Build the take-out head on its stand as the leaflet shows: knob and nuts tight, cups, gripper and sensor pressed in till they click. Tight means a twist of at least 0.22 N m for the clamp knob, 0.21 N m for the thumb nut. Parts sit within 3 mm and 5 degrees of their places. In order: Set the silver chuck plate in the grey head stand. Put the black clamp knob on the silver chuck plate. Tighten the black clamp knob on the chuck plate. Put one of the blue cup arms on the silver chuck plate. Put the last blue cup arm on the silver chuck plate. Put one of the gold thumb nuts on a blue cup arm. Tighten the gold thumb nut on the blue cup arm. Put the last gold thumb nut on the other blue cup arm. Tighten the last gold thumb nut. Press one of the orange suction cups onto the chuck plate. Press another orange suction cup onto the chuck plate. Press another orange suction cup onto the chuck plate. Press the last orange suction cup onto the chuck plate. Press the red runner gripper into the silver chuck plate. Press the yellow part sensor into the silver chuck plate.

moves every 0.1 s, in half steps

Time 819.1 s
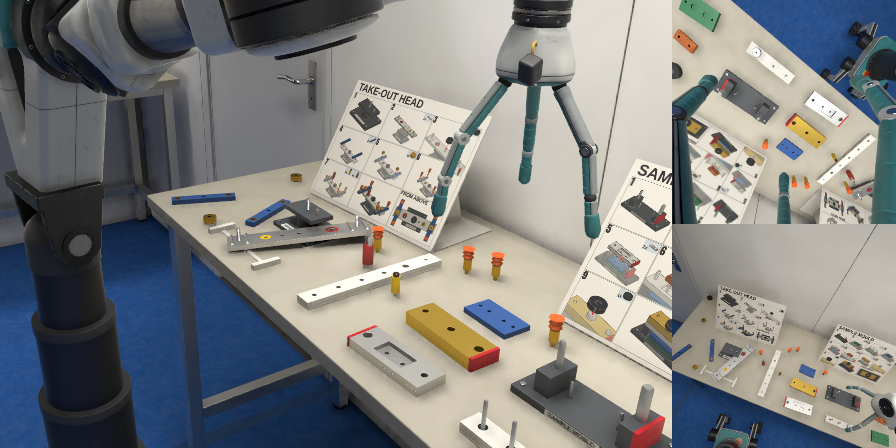C523 R557571443500600500434500575175t500404700i583548700m417548700e495502375

R496496500
B503503504
B509511513
R497498506 B517522524
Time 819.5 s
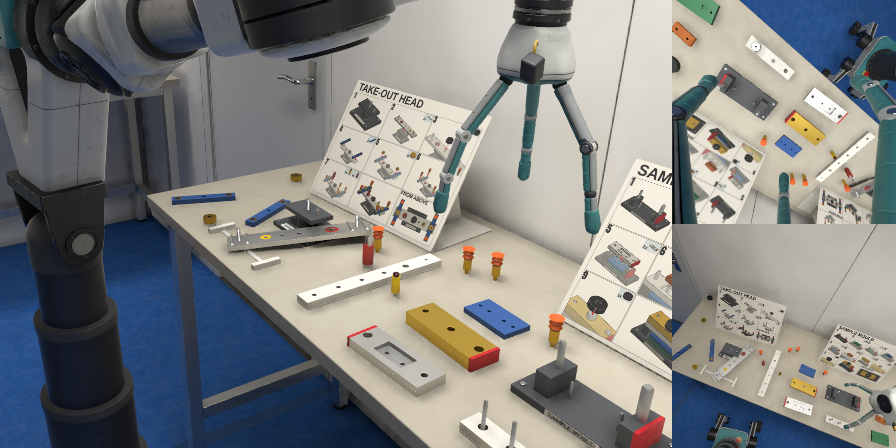C523 R558571449500600501432499573175t500404700i583548700m417548700e496502379

B525532536
B532541546
B536547552
B539549556
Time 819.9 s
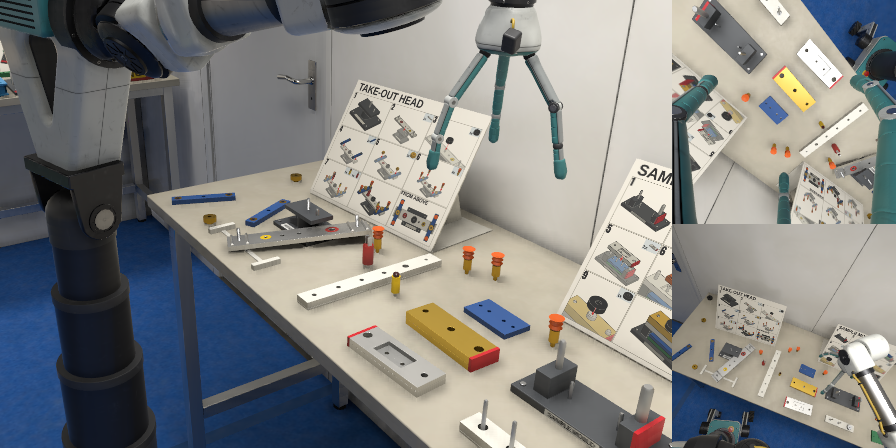C523 R559571494500600500423500563175t500404700i583548700m417548700e507502412

B539549557
B537546554
B532541548
B526532539
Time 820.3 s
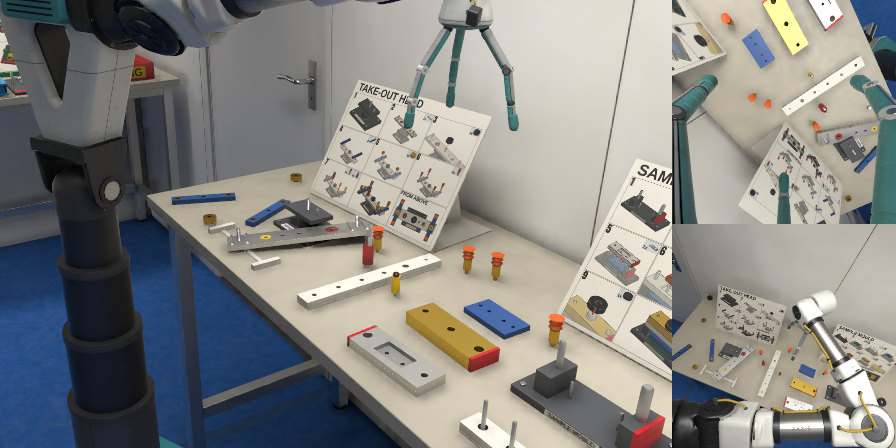C523 R553570543500600500414500551175t500404700i583548700m417548700e516502454

B519523528
B511513516
hold
hold
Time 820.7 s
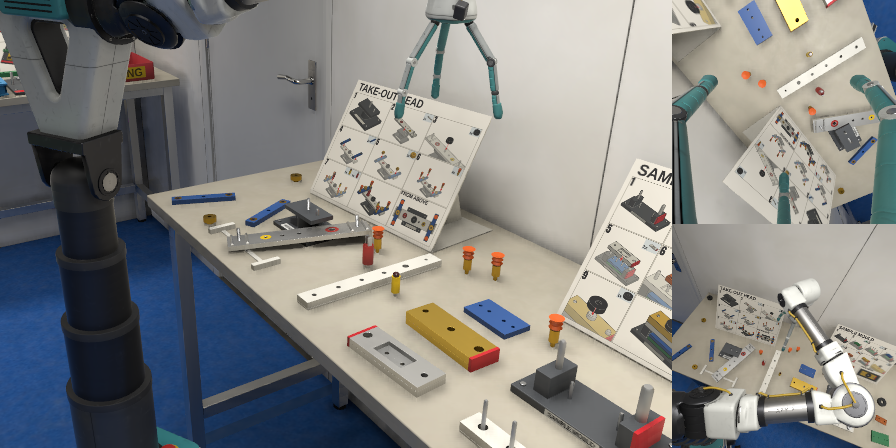C523 R551571554500600500412500547175t500404700i583548700m417548700e517501469

hold
hold
hold
hold
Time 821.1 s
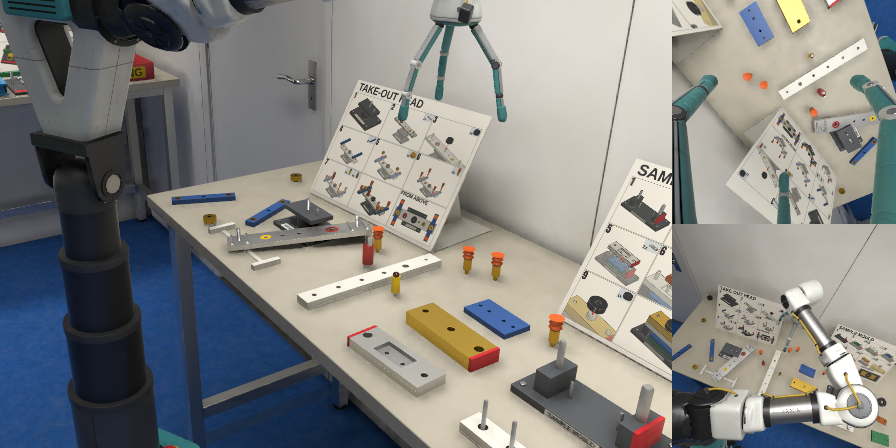C523 R552571553500600500412500547175t500404700i583548700m417548700e517502468

hold
hold
hold
hold
hold
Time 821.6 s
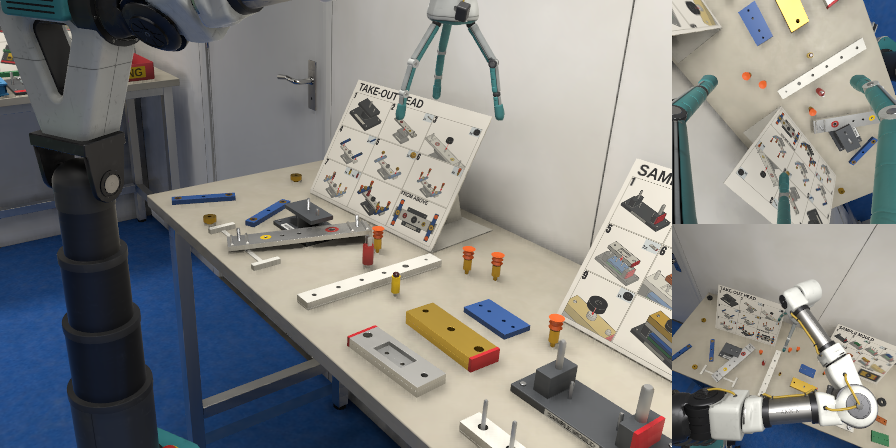C523 R551571554500600500412500548175t500404700i583548700m417548700e517502469

R492500501500502500500t500505500i495497500m505497500
R483506504500504500500t500511500i491495500m509495500
R469516511500508500500t500512500i490494500m510494500
R452526515500512500500t500511500i491495500m510495500
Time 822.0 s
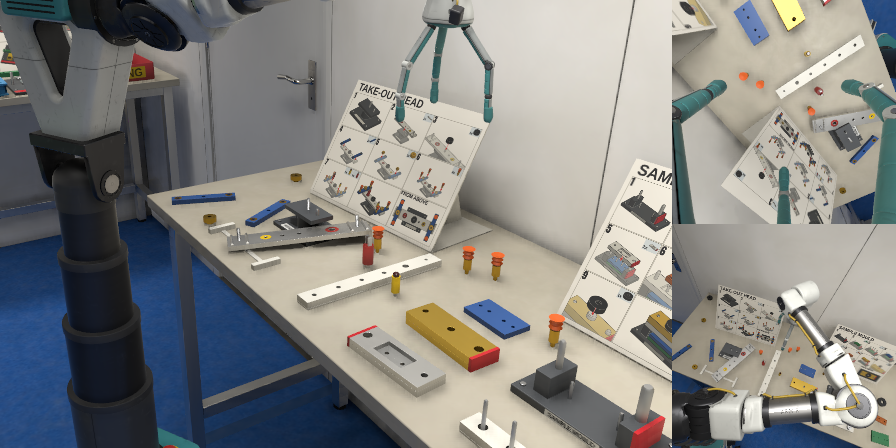C523 R549573555500600500413500550154t500417700i572542700m428542700e517502469

R435538521500518500500t500511500i490495500m510495500
R422548527500522500500t500511500i491495500m509495500
R412554532500526500500t500511500i491494500m509494500
R406558534500528500500t500511500i491494500m509494500
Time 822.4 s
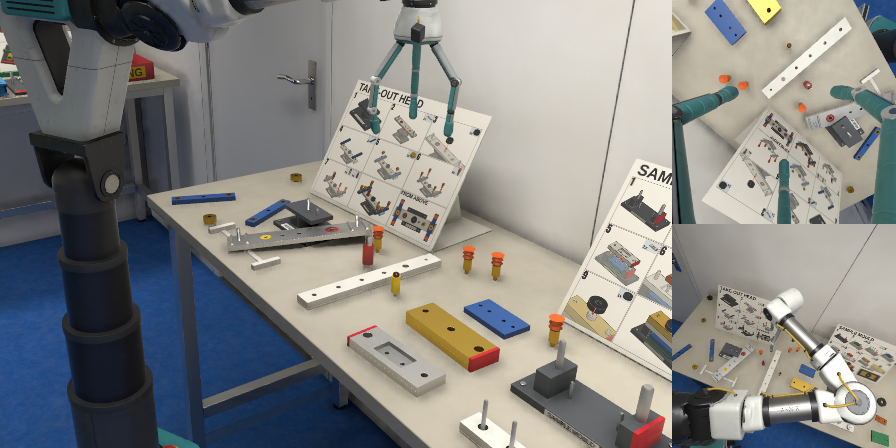C523 R536581559501600500421501561125t500432700i560534700m440534700e518503470

R405556536502528500500t500511500i490494500m510494500
R410552532502526500500t500503500i495498500m505498500
R429538526502520500500t500518499i477487499m523487499
R450528516500514500500t500503500i497499500m503498500
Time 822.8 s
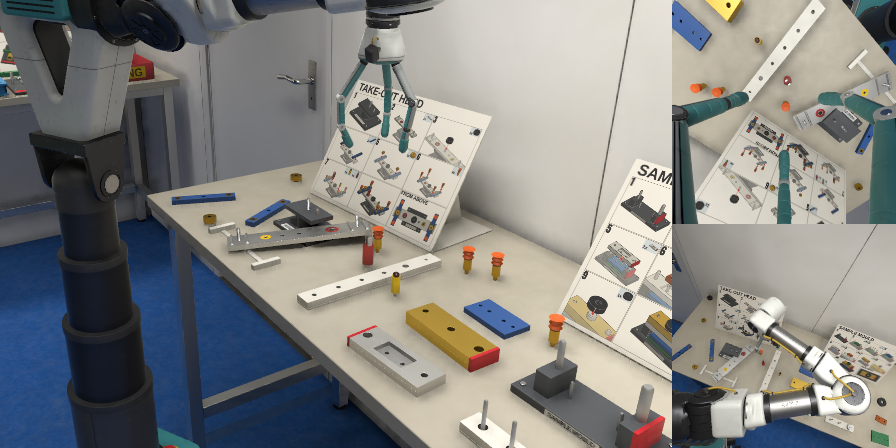C523 R523590565501600500430500572086t500449699i542524700m459524700e521508473

R467518510500510500500t500513499i485491499m515491499
R473516507500508500500t500493500i509505500m491505500
R473514507500508500500m492505500
R475512507500508500500e502492504
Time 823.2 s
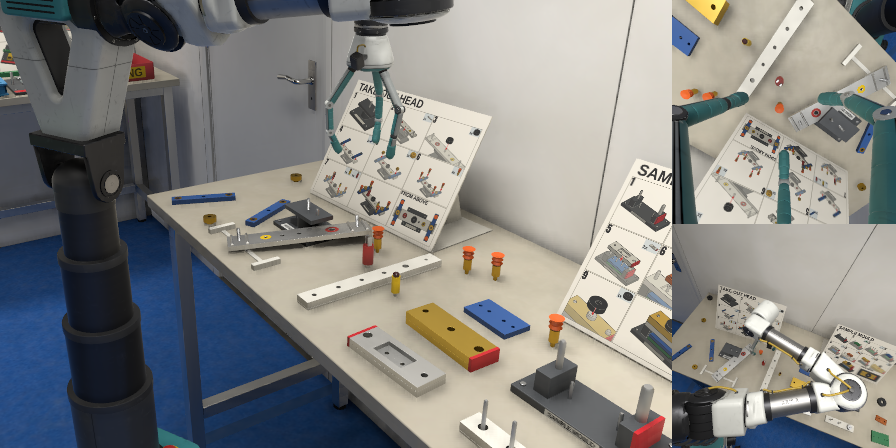C523 R518593566501600500434501575100t500443699i549528700m452528700e523511475

R479510508e497456510
R483508506e493438511
Re493448509
hold
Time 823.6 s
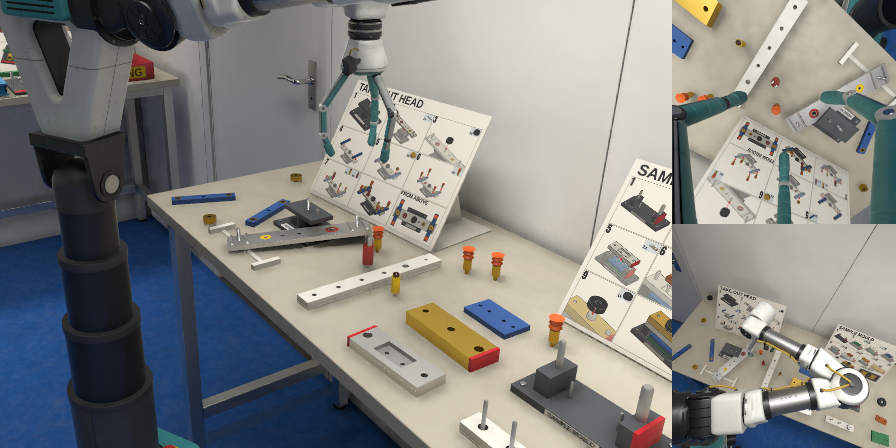C523 R516595567501600500436501577103t500442699i550529700m450529700e523505477

hold
hold
hold
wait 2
R498498502500502500500 B499500501
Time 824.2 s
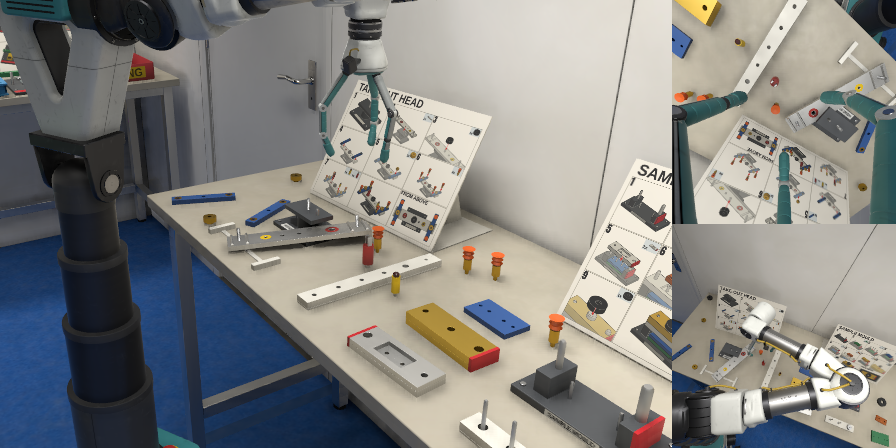C523 R516595567501600500436501577103t500442699i550529700m450529700e523505478

R500498502 B497501503
R504498502 B495501504
R504496502500502500500 B494500505
R506496503 B493500506
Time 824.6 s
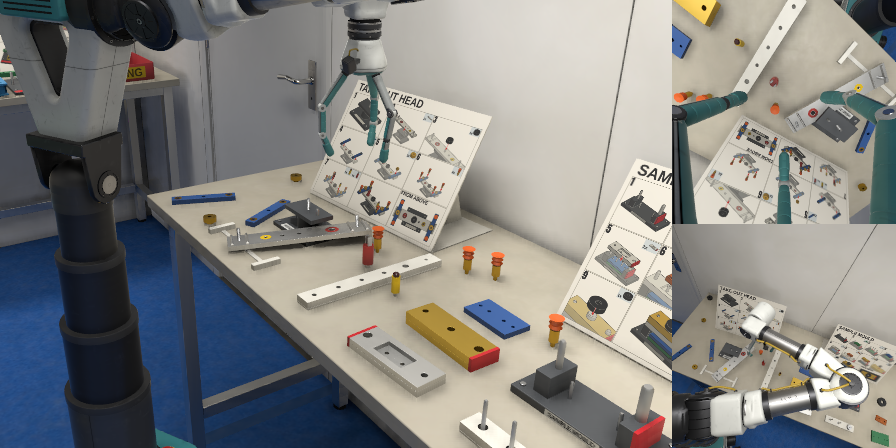C523 R516595567501600500436501577103t500442699i550529700m450529700e523505478

R510498503500504500500 B492500507
R514498502500504500500 B490500509
R514498504500506500500 B489500510
R516496502500506500500 B488500511
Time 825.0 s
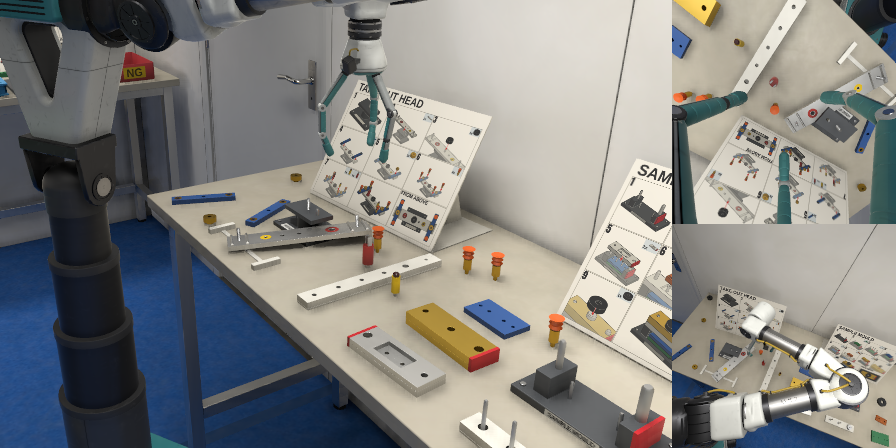C523 R516595567500600500436500576103t500442699i550529700m450529700e523505477

R516496504500506500500 B487500511
R520496504500506500500 B486501512
R520498504502506500500 B485501513
R520498504500506500500 B485500514
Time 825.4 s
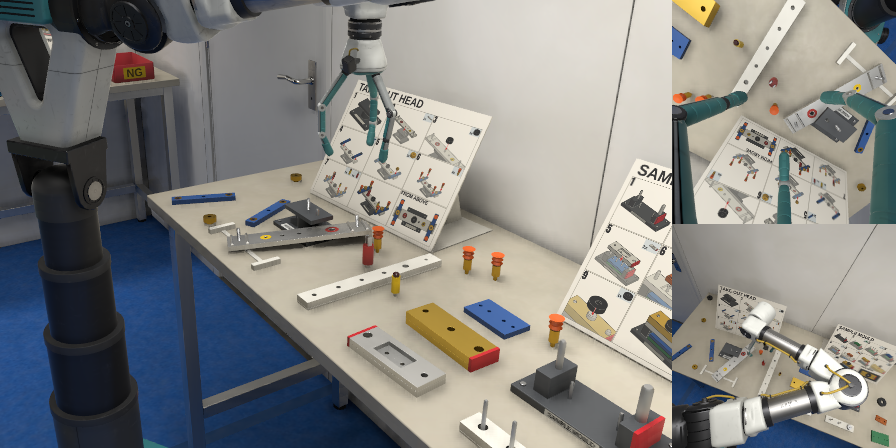C523 R515595567500600500436500577103t500442699i550529700m450529700e522506477

R522498504500506498500 B484500514
R524498505500506498500 B483500515
R526498505500508498500 B483500515
R524496503500508500500 B483500515
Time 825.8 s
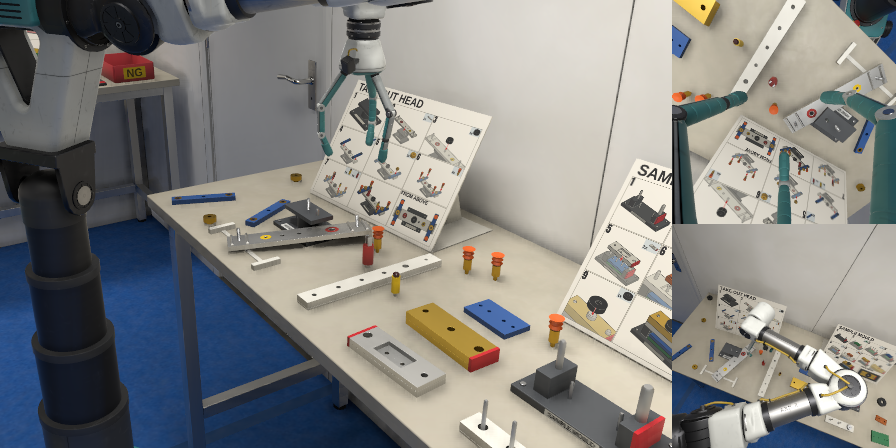C523 R515594567501600500435500576103t500442699i550529700m450529700e522506477

R526498505500508500500 B483501515
R526498505500508500500 B483500515
R524496505500508500500 B483500515
R524496503 B483500515
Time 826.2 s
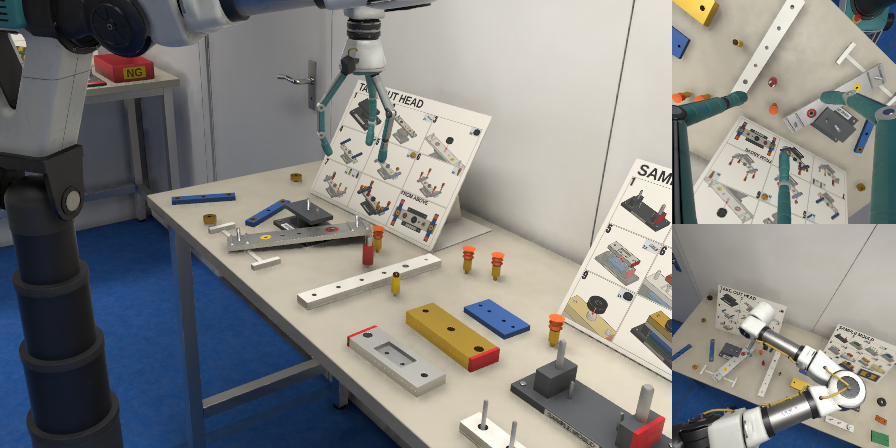C523 R515595567500600500436500577103t500442699i550529700m450529700e521507477

R524498503500506500500 B484501515
R522498502500506498500 B484500514
R522498504500508498500 B485500513
R520496504 B486500513
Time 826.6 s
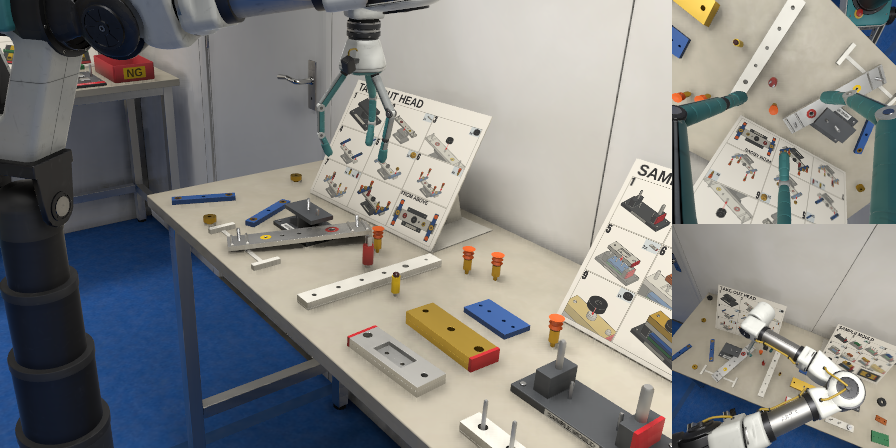C523 R515595567500600500435500576103t500442699i550529700m450529700e521508477

R520498504500506500500 B487501512
R518498504500506500500 B487501511
R514498502500506500500 B488500510
R512496501 B490500509
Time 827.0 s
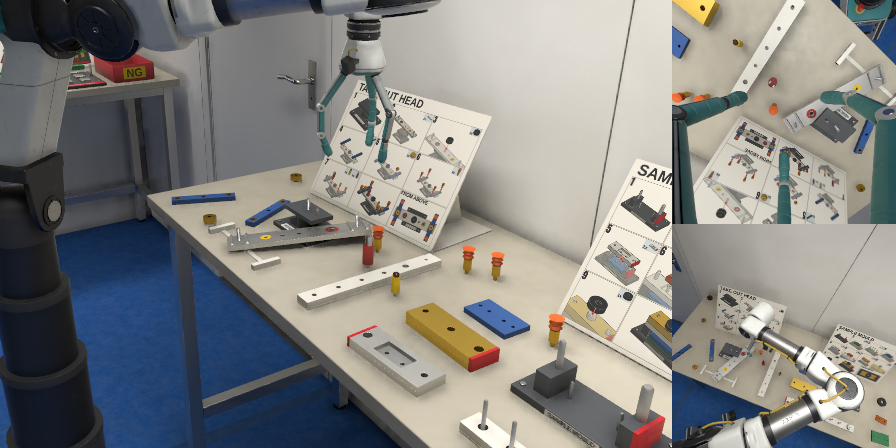C523 R515595567500600500435500576103t500442699i550529700m450529700e520509476

R512496501502504500500 B492500508
R512498503 B493500507
R508496503500504498500 B494500505
R506496501 B495500504
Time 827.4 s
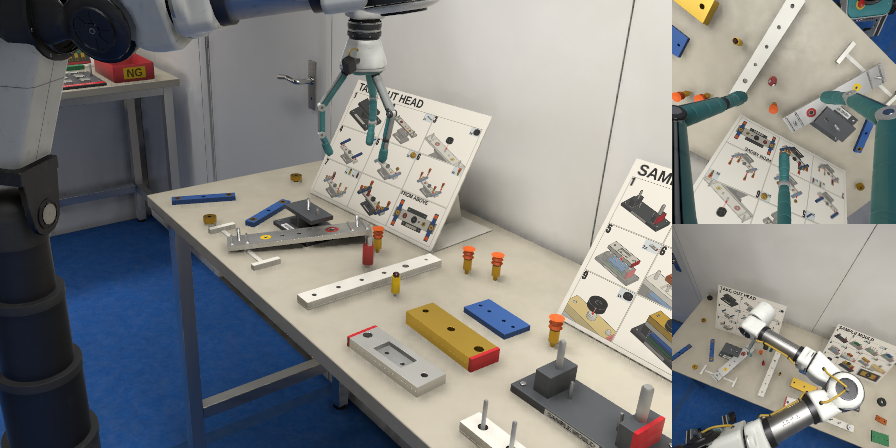C523 R516595567500600500435500576103t500442699i550529700m450529700e520508476

B496500503
hold
R498498500
hold
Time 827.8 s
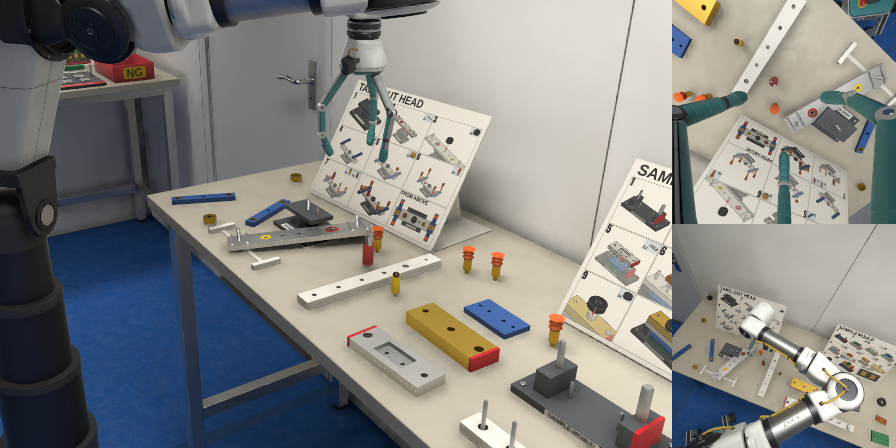C523 R516594567501600500435500576103t500442699i550529700m450529700e520509476

hold
hold
R492502501500502500500
R483508506500506500500
R470520513500510500500
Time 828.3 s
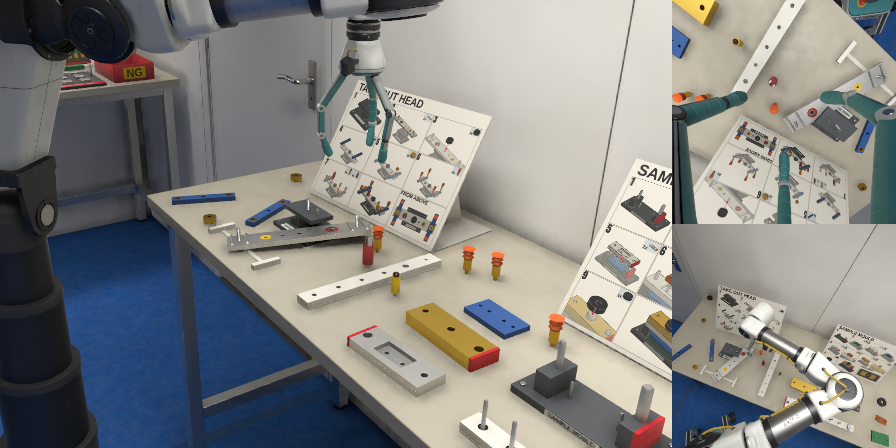C523 R515595568501600500436500577103t500442699i550529700m450529700e520510477

R458530517500514500500
R441542523500520500500
R429552526500526500500
R418562531500530500500
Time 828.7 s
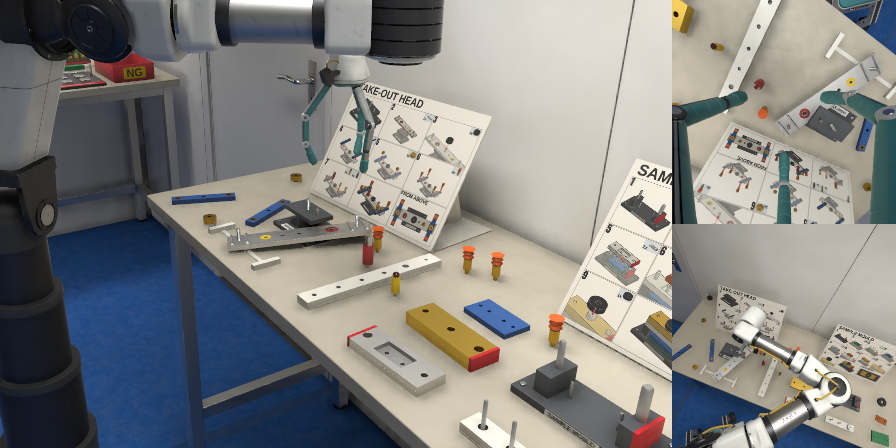C523 R507602571500600500445500583103t500442699i550529700m450529700e522528481

R414566532500532500500
R412566534500532498500
R410566534502532498500
R410564532502532498500
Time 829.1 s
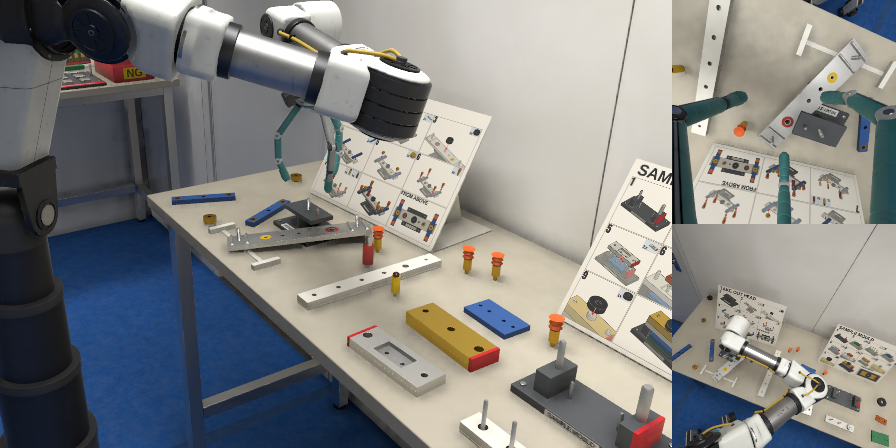C523 R493614577501600500462500592103t500442699i550529700m450529700e519553491

R414560528502530500500
R427552526500526500500e475560539
R439542523500522500500e484534532
R456532517500516500500e491518523
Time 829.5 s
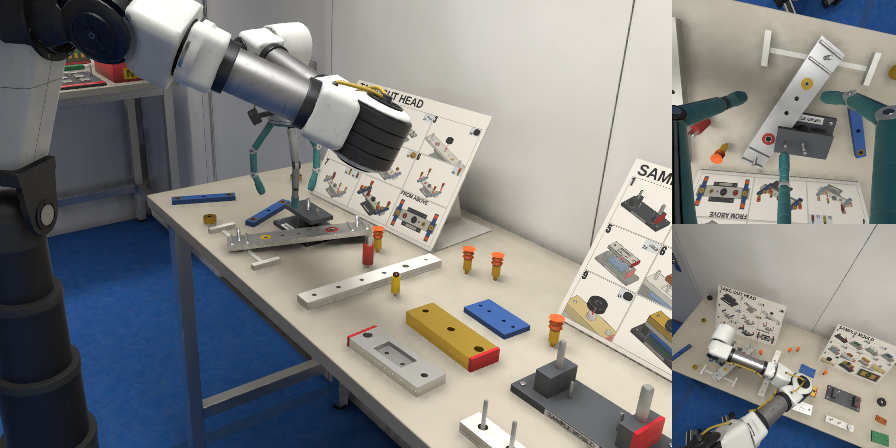C523 R480623582501600500477500597103t500442699i550529700m450529700e514566499

R469522511502510500500
hold
R492502501500502500500
hold
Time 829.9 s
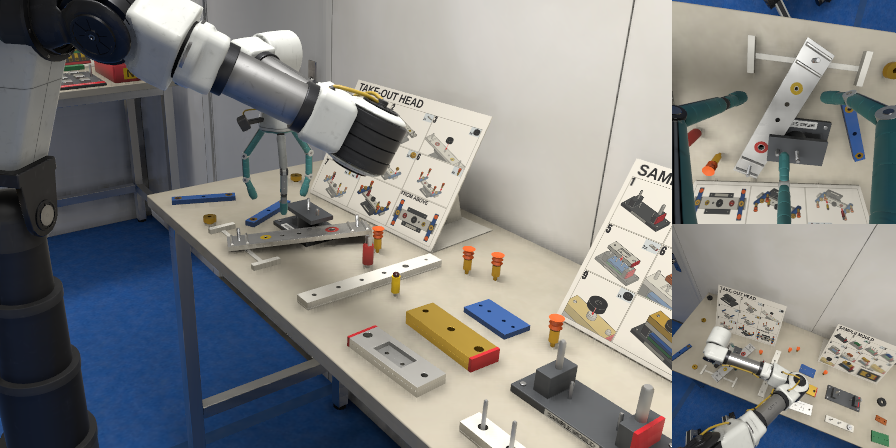C523 R476626584501600500482500598103t500442699i550529700m450529700e513568501

hold
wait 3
R496496498
R494496497
hold
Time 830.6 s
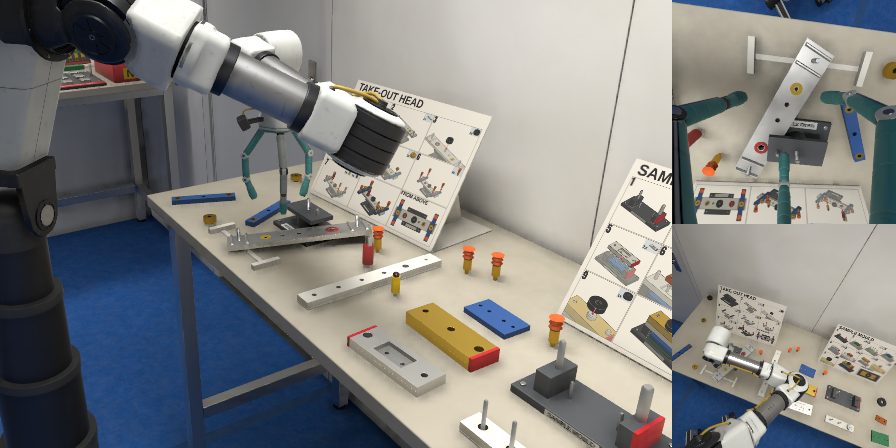C523 R476626584501600500482500598103t500442699i550529700m450529700e513568501

hold
hold
R498498498500504500500
R498500498500508500500
R498502498500514498500
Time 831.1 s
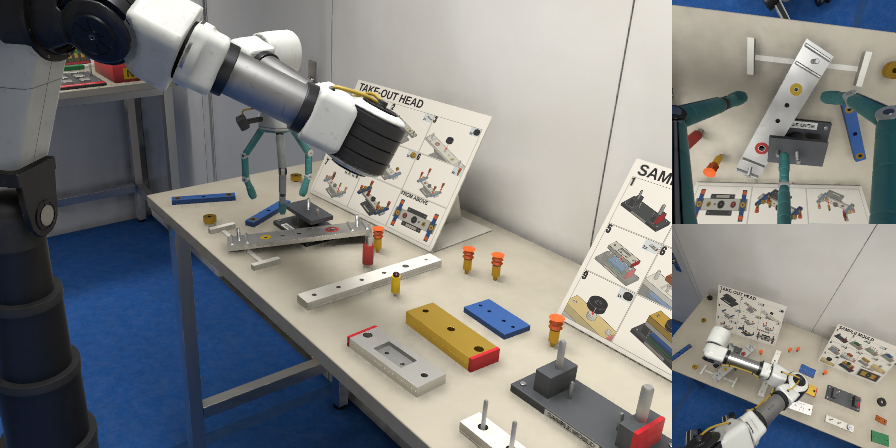C523 R476626584500600500484500599103t500442699i550529700m450529700e513569501

R498504500500522498500
R498508500500530498500
R498510500500536498500
R500510500500542496500
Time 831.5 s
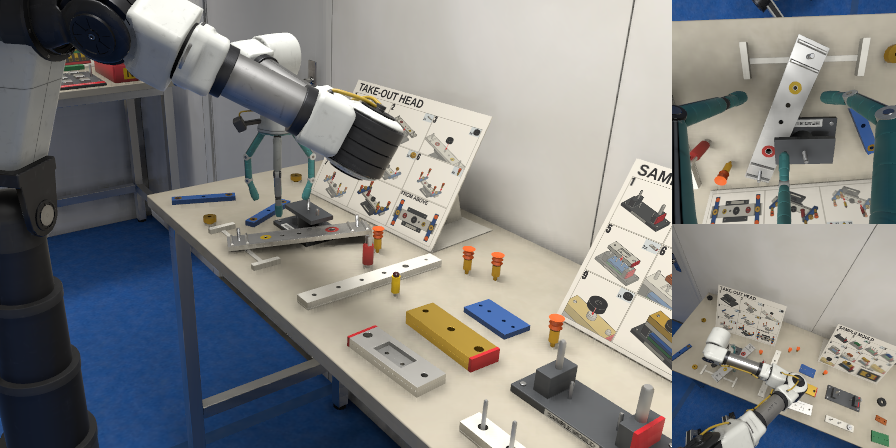C523 R476628584501600499499501600103t500442699i550529700m450529700e512570501

R500510500500544496500e501498494
R500510498500546496500e506486497
R500510498500546496500e507488495
R500510498500546496500
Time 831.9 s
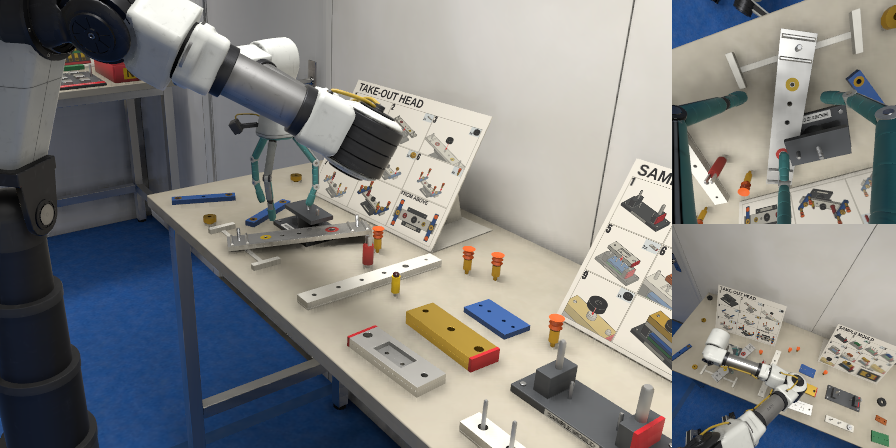C523 R477630584503600499526500597103t500442699i550529700m450529700e512570502

R500512500500546496500
R500512500500544496500
R500512500500544496500
R500512500500544496500e503500494
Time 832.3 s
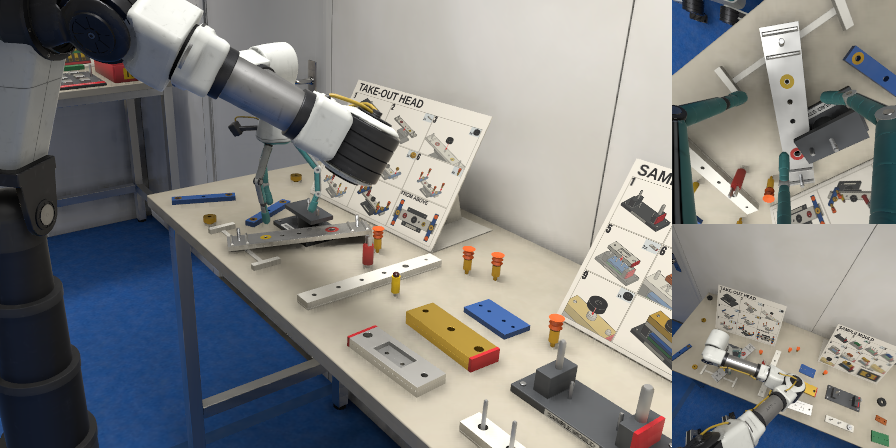C523 R478632584505600498550499586103t500442699i550529700m450529700e510573502

R500512498500544496500e508488497
R500514498500540496500e508488497
R500516498500536498500e500500496
R498522498500528498500
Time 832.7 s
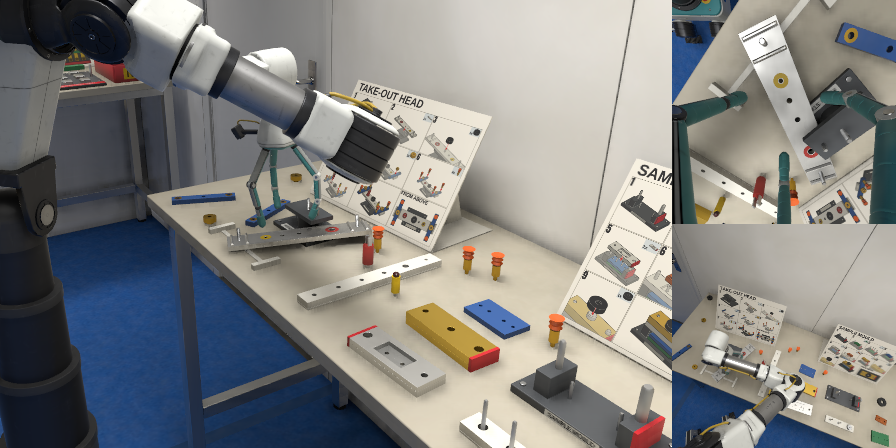C523 R478635584506600497570498572103t500442699i550529700m450529700e511572503

R498526500500520498500
R498530500502512498500
R498534500
R498536498
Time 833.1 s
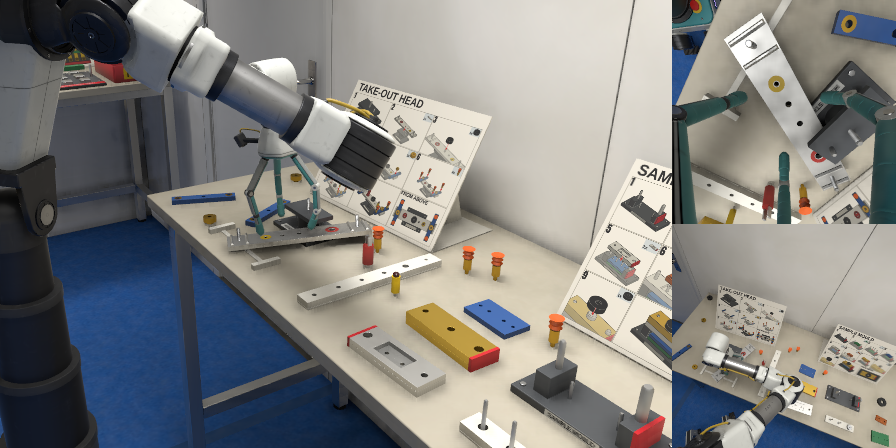C523 R478640584507600496576497565103t500442699i550529700m450529700e509575502

R496536498500500500500
R498530500
R498526500
R498518500
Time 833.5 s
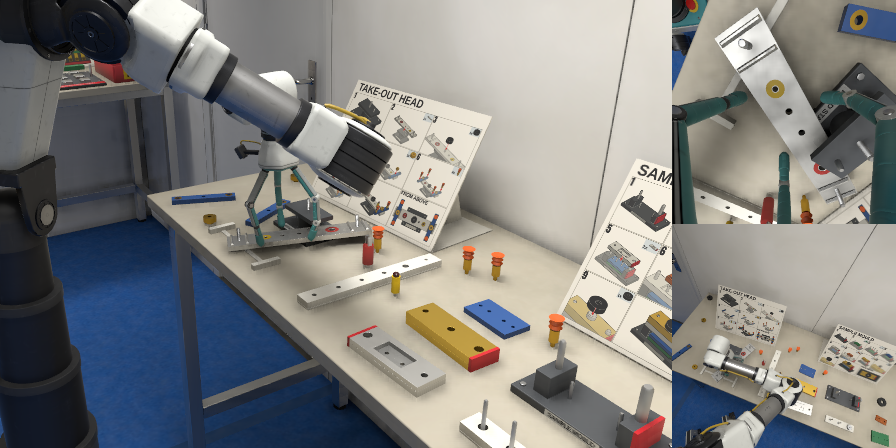C523 R478646584506600496576498565103t500442699i550529700m450529700e508577501

R498510498
R498504498
hold
hold
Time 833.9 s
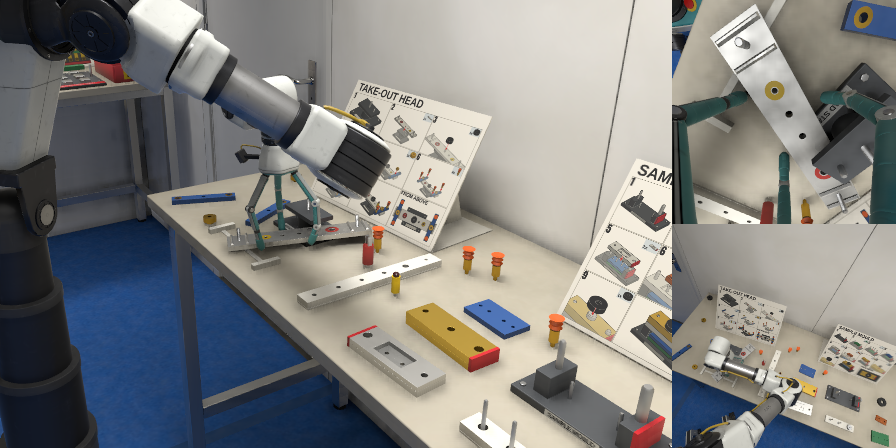C523 R478648584507600496576497565103t500442699i550529700m450529700e508577501

hold
Rt500503500i498499500m502499500
Rt500505500i496498500m504497500
Rt500505500
Rt500505500i496498500m504497500
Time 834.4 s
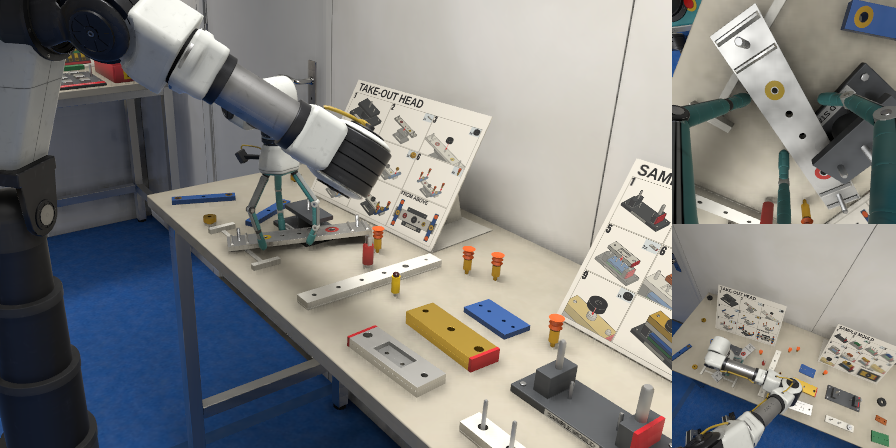C523 R479648584507600496576497565094t500447699i546527700m454526700e508577501

Rt500505500i496497500m504498500
Rt500505500i496497500m504498500
Rt500505500i496497500m504498500
Rt500505500i496498500m504498500
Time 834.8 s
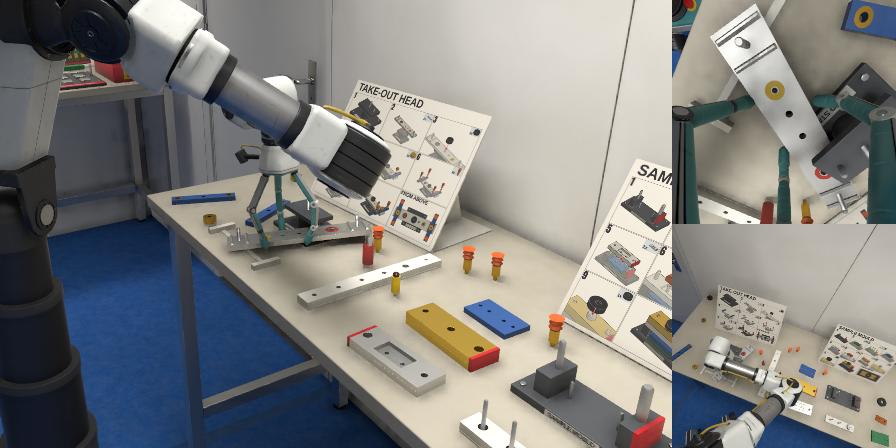C523 R478648584507600496576497565082t500454699i541523700m459524700e508577501

Rt500505500i496498500m504498500
Rt500499500i496498500m504498500
Rt500498500i496498500m504497500
Ri499500500m505498500
Ri500500499m505498500
Rm505498500
Rm505498500
Rm506498499
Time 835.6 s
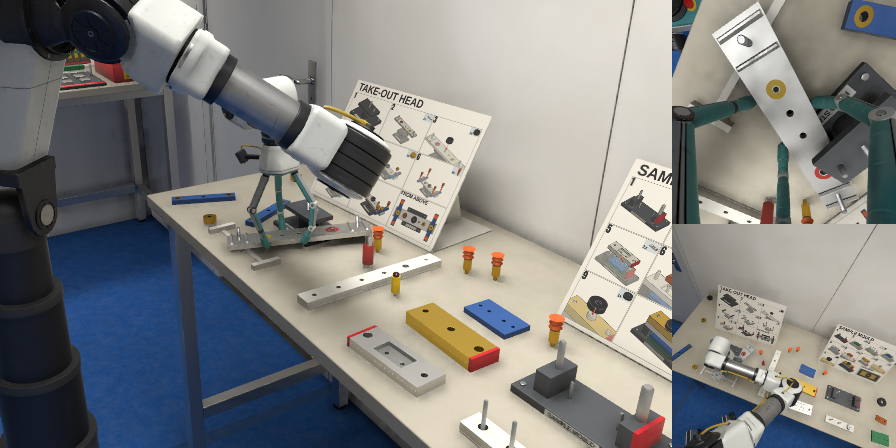C523 R479648584507600496576497565075t500454699i539523699m464519700e508577501

Rt500508499i491495499m510496498
Rt500521496i474485495m526487493
Rt500532492i458476488m540479486
Rt500530492i453473484m540483486
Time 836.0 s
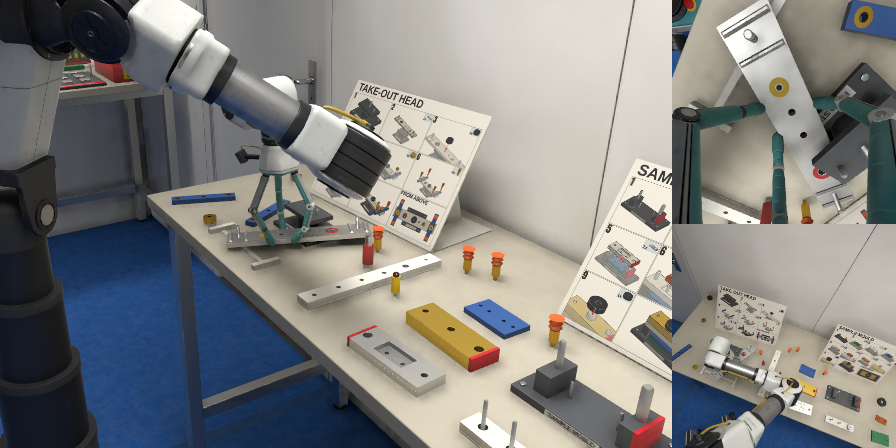C523 R478648584506600497576497565051t500471696i539524699m479500695e508577501

Rt500522494i449468481m531497491
Rt500516496i457468485m524511496
Rt500513497i460463485m524518496
Ri461461484m526520495
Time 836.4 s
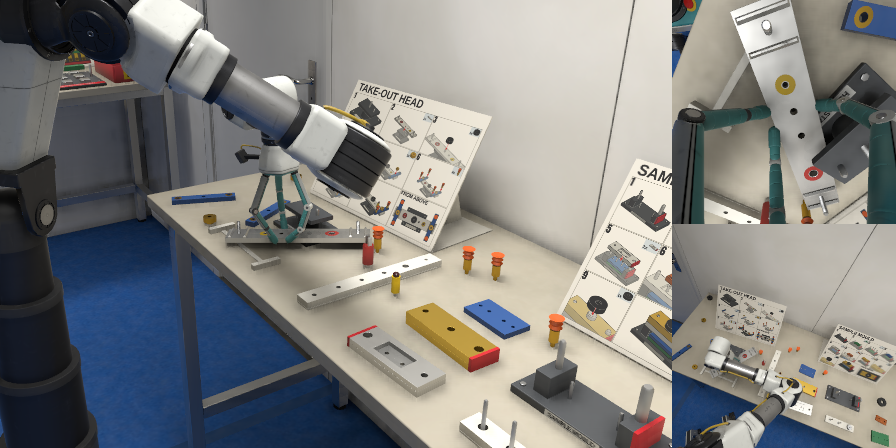C523 R479648584507600497576497565047t500476695i538527699m482496694e508577501

Ri460460484m527521495
Rt500511497m527522495
Rm527523495
Rt501510497i458462483
R494496499
R492496499t501510498i458461483m526524495
R490494497
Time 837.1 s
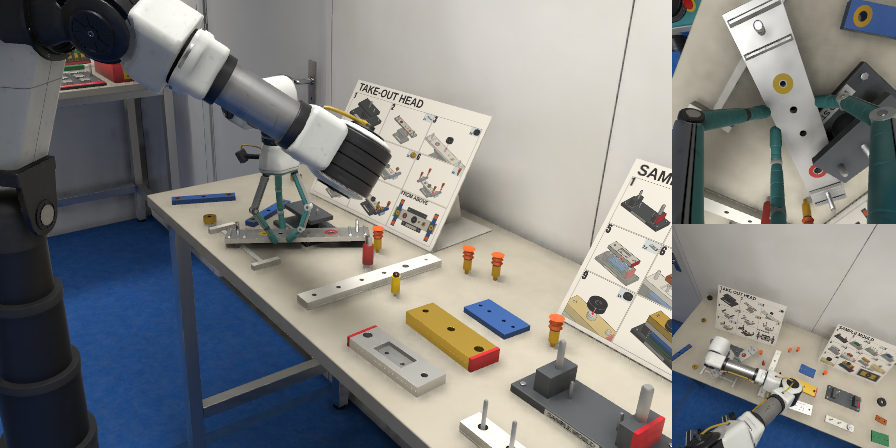C523 R478648584507600496577497564047t500475695i541524699m483497694e508577501

R492492497t501511497m525524495
R493490495t501511497m524525496
R492488497
R492486497t501511497i458462482m522525496
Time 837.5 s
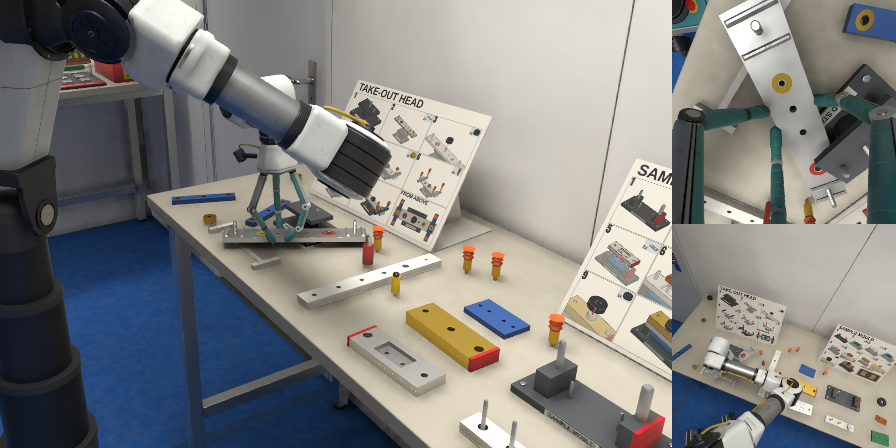C523 R477647583506600496577497564048t500475696i542522699m483498695e508577501

Rt501511497
R494490499t501511497m521525496
R496492500t501511498i457463483m521525497
R496492500t501511498
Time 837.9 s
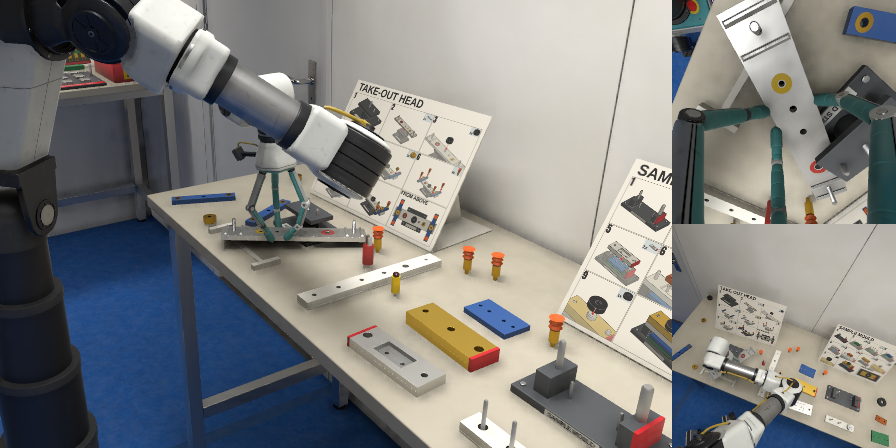C523 R477646583507600496577498564048t500475696i543522699m483498695e508577501

Rt501511497
Rt501511497
Rt501511497m521524496
Rt501511497
Rt501511497
R496494498t501511497
R494494495t501511497
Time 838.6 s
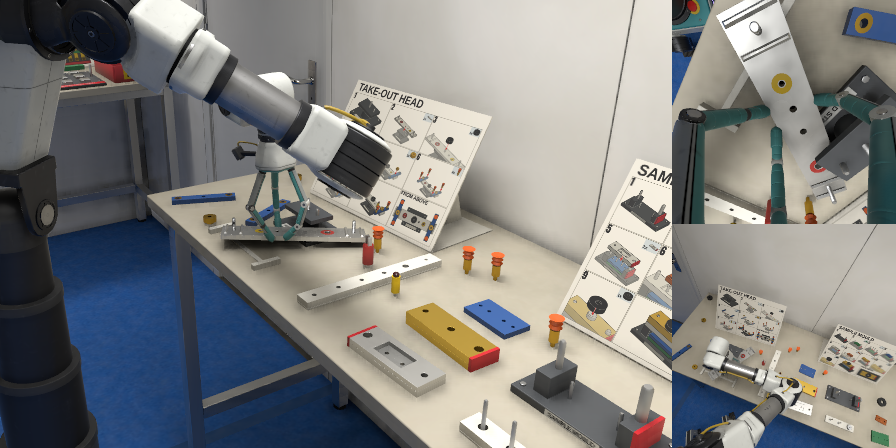C523 R477646583506600496577498564048t500475696i543522699m483499695e508577501

R491496493t501511497
R487496490502498498500t501511497
R483496486504498498500t501511497
R482496482t501510497
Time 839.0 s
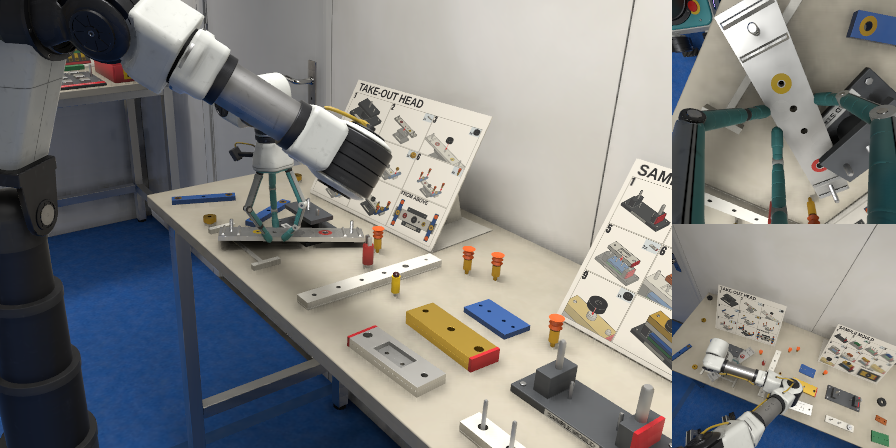C523 R476646582507600497577497564048t500475696i544522699m483500695e508577500

R480496478504498498500t502510497
R478494477504496498500t502510498i454465483
R476492477504496498500t502510498
R474492477506498499500t502509498i453467483
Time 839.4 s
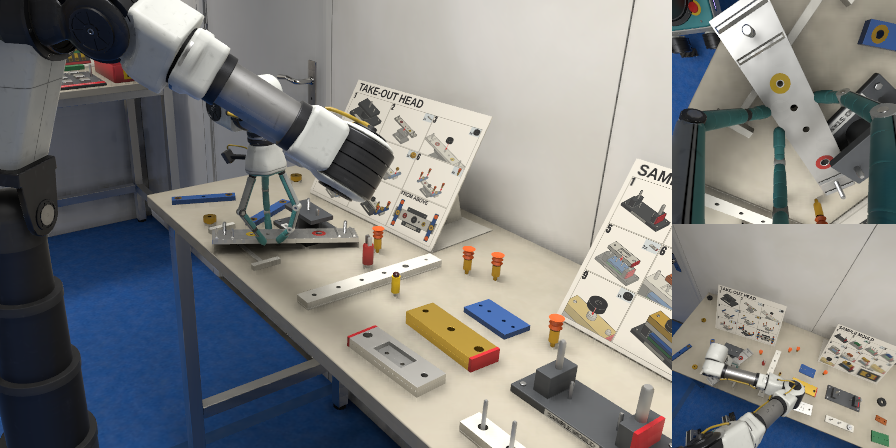C523 R473646578508600499576495565048t500476696i546520699m484502695e508577497

R476494477t502509498i452467483
R478496477504498498500t500515495i446477485m524492489
R480496480504498498500
R480496480504498498500
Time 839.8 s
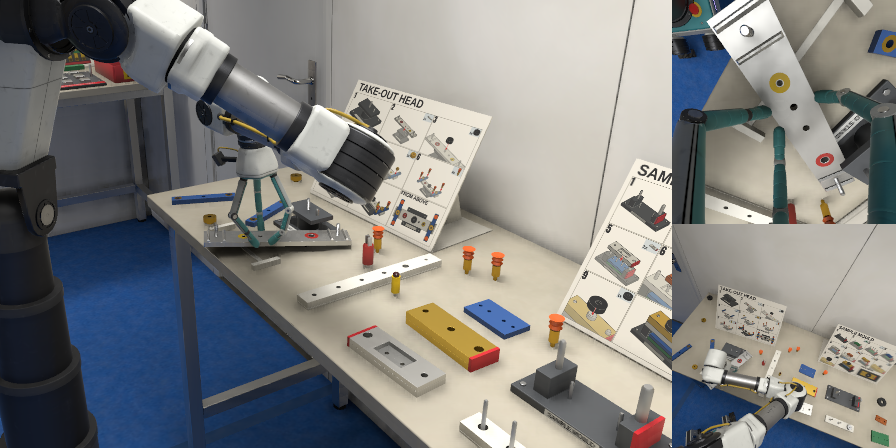C523 R469646575509600502576492565046t500477696i544524699m486497693e508576494

R482496480504498498500i451470484m521501493
R484496482i459461485m520509496
R487496488t500514495i463457484m521513496
R491496493i463456484m521514496
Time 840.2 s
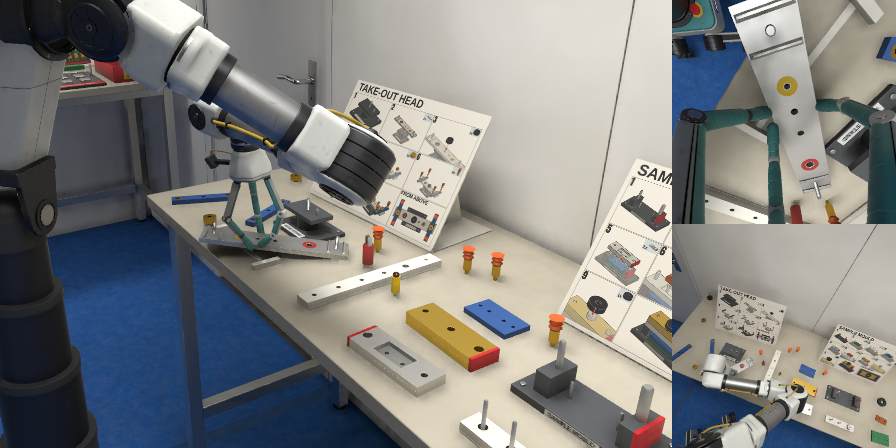C523 R467646572509599504575490565045t500477695i539527699m487491691e509576492

R494496495502500500500i462457483m521515496
Ri460458483m520517497
Rm520517497
R496496500i458460483m520518497
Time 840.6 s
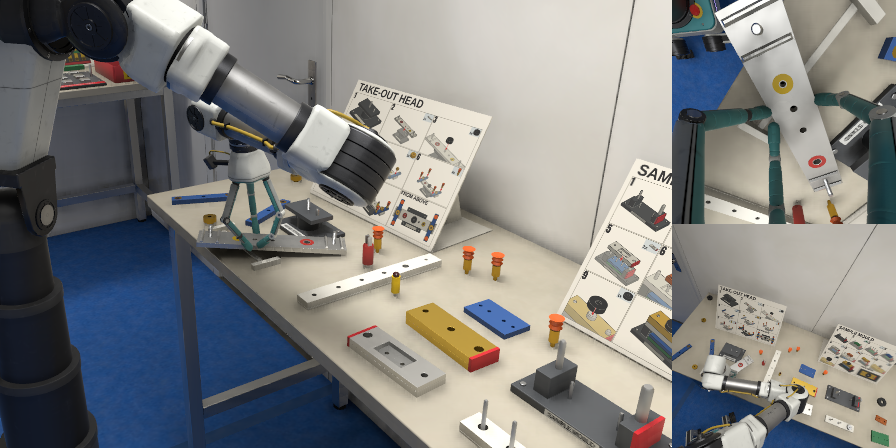C523 R467646572509599504575490565045t500476695i543522700m488492691e509576491

Ri458459483m519519497
Rt500516495i459458483m519520498
Rm519521498
R496496502i458458483m520522498
R494498501500500500500i458458482m520523498
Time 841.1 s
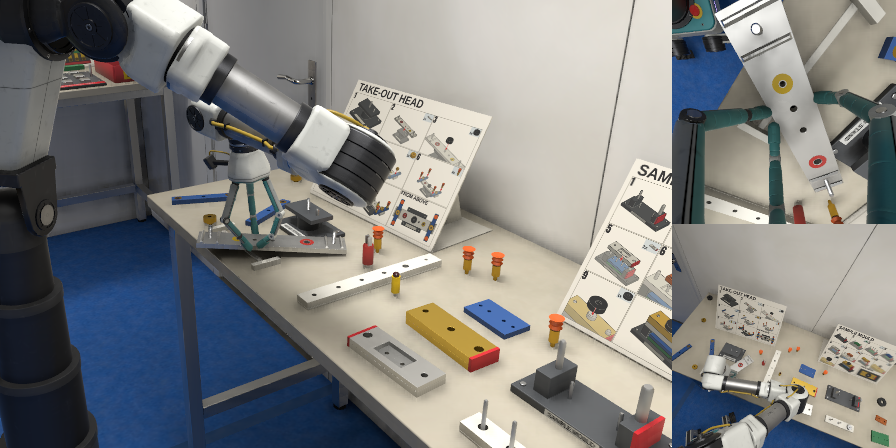C523 R467646572509599504576490565045t500476695i545520700m488492691e509576492

R492500503500502500500
R489502505500502500500m520525498
R487504507500504500500
R487504507500504500500i457459482m520526498
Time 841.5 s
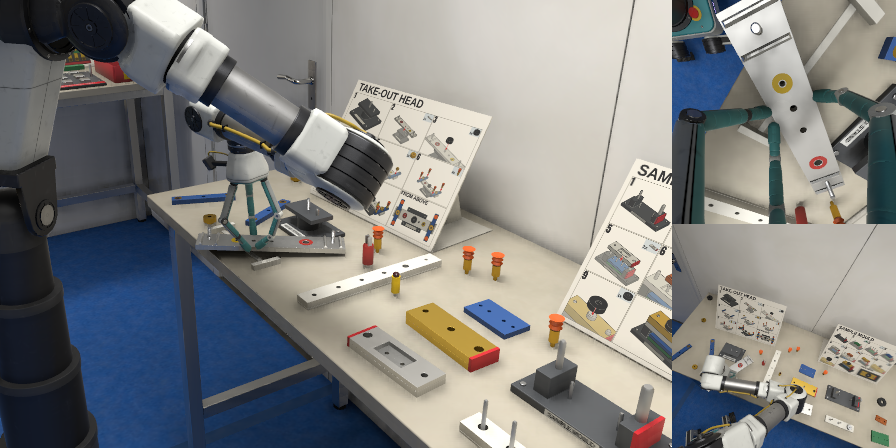C523 R466647572510599504577490563046t500476695i546519700m488492692e507578493

R485506504502504500500i458459482m520527498
R485506504502504500500
R486504502t500515495m520528498
R488502503500502502500
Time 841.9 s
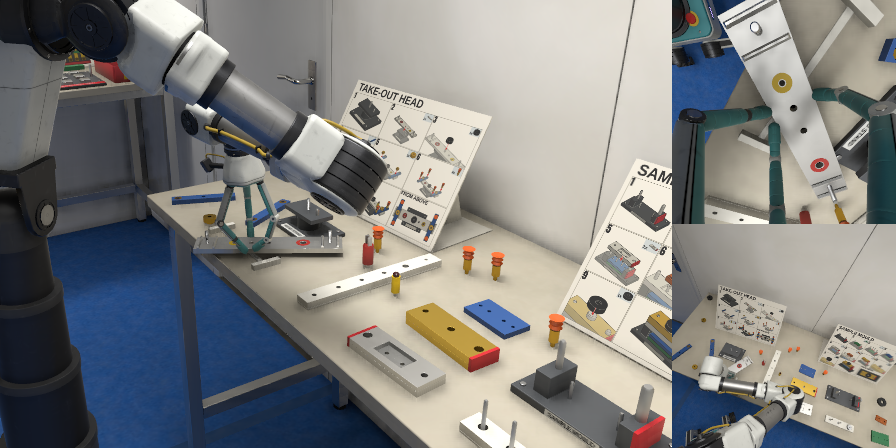C523 R464648573510599504580490560046t500476695i547517699m488493692e506581494

R492500503
hold
hold
Ri455462482
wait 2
R496498502500498500500t500507498i476481495m507508501
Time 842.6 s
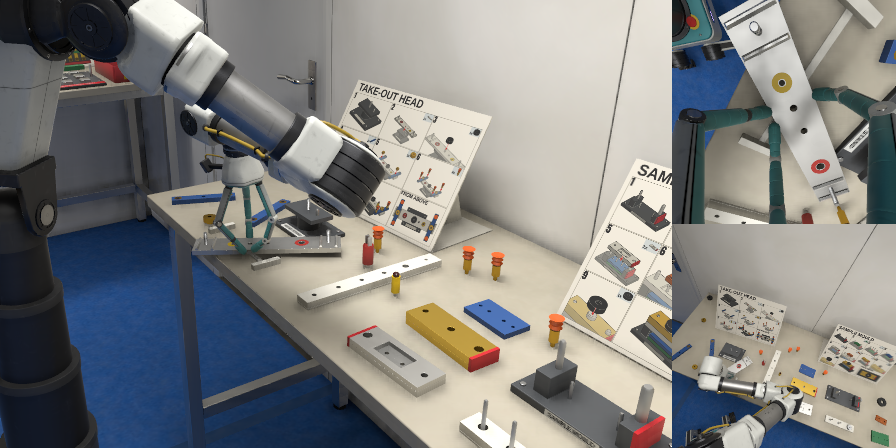C523 R464649573510599503580490559046t500476695i547517699m488493692e505581494

Rt500499500i500500501m501500500
R496498502i501500500m499500500
Rt500499500i501500500m498501500
Rt500498500i501500499m497502500
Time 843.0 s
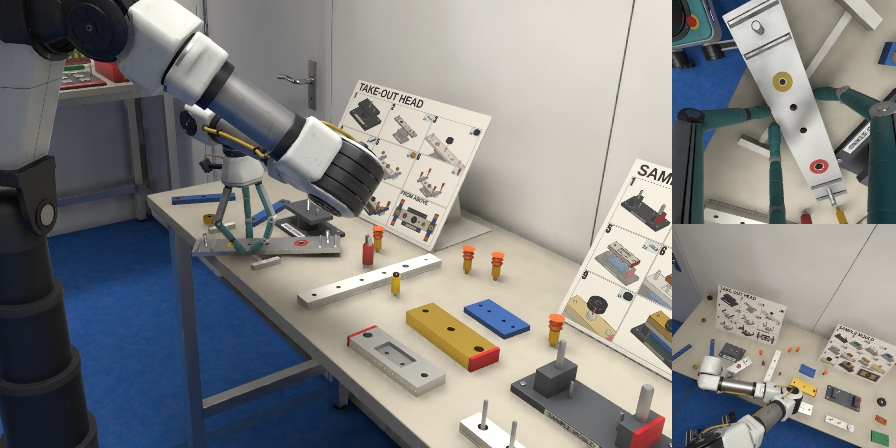C523 R463649574510599503580490559050t500475695i550519700m487494692e505582494

Rt500497500i502500500m497502500
Rt500486502i505506500m487513504
Rt500479503i508511500m477523506
Rt500478503i510513500m472526506
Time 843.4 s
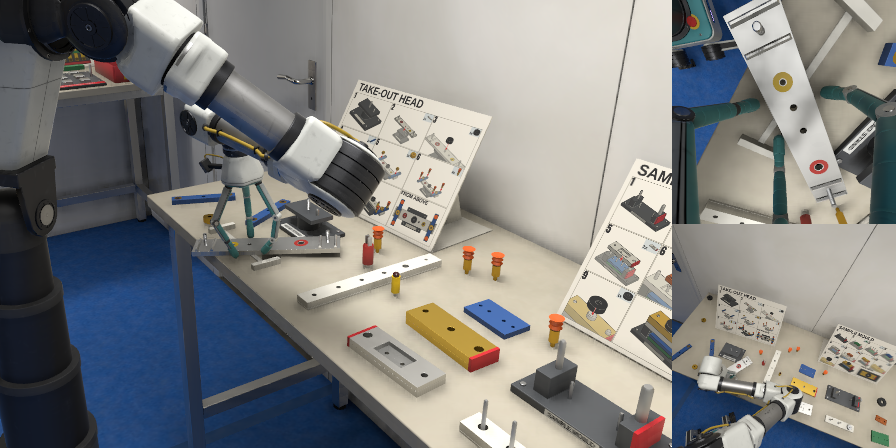C523 R463649574510599503580490559083t500455698i557528700m468513698e505582494

Ri505509500m480518503
Rt500494501i500504500m490509501
Ri497500500m497504500
Rt500499500i497498500
Ri496498500
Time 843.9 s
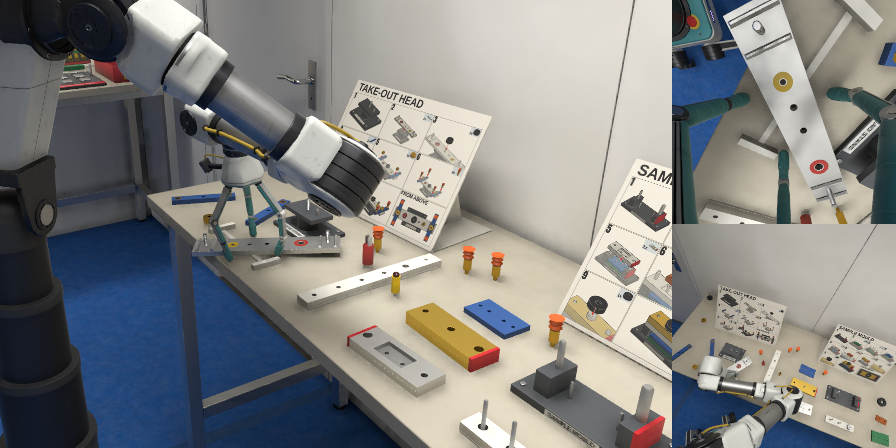C523 R463649574510599503580490559104t500446699i557533700m453527699e505581494

Ri496498500
Ri496498500
Ri496498500
Ri496498500
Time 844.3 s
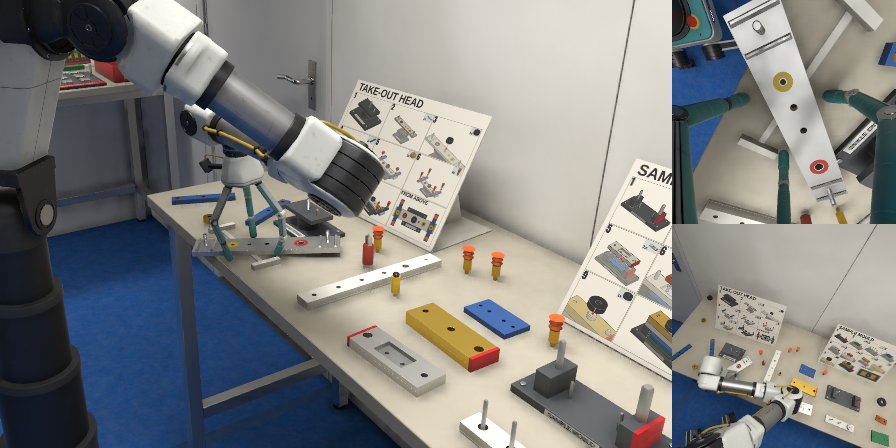C523 R463649573510599503580490559100t500445699i552530700m453527699e505581494

Ri496498500
R496494498i496498500
R496490498
R498484498
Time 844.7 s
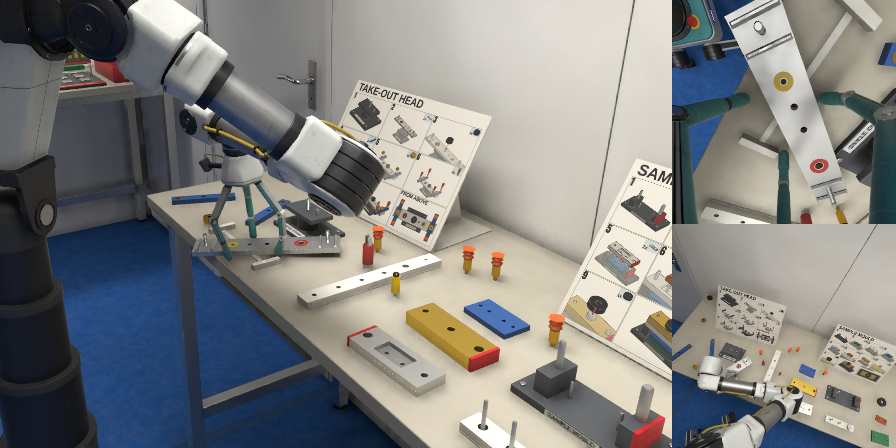C523 R463648573510599503580490559097t500445699i548528700m453527699e505581494

R498480500
R498476500500498500500
R498474502500494500500
R502476502500486500500
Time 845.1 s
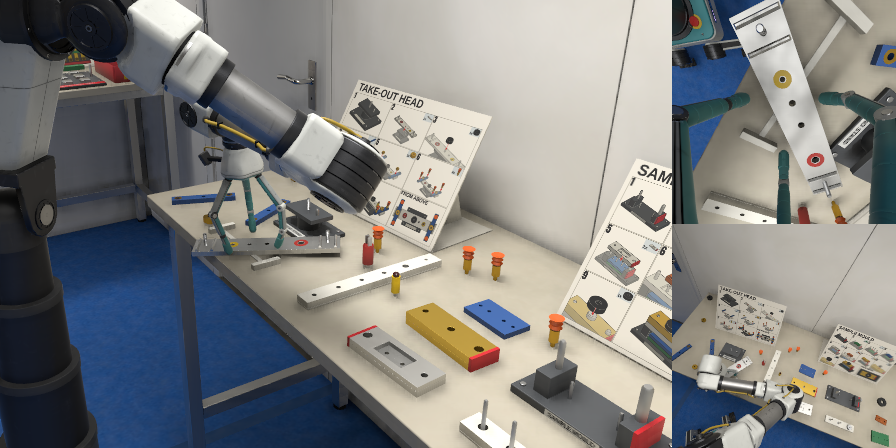C523 R463645574510599504579490561097t500445699i548528700m453527699e506580495

R504482504498478500500
R505490507498466500500
R507496511496460500500
R509498511496456500500
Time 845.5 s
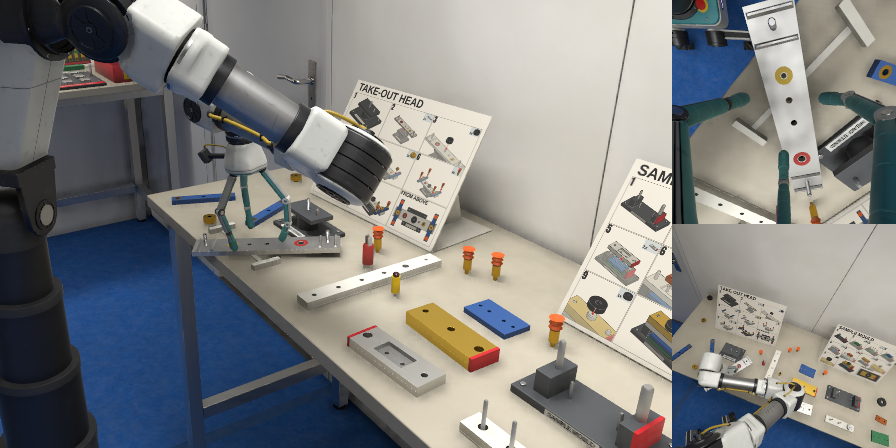C523 R465643575509600504566491575097t500445699i548528700m453527699e508578496

R509498511496456500500
R509496511498454500500
R509496511498454500500
R509498511498452502500
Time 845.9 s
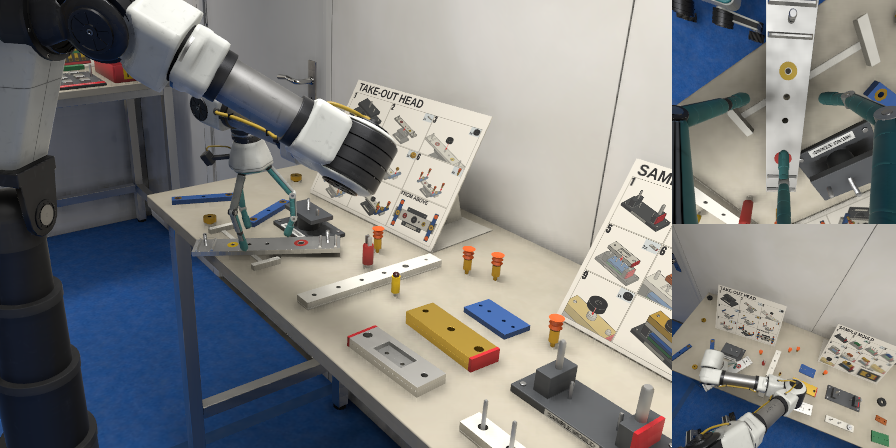C523 R466643577508600504543493590097t500445699i548528700m453527699e510574497

R509498511496454502500
R509498513496454500500
R507498511496456500500
R507500511498458500500
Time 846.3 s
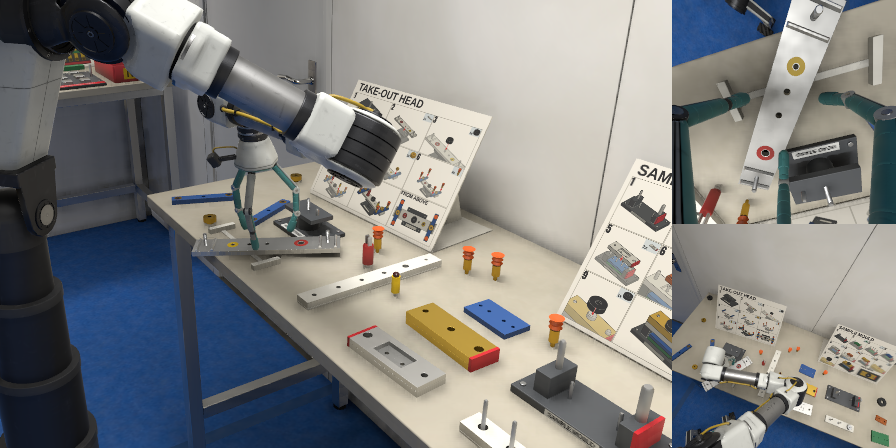C523 R468643579507600504517495598097t500445699i548528700m453527699e511572498

R507502509498462500500
R505508507498472500500
R504512504498482500500
R500516500
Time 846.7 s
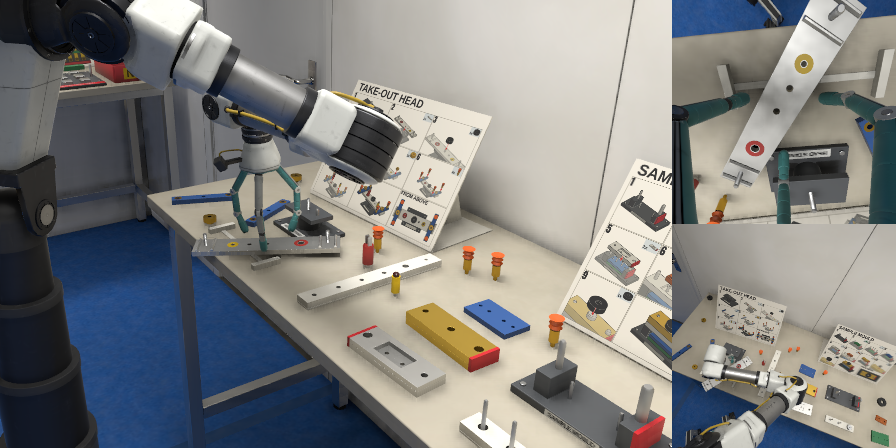C523 R469645581506600504501496600097t500445699i548528700m453527699e512571499

R498520500
R498520498
R498518498
R498512498
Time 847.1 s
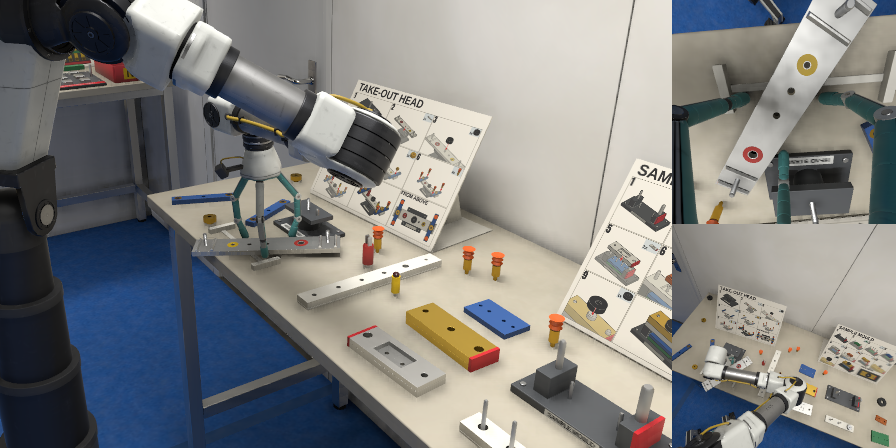C523 R470649581506600503501497600097t500445699i548528700m453527699e511572499

R496506500
R496502500
hold
hold
Rt500503500i498499500m503499500
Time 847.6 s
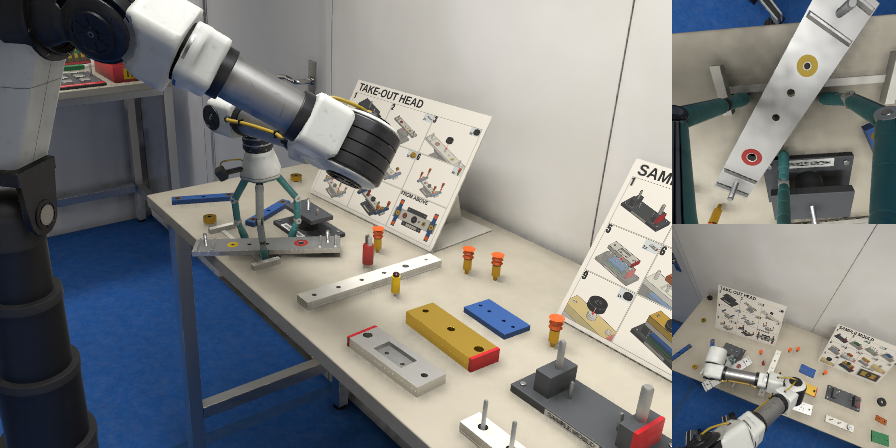C523 R469650581506600504501496600097t500446699i548528700m453527699e511572499

Rt500509500i493496500m507496500
R496500498t500512500i490494500m511494500
Rt500512500i490494500m510494500
Rt500510500i490494500m510495500
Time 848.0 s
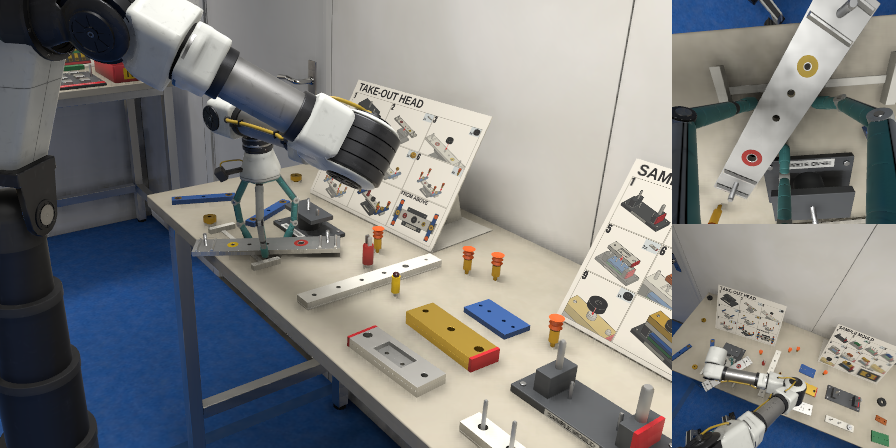C523 R469650581506600504501496600074t500457700i538523700m463522700e511573499

Rt500506499i493495499m507495499
Rt500519496i479486495m521485495
Rt500532491i466477488m534476488
Rt500536490i468475488m532474487
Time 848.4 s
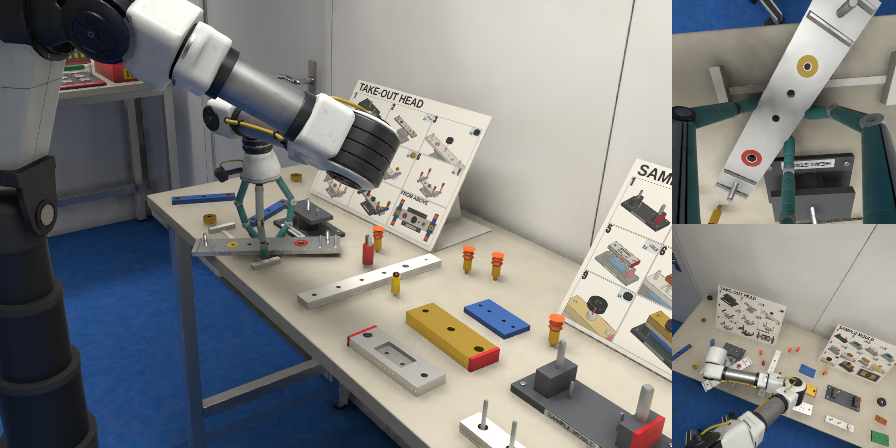C523 R469650581506600503501496600052t500458699i518520696m482520696e511573499

R498496498t500537490i483475492m519474491
Rt500530493i487481494m514481493
Rt500526495i491484496m509484496
Rt500523496i495486498m505486498
Rt500521496i497487498m503487498
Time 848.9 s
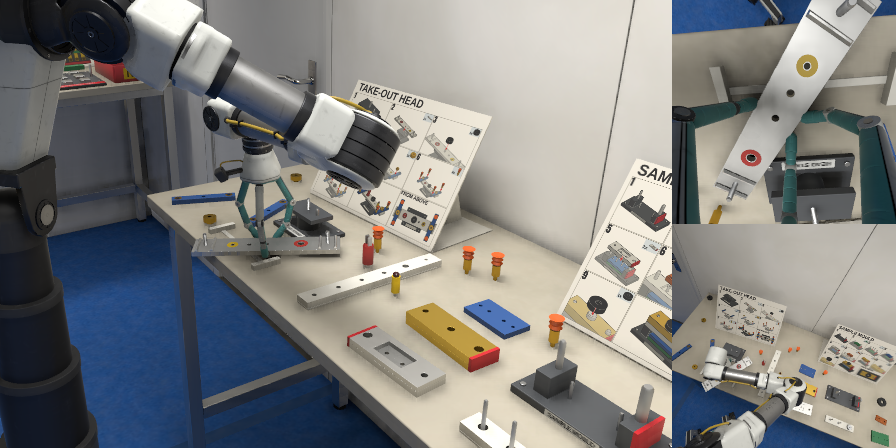C523 R469650580506600503501496600050t500457699i516520696m485520696e511573498

Rt500520497i498488499m502487499
Rt500518498i499489499m501488499
hold
Rt500517498i500490499m500489499
Rt500517497
Rm499490499
Ri500491499
Ri501490499
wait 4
R498494500
R498490500
R498484500
R496476500
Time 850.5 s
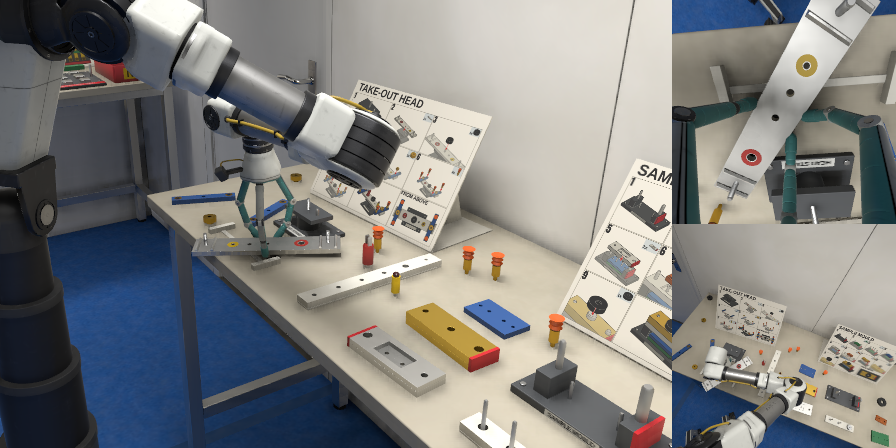C523 R469649581506600504501496600052t500457699i518520697m484521696e511572499

R496466500
R496460500
R498452500
R498452500
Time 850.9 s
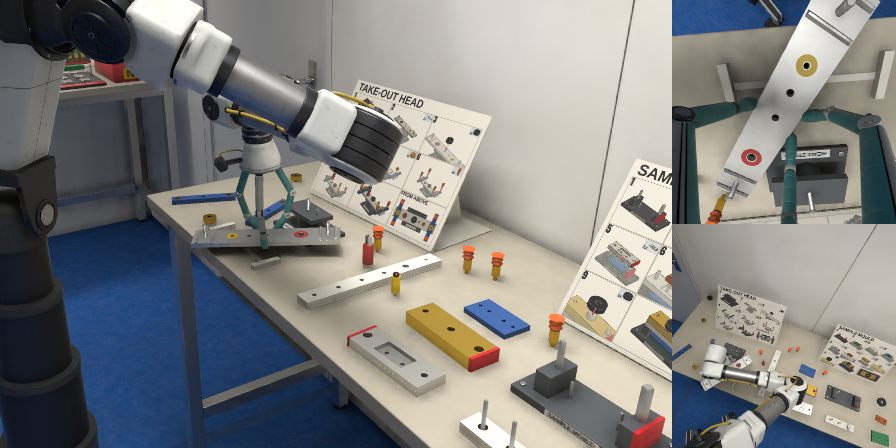C523 R469644581506600504501496600052t500457699i518520697m484521696e512570499

R498452500
R500454502498498502500
R502454504
R501452506496496504500
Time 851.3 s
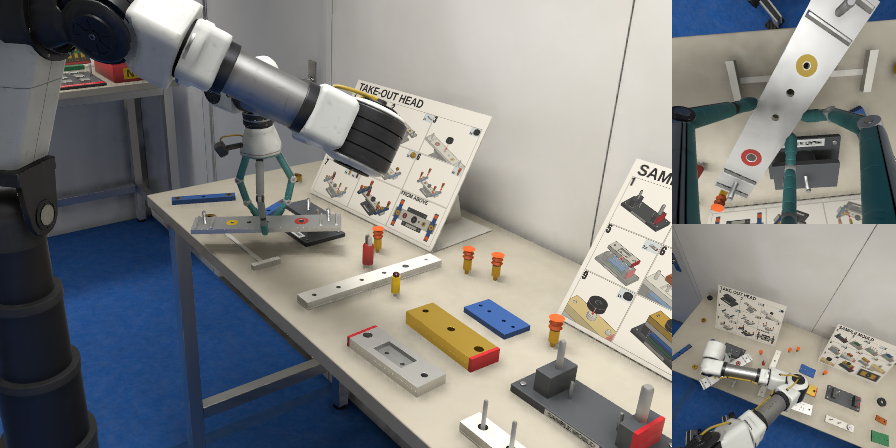C523 R470637581505600503500497600052t500457699i518520697m484521696e513568500

R503452510494496503500
R507454513494492503500
R509464513494486503500
R511470513494480503500
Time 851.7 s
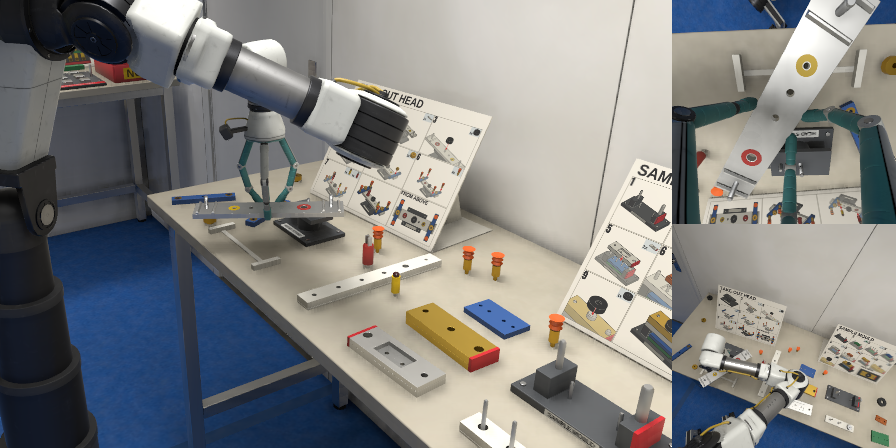C523 R471630583503600500496500600052t500457699i518520697m484521696e514566503

R511478513496472502500
R510484515498466502500
R508490515498460500500
R511492513500458500500
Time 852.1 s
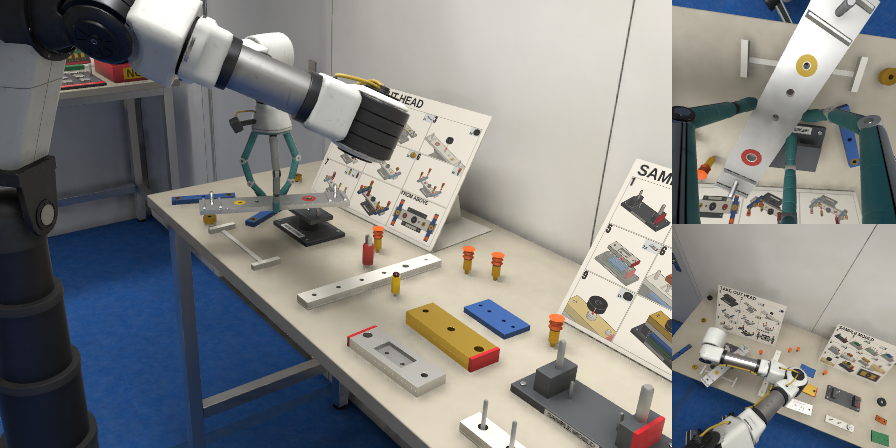C523 R473628586502600499478502597052t500457699i518520697m484521696e514564506

R509494513500456500500
R511494513500456500500
R509496513500456500500
R509498513500456498500
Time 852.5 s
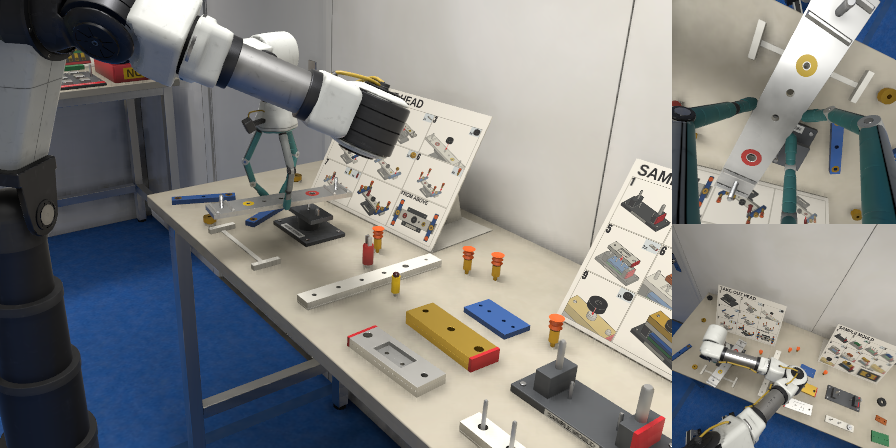C523 R475628588502600499453502588052t500457699i518520697m484521696e514564507

R509496511500456498500
R509494511500456498500
R511494511500456500500
R509494511500456500500
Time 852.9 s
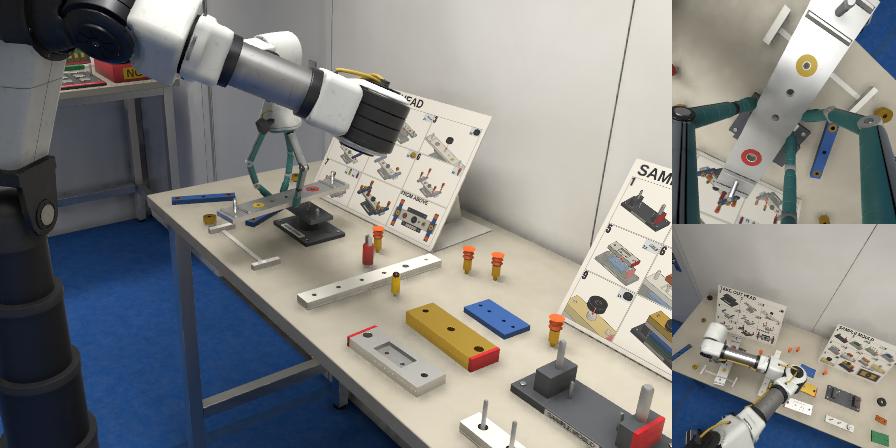C523 R477628590502600500432502573052t500457699i518520697m484521696e515563508

R509494513500456500500
R509494513500456500500
R508494515500456500500
R508494515500456498500
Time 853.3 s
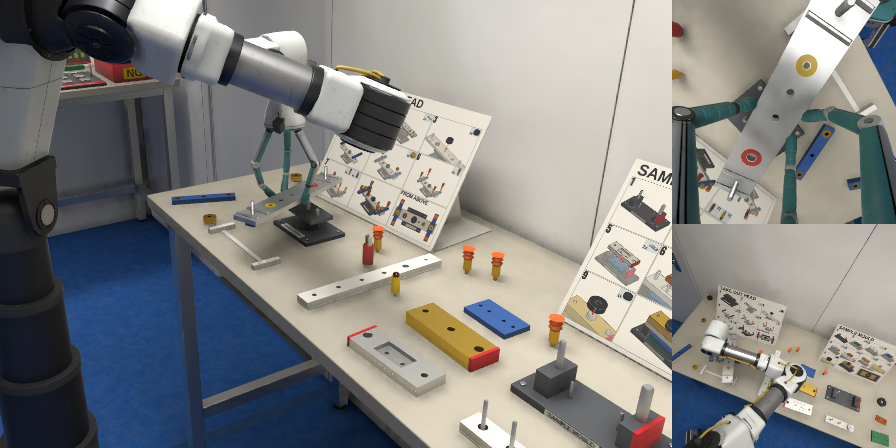C523 R479628593502600500415502553052t500457699i518520697m484521696e515562509

R508494515502456498500
R509494513502456498500
R509496511500456500500
R509494511500456500500
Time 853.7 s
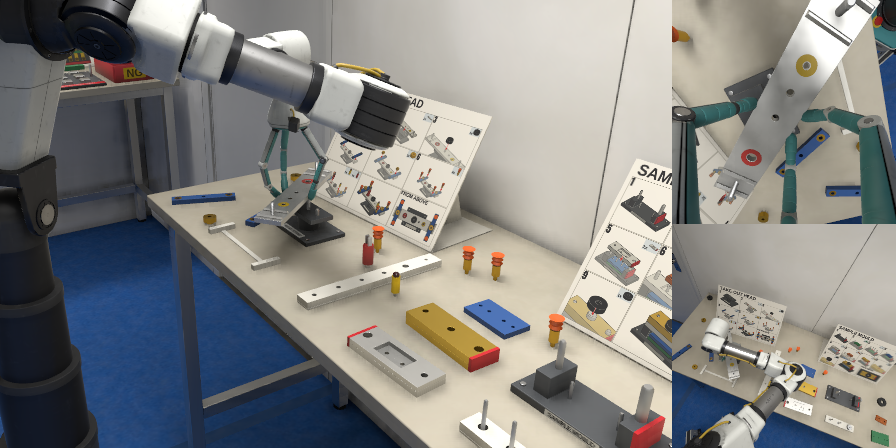C523 R481628595502600501404502529052t500457699i518520697m484521696e515561510

R509494513500454500500
R511494513500454498500
R511494513500456498500
R511494511500456498500
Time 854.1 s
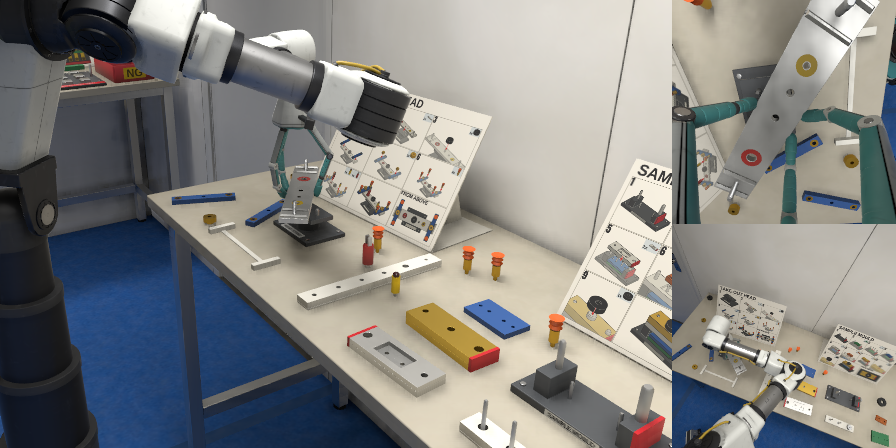C523 R483628598502600501400502502052t500457699i518520697m484521696e515560512

R509492513500456500500
R509492513500456500500
R509494513502456500500
R507498511502456498500
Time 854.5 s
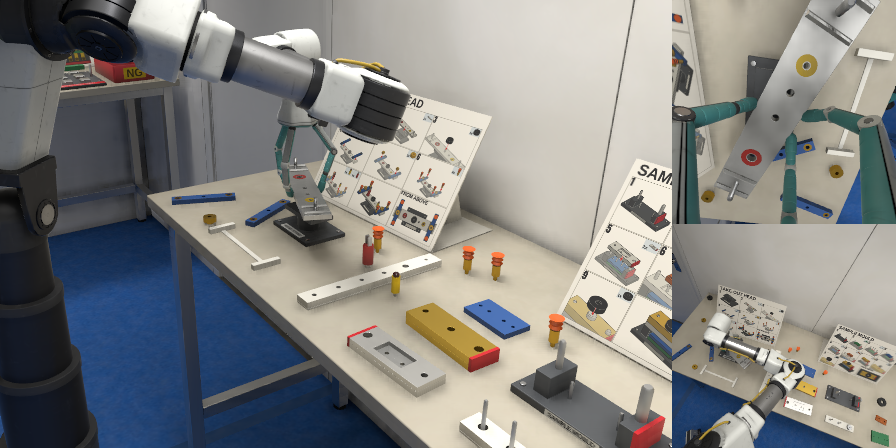C523 R485628600501600502403501476052t500457699i518520697m484521696e515560513

R505500507502458498500
R504504504500460498500
R504506502500464500500
R502506500500470500500
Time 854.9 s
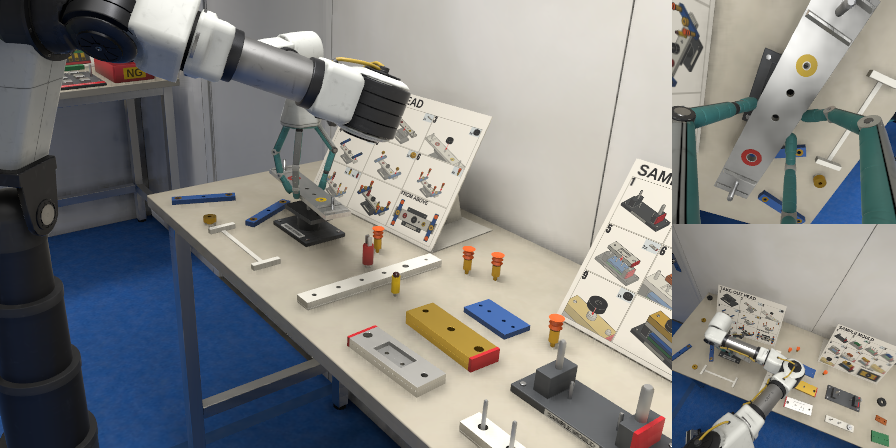C523 R487629602501600502411502454052t500457699i518520697m484521696e515559513

R500502500500478500500
R498500498500486498500
hold
hold
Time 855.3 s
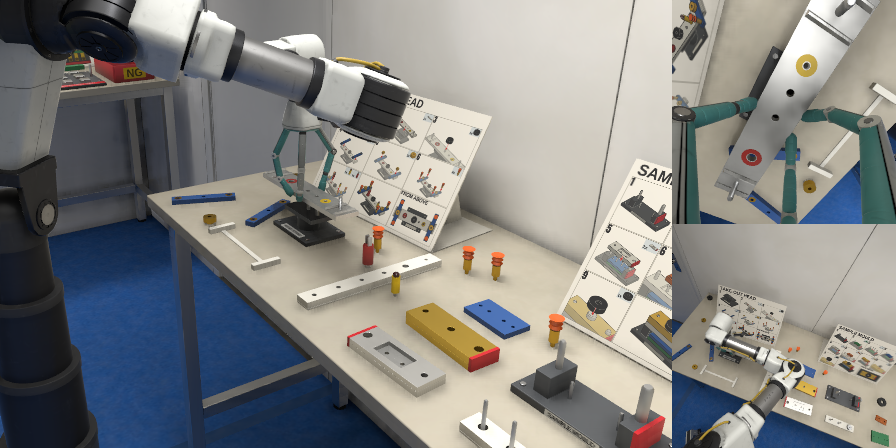C523 R487631602501600502417502445052t500457699i518520697m484521696e515559513

Ri499491499m500489499
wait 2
Ri500490499
R498496498502500500500
R498496496
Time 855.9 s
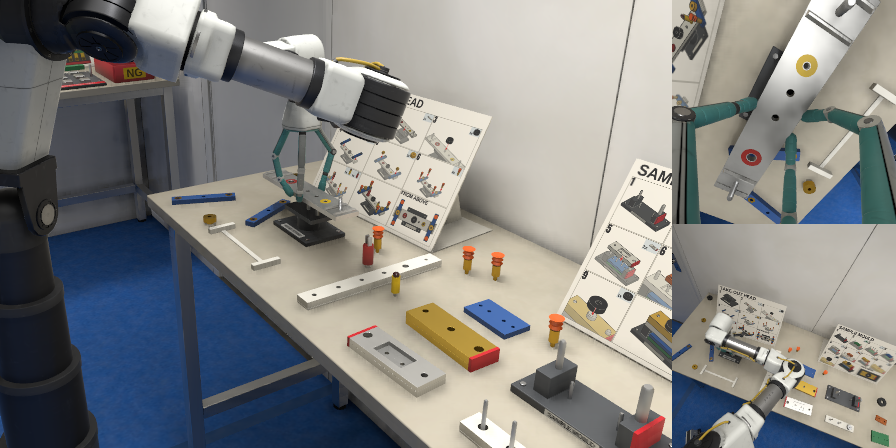C523 R487631602501600502417502445052t500457699i517520697m484520697e515559513

R501498494
R500498496
R500500498
R498500498
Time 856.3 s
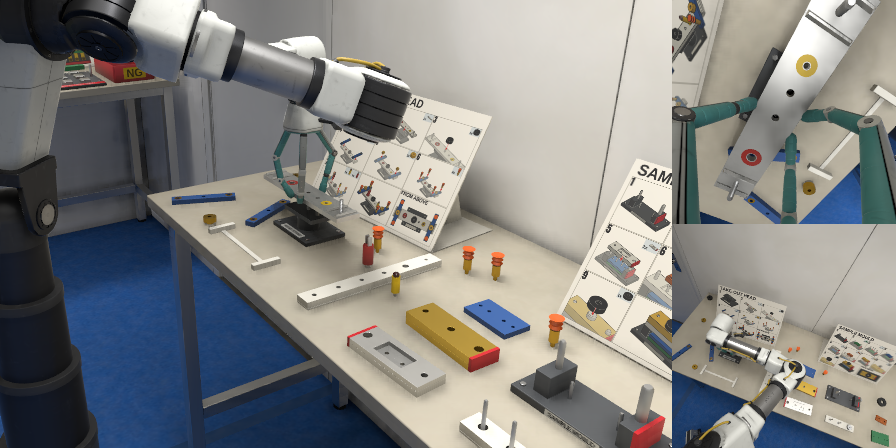C523 R488632601500600503417502445052t500457699i517520697m484520697e515559512

R496502498
R496502498
R496502498
R496502498
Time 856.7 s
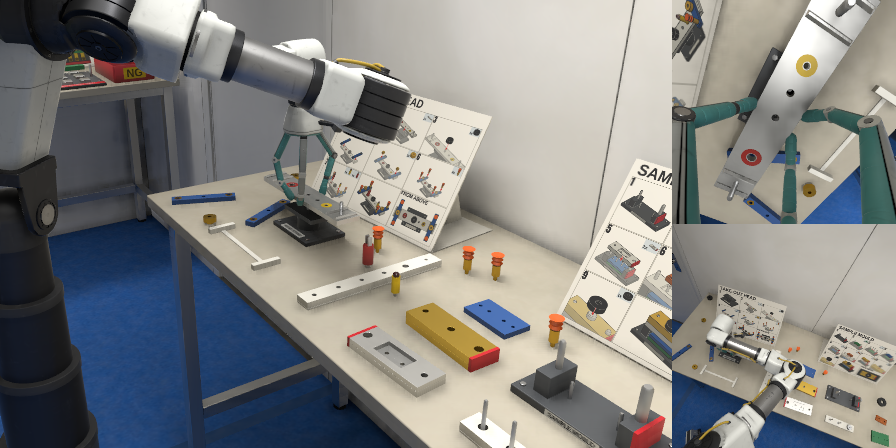C523 R488633601500600503417502445052t500457699i517520697m484520697e515560512

R498502498
R498502498
hold
hold
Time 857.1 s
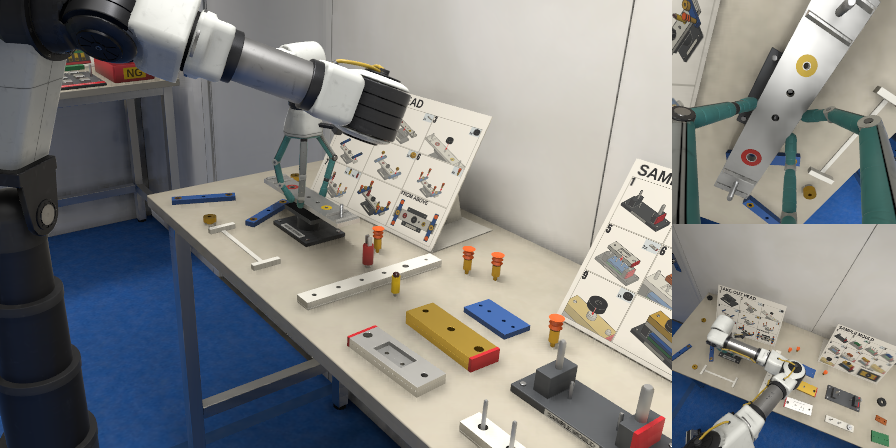C523 R488634601500600503417502445052t500457699i517520697m484520697e515560512

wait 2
R496496500
R496498500
R496500500
R498502498
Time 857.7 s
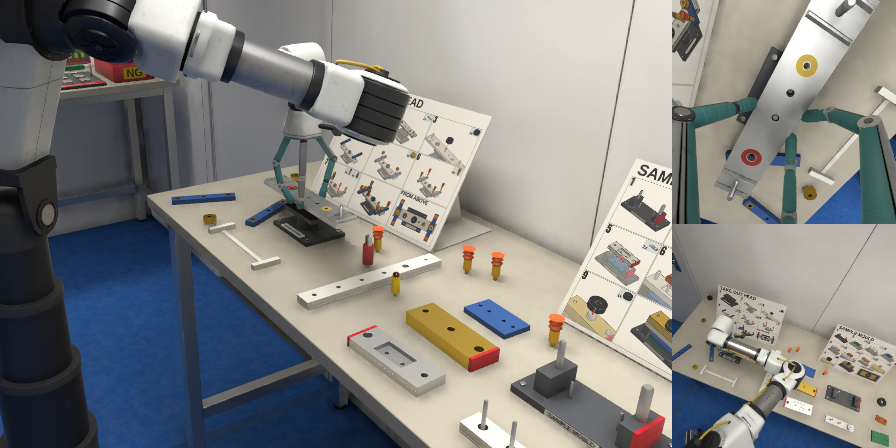C523 R488635601500600503417502445052t500457699i517520697m484520697e515560512

R498504498
R498506498
R496506500
R496504500
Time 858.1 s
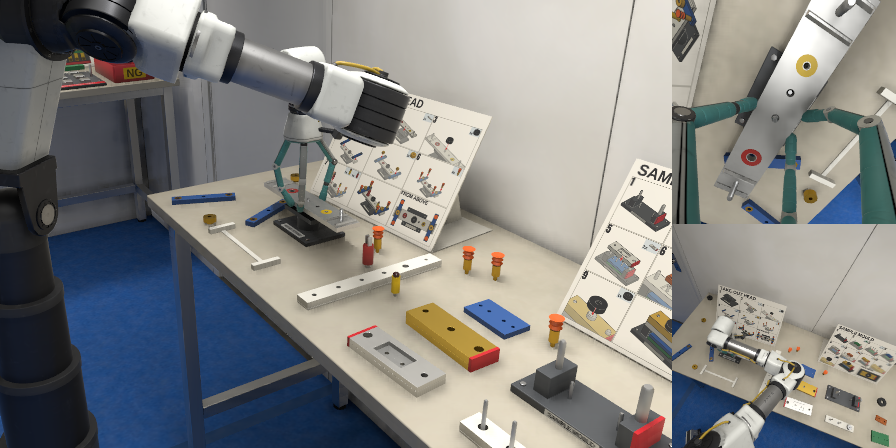C523 R488637601500600503417502445052t500457699i517520697m484520697e515561512

R496504500
R496504498
R496504498
R496504500
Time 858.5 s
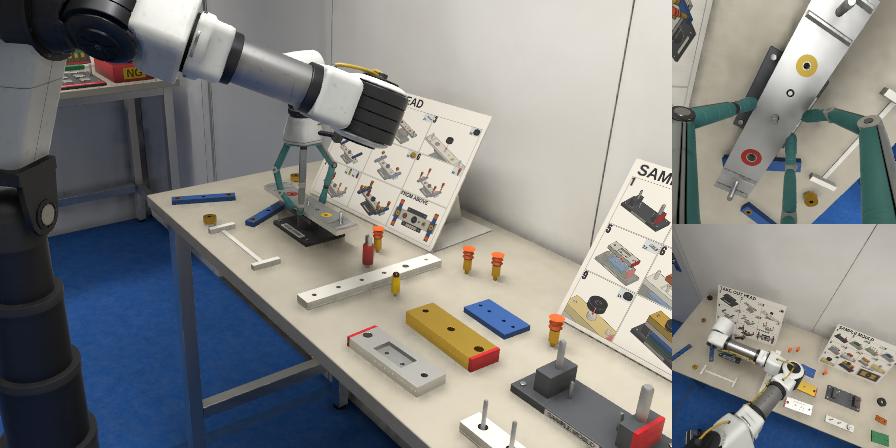C523 R488638601500600503417502445052t500457699i517520697m484520697e514562512

R496502500
R496500500
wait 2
R498502498t500509499i500495500m499495500
Rt500501500i500500501m500500501
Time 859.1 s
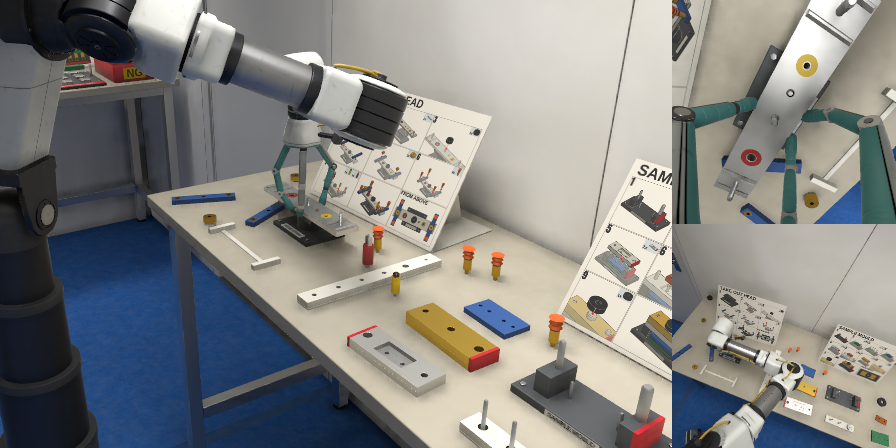C523 R488639601501600503417502445052t500457699i517521696m484521696e514562512

Rt500499500i501500500m499500500
Rt500499500i502500500m498500500
Rt500498500i503500500m497500500
Rt500498500i503501500m497501500
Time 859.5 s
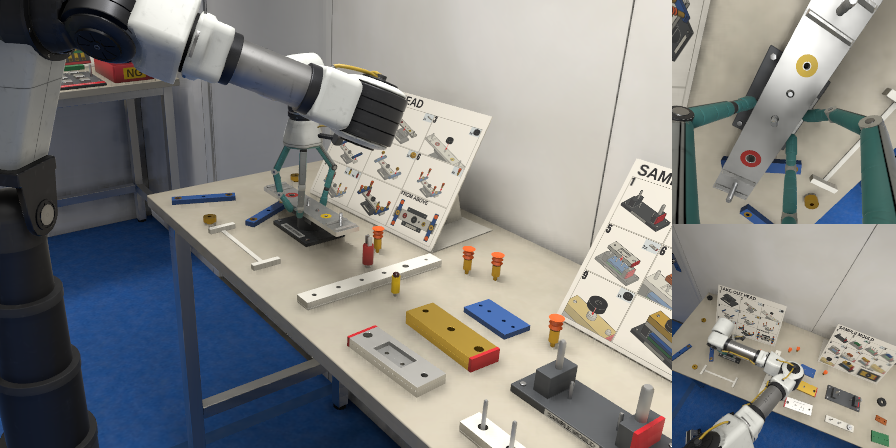C523 R488640601501600503417502445056t500454699i519522697m482522697e514562512

Rt500492500i516504501m484504501
Rt500489500i523506502m476506502
Rt500493500i519504502m480504502
Rt500499500i509501501m490501501
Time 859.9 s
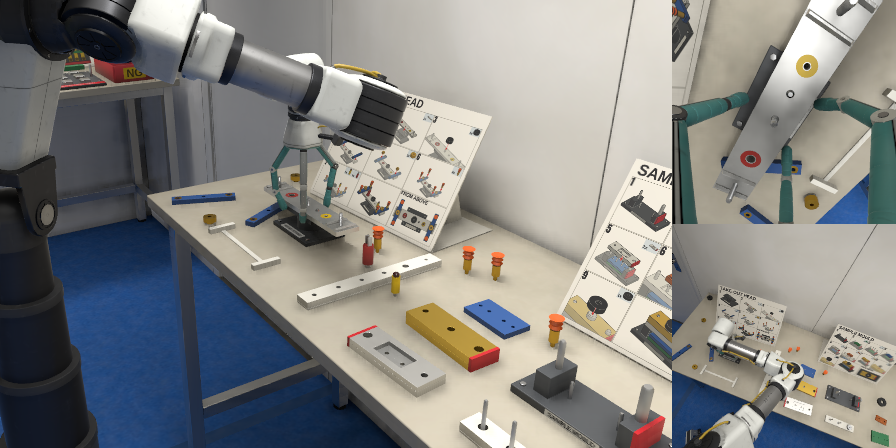C523 R488640601501600503417502445090t500444699i541527699m459527699e514562512

Rt500502500
Rt500504500i501499500m499499500
Ri501499500m499499500
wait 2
R496492500
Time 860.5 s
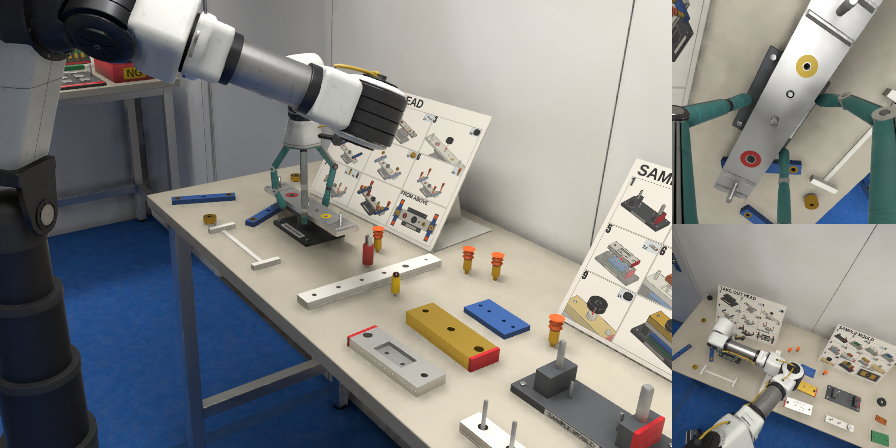C523 R488640601501600503417502445090t500448699i544525699m456525699e514562512

R496488500
R498478500
R498470498
R498458498
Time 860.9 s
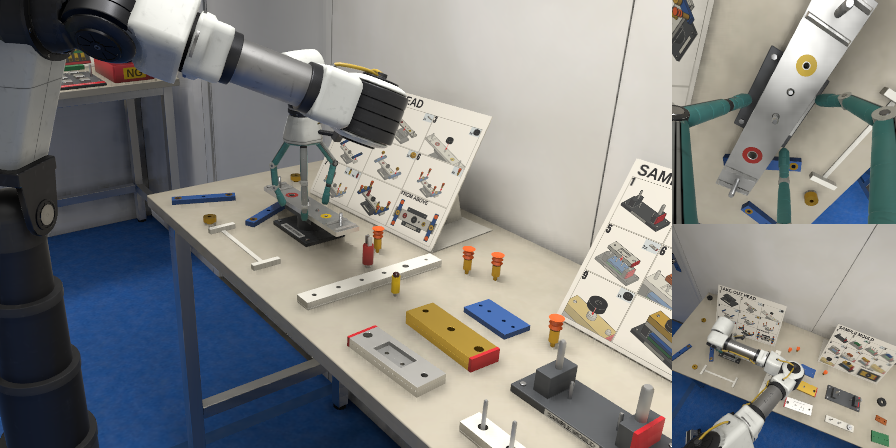C523 R488637601501600503417502445090t500448699i544525699m456525699e515561512

R496450500500502500500
R492448503500506500500
R485454504500512500500
R477460507502522500500
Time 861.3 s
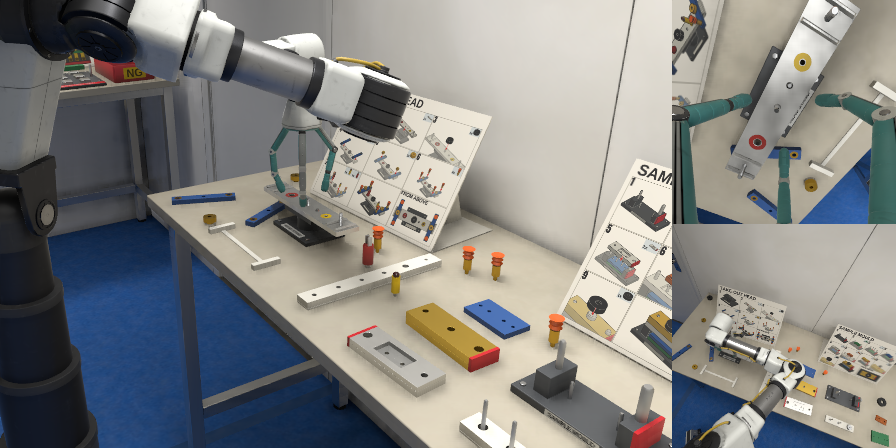C523 R487629602501600503415502447090t500448699i544525699m456525699e515559513

R469464511502530500500e498496518
R460468514502538500500
R454470517502542500500
R450474516502546500500
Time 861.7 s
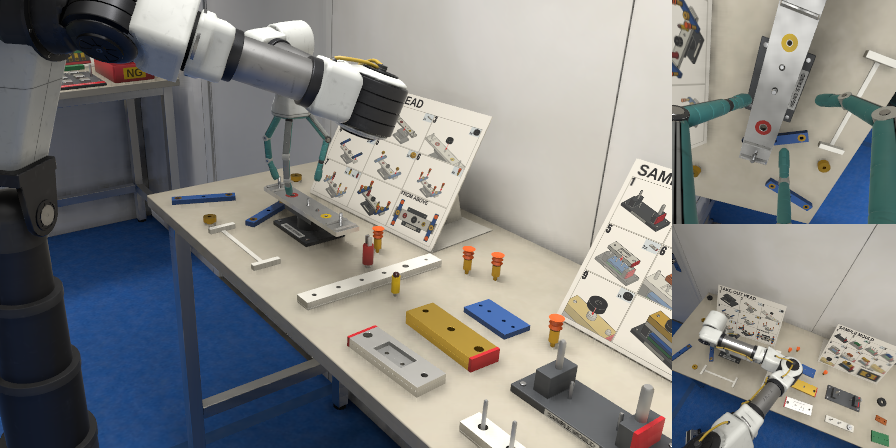C523 R481624604501600504406503465090t500448699i544525699m456525699e514559517

R452474517502546500500
R452474519500546500500
R454472519502546500500
R450474518502546498500
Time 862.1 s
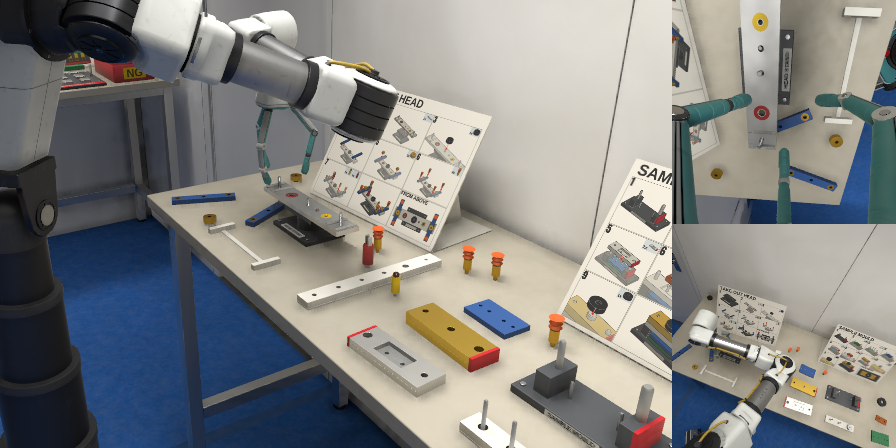C523 R473620608502600505400503492090t500448699i544525699m456525699e511563524

R450474516502546498500e484504538
R450474516502546500500e487490541
R452474517502546500500e494478538
R452474517502544500500e493472540
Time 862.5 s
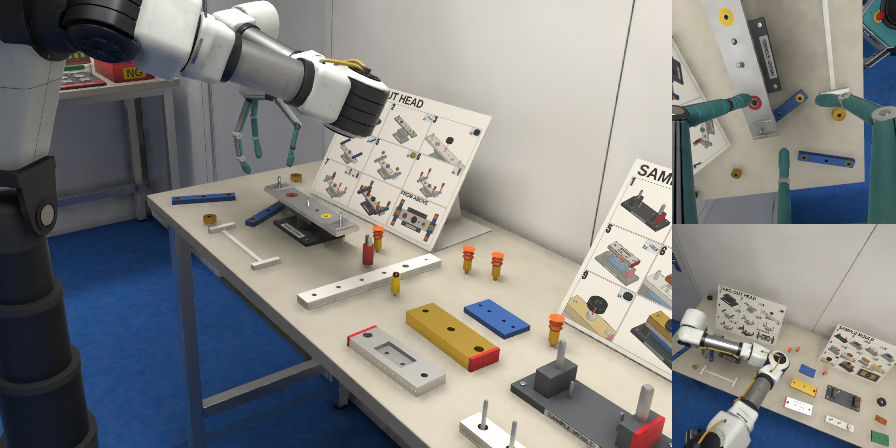C523 R465616611504600505402503519090t500448699i544525699m456525699e508562531

R452476517502544500500e493470540
R456478515502538500500e494470536
R462482514500532500500e493480529
R473484509500522500500e496484520
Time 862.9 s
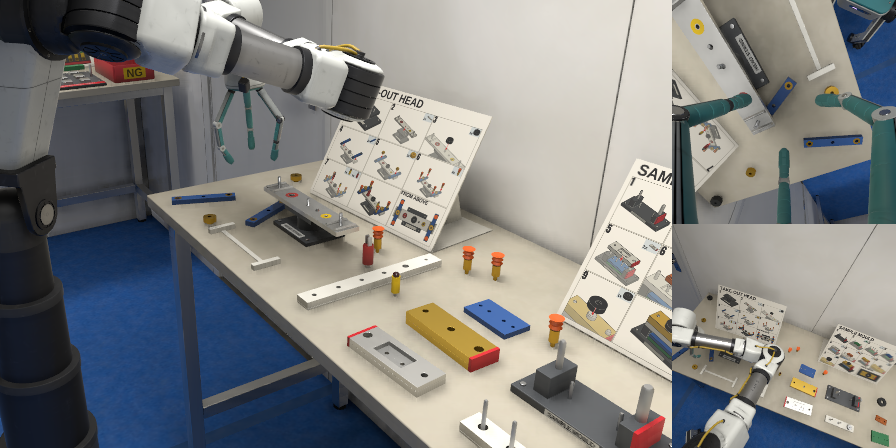C523 R458612614506600505409503542090t500448699i544525699m456525699e507558538

R481488504500516500500e499486512
R488492501e504488504
hold
hold
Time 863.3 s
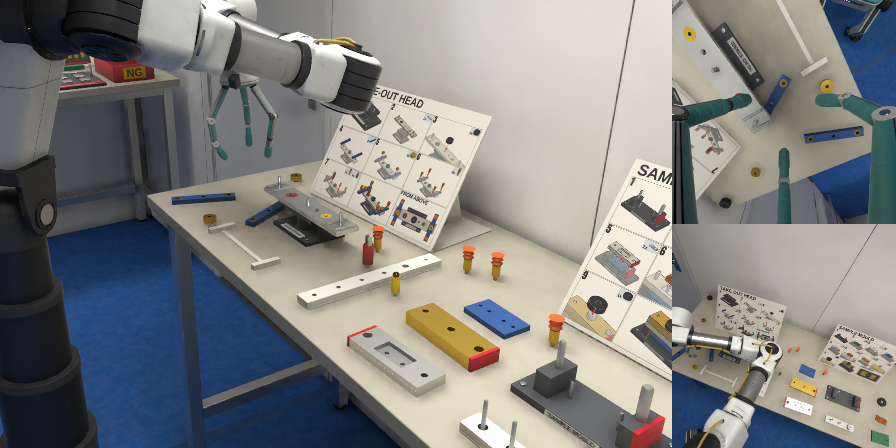C523 R456611615506600504412503548090t500448699i544525699m456525699e506556540

hold
hold
B502501499
B508504496
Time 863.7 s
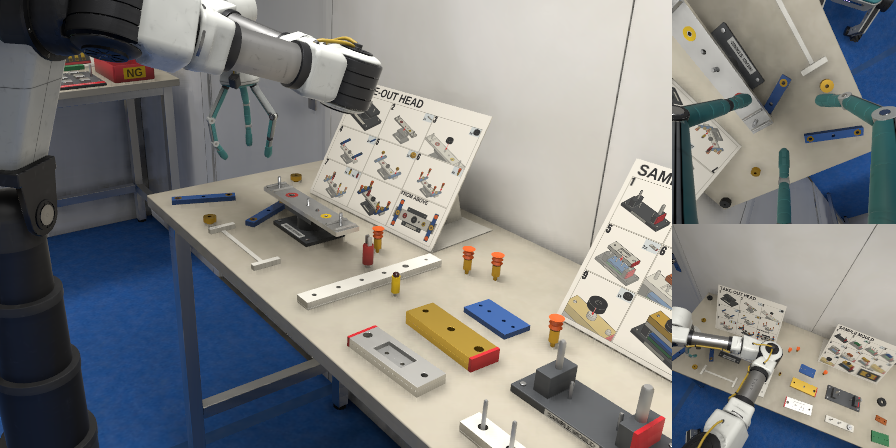C523 R456611615506600505412503548090t500448699i544525699m456525699e506556541

B517509491
B526514487
B534518483
B542522479
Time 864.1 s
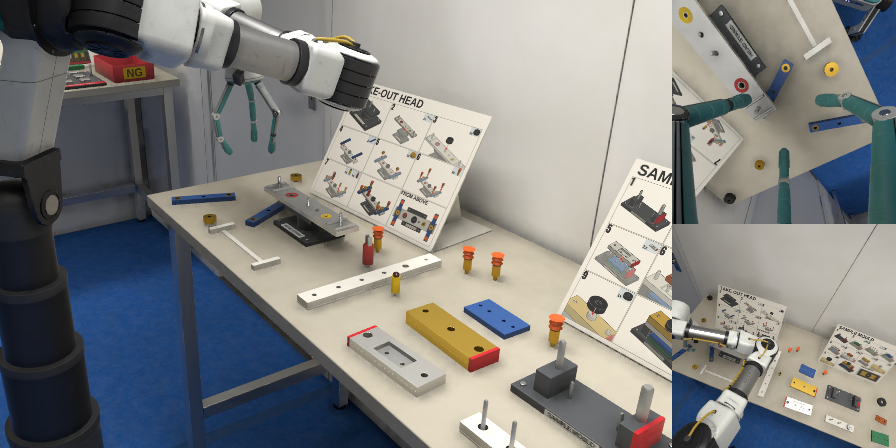C523 R458611625506600504414503552090t500448699i544525699m456525699e505556548

R496498500 B549525475
B554527472
B558529470
B561531469
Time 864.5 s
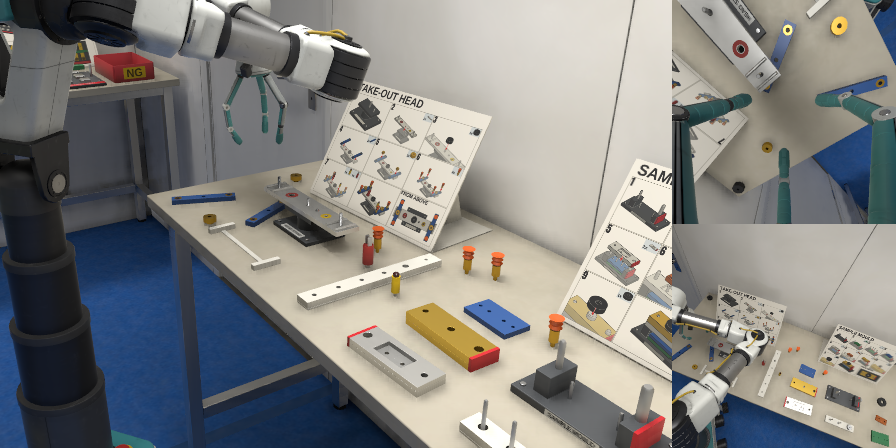C523 R462611643506600504419503559090t500448699i544525699m456525699e502556561

B563531468
B563531468
B561530469
B558529471
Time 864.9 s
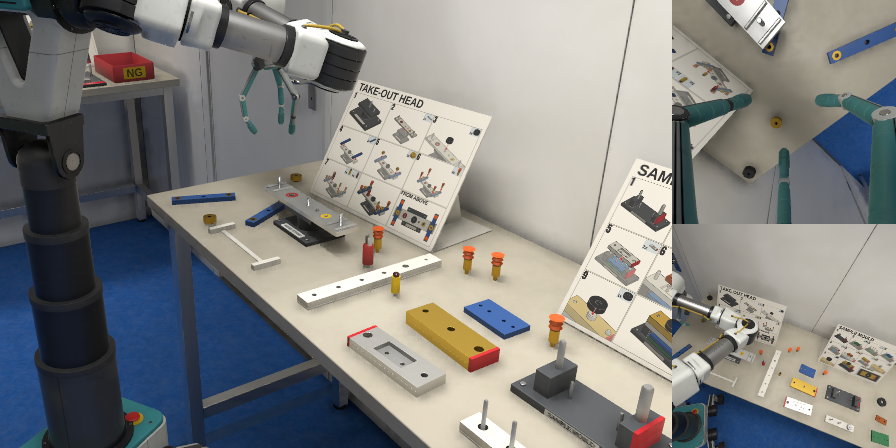C523 R469611664507600503425503566090t500448699i544525699m456525699e502556578

B554527473
B549525475
B542522479
B534518483
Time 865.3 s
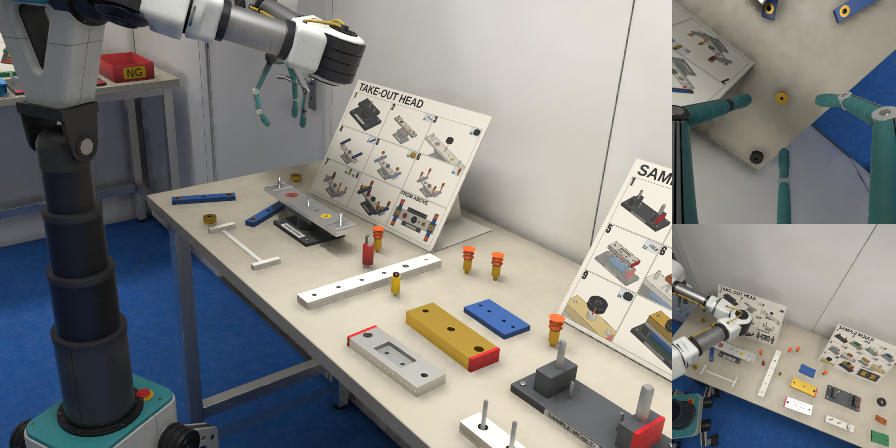C523 R475611679507600502430503571090t500448699i544525699m456525699e502556591

B525513487
B517509491
hold
hold
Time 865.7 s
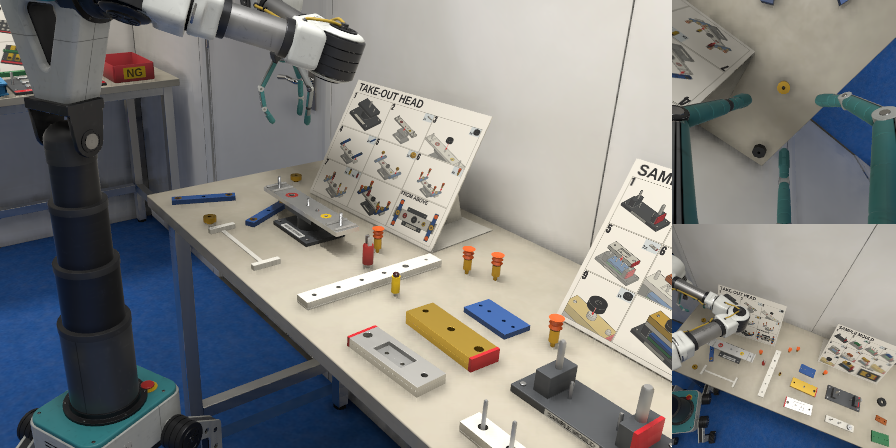C523 R477611683507600502431503572090t500448699i544525699m456525699e502556595

hold
hold
hold
hold
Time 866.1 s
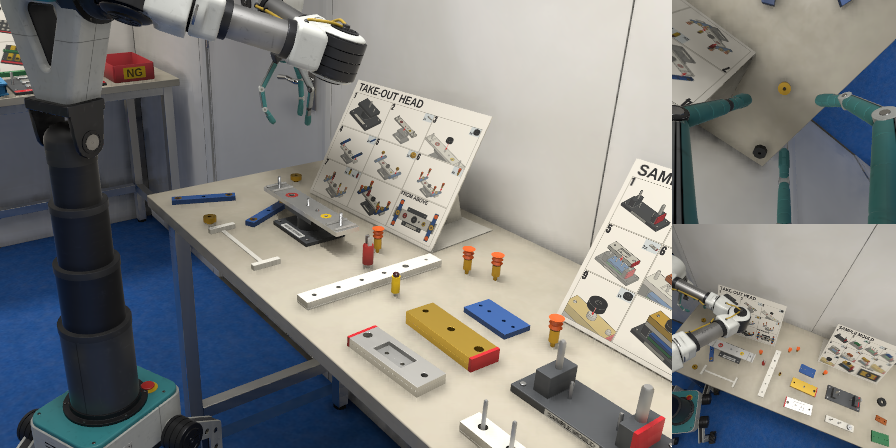C523 R478611682507600502431503572090t500448699i544525699m456525699e502556596

hold
hold
hold
hold
R501500506500498500500t500505500i496498500m504498500
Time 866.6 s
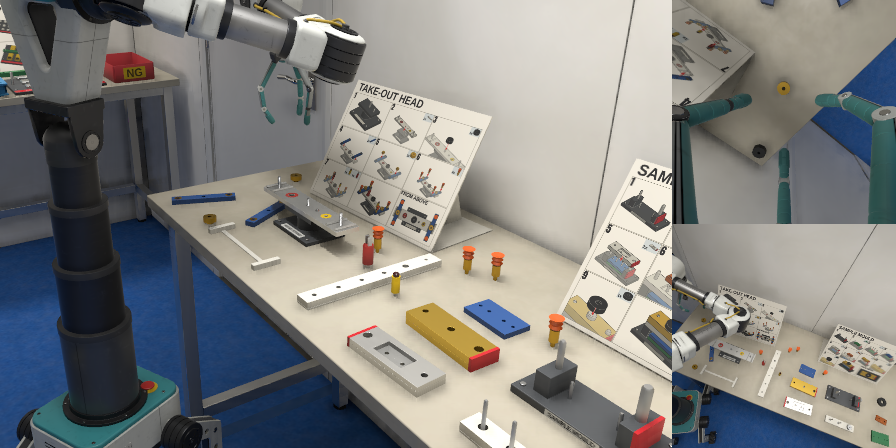C523 R477611683507600502431503572090t500448699i544525699m456525699e502556596

R505504513500496500500t500510500i491495500m509495500
R513512526500492500500t500512500i490494500m510494500
R520518538500488500500t500503500i496498500m504498500
R530528552500482498500t500513498i483490497m517490497
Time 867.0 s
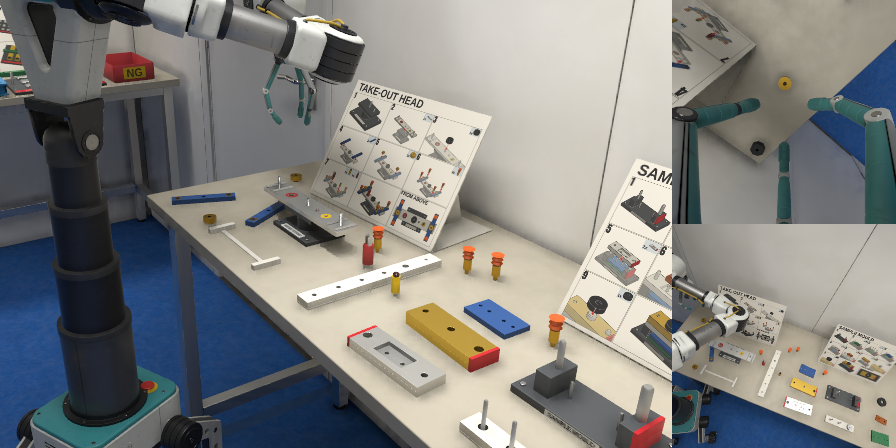C523 R479613686506600502428503570068t500459699i535520699m465520699e501556598

R537536563500478498500t500504500i497498500m503498500
R542540569500476498500t500511499i488493498m512493498
R544540571500474500500t500497502i506503502m494503502
R546542572502476500500t500496501
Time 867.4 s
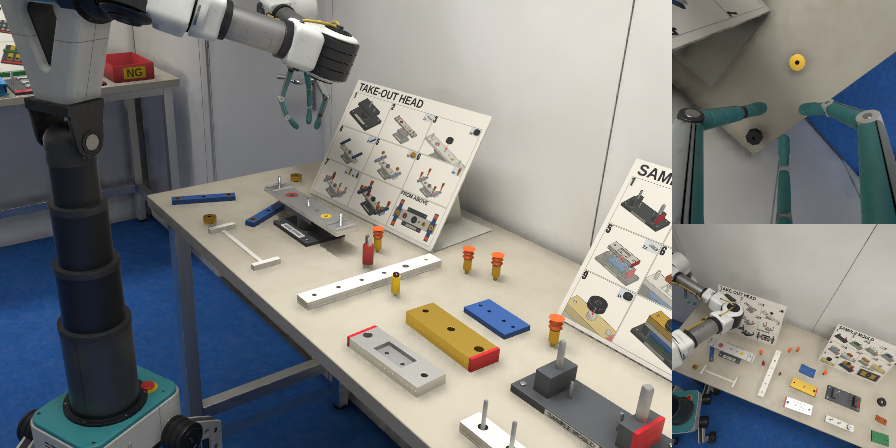C523 R487620698506600502419503559046t500468699i524514698m476514698e499558606

R546542570502478498500t500495501
R547546564502482498500
R548546558502486498500
R551544550
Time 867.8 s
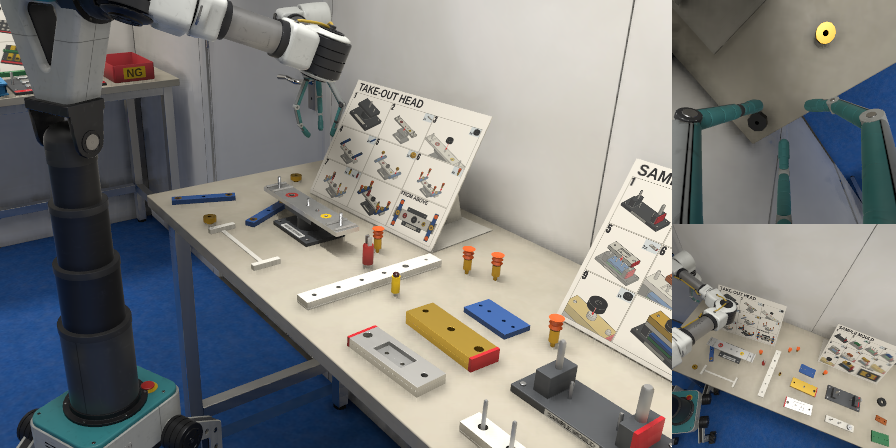C523 R495628709505600503413503549060t500463700i531518700m469518700e495559615

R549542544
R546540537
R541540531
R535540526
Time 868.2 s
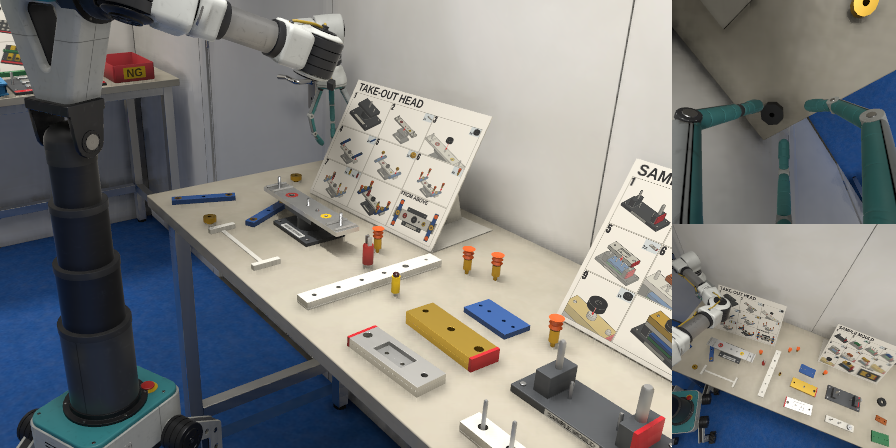C523 R504636716505600504412503548060t500463700i531518700m469518700e491560622

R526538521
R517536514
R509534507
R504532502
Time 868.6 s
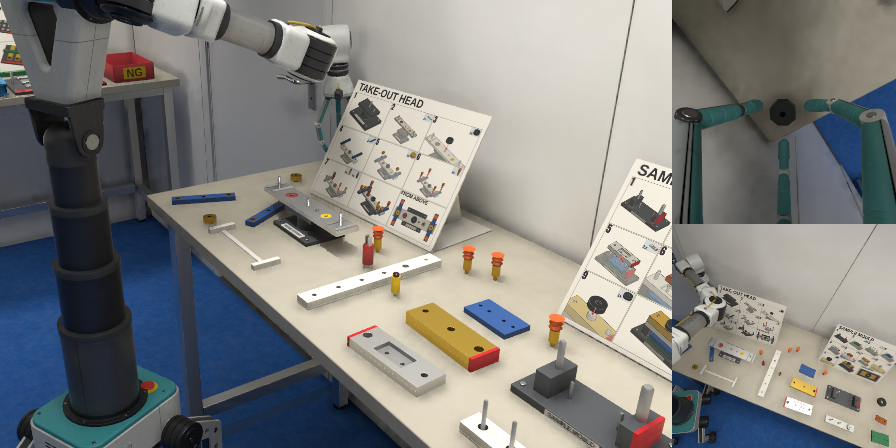C523 R508643719506600504412503548060t500463700i531518700m469518700e488562626

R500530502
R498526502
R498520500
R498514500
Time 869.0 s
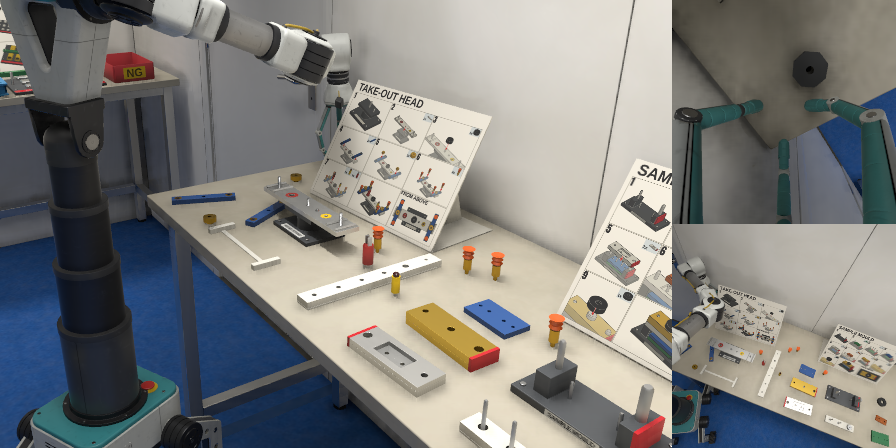C523 R508648720506600504412503548060t500463700i531518700m469518700e486564627

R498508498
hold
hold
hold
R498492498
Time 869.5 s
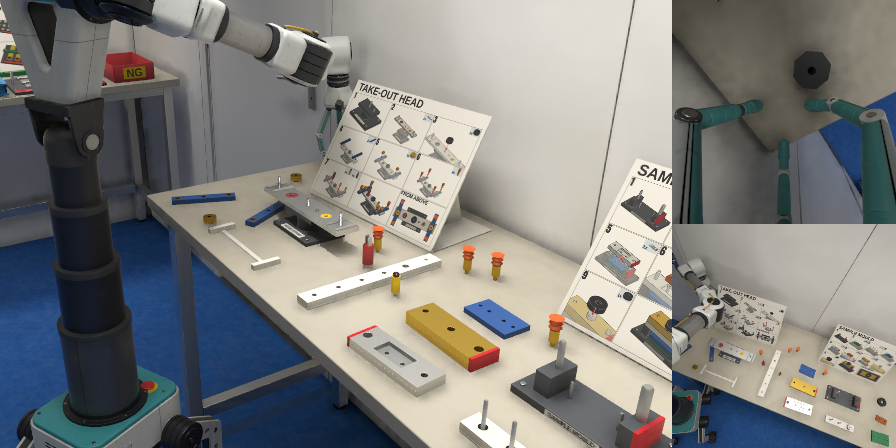C523 R508649719506600504412503548060t500463700i531518700m469518700e486564627

R498488498
R498478498
R496470498
R496464496e510482499
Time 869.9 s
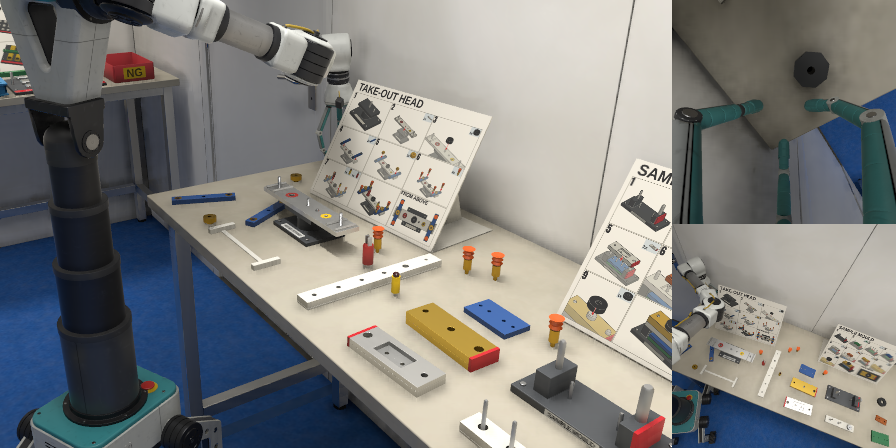C523 R509647719506600504412503548060t500463700i531518700m469518700e487563626

R495464493e513480495
R492468485498502500500e513486489
R487474476498504502500
R484482464498506504500
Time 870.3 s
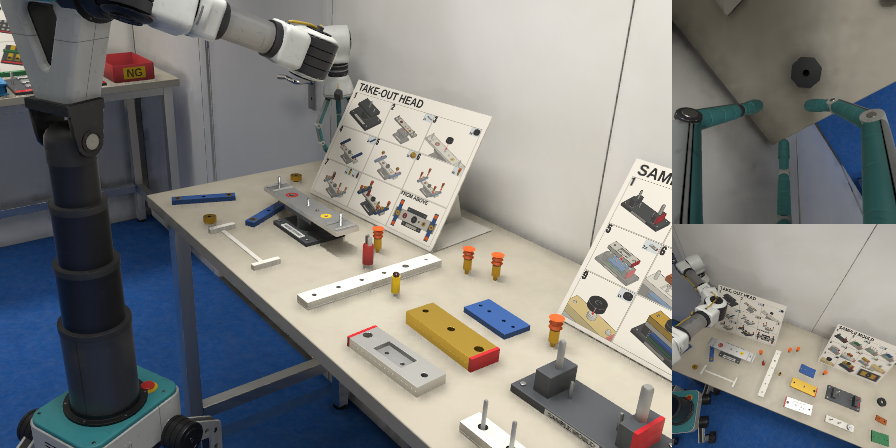C523 R508642717506600504413503549060t500463700i531518700m469518700e489561624

R481488456497506506500
R478494449497506506500
R476498449495508506500
R477504453495508506500
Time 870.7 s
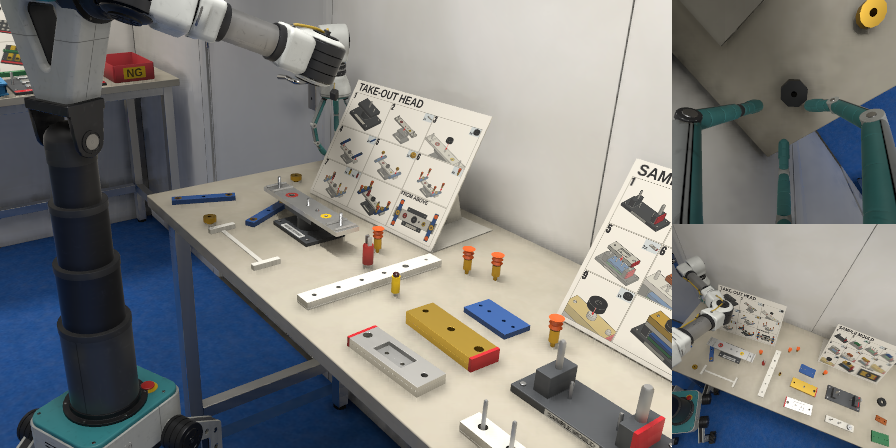C523 R504641709503600502415502552060t500463700i531518700m469518700e493562616

R480506462
R487512472498504504500
R490518483
R495522491
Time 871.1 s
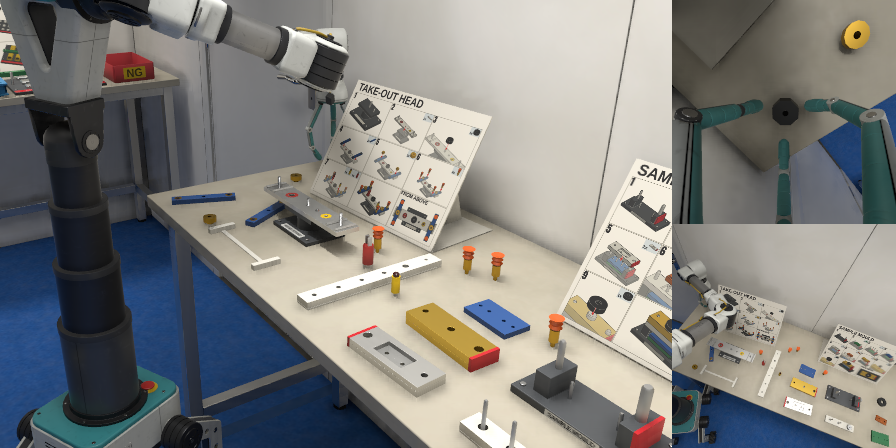C523 R502643704501600501416500555060t500463700i531518700m469518700e494563612

R496524496
R498524498
R498522500
R498516500
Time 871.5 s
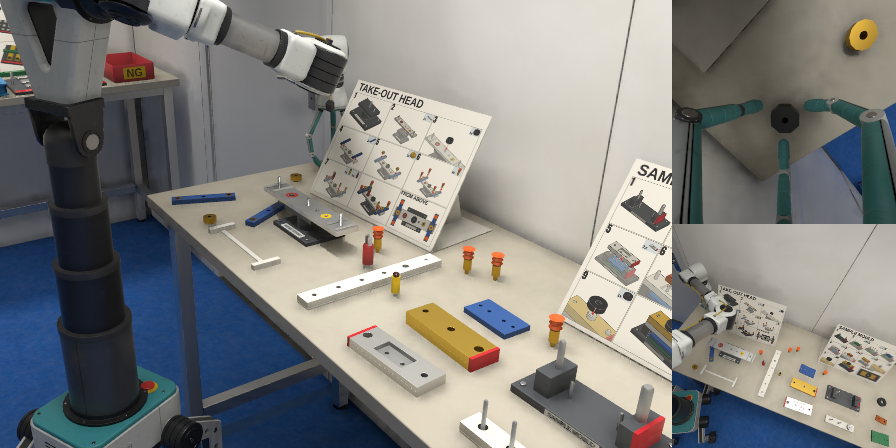C523 R502647704501600500416500555060t500463700i531518700m469518700e493565612

R496510500
hold
hold
hold
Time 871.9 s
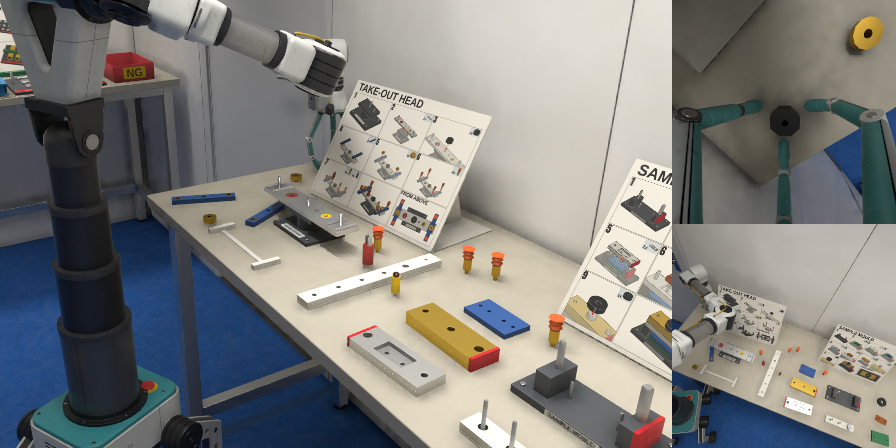C523 R502649704501600500416500555060t500463700i531518700m469518700e493566612

R496496500t500503500i497498500m503498500
R494494499t500505500i495497500m505497500
Rt500505500i495497500m505497500
R496494500t500505500i495497500m505497500
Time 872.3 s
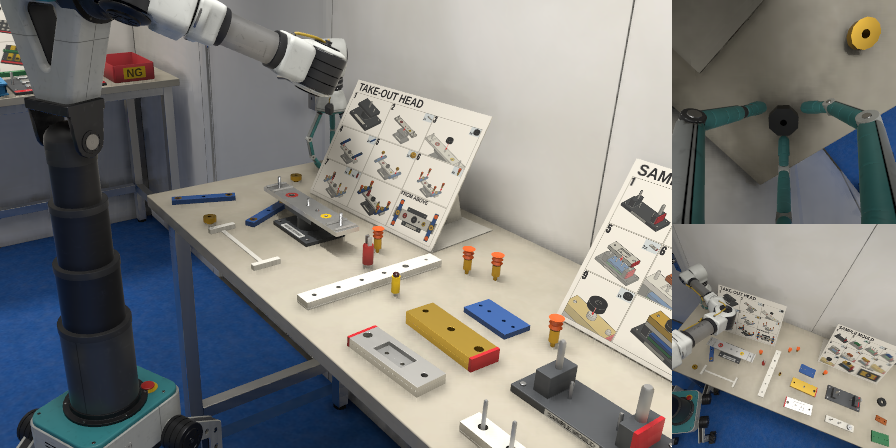C523 R501649704501600500416500555049t500469700i526515700m474515700e493566612

Rt500505500i495497500m505497500
Rt500505500i495497500m505497500
Rt500505500i495497500m505497500
Rt500505500i495497500m505497500
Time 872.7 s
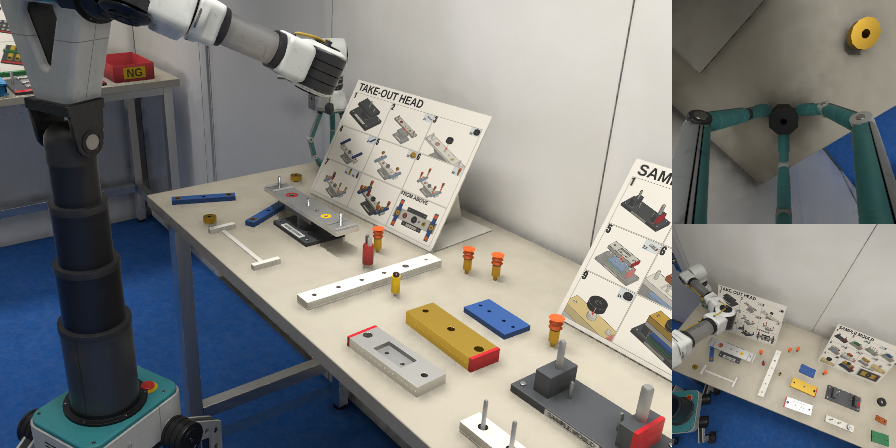C523 R501648704501600500416500555036t500475700i521512700m479512700e493566612

Rt500505500i499500500m501500500
Rt500508497i489494496m511494496
Rt500515495i479488492m522488492
Rt500521492i470483487m530482487
Ri471484488
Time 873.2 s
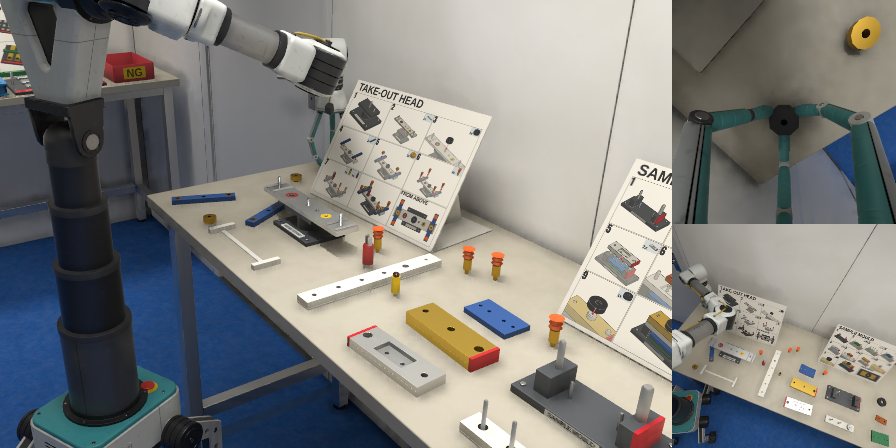C523 R501648704501600500416500555032t500478699i519511699m480512700e493566612

hold
Rt500519494
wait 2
R496492500
R496488500
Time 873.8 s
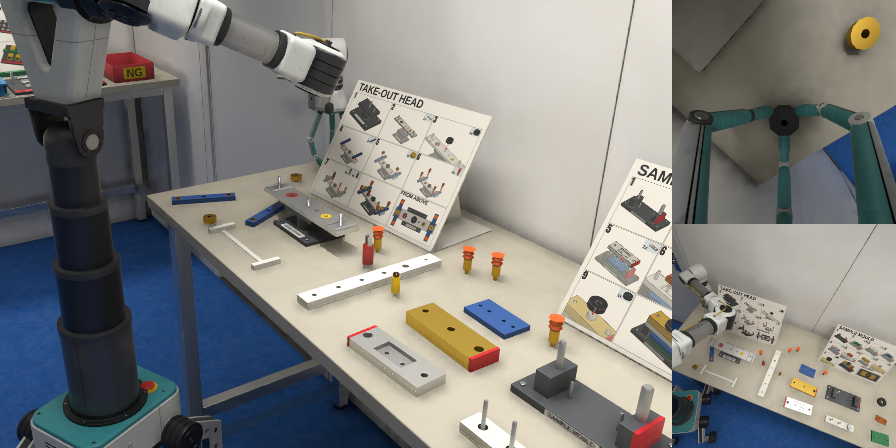C523 R501648704501600500416500555032t500479698i519511699m480512700e493566612

R494480499i471486488
R492472497
R491462495
R489454493
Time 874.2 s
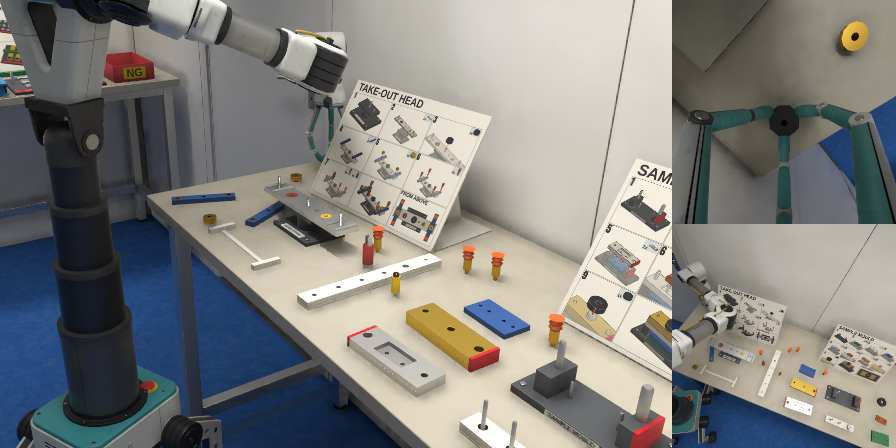C523 R500644703501600501416500555032t500479698i519511699m480512700e494565612

R485450488500496500500
R482450484500490500500e516480484
R475452473500484500500e519480476
R468454466498476500500e520480468
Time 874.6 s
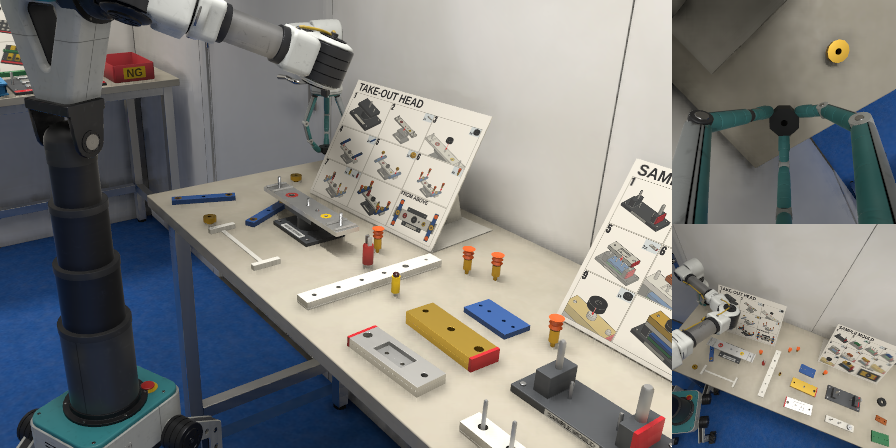C523 R497636700501600501413500550032t500479698i519511699m480512700e496562609

R461458457498468500500e520482462
R456460449498462500500
R452464444500458502500
R450464440500456502500
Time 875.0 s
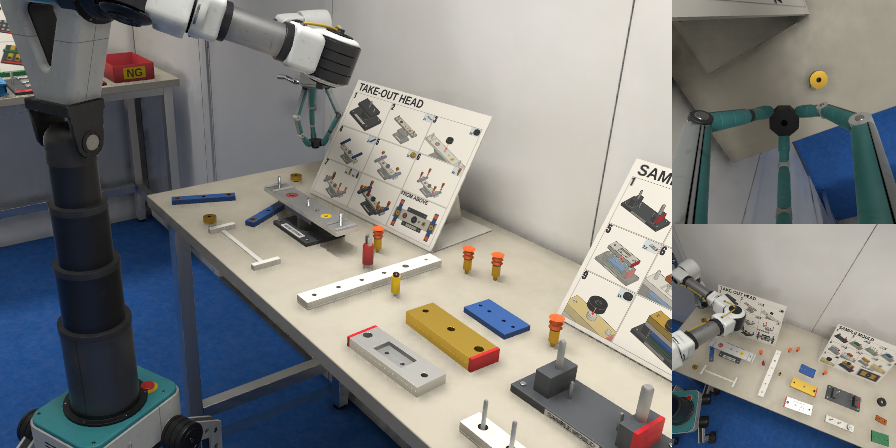C523 R490629692501600501404501529032t500479698i519511699m480512700e500559601

R452464440500456500500
R452462442498456500500
R450462442498456500500
R450462442498456502500
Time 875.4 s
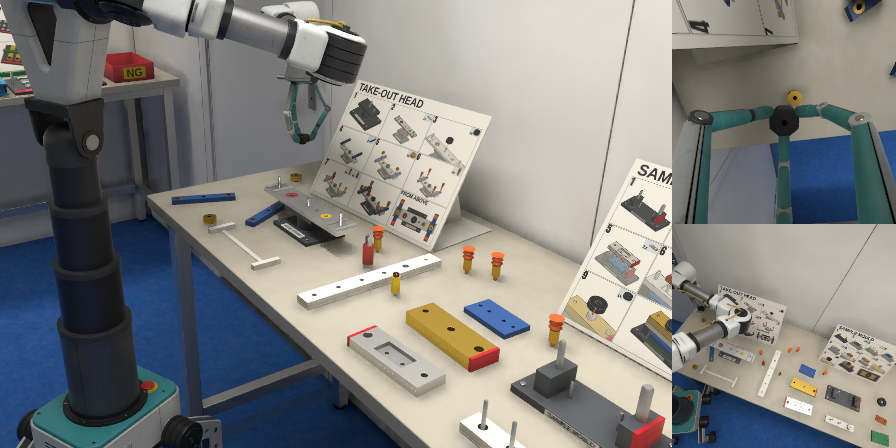C523 R482623682501600501400501503032t500479698i519511699m480512700e502556594

R454464442498458502500
R458466447498460502500
R465470456500464500500
R470474462500470500500t500518495i471487489m530483487
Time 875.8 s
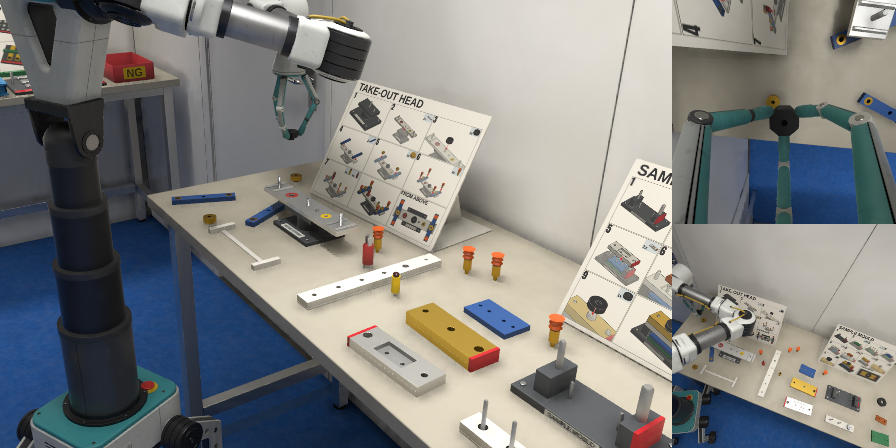C523 R476618674501600501402501480032t500479698i519511699m480512700e504553587

R477480473500478500500
R484486482498486500500
R491492491498492500500
hold
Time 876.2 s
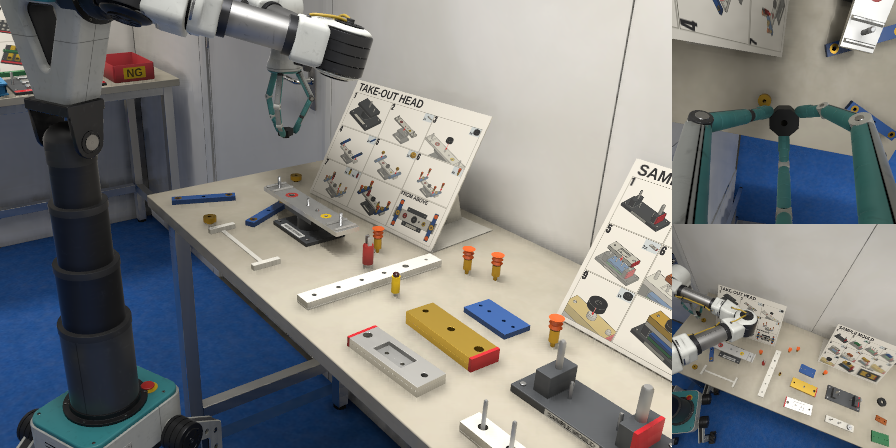C523 R474616671501600501404501472032t500479698i518512699m480512700e505552585

hold
hold
B497499502
Rm531484487 B489496507
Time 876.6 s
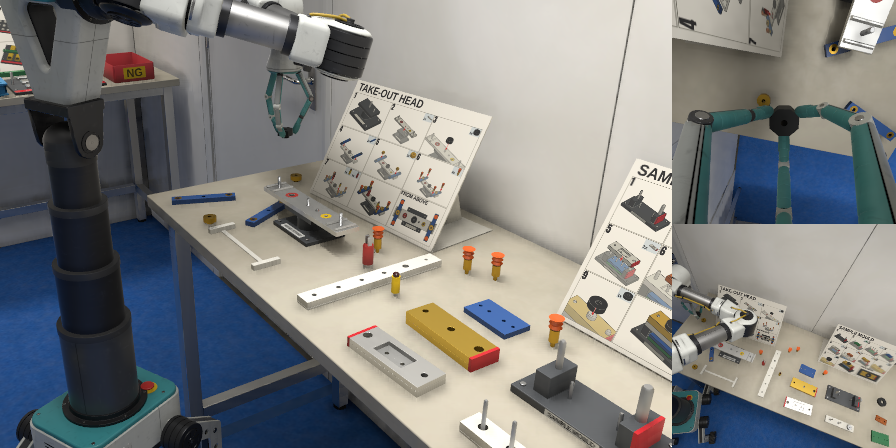C523 R473616670501600500404501472032t500479698i518512699m480512700e505552585

B477490514
B466485522
B456480528
B448477532
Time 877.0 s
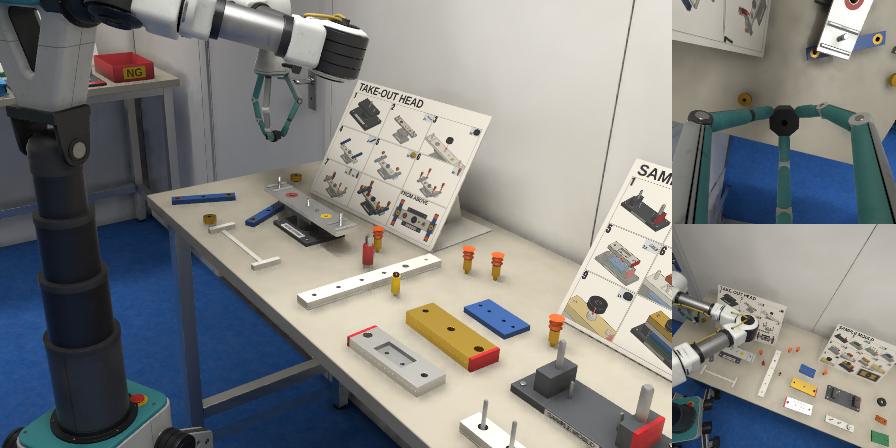C523 R466616661501600500406501465032t500479698i518512699m480512700e504552578

R498498498 B443474536
B441474537
B441474537
B445476535
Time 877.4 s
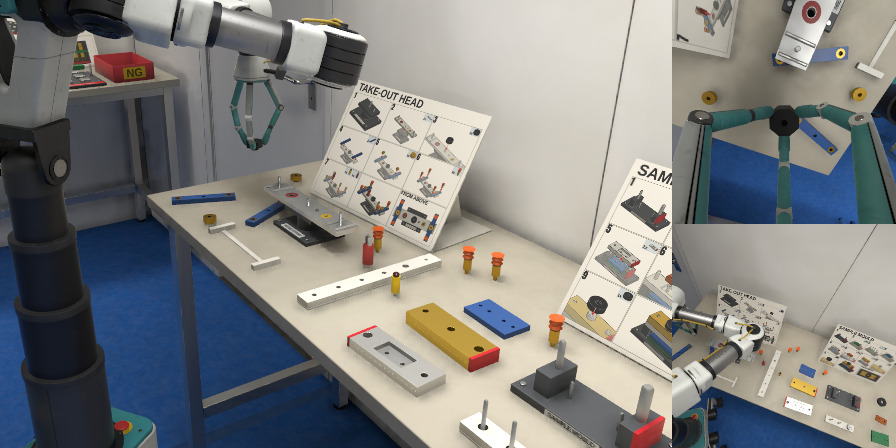C523 R456616644500600501411501455032t500479698i518512699m480512700e502552566

B451478531
B459482525
B470487519
B482493512
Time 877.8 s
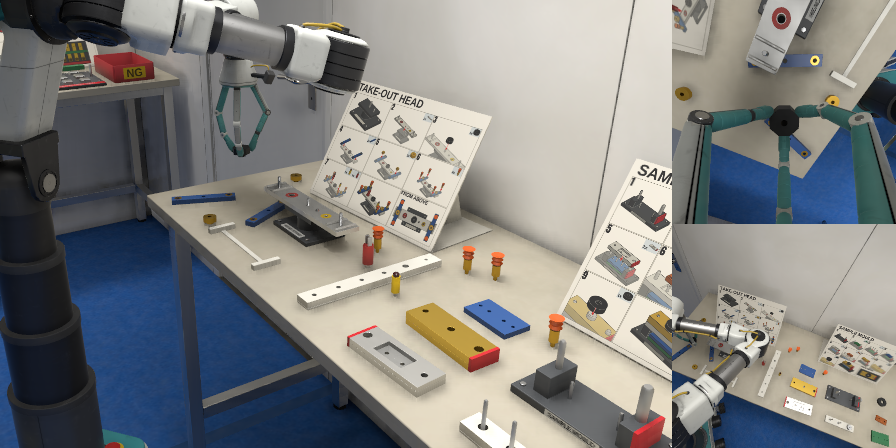C523 R451616632500600501414501449032t500479698i518512699m480512700e502552559

R494498503500500500500
R494498503
hold
Rm532484486
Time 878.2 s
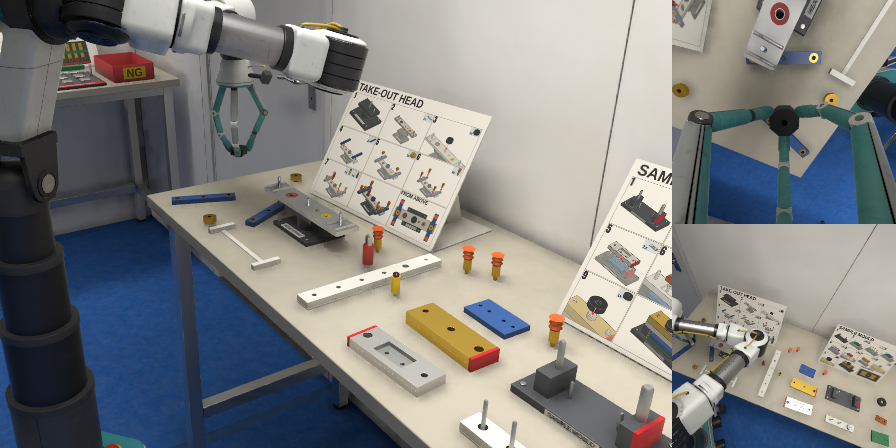C523 R450616633500600501414501449032t500479698i518512699m480512700e501552558

hold
hold
hold
hold
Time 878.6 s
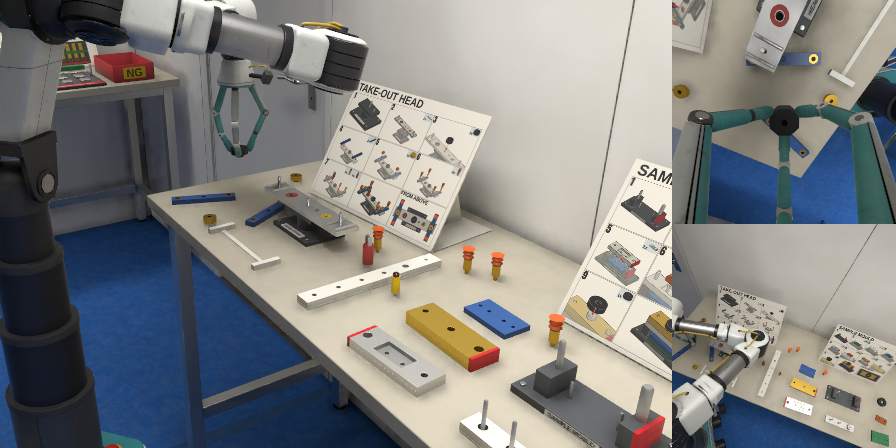C523 R450616633500600501414501449032t500479698i519511699m480512700e502552558

hold
R500498496500498500500
R507498493500494500500
R516500484500486500500t499517495i470488488
R525502477500478500500
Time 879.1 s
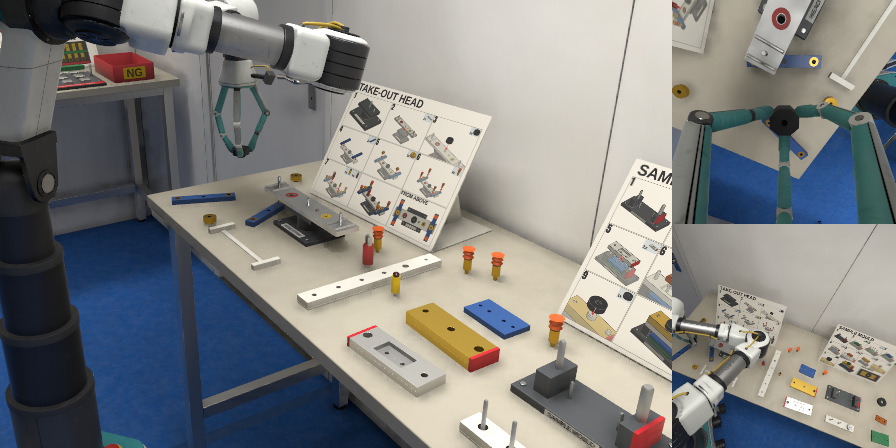C523 R452616632500600501416500446032t500479698i519512699m480512700e502551556

R536504468500470500500
R544504463500464500500
R553504460500460500500
R557504456500458500500
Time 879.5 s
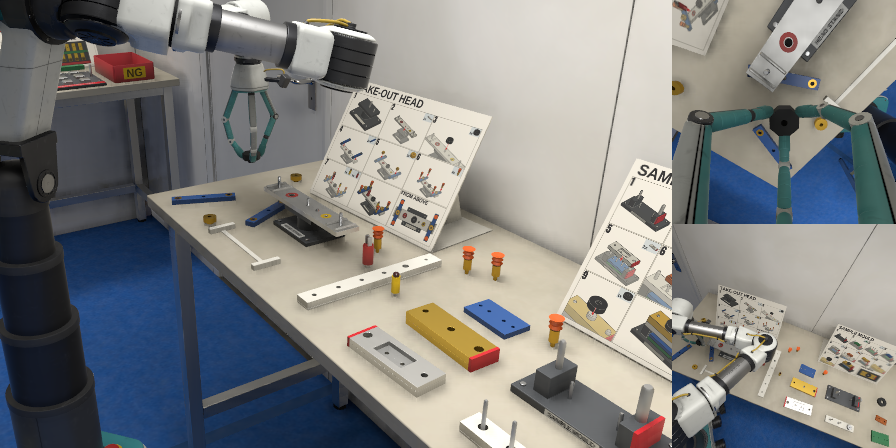C523 R459618626500600501428500431032t500479698i519512699m480512700e506549547

R557506456500456500500
R558506454500456500500
R557504456500456500500
R557502456500456498500
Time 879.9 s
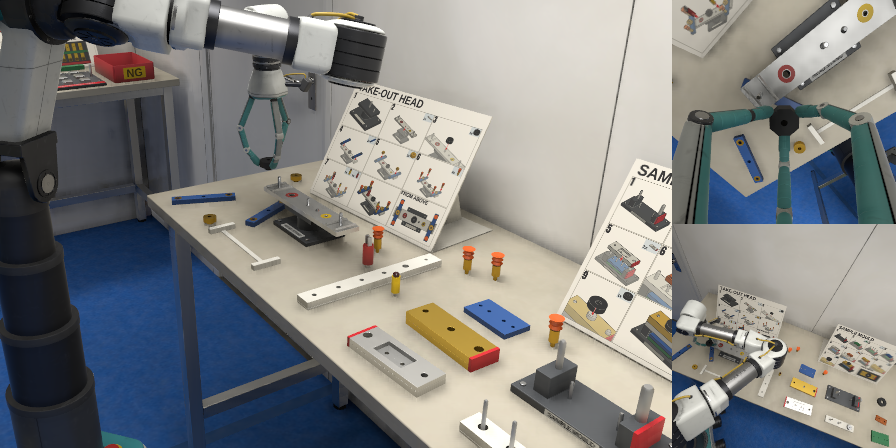C523 R469619618499600501448500414032t500479698i519512699m480512700e508544536

R557502458500456498500
R555506458500456498500
R555508456500458500500
R555508456500458500500
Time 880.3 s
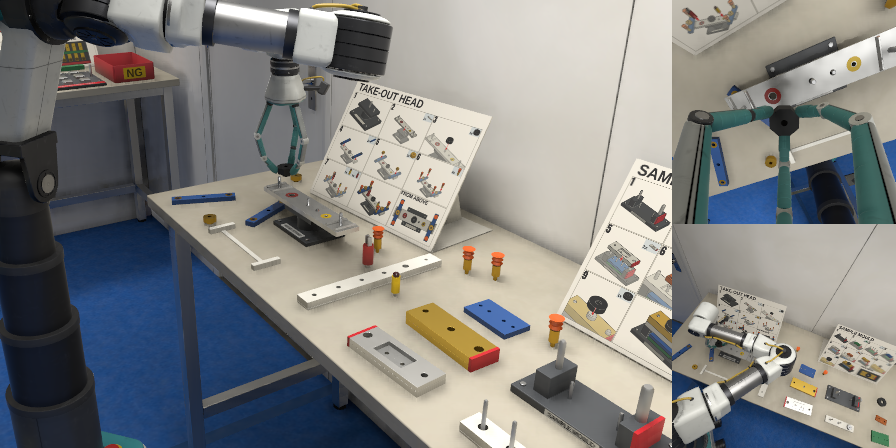C523 R479620611500600501472500404032t500479698i519512699m480512700e510539525

R553508460500460500500
R548510463500462500500
R537514472500468500500
R527516479500474500500
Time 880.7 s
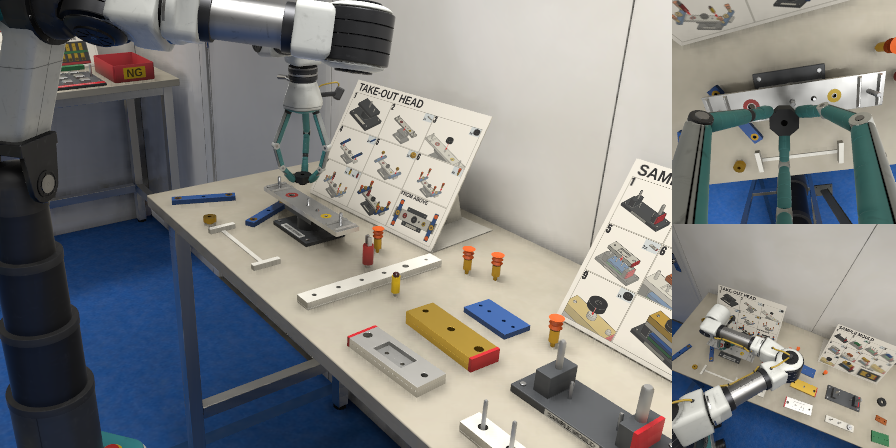C523 R488622605499600500494500400032t500479698i518512699m480512700e510535517

R514518487500480498500
R505520493500484498500
R500518496500488498500t499516496i471488489
R498514498500492500500
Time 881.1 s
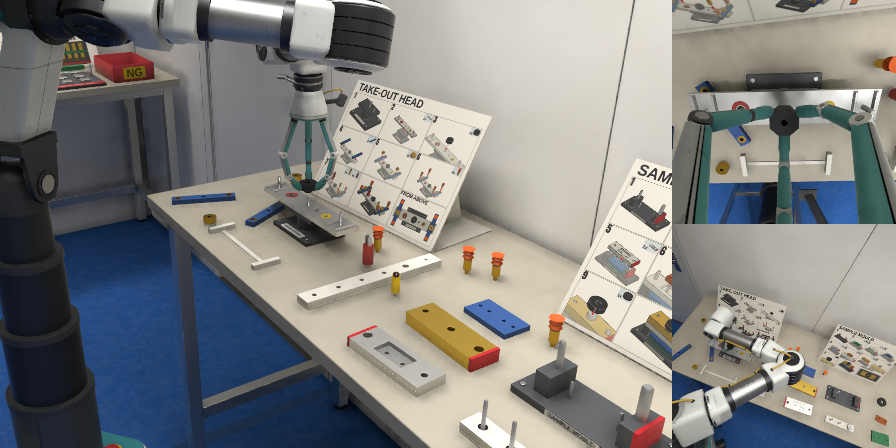C523 R490626603500600500505500400032t500479698i519512699m480512700e509535516

R498510500
R496506500500496500500
hold
R496500498
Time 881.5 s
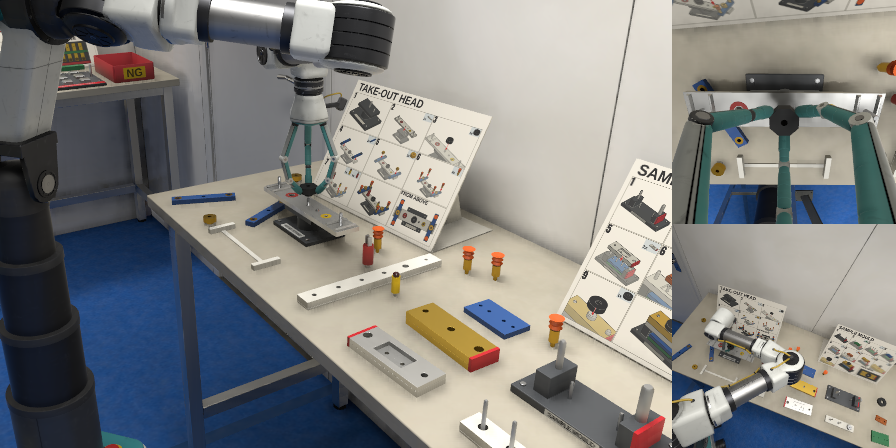C523 R490628604499600500508500400032t500478699i519512699m480512700e509535516

hold
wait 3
R496500498
hold
R498502498t499516495m533484485
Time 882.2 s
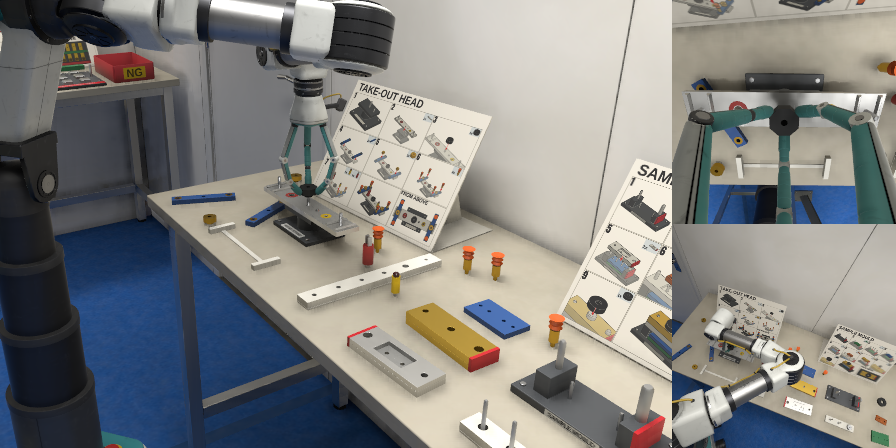C523 R490628603500600500508500400032t500478699i519512699m480512700e509535516

R498502500
R498504500
R498504500
R498504498
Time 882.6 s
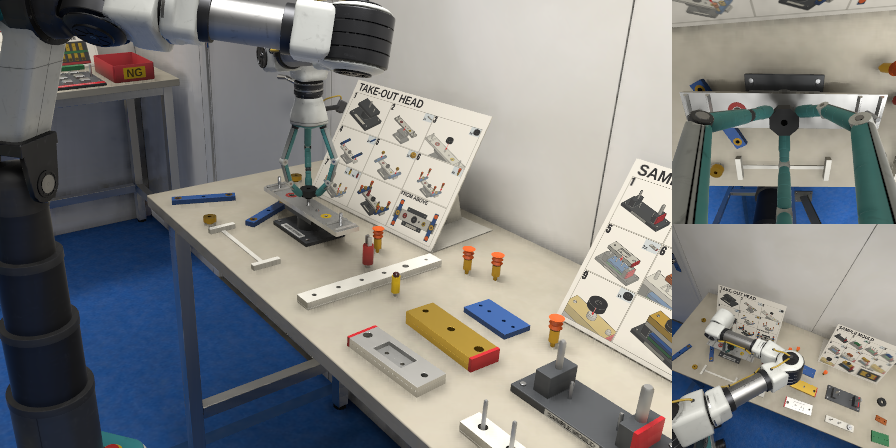C523 R490629603500600500508500400032t500478699i519511699m480512699e509536516

R496504498
R496504498
R496504498
hold
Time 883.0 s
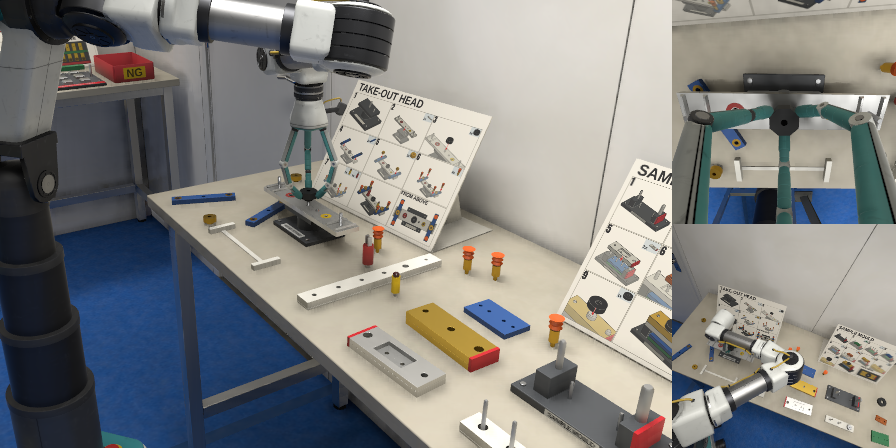C523 R490631603500600500508500400032t500478699i519511699m480512699e509536516

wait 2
R498498500
hold
R498500500
R496502500
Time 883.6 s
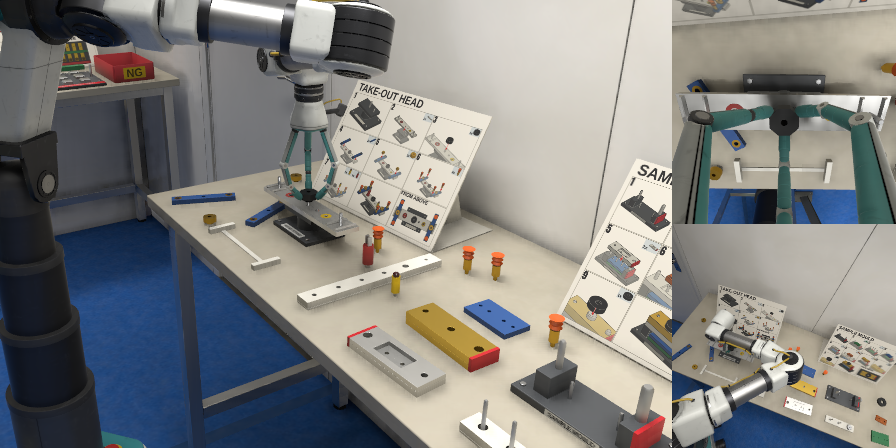C523 R490631603500600500508500400032t500478699i519511699m480512699e509536516

R496502500
R496502498
R498502498
hold
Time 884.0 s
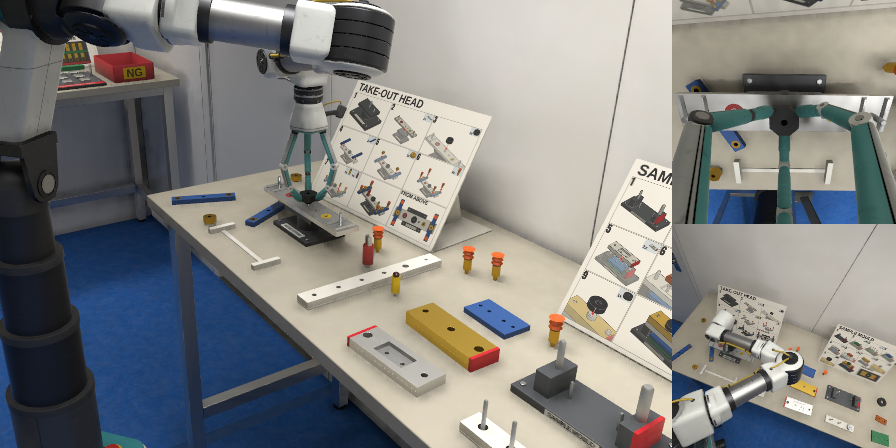C523 R490632603499600500508500400032t500478699i519511699m480512699e509536516

hold
hold
R498500500
hold
R498502500
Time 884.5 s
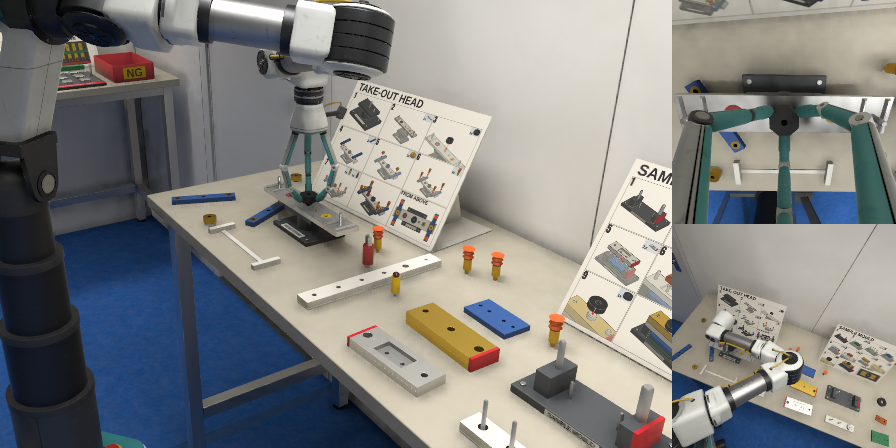C523 R490632603499600500508500400032t500478699i519511699m480512699e509537517

R498502498
R496502498
hold
R498502500
hold
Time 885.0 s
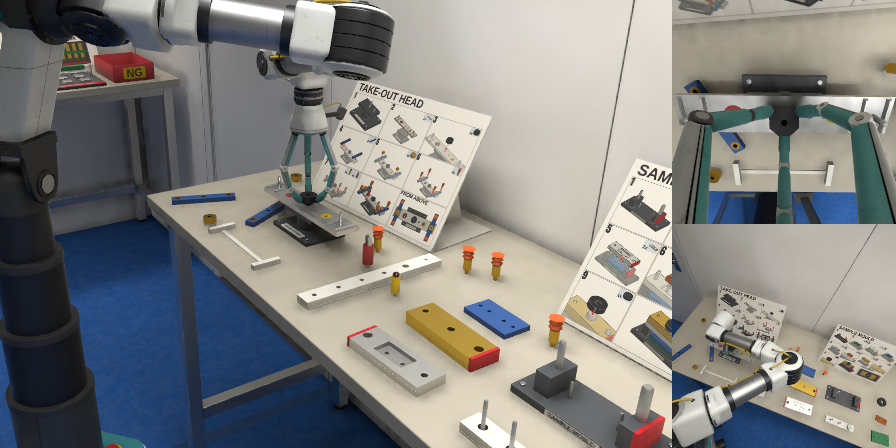C523 R490633603500600500508500400032t500478699i519512699m480512699e509537517

hold
R498500498500540500500t499520494i466486486m540479480
R498500498500578500500t499525492i460482482m546475475
R498500498500608500500t499526491i459482481m547474474
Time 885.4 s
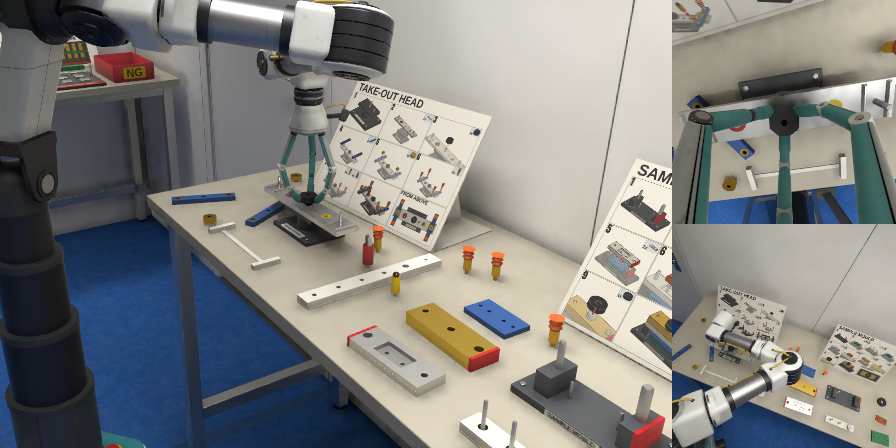C523 R490633603500600500482500402031t500479699i519511699m481512699e509537517

R498500500500616500500t499526491i458482481m544476477
R498500500500620500500t499526491
R498500500500620500500
R496500500500620500500
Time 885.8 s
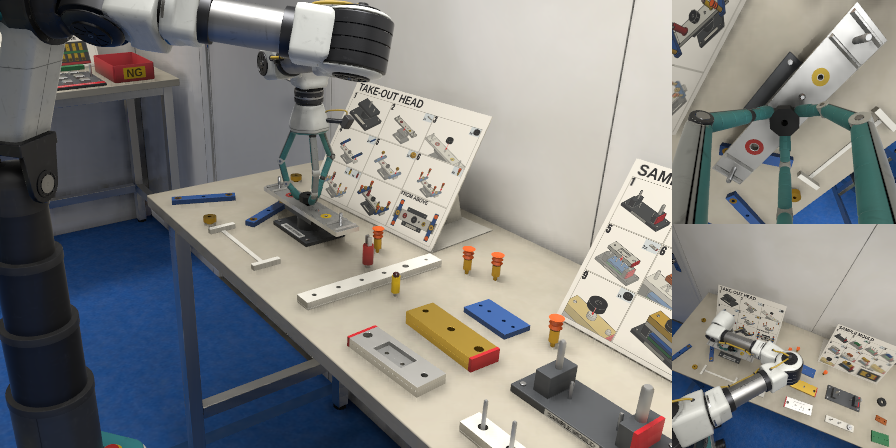C523 R490633603500600500423500436031t500479698i519511699m481513699e509537517

R496500500500620500500
R498500500500620500500
R498500500500620500500e500496496
R498500500500620500500t499526491i457483480m543475477
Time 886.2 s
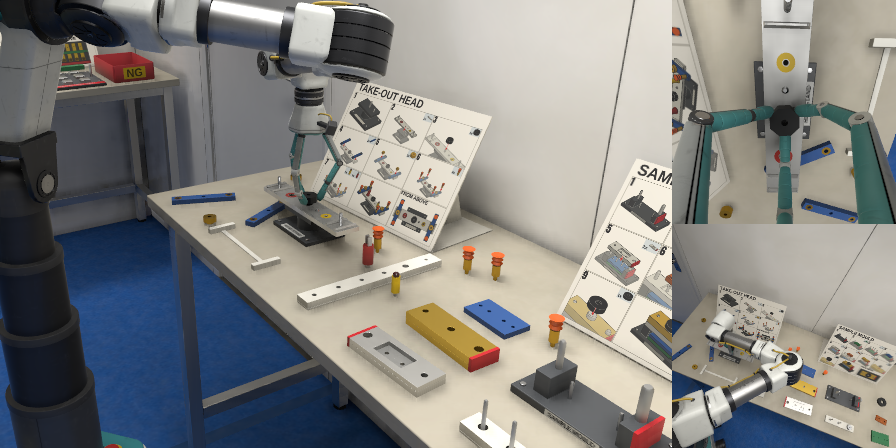C523 R490633603500600500400500500031t500479698i519511699m481513699e509538517

R498500502500614498500
R498500502500582498500
hold
R500500502502516500500
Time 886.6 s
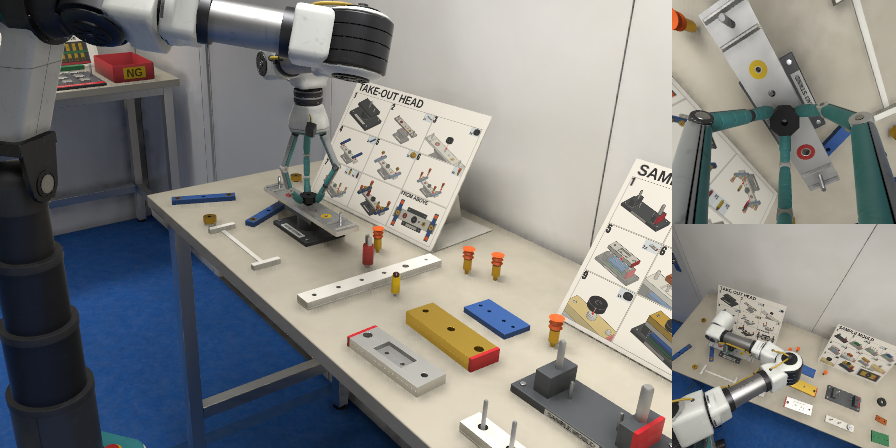C523 R490633603501600500409501542031t500479698i519511699m481513699e509538517

hold
Rt499526491i457484480m542474477
hold
R500500502500510500500
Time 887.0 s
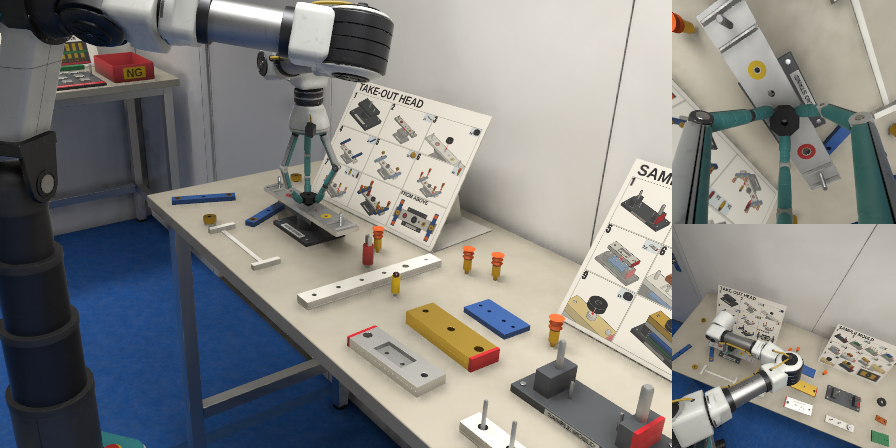C523 R490633603500600500410500543031t500479698i519511699m481512699e509537516

R498502502500524500500
R498502502500550500500
R498502502500582498500
R500502502500606498500
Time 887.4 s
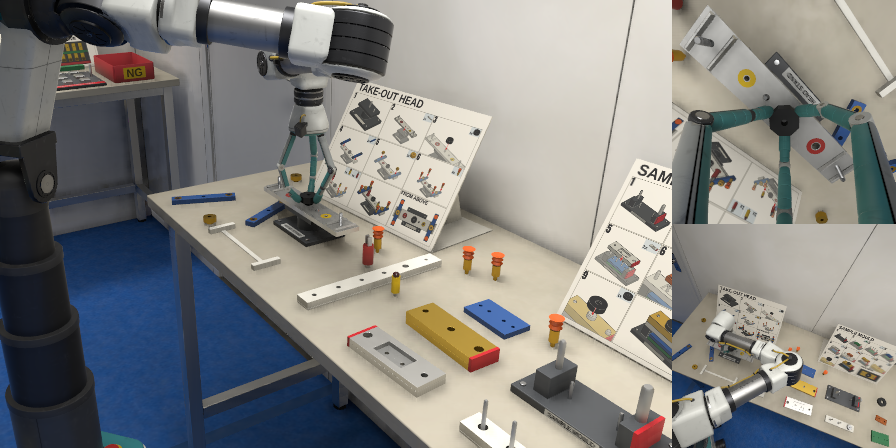C523 R490633603500600500428500570031t500479698i519511699m481512699e509538517

R500502502500620498500t499526491i457485480
R500502502500624500500
R500502502502626500500e500494498
R500502502502626500500
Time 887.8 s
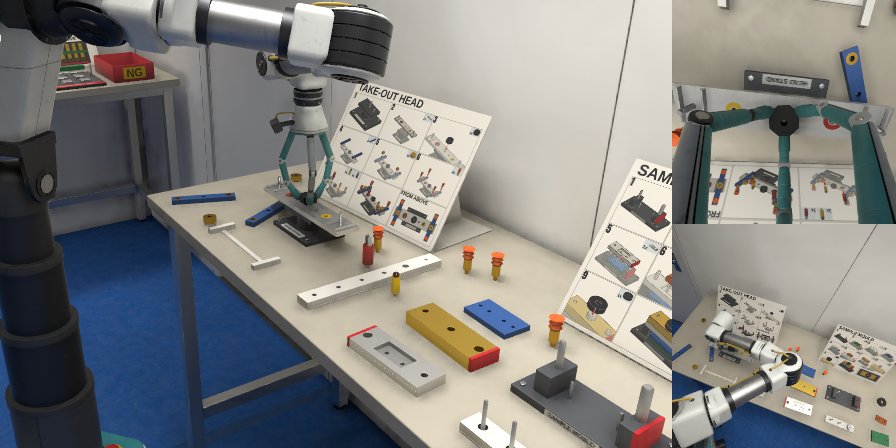C523 R490633603500600500491500600031t500479698i519511699m481512698e509538517

R500500502500624500500
R502500500500624500500
R502502500500624500500
R500500500500626498500
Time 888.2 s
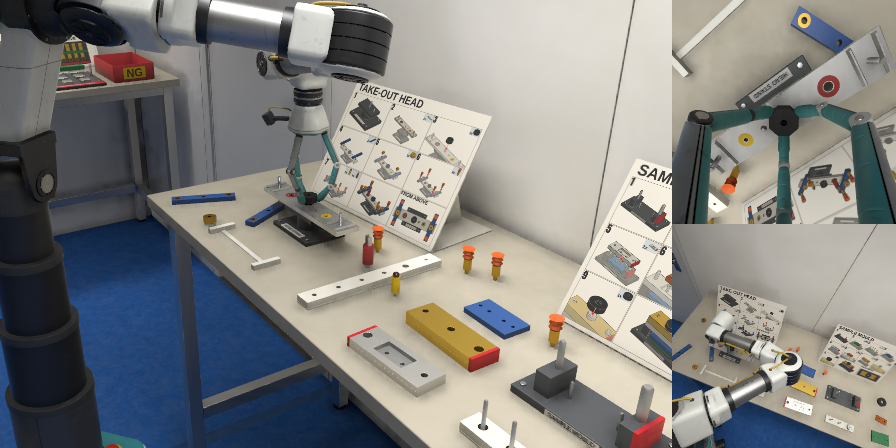C523 R490633604500600500559500581031t500478698i518511699m480511698e509538517

R500500500500626498500
R500500500500626500500
R500500498500624500500
R500500498500624500500
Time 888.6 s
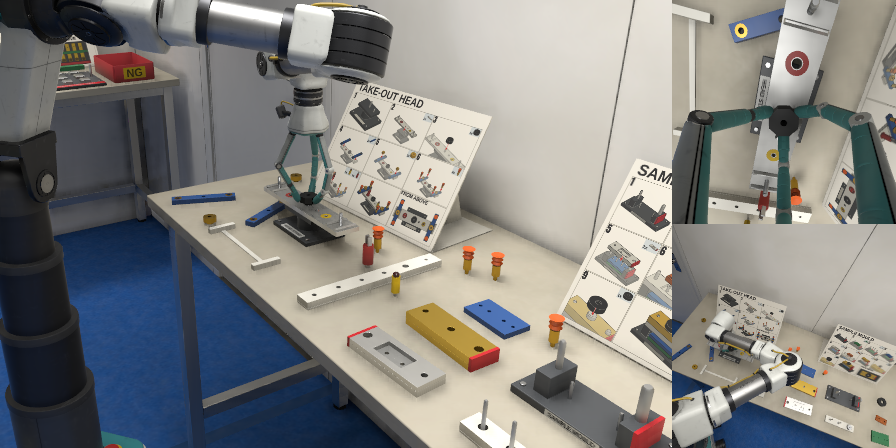C523 R490633604500600499598500521031t500478698i518511699m480511699e509538517

R500500498500624498500
R500500498500626498500
R500500496500626500500e500494498
R498500496500604500500
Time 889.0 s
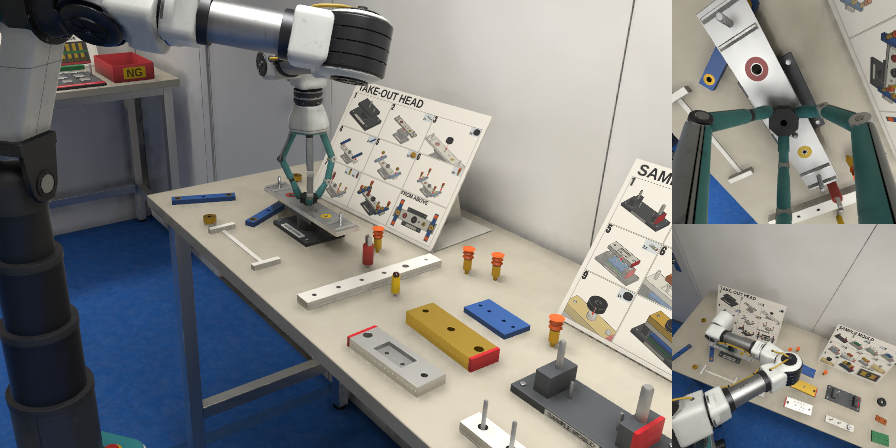C523 R490633604500600500587500451031t500478698i518511699m480511699e509539516

R498500496500566500500
hold
hold
Rt499526491i459485481m544476477
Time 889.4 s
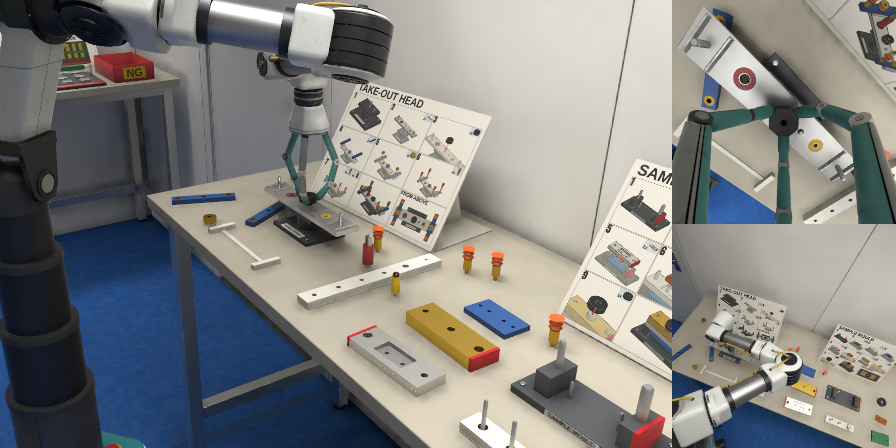C523 R490633604500600500576500435031t500478698i518511699m480511699e509538516

hold
Rt499520494i469487488m534482485
Rt500507498i489496497m512493496
Rt500499500i500501500m499500500
Rt500499500i501501500m499500500
Rt500499500i501501500m499501500
Rt500499500i501501500m499501500
Rt500495500i505503500m496503500
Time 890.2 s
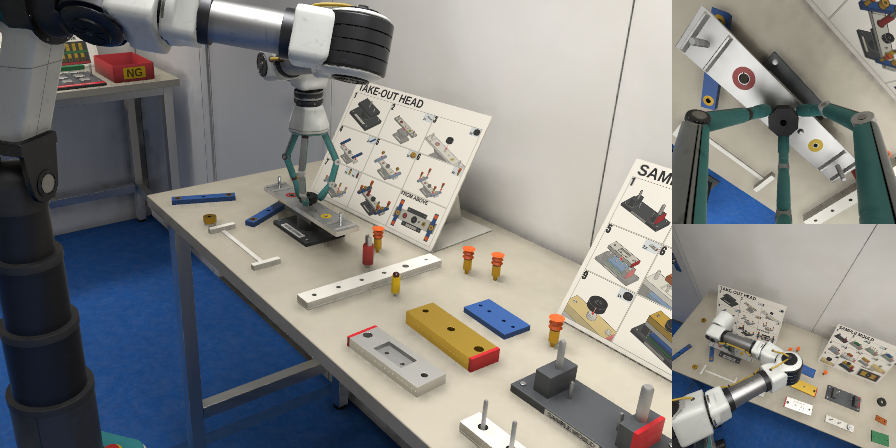C523 R490634603500600500576500435037t500475699i521513699m478512699e509538516

Rt500493500i507504500m495503500
Ri505503500
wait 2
Rt500500501
hold
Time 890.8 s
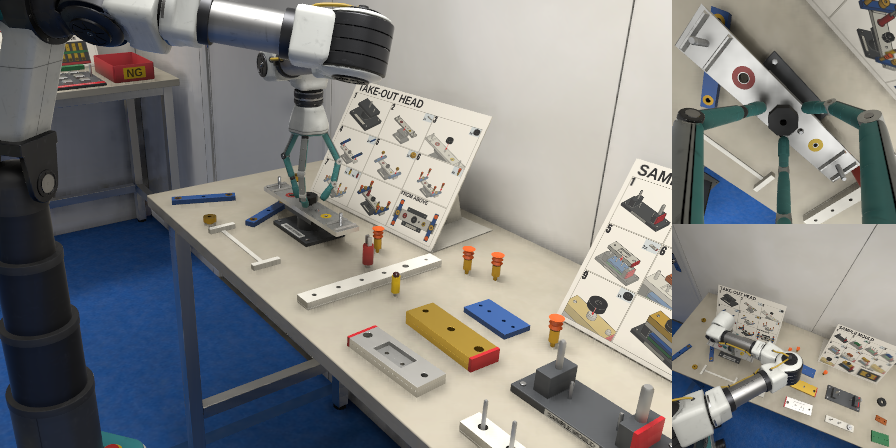C523 R490634603500600500576500435051t500468700i527516699m473515699e509538516

hold
hold
R498496500500484500500
R498494500500464500500
R498494500500430500500
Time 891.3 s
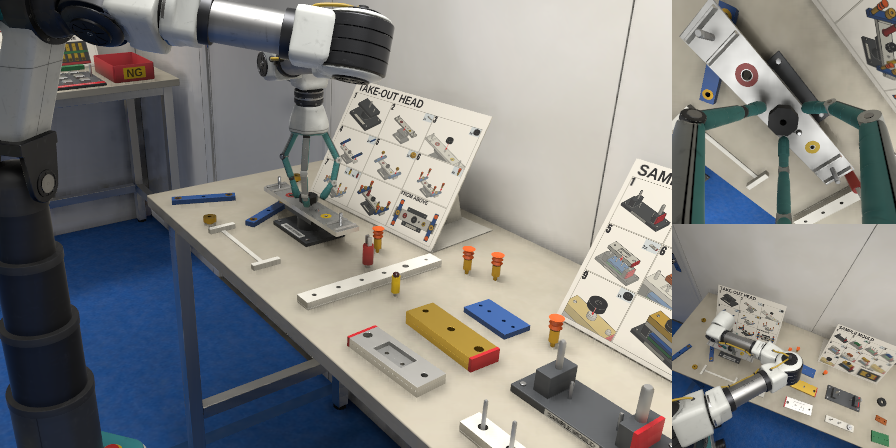C523 R491633603499600499583500444051t500468700i527516699m473515699e509538516

R496494500500400500500
R496496500500380500500
R496496500500374500500
R496498498500372500500
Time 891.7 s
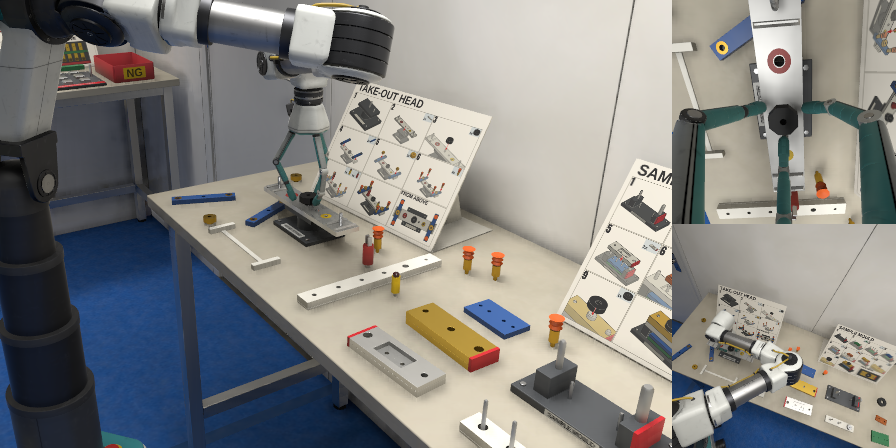C523 R490633604500600499600500509051t500468700i527516699m473515699e509538517

R496498498500370500500
R496498498500370500500
R498496498500370500500
R498496498500370500500
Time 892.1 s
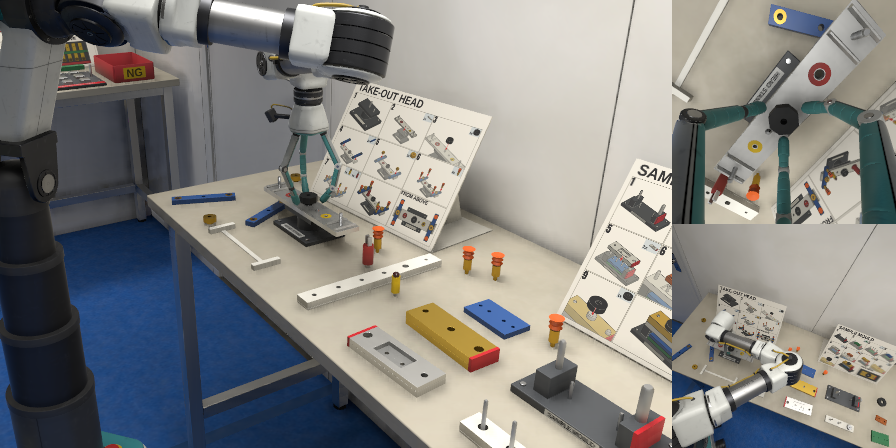C523 R490633603500600499566500575051t500468700i527516699m473515699e509538516

R498498500500370500500
R496498500500370500500
R496498500500370500500e502490502
R498498500500370500500
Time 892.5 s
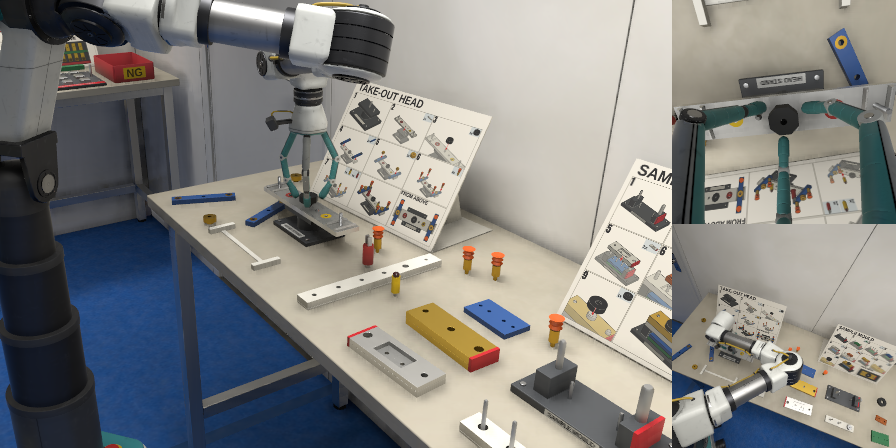C523 R490633604500600500495500600051t500468700i527516699m473515699e509538517

R498498500500370500500
R498498498500370500500
R498498498500370500500
R498498498500370500500
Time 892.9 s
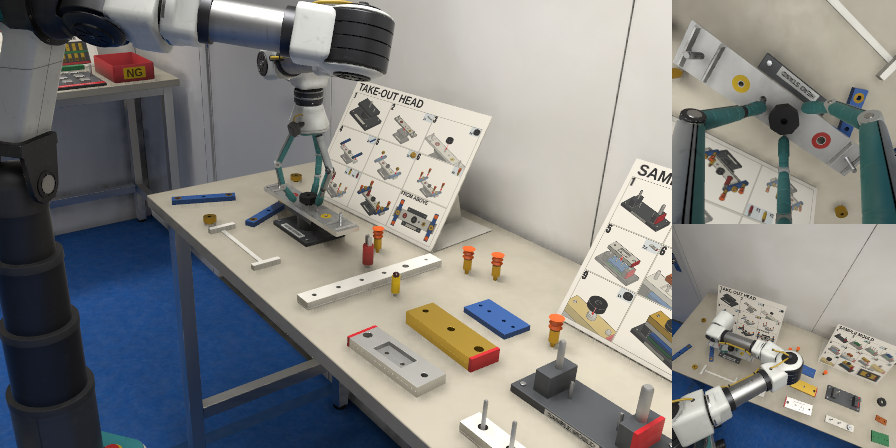C523 R490633603500600500427500569051t500468700i527516699m473515699e509537517

R498498500500370500500
R496498500500370498500
R496496498500370498500
R496496498500368500500
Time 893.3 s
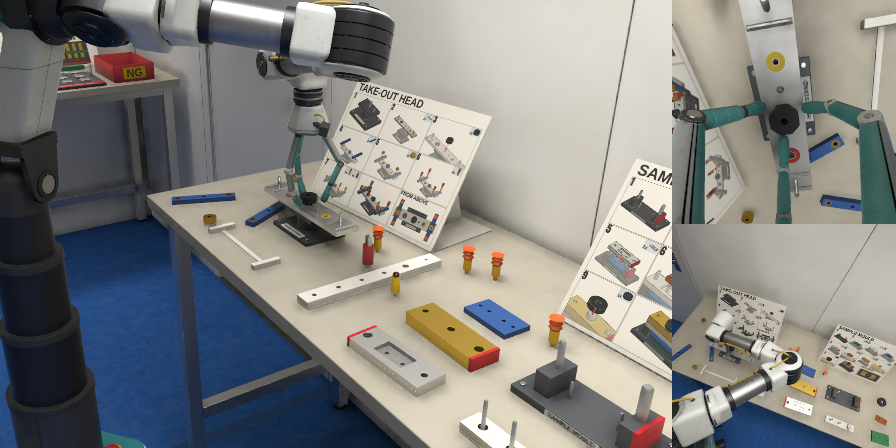C523 R490633603500600500400500499051t500468700i527516699m473515699e509537517

R498496498500370500500
R498498498500370500500
R498498498500370500500
R496496498500370500500
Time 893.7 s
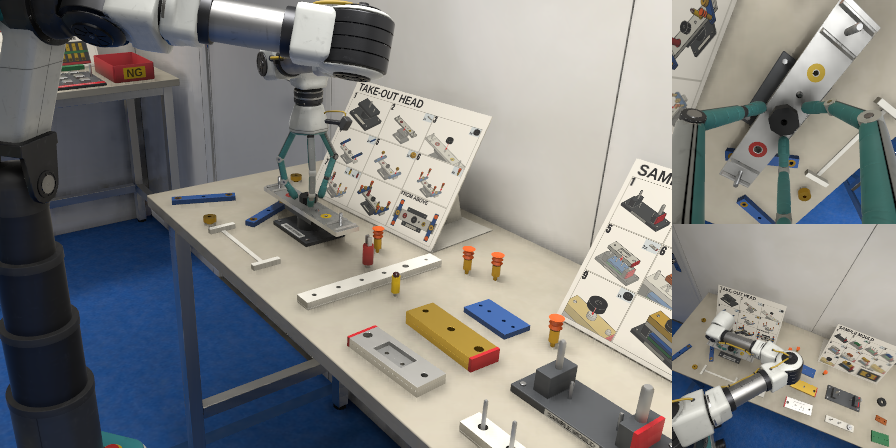C523 R490633603500600500429500430051t500468700i527516699m473515699e509537517

R496496500500370500500
R498498500500370500500
R498498500500376500500
R498498500500412500500
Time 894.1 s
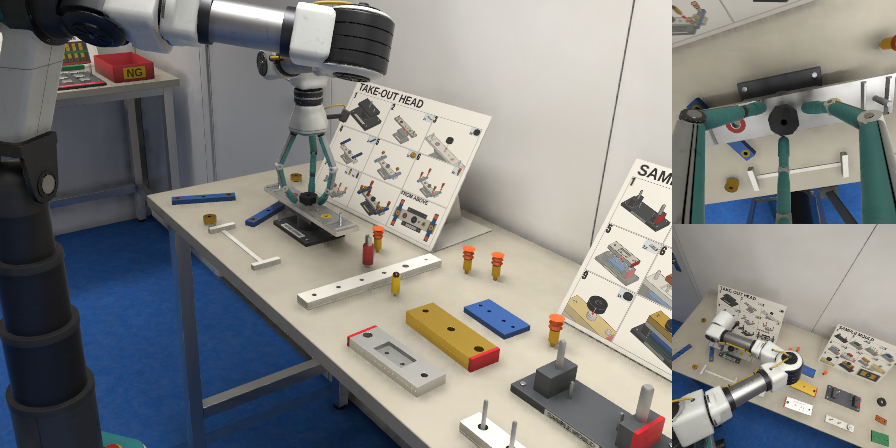C523 R490633603500600500495500400051t500468700i527516699m473515699e509537517

hold
R496498500502484500500
hold
hold
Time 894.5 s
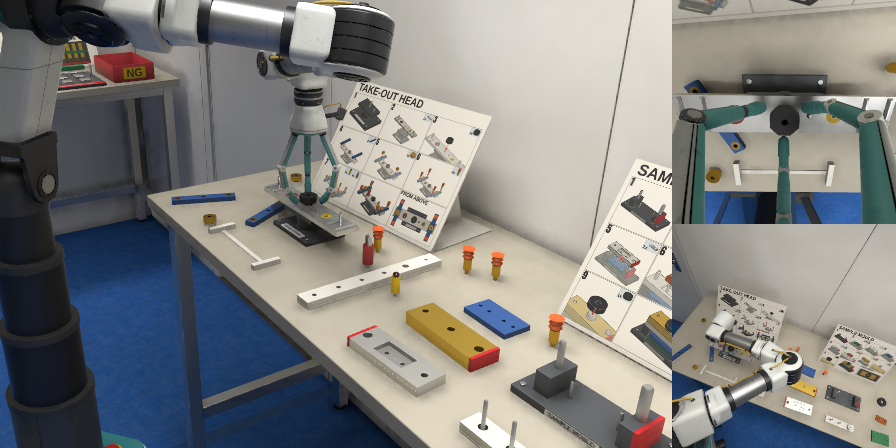C523 R490633603499600500508500400051t500468700i527516699m473515699e509537517

hold
Rt500506500i497497501m504498501
hold
Rt500506500i496497500m504498500
Rt500506500i495497500m505497500
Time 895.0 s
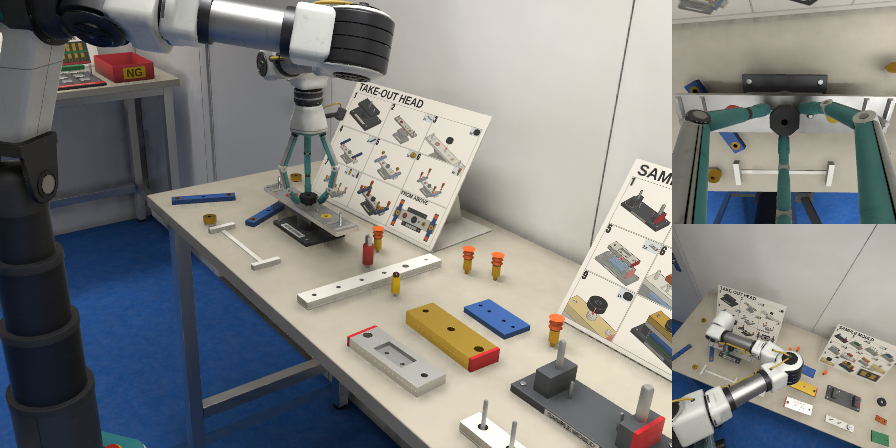C523 R490633603499600500507501400041t500474700i524513700m477513700e509537517

Rt500506500i495497500m505497500
Rt500501500i495498500m505498500
Rt500507498i492496497m508495497
Rt500520493i476487491m523486491
Rt500531487i463479482m537479482
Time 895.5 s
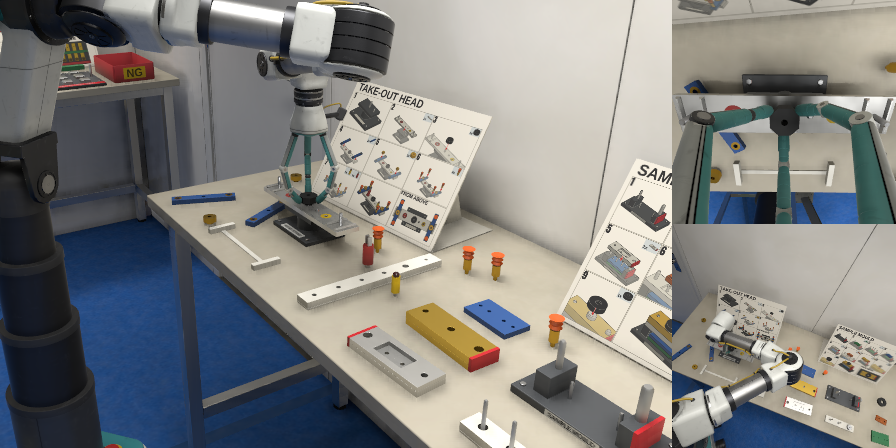C523 R490633603499600500507501400032t500479699i520511699m480511700e509537517

R498496498t500534486i460477480m541477479
Rt500532487m541476479
hold
Ri460478480
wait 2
R498494498500538500500
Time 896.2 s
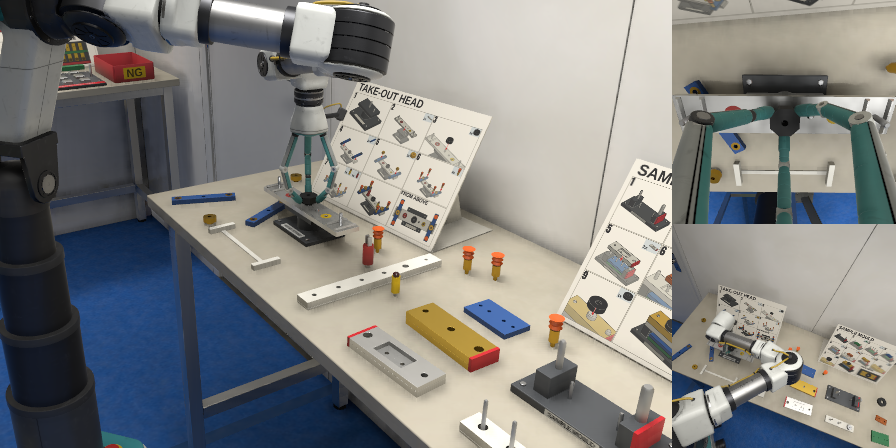C523 R490633603499600500507500400031t500480698i519510699m480512699e509537517

R498494498500578500500
R496496498500608500500t500531488i459480480m540475479e500496502
R496496498500616498500
R496496498500618498500
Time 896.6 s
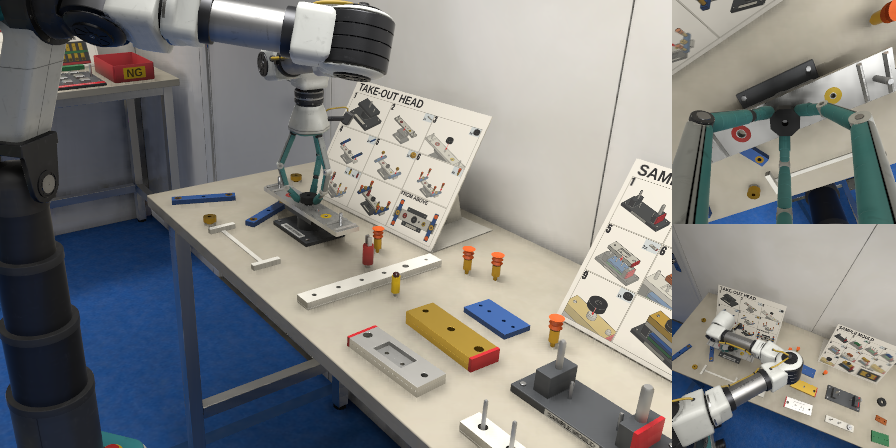C523 R490633603499600500457500410031t500480698i520510699m481512699e509537517

R496496498500618500500
R496496498500620500500
R494496497500620500500i458481480m539474479
R494496499500618500500
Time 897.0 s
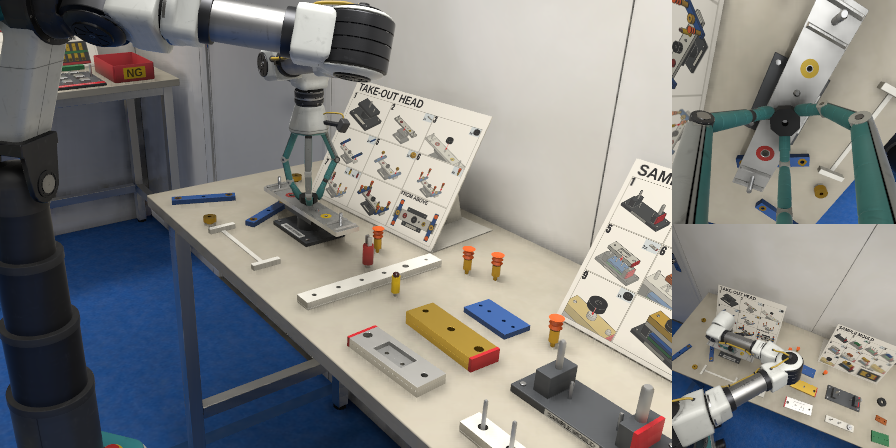C523 R490633603500600500409500459031t500480698i520510699m481512699e509537517

R494496499500618500500
R496494500500618500500
R496494502500612500500
R496494502500580500500
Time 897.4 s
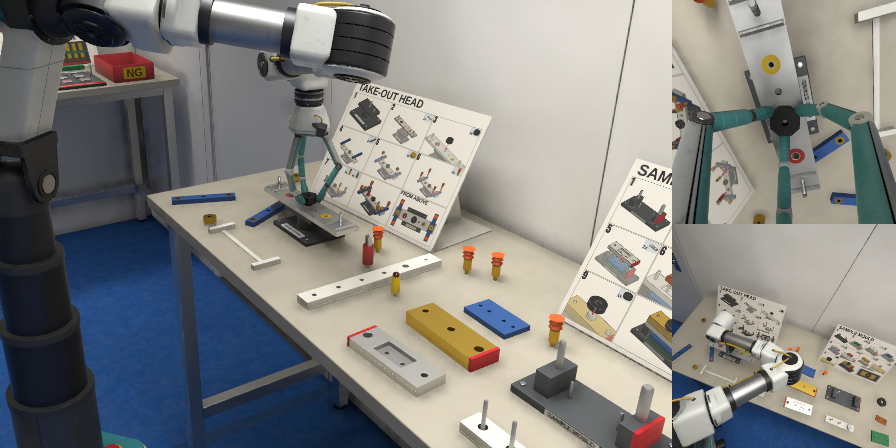C523 R490633603500600500403500526031t500480698i519510699m480512699e509538517

hold
hold
R496494502500504498500
hold
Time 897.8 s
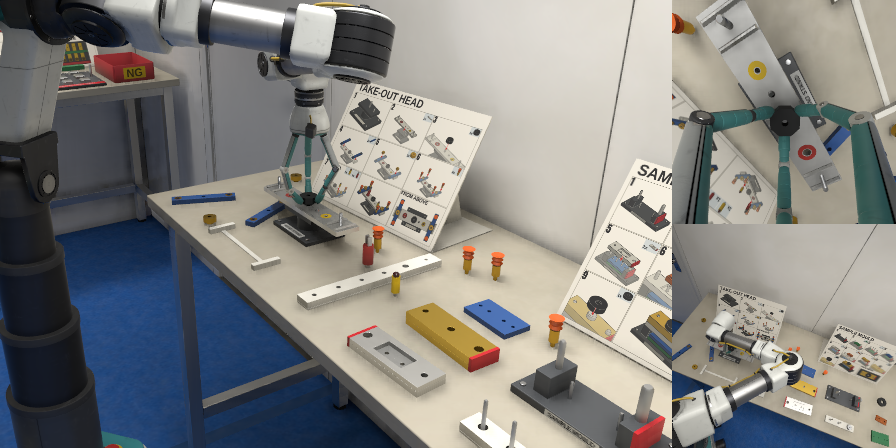C523 R490633603500600500410500543031t500480698i519510699m480512699e509538517

hold
hold
R496494502502540500500
R496494502502580500500
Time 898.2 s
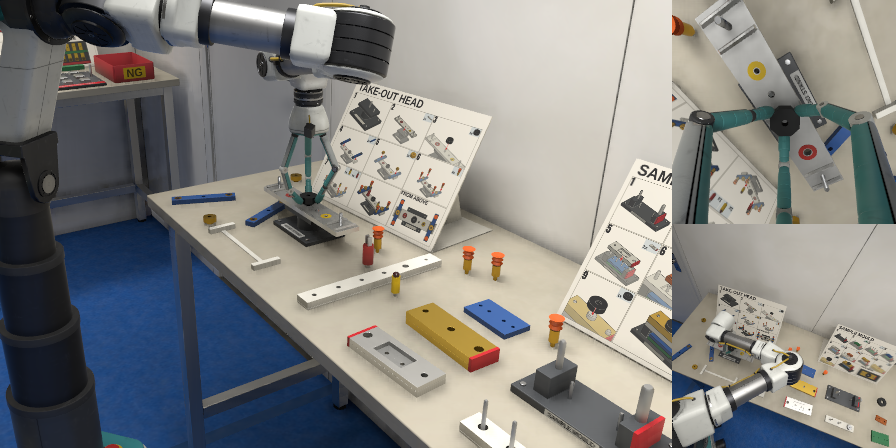C523 R490633603501600500412501548031t500480698i519510699m480512699e509538517

R496494502502612500500i458482480m540473479e500494500
R498494504500622500500
R498494504500624500500
R498494504500624500500
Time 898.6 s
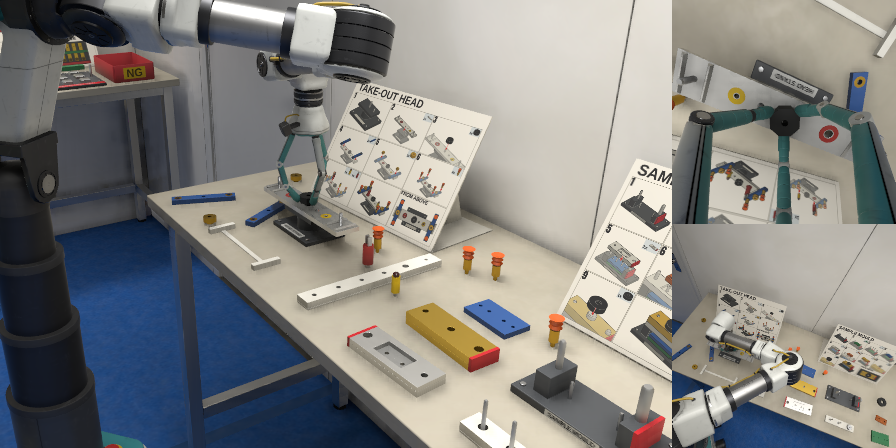C523 R490633603500600500461501592031t500479698i519511699m480511699e509538517

R498494504500624498500
R500494504500626498500
R500494502502626498500
R500494502502620500500
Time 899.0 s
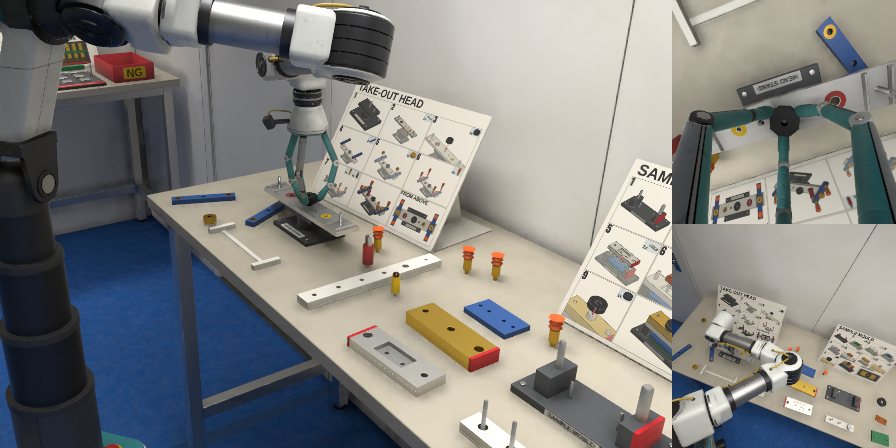C523 R490634603501600499533501594031t500479698i519511699m480511699e509538517

R502494502502584500500
R502494502500546500500
hold
hold
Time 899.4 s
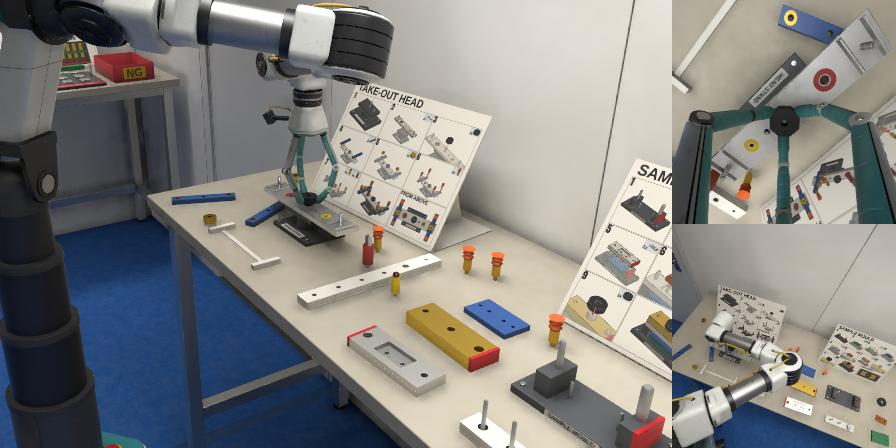C523 R490634603500600499565501576031t500479698i519511699m480511699e509538517

hold
hold
R502494500502542498500
R502494500502586498500
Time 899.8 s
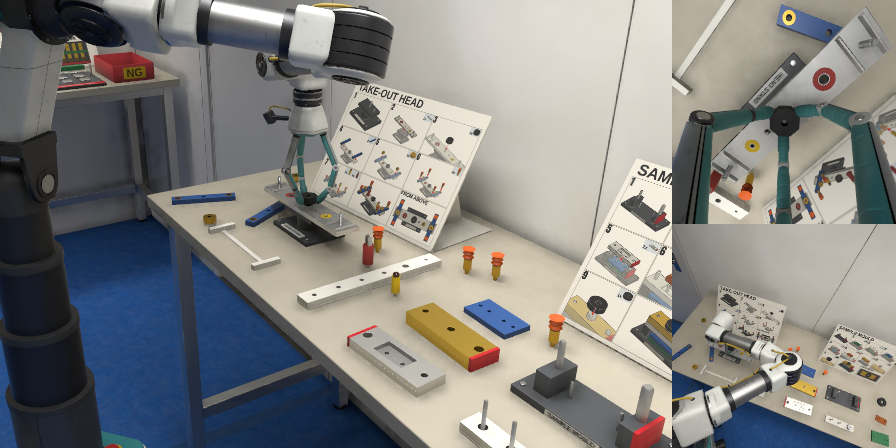C523 R490634603500600499569501572031t500479698i519511699m480511699e509538517

R502494500500620498500e502488498
R502494500500630500500
R502494500500634500500
R502494498500634500500
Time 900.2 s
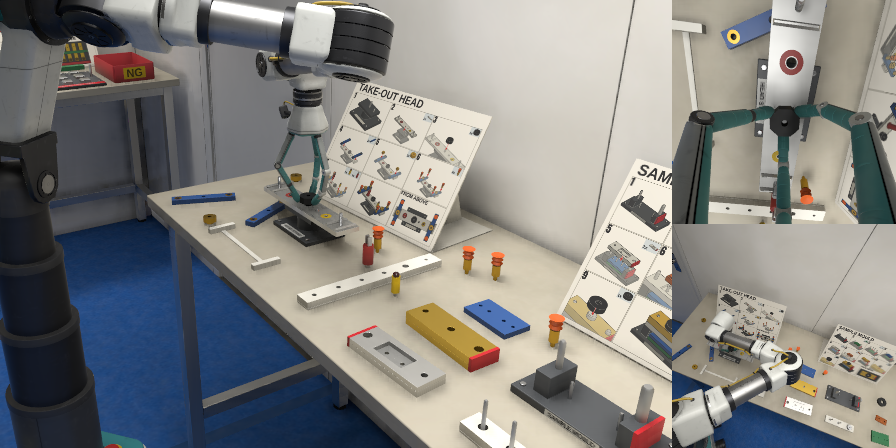C523 R490634604500600499600500509031t500479698i519511699m480511699e509538517

R502494498500634500500
R500494496500628498500
R500494496500592498500t500530489m541475479
hold
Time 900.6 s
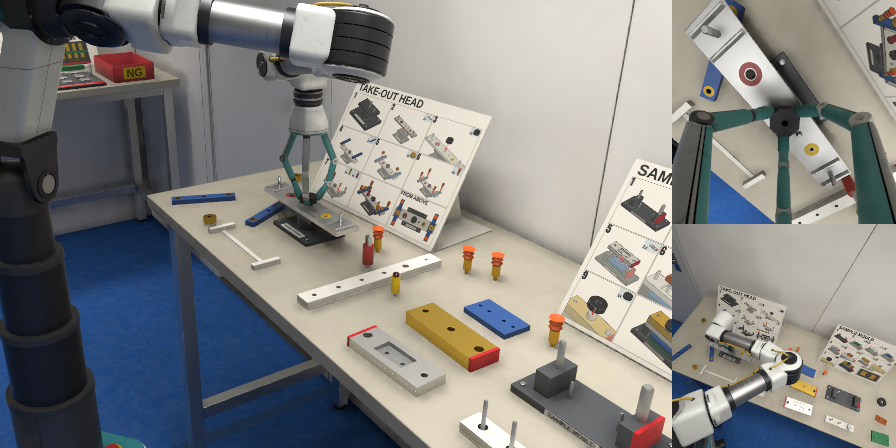C523 R490634604499600500580500440031t500479698i519511699m480511699e509538517

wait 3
Rt500523492i468485486m532480485
Rt500508498i489495497m511493497
Rt500499500i501500500m499500500
R498494496500500500500t500499500i501501500m499501500
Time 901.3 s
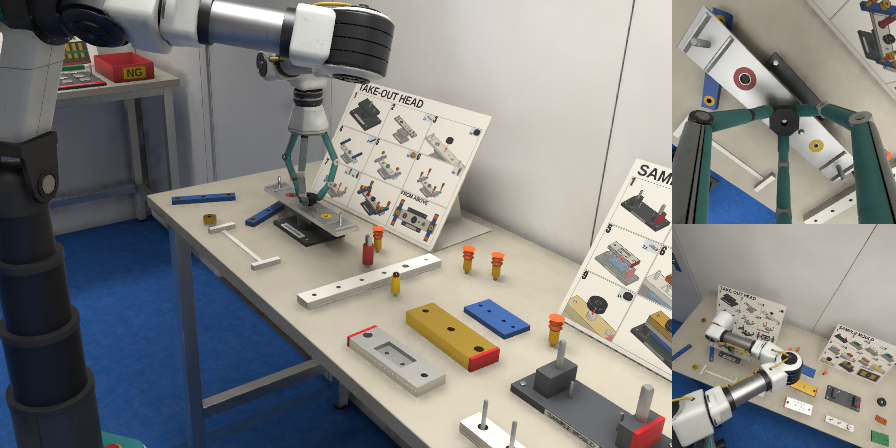C523 R490633603500600500576500435034t500477699i520511699m479511700e509538517

R498494498t500499500i501501500m499501500
Rt500499500i501502500m499501500
Rt500496500i504503500m496503500
Rt500493500i506504500m495504500
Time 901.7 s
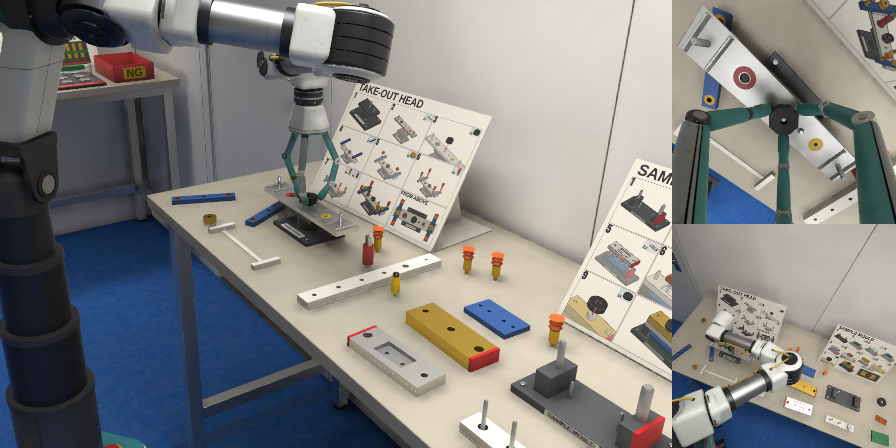C523 R490633603499600499576500435040t500474699i523513699m476513700e509538517

Rt500494500
hold
hold
hold
R496498498500484500500
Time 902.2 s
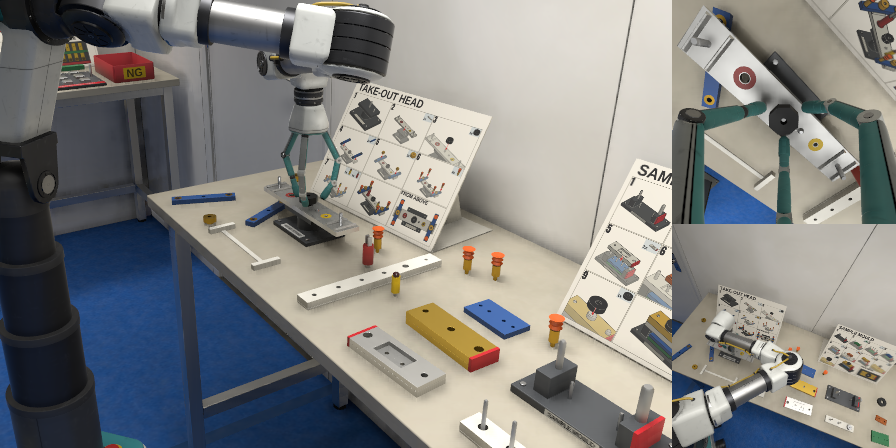C523 R490633603499600499576500435051t500468699i528516699m473516700e509538517

R496498498500464500500
R496498498500430500500
R498496500500402500500
R498496500500382500500
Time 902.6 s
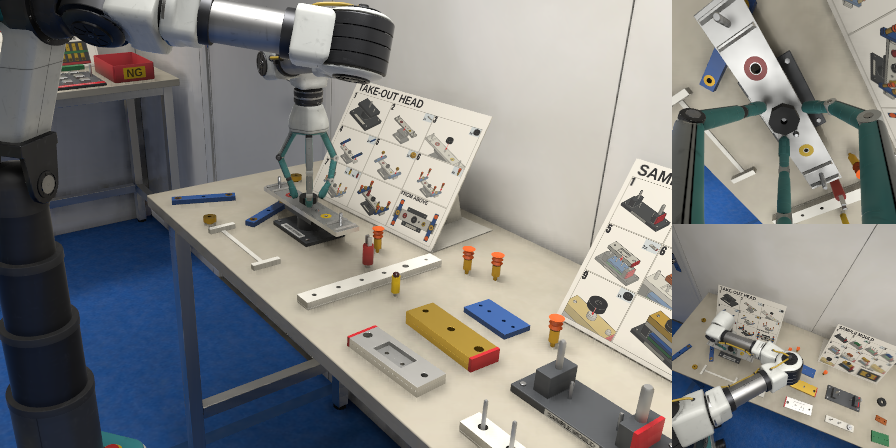C523 R490633603500600499593500464051t500468699i528516699m473516700e509538517

R498498500500374500500
R498498500500370500500
R496498498500370500500
R496498498500370500500
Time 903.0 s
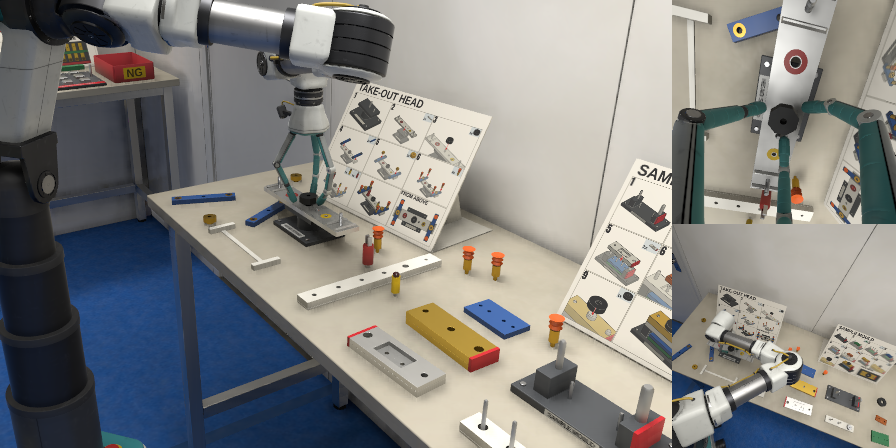C523 R490633604500600499593500537051t500468699i528516699m473516700e509538517

R496498498500370500500
R498498500500370500500
R498496500500370500500
R498498500500370500500
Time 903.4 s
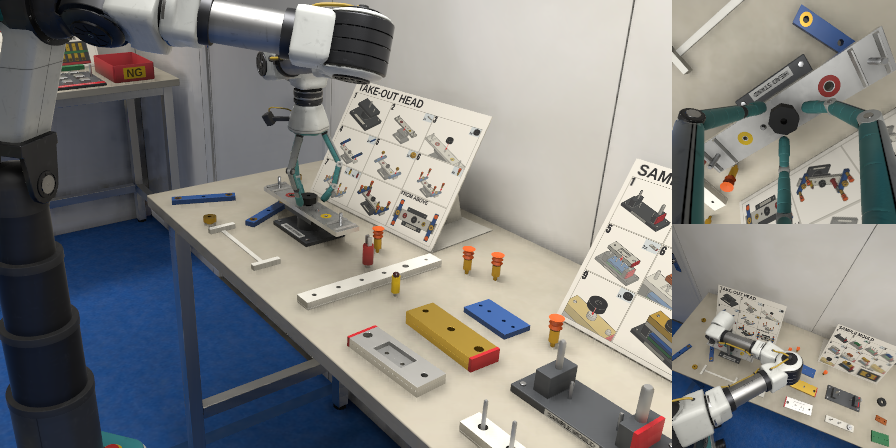C523 R490633604501600499542500591051t500468699i528516699m473516700e509538517

R498498500500370500500
R498498500500370500500
R496496500500370500500
R496496498500370500500
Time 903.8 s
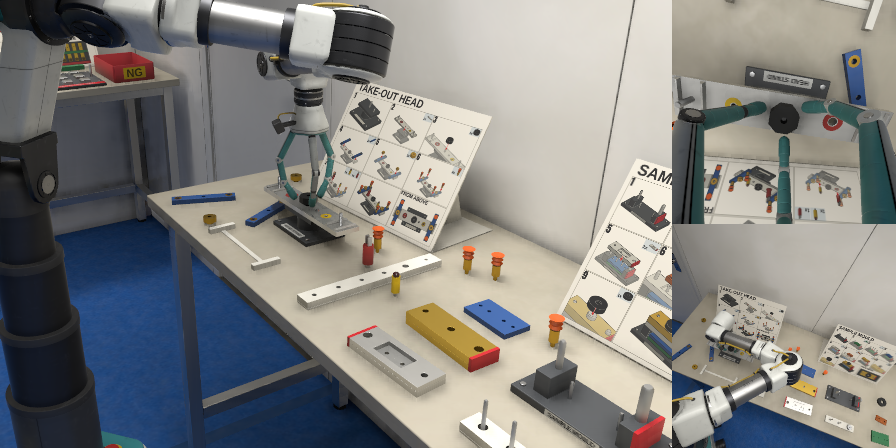C523 R490633604501600500467500594051t500468699i528516699m473516700e509538517

R496496498500368500500e500492496
R498496498500370500500
R498496498500370500500
R498498498500370500500
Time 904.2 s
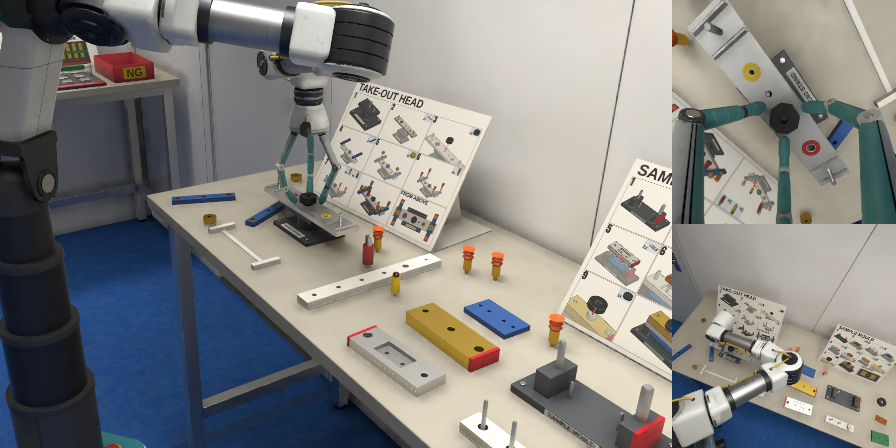C523 R490633603500600500411500545051t500468699i528516699m473516700e509537517

R496498500500370500500
R496498500500370500500
R496498500500370498500
R498498498500370498500
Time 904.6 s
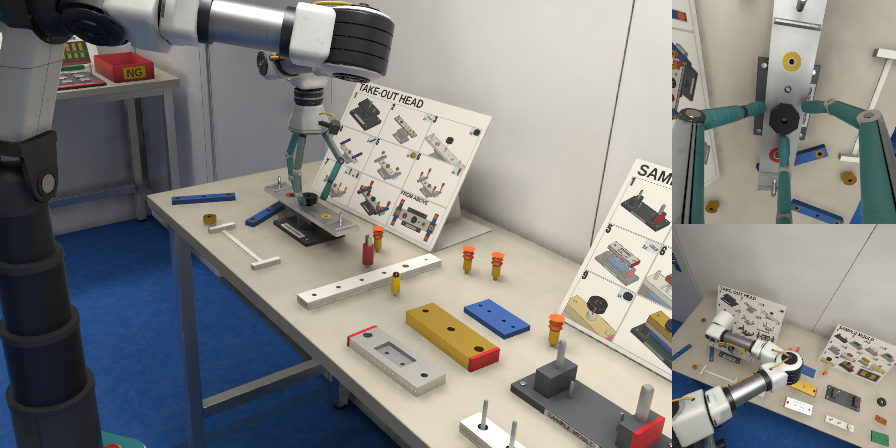C523 R490633603500600500404500471051t500468699i528516699m473516700e509538517

R498498498500370500500
R496498498500370500500
R496498500500370500500
R496498500500370500500e502488496
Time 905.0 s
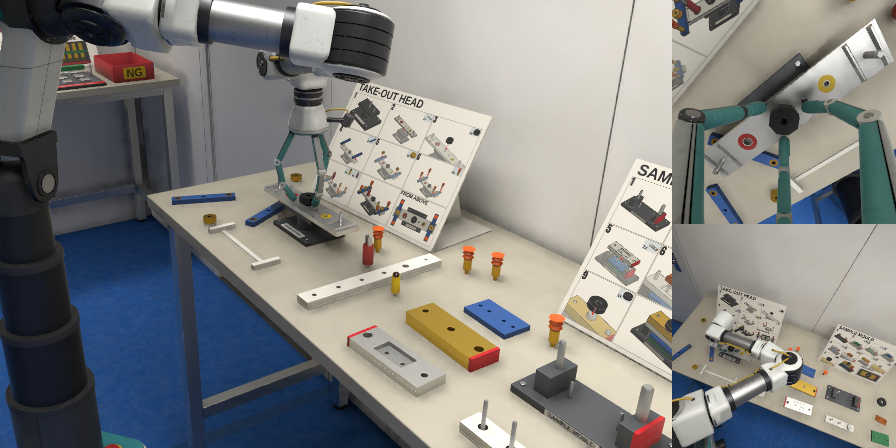C523 R490633603500600500451500413051t500468699i528516699m473516700e509538517

R496498498500376500500
R498496498500412500500
R498496498500452500500
hold
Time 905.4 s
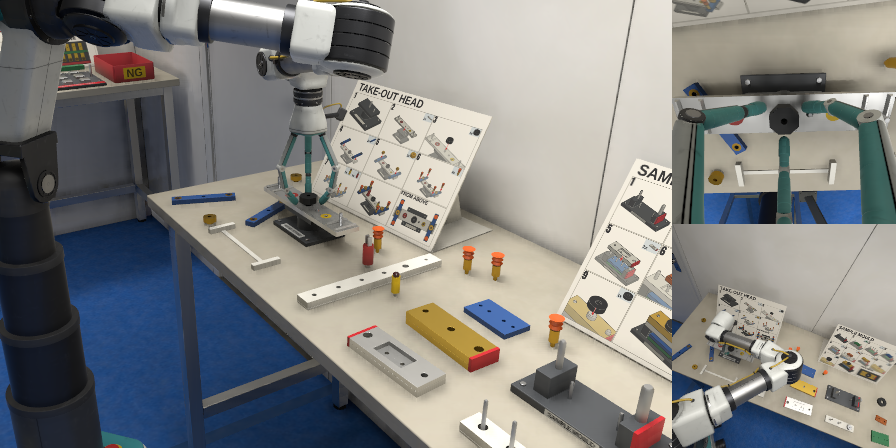C523 R490633603500600500506500400051t500468699i528516699m473516700e509536517

hold
hold
hold
Rt500504500i496497500m505497500
hold
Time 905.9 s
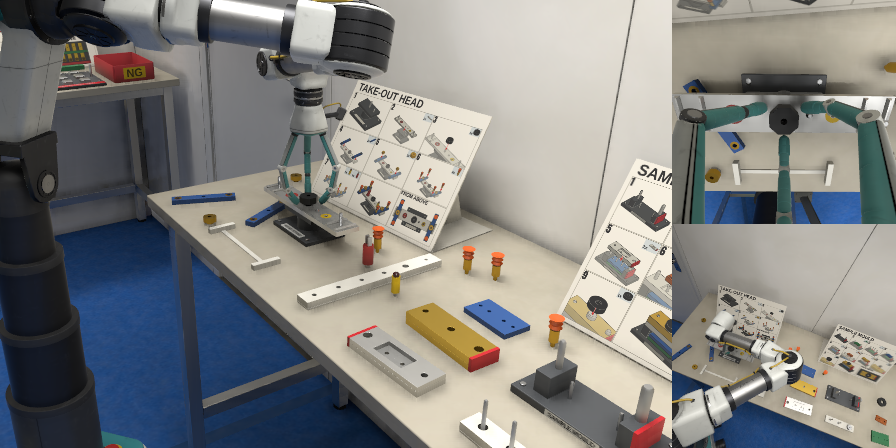C523 R490633603500600500508500400046t500471699i526514699m476514700e509536517

Rt500504500i496498500m505497500
Rt500504500i496498500m505497500
Rt500504500i496498500m505497500
Rt500504500i496498500m501499500
Rt500499500i499500500m502499499
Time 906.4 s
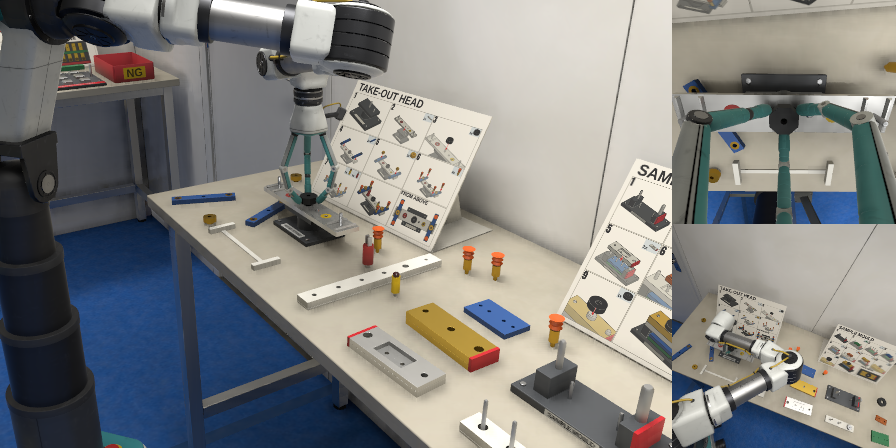C523 R490633603500600500508500400033t500476699i520511699m481511699e509536517

Rt500511497i485491495m517490494
Rt500521493i473484489m529483488
Rt500523492i471484488m530482487
Rm530483487
Rt500521493
hold
Rm530482487
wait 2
R496496500500538500500
R496496500500578500500
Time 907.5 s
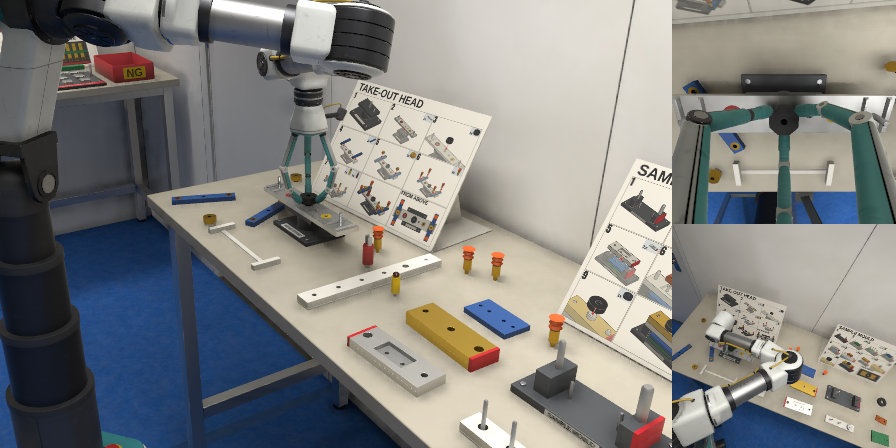C523 R490633603499600500503500400032t500478698i520510699m481512699e509536517

R496496500502608500500i471487488
R496496498502616498500
R496496498500618498500
R496496500500618500500
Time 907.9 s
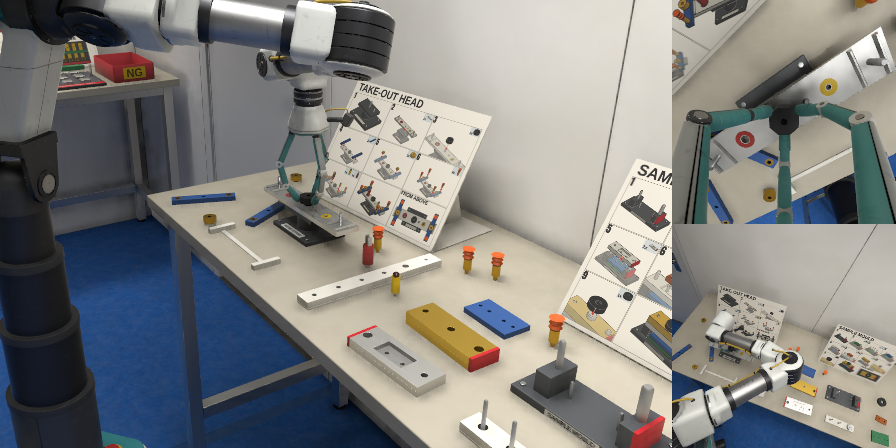C523 R490633603500600500442500418032t500478698i520510699m481512699e509537517

R496496500500620500500
R496496500500620500500t500520494i470488488m529481487
R498496500500618500500t500523493i466486486m533479485
R498496500500612500500t500520494i470488488m529481487
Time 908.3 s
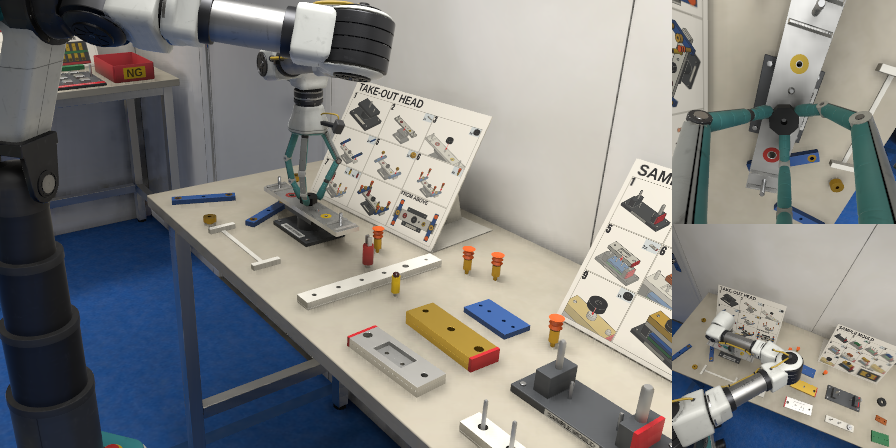C523 R490633603500600500403500475032t500478698i520511699m481512699e509537517

R498496500500580500500t500523492i466486485m533479484
Rt500526491i462483483m537476482
R496496500500514498500t500525492i464484485m535478483
Rt500521493i468487487m531480486
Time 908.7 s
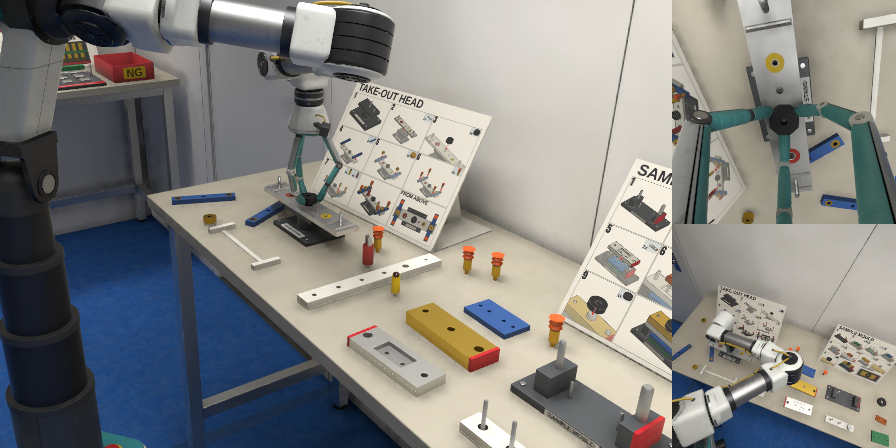C523 R490633603500600500400500510032t500478698i519511699m481512699e509537517

Rt500525492i464485485m535478483
Rt500528490i460483482m539476480
R498496500500518500500t500529489i458482481m541475479
R498496500500552500500
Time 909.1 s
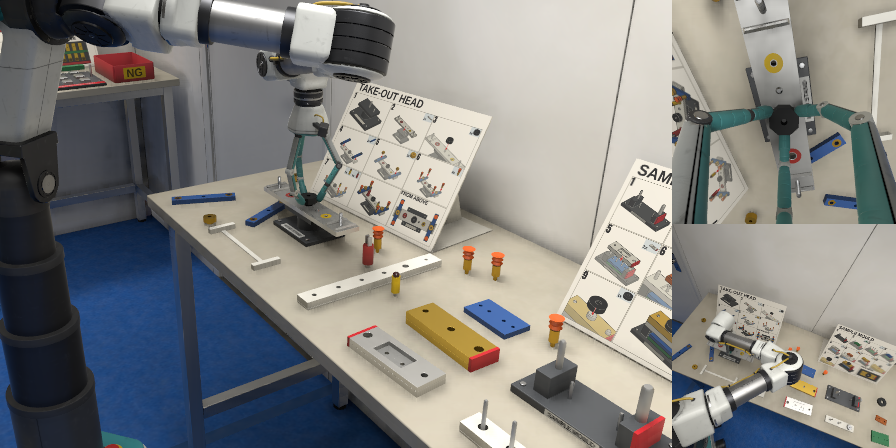C523 R490633603500600500401500515031t500478698i519511699m481512699e509537517

R498496500500582500500
R498496500500598500500
R496496500500602498500
R496496502500604498500
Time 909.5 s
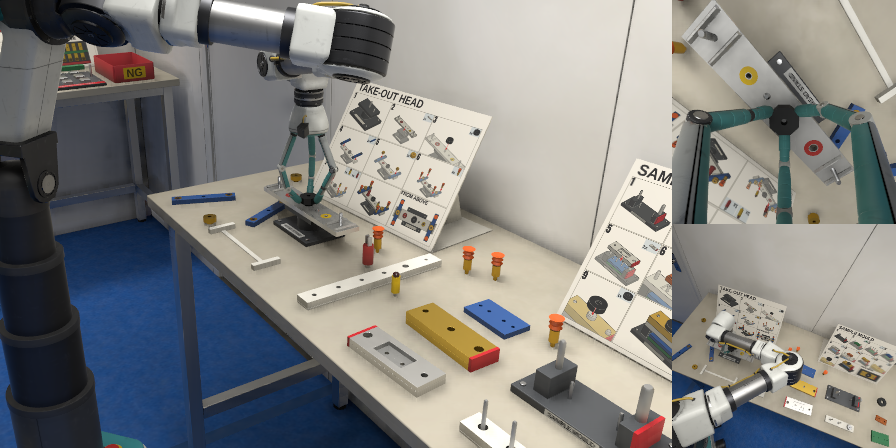C523 R490633603500600500424500565031t500478698i519511699m481512699e509538516

R496496502500604498500
R496496502500604500500
R498494500500586500500
R498494500500554500500
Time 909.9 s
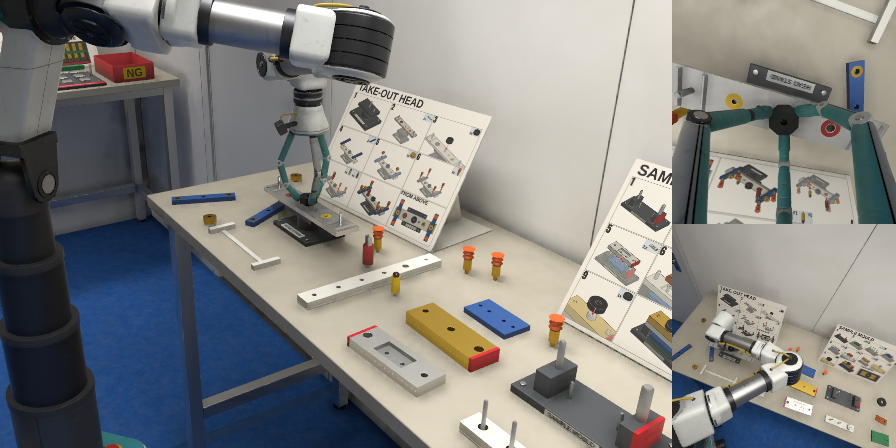C523 R490633603500600500469500595031t500478698i519511699m481511699e509538517

hold
Ri458483480m541474478
hold
hold
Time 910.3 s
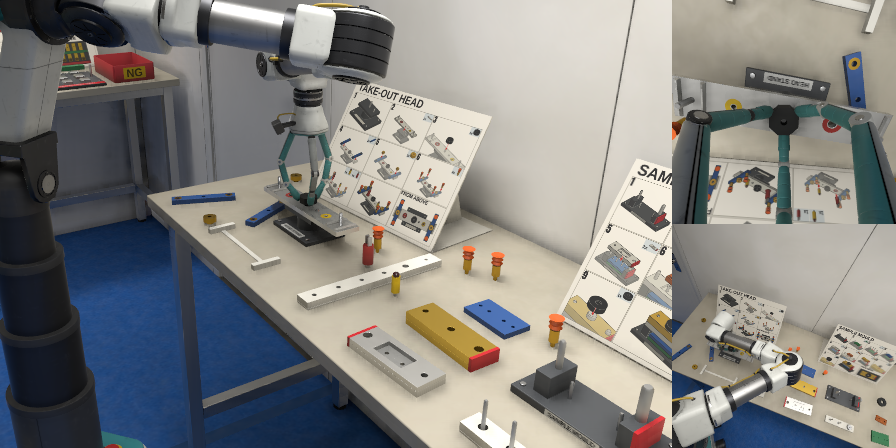C523 R490633603500600500475500597031t500478698i519511699m481511699e509538516

R498496500500532500500e500494500
R498496502500566500500
R498494500500590500500i458483481m541475479
R498494500500598500500
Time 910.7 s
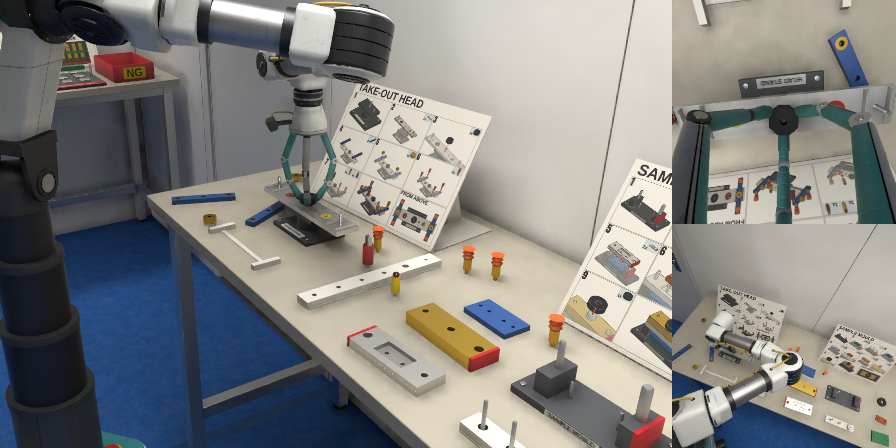C523 R490633603500600500511500599031t500478698i518511699m480511699e509538517

R498494500500598500500
R498494500500594500500
R498494500500568498500
Rt500525491i462485483m538478481
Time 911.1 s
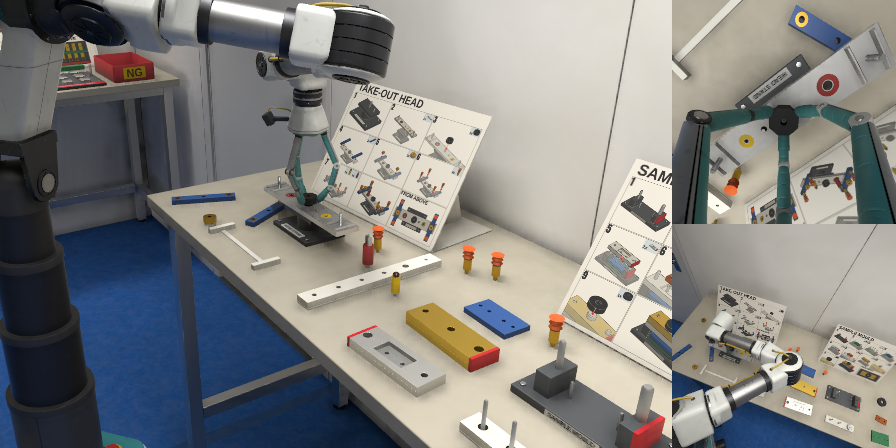C523 R490633604500600500556500583031t500478698i518511699m480511699e509538516

Rt500527491i461484482m540477480
Rt500529490i459483481m543476478
hold
Rm542476479
R498494500500520500500
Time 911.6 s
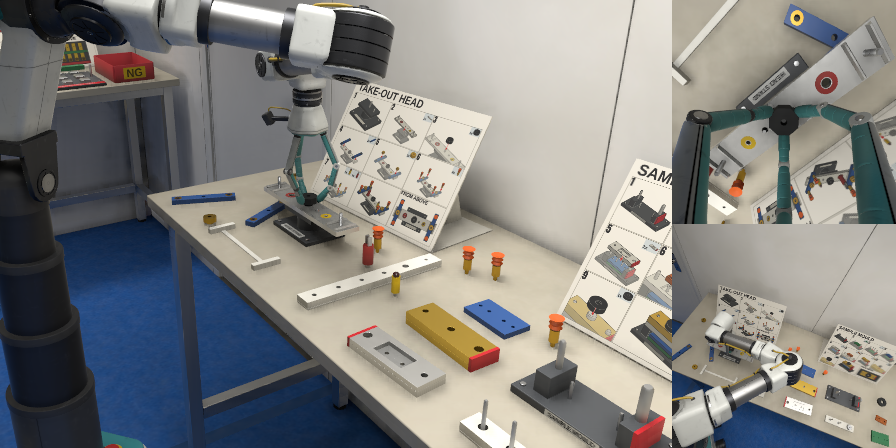C523 R490633604501600500559500581031t500478698i518511699m481511699e509538516

R498494500500558500500
R498494500500592500500
R498494498500610500500
R498494498500596500500
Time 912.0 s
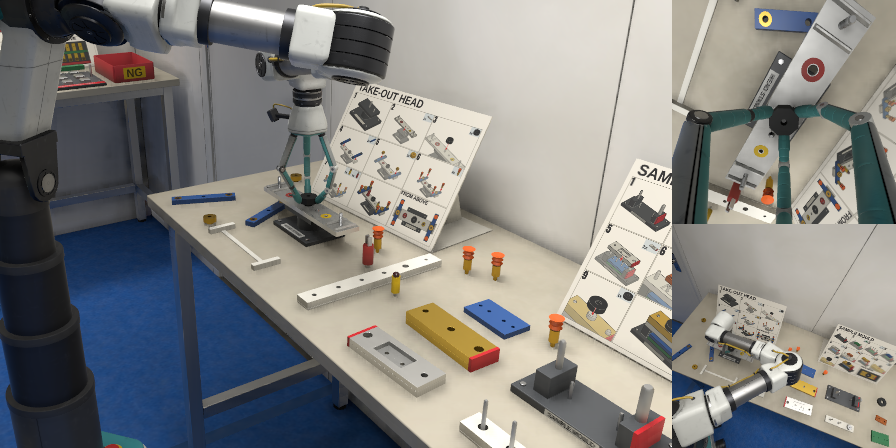C523 R490633604501600499587500549031t500478698i518511699m481511699e509539516

R498494498500560500500t500525492i462486483m539478481
Rt500520494i467489487m533481485
R498494498500508500500t500518495i469490488m532482486
hold
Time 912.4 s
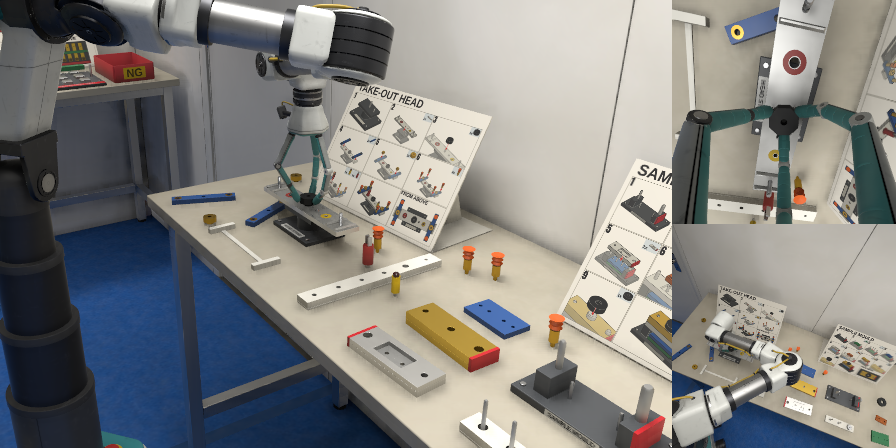C523 R490633604500600499597500525032t500478698i519511699m481511699e509539516

hold
R498494498500528500500e502488498
R498494498500558500500
R498494498500580500500t500521493i467489487m534481484
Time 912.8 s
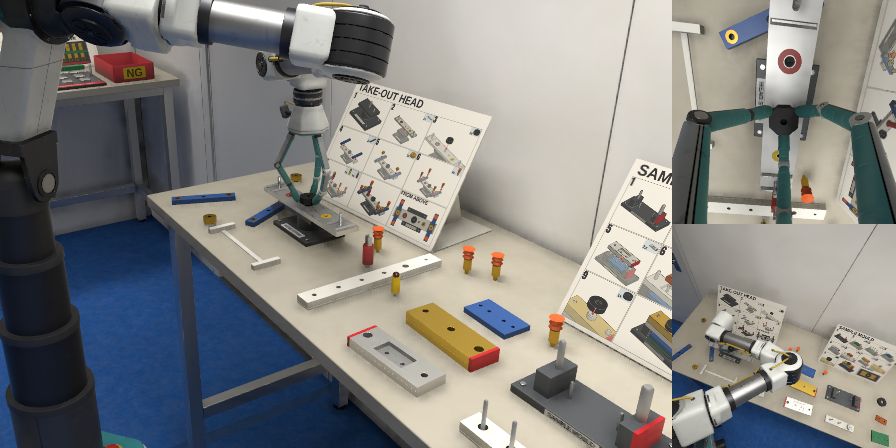C523 R490633604500600499599500511032t500477698i519511699m480511699e509538517

R498494498500582500500t500519494i470490488m533482485
R498494498500560500500
hold
hold
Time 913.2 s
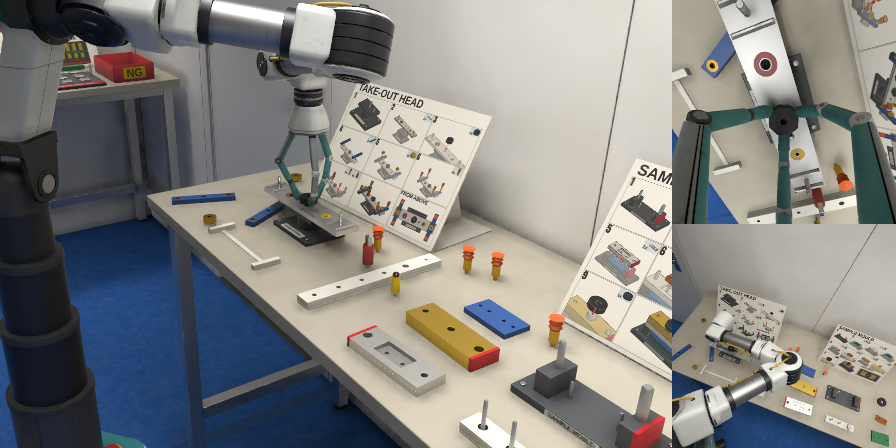C523 R490633604500600499597500474032t500477698i519511699m481511699e509538517

hold
hold
R496494500500524500500m533483485
R496494500500548500500
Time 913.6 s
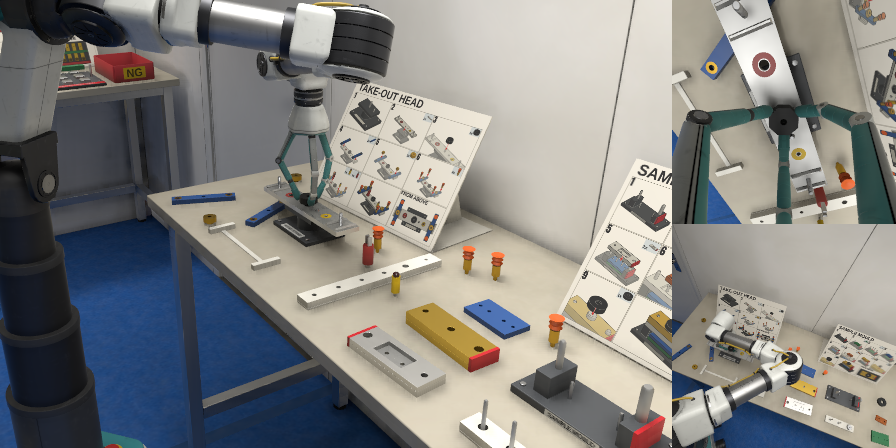C523 R490633604500600499596500471032t500478698i519511699m481511699e509538517

R496494500500568500500
R496494498500570500500
R496494498500550498500
hold
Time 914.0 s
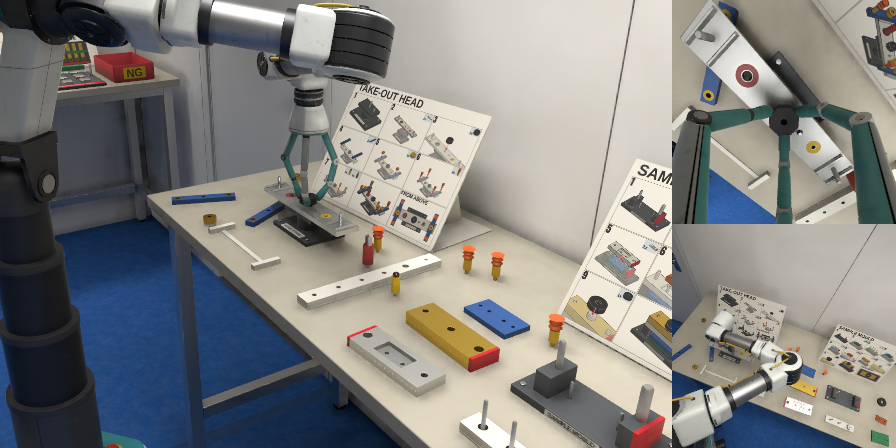C523 R490633603499600499578500438032t500478698i519511699m481512699e509538517

hold
R496494498502502500500
hold
hold
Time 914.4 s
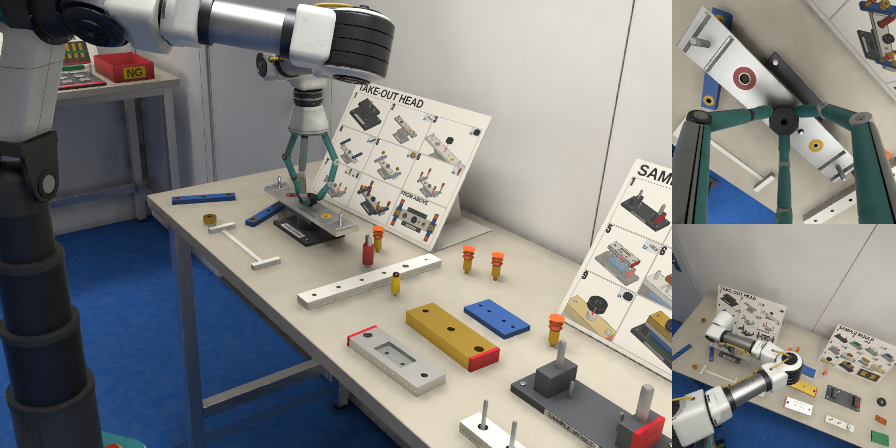C523 R490633603500600500576500435032t500478698i519511699m481512699e509538516

R496494500500500500500
Rt500509498i484495495m517490494
Rt500499500i500500501m500500501
Ri501500500m499500500
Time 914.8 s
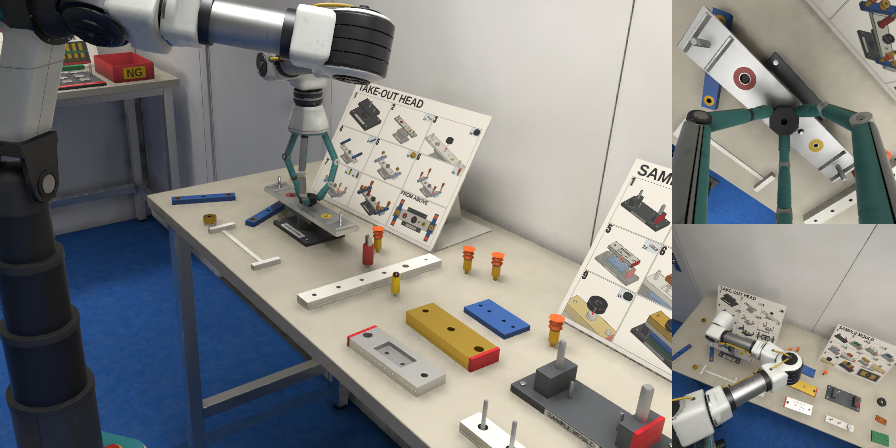C523 R490633603500600500576500435034t500477698i520512699m480512700e509538517

Rt500499500i501501500m499500500
Rt500498500i501501499m499500499
Rt500497500i501501499m499501499
Rt500494501i505503500m494503500
hold
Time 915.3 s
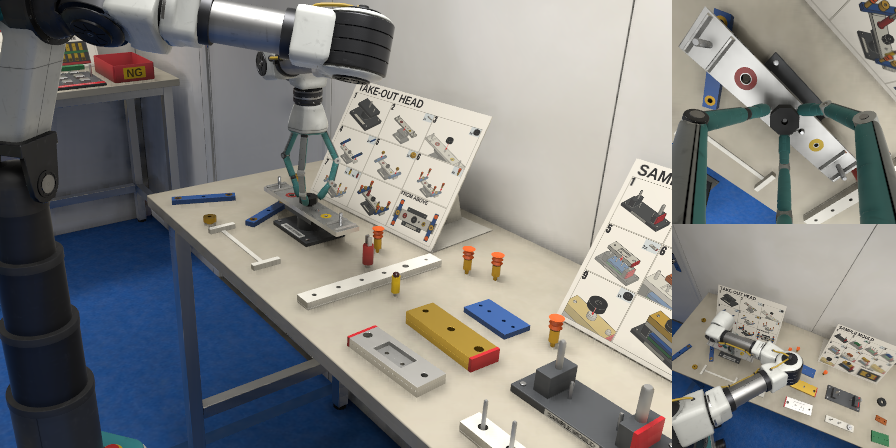C523 R490633604500600500576500435042t500472699i523514699m476514699e509538517

R498498498t500496500i504502500m496502500
Rt500498500i502501500
hold
hold
R498498498500484500500
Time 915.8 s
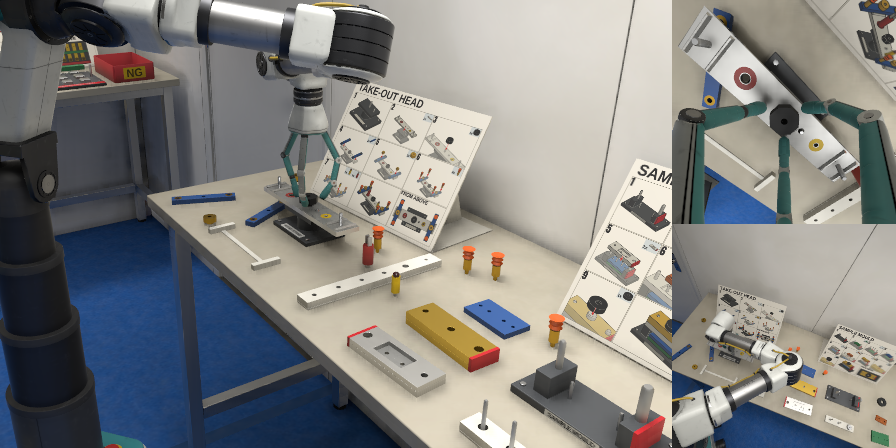C523 R490633603500600500576500435051t500468699i527516699m472516699e509538516

R498500498500464500500
R498500498500430500500
R496498498500402500500
R496498498500382500500
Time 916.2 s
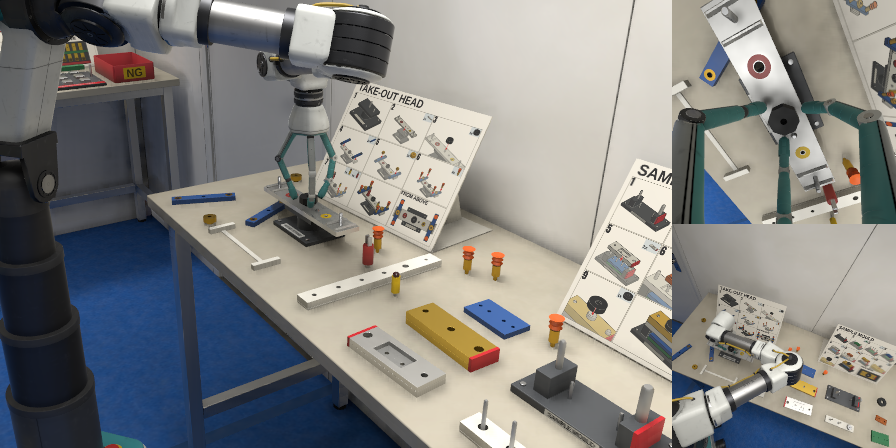C523 R490633603500600500596500472051t500468699i527516699m472516699e509538516

R496496498500372500500
R498498500500370500500
R498498500500370500500
R498498500500370500500
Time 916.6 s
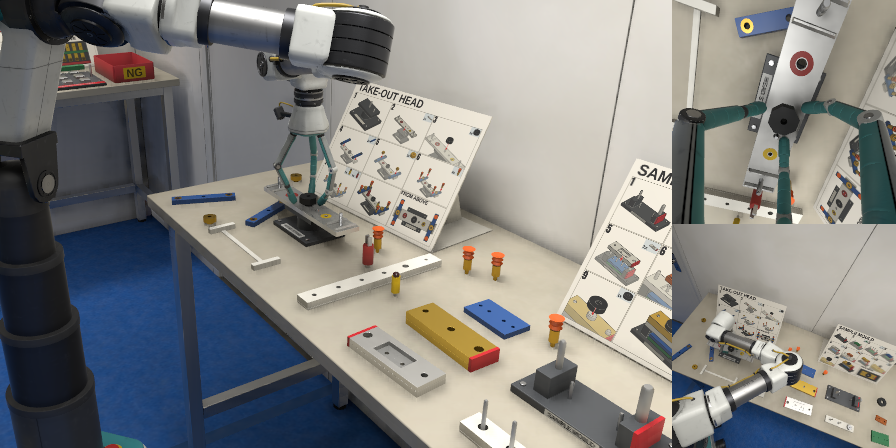C523 R490633603500600499589500546051t500468699i527516699m472516699e509538516

R496496498500370500500
R496496498500370500500
R496496498500370500500
R498498498500370500500
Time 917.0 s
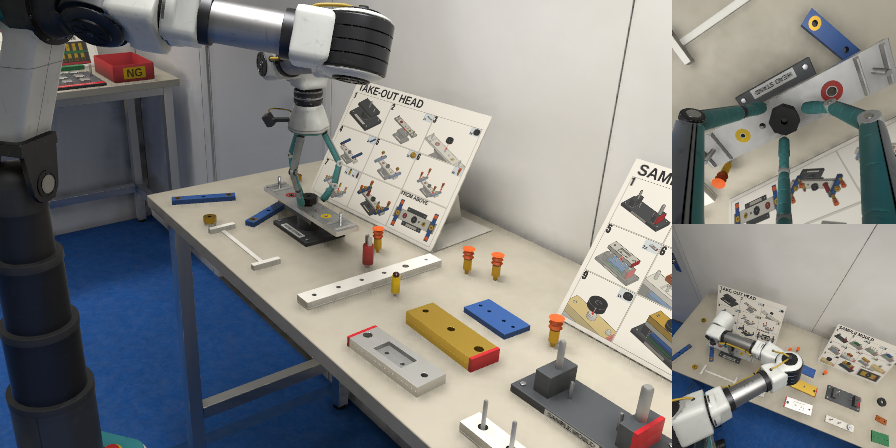C523 R490633603500600499533500595051t500468699i527516699m472516699e509538516

R498498500500370500500
R498498500500370500500e502488500
R498498500500370500500
R498496500500370500500
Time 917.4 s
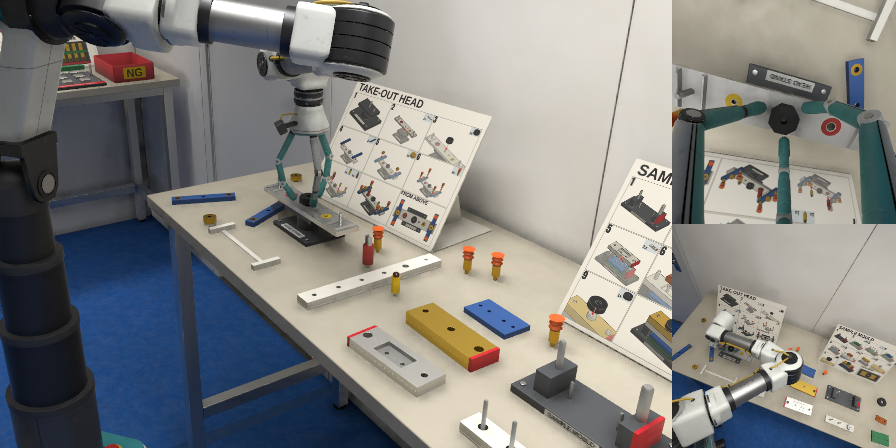C523 R490633603500600500458500591051t500468699i527516699m472516699e509537517

R496496498500370500500
R496496498500370500500
R496498498502370500500
R498498498502370500500
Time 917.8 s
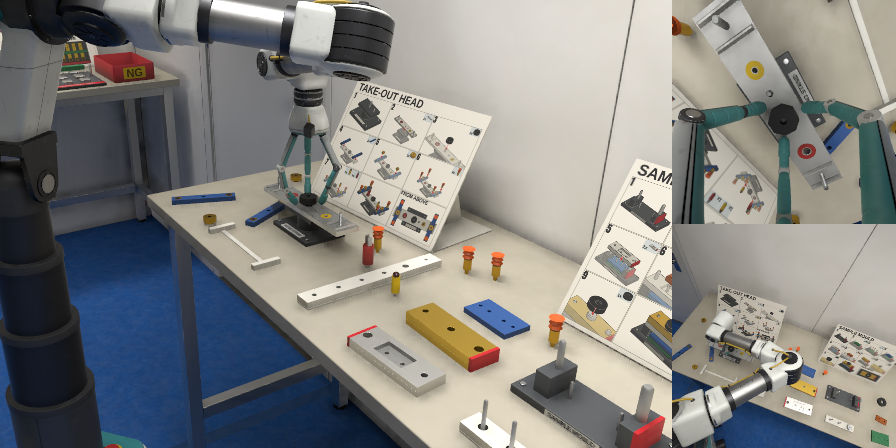C523 R490633603500600500407500536051t500468699i527516699m472516699e509537517

R498498498500370498500
R498496500500370498500
R496496500500370498500
R498496500500370500500
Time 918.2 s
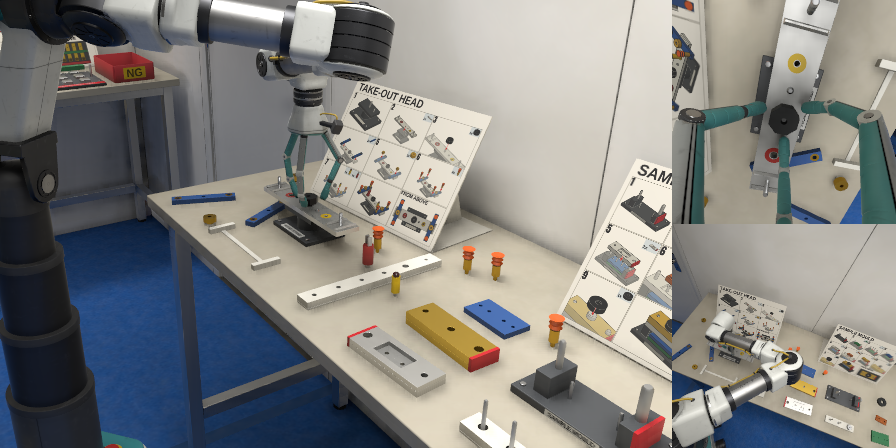C523 R490633603500600500408500462051t500468699i527516699m472516699e509537517

R498498498500370500500
R498498498500370500500
R496498500500370500500
R496496500500370500500
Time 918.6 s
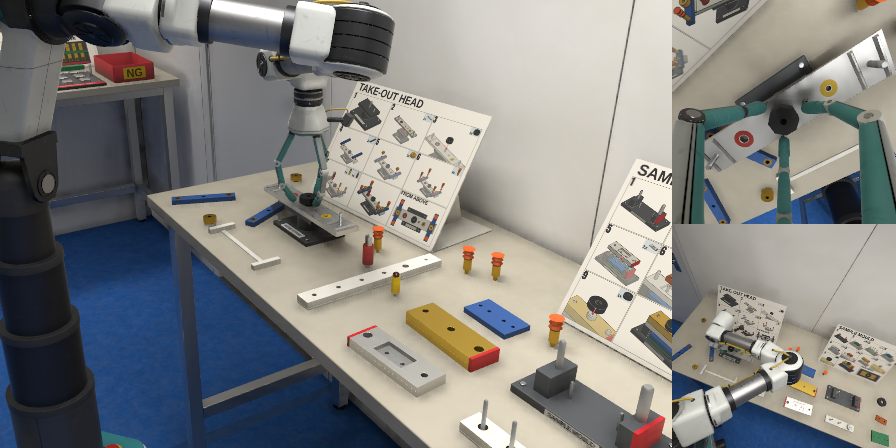C523 R490633603500600500460500408051t500468699i527516699m472516699e509537517

R496498500500376500500
R498498498500412500500
R498498498500452500500
hold
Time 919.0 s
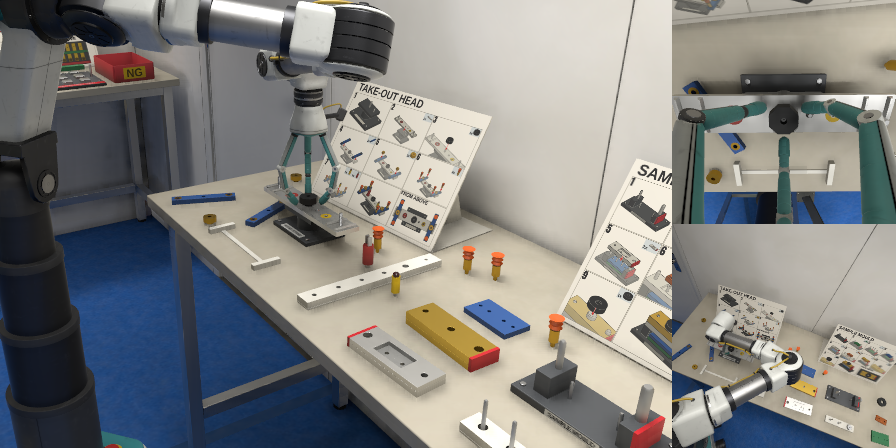C523 R490633603499600500507500400051t500468699i527516699m472516699e509537517

hold
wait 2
Rt500504500i496498500m504497500
hold
Rt500504500i496498500m504498500
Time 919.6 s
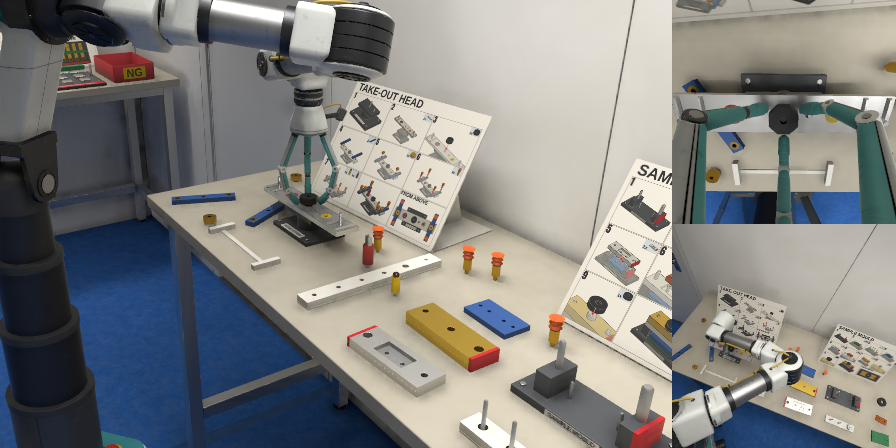C523 R490633603499600500508500400044t500472699i524514699m475514699e509537517

Rt500504500i497497500m504498500
Rt500504500i497497500m504498500
Rt500504500i497498500m504498500
Rt500499500i496498500m504498500
Rt500506498i493496498m507496498
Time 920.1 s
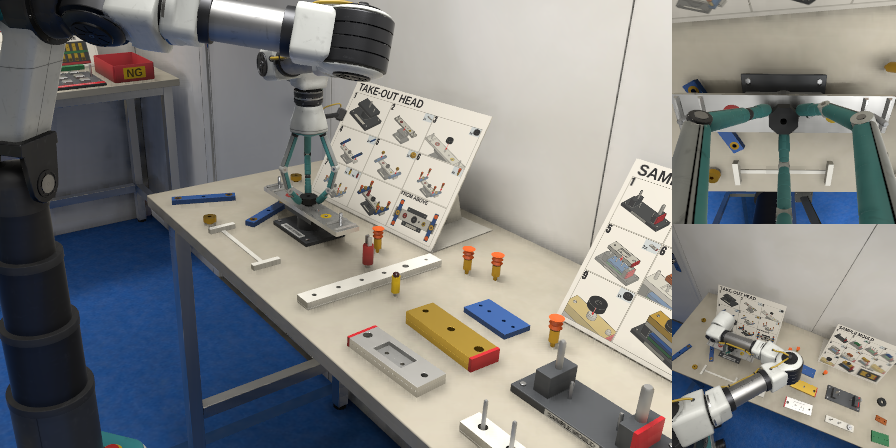C523 R490633603499600500508500400034t500476699i520511699m480511699e509537517

Rt500519494i478487492m522487491
R496498500t500530489i464480483m536479483
Rt500532488i461478481m540477480
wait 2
R496496498500534500500i461479481m539476480
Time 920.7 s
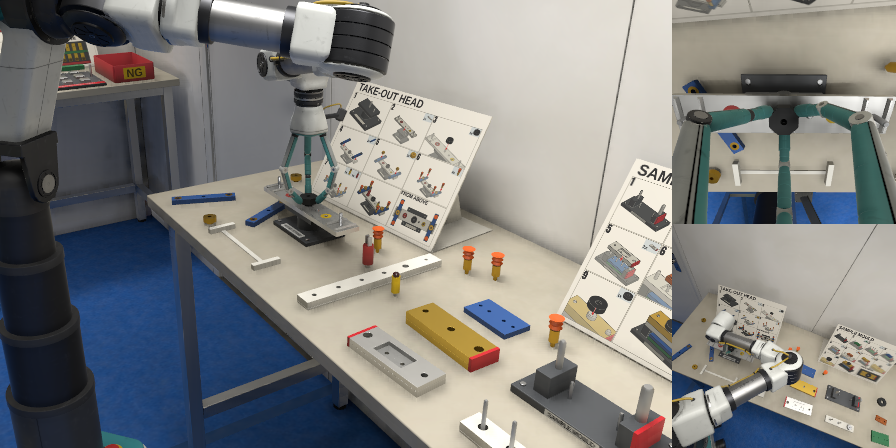C523 R490633603499600500507500400031t500478698i519510699m481512699e509537517

R496496498500568500500
R496496498500594500500
R496496498500602498500
R496496498500604498500
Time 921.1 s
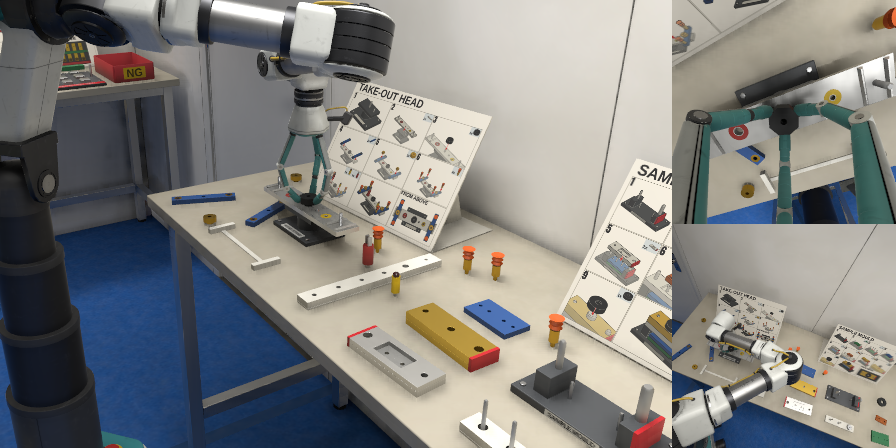C523 R490633603499600500463500407031t500478698i520509699m482512699e509537517

R496496500500604498500i460481481m538475480
R498496500502604500500e500494498
R498496500502598500500
R496496500500570500500
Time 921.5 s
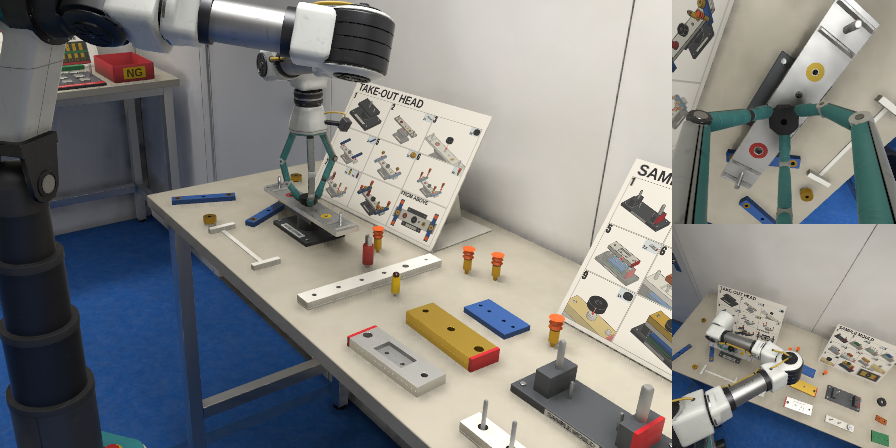C523 R490634603500600500417500445031t500478698i519510699m481512699e509537517

R496496500
R496496500500512500500
Rt500530489i459481480m538474480
hold
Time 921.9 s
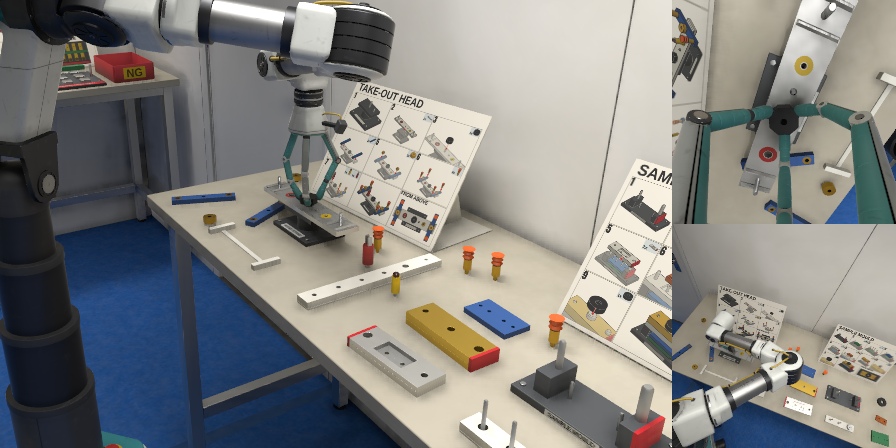C523 R490634603500600500409500459031t500478698i519510699m481512699e509537517

hold
R498496500500542498500
R498496500500584498500
R498496500500616500500
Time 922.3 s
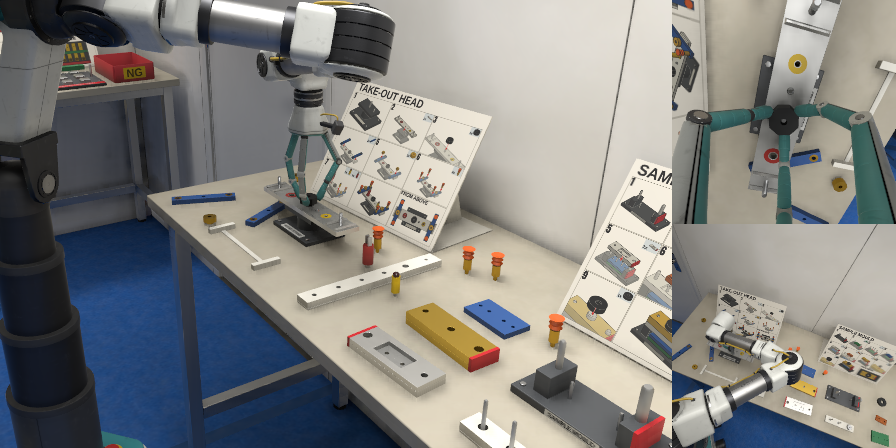C523 R490634603500600500403500477031t500478698i519510699m481512699e509537517

R498496500500626500500
R498496500500628500500
R498494498500622498500i459482481m538474480
R498494498500588498500
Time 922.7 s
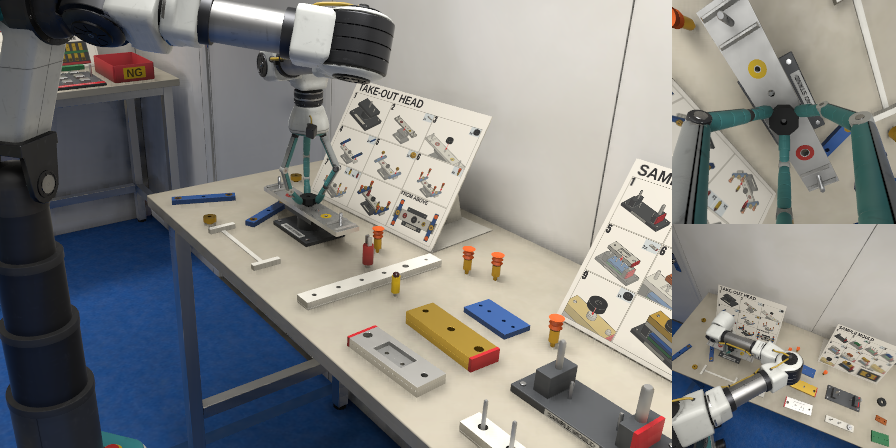C523 R490634603500600500412500548031t500478698i519510699m481511699e509538516

hold
R498496500500516500500
hold
hold
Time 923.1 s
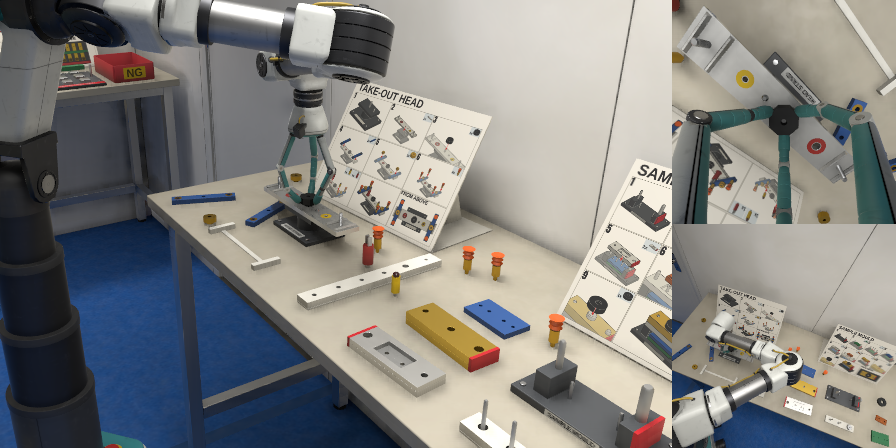C523 R490634603500600500424500565031t500478698i519511699m481511699e509538516

R498494500500538500500
R498494500500578500500
R498494500500608500500
R498496500500616498500e502490500
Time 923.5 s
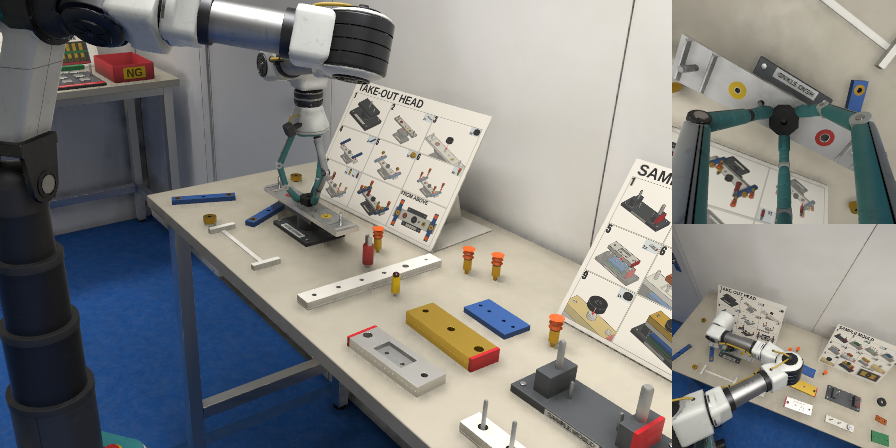C523 R490634603500600500451500587031t500478698i519511699m481511699e509538516

R498496500500618498500
R498494500500612500500
R498494498500582500500
hold
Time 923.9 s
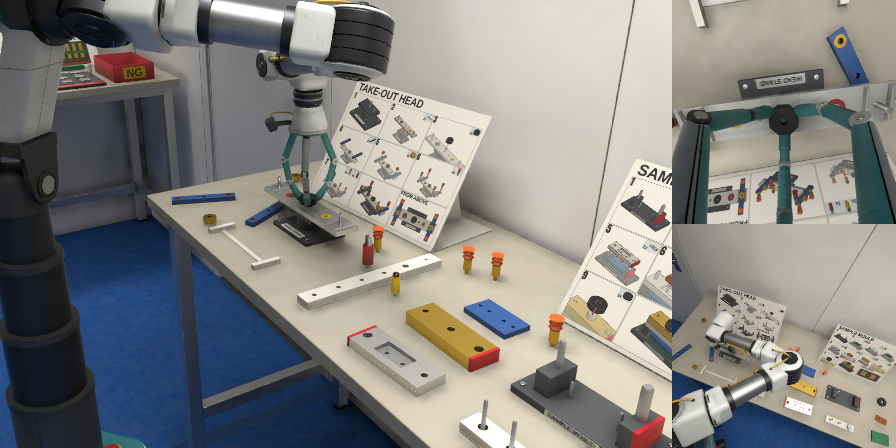C523 R490634603500600500512500599031t500478698i520510699m482512699e509537517

Rt500529490i457484480m537472480
hold
hold
R498496500500512500500
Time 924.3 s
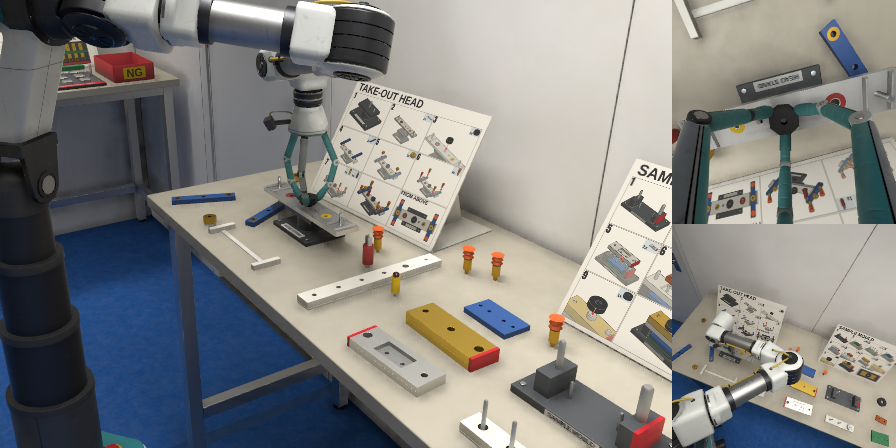C523 R490634603501600500518500598031t500478698i520509699m482513699e509537516

R498496500500522500500i456485480m536471480
R498494500500522500500
hold
Ri455486480m536470480
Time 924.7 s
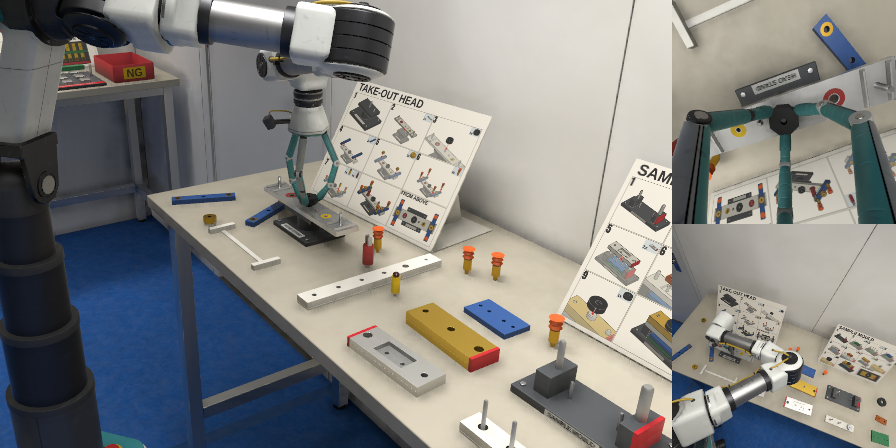C523 R490634603500600500527500596031t500478698i520509699m482512699e509537517

hold
hold
Rt500515496i477492492m519484492
Rt500501500i500500501m501500500
Rt500499500i501500500m499500500
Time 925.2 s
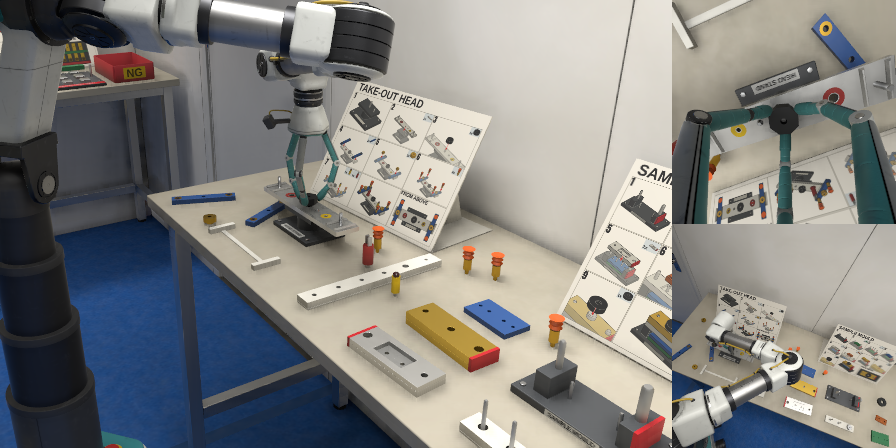C523 R490633604500600500528500596034t500476699i522509700m481513699e509537517

R498496498t500499500i501501500m499501500
Rt500499499i500501499m498500499
Rt500498500i501502500m498501500
Rt500492500i506506499m492504500
Rt500492501i507507500m492503501
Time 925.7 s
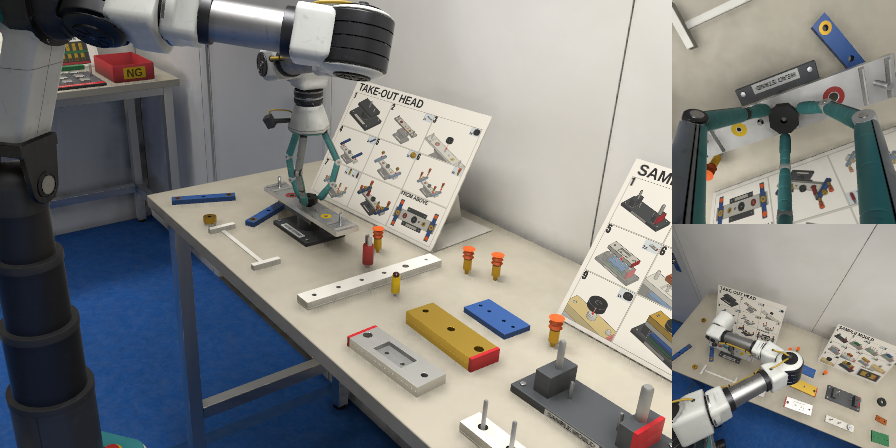C523 R490633604500600500528500596043t500472698i525512699m477515699e509537516

Rt500496501i504504500
Rt500499501
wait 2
R496494500t500504500i496498501m503498500
R496490500t500508498i490495498m510494497
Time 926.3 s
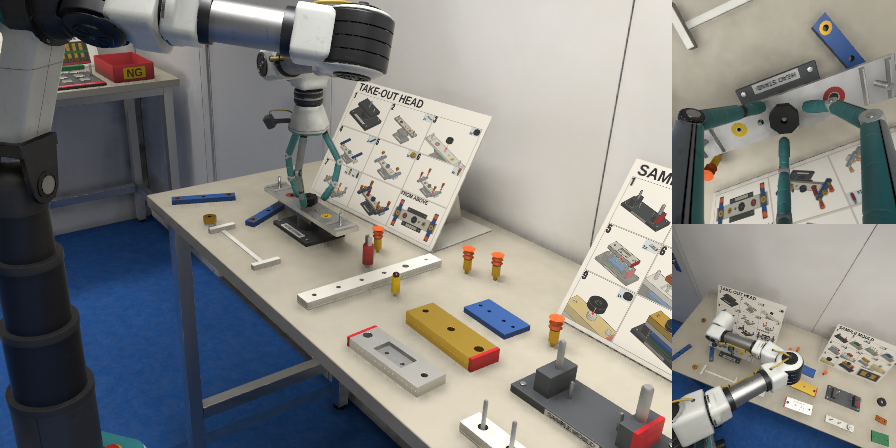C523 R490633603500600500528500596052t500468700i528516699m472516700e509537516

R498484500t500502500i499500500m502499500
R498478500i501501501
R496472500500498500500t500498501m496502501
R490466499500494500500
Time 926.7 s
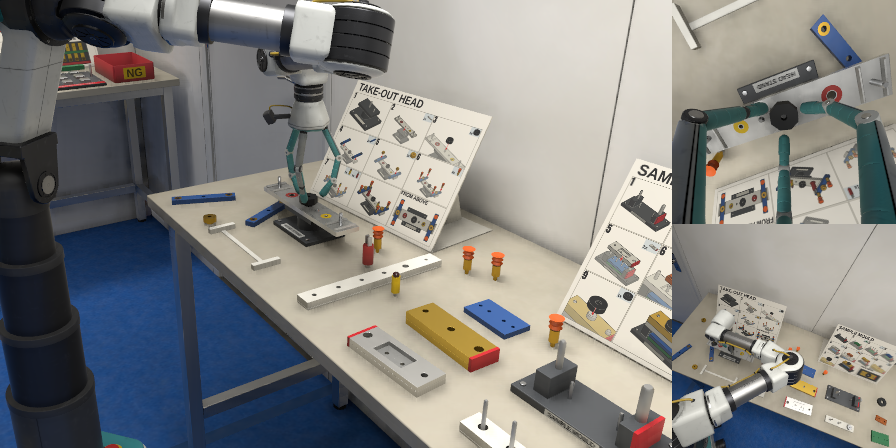C523 R490630604500600500528500596047t500470700i526515700m475515699e509536516

R486468498500488500500
R480472498500480500500
R476480499500472500500
R470486501500464500500
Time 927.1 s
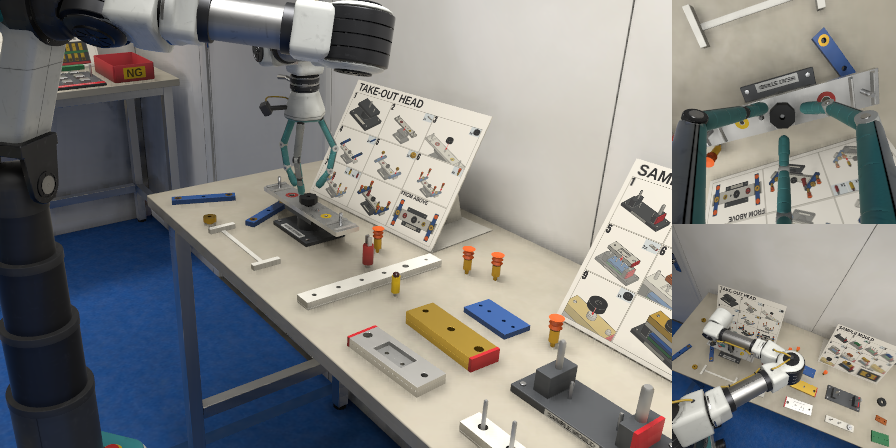C523 R488626603500600500519500598047t500470700i526515700m474515699e509535516

R466492500500458500500
R464496500498456500500
R464498500498454500500
R464498502500454500500
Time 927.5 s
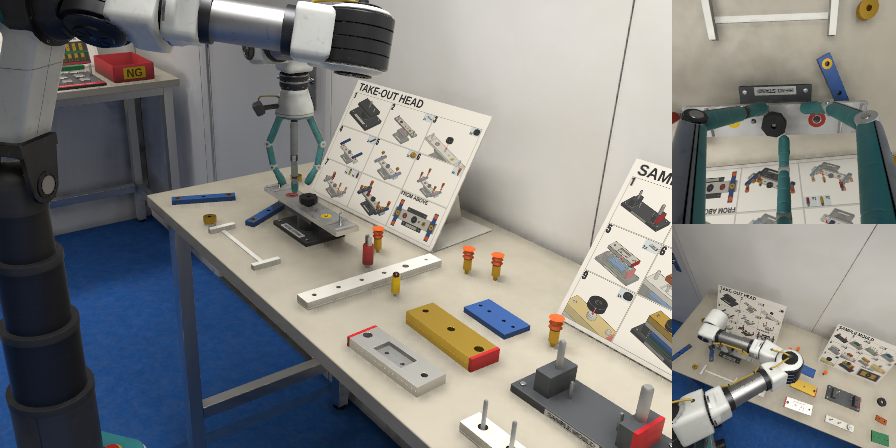C523 R482625604500600500493500600047t500470700i526515700m474515699e510537518

R464498502500454500500
R464498500500456500500
R462498500500454500500
R464498500500454500500
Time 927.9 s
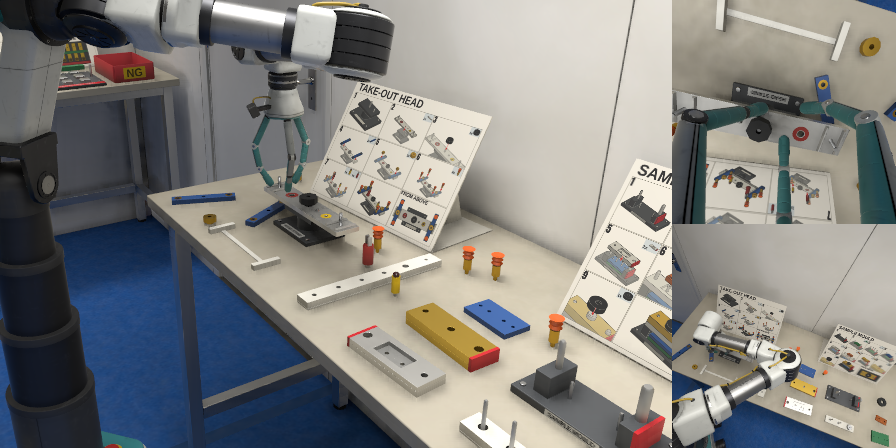C523 R476625604500600500467500594047t500470700i526515700m474515699e510538520

R462498502500454500500
R461498504500454500500
R461498506500454500500
R463500508500456500500
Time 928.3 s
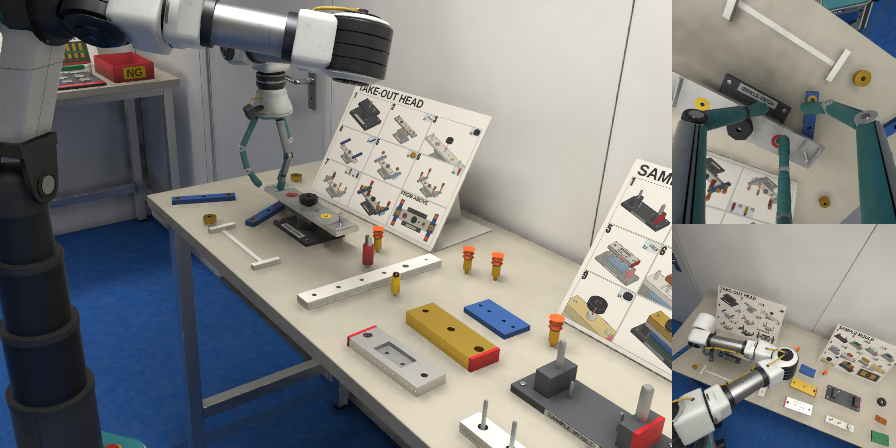C523 R470625605500600500442500582047t500470700i526515700m474515699e509541523

R462504512500456500500
R460508520500458500500
R461514528500460500500
R462518534500462500500
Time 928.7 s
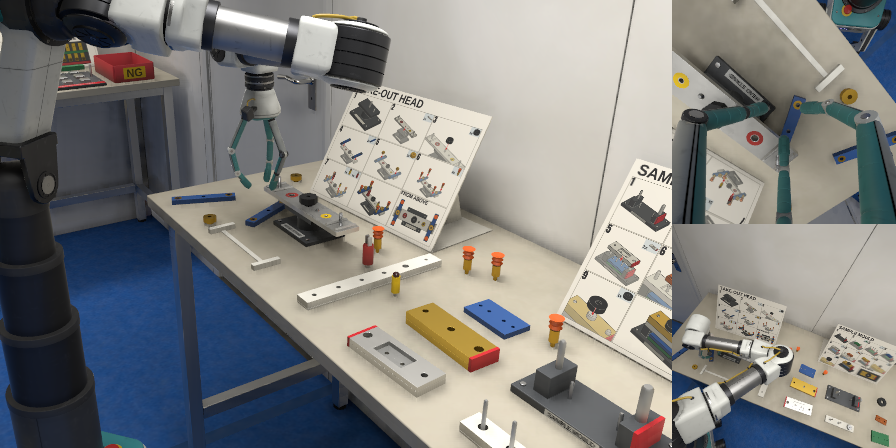C523 R464627608500600500424500565047t500470700i526515700m474515699e509545529

R466522534500468500500
R470526531500474500500
R479530524500482498500
R488534515500488498500
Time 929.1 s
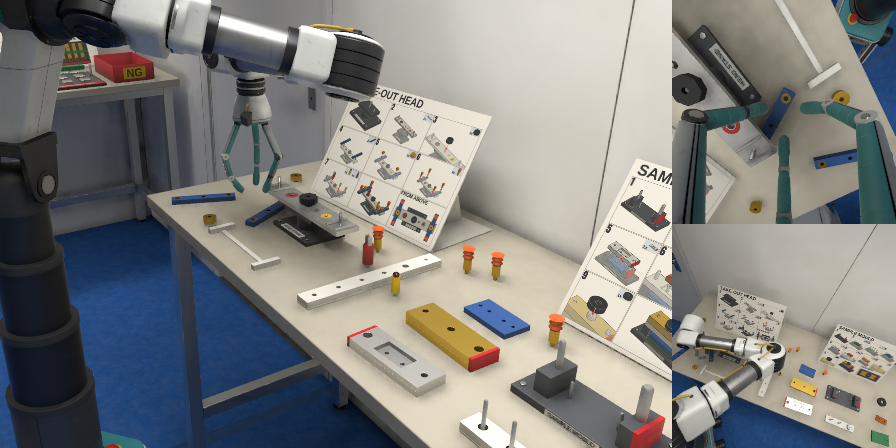C523 R460631614500600500414500551047t500470700i526515700m474515699e507550536

R493538507
R498538504502498500500
R498534504
R500528502
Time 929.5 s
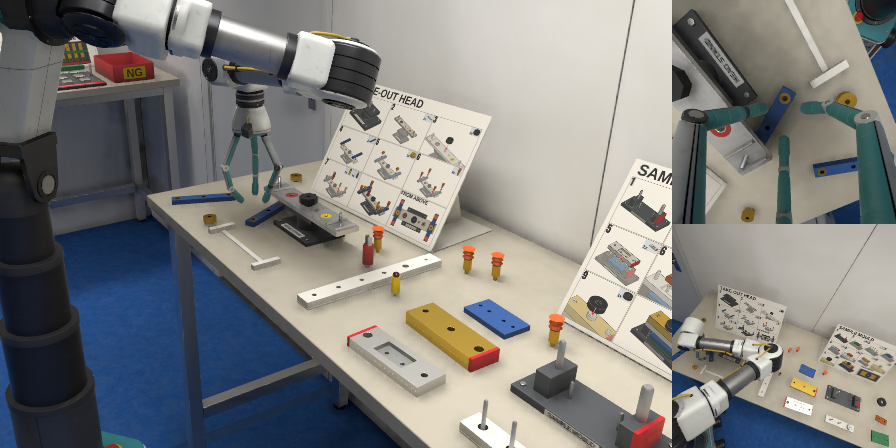C523 R459638615501600500413500549047t500470700i526515700m474515699e506553538

R498522500
R500514498
hold
R498500498
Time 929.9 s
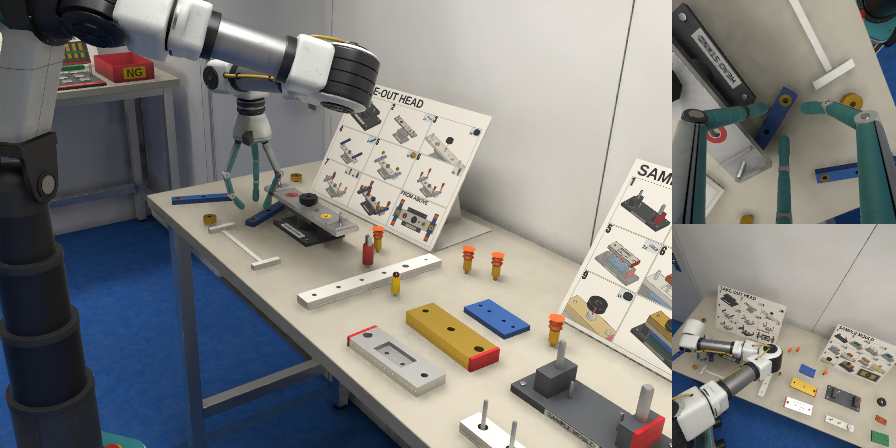C523 R459641615500600500413500549047t500470700i526515700m474515699e506555538

hold
hold
R496500500
R498504500
R498508500
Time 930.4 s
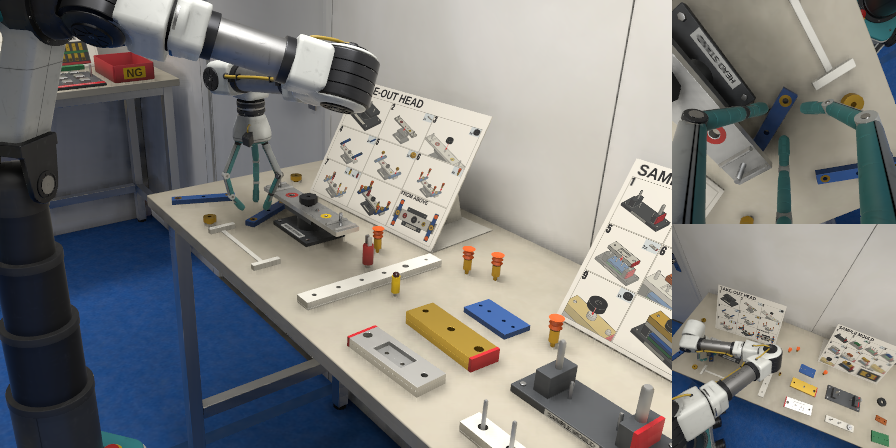C523 R459642615500600500413500549047t500470700i526515700m474515699e506555538

R498512500
R498516500
R498520502
R498522502
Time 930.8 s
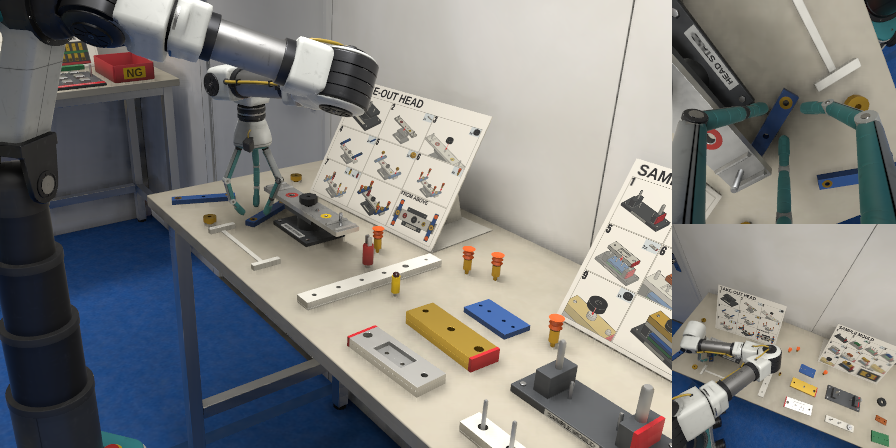C523 R460645615500600500413500549047t500470700i526515700m474515699e505556538

R496520502
R496520500
R496518500
R496514500
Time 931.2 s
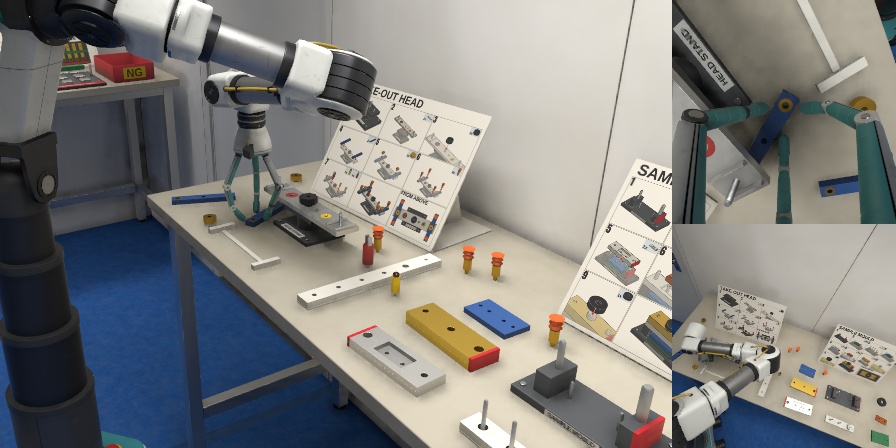C523 R459649616500600500413500549047t500470700i526515700m474515699e504558538

R498508502
hold
R498500500
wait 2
R498496498t500505500i495497499m504498500
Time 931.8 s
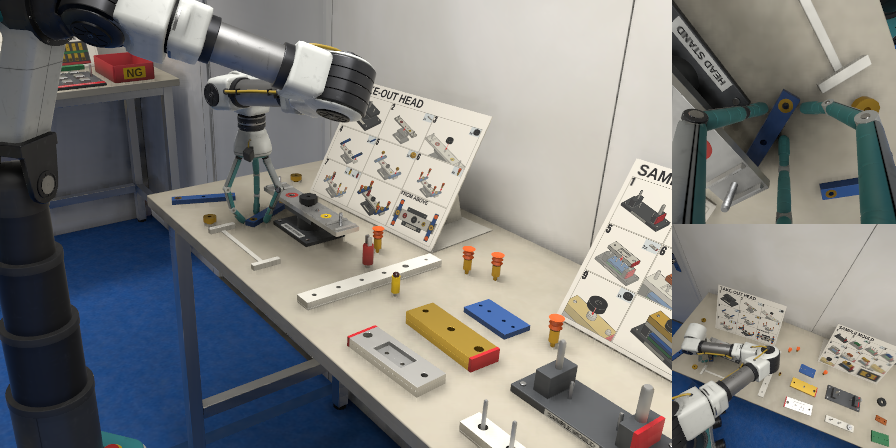C523 R459650616500600500413500549047t500470700i526515700m474515699e504559539

R500496496
R502496496t500505500i495497500m504498500
Rt500505500i496498500m504498500
R500498498t500505500i496498500m504498500
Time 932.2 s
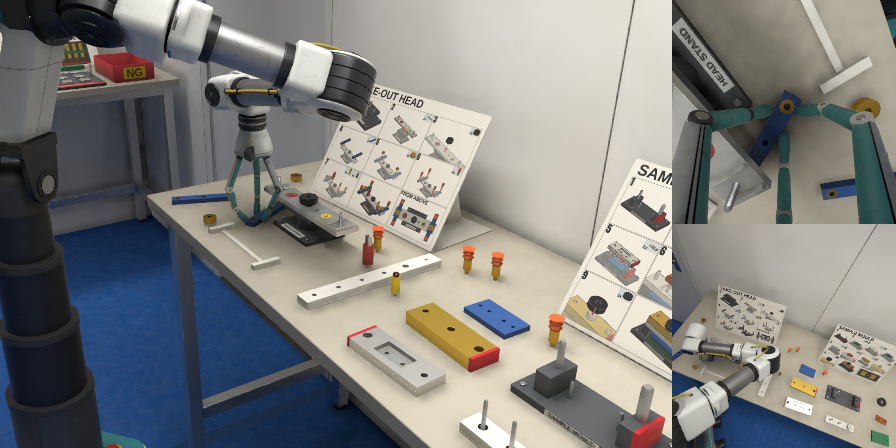C523 R460650616500600500413500549034t500477700i520512700m479513699e504558538

Rt500500499i500499500m504497500
Rt500499500i501500500m504497500
Rm504497500
Rm504497500
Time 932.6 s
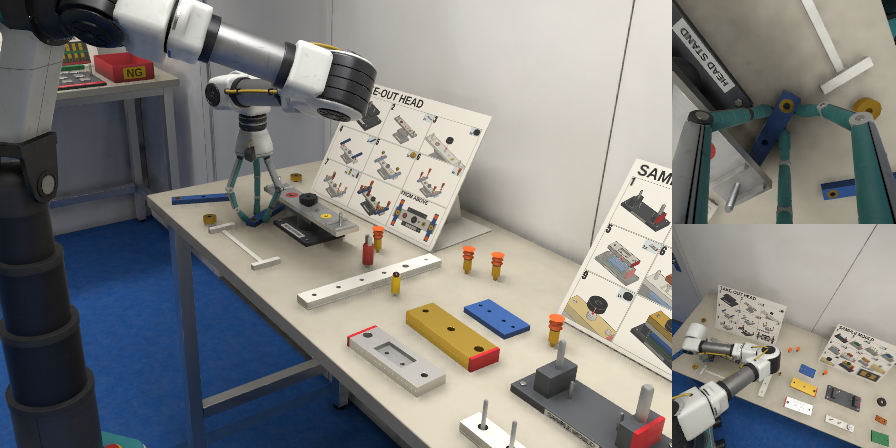C523 R460650616500600500413500549032t500476700i520512700m483511700e504558538

Rm504496500
Rm505496500
Rm505496500
Rm506495499
Rm506494499
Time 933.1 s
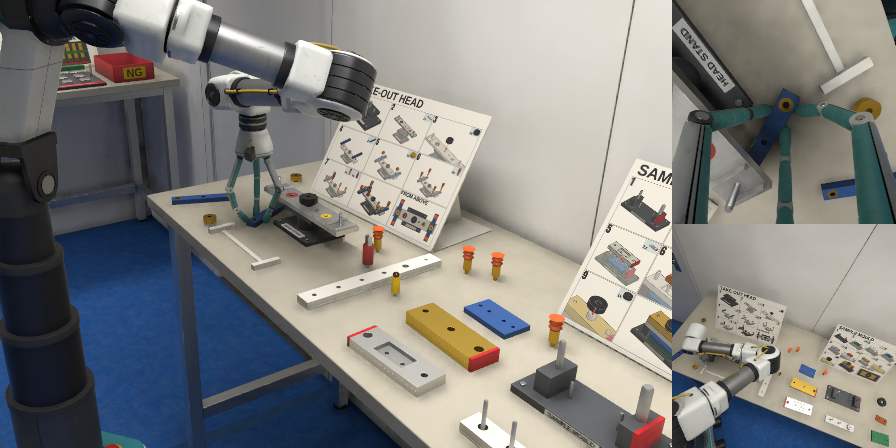C523 R460650616500600500413500549029t500475700i520512700m488509701e504558538

Rm506494499
Rm506494499
Rm506494499
Rt500502499m507494499
Rt500504499i498499500m504495498
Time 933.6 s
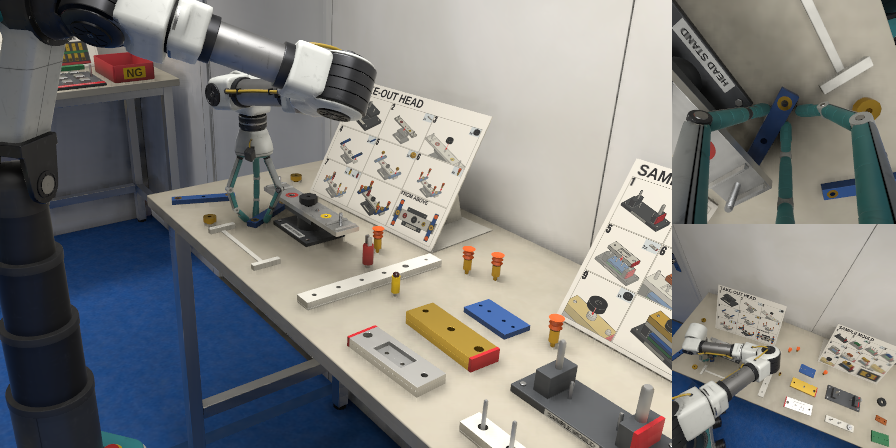C523 R460650616500600500413500549027t500473700i520512700m493507701e504558538

Rt500514496i486491495m515488492
Rt500525492i474484489m526482485
Rt500531489i470482486m532477480
Rt500527492i487491495m523477484
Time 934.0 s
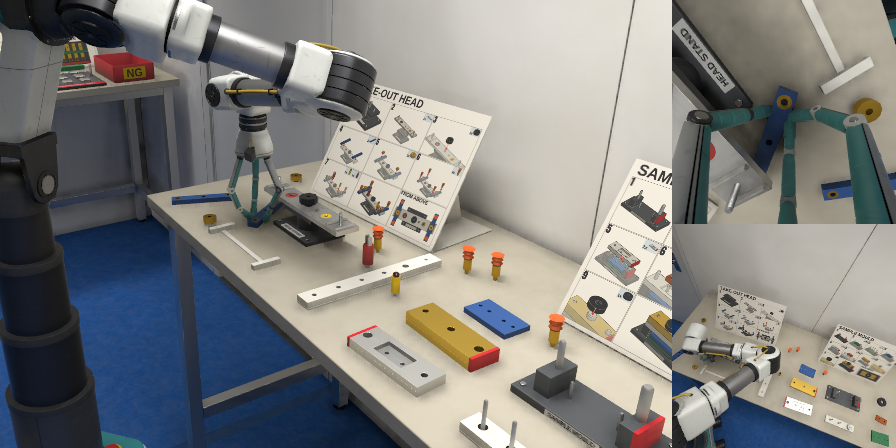C523 R460650616500600500413500549016t500477699i510506696m502508698e504558538

Ri486490493m511484492
Ri490493496m509483493
Rt500525492m508482493
Rt500523493m508481494
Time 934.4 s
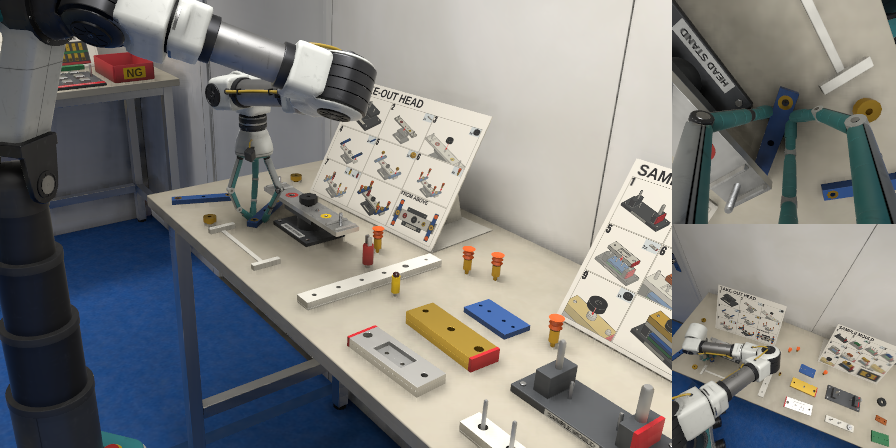C523 R460650616500600500413500549017t500478699i510508697m502509698e504558538

Ri490491496m507481494
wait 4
R498496498
R498494498
R496492500
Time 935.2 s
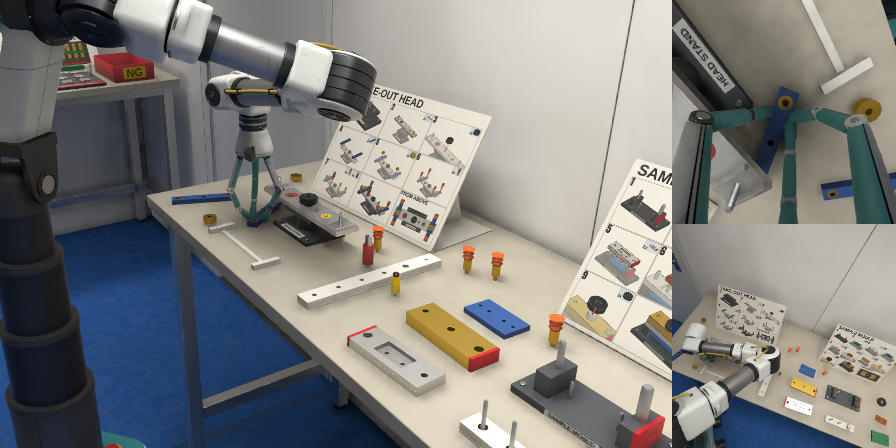C523 R460650616500600500413500549017t500478699i510508697m501509698e504558538

R496490500
R492488503500504500500
R489488505500508500500
R483490510500512500500
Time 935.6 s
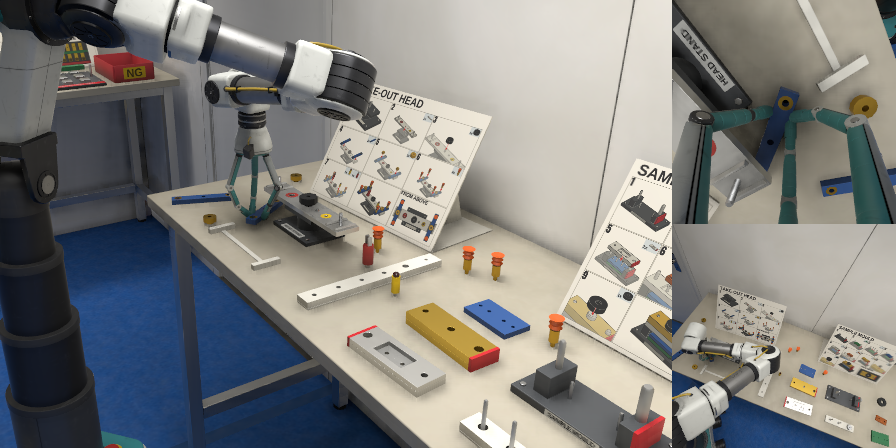C523 R459649616500600500414500551017t500478699i510508697m501509698e504558539

R476492513500518500500
R472494519500522498500
R467494520500526498500
R465496522500528500500
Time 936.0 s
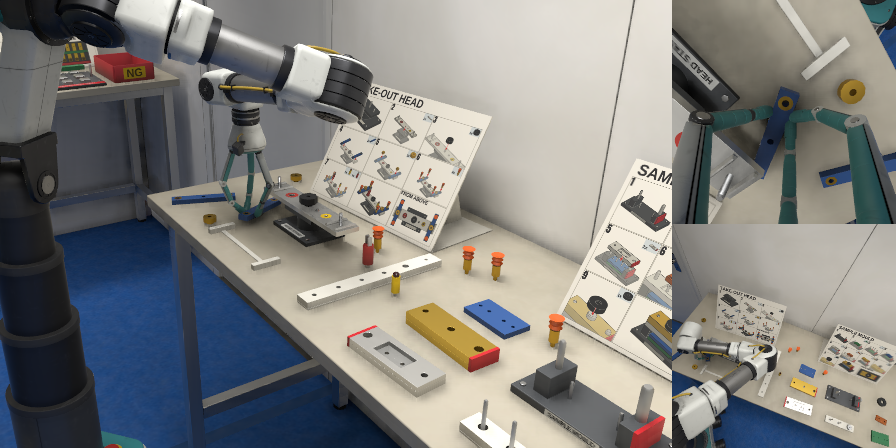C523 R455648619501600500420501560017t500478699i510508697m501509698e503561543

R465496522500530500500
R465498522500530500500
R465498522500530500500e487512527
R465498522500530500500
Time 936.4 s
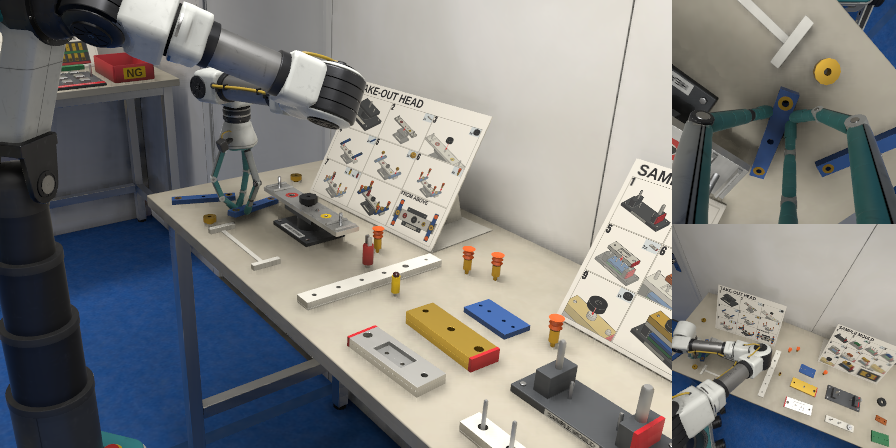C523 R450648623500600500432501573017t500478699i510508697m501509698e500564548

R465496522502530500500
R465496522502528498500
R467496520502528498500
R472496517500524500500
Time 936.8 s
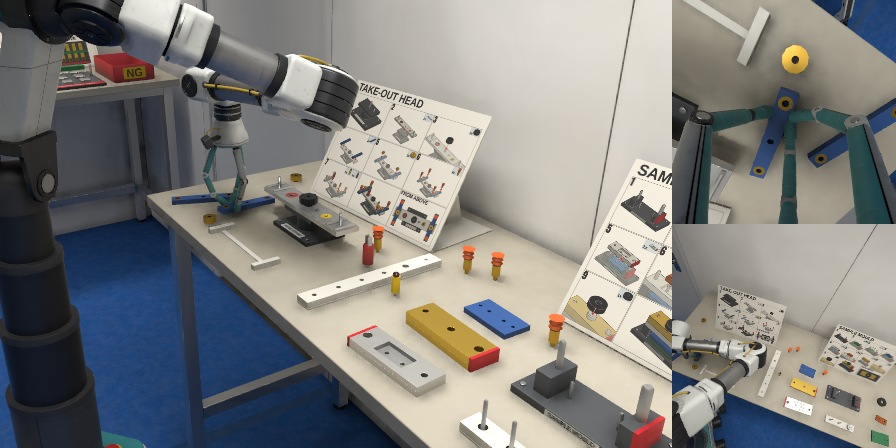C523 R445648627501600500446500584017t500478699i510508697m501509698e497567553

R476496515500520500500
R481498510500514500500
R487498507500510500500
R492498501
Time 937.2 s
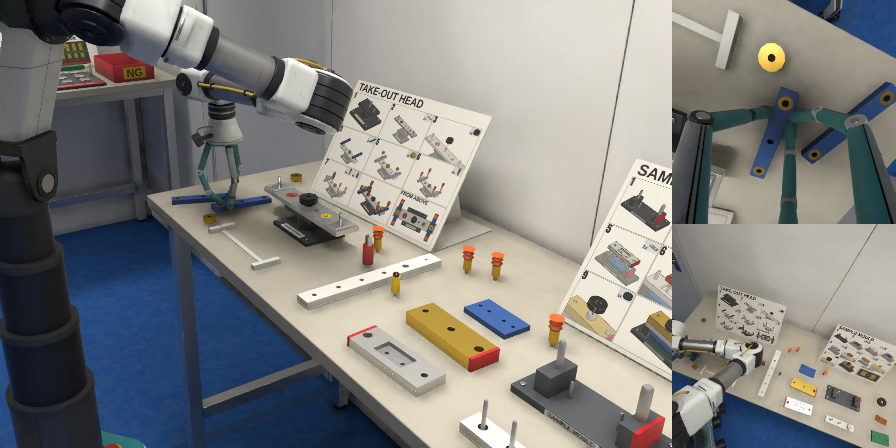C523 R442648630501600500454500589017t500478699i510508697m501509698e495569556

hold
R496496500
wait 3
R498498498
R498500498
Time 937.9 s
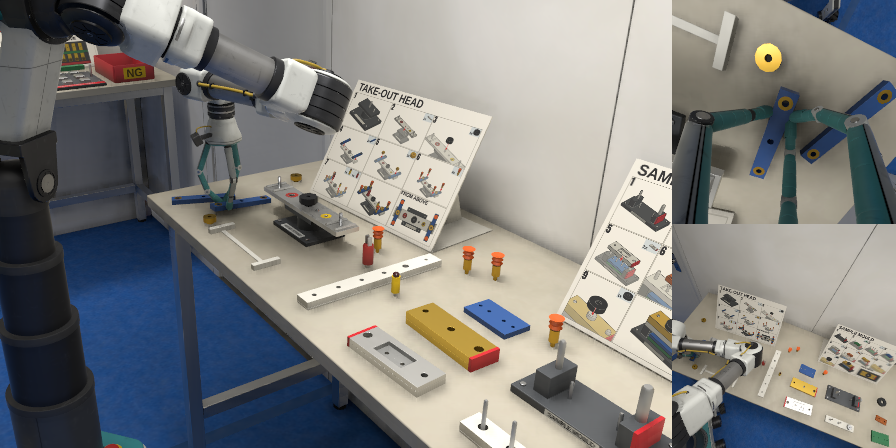C523 R441648630500600500455500589017t500478699i510508697m501509698e495569556

R498502498
R498506498
R498506498
R498508498
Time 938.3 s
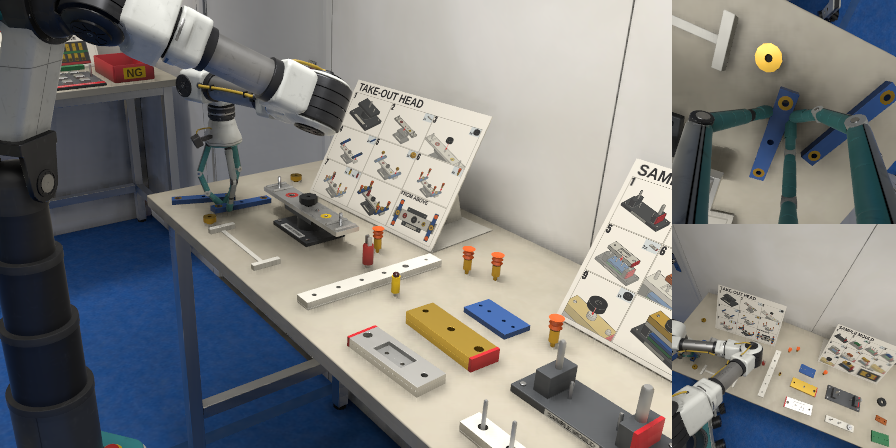C523 R441649630500600500455500589017t500478699i510508697m501509698e495570556

hold
hold
hold
hold
R498498498t500512497i495495498m505491497
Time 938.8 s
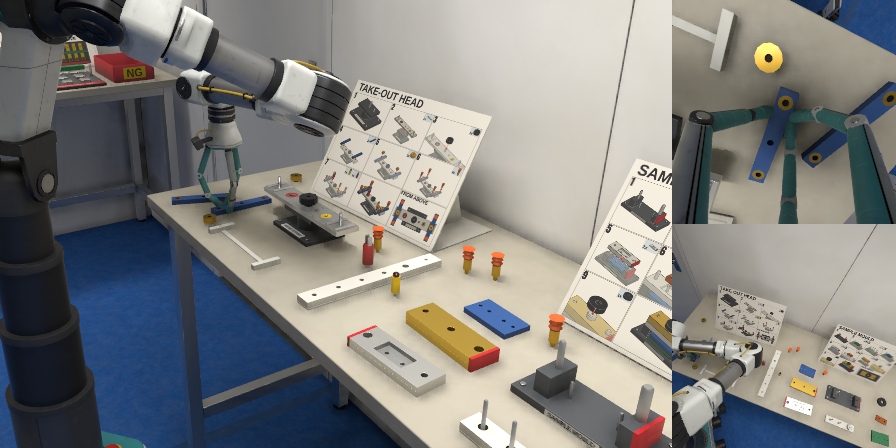C523 R441650630500600500455500589017t500478699i510508697m501510698e495570556

Rt500499500i500500501m501500500
Ri501500500m499500500
R498498500t500499500i501500500m498500500
Rt500499499i501501499m498500499
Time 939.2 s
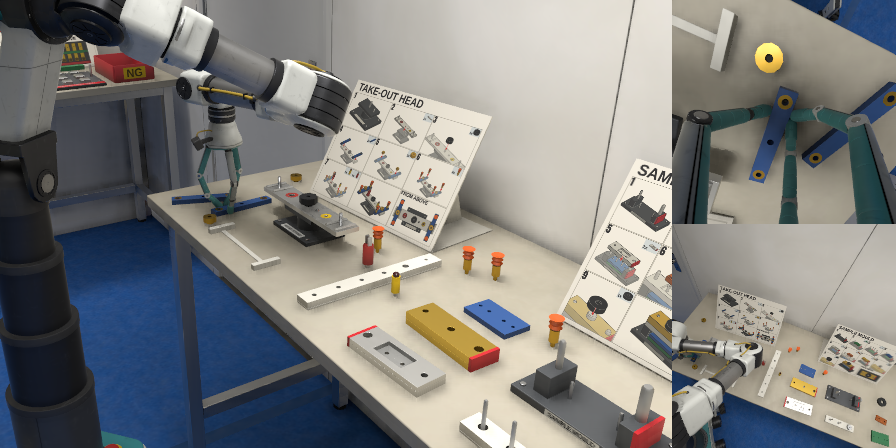C523 R441650630500600500455500589021t500475699i512509697m500511699e495570556

Rt500498500i502501500m497501500
Rt500492500i509504501m485503500
Rt500487501i515507502m475506501
Rt500491500i512505502m478505501
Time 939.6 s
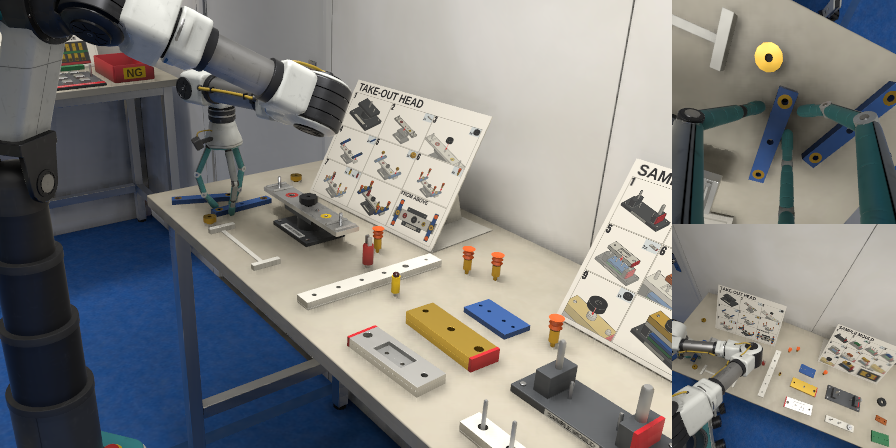C523 R441650630500600500455500589047t500464700i524515699m480516699e495570556

Rt500498500i507503501
Rt500503500m495500500
Rt500504500
hold
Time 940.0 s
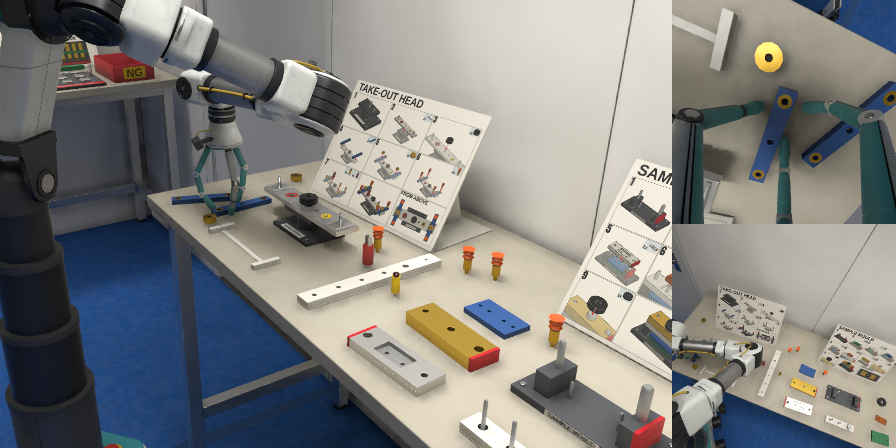C523 R441650630500600500455500589053t500467699i528517699m472517699e495570556

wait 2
R498494498
R498490500
R498484500
R500478500
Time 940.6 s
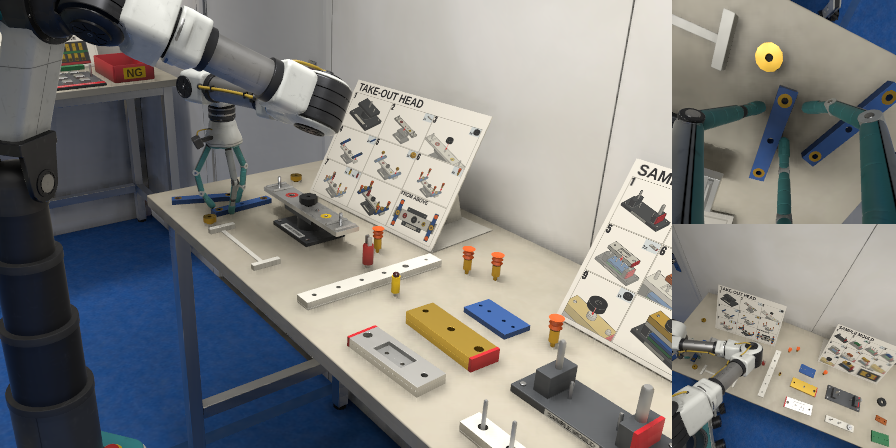C523 R441649630500600500455500589053t500467699i528517699m472517699e495570556

R506478505500494498500
R513482510500490498500
R518488516500484500500
R524492519500480500500
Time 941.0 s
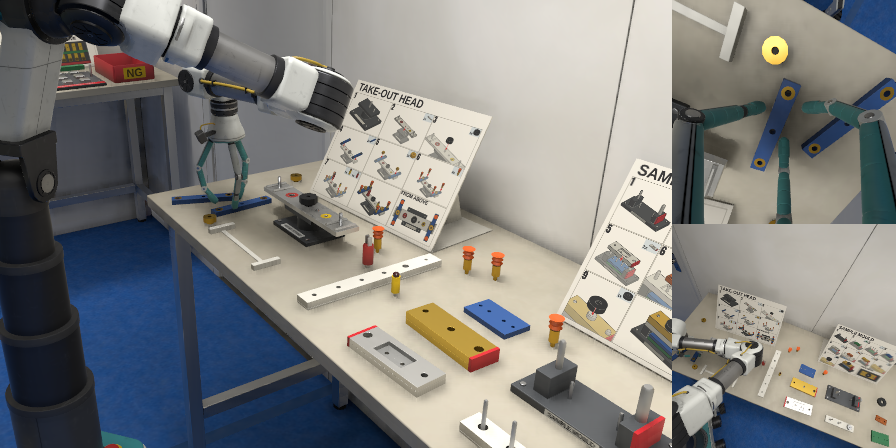C523 R444646631501600500451501587053t500467699i528517699m471516699e496568556

R526496519500478500500
R524500517502480500500
R517504514502484500500
R511510509
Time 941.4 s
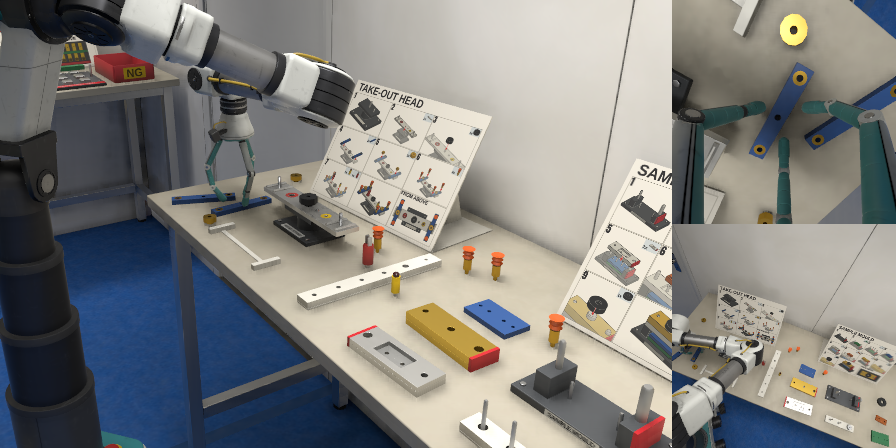C523 R448646634500600500441500581053t500467699i528517699m471516699e496567557

R504514504500496498500
R500518500
R498514500
R496510498
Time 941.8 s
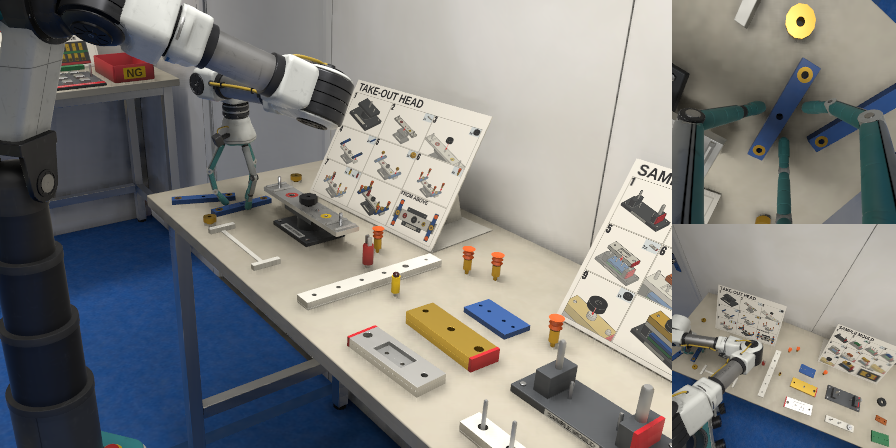C523 R449649635501600500440500580053t500467699i528517699m471516699e496568557

hold
R496502498
hold
hold
hold
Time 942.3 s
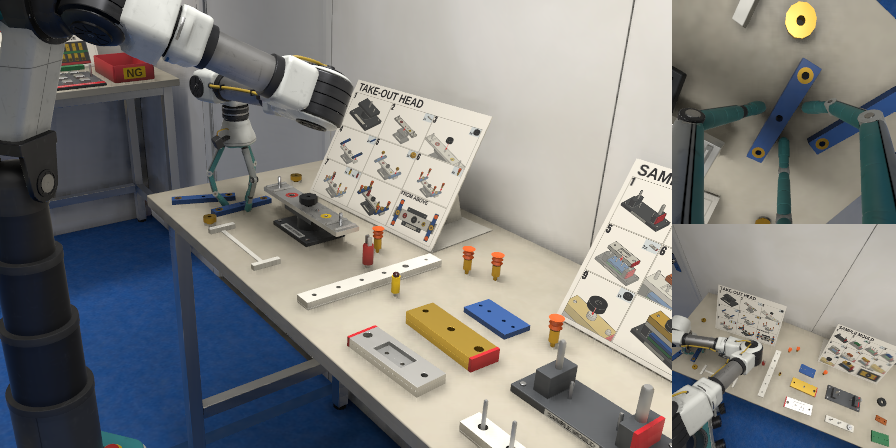C523 R449650635501600500440500580053t500467699i528517699m471516699e495568557

Rt500510500i491494500m510494500
Rt500509501i491494501
Rt500509500i491495500m510495500
Rt500509500i494497500m505497500
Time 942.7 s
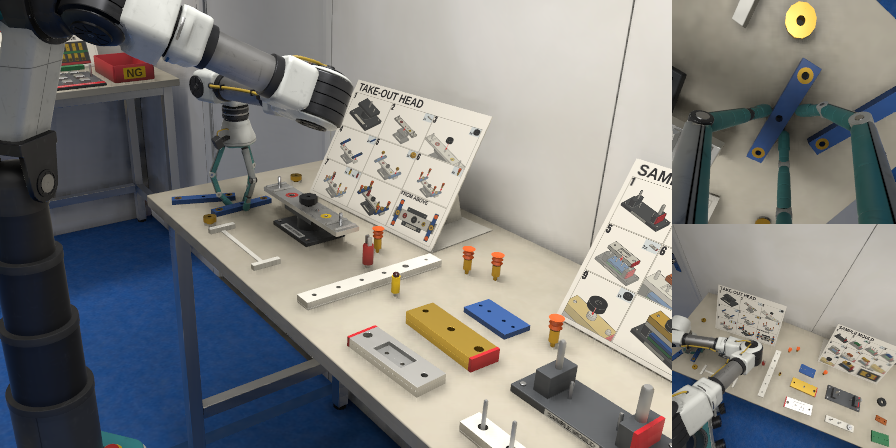C523 R449650635501600500440500580033t500476700i519511700m481511700e495568557

Rt500511500i496497500m506496500
Rt500511499i495495499m507494499
Rt500514497i493492498m508491498
Rt500518495i492490497m508489497
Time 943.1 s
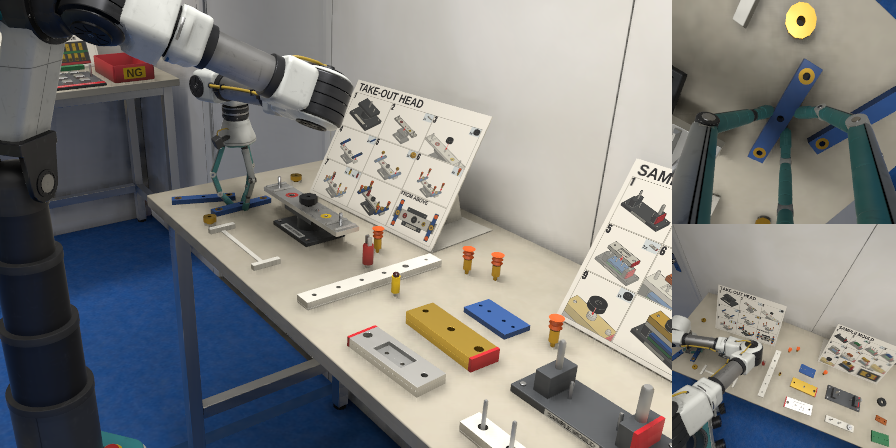C523 R449650635501600500440500580026t500479701i516511700m485511700e495568557

Ri491487497m507487496
Ri491486495m506485495
hold
hold
hold
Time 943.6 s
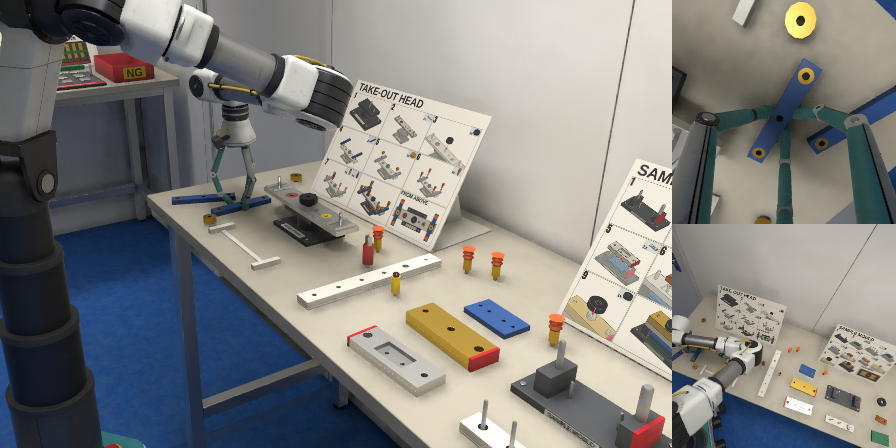C523 R449650635501600500440500580025t500479702i514510700m485510700e495568557

R498492498
R496484498
R496468500
R496454500
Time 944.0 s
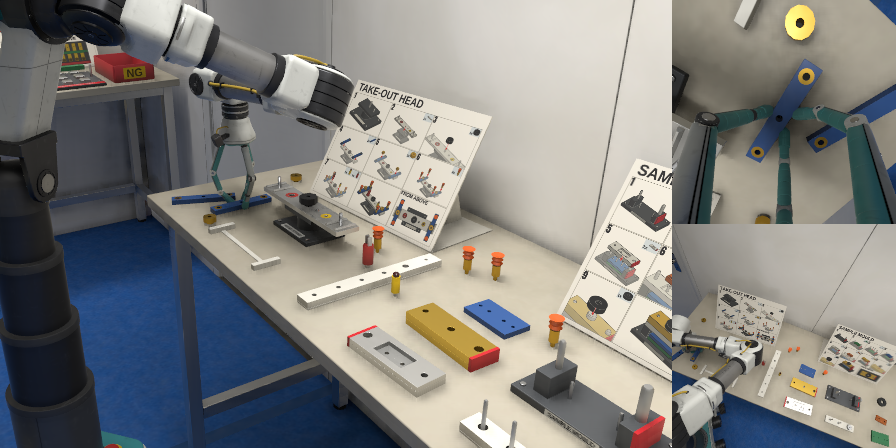C523 R448648635501600500440500580025t500478702i514510699m485509700e496567557

R498440502
R498430502
R496428500
R496428500
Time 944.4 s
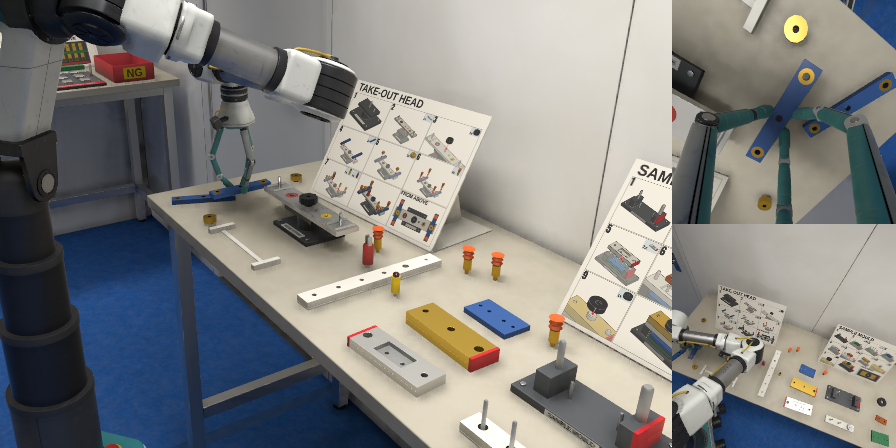C523 R448638635501600501440500580025t500478702i514510699m485509700e497564558

R500430498e514466502
R505436493
R518446482
R534460468
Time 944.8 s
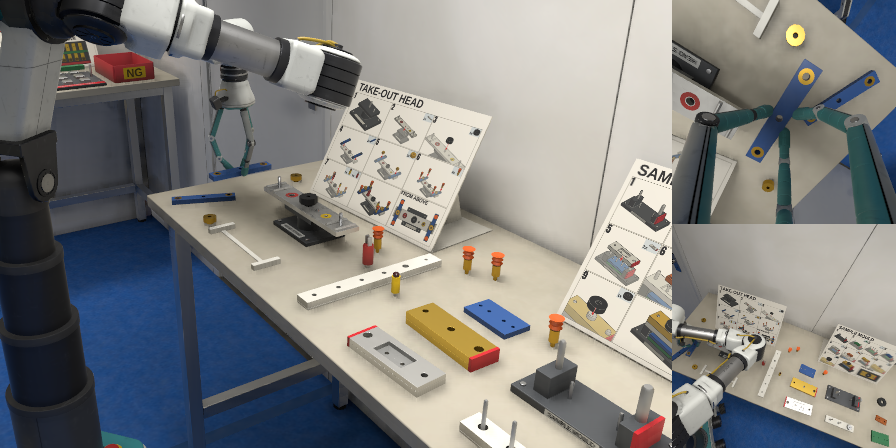C523 R449627634501600501440500580025t500478702i514510699m485509700e499559558

R552474450
R564486437500502500500
R568492429
R571496428500504500500
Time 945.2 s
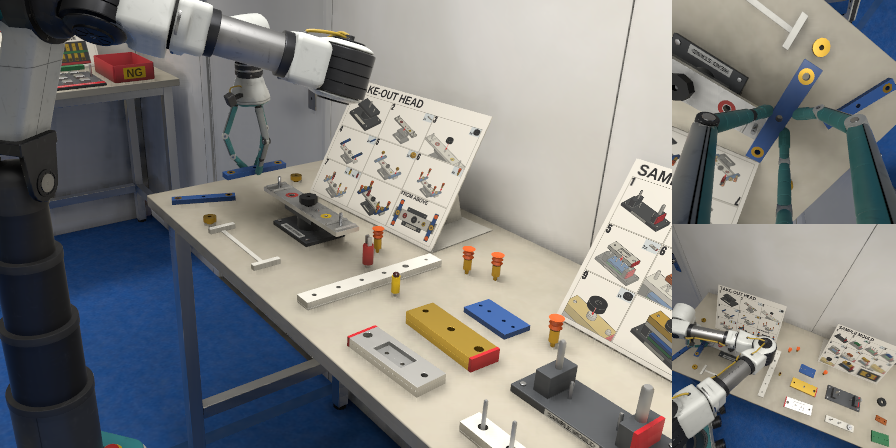C523 R460624625501600501440500580025t500478702i514510699m485509700e505553545

R571498428
R570500430498502500500
R570498430498502500500
R569496427
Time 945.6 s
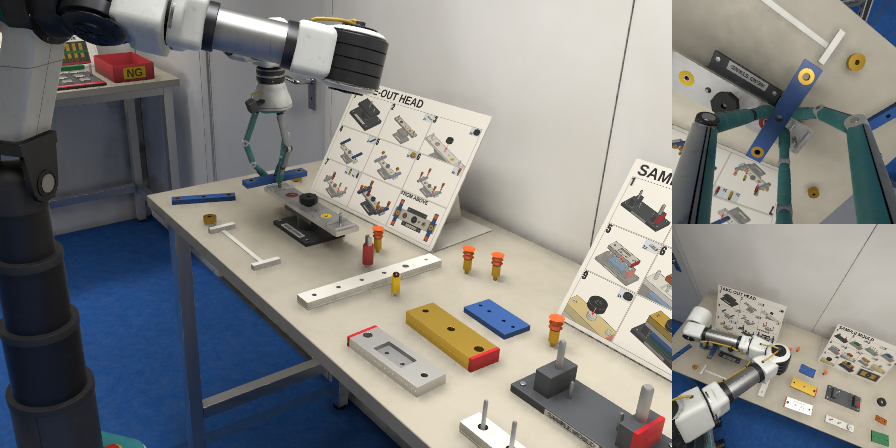C523 R472625613501600500441500581025t500478702i514510699m485509700e509545529

R569496425500502500500
R571496426500502500500
R573498426500502500500
R573498426500502500500
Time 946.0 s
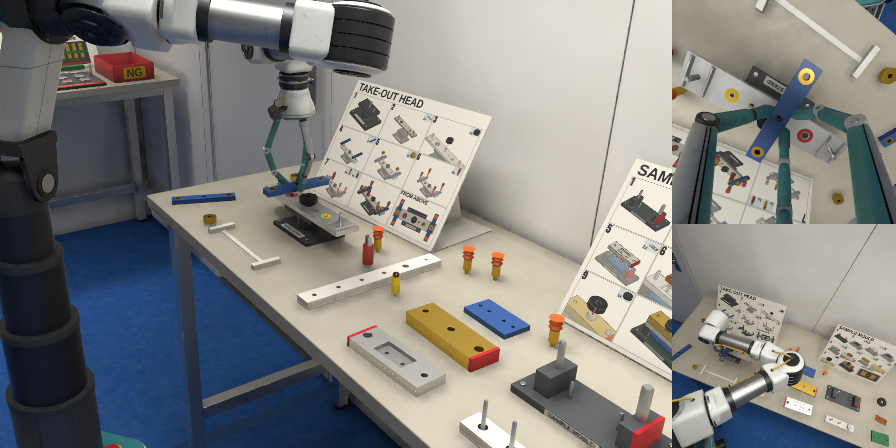C523 R484625600501600500442500582025t500478702i514510699m485509700e509534514

R575496426
R575496426500504498500
R572494430
R568496435
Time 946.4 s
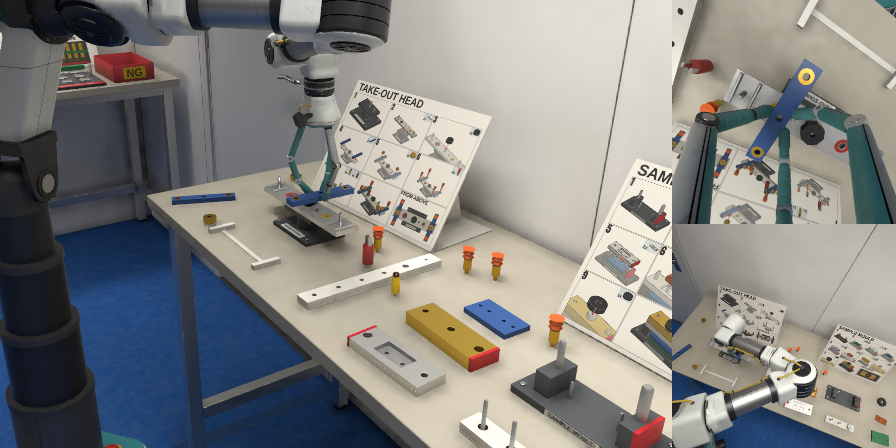C523 R497625588501600501444500583025t500478702i514510699m485509700e507522501

R557500444500502500500e483460454
R543506455
R525508471
R512510483
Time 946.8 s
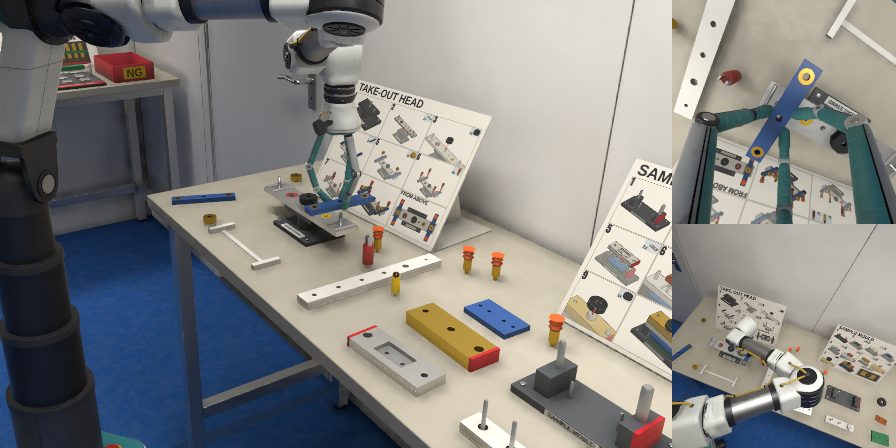C523 R506626580501600501444500583025t500478702i514510699m485509700e504517494

R501508494
R496506498
R496502498
hold
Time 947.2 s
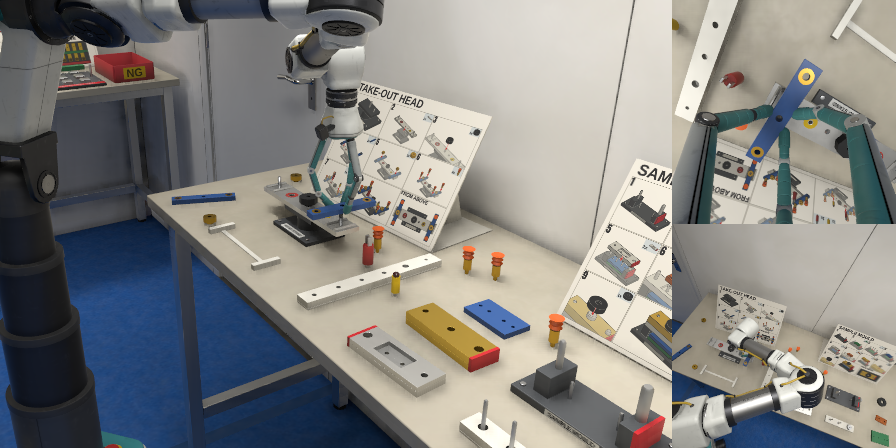C523 R507627579501600501444500583025t500478702i514510699m485509700e504517494

hold
hold
R496498500498500498500
R494498499496500498500
R494498499494498495500
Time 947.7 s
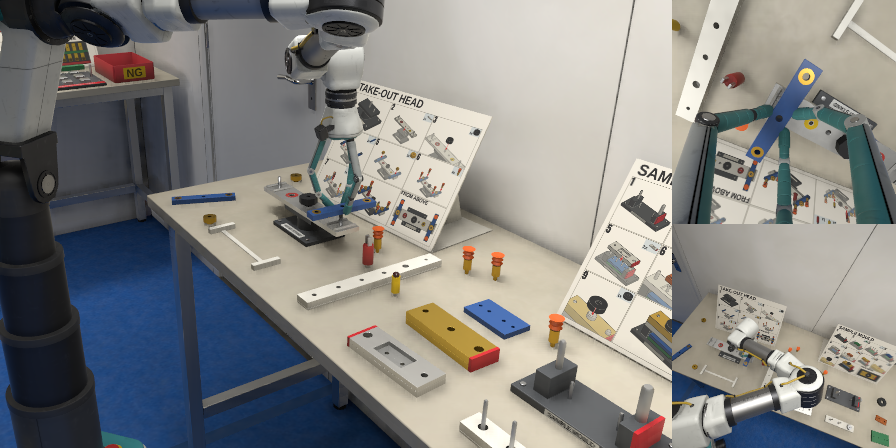C523 R506628579501600500444501583025t500478702i514510699m485509700e505517495

R494496499494498495500
R494498499494498495500
R494498499494498495500
R494500501494498495500
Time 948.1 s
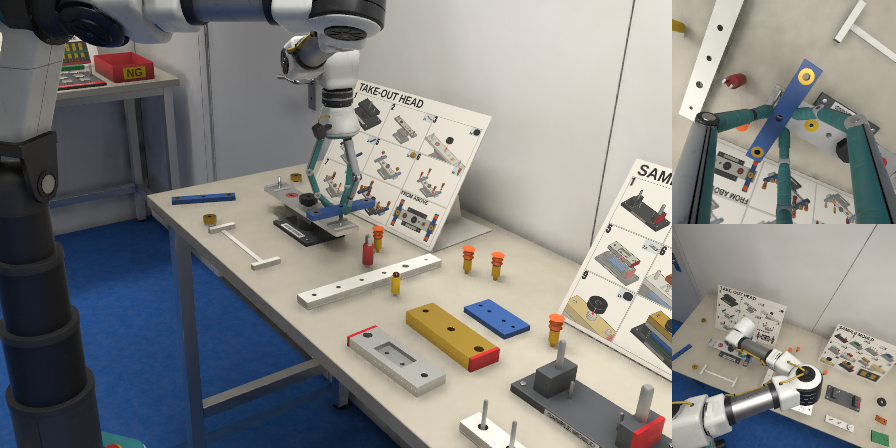C523 R506628579504600496444505582025t500478702i514510699m485509700e505519497

R494502501
R496504500
R496504498
R498506498
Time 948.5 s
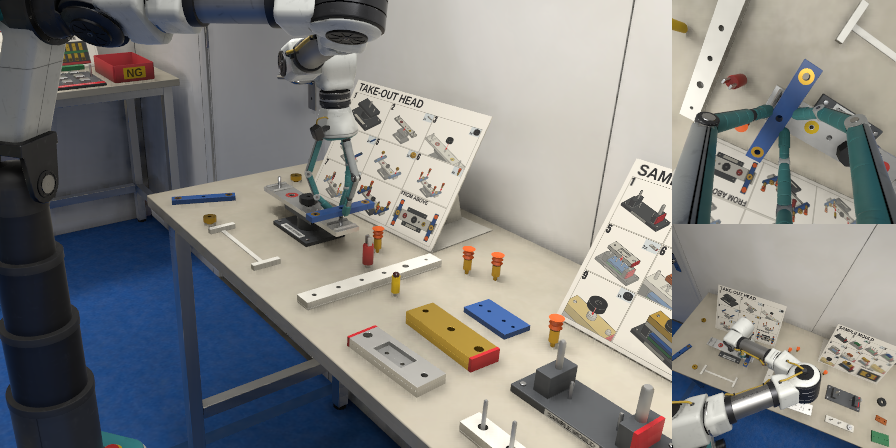C523 R506629579505600495443507582025t500478702i514510699m485509700e506520498

R498506500
R498506500
R496506500
R496506500
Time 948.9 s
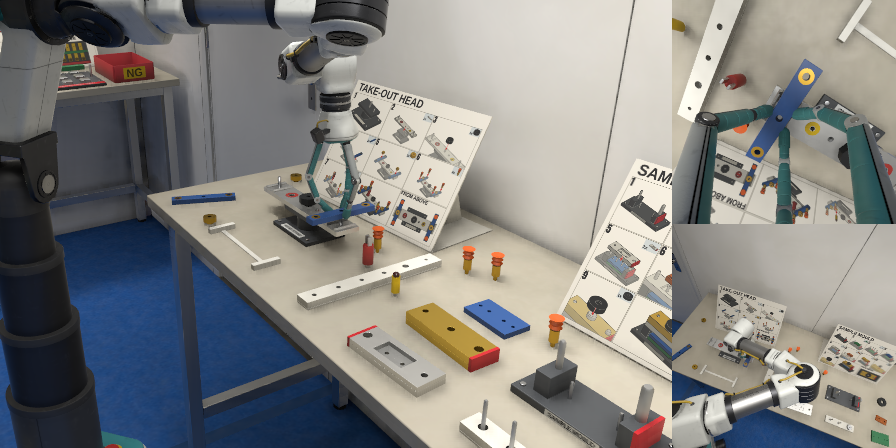C523 R506630579505600495443507582025t500478702i514510699m485509700e506521498

R496506498
R498506498
R498506498
R496506500
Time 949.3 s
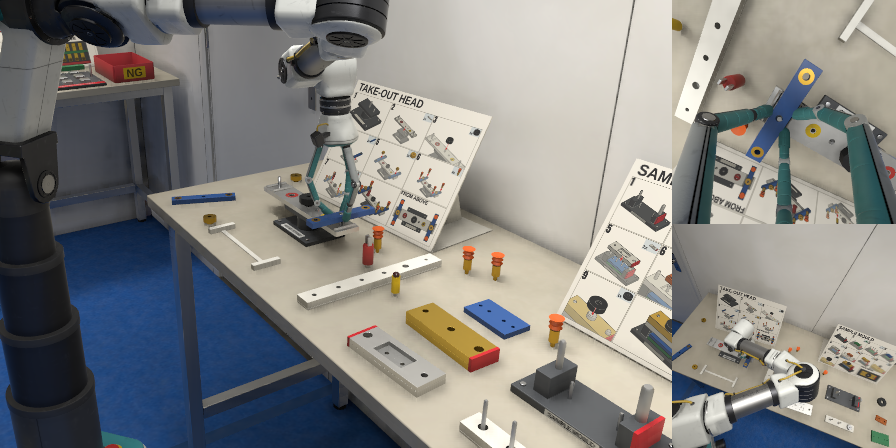C523 R506632579505600495443507582025t500478702i514510699m485509700e506521499

R496504500
R496504500
R498502498
hold
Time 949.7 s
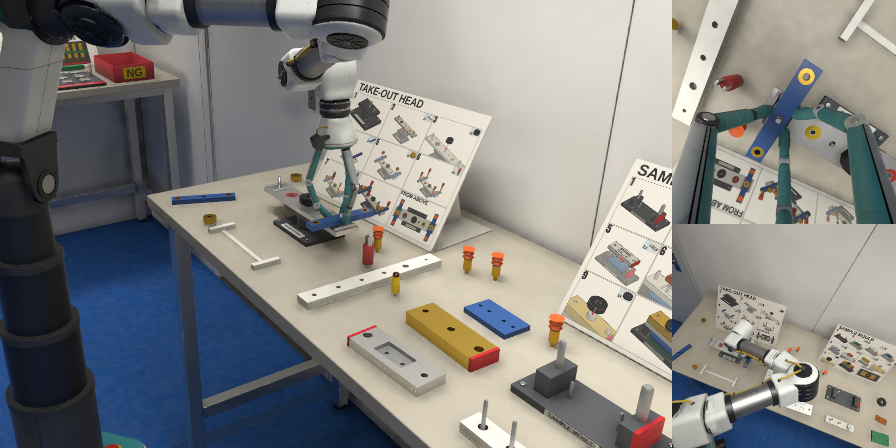C523 R506633579505600495443507582025t500478702i514510699m485509700e506522499

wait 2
R496498500
hold
R496500500
R496500500
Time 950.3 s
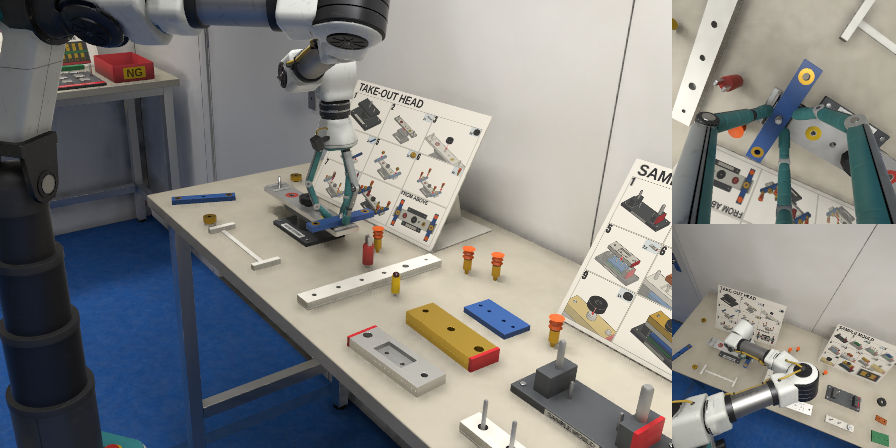C523 R506634579505600495443507582025t500478702i514510699m485509700e506522499

hold
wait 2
Rt500503499i501499500m500499500
Rt500501500i500500501m501500500
Rt500499500i501500500m499500500
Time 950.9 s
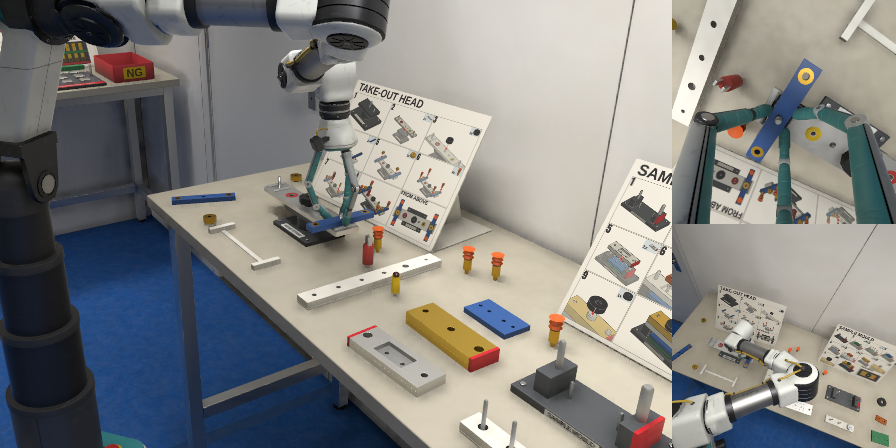C523 R506634579505600495443507582027t500477702i514510700m484510700e506522499

Rt500499500i501501500m498500500
Rt500499500i503501500m497501500
Rt500498499i503501500m497501500
Rt500494498i509504500m492504500
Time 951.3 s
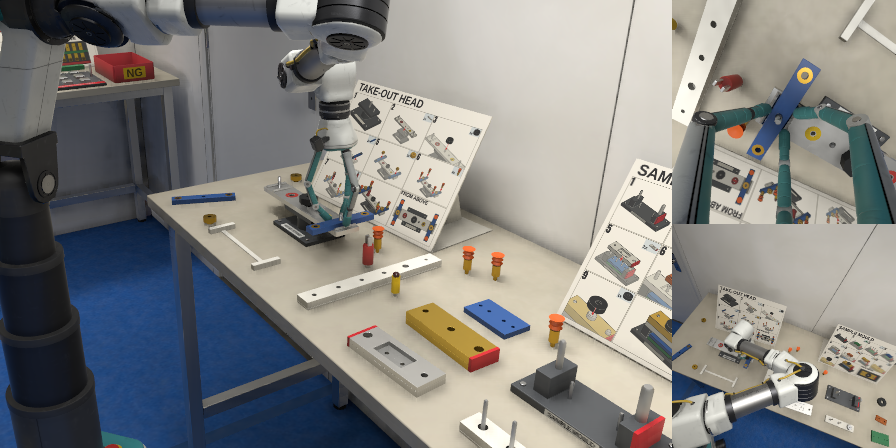C523 R506634579505600495443507582032t500474702i516511699m482511700e506522499

Rt500491498i515507500m489506500
Rm490505500
Rt500498499i506502500m496502500
Ri500499500
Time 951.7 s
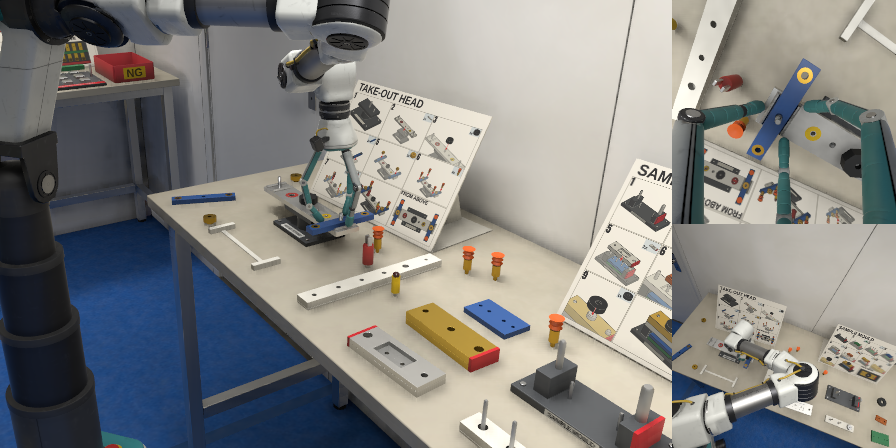C523 R506634579505600495443507582056t500466700i530518700m471517700e506522500

R498494498i498499500
R498488498
R498476498
R496466500
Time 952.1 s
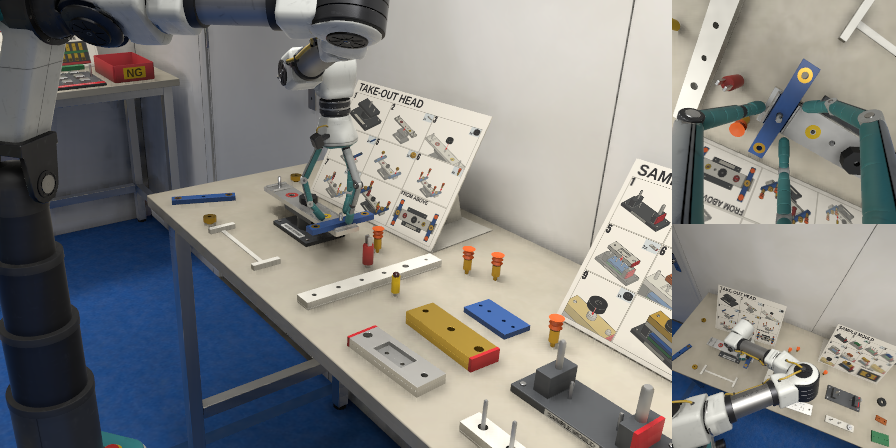C523 R506632579505600495443507582054t500467699i529517700m471517700e506521499

R492456501
R485454508500502500500
R473460523500504500500
R457470537500506500500
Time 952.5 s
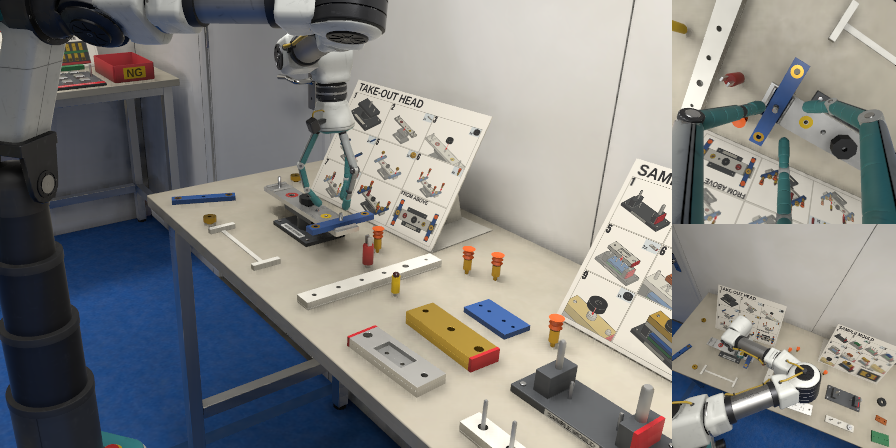C523 R503625581505600495444507583054t500467699i529517700m471517700e506520498

R439482555502510502500
R428490566502512502500
R419496573502514502500
R415498575502514500500
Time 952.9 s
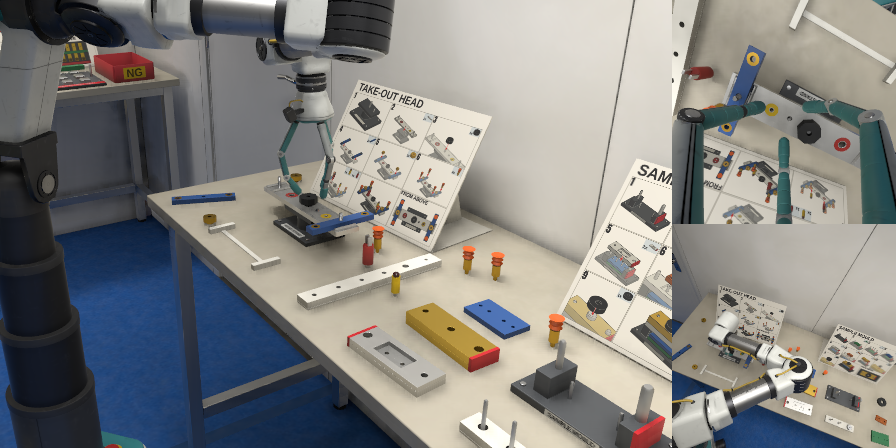C523 R492624592504600495450506587054t500467699i529517700m471517700e508528507

R411498576504514500500
R409498576504514500500
R409500576504514502500e498560586
R411500574502514502500
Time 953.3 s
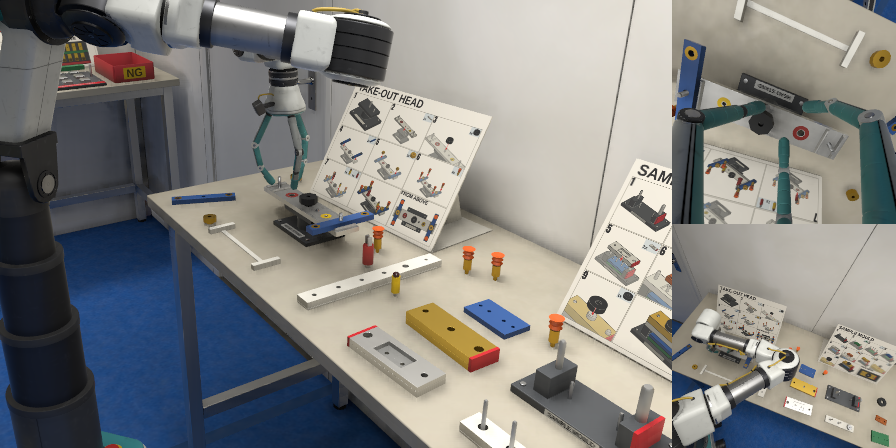C523 R477624606503600497458504590054t500467699i529517700m471517700e509541521

R411500578502514502500
R409498578502514500500
R408498580504514500500
R409496578504514500500
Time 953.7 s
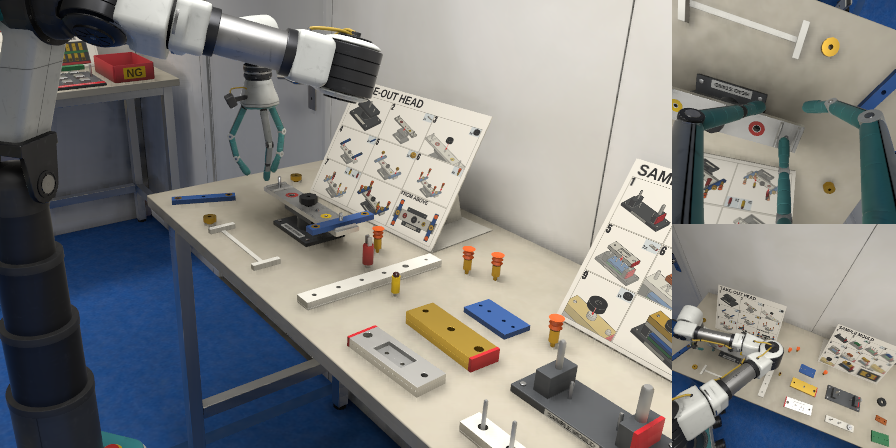C523 R462624620502600498465503594054t500467699i529517700m471517700e506551539

R413496579504514502500
R413496577504514502500
R415498575504514502500
R414502567502512500500
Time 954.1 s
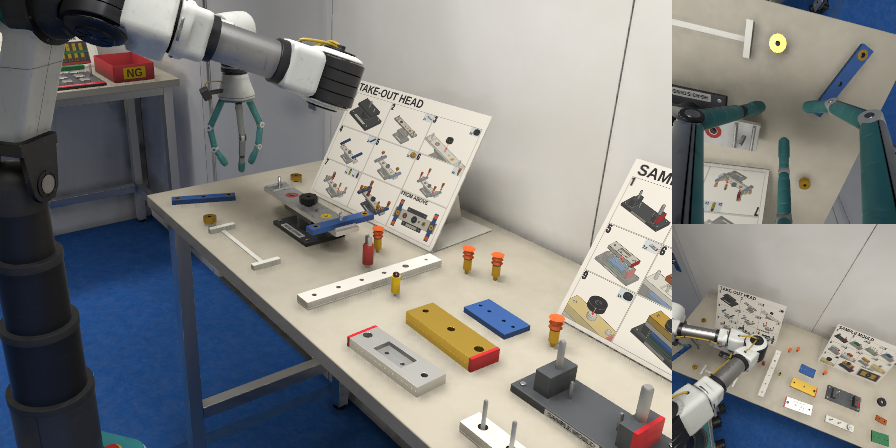C523 R448624633501600499473501596054t500467699i529517700m471517700e500559556

R415512559502510500500e455528577
R414524549
R417536541502504500500
R421544535
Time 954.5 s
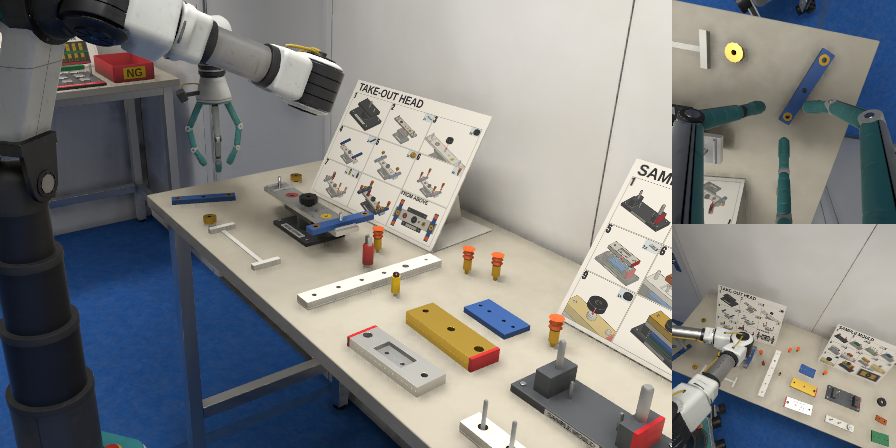C523 R434629642501600499477501597054t500467699i529517700m471517700e491565570

R433548527
R445550520
R464550512
R479546508
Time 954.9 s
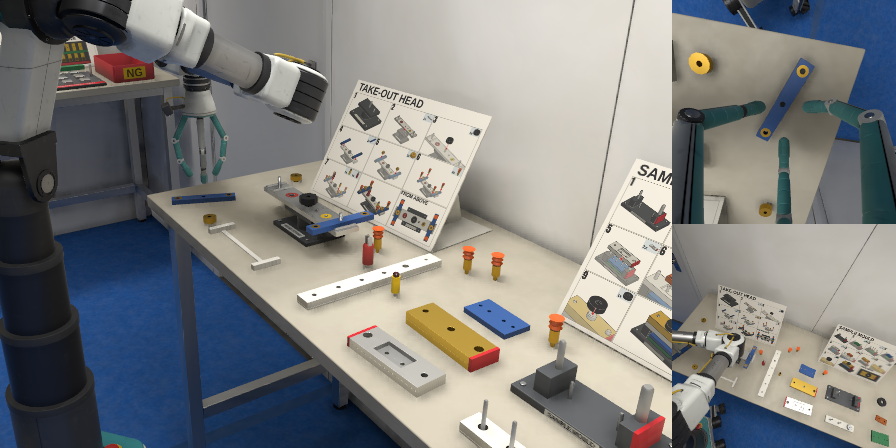C523 R426637646501600500477501597054t500467699i529517700m471517700e484570576

R490542501
R496534500
R498522498
R498512500
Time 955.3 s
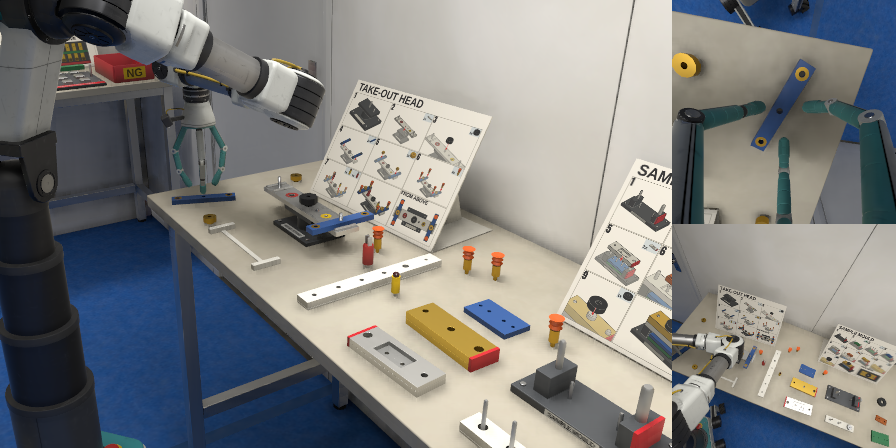C523 R425643646500600500477500597054t500467699i529517700m471517700e483573575

hold
hold
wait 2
R498500498
R498504498
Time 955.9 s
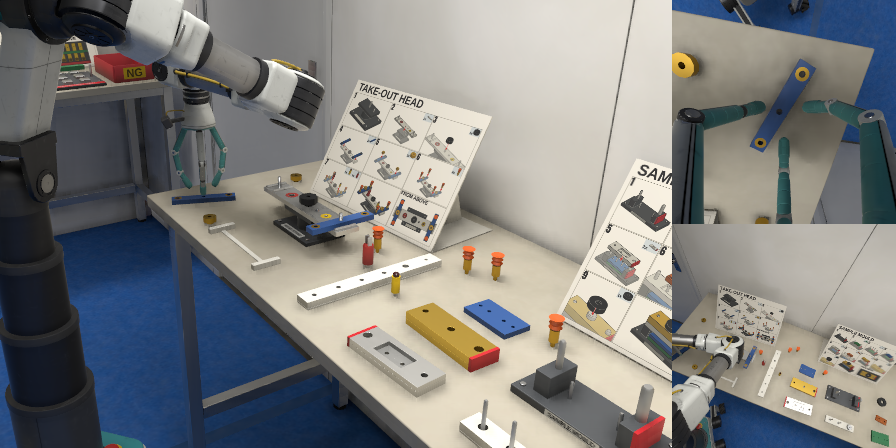C523 R425644646500600500477500597054t500467699i529517700m471517700e483574575

R500508498
R500512500
R498516500
R498518498
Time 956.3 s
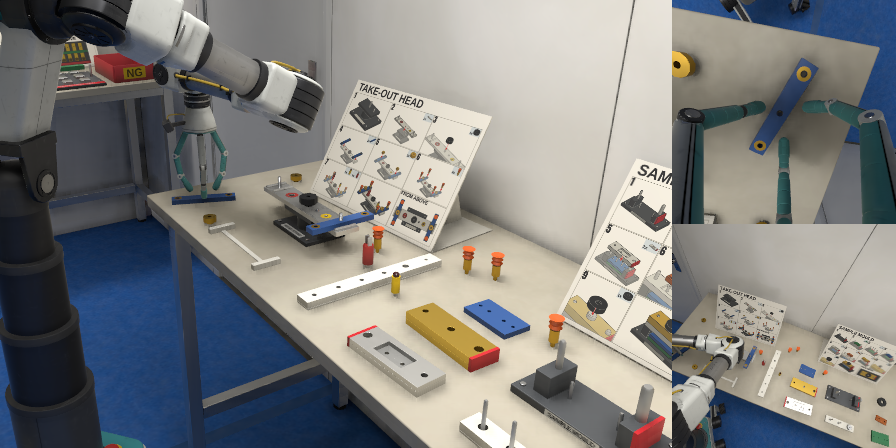C523 R425647646500600500477500597054t500467699i529517700m471517700e483574575

R498518498
R498516498
R498514500
hold
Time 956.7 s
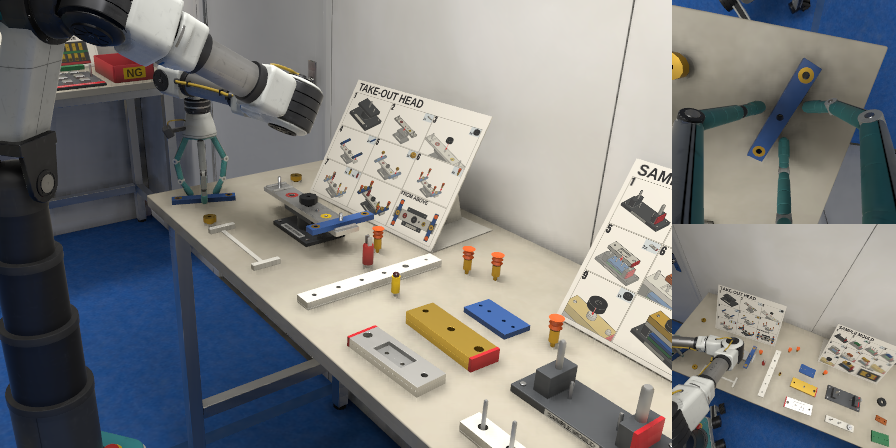C523 R425650646500600500477500597054t500467699i529517700m471517700e482576574

R498504500
hold
hold
hold
Rt500510500i490494500m510494500
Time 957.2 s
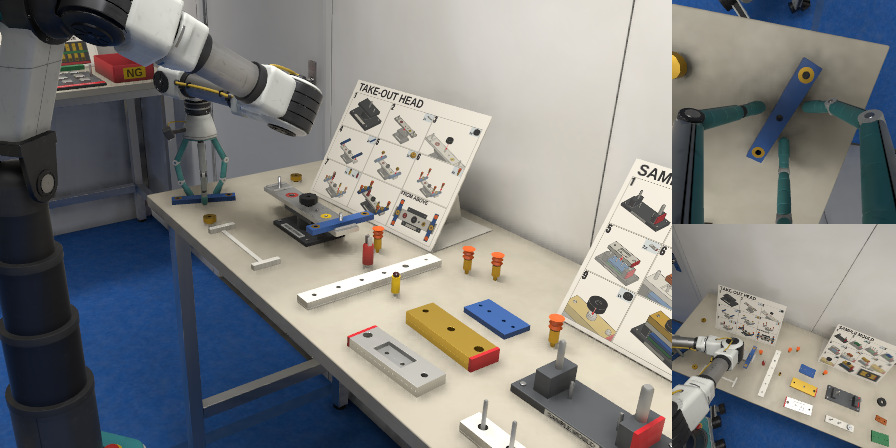C523 R425650646500600500477500597054t500467699i529517700m471517700e482576574

Ri491494500
Rt500510500i490494500m510494500
Rt500507500i494497500m506497500
Rt500510500i495497500m505497500
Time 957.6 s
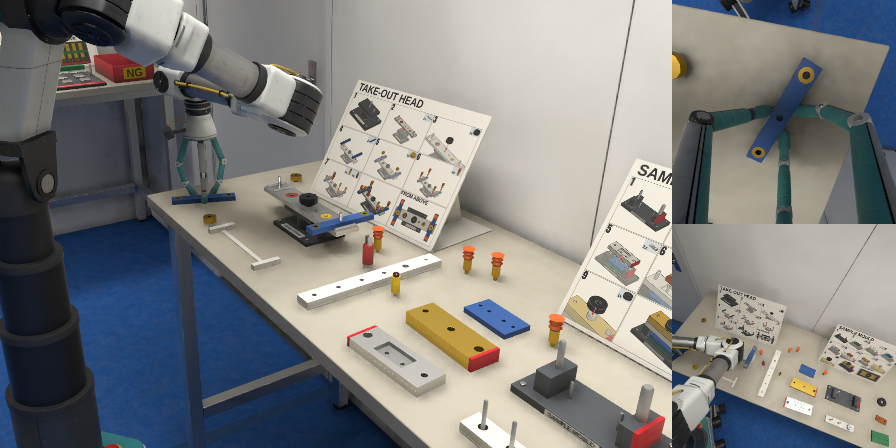C523 R425650646500600500477500597030t500477700i517511700m482511700e482576574

Rt500511499i494495499m506495498
Rt500513498i493492498m507492497
Rt500515496i492489497m508490496
Rt500516495i493487496m508488496
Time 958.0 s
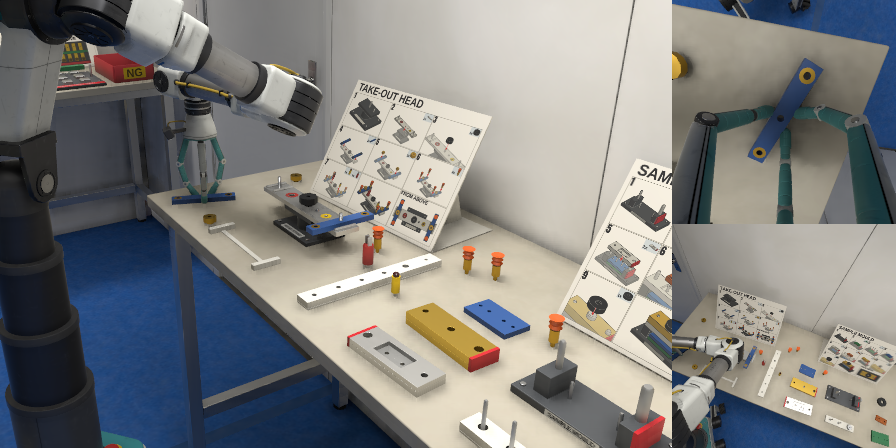C523 R425650646500600500477500597026t500479701i515511700m485511700e482576574

Ri493485495m508486495
hold
hold
hold
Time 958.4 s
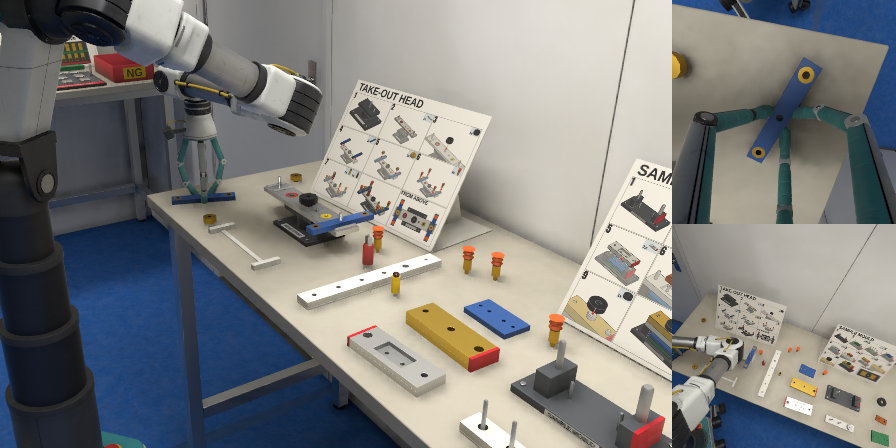C523 R425650646500600500477500597025t500478701i515510699m486510699e482576574

hold
hold
R498500498
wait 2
R500494498
R502484496
R507468495
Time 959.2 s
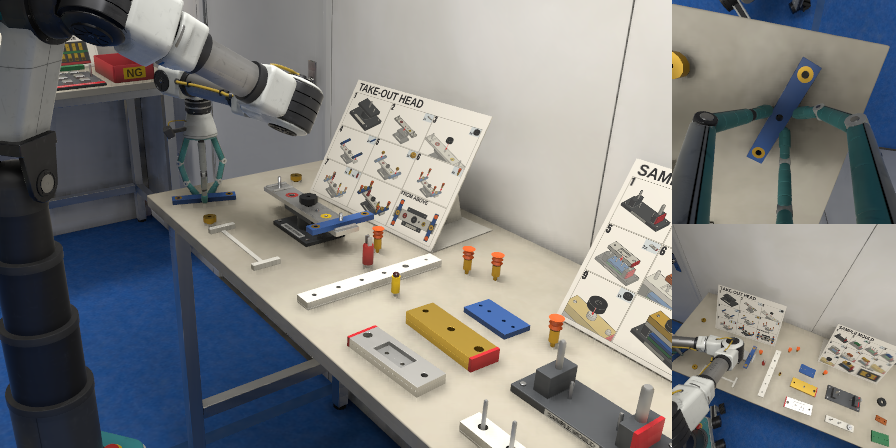C523 R426649646500600500477500597025t500478701i515509699m486510699e482576574

R509452495
R513438495
R515430496
R525430493500496500500e529460493
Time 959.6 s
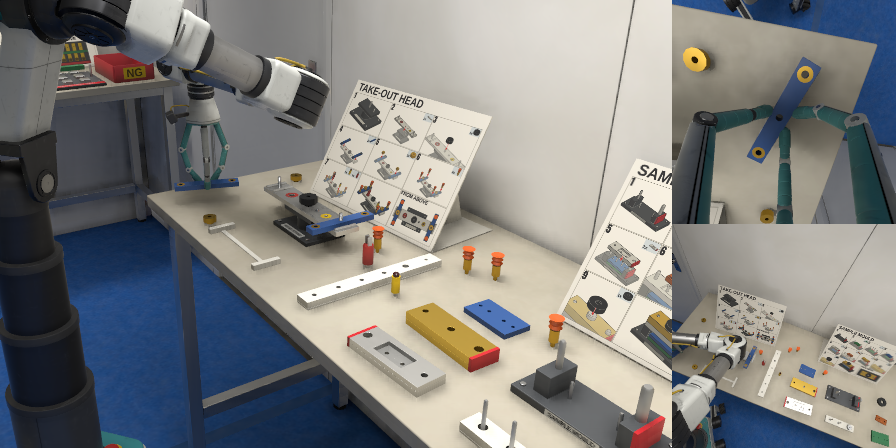C523 R428639645500600500477500597025t500478701i515509699m486509699e485572573

R538434486498492498500
R554444482498486498500
R569454476496482498500
R581460475496478498500
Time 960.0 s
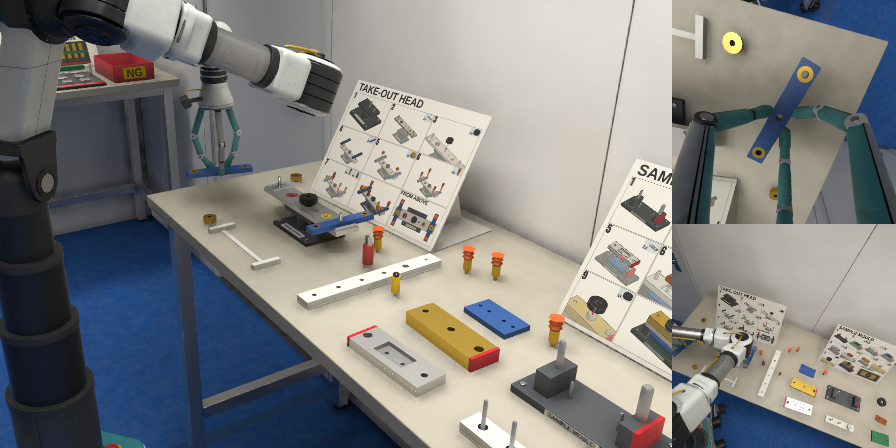C523 R438630642501600499469501595025t500478701i515509699m486509699e491565570

R586464474496476500500
R588468472494476499500
R590470472494476497500
R588474472496478498500
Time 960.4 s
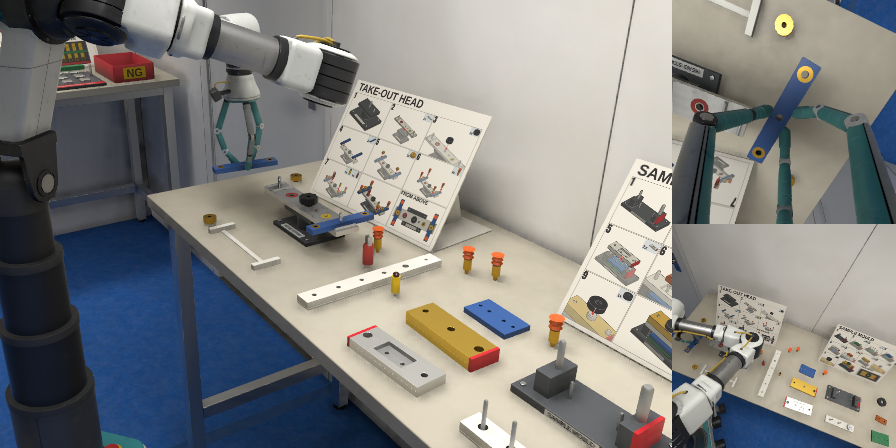C523 R454625637502600497456504590025t500478701i515509699m486509699e498559561

R582478473496480498500
R574486472498484498500
R565494473498486498500
R553502476498490498500
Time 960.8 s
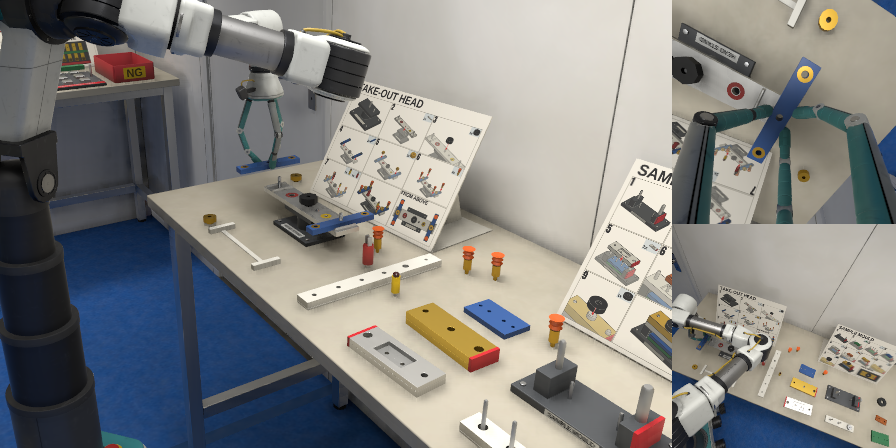C523 R467624633503600496447505585025t500478701i515509699m486509699e503554553

R540508480500492500500
R524512487500496500500
R513512493
R504510496
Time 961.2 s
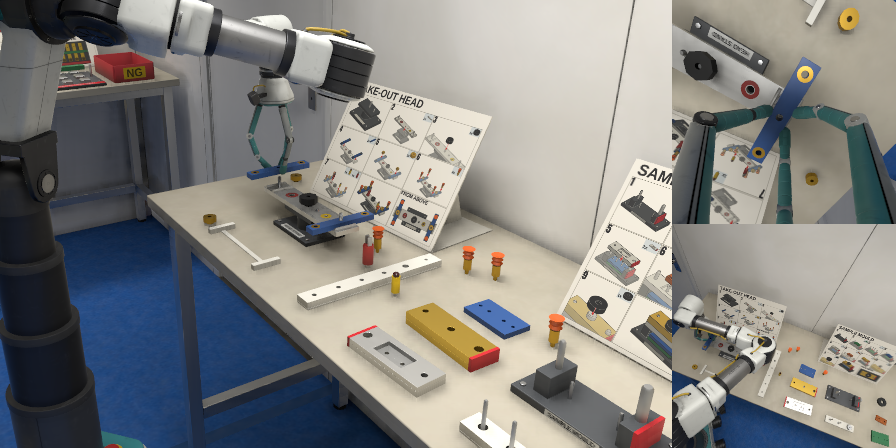C523 R472626631503600496445505583025t500478701i515509699m486509699e504553549

R500506498
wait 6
R496496500
hold
hold
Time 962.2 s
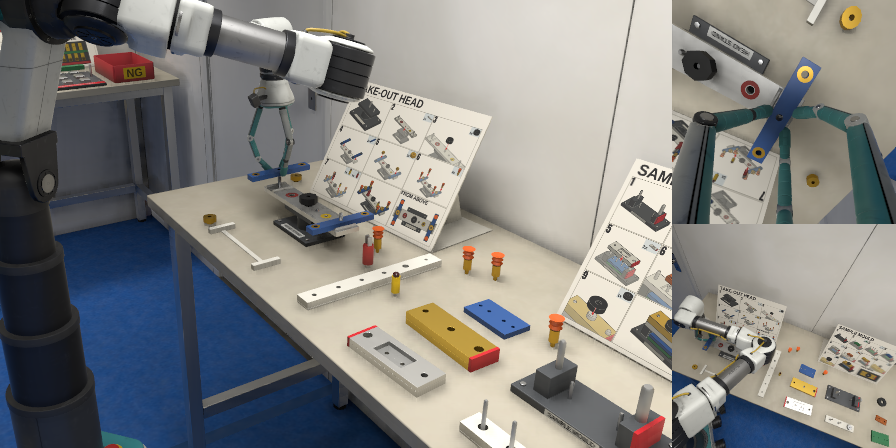C523 R472627631503600496445505583025t500478701i515509699m486509699e504553549

hold
R496498498
R496500500
R498502500498500500500
R498502500
R498502500496500500500
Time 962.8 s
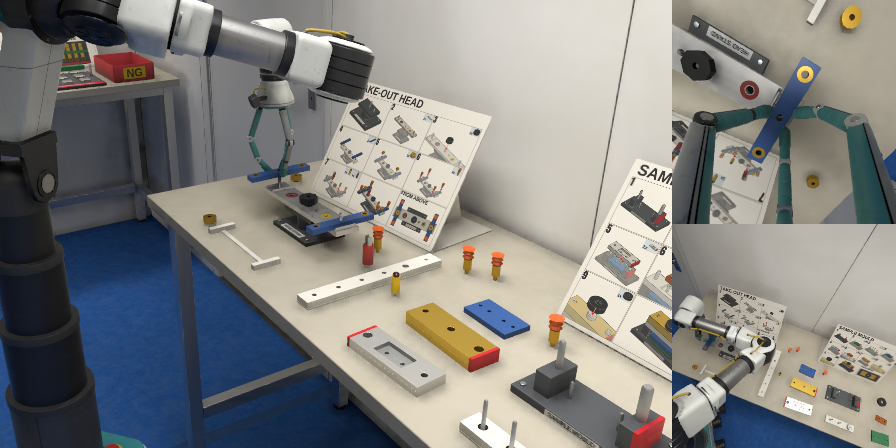C523 R472628631503600495445506583025t500478701i515509699m486509699e504554549

R496502500
R496504500
R498504500
R498506500
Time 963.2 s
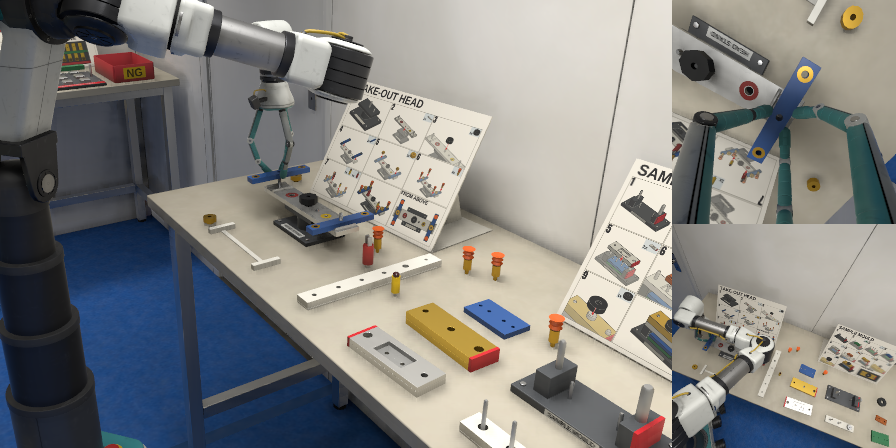C523 R472629631503600494445507583025t500478701i515509699m486509699e503554550

R498506500
R498506500
R498506500
R498506498
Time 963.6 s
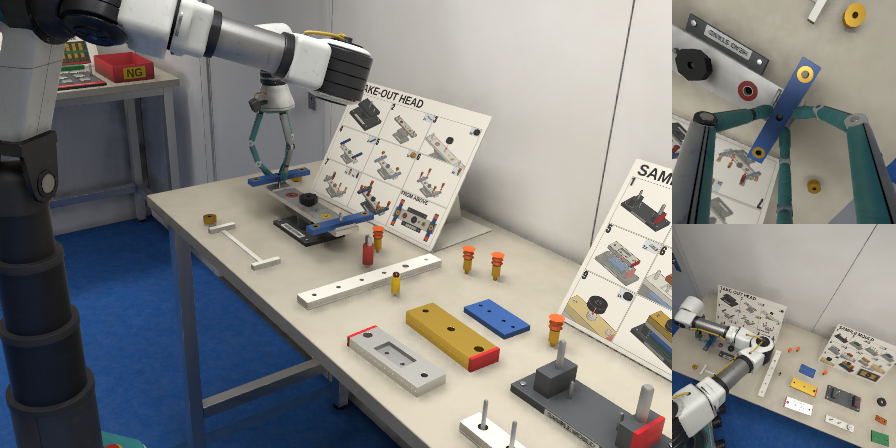C523 R472630631503600494445507583025t500478701i515509699m486509699e503555550

R498506498
R498506498
R498506498
R498506498
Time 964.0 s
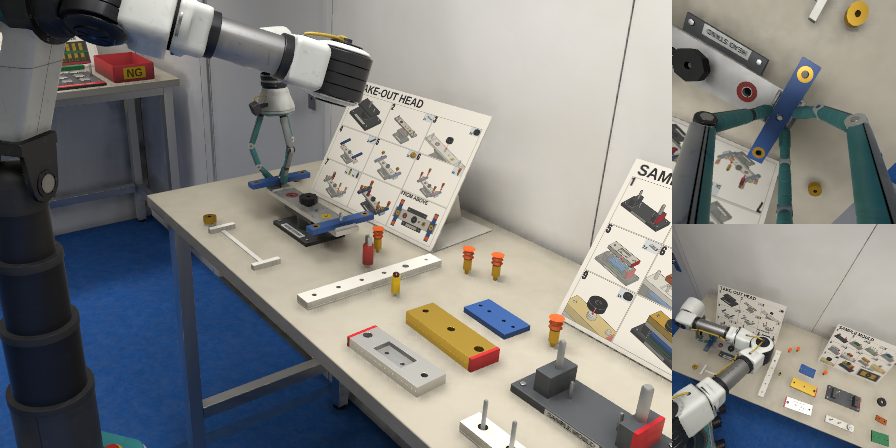C523 R472632631503600494445507583025t500478701i515509699m486509699e503555550

R496506498
R496506498
R496506498
R496506500
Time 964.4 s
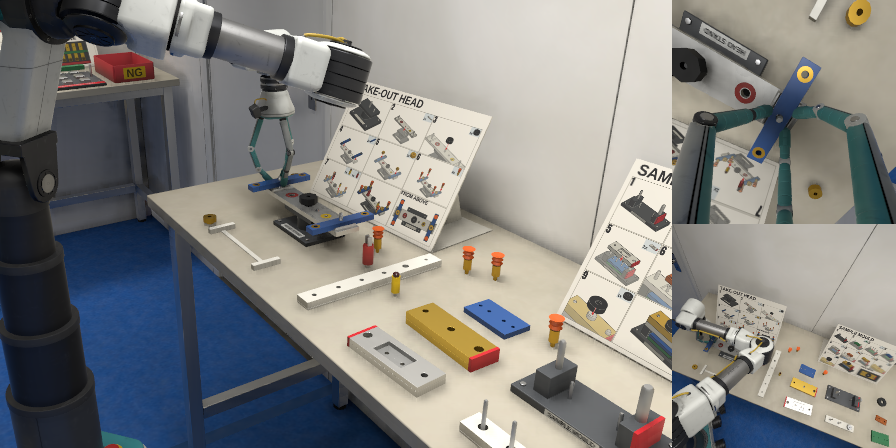C523 R472634631503600494445507583025t500478701i515509699m486509699e503556550

R498504500
R498502498
R498500498t500506497i501500500m498499501
Rt500510496i501500501m497499502
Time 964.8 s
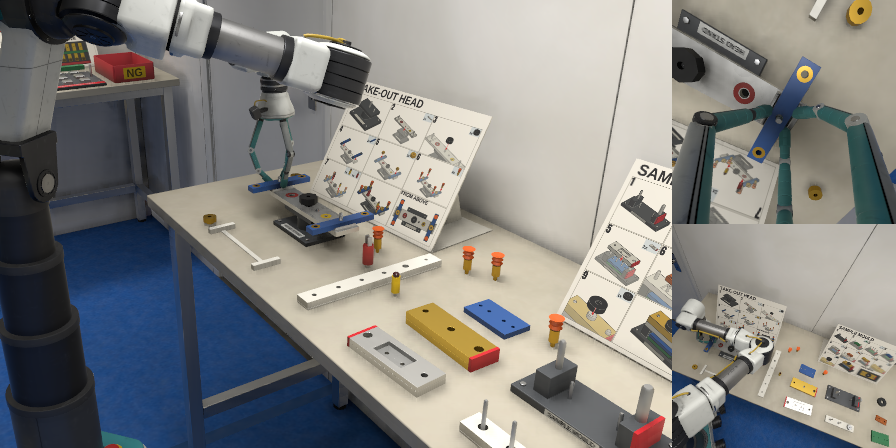C523 R472634631503600494445507583026t500477701i515509699m486510699e503556550

Rt500514496m496498503
Rt500517495i501498501m495496503
Rt500517495i500495501m495494502
Rt500508498i500497500m497497501
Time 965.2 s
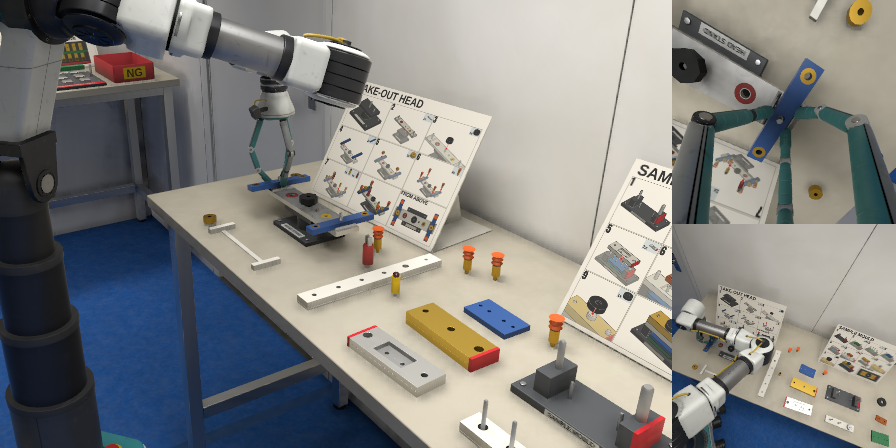C523 R472634631504600494445507583027t500479700i516512701m485511701e503556550

Rt500499500i500500499m500500499
Rt500499500i501500499m499500499
Rt500498500i502501500m498501500
Rt500499500i503502501m497502501
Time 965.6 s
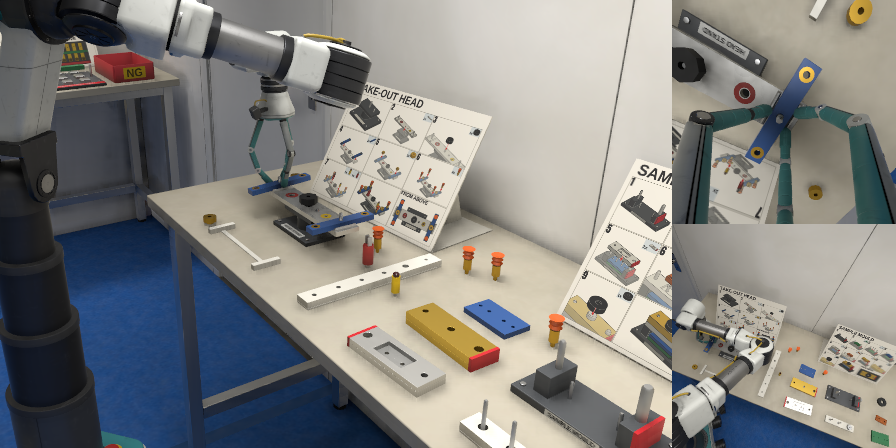C523 R472634631503600494445507583029t500476700i516512699m486511699e503556550

Rt500498500m496502501
Rt500493499i510505500m488506500
Rt500494499i513505500m486506500
Rt500498500i512505500m487505500
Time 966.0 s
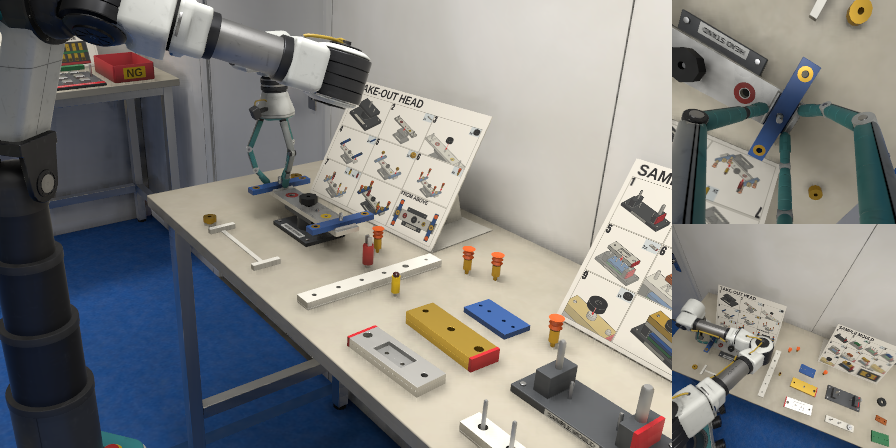C523 R472634631503600494445507583046t500470699i524515700m476515699e503556550

Ri504501500m495501500
Rt500501500i498499500m502499500
Ri496498500m504498500
hold
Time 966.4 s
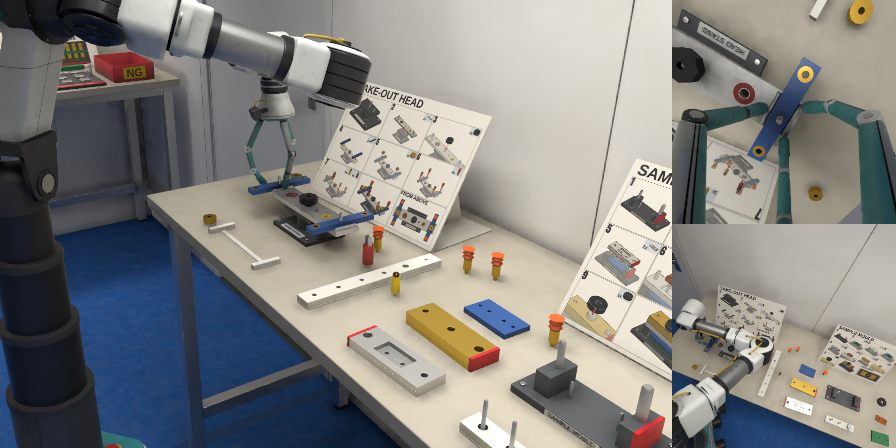C523 R472635631503600494445507583048t500471699i527516700m473516699e503556550

hold
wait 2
R498492498
R498486498
R498474498
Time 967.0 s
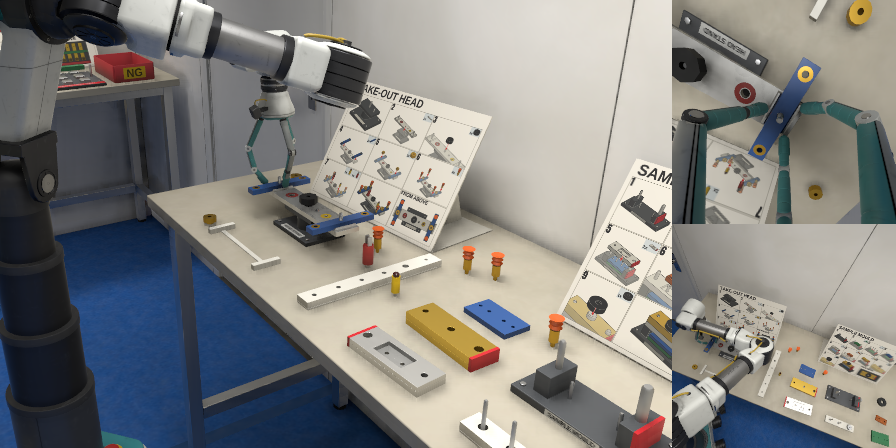C523 R472633631503600494445507583047t500471699i525515700m474515699e503556550

R498464500
R497458506500496500500e506480505
R496460514500490502500
R499468524500480502500
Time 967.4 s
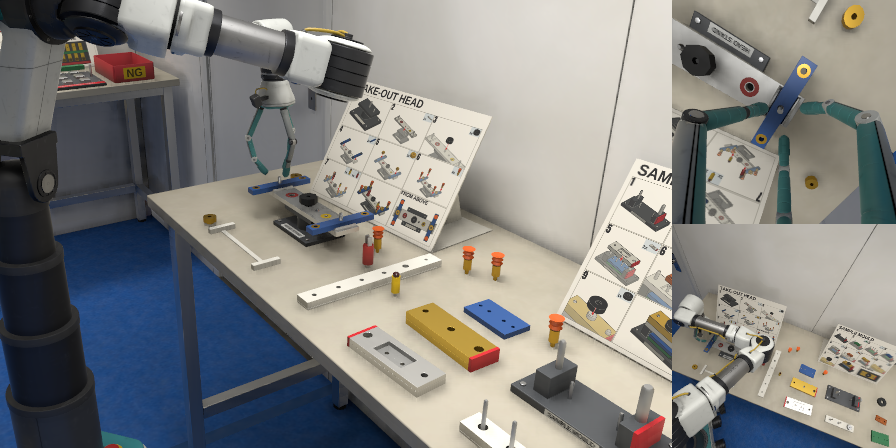C523 R472627632503600494442507581046t500471699i525515700m474515699e503553551

R502480534500472502500
R505490547502464502500
R504498555502458502500
R503500559502454502500
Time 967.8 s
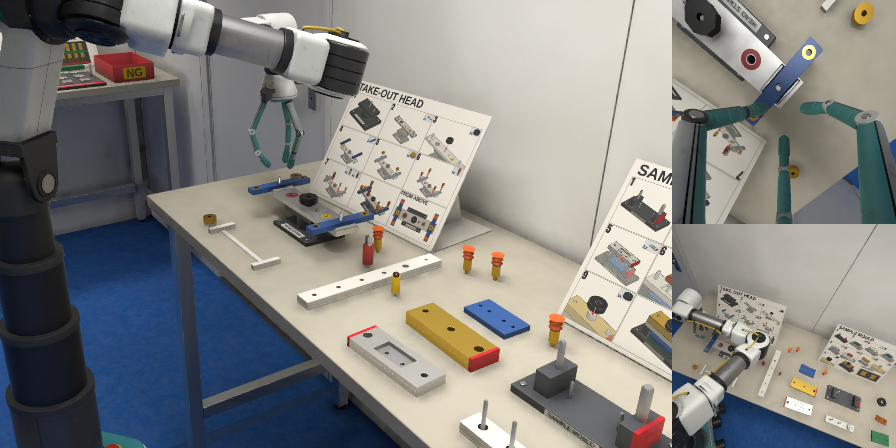C523 R473626640503600495426505567046t500471699i525515700m474515699e502553556

R503502559502454500500
R503502559502454500500
R503502559502454500500
R505502559502454502500
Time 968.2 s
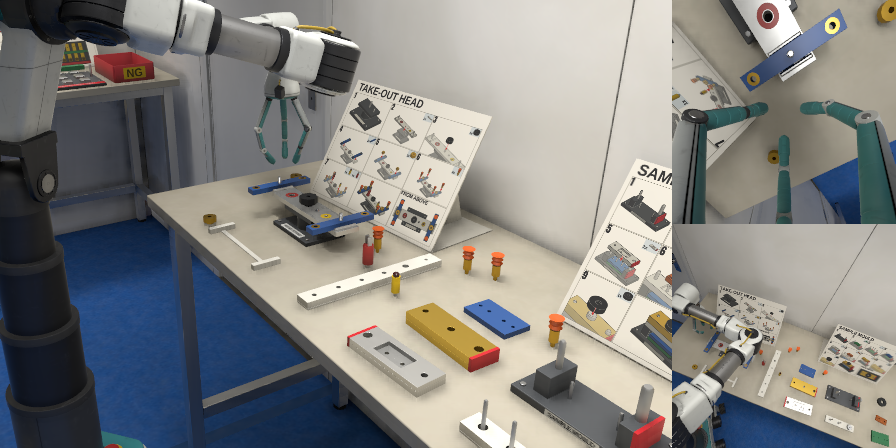C523 R474627651503600496411504545046t500471699i525515700m474515699e499554564

R505502559504454502500
R503502559504454502500
R501502559504454502500
R501502561502454500500
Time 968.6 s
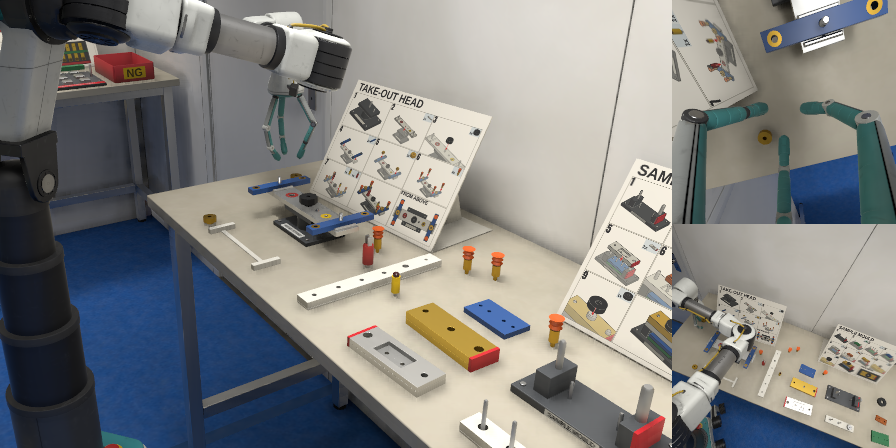C523 R475628661501600498402502519046t500471699i525515700m474515699e495554572

R503502561502454500500
R505502561502454500500
R507504559504454502500
R506510553504456502500
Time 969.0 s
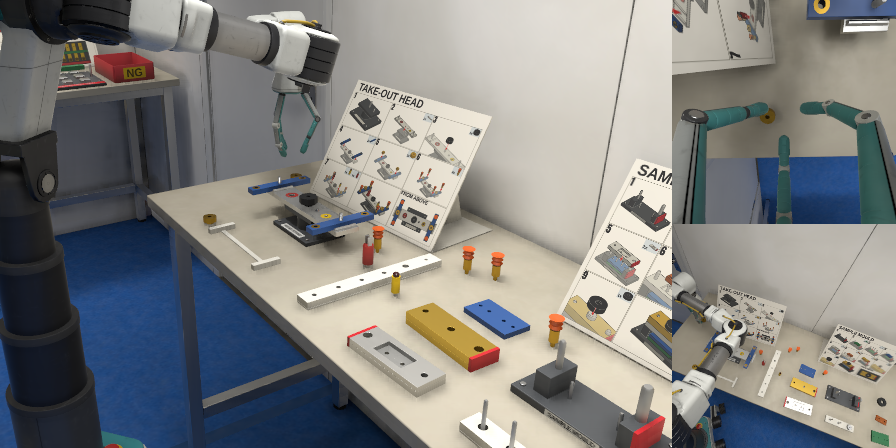C523 R476629672500600499400500492046t500471699i525515700m474515699e490554580

R505518545502460502500
R504524535502468500500
R505532527502474500500
R506538519502478498500e482506518
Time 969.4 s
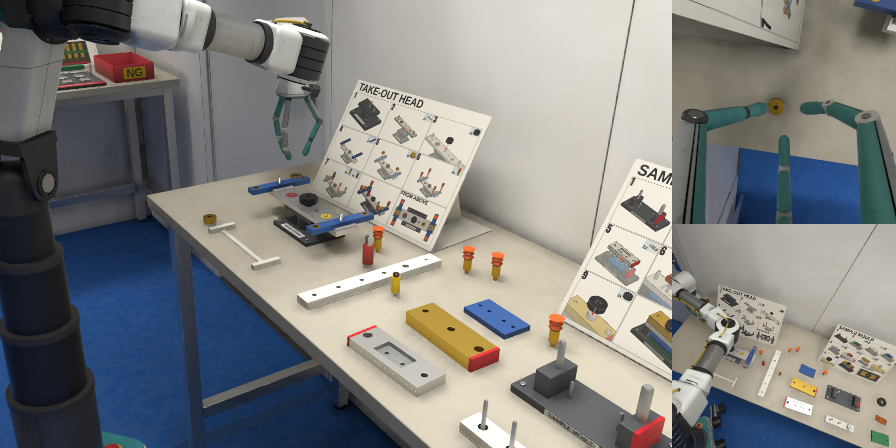C523 R478634678499600500404499473046t500471699i525515700m474515699e485554586

R507542513502480498500
R505540511502482498500
R503536508500486500500
R502528504500490500500
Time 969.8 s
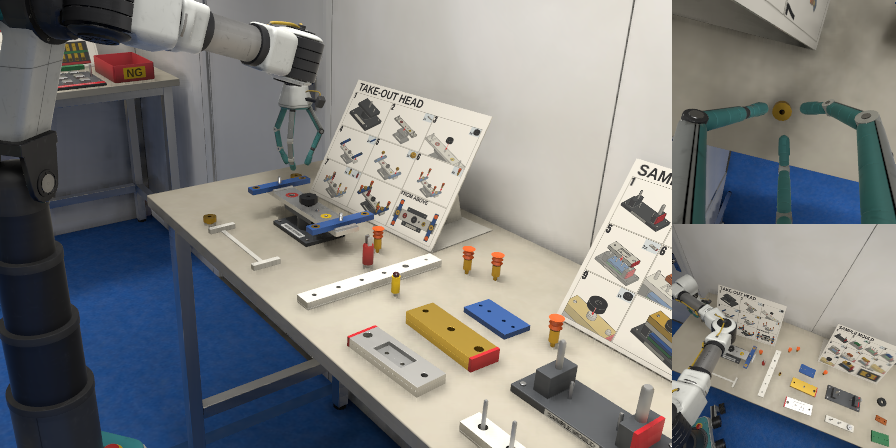C523 R479641680500600500407500463046t500471699i525515700m474515699e482556588

R500518502500492500500
hold
hold
hold
R498500500
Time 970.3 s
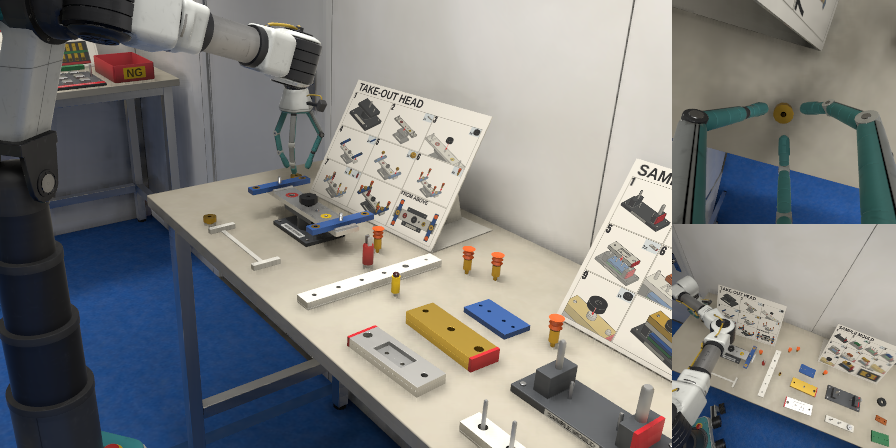C523 R479643680500600500408500461046t500471699i525515700m474515699e481557589

R498502500
R496508500
R496512498502500500500
R496518498
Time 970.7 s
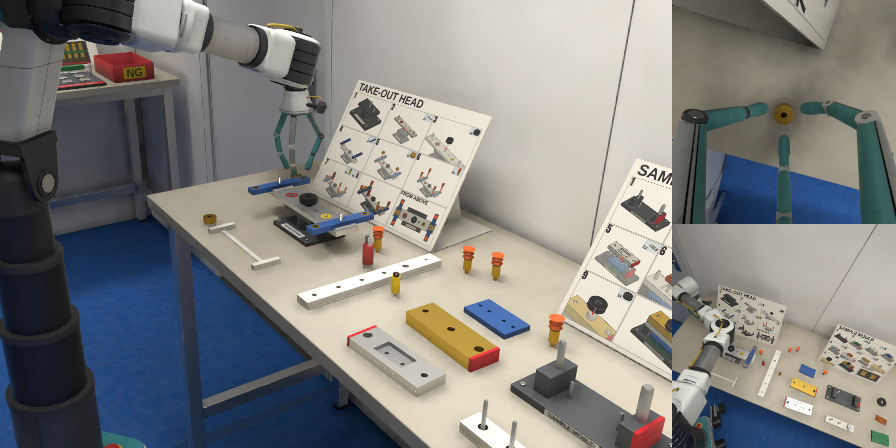C523 R479644681500600500408500461046t500471699i525515700m474515699e481557589

R498518498
R496518498
R496516500
R496512500
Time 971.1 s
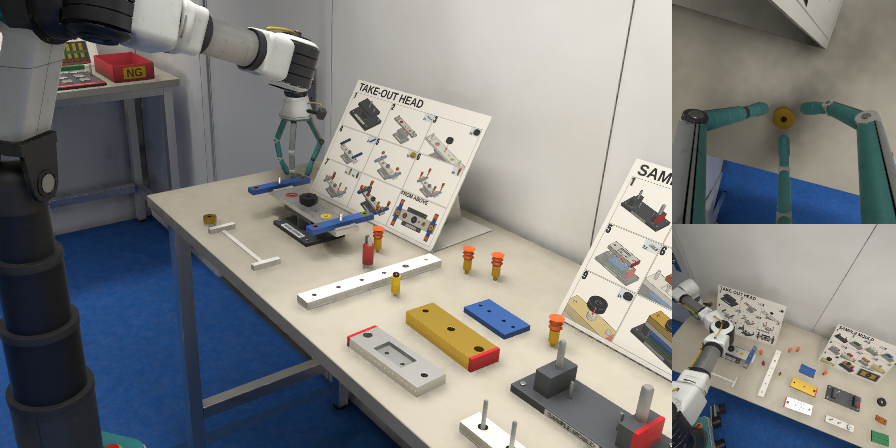C523 R479648680499600501408500461046t500471699i525515700m474515699e480559589

R498508502
hold
hold
hold
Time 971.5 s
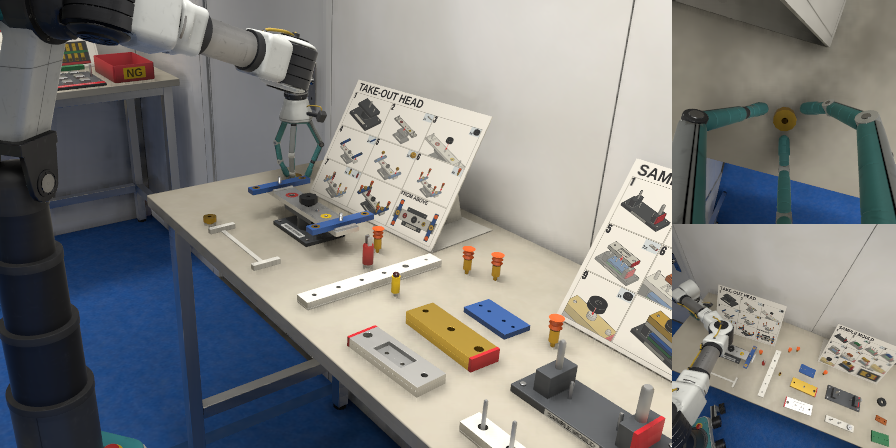C523 R479649681499600501408500461046t500471699i525515700m474515699e479560590

hold
Rt500505500i496497500m504498500
hold
R496496498t500505500i496497500m504498500
Rt500505500i496497500m504498500
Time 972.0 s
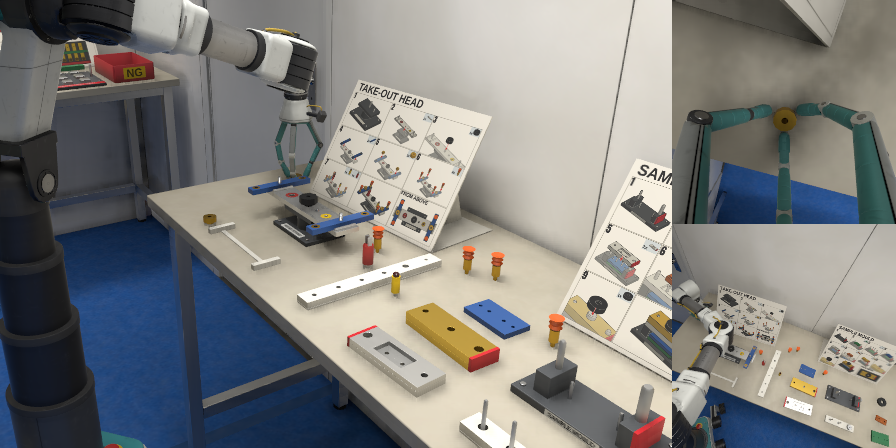C523 R479649681499600501408500461035t500477699i521512700m479513699e479560590

Rt500505500i496498500m503498500
Rt500505500i495498500m503498500
Rt500505500i495498500m503498500
Rt500499500i500499500m503498501
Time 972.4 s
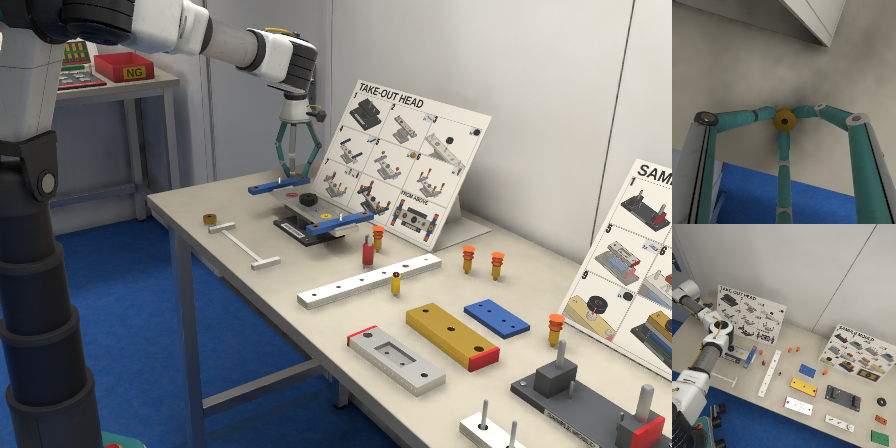C523 R479649681499600501408500461027t500481700i517510700m482511699e479560590

Rt500501499i498498499m500499500
Rt500510497i488493496m510494496
Rt500517494i479488492m518489492
Rt500516495m519489493
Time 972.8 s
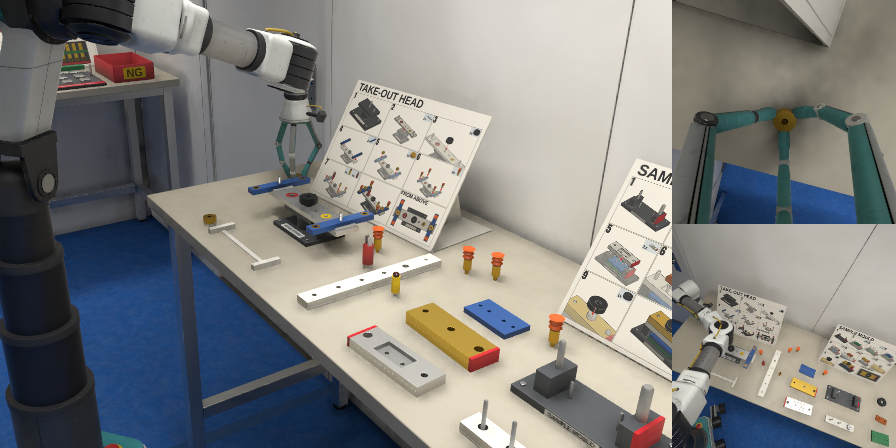C523 R479649681499600501408500461024t500483699i516510699m483510699e479560590

Ri480488492
Rm519489493
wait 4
R498490496500498498500
R497484494500494498500
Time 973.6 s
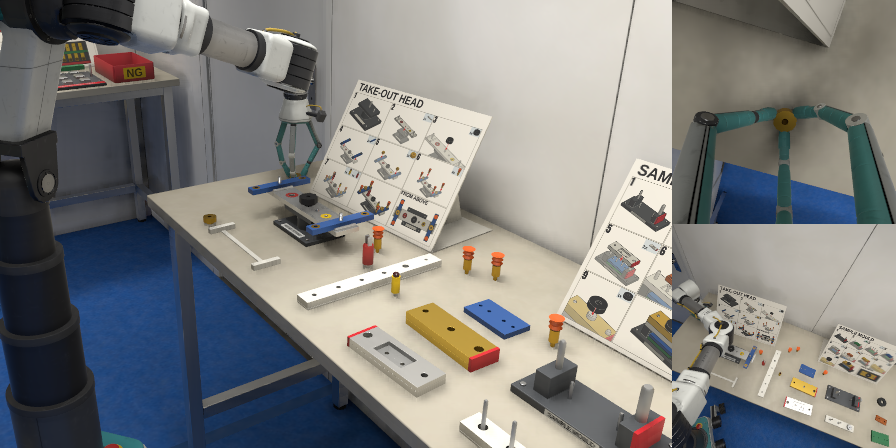C523 R479649681500600501408500460024t500483699i516510699m484510699e479560590

R493470489500488498500
R490458485500482500500
R490444481500476500500
R491438477500472500500
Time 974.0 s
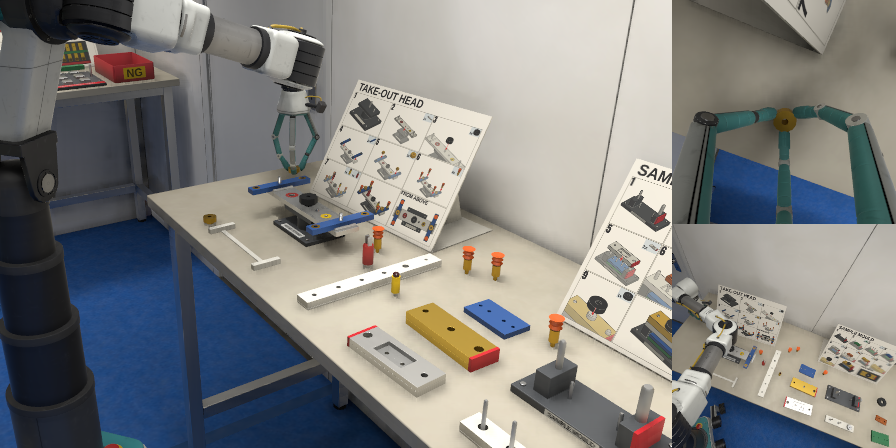C523 R478642678500600501413501450024t500483699i516510699m484510699e483557587

R491436473500468500500
R492440467500466500500t500516495i477486490m521488492
R491448459500464500500t500519494i474484489m524487490
R490456450498462500500t500521493i472483487m527485489
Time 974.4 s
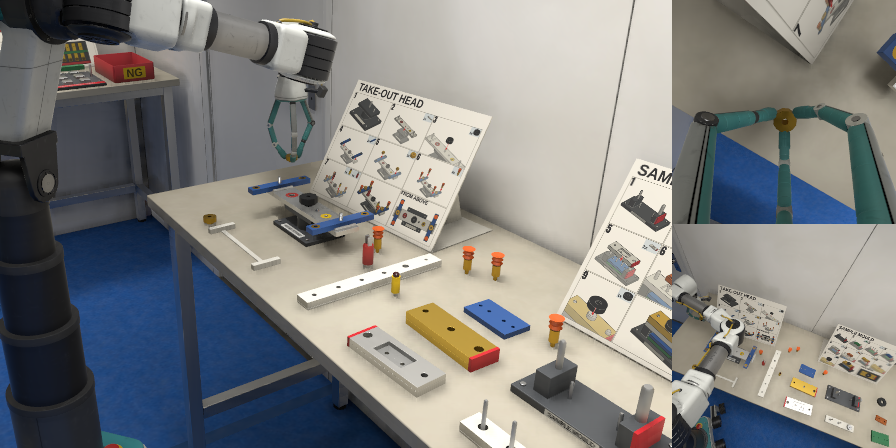C523 R477633673500600501425501434023t500484699i516510699m484510699e489553582

R491466439498460500500e539478454
R492472431498456500500t500520493
R492476425498456500500i471483487
R490476424500456500500
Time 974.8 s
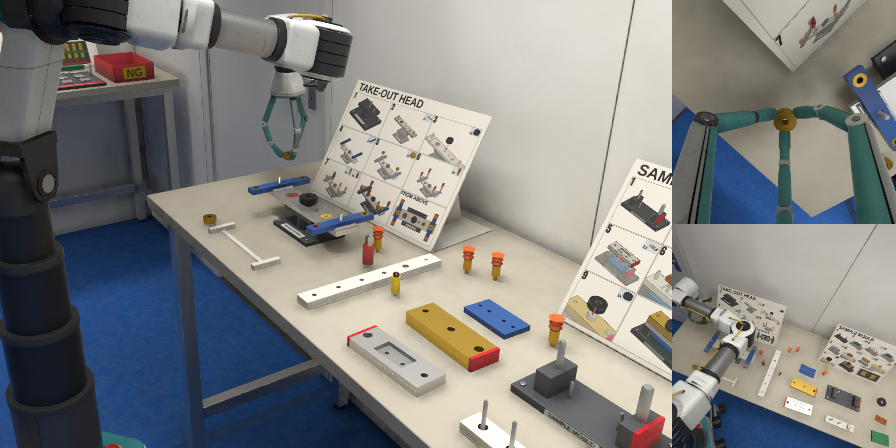C523 R476628662501600501444501417023t500484698i516510699m484510699e496550573

R490476426498456500500
R490478426498456500500
R488478428498456502500
R488478426498456502500
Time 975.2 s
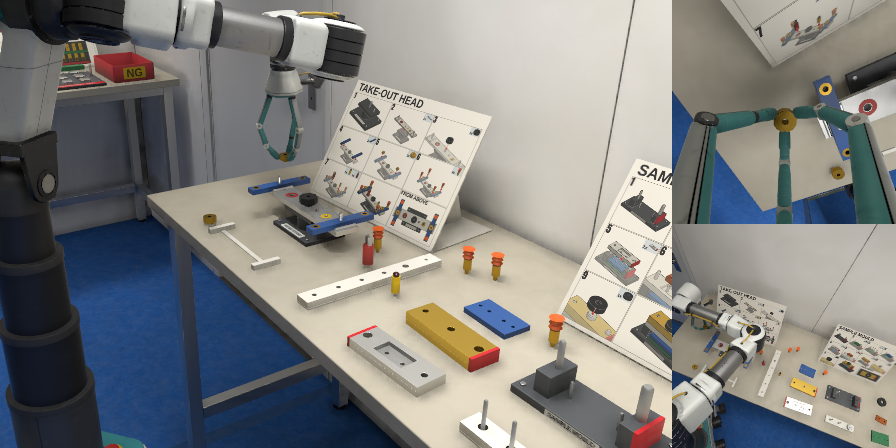C523 R475625649500600501467501406023t500484698i516510699m484510699e501548563

R488476426500456502500
R490478428500456500500
R490484430500456500500
R491490437498458500500
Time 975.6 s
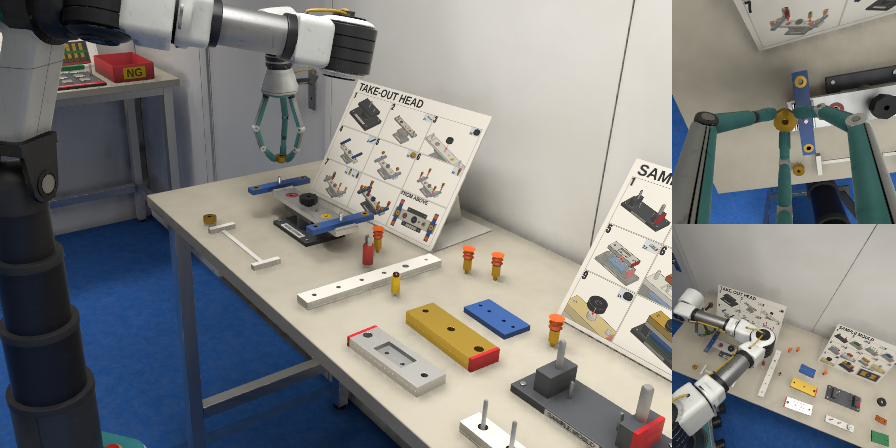C523 R473622637500600501493501400023t500484698i516510699m484510699e505545552

R492498443498460500500
R495506453498464500500
R496514467498470500500
R499518478498478500500
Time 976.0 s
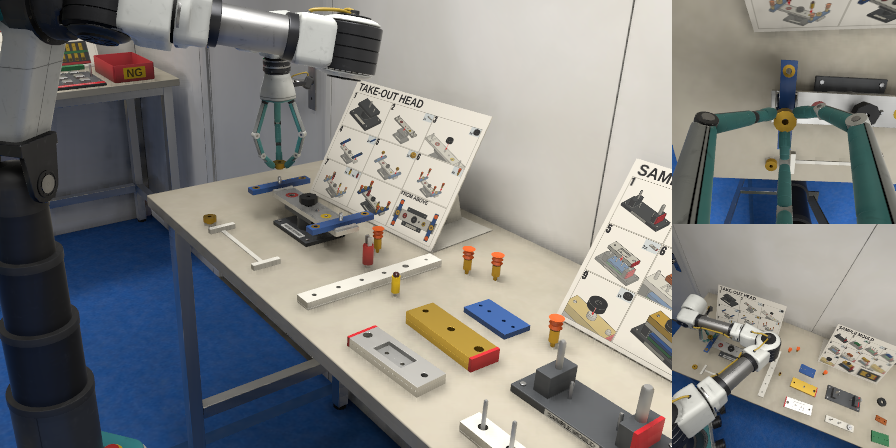C523 R473624630500600500513500401023t500484698i516510699m484510699e507544546

R497518488500484500500
R497514494500490500500i470484487
R496508498
R498504500500498500500
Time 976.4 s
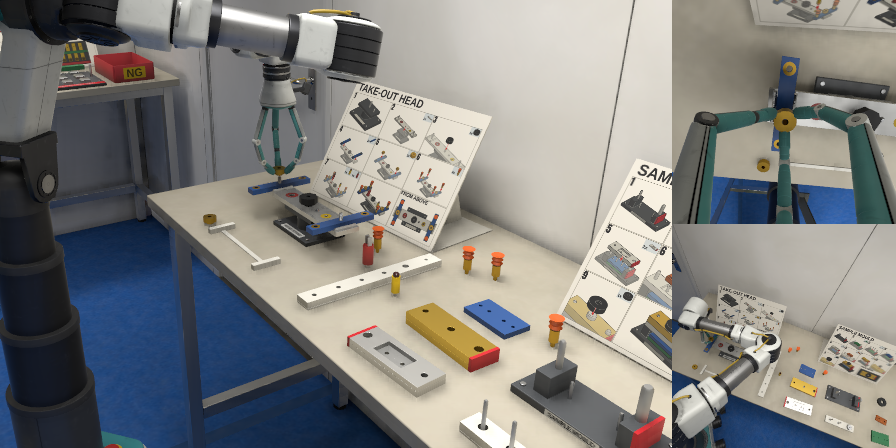C523 R473626629500600500519500402023t500484698i515510699m484510699e507544545

R498502500
Rt500513496i479488491m519490493
hold
hold
R498496500500498500500
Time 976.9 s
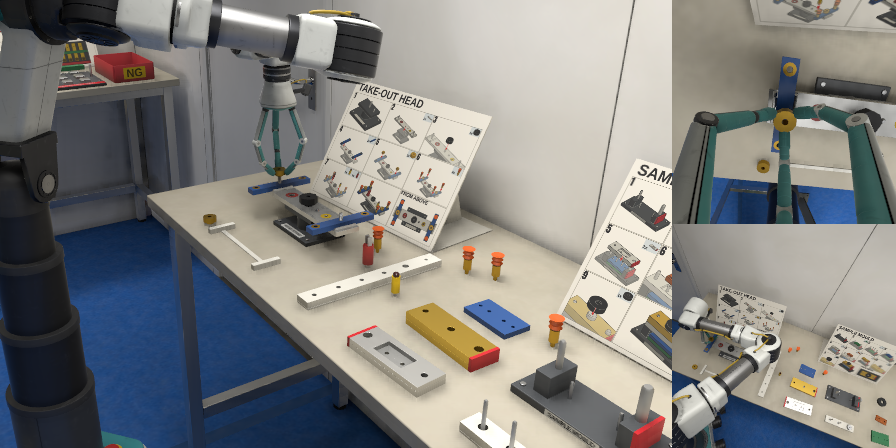C523 R473627629500600500519500402024t500484699i515510699m484510699e507545545

R498498500500496500500
R498498502500494500500
R496500502500494500500
R496500502500494500500
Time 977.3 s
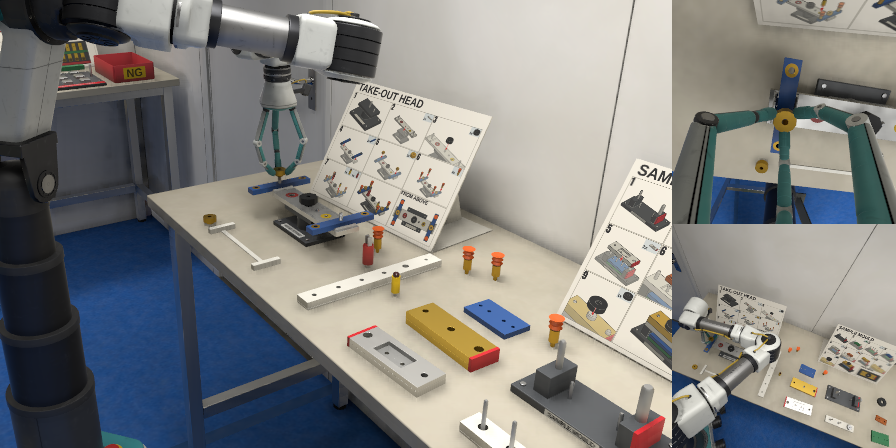C523 R473627629500600500522500403024t500484699i515510699m484510699e507545545

R498502502500494500500
R498502500500494500500
R498504500500494500500
R496504498500494500500
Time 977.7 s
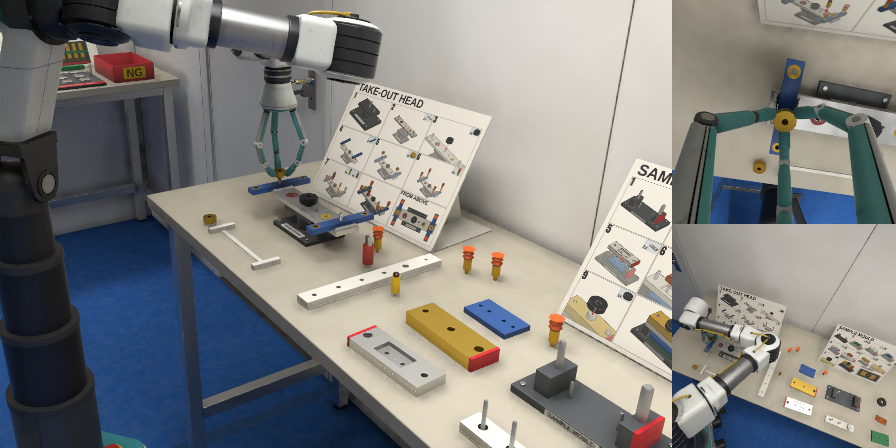C523 R473628630500600500526500403024t500484699i515510699m484510699e507545545

R496504498500492500500
R496504498
R498504498500494500500
R498504498500494500500
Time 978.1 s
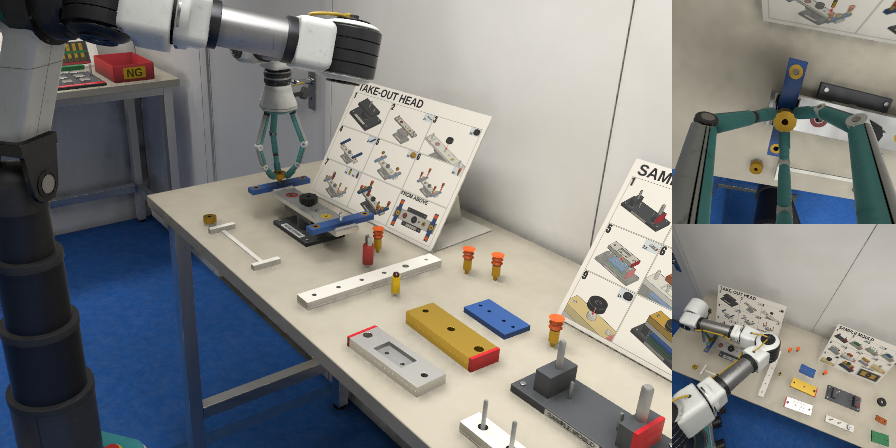C523 R473629630499600500530500405024t500484699i515510699m484510699e507545545

R498504498500492500500
R496504500
R496504500500494500500
hold
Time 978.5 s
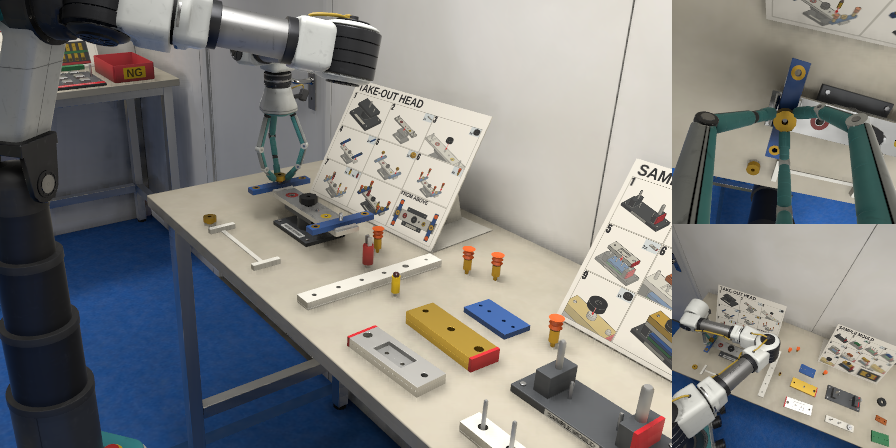C523 R473631630499600500533500406024t500483699i515510699m484510699e507546546

hold
hold
R498498498502516498500
R498498496502536498500e503492494
R498500496500572500500
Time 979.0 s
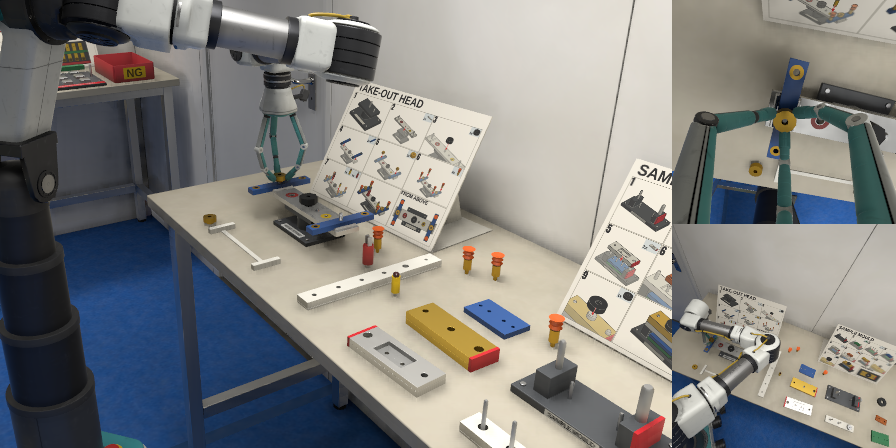C523 R473631630500600500526500403024t500483699i516510699m484510699e507546545

R498500496500602500500
R498500498500624500500t500515495i477488490m520490492
R496498498500632500500i477488491m520490493
R496498498500634500500t500517494i474487489m522488491
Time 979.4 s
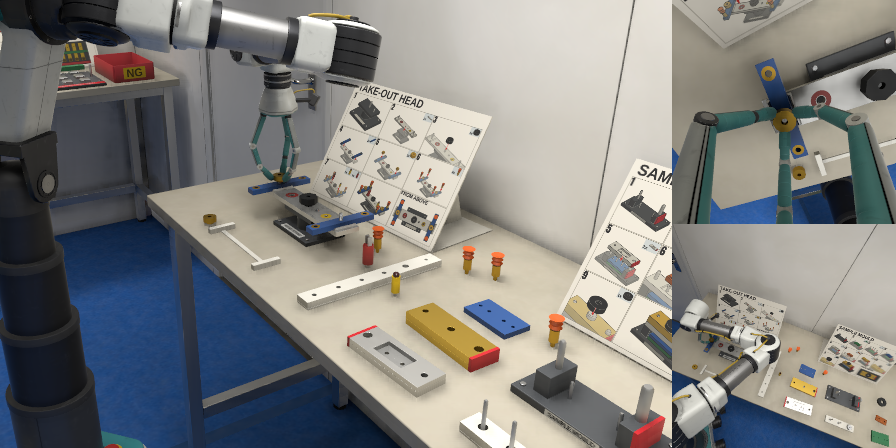C523 R473631629500600501462500407024t500483699i516509699m484510699e507546545

R496498498500634500500t500520494i472486488m525486490
R496498498500634500500t500521493i470485487m526485489
R496500498500634500500
R496498500500634500500e500502496
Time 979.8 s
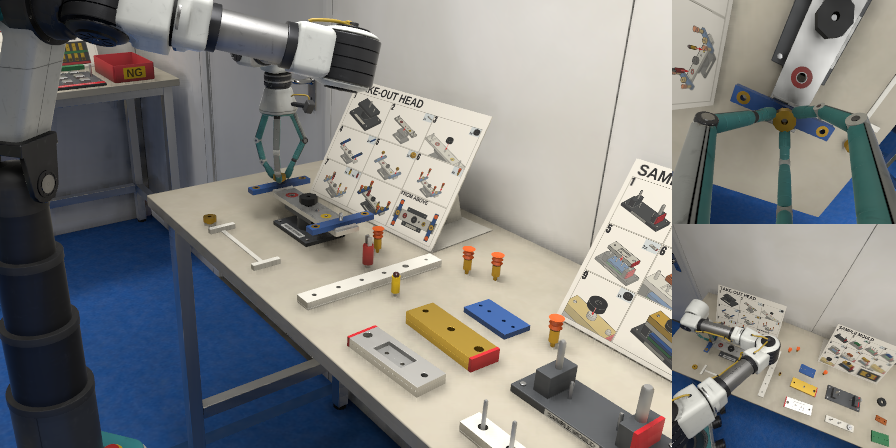C523 R473631629500600501408500461023t500483699i516509699m484510699e506548545

R496498500500634500500
R496498500500634500500
R496498500500636500500
R496498500500636500500
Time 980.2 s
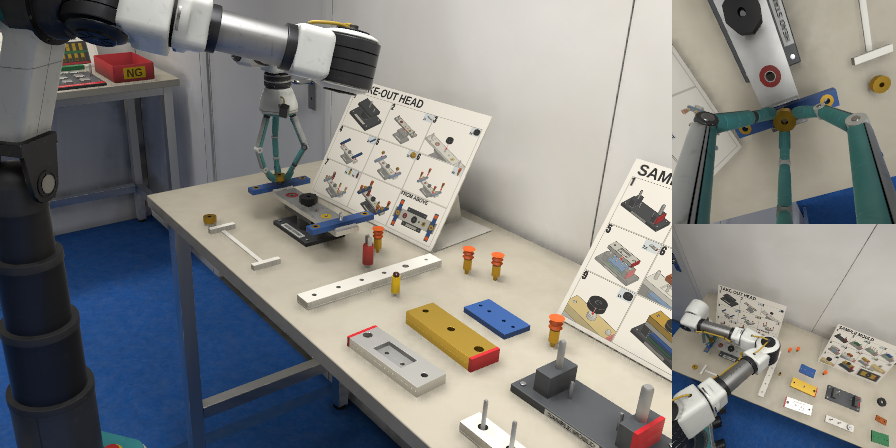C523 R473631629500600500408500538023t500483699i516509699m484510699e506549544

R498498502502636500500
R498498502502634500500
R498498502500634500500
R498500502500634500500e498506496
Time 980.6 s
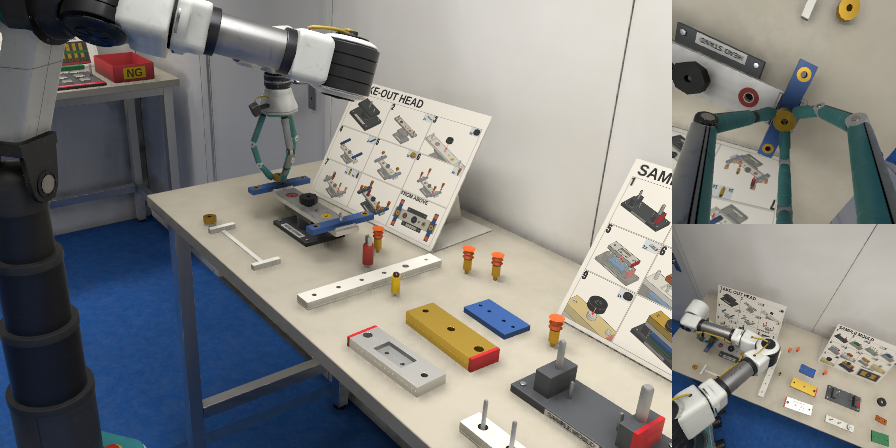C523 R473631629500600500462500593023t500483699i516509699m484510699e505552544

R498498502500634500500i470486487m525485490
R498498500500634498500
R498498500500636500500
R498498500502636500500
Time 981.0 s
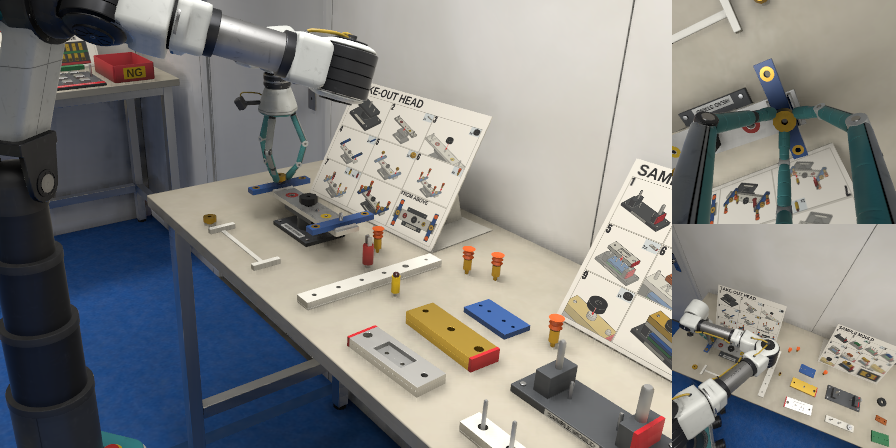C523 R472631629500600499539500592023t500483699i515509699m484510699e505553544

R498498500502636500500
R498498500500634498500e498508496
R498498500500634500500
R498498500500634500500t499514496i478490492m517490494
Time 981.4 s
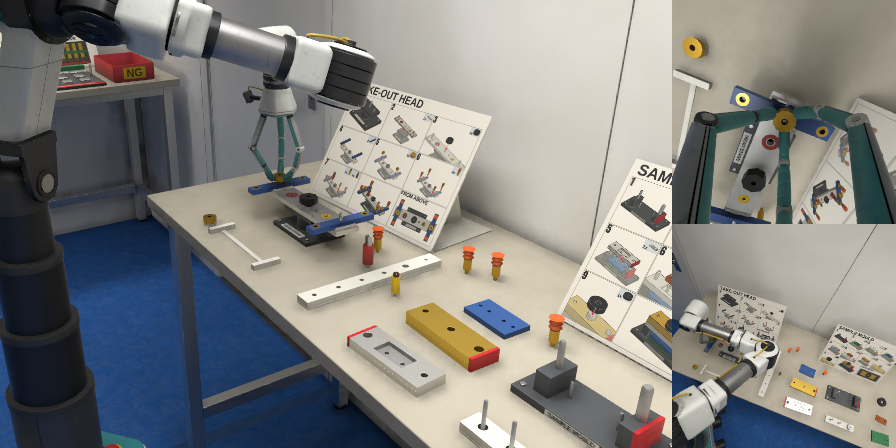C523 R472631630500600500593500537023t500483699i515510699m484510699e504555544

R498498500500634500500
R498498500500634500500m518490493
R498498500500628500500e498508496
R498498498500592500500
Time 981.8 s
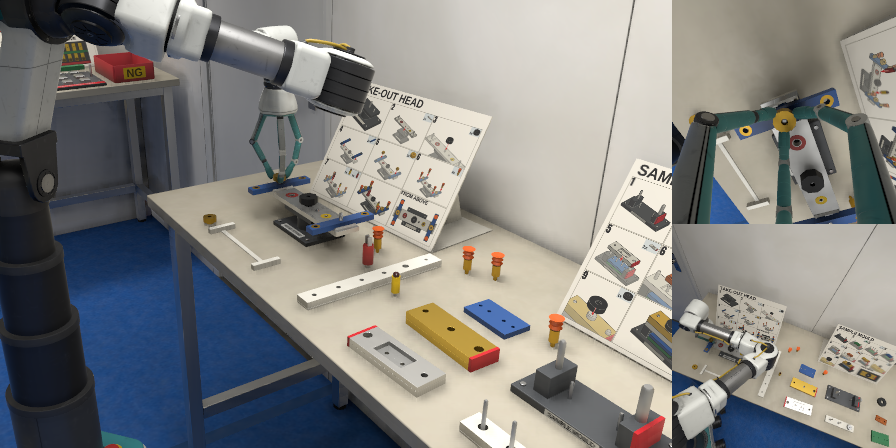C523 R473631630499600500592500461024t500483699i515510699m483510699e504558543

hold
R498498498
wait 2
Rt499511497i484492494m514493495
Rt500504499i494497498m505497499
Rt500499500i501500500m499500500
Rt500499500i501501500m499501500
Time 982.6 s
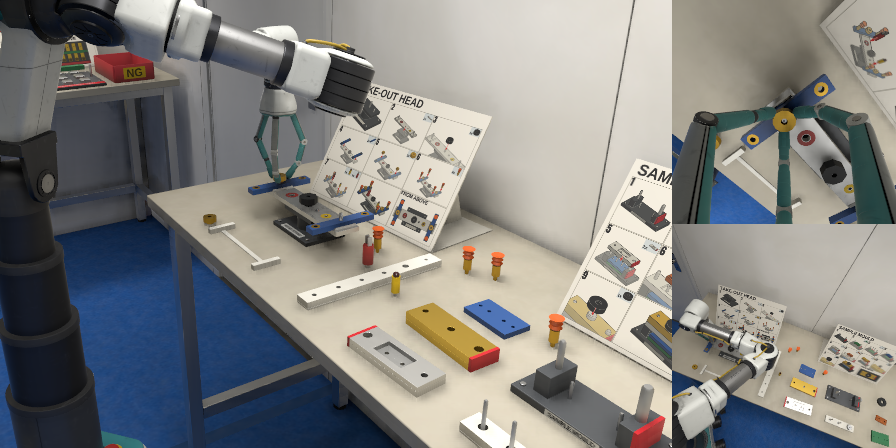C523 R473631630499600500582500442027t500481699i517510699m482510699e504558543

Rt500499500i501501500m498501500
Rt500498500i501502500m498501500
Rt500494500i504503500m496503500
Rt500493500i506503500m496503500
Rm497502500
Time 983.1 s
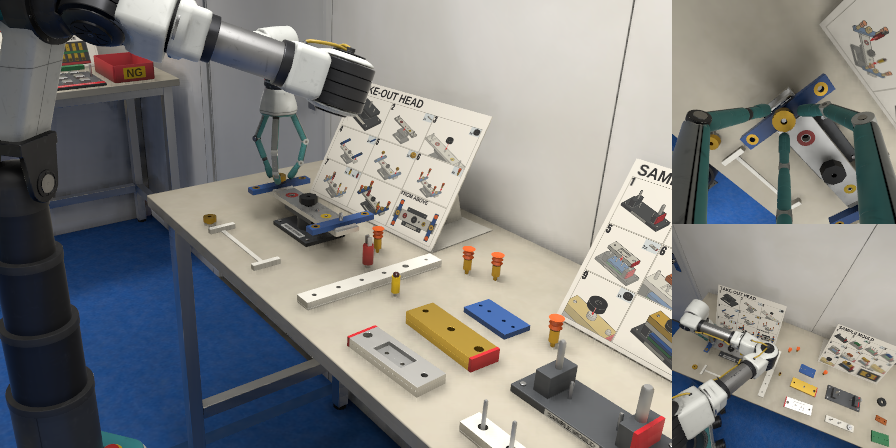C523 R473631629499600500582500442040t500474699i522514699m477514699e504558543

Ri502500500
hold
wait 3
R498498500500486498500
R498496498500466498500
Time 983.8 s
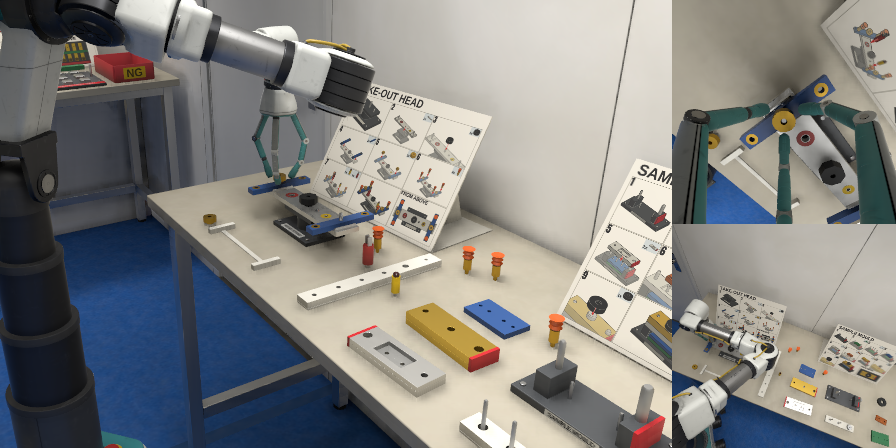C523 R473631630500600500584500446042t500473699i523514699m477514699e504558543

R498496498500430500500
R498496498500398500500
R498498498500376500500
R498498498500368500500
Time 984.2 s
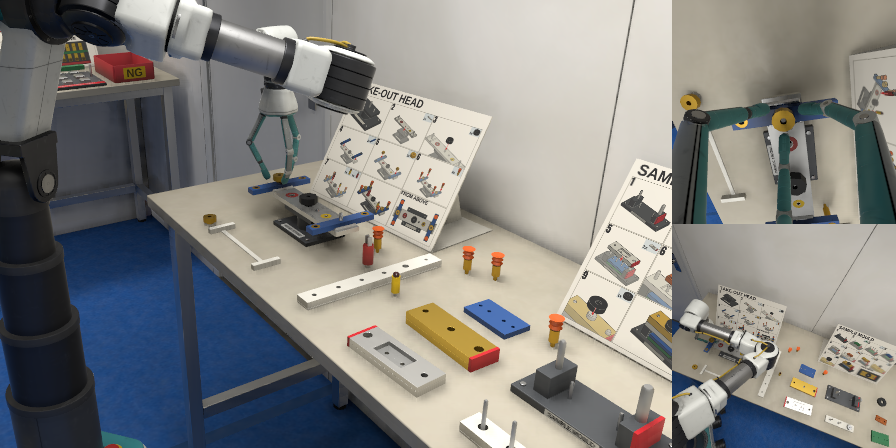C523 R473631630500600500600500501042t500473699i523514699m477514699e504557543

R498498498500366500500
R498496500500366500500e506482499
R496496500500366500500
R496496500500366500500
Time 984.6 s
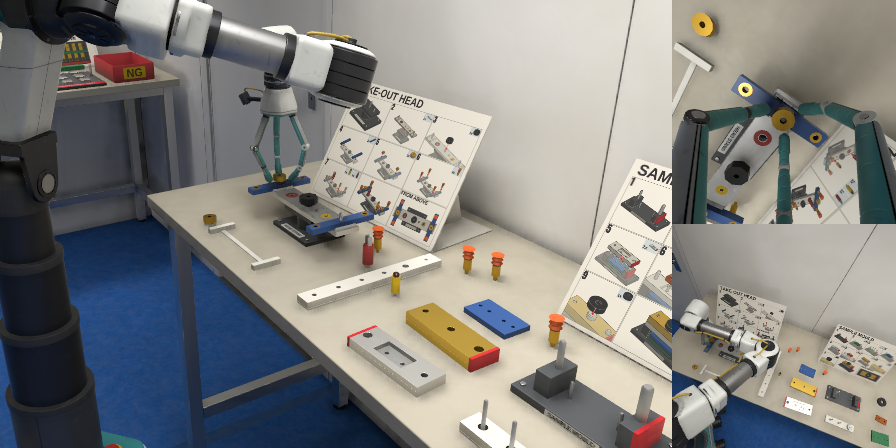C523 R473631630500600500570500572042t500473699i523514699m477514699e505554544

R496498498500366500500
R496498498500366500500
R496498498500366500500
R496496500500366500500e504486500
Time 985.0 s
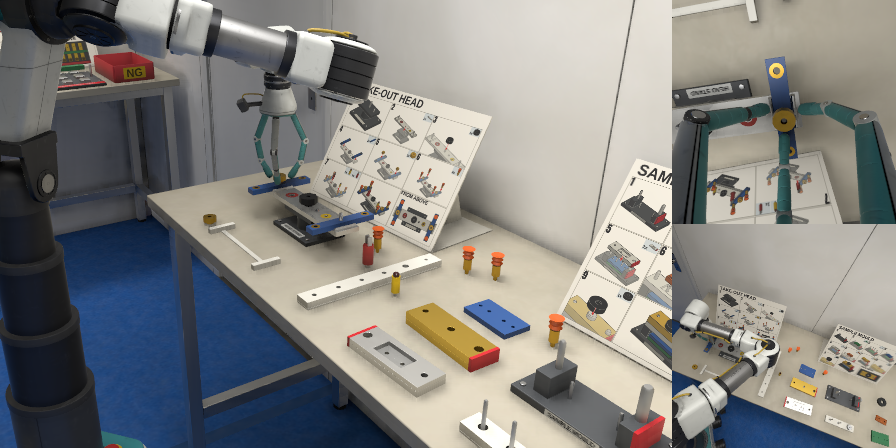C523 R472631630500600500498500600042t500473699i523514699m477514699e505553544

R498496500500366498500
R498498500500366498500
R498498500500366498500
R498498498500366500500
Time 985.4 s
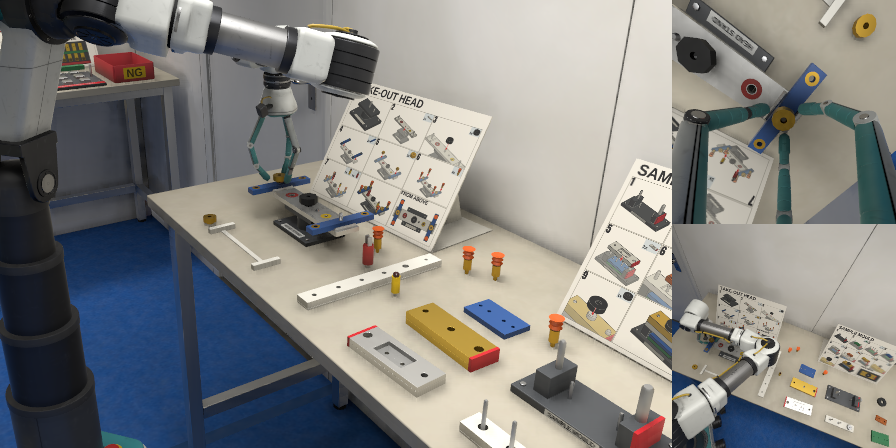C523 R472631630501600501428500569042t500473699i523514699m477514699e506551544

R498498498500366500500e504484498
R498496498500366500500
R498496500500366500500
R498498498500366500500
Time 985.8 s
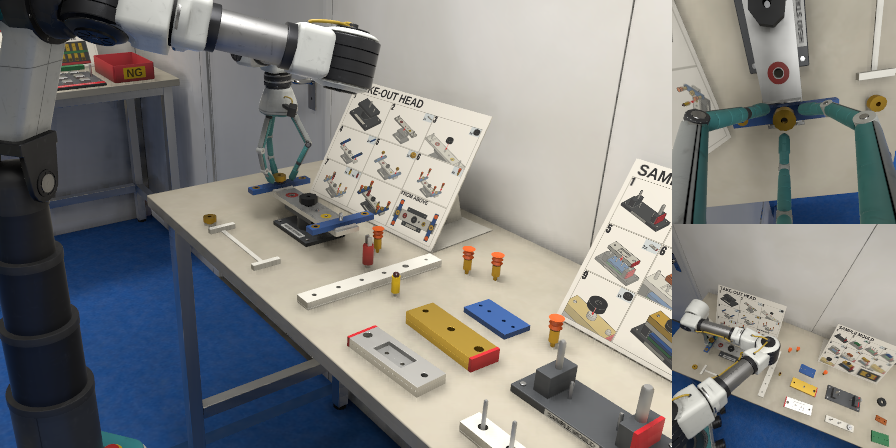C523 R473631629500600501400500498042t500473699i523514699m477514699e506549544

R498498498500366498500
R496498498500366498500
R496496498500366498500
R496496500500366500500
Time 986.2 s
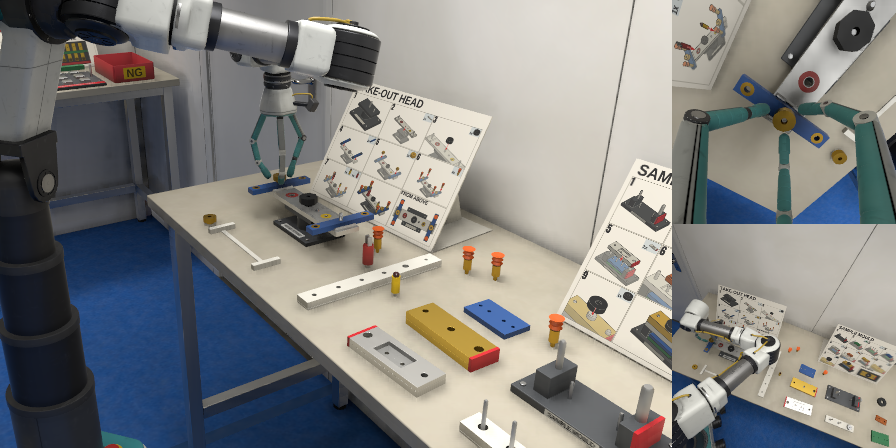C523 R473631629500600501431500428042t500473699i523514699m477514699e506548545

R498496500500366500500e504484498
R498496500500366500500
R498496498500366500500
R498498498500374500500
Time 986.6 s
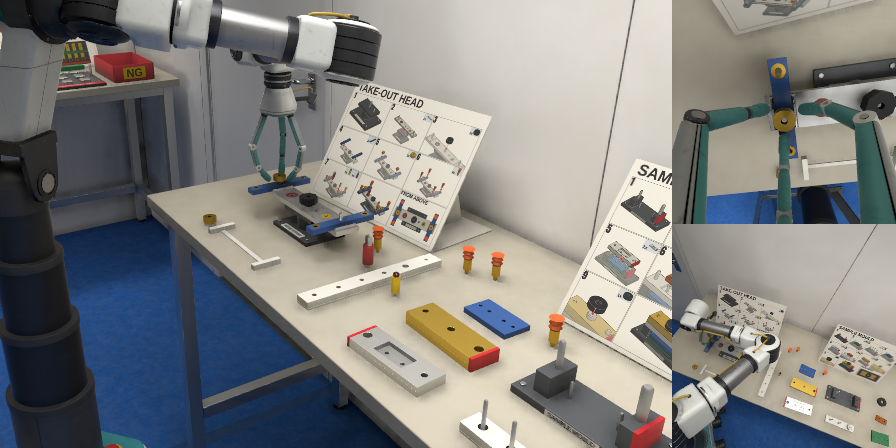C523 R473631629499600500503500400042t500473699i523514699m477514699e507546545

R498498498500410500500
hold
hold
hold
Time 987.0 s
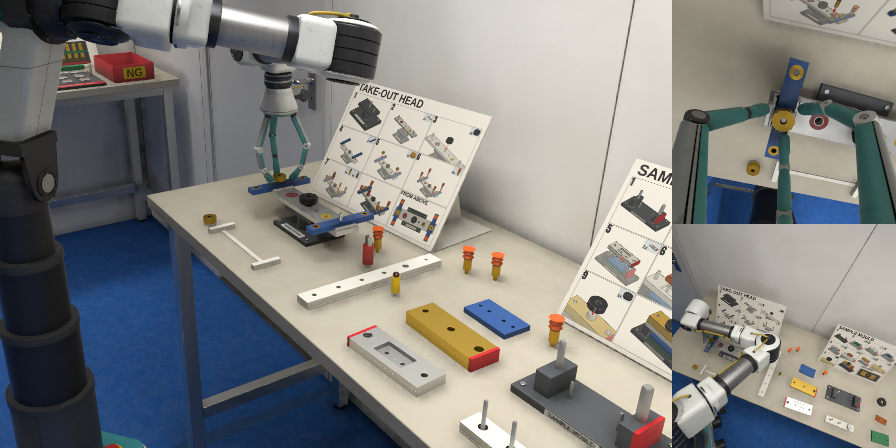C523 R473631629499600500532500405042t500473699i523514699m477514699e507545545

hold
Rt500503500i498499500m502498500
Rt500505500i496497500m504497500
Rt500505500m504497500
Rt500505500i496498500m504498500
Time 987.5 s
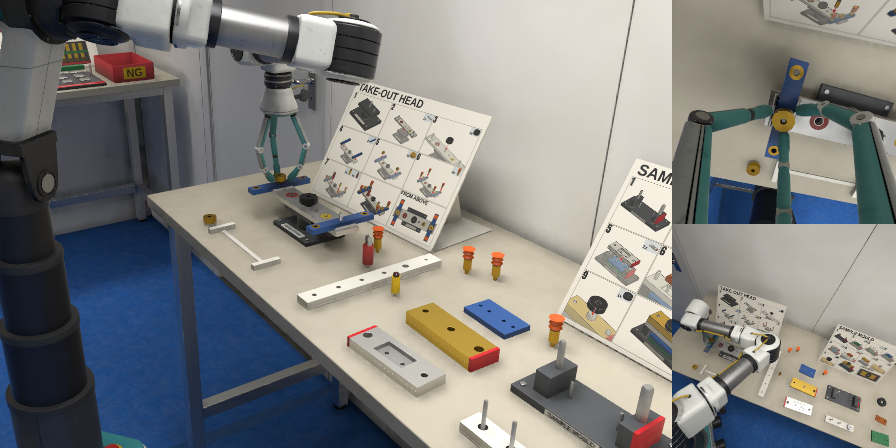C523 R473631629499600500532500405033t500478699i520511699m480511699e507545545

Rt500505500i496498500m504498500
Rt500505500i496498500m504498500
Rt500499500i496498500m501500500
Rt500502499i498499499m502499499
Rt500512496i487492495m515491495
Rt500521493i477487490m525485490
Rt500521493i477487490m525485489
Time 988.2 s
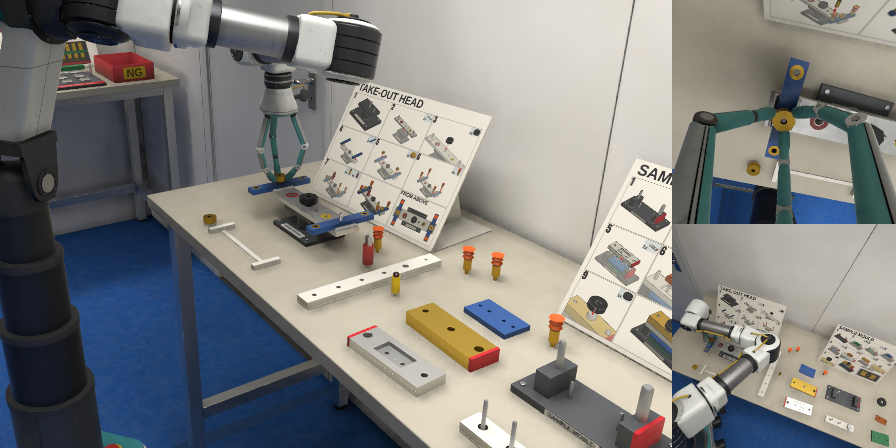C523 R473631629499600500532500405023t500482699i515509699m484510699e507545545

Rt500520493i477487490
Rm524485490
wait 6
R498496498500514500500
R498496498500534500500
R498498498500570500500
R498498498500602498500
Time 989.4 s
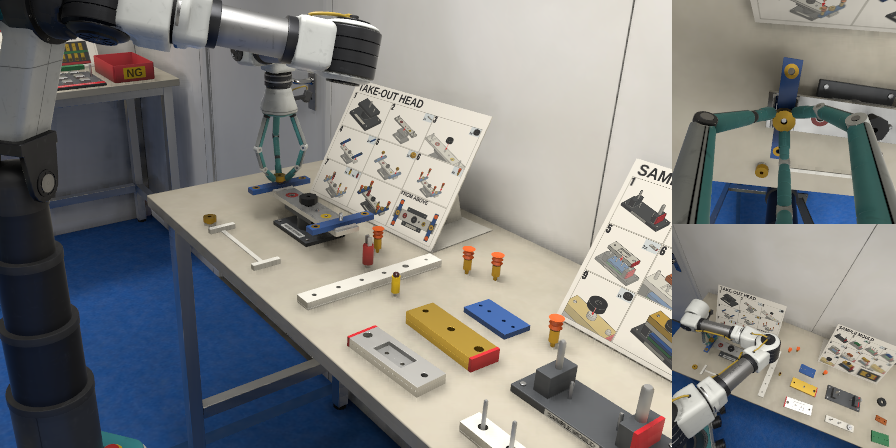C523 R473631629499600500515500401023t500482699i515509699m484510699e507546545

R498498498500624498500
R498498498500630500500e500502496
R498498498500632500500
R498496498500634500500t500518494m523484490
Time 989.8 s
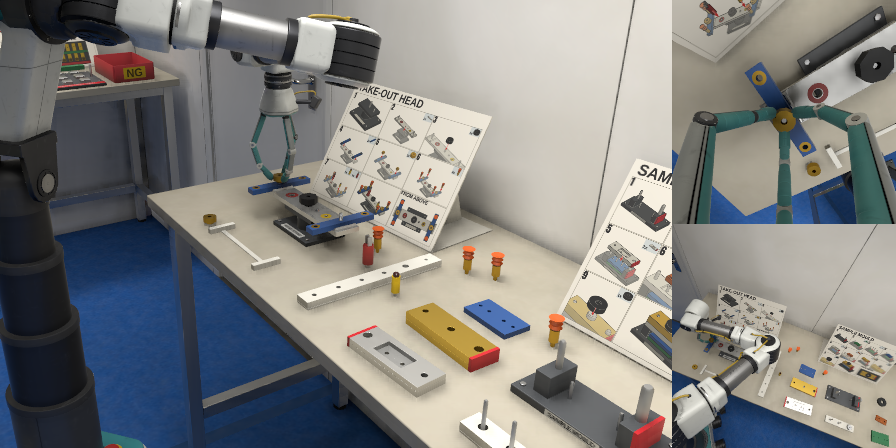C523 R473631629499600501445500417023t500483699i515509699m484510699e507547545

R498496500500634500500
R498496500500634500500
R498498500500634500500
R498498500500634500500t500520493i474486489m525482488
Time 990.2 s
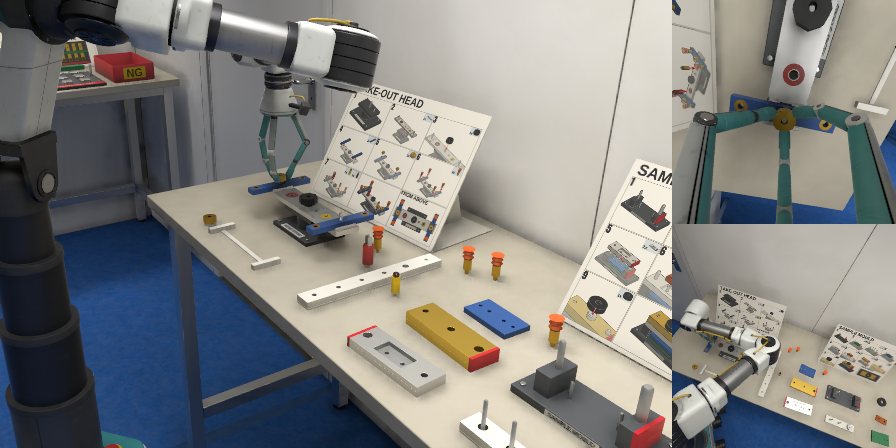C523 R473631629500600501402500480023t500483699i516509699m484510699e506549544

R500498500500634500500t500522492i471484487m528480486e500502496
R500498500500634500500t500525491i468483485m531479485
R500498500500634500500t500526490i466482484m532478484
R500498500500634500500
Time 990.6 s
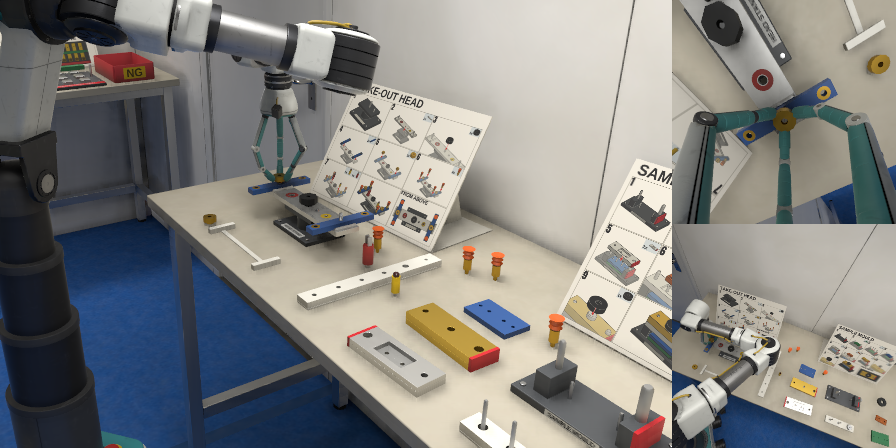C523 R473631629500600500417500556023t500483698i516509699m485510699e506550544

R500496502500634500500
R500496502500634500500
R498496502500634498500
R498496500500634498500
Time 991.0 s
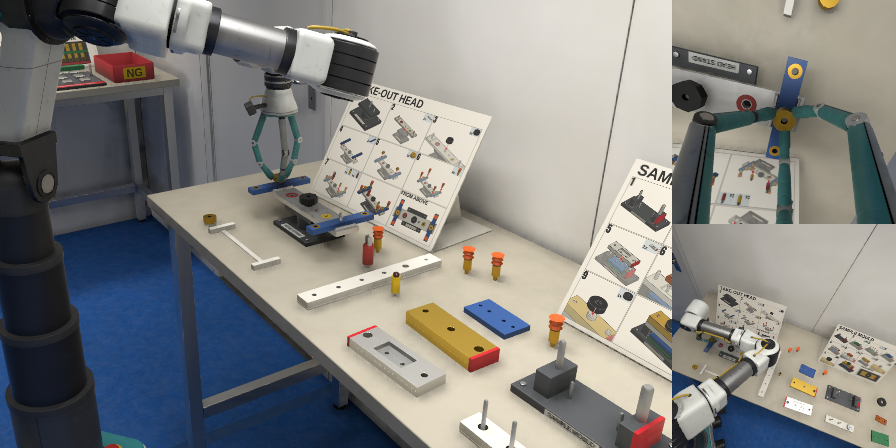C523 R473631629500600500480500598023t500483698i516508699m485510699e505552544

R498496500500634498500e498508496
R500496500500634500500
R500496500500634500500
R500496500500634500500
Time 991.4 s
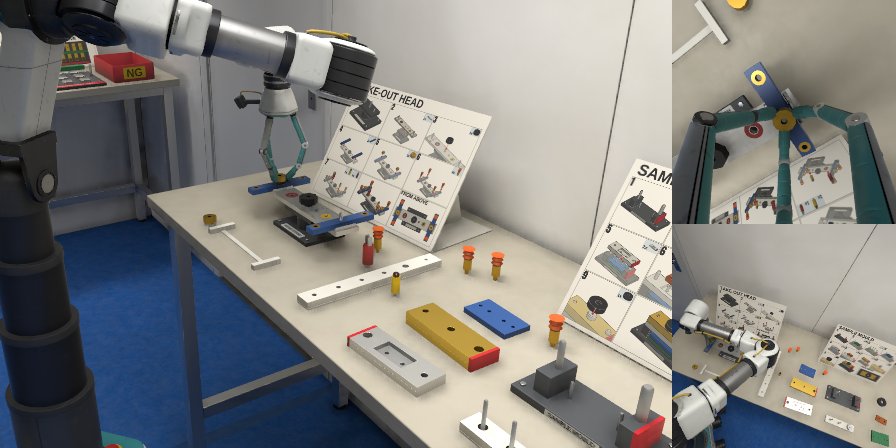C523 R473631630500600499556500583023t500483698i516508699m485509699e505554544

R500496500500634500500e498508496
R500496498502634500500
R500496498502634500500
R500496498500634498500
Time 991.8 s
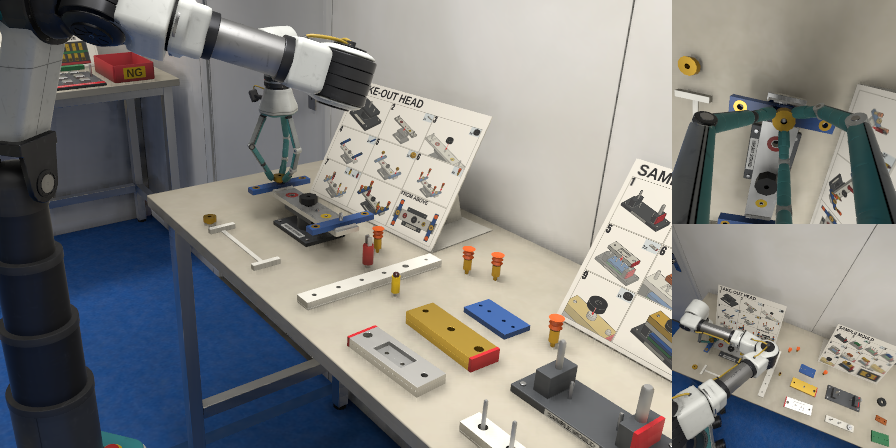C523 R473631630500600500598500519023t500482698i515508699m484509699e504556543

R500496498500634500500e498506498
R500494498500628500500
R500494498500592500500
hold
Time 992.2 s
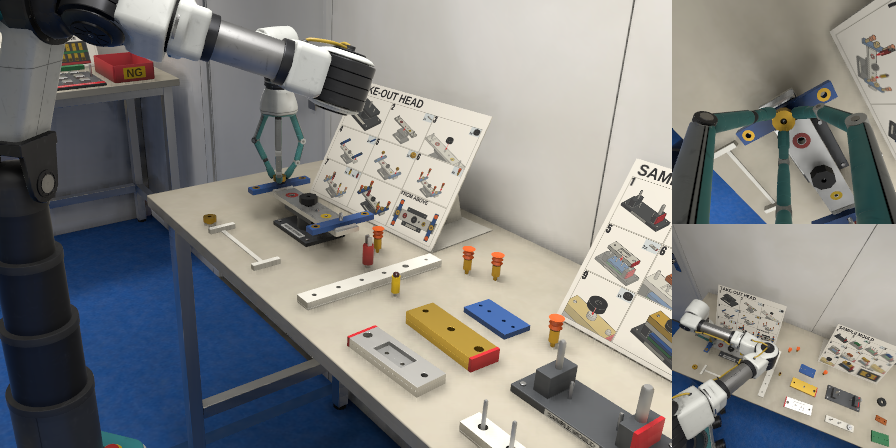C523 R473631629499600500586501450023t500482699i515509699m484509699e504557543

hold
R498494498
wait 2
Rt500513496i483491493m517489493
Rt500499500i500500501m500500501
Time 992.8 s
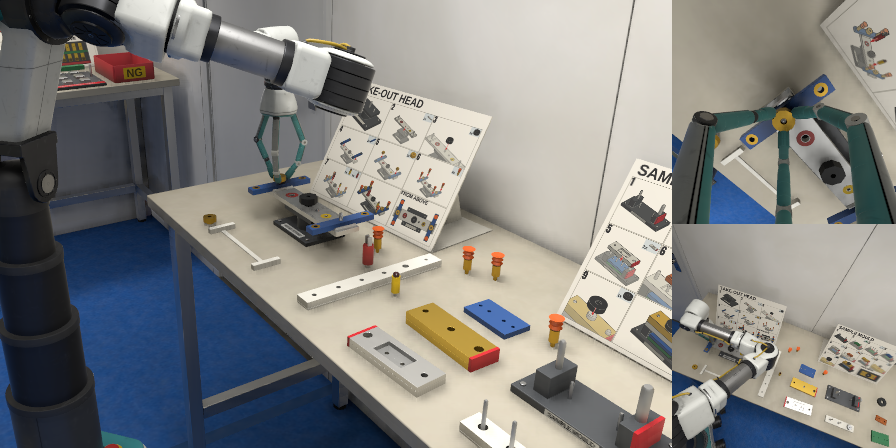C523 R473631629499600500582500443023t500482699i515509699m484509699e504557543

Ri501500500m499500500
Rt500499500i501501500m499501500
Rt500499499i501501499m499501499
Rt500499500i502502500m498501500
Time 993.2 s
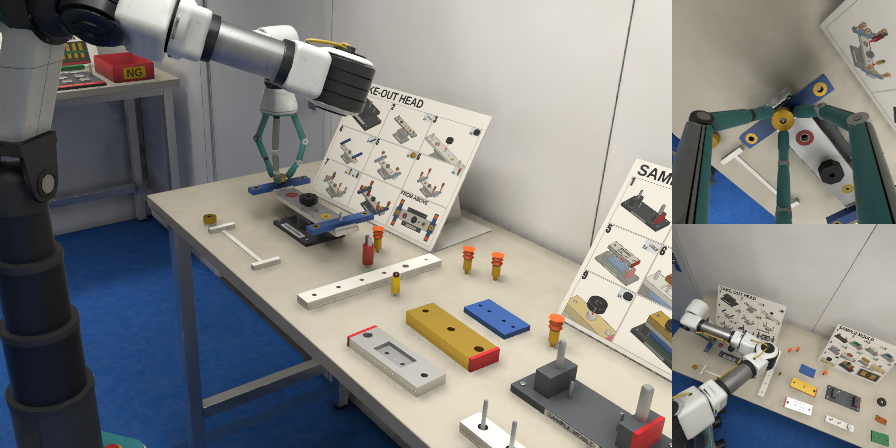C523 R473631629499600500583500444029t500479699i517510699m481510699e504557543

Rt500494500i506504500m495503500
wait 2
Rt500499501m499501500
hold
Ri501500500
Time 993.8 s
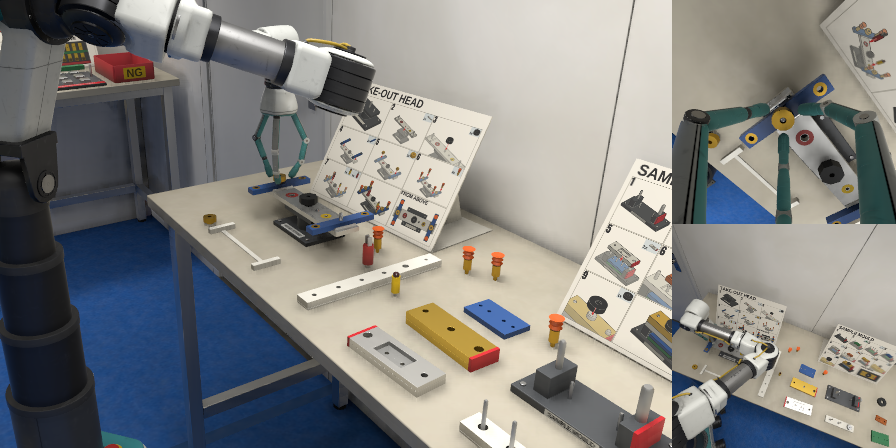C523 R473631629499600500583500444042t500473700i524513699m477513700e504557543

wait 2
R496500500500486500500
R496502500500464500500
R496502500500430498500
R496500500500398498500
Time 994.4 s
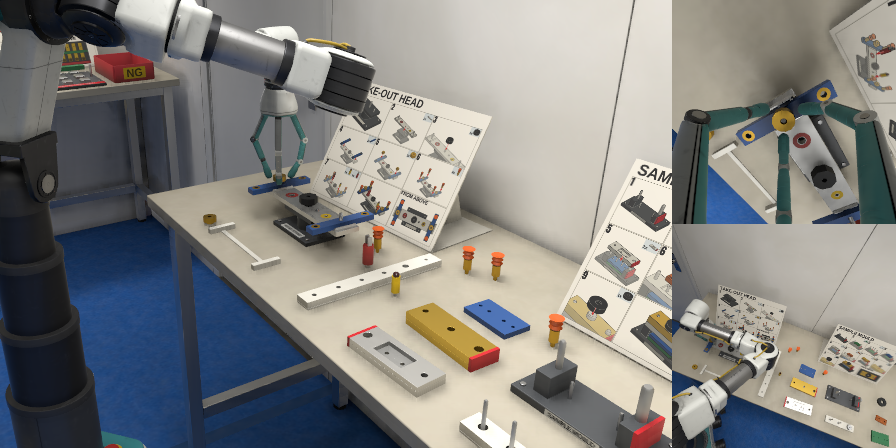C523 R473631630500600500591500459042t500473700i524513699m477513700e504557543

R496498498500378500500
R496498498500370500500
R498498498500368500500e506482497
R498498498500366500500
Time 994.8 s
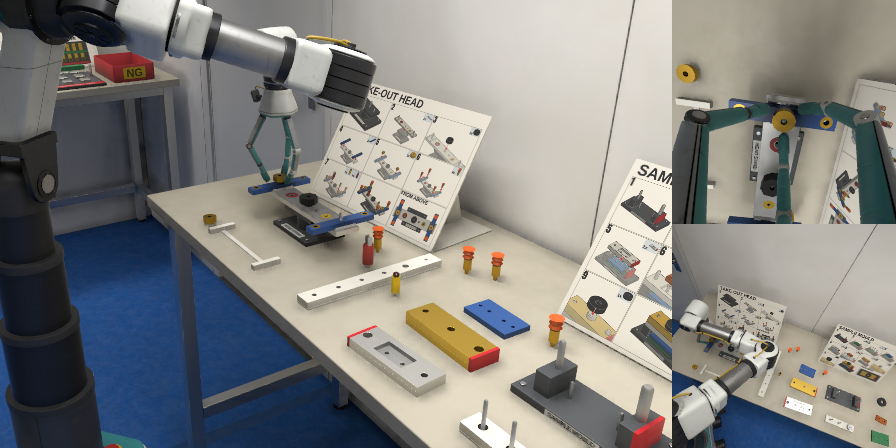C523 R473631630500600500595500531042t500473700i524513699m477513700e504556543

R498498498500366500500
R498498498500366500500
R498496500500366500500
R496496500500366500500
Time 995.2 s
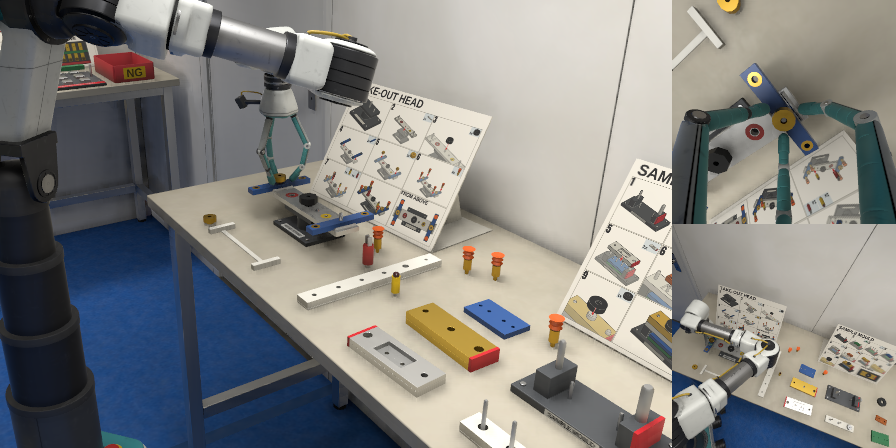C523 R473631630500600500545500589042t500473700i524513699m477513700e505553544

R496498500500366500500e504486500
R496498498500366500500
R498496498500366498500
R498496498500366498500
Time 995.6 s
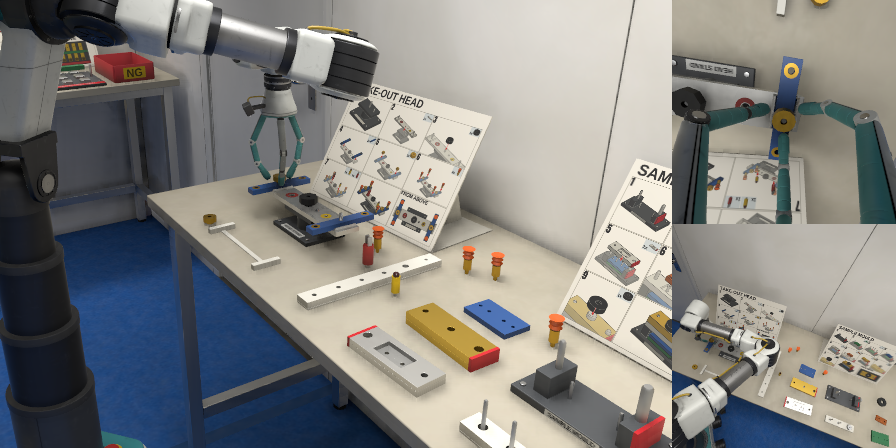C523 R472631629500600500468500595042t500473700i524513699m477513700e506551544

R498496500500368498500
R496498498500368500500
R496498498500366500500e504484500
R498498500500366500500
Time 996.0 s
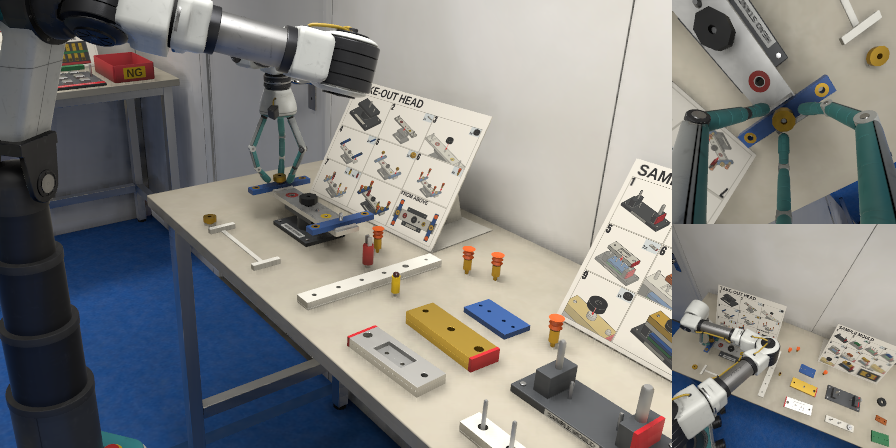C523 R472631629500600501411500545042t500473700i524513699m477513700e506550544

R498496500500366500500
R498498498500366500500
R498496498500366498500
R498498498500366498500
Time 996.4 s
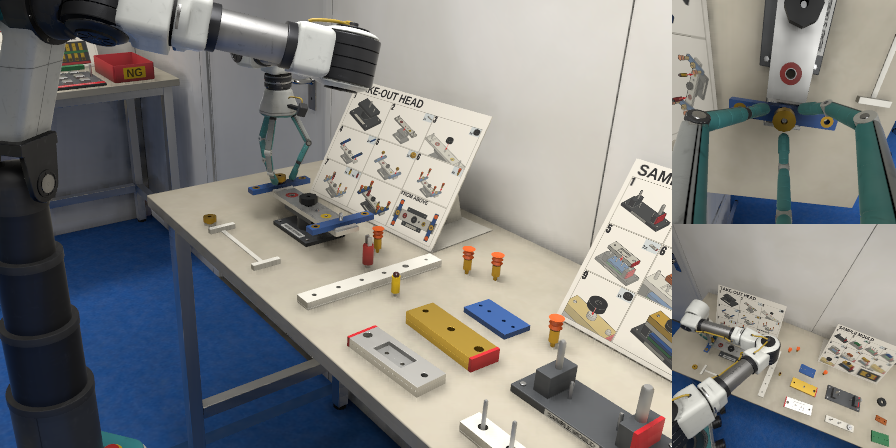C523 R473631629500600501405500468042t500473700i524513699m477513700e506548544

R498496500500366498500
R498498500500366500500
R498498500500368500500e504484498
R498498498500368500500
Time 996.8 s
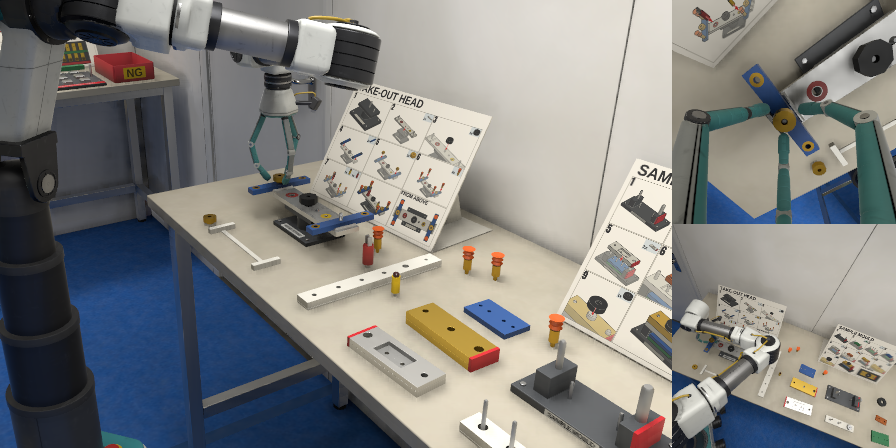C523 R473631629500600500455500411042t500473700i524513699m477513700e507547545

R496496498500366500500
R496496498500374500500
R496496500500410500500
R498498500500452500500
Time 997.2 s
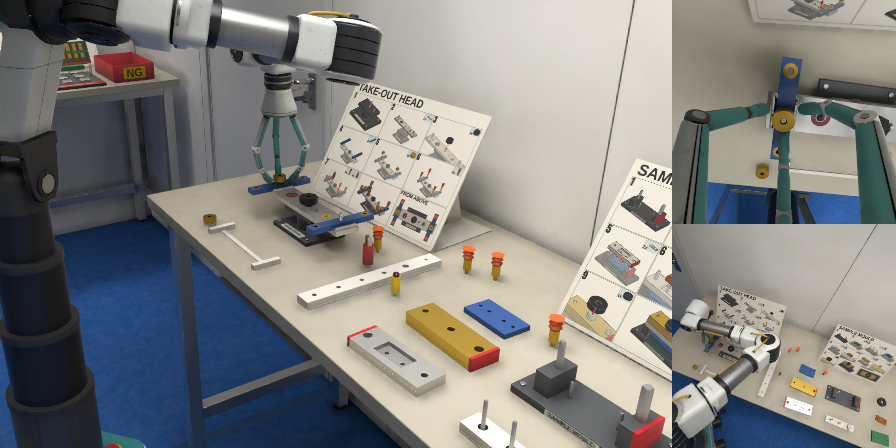C523 R473631629499600500525500403042t500473700i524513699m477513700e507545545

hold
hold
R496498498
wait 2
Rt500504500i498499500m503499500
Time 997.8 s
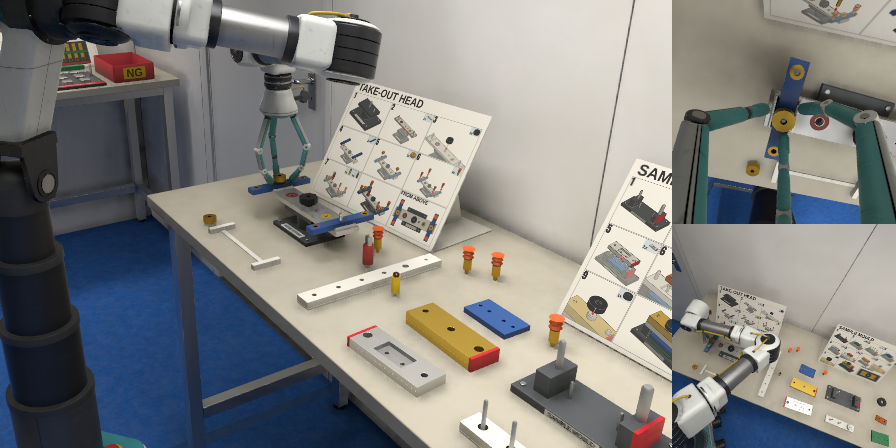C523 R473631629499600500532500405042t500473700i524513699m477513700e507545545

Rt500506500i496498500m505498500
Rt500506500
Rt500506500i496498501m504497500
Rt500506500i496498501m504497500
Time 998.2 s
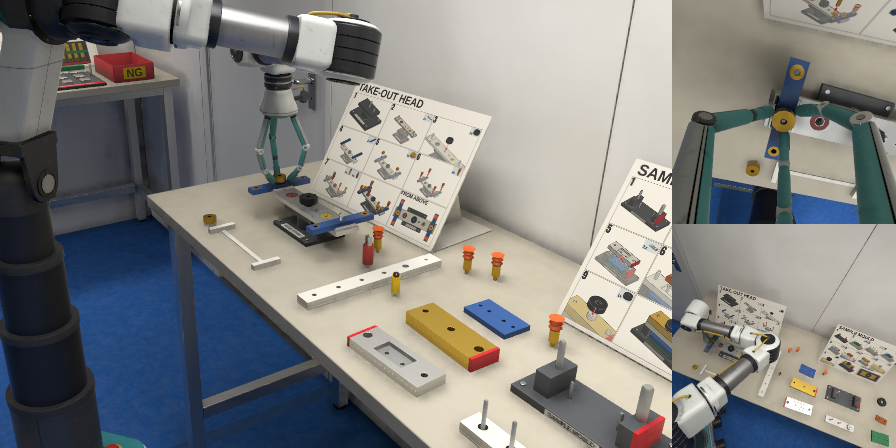C523 R473631629499600500532500405030t500480700i520511699m482511700e507545545

Rt500501500i496498500m504497500
Rt500500499i495497499m500500499
Rt500507498i494496498m506496498
Rt500518494i482490493m519489493
Rt500523492i475486489m526485489
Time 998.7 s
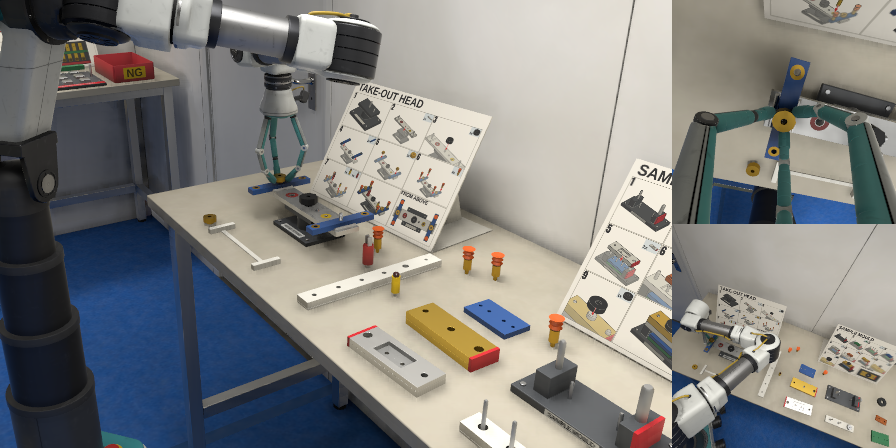C523 R473631629499600500532500405024t500482699i516509699m484510699e507545545

hold
R498496498m524484490
hold
Rt500523492i472485488m527482488
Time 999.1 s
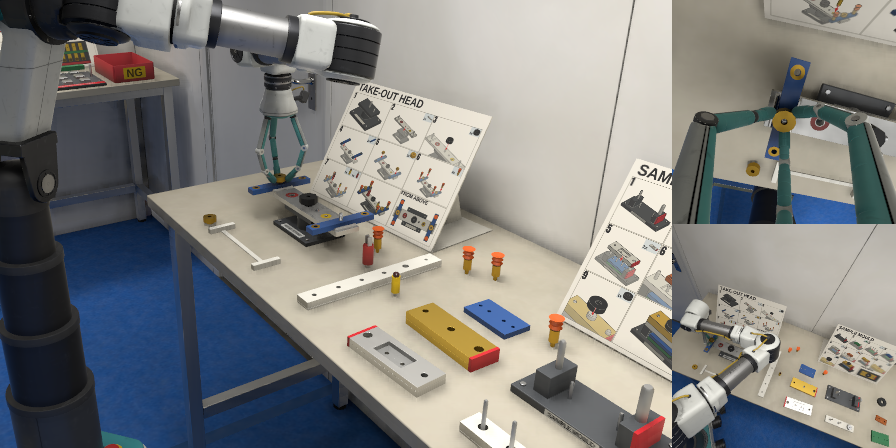C523 R473631629499600500532500405024t500482699i516509699m484510699e507545545

Rt500521493i476487490m524484490
hold
hold
R498496498500516498500
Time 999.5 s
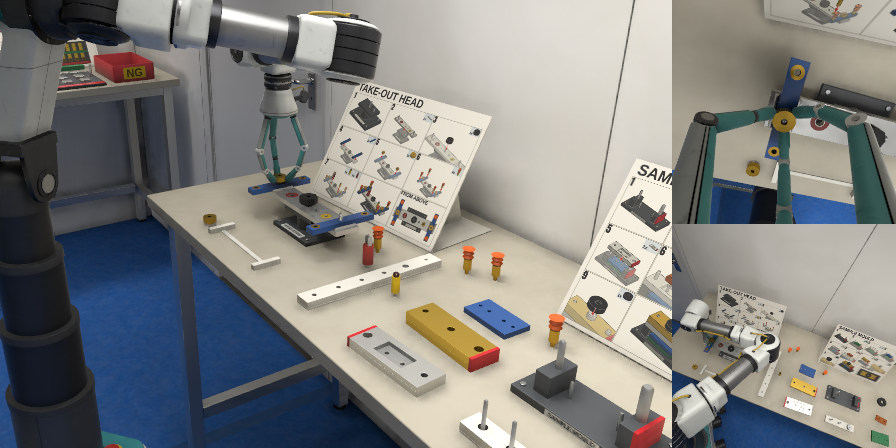C523 R473631629499600500532500405024t500482699i516509699m484510699e507545545

R498496498500536498500
R498496498500570500500t500522493i475485489m526484489
R498496498502602500500t500525491i471483487m529482487
R498496498502622500500t500523492i473485488m526483488
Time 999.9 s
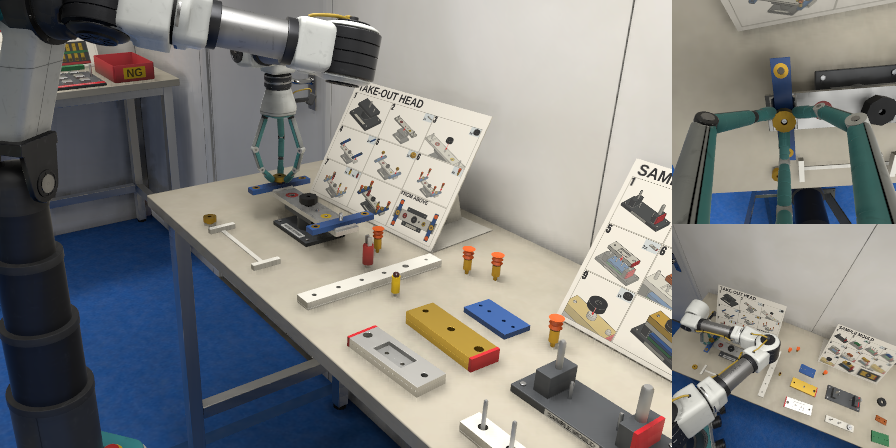C523 R473631629499600500489500401023t500483699i516509699m484510699e507546545

R498496498500630500500t500520493i476487490m524484490e500502496
R498496498500632500500
R498498498500634500500i476486490
R496496498500634500500
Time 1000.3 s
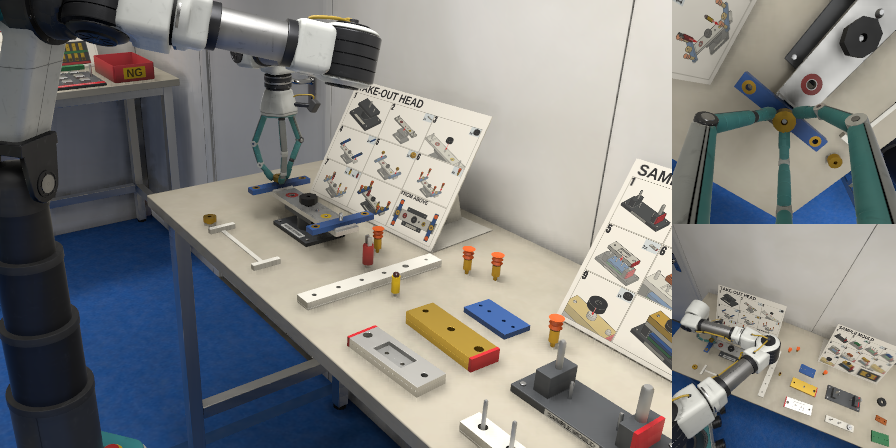C523 R473631629500600501423500437024t500483699i515509699m484510699e507547544

R496496500500634500500
R496496500500634500500
R496496500500634500500
R496496500500634500500e498506500
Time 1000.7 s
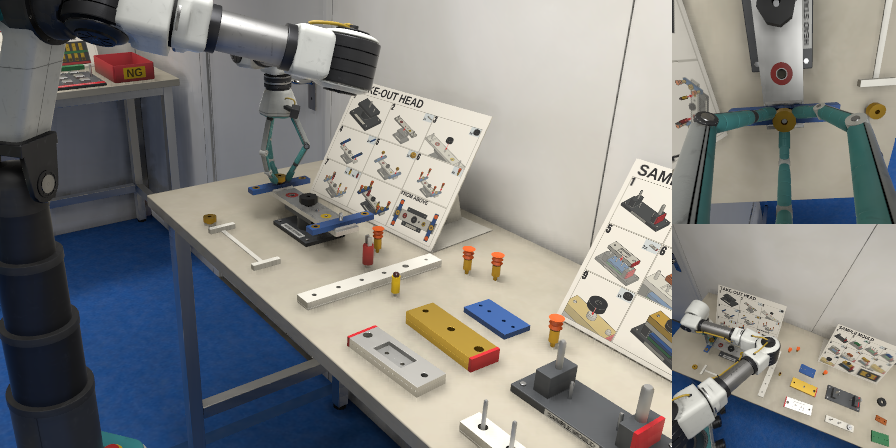C523 R473631629500600501400500510024t500483699i516509699m484510699e506549544

R496496500500634500500
R496498500500634500500
R496498500500634500500m523483489
R498498500500634500500
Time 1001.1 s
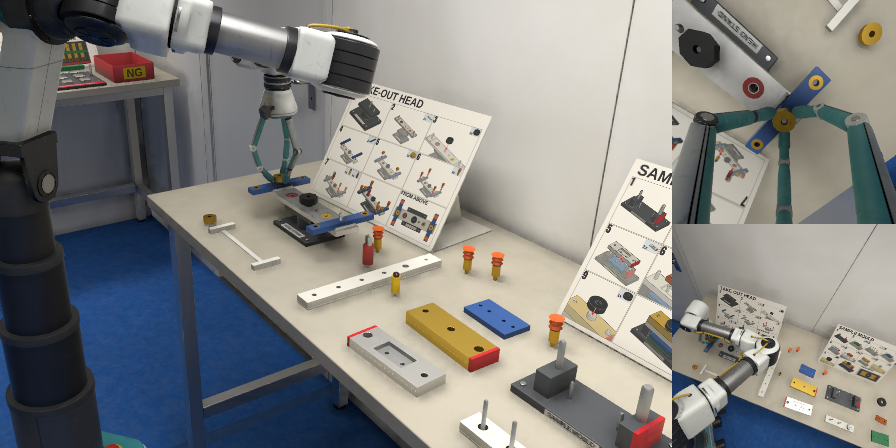C523 R472632629501600500437500577024t500482699i516509699m484509699e506551544

R498496500500634500500e500502496
R498496500500634500500m523484490
R498496500500634500500t500523492i472485488m526482488
R498496500500634500500t500522493i474486489m525483489
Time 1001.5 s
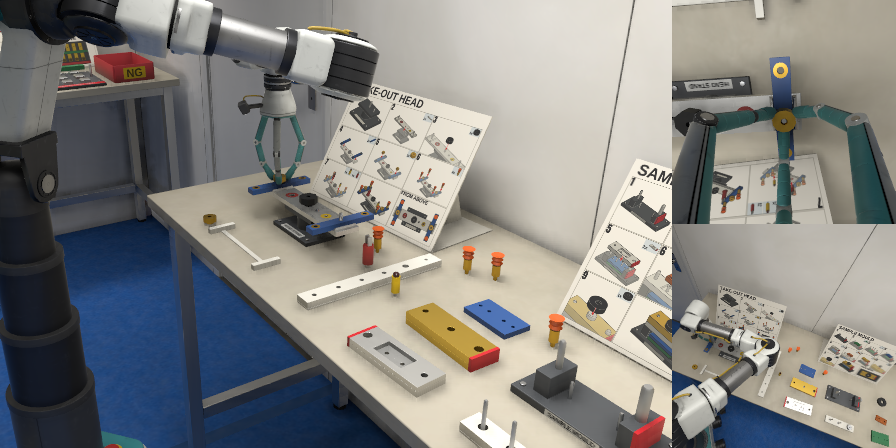C523 R473632629500600500510500599023t500482699i516509699m484509699e505552544

R498496500500634500500t500524492i471484487m528481487
R498496500500634500500t500522492i473485488m526482488
R498496498500634500500t500524491i471484486m528481486
R498496498500634498500t500520493i476487490m523484490
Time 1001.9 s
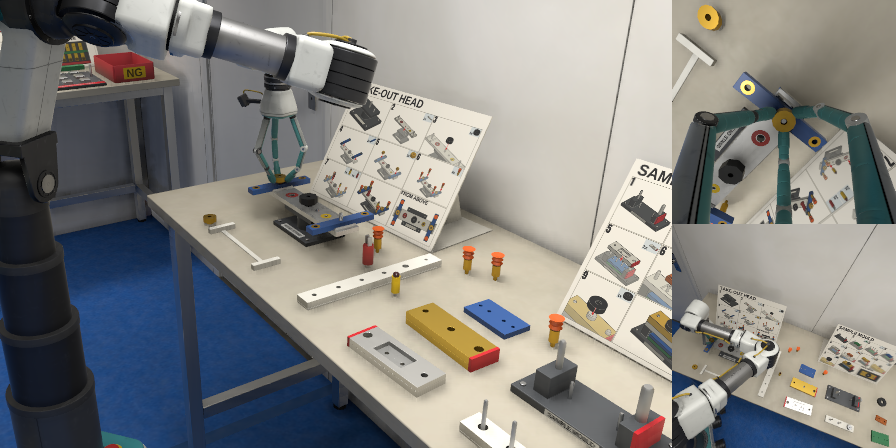C523 R473632630500600499577501563023t500482699i516509699m484509699e505554544

R498496498500634498500e499506494
R498496498500634498500
R498496498502634500500
R498496498502634500500
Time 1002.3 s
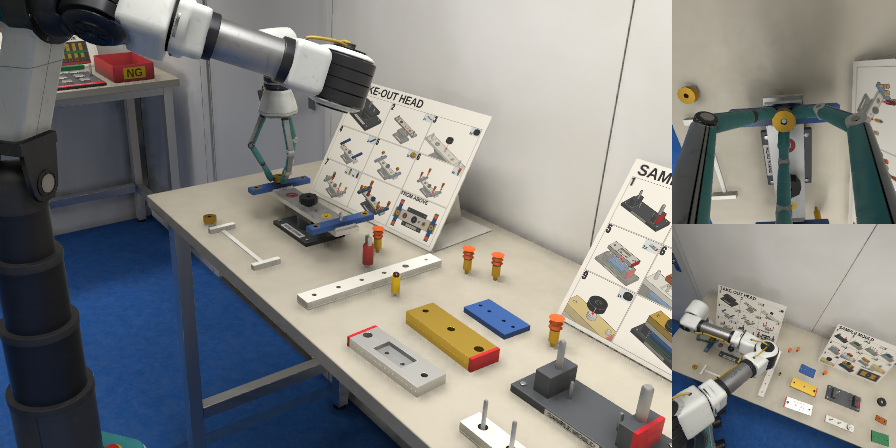C523 R473632630500600500599500490024t500482699i516509699m484509699e504556543

R498496498500626500500
R498496498500590500500
R498496498500548500500
hold
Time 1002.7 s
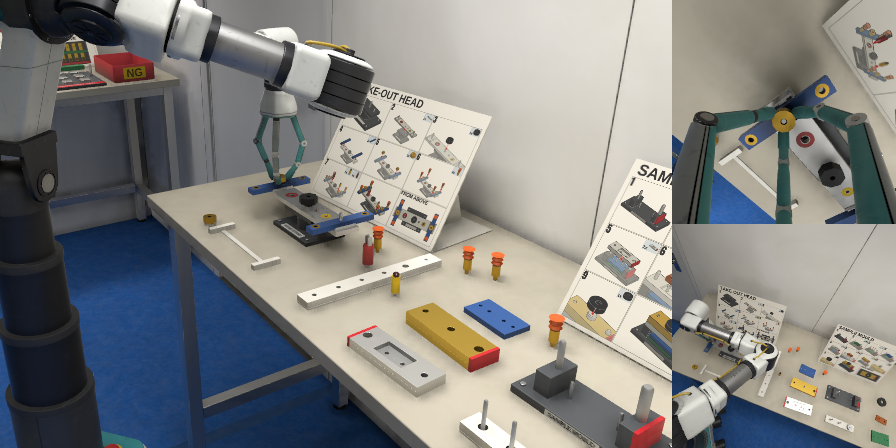C523 R473632629499600500583500444024t500482699i515509699m484509699e503558543

Ri476486490
Rt500522493i475485489m525483489
Rt500525491i471483487m529481486
Rt500513496i485491494m515490494
Rt500499500i500501500m500500501
Ri501501500m499500500
Rt500499500i501501500m499501500
Rt500499500i501501500m499501500
Rt500498500i502501500m498501500
Rt500493500i506503500m495503500
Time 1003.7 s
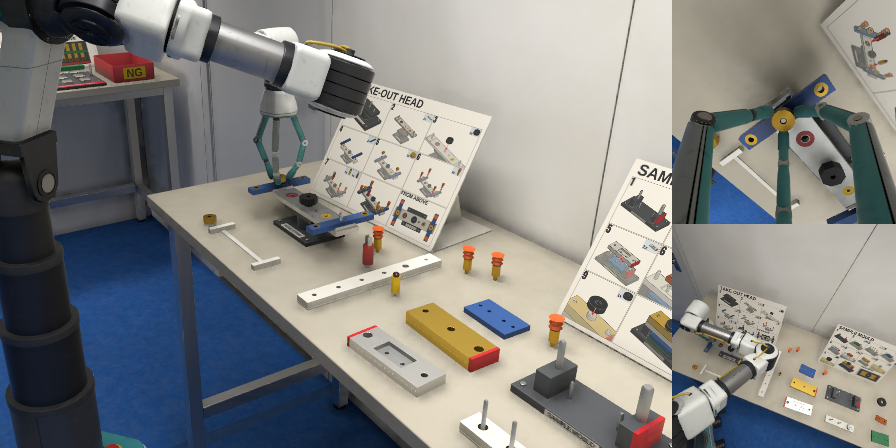C523 R473631629499600500583500444030t500478700i518511699m481510700e504558543

Rt500494500m495503500
Rt500497500
Ri501501500m499501500
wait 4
R496496500500486500500
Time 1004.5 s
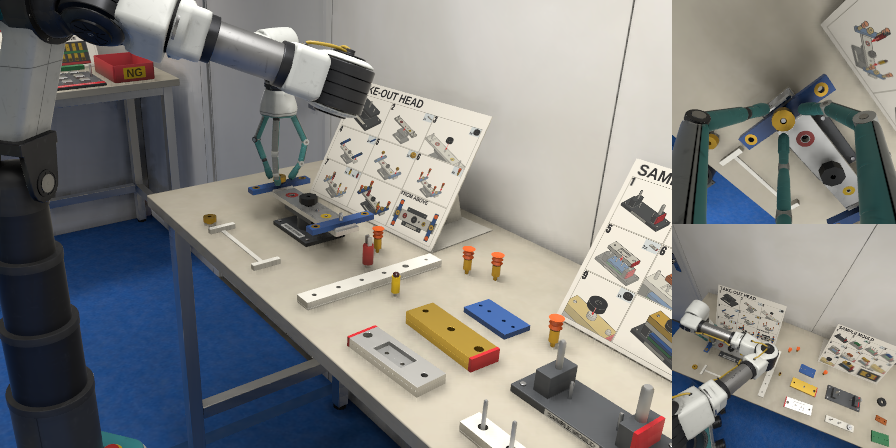C523 R473632629499600500583500444042t500473700i523514700m477513700e503558543

R496494500500466500500
R496494500500430500500e506484503
R496496500500398498500
R498496500500376498500
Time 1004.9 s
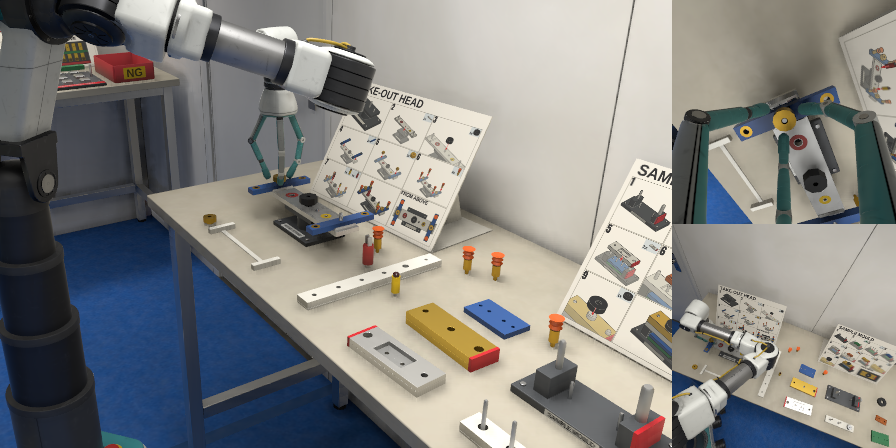C523 R473631630500600500597500474042t500473700i523514700m477513700e504557543

R498498498500370500500
R498496498500368500500
R498498498500366500500
R496496500500366500500
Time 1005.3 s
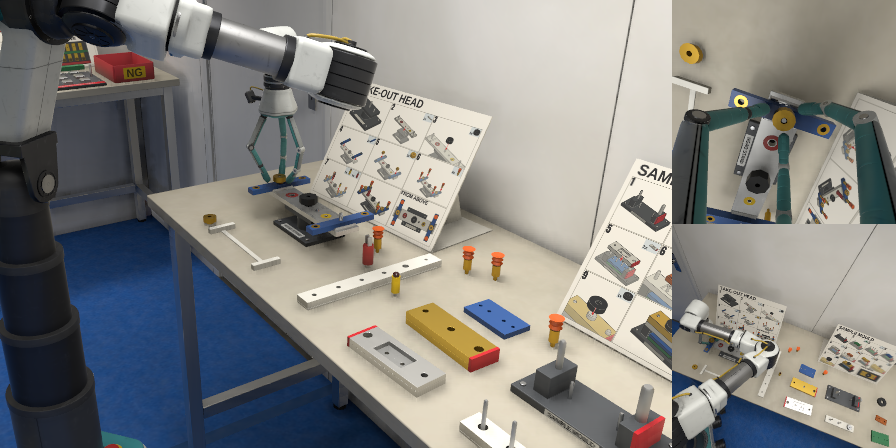C523 R473631630500600500587500549042t500473700i523514700m477513700e505555543

R496498500500366500500e504486500
R496498500500366500500
R498498498500366500500
R498498498500366500500
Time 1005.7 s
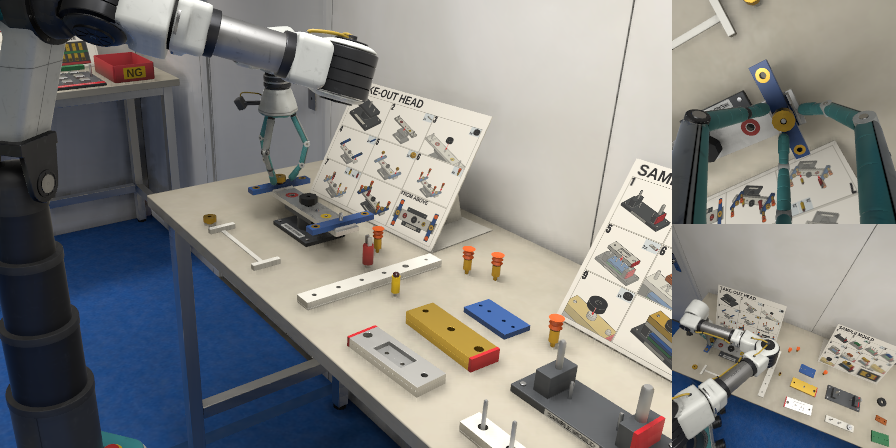C523 R472631630500600500526500596042t500473700i523514700m477513700e505553544

R498496500500368498500
R498496500500368498500e504486500
R498496500500366498500
R498496500500366500500
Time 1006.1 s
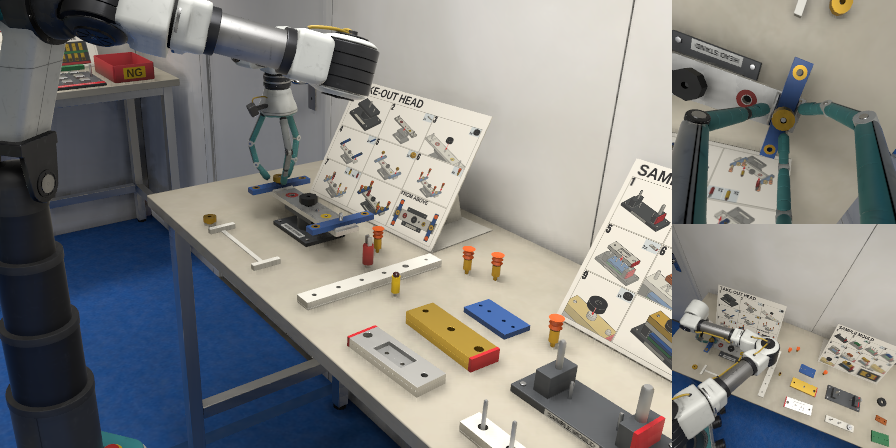C523 R472631630501600501451500587042t500473700i523514700m477513700e506551544

R496498498500366500500
R498498500500366500500
R498498500500366500500
R498498498500366498500e504484500
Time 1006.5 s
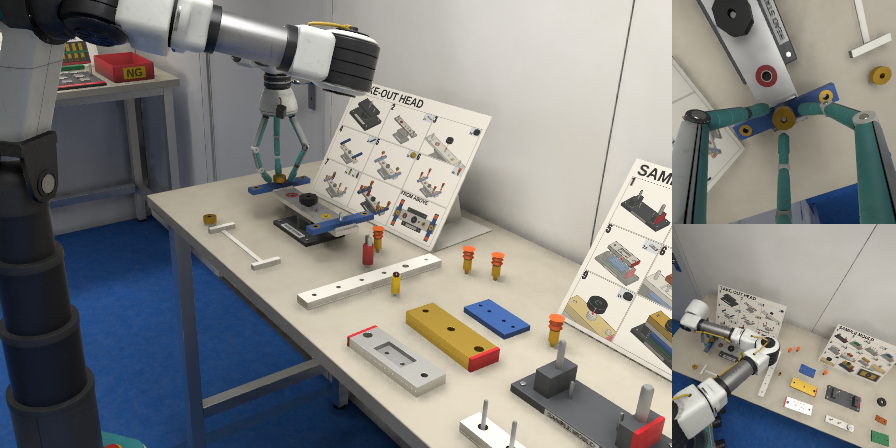C523 R472631630500600501404500526042t500473700i523514700m477513700e506550544

R496498498500368498500
R496498498500368498500
R496498498500366500500
R498498498500366500500
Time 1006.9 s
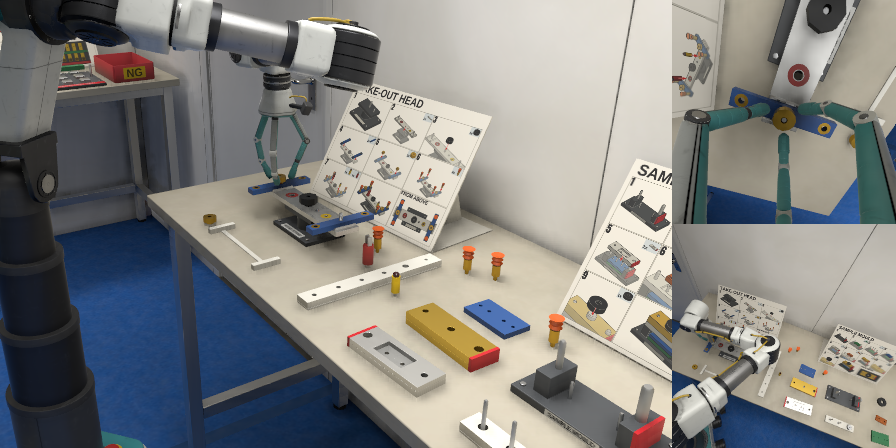C523 R472631629500600501413500451042t500473700i523514700m477513700e506548545

R498496498500366500500
R498498498500366500500
R496496498500366500500
R498498500500366498500e502488502
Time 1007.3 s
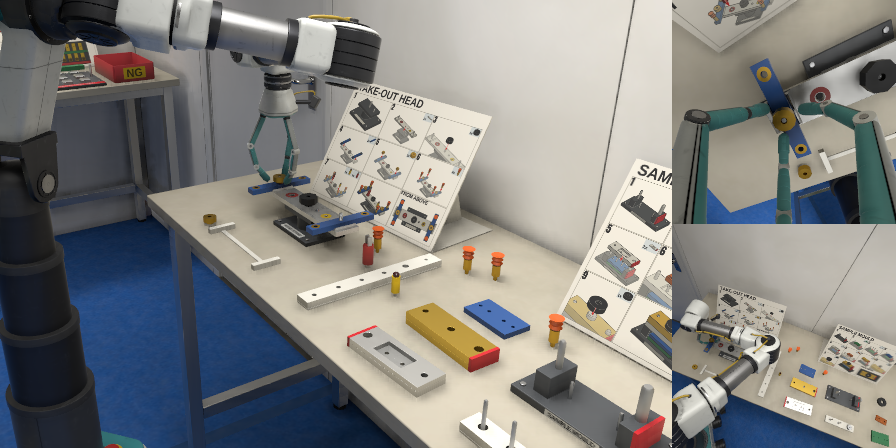C523 R473631629499600500473500404042t500473700i523514700m477513700e507547545

R498496500500374498500
R498496500500410498500
R496496500500452500500
hold
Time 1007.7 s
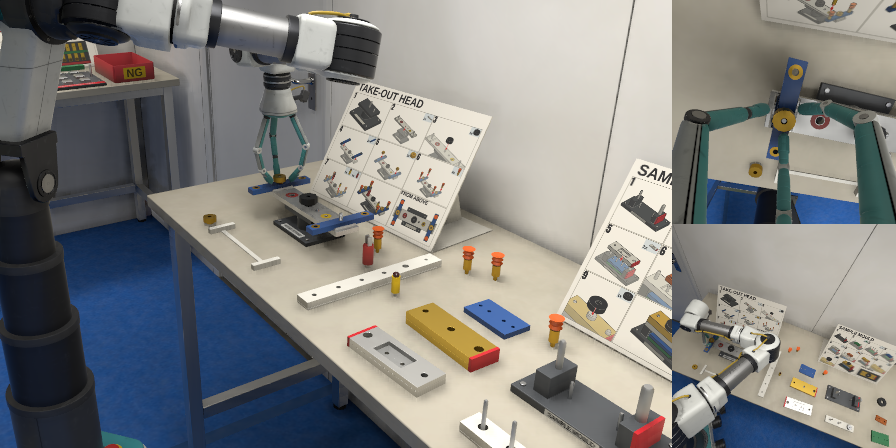C523 R473631629500600500531500405042t500473700i523514700m477513700e507545545

hold
hold
hold
Rt500505500i496497500m505497500
hold
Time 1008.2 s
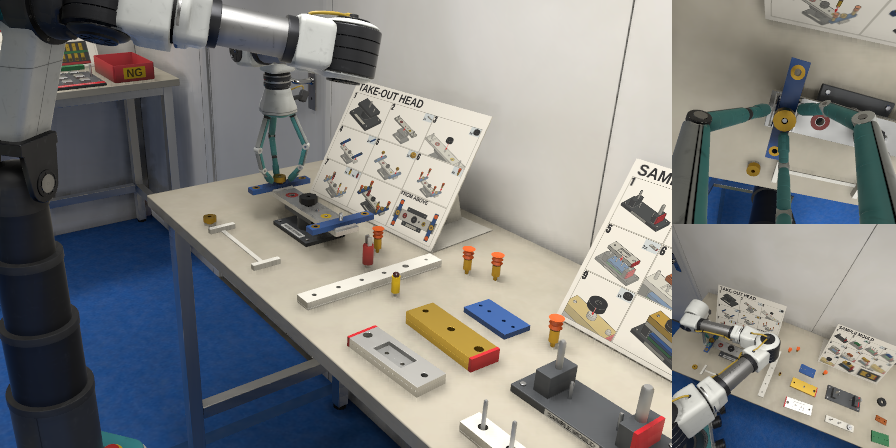C523 R473631629500600500532500405035t500476700i521512699m479512700e507545546

Rt500505500i496498500m505497500
Rt500505500i496498500m505497500
Rt500505500i496498500m505497500
Rt500505500i496498500m501500500
Rt500507497i492495497m510495496
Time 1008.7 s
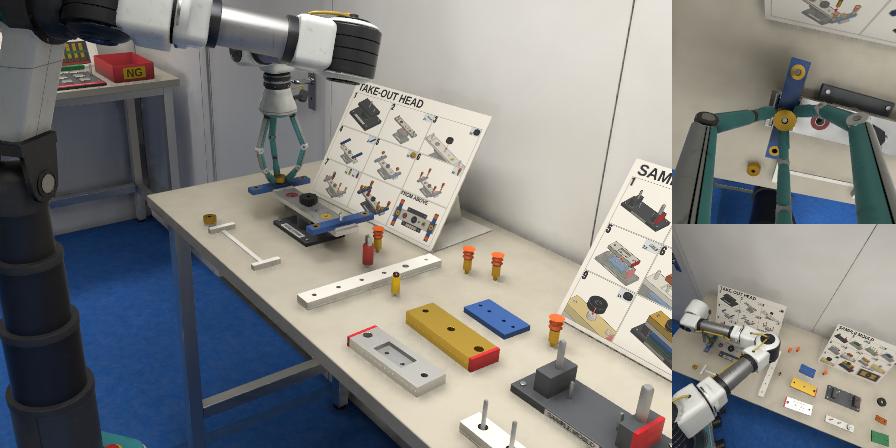C523 R473631629500600500532500405027t500481700i518510700m482510700e507545546

Rt500519493i476487490m525486489
Rt500523490i470483486m532482485
R498498498t500522492
Rm530484487
Rt500524491i466482484m534482484
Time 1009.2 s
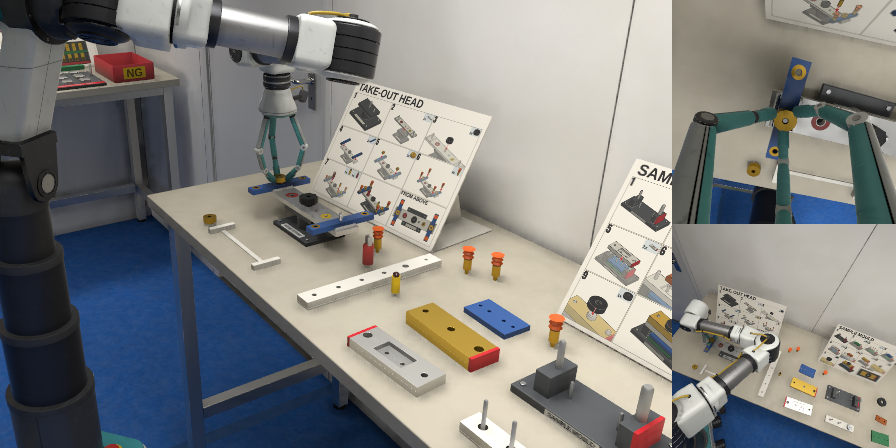C523 R473631630500600500532500405023t500484698i517509699m484508699e507545546

Rt500527489i463480481m538480481
Rt500530487i459478478m541478478
Ri459478479m541479479
Rm542479479
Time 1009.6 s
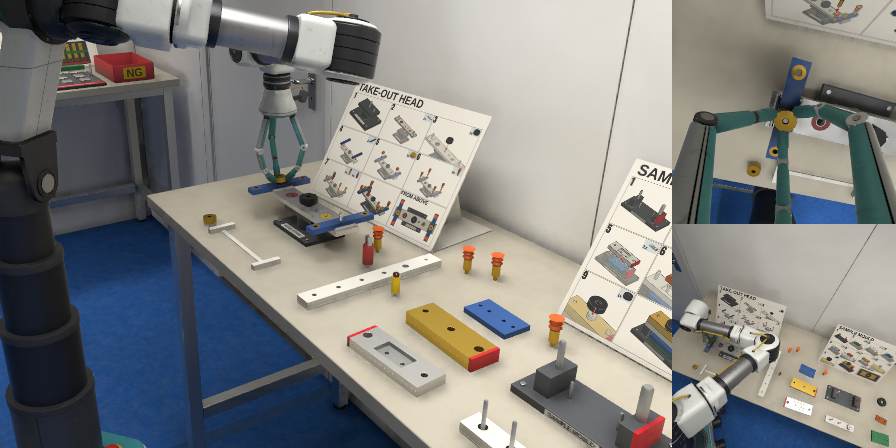C523 R473631630500600500532500405023t500484698i517509699m484508699e507545546

Rm542480479
hold
R498496498500508500500
R498496498500544500500
R498496498500584500500
R498496496500616500500
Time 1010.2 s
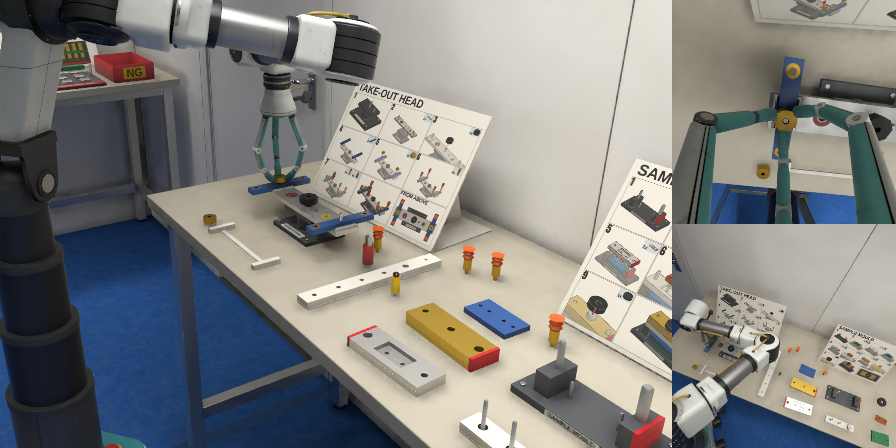C523 R473631630499600500512500401023t500484698i517509699m484508699e507546546

R498496496500628500500
R498496496500632500500e501502494
R496496496500632500500t500529488i458479478m542480478
R496496496500632500500
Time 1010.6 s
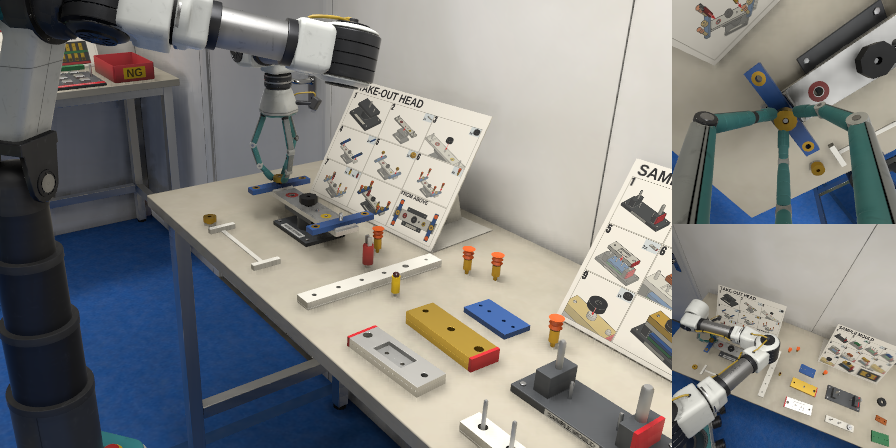C523 R473631630499600500441500419023t500484698i517509699m484508699e507547545

R496496496500632500500
R494496495500632500500
R494496497500632500500
R494496497500632500500
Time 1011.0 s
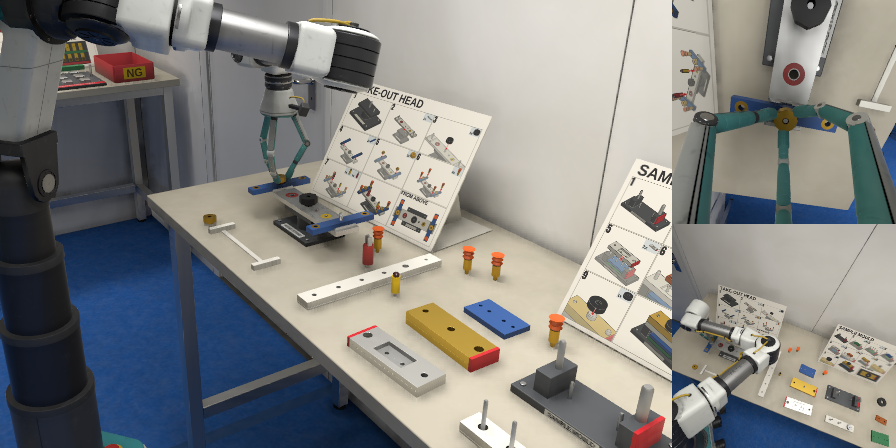C523 R473631629500600501401500483023t500484698i517509699m484508699e506549544

R494496497500632500500i458480479m542481479e500502498
R494494499500632500500
R494494499500626500500
R494494499500590500500
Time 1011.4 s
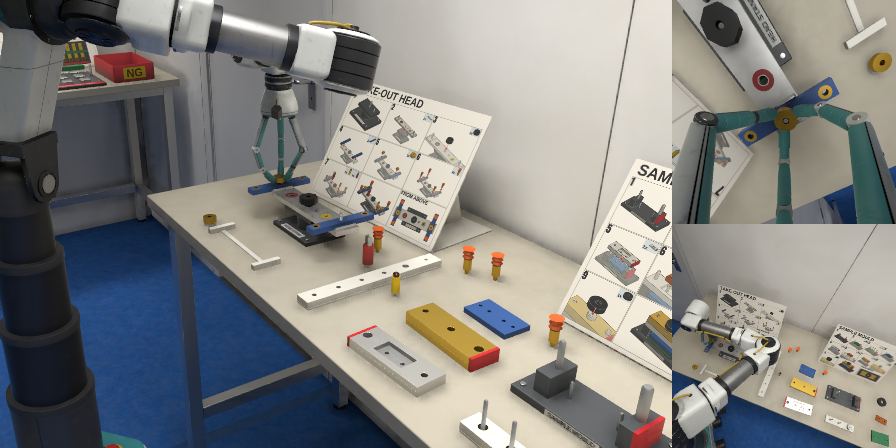C523 R473631629500600500417500556023t500484698i518508699m485510699e506550544

Rt500528489i456482478
Ri455484478m540476479
Ri454486477m539474478
hold
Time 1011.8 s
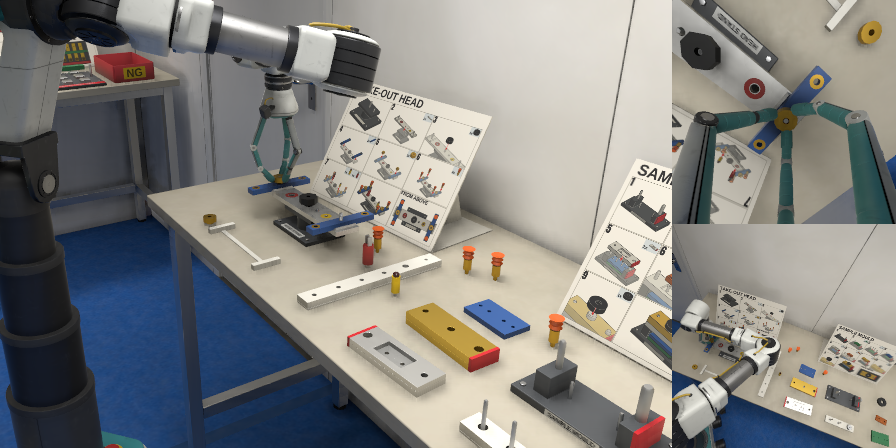C523 R473631629500600500431500572023t500485698i518506699m486512699e506550544

Ri454487478
R494494501500522500500i453488478m539473478
R494494501500558500500
R494494501502572500500i453489478m538472479
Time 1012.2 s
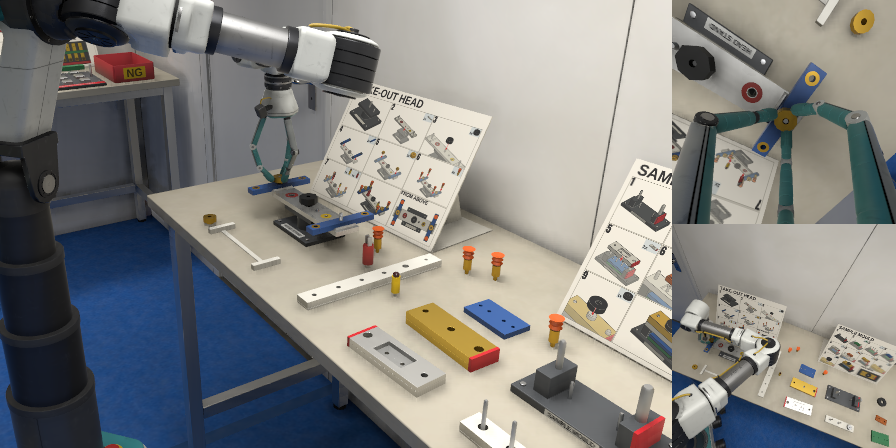C523 R473631629501600500445501584023t500485698i518506699m486512699e506550544

R494494503502552500500
Ri452491477m537471478
R494494503500508500500
Ri451493477m536469478
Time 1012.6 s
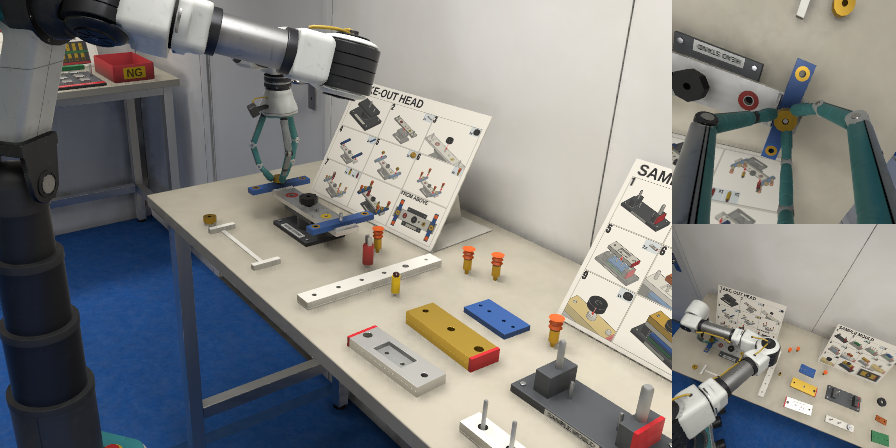C523 R473631629501600500459500591023t500485698i518505698m486512699e506551544

hold
R496494504502508500500
R496494504502540500500t501527489i451494477m536469478
R496496504502570500500
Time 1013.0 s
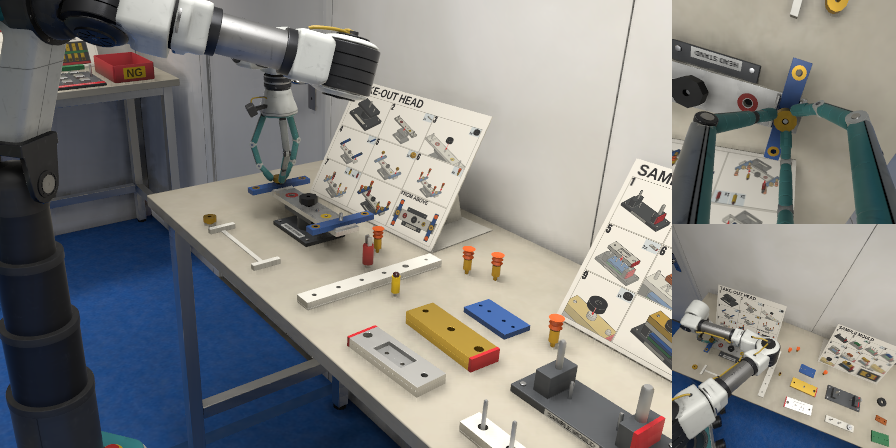C523 R473631629501600500470500596023t500484698i516510698m486512699e506551544

R498496504500566500500t501527490i450495477m536468478
R498496502500540500500t501529489i457484479
Rt500530488i498479498m535493485
Rt500530488
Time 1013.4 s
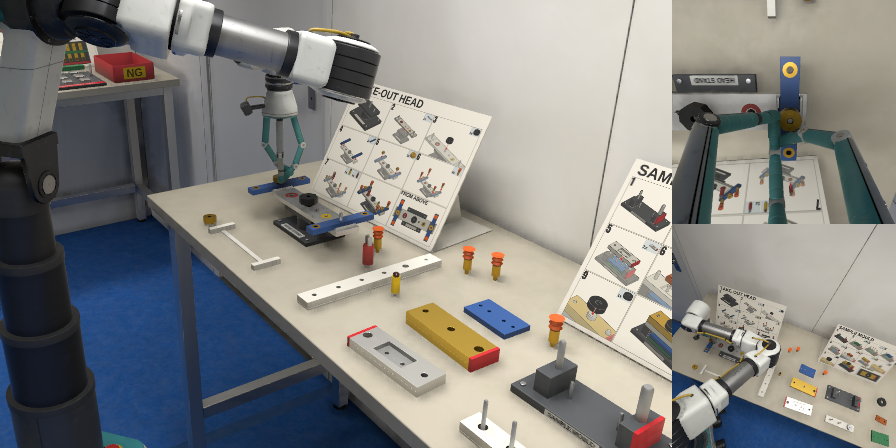C523 R474632628501600499494501600018t500489697i479505687m495488693e505552544

Ri500480497m532496486
Rt500531488i496482493
R491494511502520500500t500493503i522497512m501515507
R491494511502556500500m501515506
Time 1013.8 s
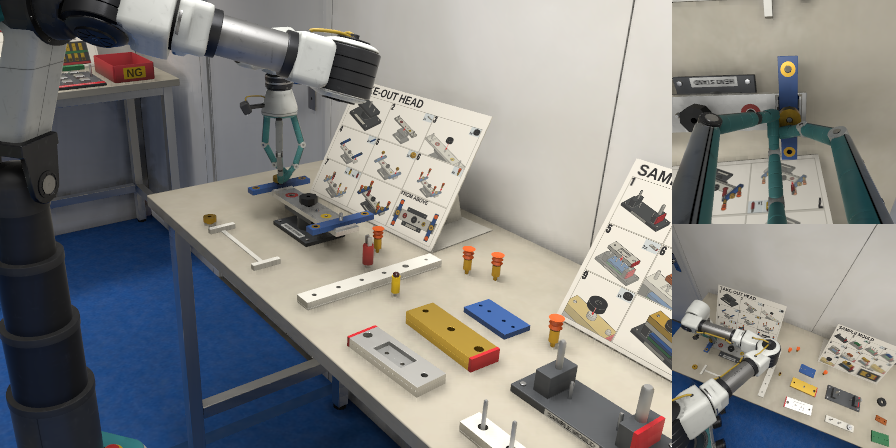C523 R474631629501600499500501600017t500485699i485502692m494488696e505552544

R489496509502570500500m504514504
R487500505502552500500t500509497i507494502m509510499
Rt500523492i492485494m524502491
Rt500533486i479478483m538494481
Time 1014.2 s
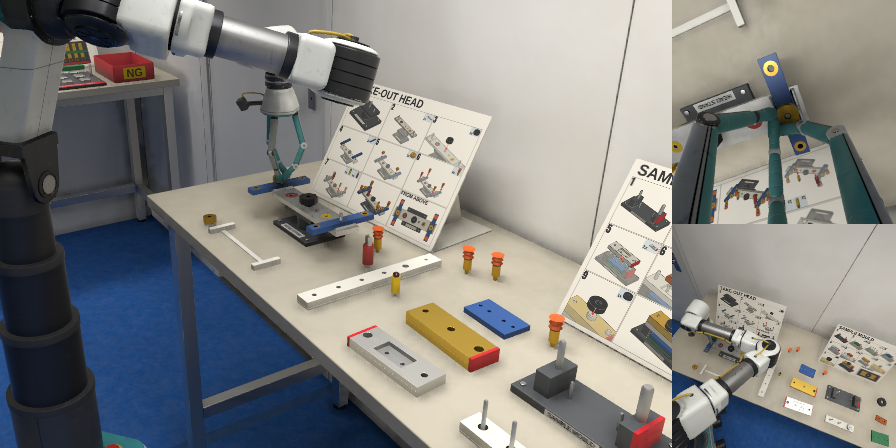C523 R474631629502600499528500596016t500485699i485501694m494488695e505553544

Rt500534485i478477482m539493480
hold
R489498509502504502500t500497501i519501507m501515505
R491498509502528502500t500503499i509495503m507512502e502494496
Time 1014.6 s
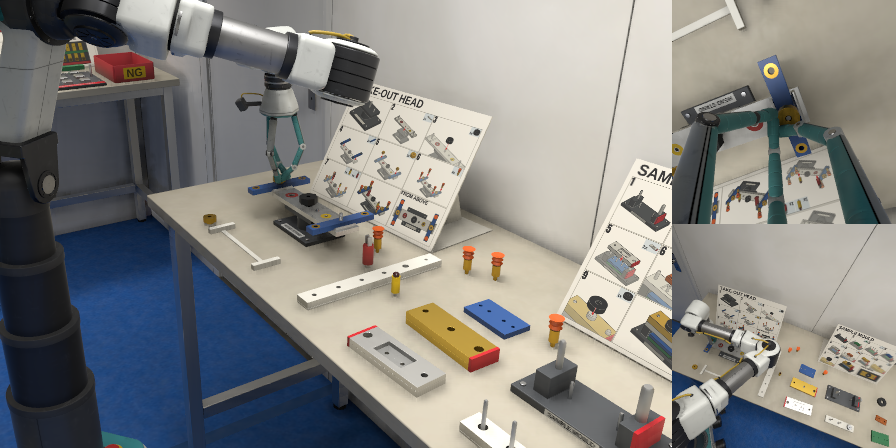C523 R473631628501600499530501595019t500483699i484501693m494487696e505553544

R491498509502556502500t500516494i495486495m521503494
R491500509502576500500t500530487i481479484m535496483
R489500507502580500500t500532486i477477481m537494481
R491498511504560500500
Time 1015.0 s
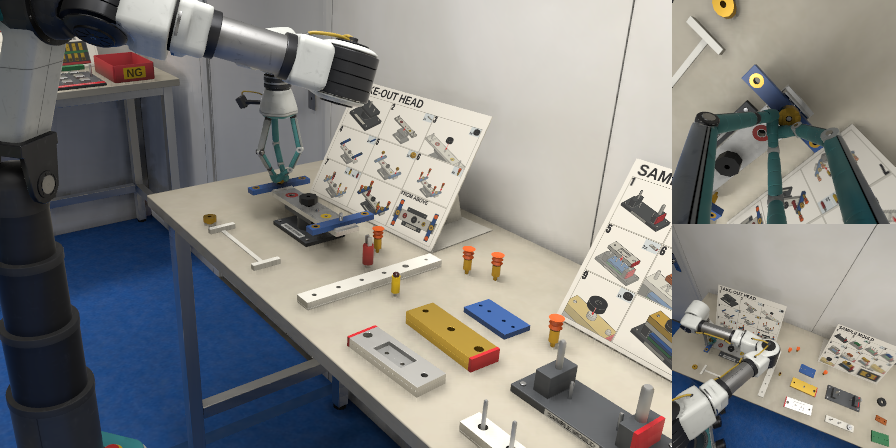C523 R473631628501600498566501575020t500487697i479498692m495485694e505554544

Rt500529488i481479482
Ri483480483
hold
Rm538498482
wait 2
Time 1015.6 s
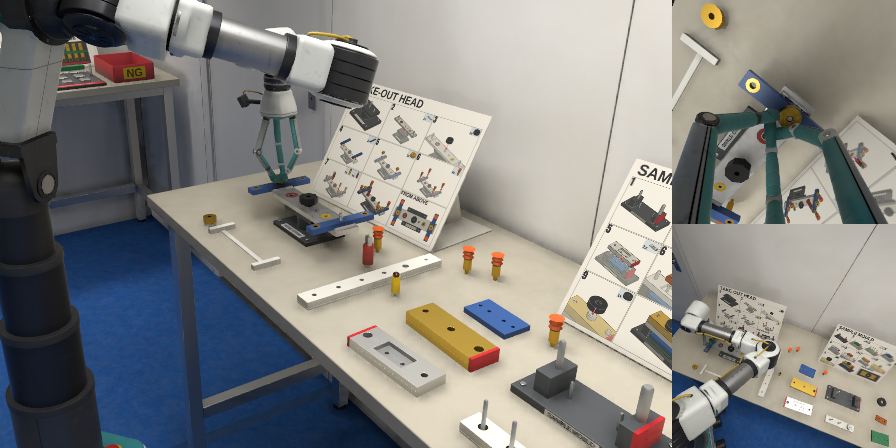C523 R473632628500600499572501569022t500488697i478497692m494483694e505554543

R496494514502530500500t500524490i487483487m534500485
R496494514502558500500t500516494i496488494m525506492
R494494515502580500500t500508498i505493500m515512498
R496494516504582498500t500499501i514498505m505518503
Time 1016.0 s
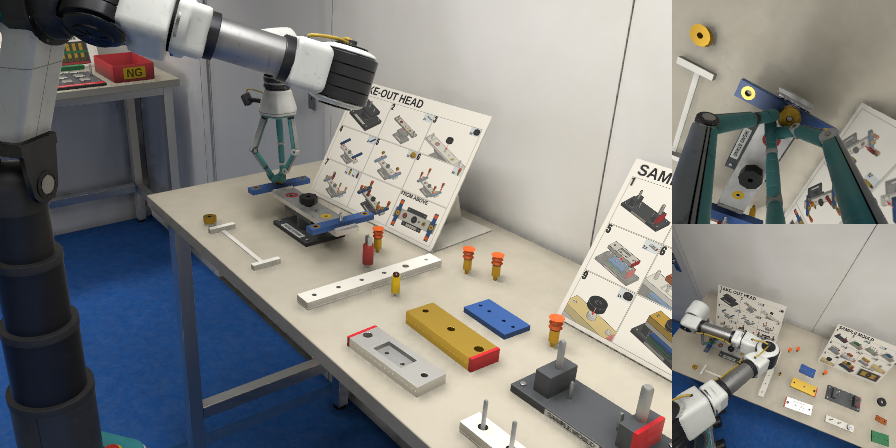C523 R472631628500600498587501549021t500487697i479498693m493485695e504555544

R501496510502560498500t500498501i514498505m504518503
R501496506502534498500t500512496i501490497m518509496
R501498506502512500500t500525489i488482487m532500486
R501500506t500531486i480478481m537496481
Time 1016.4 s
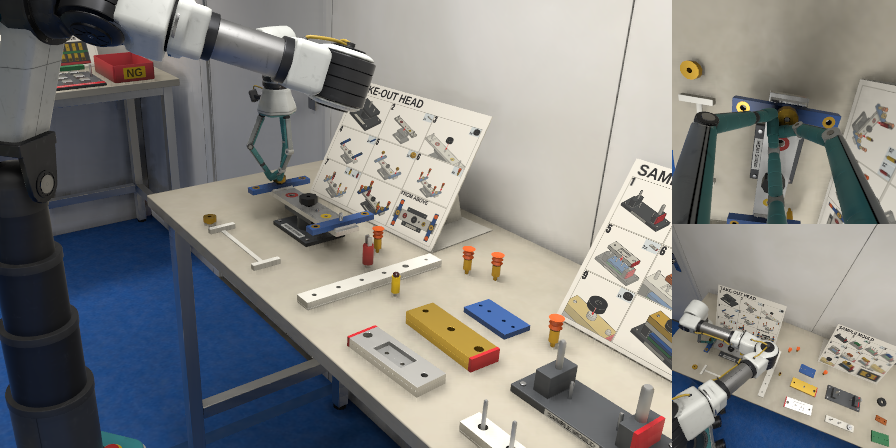C523 R472631629500600499597500524019t500485698i481499693m496486694e504556544

Rm536496482
Ri482479483m536496483
Rt500524491i486485487m528493486
Rt500509497i507498499m509503496
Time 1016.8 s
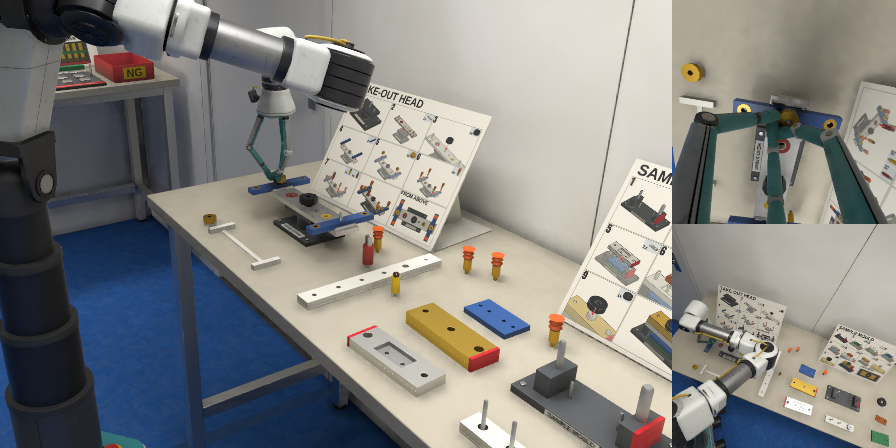C523 R471631629499600499597501524020t500487696i479499692m496485694e504556544

Rt500492502i533513506m486516504
Rt500485503i542518508m477521506
Rt500484503i540517509m479520506
Rt500492502i535513508m484518505
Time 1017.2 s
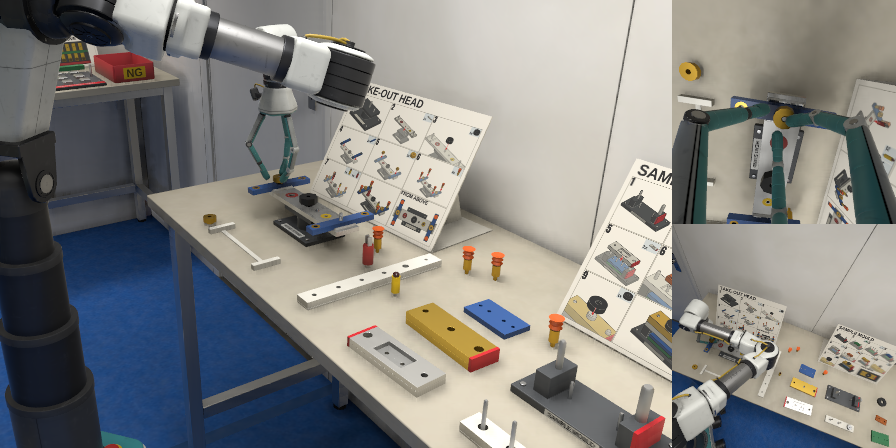C523 R473630629500600500597500523030t500471699i506508693m474505699e504556543

Rt500499501i534511508m499512501
Rt500502500i534512508m503508500
Ri533512507m504503499
Ri507503502
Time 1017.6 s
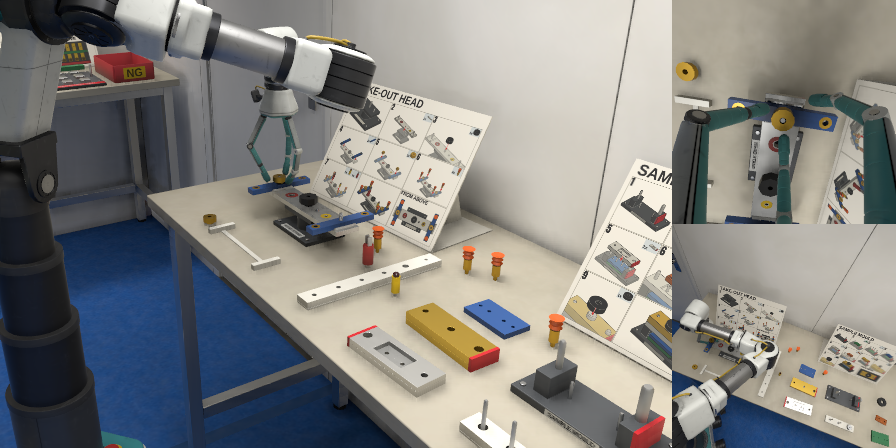C523 R473631630500600499597500523055t500473700i541520701m476514699e504556543

Ri487496499m501499500
Ri484495498
Ri489496498
hold
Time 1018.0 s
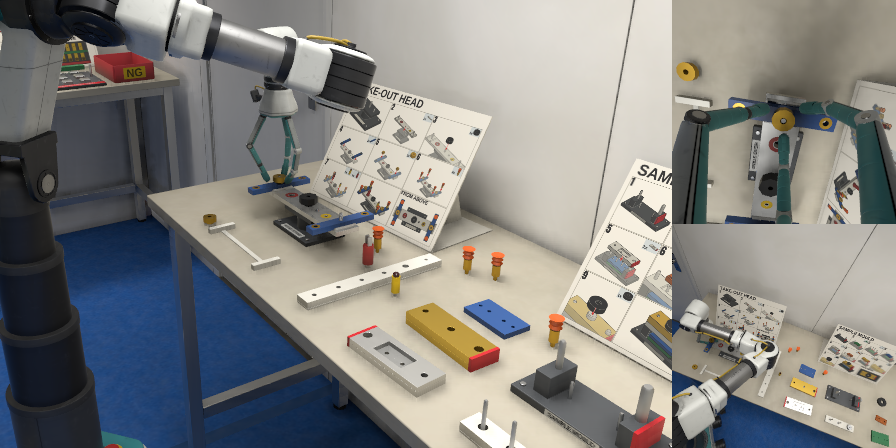C523 R473631630500600500597500524043t500473700i525514699m476513699e504556543

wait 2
Rt500506500i496498500m505498500
Rt500512500i491495500m509495500
Rt500511500i490494500m510494500
Rt500501500i496498500m504497500
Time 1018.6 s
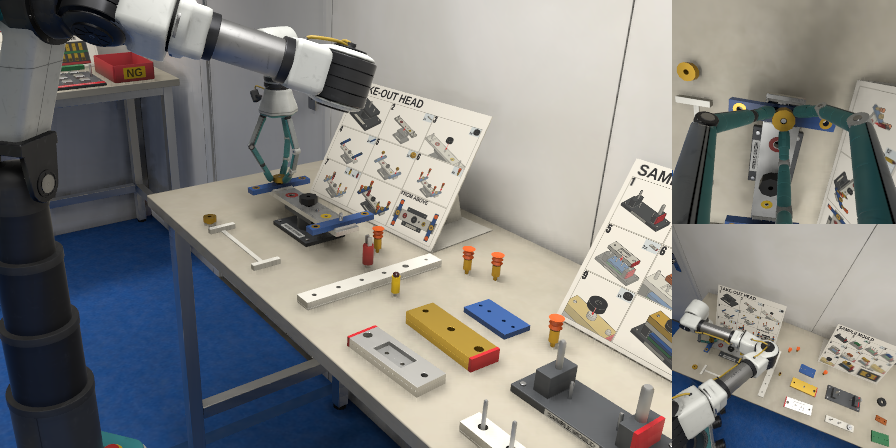C523 R473631630500600500597500524026t500481700i517510700m483510700e504556543

Rt500504498
Rt500518493i481489492m520488492
Rt500532487i465480482m536479482
Rt500540482i454474473m546473472
Rt500541481i453472471m548471470
R498496498t500542481i451471470m549470469
Rt500542480i450471469m550470468
R498498498
Rm550469468
hold
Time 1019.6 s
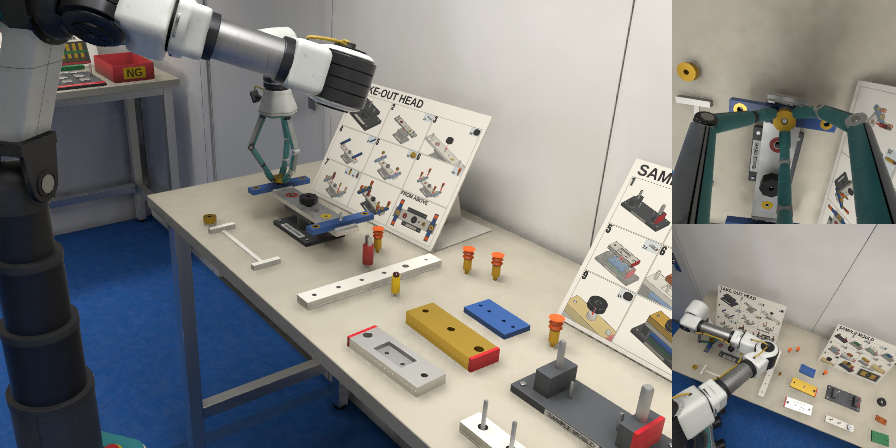C523 R473631629500600500597500524022t500484698i515509699m485510699e504556543

hold
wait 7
R498496498500512500500
R498496498500524500500
R498496498500532500500e502494498
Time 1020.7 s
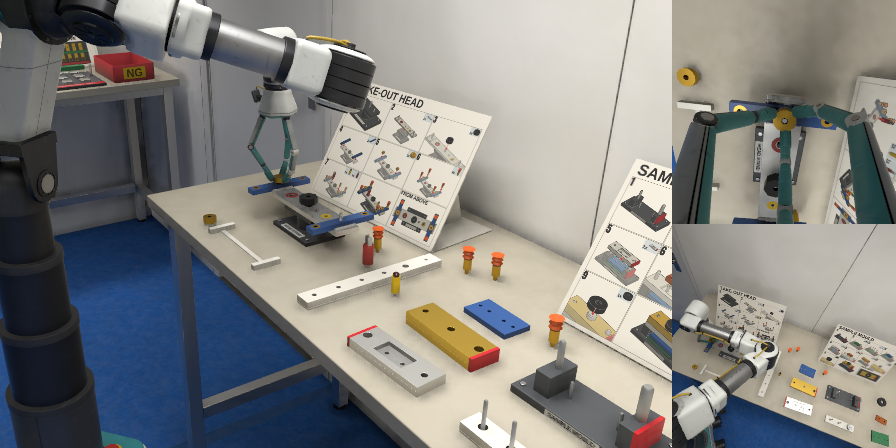C523 R473631629500600500599500516022t500484698i516508699m486511699e504556543

R498496498500532500500t500541481i448472468m548467468
R498496500500524500500
Ri446476468m545465469
hold
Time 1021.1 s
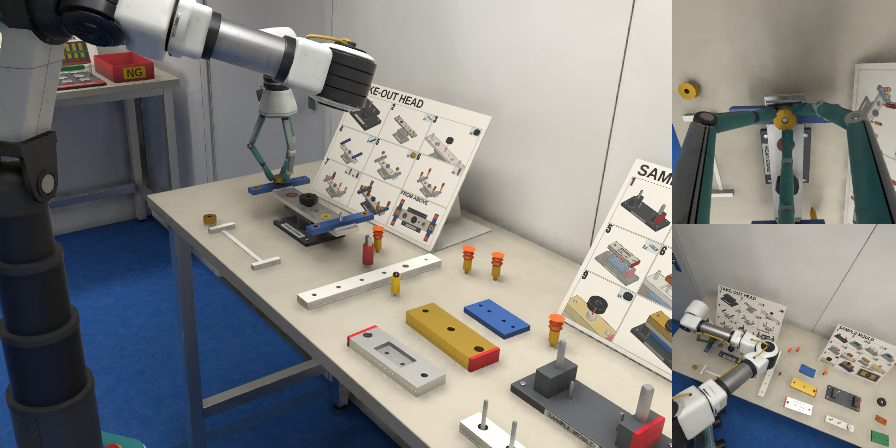C523 R473631629500600499600500503022t500483698i518506699m488512699e504556543

Ri445478468m544463469
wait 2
R498496500500508500500i444479468m543462469
R498496500500514500500
R498496500500520500500i443480467m543461468
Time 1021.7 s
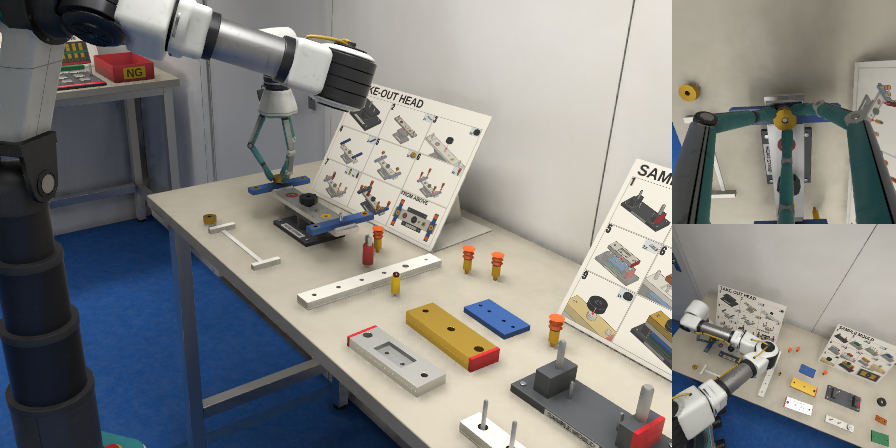C523 R473631629500600499600500500022t500483698i518506699m488512699e504556543

R498496500500520500500
R498496500500516498500t501541481i442481467m542460468
Rt501541481i442482467m541459468
hold
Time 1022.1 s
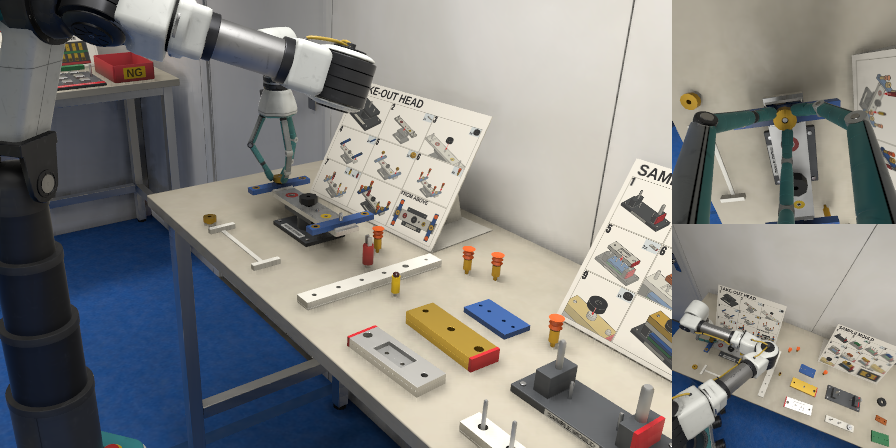C523 R473631629500600499600500492022t500483698i518506699m488512698e504556543

hold
Rt501532487i457481478m536471478
Rt500511497i483495495m512488495
Rt500499500i500501500m499500500
Rt500499500i500501500
Rt500499500i500501500m498500500
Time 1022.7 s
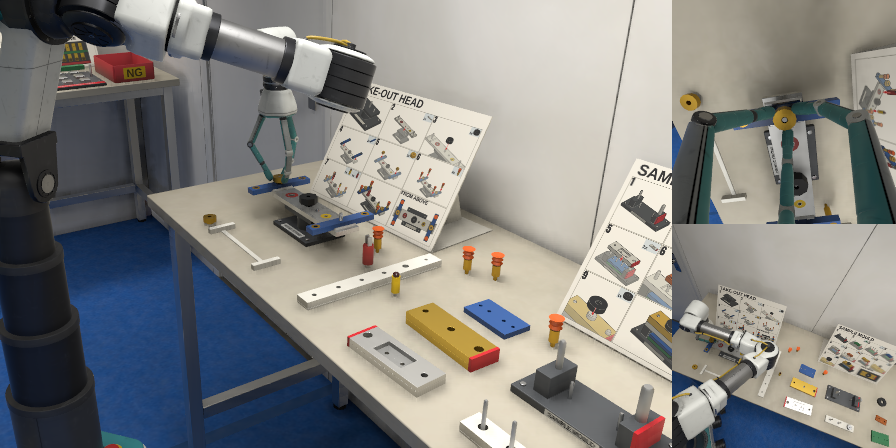C523 R473631629500600499600500491027t500480699i520506699m487514699e504556543

R498498500t500499500i501502500m498500500
Rt500495500i504504500m494502500
Rt500491500i505506500m491502500
Rt500493500m492501500
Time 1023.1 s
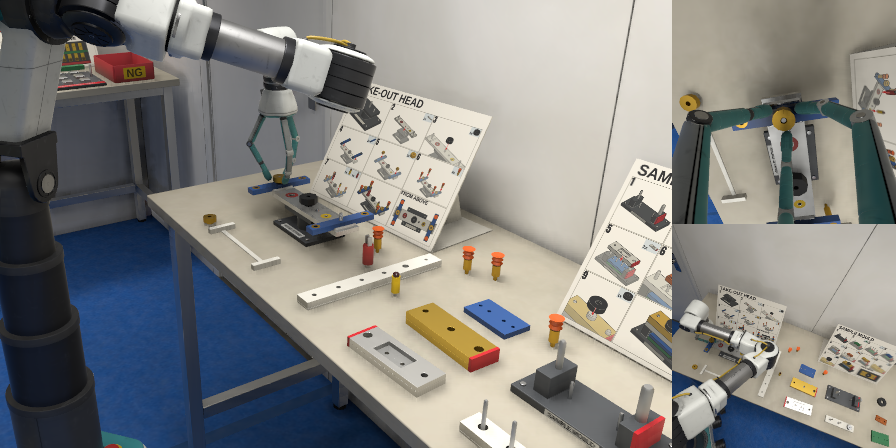C523 R473631629500600499600500491038t500474699i523511699m480515699e504556543

Rt500498500i501503500m496499500
hold
Ri500501500
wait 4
R498494500500496500500
R498492500500492500500
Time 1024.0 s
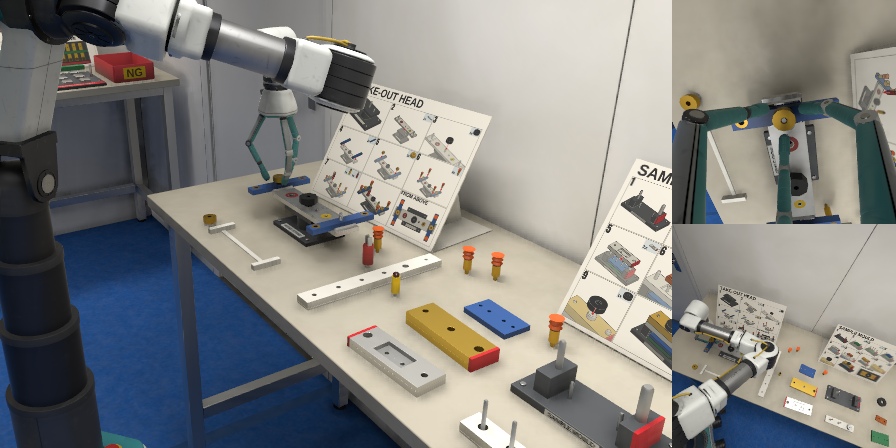C523 R473631629500600499600500491044t500472699i525514699m476514699e504556543

R498484498500482500500
R496480498500474500500
R494474497502464500500
R492472497500458502500
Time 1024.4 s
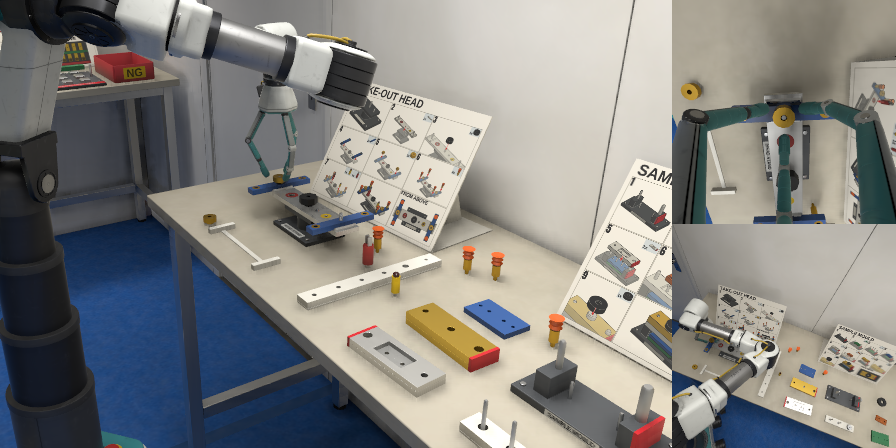C523 R473629629500600500600500505044t500472699i525514699m476514699e505555543

R488472497500456502500
R481476494500454500500
R471484491500454500500
R461492488500454500500
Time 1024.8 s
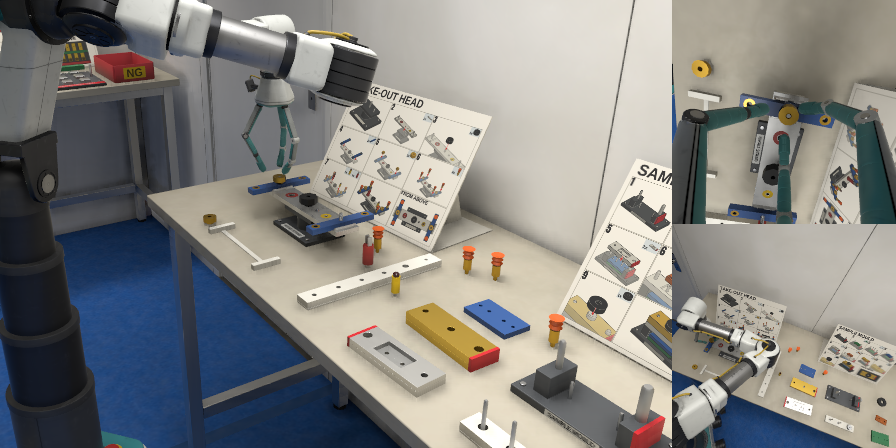C523 R470625629500600500595500531044t500472699i525514699m476514699e505553543

R455498485500454500500
R451502484500454500500
R447502484500452500500
R447502484500452500500
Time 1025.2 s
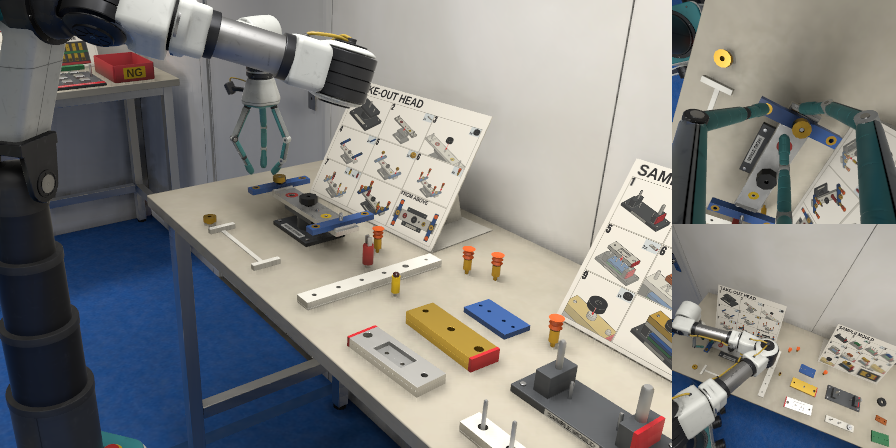C523 R463625626500600500583500556044t500472699i525514699m476514699e504555545

R447500484500454500500
R448502482500454500500
R446502480500454500500
R446502480500452500500e497502510
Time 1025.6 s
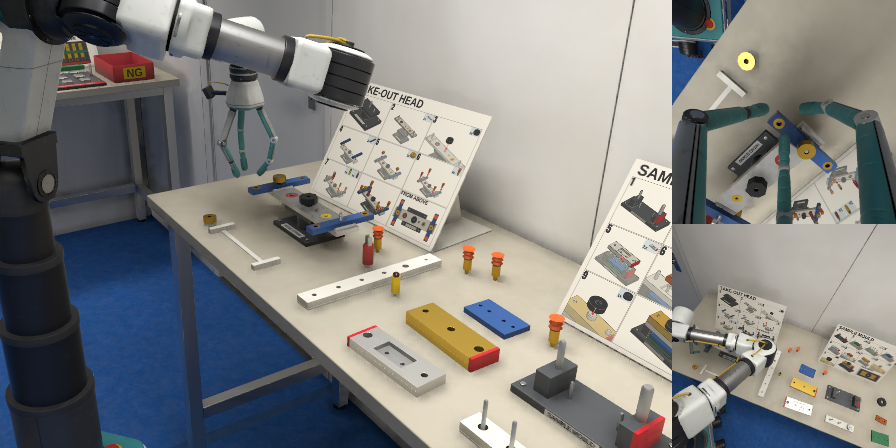C523 R454626624500600500564500576044t500472699i525514699m476514699e504556547

R446502482500452500500e499498510
R448504482500452500500e497502510
R452506482500454500500
R456508481500454500500
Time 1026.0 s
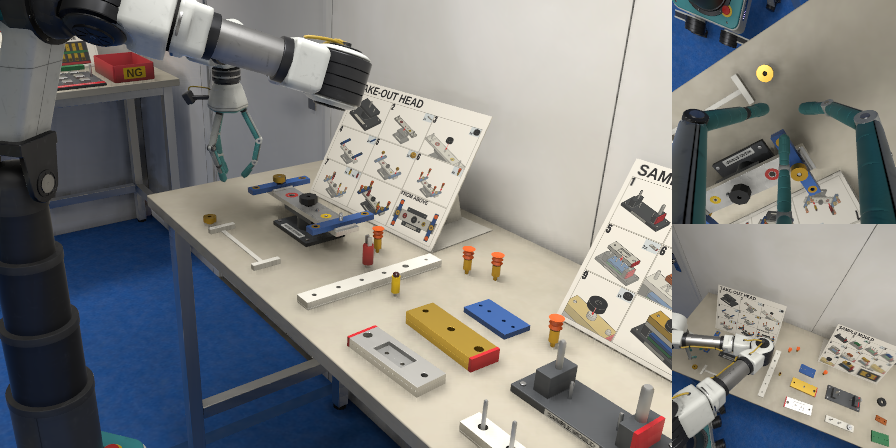C523 R445627621500600500541500591044t500472699i525514699m476514699e503557549

R464512482500454500500
R470516478500454500500
R474520477500454500500
R475522475500452500500
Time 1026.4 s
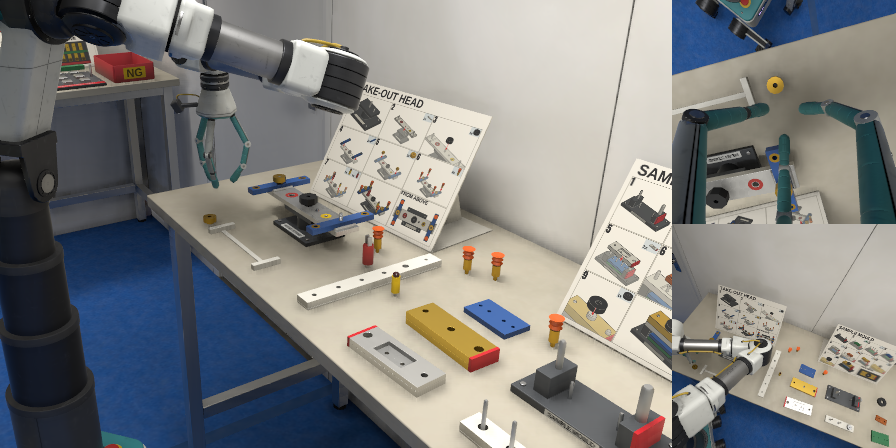C523 R440630618500600500514500599044t500472699i525514699m476514699e502559550

R476524477500452500500
R476524479500454500500
R478526481500454500500
R478526481500454500500
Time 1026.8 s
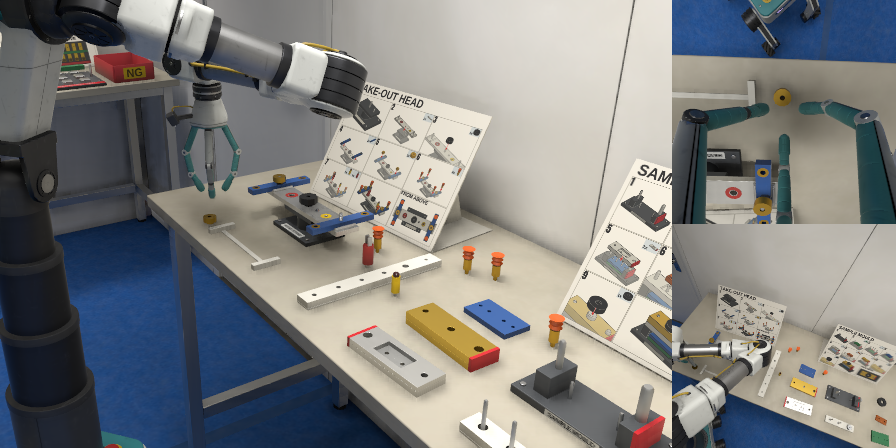C523 R436634614500600500486500599044t500472699i525514699m476514699e501561549

R483530486500454500500
R489532489500454500500
R495532493500458500500
R496528496500464500500
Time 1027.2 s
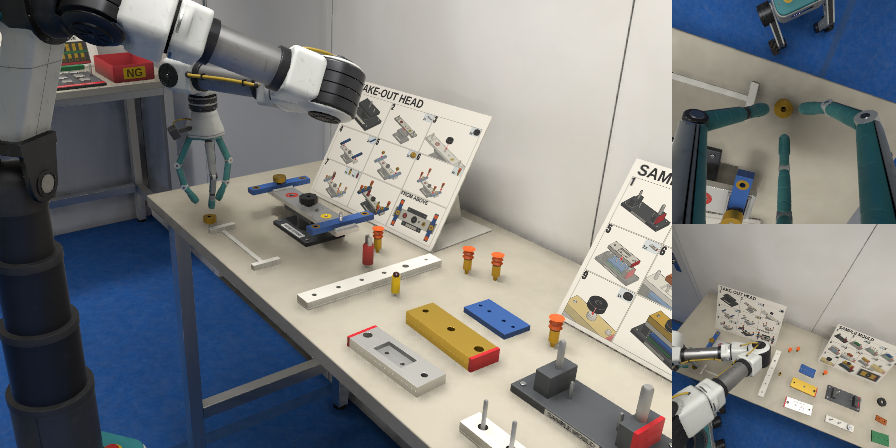C523 R435640612500600500460500592044t500472699i525514699m476514699e500562549

R498520500502472500500
R498514500502480500500
hold
R498502498500496498500
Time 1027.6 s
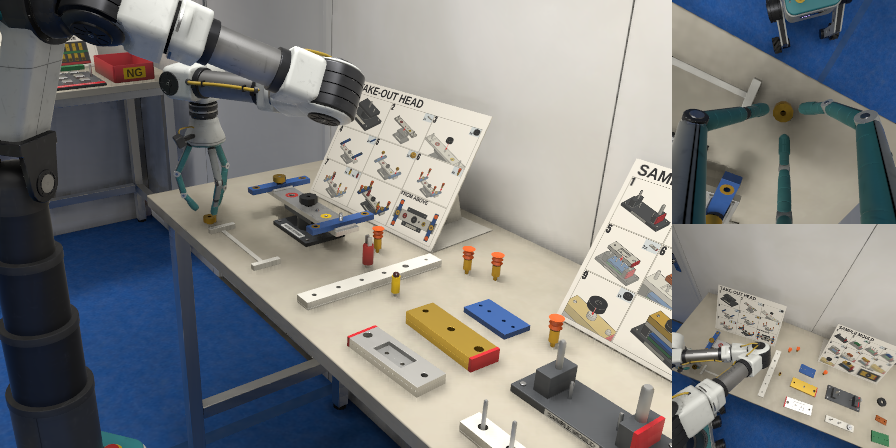C523 R434643612500600501448499585044t500472699i525514699m476514699e500563549

hold
hold
R496498500
hold
R496500500500498500500
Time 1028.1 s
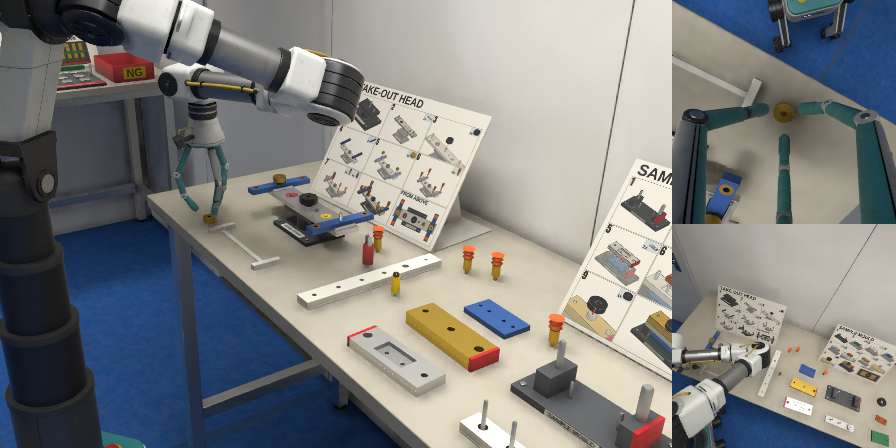C523 R434643612500600500448500585044t500472699i525514699m476514699e500563549

R498502498500496500500
R498506498500492500500
R498512498500486500500
R498516498500480500500
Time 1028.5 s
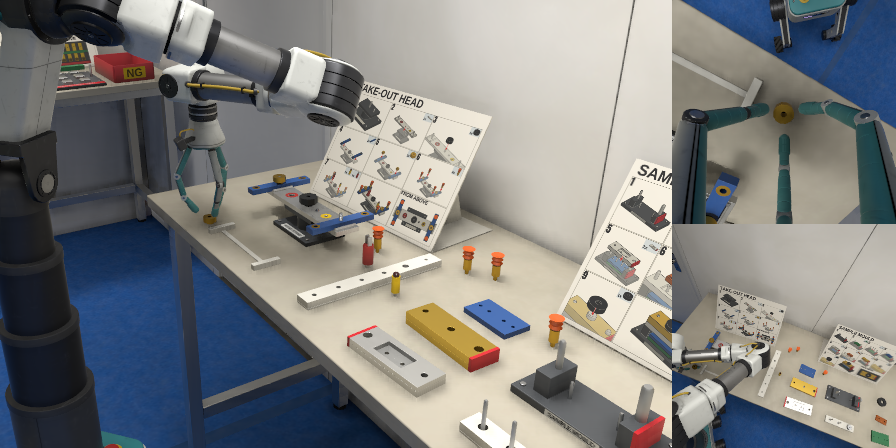C523 R435644612500600500444500583044t500472699i525514699m476514699e500564549

R496518498500476500500
R496518498500476500500
R496518498500476500500
R496514498500478500500
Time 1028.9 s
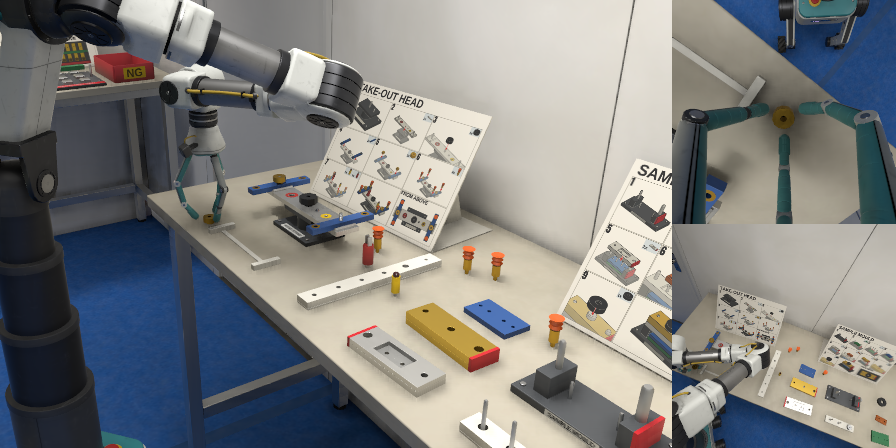C523 R434648612500600500433500575044t500472699i525514699m476514699e500564549

R496510498500484500500e504494498
R496506498500490500500
hold
hold
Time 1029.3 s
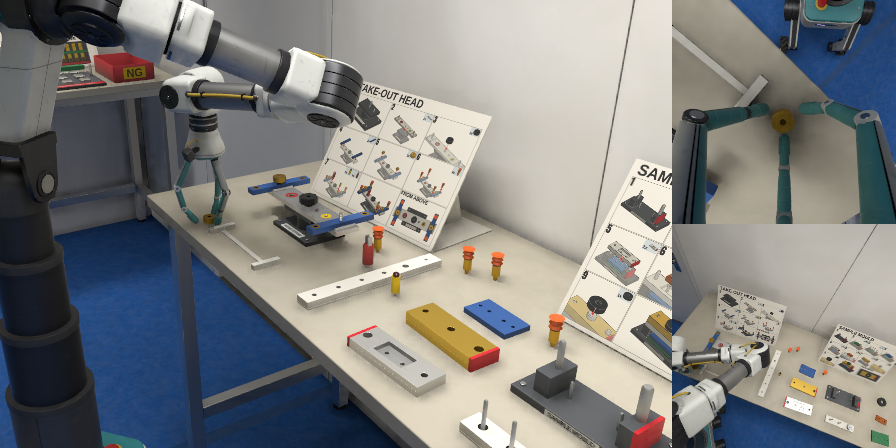C523 R434650612500600500428500569044t500472699i525514699m476514699e500564549

hold
Rt500502500i498499500m502499500
Rt500507500i493496500m507496500
Rt500511500i490494500m510494500
Rt500506500i495497500m505497500
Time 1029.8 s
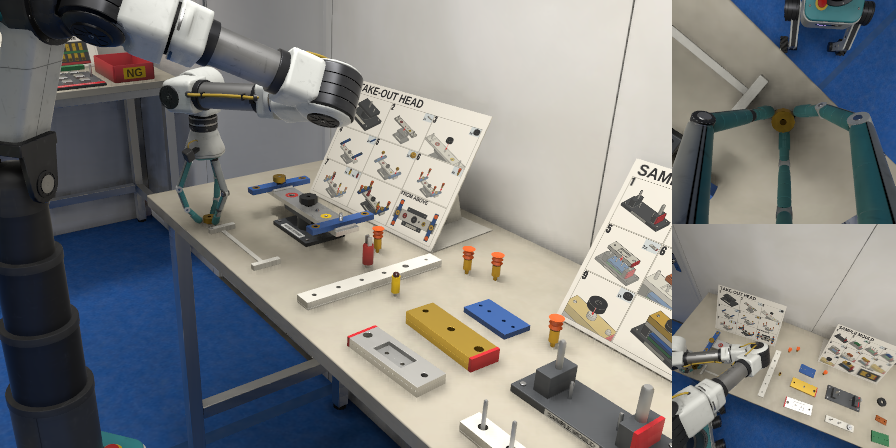C523 R434650612500600500428500569027t500480699i517509700m482511700e500564549

Rt500504499i494497498m506496498
Rt500511496i485492494m516490494
Rt500513495i483491493m518488492
Ri485492494
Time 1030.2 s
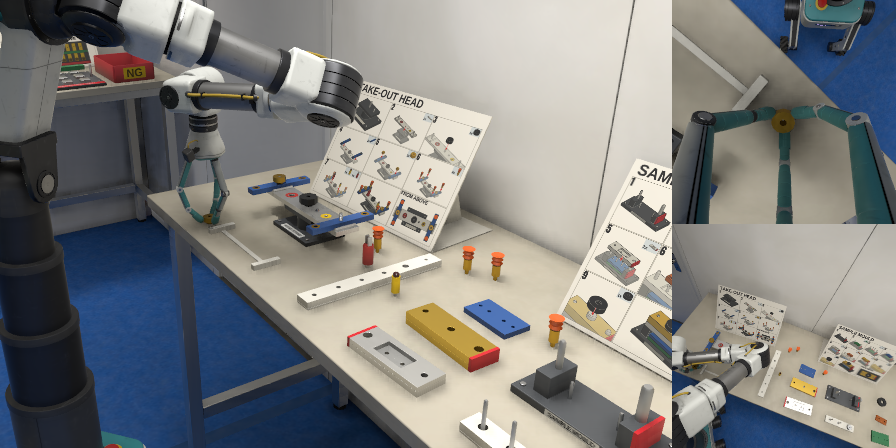C523 R434650612500600500428500569024t500481698i515508698m483511699e500564549

hold
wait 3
R498492500500496500500
R500484502500492500500
R502468504500482498500
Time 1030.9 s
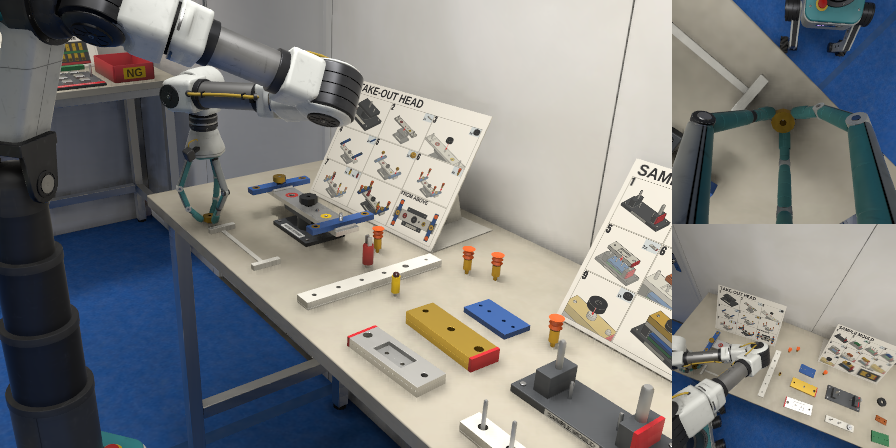C523 R434649612500600500427500568024t500481698i515508698m484511699e500564550

R506454505500474498500
R509442507500466498500i485493495m517487493
R513436510500462500500
R519436512500458500500t500514495i483492493m519485491
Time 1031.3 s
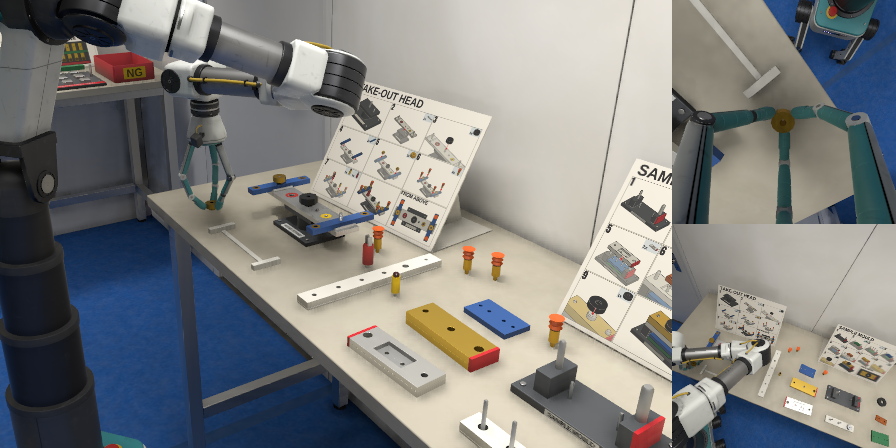C523 R436641613500600500416500554024t500481698i515508698m483510699e502559550

R522438515500456500500t500517494i480490492m522484490
R528440517500454498500t500519494i478489491m525483489
R532444518500454500500m526483488
R541448513500452500500t500518494
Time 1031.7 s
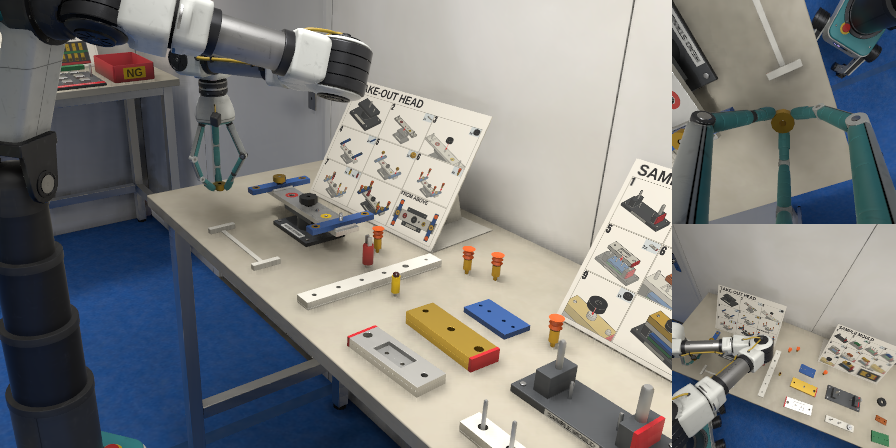C523 R441631616500600501405500530024t500482698i514508698m483510699e504553550

R548456505500452500500
R559466493500452498500
R566478483500454498500
R571486474500454500500
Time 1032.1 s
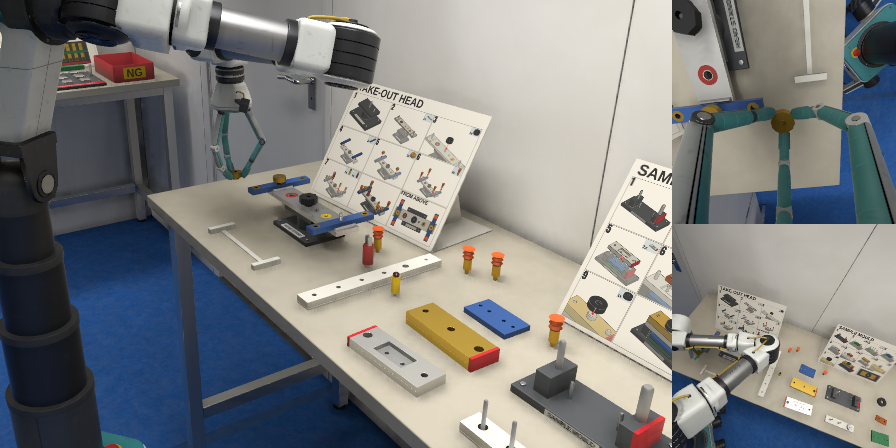C523 R451625616500600501400500502024t500482698i514508698m483510699e507546544

R576490470500454500500
R578490469500454500500t500515495i483491493m521484490
R580492469500454498500t500511497i487494496m517486493
R582492467500452498500
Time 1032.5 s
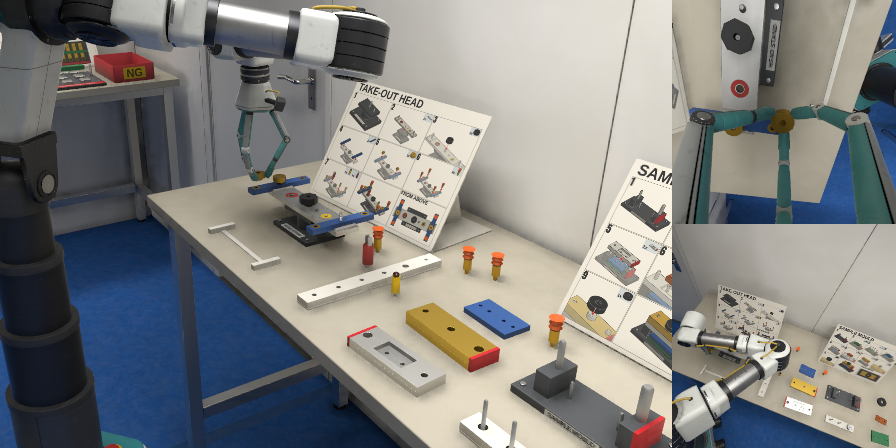C523 R464624611500600501403500475024t500481698i514508698m483510699e509541532

R582492465500452498500
R580492465500452500500m518487492
R577492462500452500500
R571494460500452498500
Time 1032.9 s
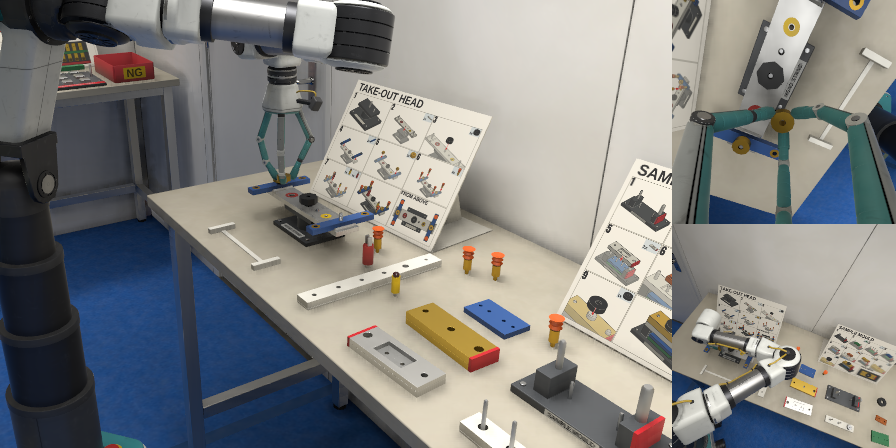C523 R478623605500600501414500449024t500481698i514508698m483510699e510535520

R566496453500452498500
R560496446498452498500
R557496440498454500500
R557496438500452500500
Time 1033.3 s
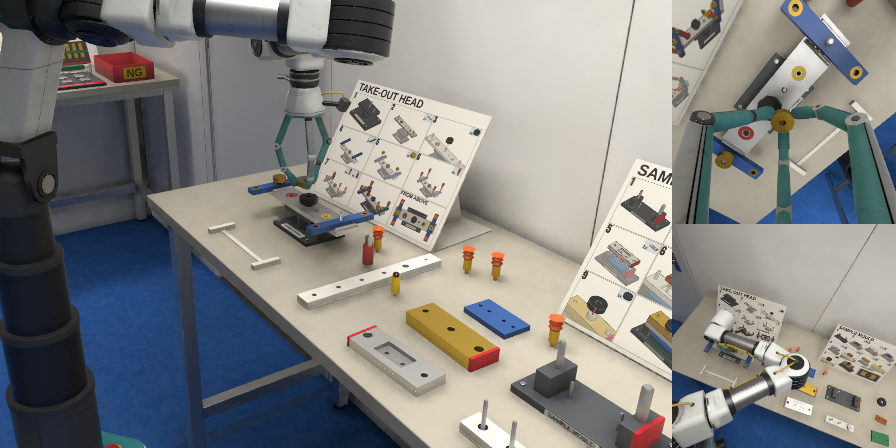C523 R490623596500600500432500427024t500481698i514508698m483510699e509529509

R558496434500452500500
R558498434500452500500
R558500436500454498500
R553500444500456498500e482474444
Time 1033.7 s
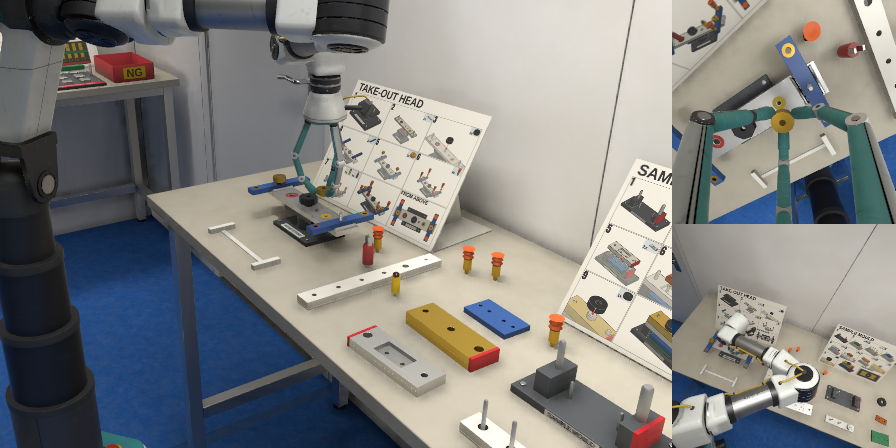C523 R500623585500600501455500411024t500481698i514508698m483510699e506523498

R546502451500460498500
R532504463500466500500
R521510474500472500500
R510512485500480500500
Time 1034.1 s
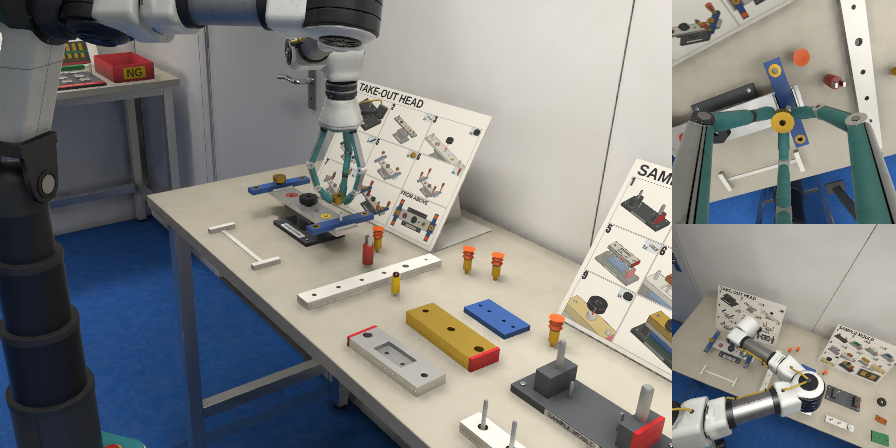C523 R507624578500600501475501403024t500481698i514508698m483510699e504520492

R503512494500486500500
R498508498i488493496
R498504500500494500500
hold
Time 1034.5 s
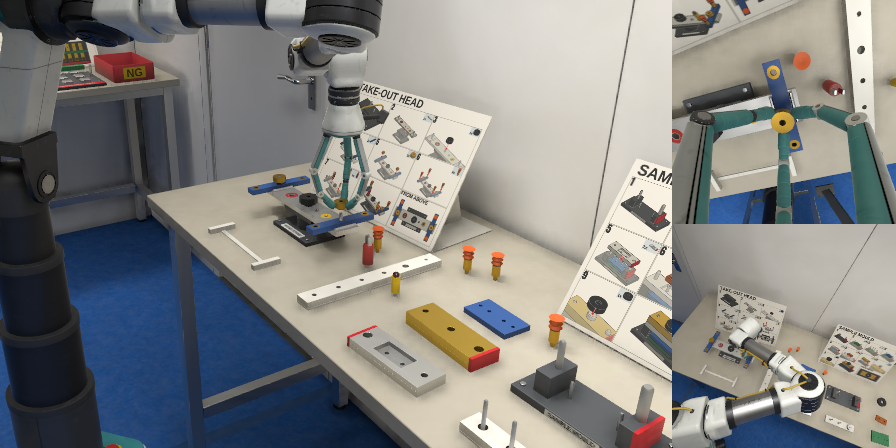C523 R508626577499600501481500402024t500481698i515508698m483510699e504520492

hold
R496498500
hold
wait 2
Rt499513496i488494496m519487491
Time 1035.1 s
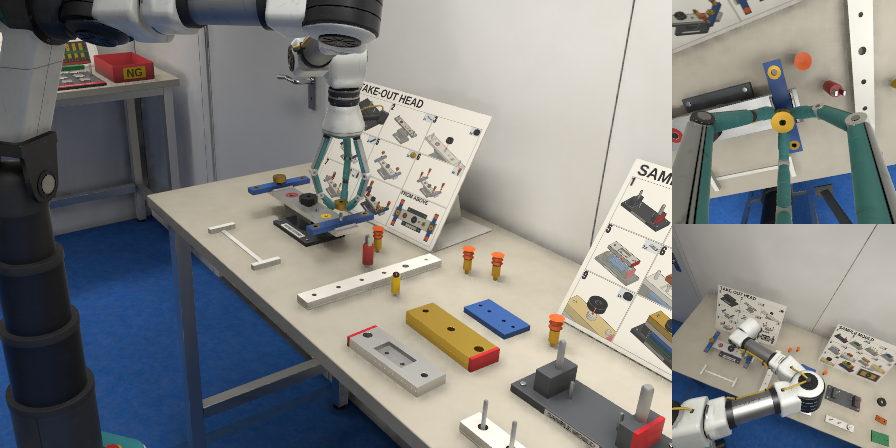C523 R508626578499600501482501402024t500481698i515508698m483510699e504520492

hold
R496498500
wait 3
R498498498t499513496i488495496m518485492
R498498496500498500500
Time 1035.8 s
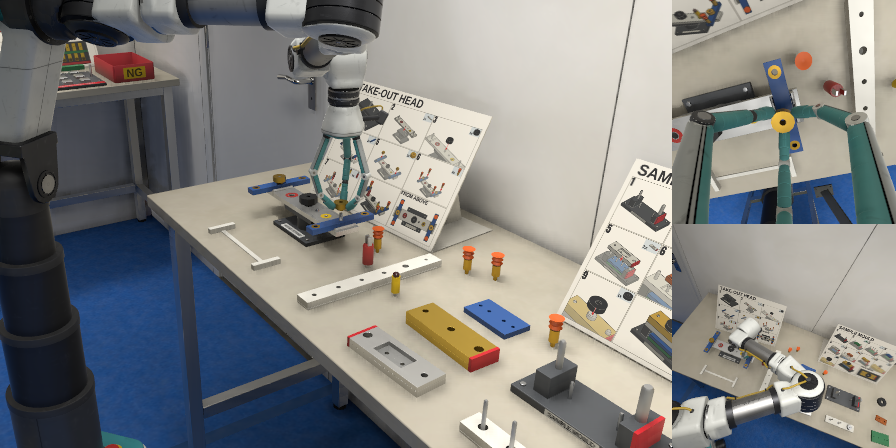C523 R508627578499600501482501402024t500481698i515508698m484510698e504520492

R497500494498496500500
R496502496
R496502496500496500500
R498504498500496498500
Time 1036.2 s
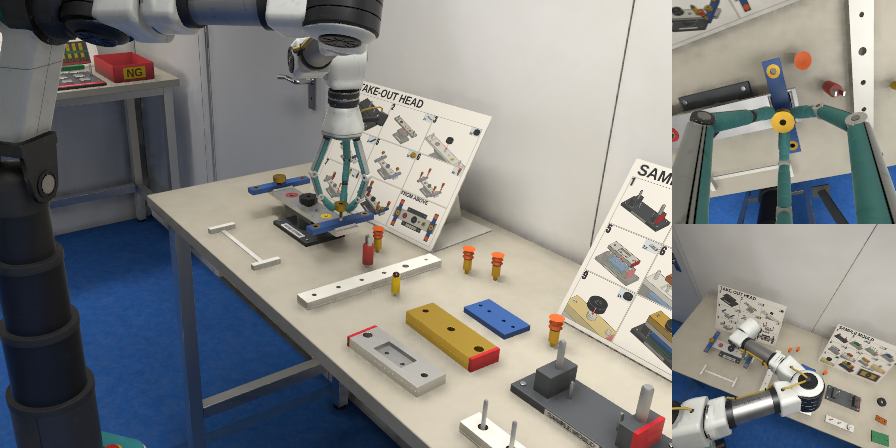C523 R508627577499600500484500401024t500481698i515508698m484510698e504520492

R498504496500496498500
R496504498500496500500
R496504498500496500500
R496506498500496500500
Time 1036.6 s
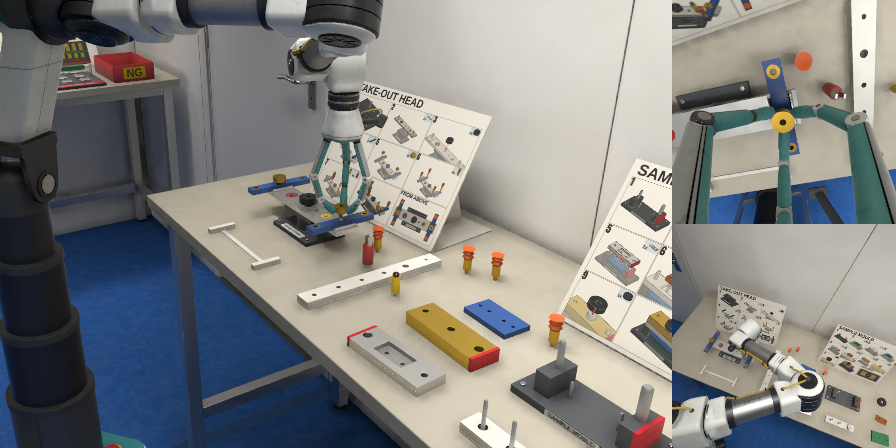C523 R508628577500600500486500401024t500481698i515508698m484510698e504520492

R496506498500496500500
R496506498500496500500
R496506498500496500500
R498506498500496500500
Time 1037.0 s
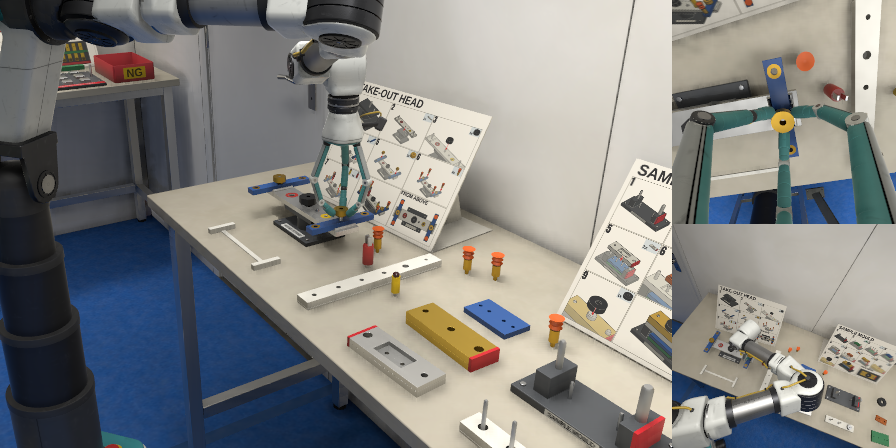C523 R508630577500600500489500401024t500481698i515508698m484510698e504520493

R498504498500496500500
R498504500500496500500
R498502500500496500500
Rt499514496i487495496m519484491
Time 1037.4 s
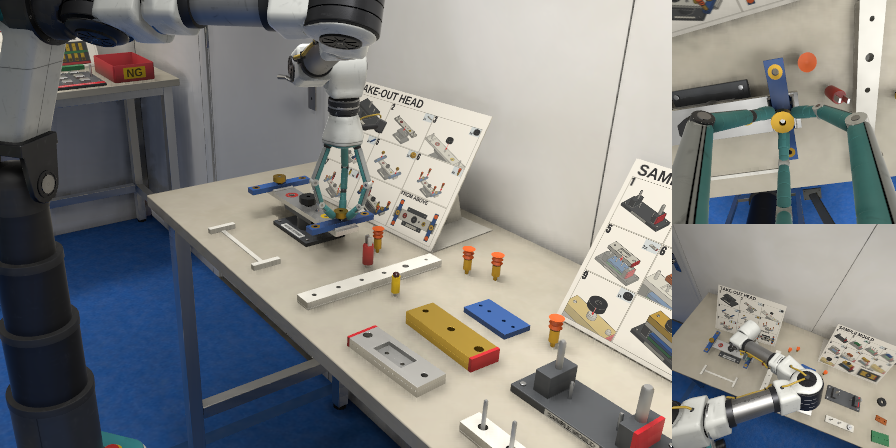C523 R508631577499600500491500400024t500481698i515508698m483509698e504521493

Rt499514496
Rt499513496i489496496m518485492
Rt499514496i487495496m520484491
Rt499516495i484493495m522483490
Rt499519494i481492493m524481488
R496500500500508498500t499520493i480491492m526480487
R496500500500522498500t499520493
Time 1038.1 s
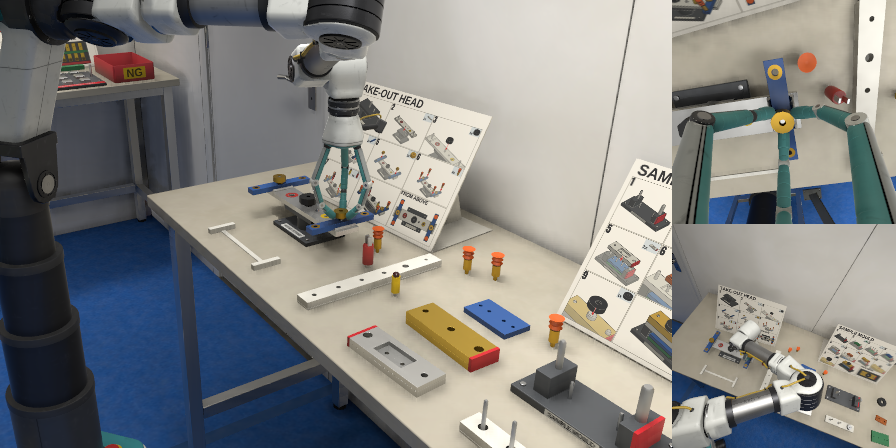C523 R508631577500600500489500401024t500481698i515508698m483509698e504521493

R494502501500552500500t499519494m524481489
R494500499500586500500
R496500500500614500500
R496500500500628500500
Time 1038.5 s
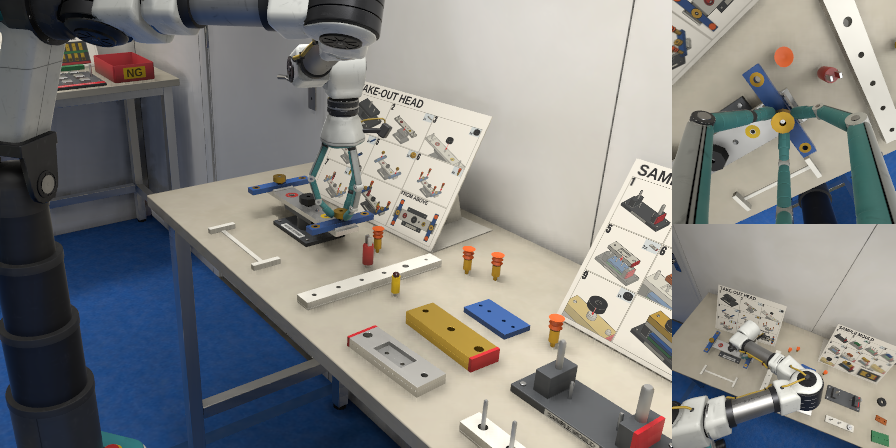C523 R507631577500600500443500418024t500481698i515508698m483510698e504521493

R496500502502634500500
R498500502502634500500e500506500
R498500502500634500500
R498500502500634500500
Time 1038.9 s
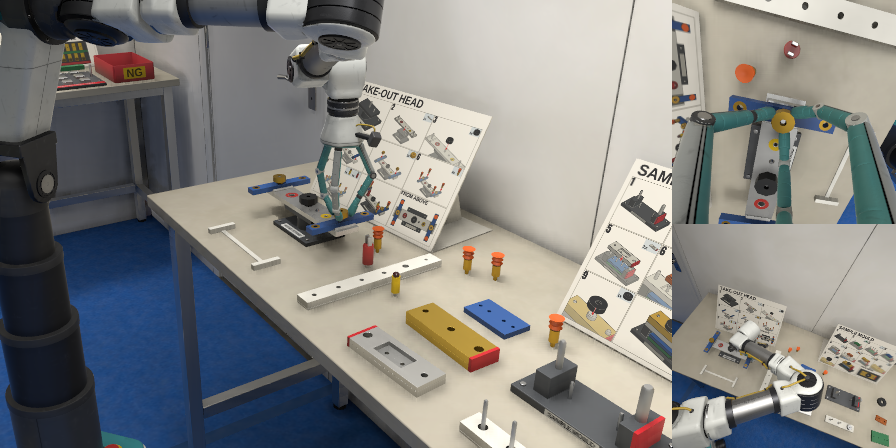C523 R507631577500600500402500481024t500482698i515508698m484510698e504521493

R498500502500636500500
R498500502500636498500
R500500500500636498500
R500500500500634500500e500506498
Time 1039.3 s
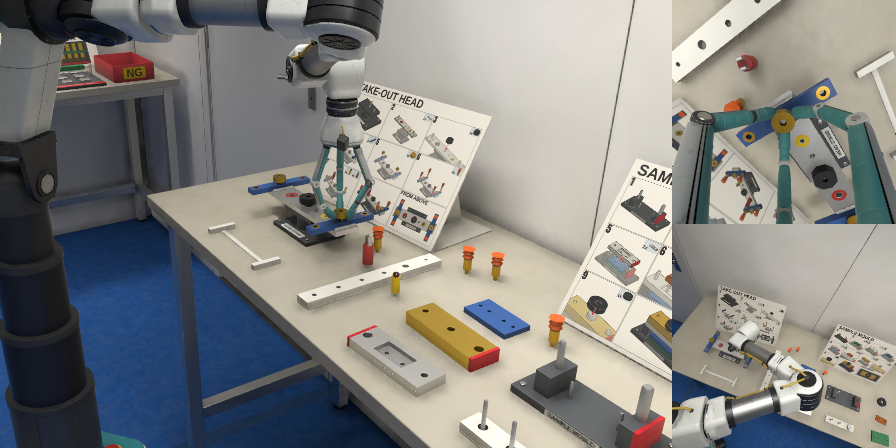C523 R507631577501600500417501556024t500482698i515508698m484510698e504521493

R500500500500634500500t499519494i480492493
R500498500500634500500
R500500500500636500500
R500500500500636498500
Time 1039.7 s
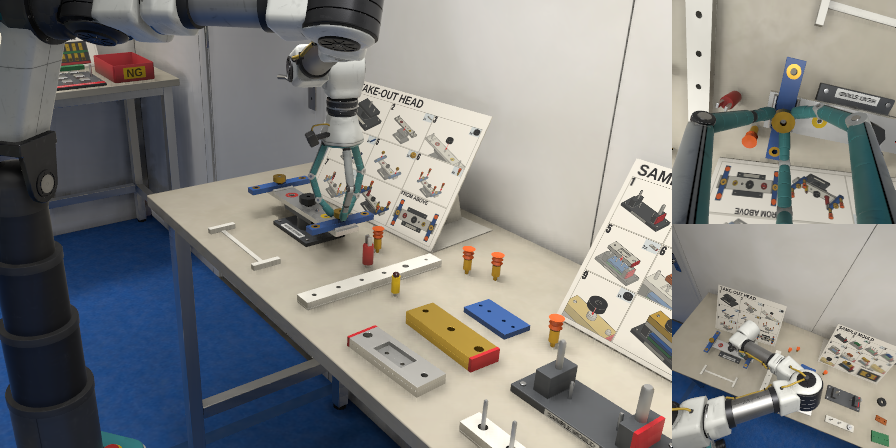C523 R507631577500600500481500598024t500482698i515508698m484510698e504522493

R500500498500636498500
R500500498500634498500
R500500498500634500500e500506498
R500500498500634500500t499518494m523479488
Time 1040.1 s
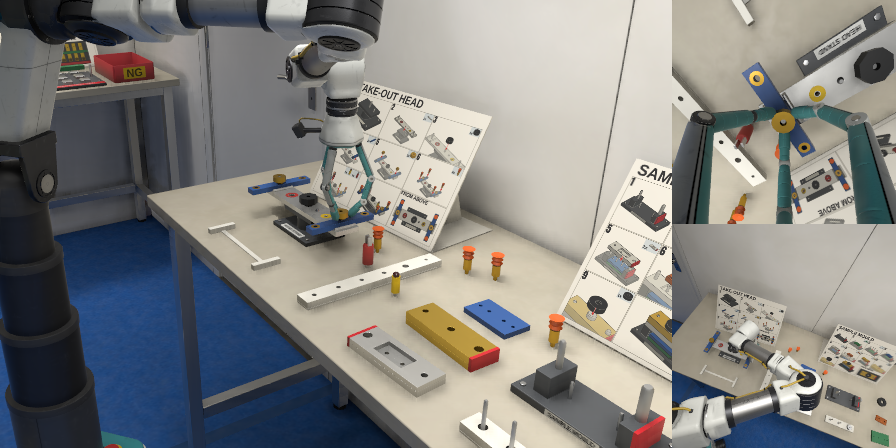C523 R507631578501600499556500583024t500482698i515508698m484510698e504522493

R500500496500636500500
R498500496500636500500
R498500496500636500500
R498500496500636500500
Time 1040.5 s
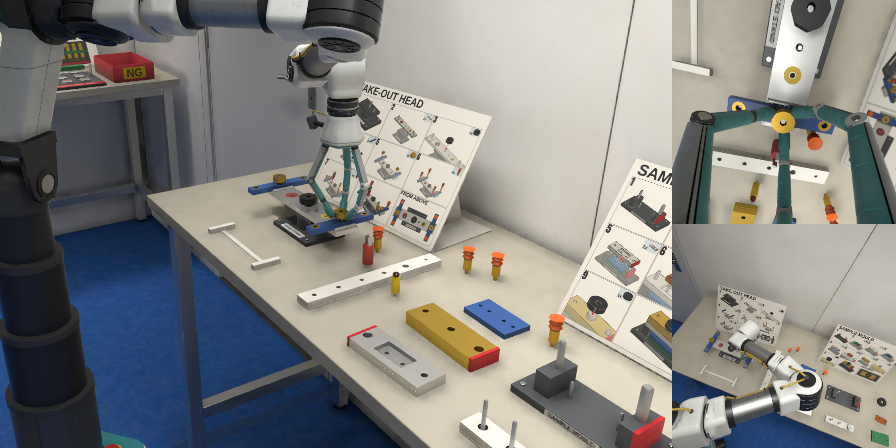C523 R507631578500600499598500519024t500482698i515508698m484510698e504522493

R498498496500634500500
R496498496500634500500e500506498
R496498496500634500500
R496498496500636500500
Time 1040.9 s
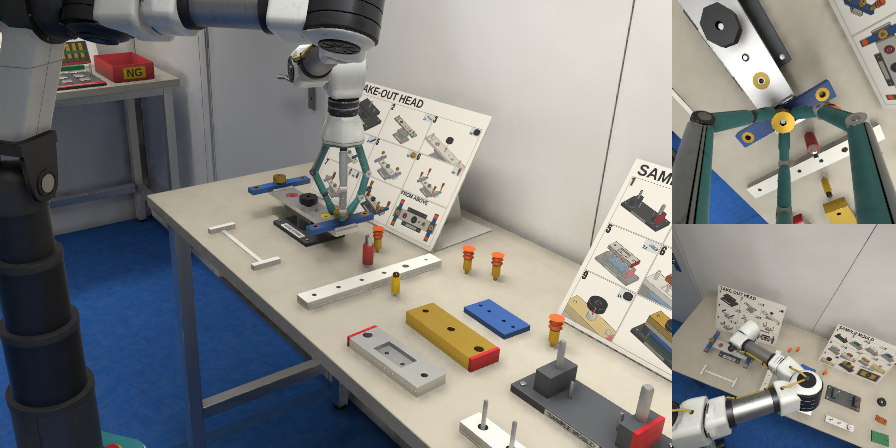C523 R508631578499600500583500444024t500481698i515508698m484510698e504522493

R496498496500612500500
R496498498500570500500t499519493i481493493m523479488
R494498497
Rt499519493
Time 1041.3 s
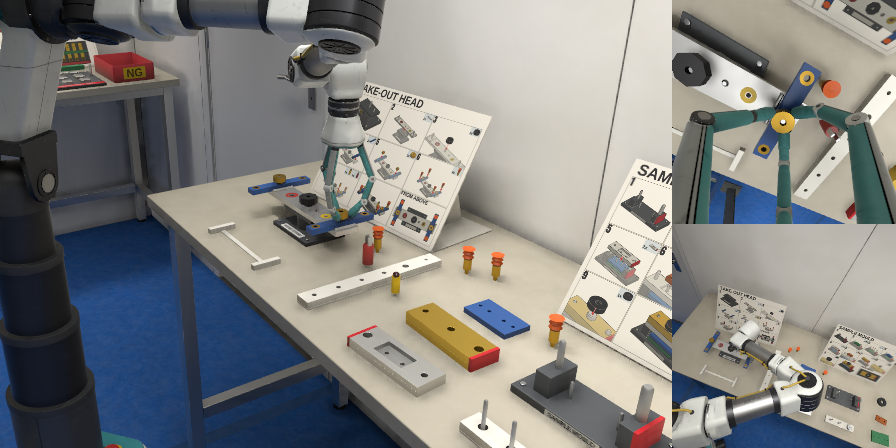C523 R508631577499600500554500416024t500482698i515508698m484510698e504522493

Rt499518494
hold
Rt499514496i485495495m518484492
Rt500505499i495498499m506494498
Rt500499500i501500500m499500500
Rt500499500i501501500m499500500
R496500498t500499500i501501500m498500500
Rt500498500i501501500m498501500
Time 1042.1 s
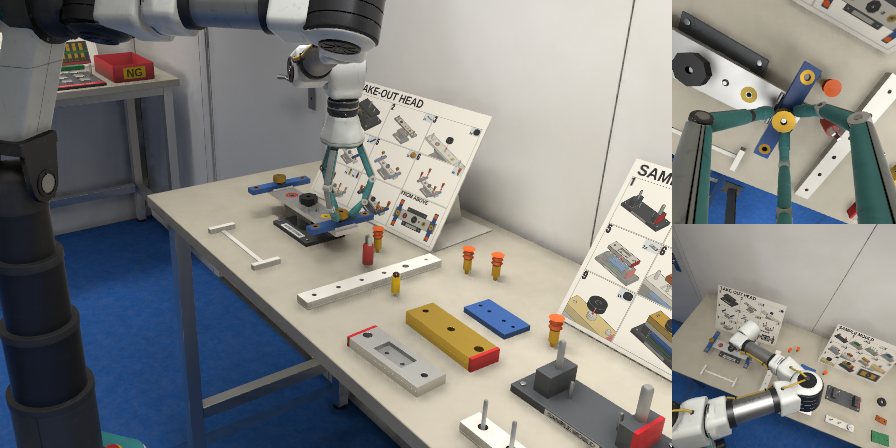C523 R507631577499600500554500416029t500479698i518509699m482511699e504522492

Rt500497500i502502500m497502500
hold
Ri503502500m498501500
Rt500498500i503502500m498501500
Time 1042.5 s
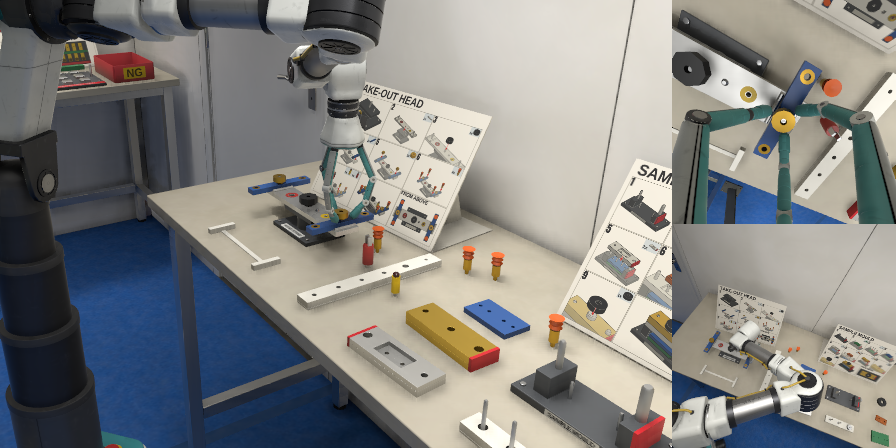C523 R507632577499600500554500416035t500476698i520511699m479513699e504522493

Rt500497501m498501501
Ri502501501
hold
Rt500499500i501501500
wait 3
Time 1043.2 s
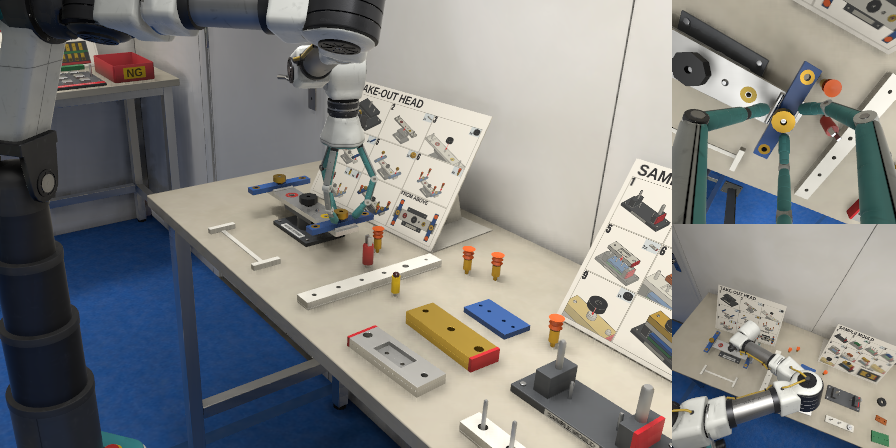C523 R508632577499600500554500416042t500473699i524514699m477514700e504522493

R496494500500484500500
R496490500500464500500
R496490500498430500500
R496494498498398498500
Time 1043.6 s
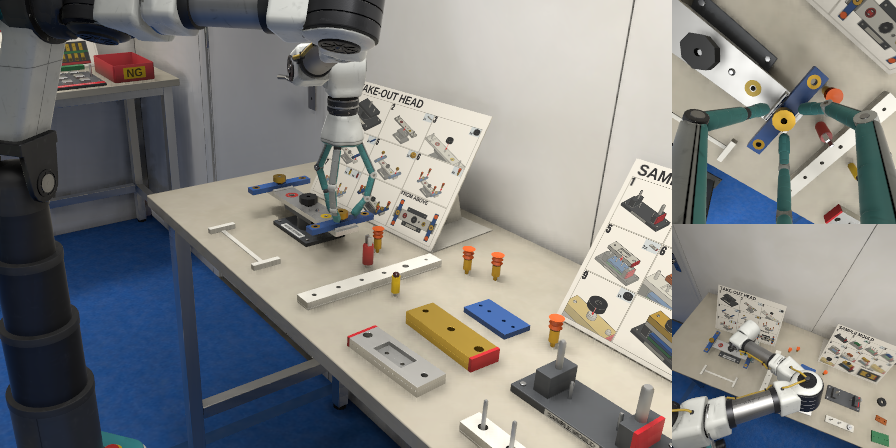C523 R507631577499600499574500433042t500473699i524514699m477514700e504522493

R496496500500378500500
R496498500500368500500e500502498
R496498498500366500500
R498498498500366500500
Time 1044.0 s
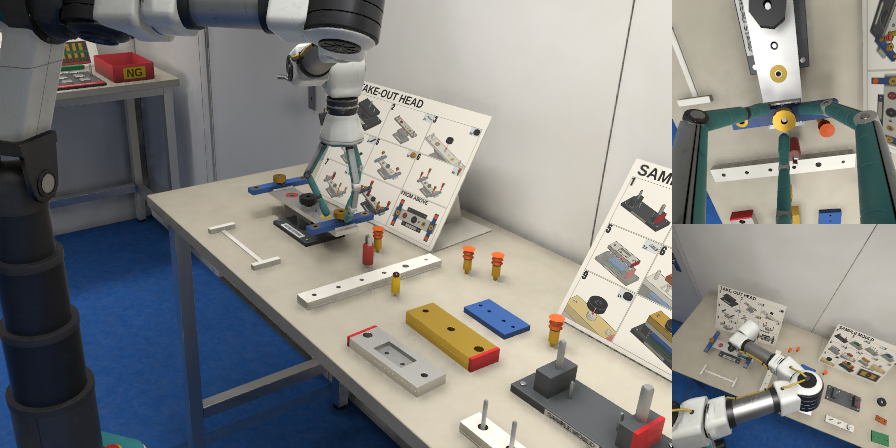C523 R507631577500600499600500503042t500473699i524514699m477514700e504522493

R498496498500366500500
R498496500500366500500
R496498500500366500500
R496498500500366500500e500504498
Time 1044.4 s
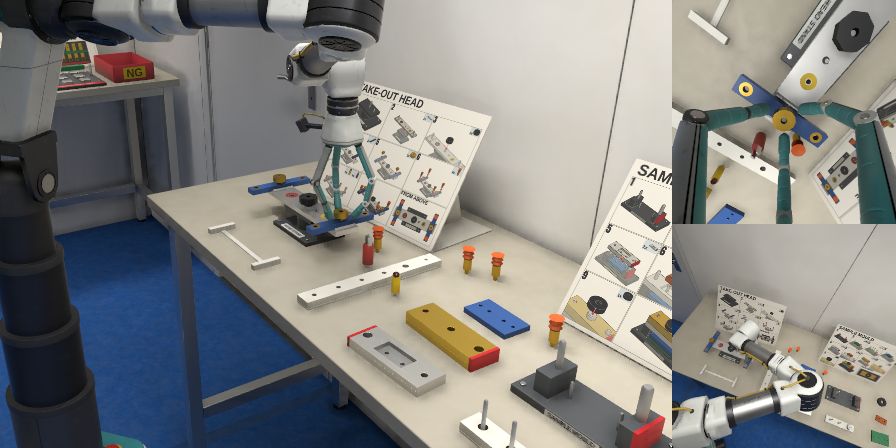C523 R507631577501600500569500573042t500473699i524514699m477514700e504521493

R496498498500366500500
R498496500500366500500
R498496498498366500500
R498498500498364500500
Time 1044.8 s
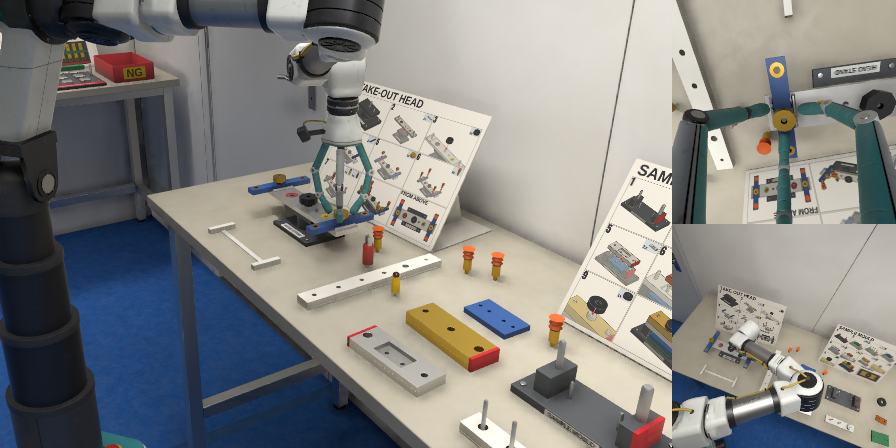C523 R507631577501600500497500600042t500473699i524514699m477514700e504522493

R496498500500364500500
R496498500500366500500
R496498498500366500500
R496498498500366500500e500502500
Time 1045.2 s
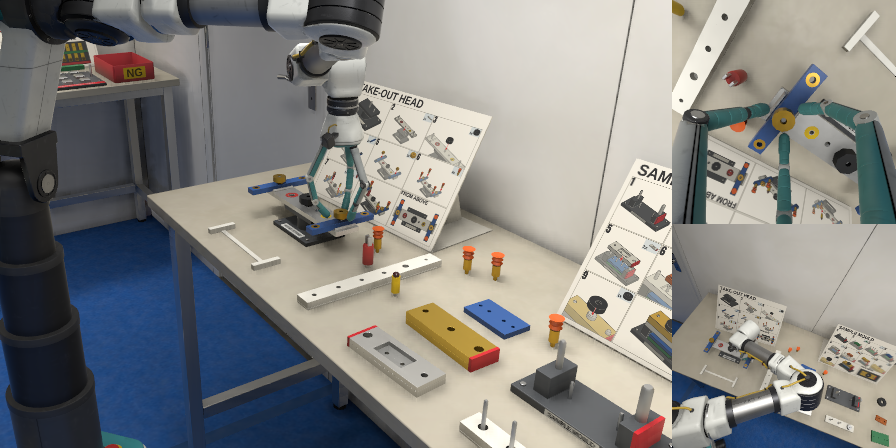C523 R507631577500600500427500568042t500473699i524514699m477514700e504521493

R498498500500366500500
R498496500500366500500
R498496500500366500500
R496496498500366500500
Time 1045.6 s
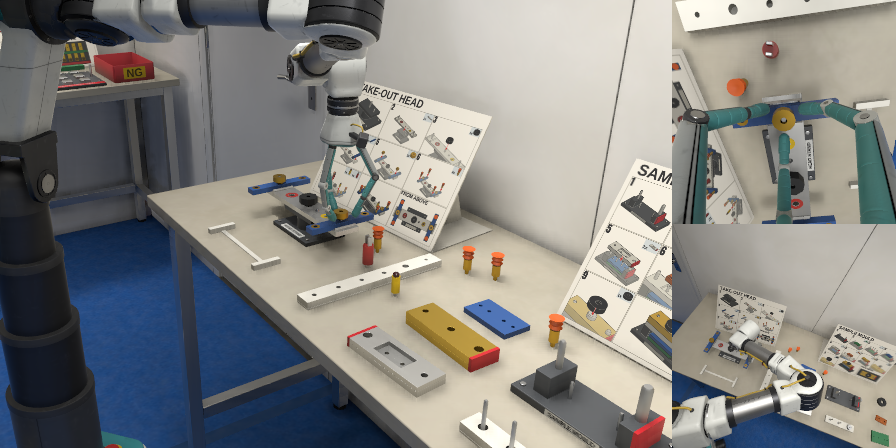C523 R507631577500600500400500496042t500473699i524514699m477514700e504521493

R498496498500366500500
R498496498500364500500e499502494
R498498500500364500500
R496498500500366500500
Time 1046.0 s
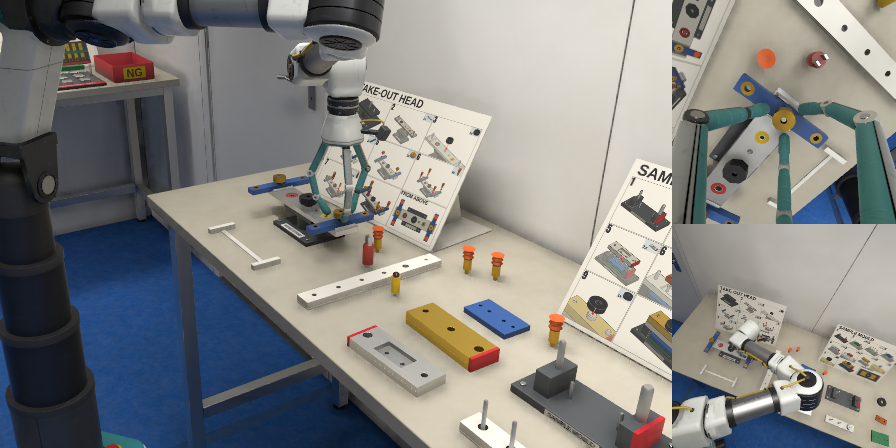C523 R507631577500600500433500426042t500473699i524514699m477514700e504521493

R496498500500366500500
R496498500500374500500
R496498500500410500500
R496498498500452500500
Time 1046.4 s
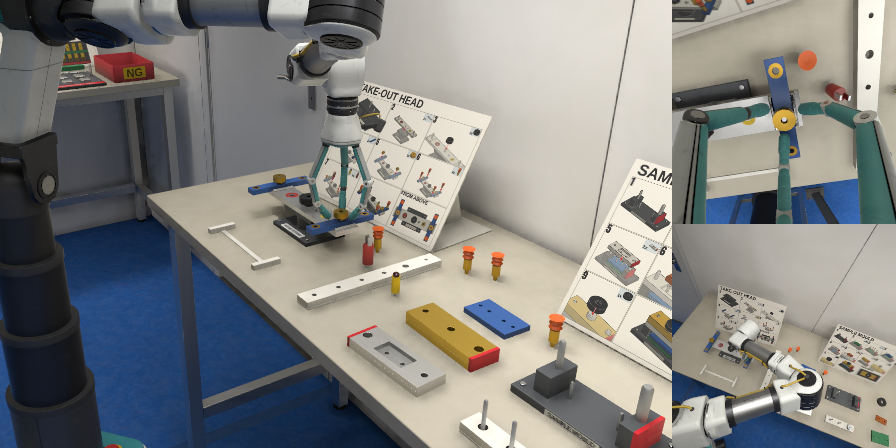C523 R507631577500600499492499400042t500473699i524514699m477514700e504521494

hold
hold
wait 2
Rt500505500i496498500m505497500
Rt500510500i491495500m510494500
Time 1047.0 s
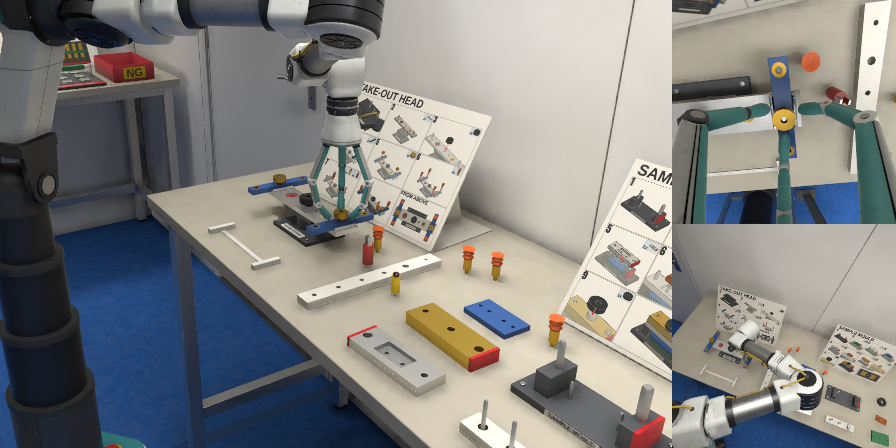C523 R507631577500600500496499400039t500474699i523513699m478513700e504521493

Rt500511500i490494500m509494500
Rt500503500i496497499m505497499
Rt500511495i485491493m515491493
R498498500t500522491i473484487m528484486
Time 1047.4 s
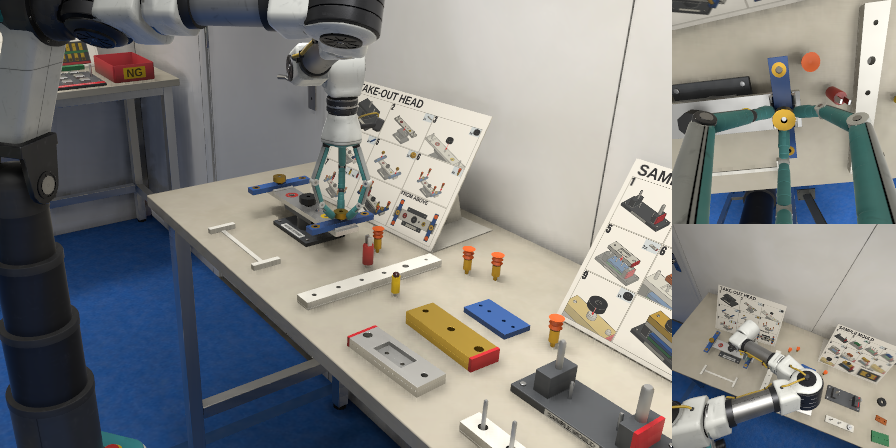C523 R507631577499600500496499400025t500480699i517510699m485509699e504521493

Rt500526490i468482485m532482484
hold
Rt500524491i470481486
Ri470480485
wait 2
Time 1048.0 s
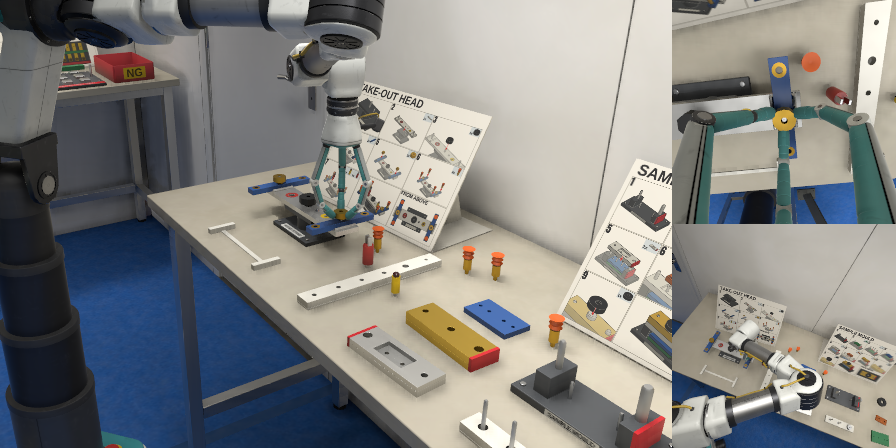C523 R507631577499600499496499400023t500482698i516510698m485508699e504521494

hold
hold
hold
R498496500502514500500
R498496500502534498500
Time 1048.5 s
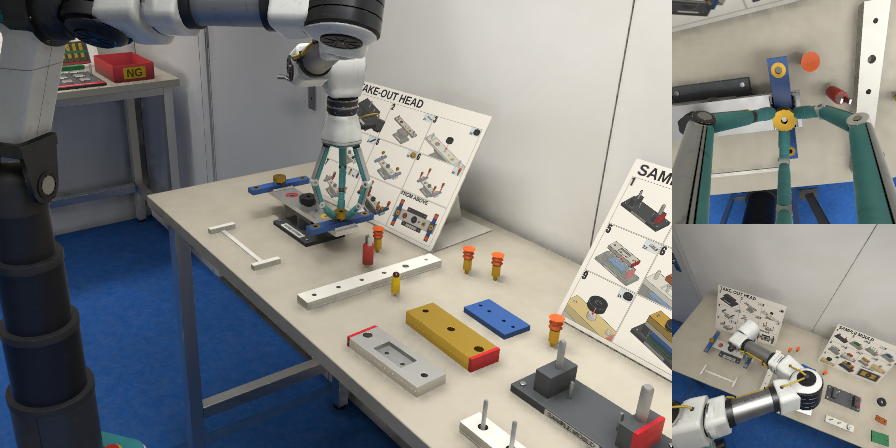C523 R507631577499600500492500400023t500482698i516509698m486509699e504521494

R498496500500570498500
R498496500500602498500
R498496500500624500500
R498496498502632500500e499504494
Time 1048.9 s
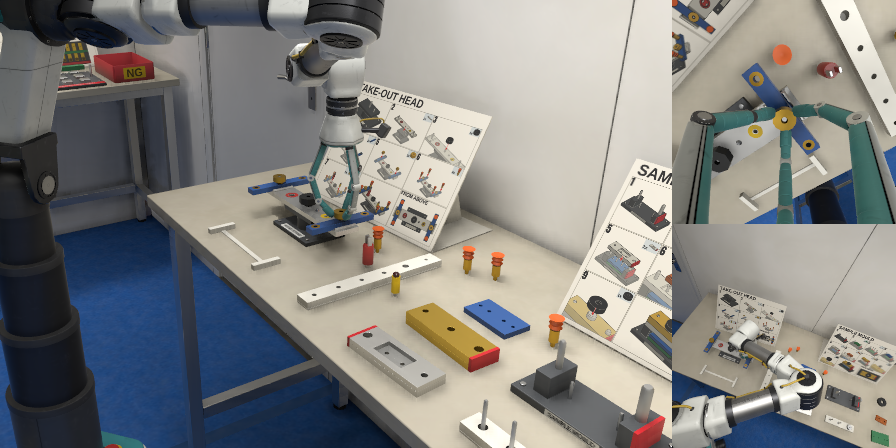C523 R507631577500600500438500421023t500482698i517508698m487510698e504521494

R498496498500634500500i467484485m529479485
R498496498500634498500
R498496498500634500500
R498496498500634500500
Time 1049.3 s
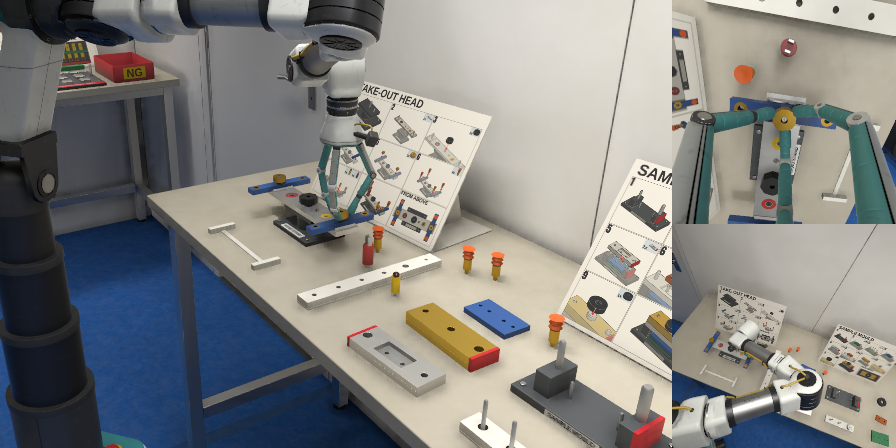C523 R507631577500600500401500488023t500482698i517508698m486510699e504521493

R498496498500634500500
R498496498500634498500
R496496498500634498500t500523492i467484485m529478485e500506498
R496496498500634500500
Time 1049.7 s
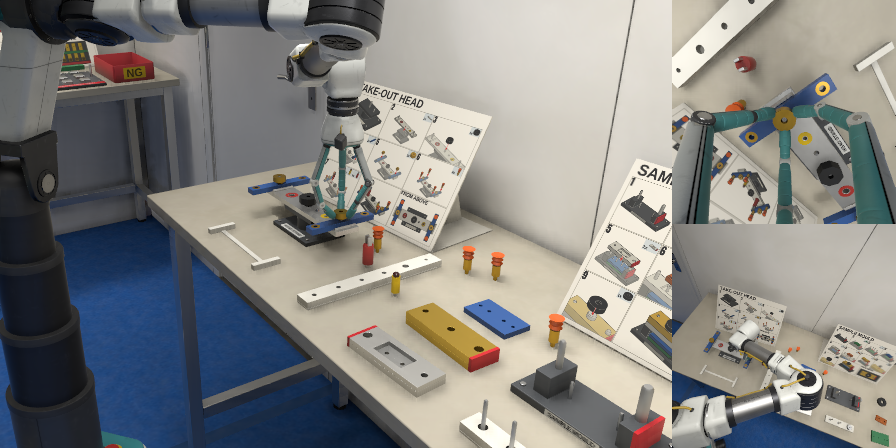C523 R507631578501600500421501562023t500482698i516509698m486509699e504521493

R496496498500634500500
R496496498500634500500
R496496498500634500500
R496496498500634500500
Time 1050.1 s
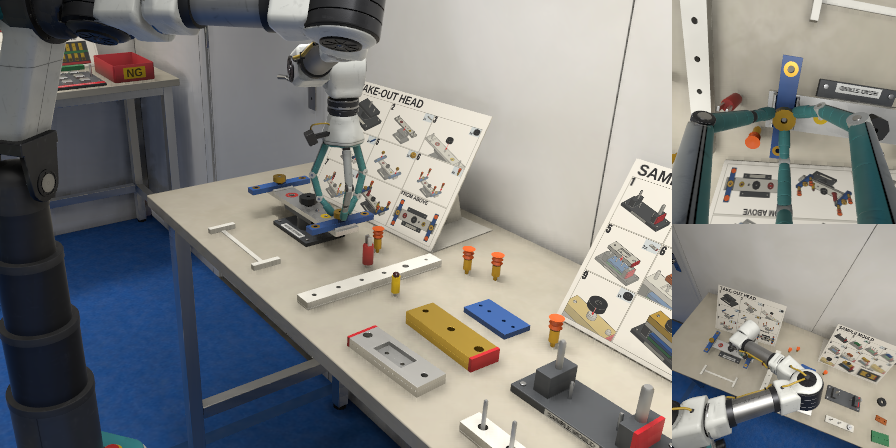C523 R507631578501600500488500599023t500482698i516509698m486509699e504522493

R496494498500634500500
R496494500500634498500e500506498
R496494500500634498500
R496494500500634498500
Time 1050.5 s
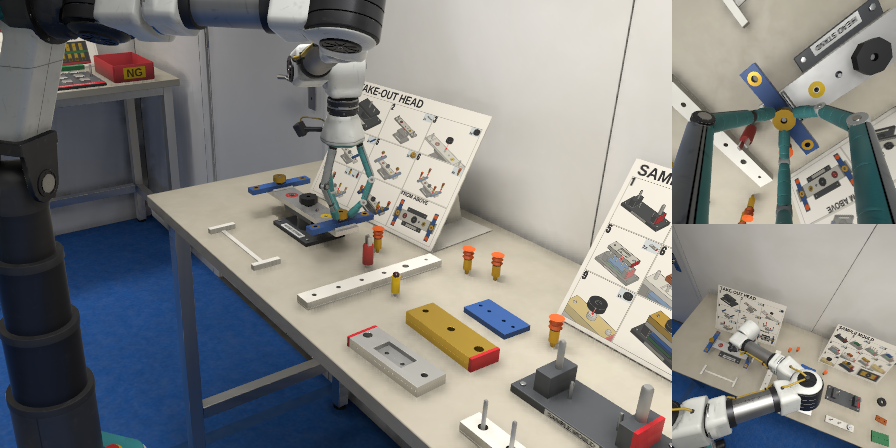C523 R507631577501600499562500578023t500482698i516509698m486509699e504522493

R496496500502636500500
R496496500502636500500
R496496500502634500500
R496494500500634500500i468485485m530479484
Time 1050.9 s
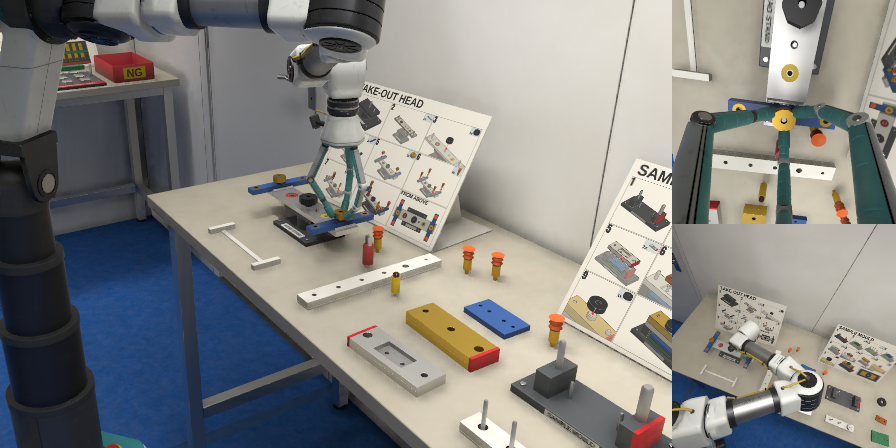C523 R508631577500600500599500511023t500482698i516509698m485509699e504522493

R496494502500634500500e500506498
R496494502500634500500
R496494500500634498500
R496494500500626498500
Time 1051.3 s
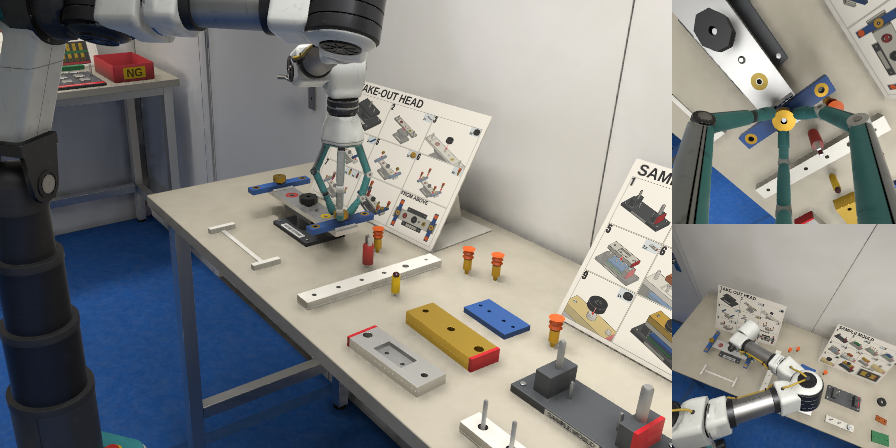C523 R507631577500600499578500437023t500482698i515510698m485508699e504522493

R496494500500590500500
R496494500500548500500
hold
Ri469483485m531480484
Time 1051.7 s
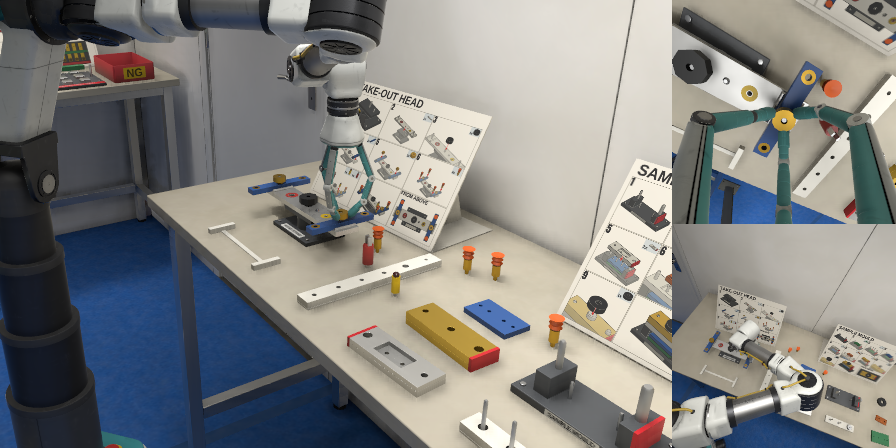C523 R507631577499600499556500417023t500482698i515510698m485508699e504522493

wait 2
Rt500512497i484491494m516489494
Rt500501500i500500501m500500501
Rt500499500i501501500m499500500
Rt500499499m499500499
Rt500498500i501500499m499500499
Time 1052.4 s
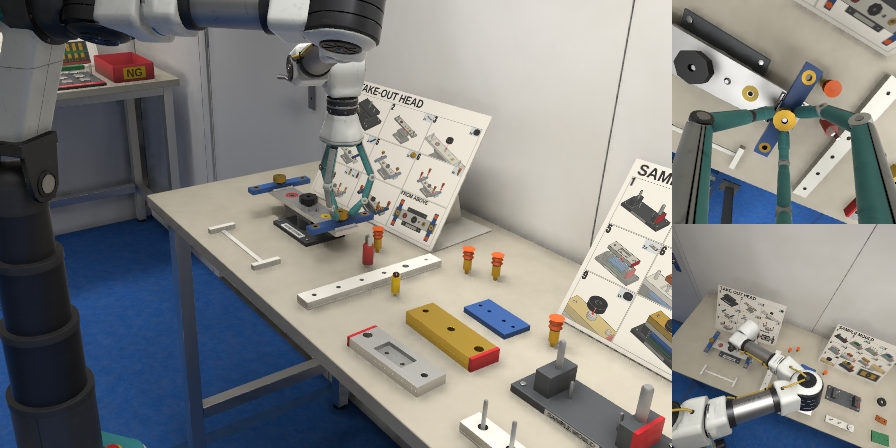C523 R507631577500600499556500417028t500480698i518512699m482510699e504522493

Rt500497500i502501499m499501499
Rt500495501i505502500m495503500
Rt500495501
Ri503501501m496502501
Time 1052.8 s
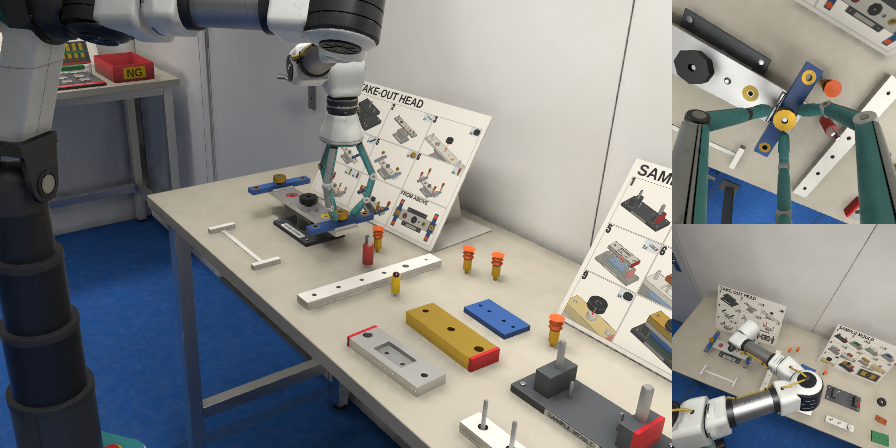C523 R507631577500600499556500417040t500474699i522513699m477513699e504522493

Rt500498501i502500501
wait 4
R498500500500486500500
R500500500500466500500
R498500500500430500500
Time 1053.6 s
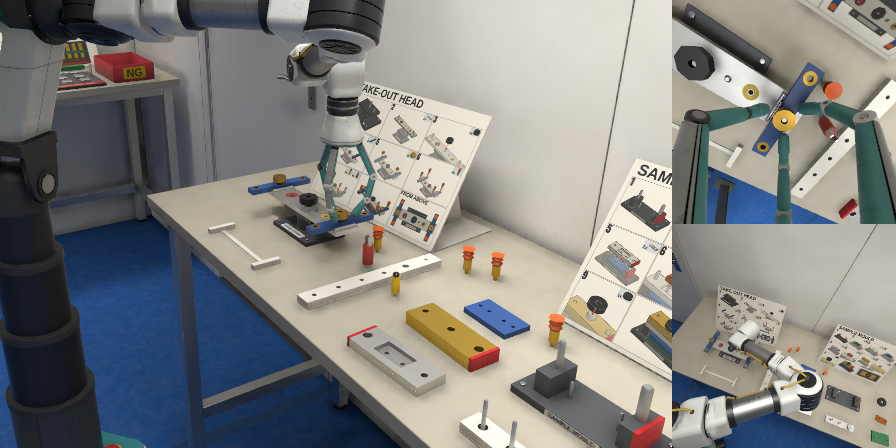C523 R507631577500600499562500421042t500473700i524513699m477513700e504522493

R498498500500398500500
R496498498500376500500
R498498498500368500500e500502498
R498498498500366500500
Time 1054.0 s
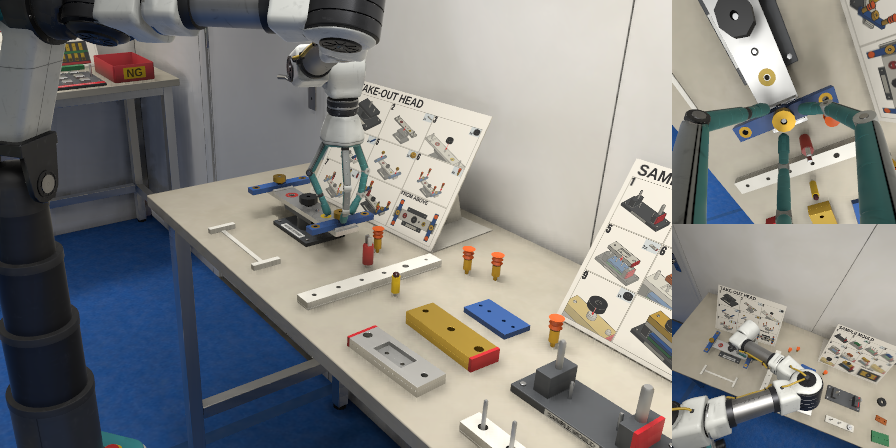C523 R507631577500600499597500475042t500473700i524513699m476513700e504522493

R498498500500366500500
R496498498500366500500
R496496500500366500500
R498496498500366500500
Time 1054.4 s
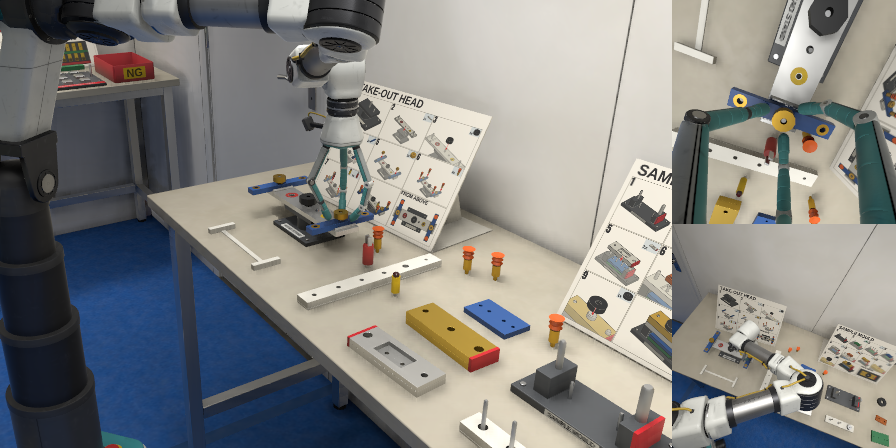C523 R507631578501600499586500551042t500473700i524513699m476513700e504522493

R498496498500366500500e498502496
R498498498500366500500
R496498500500366500500
R496496500498366500500
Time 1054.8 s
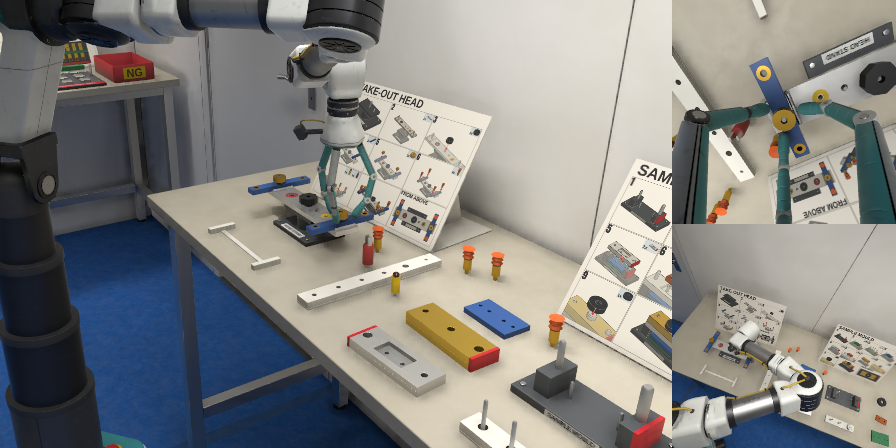C523 R507631578501600500525500597042t500473700i524513699m476513700e504522493

R496496500498366500500
R496496500498364500500
R498498500500364500500
R498496500500366500500e500502498
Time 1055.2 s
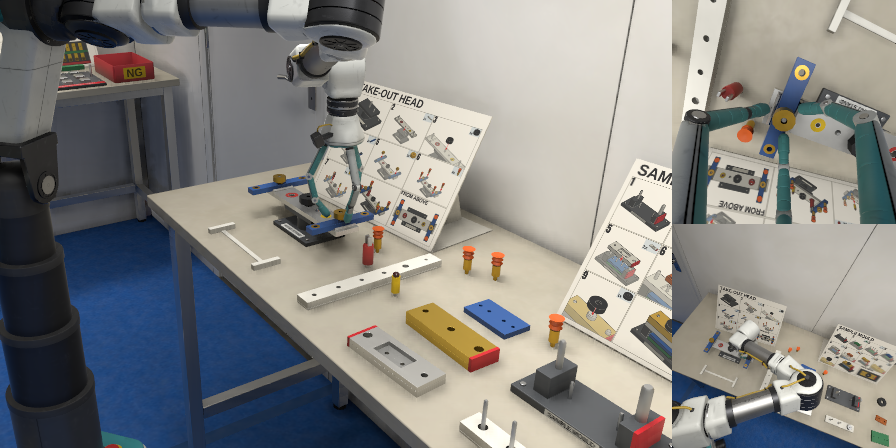C523 R507631577501600500448501585042t500473700i524513699m476513700e504521493

R498496498500366500500
R496496500500366500500
R496498498500366500500
R496498500500366500500
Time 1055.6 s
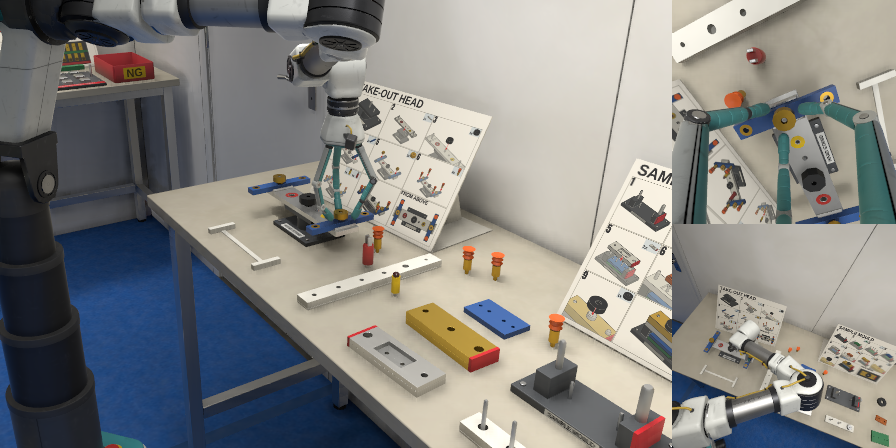C523 R507631577500600500403500523042t500473700i524513699m476513700e504521493

R498498500500366500500
R498498500500366500500
R498496500500366500500e500504498
R496496498500364500500
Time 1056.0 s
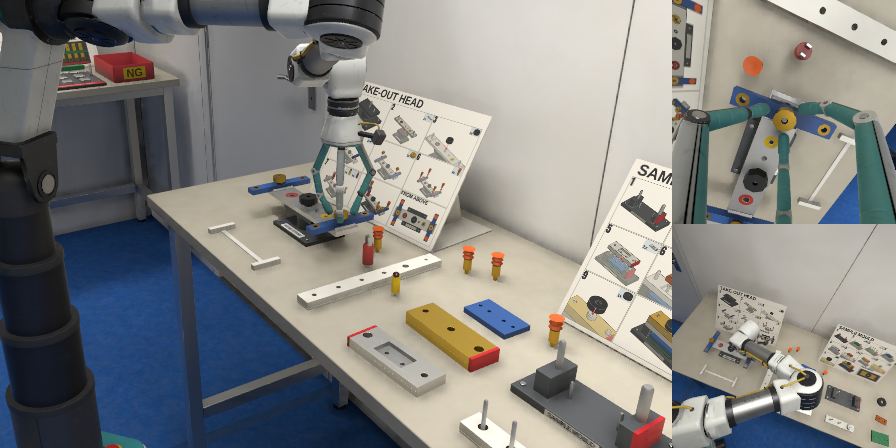C523 R507631577500600500415500448042t500473700i524513699m476513700e504521493

R496496498500364500500
R496498498500366500500
R496498500500374500500
R498498500500410500500
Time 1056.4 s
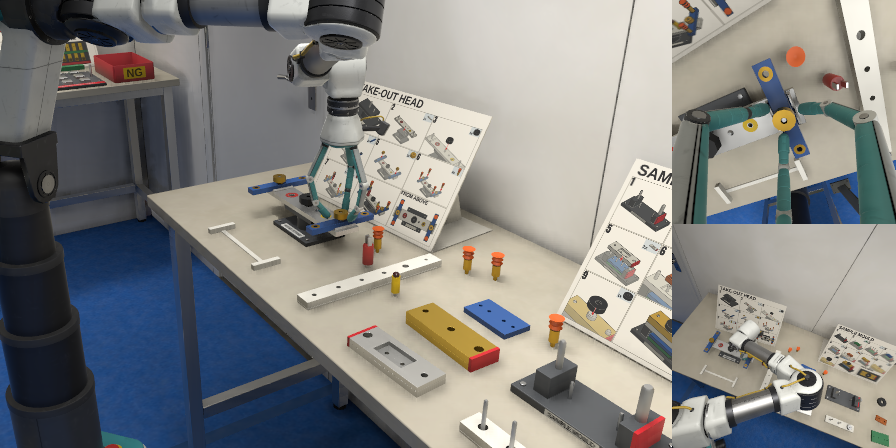C523 R507631577499600500477500403042t500473700i524513699m476513700e504521493

hold
R498498498500482500500
hold
hold
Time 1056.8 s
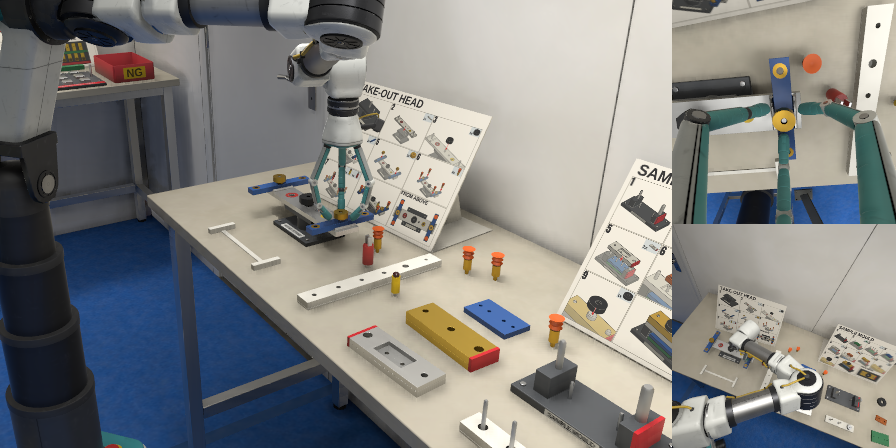C523 R507631577499600500498500400042t500473700i524513699m476513700e504521494

hold
Rt500506500i495498500m505497500
Rt500512500i490495500m510494500
Rt500507500i494497500m506497500
R496496500t500507498i491495497m509495497
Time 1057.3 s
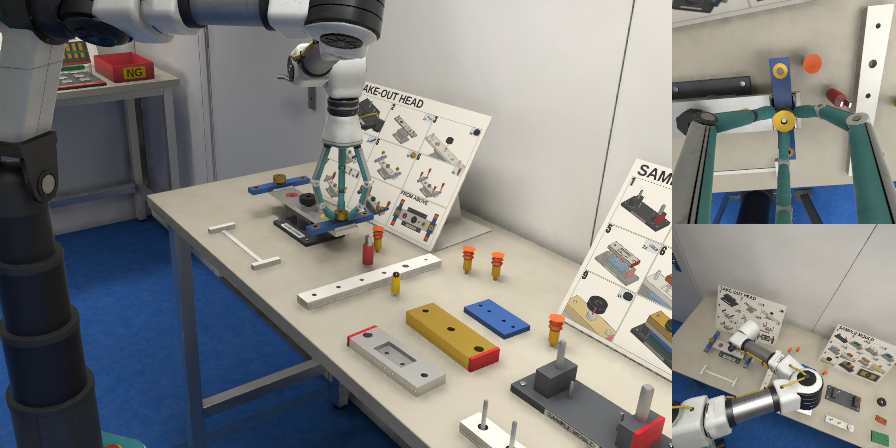C523 R507631577499600500498500400027t500481700i517510700m483510700e504521494

Rt500516494i480488492m521488491
Rt500523490i472484487m529483486
Rt500518493i478487490m523487490
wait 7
R496494498
hold
hold
R496494498500516498500
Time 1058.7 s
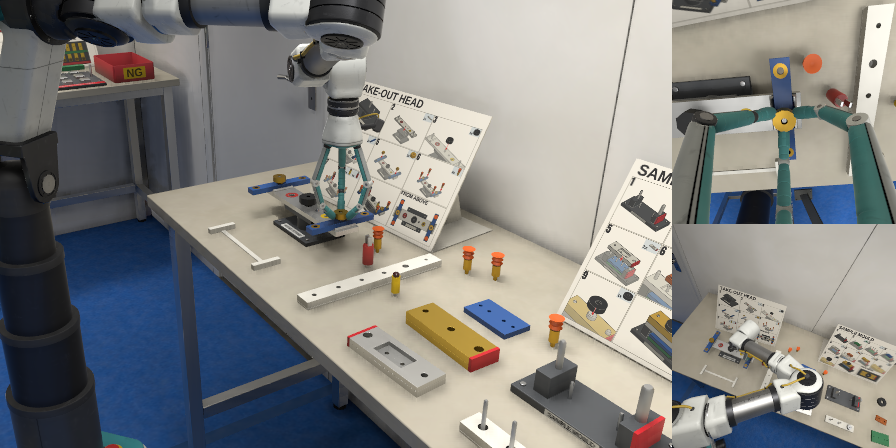C523 R507631577499600500498500400023t500482698i516510699m484509699e504521494

R496496498500536498500
R496496498500572498500
R498496498502602500500t500517495m522485491
R498496498502624500500e499504494
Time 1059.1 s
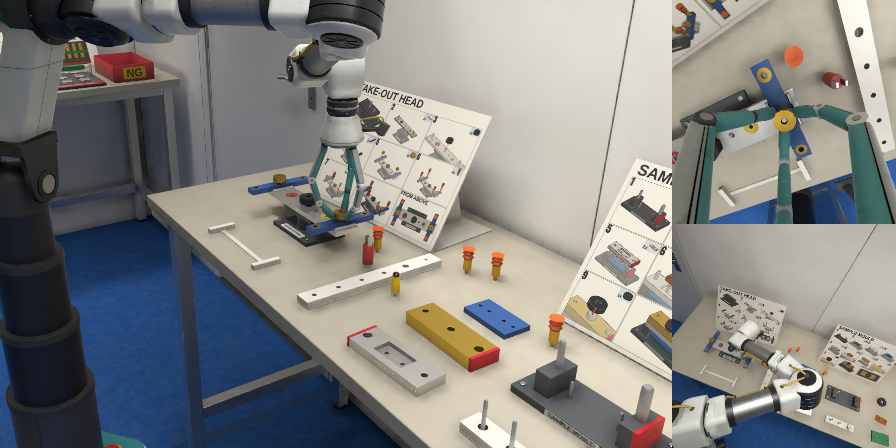C523 R507631577500600500456500410023t500482699i516509699m485509699e504521494

R498494498502632500500
R498494500500634500500
R498496500500634500500
R496496500500634500500
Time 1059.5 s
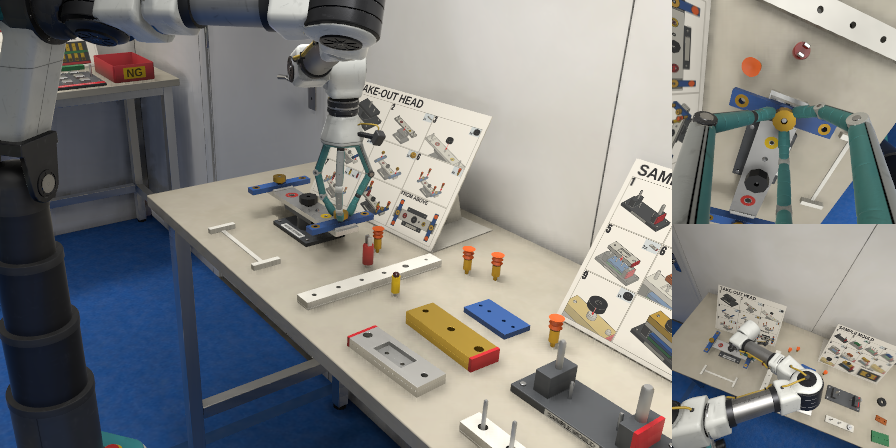C523 R507631577500600501405500467023t500482699i516509699m485509699e504521493

R496496498500634498500
R496496498500634498500
R496496500500636500500e500506498
R496496500500636500500
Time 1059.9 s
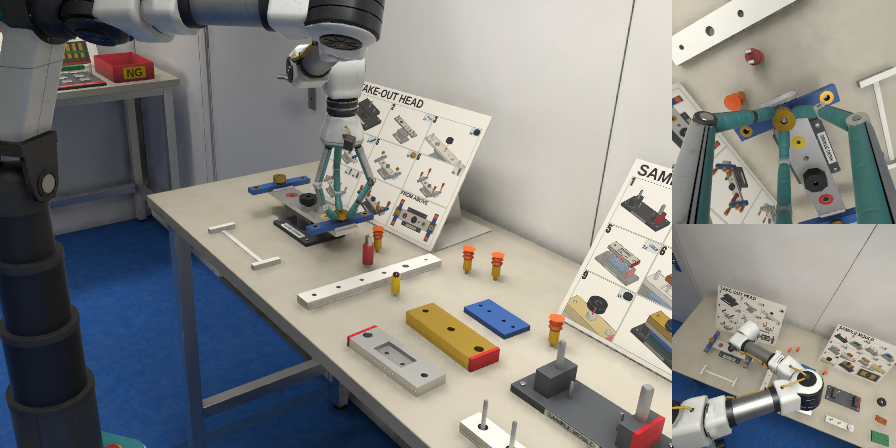C523 R507631577501600500410500544023t500482699i516509699m485509699e504521493

R496496500500634500500t500517494i477489491m521485490
R498496498500634500500
R498496500500634500500
R498496500500636500500
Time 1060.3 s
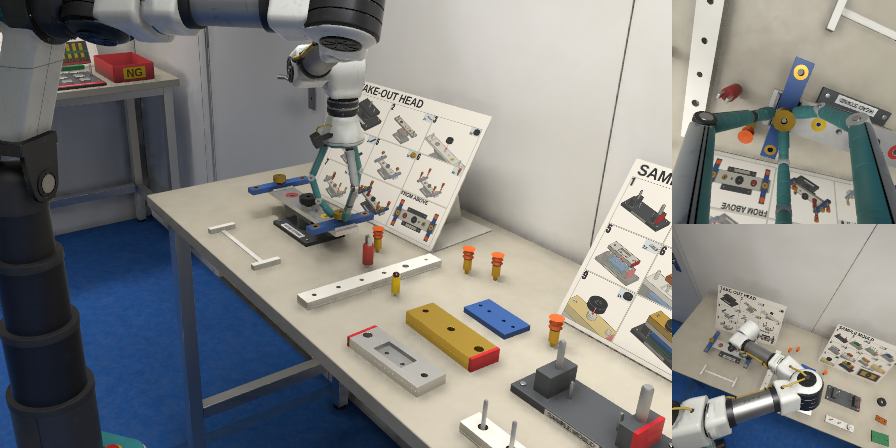C523 R507631577501600500468500595023t500482699i516509699m484508699e504521493

R498496500500634500500
R498496500500634500500e500506498
R498496500500634498500
R498496500500636498500
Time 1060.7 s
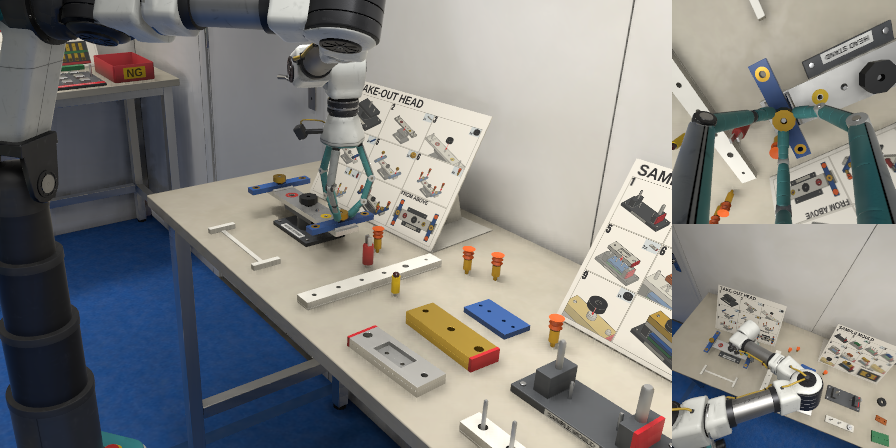C523 R507631578501600499545501589023t500482699i516509699m484508699e504522493

R498496500500636498500
R498496500502634500500t500519494i476487490m523485490
R498496500502634500500t500518494i478488491m521486491
R496494500502634500500t500521493i475486489m525484489
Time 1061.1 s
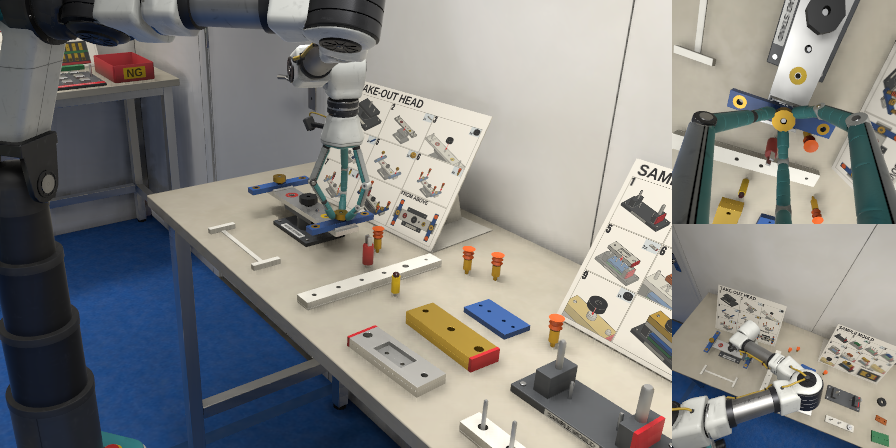C523 R507631578500600499595500531023t500482699i516509699m484508699e504522493

R496494500500634500500t500519494i477488491m523486490e500506498
R496494500500634500500t500518494i478488491m522486490
R498494500500636498500
R496494500500636498500t500519494i477487490m524485489
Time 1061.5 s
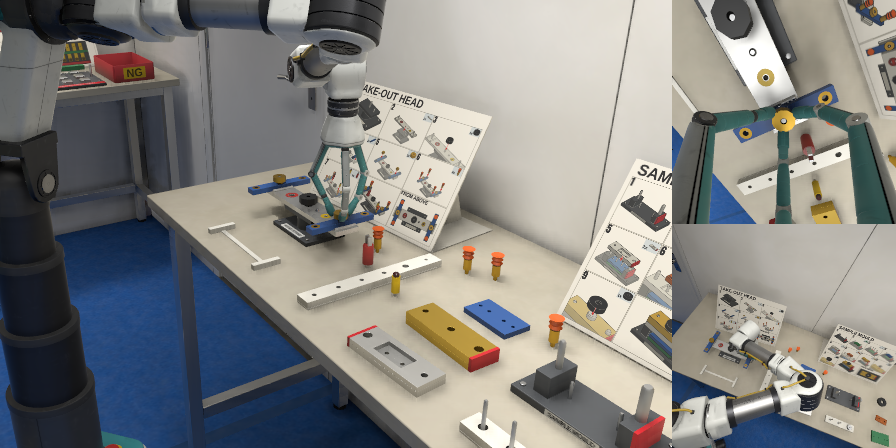C523 R508631577500600499589500454023t500482699i515509699m484508699e504522493

R496494500500628498500t500517494i478488491m522486490
R496494500500590500500
R498494500500548500500m522485490
hold
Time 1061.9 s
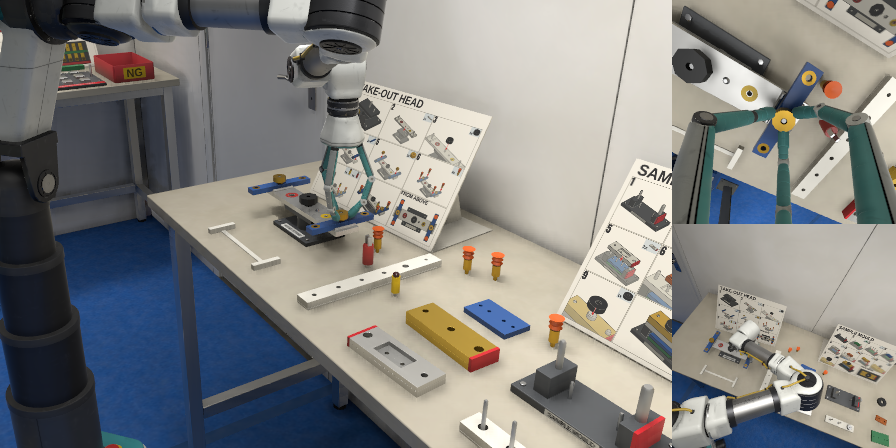C523 R507631577499600499556500417023t500482699i515509699m484508699e504522493

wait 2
Rt500520493i475485489m526484488
Rt500510497i487492495m513492495
Rt500499500i500500501m500500501
Ri501501500m499500500
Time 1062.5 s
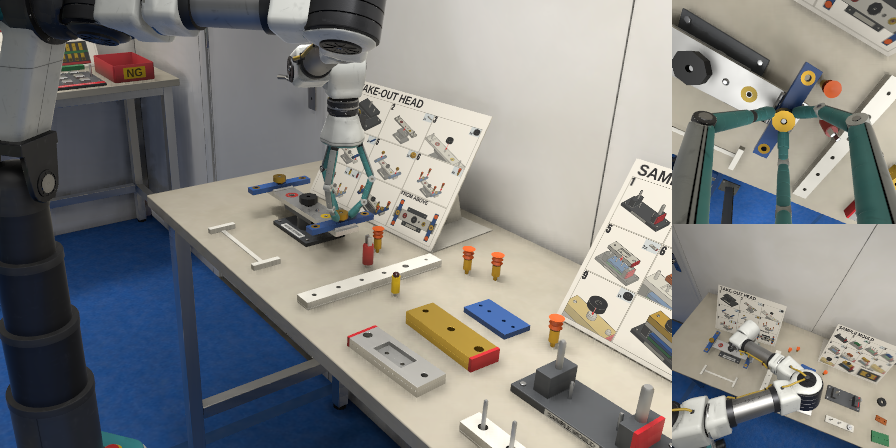C523 R508631577500600499556500417027t500481699i516510699m482509700e504522493

Rt500499500i501501500m499500500
Rt500498500i502501499m499500499
R496498498t500497500i502501500m499501499
Rt500494500i505503500m495504499
Ri505502500
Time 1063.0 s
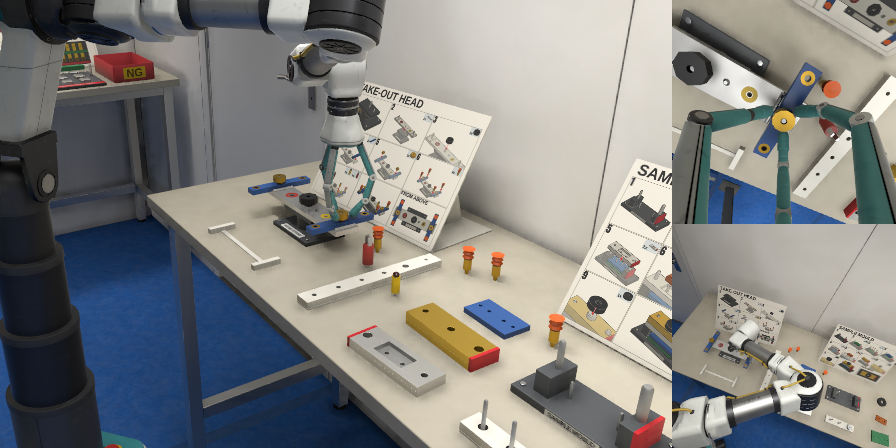C523 R508631577500600499556500417034t500476699i519512699m479511699e504522493

Rt500497501m497502501
Ri502501501
Rt500499500
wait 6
R498498500
hold
hold
hold
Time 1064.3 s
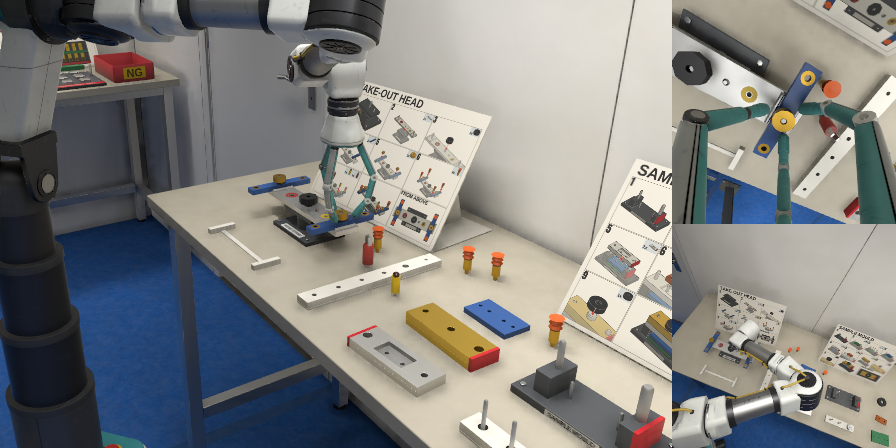C523 R508631577500600499556500417042t500473699i524514700m476513700e504522493

R496500498500484500500
R494500497500464500500
R496500498500430500500
R496498498500400500500
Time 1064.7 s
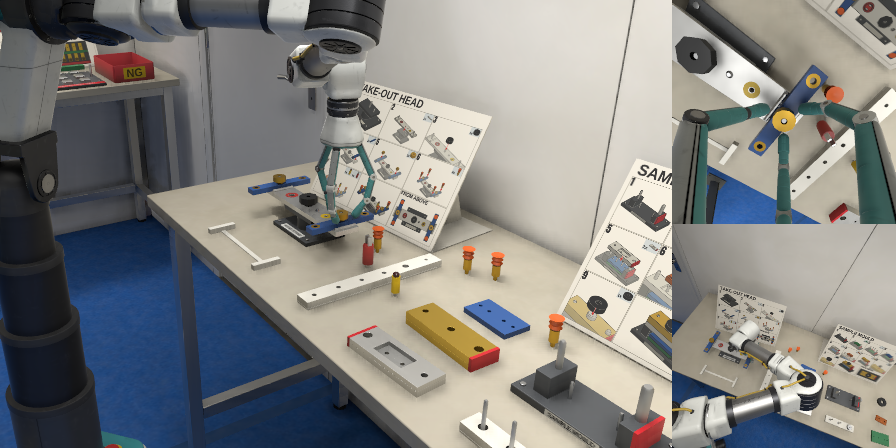C523 R507632577500600499570500428042t500473699i524514700m476513700e504522493

R496498498500380500500e499500494
R496498498500372500500
R496496500500368500500
R498496500500368500500
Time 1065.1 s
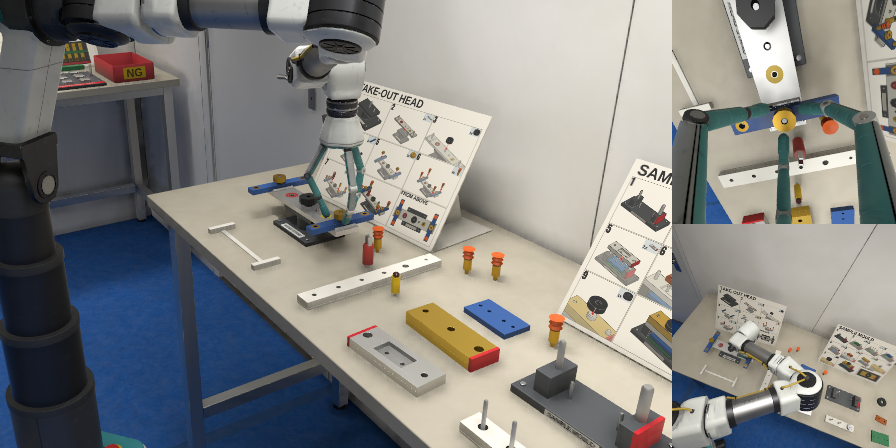C523 R507632577500600499600500493042t500473699i524514700m476513700e504522493

R498496500500368500500
R498498500500368500500
R498498500500368500500e500502496
R496498498500368500500
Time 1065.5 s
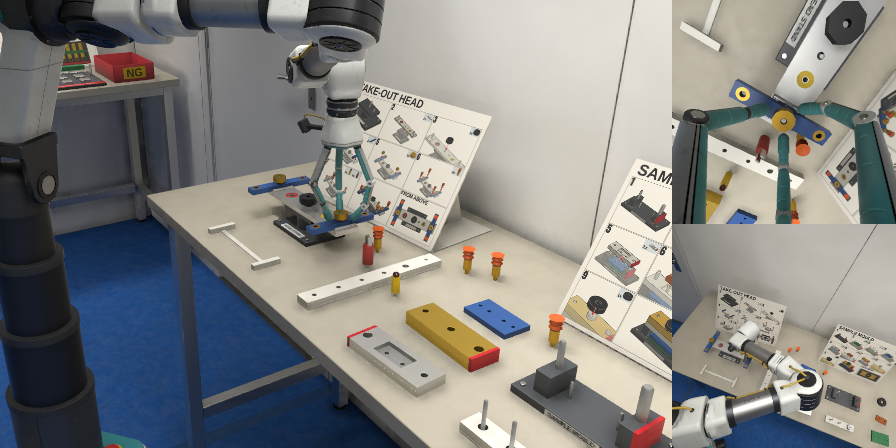C523 R507632578501600499576500565042t500473699i524514700m476513700e504522493

R498496498500368500500
R498496498498368500500
R498498500498368500500
R496498500498368500500
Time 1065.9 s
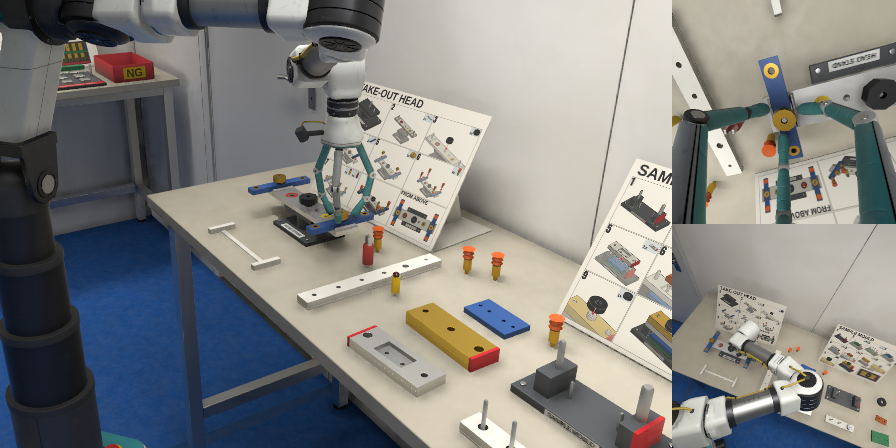C523 R507631577501600500509500600042t500473699i524514700m476513700e504522493

R496498500500368500500
R496498500500368500500e500502498
R496498498500368500500
R498498500500368500500
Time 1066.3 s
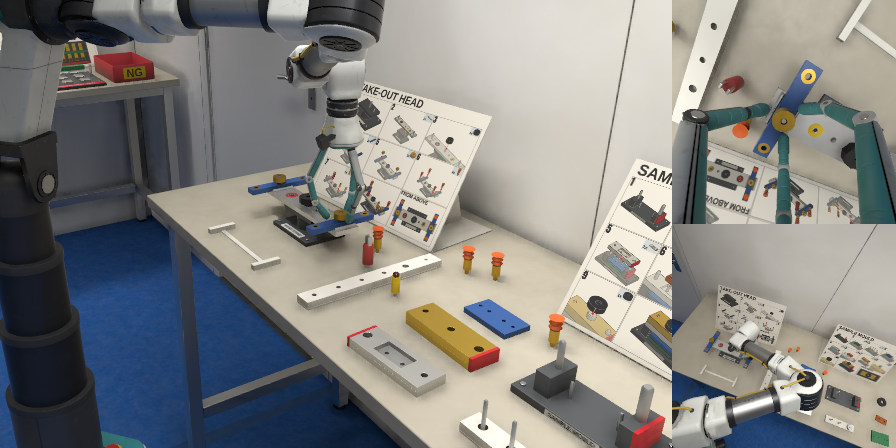C523 R507632577501600500437500577042t500473699i524514700m476513700e504522493

R498498500500368500500
R496498500500368500500
R496496498500368500500
R496496498500368500500
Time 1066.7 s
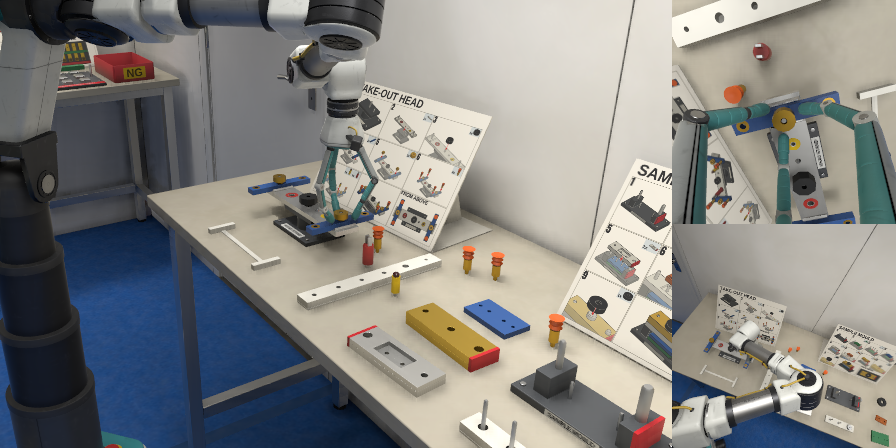C523 R507632577500600500401500511042t500473699i524514700m476513700e504521493

R498496498500368500500e500504500
R498498498500368500500
R498498498500368500500
R498498498500374500500
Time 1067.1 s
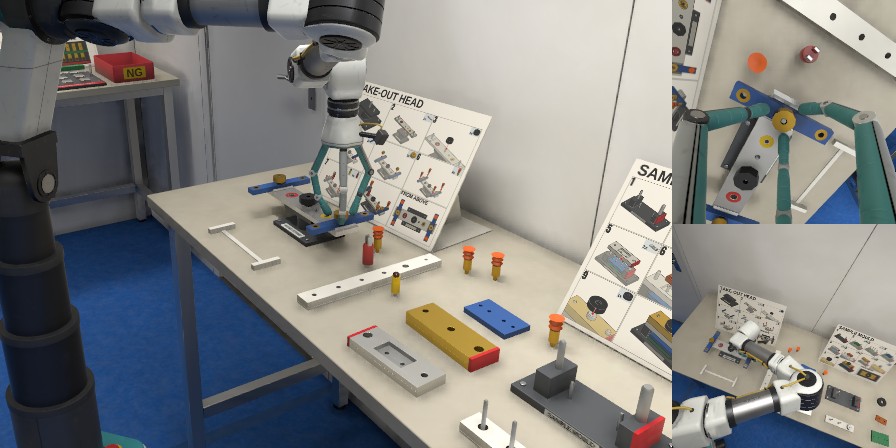C523 R507632577499600500422500438042t500473699i524514700m476513700e504521493

R496498500500410498500
R496498500500452498500
hold
hold
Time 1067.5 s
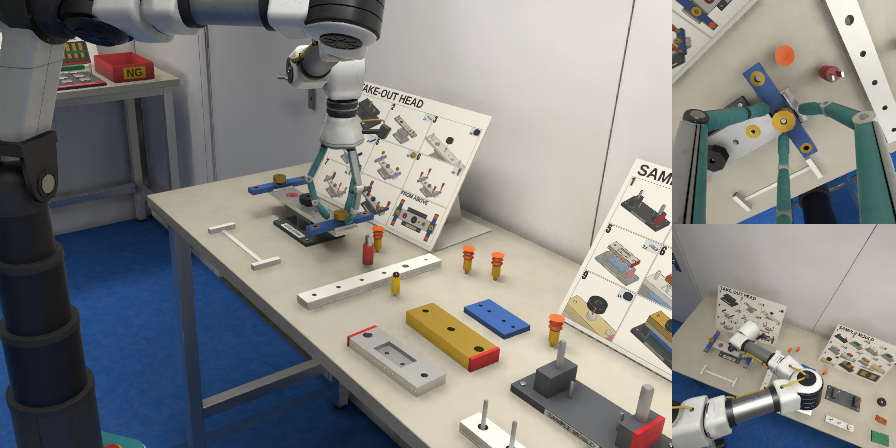C523 R507632577500600500452500412042t500473699i524514700m476513700e504521494

hold
Rt500502501i497498500m503499500
Rt500507501i492495500m508496500
Rt500512500i490494500m511494500
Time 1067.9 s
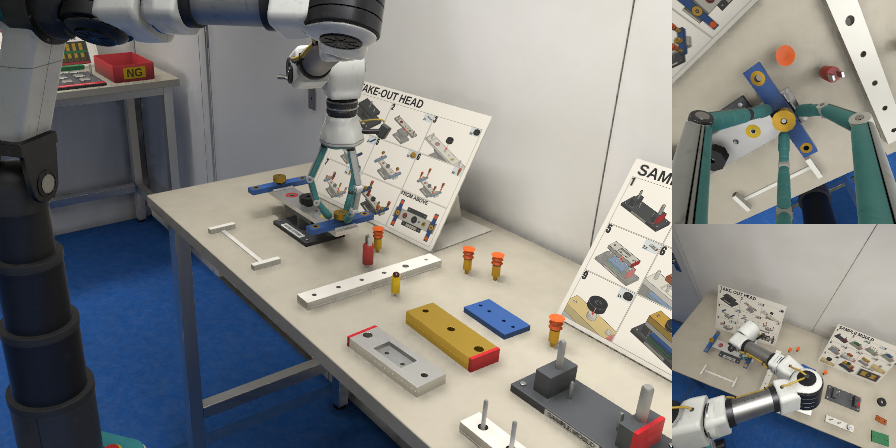C523 R507632577500600500452500412030t500478700i518510700m482510700e504521494

Rt500506498i493496498m507496498
Rt500517493i477487490m522487490
Rt500530487i462478480m537479480
Rt500536484i455474474m545475474
Rt500536484i454473473m546474473
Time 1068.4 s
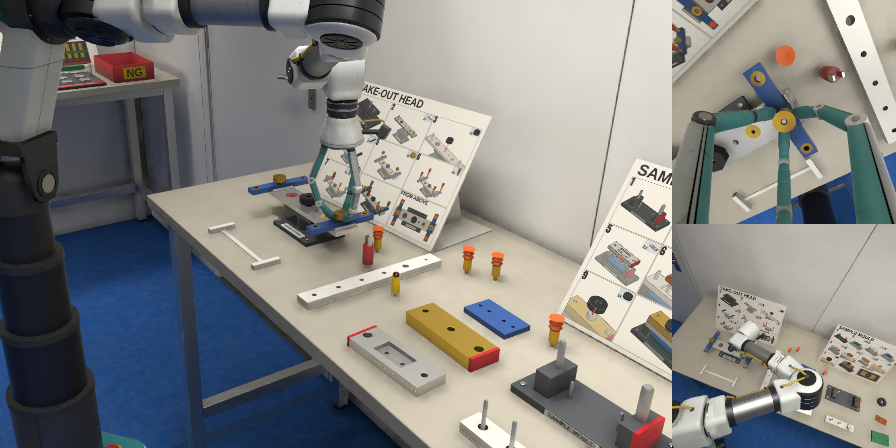C523 R507632577500600500452500412022t500483698i515509699m485509699e504521494

Rt500536484i453472472m547473472
Rt500537483i452472470m547472471
Rt500538483i451471470m548472470
Ri450471468m549471469
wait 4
R496492498
hold
hold
R496492498500536500500
R496492498500572500500
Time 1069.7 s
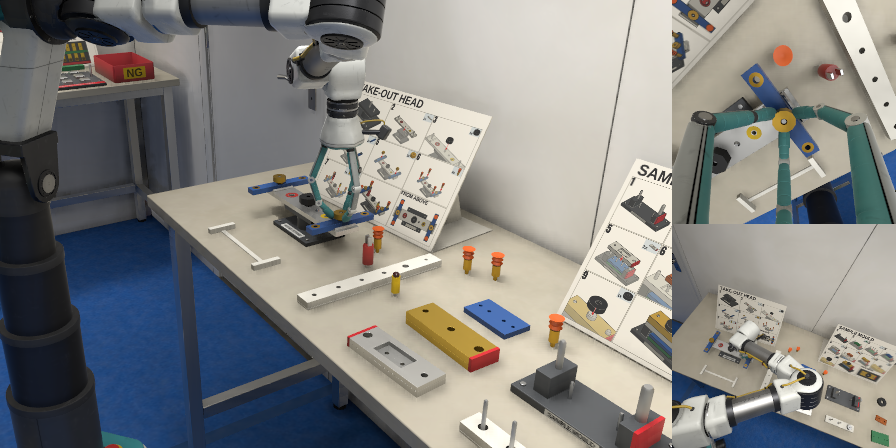C523 R507632577500600500443500418022t500483698i515509699m485509699e504521494

R496492498500600500500
R496494498500608500500
R496494498500612498500e499504492
R496494498500612498500
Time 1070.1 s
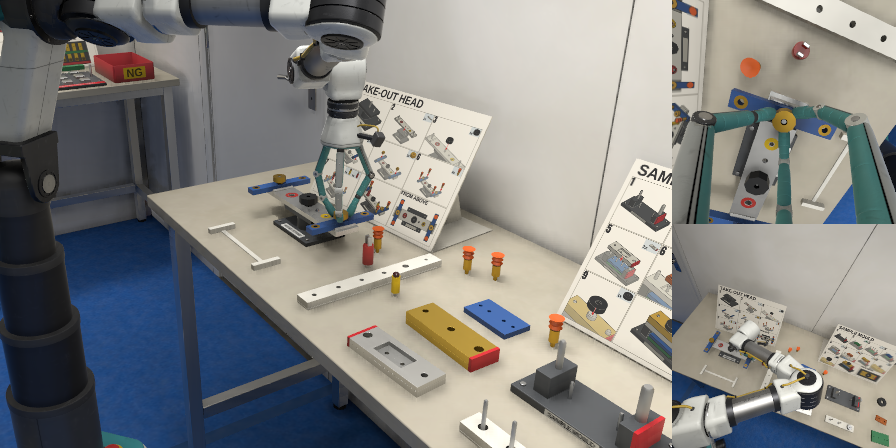C523 R507632577500600500406500467022t500483698i515509699m485509699e504521494

R496492498500612498500
R496492498500610500500
R496492498500612500500m550471468
R496492498500612500500
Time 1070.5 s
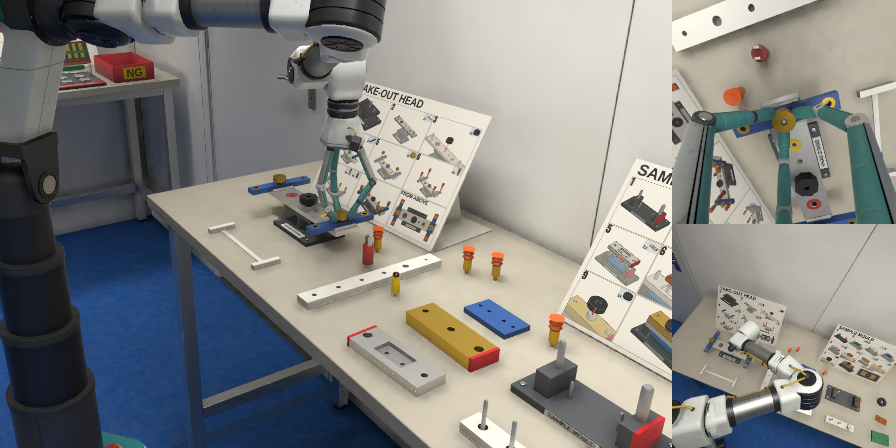C523 R507632577500600500405500531022t500483698i515509699m485509699e504521493

R496492498500612498500
R496492498500610498500
R496492500500610498500
R496492498500612500500e500504498
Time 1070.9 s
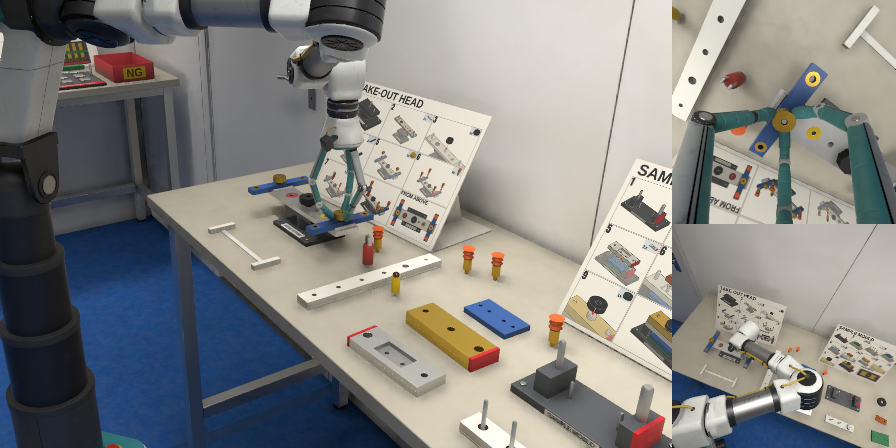C523 R507632577501600500443501582022t500483698i515509699m485510699e504521493

R496492500500612500500e499504492
R496492500500606498500
R496492500500574498500
R496492500500540498500i448472467
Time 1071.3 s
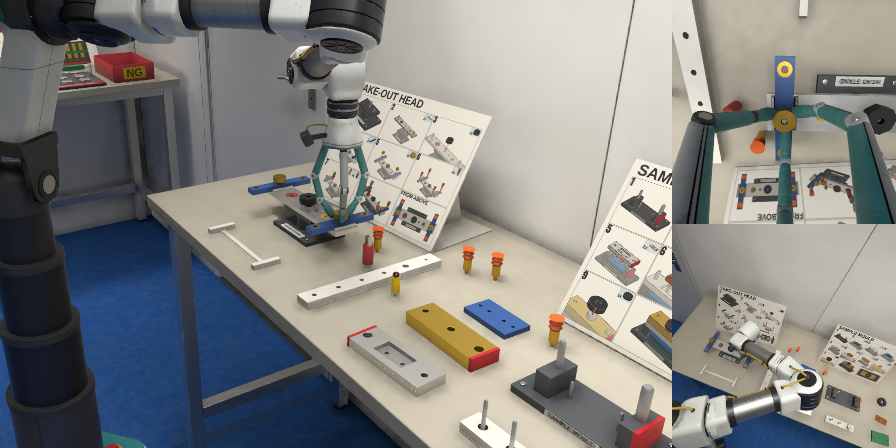C523 R507632577501600499495501600022t500483698i516508699m486510699e504522493

hold
Ri447474467m547468468
hold
R496492500500500500500
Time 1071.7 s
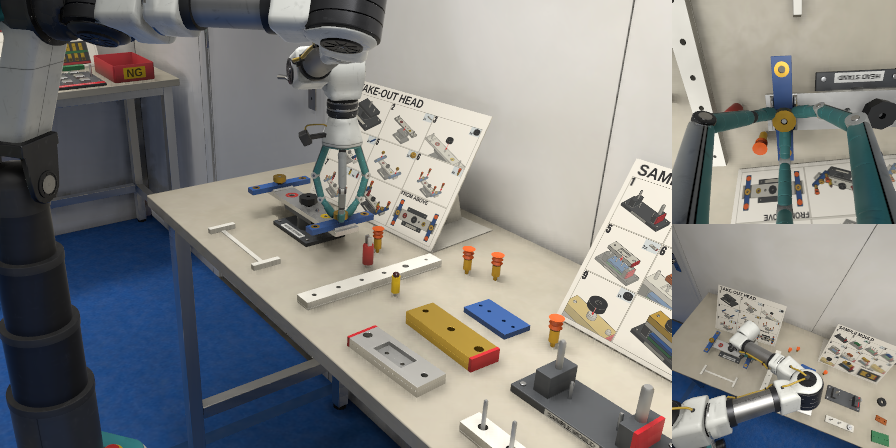C523 R507632577501600500498500600022t500483698i516508699m486510699e504522493

R496492500500508500500
R496492500500520500500
R496492500500530500500
R496492498500536500500
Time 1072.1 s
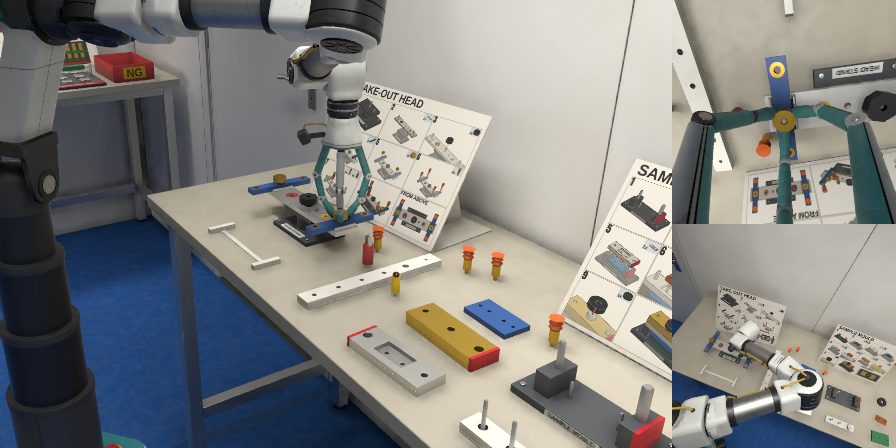C523 R507632577501600500509500600022t500483698i516508699m486510699e504522493

R496492498500540500500i447475467m548468468
R496490498500540500500
R496490500500534500500
hold
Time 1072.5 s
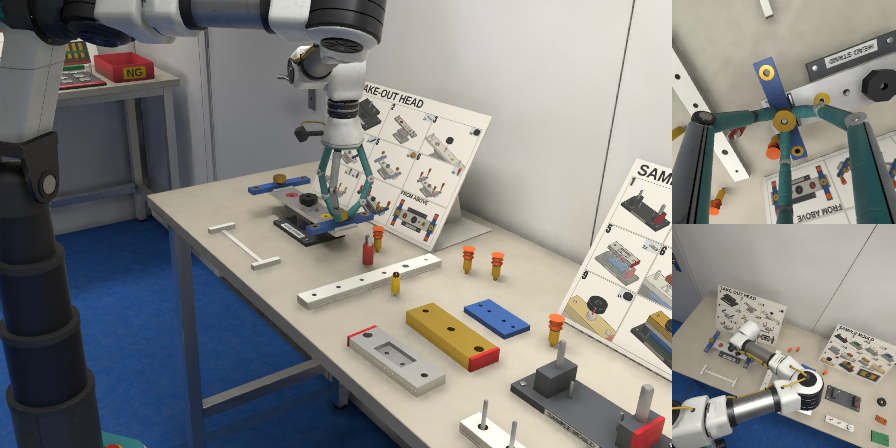C523 R507632577500600500530500595022t500483698i516508699m486510699e504522493

hold
Rt500537484i446476467m547466468
R496492500500502498500
hold
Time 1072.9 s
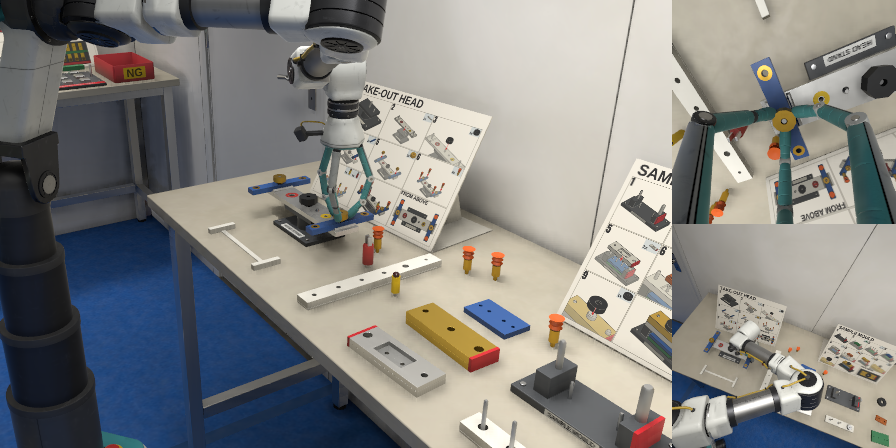C523 R507632577501600500532500595022t500483698i516508699m486510699e504522493

hold
hold
R496490500500510500500i445477467m546466468
R496490500500520500500
R496490498500528500500
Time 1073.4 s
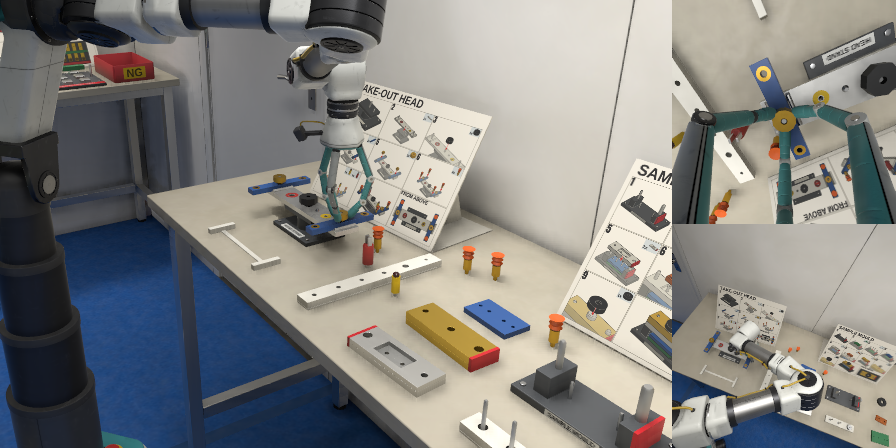C523 R507632577501600500536500593022t500483698i516508699m486510699e504522493

R496490498500530500500
R496490498500522500500
Rm546465468
Ri445478467m545464468
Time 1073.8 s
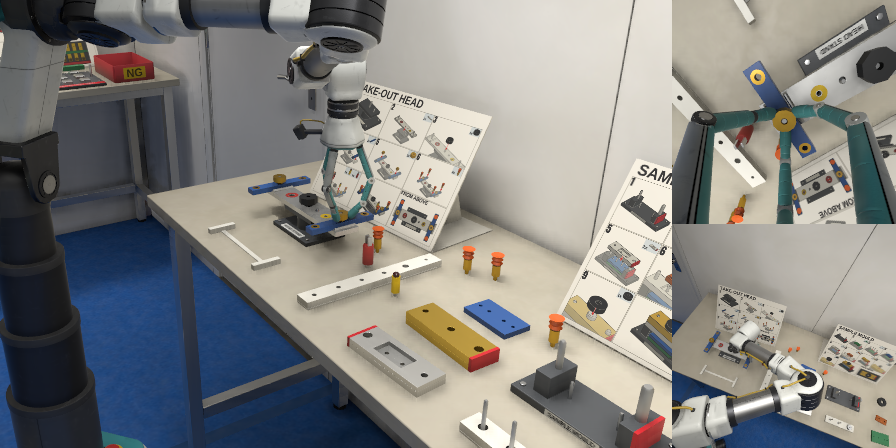C523 R507632577500600500547500588022t500483698i516508699m486510699e504522493

hold
hold
Rt500519493i469488487m525480487
Rt500499500i500500501m500500501
Ri501500500m499500500
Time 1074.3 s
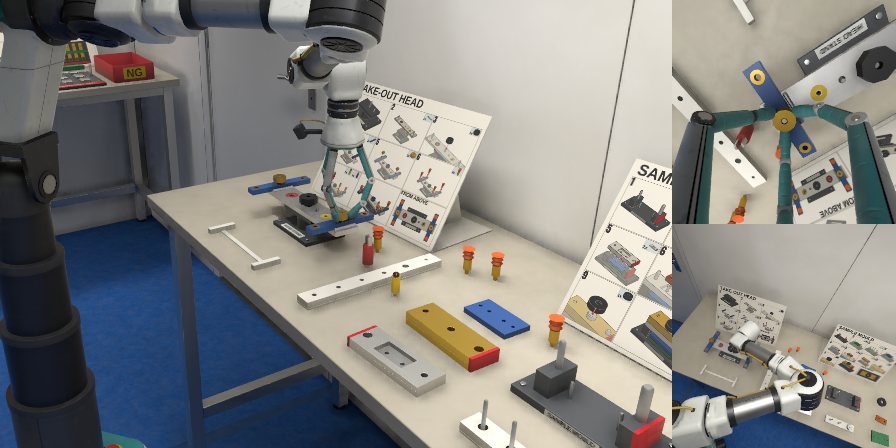C523 R507632577500600500548500588024t500482698i517508700m486511699e504522493

Rt500499500i501501500m499500500
Rt500499500m499500499
Rt500498499i501501499m499500499
Rt500495500i504503499m494502499
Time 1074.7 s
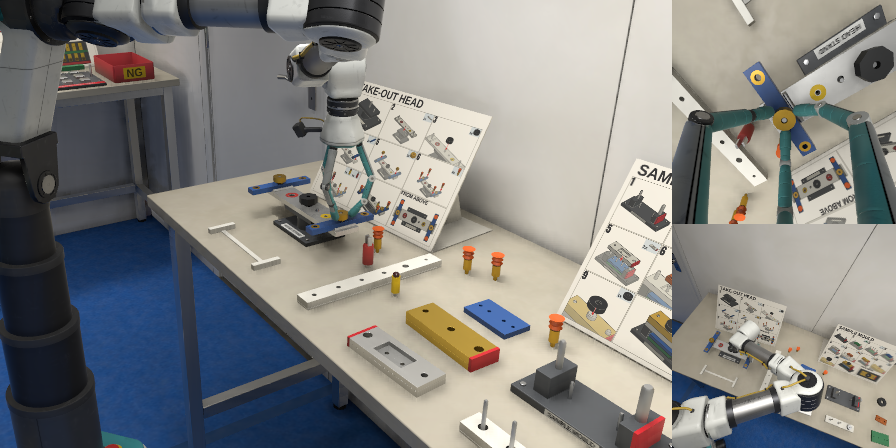C523 R507631577500600500548500588029t500479698i519509699m483512699e504521493

Rt500495501i504504500m494502500
Rm496501501
Rt500499501
hold
hold
R496498500
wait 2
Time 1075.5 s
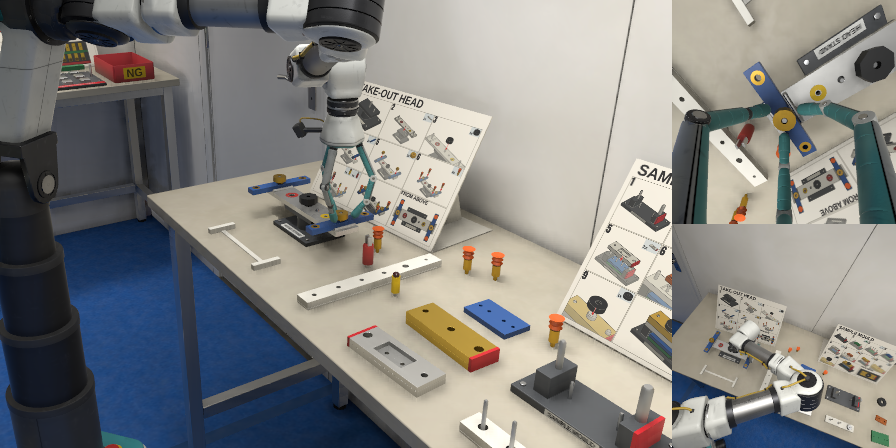C523 R507631577500600499548500588039t500474699i523513699m478513700e504522493

hold
hold
hold
R498498500
hold
R498500500
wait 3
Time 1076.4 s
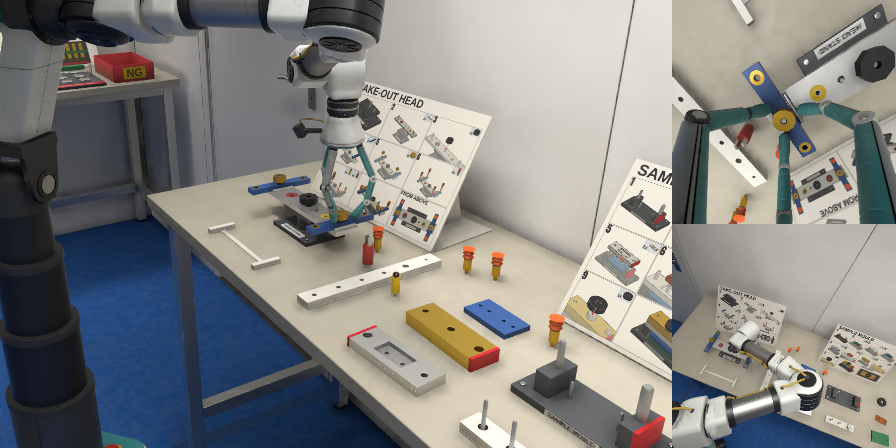C523 R507632577500600499548500588039t500474699i523513699m478513700e504522493

R496492498500494500500t500502500i498499500m502498500
R496488500500488500500t500505499i492496498m508495498
R496480500500478500500t500501500i498499500m501499500
R496474500500468498500
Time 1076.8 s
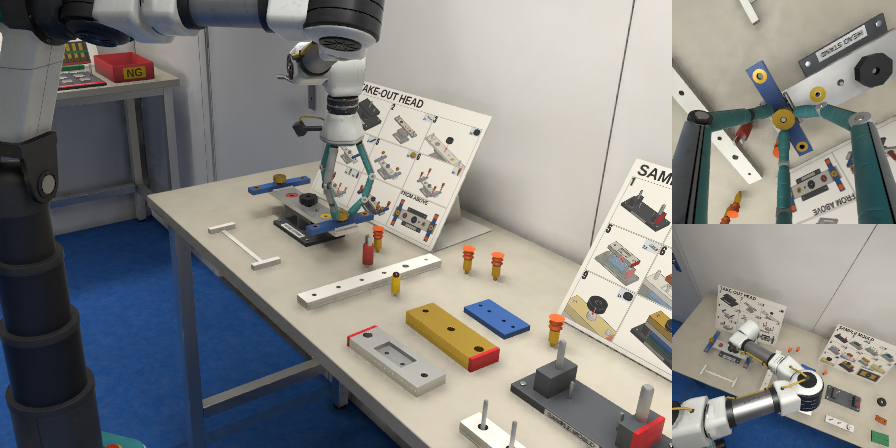C523 R507630578500600500541500591032t500477699i519511699m481511699e504521493

R500472498500460498500t500499501
R506474499502456500500
R514480498502454500500e495500487
R522488499504454502500
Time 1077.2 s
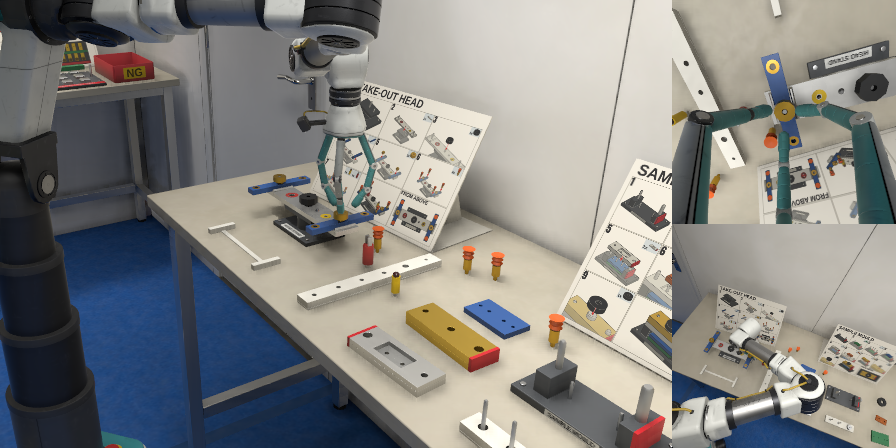C523 R509626577501600501516499599034t500476700i520512699m479512700e503520491

R525494497504454502500
R528498497504454502500
R528498497504454500500
R528498499504454500500
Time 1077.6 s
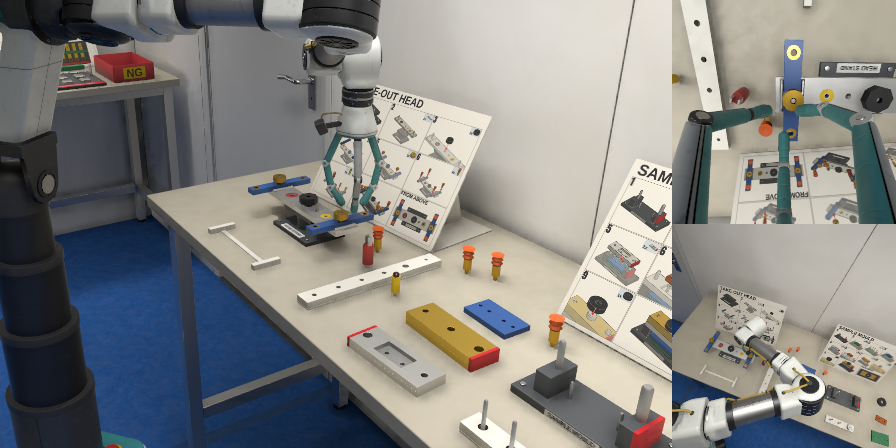C523 R514626577499600503489497599034t500476700i520512699m479512700e503520490

R527498497504454500500
R527498497506454501500
R528496497506454501500
R528496497506454503500
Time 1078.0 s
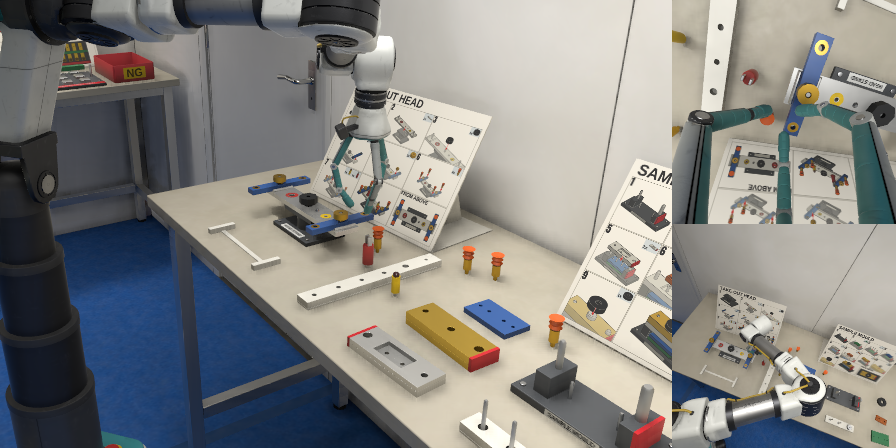C523 R519626577497600505462494592034t500476700i520512699m479512700e503520489

R528496497504454500500
R526498499504454500500
R526500499504454500500
R524502499504454502500
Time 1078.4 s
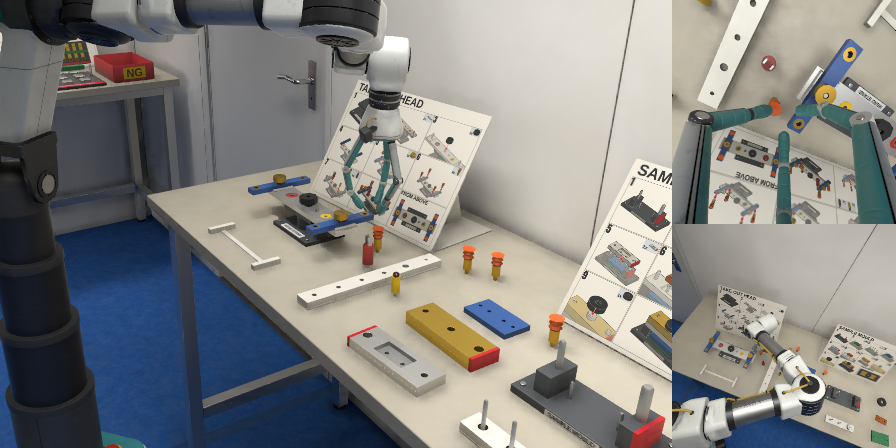C523 R524626577494600507439491579034t500476700i520512699m479512700e503520490

R520510498506456503500
R514518500508460503500
R508526499508468503500
R502528498506476501500
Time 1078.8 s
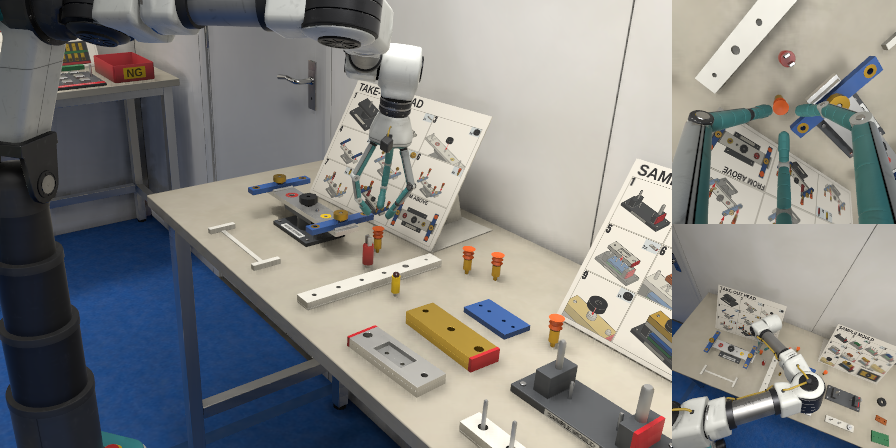C523 R526630577490599509423487563034t500476700i520512699m479512700e503520491

R498528498
R496522498502494500500
R496516500
R498510498500500500500
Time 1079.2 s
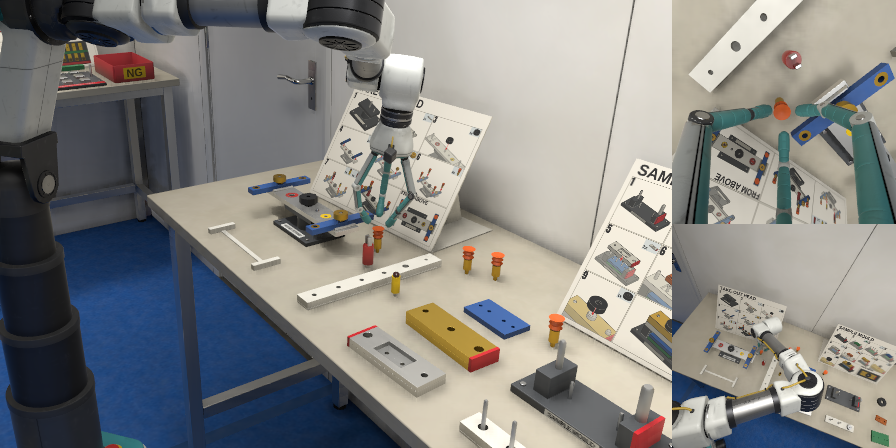C523 R526634577490599509421486559034t500476700i520512699m479512700e504521492

R498506498
hold
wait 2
R496498500
R496500500
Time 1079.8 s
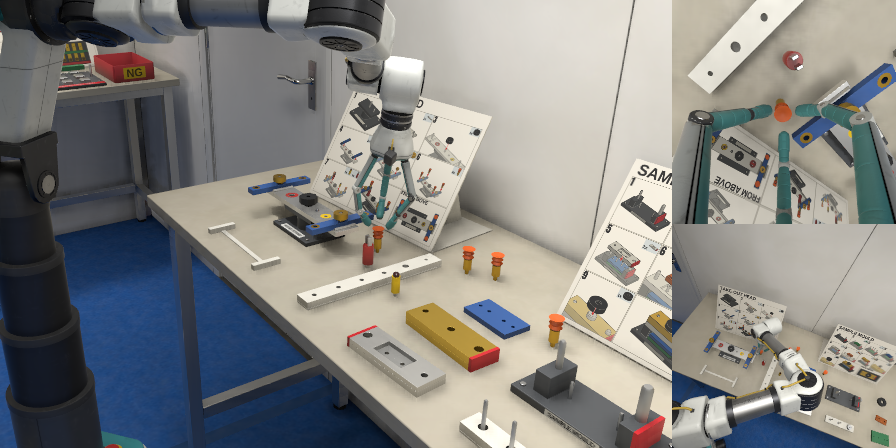C523 R526635577490599509421486559034t500476700i520512699m479512700e504521493

R496504498
R498506498
R498510498
R496512500
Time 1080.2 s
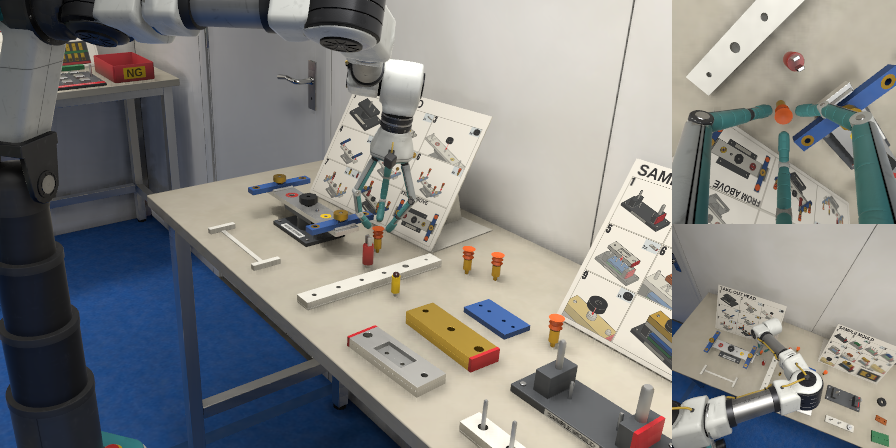C523 R526636577490599509421486559034t500476700i520512699m479512700e504522493

R496516500
R496518500
R496518500
R496518498
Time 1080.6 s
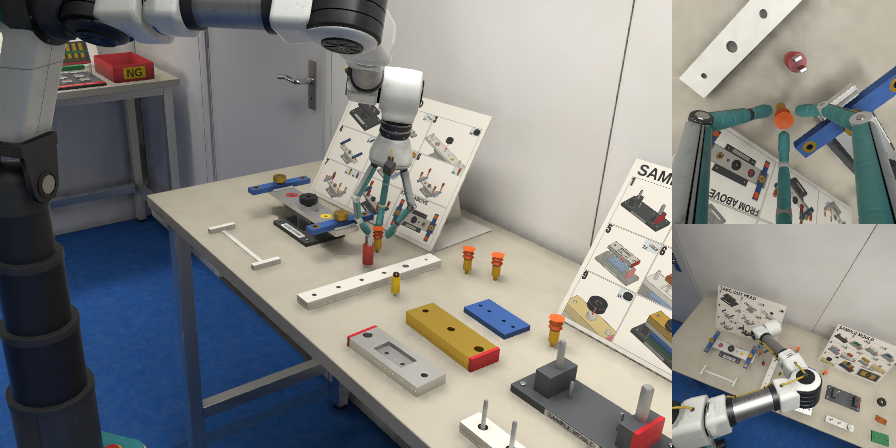C523 R526640577490599509421486559034t500476700i520512699m479512700e505522495

R496518498
R498518498
R498518498
R496516500
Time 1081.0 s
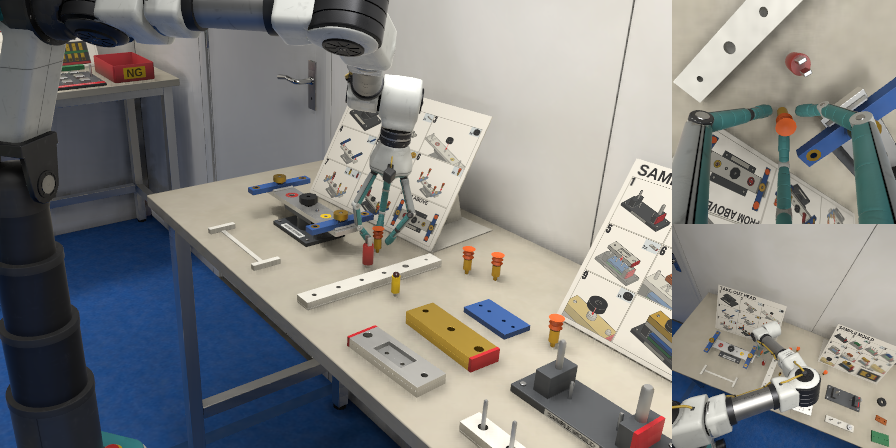C523 R526644577490599509421486559034t500476700i520512699m479512700e505523496

R496512500
R496508500
R498506500500500500500
hold
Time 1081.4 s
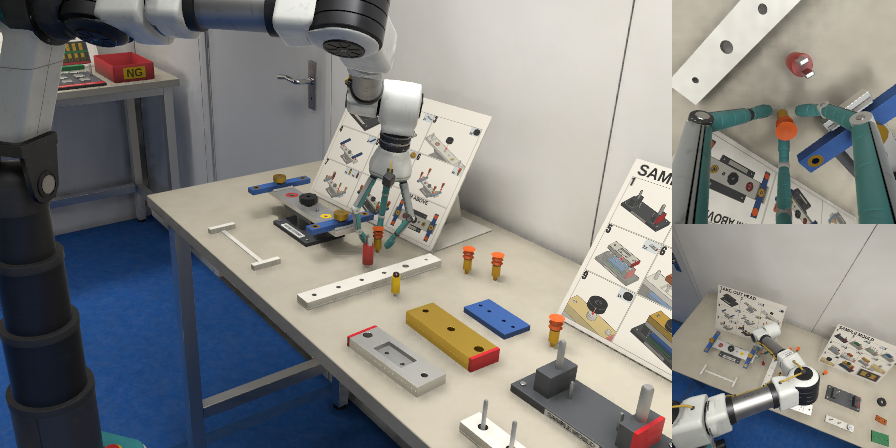C523 R526646577490599509421486559034t500476700i520512699m479512700e506524497

R498502498
hold
hold
hold
Rt500503500i498499500m503499500
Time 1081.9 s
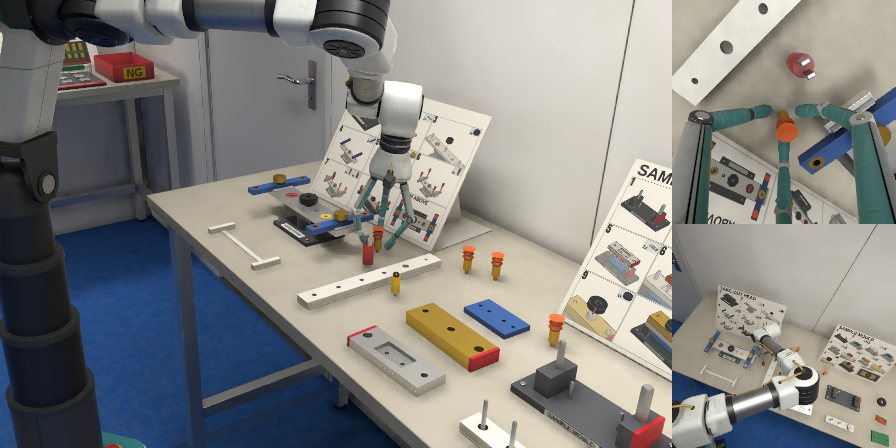C523 R526646577490599509421486559034t500477700i520511699m480512700e506524497

Rt500509500i493496500m507496500
Rt500512500i490494500m510494500
Rt500502500i499499500m502499500
Rt500507498i492495497m509495497
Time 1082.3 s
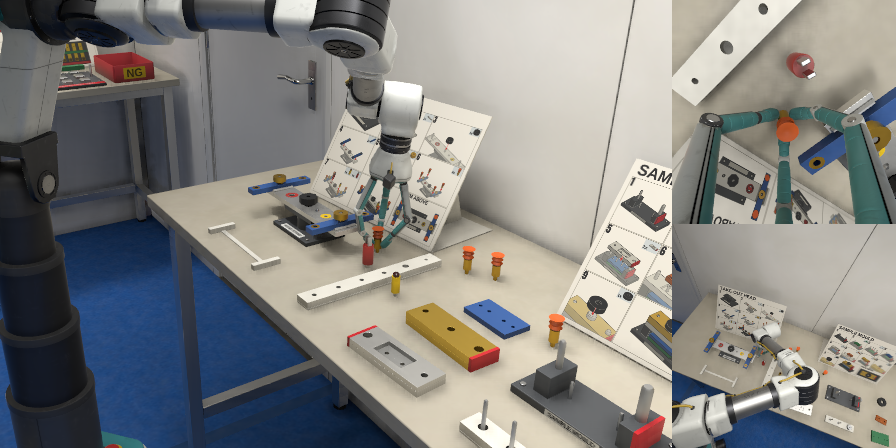C523 R526646577490599509421486559017t500485700i513507699m487508699e506524497

Rt500514495i483490493m518490493
Rt500521492i475486489m525485489
hold
Ri476487489m524486489
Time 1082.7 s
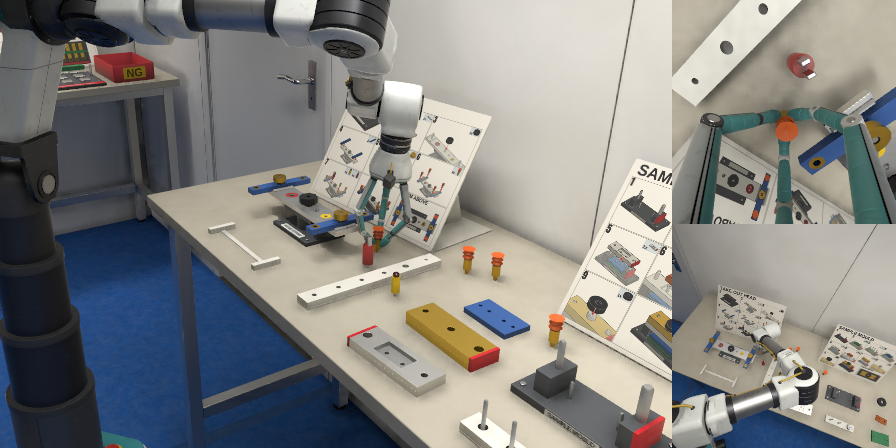C523 R526646577490599509421486559010t500490698i511506698m490506698e506524497

Ri475486489
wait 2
R496490500
R496484500
R496470500
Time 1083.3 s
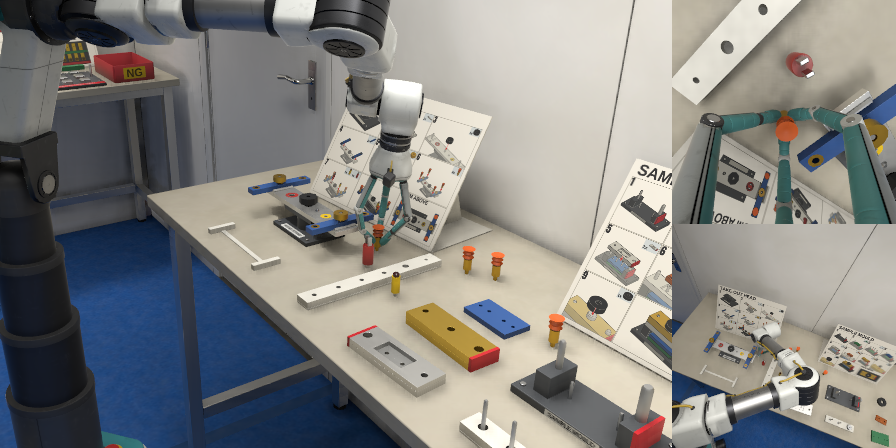C523 R526645577490599509421486559010t500490698i510506698m490506698e506524497

R496458500
R494444499e494494479
R494436497
R496432498
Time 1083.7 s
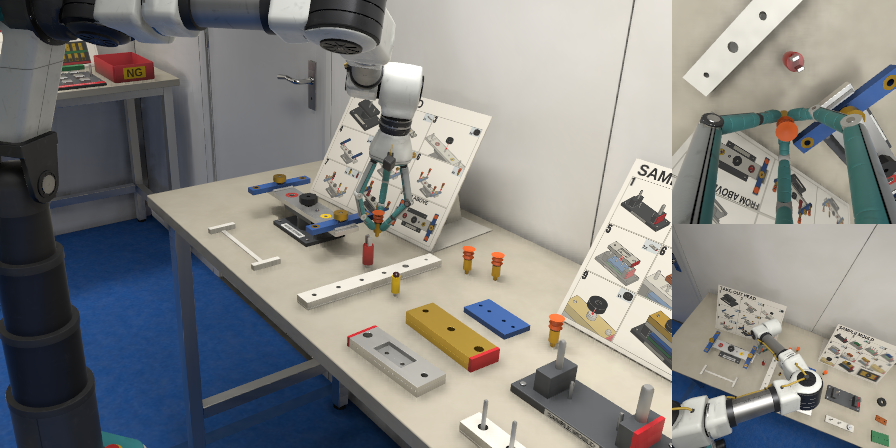C523 R526636577490599509421486559010t500490698i510506698m490506698e504522493

R496432498500498500500
R496438504498494500500
R493448507498488500500
R488464515498478500500
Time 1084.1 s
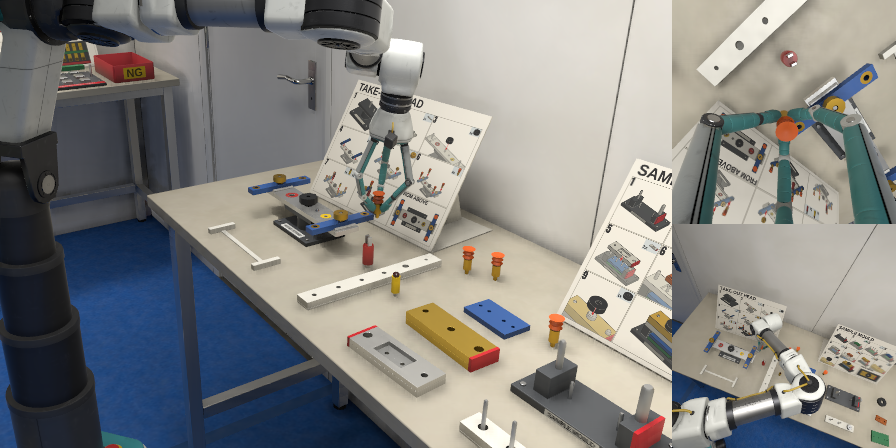C523 R526626577490599508418487556010t500490698i510506698m490506698e503521491

R484478520498470498500
R481490524496462498500i475487488m525486488
R479496526496458498500
R477498526496456498500
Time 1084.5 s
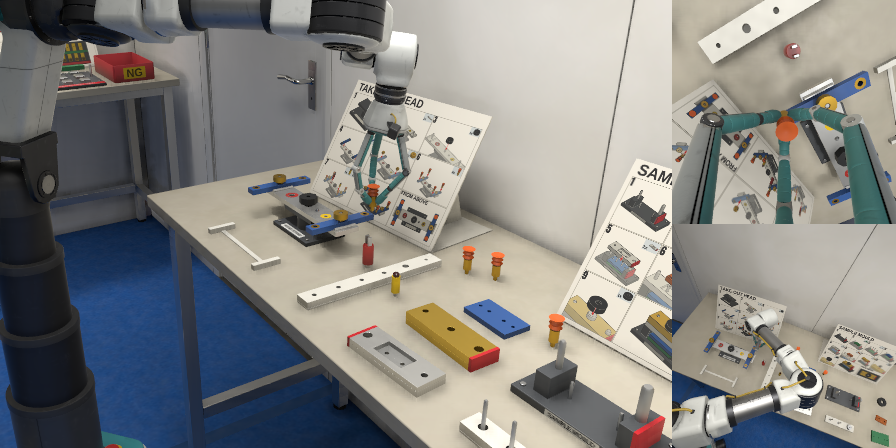C523 R523625581489599504408489537010t500490698i510506698m490506698e505522494

R477500526496456496500
R479500522496460496500
R482502516498468496500
R487502511498478498500
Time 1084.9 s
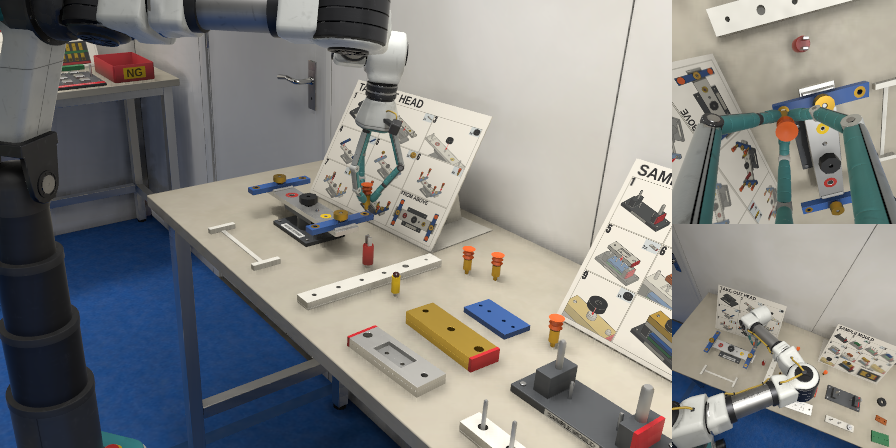C523 R520625585491600500402491516010t500490698i510506698m490506698e506524499

R489504505
R494502501500494500500
hold
hold
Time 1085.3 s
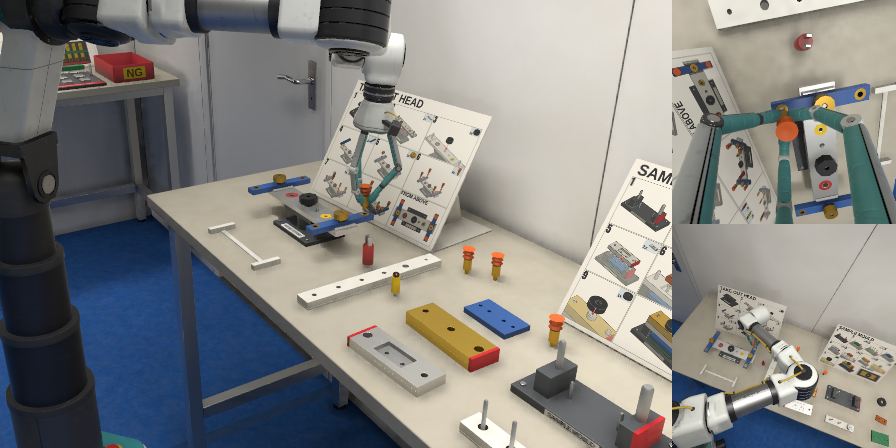C523 R519626585491600500401491512010t500490698i510506698m490506698e507525500

R498496500
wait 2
Ri474488488
hold
R496498498
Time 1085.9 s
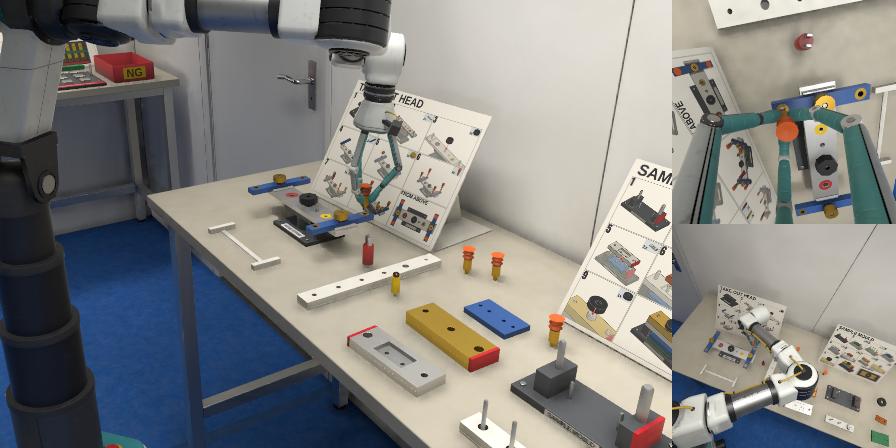C523 R520626586491600500401491512010t500490698i510506698m490506698e507525500

hold
R498502496
R500502496
R500504496
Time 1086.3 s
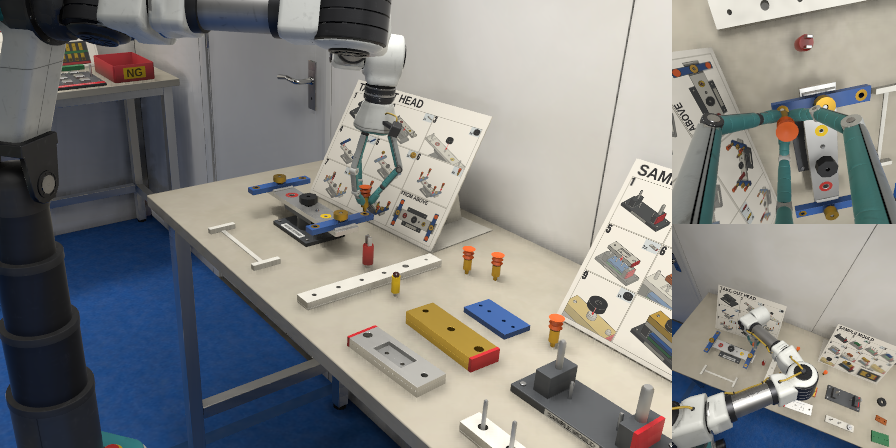C523 R520627585491600500401491512010t500490698i510506698m490506698e507525500

R498504498
R496506498
R496506500
R496506500
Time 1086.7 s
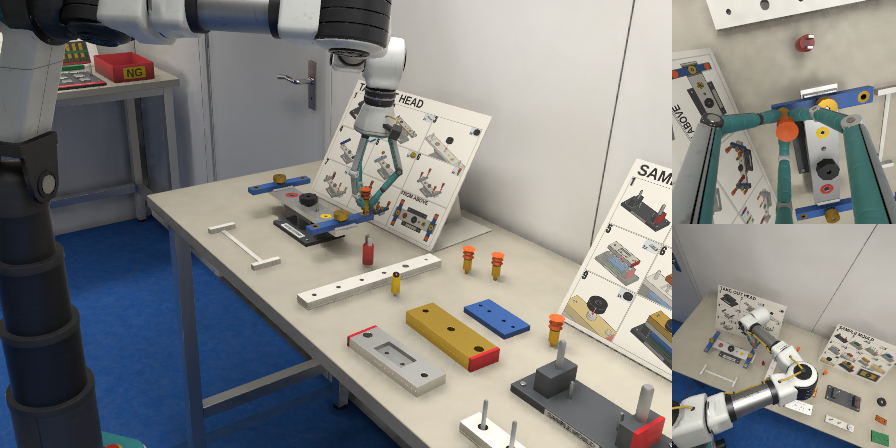C523 R520628585491600500401491512010t500490698i510506698m490506698e507525501

R496506500t500517494i474487488m526486488
hold
R496502498
hold
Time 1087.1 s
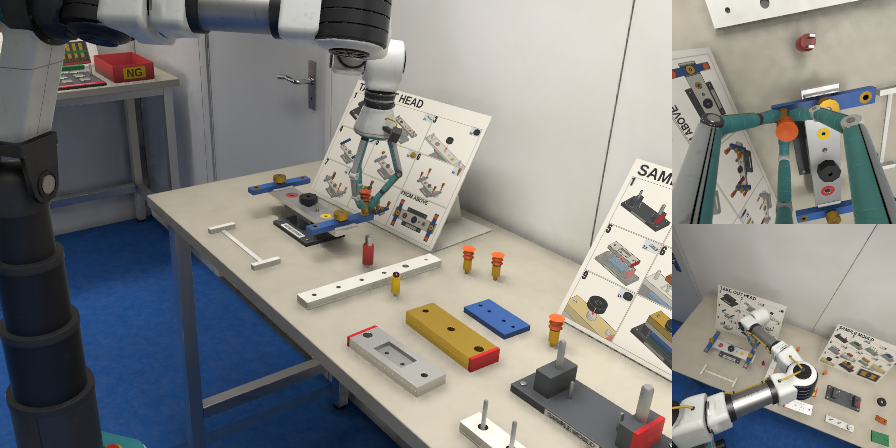C523 R520629585491600500401491512010t500490698i510506698m490506698e507525501

hold
hold
Rt500521492i469484485m531484485
R496500498t500533484i455476472m545476472
R498502498t500535483i453475470m547474470
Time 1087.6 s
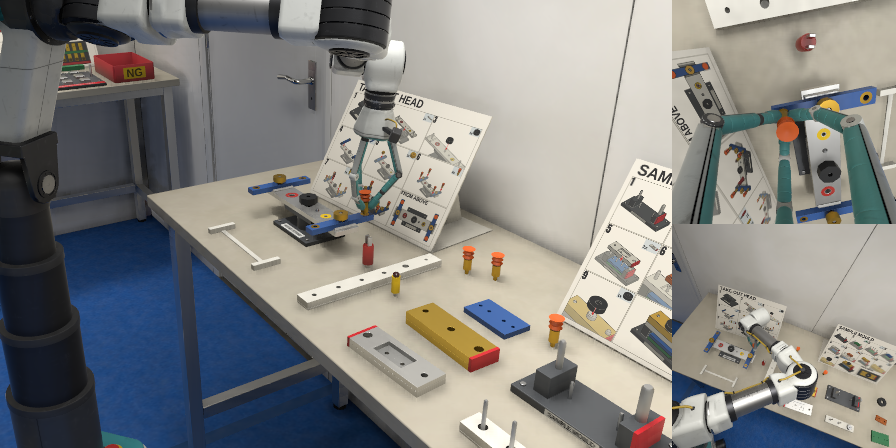C523 R520630585491600500401491512009t500491698i510506698m490507698e507525501

R498504498m547474469
R496504498i452474469m547473469
R496504498
R496504500
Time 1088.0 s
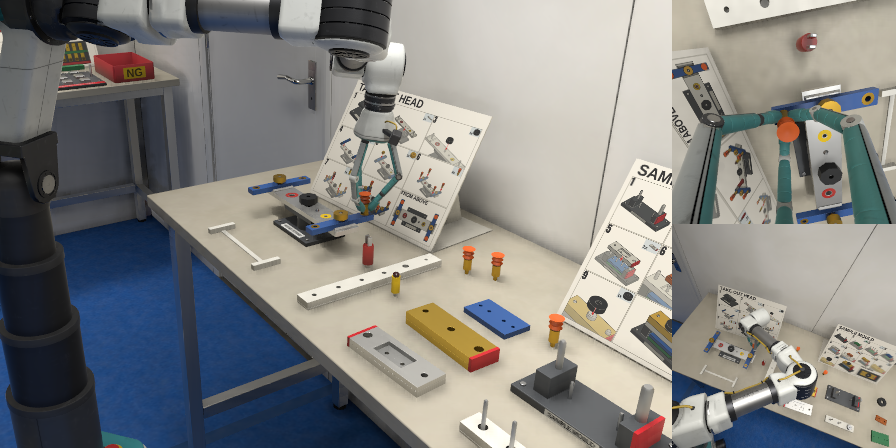C523 R520631585491600500401491512009t500491697i510506698m490506698e507526501

R498504500
R498504500
R496506498
R496506498
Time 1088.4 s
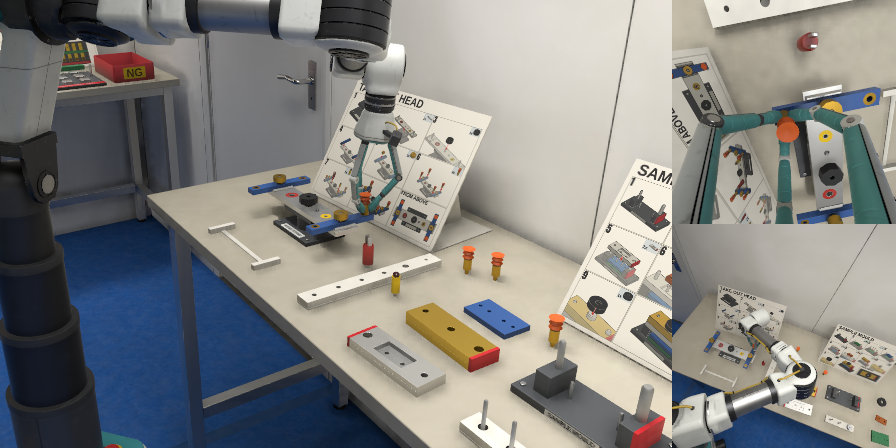C523 R520631585491600500401491512009t500491697i510506698m490506698e507526502

R496506498
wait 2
R496504500
hold
R496500500
R496496498
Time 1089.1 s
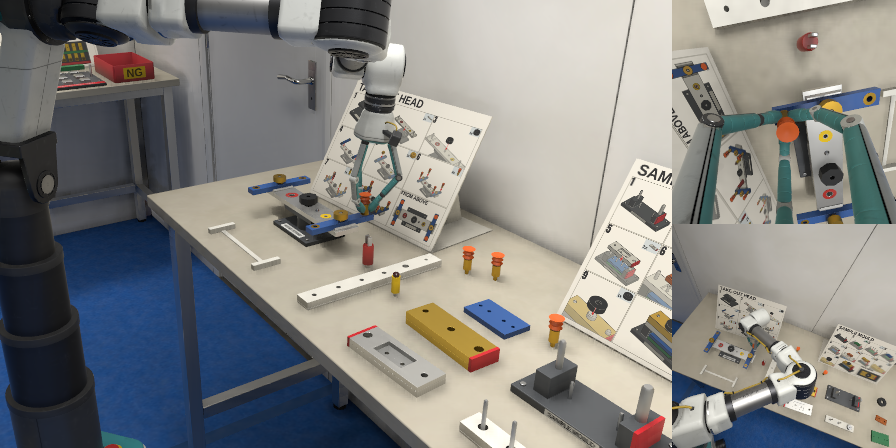C523 R520631585491600500401491512009t500491697i510506698m490506698e507526502

R496494498
R496492498
R496490498t500533485i452475469m548474469
hold
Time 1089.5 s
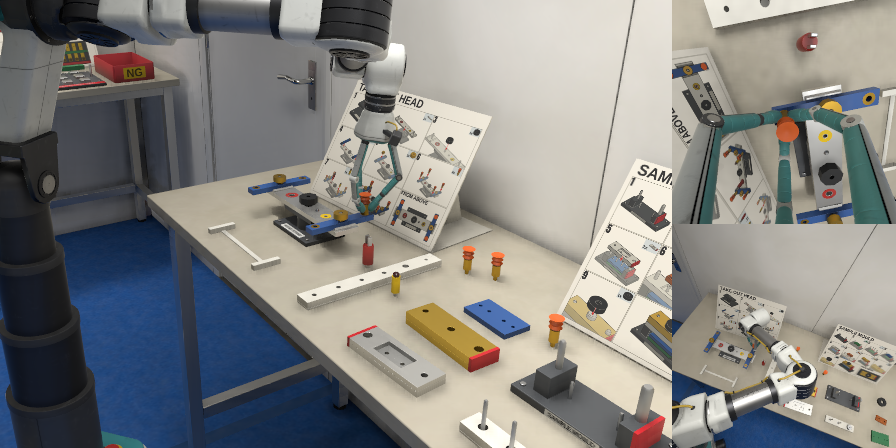C523 R520631585491600500401491512009t500491698i510506698m490506698e507526501

hold
Rt500525489i462480479m538480479
Rt500509497i486493495m514493495
Rt500499500i501500500m499500500
Rt500499500i501501500m499500500
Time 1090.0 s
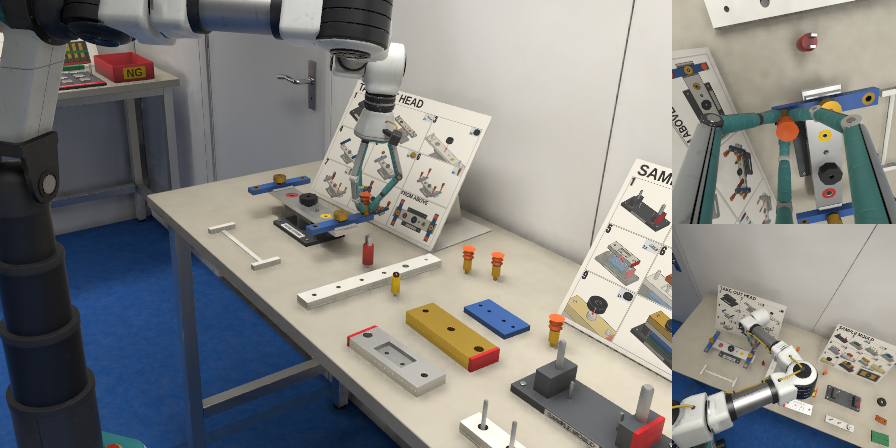C523 R520631585491600500401491512012t500489698i511507699m489507699e507526501

Rt500499499i501501499m499501499
Rt500499499i501501499m499501499
Rt500494500i505503500m496503500
Rt500489501i508504501m492504500
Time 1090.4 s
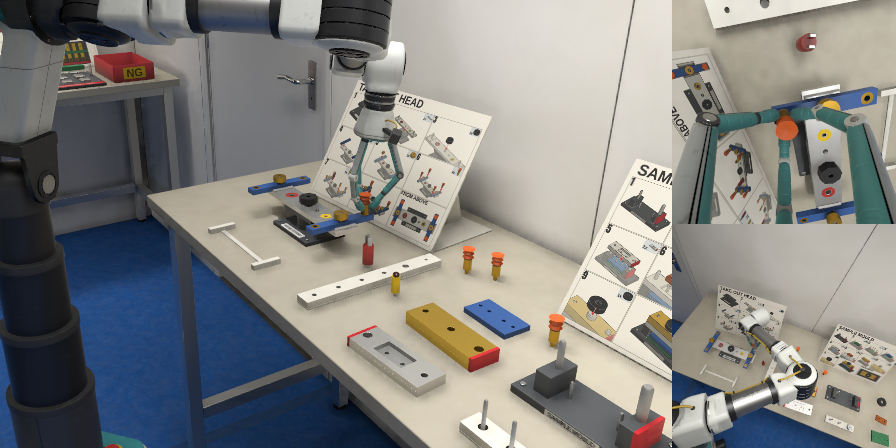C523 R520630585491600500401491512019t500486697i514509698m486509699e507525501

Rt500491502m493503501
Rt500495501i504502501
hold
Rt500499500
Ri501500500
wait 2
R498492500t500496500i504502500m496502500
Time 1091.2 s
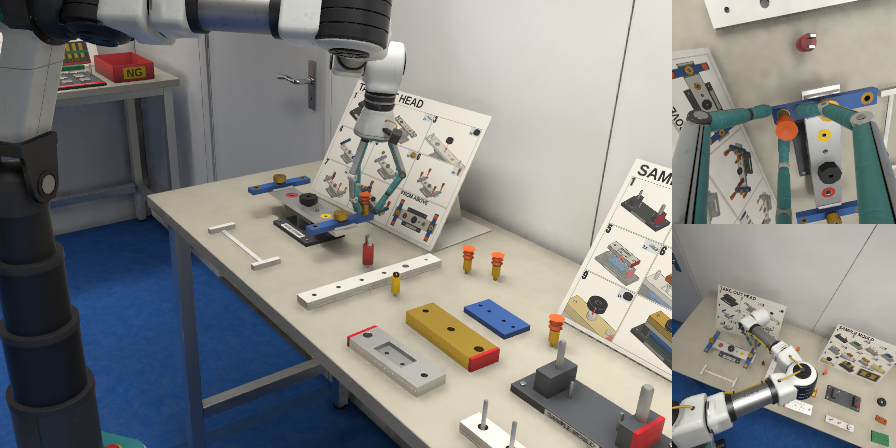C523 R520630585491600500401491512035t500476699i521512699m479512699e507525501

R498486498
R498476498
R498466498
R498456500
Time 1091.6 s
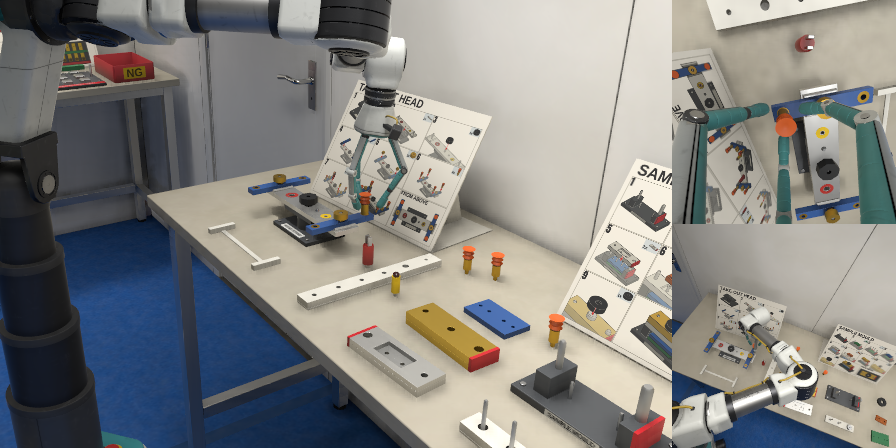C523 R520627585491600500401491512044t500472699i525514699m475514699e507525500

R498450498
R505450493500498498500
R514452487500496496500
R531462475501492494500
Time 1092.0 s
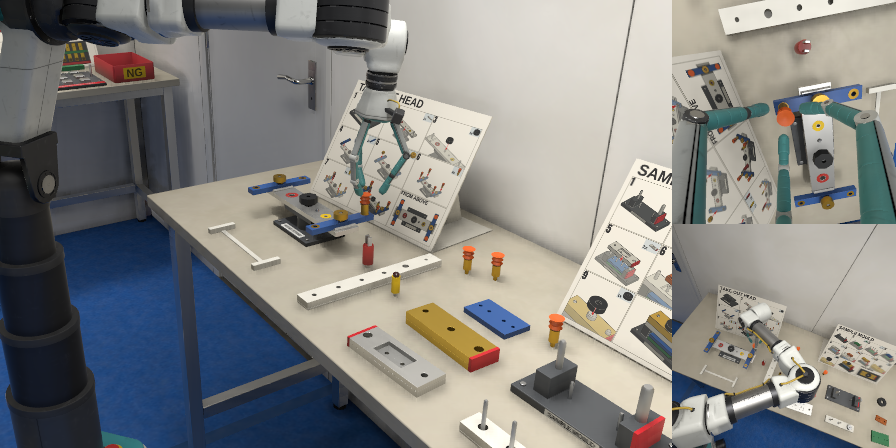C523 R521619584492600500401492511044t500472699i525514699m475514699e506523498

R548474465501490492500
R564486453501486490500e491494471
R574498448501484490500
R583508443501482490500
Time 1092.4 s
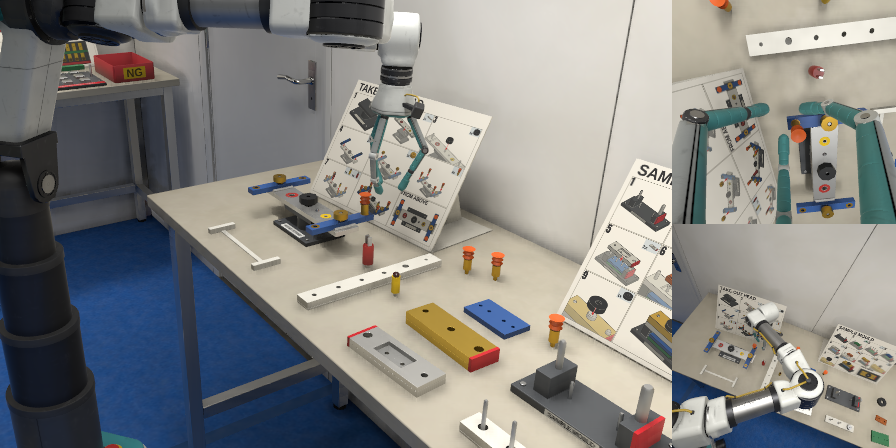C523 R531617578497600500400497504044t500472699i525514699m475514699e504522493

R587518443501482492500
R589524442501482494500
R589526442500482498500
R587526443500480498500
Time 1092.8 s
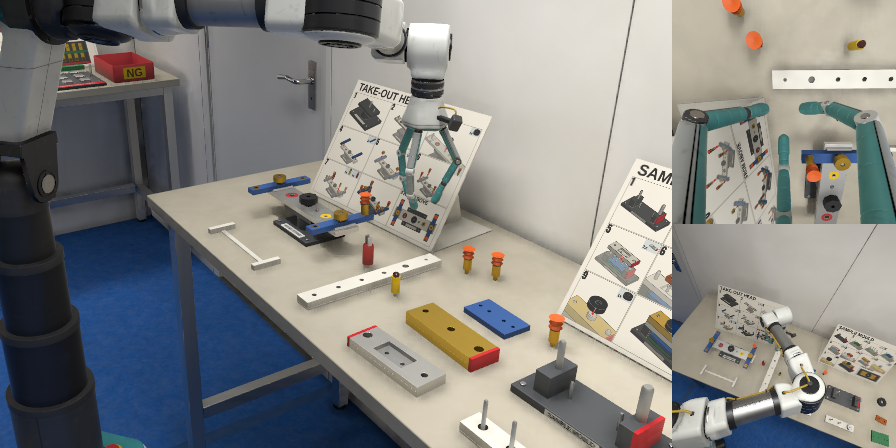C523 R547621568500600500400500493044t500472699i525514699m475514699e503521491

R585526445500482498500
R581528447500482498500
R576530448500484498500
R563536457500486498500
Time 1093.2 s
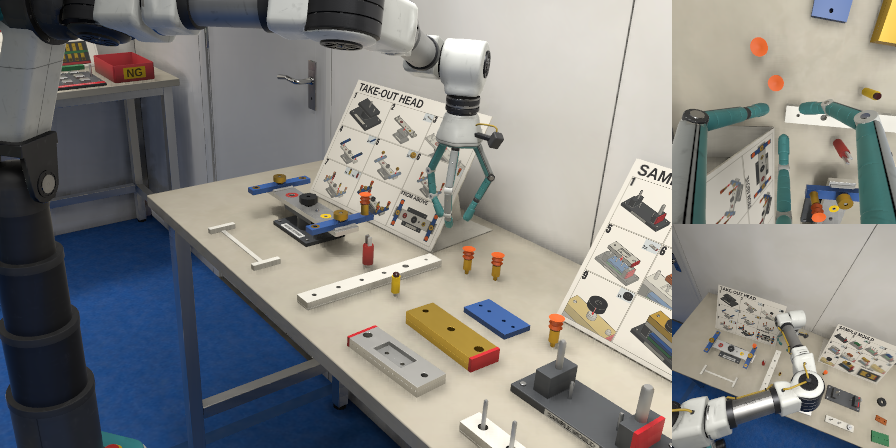C523 R561626559500600501402500482044t500472699i525514699m475514699e504521493

R548540467500490498500
R528540481500494498500
R511536489
R500526496
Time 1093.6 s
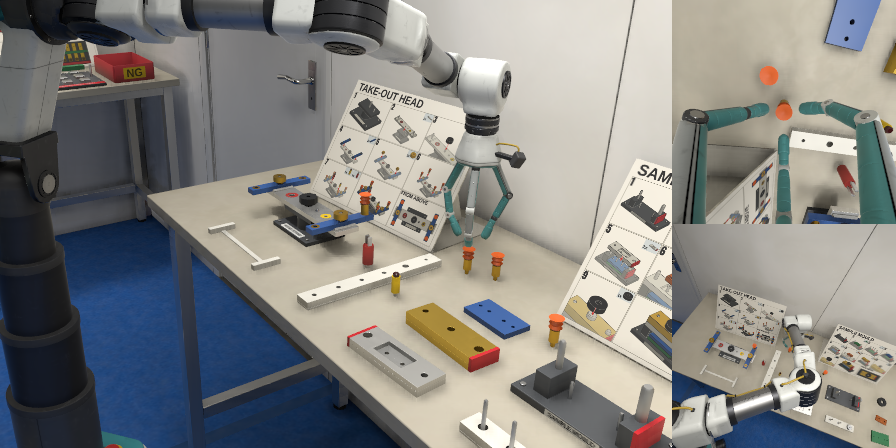C523 R568633554500600500403500477044t500472699i525514699m475514699e505523496

R496516500
R496506500
hold
hold
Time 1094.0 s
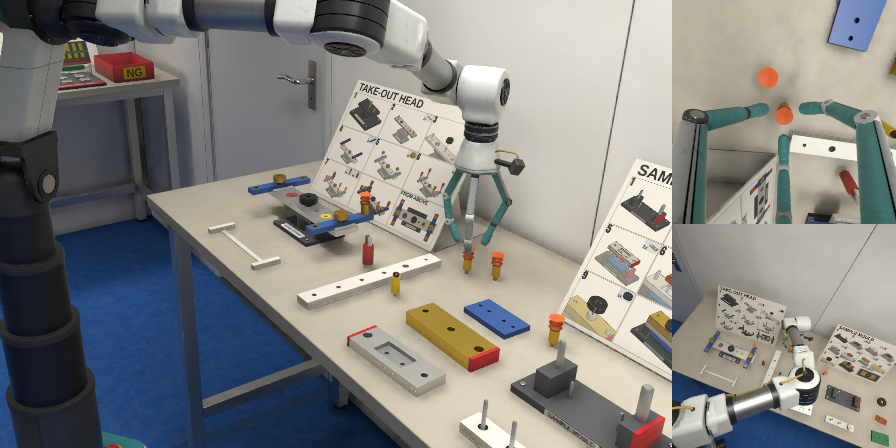C523 R568636554500600500403500477044t500472699i525514699m475514699e506524497

R496498498500498500500
hold
hold
R496496500
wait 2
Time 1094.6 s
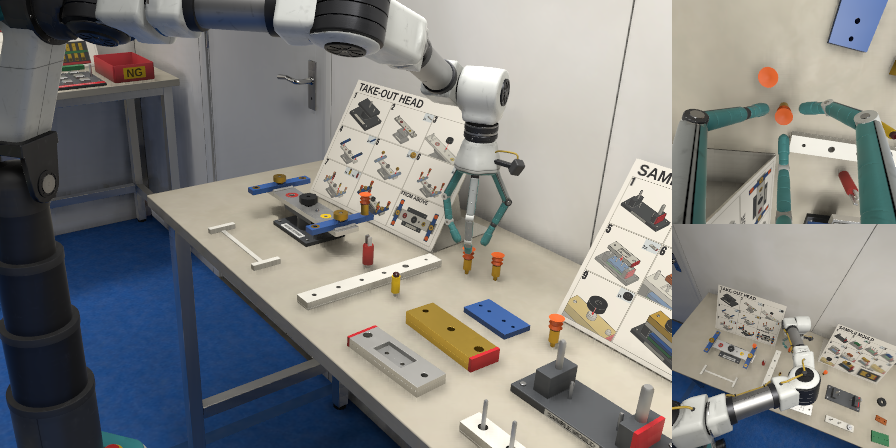C523 R568636554500600500403500476044t500472699i525514699m475514699e506524497

hold
R496496500
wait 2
R496498500i498499500m502499500
R496500498t500508498i489494497m512494497
R496508498t500501500i498499500m502499500
R496514498t500506499i492496498m508496498
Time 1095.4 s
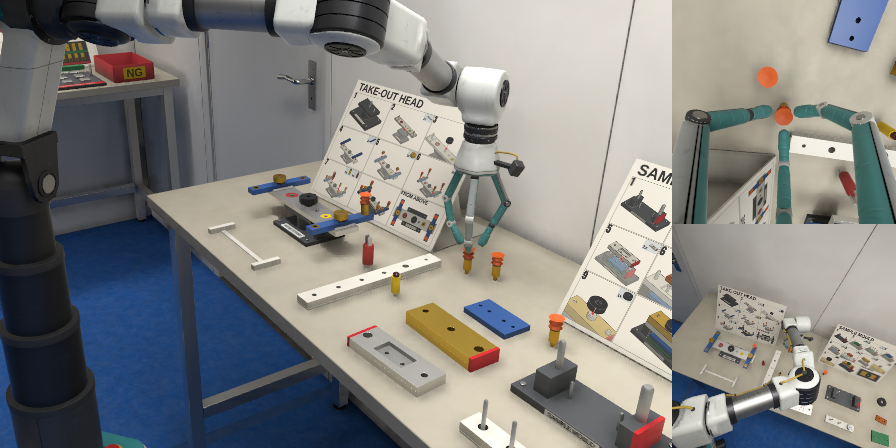C523 R568637554500600500403500477033t500476698i519511698m481511699e506524497

R498520498t500498501i504502501m496503501
R498524500500502500500m496502501
R496526500i505503502
R496526500
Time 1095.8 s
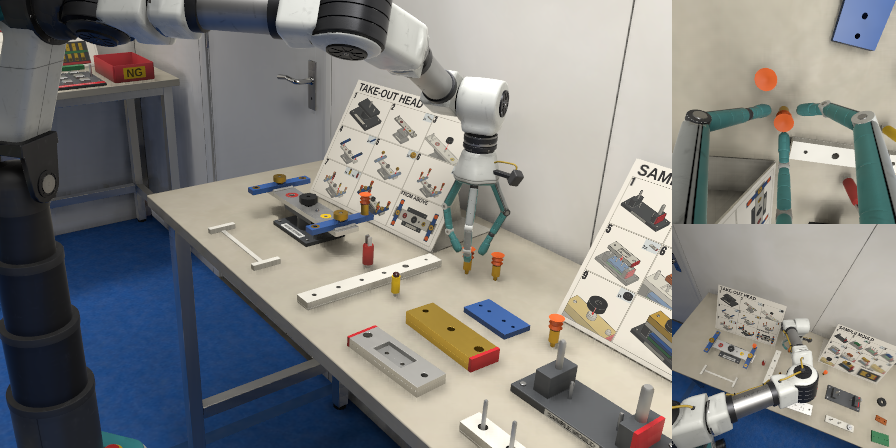C523 R568641554500600500403500477038t500475699i522513699m478512699e506525499

R496522500
R496518498
R496512498
R496508498
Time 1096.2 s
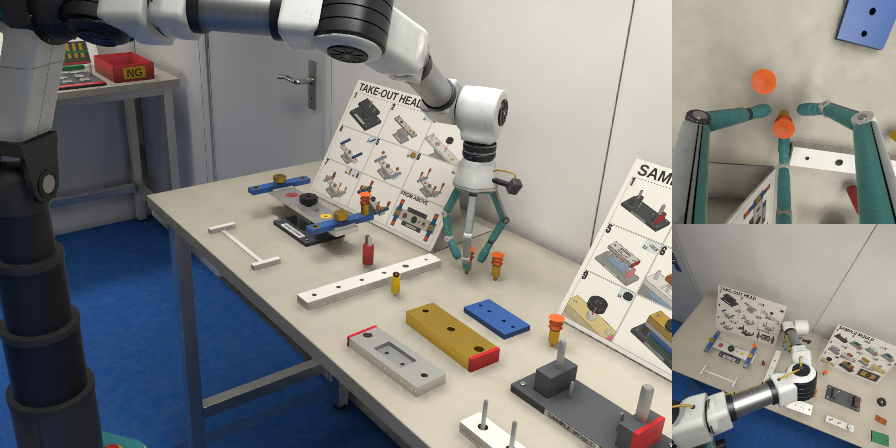C523 R568645554500600500403500477038t500475699i522513700m478512699e507526501

R496502500
hold
hold
Rt500502500i497498499m502499500
Rt500507500i492495499m507496500
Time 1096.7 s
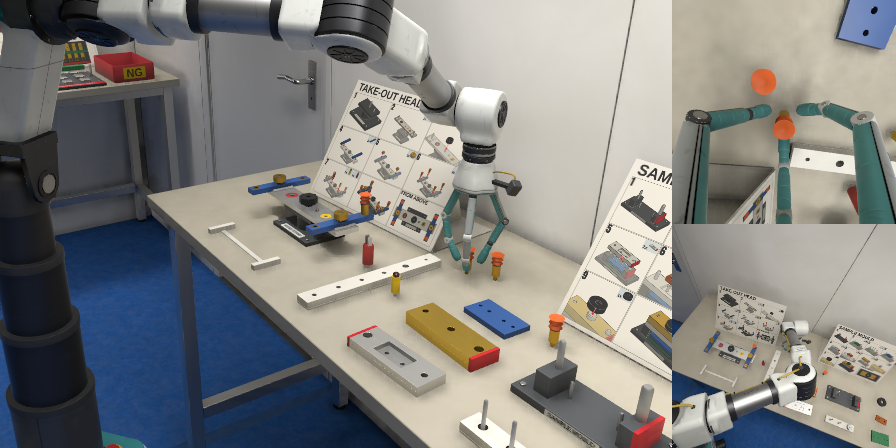C523 R568645554500600500403500477035t500476699i520512699m479512699e507526501

Rt500511500i489494500m510494500
Rt500511500i490495500m510494500
Rt500502499i497499499m503498499
Rt500507498i490494496m511494496
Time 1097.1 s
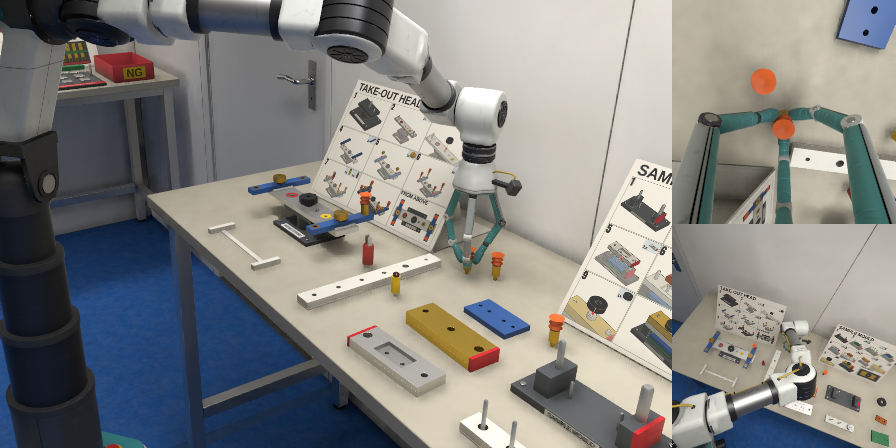C523 R568645555500600500403500477014t500486699i511507699m488506699e507526501

Rt500515494i481489491m520489491
Rt500519493i476486489m524486489
hold
hold
R496492500
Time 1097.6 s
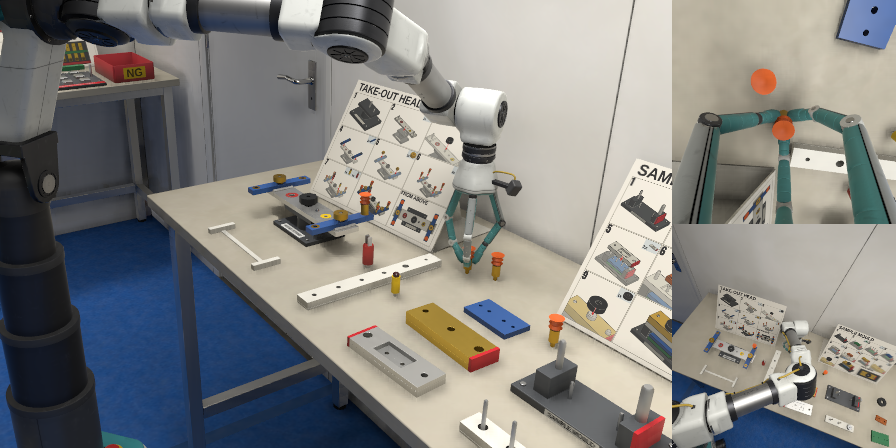C523 R568645554500600500403500477010t500488698i509506698m490506698e507527501

R494484499
R492472501
R487460505
R480446514
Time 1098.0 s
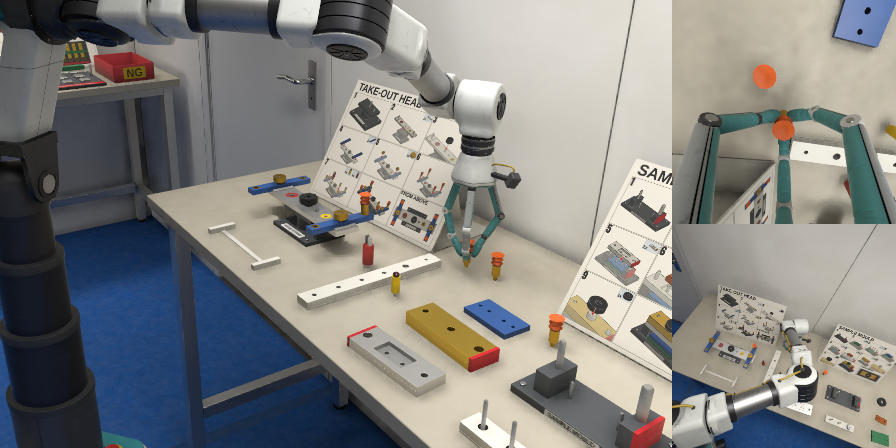C523 R567641555500600500403500477010t500488698i509506698m490506698e506525499

R469436525
R453432541
R440432550
R429432558e497500488
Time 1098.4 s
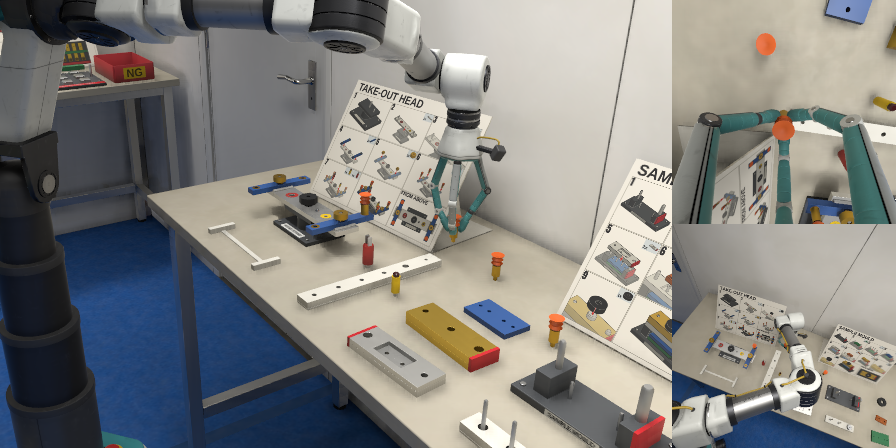C523 R560630562500600500403501477010t500488698i509506698m490506698e505522495

R422432566
R420434569
R419440571
R419450573
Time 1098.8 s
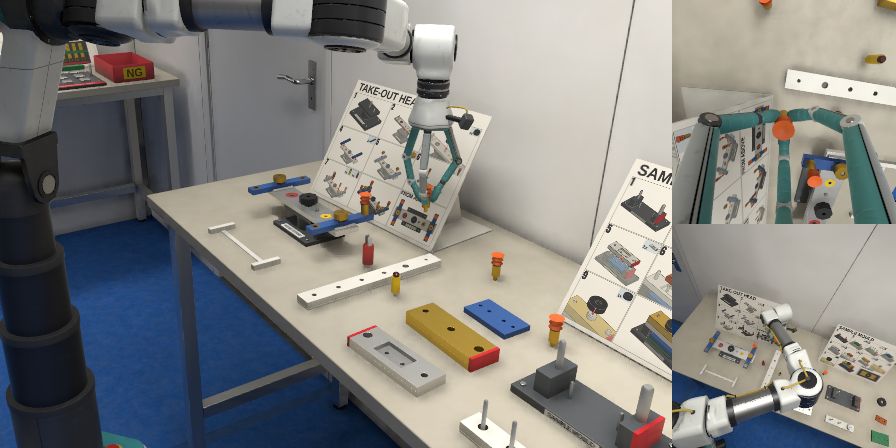C523 R547620574501600500403501477010t500488698i509506698m490506698e505523495

R417460579502502502500
R412474581i477488490m523485489
R408486582502504502500
R408496584500504500500
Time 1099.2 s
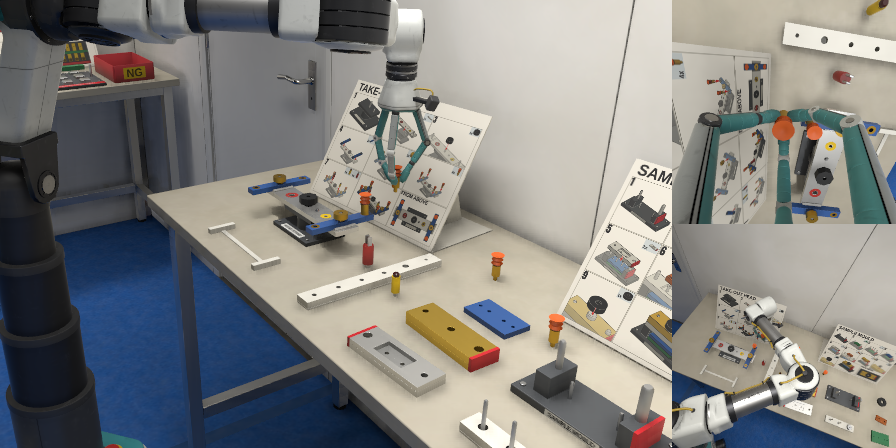C523 R533616588500600501402500479010t500488698i509506698m490506698e507524500

R405502588500504500500
R407504590500504500500
R409504590502504500500
R410504586502506500500
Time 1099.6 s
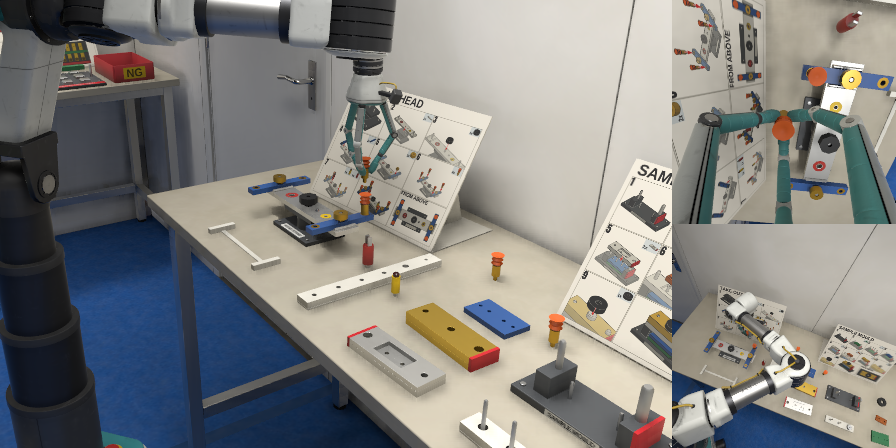C523 R518617604500600501402500481010t500488698i509506698m490506698e509529511

R408504586e507524577
R410504586502506500500e505520583
R410504586e500524585
R410506584502504500500e496528588
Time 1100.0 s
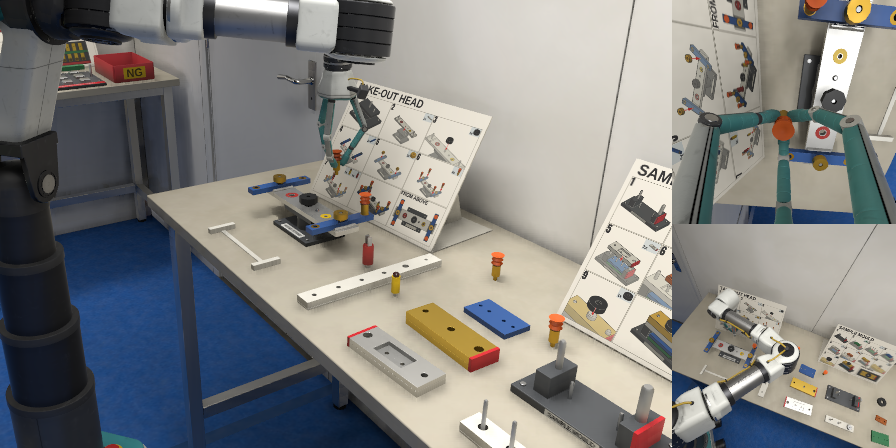C523 R503618619500600502401501484010t500488698i509506698m490506698e510533526

R412508583502504500500e492530588
R419512577e491524581
R430514567502504500500
R446518552m524486489
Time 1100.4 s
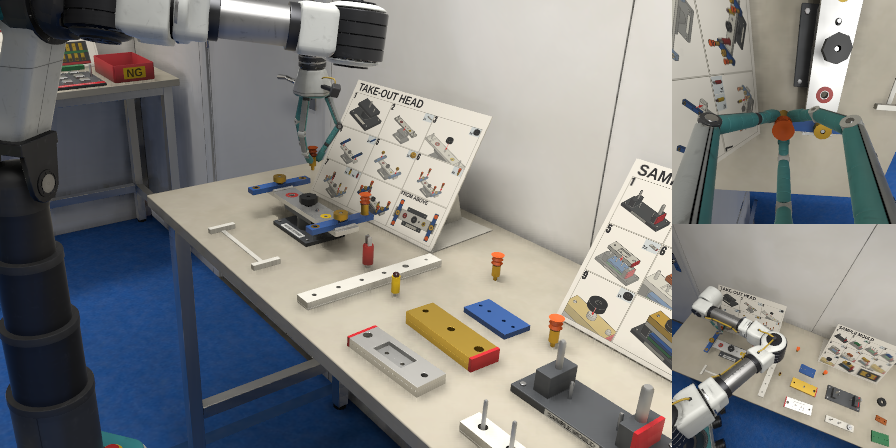C523 R490621632500600502401500487010t500488698i509506698m490506698e509538540

R457520537
R469522525
R480518516
R489512507
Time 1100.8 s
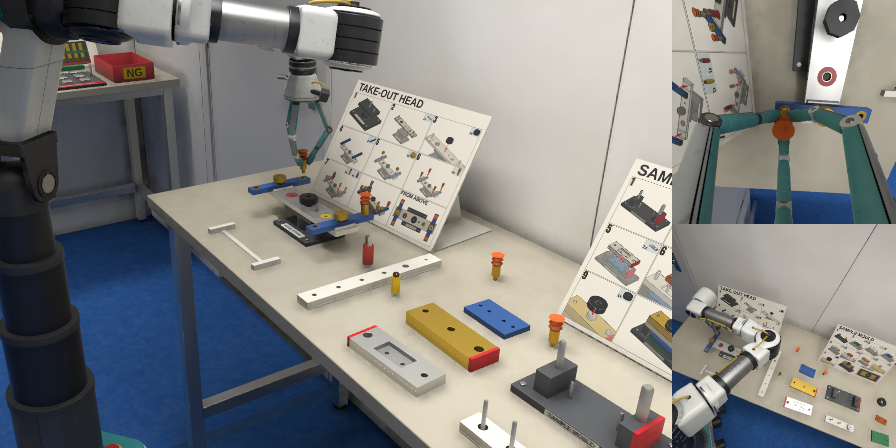C523 R486625637500600502401500487010t500488698i509506698m490506698e507540547

R494508503
R494502499500500500500
hold
R496498498
hold
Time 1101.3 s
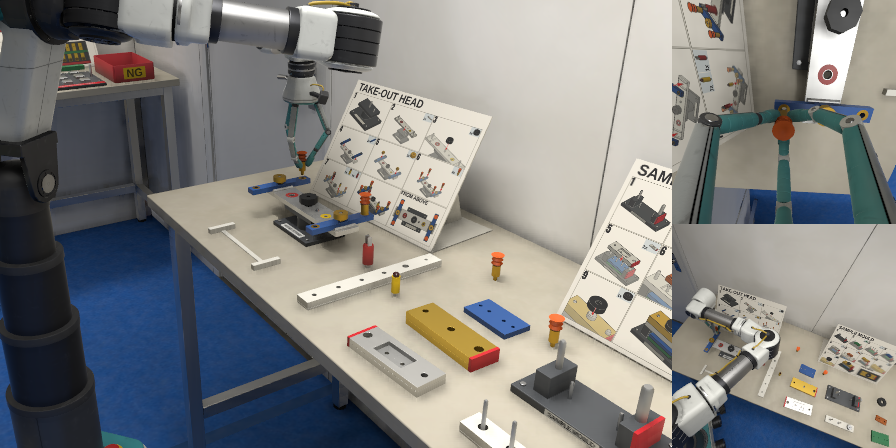C523 R485626637500600502401500487010t500488698i509506698m490506698e507541548

hold
hold
hold
R498498498
hold
R500498498
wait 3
R496498498
R494500497
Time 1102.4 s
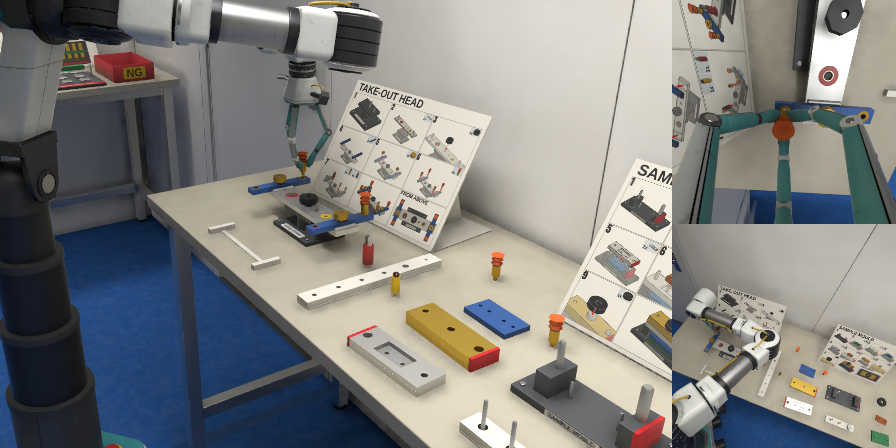C523 R485626637500600502401500487010t500488698i509506698m490506698e507541547

R494502497
R494504497
R494506497
R496506498
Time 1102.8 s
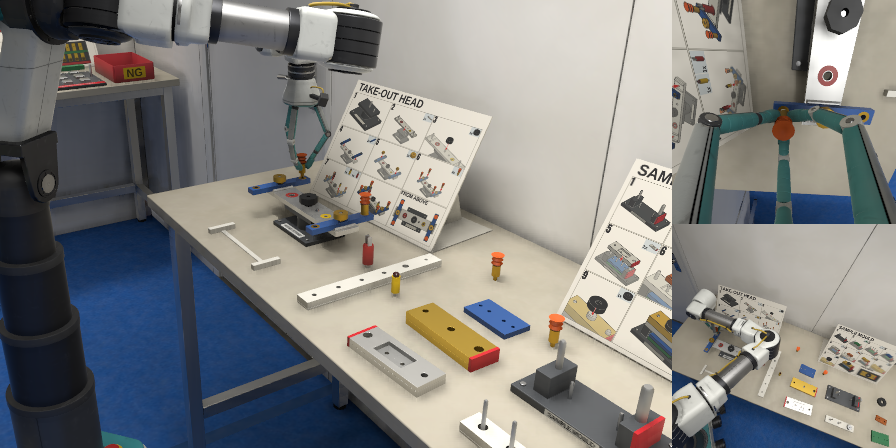C523 R485627637500600502401500487010t500488698i509506698m490506698e507542547

R496506500
R498506500
R496506500i478487489m525486488
hold
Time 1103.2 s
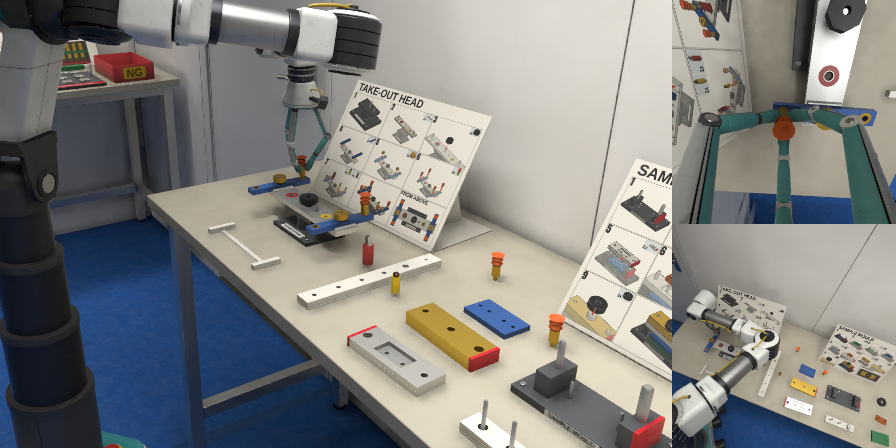C523 R485629637500600502401500487010t500488698i509506698m490506698e507542548

hold
hold
R498500498t500521492i473484486m530483485
Rt500533485i459476475m543475473
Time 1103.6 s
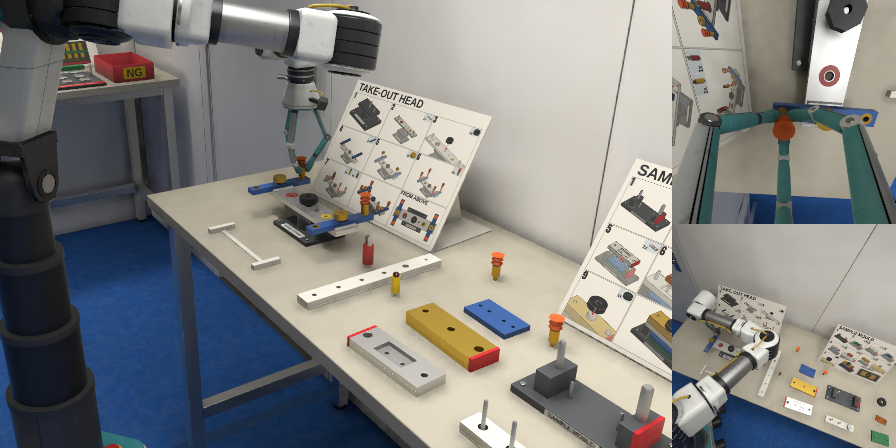C523 R485629637500600503401500487010t500488698i509505698m490506698e507542548

R498502498t500535483i456475472m545474470
R498502500m546474470
R498504500m546473470
hold
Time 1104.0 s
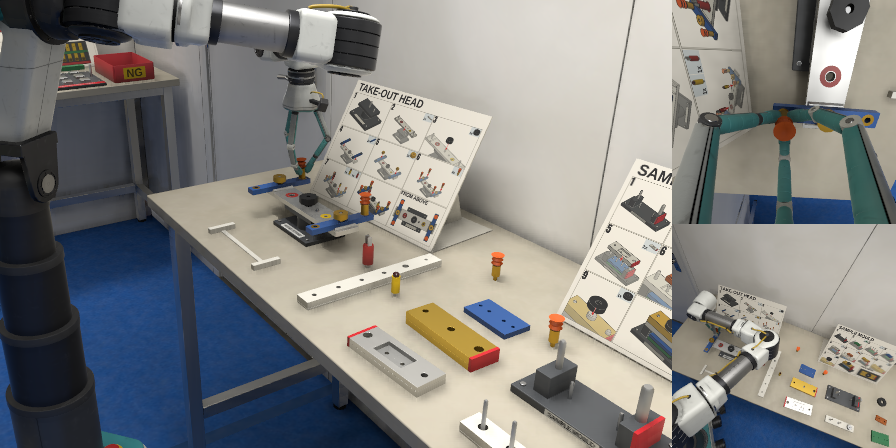C523 R485630637500600502401500487009t500489697i509506698m490506698e507543548

R498504498
R498504498
R498506498
R498506498
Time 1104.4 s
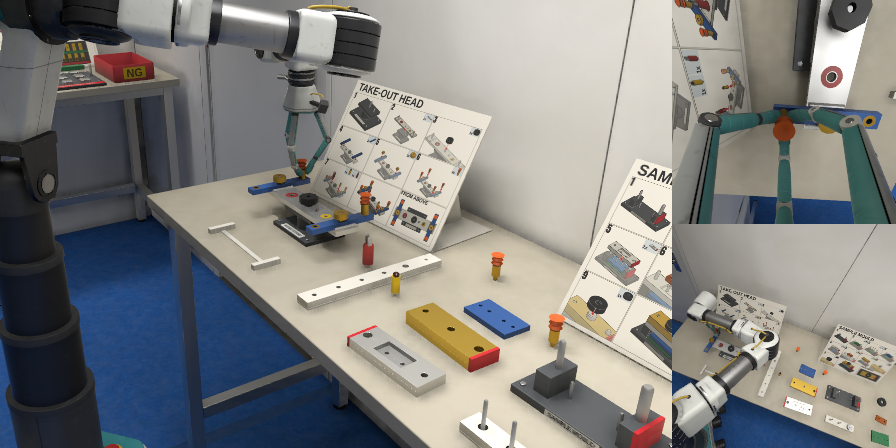C523 R485631637500600503401500487009t500489697i509506698m490506698e507543548

R498506500
hold
hold
hold
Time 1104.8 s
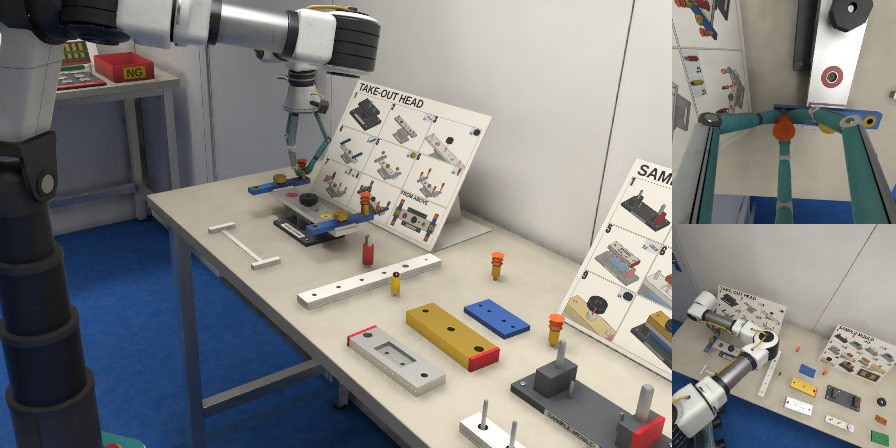C523 R485631637500600503401500487009t500490697i509506698m491506698e507543548

R496504500
R496502498
R496500498
R496496498
R496494498
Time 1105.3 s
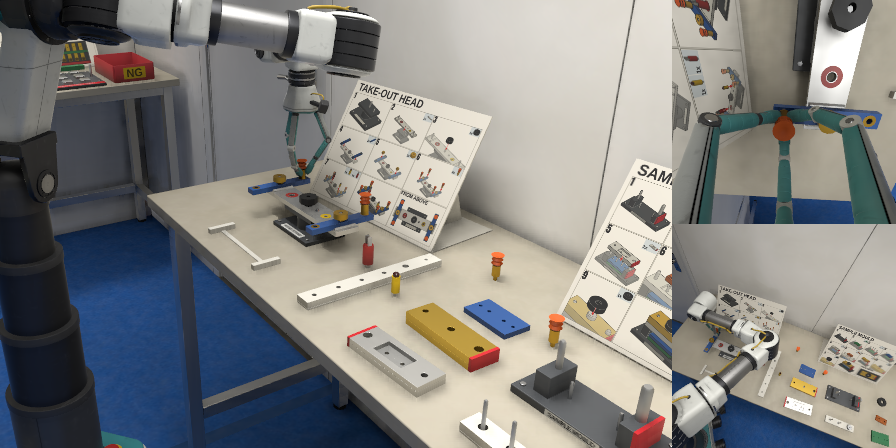C523 R485631637500600502401500487009t500489697i508506698m490506698e507543548

R496492498
hold
Ri456475471m545472469
R496492498
hold
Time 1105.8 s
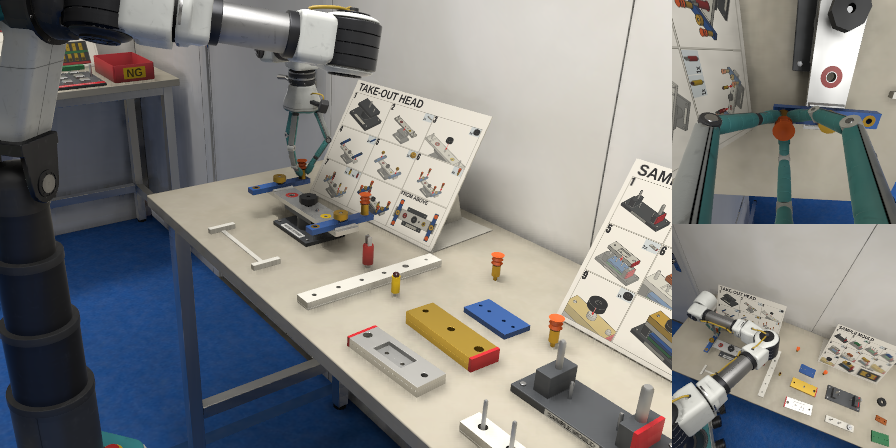C523 R485631637500600502401500487009t500489697i508506698m490506698e507543548

hold
Rt500517493i476487488m525485487
Rt500501500i500500501m500500501
Rt500499500i501500500m499500500
Rt500499500i501501500m499501500
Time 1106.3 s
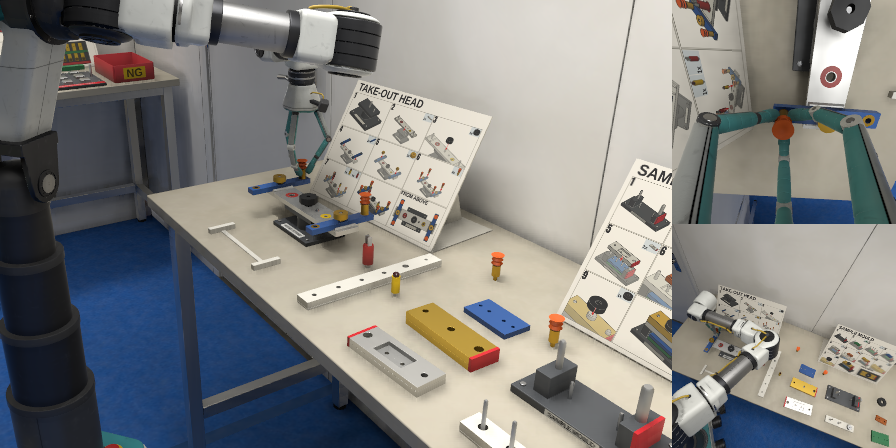C523 R485630637500600502401500487014t500487698i510507699m488507699e507543548

Rt500499499i501501499m499501499
Rt500499499i502501499m499501499
Rt500490500i509505500m492505500
Rt500483502i512507501m489506501
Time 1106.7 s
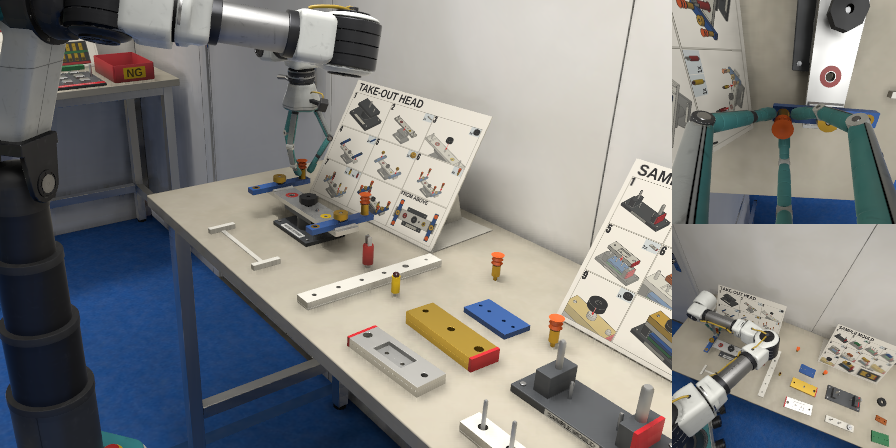C523 R485630637500600502401500487028t500479698i517510698m483511699e507543548

Rt500489502i510505501m491505501
Rt500497501
Rm498501500
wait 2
R498492498
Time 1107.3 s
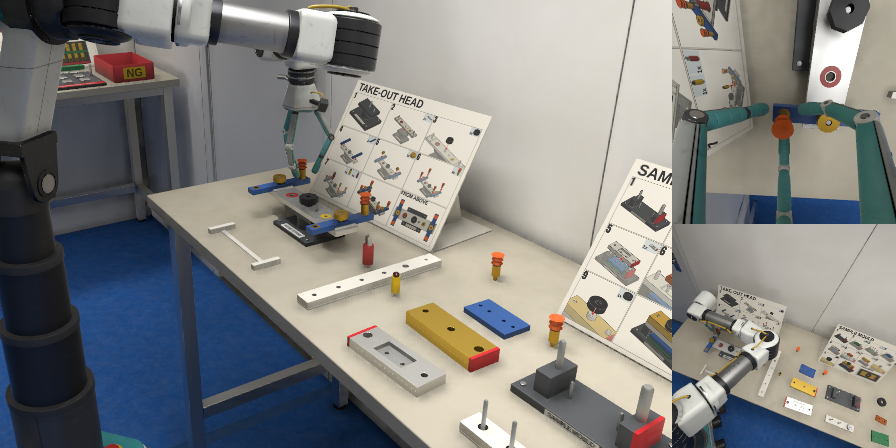C523 R485630637500600502401500487043t500472699i524514699m476514699e507543548

R496486500
R498474500
R498462502
R498452500
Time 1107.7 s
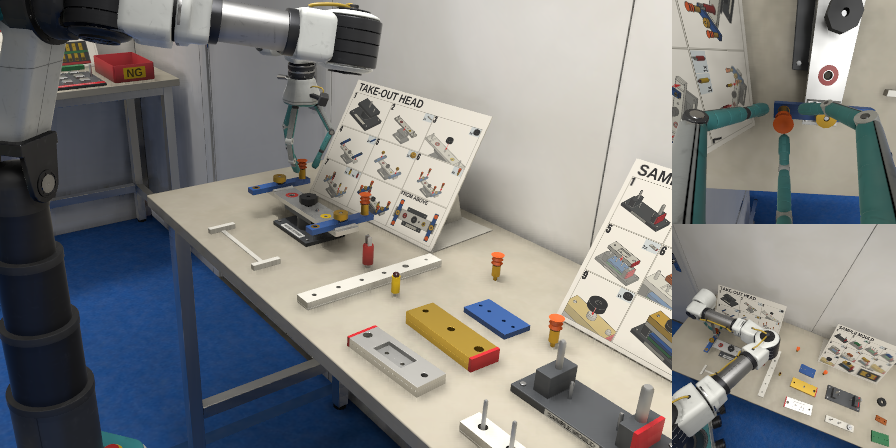C523 R485626637500600503401500487043t500472699i524514699m476514699e507542547

R498446496
R506448487498502500500
R519454474
R539464456500504500500
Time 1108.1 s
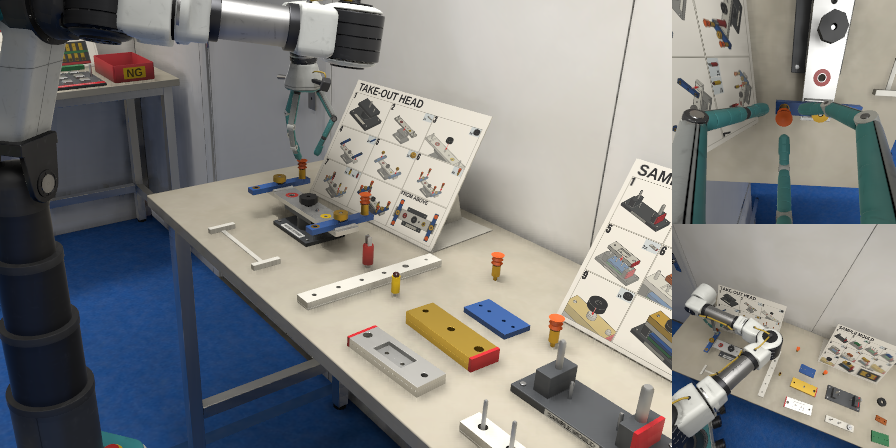C523 R487618635500600502401500488043t500472699i524514699m476514699e508539545

R556474436500506500500
R569482421500508500500
R578488412498510500500
R585490411498510500500
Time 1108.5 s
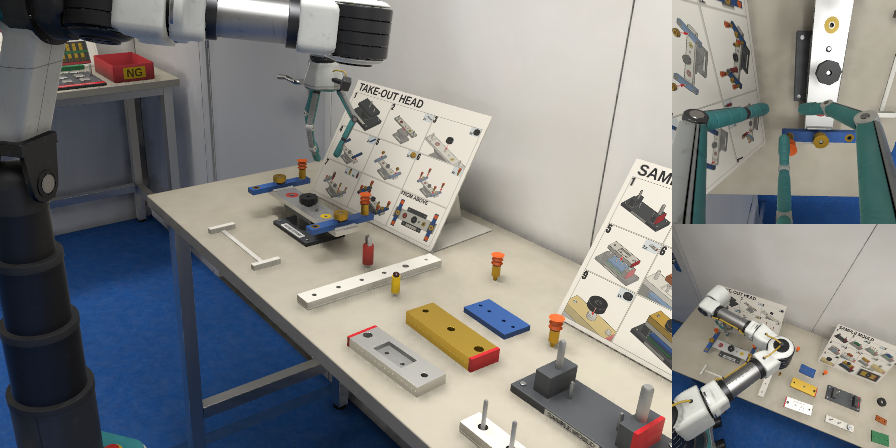C523 R499615622500600502400500493043t500472699i524514699m476514699e510535532

R587492411498510500500
R587494409498510500500
R585496409498510500500
R583496409498510500500
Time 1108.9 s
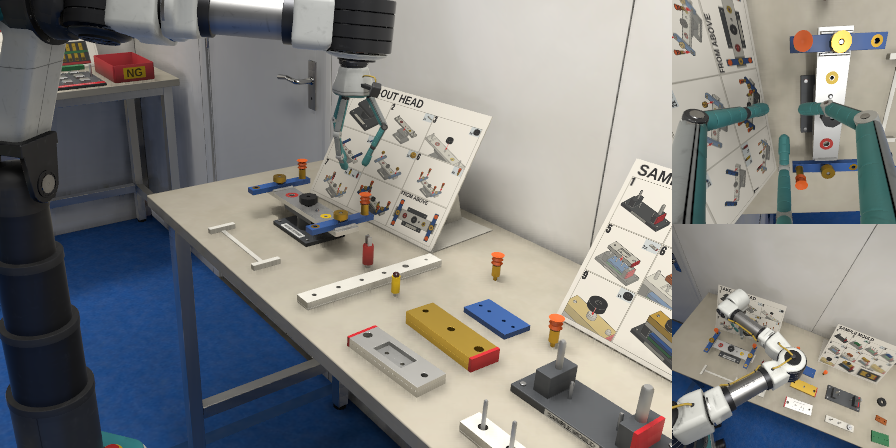C523 R514615606500600501400500499043t500472699i524514699m476514699e510530517

R581496411500510500500
R581496411500510500500
R585496411498510498500
R587498411498510498500
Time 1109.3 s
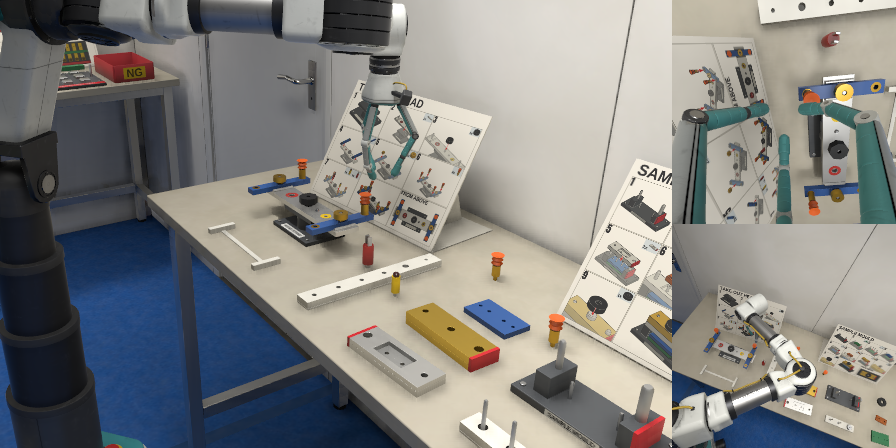C523 R529615591500600501400500504043t500472699i524514699m476514699e508526504

R587502411498510498500
R586508413500508500500e487488454
R586514415500508500500
R586516417500510500500
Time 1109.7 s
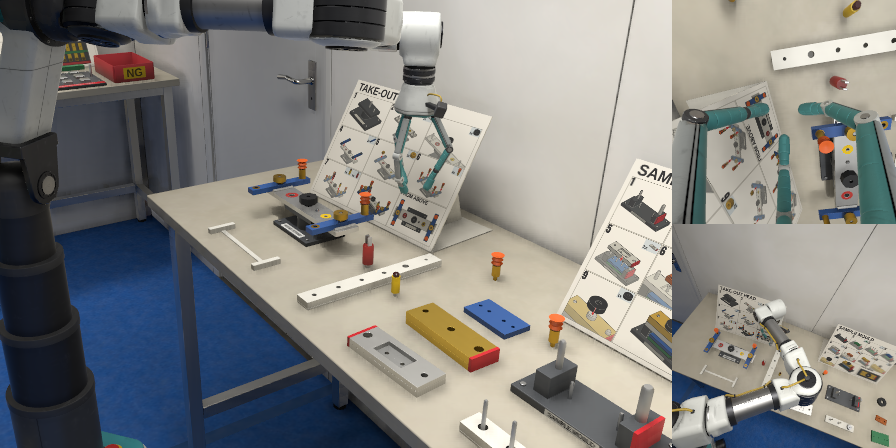C523 R544617577500600501400500510043t500472699i524514699m476514699e505523496

R588514417500510498500
R590516418500510498500
R589520422500508498500
R589526426500508498500
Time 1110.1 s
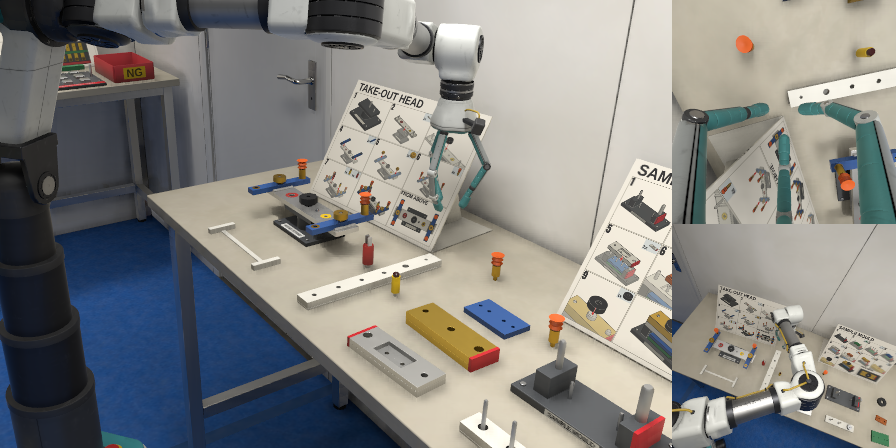C523 R559620563500600501401500515043t500472699i524514699m476514699e504521493

R587530429498506498500
R584532435498506498500
R579534443500506498500
R568538451500506498500
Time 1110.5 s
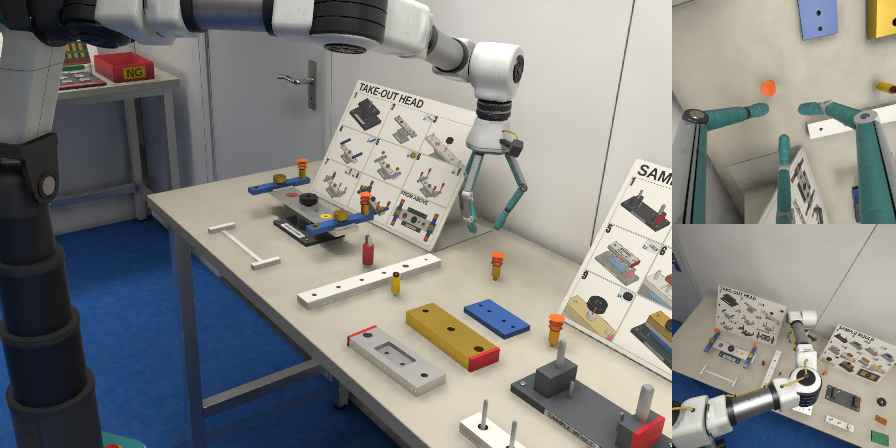C523 R574626552500600501402500519043t500472699i524514699m476514699e505523496

R553540462
R531540475
R516536486
R505528494
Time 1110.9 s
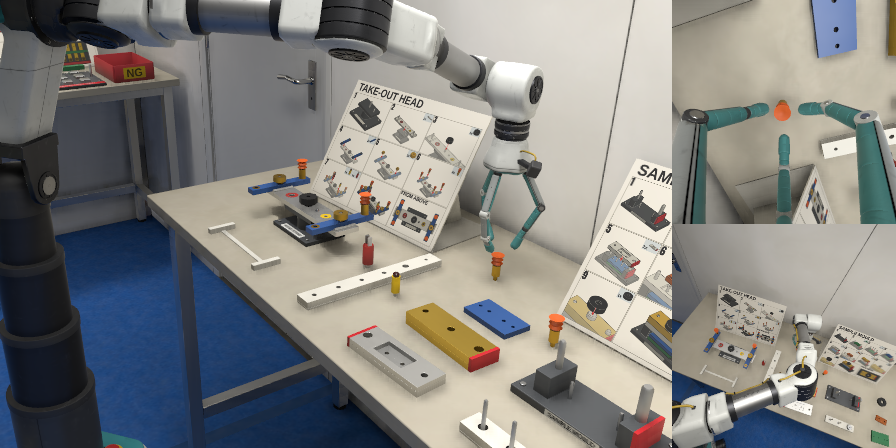C523 R580634548500600500402500520043t500472699i524514699m476514699e507526500

R498518498
R496508498
hold
hold
hold
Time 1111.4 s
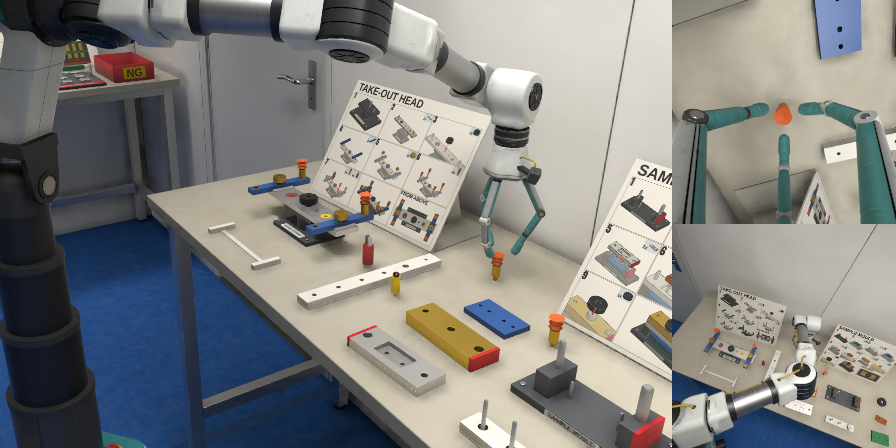C523 R581636548501600500402501520043t500472699i524514699m476514699e507527501

hold
hold
R496496500
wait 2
R494498499m501499500
R494500499t500508498i490494497m511493497
R494506499t500501500i499500500m501499500
R496512502500502500500t500505499i493496499m507496498
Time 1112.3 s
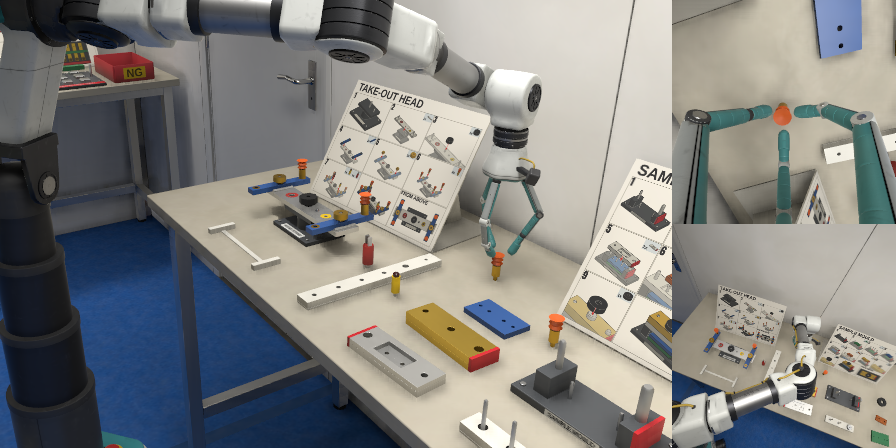C523 R580637548501600500402501520034t500475698i519511698m481511698e507527501

R496520502t500498501i504502502m496502501
R496526500t500499501m497502501
R496528498
R496526498500500500500
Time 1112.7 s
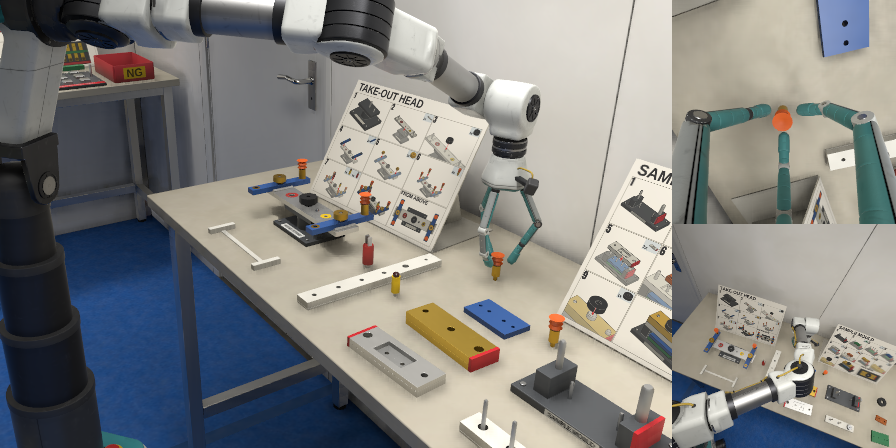C523 R580641548501600500402501521038t500475699i522512699m478513699e508528503

R496524500
R496522502500500502500
R496516502
hold
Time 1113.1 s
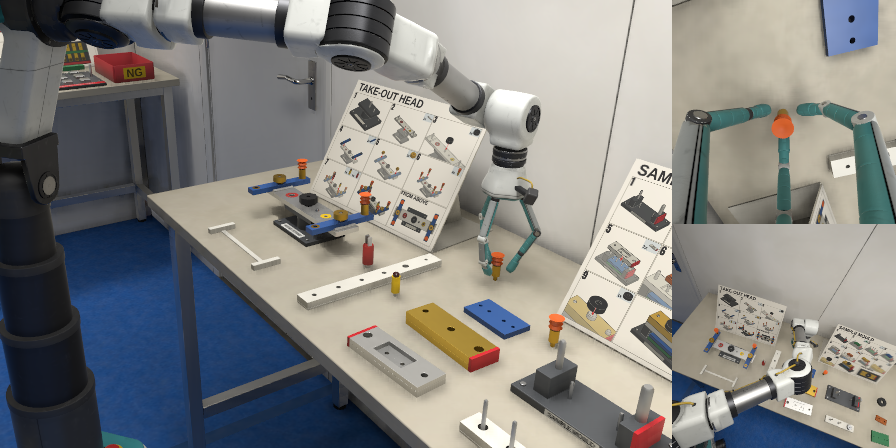C523 R580646549500600500402500521038t500475699i522512699m478513699e508530506

R496502502
R496498500
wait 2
R496496498t500502500i498499500m502499500
R496496496t500508500i493496500m506496500
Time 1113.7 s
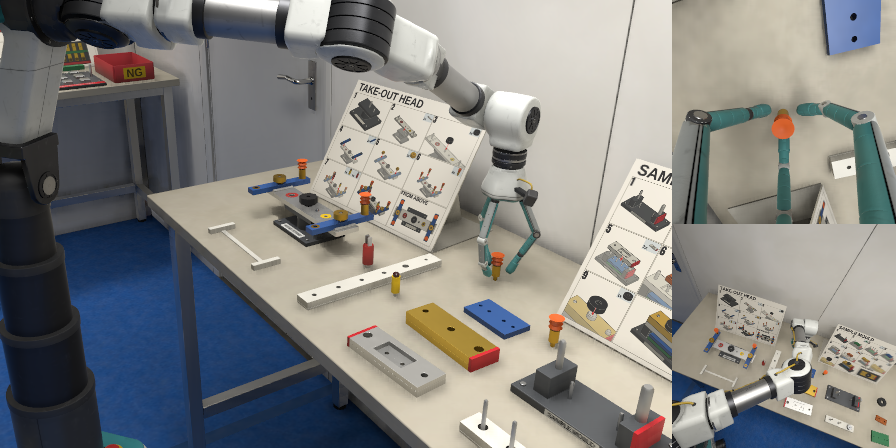C523 R580646549500600500402500521037t500475699i521512699m479512699e508531507

Rt500512500i490494500m510494500
Rt500512500i490494500m510494500
Rt500502499i496498499m503498499
Rt500508497i489494496m511494496
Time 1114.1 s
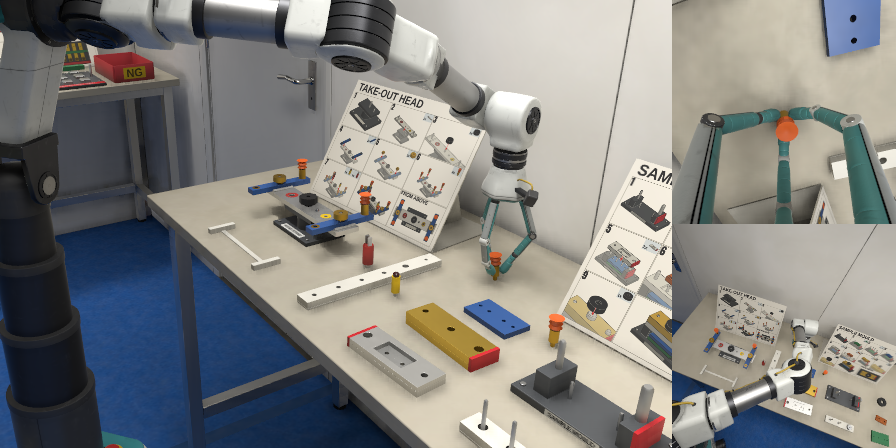C523 R580646548500600500402500521014t500487699i512507700m488507699e508531506

Rt500516494i480489491m520489491
Rt500520493i475486489m525486489
Rt500518493i475486488
hold
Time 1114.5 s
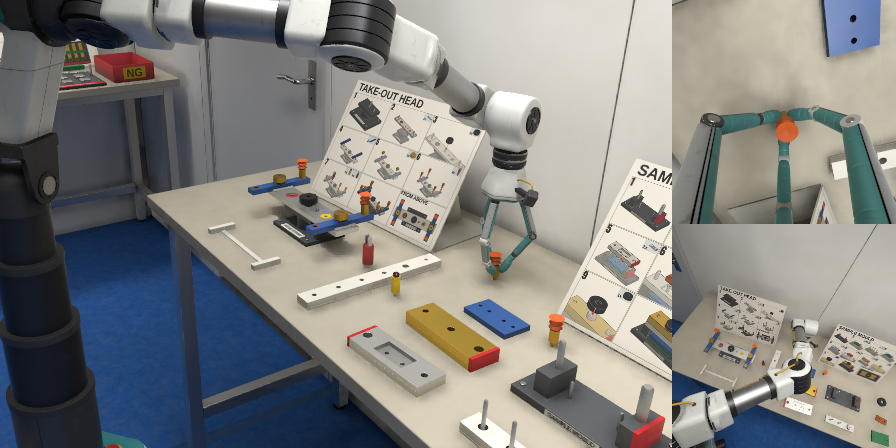C523 R580646548500600500402500521010t500490698i510506699m489506698e508531506

hold
R496490500
R494484499
R490470501
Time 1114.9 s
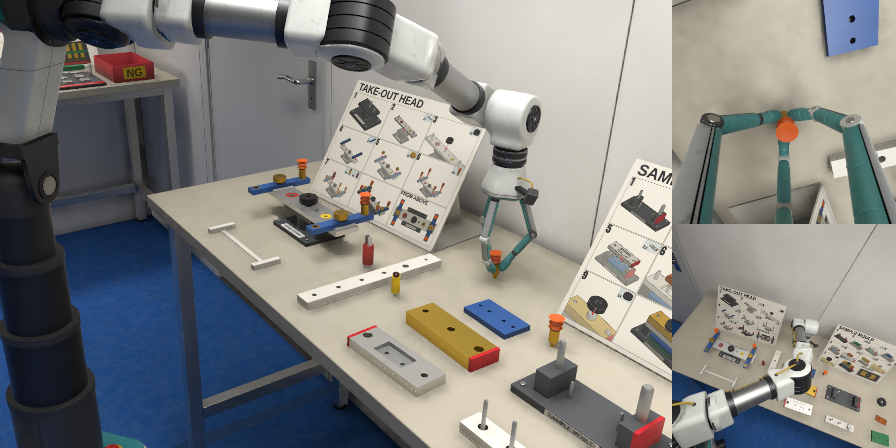C523 R580645548500600500402500521010t500490698i510506699m489506698e508530506

R481458504
R469446509
R452440515500498500500
R433438525502496500500
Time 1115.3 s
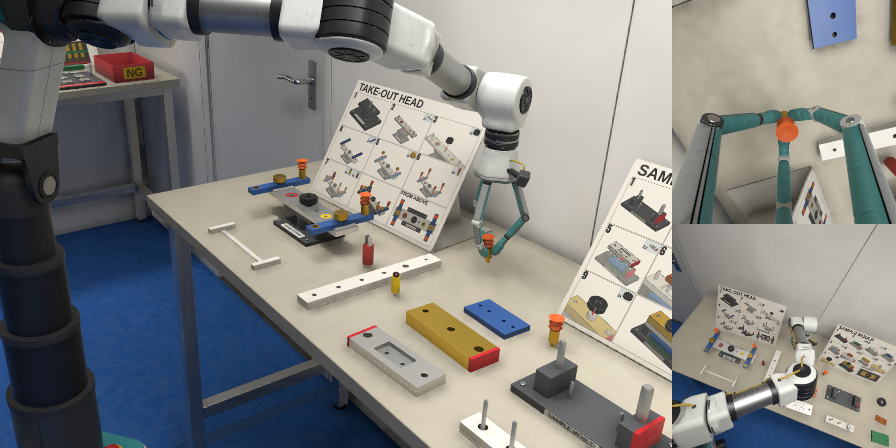C523 R575637551500600500402500520010t500490698i510506699m489506698e507526501

R414440530
R401442535500496500500
R393446538500494500500
R391448542500494500500
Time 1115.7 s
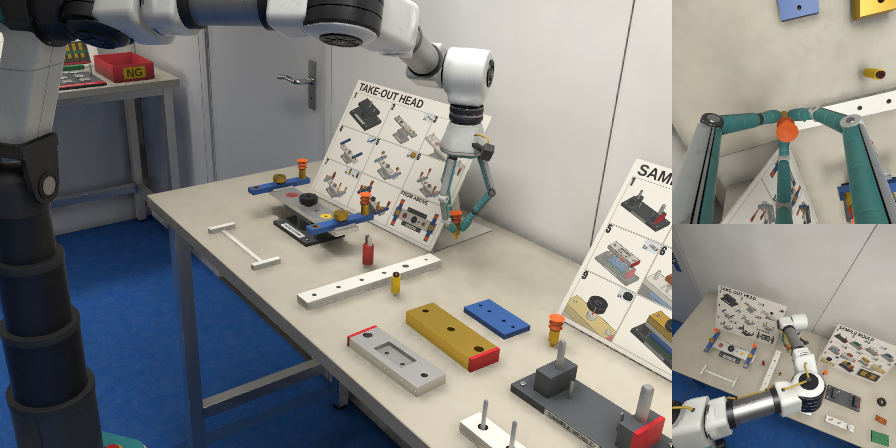C523 R559627557501600500402501518010t500490698i510506699m489506698e504520492

R388450544500494502500
R388448544500494502500e489488477
R388448546500494502500e492494483
R390450546502494500500e493496487
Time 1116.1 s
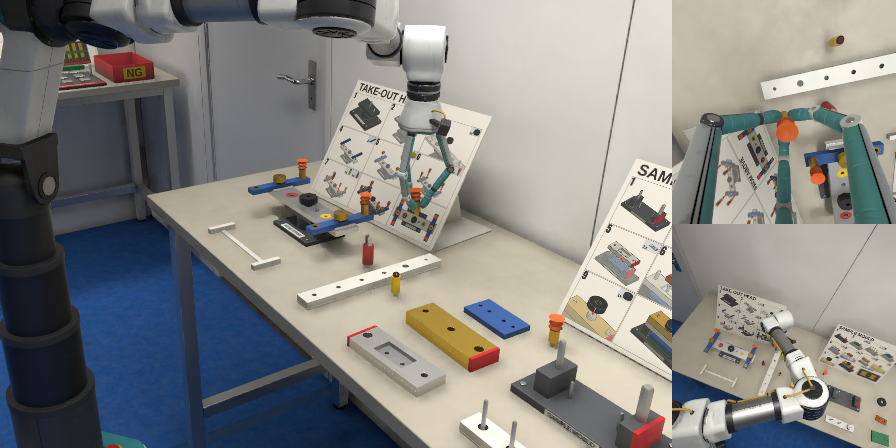C523 R541619565501600500401501514010t500490698i510506699m489506698e501516487

R388456548502494502500e498498498
R390466550500494502500t500516494i475487488m525487489e503502506
R389476556500492504500e510510519
R390488562500492504500e516522532
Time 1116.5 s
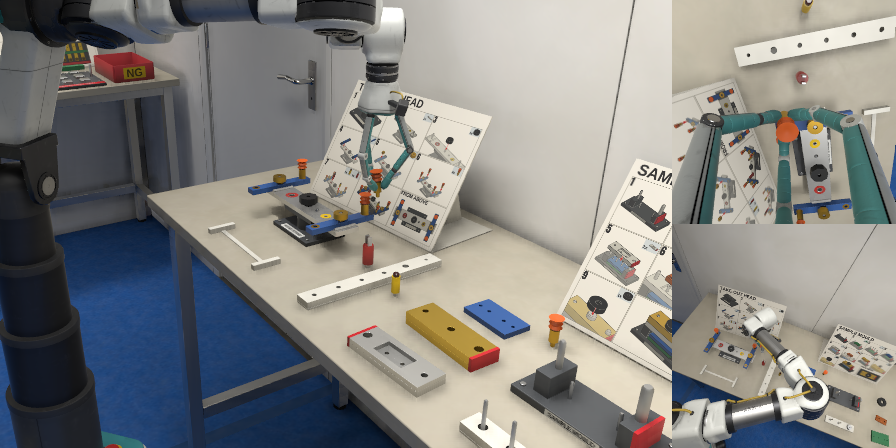C523 R522614574500600501401500510010t500490698i510506699m490506698e501516487

R391498570499492506500
R391504574499492506500
R393508576499492506500
R395510575499492506500
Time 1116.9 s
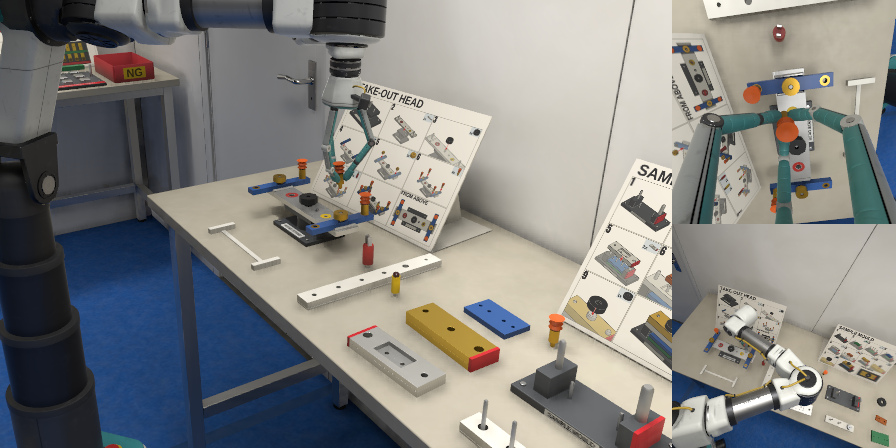C523 R504615587497600500400497505010t500490698i510506699m490506698e505522496

R397508575500492504500
R397510573500490504500
R397510573500490504500
R395510571499492506500
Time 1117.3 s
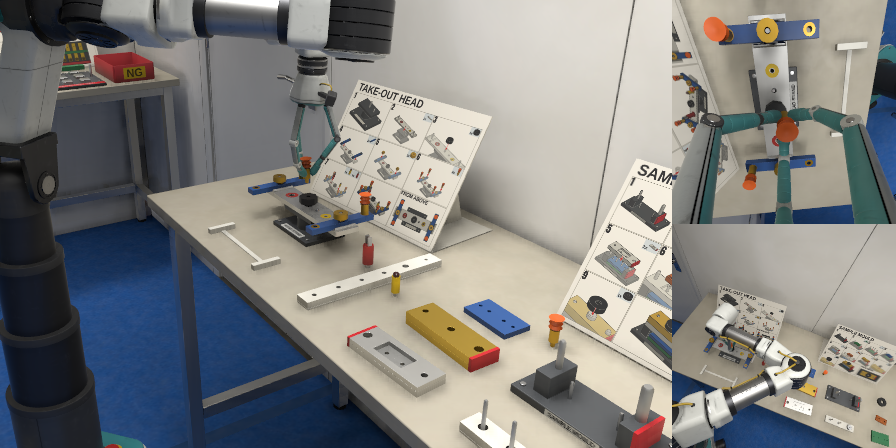C523 R487617600495600499400495500010t500490698i510506699m490506698e509529510

R395510571499492506500
R400510569500492504500
R406514568502492504500
R417518561
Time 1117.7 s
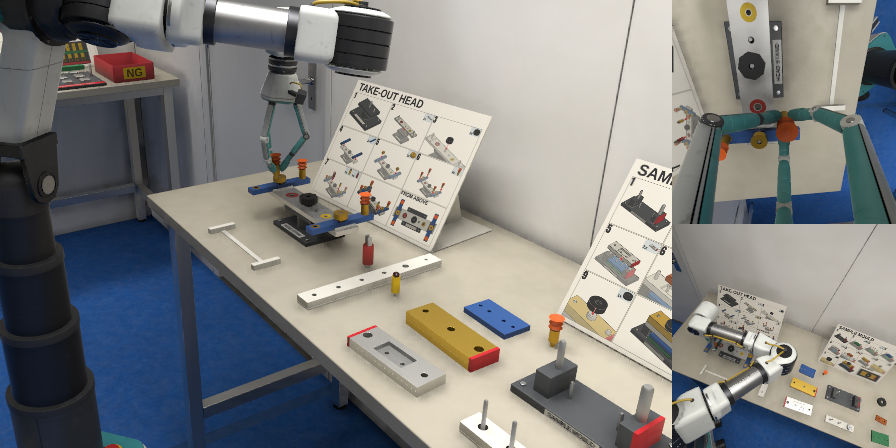C523 R471619612492600499400492496010t500490698i510506699m490506698e510538527

R425522554502496502500i474488488e492532572
R441524542
R456526531
R471524521
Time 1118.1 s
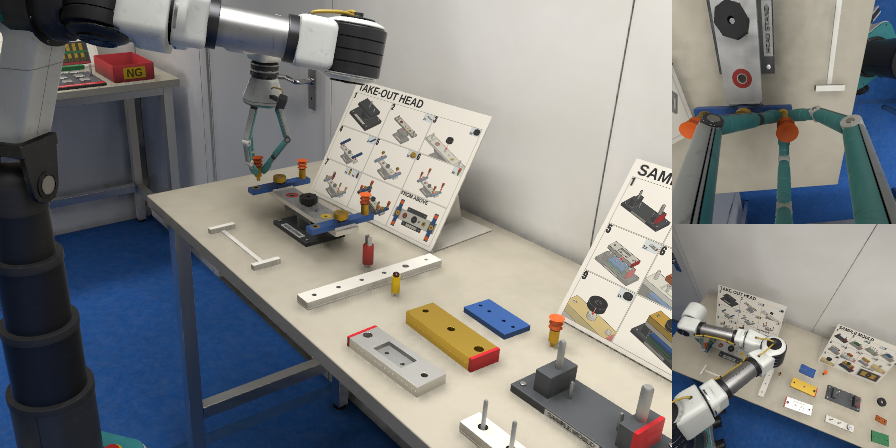C523 R461624619492600499401492494010t500490698i510506699m489506698e508544538

R483518512
R489512507
R496506502
R498502500500500500500
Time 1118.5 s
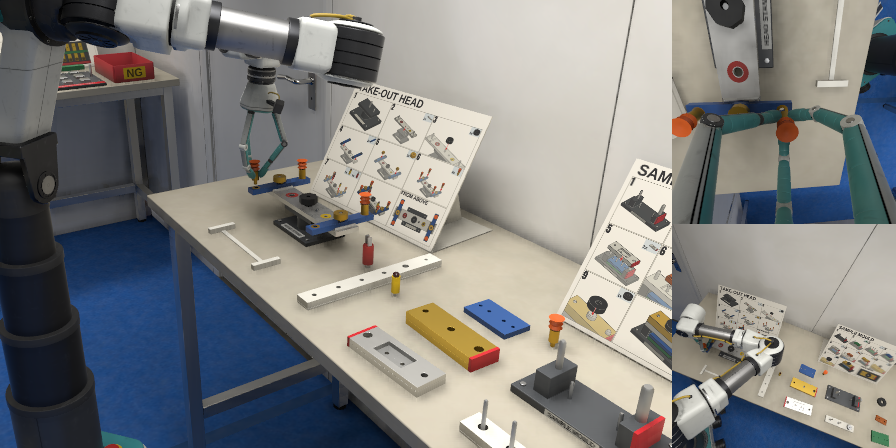C523 R460626621492600499401491494010t500490698i510506699m489506698e508546541

R498500498
Rm526488488
hold
hold
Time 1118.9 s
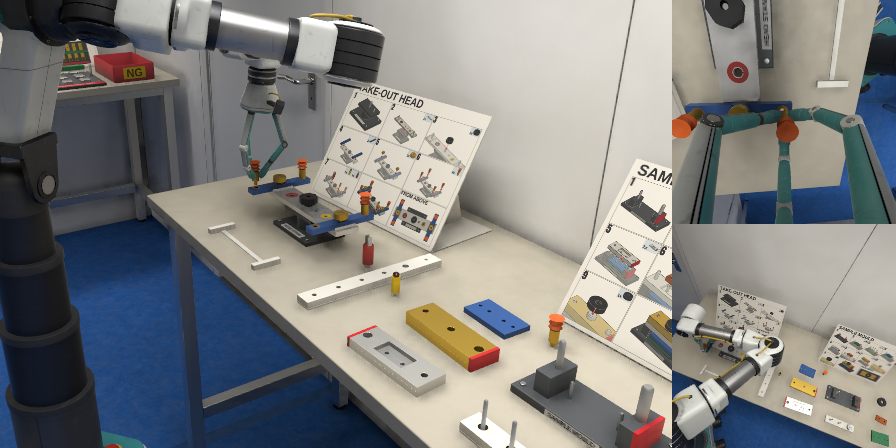C523 R460627621491600499401491494010t500490698i510506699m490507698e508546541

hold
hold
R498498498
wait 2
R498498498
hold
R498500498
R500502500
R500504500
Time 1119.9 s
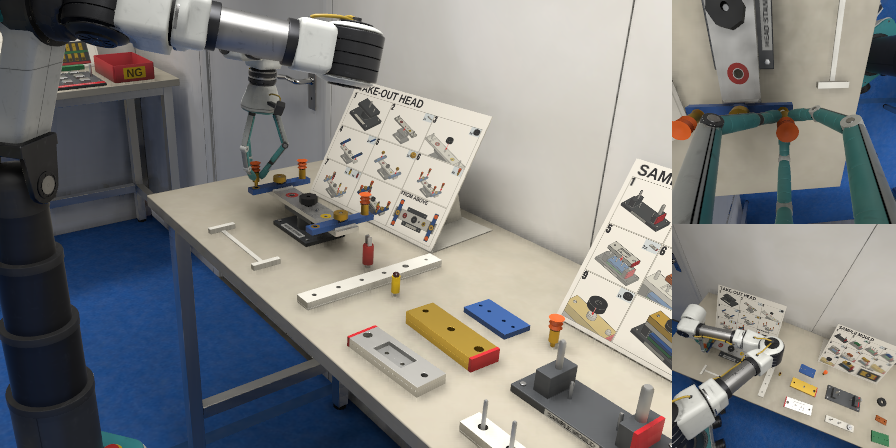C523 R461627621491600499401491494010t500490698i510506699m490507698e508546541

R498504500
R496504498
R496504498
R498504498
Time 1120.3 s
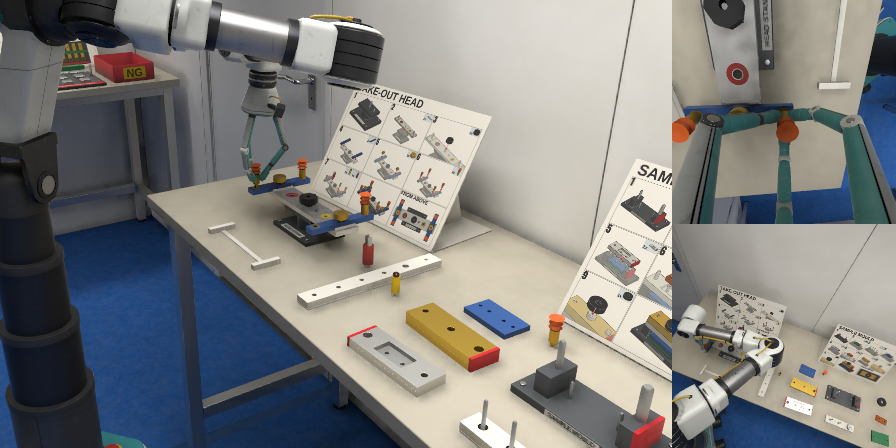C523 R461629621491600499401491494010t500490698i510506699m490507698e508546541

R498504498
R498504498
hold
hold
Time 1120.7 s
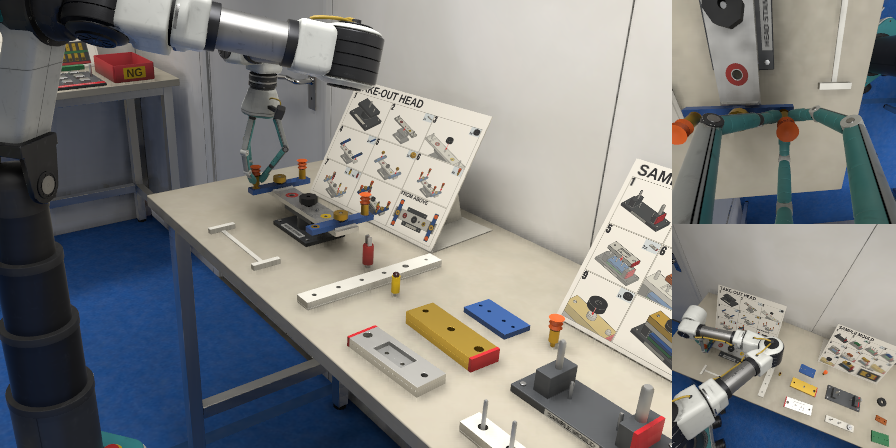C523 R461629621491600499401491494010t500490698i510507699m490507698e507546540

hold
hold
Rt500525489i461481478m538480479
R498500500t500533484i453475470m546475471
R498502500i452475469m547475470
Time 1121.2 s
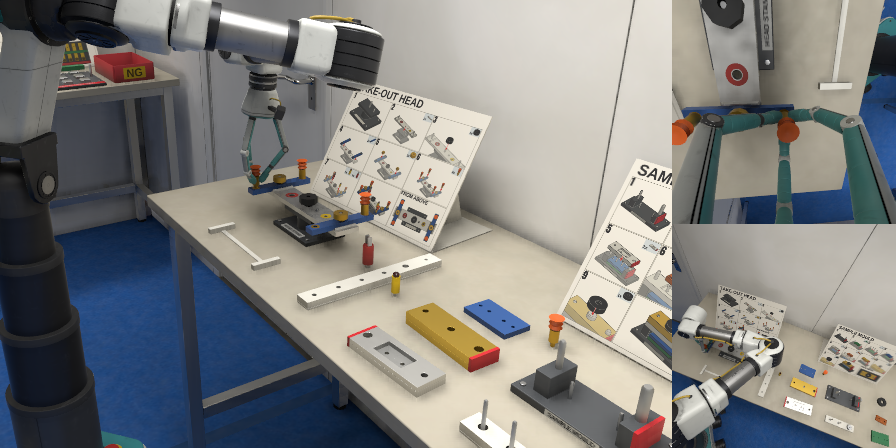C523 R461630621491600499401491494009t500492697i509507698m490507698e507547540

R498504500i452474469m548475470
R496506500
R496506500
R496504500
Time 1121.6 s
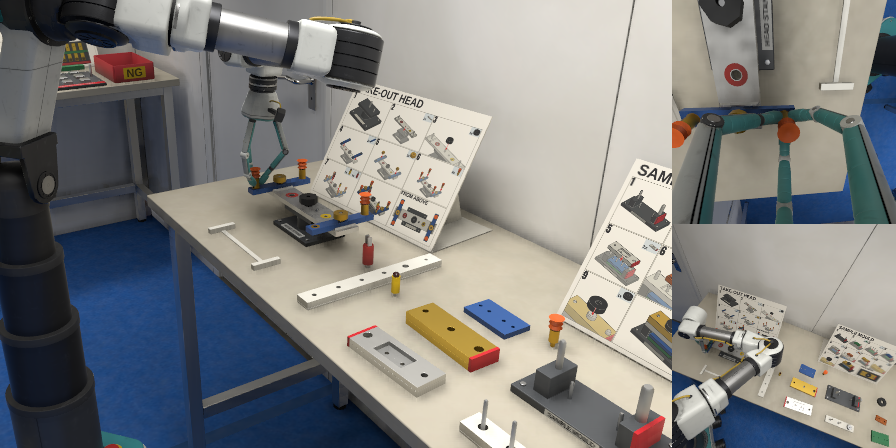C523 R461631621491600499401491494009t500492697i509507698m490507698e507547541

R496504500
R496504500
R496506500
R496506500
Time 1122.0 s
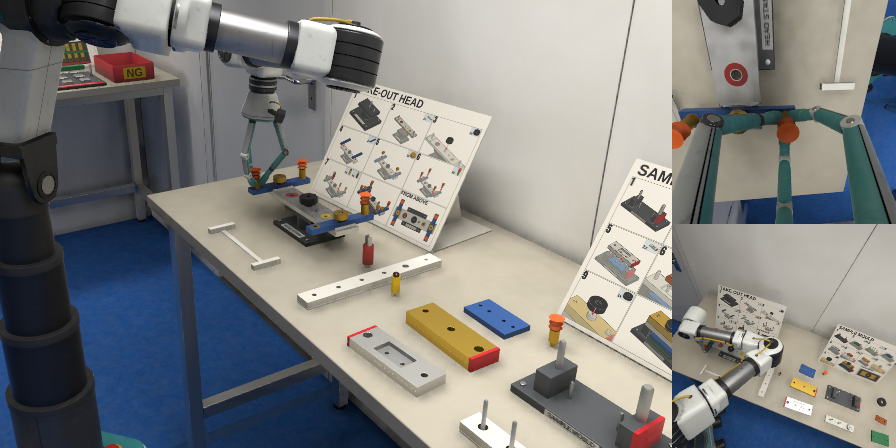C523 R461631621491600499401491494009t500492697i510507698m490507698e507547541

hold
R496506500
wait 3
R496504500
R496500500
R496498498
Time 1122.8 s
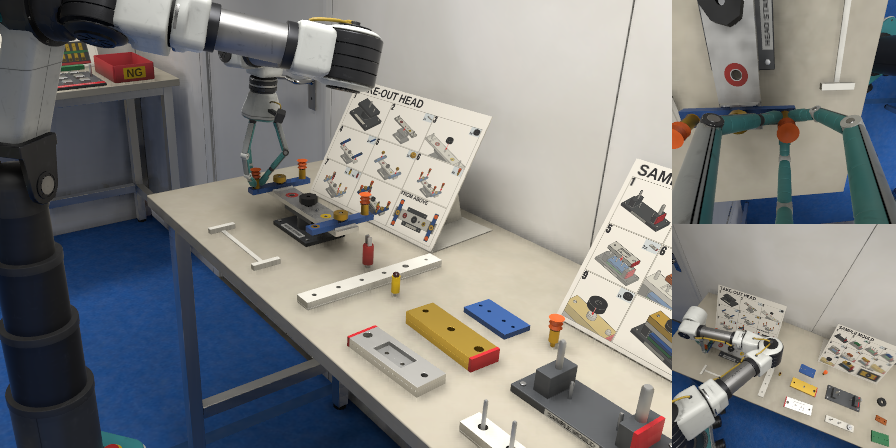C523 R461631621491600499401491494009t500492697i510507698m490507698e507547541

R496496498t500531486i451475468m548475469
R496494498
R496492498
R496492500
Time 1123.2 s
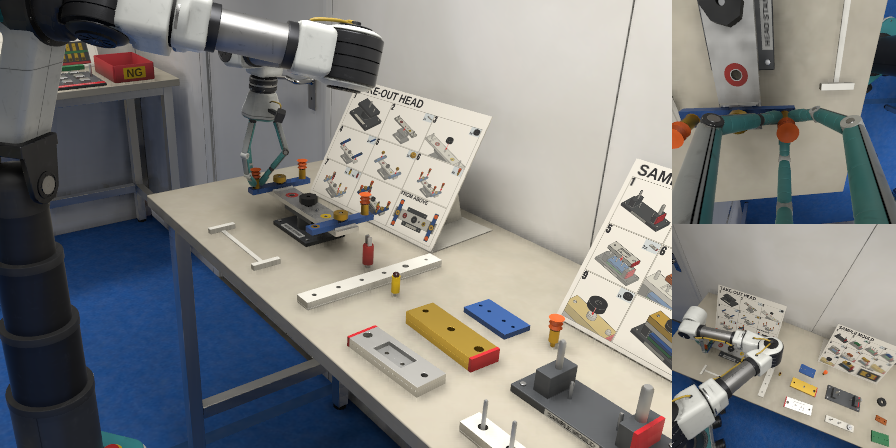C523 R461631621491600499401491494009t500492697i509507698m490507698e507547541

hold
R496492500
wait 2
Rt500516494i473486487m527487488
Rt500501500i500500501m500500501
Rt500499500i501500500m499500500
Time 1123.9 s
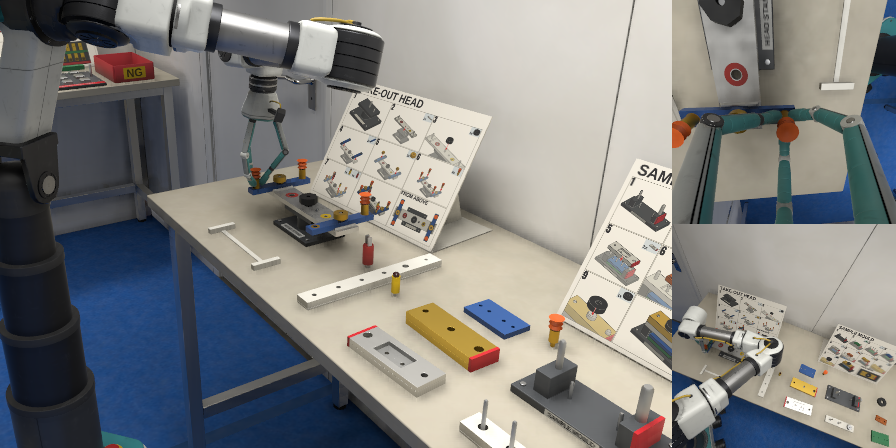C523 R461631621491600499401491494011t500490698i511507699m489507699e507547541

Rt500499499i501501499m499501499
Rt500499499i500501499m499501499
Rt500498500i501501500m498501500
Rt500490501i508505500m493504501
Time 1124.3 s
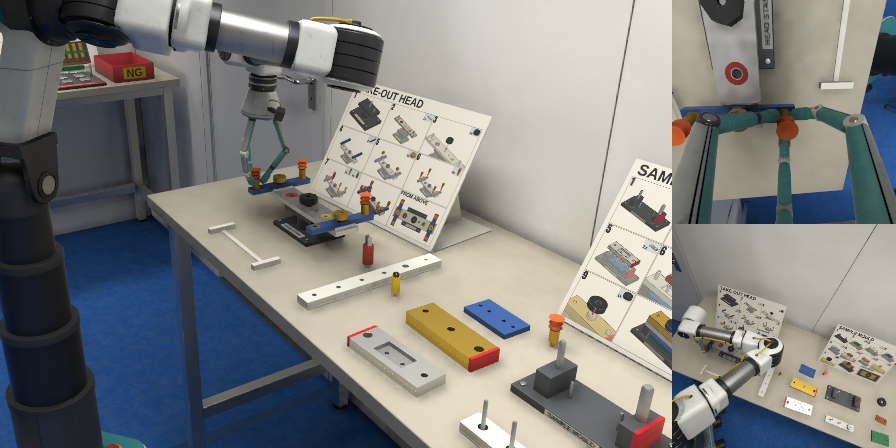C523 R460630621491600499401491494017t500487697i513509699m486508698e507547541

Rt500485502i512506501m489506501
Ri509505500
Rt500494501
Rm498501500
Ri501500500m499500500
hold
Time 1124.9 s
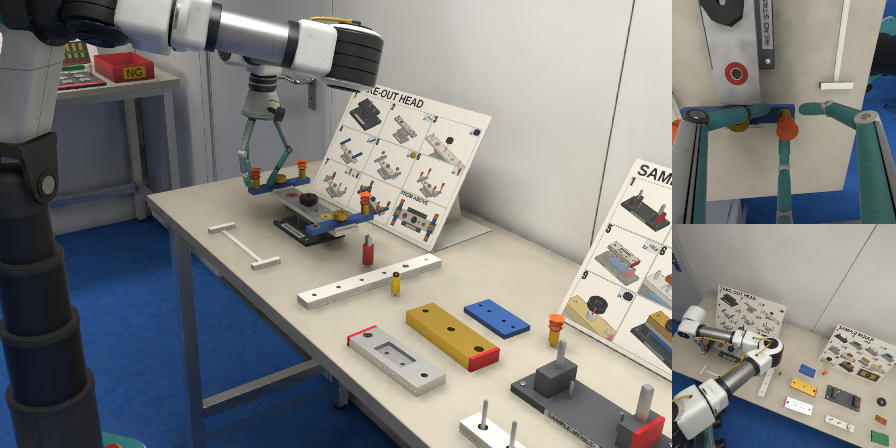C523 R461630621491600499401491494044t500472700i524514699m476514699e507547541

hold
R498492498
R496484498
R496470500
R496458500
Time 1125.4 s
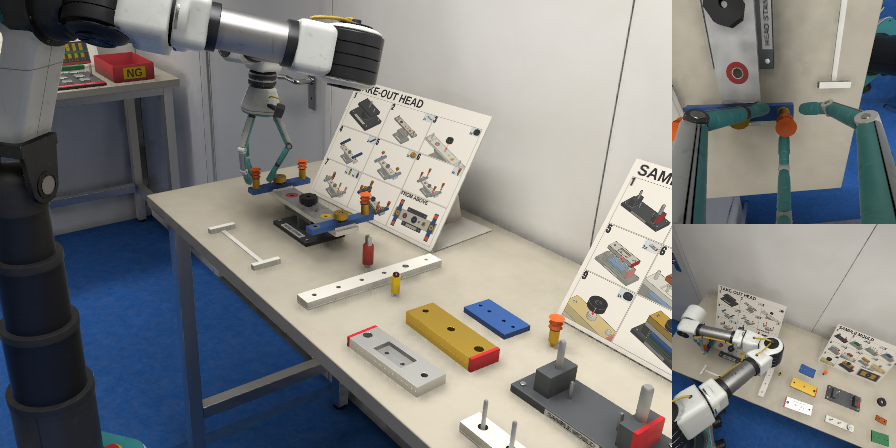C523 R460628621491600499401491494044t500472700i524514699m476514699e507547541

R498444500
R498436498
R498436500
R498444500
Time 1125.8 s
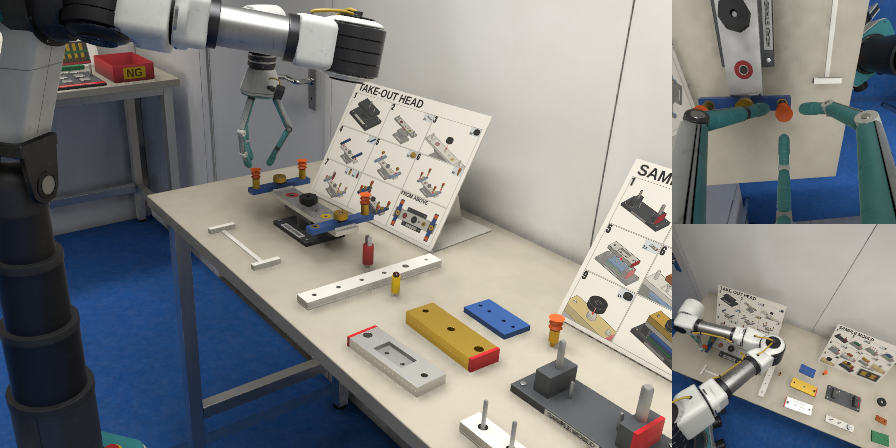C523 R461618621491600499401491494044t500472700i524514699m476514699e508543541

R498458500
R498470500
R496482498
hold
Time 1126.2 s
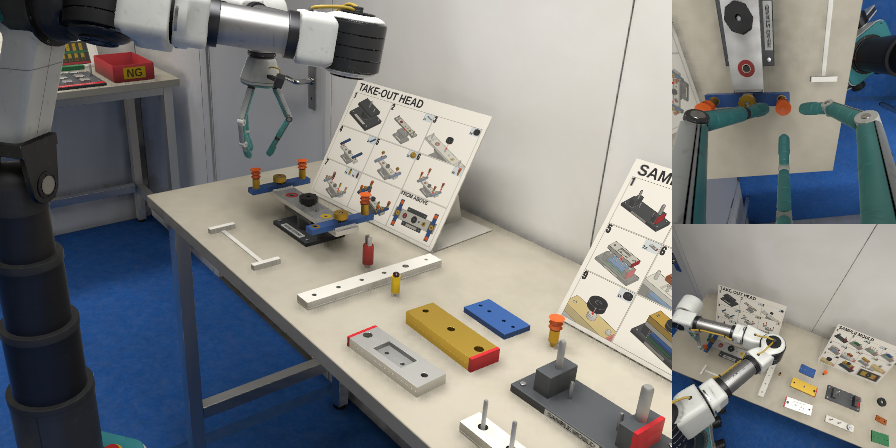C523 R461613621491600499401491494044t500472700i524514699m476514699e508542541

hold
hold
B499499500
B493495502
B481487505
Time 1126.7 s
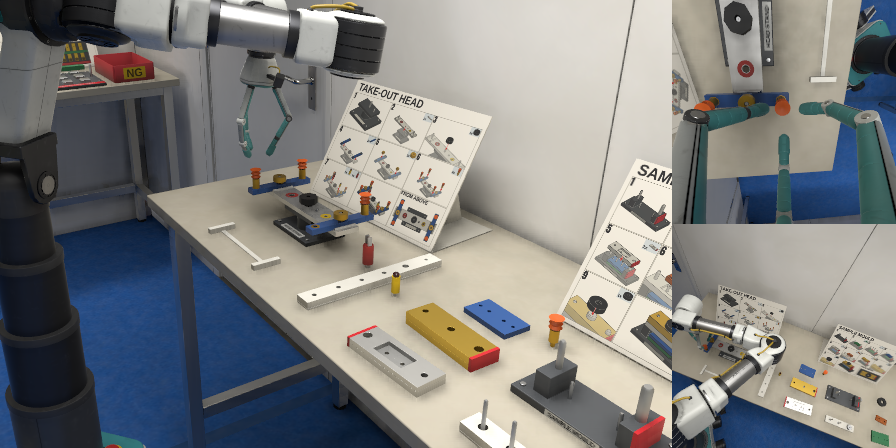C523 R460613621492600498401491494044t500472700i524514699m476514699e509542540

B469477509
B460470511
B456467512
B456468512
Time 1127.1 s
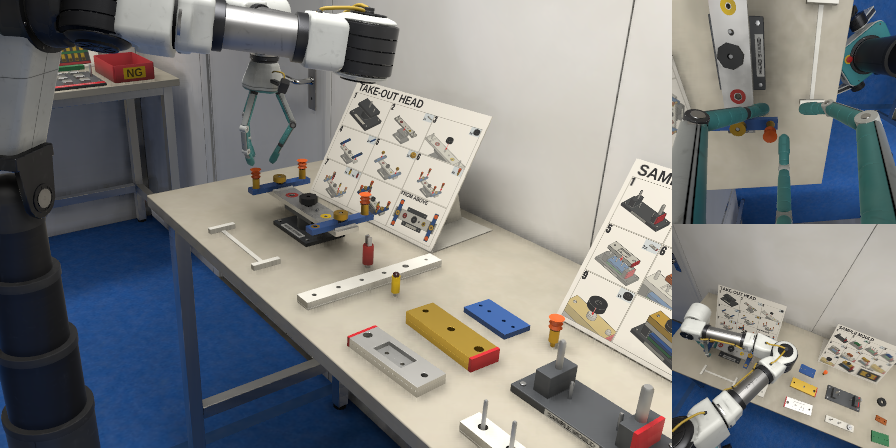C523 R465613605492600498401491491044t500472700i524514699m476514699e515541525

B461473511
B471481508
R487496505 B485490505
hold
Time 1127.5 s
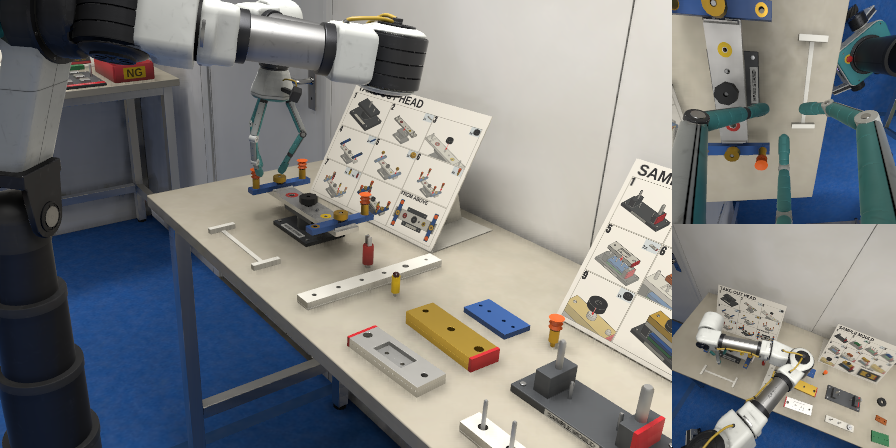C523 R469613592491600499401491489044t500472700i524514699m476514699e520542516

hold
hold
hold
hold
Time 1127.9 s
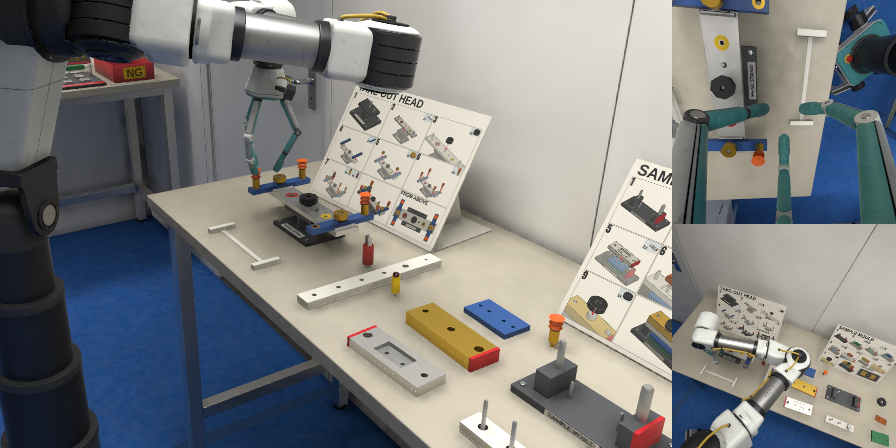C523 R467613593492600498401492488044t500472700i524514699m476514699e520542517

hold
hold
hold
hold
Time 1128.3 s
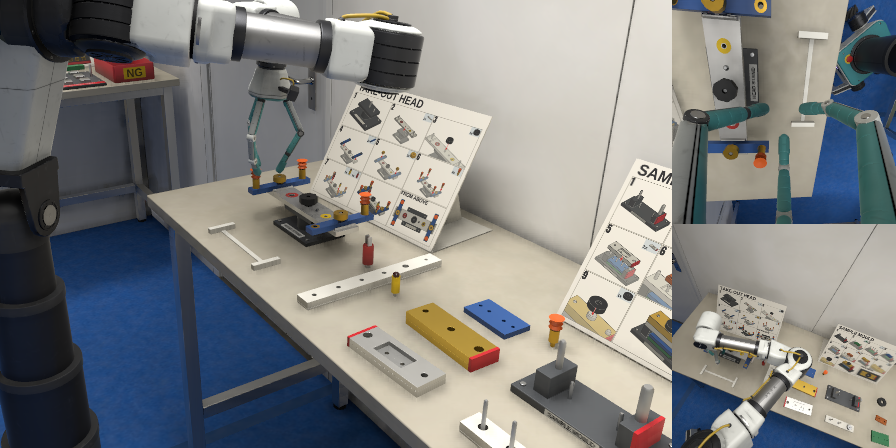C523 R468613593491600498401491489044t500472700i524514699m476514699e520542516

hold
R503498492
R512498485500502500500
R529500473500504500500
R543502461500506498500
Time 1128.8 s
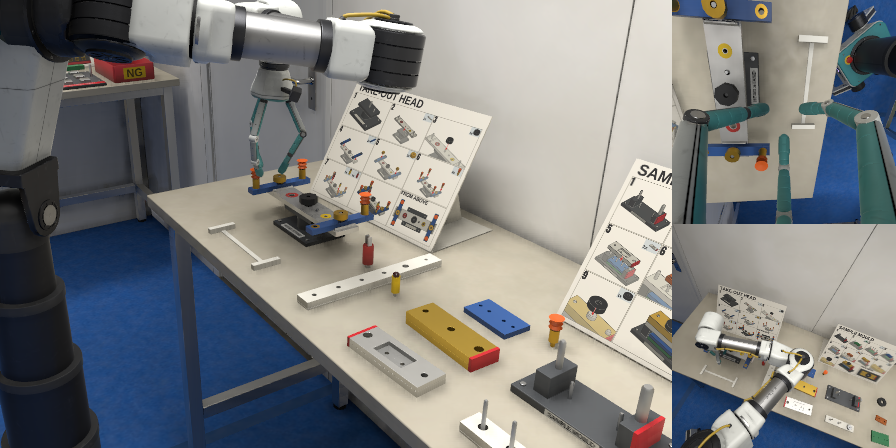C523 R470613591491600498401491489044t500472700i524514699m476514699e521541513

R563506445500508498500
R576508432500510498500
R589508426500510498500
R596508420500510498500
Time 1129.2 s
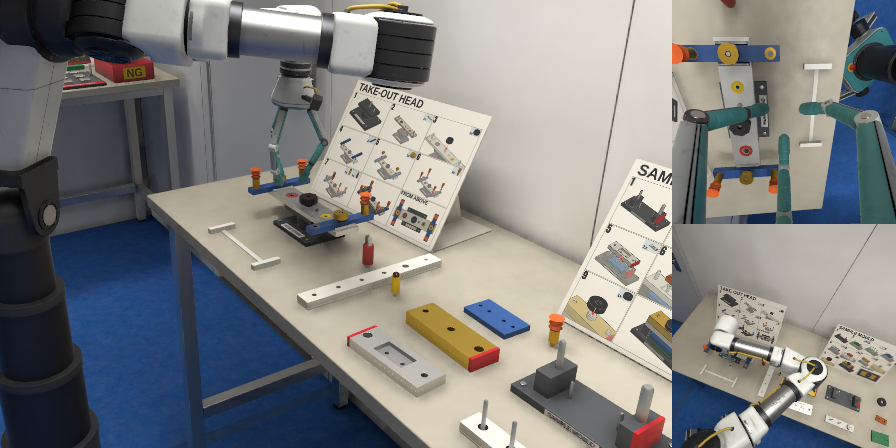C523 R482615581492600499400492495044t500472700i524514699m476514699e523536498

R600508419500512498500
R600508419500512496500
R598508419500512496500
R596508416498512496500
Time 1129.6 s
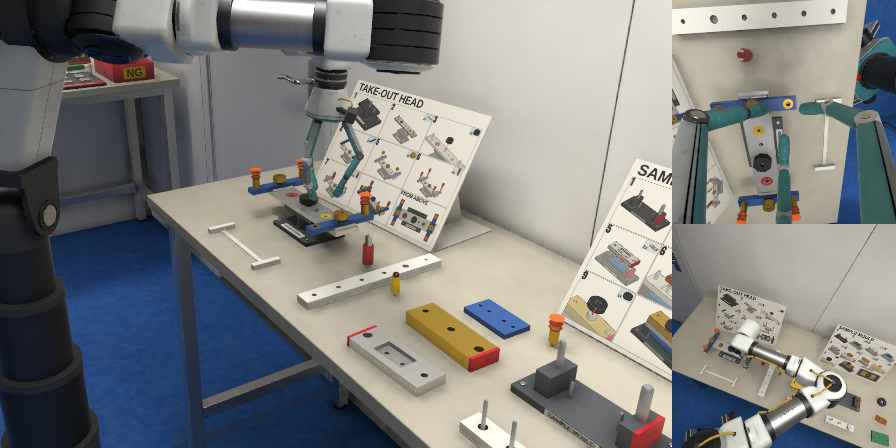C523 R500617567494600500400494501044t500472700i524514699m476514699e522526480

R596506416498512498500
R596506418500512498500e477458421
R598504421500512498500e476460429
R598504421500512496500e475468435
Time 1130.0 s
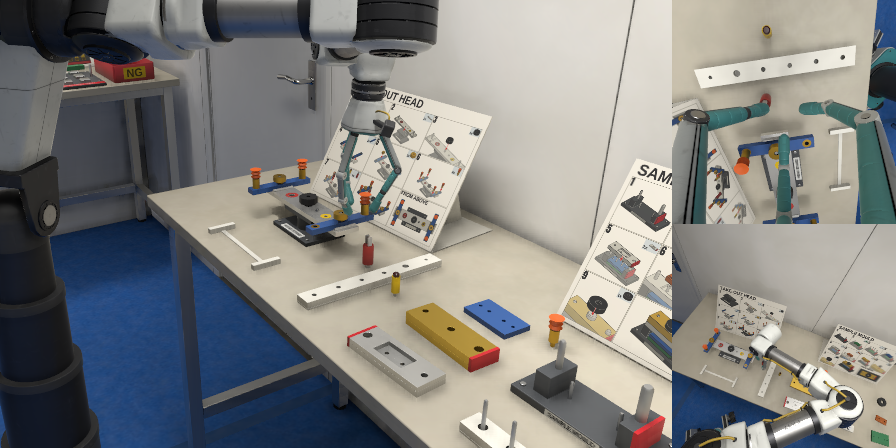C523 R516618554494600500401494508044t500472700i524514699m476514699e518518466

R598506419500512496500e476466447
R596508418500512496500
R596508418500510498500
R596506420498510498500
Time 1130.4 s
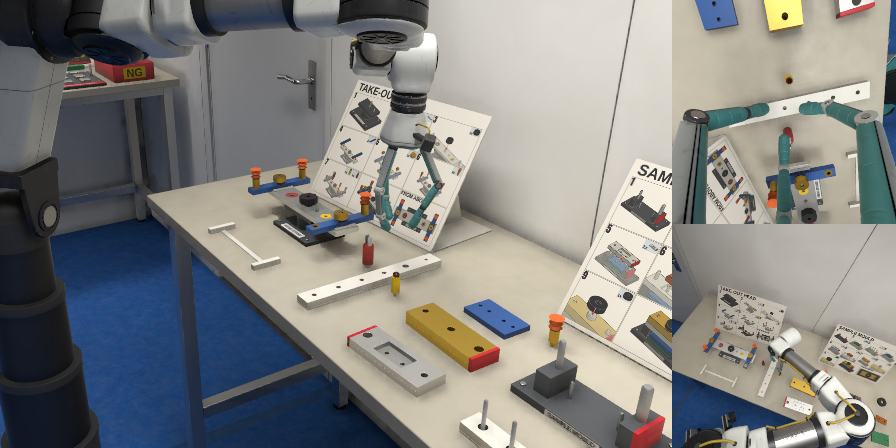C523 R534620540496600500401496515044t500472700i524514699m476514699e514513457

R595508422498512498500
R598510421500512496500
R598510421500512496500e490496481
R598508417500512496500
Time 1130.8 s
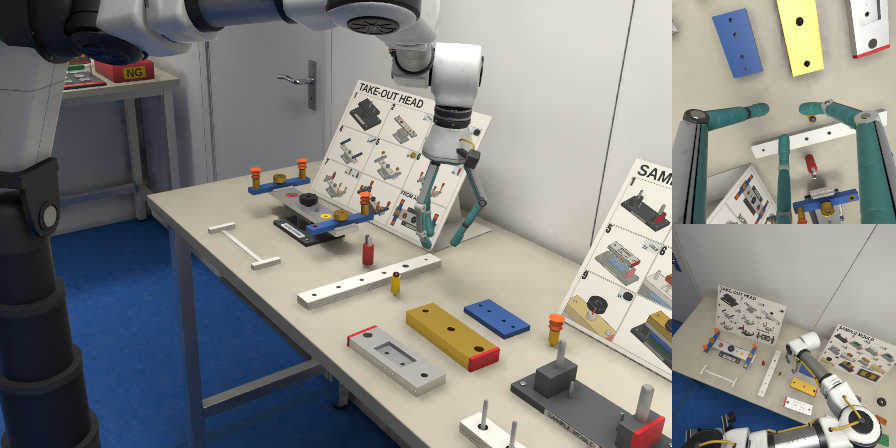C523 R551622526497600501402497522044t500472700i524514699m476514699e511510453

R596506418500512496500
R594506418498512496500
R594508418498512496500
R596508420498510496500
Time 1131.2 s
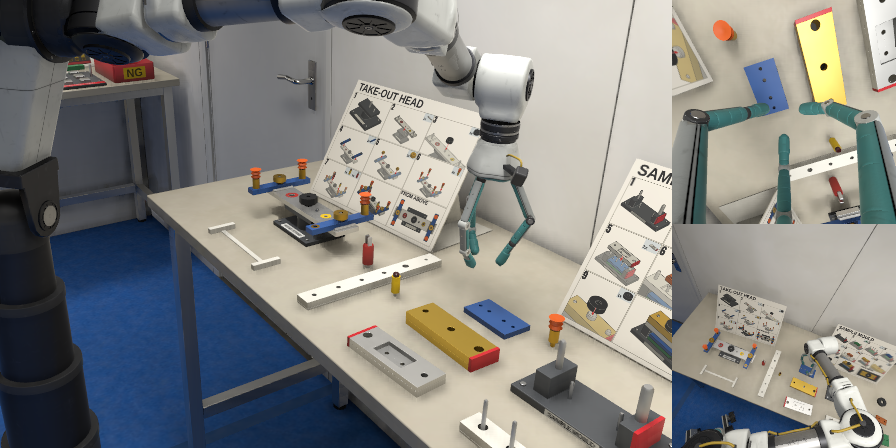C523 R567624512498600501404498529044t500472700i524514699m476514699e511510452

R595510422500510496500
R591514426500510498500
R578520434500508498500
R565526443498506498500
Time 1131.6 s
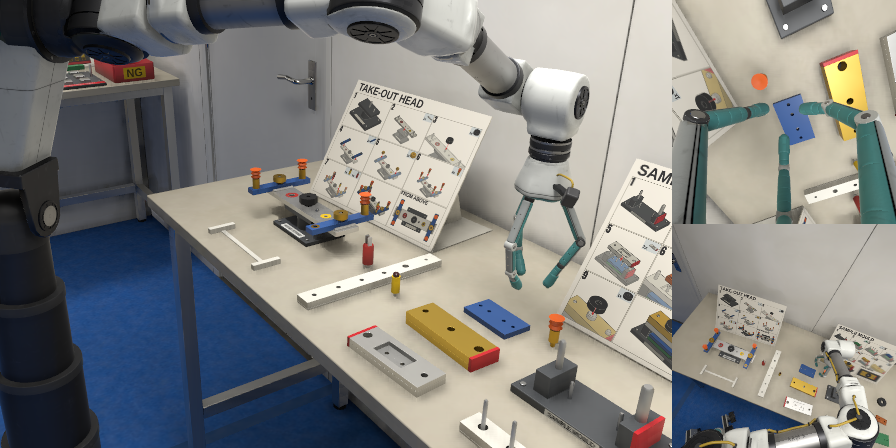C523 R583627499499600501406499534044t500472700i524514699m476514699e513513455

R549530455
R536532466
R522530480
R511526489
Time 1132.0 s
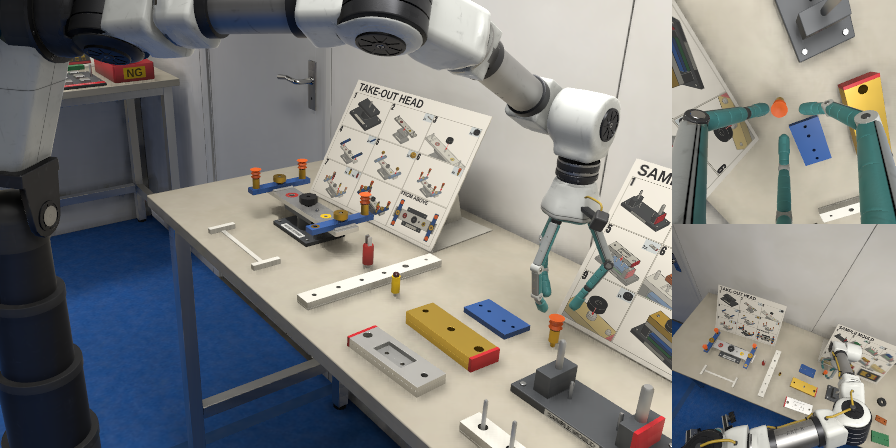C523 R591632493499600500406499535044t500472700i524514699m476514699e515516459

R502520496500500498500
R498512498
hold
R496500500
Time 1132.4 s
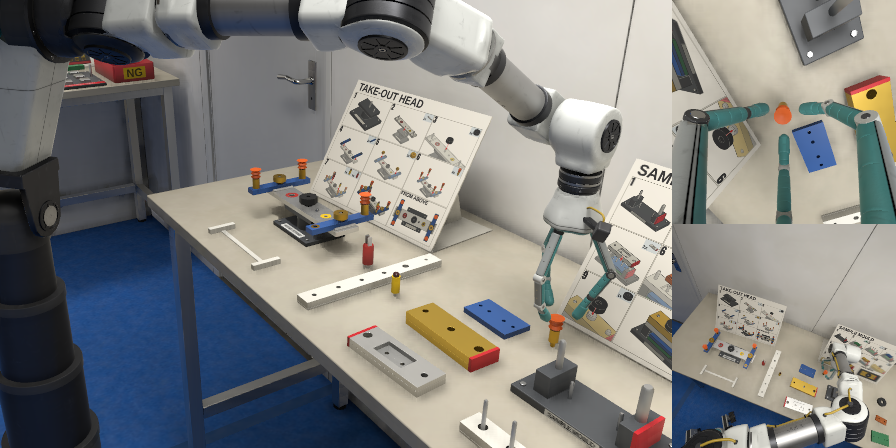C523 R592636492500600501406500535044t500472700i524514699m476514699e516517460

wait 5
R496496502
hold
hold
R496500500t500501500m501499500
R496502500t500508498i491495498m510494498
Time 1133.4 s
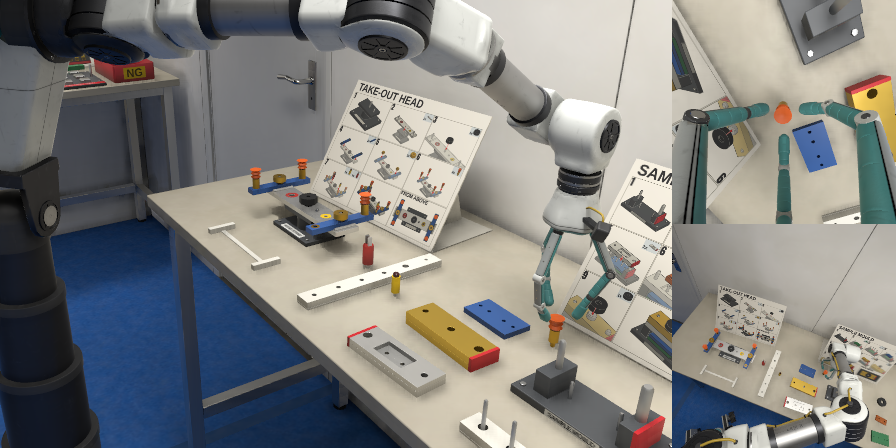C523 R592636493500600501406500535043t500472699i524514699m476514699e516518460

R496508500t500502500i499499500m502499500
R496514500t500505499i494496499m506497499
R498522500t500497501i502501501m496502501
R498526500t500498501i502501501
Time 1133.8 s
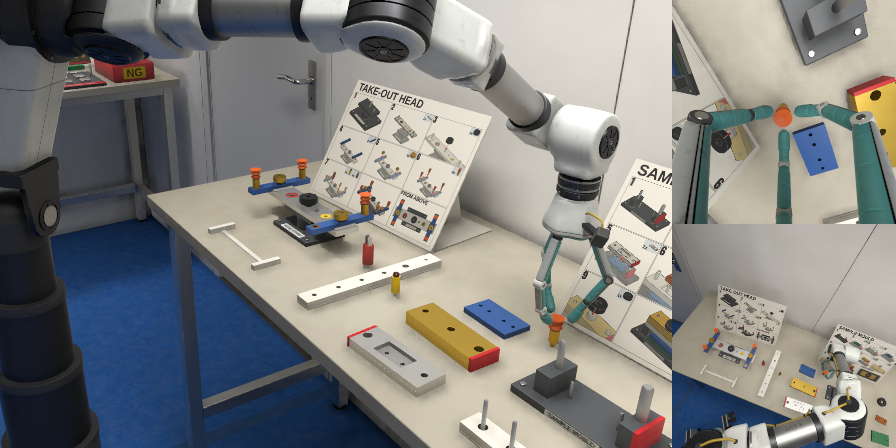C523 R592638492500600501406500535031t500477699i519511698m482511699e516519462

R498528500
R498526500
R496524502
R494520501
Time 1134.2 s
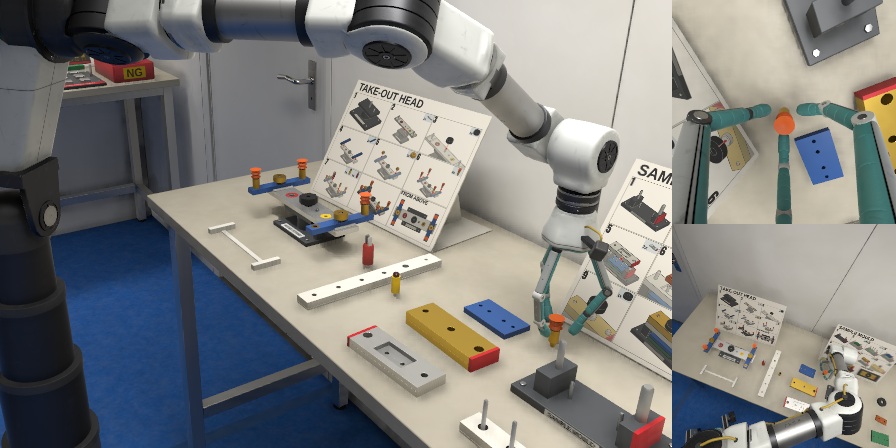C523 R592643493500600501406500535038t500475700i522512699m478512699e518521465

R494514499
R496508500
hold
hold
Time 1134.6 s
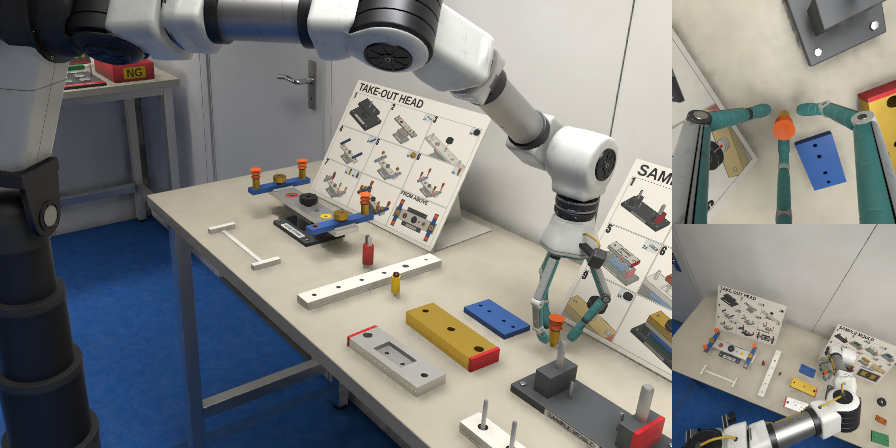C523 R592646493500600501406500535038t500475700i522512699m478512699e518522466

hold
hold
R494496499t500506500i495497500m505498500
Rt500512500i490495500m510495500
Rt500513500i490494500m510494500
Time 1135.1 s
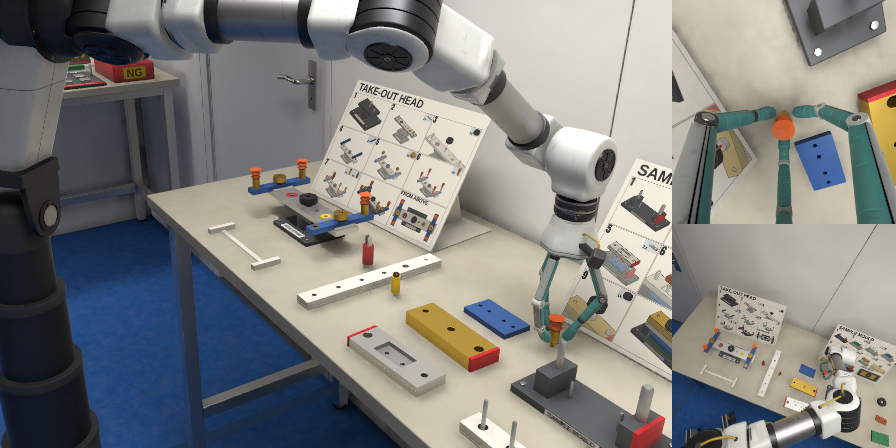C523 R592646493500600501406500535021t500484700i515509699m485509699e518522466

Rt500506500i496498500m508495500
Rt500504500i496497500
Rt500505498i494497498m505497498
Rt500512495i485492494m512493494
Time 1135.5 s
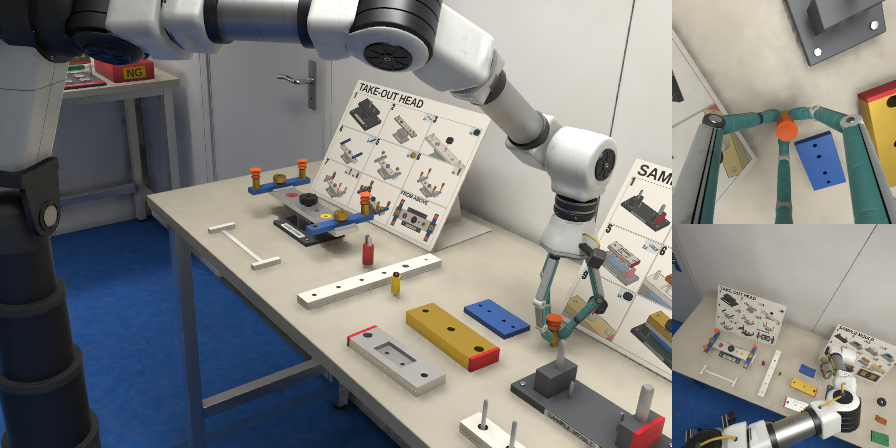C523 R592646493500600501406500535012t500489699i512507700m489507700e518522466

Rt500514494i483490492m516491492
Ri483489492m517490492
hold
Rm517490493
Ri483489493
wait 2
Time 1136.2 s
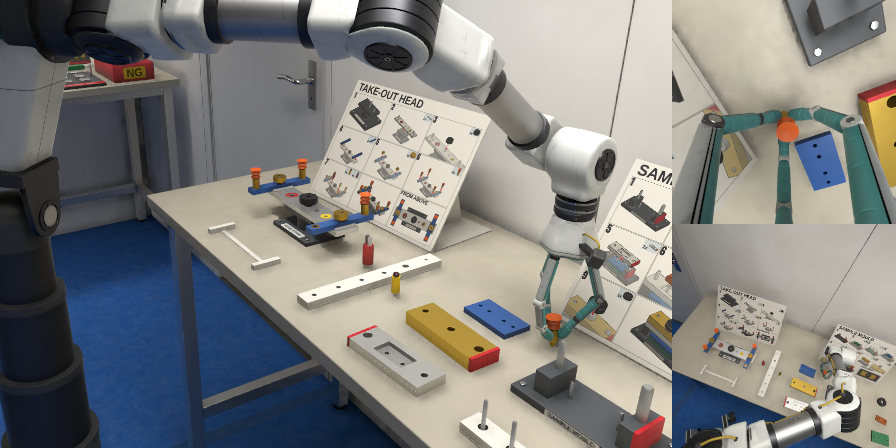C523 R592646493500600501406500535011t500490698i511506699m489506699e518522466

R496492500
R496486500
R496472500
R494460501
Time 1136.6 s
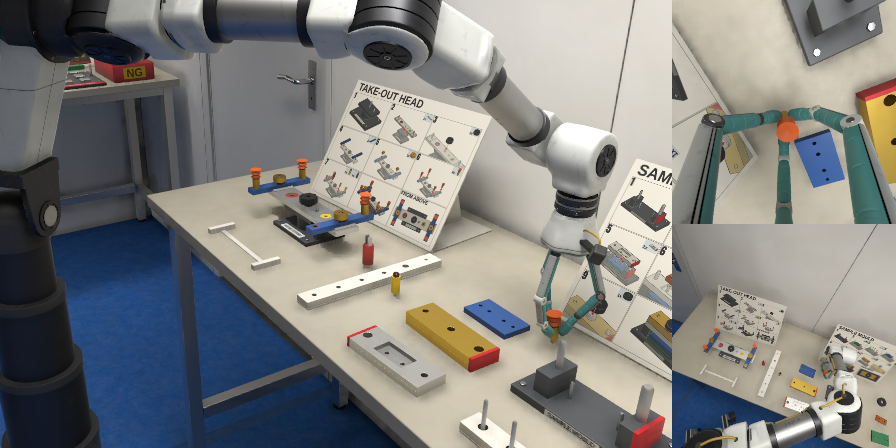C523 R592644493500600501406500535011t500490698i511506699m489506699e518521465

R489448505
R483442510e492492479
R467442520i482490492m518491493
R452448531500498500500
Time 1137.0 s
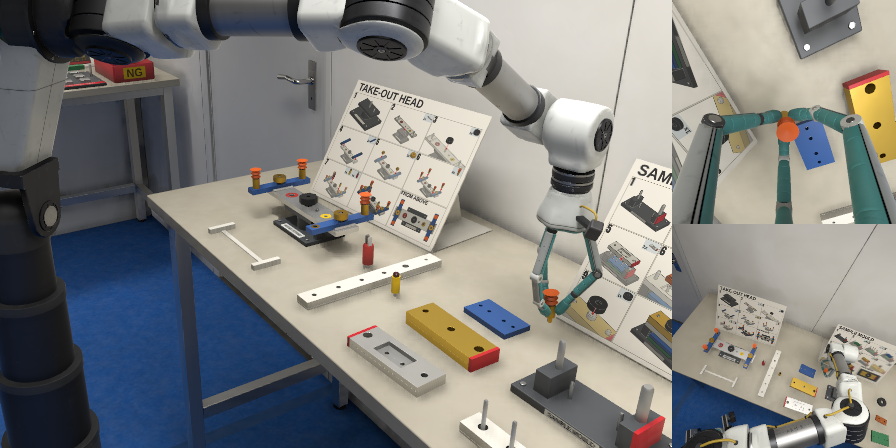C523 R589635495500600501406500535010t500490698i511507699m489506699e515517459

R432456547500496500500
R417466559
R408472568500496502500
R403476572500494502500
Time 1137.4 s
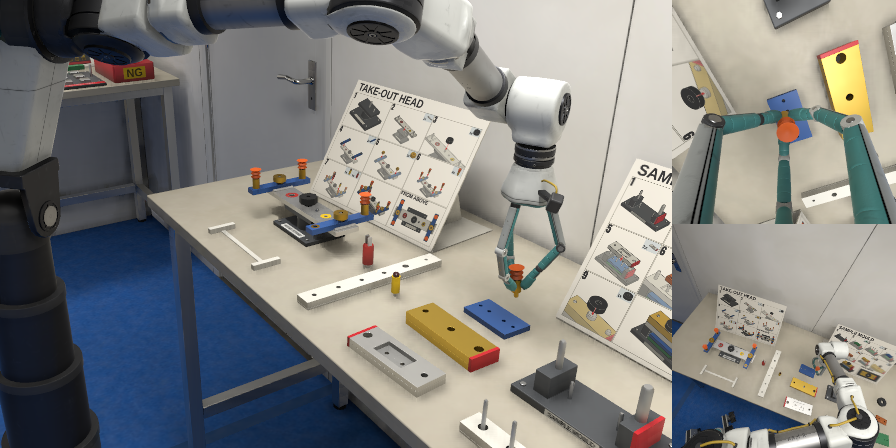C523 R576629505500600500406500533010t500490698i511507699m489506699e512512454

R401478571
R399478571500494500500
R397478575502494500500e498496498
R395478577e500506498
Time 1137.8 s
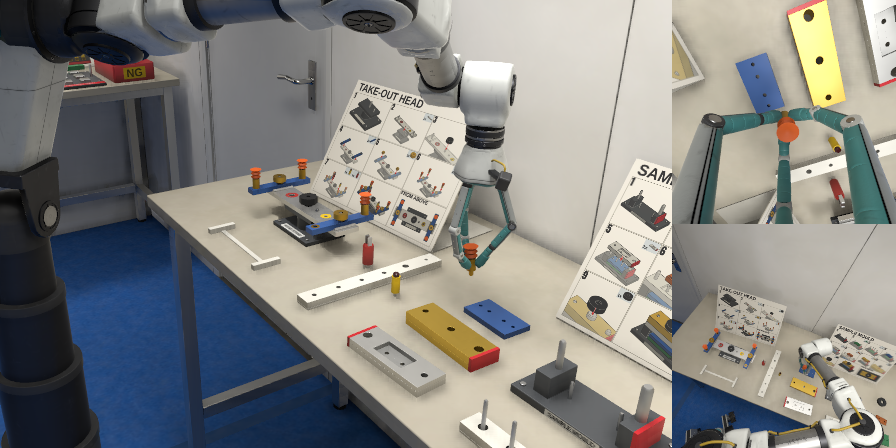C523 R560626518501600500404501530010t500490698i511507699m489506699e511509452

R397480577502496502500e505510507
R399484577500494502500
R401488575500494504500
R403490575500494504500
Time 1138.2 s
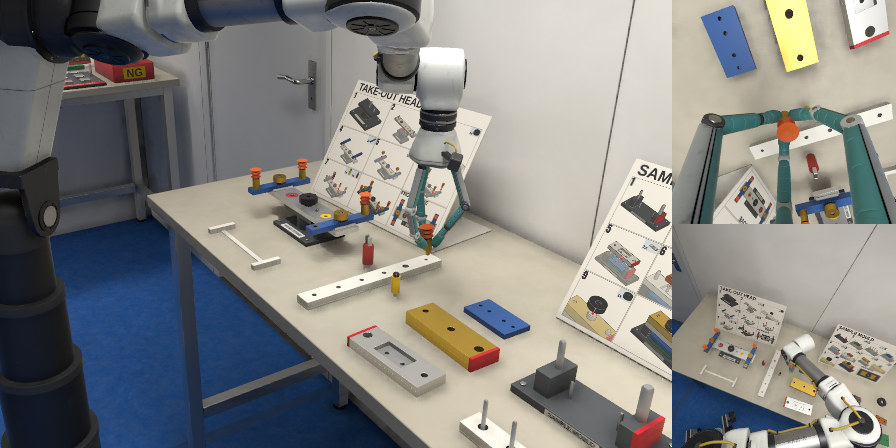C523 R543624531500600500404500527010t500490698i511507699m489506699e511510453

R401492573501496506500
R399492573501494506500
R399492575501494506500
R401492573499494506500t500511497i482489492m519492493
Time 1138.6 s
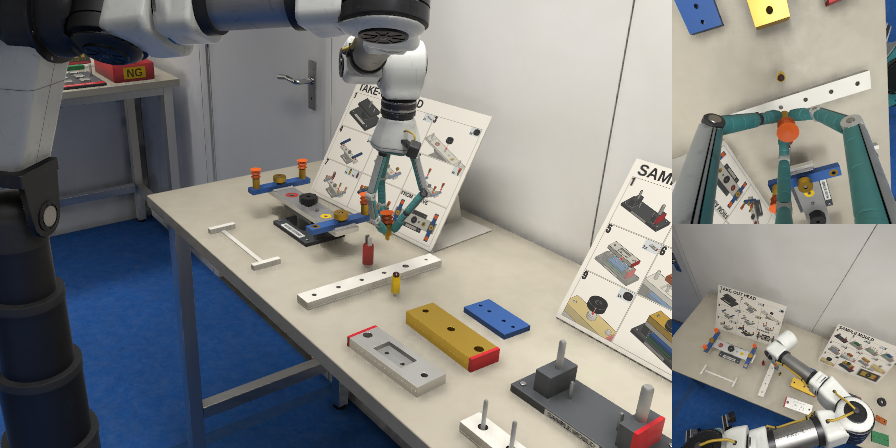C523 R526623544497600500403497524010t500490698i511507699m489506699e515513459

R403494575499496506500
R401494575501496508500
R401494573501494506500
R404496568501494506500
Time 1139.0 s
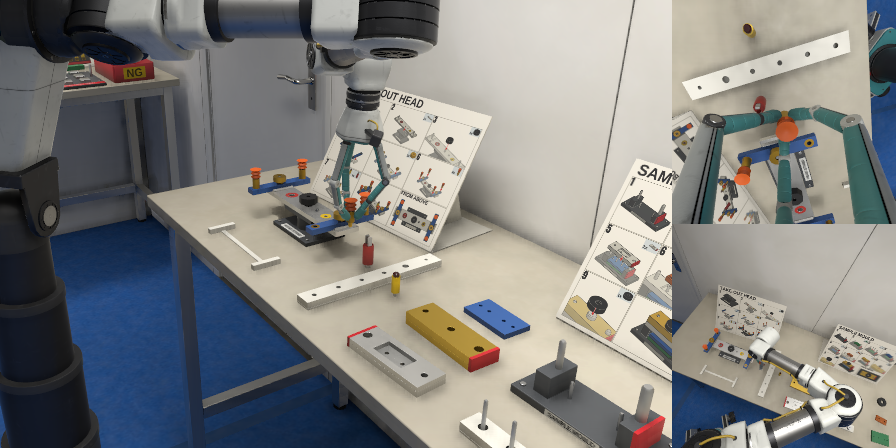C523 R510622557493600500402493521011t500490699i511506699m490507699e519519468

R412500562
R425506556502498504500
R440512546
R454516533500498502500
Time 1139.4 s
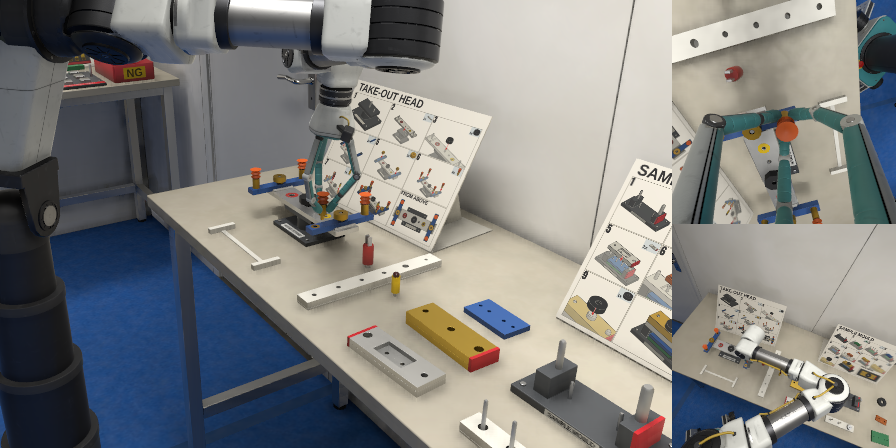C523 R498624566491600500402491519011t500490699i511506699m490507699e522526478

R469518521
R481516512
R489510505
R494506501
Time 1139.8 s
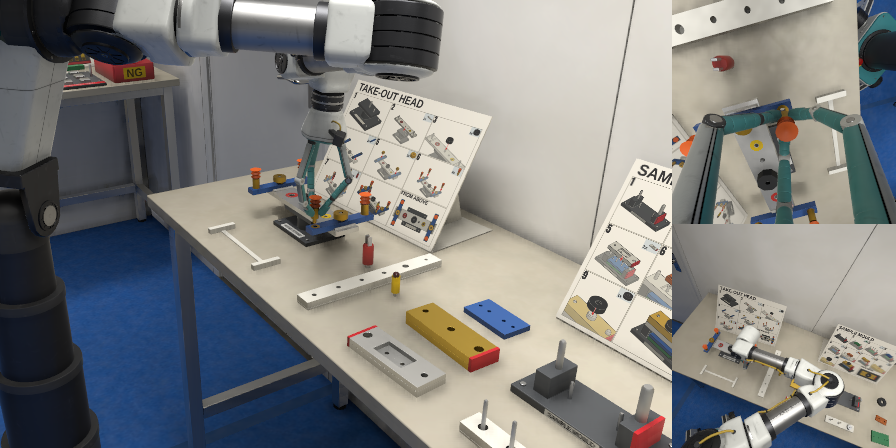C523 R495626569491600500402491519011t500490699i511506699m490507699e522530483

hold
hold
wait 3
R498496498t500512496i481490492
R498498496m518491493
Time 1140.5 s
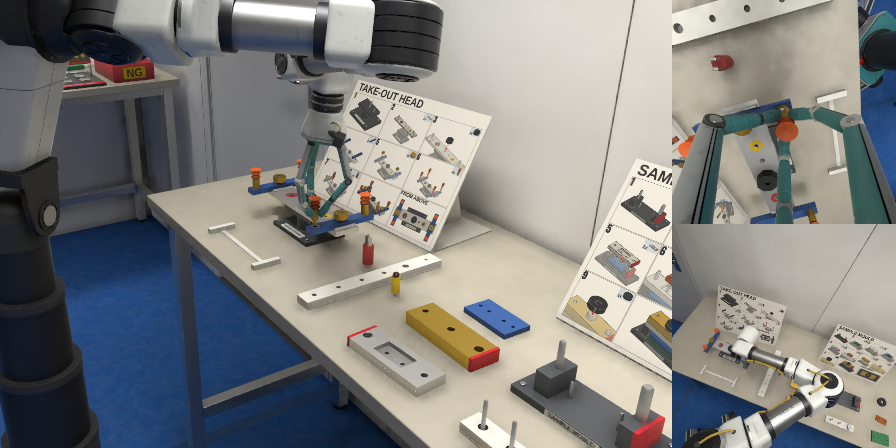C523 R495627569491600500402491519011t500490699i511506699m490507699e522530483

hold
R498498498
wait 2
R498498500
R500500500
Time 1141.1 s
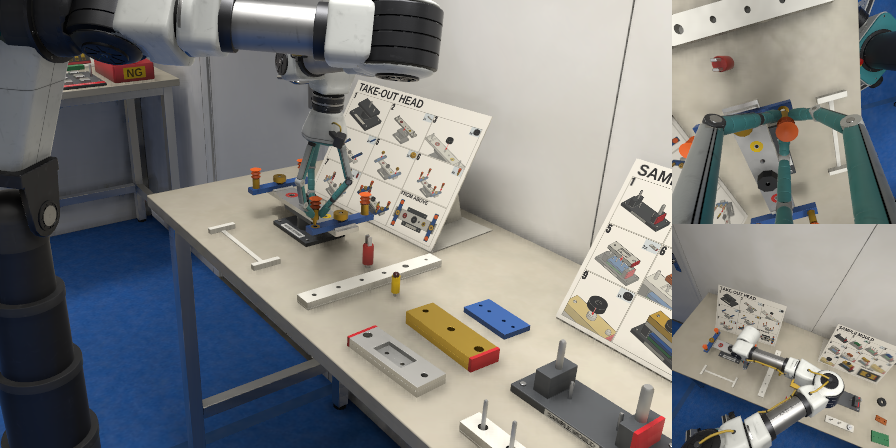C523 R495627569491600500402491519011t500490699i511506699m489507699e522530483

hold
R500502498
R498504500
R498504500
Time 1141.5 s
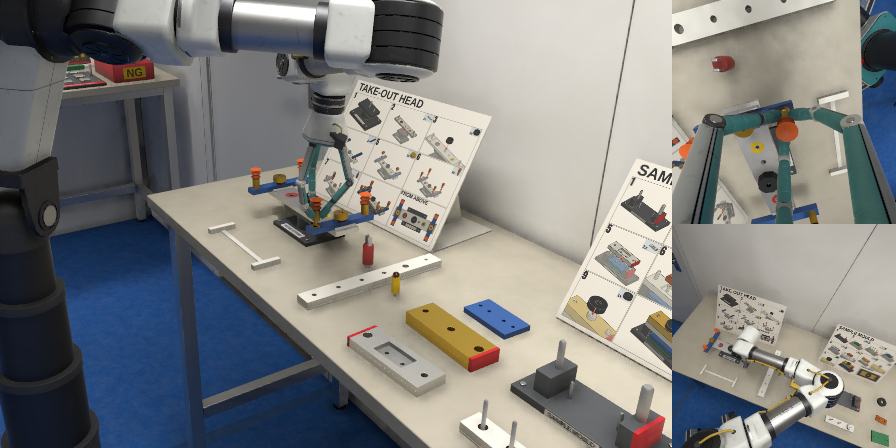C523 R495628569491600500402491519011t500490699i511506699m489507699e522530483

R498504500
R498504500
hold
R496502498
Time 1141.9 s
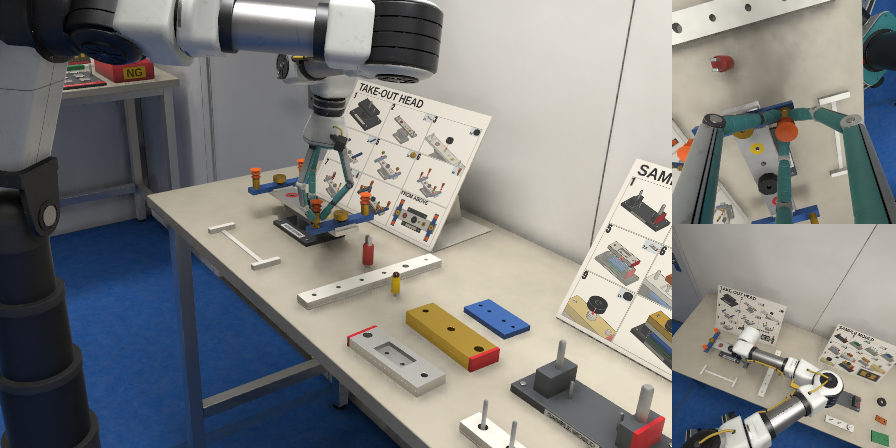C523 R495629569491600500402491519010t500490699i511507699m489507699e522530483

R498502498i479489491m520490492
Rt500511496i481490492m518491492
hold
hold
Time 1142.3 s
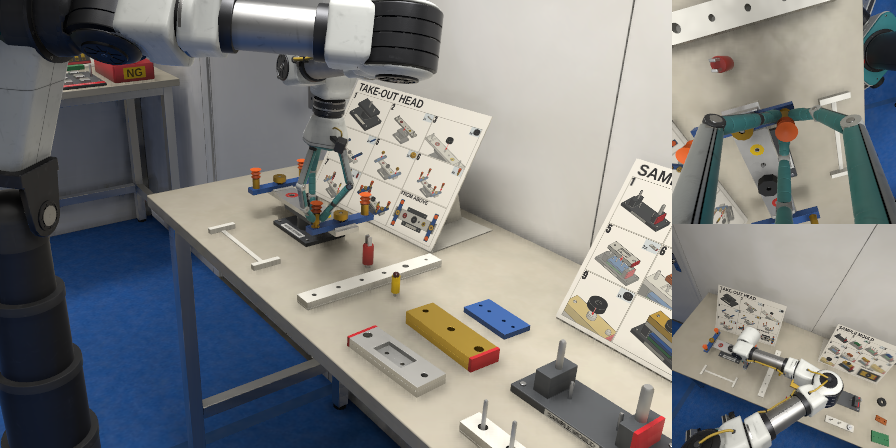C523 R495629569491600500402491519011t500490699i511507699m489507699e522530483

Rt500515494i476487488m523488489
R498500500t500517494i474486488m525487489
R498502500i474486487m525487488
R498504500t500517493i473486487m526487487
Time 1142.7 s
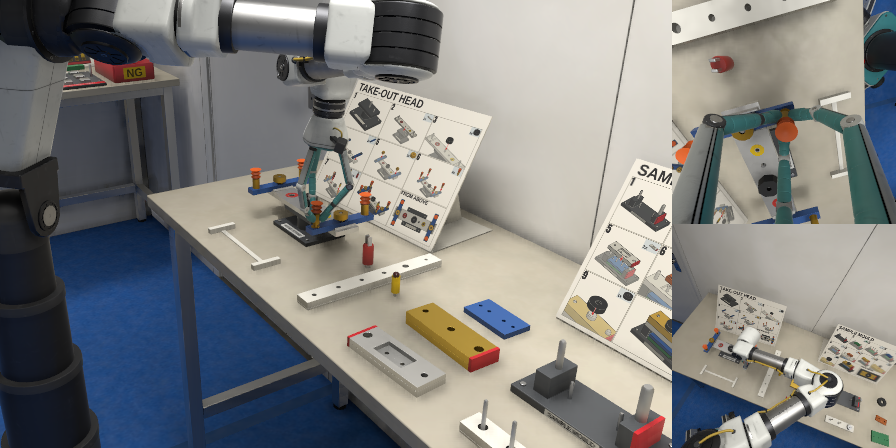C523 R495630569491600500402491519010t500491699i510507699m490506699e522530484

R496504500
R496504498m526487488
R496504498t500517493i472485486m527486487
R496504498
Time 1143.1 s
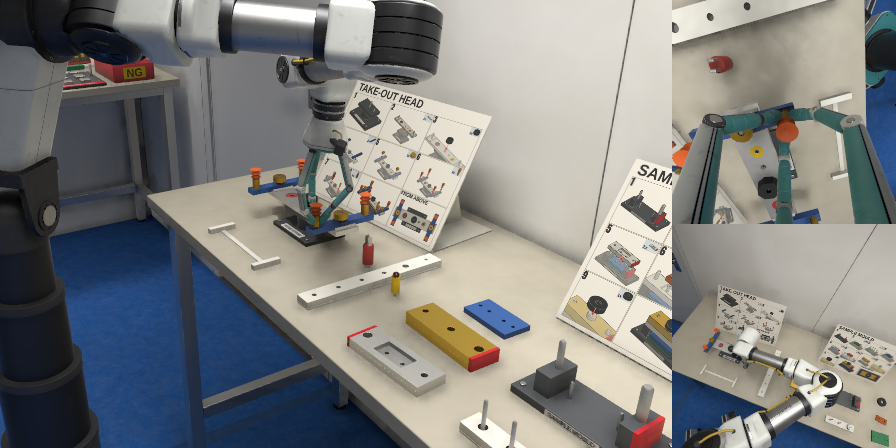C523 R495631569491600500402491519010t500491698i510507699m490507699e522531484

R496504498
R496506498t500518493i471484485m528485486
Rt500520492i468483483m531484484
R496506498t500524490i464480480m535481481
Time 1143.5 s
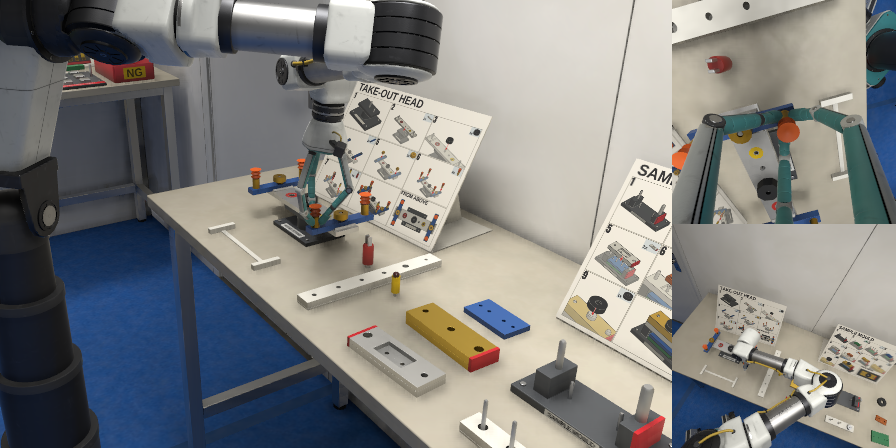C523 R495631569491600500402491519009t500491698i510507699m490507698e522531484

Rt500527488i460478477m539479478
R496504498t500528487i459477475m540478476
hold
Ri458476475m541478476
Rt500529487i456476473m543477475
Rt500530486i456475472m543477474
hold
R496502498i456476473
R496500498
R496498498
R496494498
R496492498
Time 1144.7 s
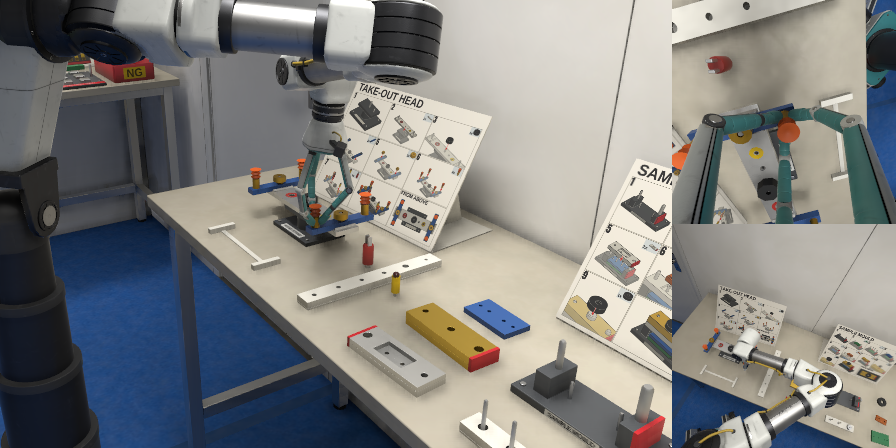C523 R495631569491600500402491519009t500492698i510507699m490507698e522531484

Rt500526488i459478475m540479477
R496490498t500521492i465481481m533483483
Rt500524490i461479478m538480479
Rt500528488i458477474m542478475
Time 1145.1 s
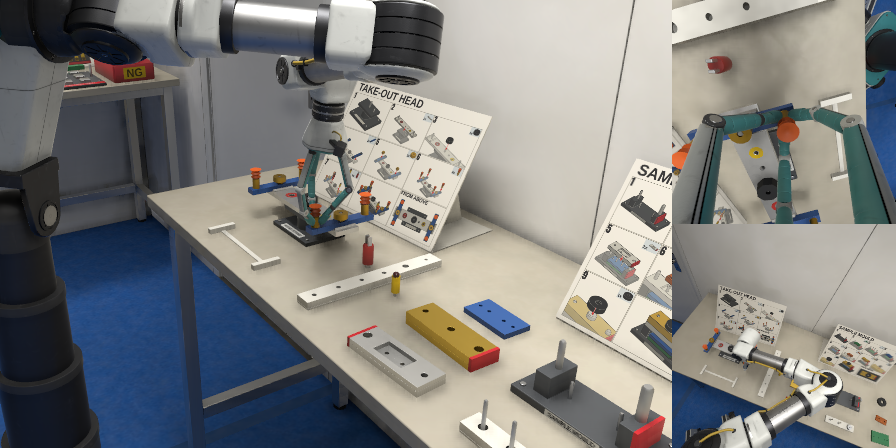C523 R495631569491600500402491519009t500491698i510507699m490507698e522531483

Rt500526489i459478476m540479477
Rt500519493i468483483m531485484
Rt500518493
Rm531485485
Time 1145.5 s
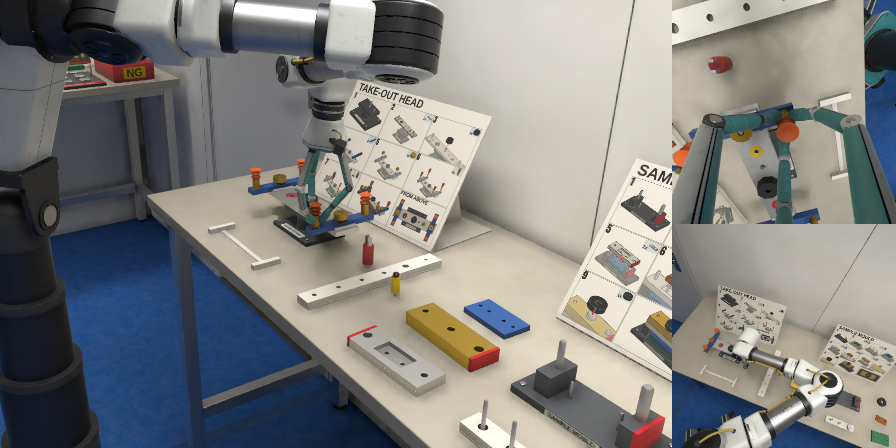C523 R495630568491600500402491519010t500491698i510506699m490506698e522531483

Ri469484484
R498496500
R498494500
R498490498
R496486498
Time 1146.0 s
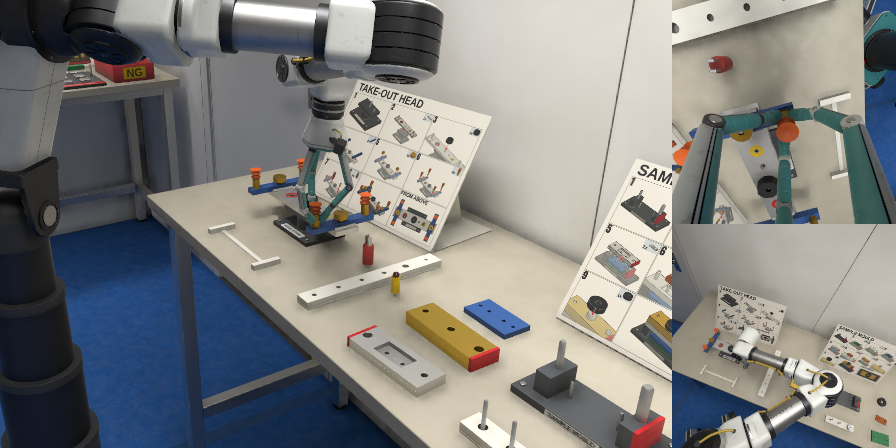C523 R495630569491600500402491519010t500491698i510507699m490507699e522530483

R496484498
R496484498
R498486498
R498488498
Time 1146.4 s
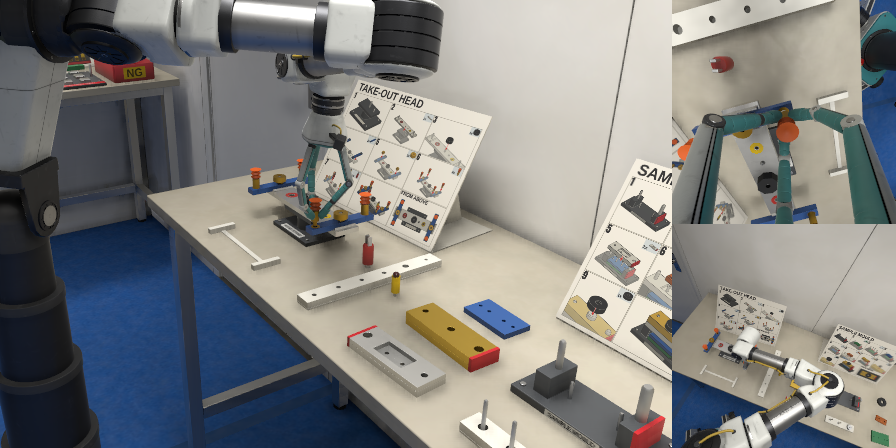C523 R495628568491600500402491519010t500491698i510507699m490507699e522530483

hold
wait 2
R496498500
R496500500
R496502500
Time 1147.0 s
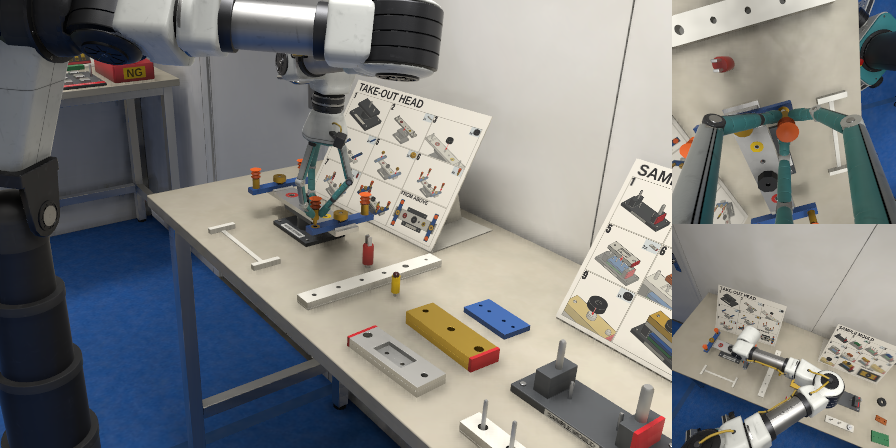C523 R495627568491600500402491519010t500491698i510507699m490507699e522530483

R496504500
R498506500
R498506500
R498506500
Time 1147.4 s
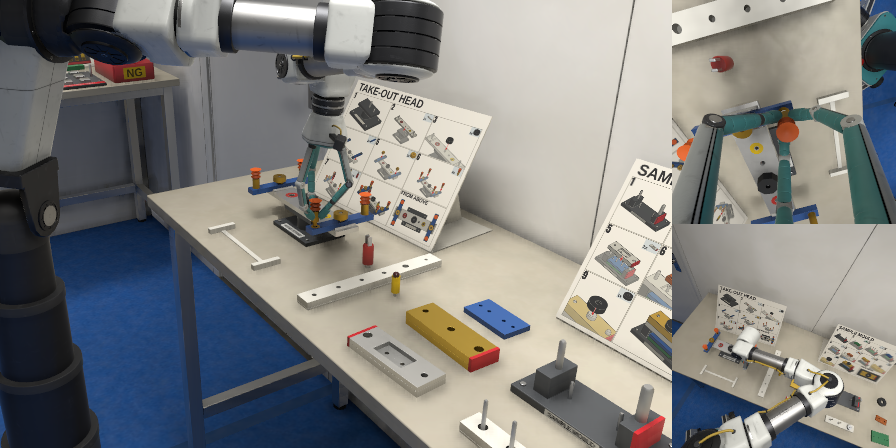C523 R495628569491600500402491519010t500491698i510507699m490507699e522530483

R496506500t500517494m531486485
R496506500
R498508500
R498508500
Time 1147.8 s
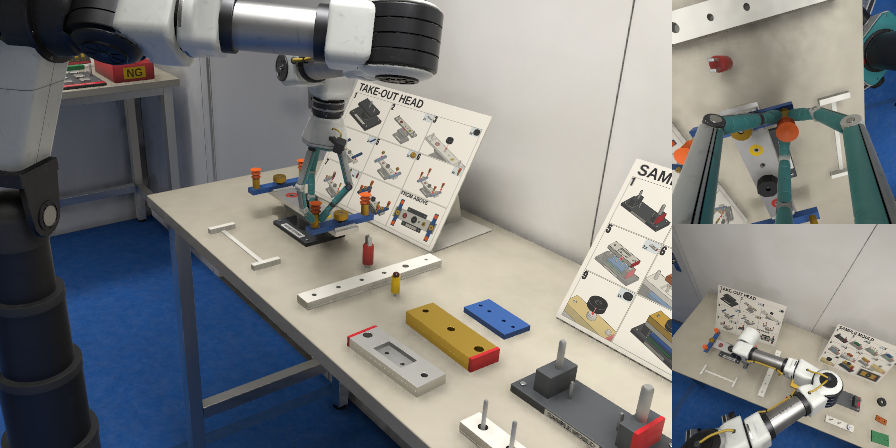C523 R495630569491600500402491519010t500491699i510506699m490506699e522531484

R498508500i469485484m530487485
R496506498
R496506498
R496508498t500518493i467484483m531485485
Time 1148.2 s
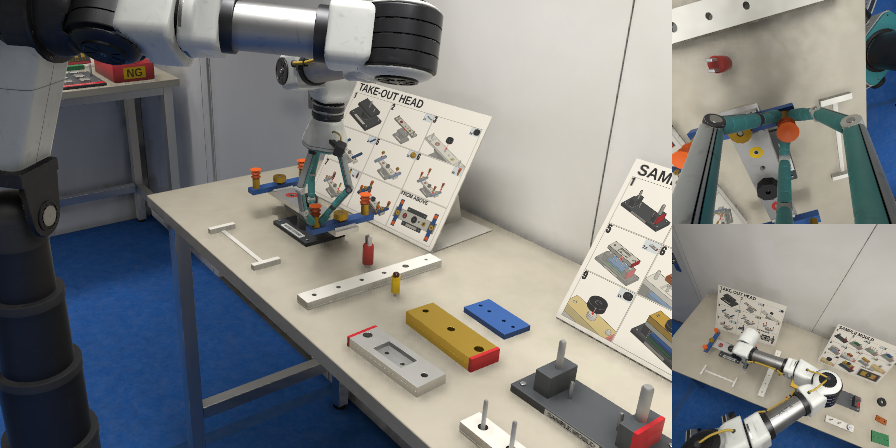C523 R495631569491600500402491519010t500491699i511506699m490507698e522531484

R496510500t500522492i464482480m535483482
R496510500t500525490i460480477m538481479
R496512500t500526489i458478475m540480477
hold
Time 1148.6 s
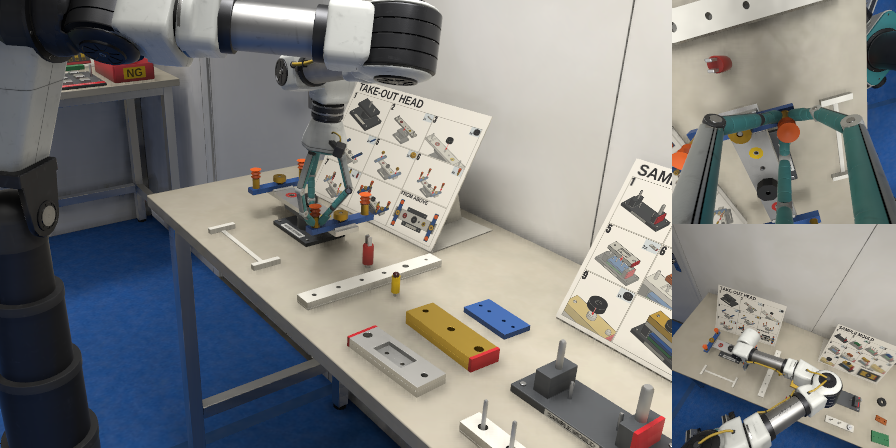C523 R495631569491600501402491519009t500491698i511506698m490507698e522531484

Ri458479475
Rt500528488i456478474m542479476
Ri456477473m542478475
Ri455477473m543478475
hold
R496510500
hold
R496508500
hold
R496504500
R496502500
R498500500
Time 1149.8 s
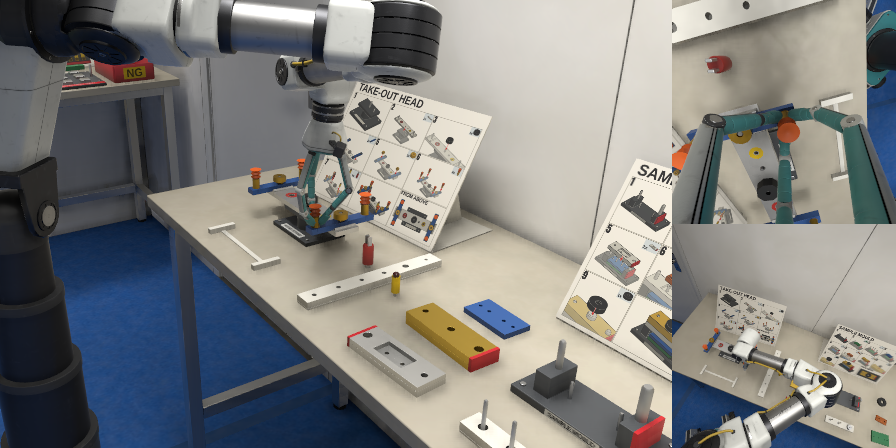C523 R495631569491600500402491519009t500492698i510506698m490507698e522531484

hold
R498498500
R498496500t501527488i456478473m542478475
R498494500
hold
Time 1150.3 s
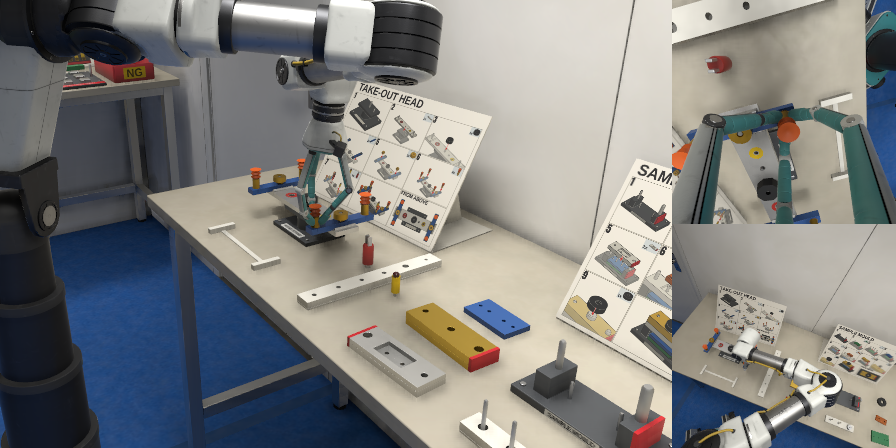C523 R495631569491600500402491519009t500492698i510506698m490507698e522531484

Rt501524490i459480476m539480478
R496494500t501526489i457479474m541479476
Rt501528488i455478472m543478474
Rt501528488
Rt501528488i455478473
Rt501527488m542478475
Rt501521492i465483482m533483483
Rt500507497i487494495m512494495
Rt500499500i501500500m500501500
Rt500499500i501501500m499501500
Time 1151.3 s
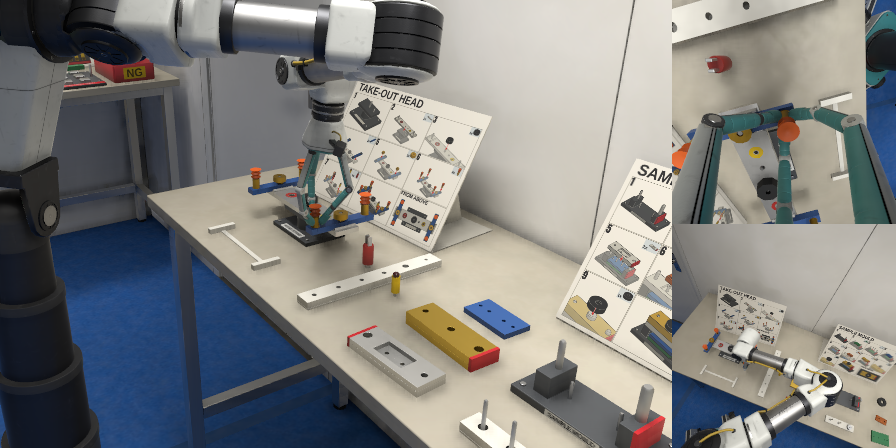C523 R495631569491600500402491519012t500490698i512507699m489507699e522531484

R498496500t500499500i501501500m499501500
Rt500499500i501501500m498501500
Rt500493500i504503500m495502500
Rt500487500i510506499m490505500
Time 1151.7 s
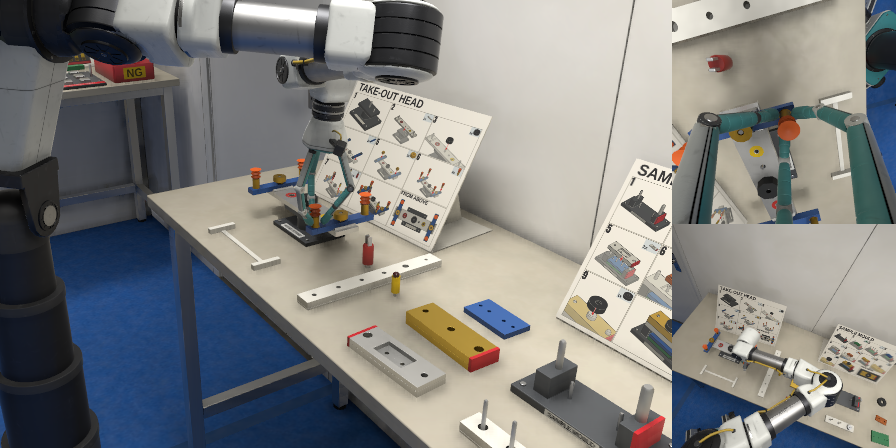C523 R495631569491600500402491519023t500484699i516510699m485509699e522531484

Rt500486501i510506500m490505501
hold
Rm497502500
Rt500499500
hold
Rm499500500
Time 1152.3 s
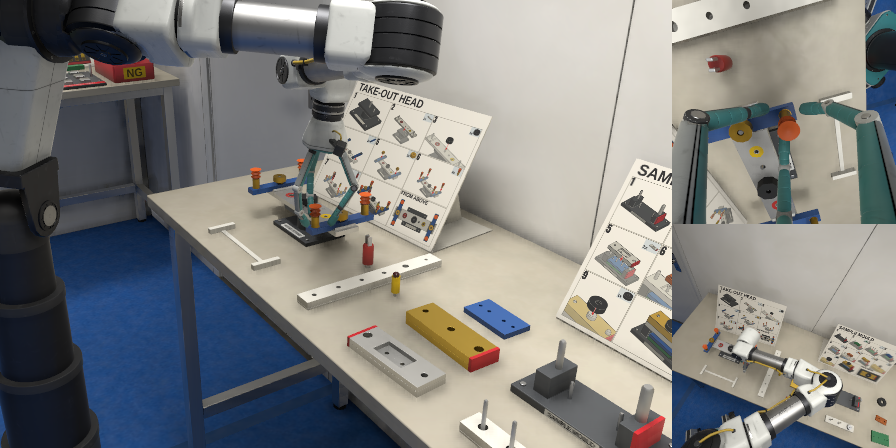C523 R495631569491600500402491519044t500472700i525515699m476514699e522531484

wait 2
R496492498
R498486498
R498474498
R498466498
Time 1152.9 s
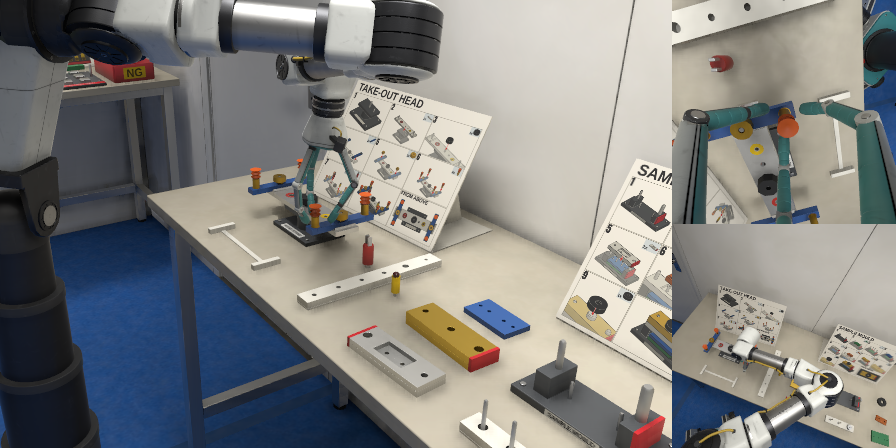C523 R495628569491600500402491519044t500472700i525515699m476514699e522530483

R498456498
R496450496
R502450496500496500500
R509458495500490498500
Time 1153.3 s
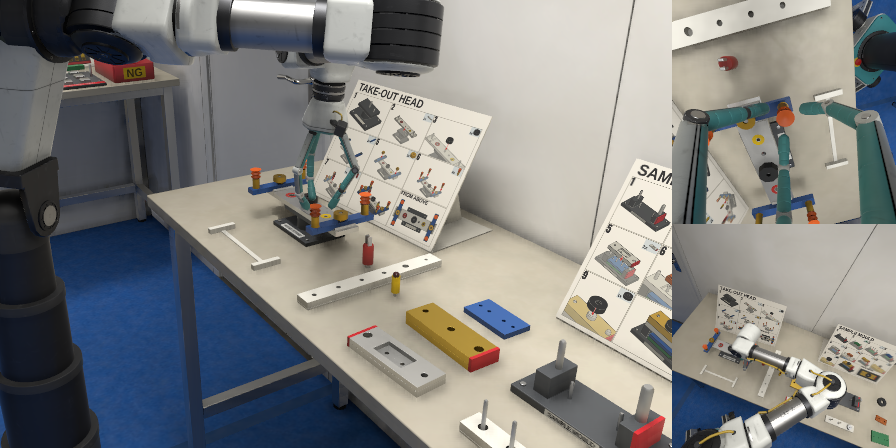C523 R496621568491600500402491518044t500472700i525515699m476514699e522528482

R517470494500480498500
R525482489500472496500
R532490486502464496500
R538496484502460496500
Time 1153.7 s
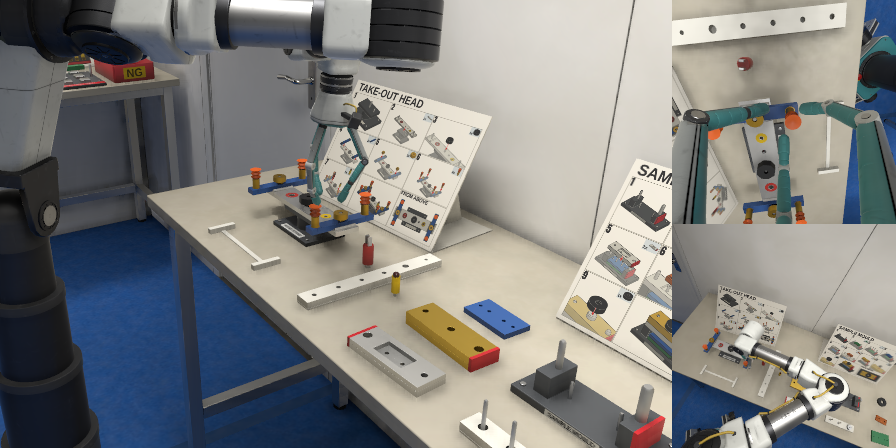C523 R500618567493600500400493501044t500472700i525515699m476514699e522526479

R538498484502456496500
R540500484503456494500
R542502485503456494500
R542502485503458494500
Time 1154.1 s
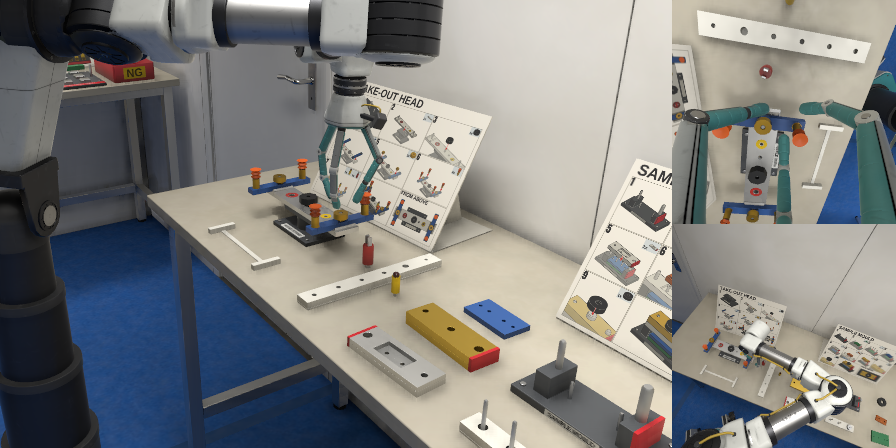C523 R508619564495600500403495475044t500472700i525515699m476514699e521524476

R542502485502456496500
R542500485503456494500e496496481
R540502484503456494500
R538504486503458494500
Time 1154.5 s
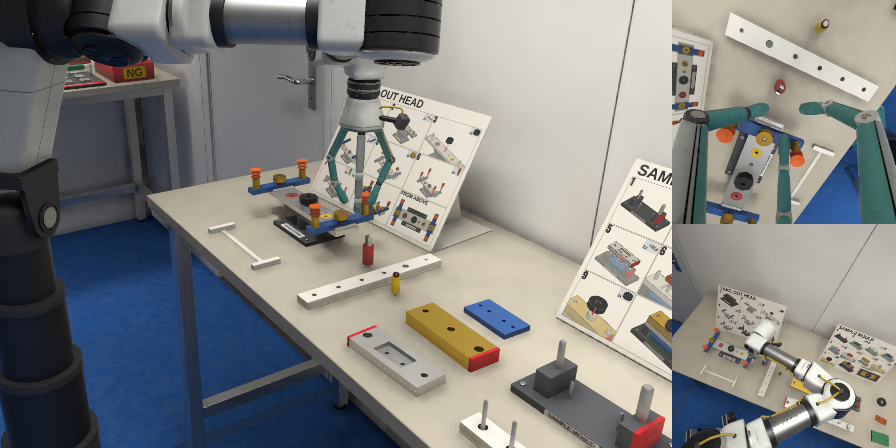C523 R516619562498600500413498451044t500472700i525515699m476514699e520523474

R533508490500464496500
R527516491500468496500
R515524494500476498500
R506532497500482498500
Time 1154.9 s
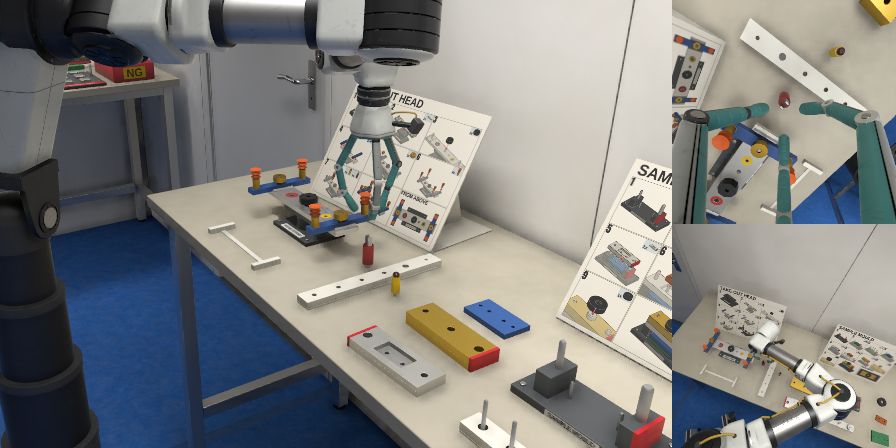C523 R521623561500600500423500436044t500472700i525515699m476514699e520523473

R500538498502486498500
R500540498500488498500
R498536498500490500500
R496532498500492500500
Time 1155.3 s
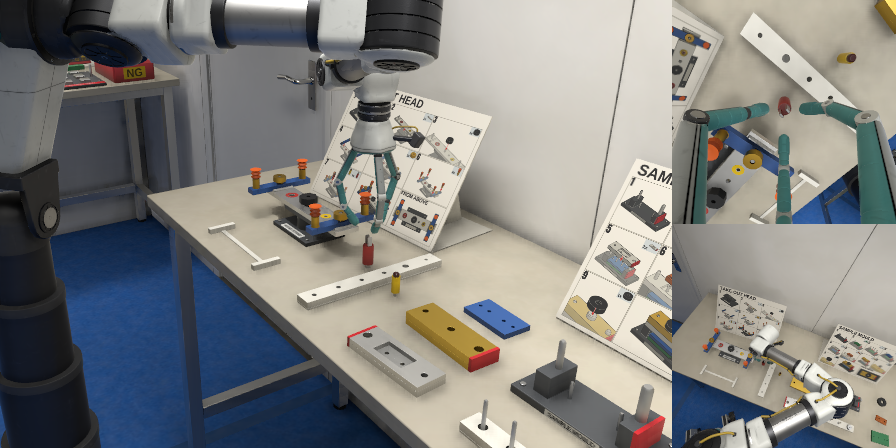C523 R521630560500600500428500431044t500472700i525515699m476514699e521524474

R496524498
R496516498502496500500
hold
hold
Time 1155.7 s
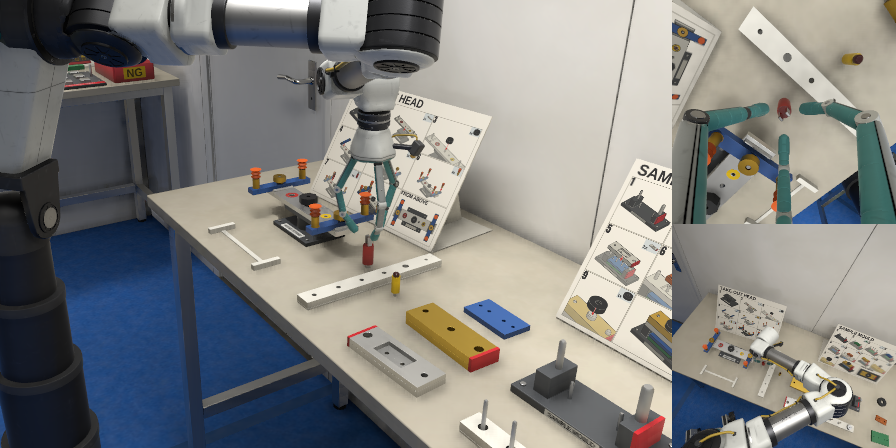C523 R521633560499600501429500429044t500472700i525515699m476514699e521525475

hold
R498500500t500502500i498499500m502499500
R498504500t500504499i496497499m504498499
R498510500t500512497i486492496m514492496
R498516498t500502500i498499500m502499500
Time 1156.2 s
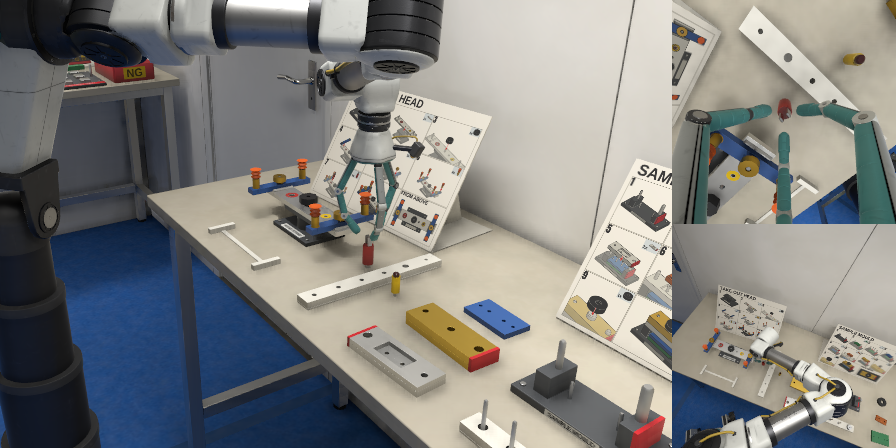C523 R521634561499600501429500429030t500478698i518511698m482511698e521525475

R498522498t500496501i504502502m496502502
R498526498
R496530500m497502501
R496530500
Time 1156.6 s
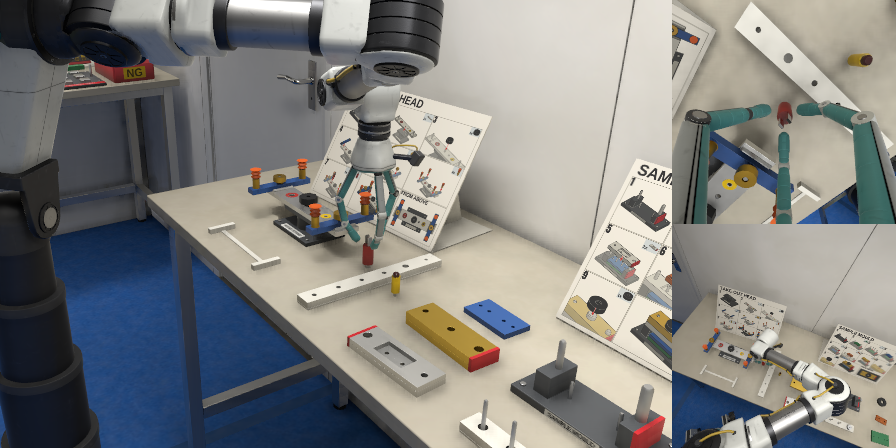C523 R521638560499600501429500429038t500475699i522513700m478513699e521527477

R496528500
R496524500
R496518498
R498510498
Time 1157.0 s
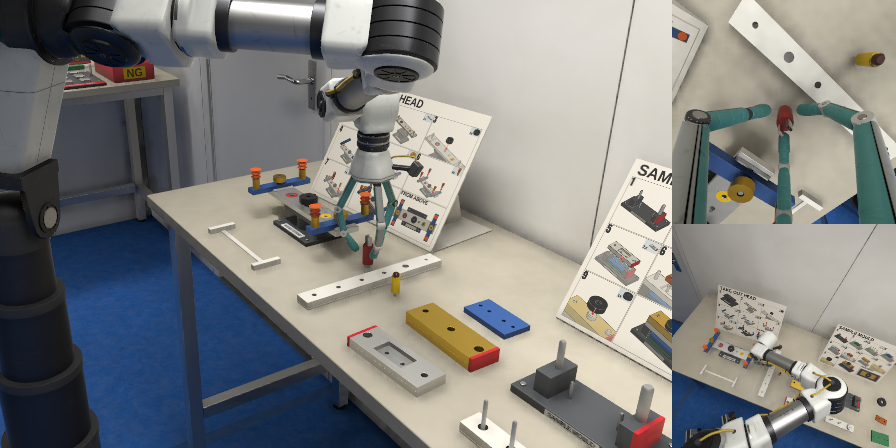C523 R521643560499600501429500429038t500475699i522513700m478513700e522528478

R498504498
hold
hold
R496498500
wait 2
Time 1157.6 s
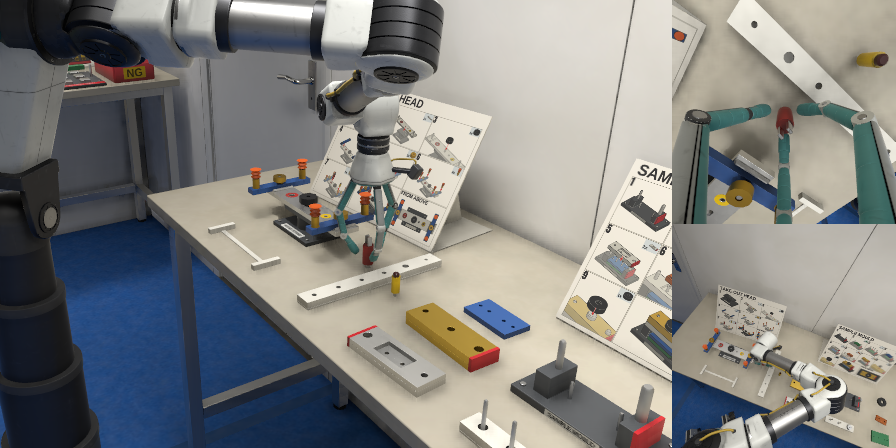C523 R521644561499600501429500429038t500475699i522513700m478513700e522529478

R496498498t500505500i495497500m505497500
Rt500510500i490494500m510494500
Rt500511500i490495500m510494500
Rt500504499i494496498m506496498
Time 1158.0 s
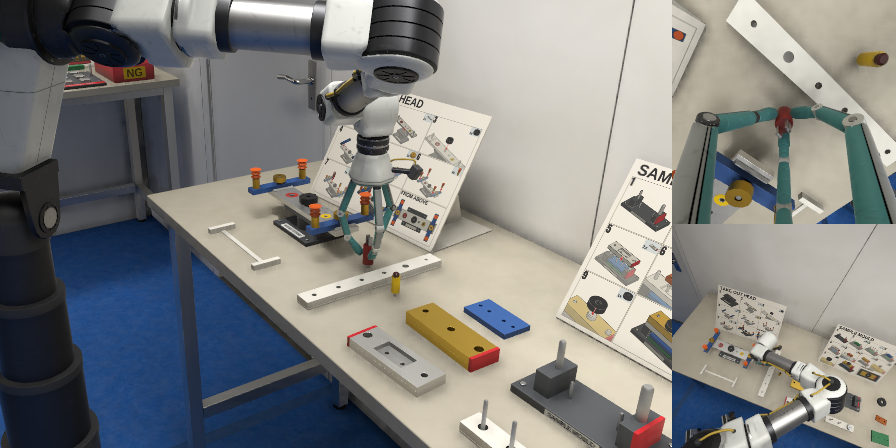C523 R521644560499600501429500429019t500484699i514508700m486508700e522529478

R496498498t500509497i486492494m514492494
Rt500517493i477487489m523487489
Rt500519493i476487489m524487489
hold
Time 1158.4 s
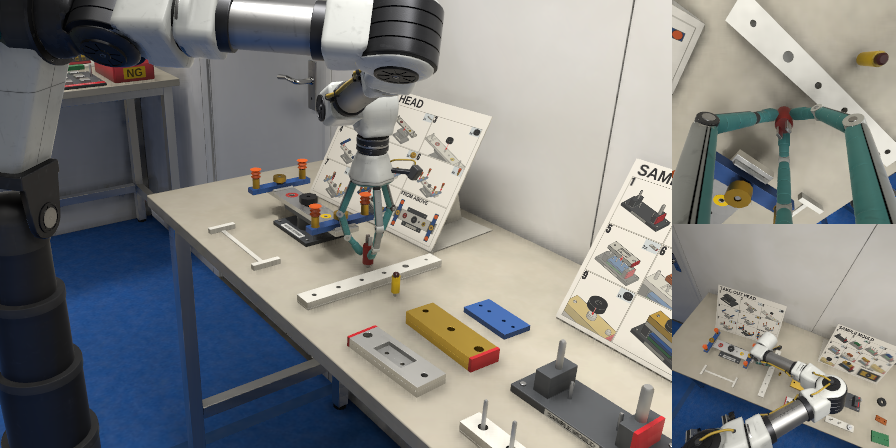C523 R521644560499600501429500429016t500486698i512507699m488507699e522529478

Rt500517494
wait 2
R496490498e500490504
R496484498
R496470498
R496462498
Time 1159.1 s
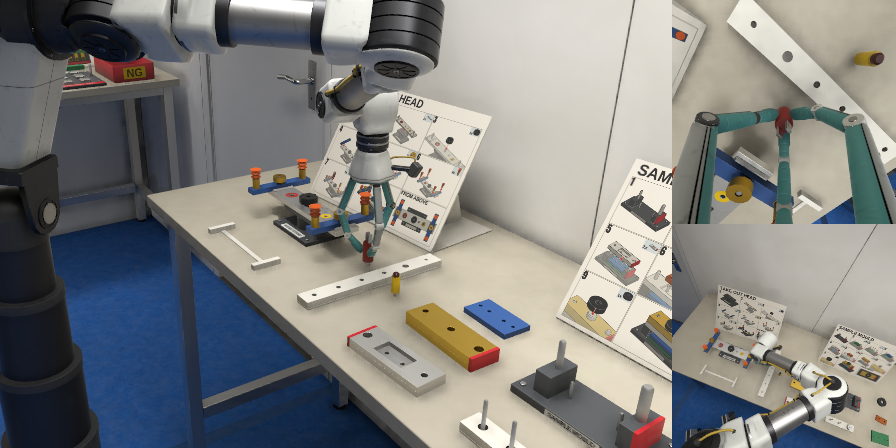C523 R521642560499600501429500429016t500486698i512507699m488507699e522527478

R496446500
R496436500
R496428500
R496428498
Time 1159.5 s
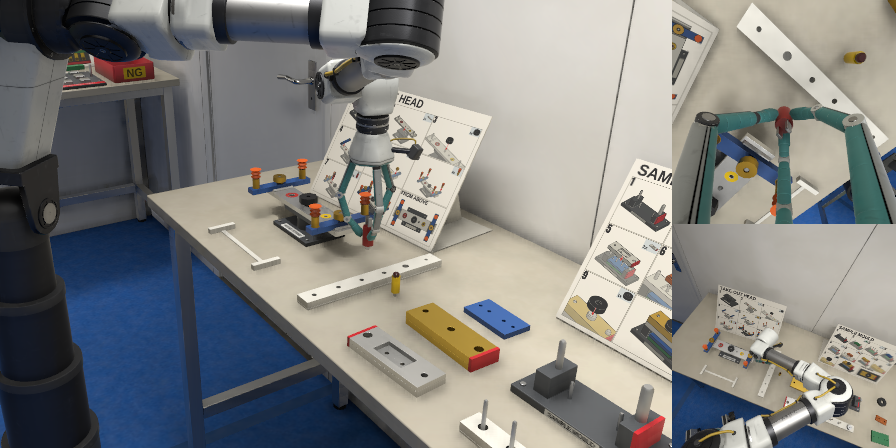C523 R520633560500600501429500429016t500486698i512507699m488507699e521523475

R498426500
R496428502498502500500
R491436509498506500500
R484446516498512500500
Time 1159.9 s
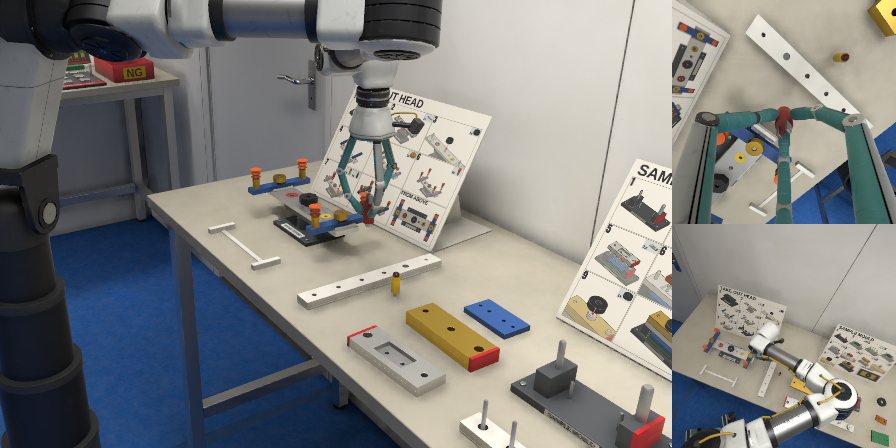C523 R520621561500600501428500430016t500486698i512507699m488507699e520521473

R475462529500522500500
R465474540500530500500
R458486550500538500500
R453492557500544500500
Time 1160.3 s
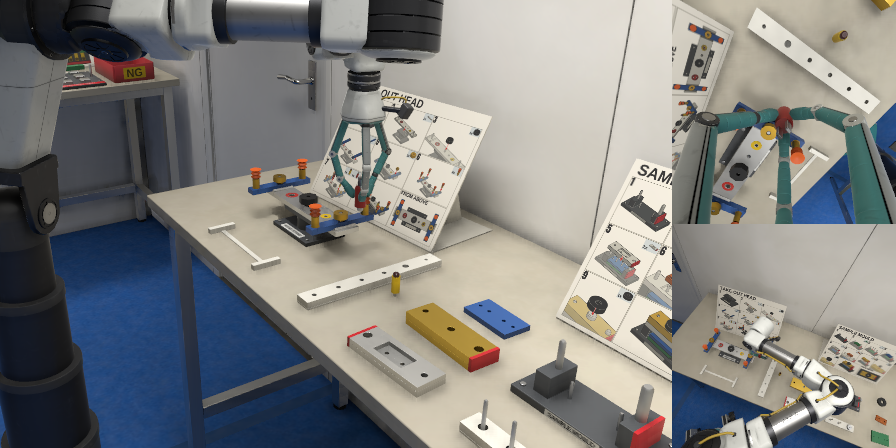C523 R515616567500600501419500442016t500486698i512507699m488507699e521524477

R451498561500546500500
R451500563500546500500
R451500563500546500500
R451498563500548500500
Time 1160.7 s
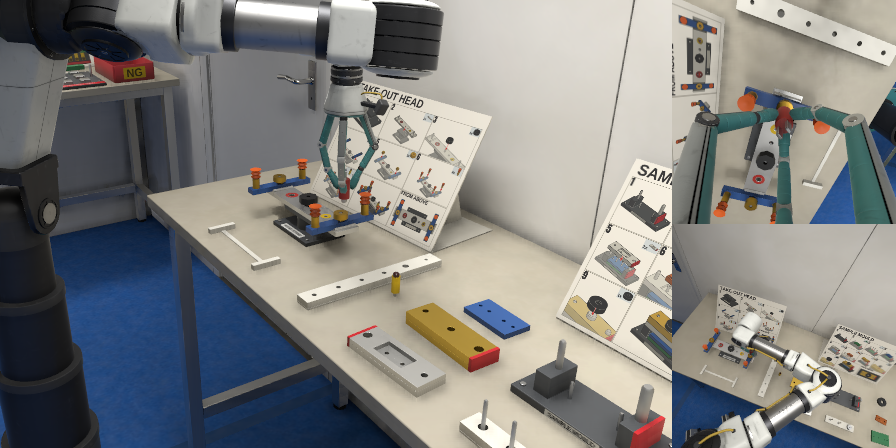C523 R508616578500600500406500466016t500486698i512507699m488507699e523531488

R451498563500546498500
R451498563502546498500
R451500563502546498500
R451500563502546500500e493528566
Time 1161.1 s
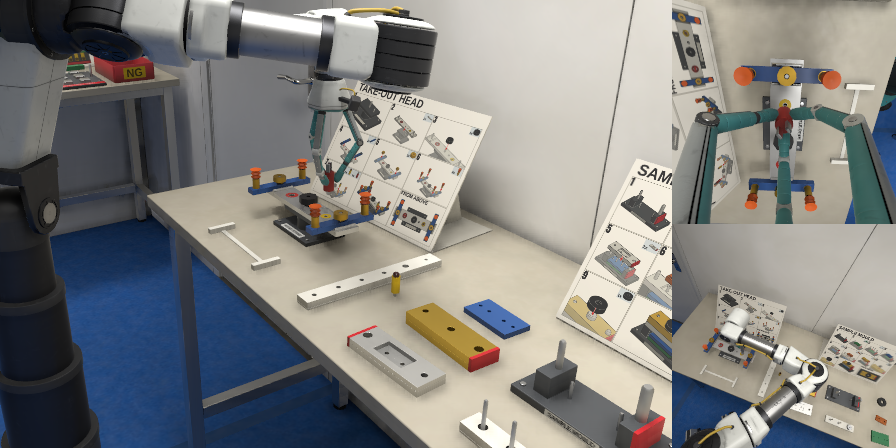C523 R500617589501600501400501493016t500486698i512507699m488507699e522538500

R451500561500546500500
R451500563500546500500
R453500563500546500500
R453500563502546500500
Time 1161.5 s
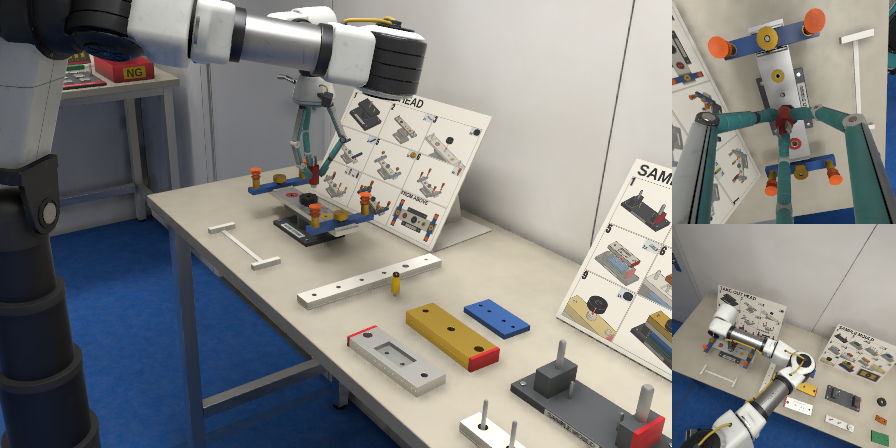C523 R492617600501600500402500520016t500486698i512507699m488507699e520544513

R453500561502546500500
R453500559502544498500
R455504557500538498500
R462512552500532498500
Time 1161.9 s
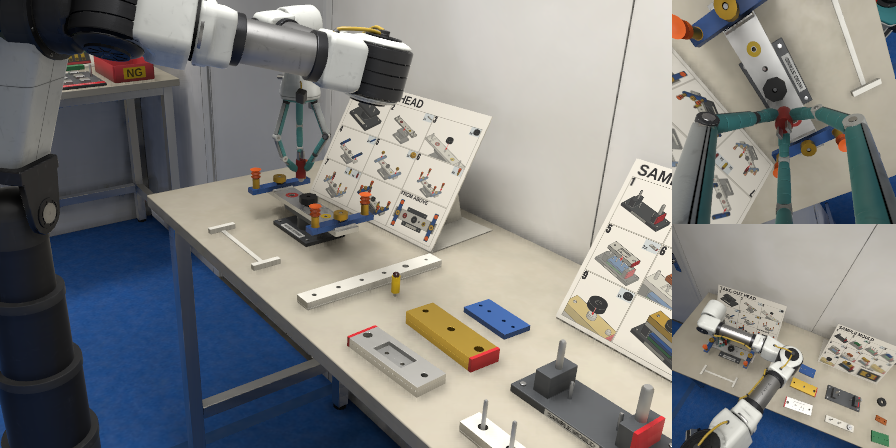C523 R485618611501600501411501545016t500486698i512507699m488507699e516548525

R469522541500522500500
R475528529
R484532518502506500500
R489530511
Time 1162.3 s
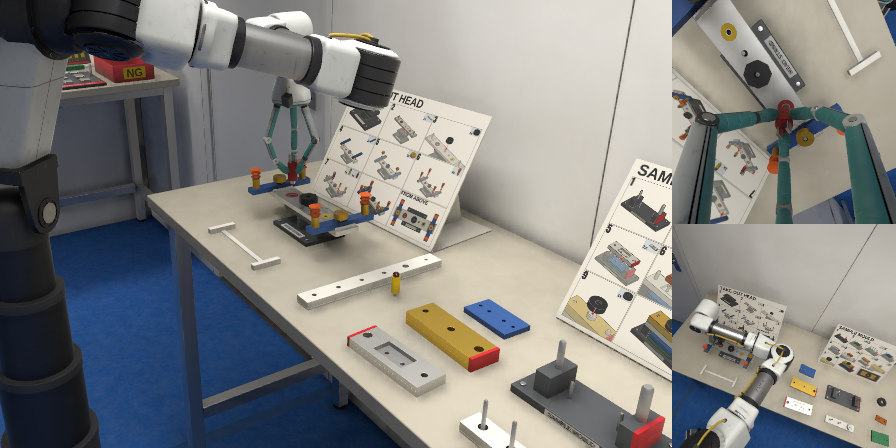C523 R480623617501600500416501554016t500486698i512507699m488507699e513552531

R493526505
R496520502
R496514500
R496508498
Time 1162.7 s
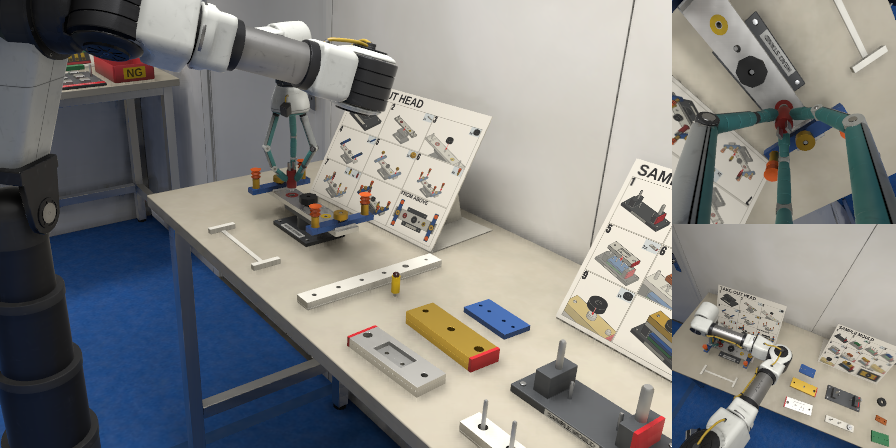C523 R480627618501600501416500554016t500486698i512507699m488507699e512554532

hold
hold
hold
R498498500
R500500500
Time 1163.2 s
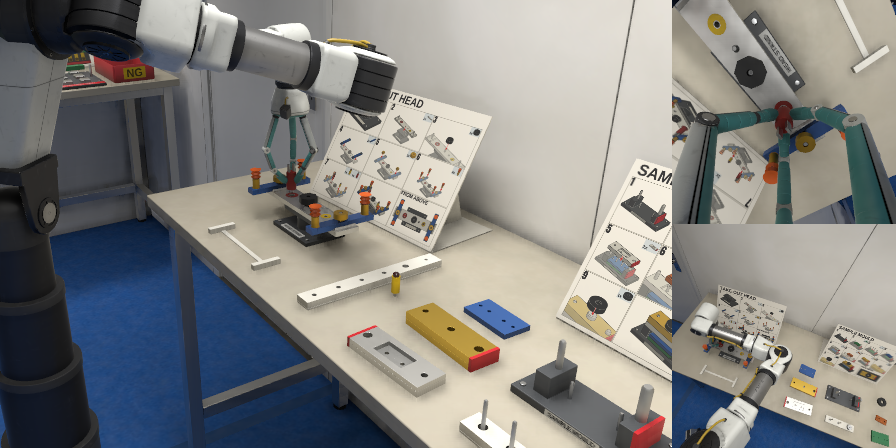C523 R480628618501600501416500554016t500486698i512507699m488507699e512554531

R500502500
R498504498
R498504496
R498504496
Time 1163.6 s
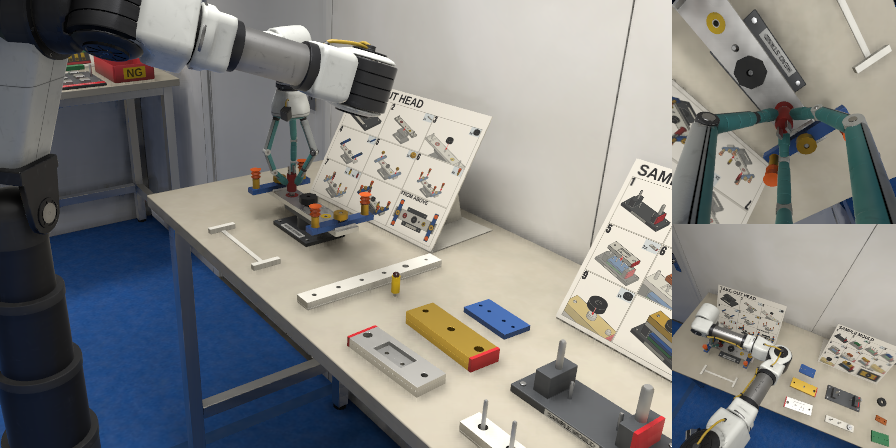C523 R480629618501600501416500554016t500486698i512507699m488507699e512555531

R498506498
R498506498
R496506498
R496504498
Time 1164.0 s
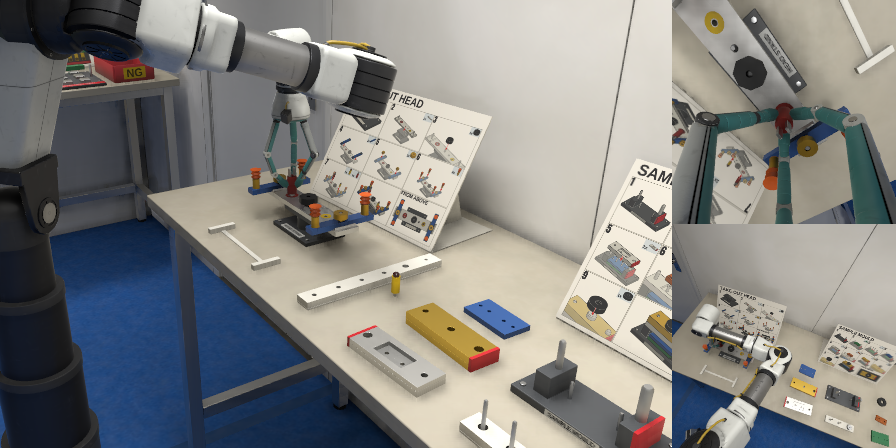C523 R480630618501600501416500554016t500486698i512507699m488507699e512555531

hold
hold
hold
R498498498t500521492i472483486m528482486
R498500498t500533485i457475475m542474475
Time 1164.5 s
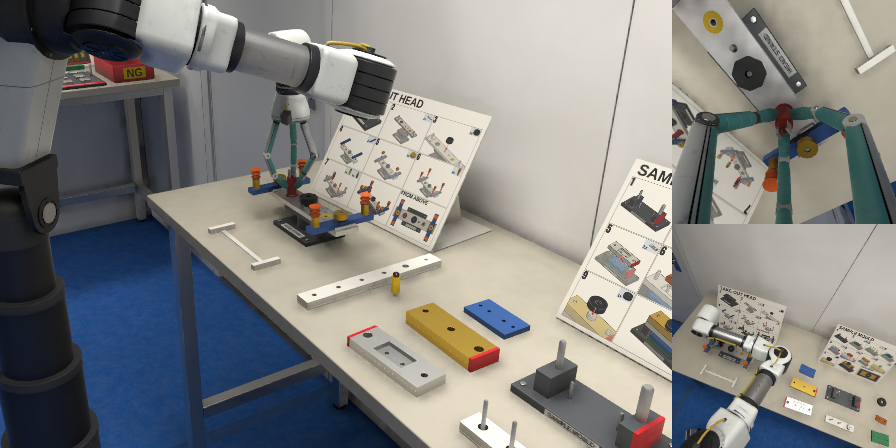C523 R480631618501600501416500554016t500486698i512507698m488507698e512556531

Rt500535483i455474472m545473472
R498502500i455473472
R496502500i455472471
R496504498t500533485m546473471
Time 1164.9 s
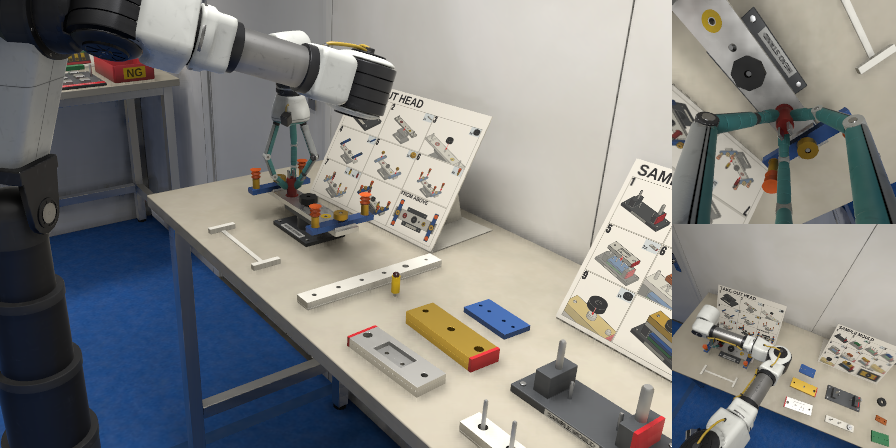C523 R480632618501600501416500554015t500487697i511508698m488507698e512556531

R496504498
R496504498
R498506498
R498506498498500500500
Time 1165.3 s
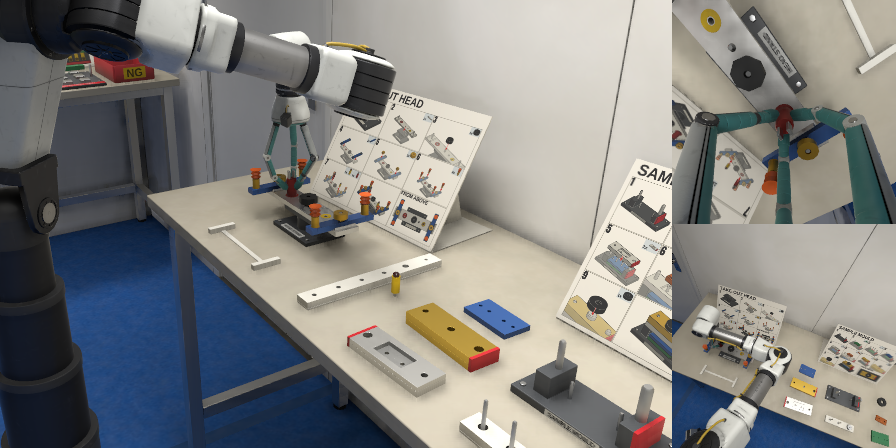C523 R480632618501600501416500554015t500487697i511508698m488507698e512556531

R498508498i456471472m546474472
R498510498
R496512498
hold
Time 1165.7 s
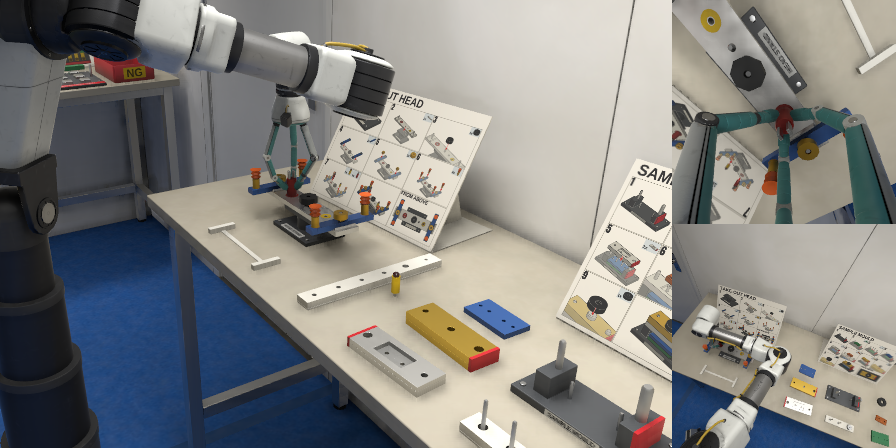C523 R480632618501600501416500554015t500487697i512508698m488507698e511556531

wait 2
R496510498
hold
R496508498
R496506498i456470472m546475472
R496504498
R496502498
R496500498
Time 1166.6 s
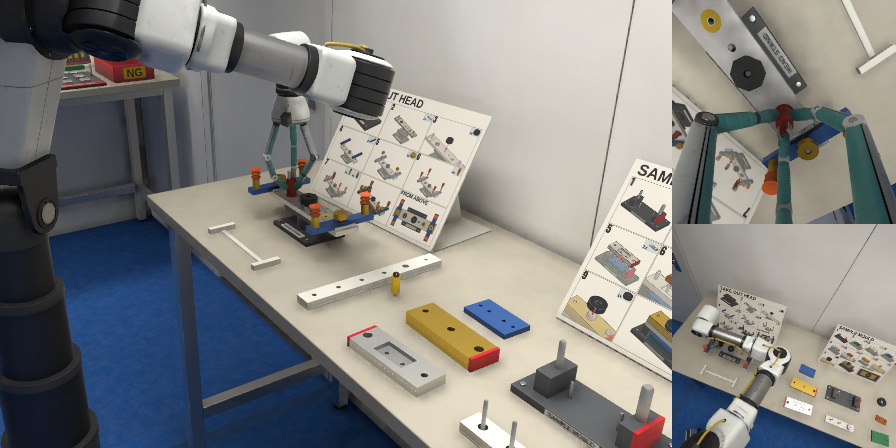C523 R480632618501600500416501554015t500487697i512508698m488507698e511556532

R496498498
R496496498
R496494498
hold
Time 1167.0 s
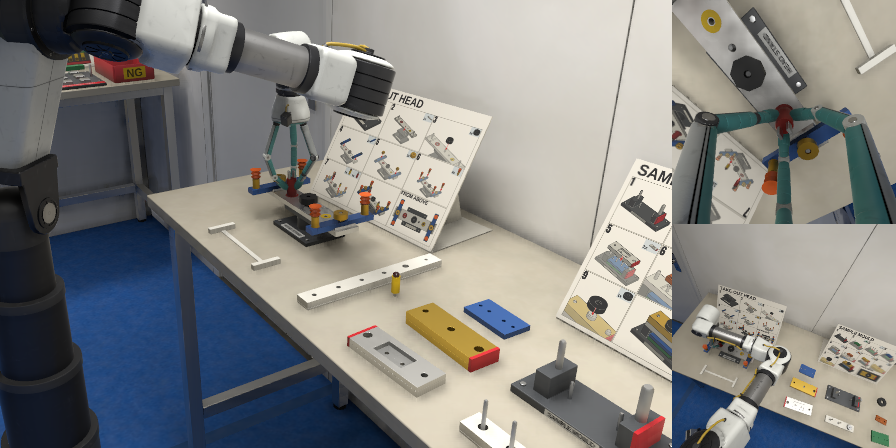C523 R480632618501600500416501554015t500487697i512508698m488507698e511556532

R496494498
hold
Rt500533485i457469471m547476471
hold
hold
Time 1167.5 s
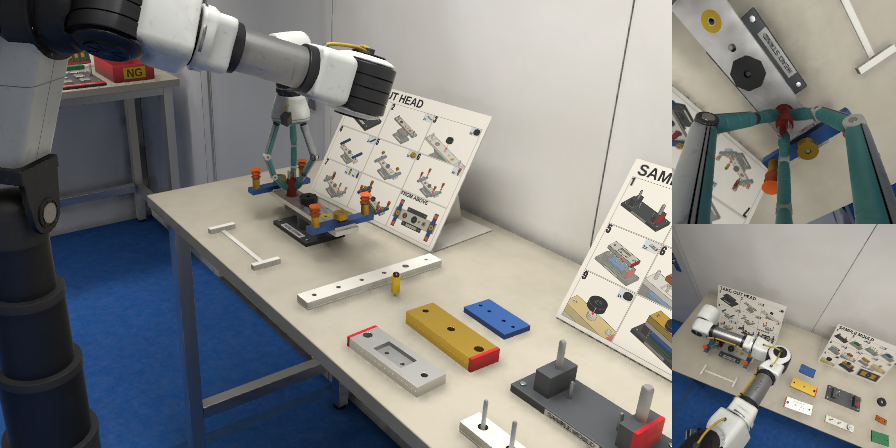C523 R480632618501600500416501554015t500487697i512508698m488507698e511556532

Rt500517494i476483489m525487489
Rt500501500i499500500m500500501
Rt500499500i501501500m499500500
Rt500499500i501501500m499501500
Rt500499499i501501499m500501499
Rt500498499i502501499m499501499
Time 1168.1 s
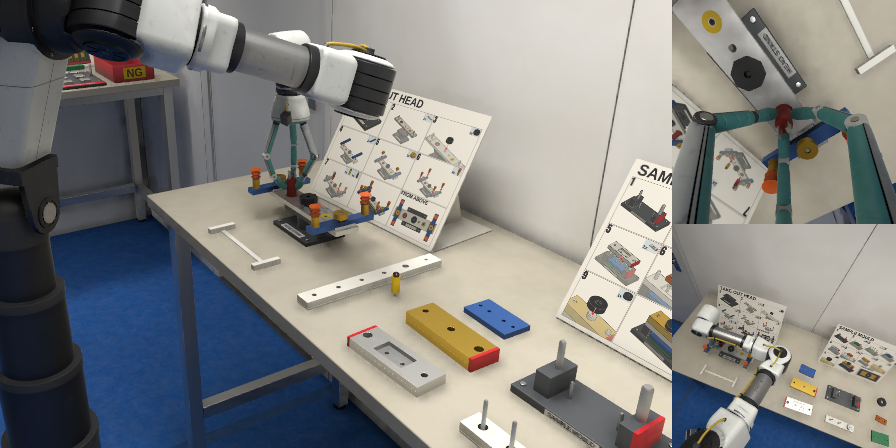C523 R480631618501600500416501554021t500483698i514509699m485508699e511556532

Rt500493501i507503501m494504500
Rt500492502i507503501m494504501
Rt500495502m495503501
Ri502501500
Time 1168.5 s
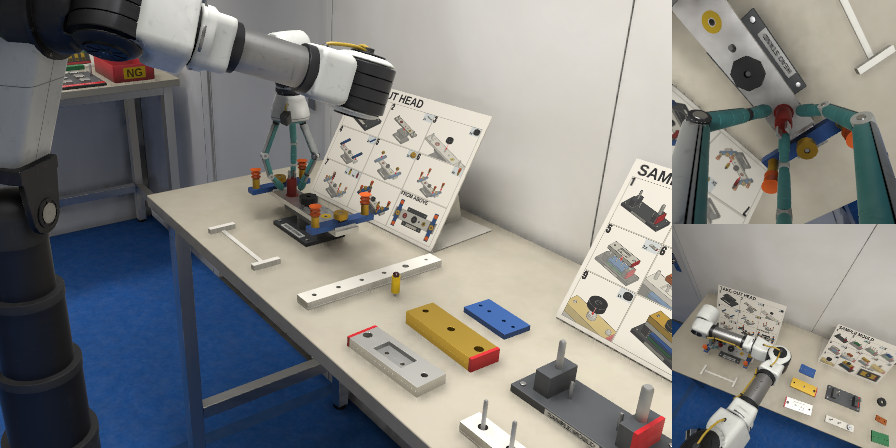C523 R480631618501600500416501554037t500475699i521513699m479513699e511556532

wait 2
R498492498t500499500
R498486498
R498476500
R498466500
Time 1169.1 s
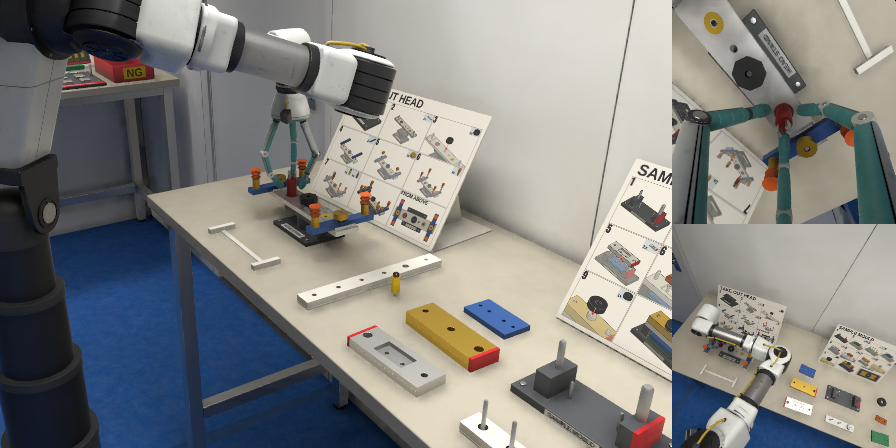C523 R480630618501600500416501554038t500474699i521513699m478513699e512555532

R498454500
R498446498
R501446492
R506450483500498500500
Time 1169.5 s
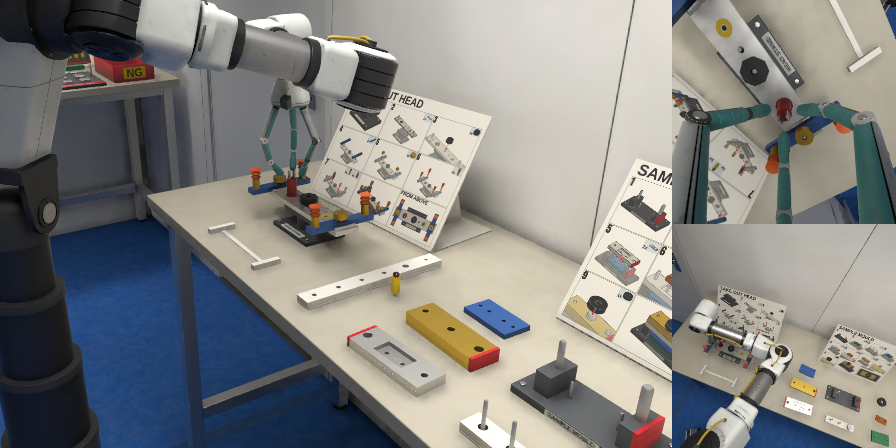C523 R480622618501600500416501554038t500474699i521513699m478513699e512553532

R516458466500496500500
R528468445500494500500
R543482422500494500500
R553492407500492500500
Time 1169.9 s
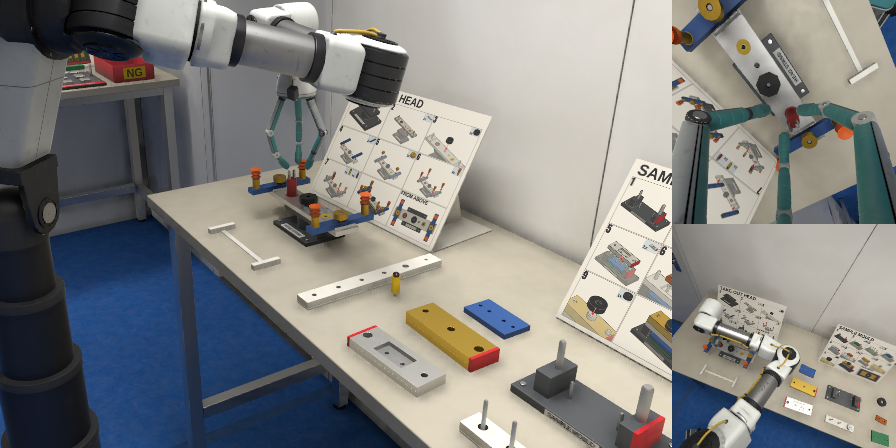C523 R485617610501600501414500552038t500474699i521513699m478513699e517549524

R558500398498492500500
R558502396498490500500
R558502394498490502500
R556498394500490502500
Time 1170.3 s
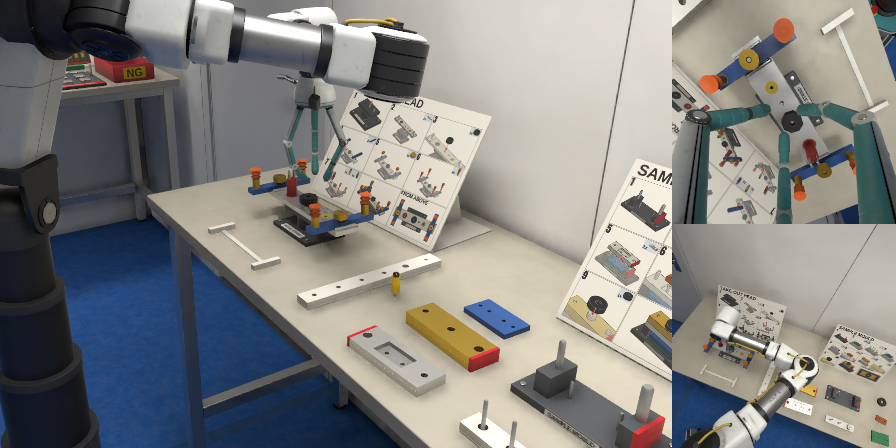C523 R495617593501600500412501547038t500474699i521513699m478513699e522542505

R557496390500490502500
R555494388500490500500
R557498390498490500500
R556504394498490500500
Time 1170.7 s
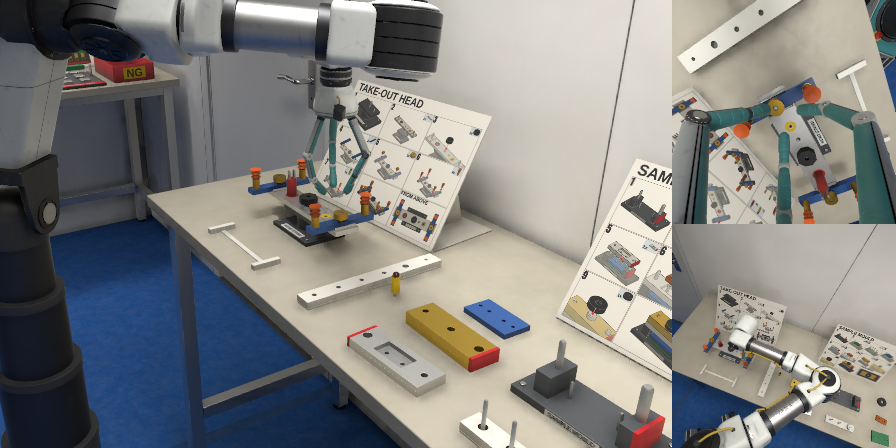C523 R505617574500600501409500542038t500474699i521513699m478513699e523529485

R556514400498492500500
R555520404500492500500e479436415
R557524408500492500500
R558526412500490500500
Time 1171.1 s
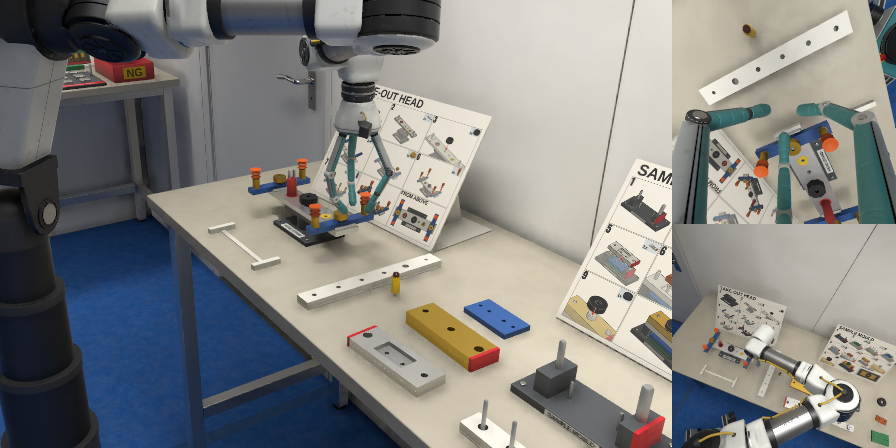C523 R515620557500600500407500537038t500474699i521513699m478513699e519518470

R558530412500492500500
R556532412500492500500
R554532414500492500500
R549532419500492498500
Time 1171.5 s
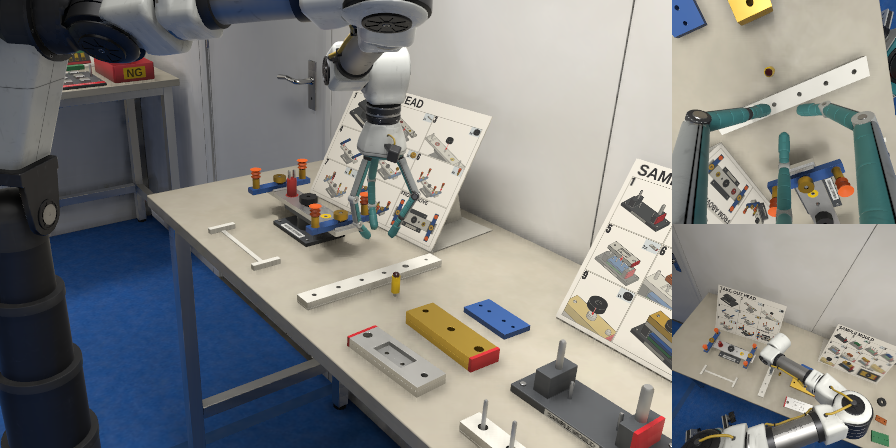C523 R525626542500600500405500532038t500474699i521513699m478513699e515510462

R542534432500492498500
R530538449
R520538468
R510536485
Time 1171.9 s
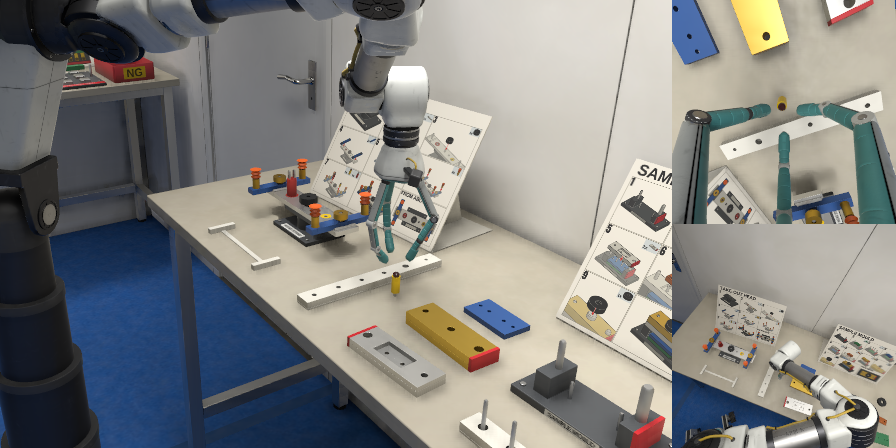C523 R531633532500600500404500529038t500474699i521513699m478513699e514506459

R503528494
R500520498
hold
R496502500
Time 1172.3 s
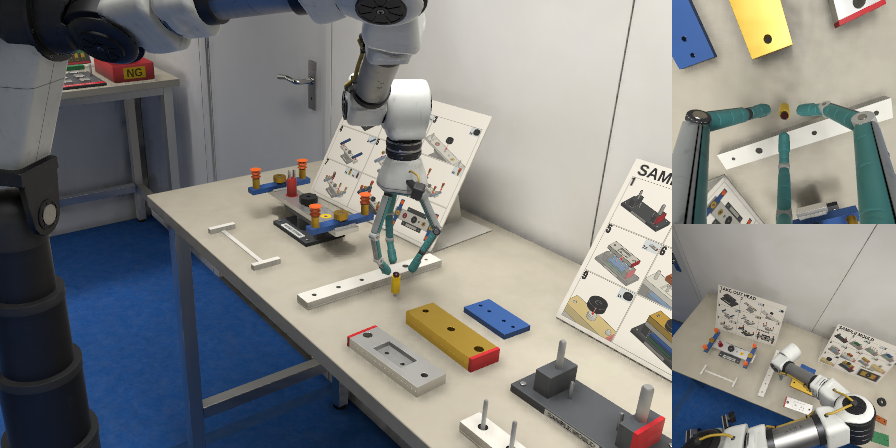C523 R532637532500600500404500529038t500474699i521513699m478513699e514508460

hold
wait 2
R498500500t500502500i498499500m502498500
R498504500t500504499i496497499m505497499
R498510500t500514496i483490494m517490494
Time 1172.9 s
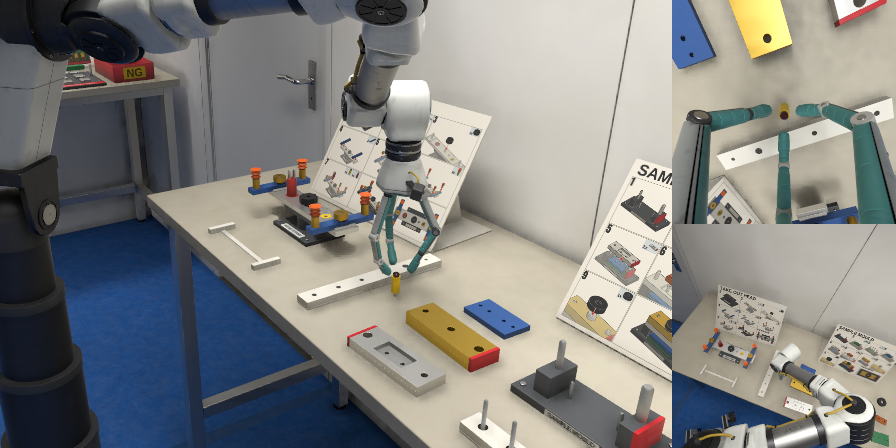C523 R532637532500600500404500529033t500477699i520511699m481511699e515508461

R498514500t500502499i497498499m503498499
R496520502t500496502i505503502m494503502
R496524502
R496526500
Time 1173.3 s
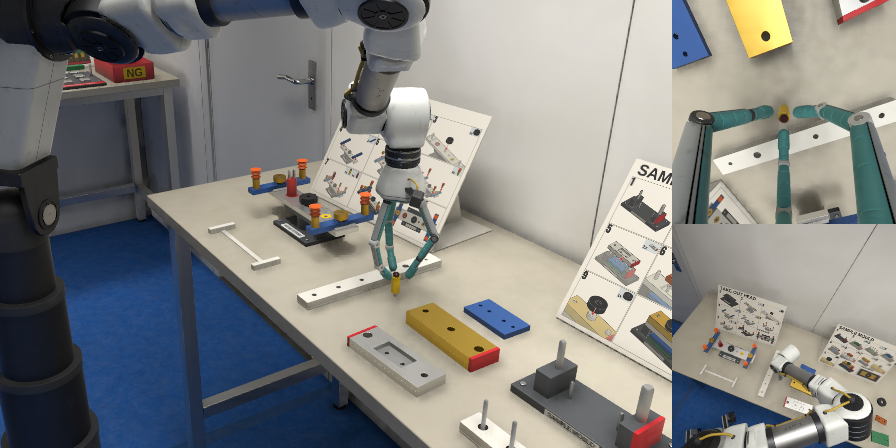C523 R532641532500600500404500529030t500478699i518510699m481510699e516510462

R498522498
R496516498
R496510500
R496506500
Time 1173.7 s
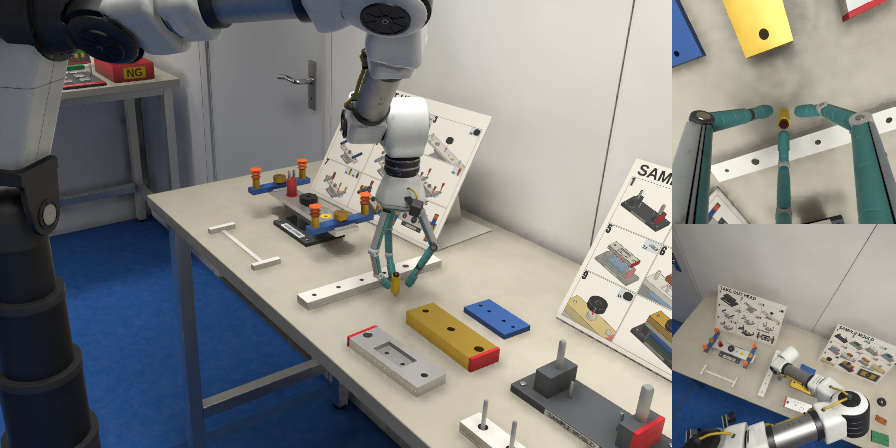C523 R532644532500600500404500529032t500477700i519511699m481511699e516511464

hold
hold
hold
Rt500503500i499499500m502499500
Rt500509500i494496500m507496500
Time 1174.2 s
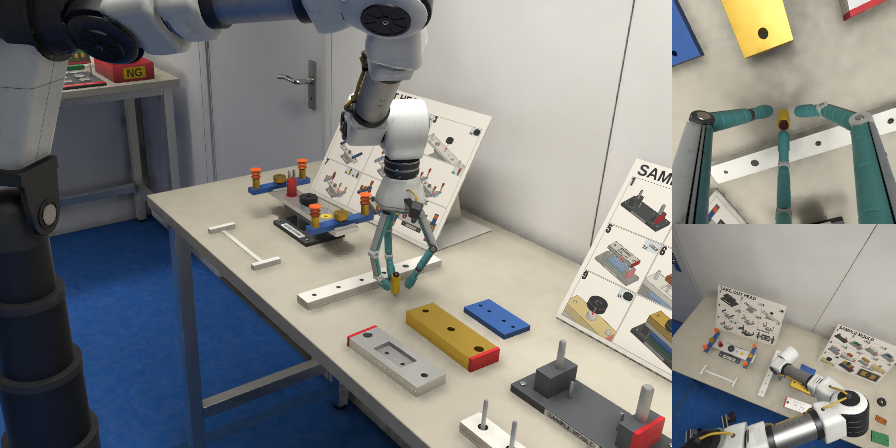C523 R532645532500600500404500529031t500478700i519511699m481511699e516512464

Rt500512500i491495500m510495500
Rt500505500i492495500m504498500
Rt500504500i496498500m504498500
Rt500505498i496498498m506497498
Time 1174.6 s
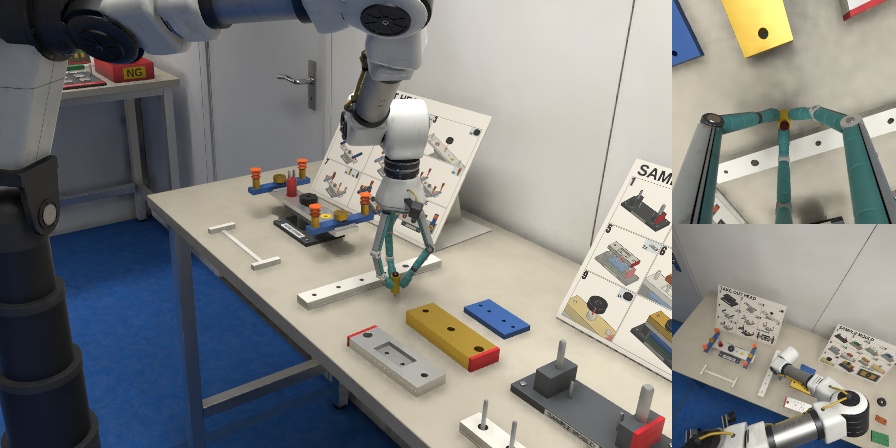C523 R532645532500600500404500529014t500487700i511506700m487507700e516511464

Rt500512496i489494495m514492495
Rt500515494i483490492m519489492
Ri482489493m519489492
Ri482489492m519489491
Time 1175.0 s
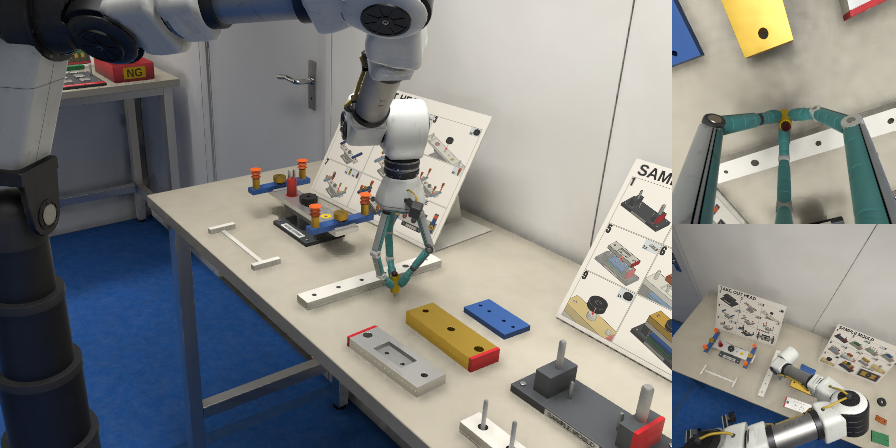C523 R532645532500600500404500529011t500490699i511506699m489506699e516511464

Rm520488491
Rt500514495i481489492
Rm520488491
Ri480489491m521488490
Rt500515494
R498494500i479488491m522487490
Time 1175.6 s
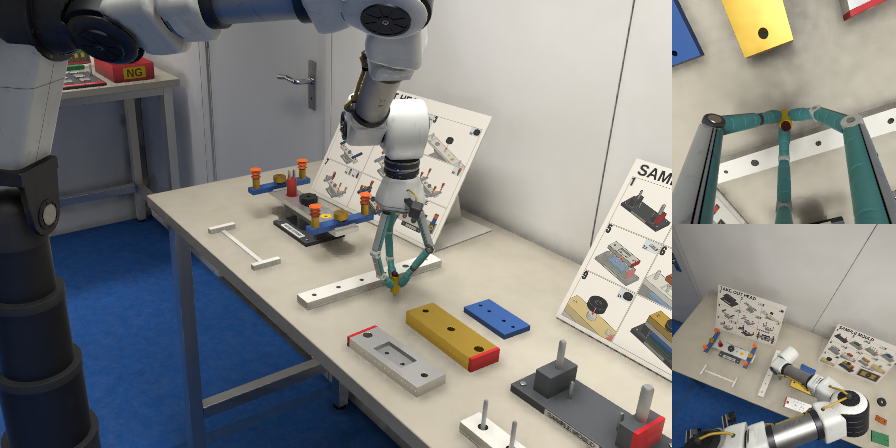C523 R532645532500600500404500529010t500490699i511506699m489506699e516511464

R496488500t500516494i478488490m523487489e499506494
R496478500
R496464500i477487490m524486489
R496452500500498500500t500517493i477487489m524486488
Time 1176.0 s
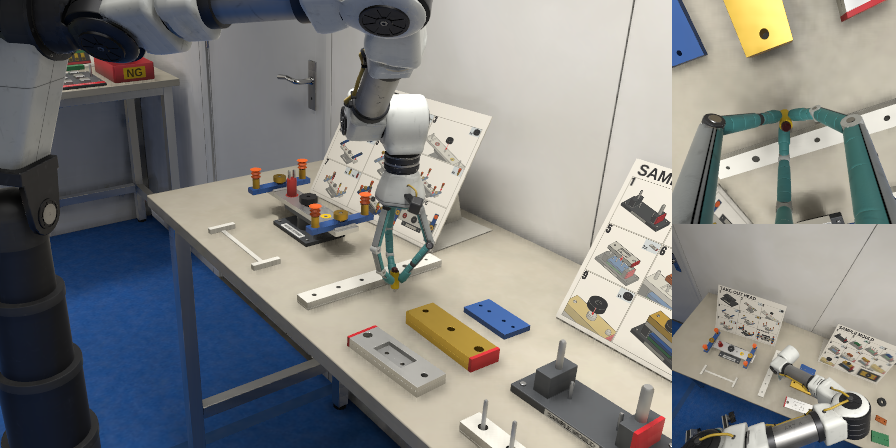C523 R532642532501600500404500529010t500491698i511506699m489506699e516511462

R493438505500496500500i476487489m525486488
R488434515500492502500
R481436528500488502500i475486488m526485487
R473442545500480504500
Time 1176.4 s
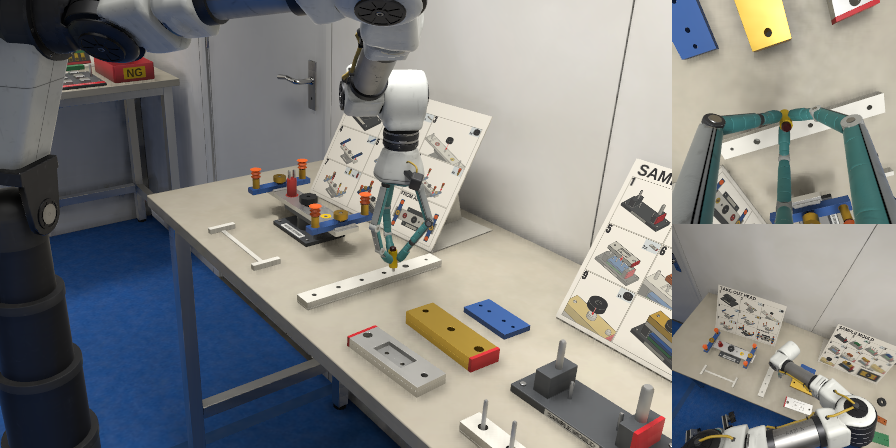C523 R530632534500600501403500525010t500491698i511507699m490506699e514508459

R463450562502472504500
R455456577501464506500
R452462587501460506500
R451462591501460506500
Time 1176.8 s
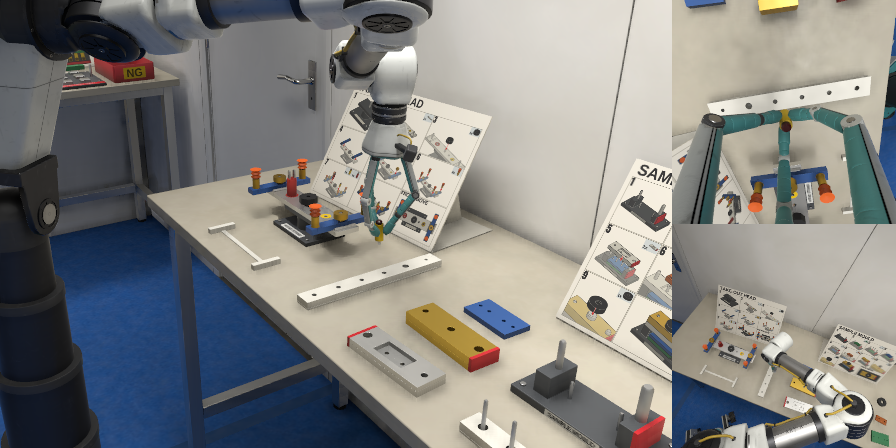C523 R524624546497600501400497507010t500491698i510506699m489506699e516512464

R449464593503462506500
R449466591504466504500
R448474587502472504500
R448482585502478502500
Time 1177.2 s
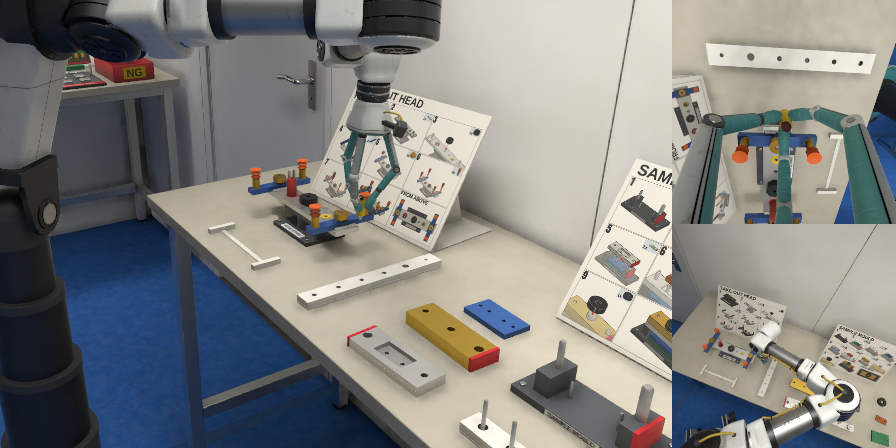C523 R516619562494600501401494486010t500491698i510506699m489506699e520520473

R448488587
R448494585
R446498582500498500500
R449506575
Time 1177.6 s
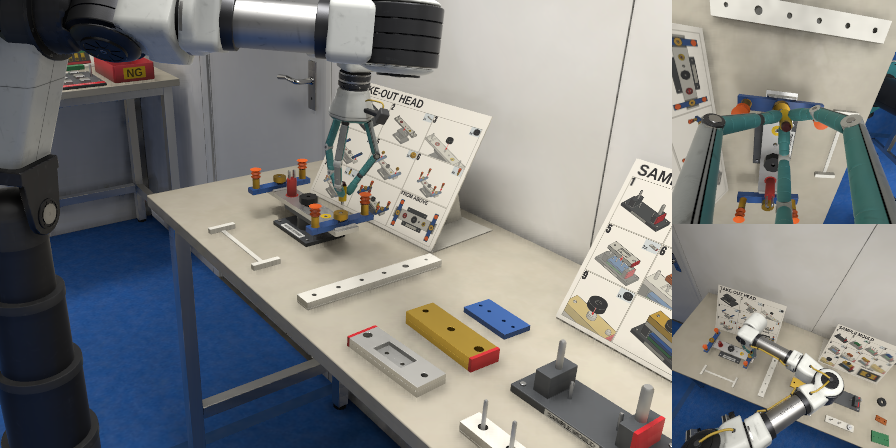C523 R507618577493600501402493480010t500491698i510506699m489506699e523530486

R454512565
R464518550
R474524535e498522536
R483530522
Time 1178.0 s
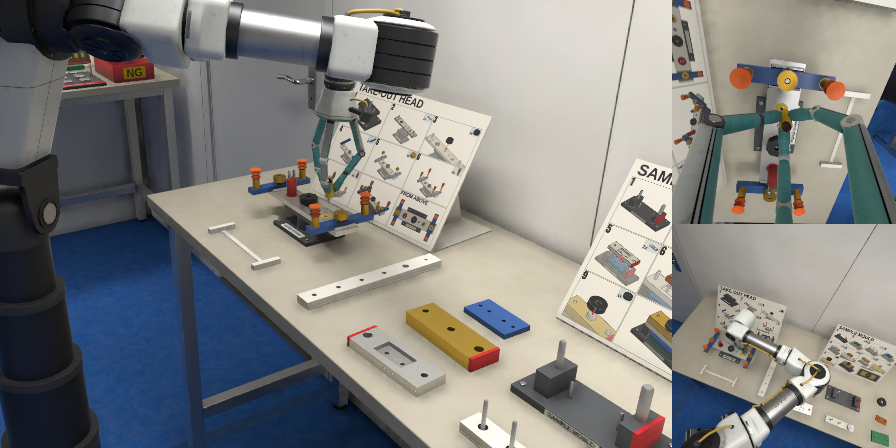C523 R501621587493600501402493480010t500491698i510506699m489506699e522538497

R488530513t500516494m527486487
R493528505
R494522499
R494516499
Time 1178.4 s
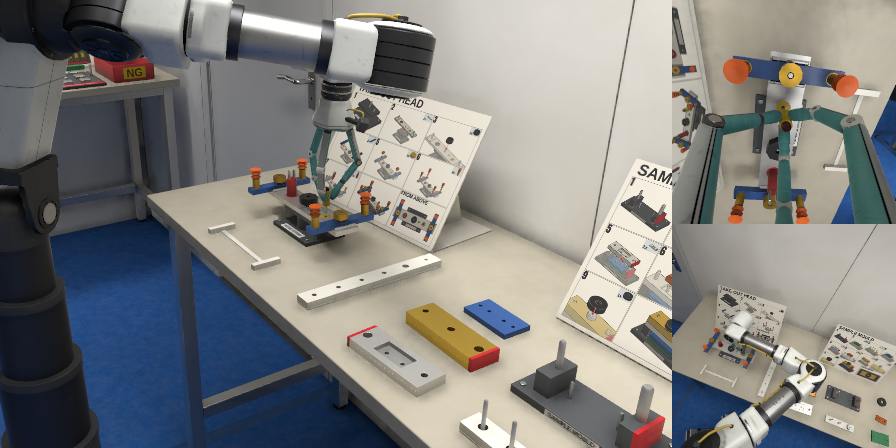C523 R500627588493600501402493480010t500491698i511506699m490506699e522540499

R496510500
hold
hold
hold
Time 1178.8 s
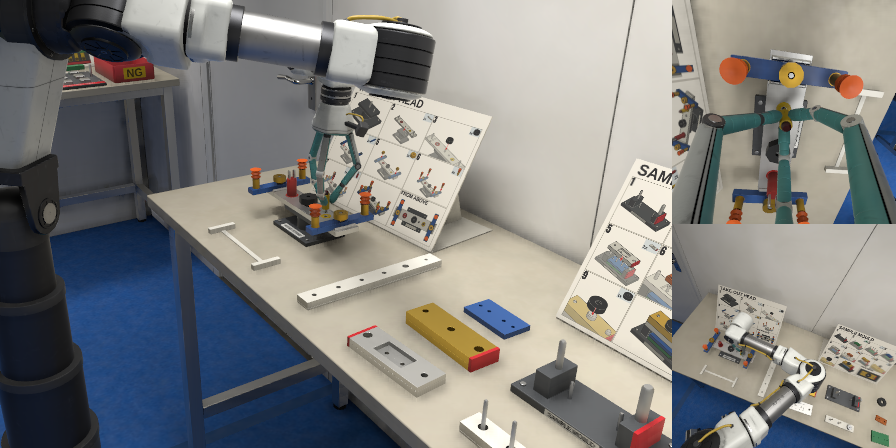C523 R500628589493600501402493480010t500491698i511506699m490506699e522540499

hold
R498498498
R498500498
R498504498
R496506498
R496506500
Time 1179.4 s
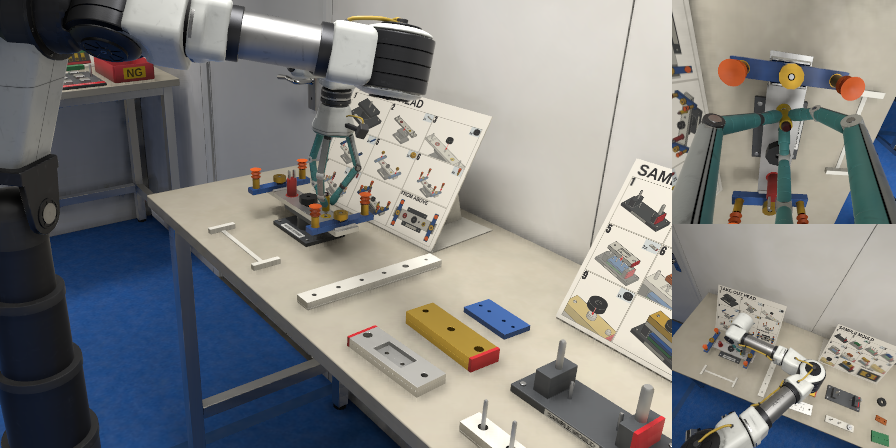C523 R500629588493600501402493480010t500491698i510506699m490506699e522541499

R496506500
R496504500
R498506498
R498506498
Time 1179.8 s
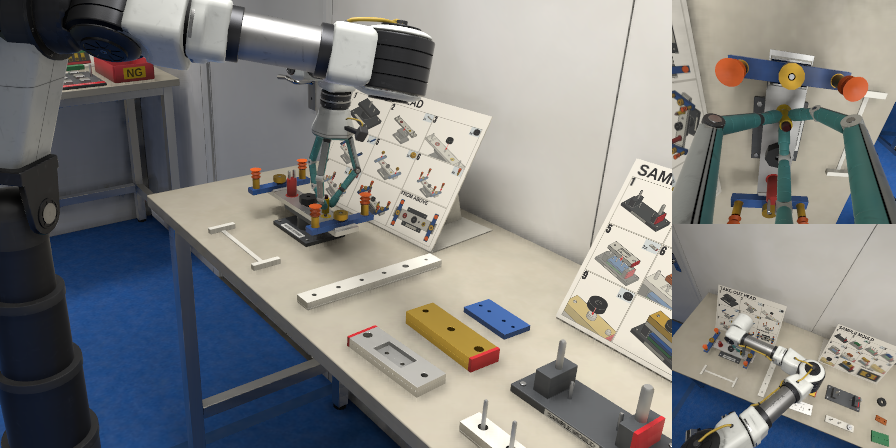C523 R500631589493600501402493480010t500491698i510506699m490506699e522541499

R498506498
R498504500i474487488m528487487
hold
hold
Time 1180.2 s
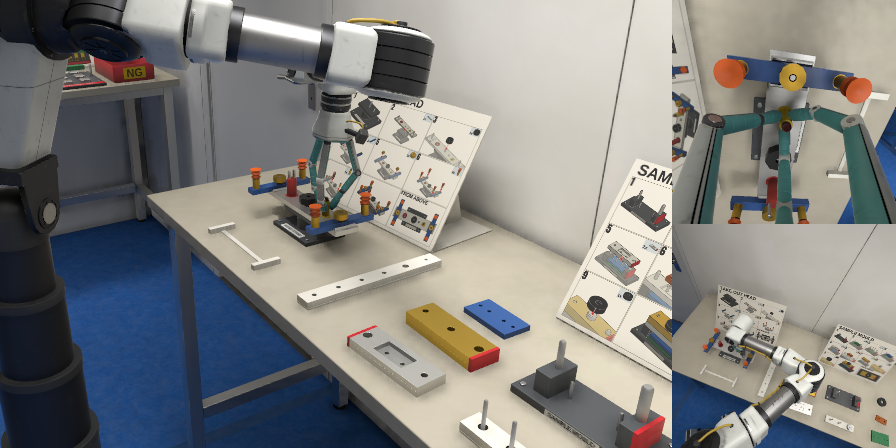C523 R500632589493600501402493480010t500491698i510507699m490507699e522542500

hold
R496498498t500519493i469484485m532483483
R496500498t500527488i460478477m541478475
R496502498t500528488i459478476m543477474
R496504500
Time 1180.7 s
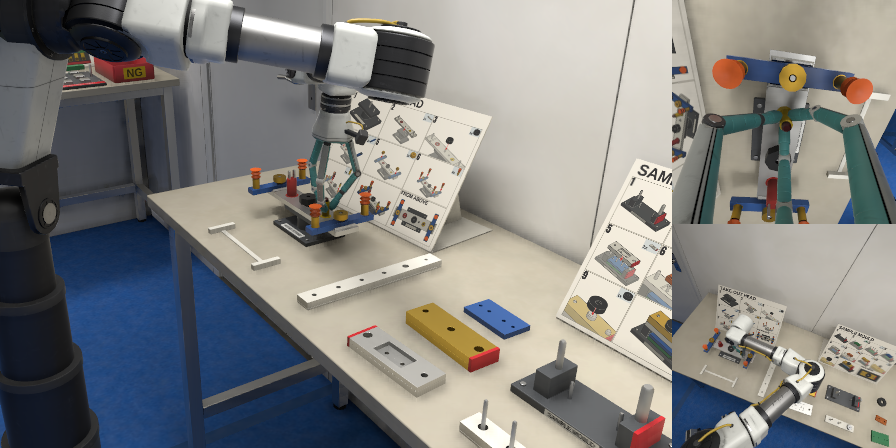C523 R500632589493600501402493480009t500491698i510506698m490506699e522542500

R496504500t500528487i458478475m543477474
R496506500
R496506498
R496508498t500529487i457477474m544476472
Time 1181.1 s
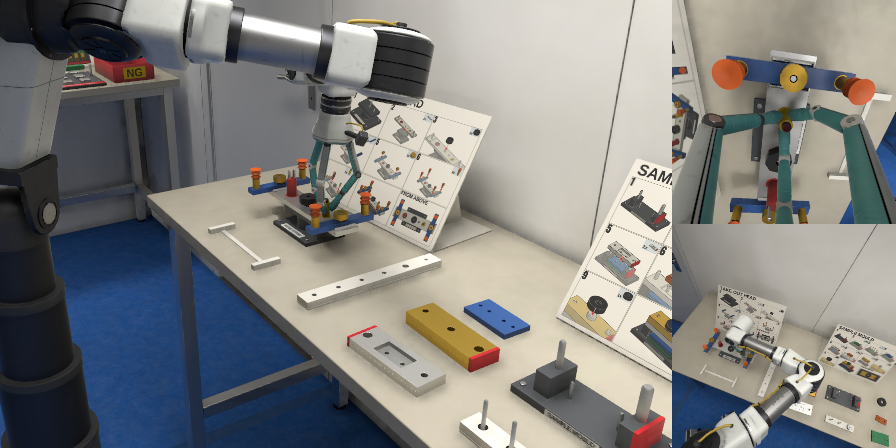C523 R500633589493600501402493480009t500491698i510506698m490506699e522542500

R496508498t500530486i456477473m545476471
R498510500t500531486i455476472m546475470
R496512500
Ri454476471m547474470
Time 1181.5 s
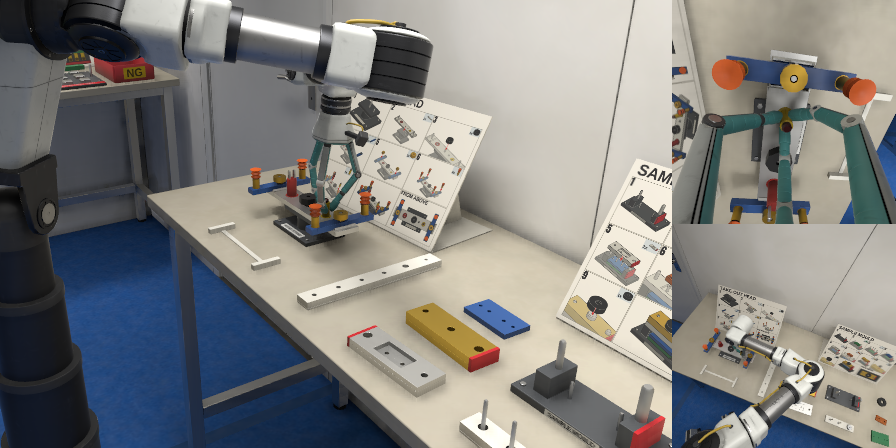C523 R500633589493600501402493480009t500492698i510506698m490507698e522542500

Rm546475470
Ri454476472
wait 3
R496510498
hold
R496508498
R496506498
R496504498
R496502498
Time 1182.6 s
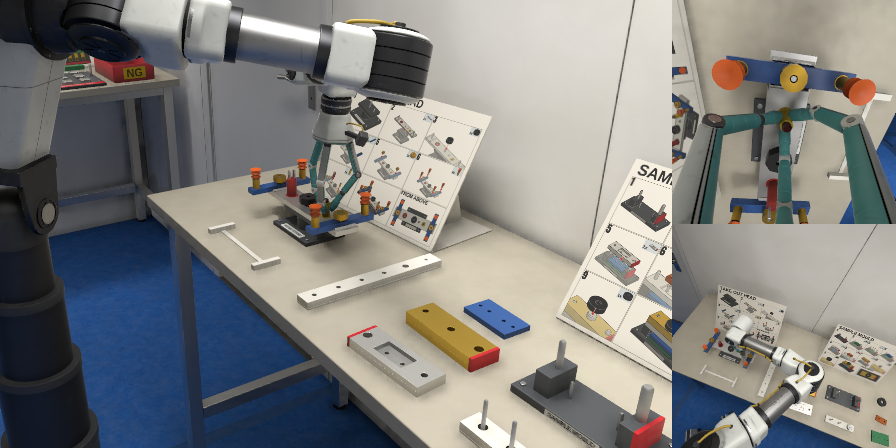C523 R500633589493600501402493480009t500492698i510506698m490507698e522542500

R496500498i453477471
R496498498
hold
R496496500
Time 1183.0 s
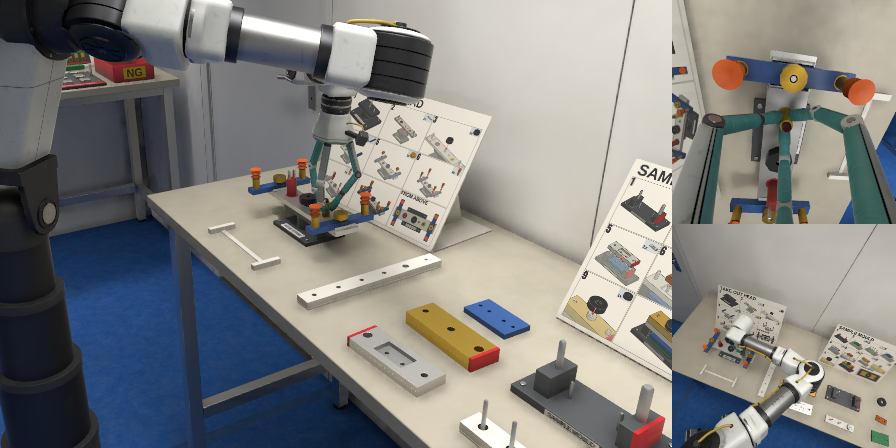C523 R500633589493600501402493480009t500492698i510506698m490507698e522542500

hold
R496494500
hold
hold
Rt500516494i475488488m525486488
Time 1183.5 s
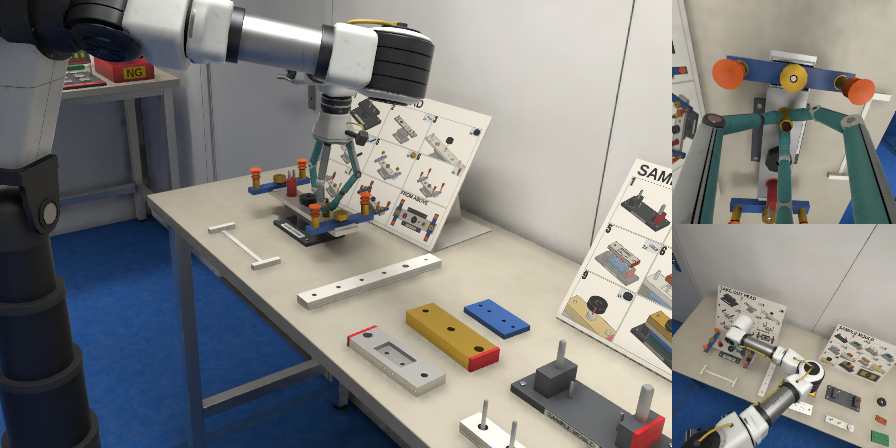C523 R500633589493600501402493480009t500492698i510506698m490506698e522542500

Rt500501500i500500501m500500501
Rt500499500i501500500m499500500
Rt500499500i501501500m499501500
Rt500499499i500501499m499501499
Rt500498499i501501499m498501499
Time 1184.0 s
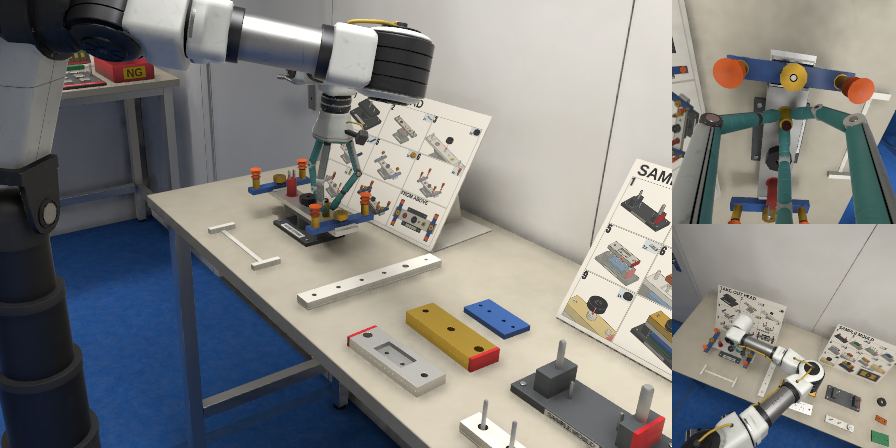C523 R500632589493600501402493480015t500488698i513508699m488508699e522542500

Rt500491500i506504500m494503500
Rt500491502i507504501m494503501
Rt500493501i504502501
hold
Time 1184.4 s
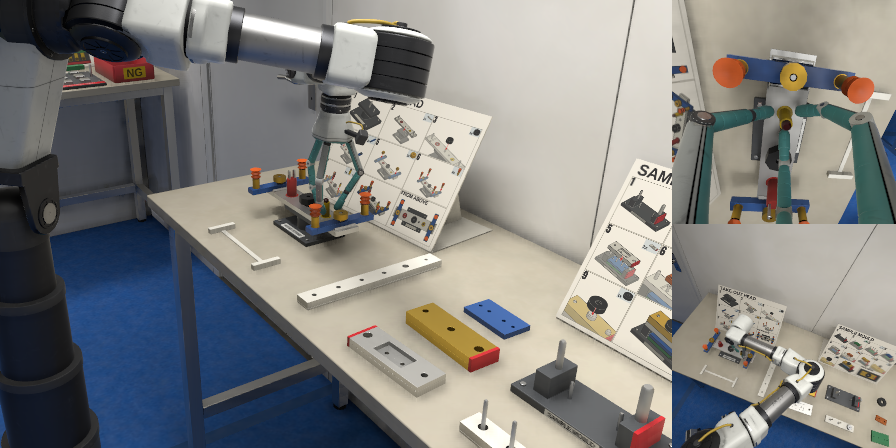C523 R500632589493600501402493480031t500478699i519511699m482511699e522542500

Rt500499500m499500500
hold
R498498498
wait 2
R498492498
R496482498
R496468498
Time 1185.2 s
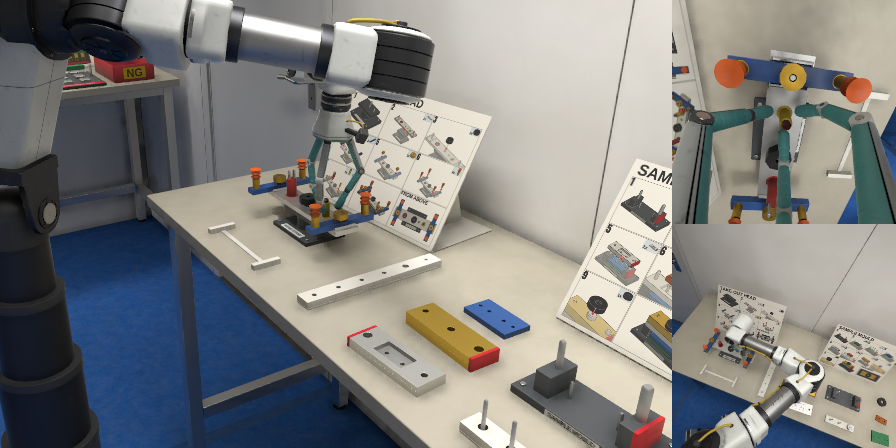C523 R500631589493600501402493480032t500478699i519511699m481511699e522542500

R496456498
R498444498
R498436500
R496436500
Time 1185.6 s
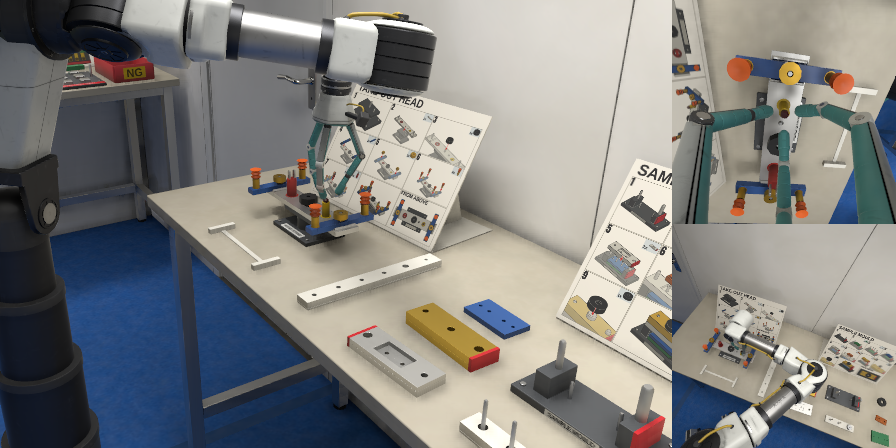C523 R500622589493600501402493480032t500478699i519511699m481511699e522539498

R496444500
R496456500
R498470498
R498482498
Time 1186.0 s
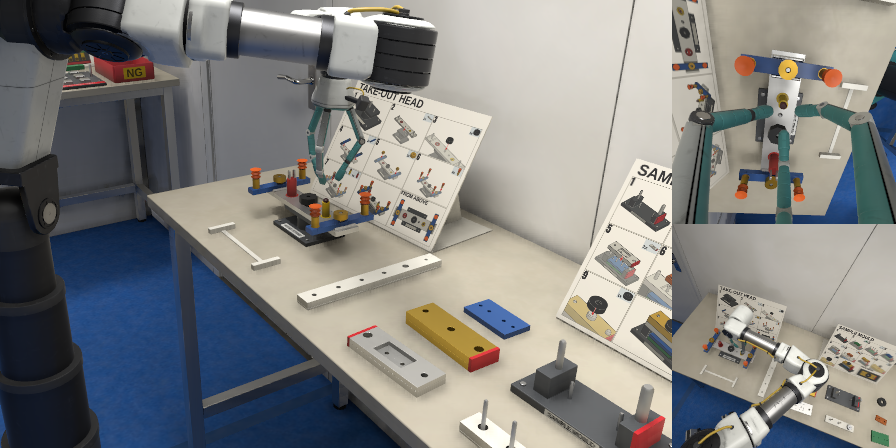C523 R500615589493600501402493480032t500478699i519511699m481511699e523537498

R498490498
hold
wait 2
R498496496t500494500i505503500m495503500
R501492490t500488500i510506500m490506500
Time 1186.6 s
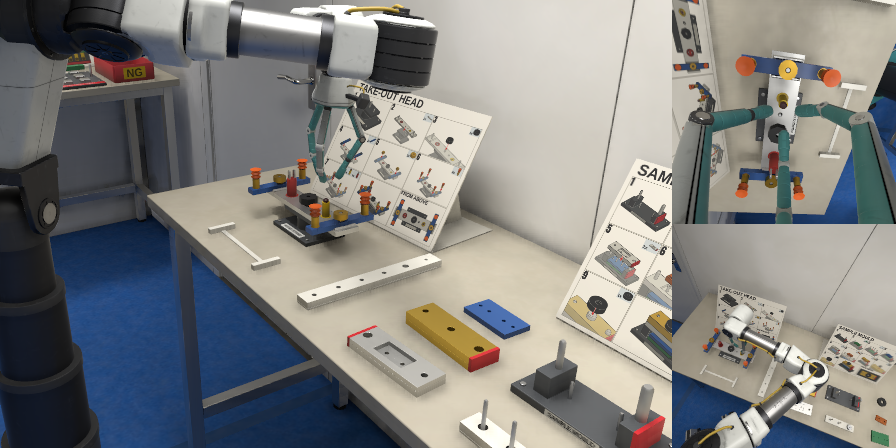C523 R500615589493600501402493480035t500476699i520512699m480512699e523537498

R504486482500502498500t500485500i514508500m486508500
R507480473500504498500t500484500i515508500m485509500
R512472465500504498500t500484500i515508500m485509500
R517468458500506498500t500488500i510506500
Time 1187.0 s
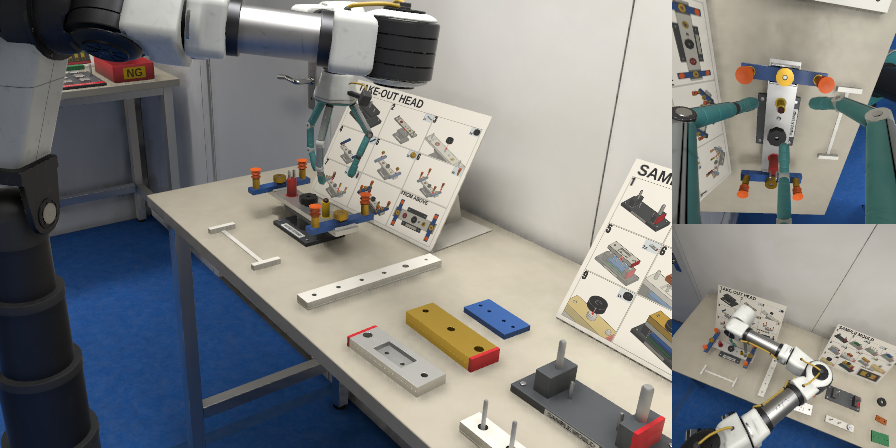C523 R502612585494600501402494482078t500454699i539522700m461523700e523534494

R519464454500506496500t500494500
R520462452498506496500i502501500m498501500
R518460450498506496500
R518460450498506498500
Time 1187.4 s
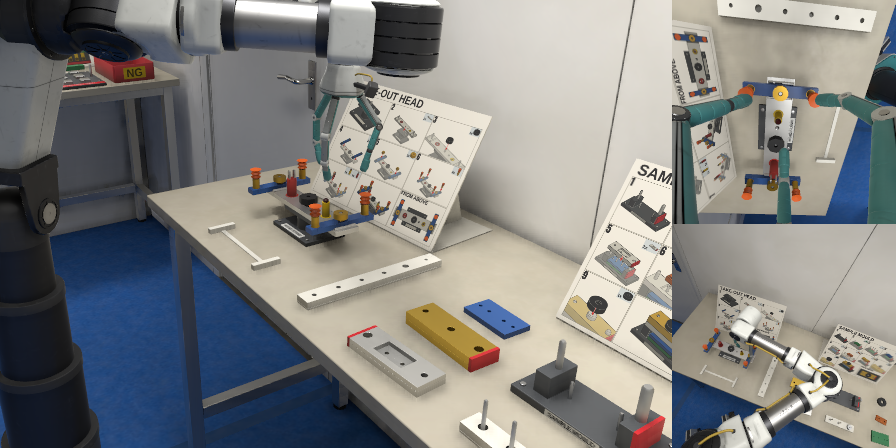C523 R505606577496600501401496485090t500449699i544525700m456526700e523528486

R518460448498506498500
R520460446498506498500
R520460446500506496500
R520462448500508496500
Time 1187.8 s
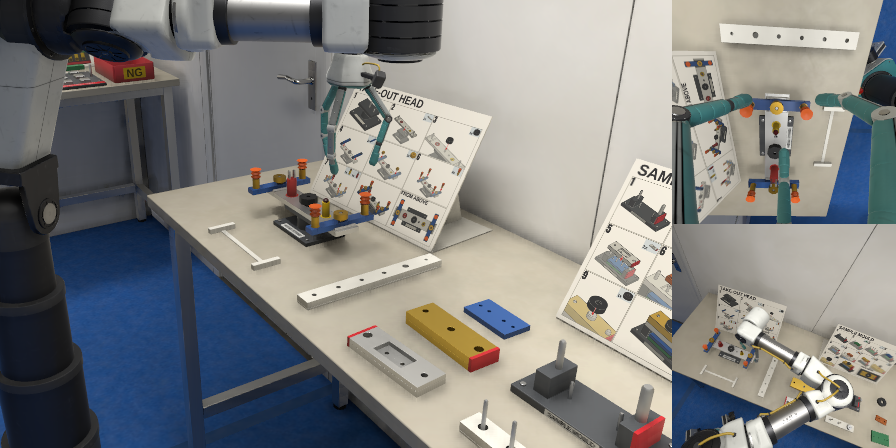C523 R509600568498600501401498489090t500449699i544525700m456526700e521522477

R518462450
R516464451498506498500
R515466457498506498500
R512472463
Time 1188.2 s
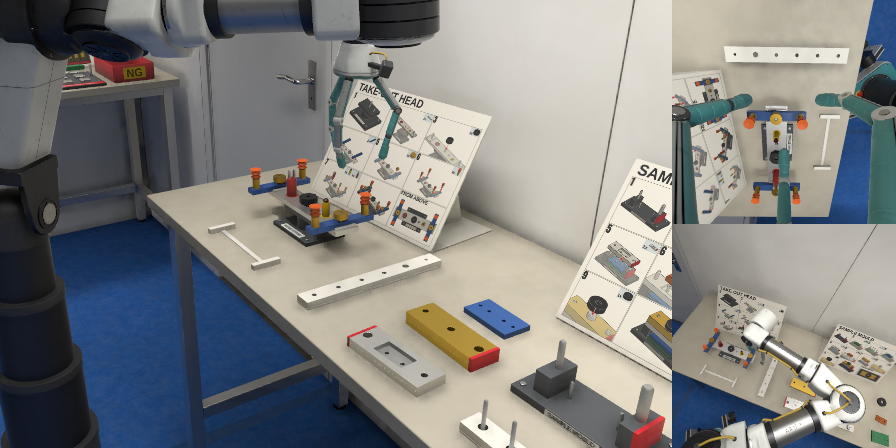C523 R513594560499600501400499492090t500449699i544525700m456526700e519516468

R509480473498504498500e491490475
R504486482
R501492490
hold
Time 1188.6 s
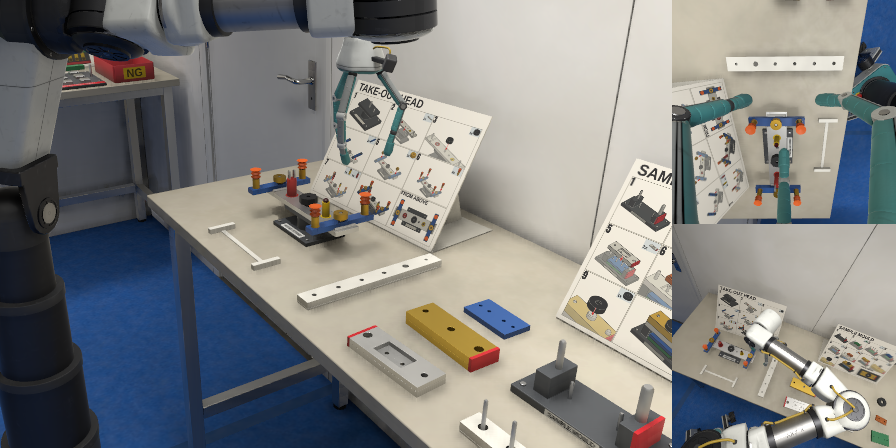C523 R514592556500600501400500494090t500449699i544525700m456526700e517515465

hold
hold
hold
hold
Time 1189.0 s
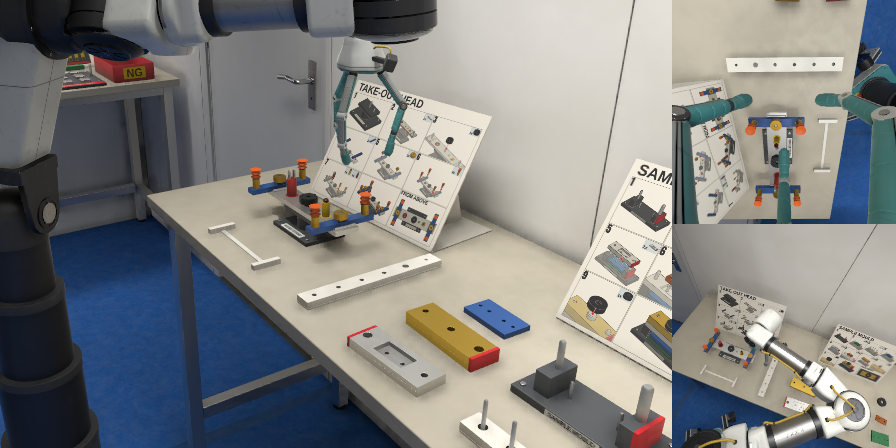C523 R514592556500600500400500494090t500449699i544525700m456526700e517515465

hold
hold
hold
hold
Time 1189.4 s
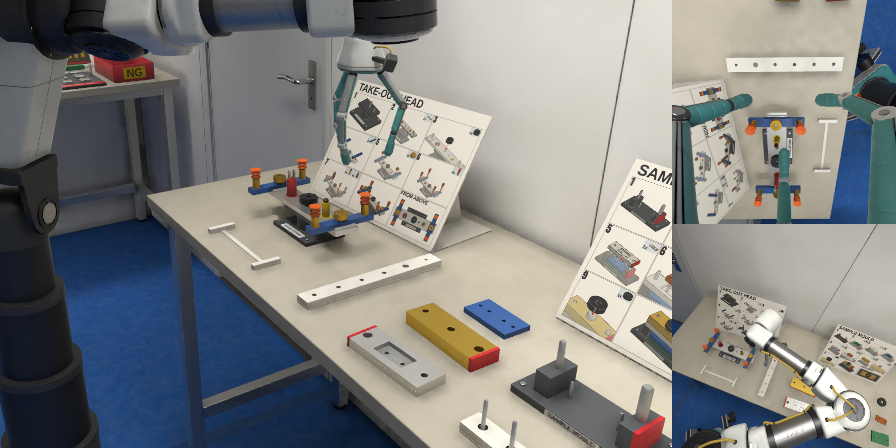C523 R514592556500600500400500494090t500449699i544525700m456526700e517515465

done
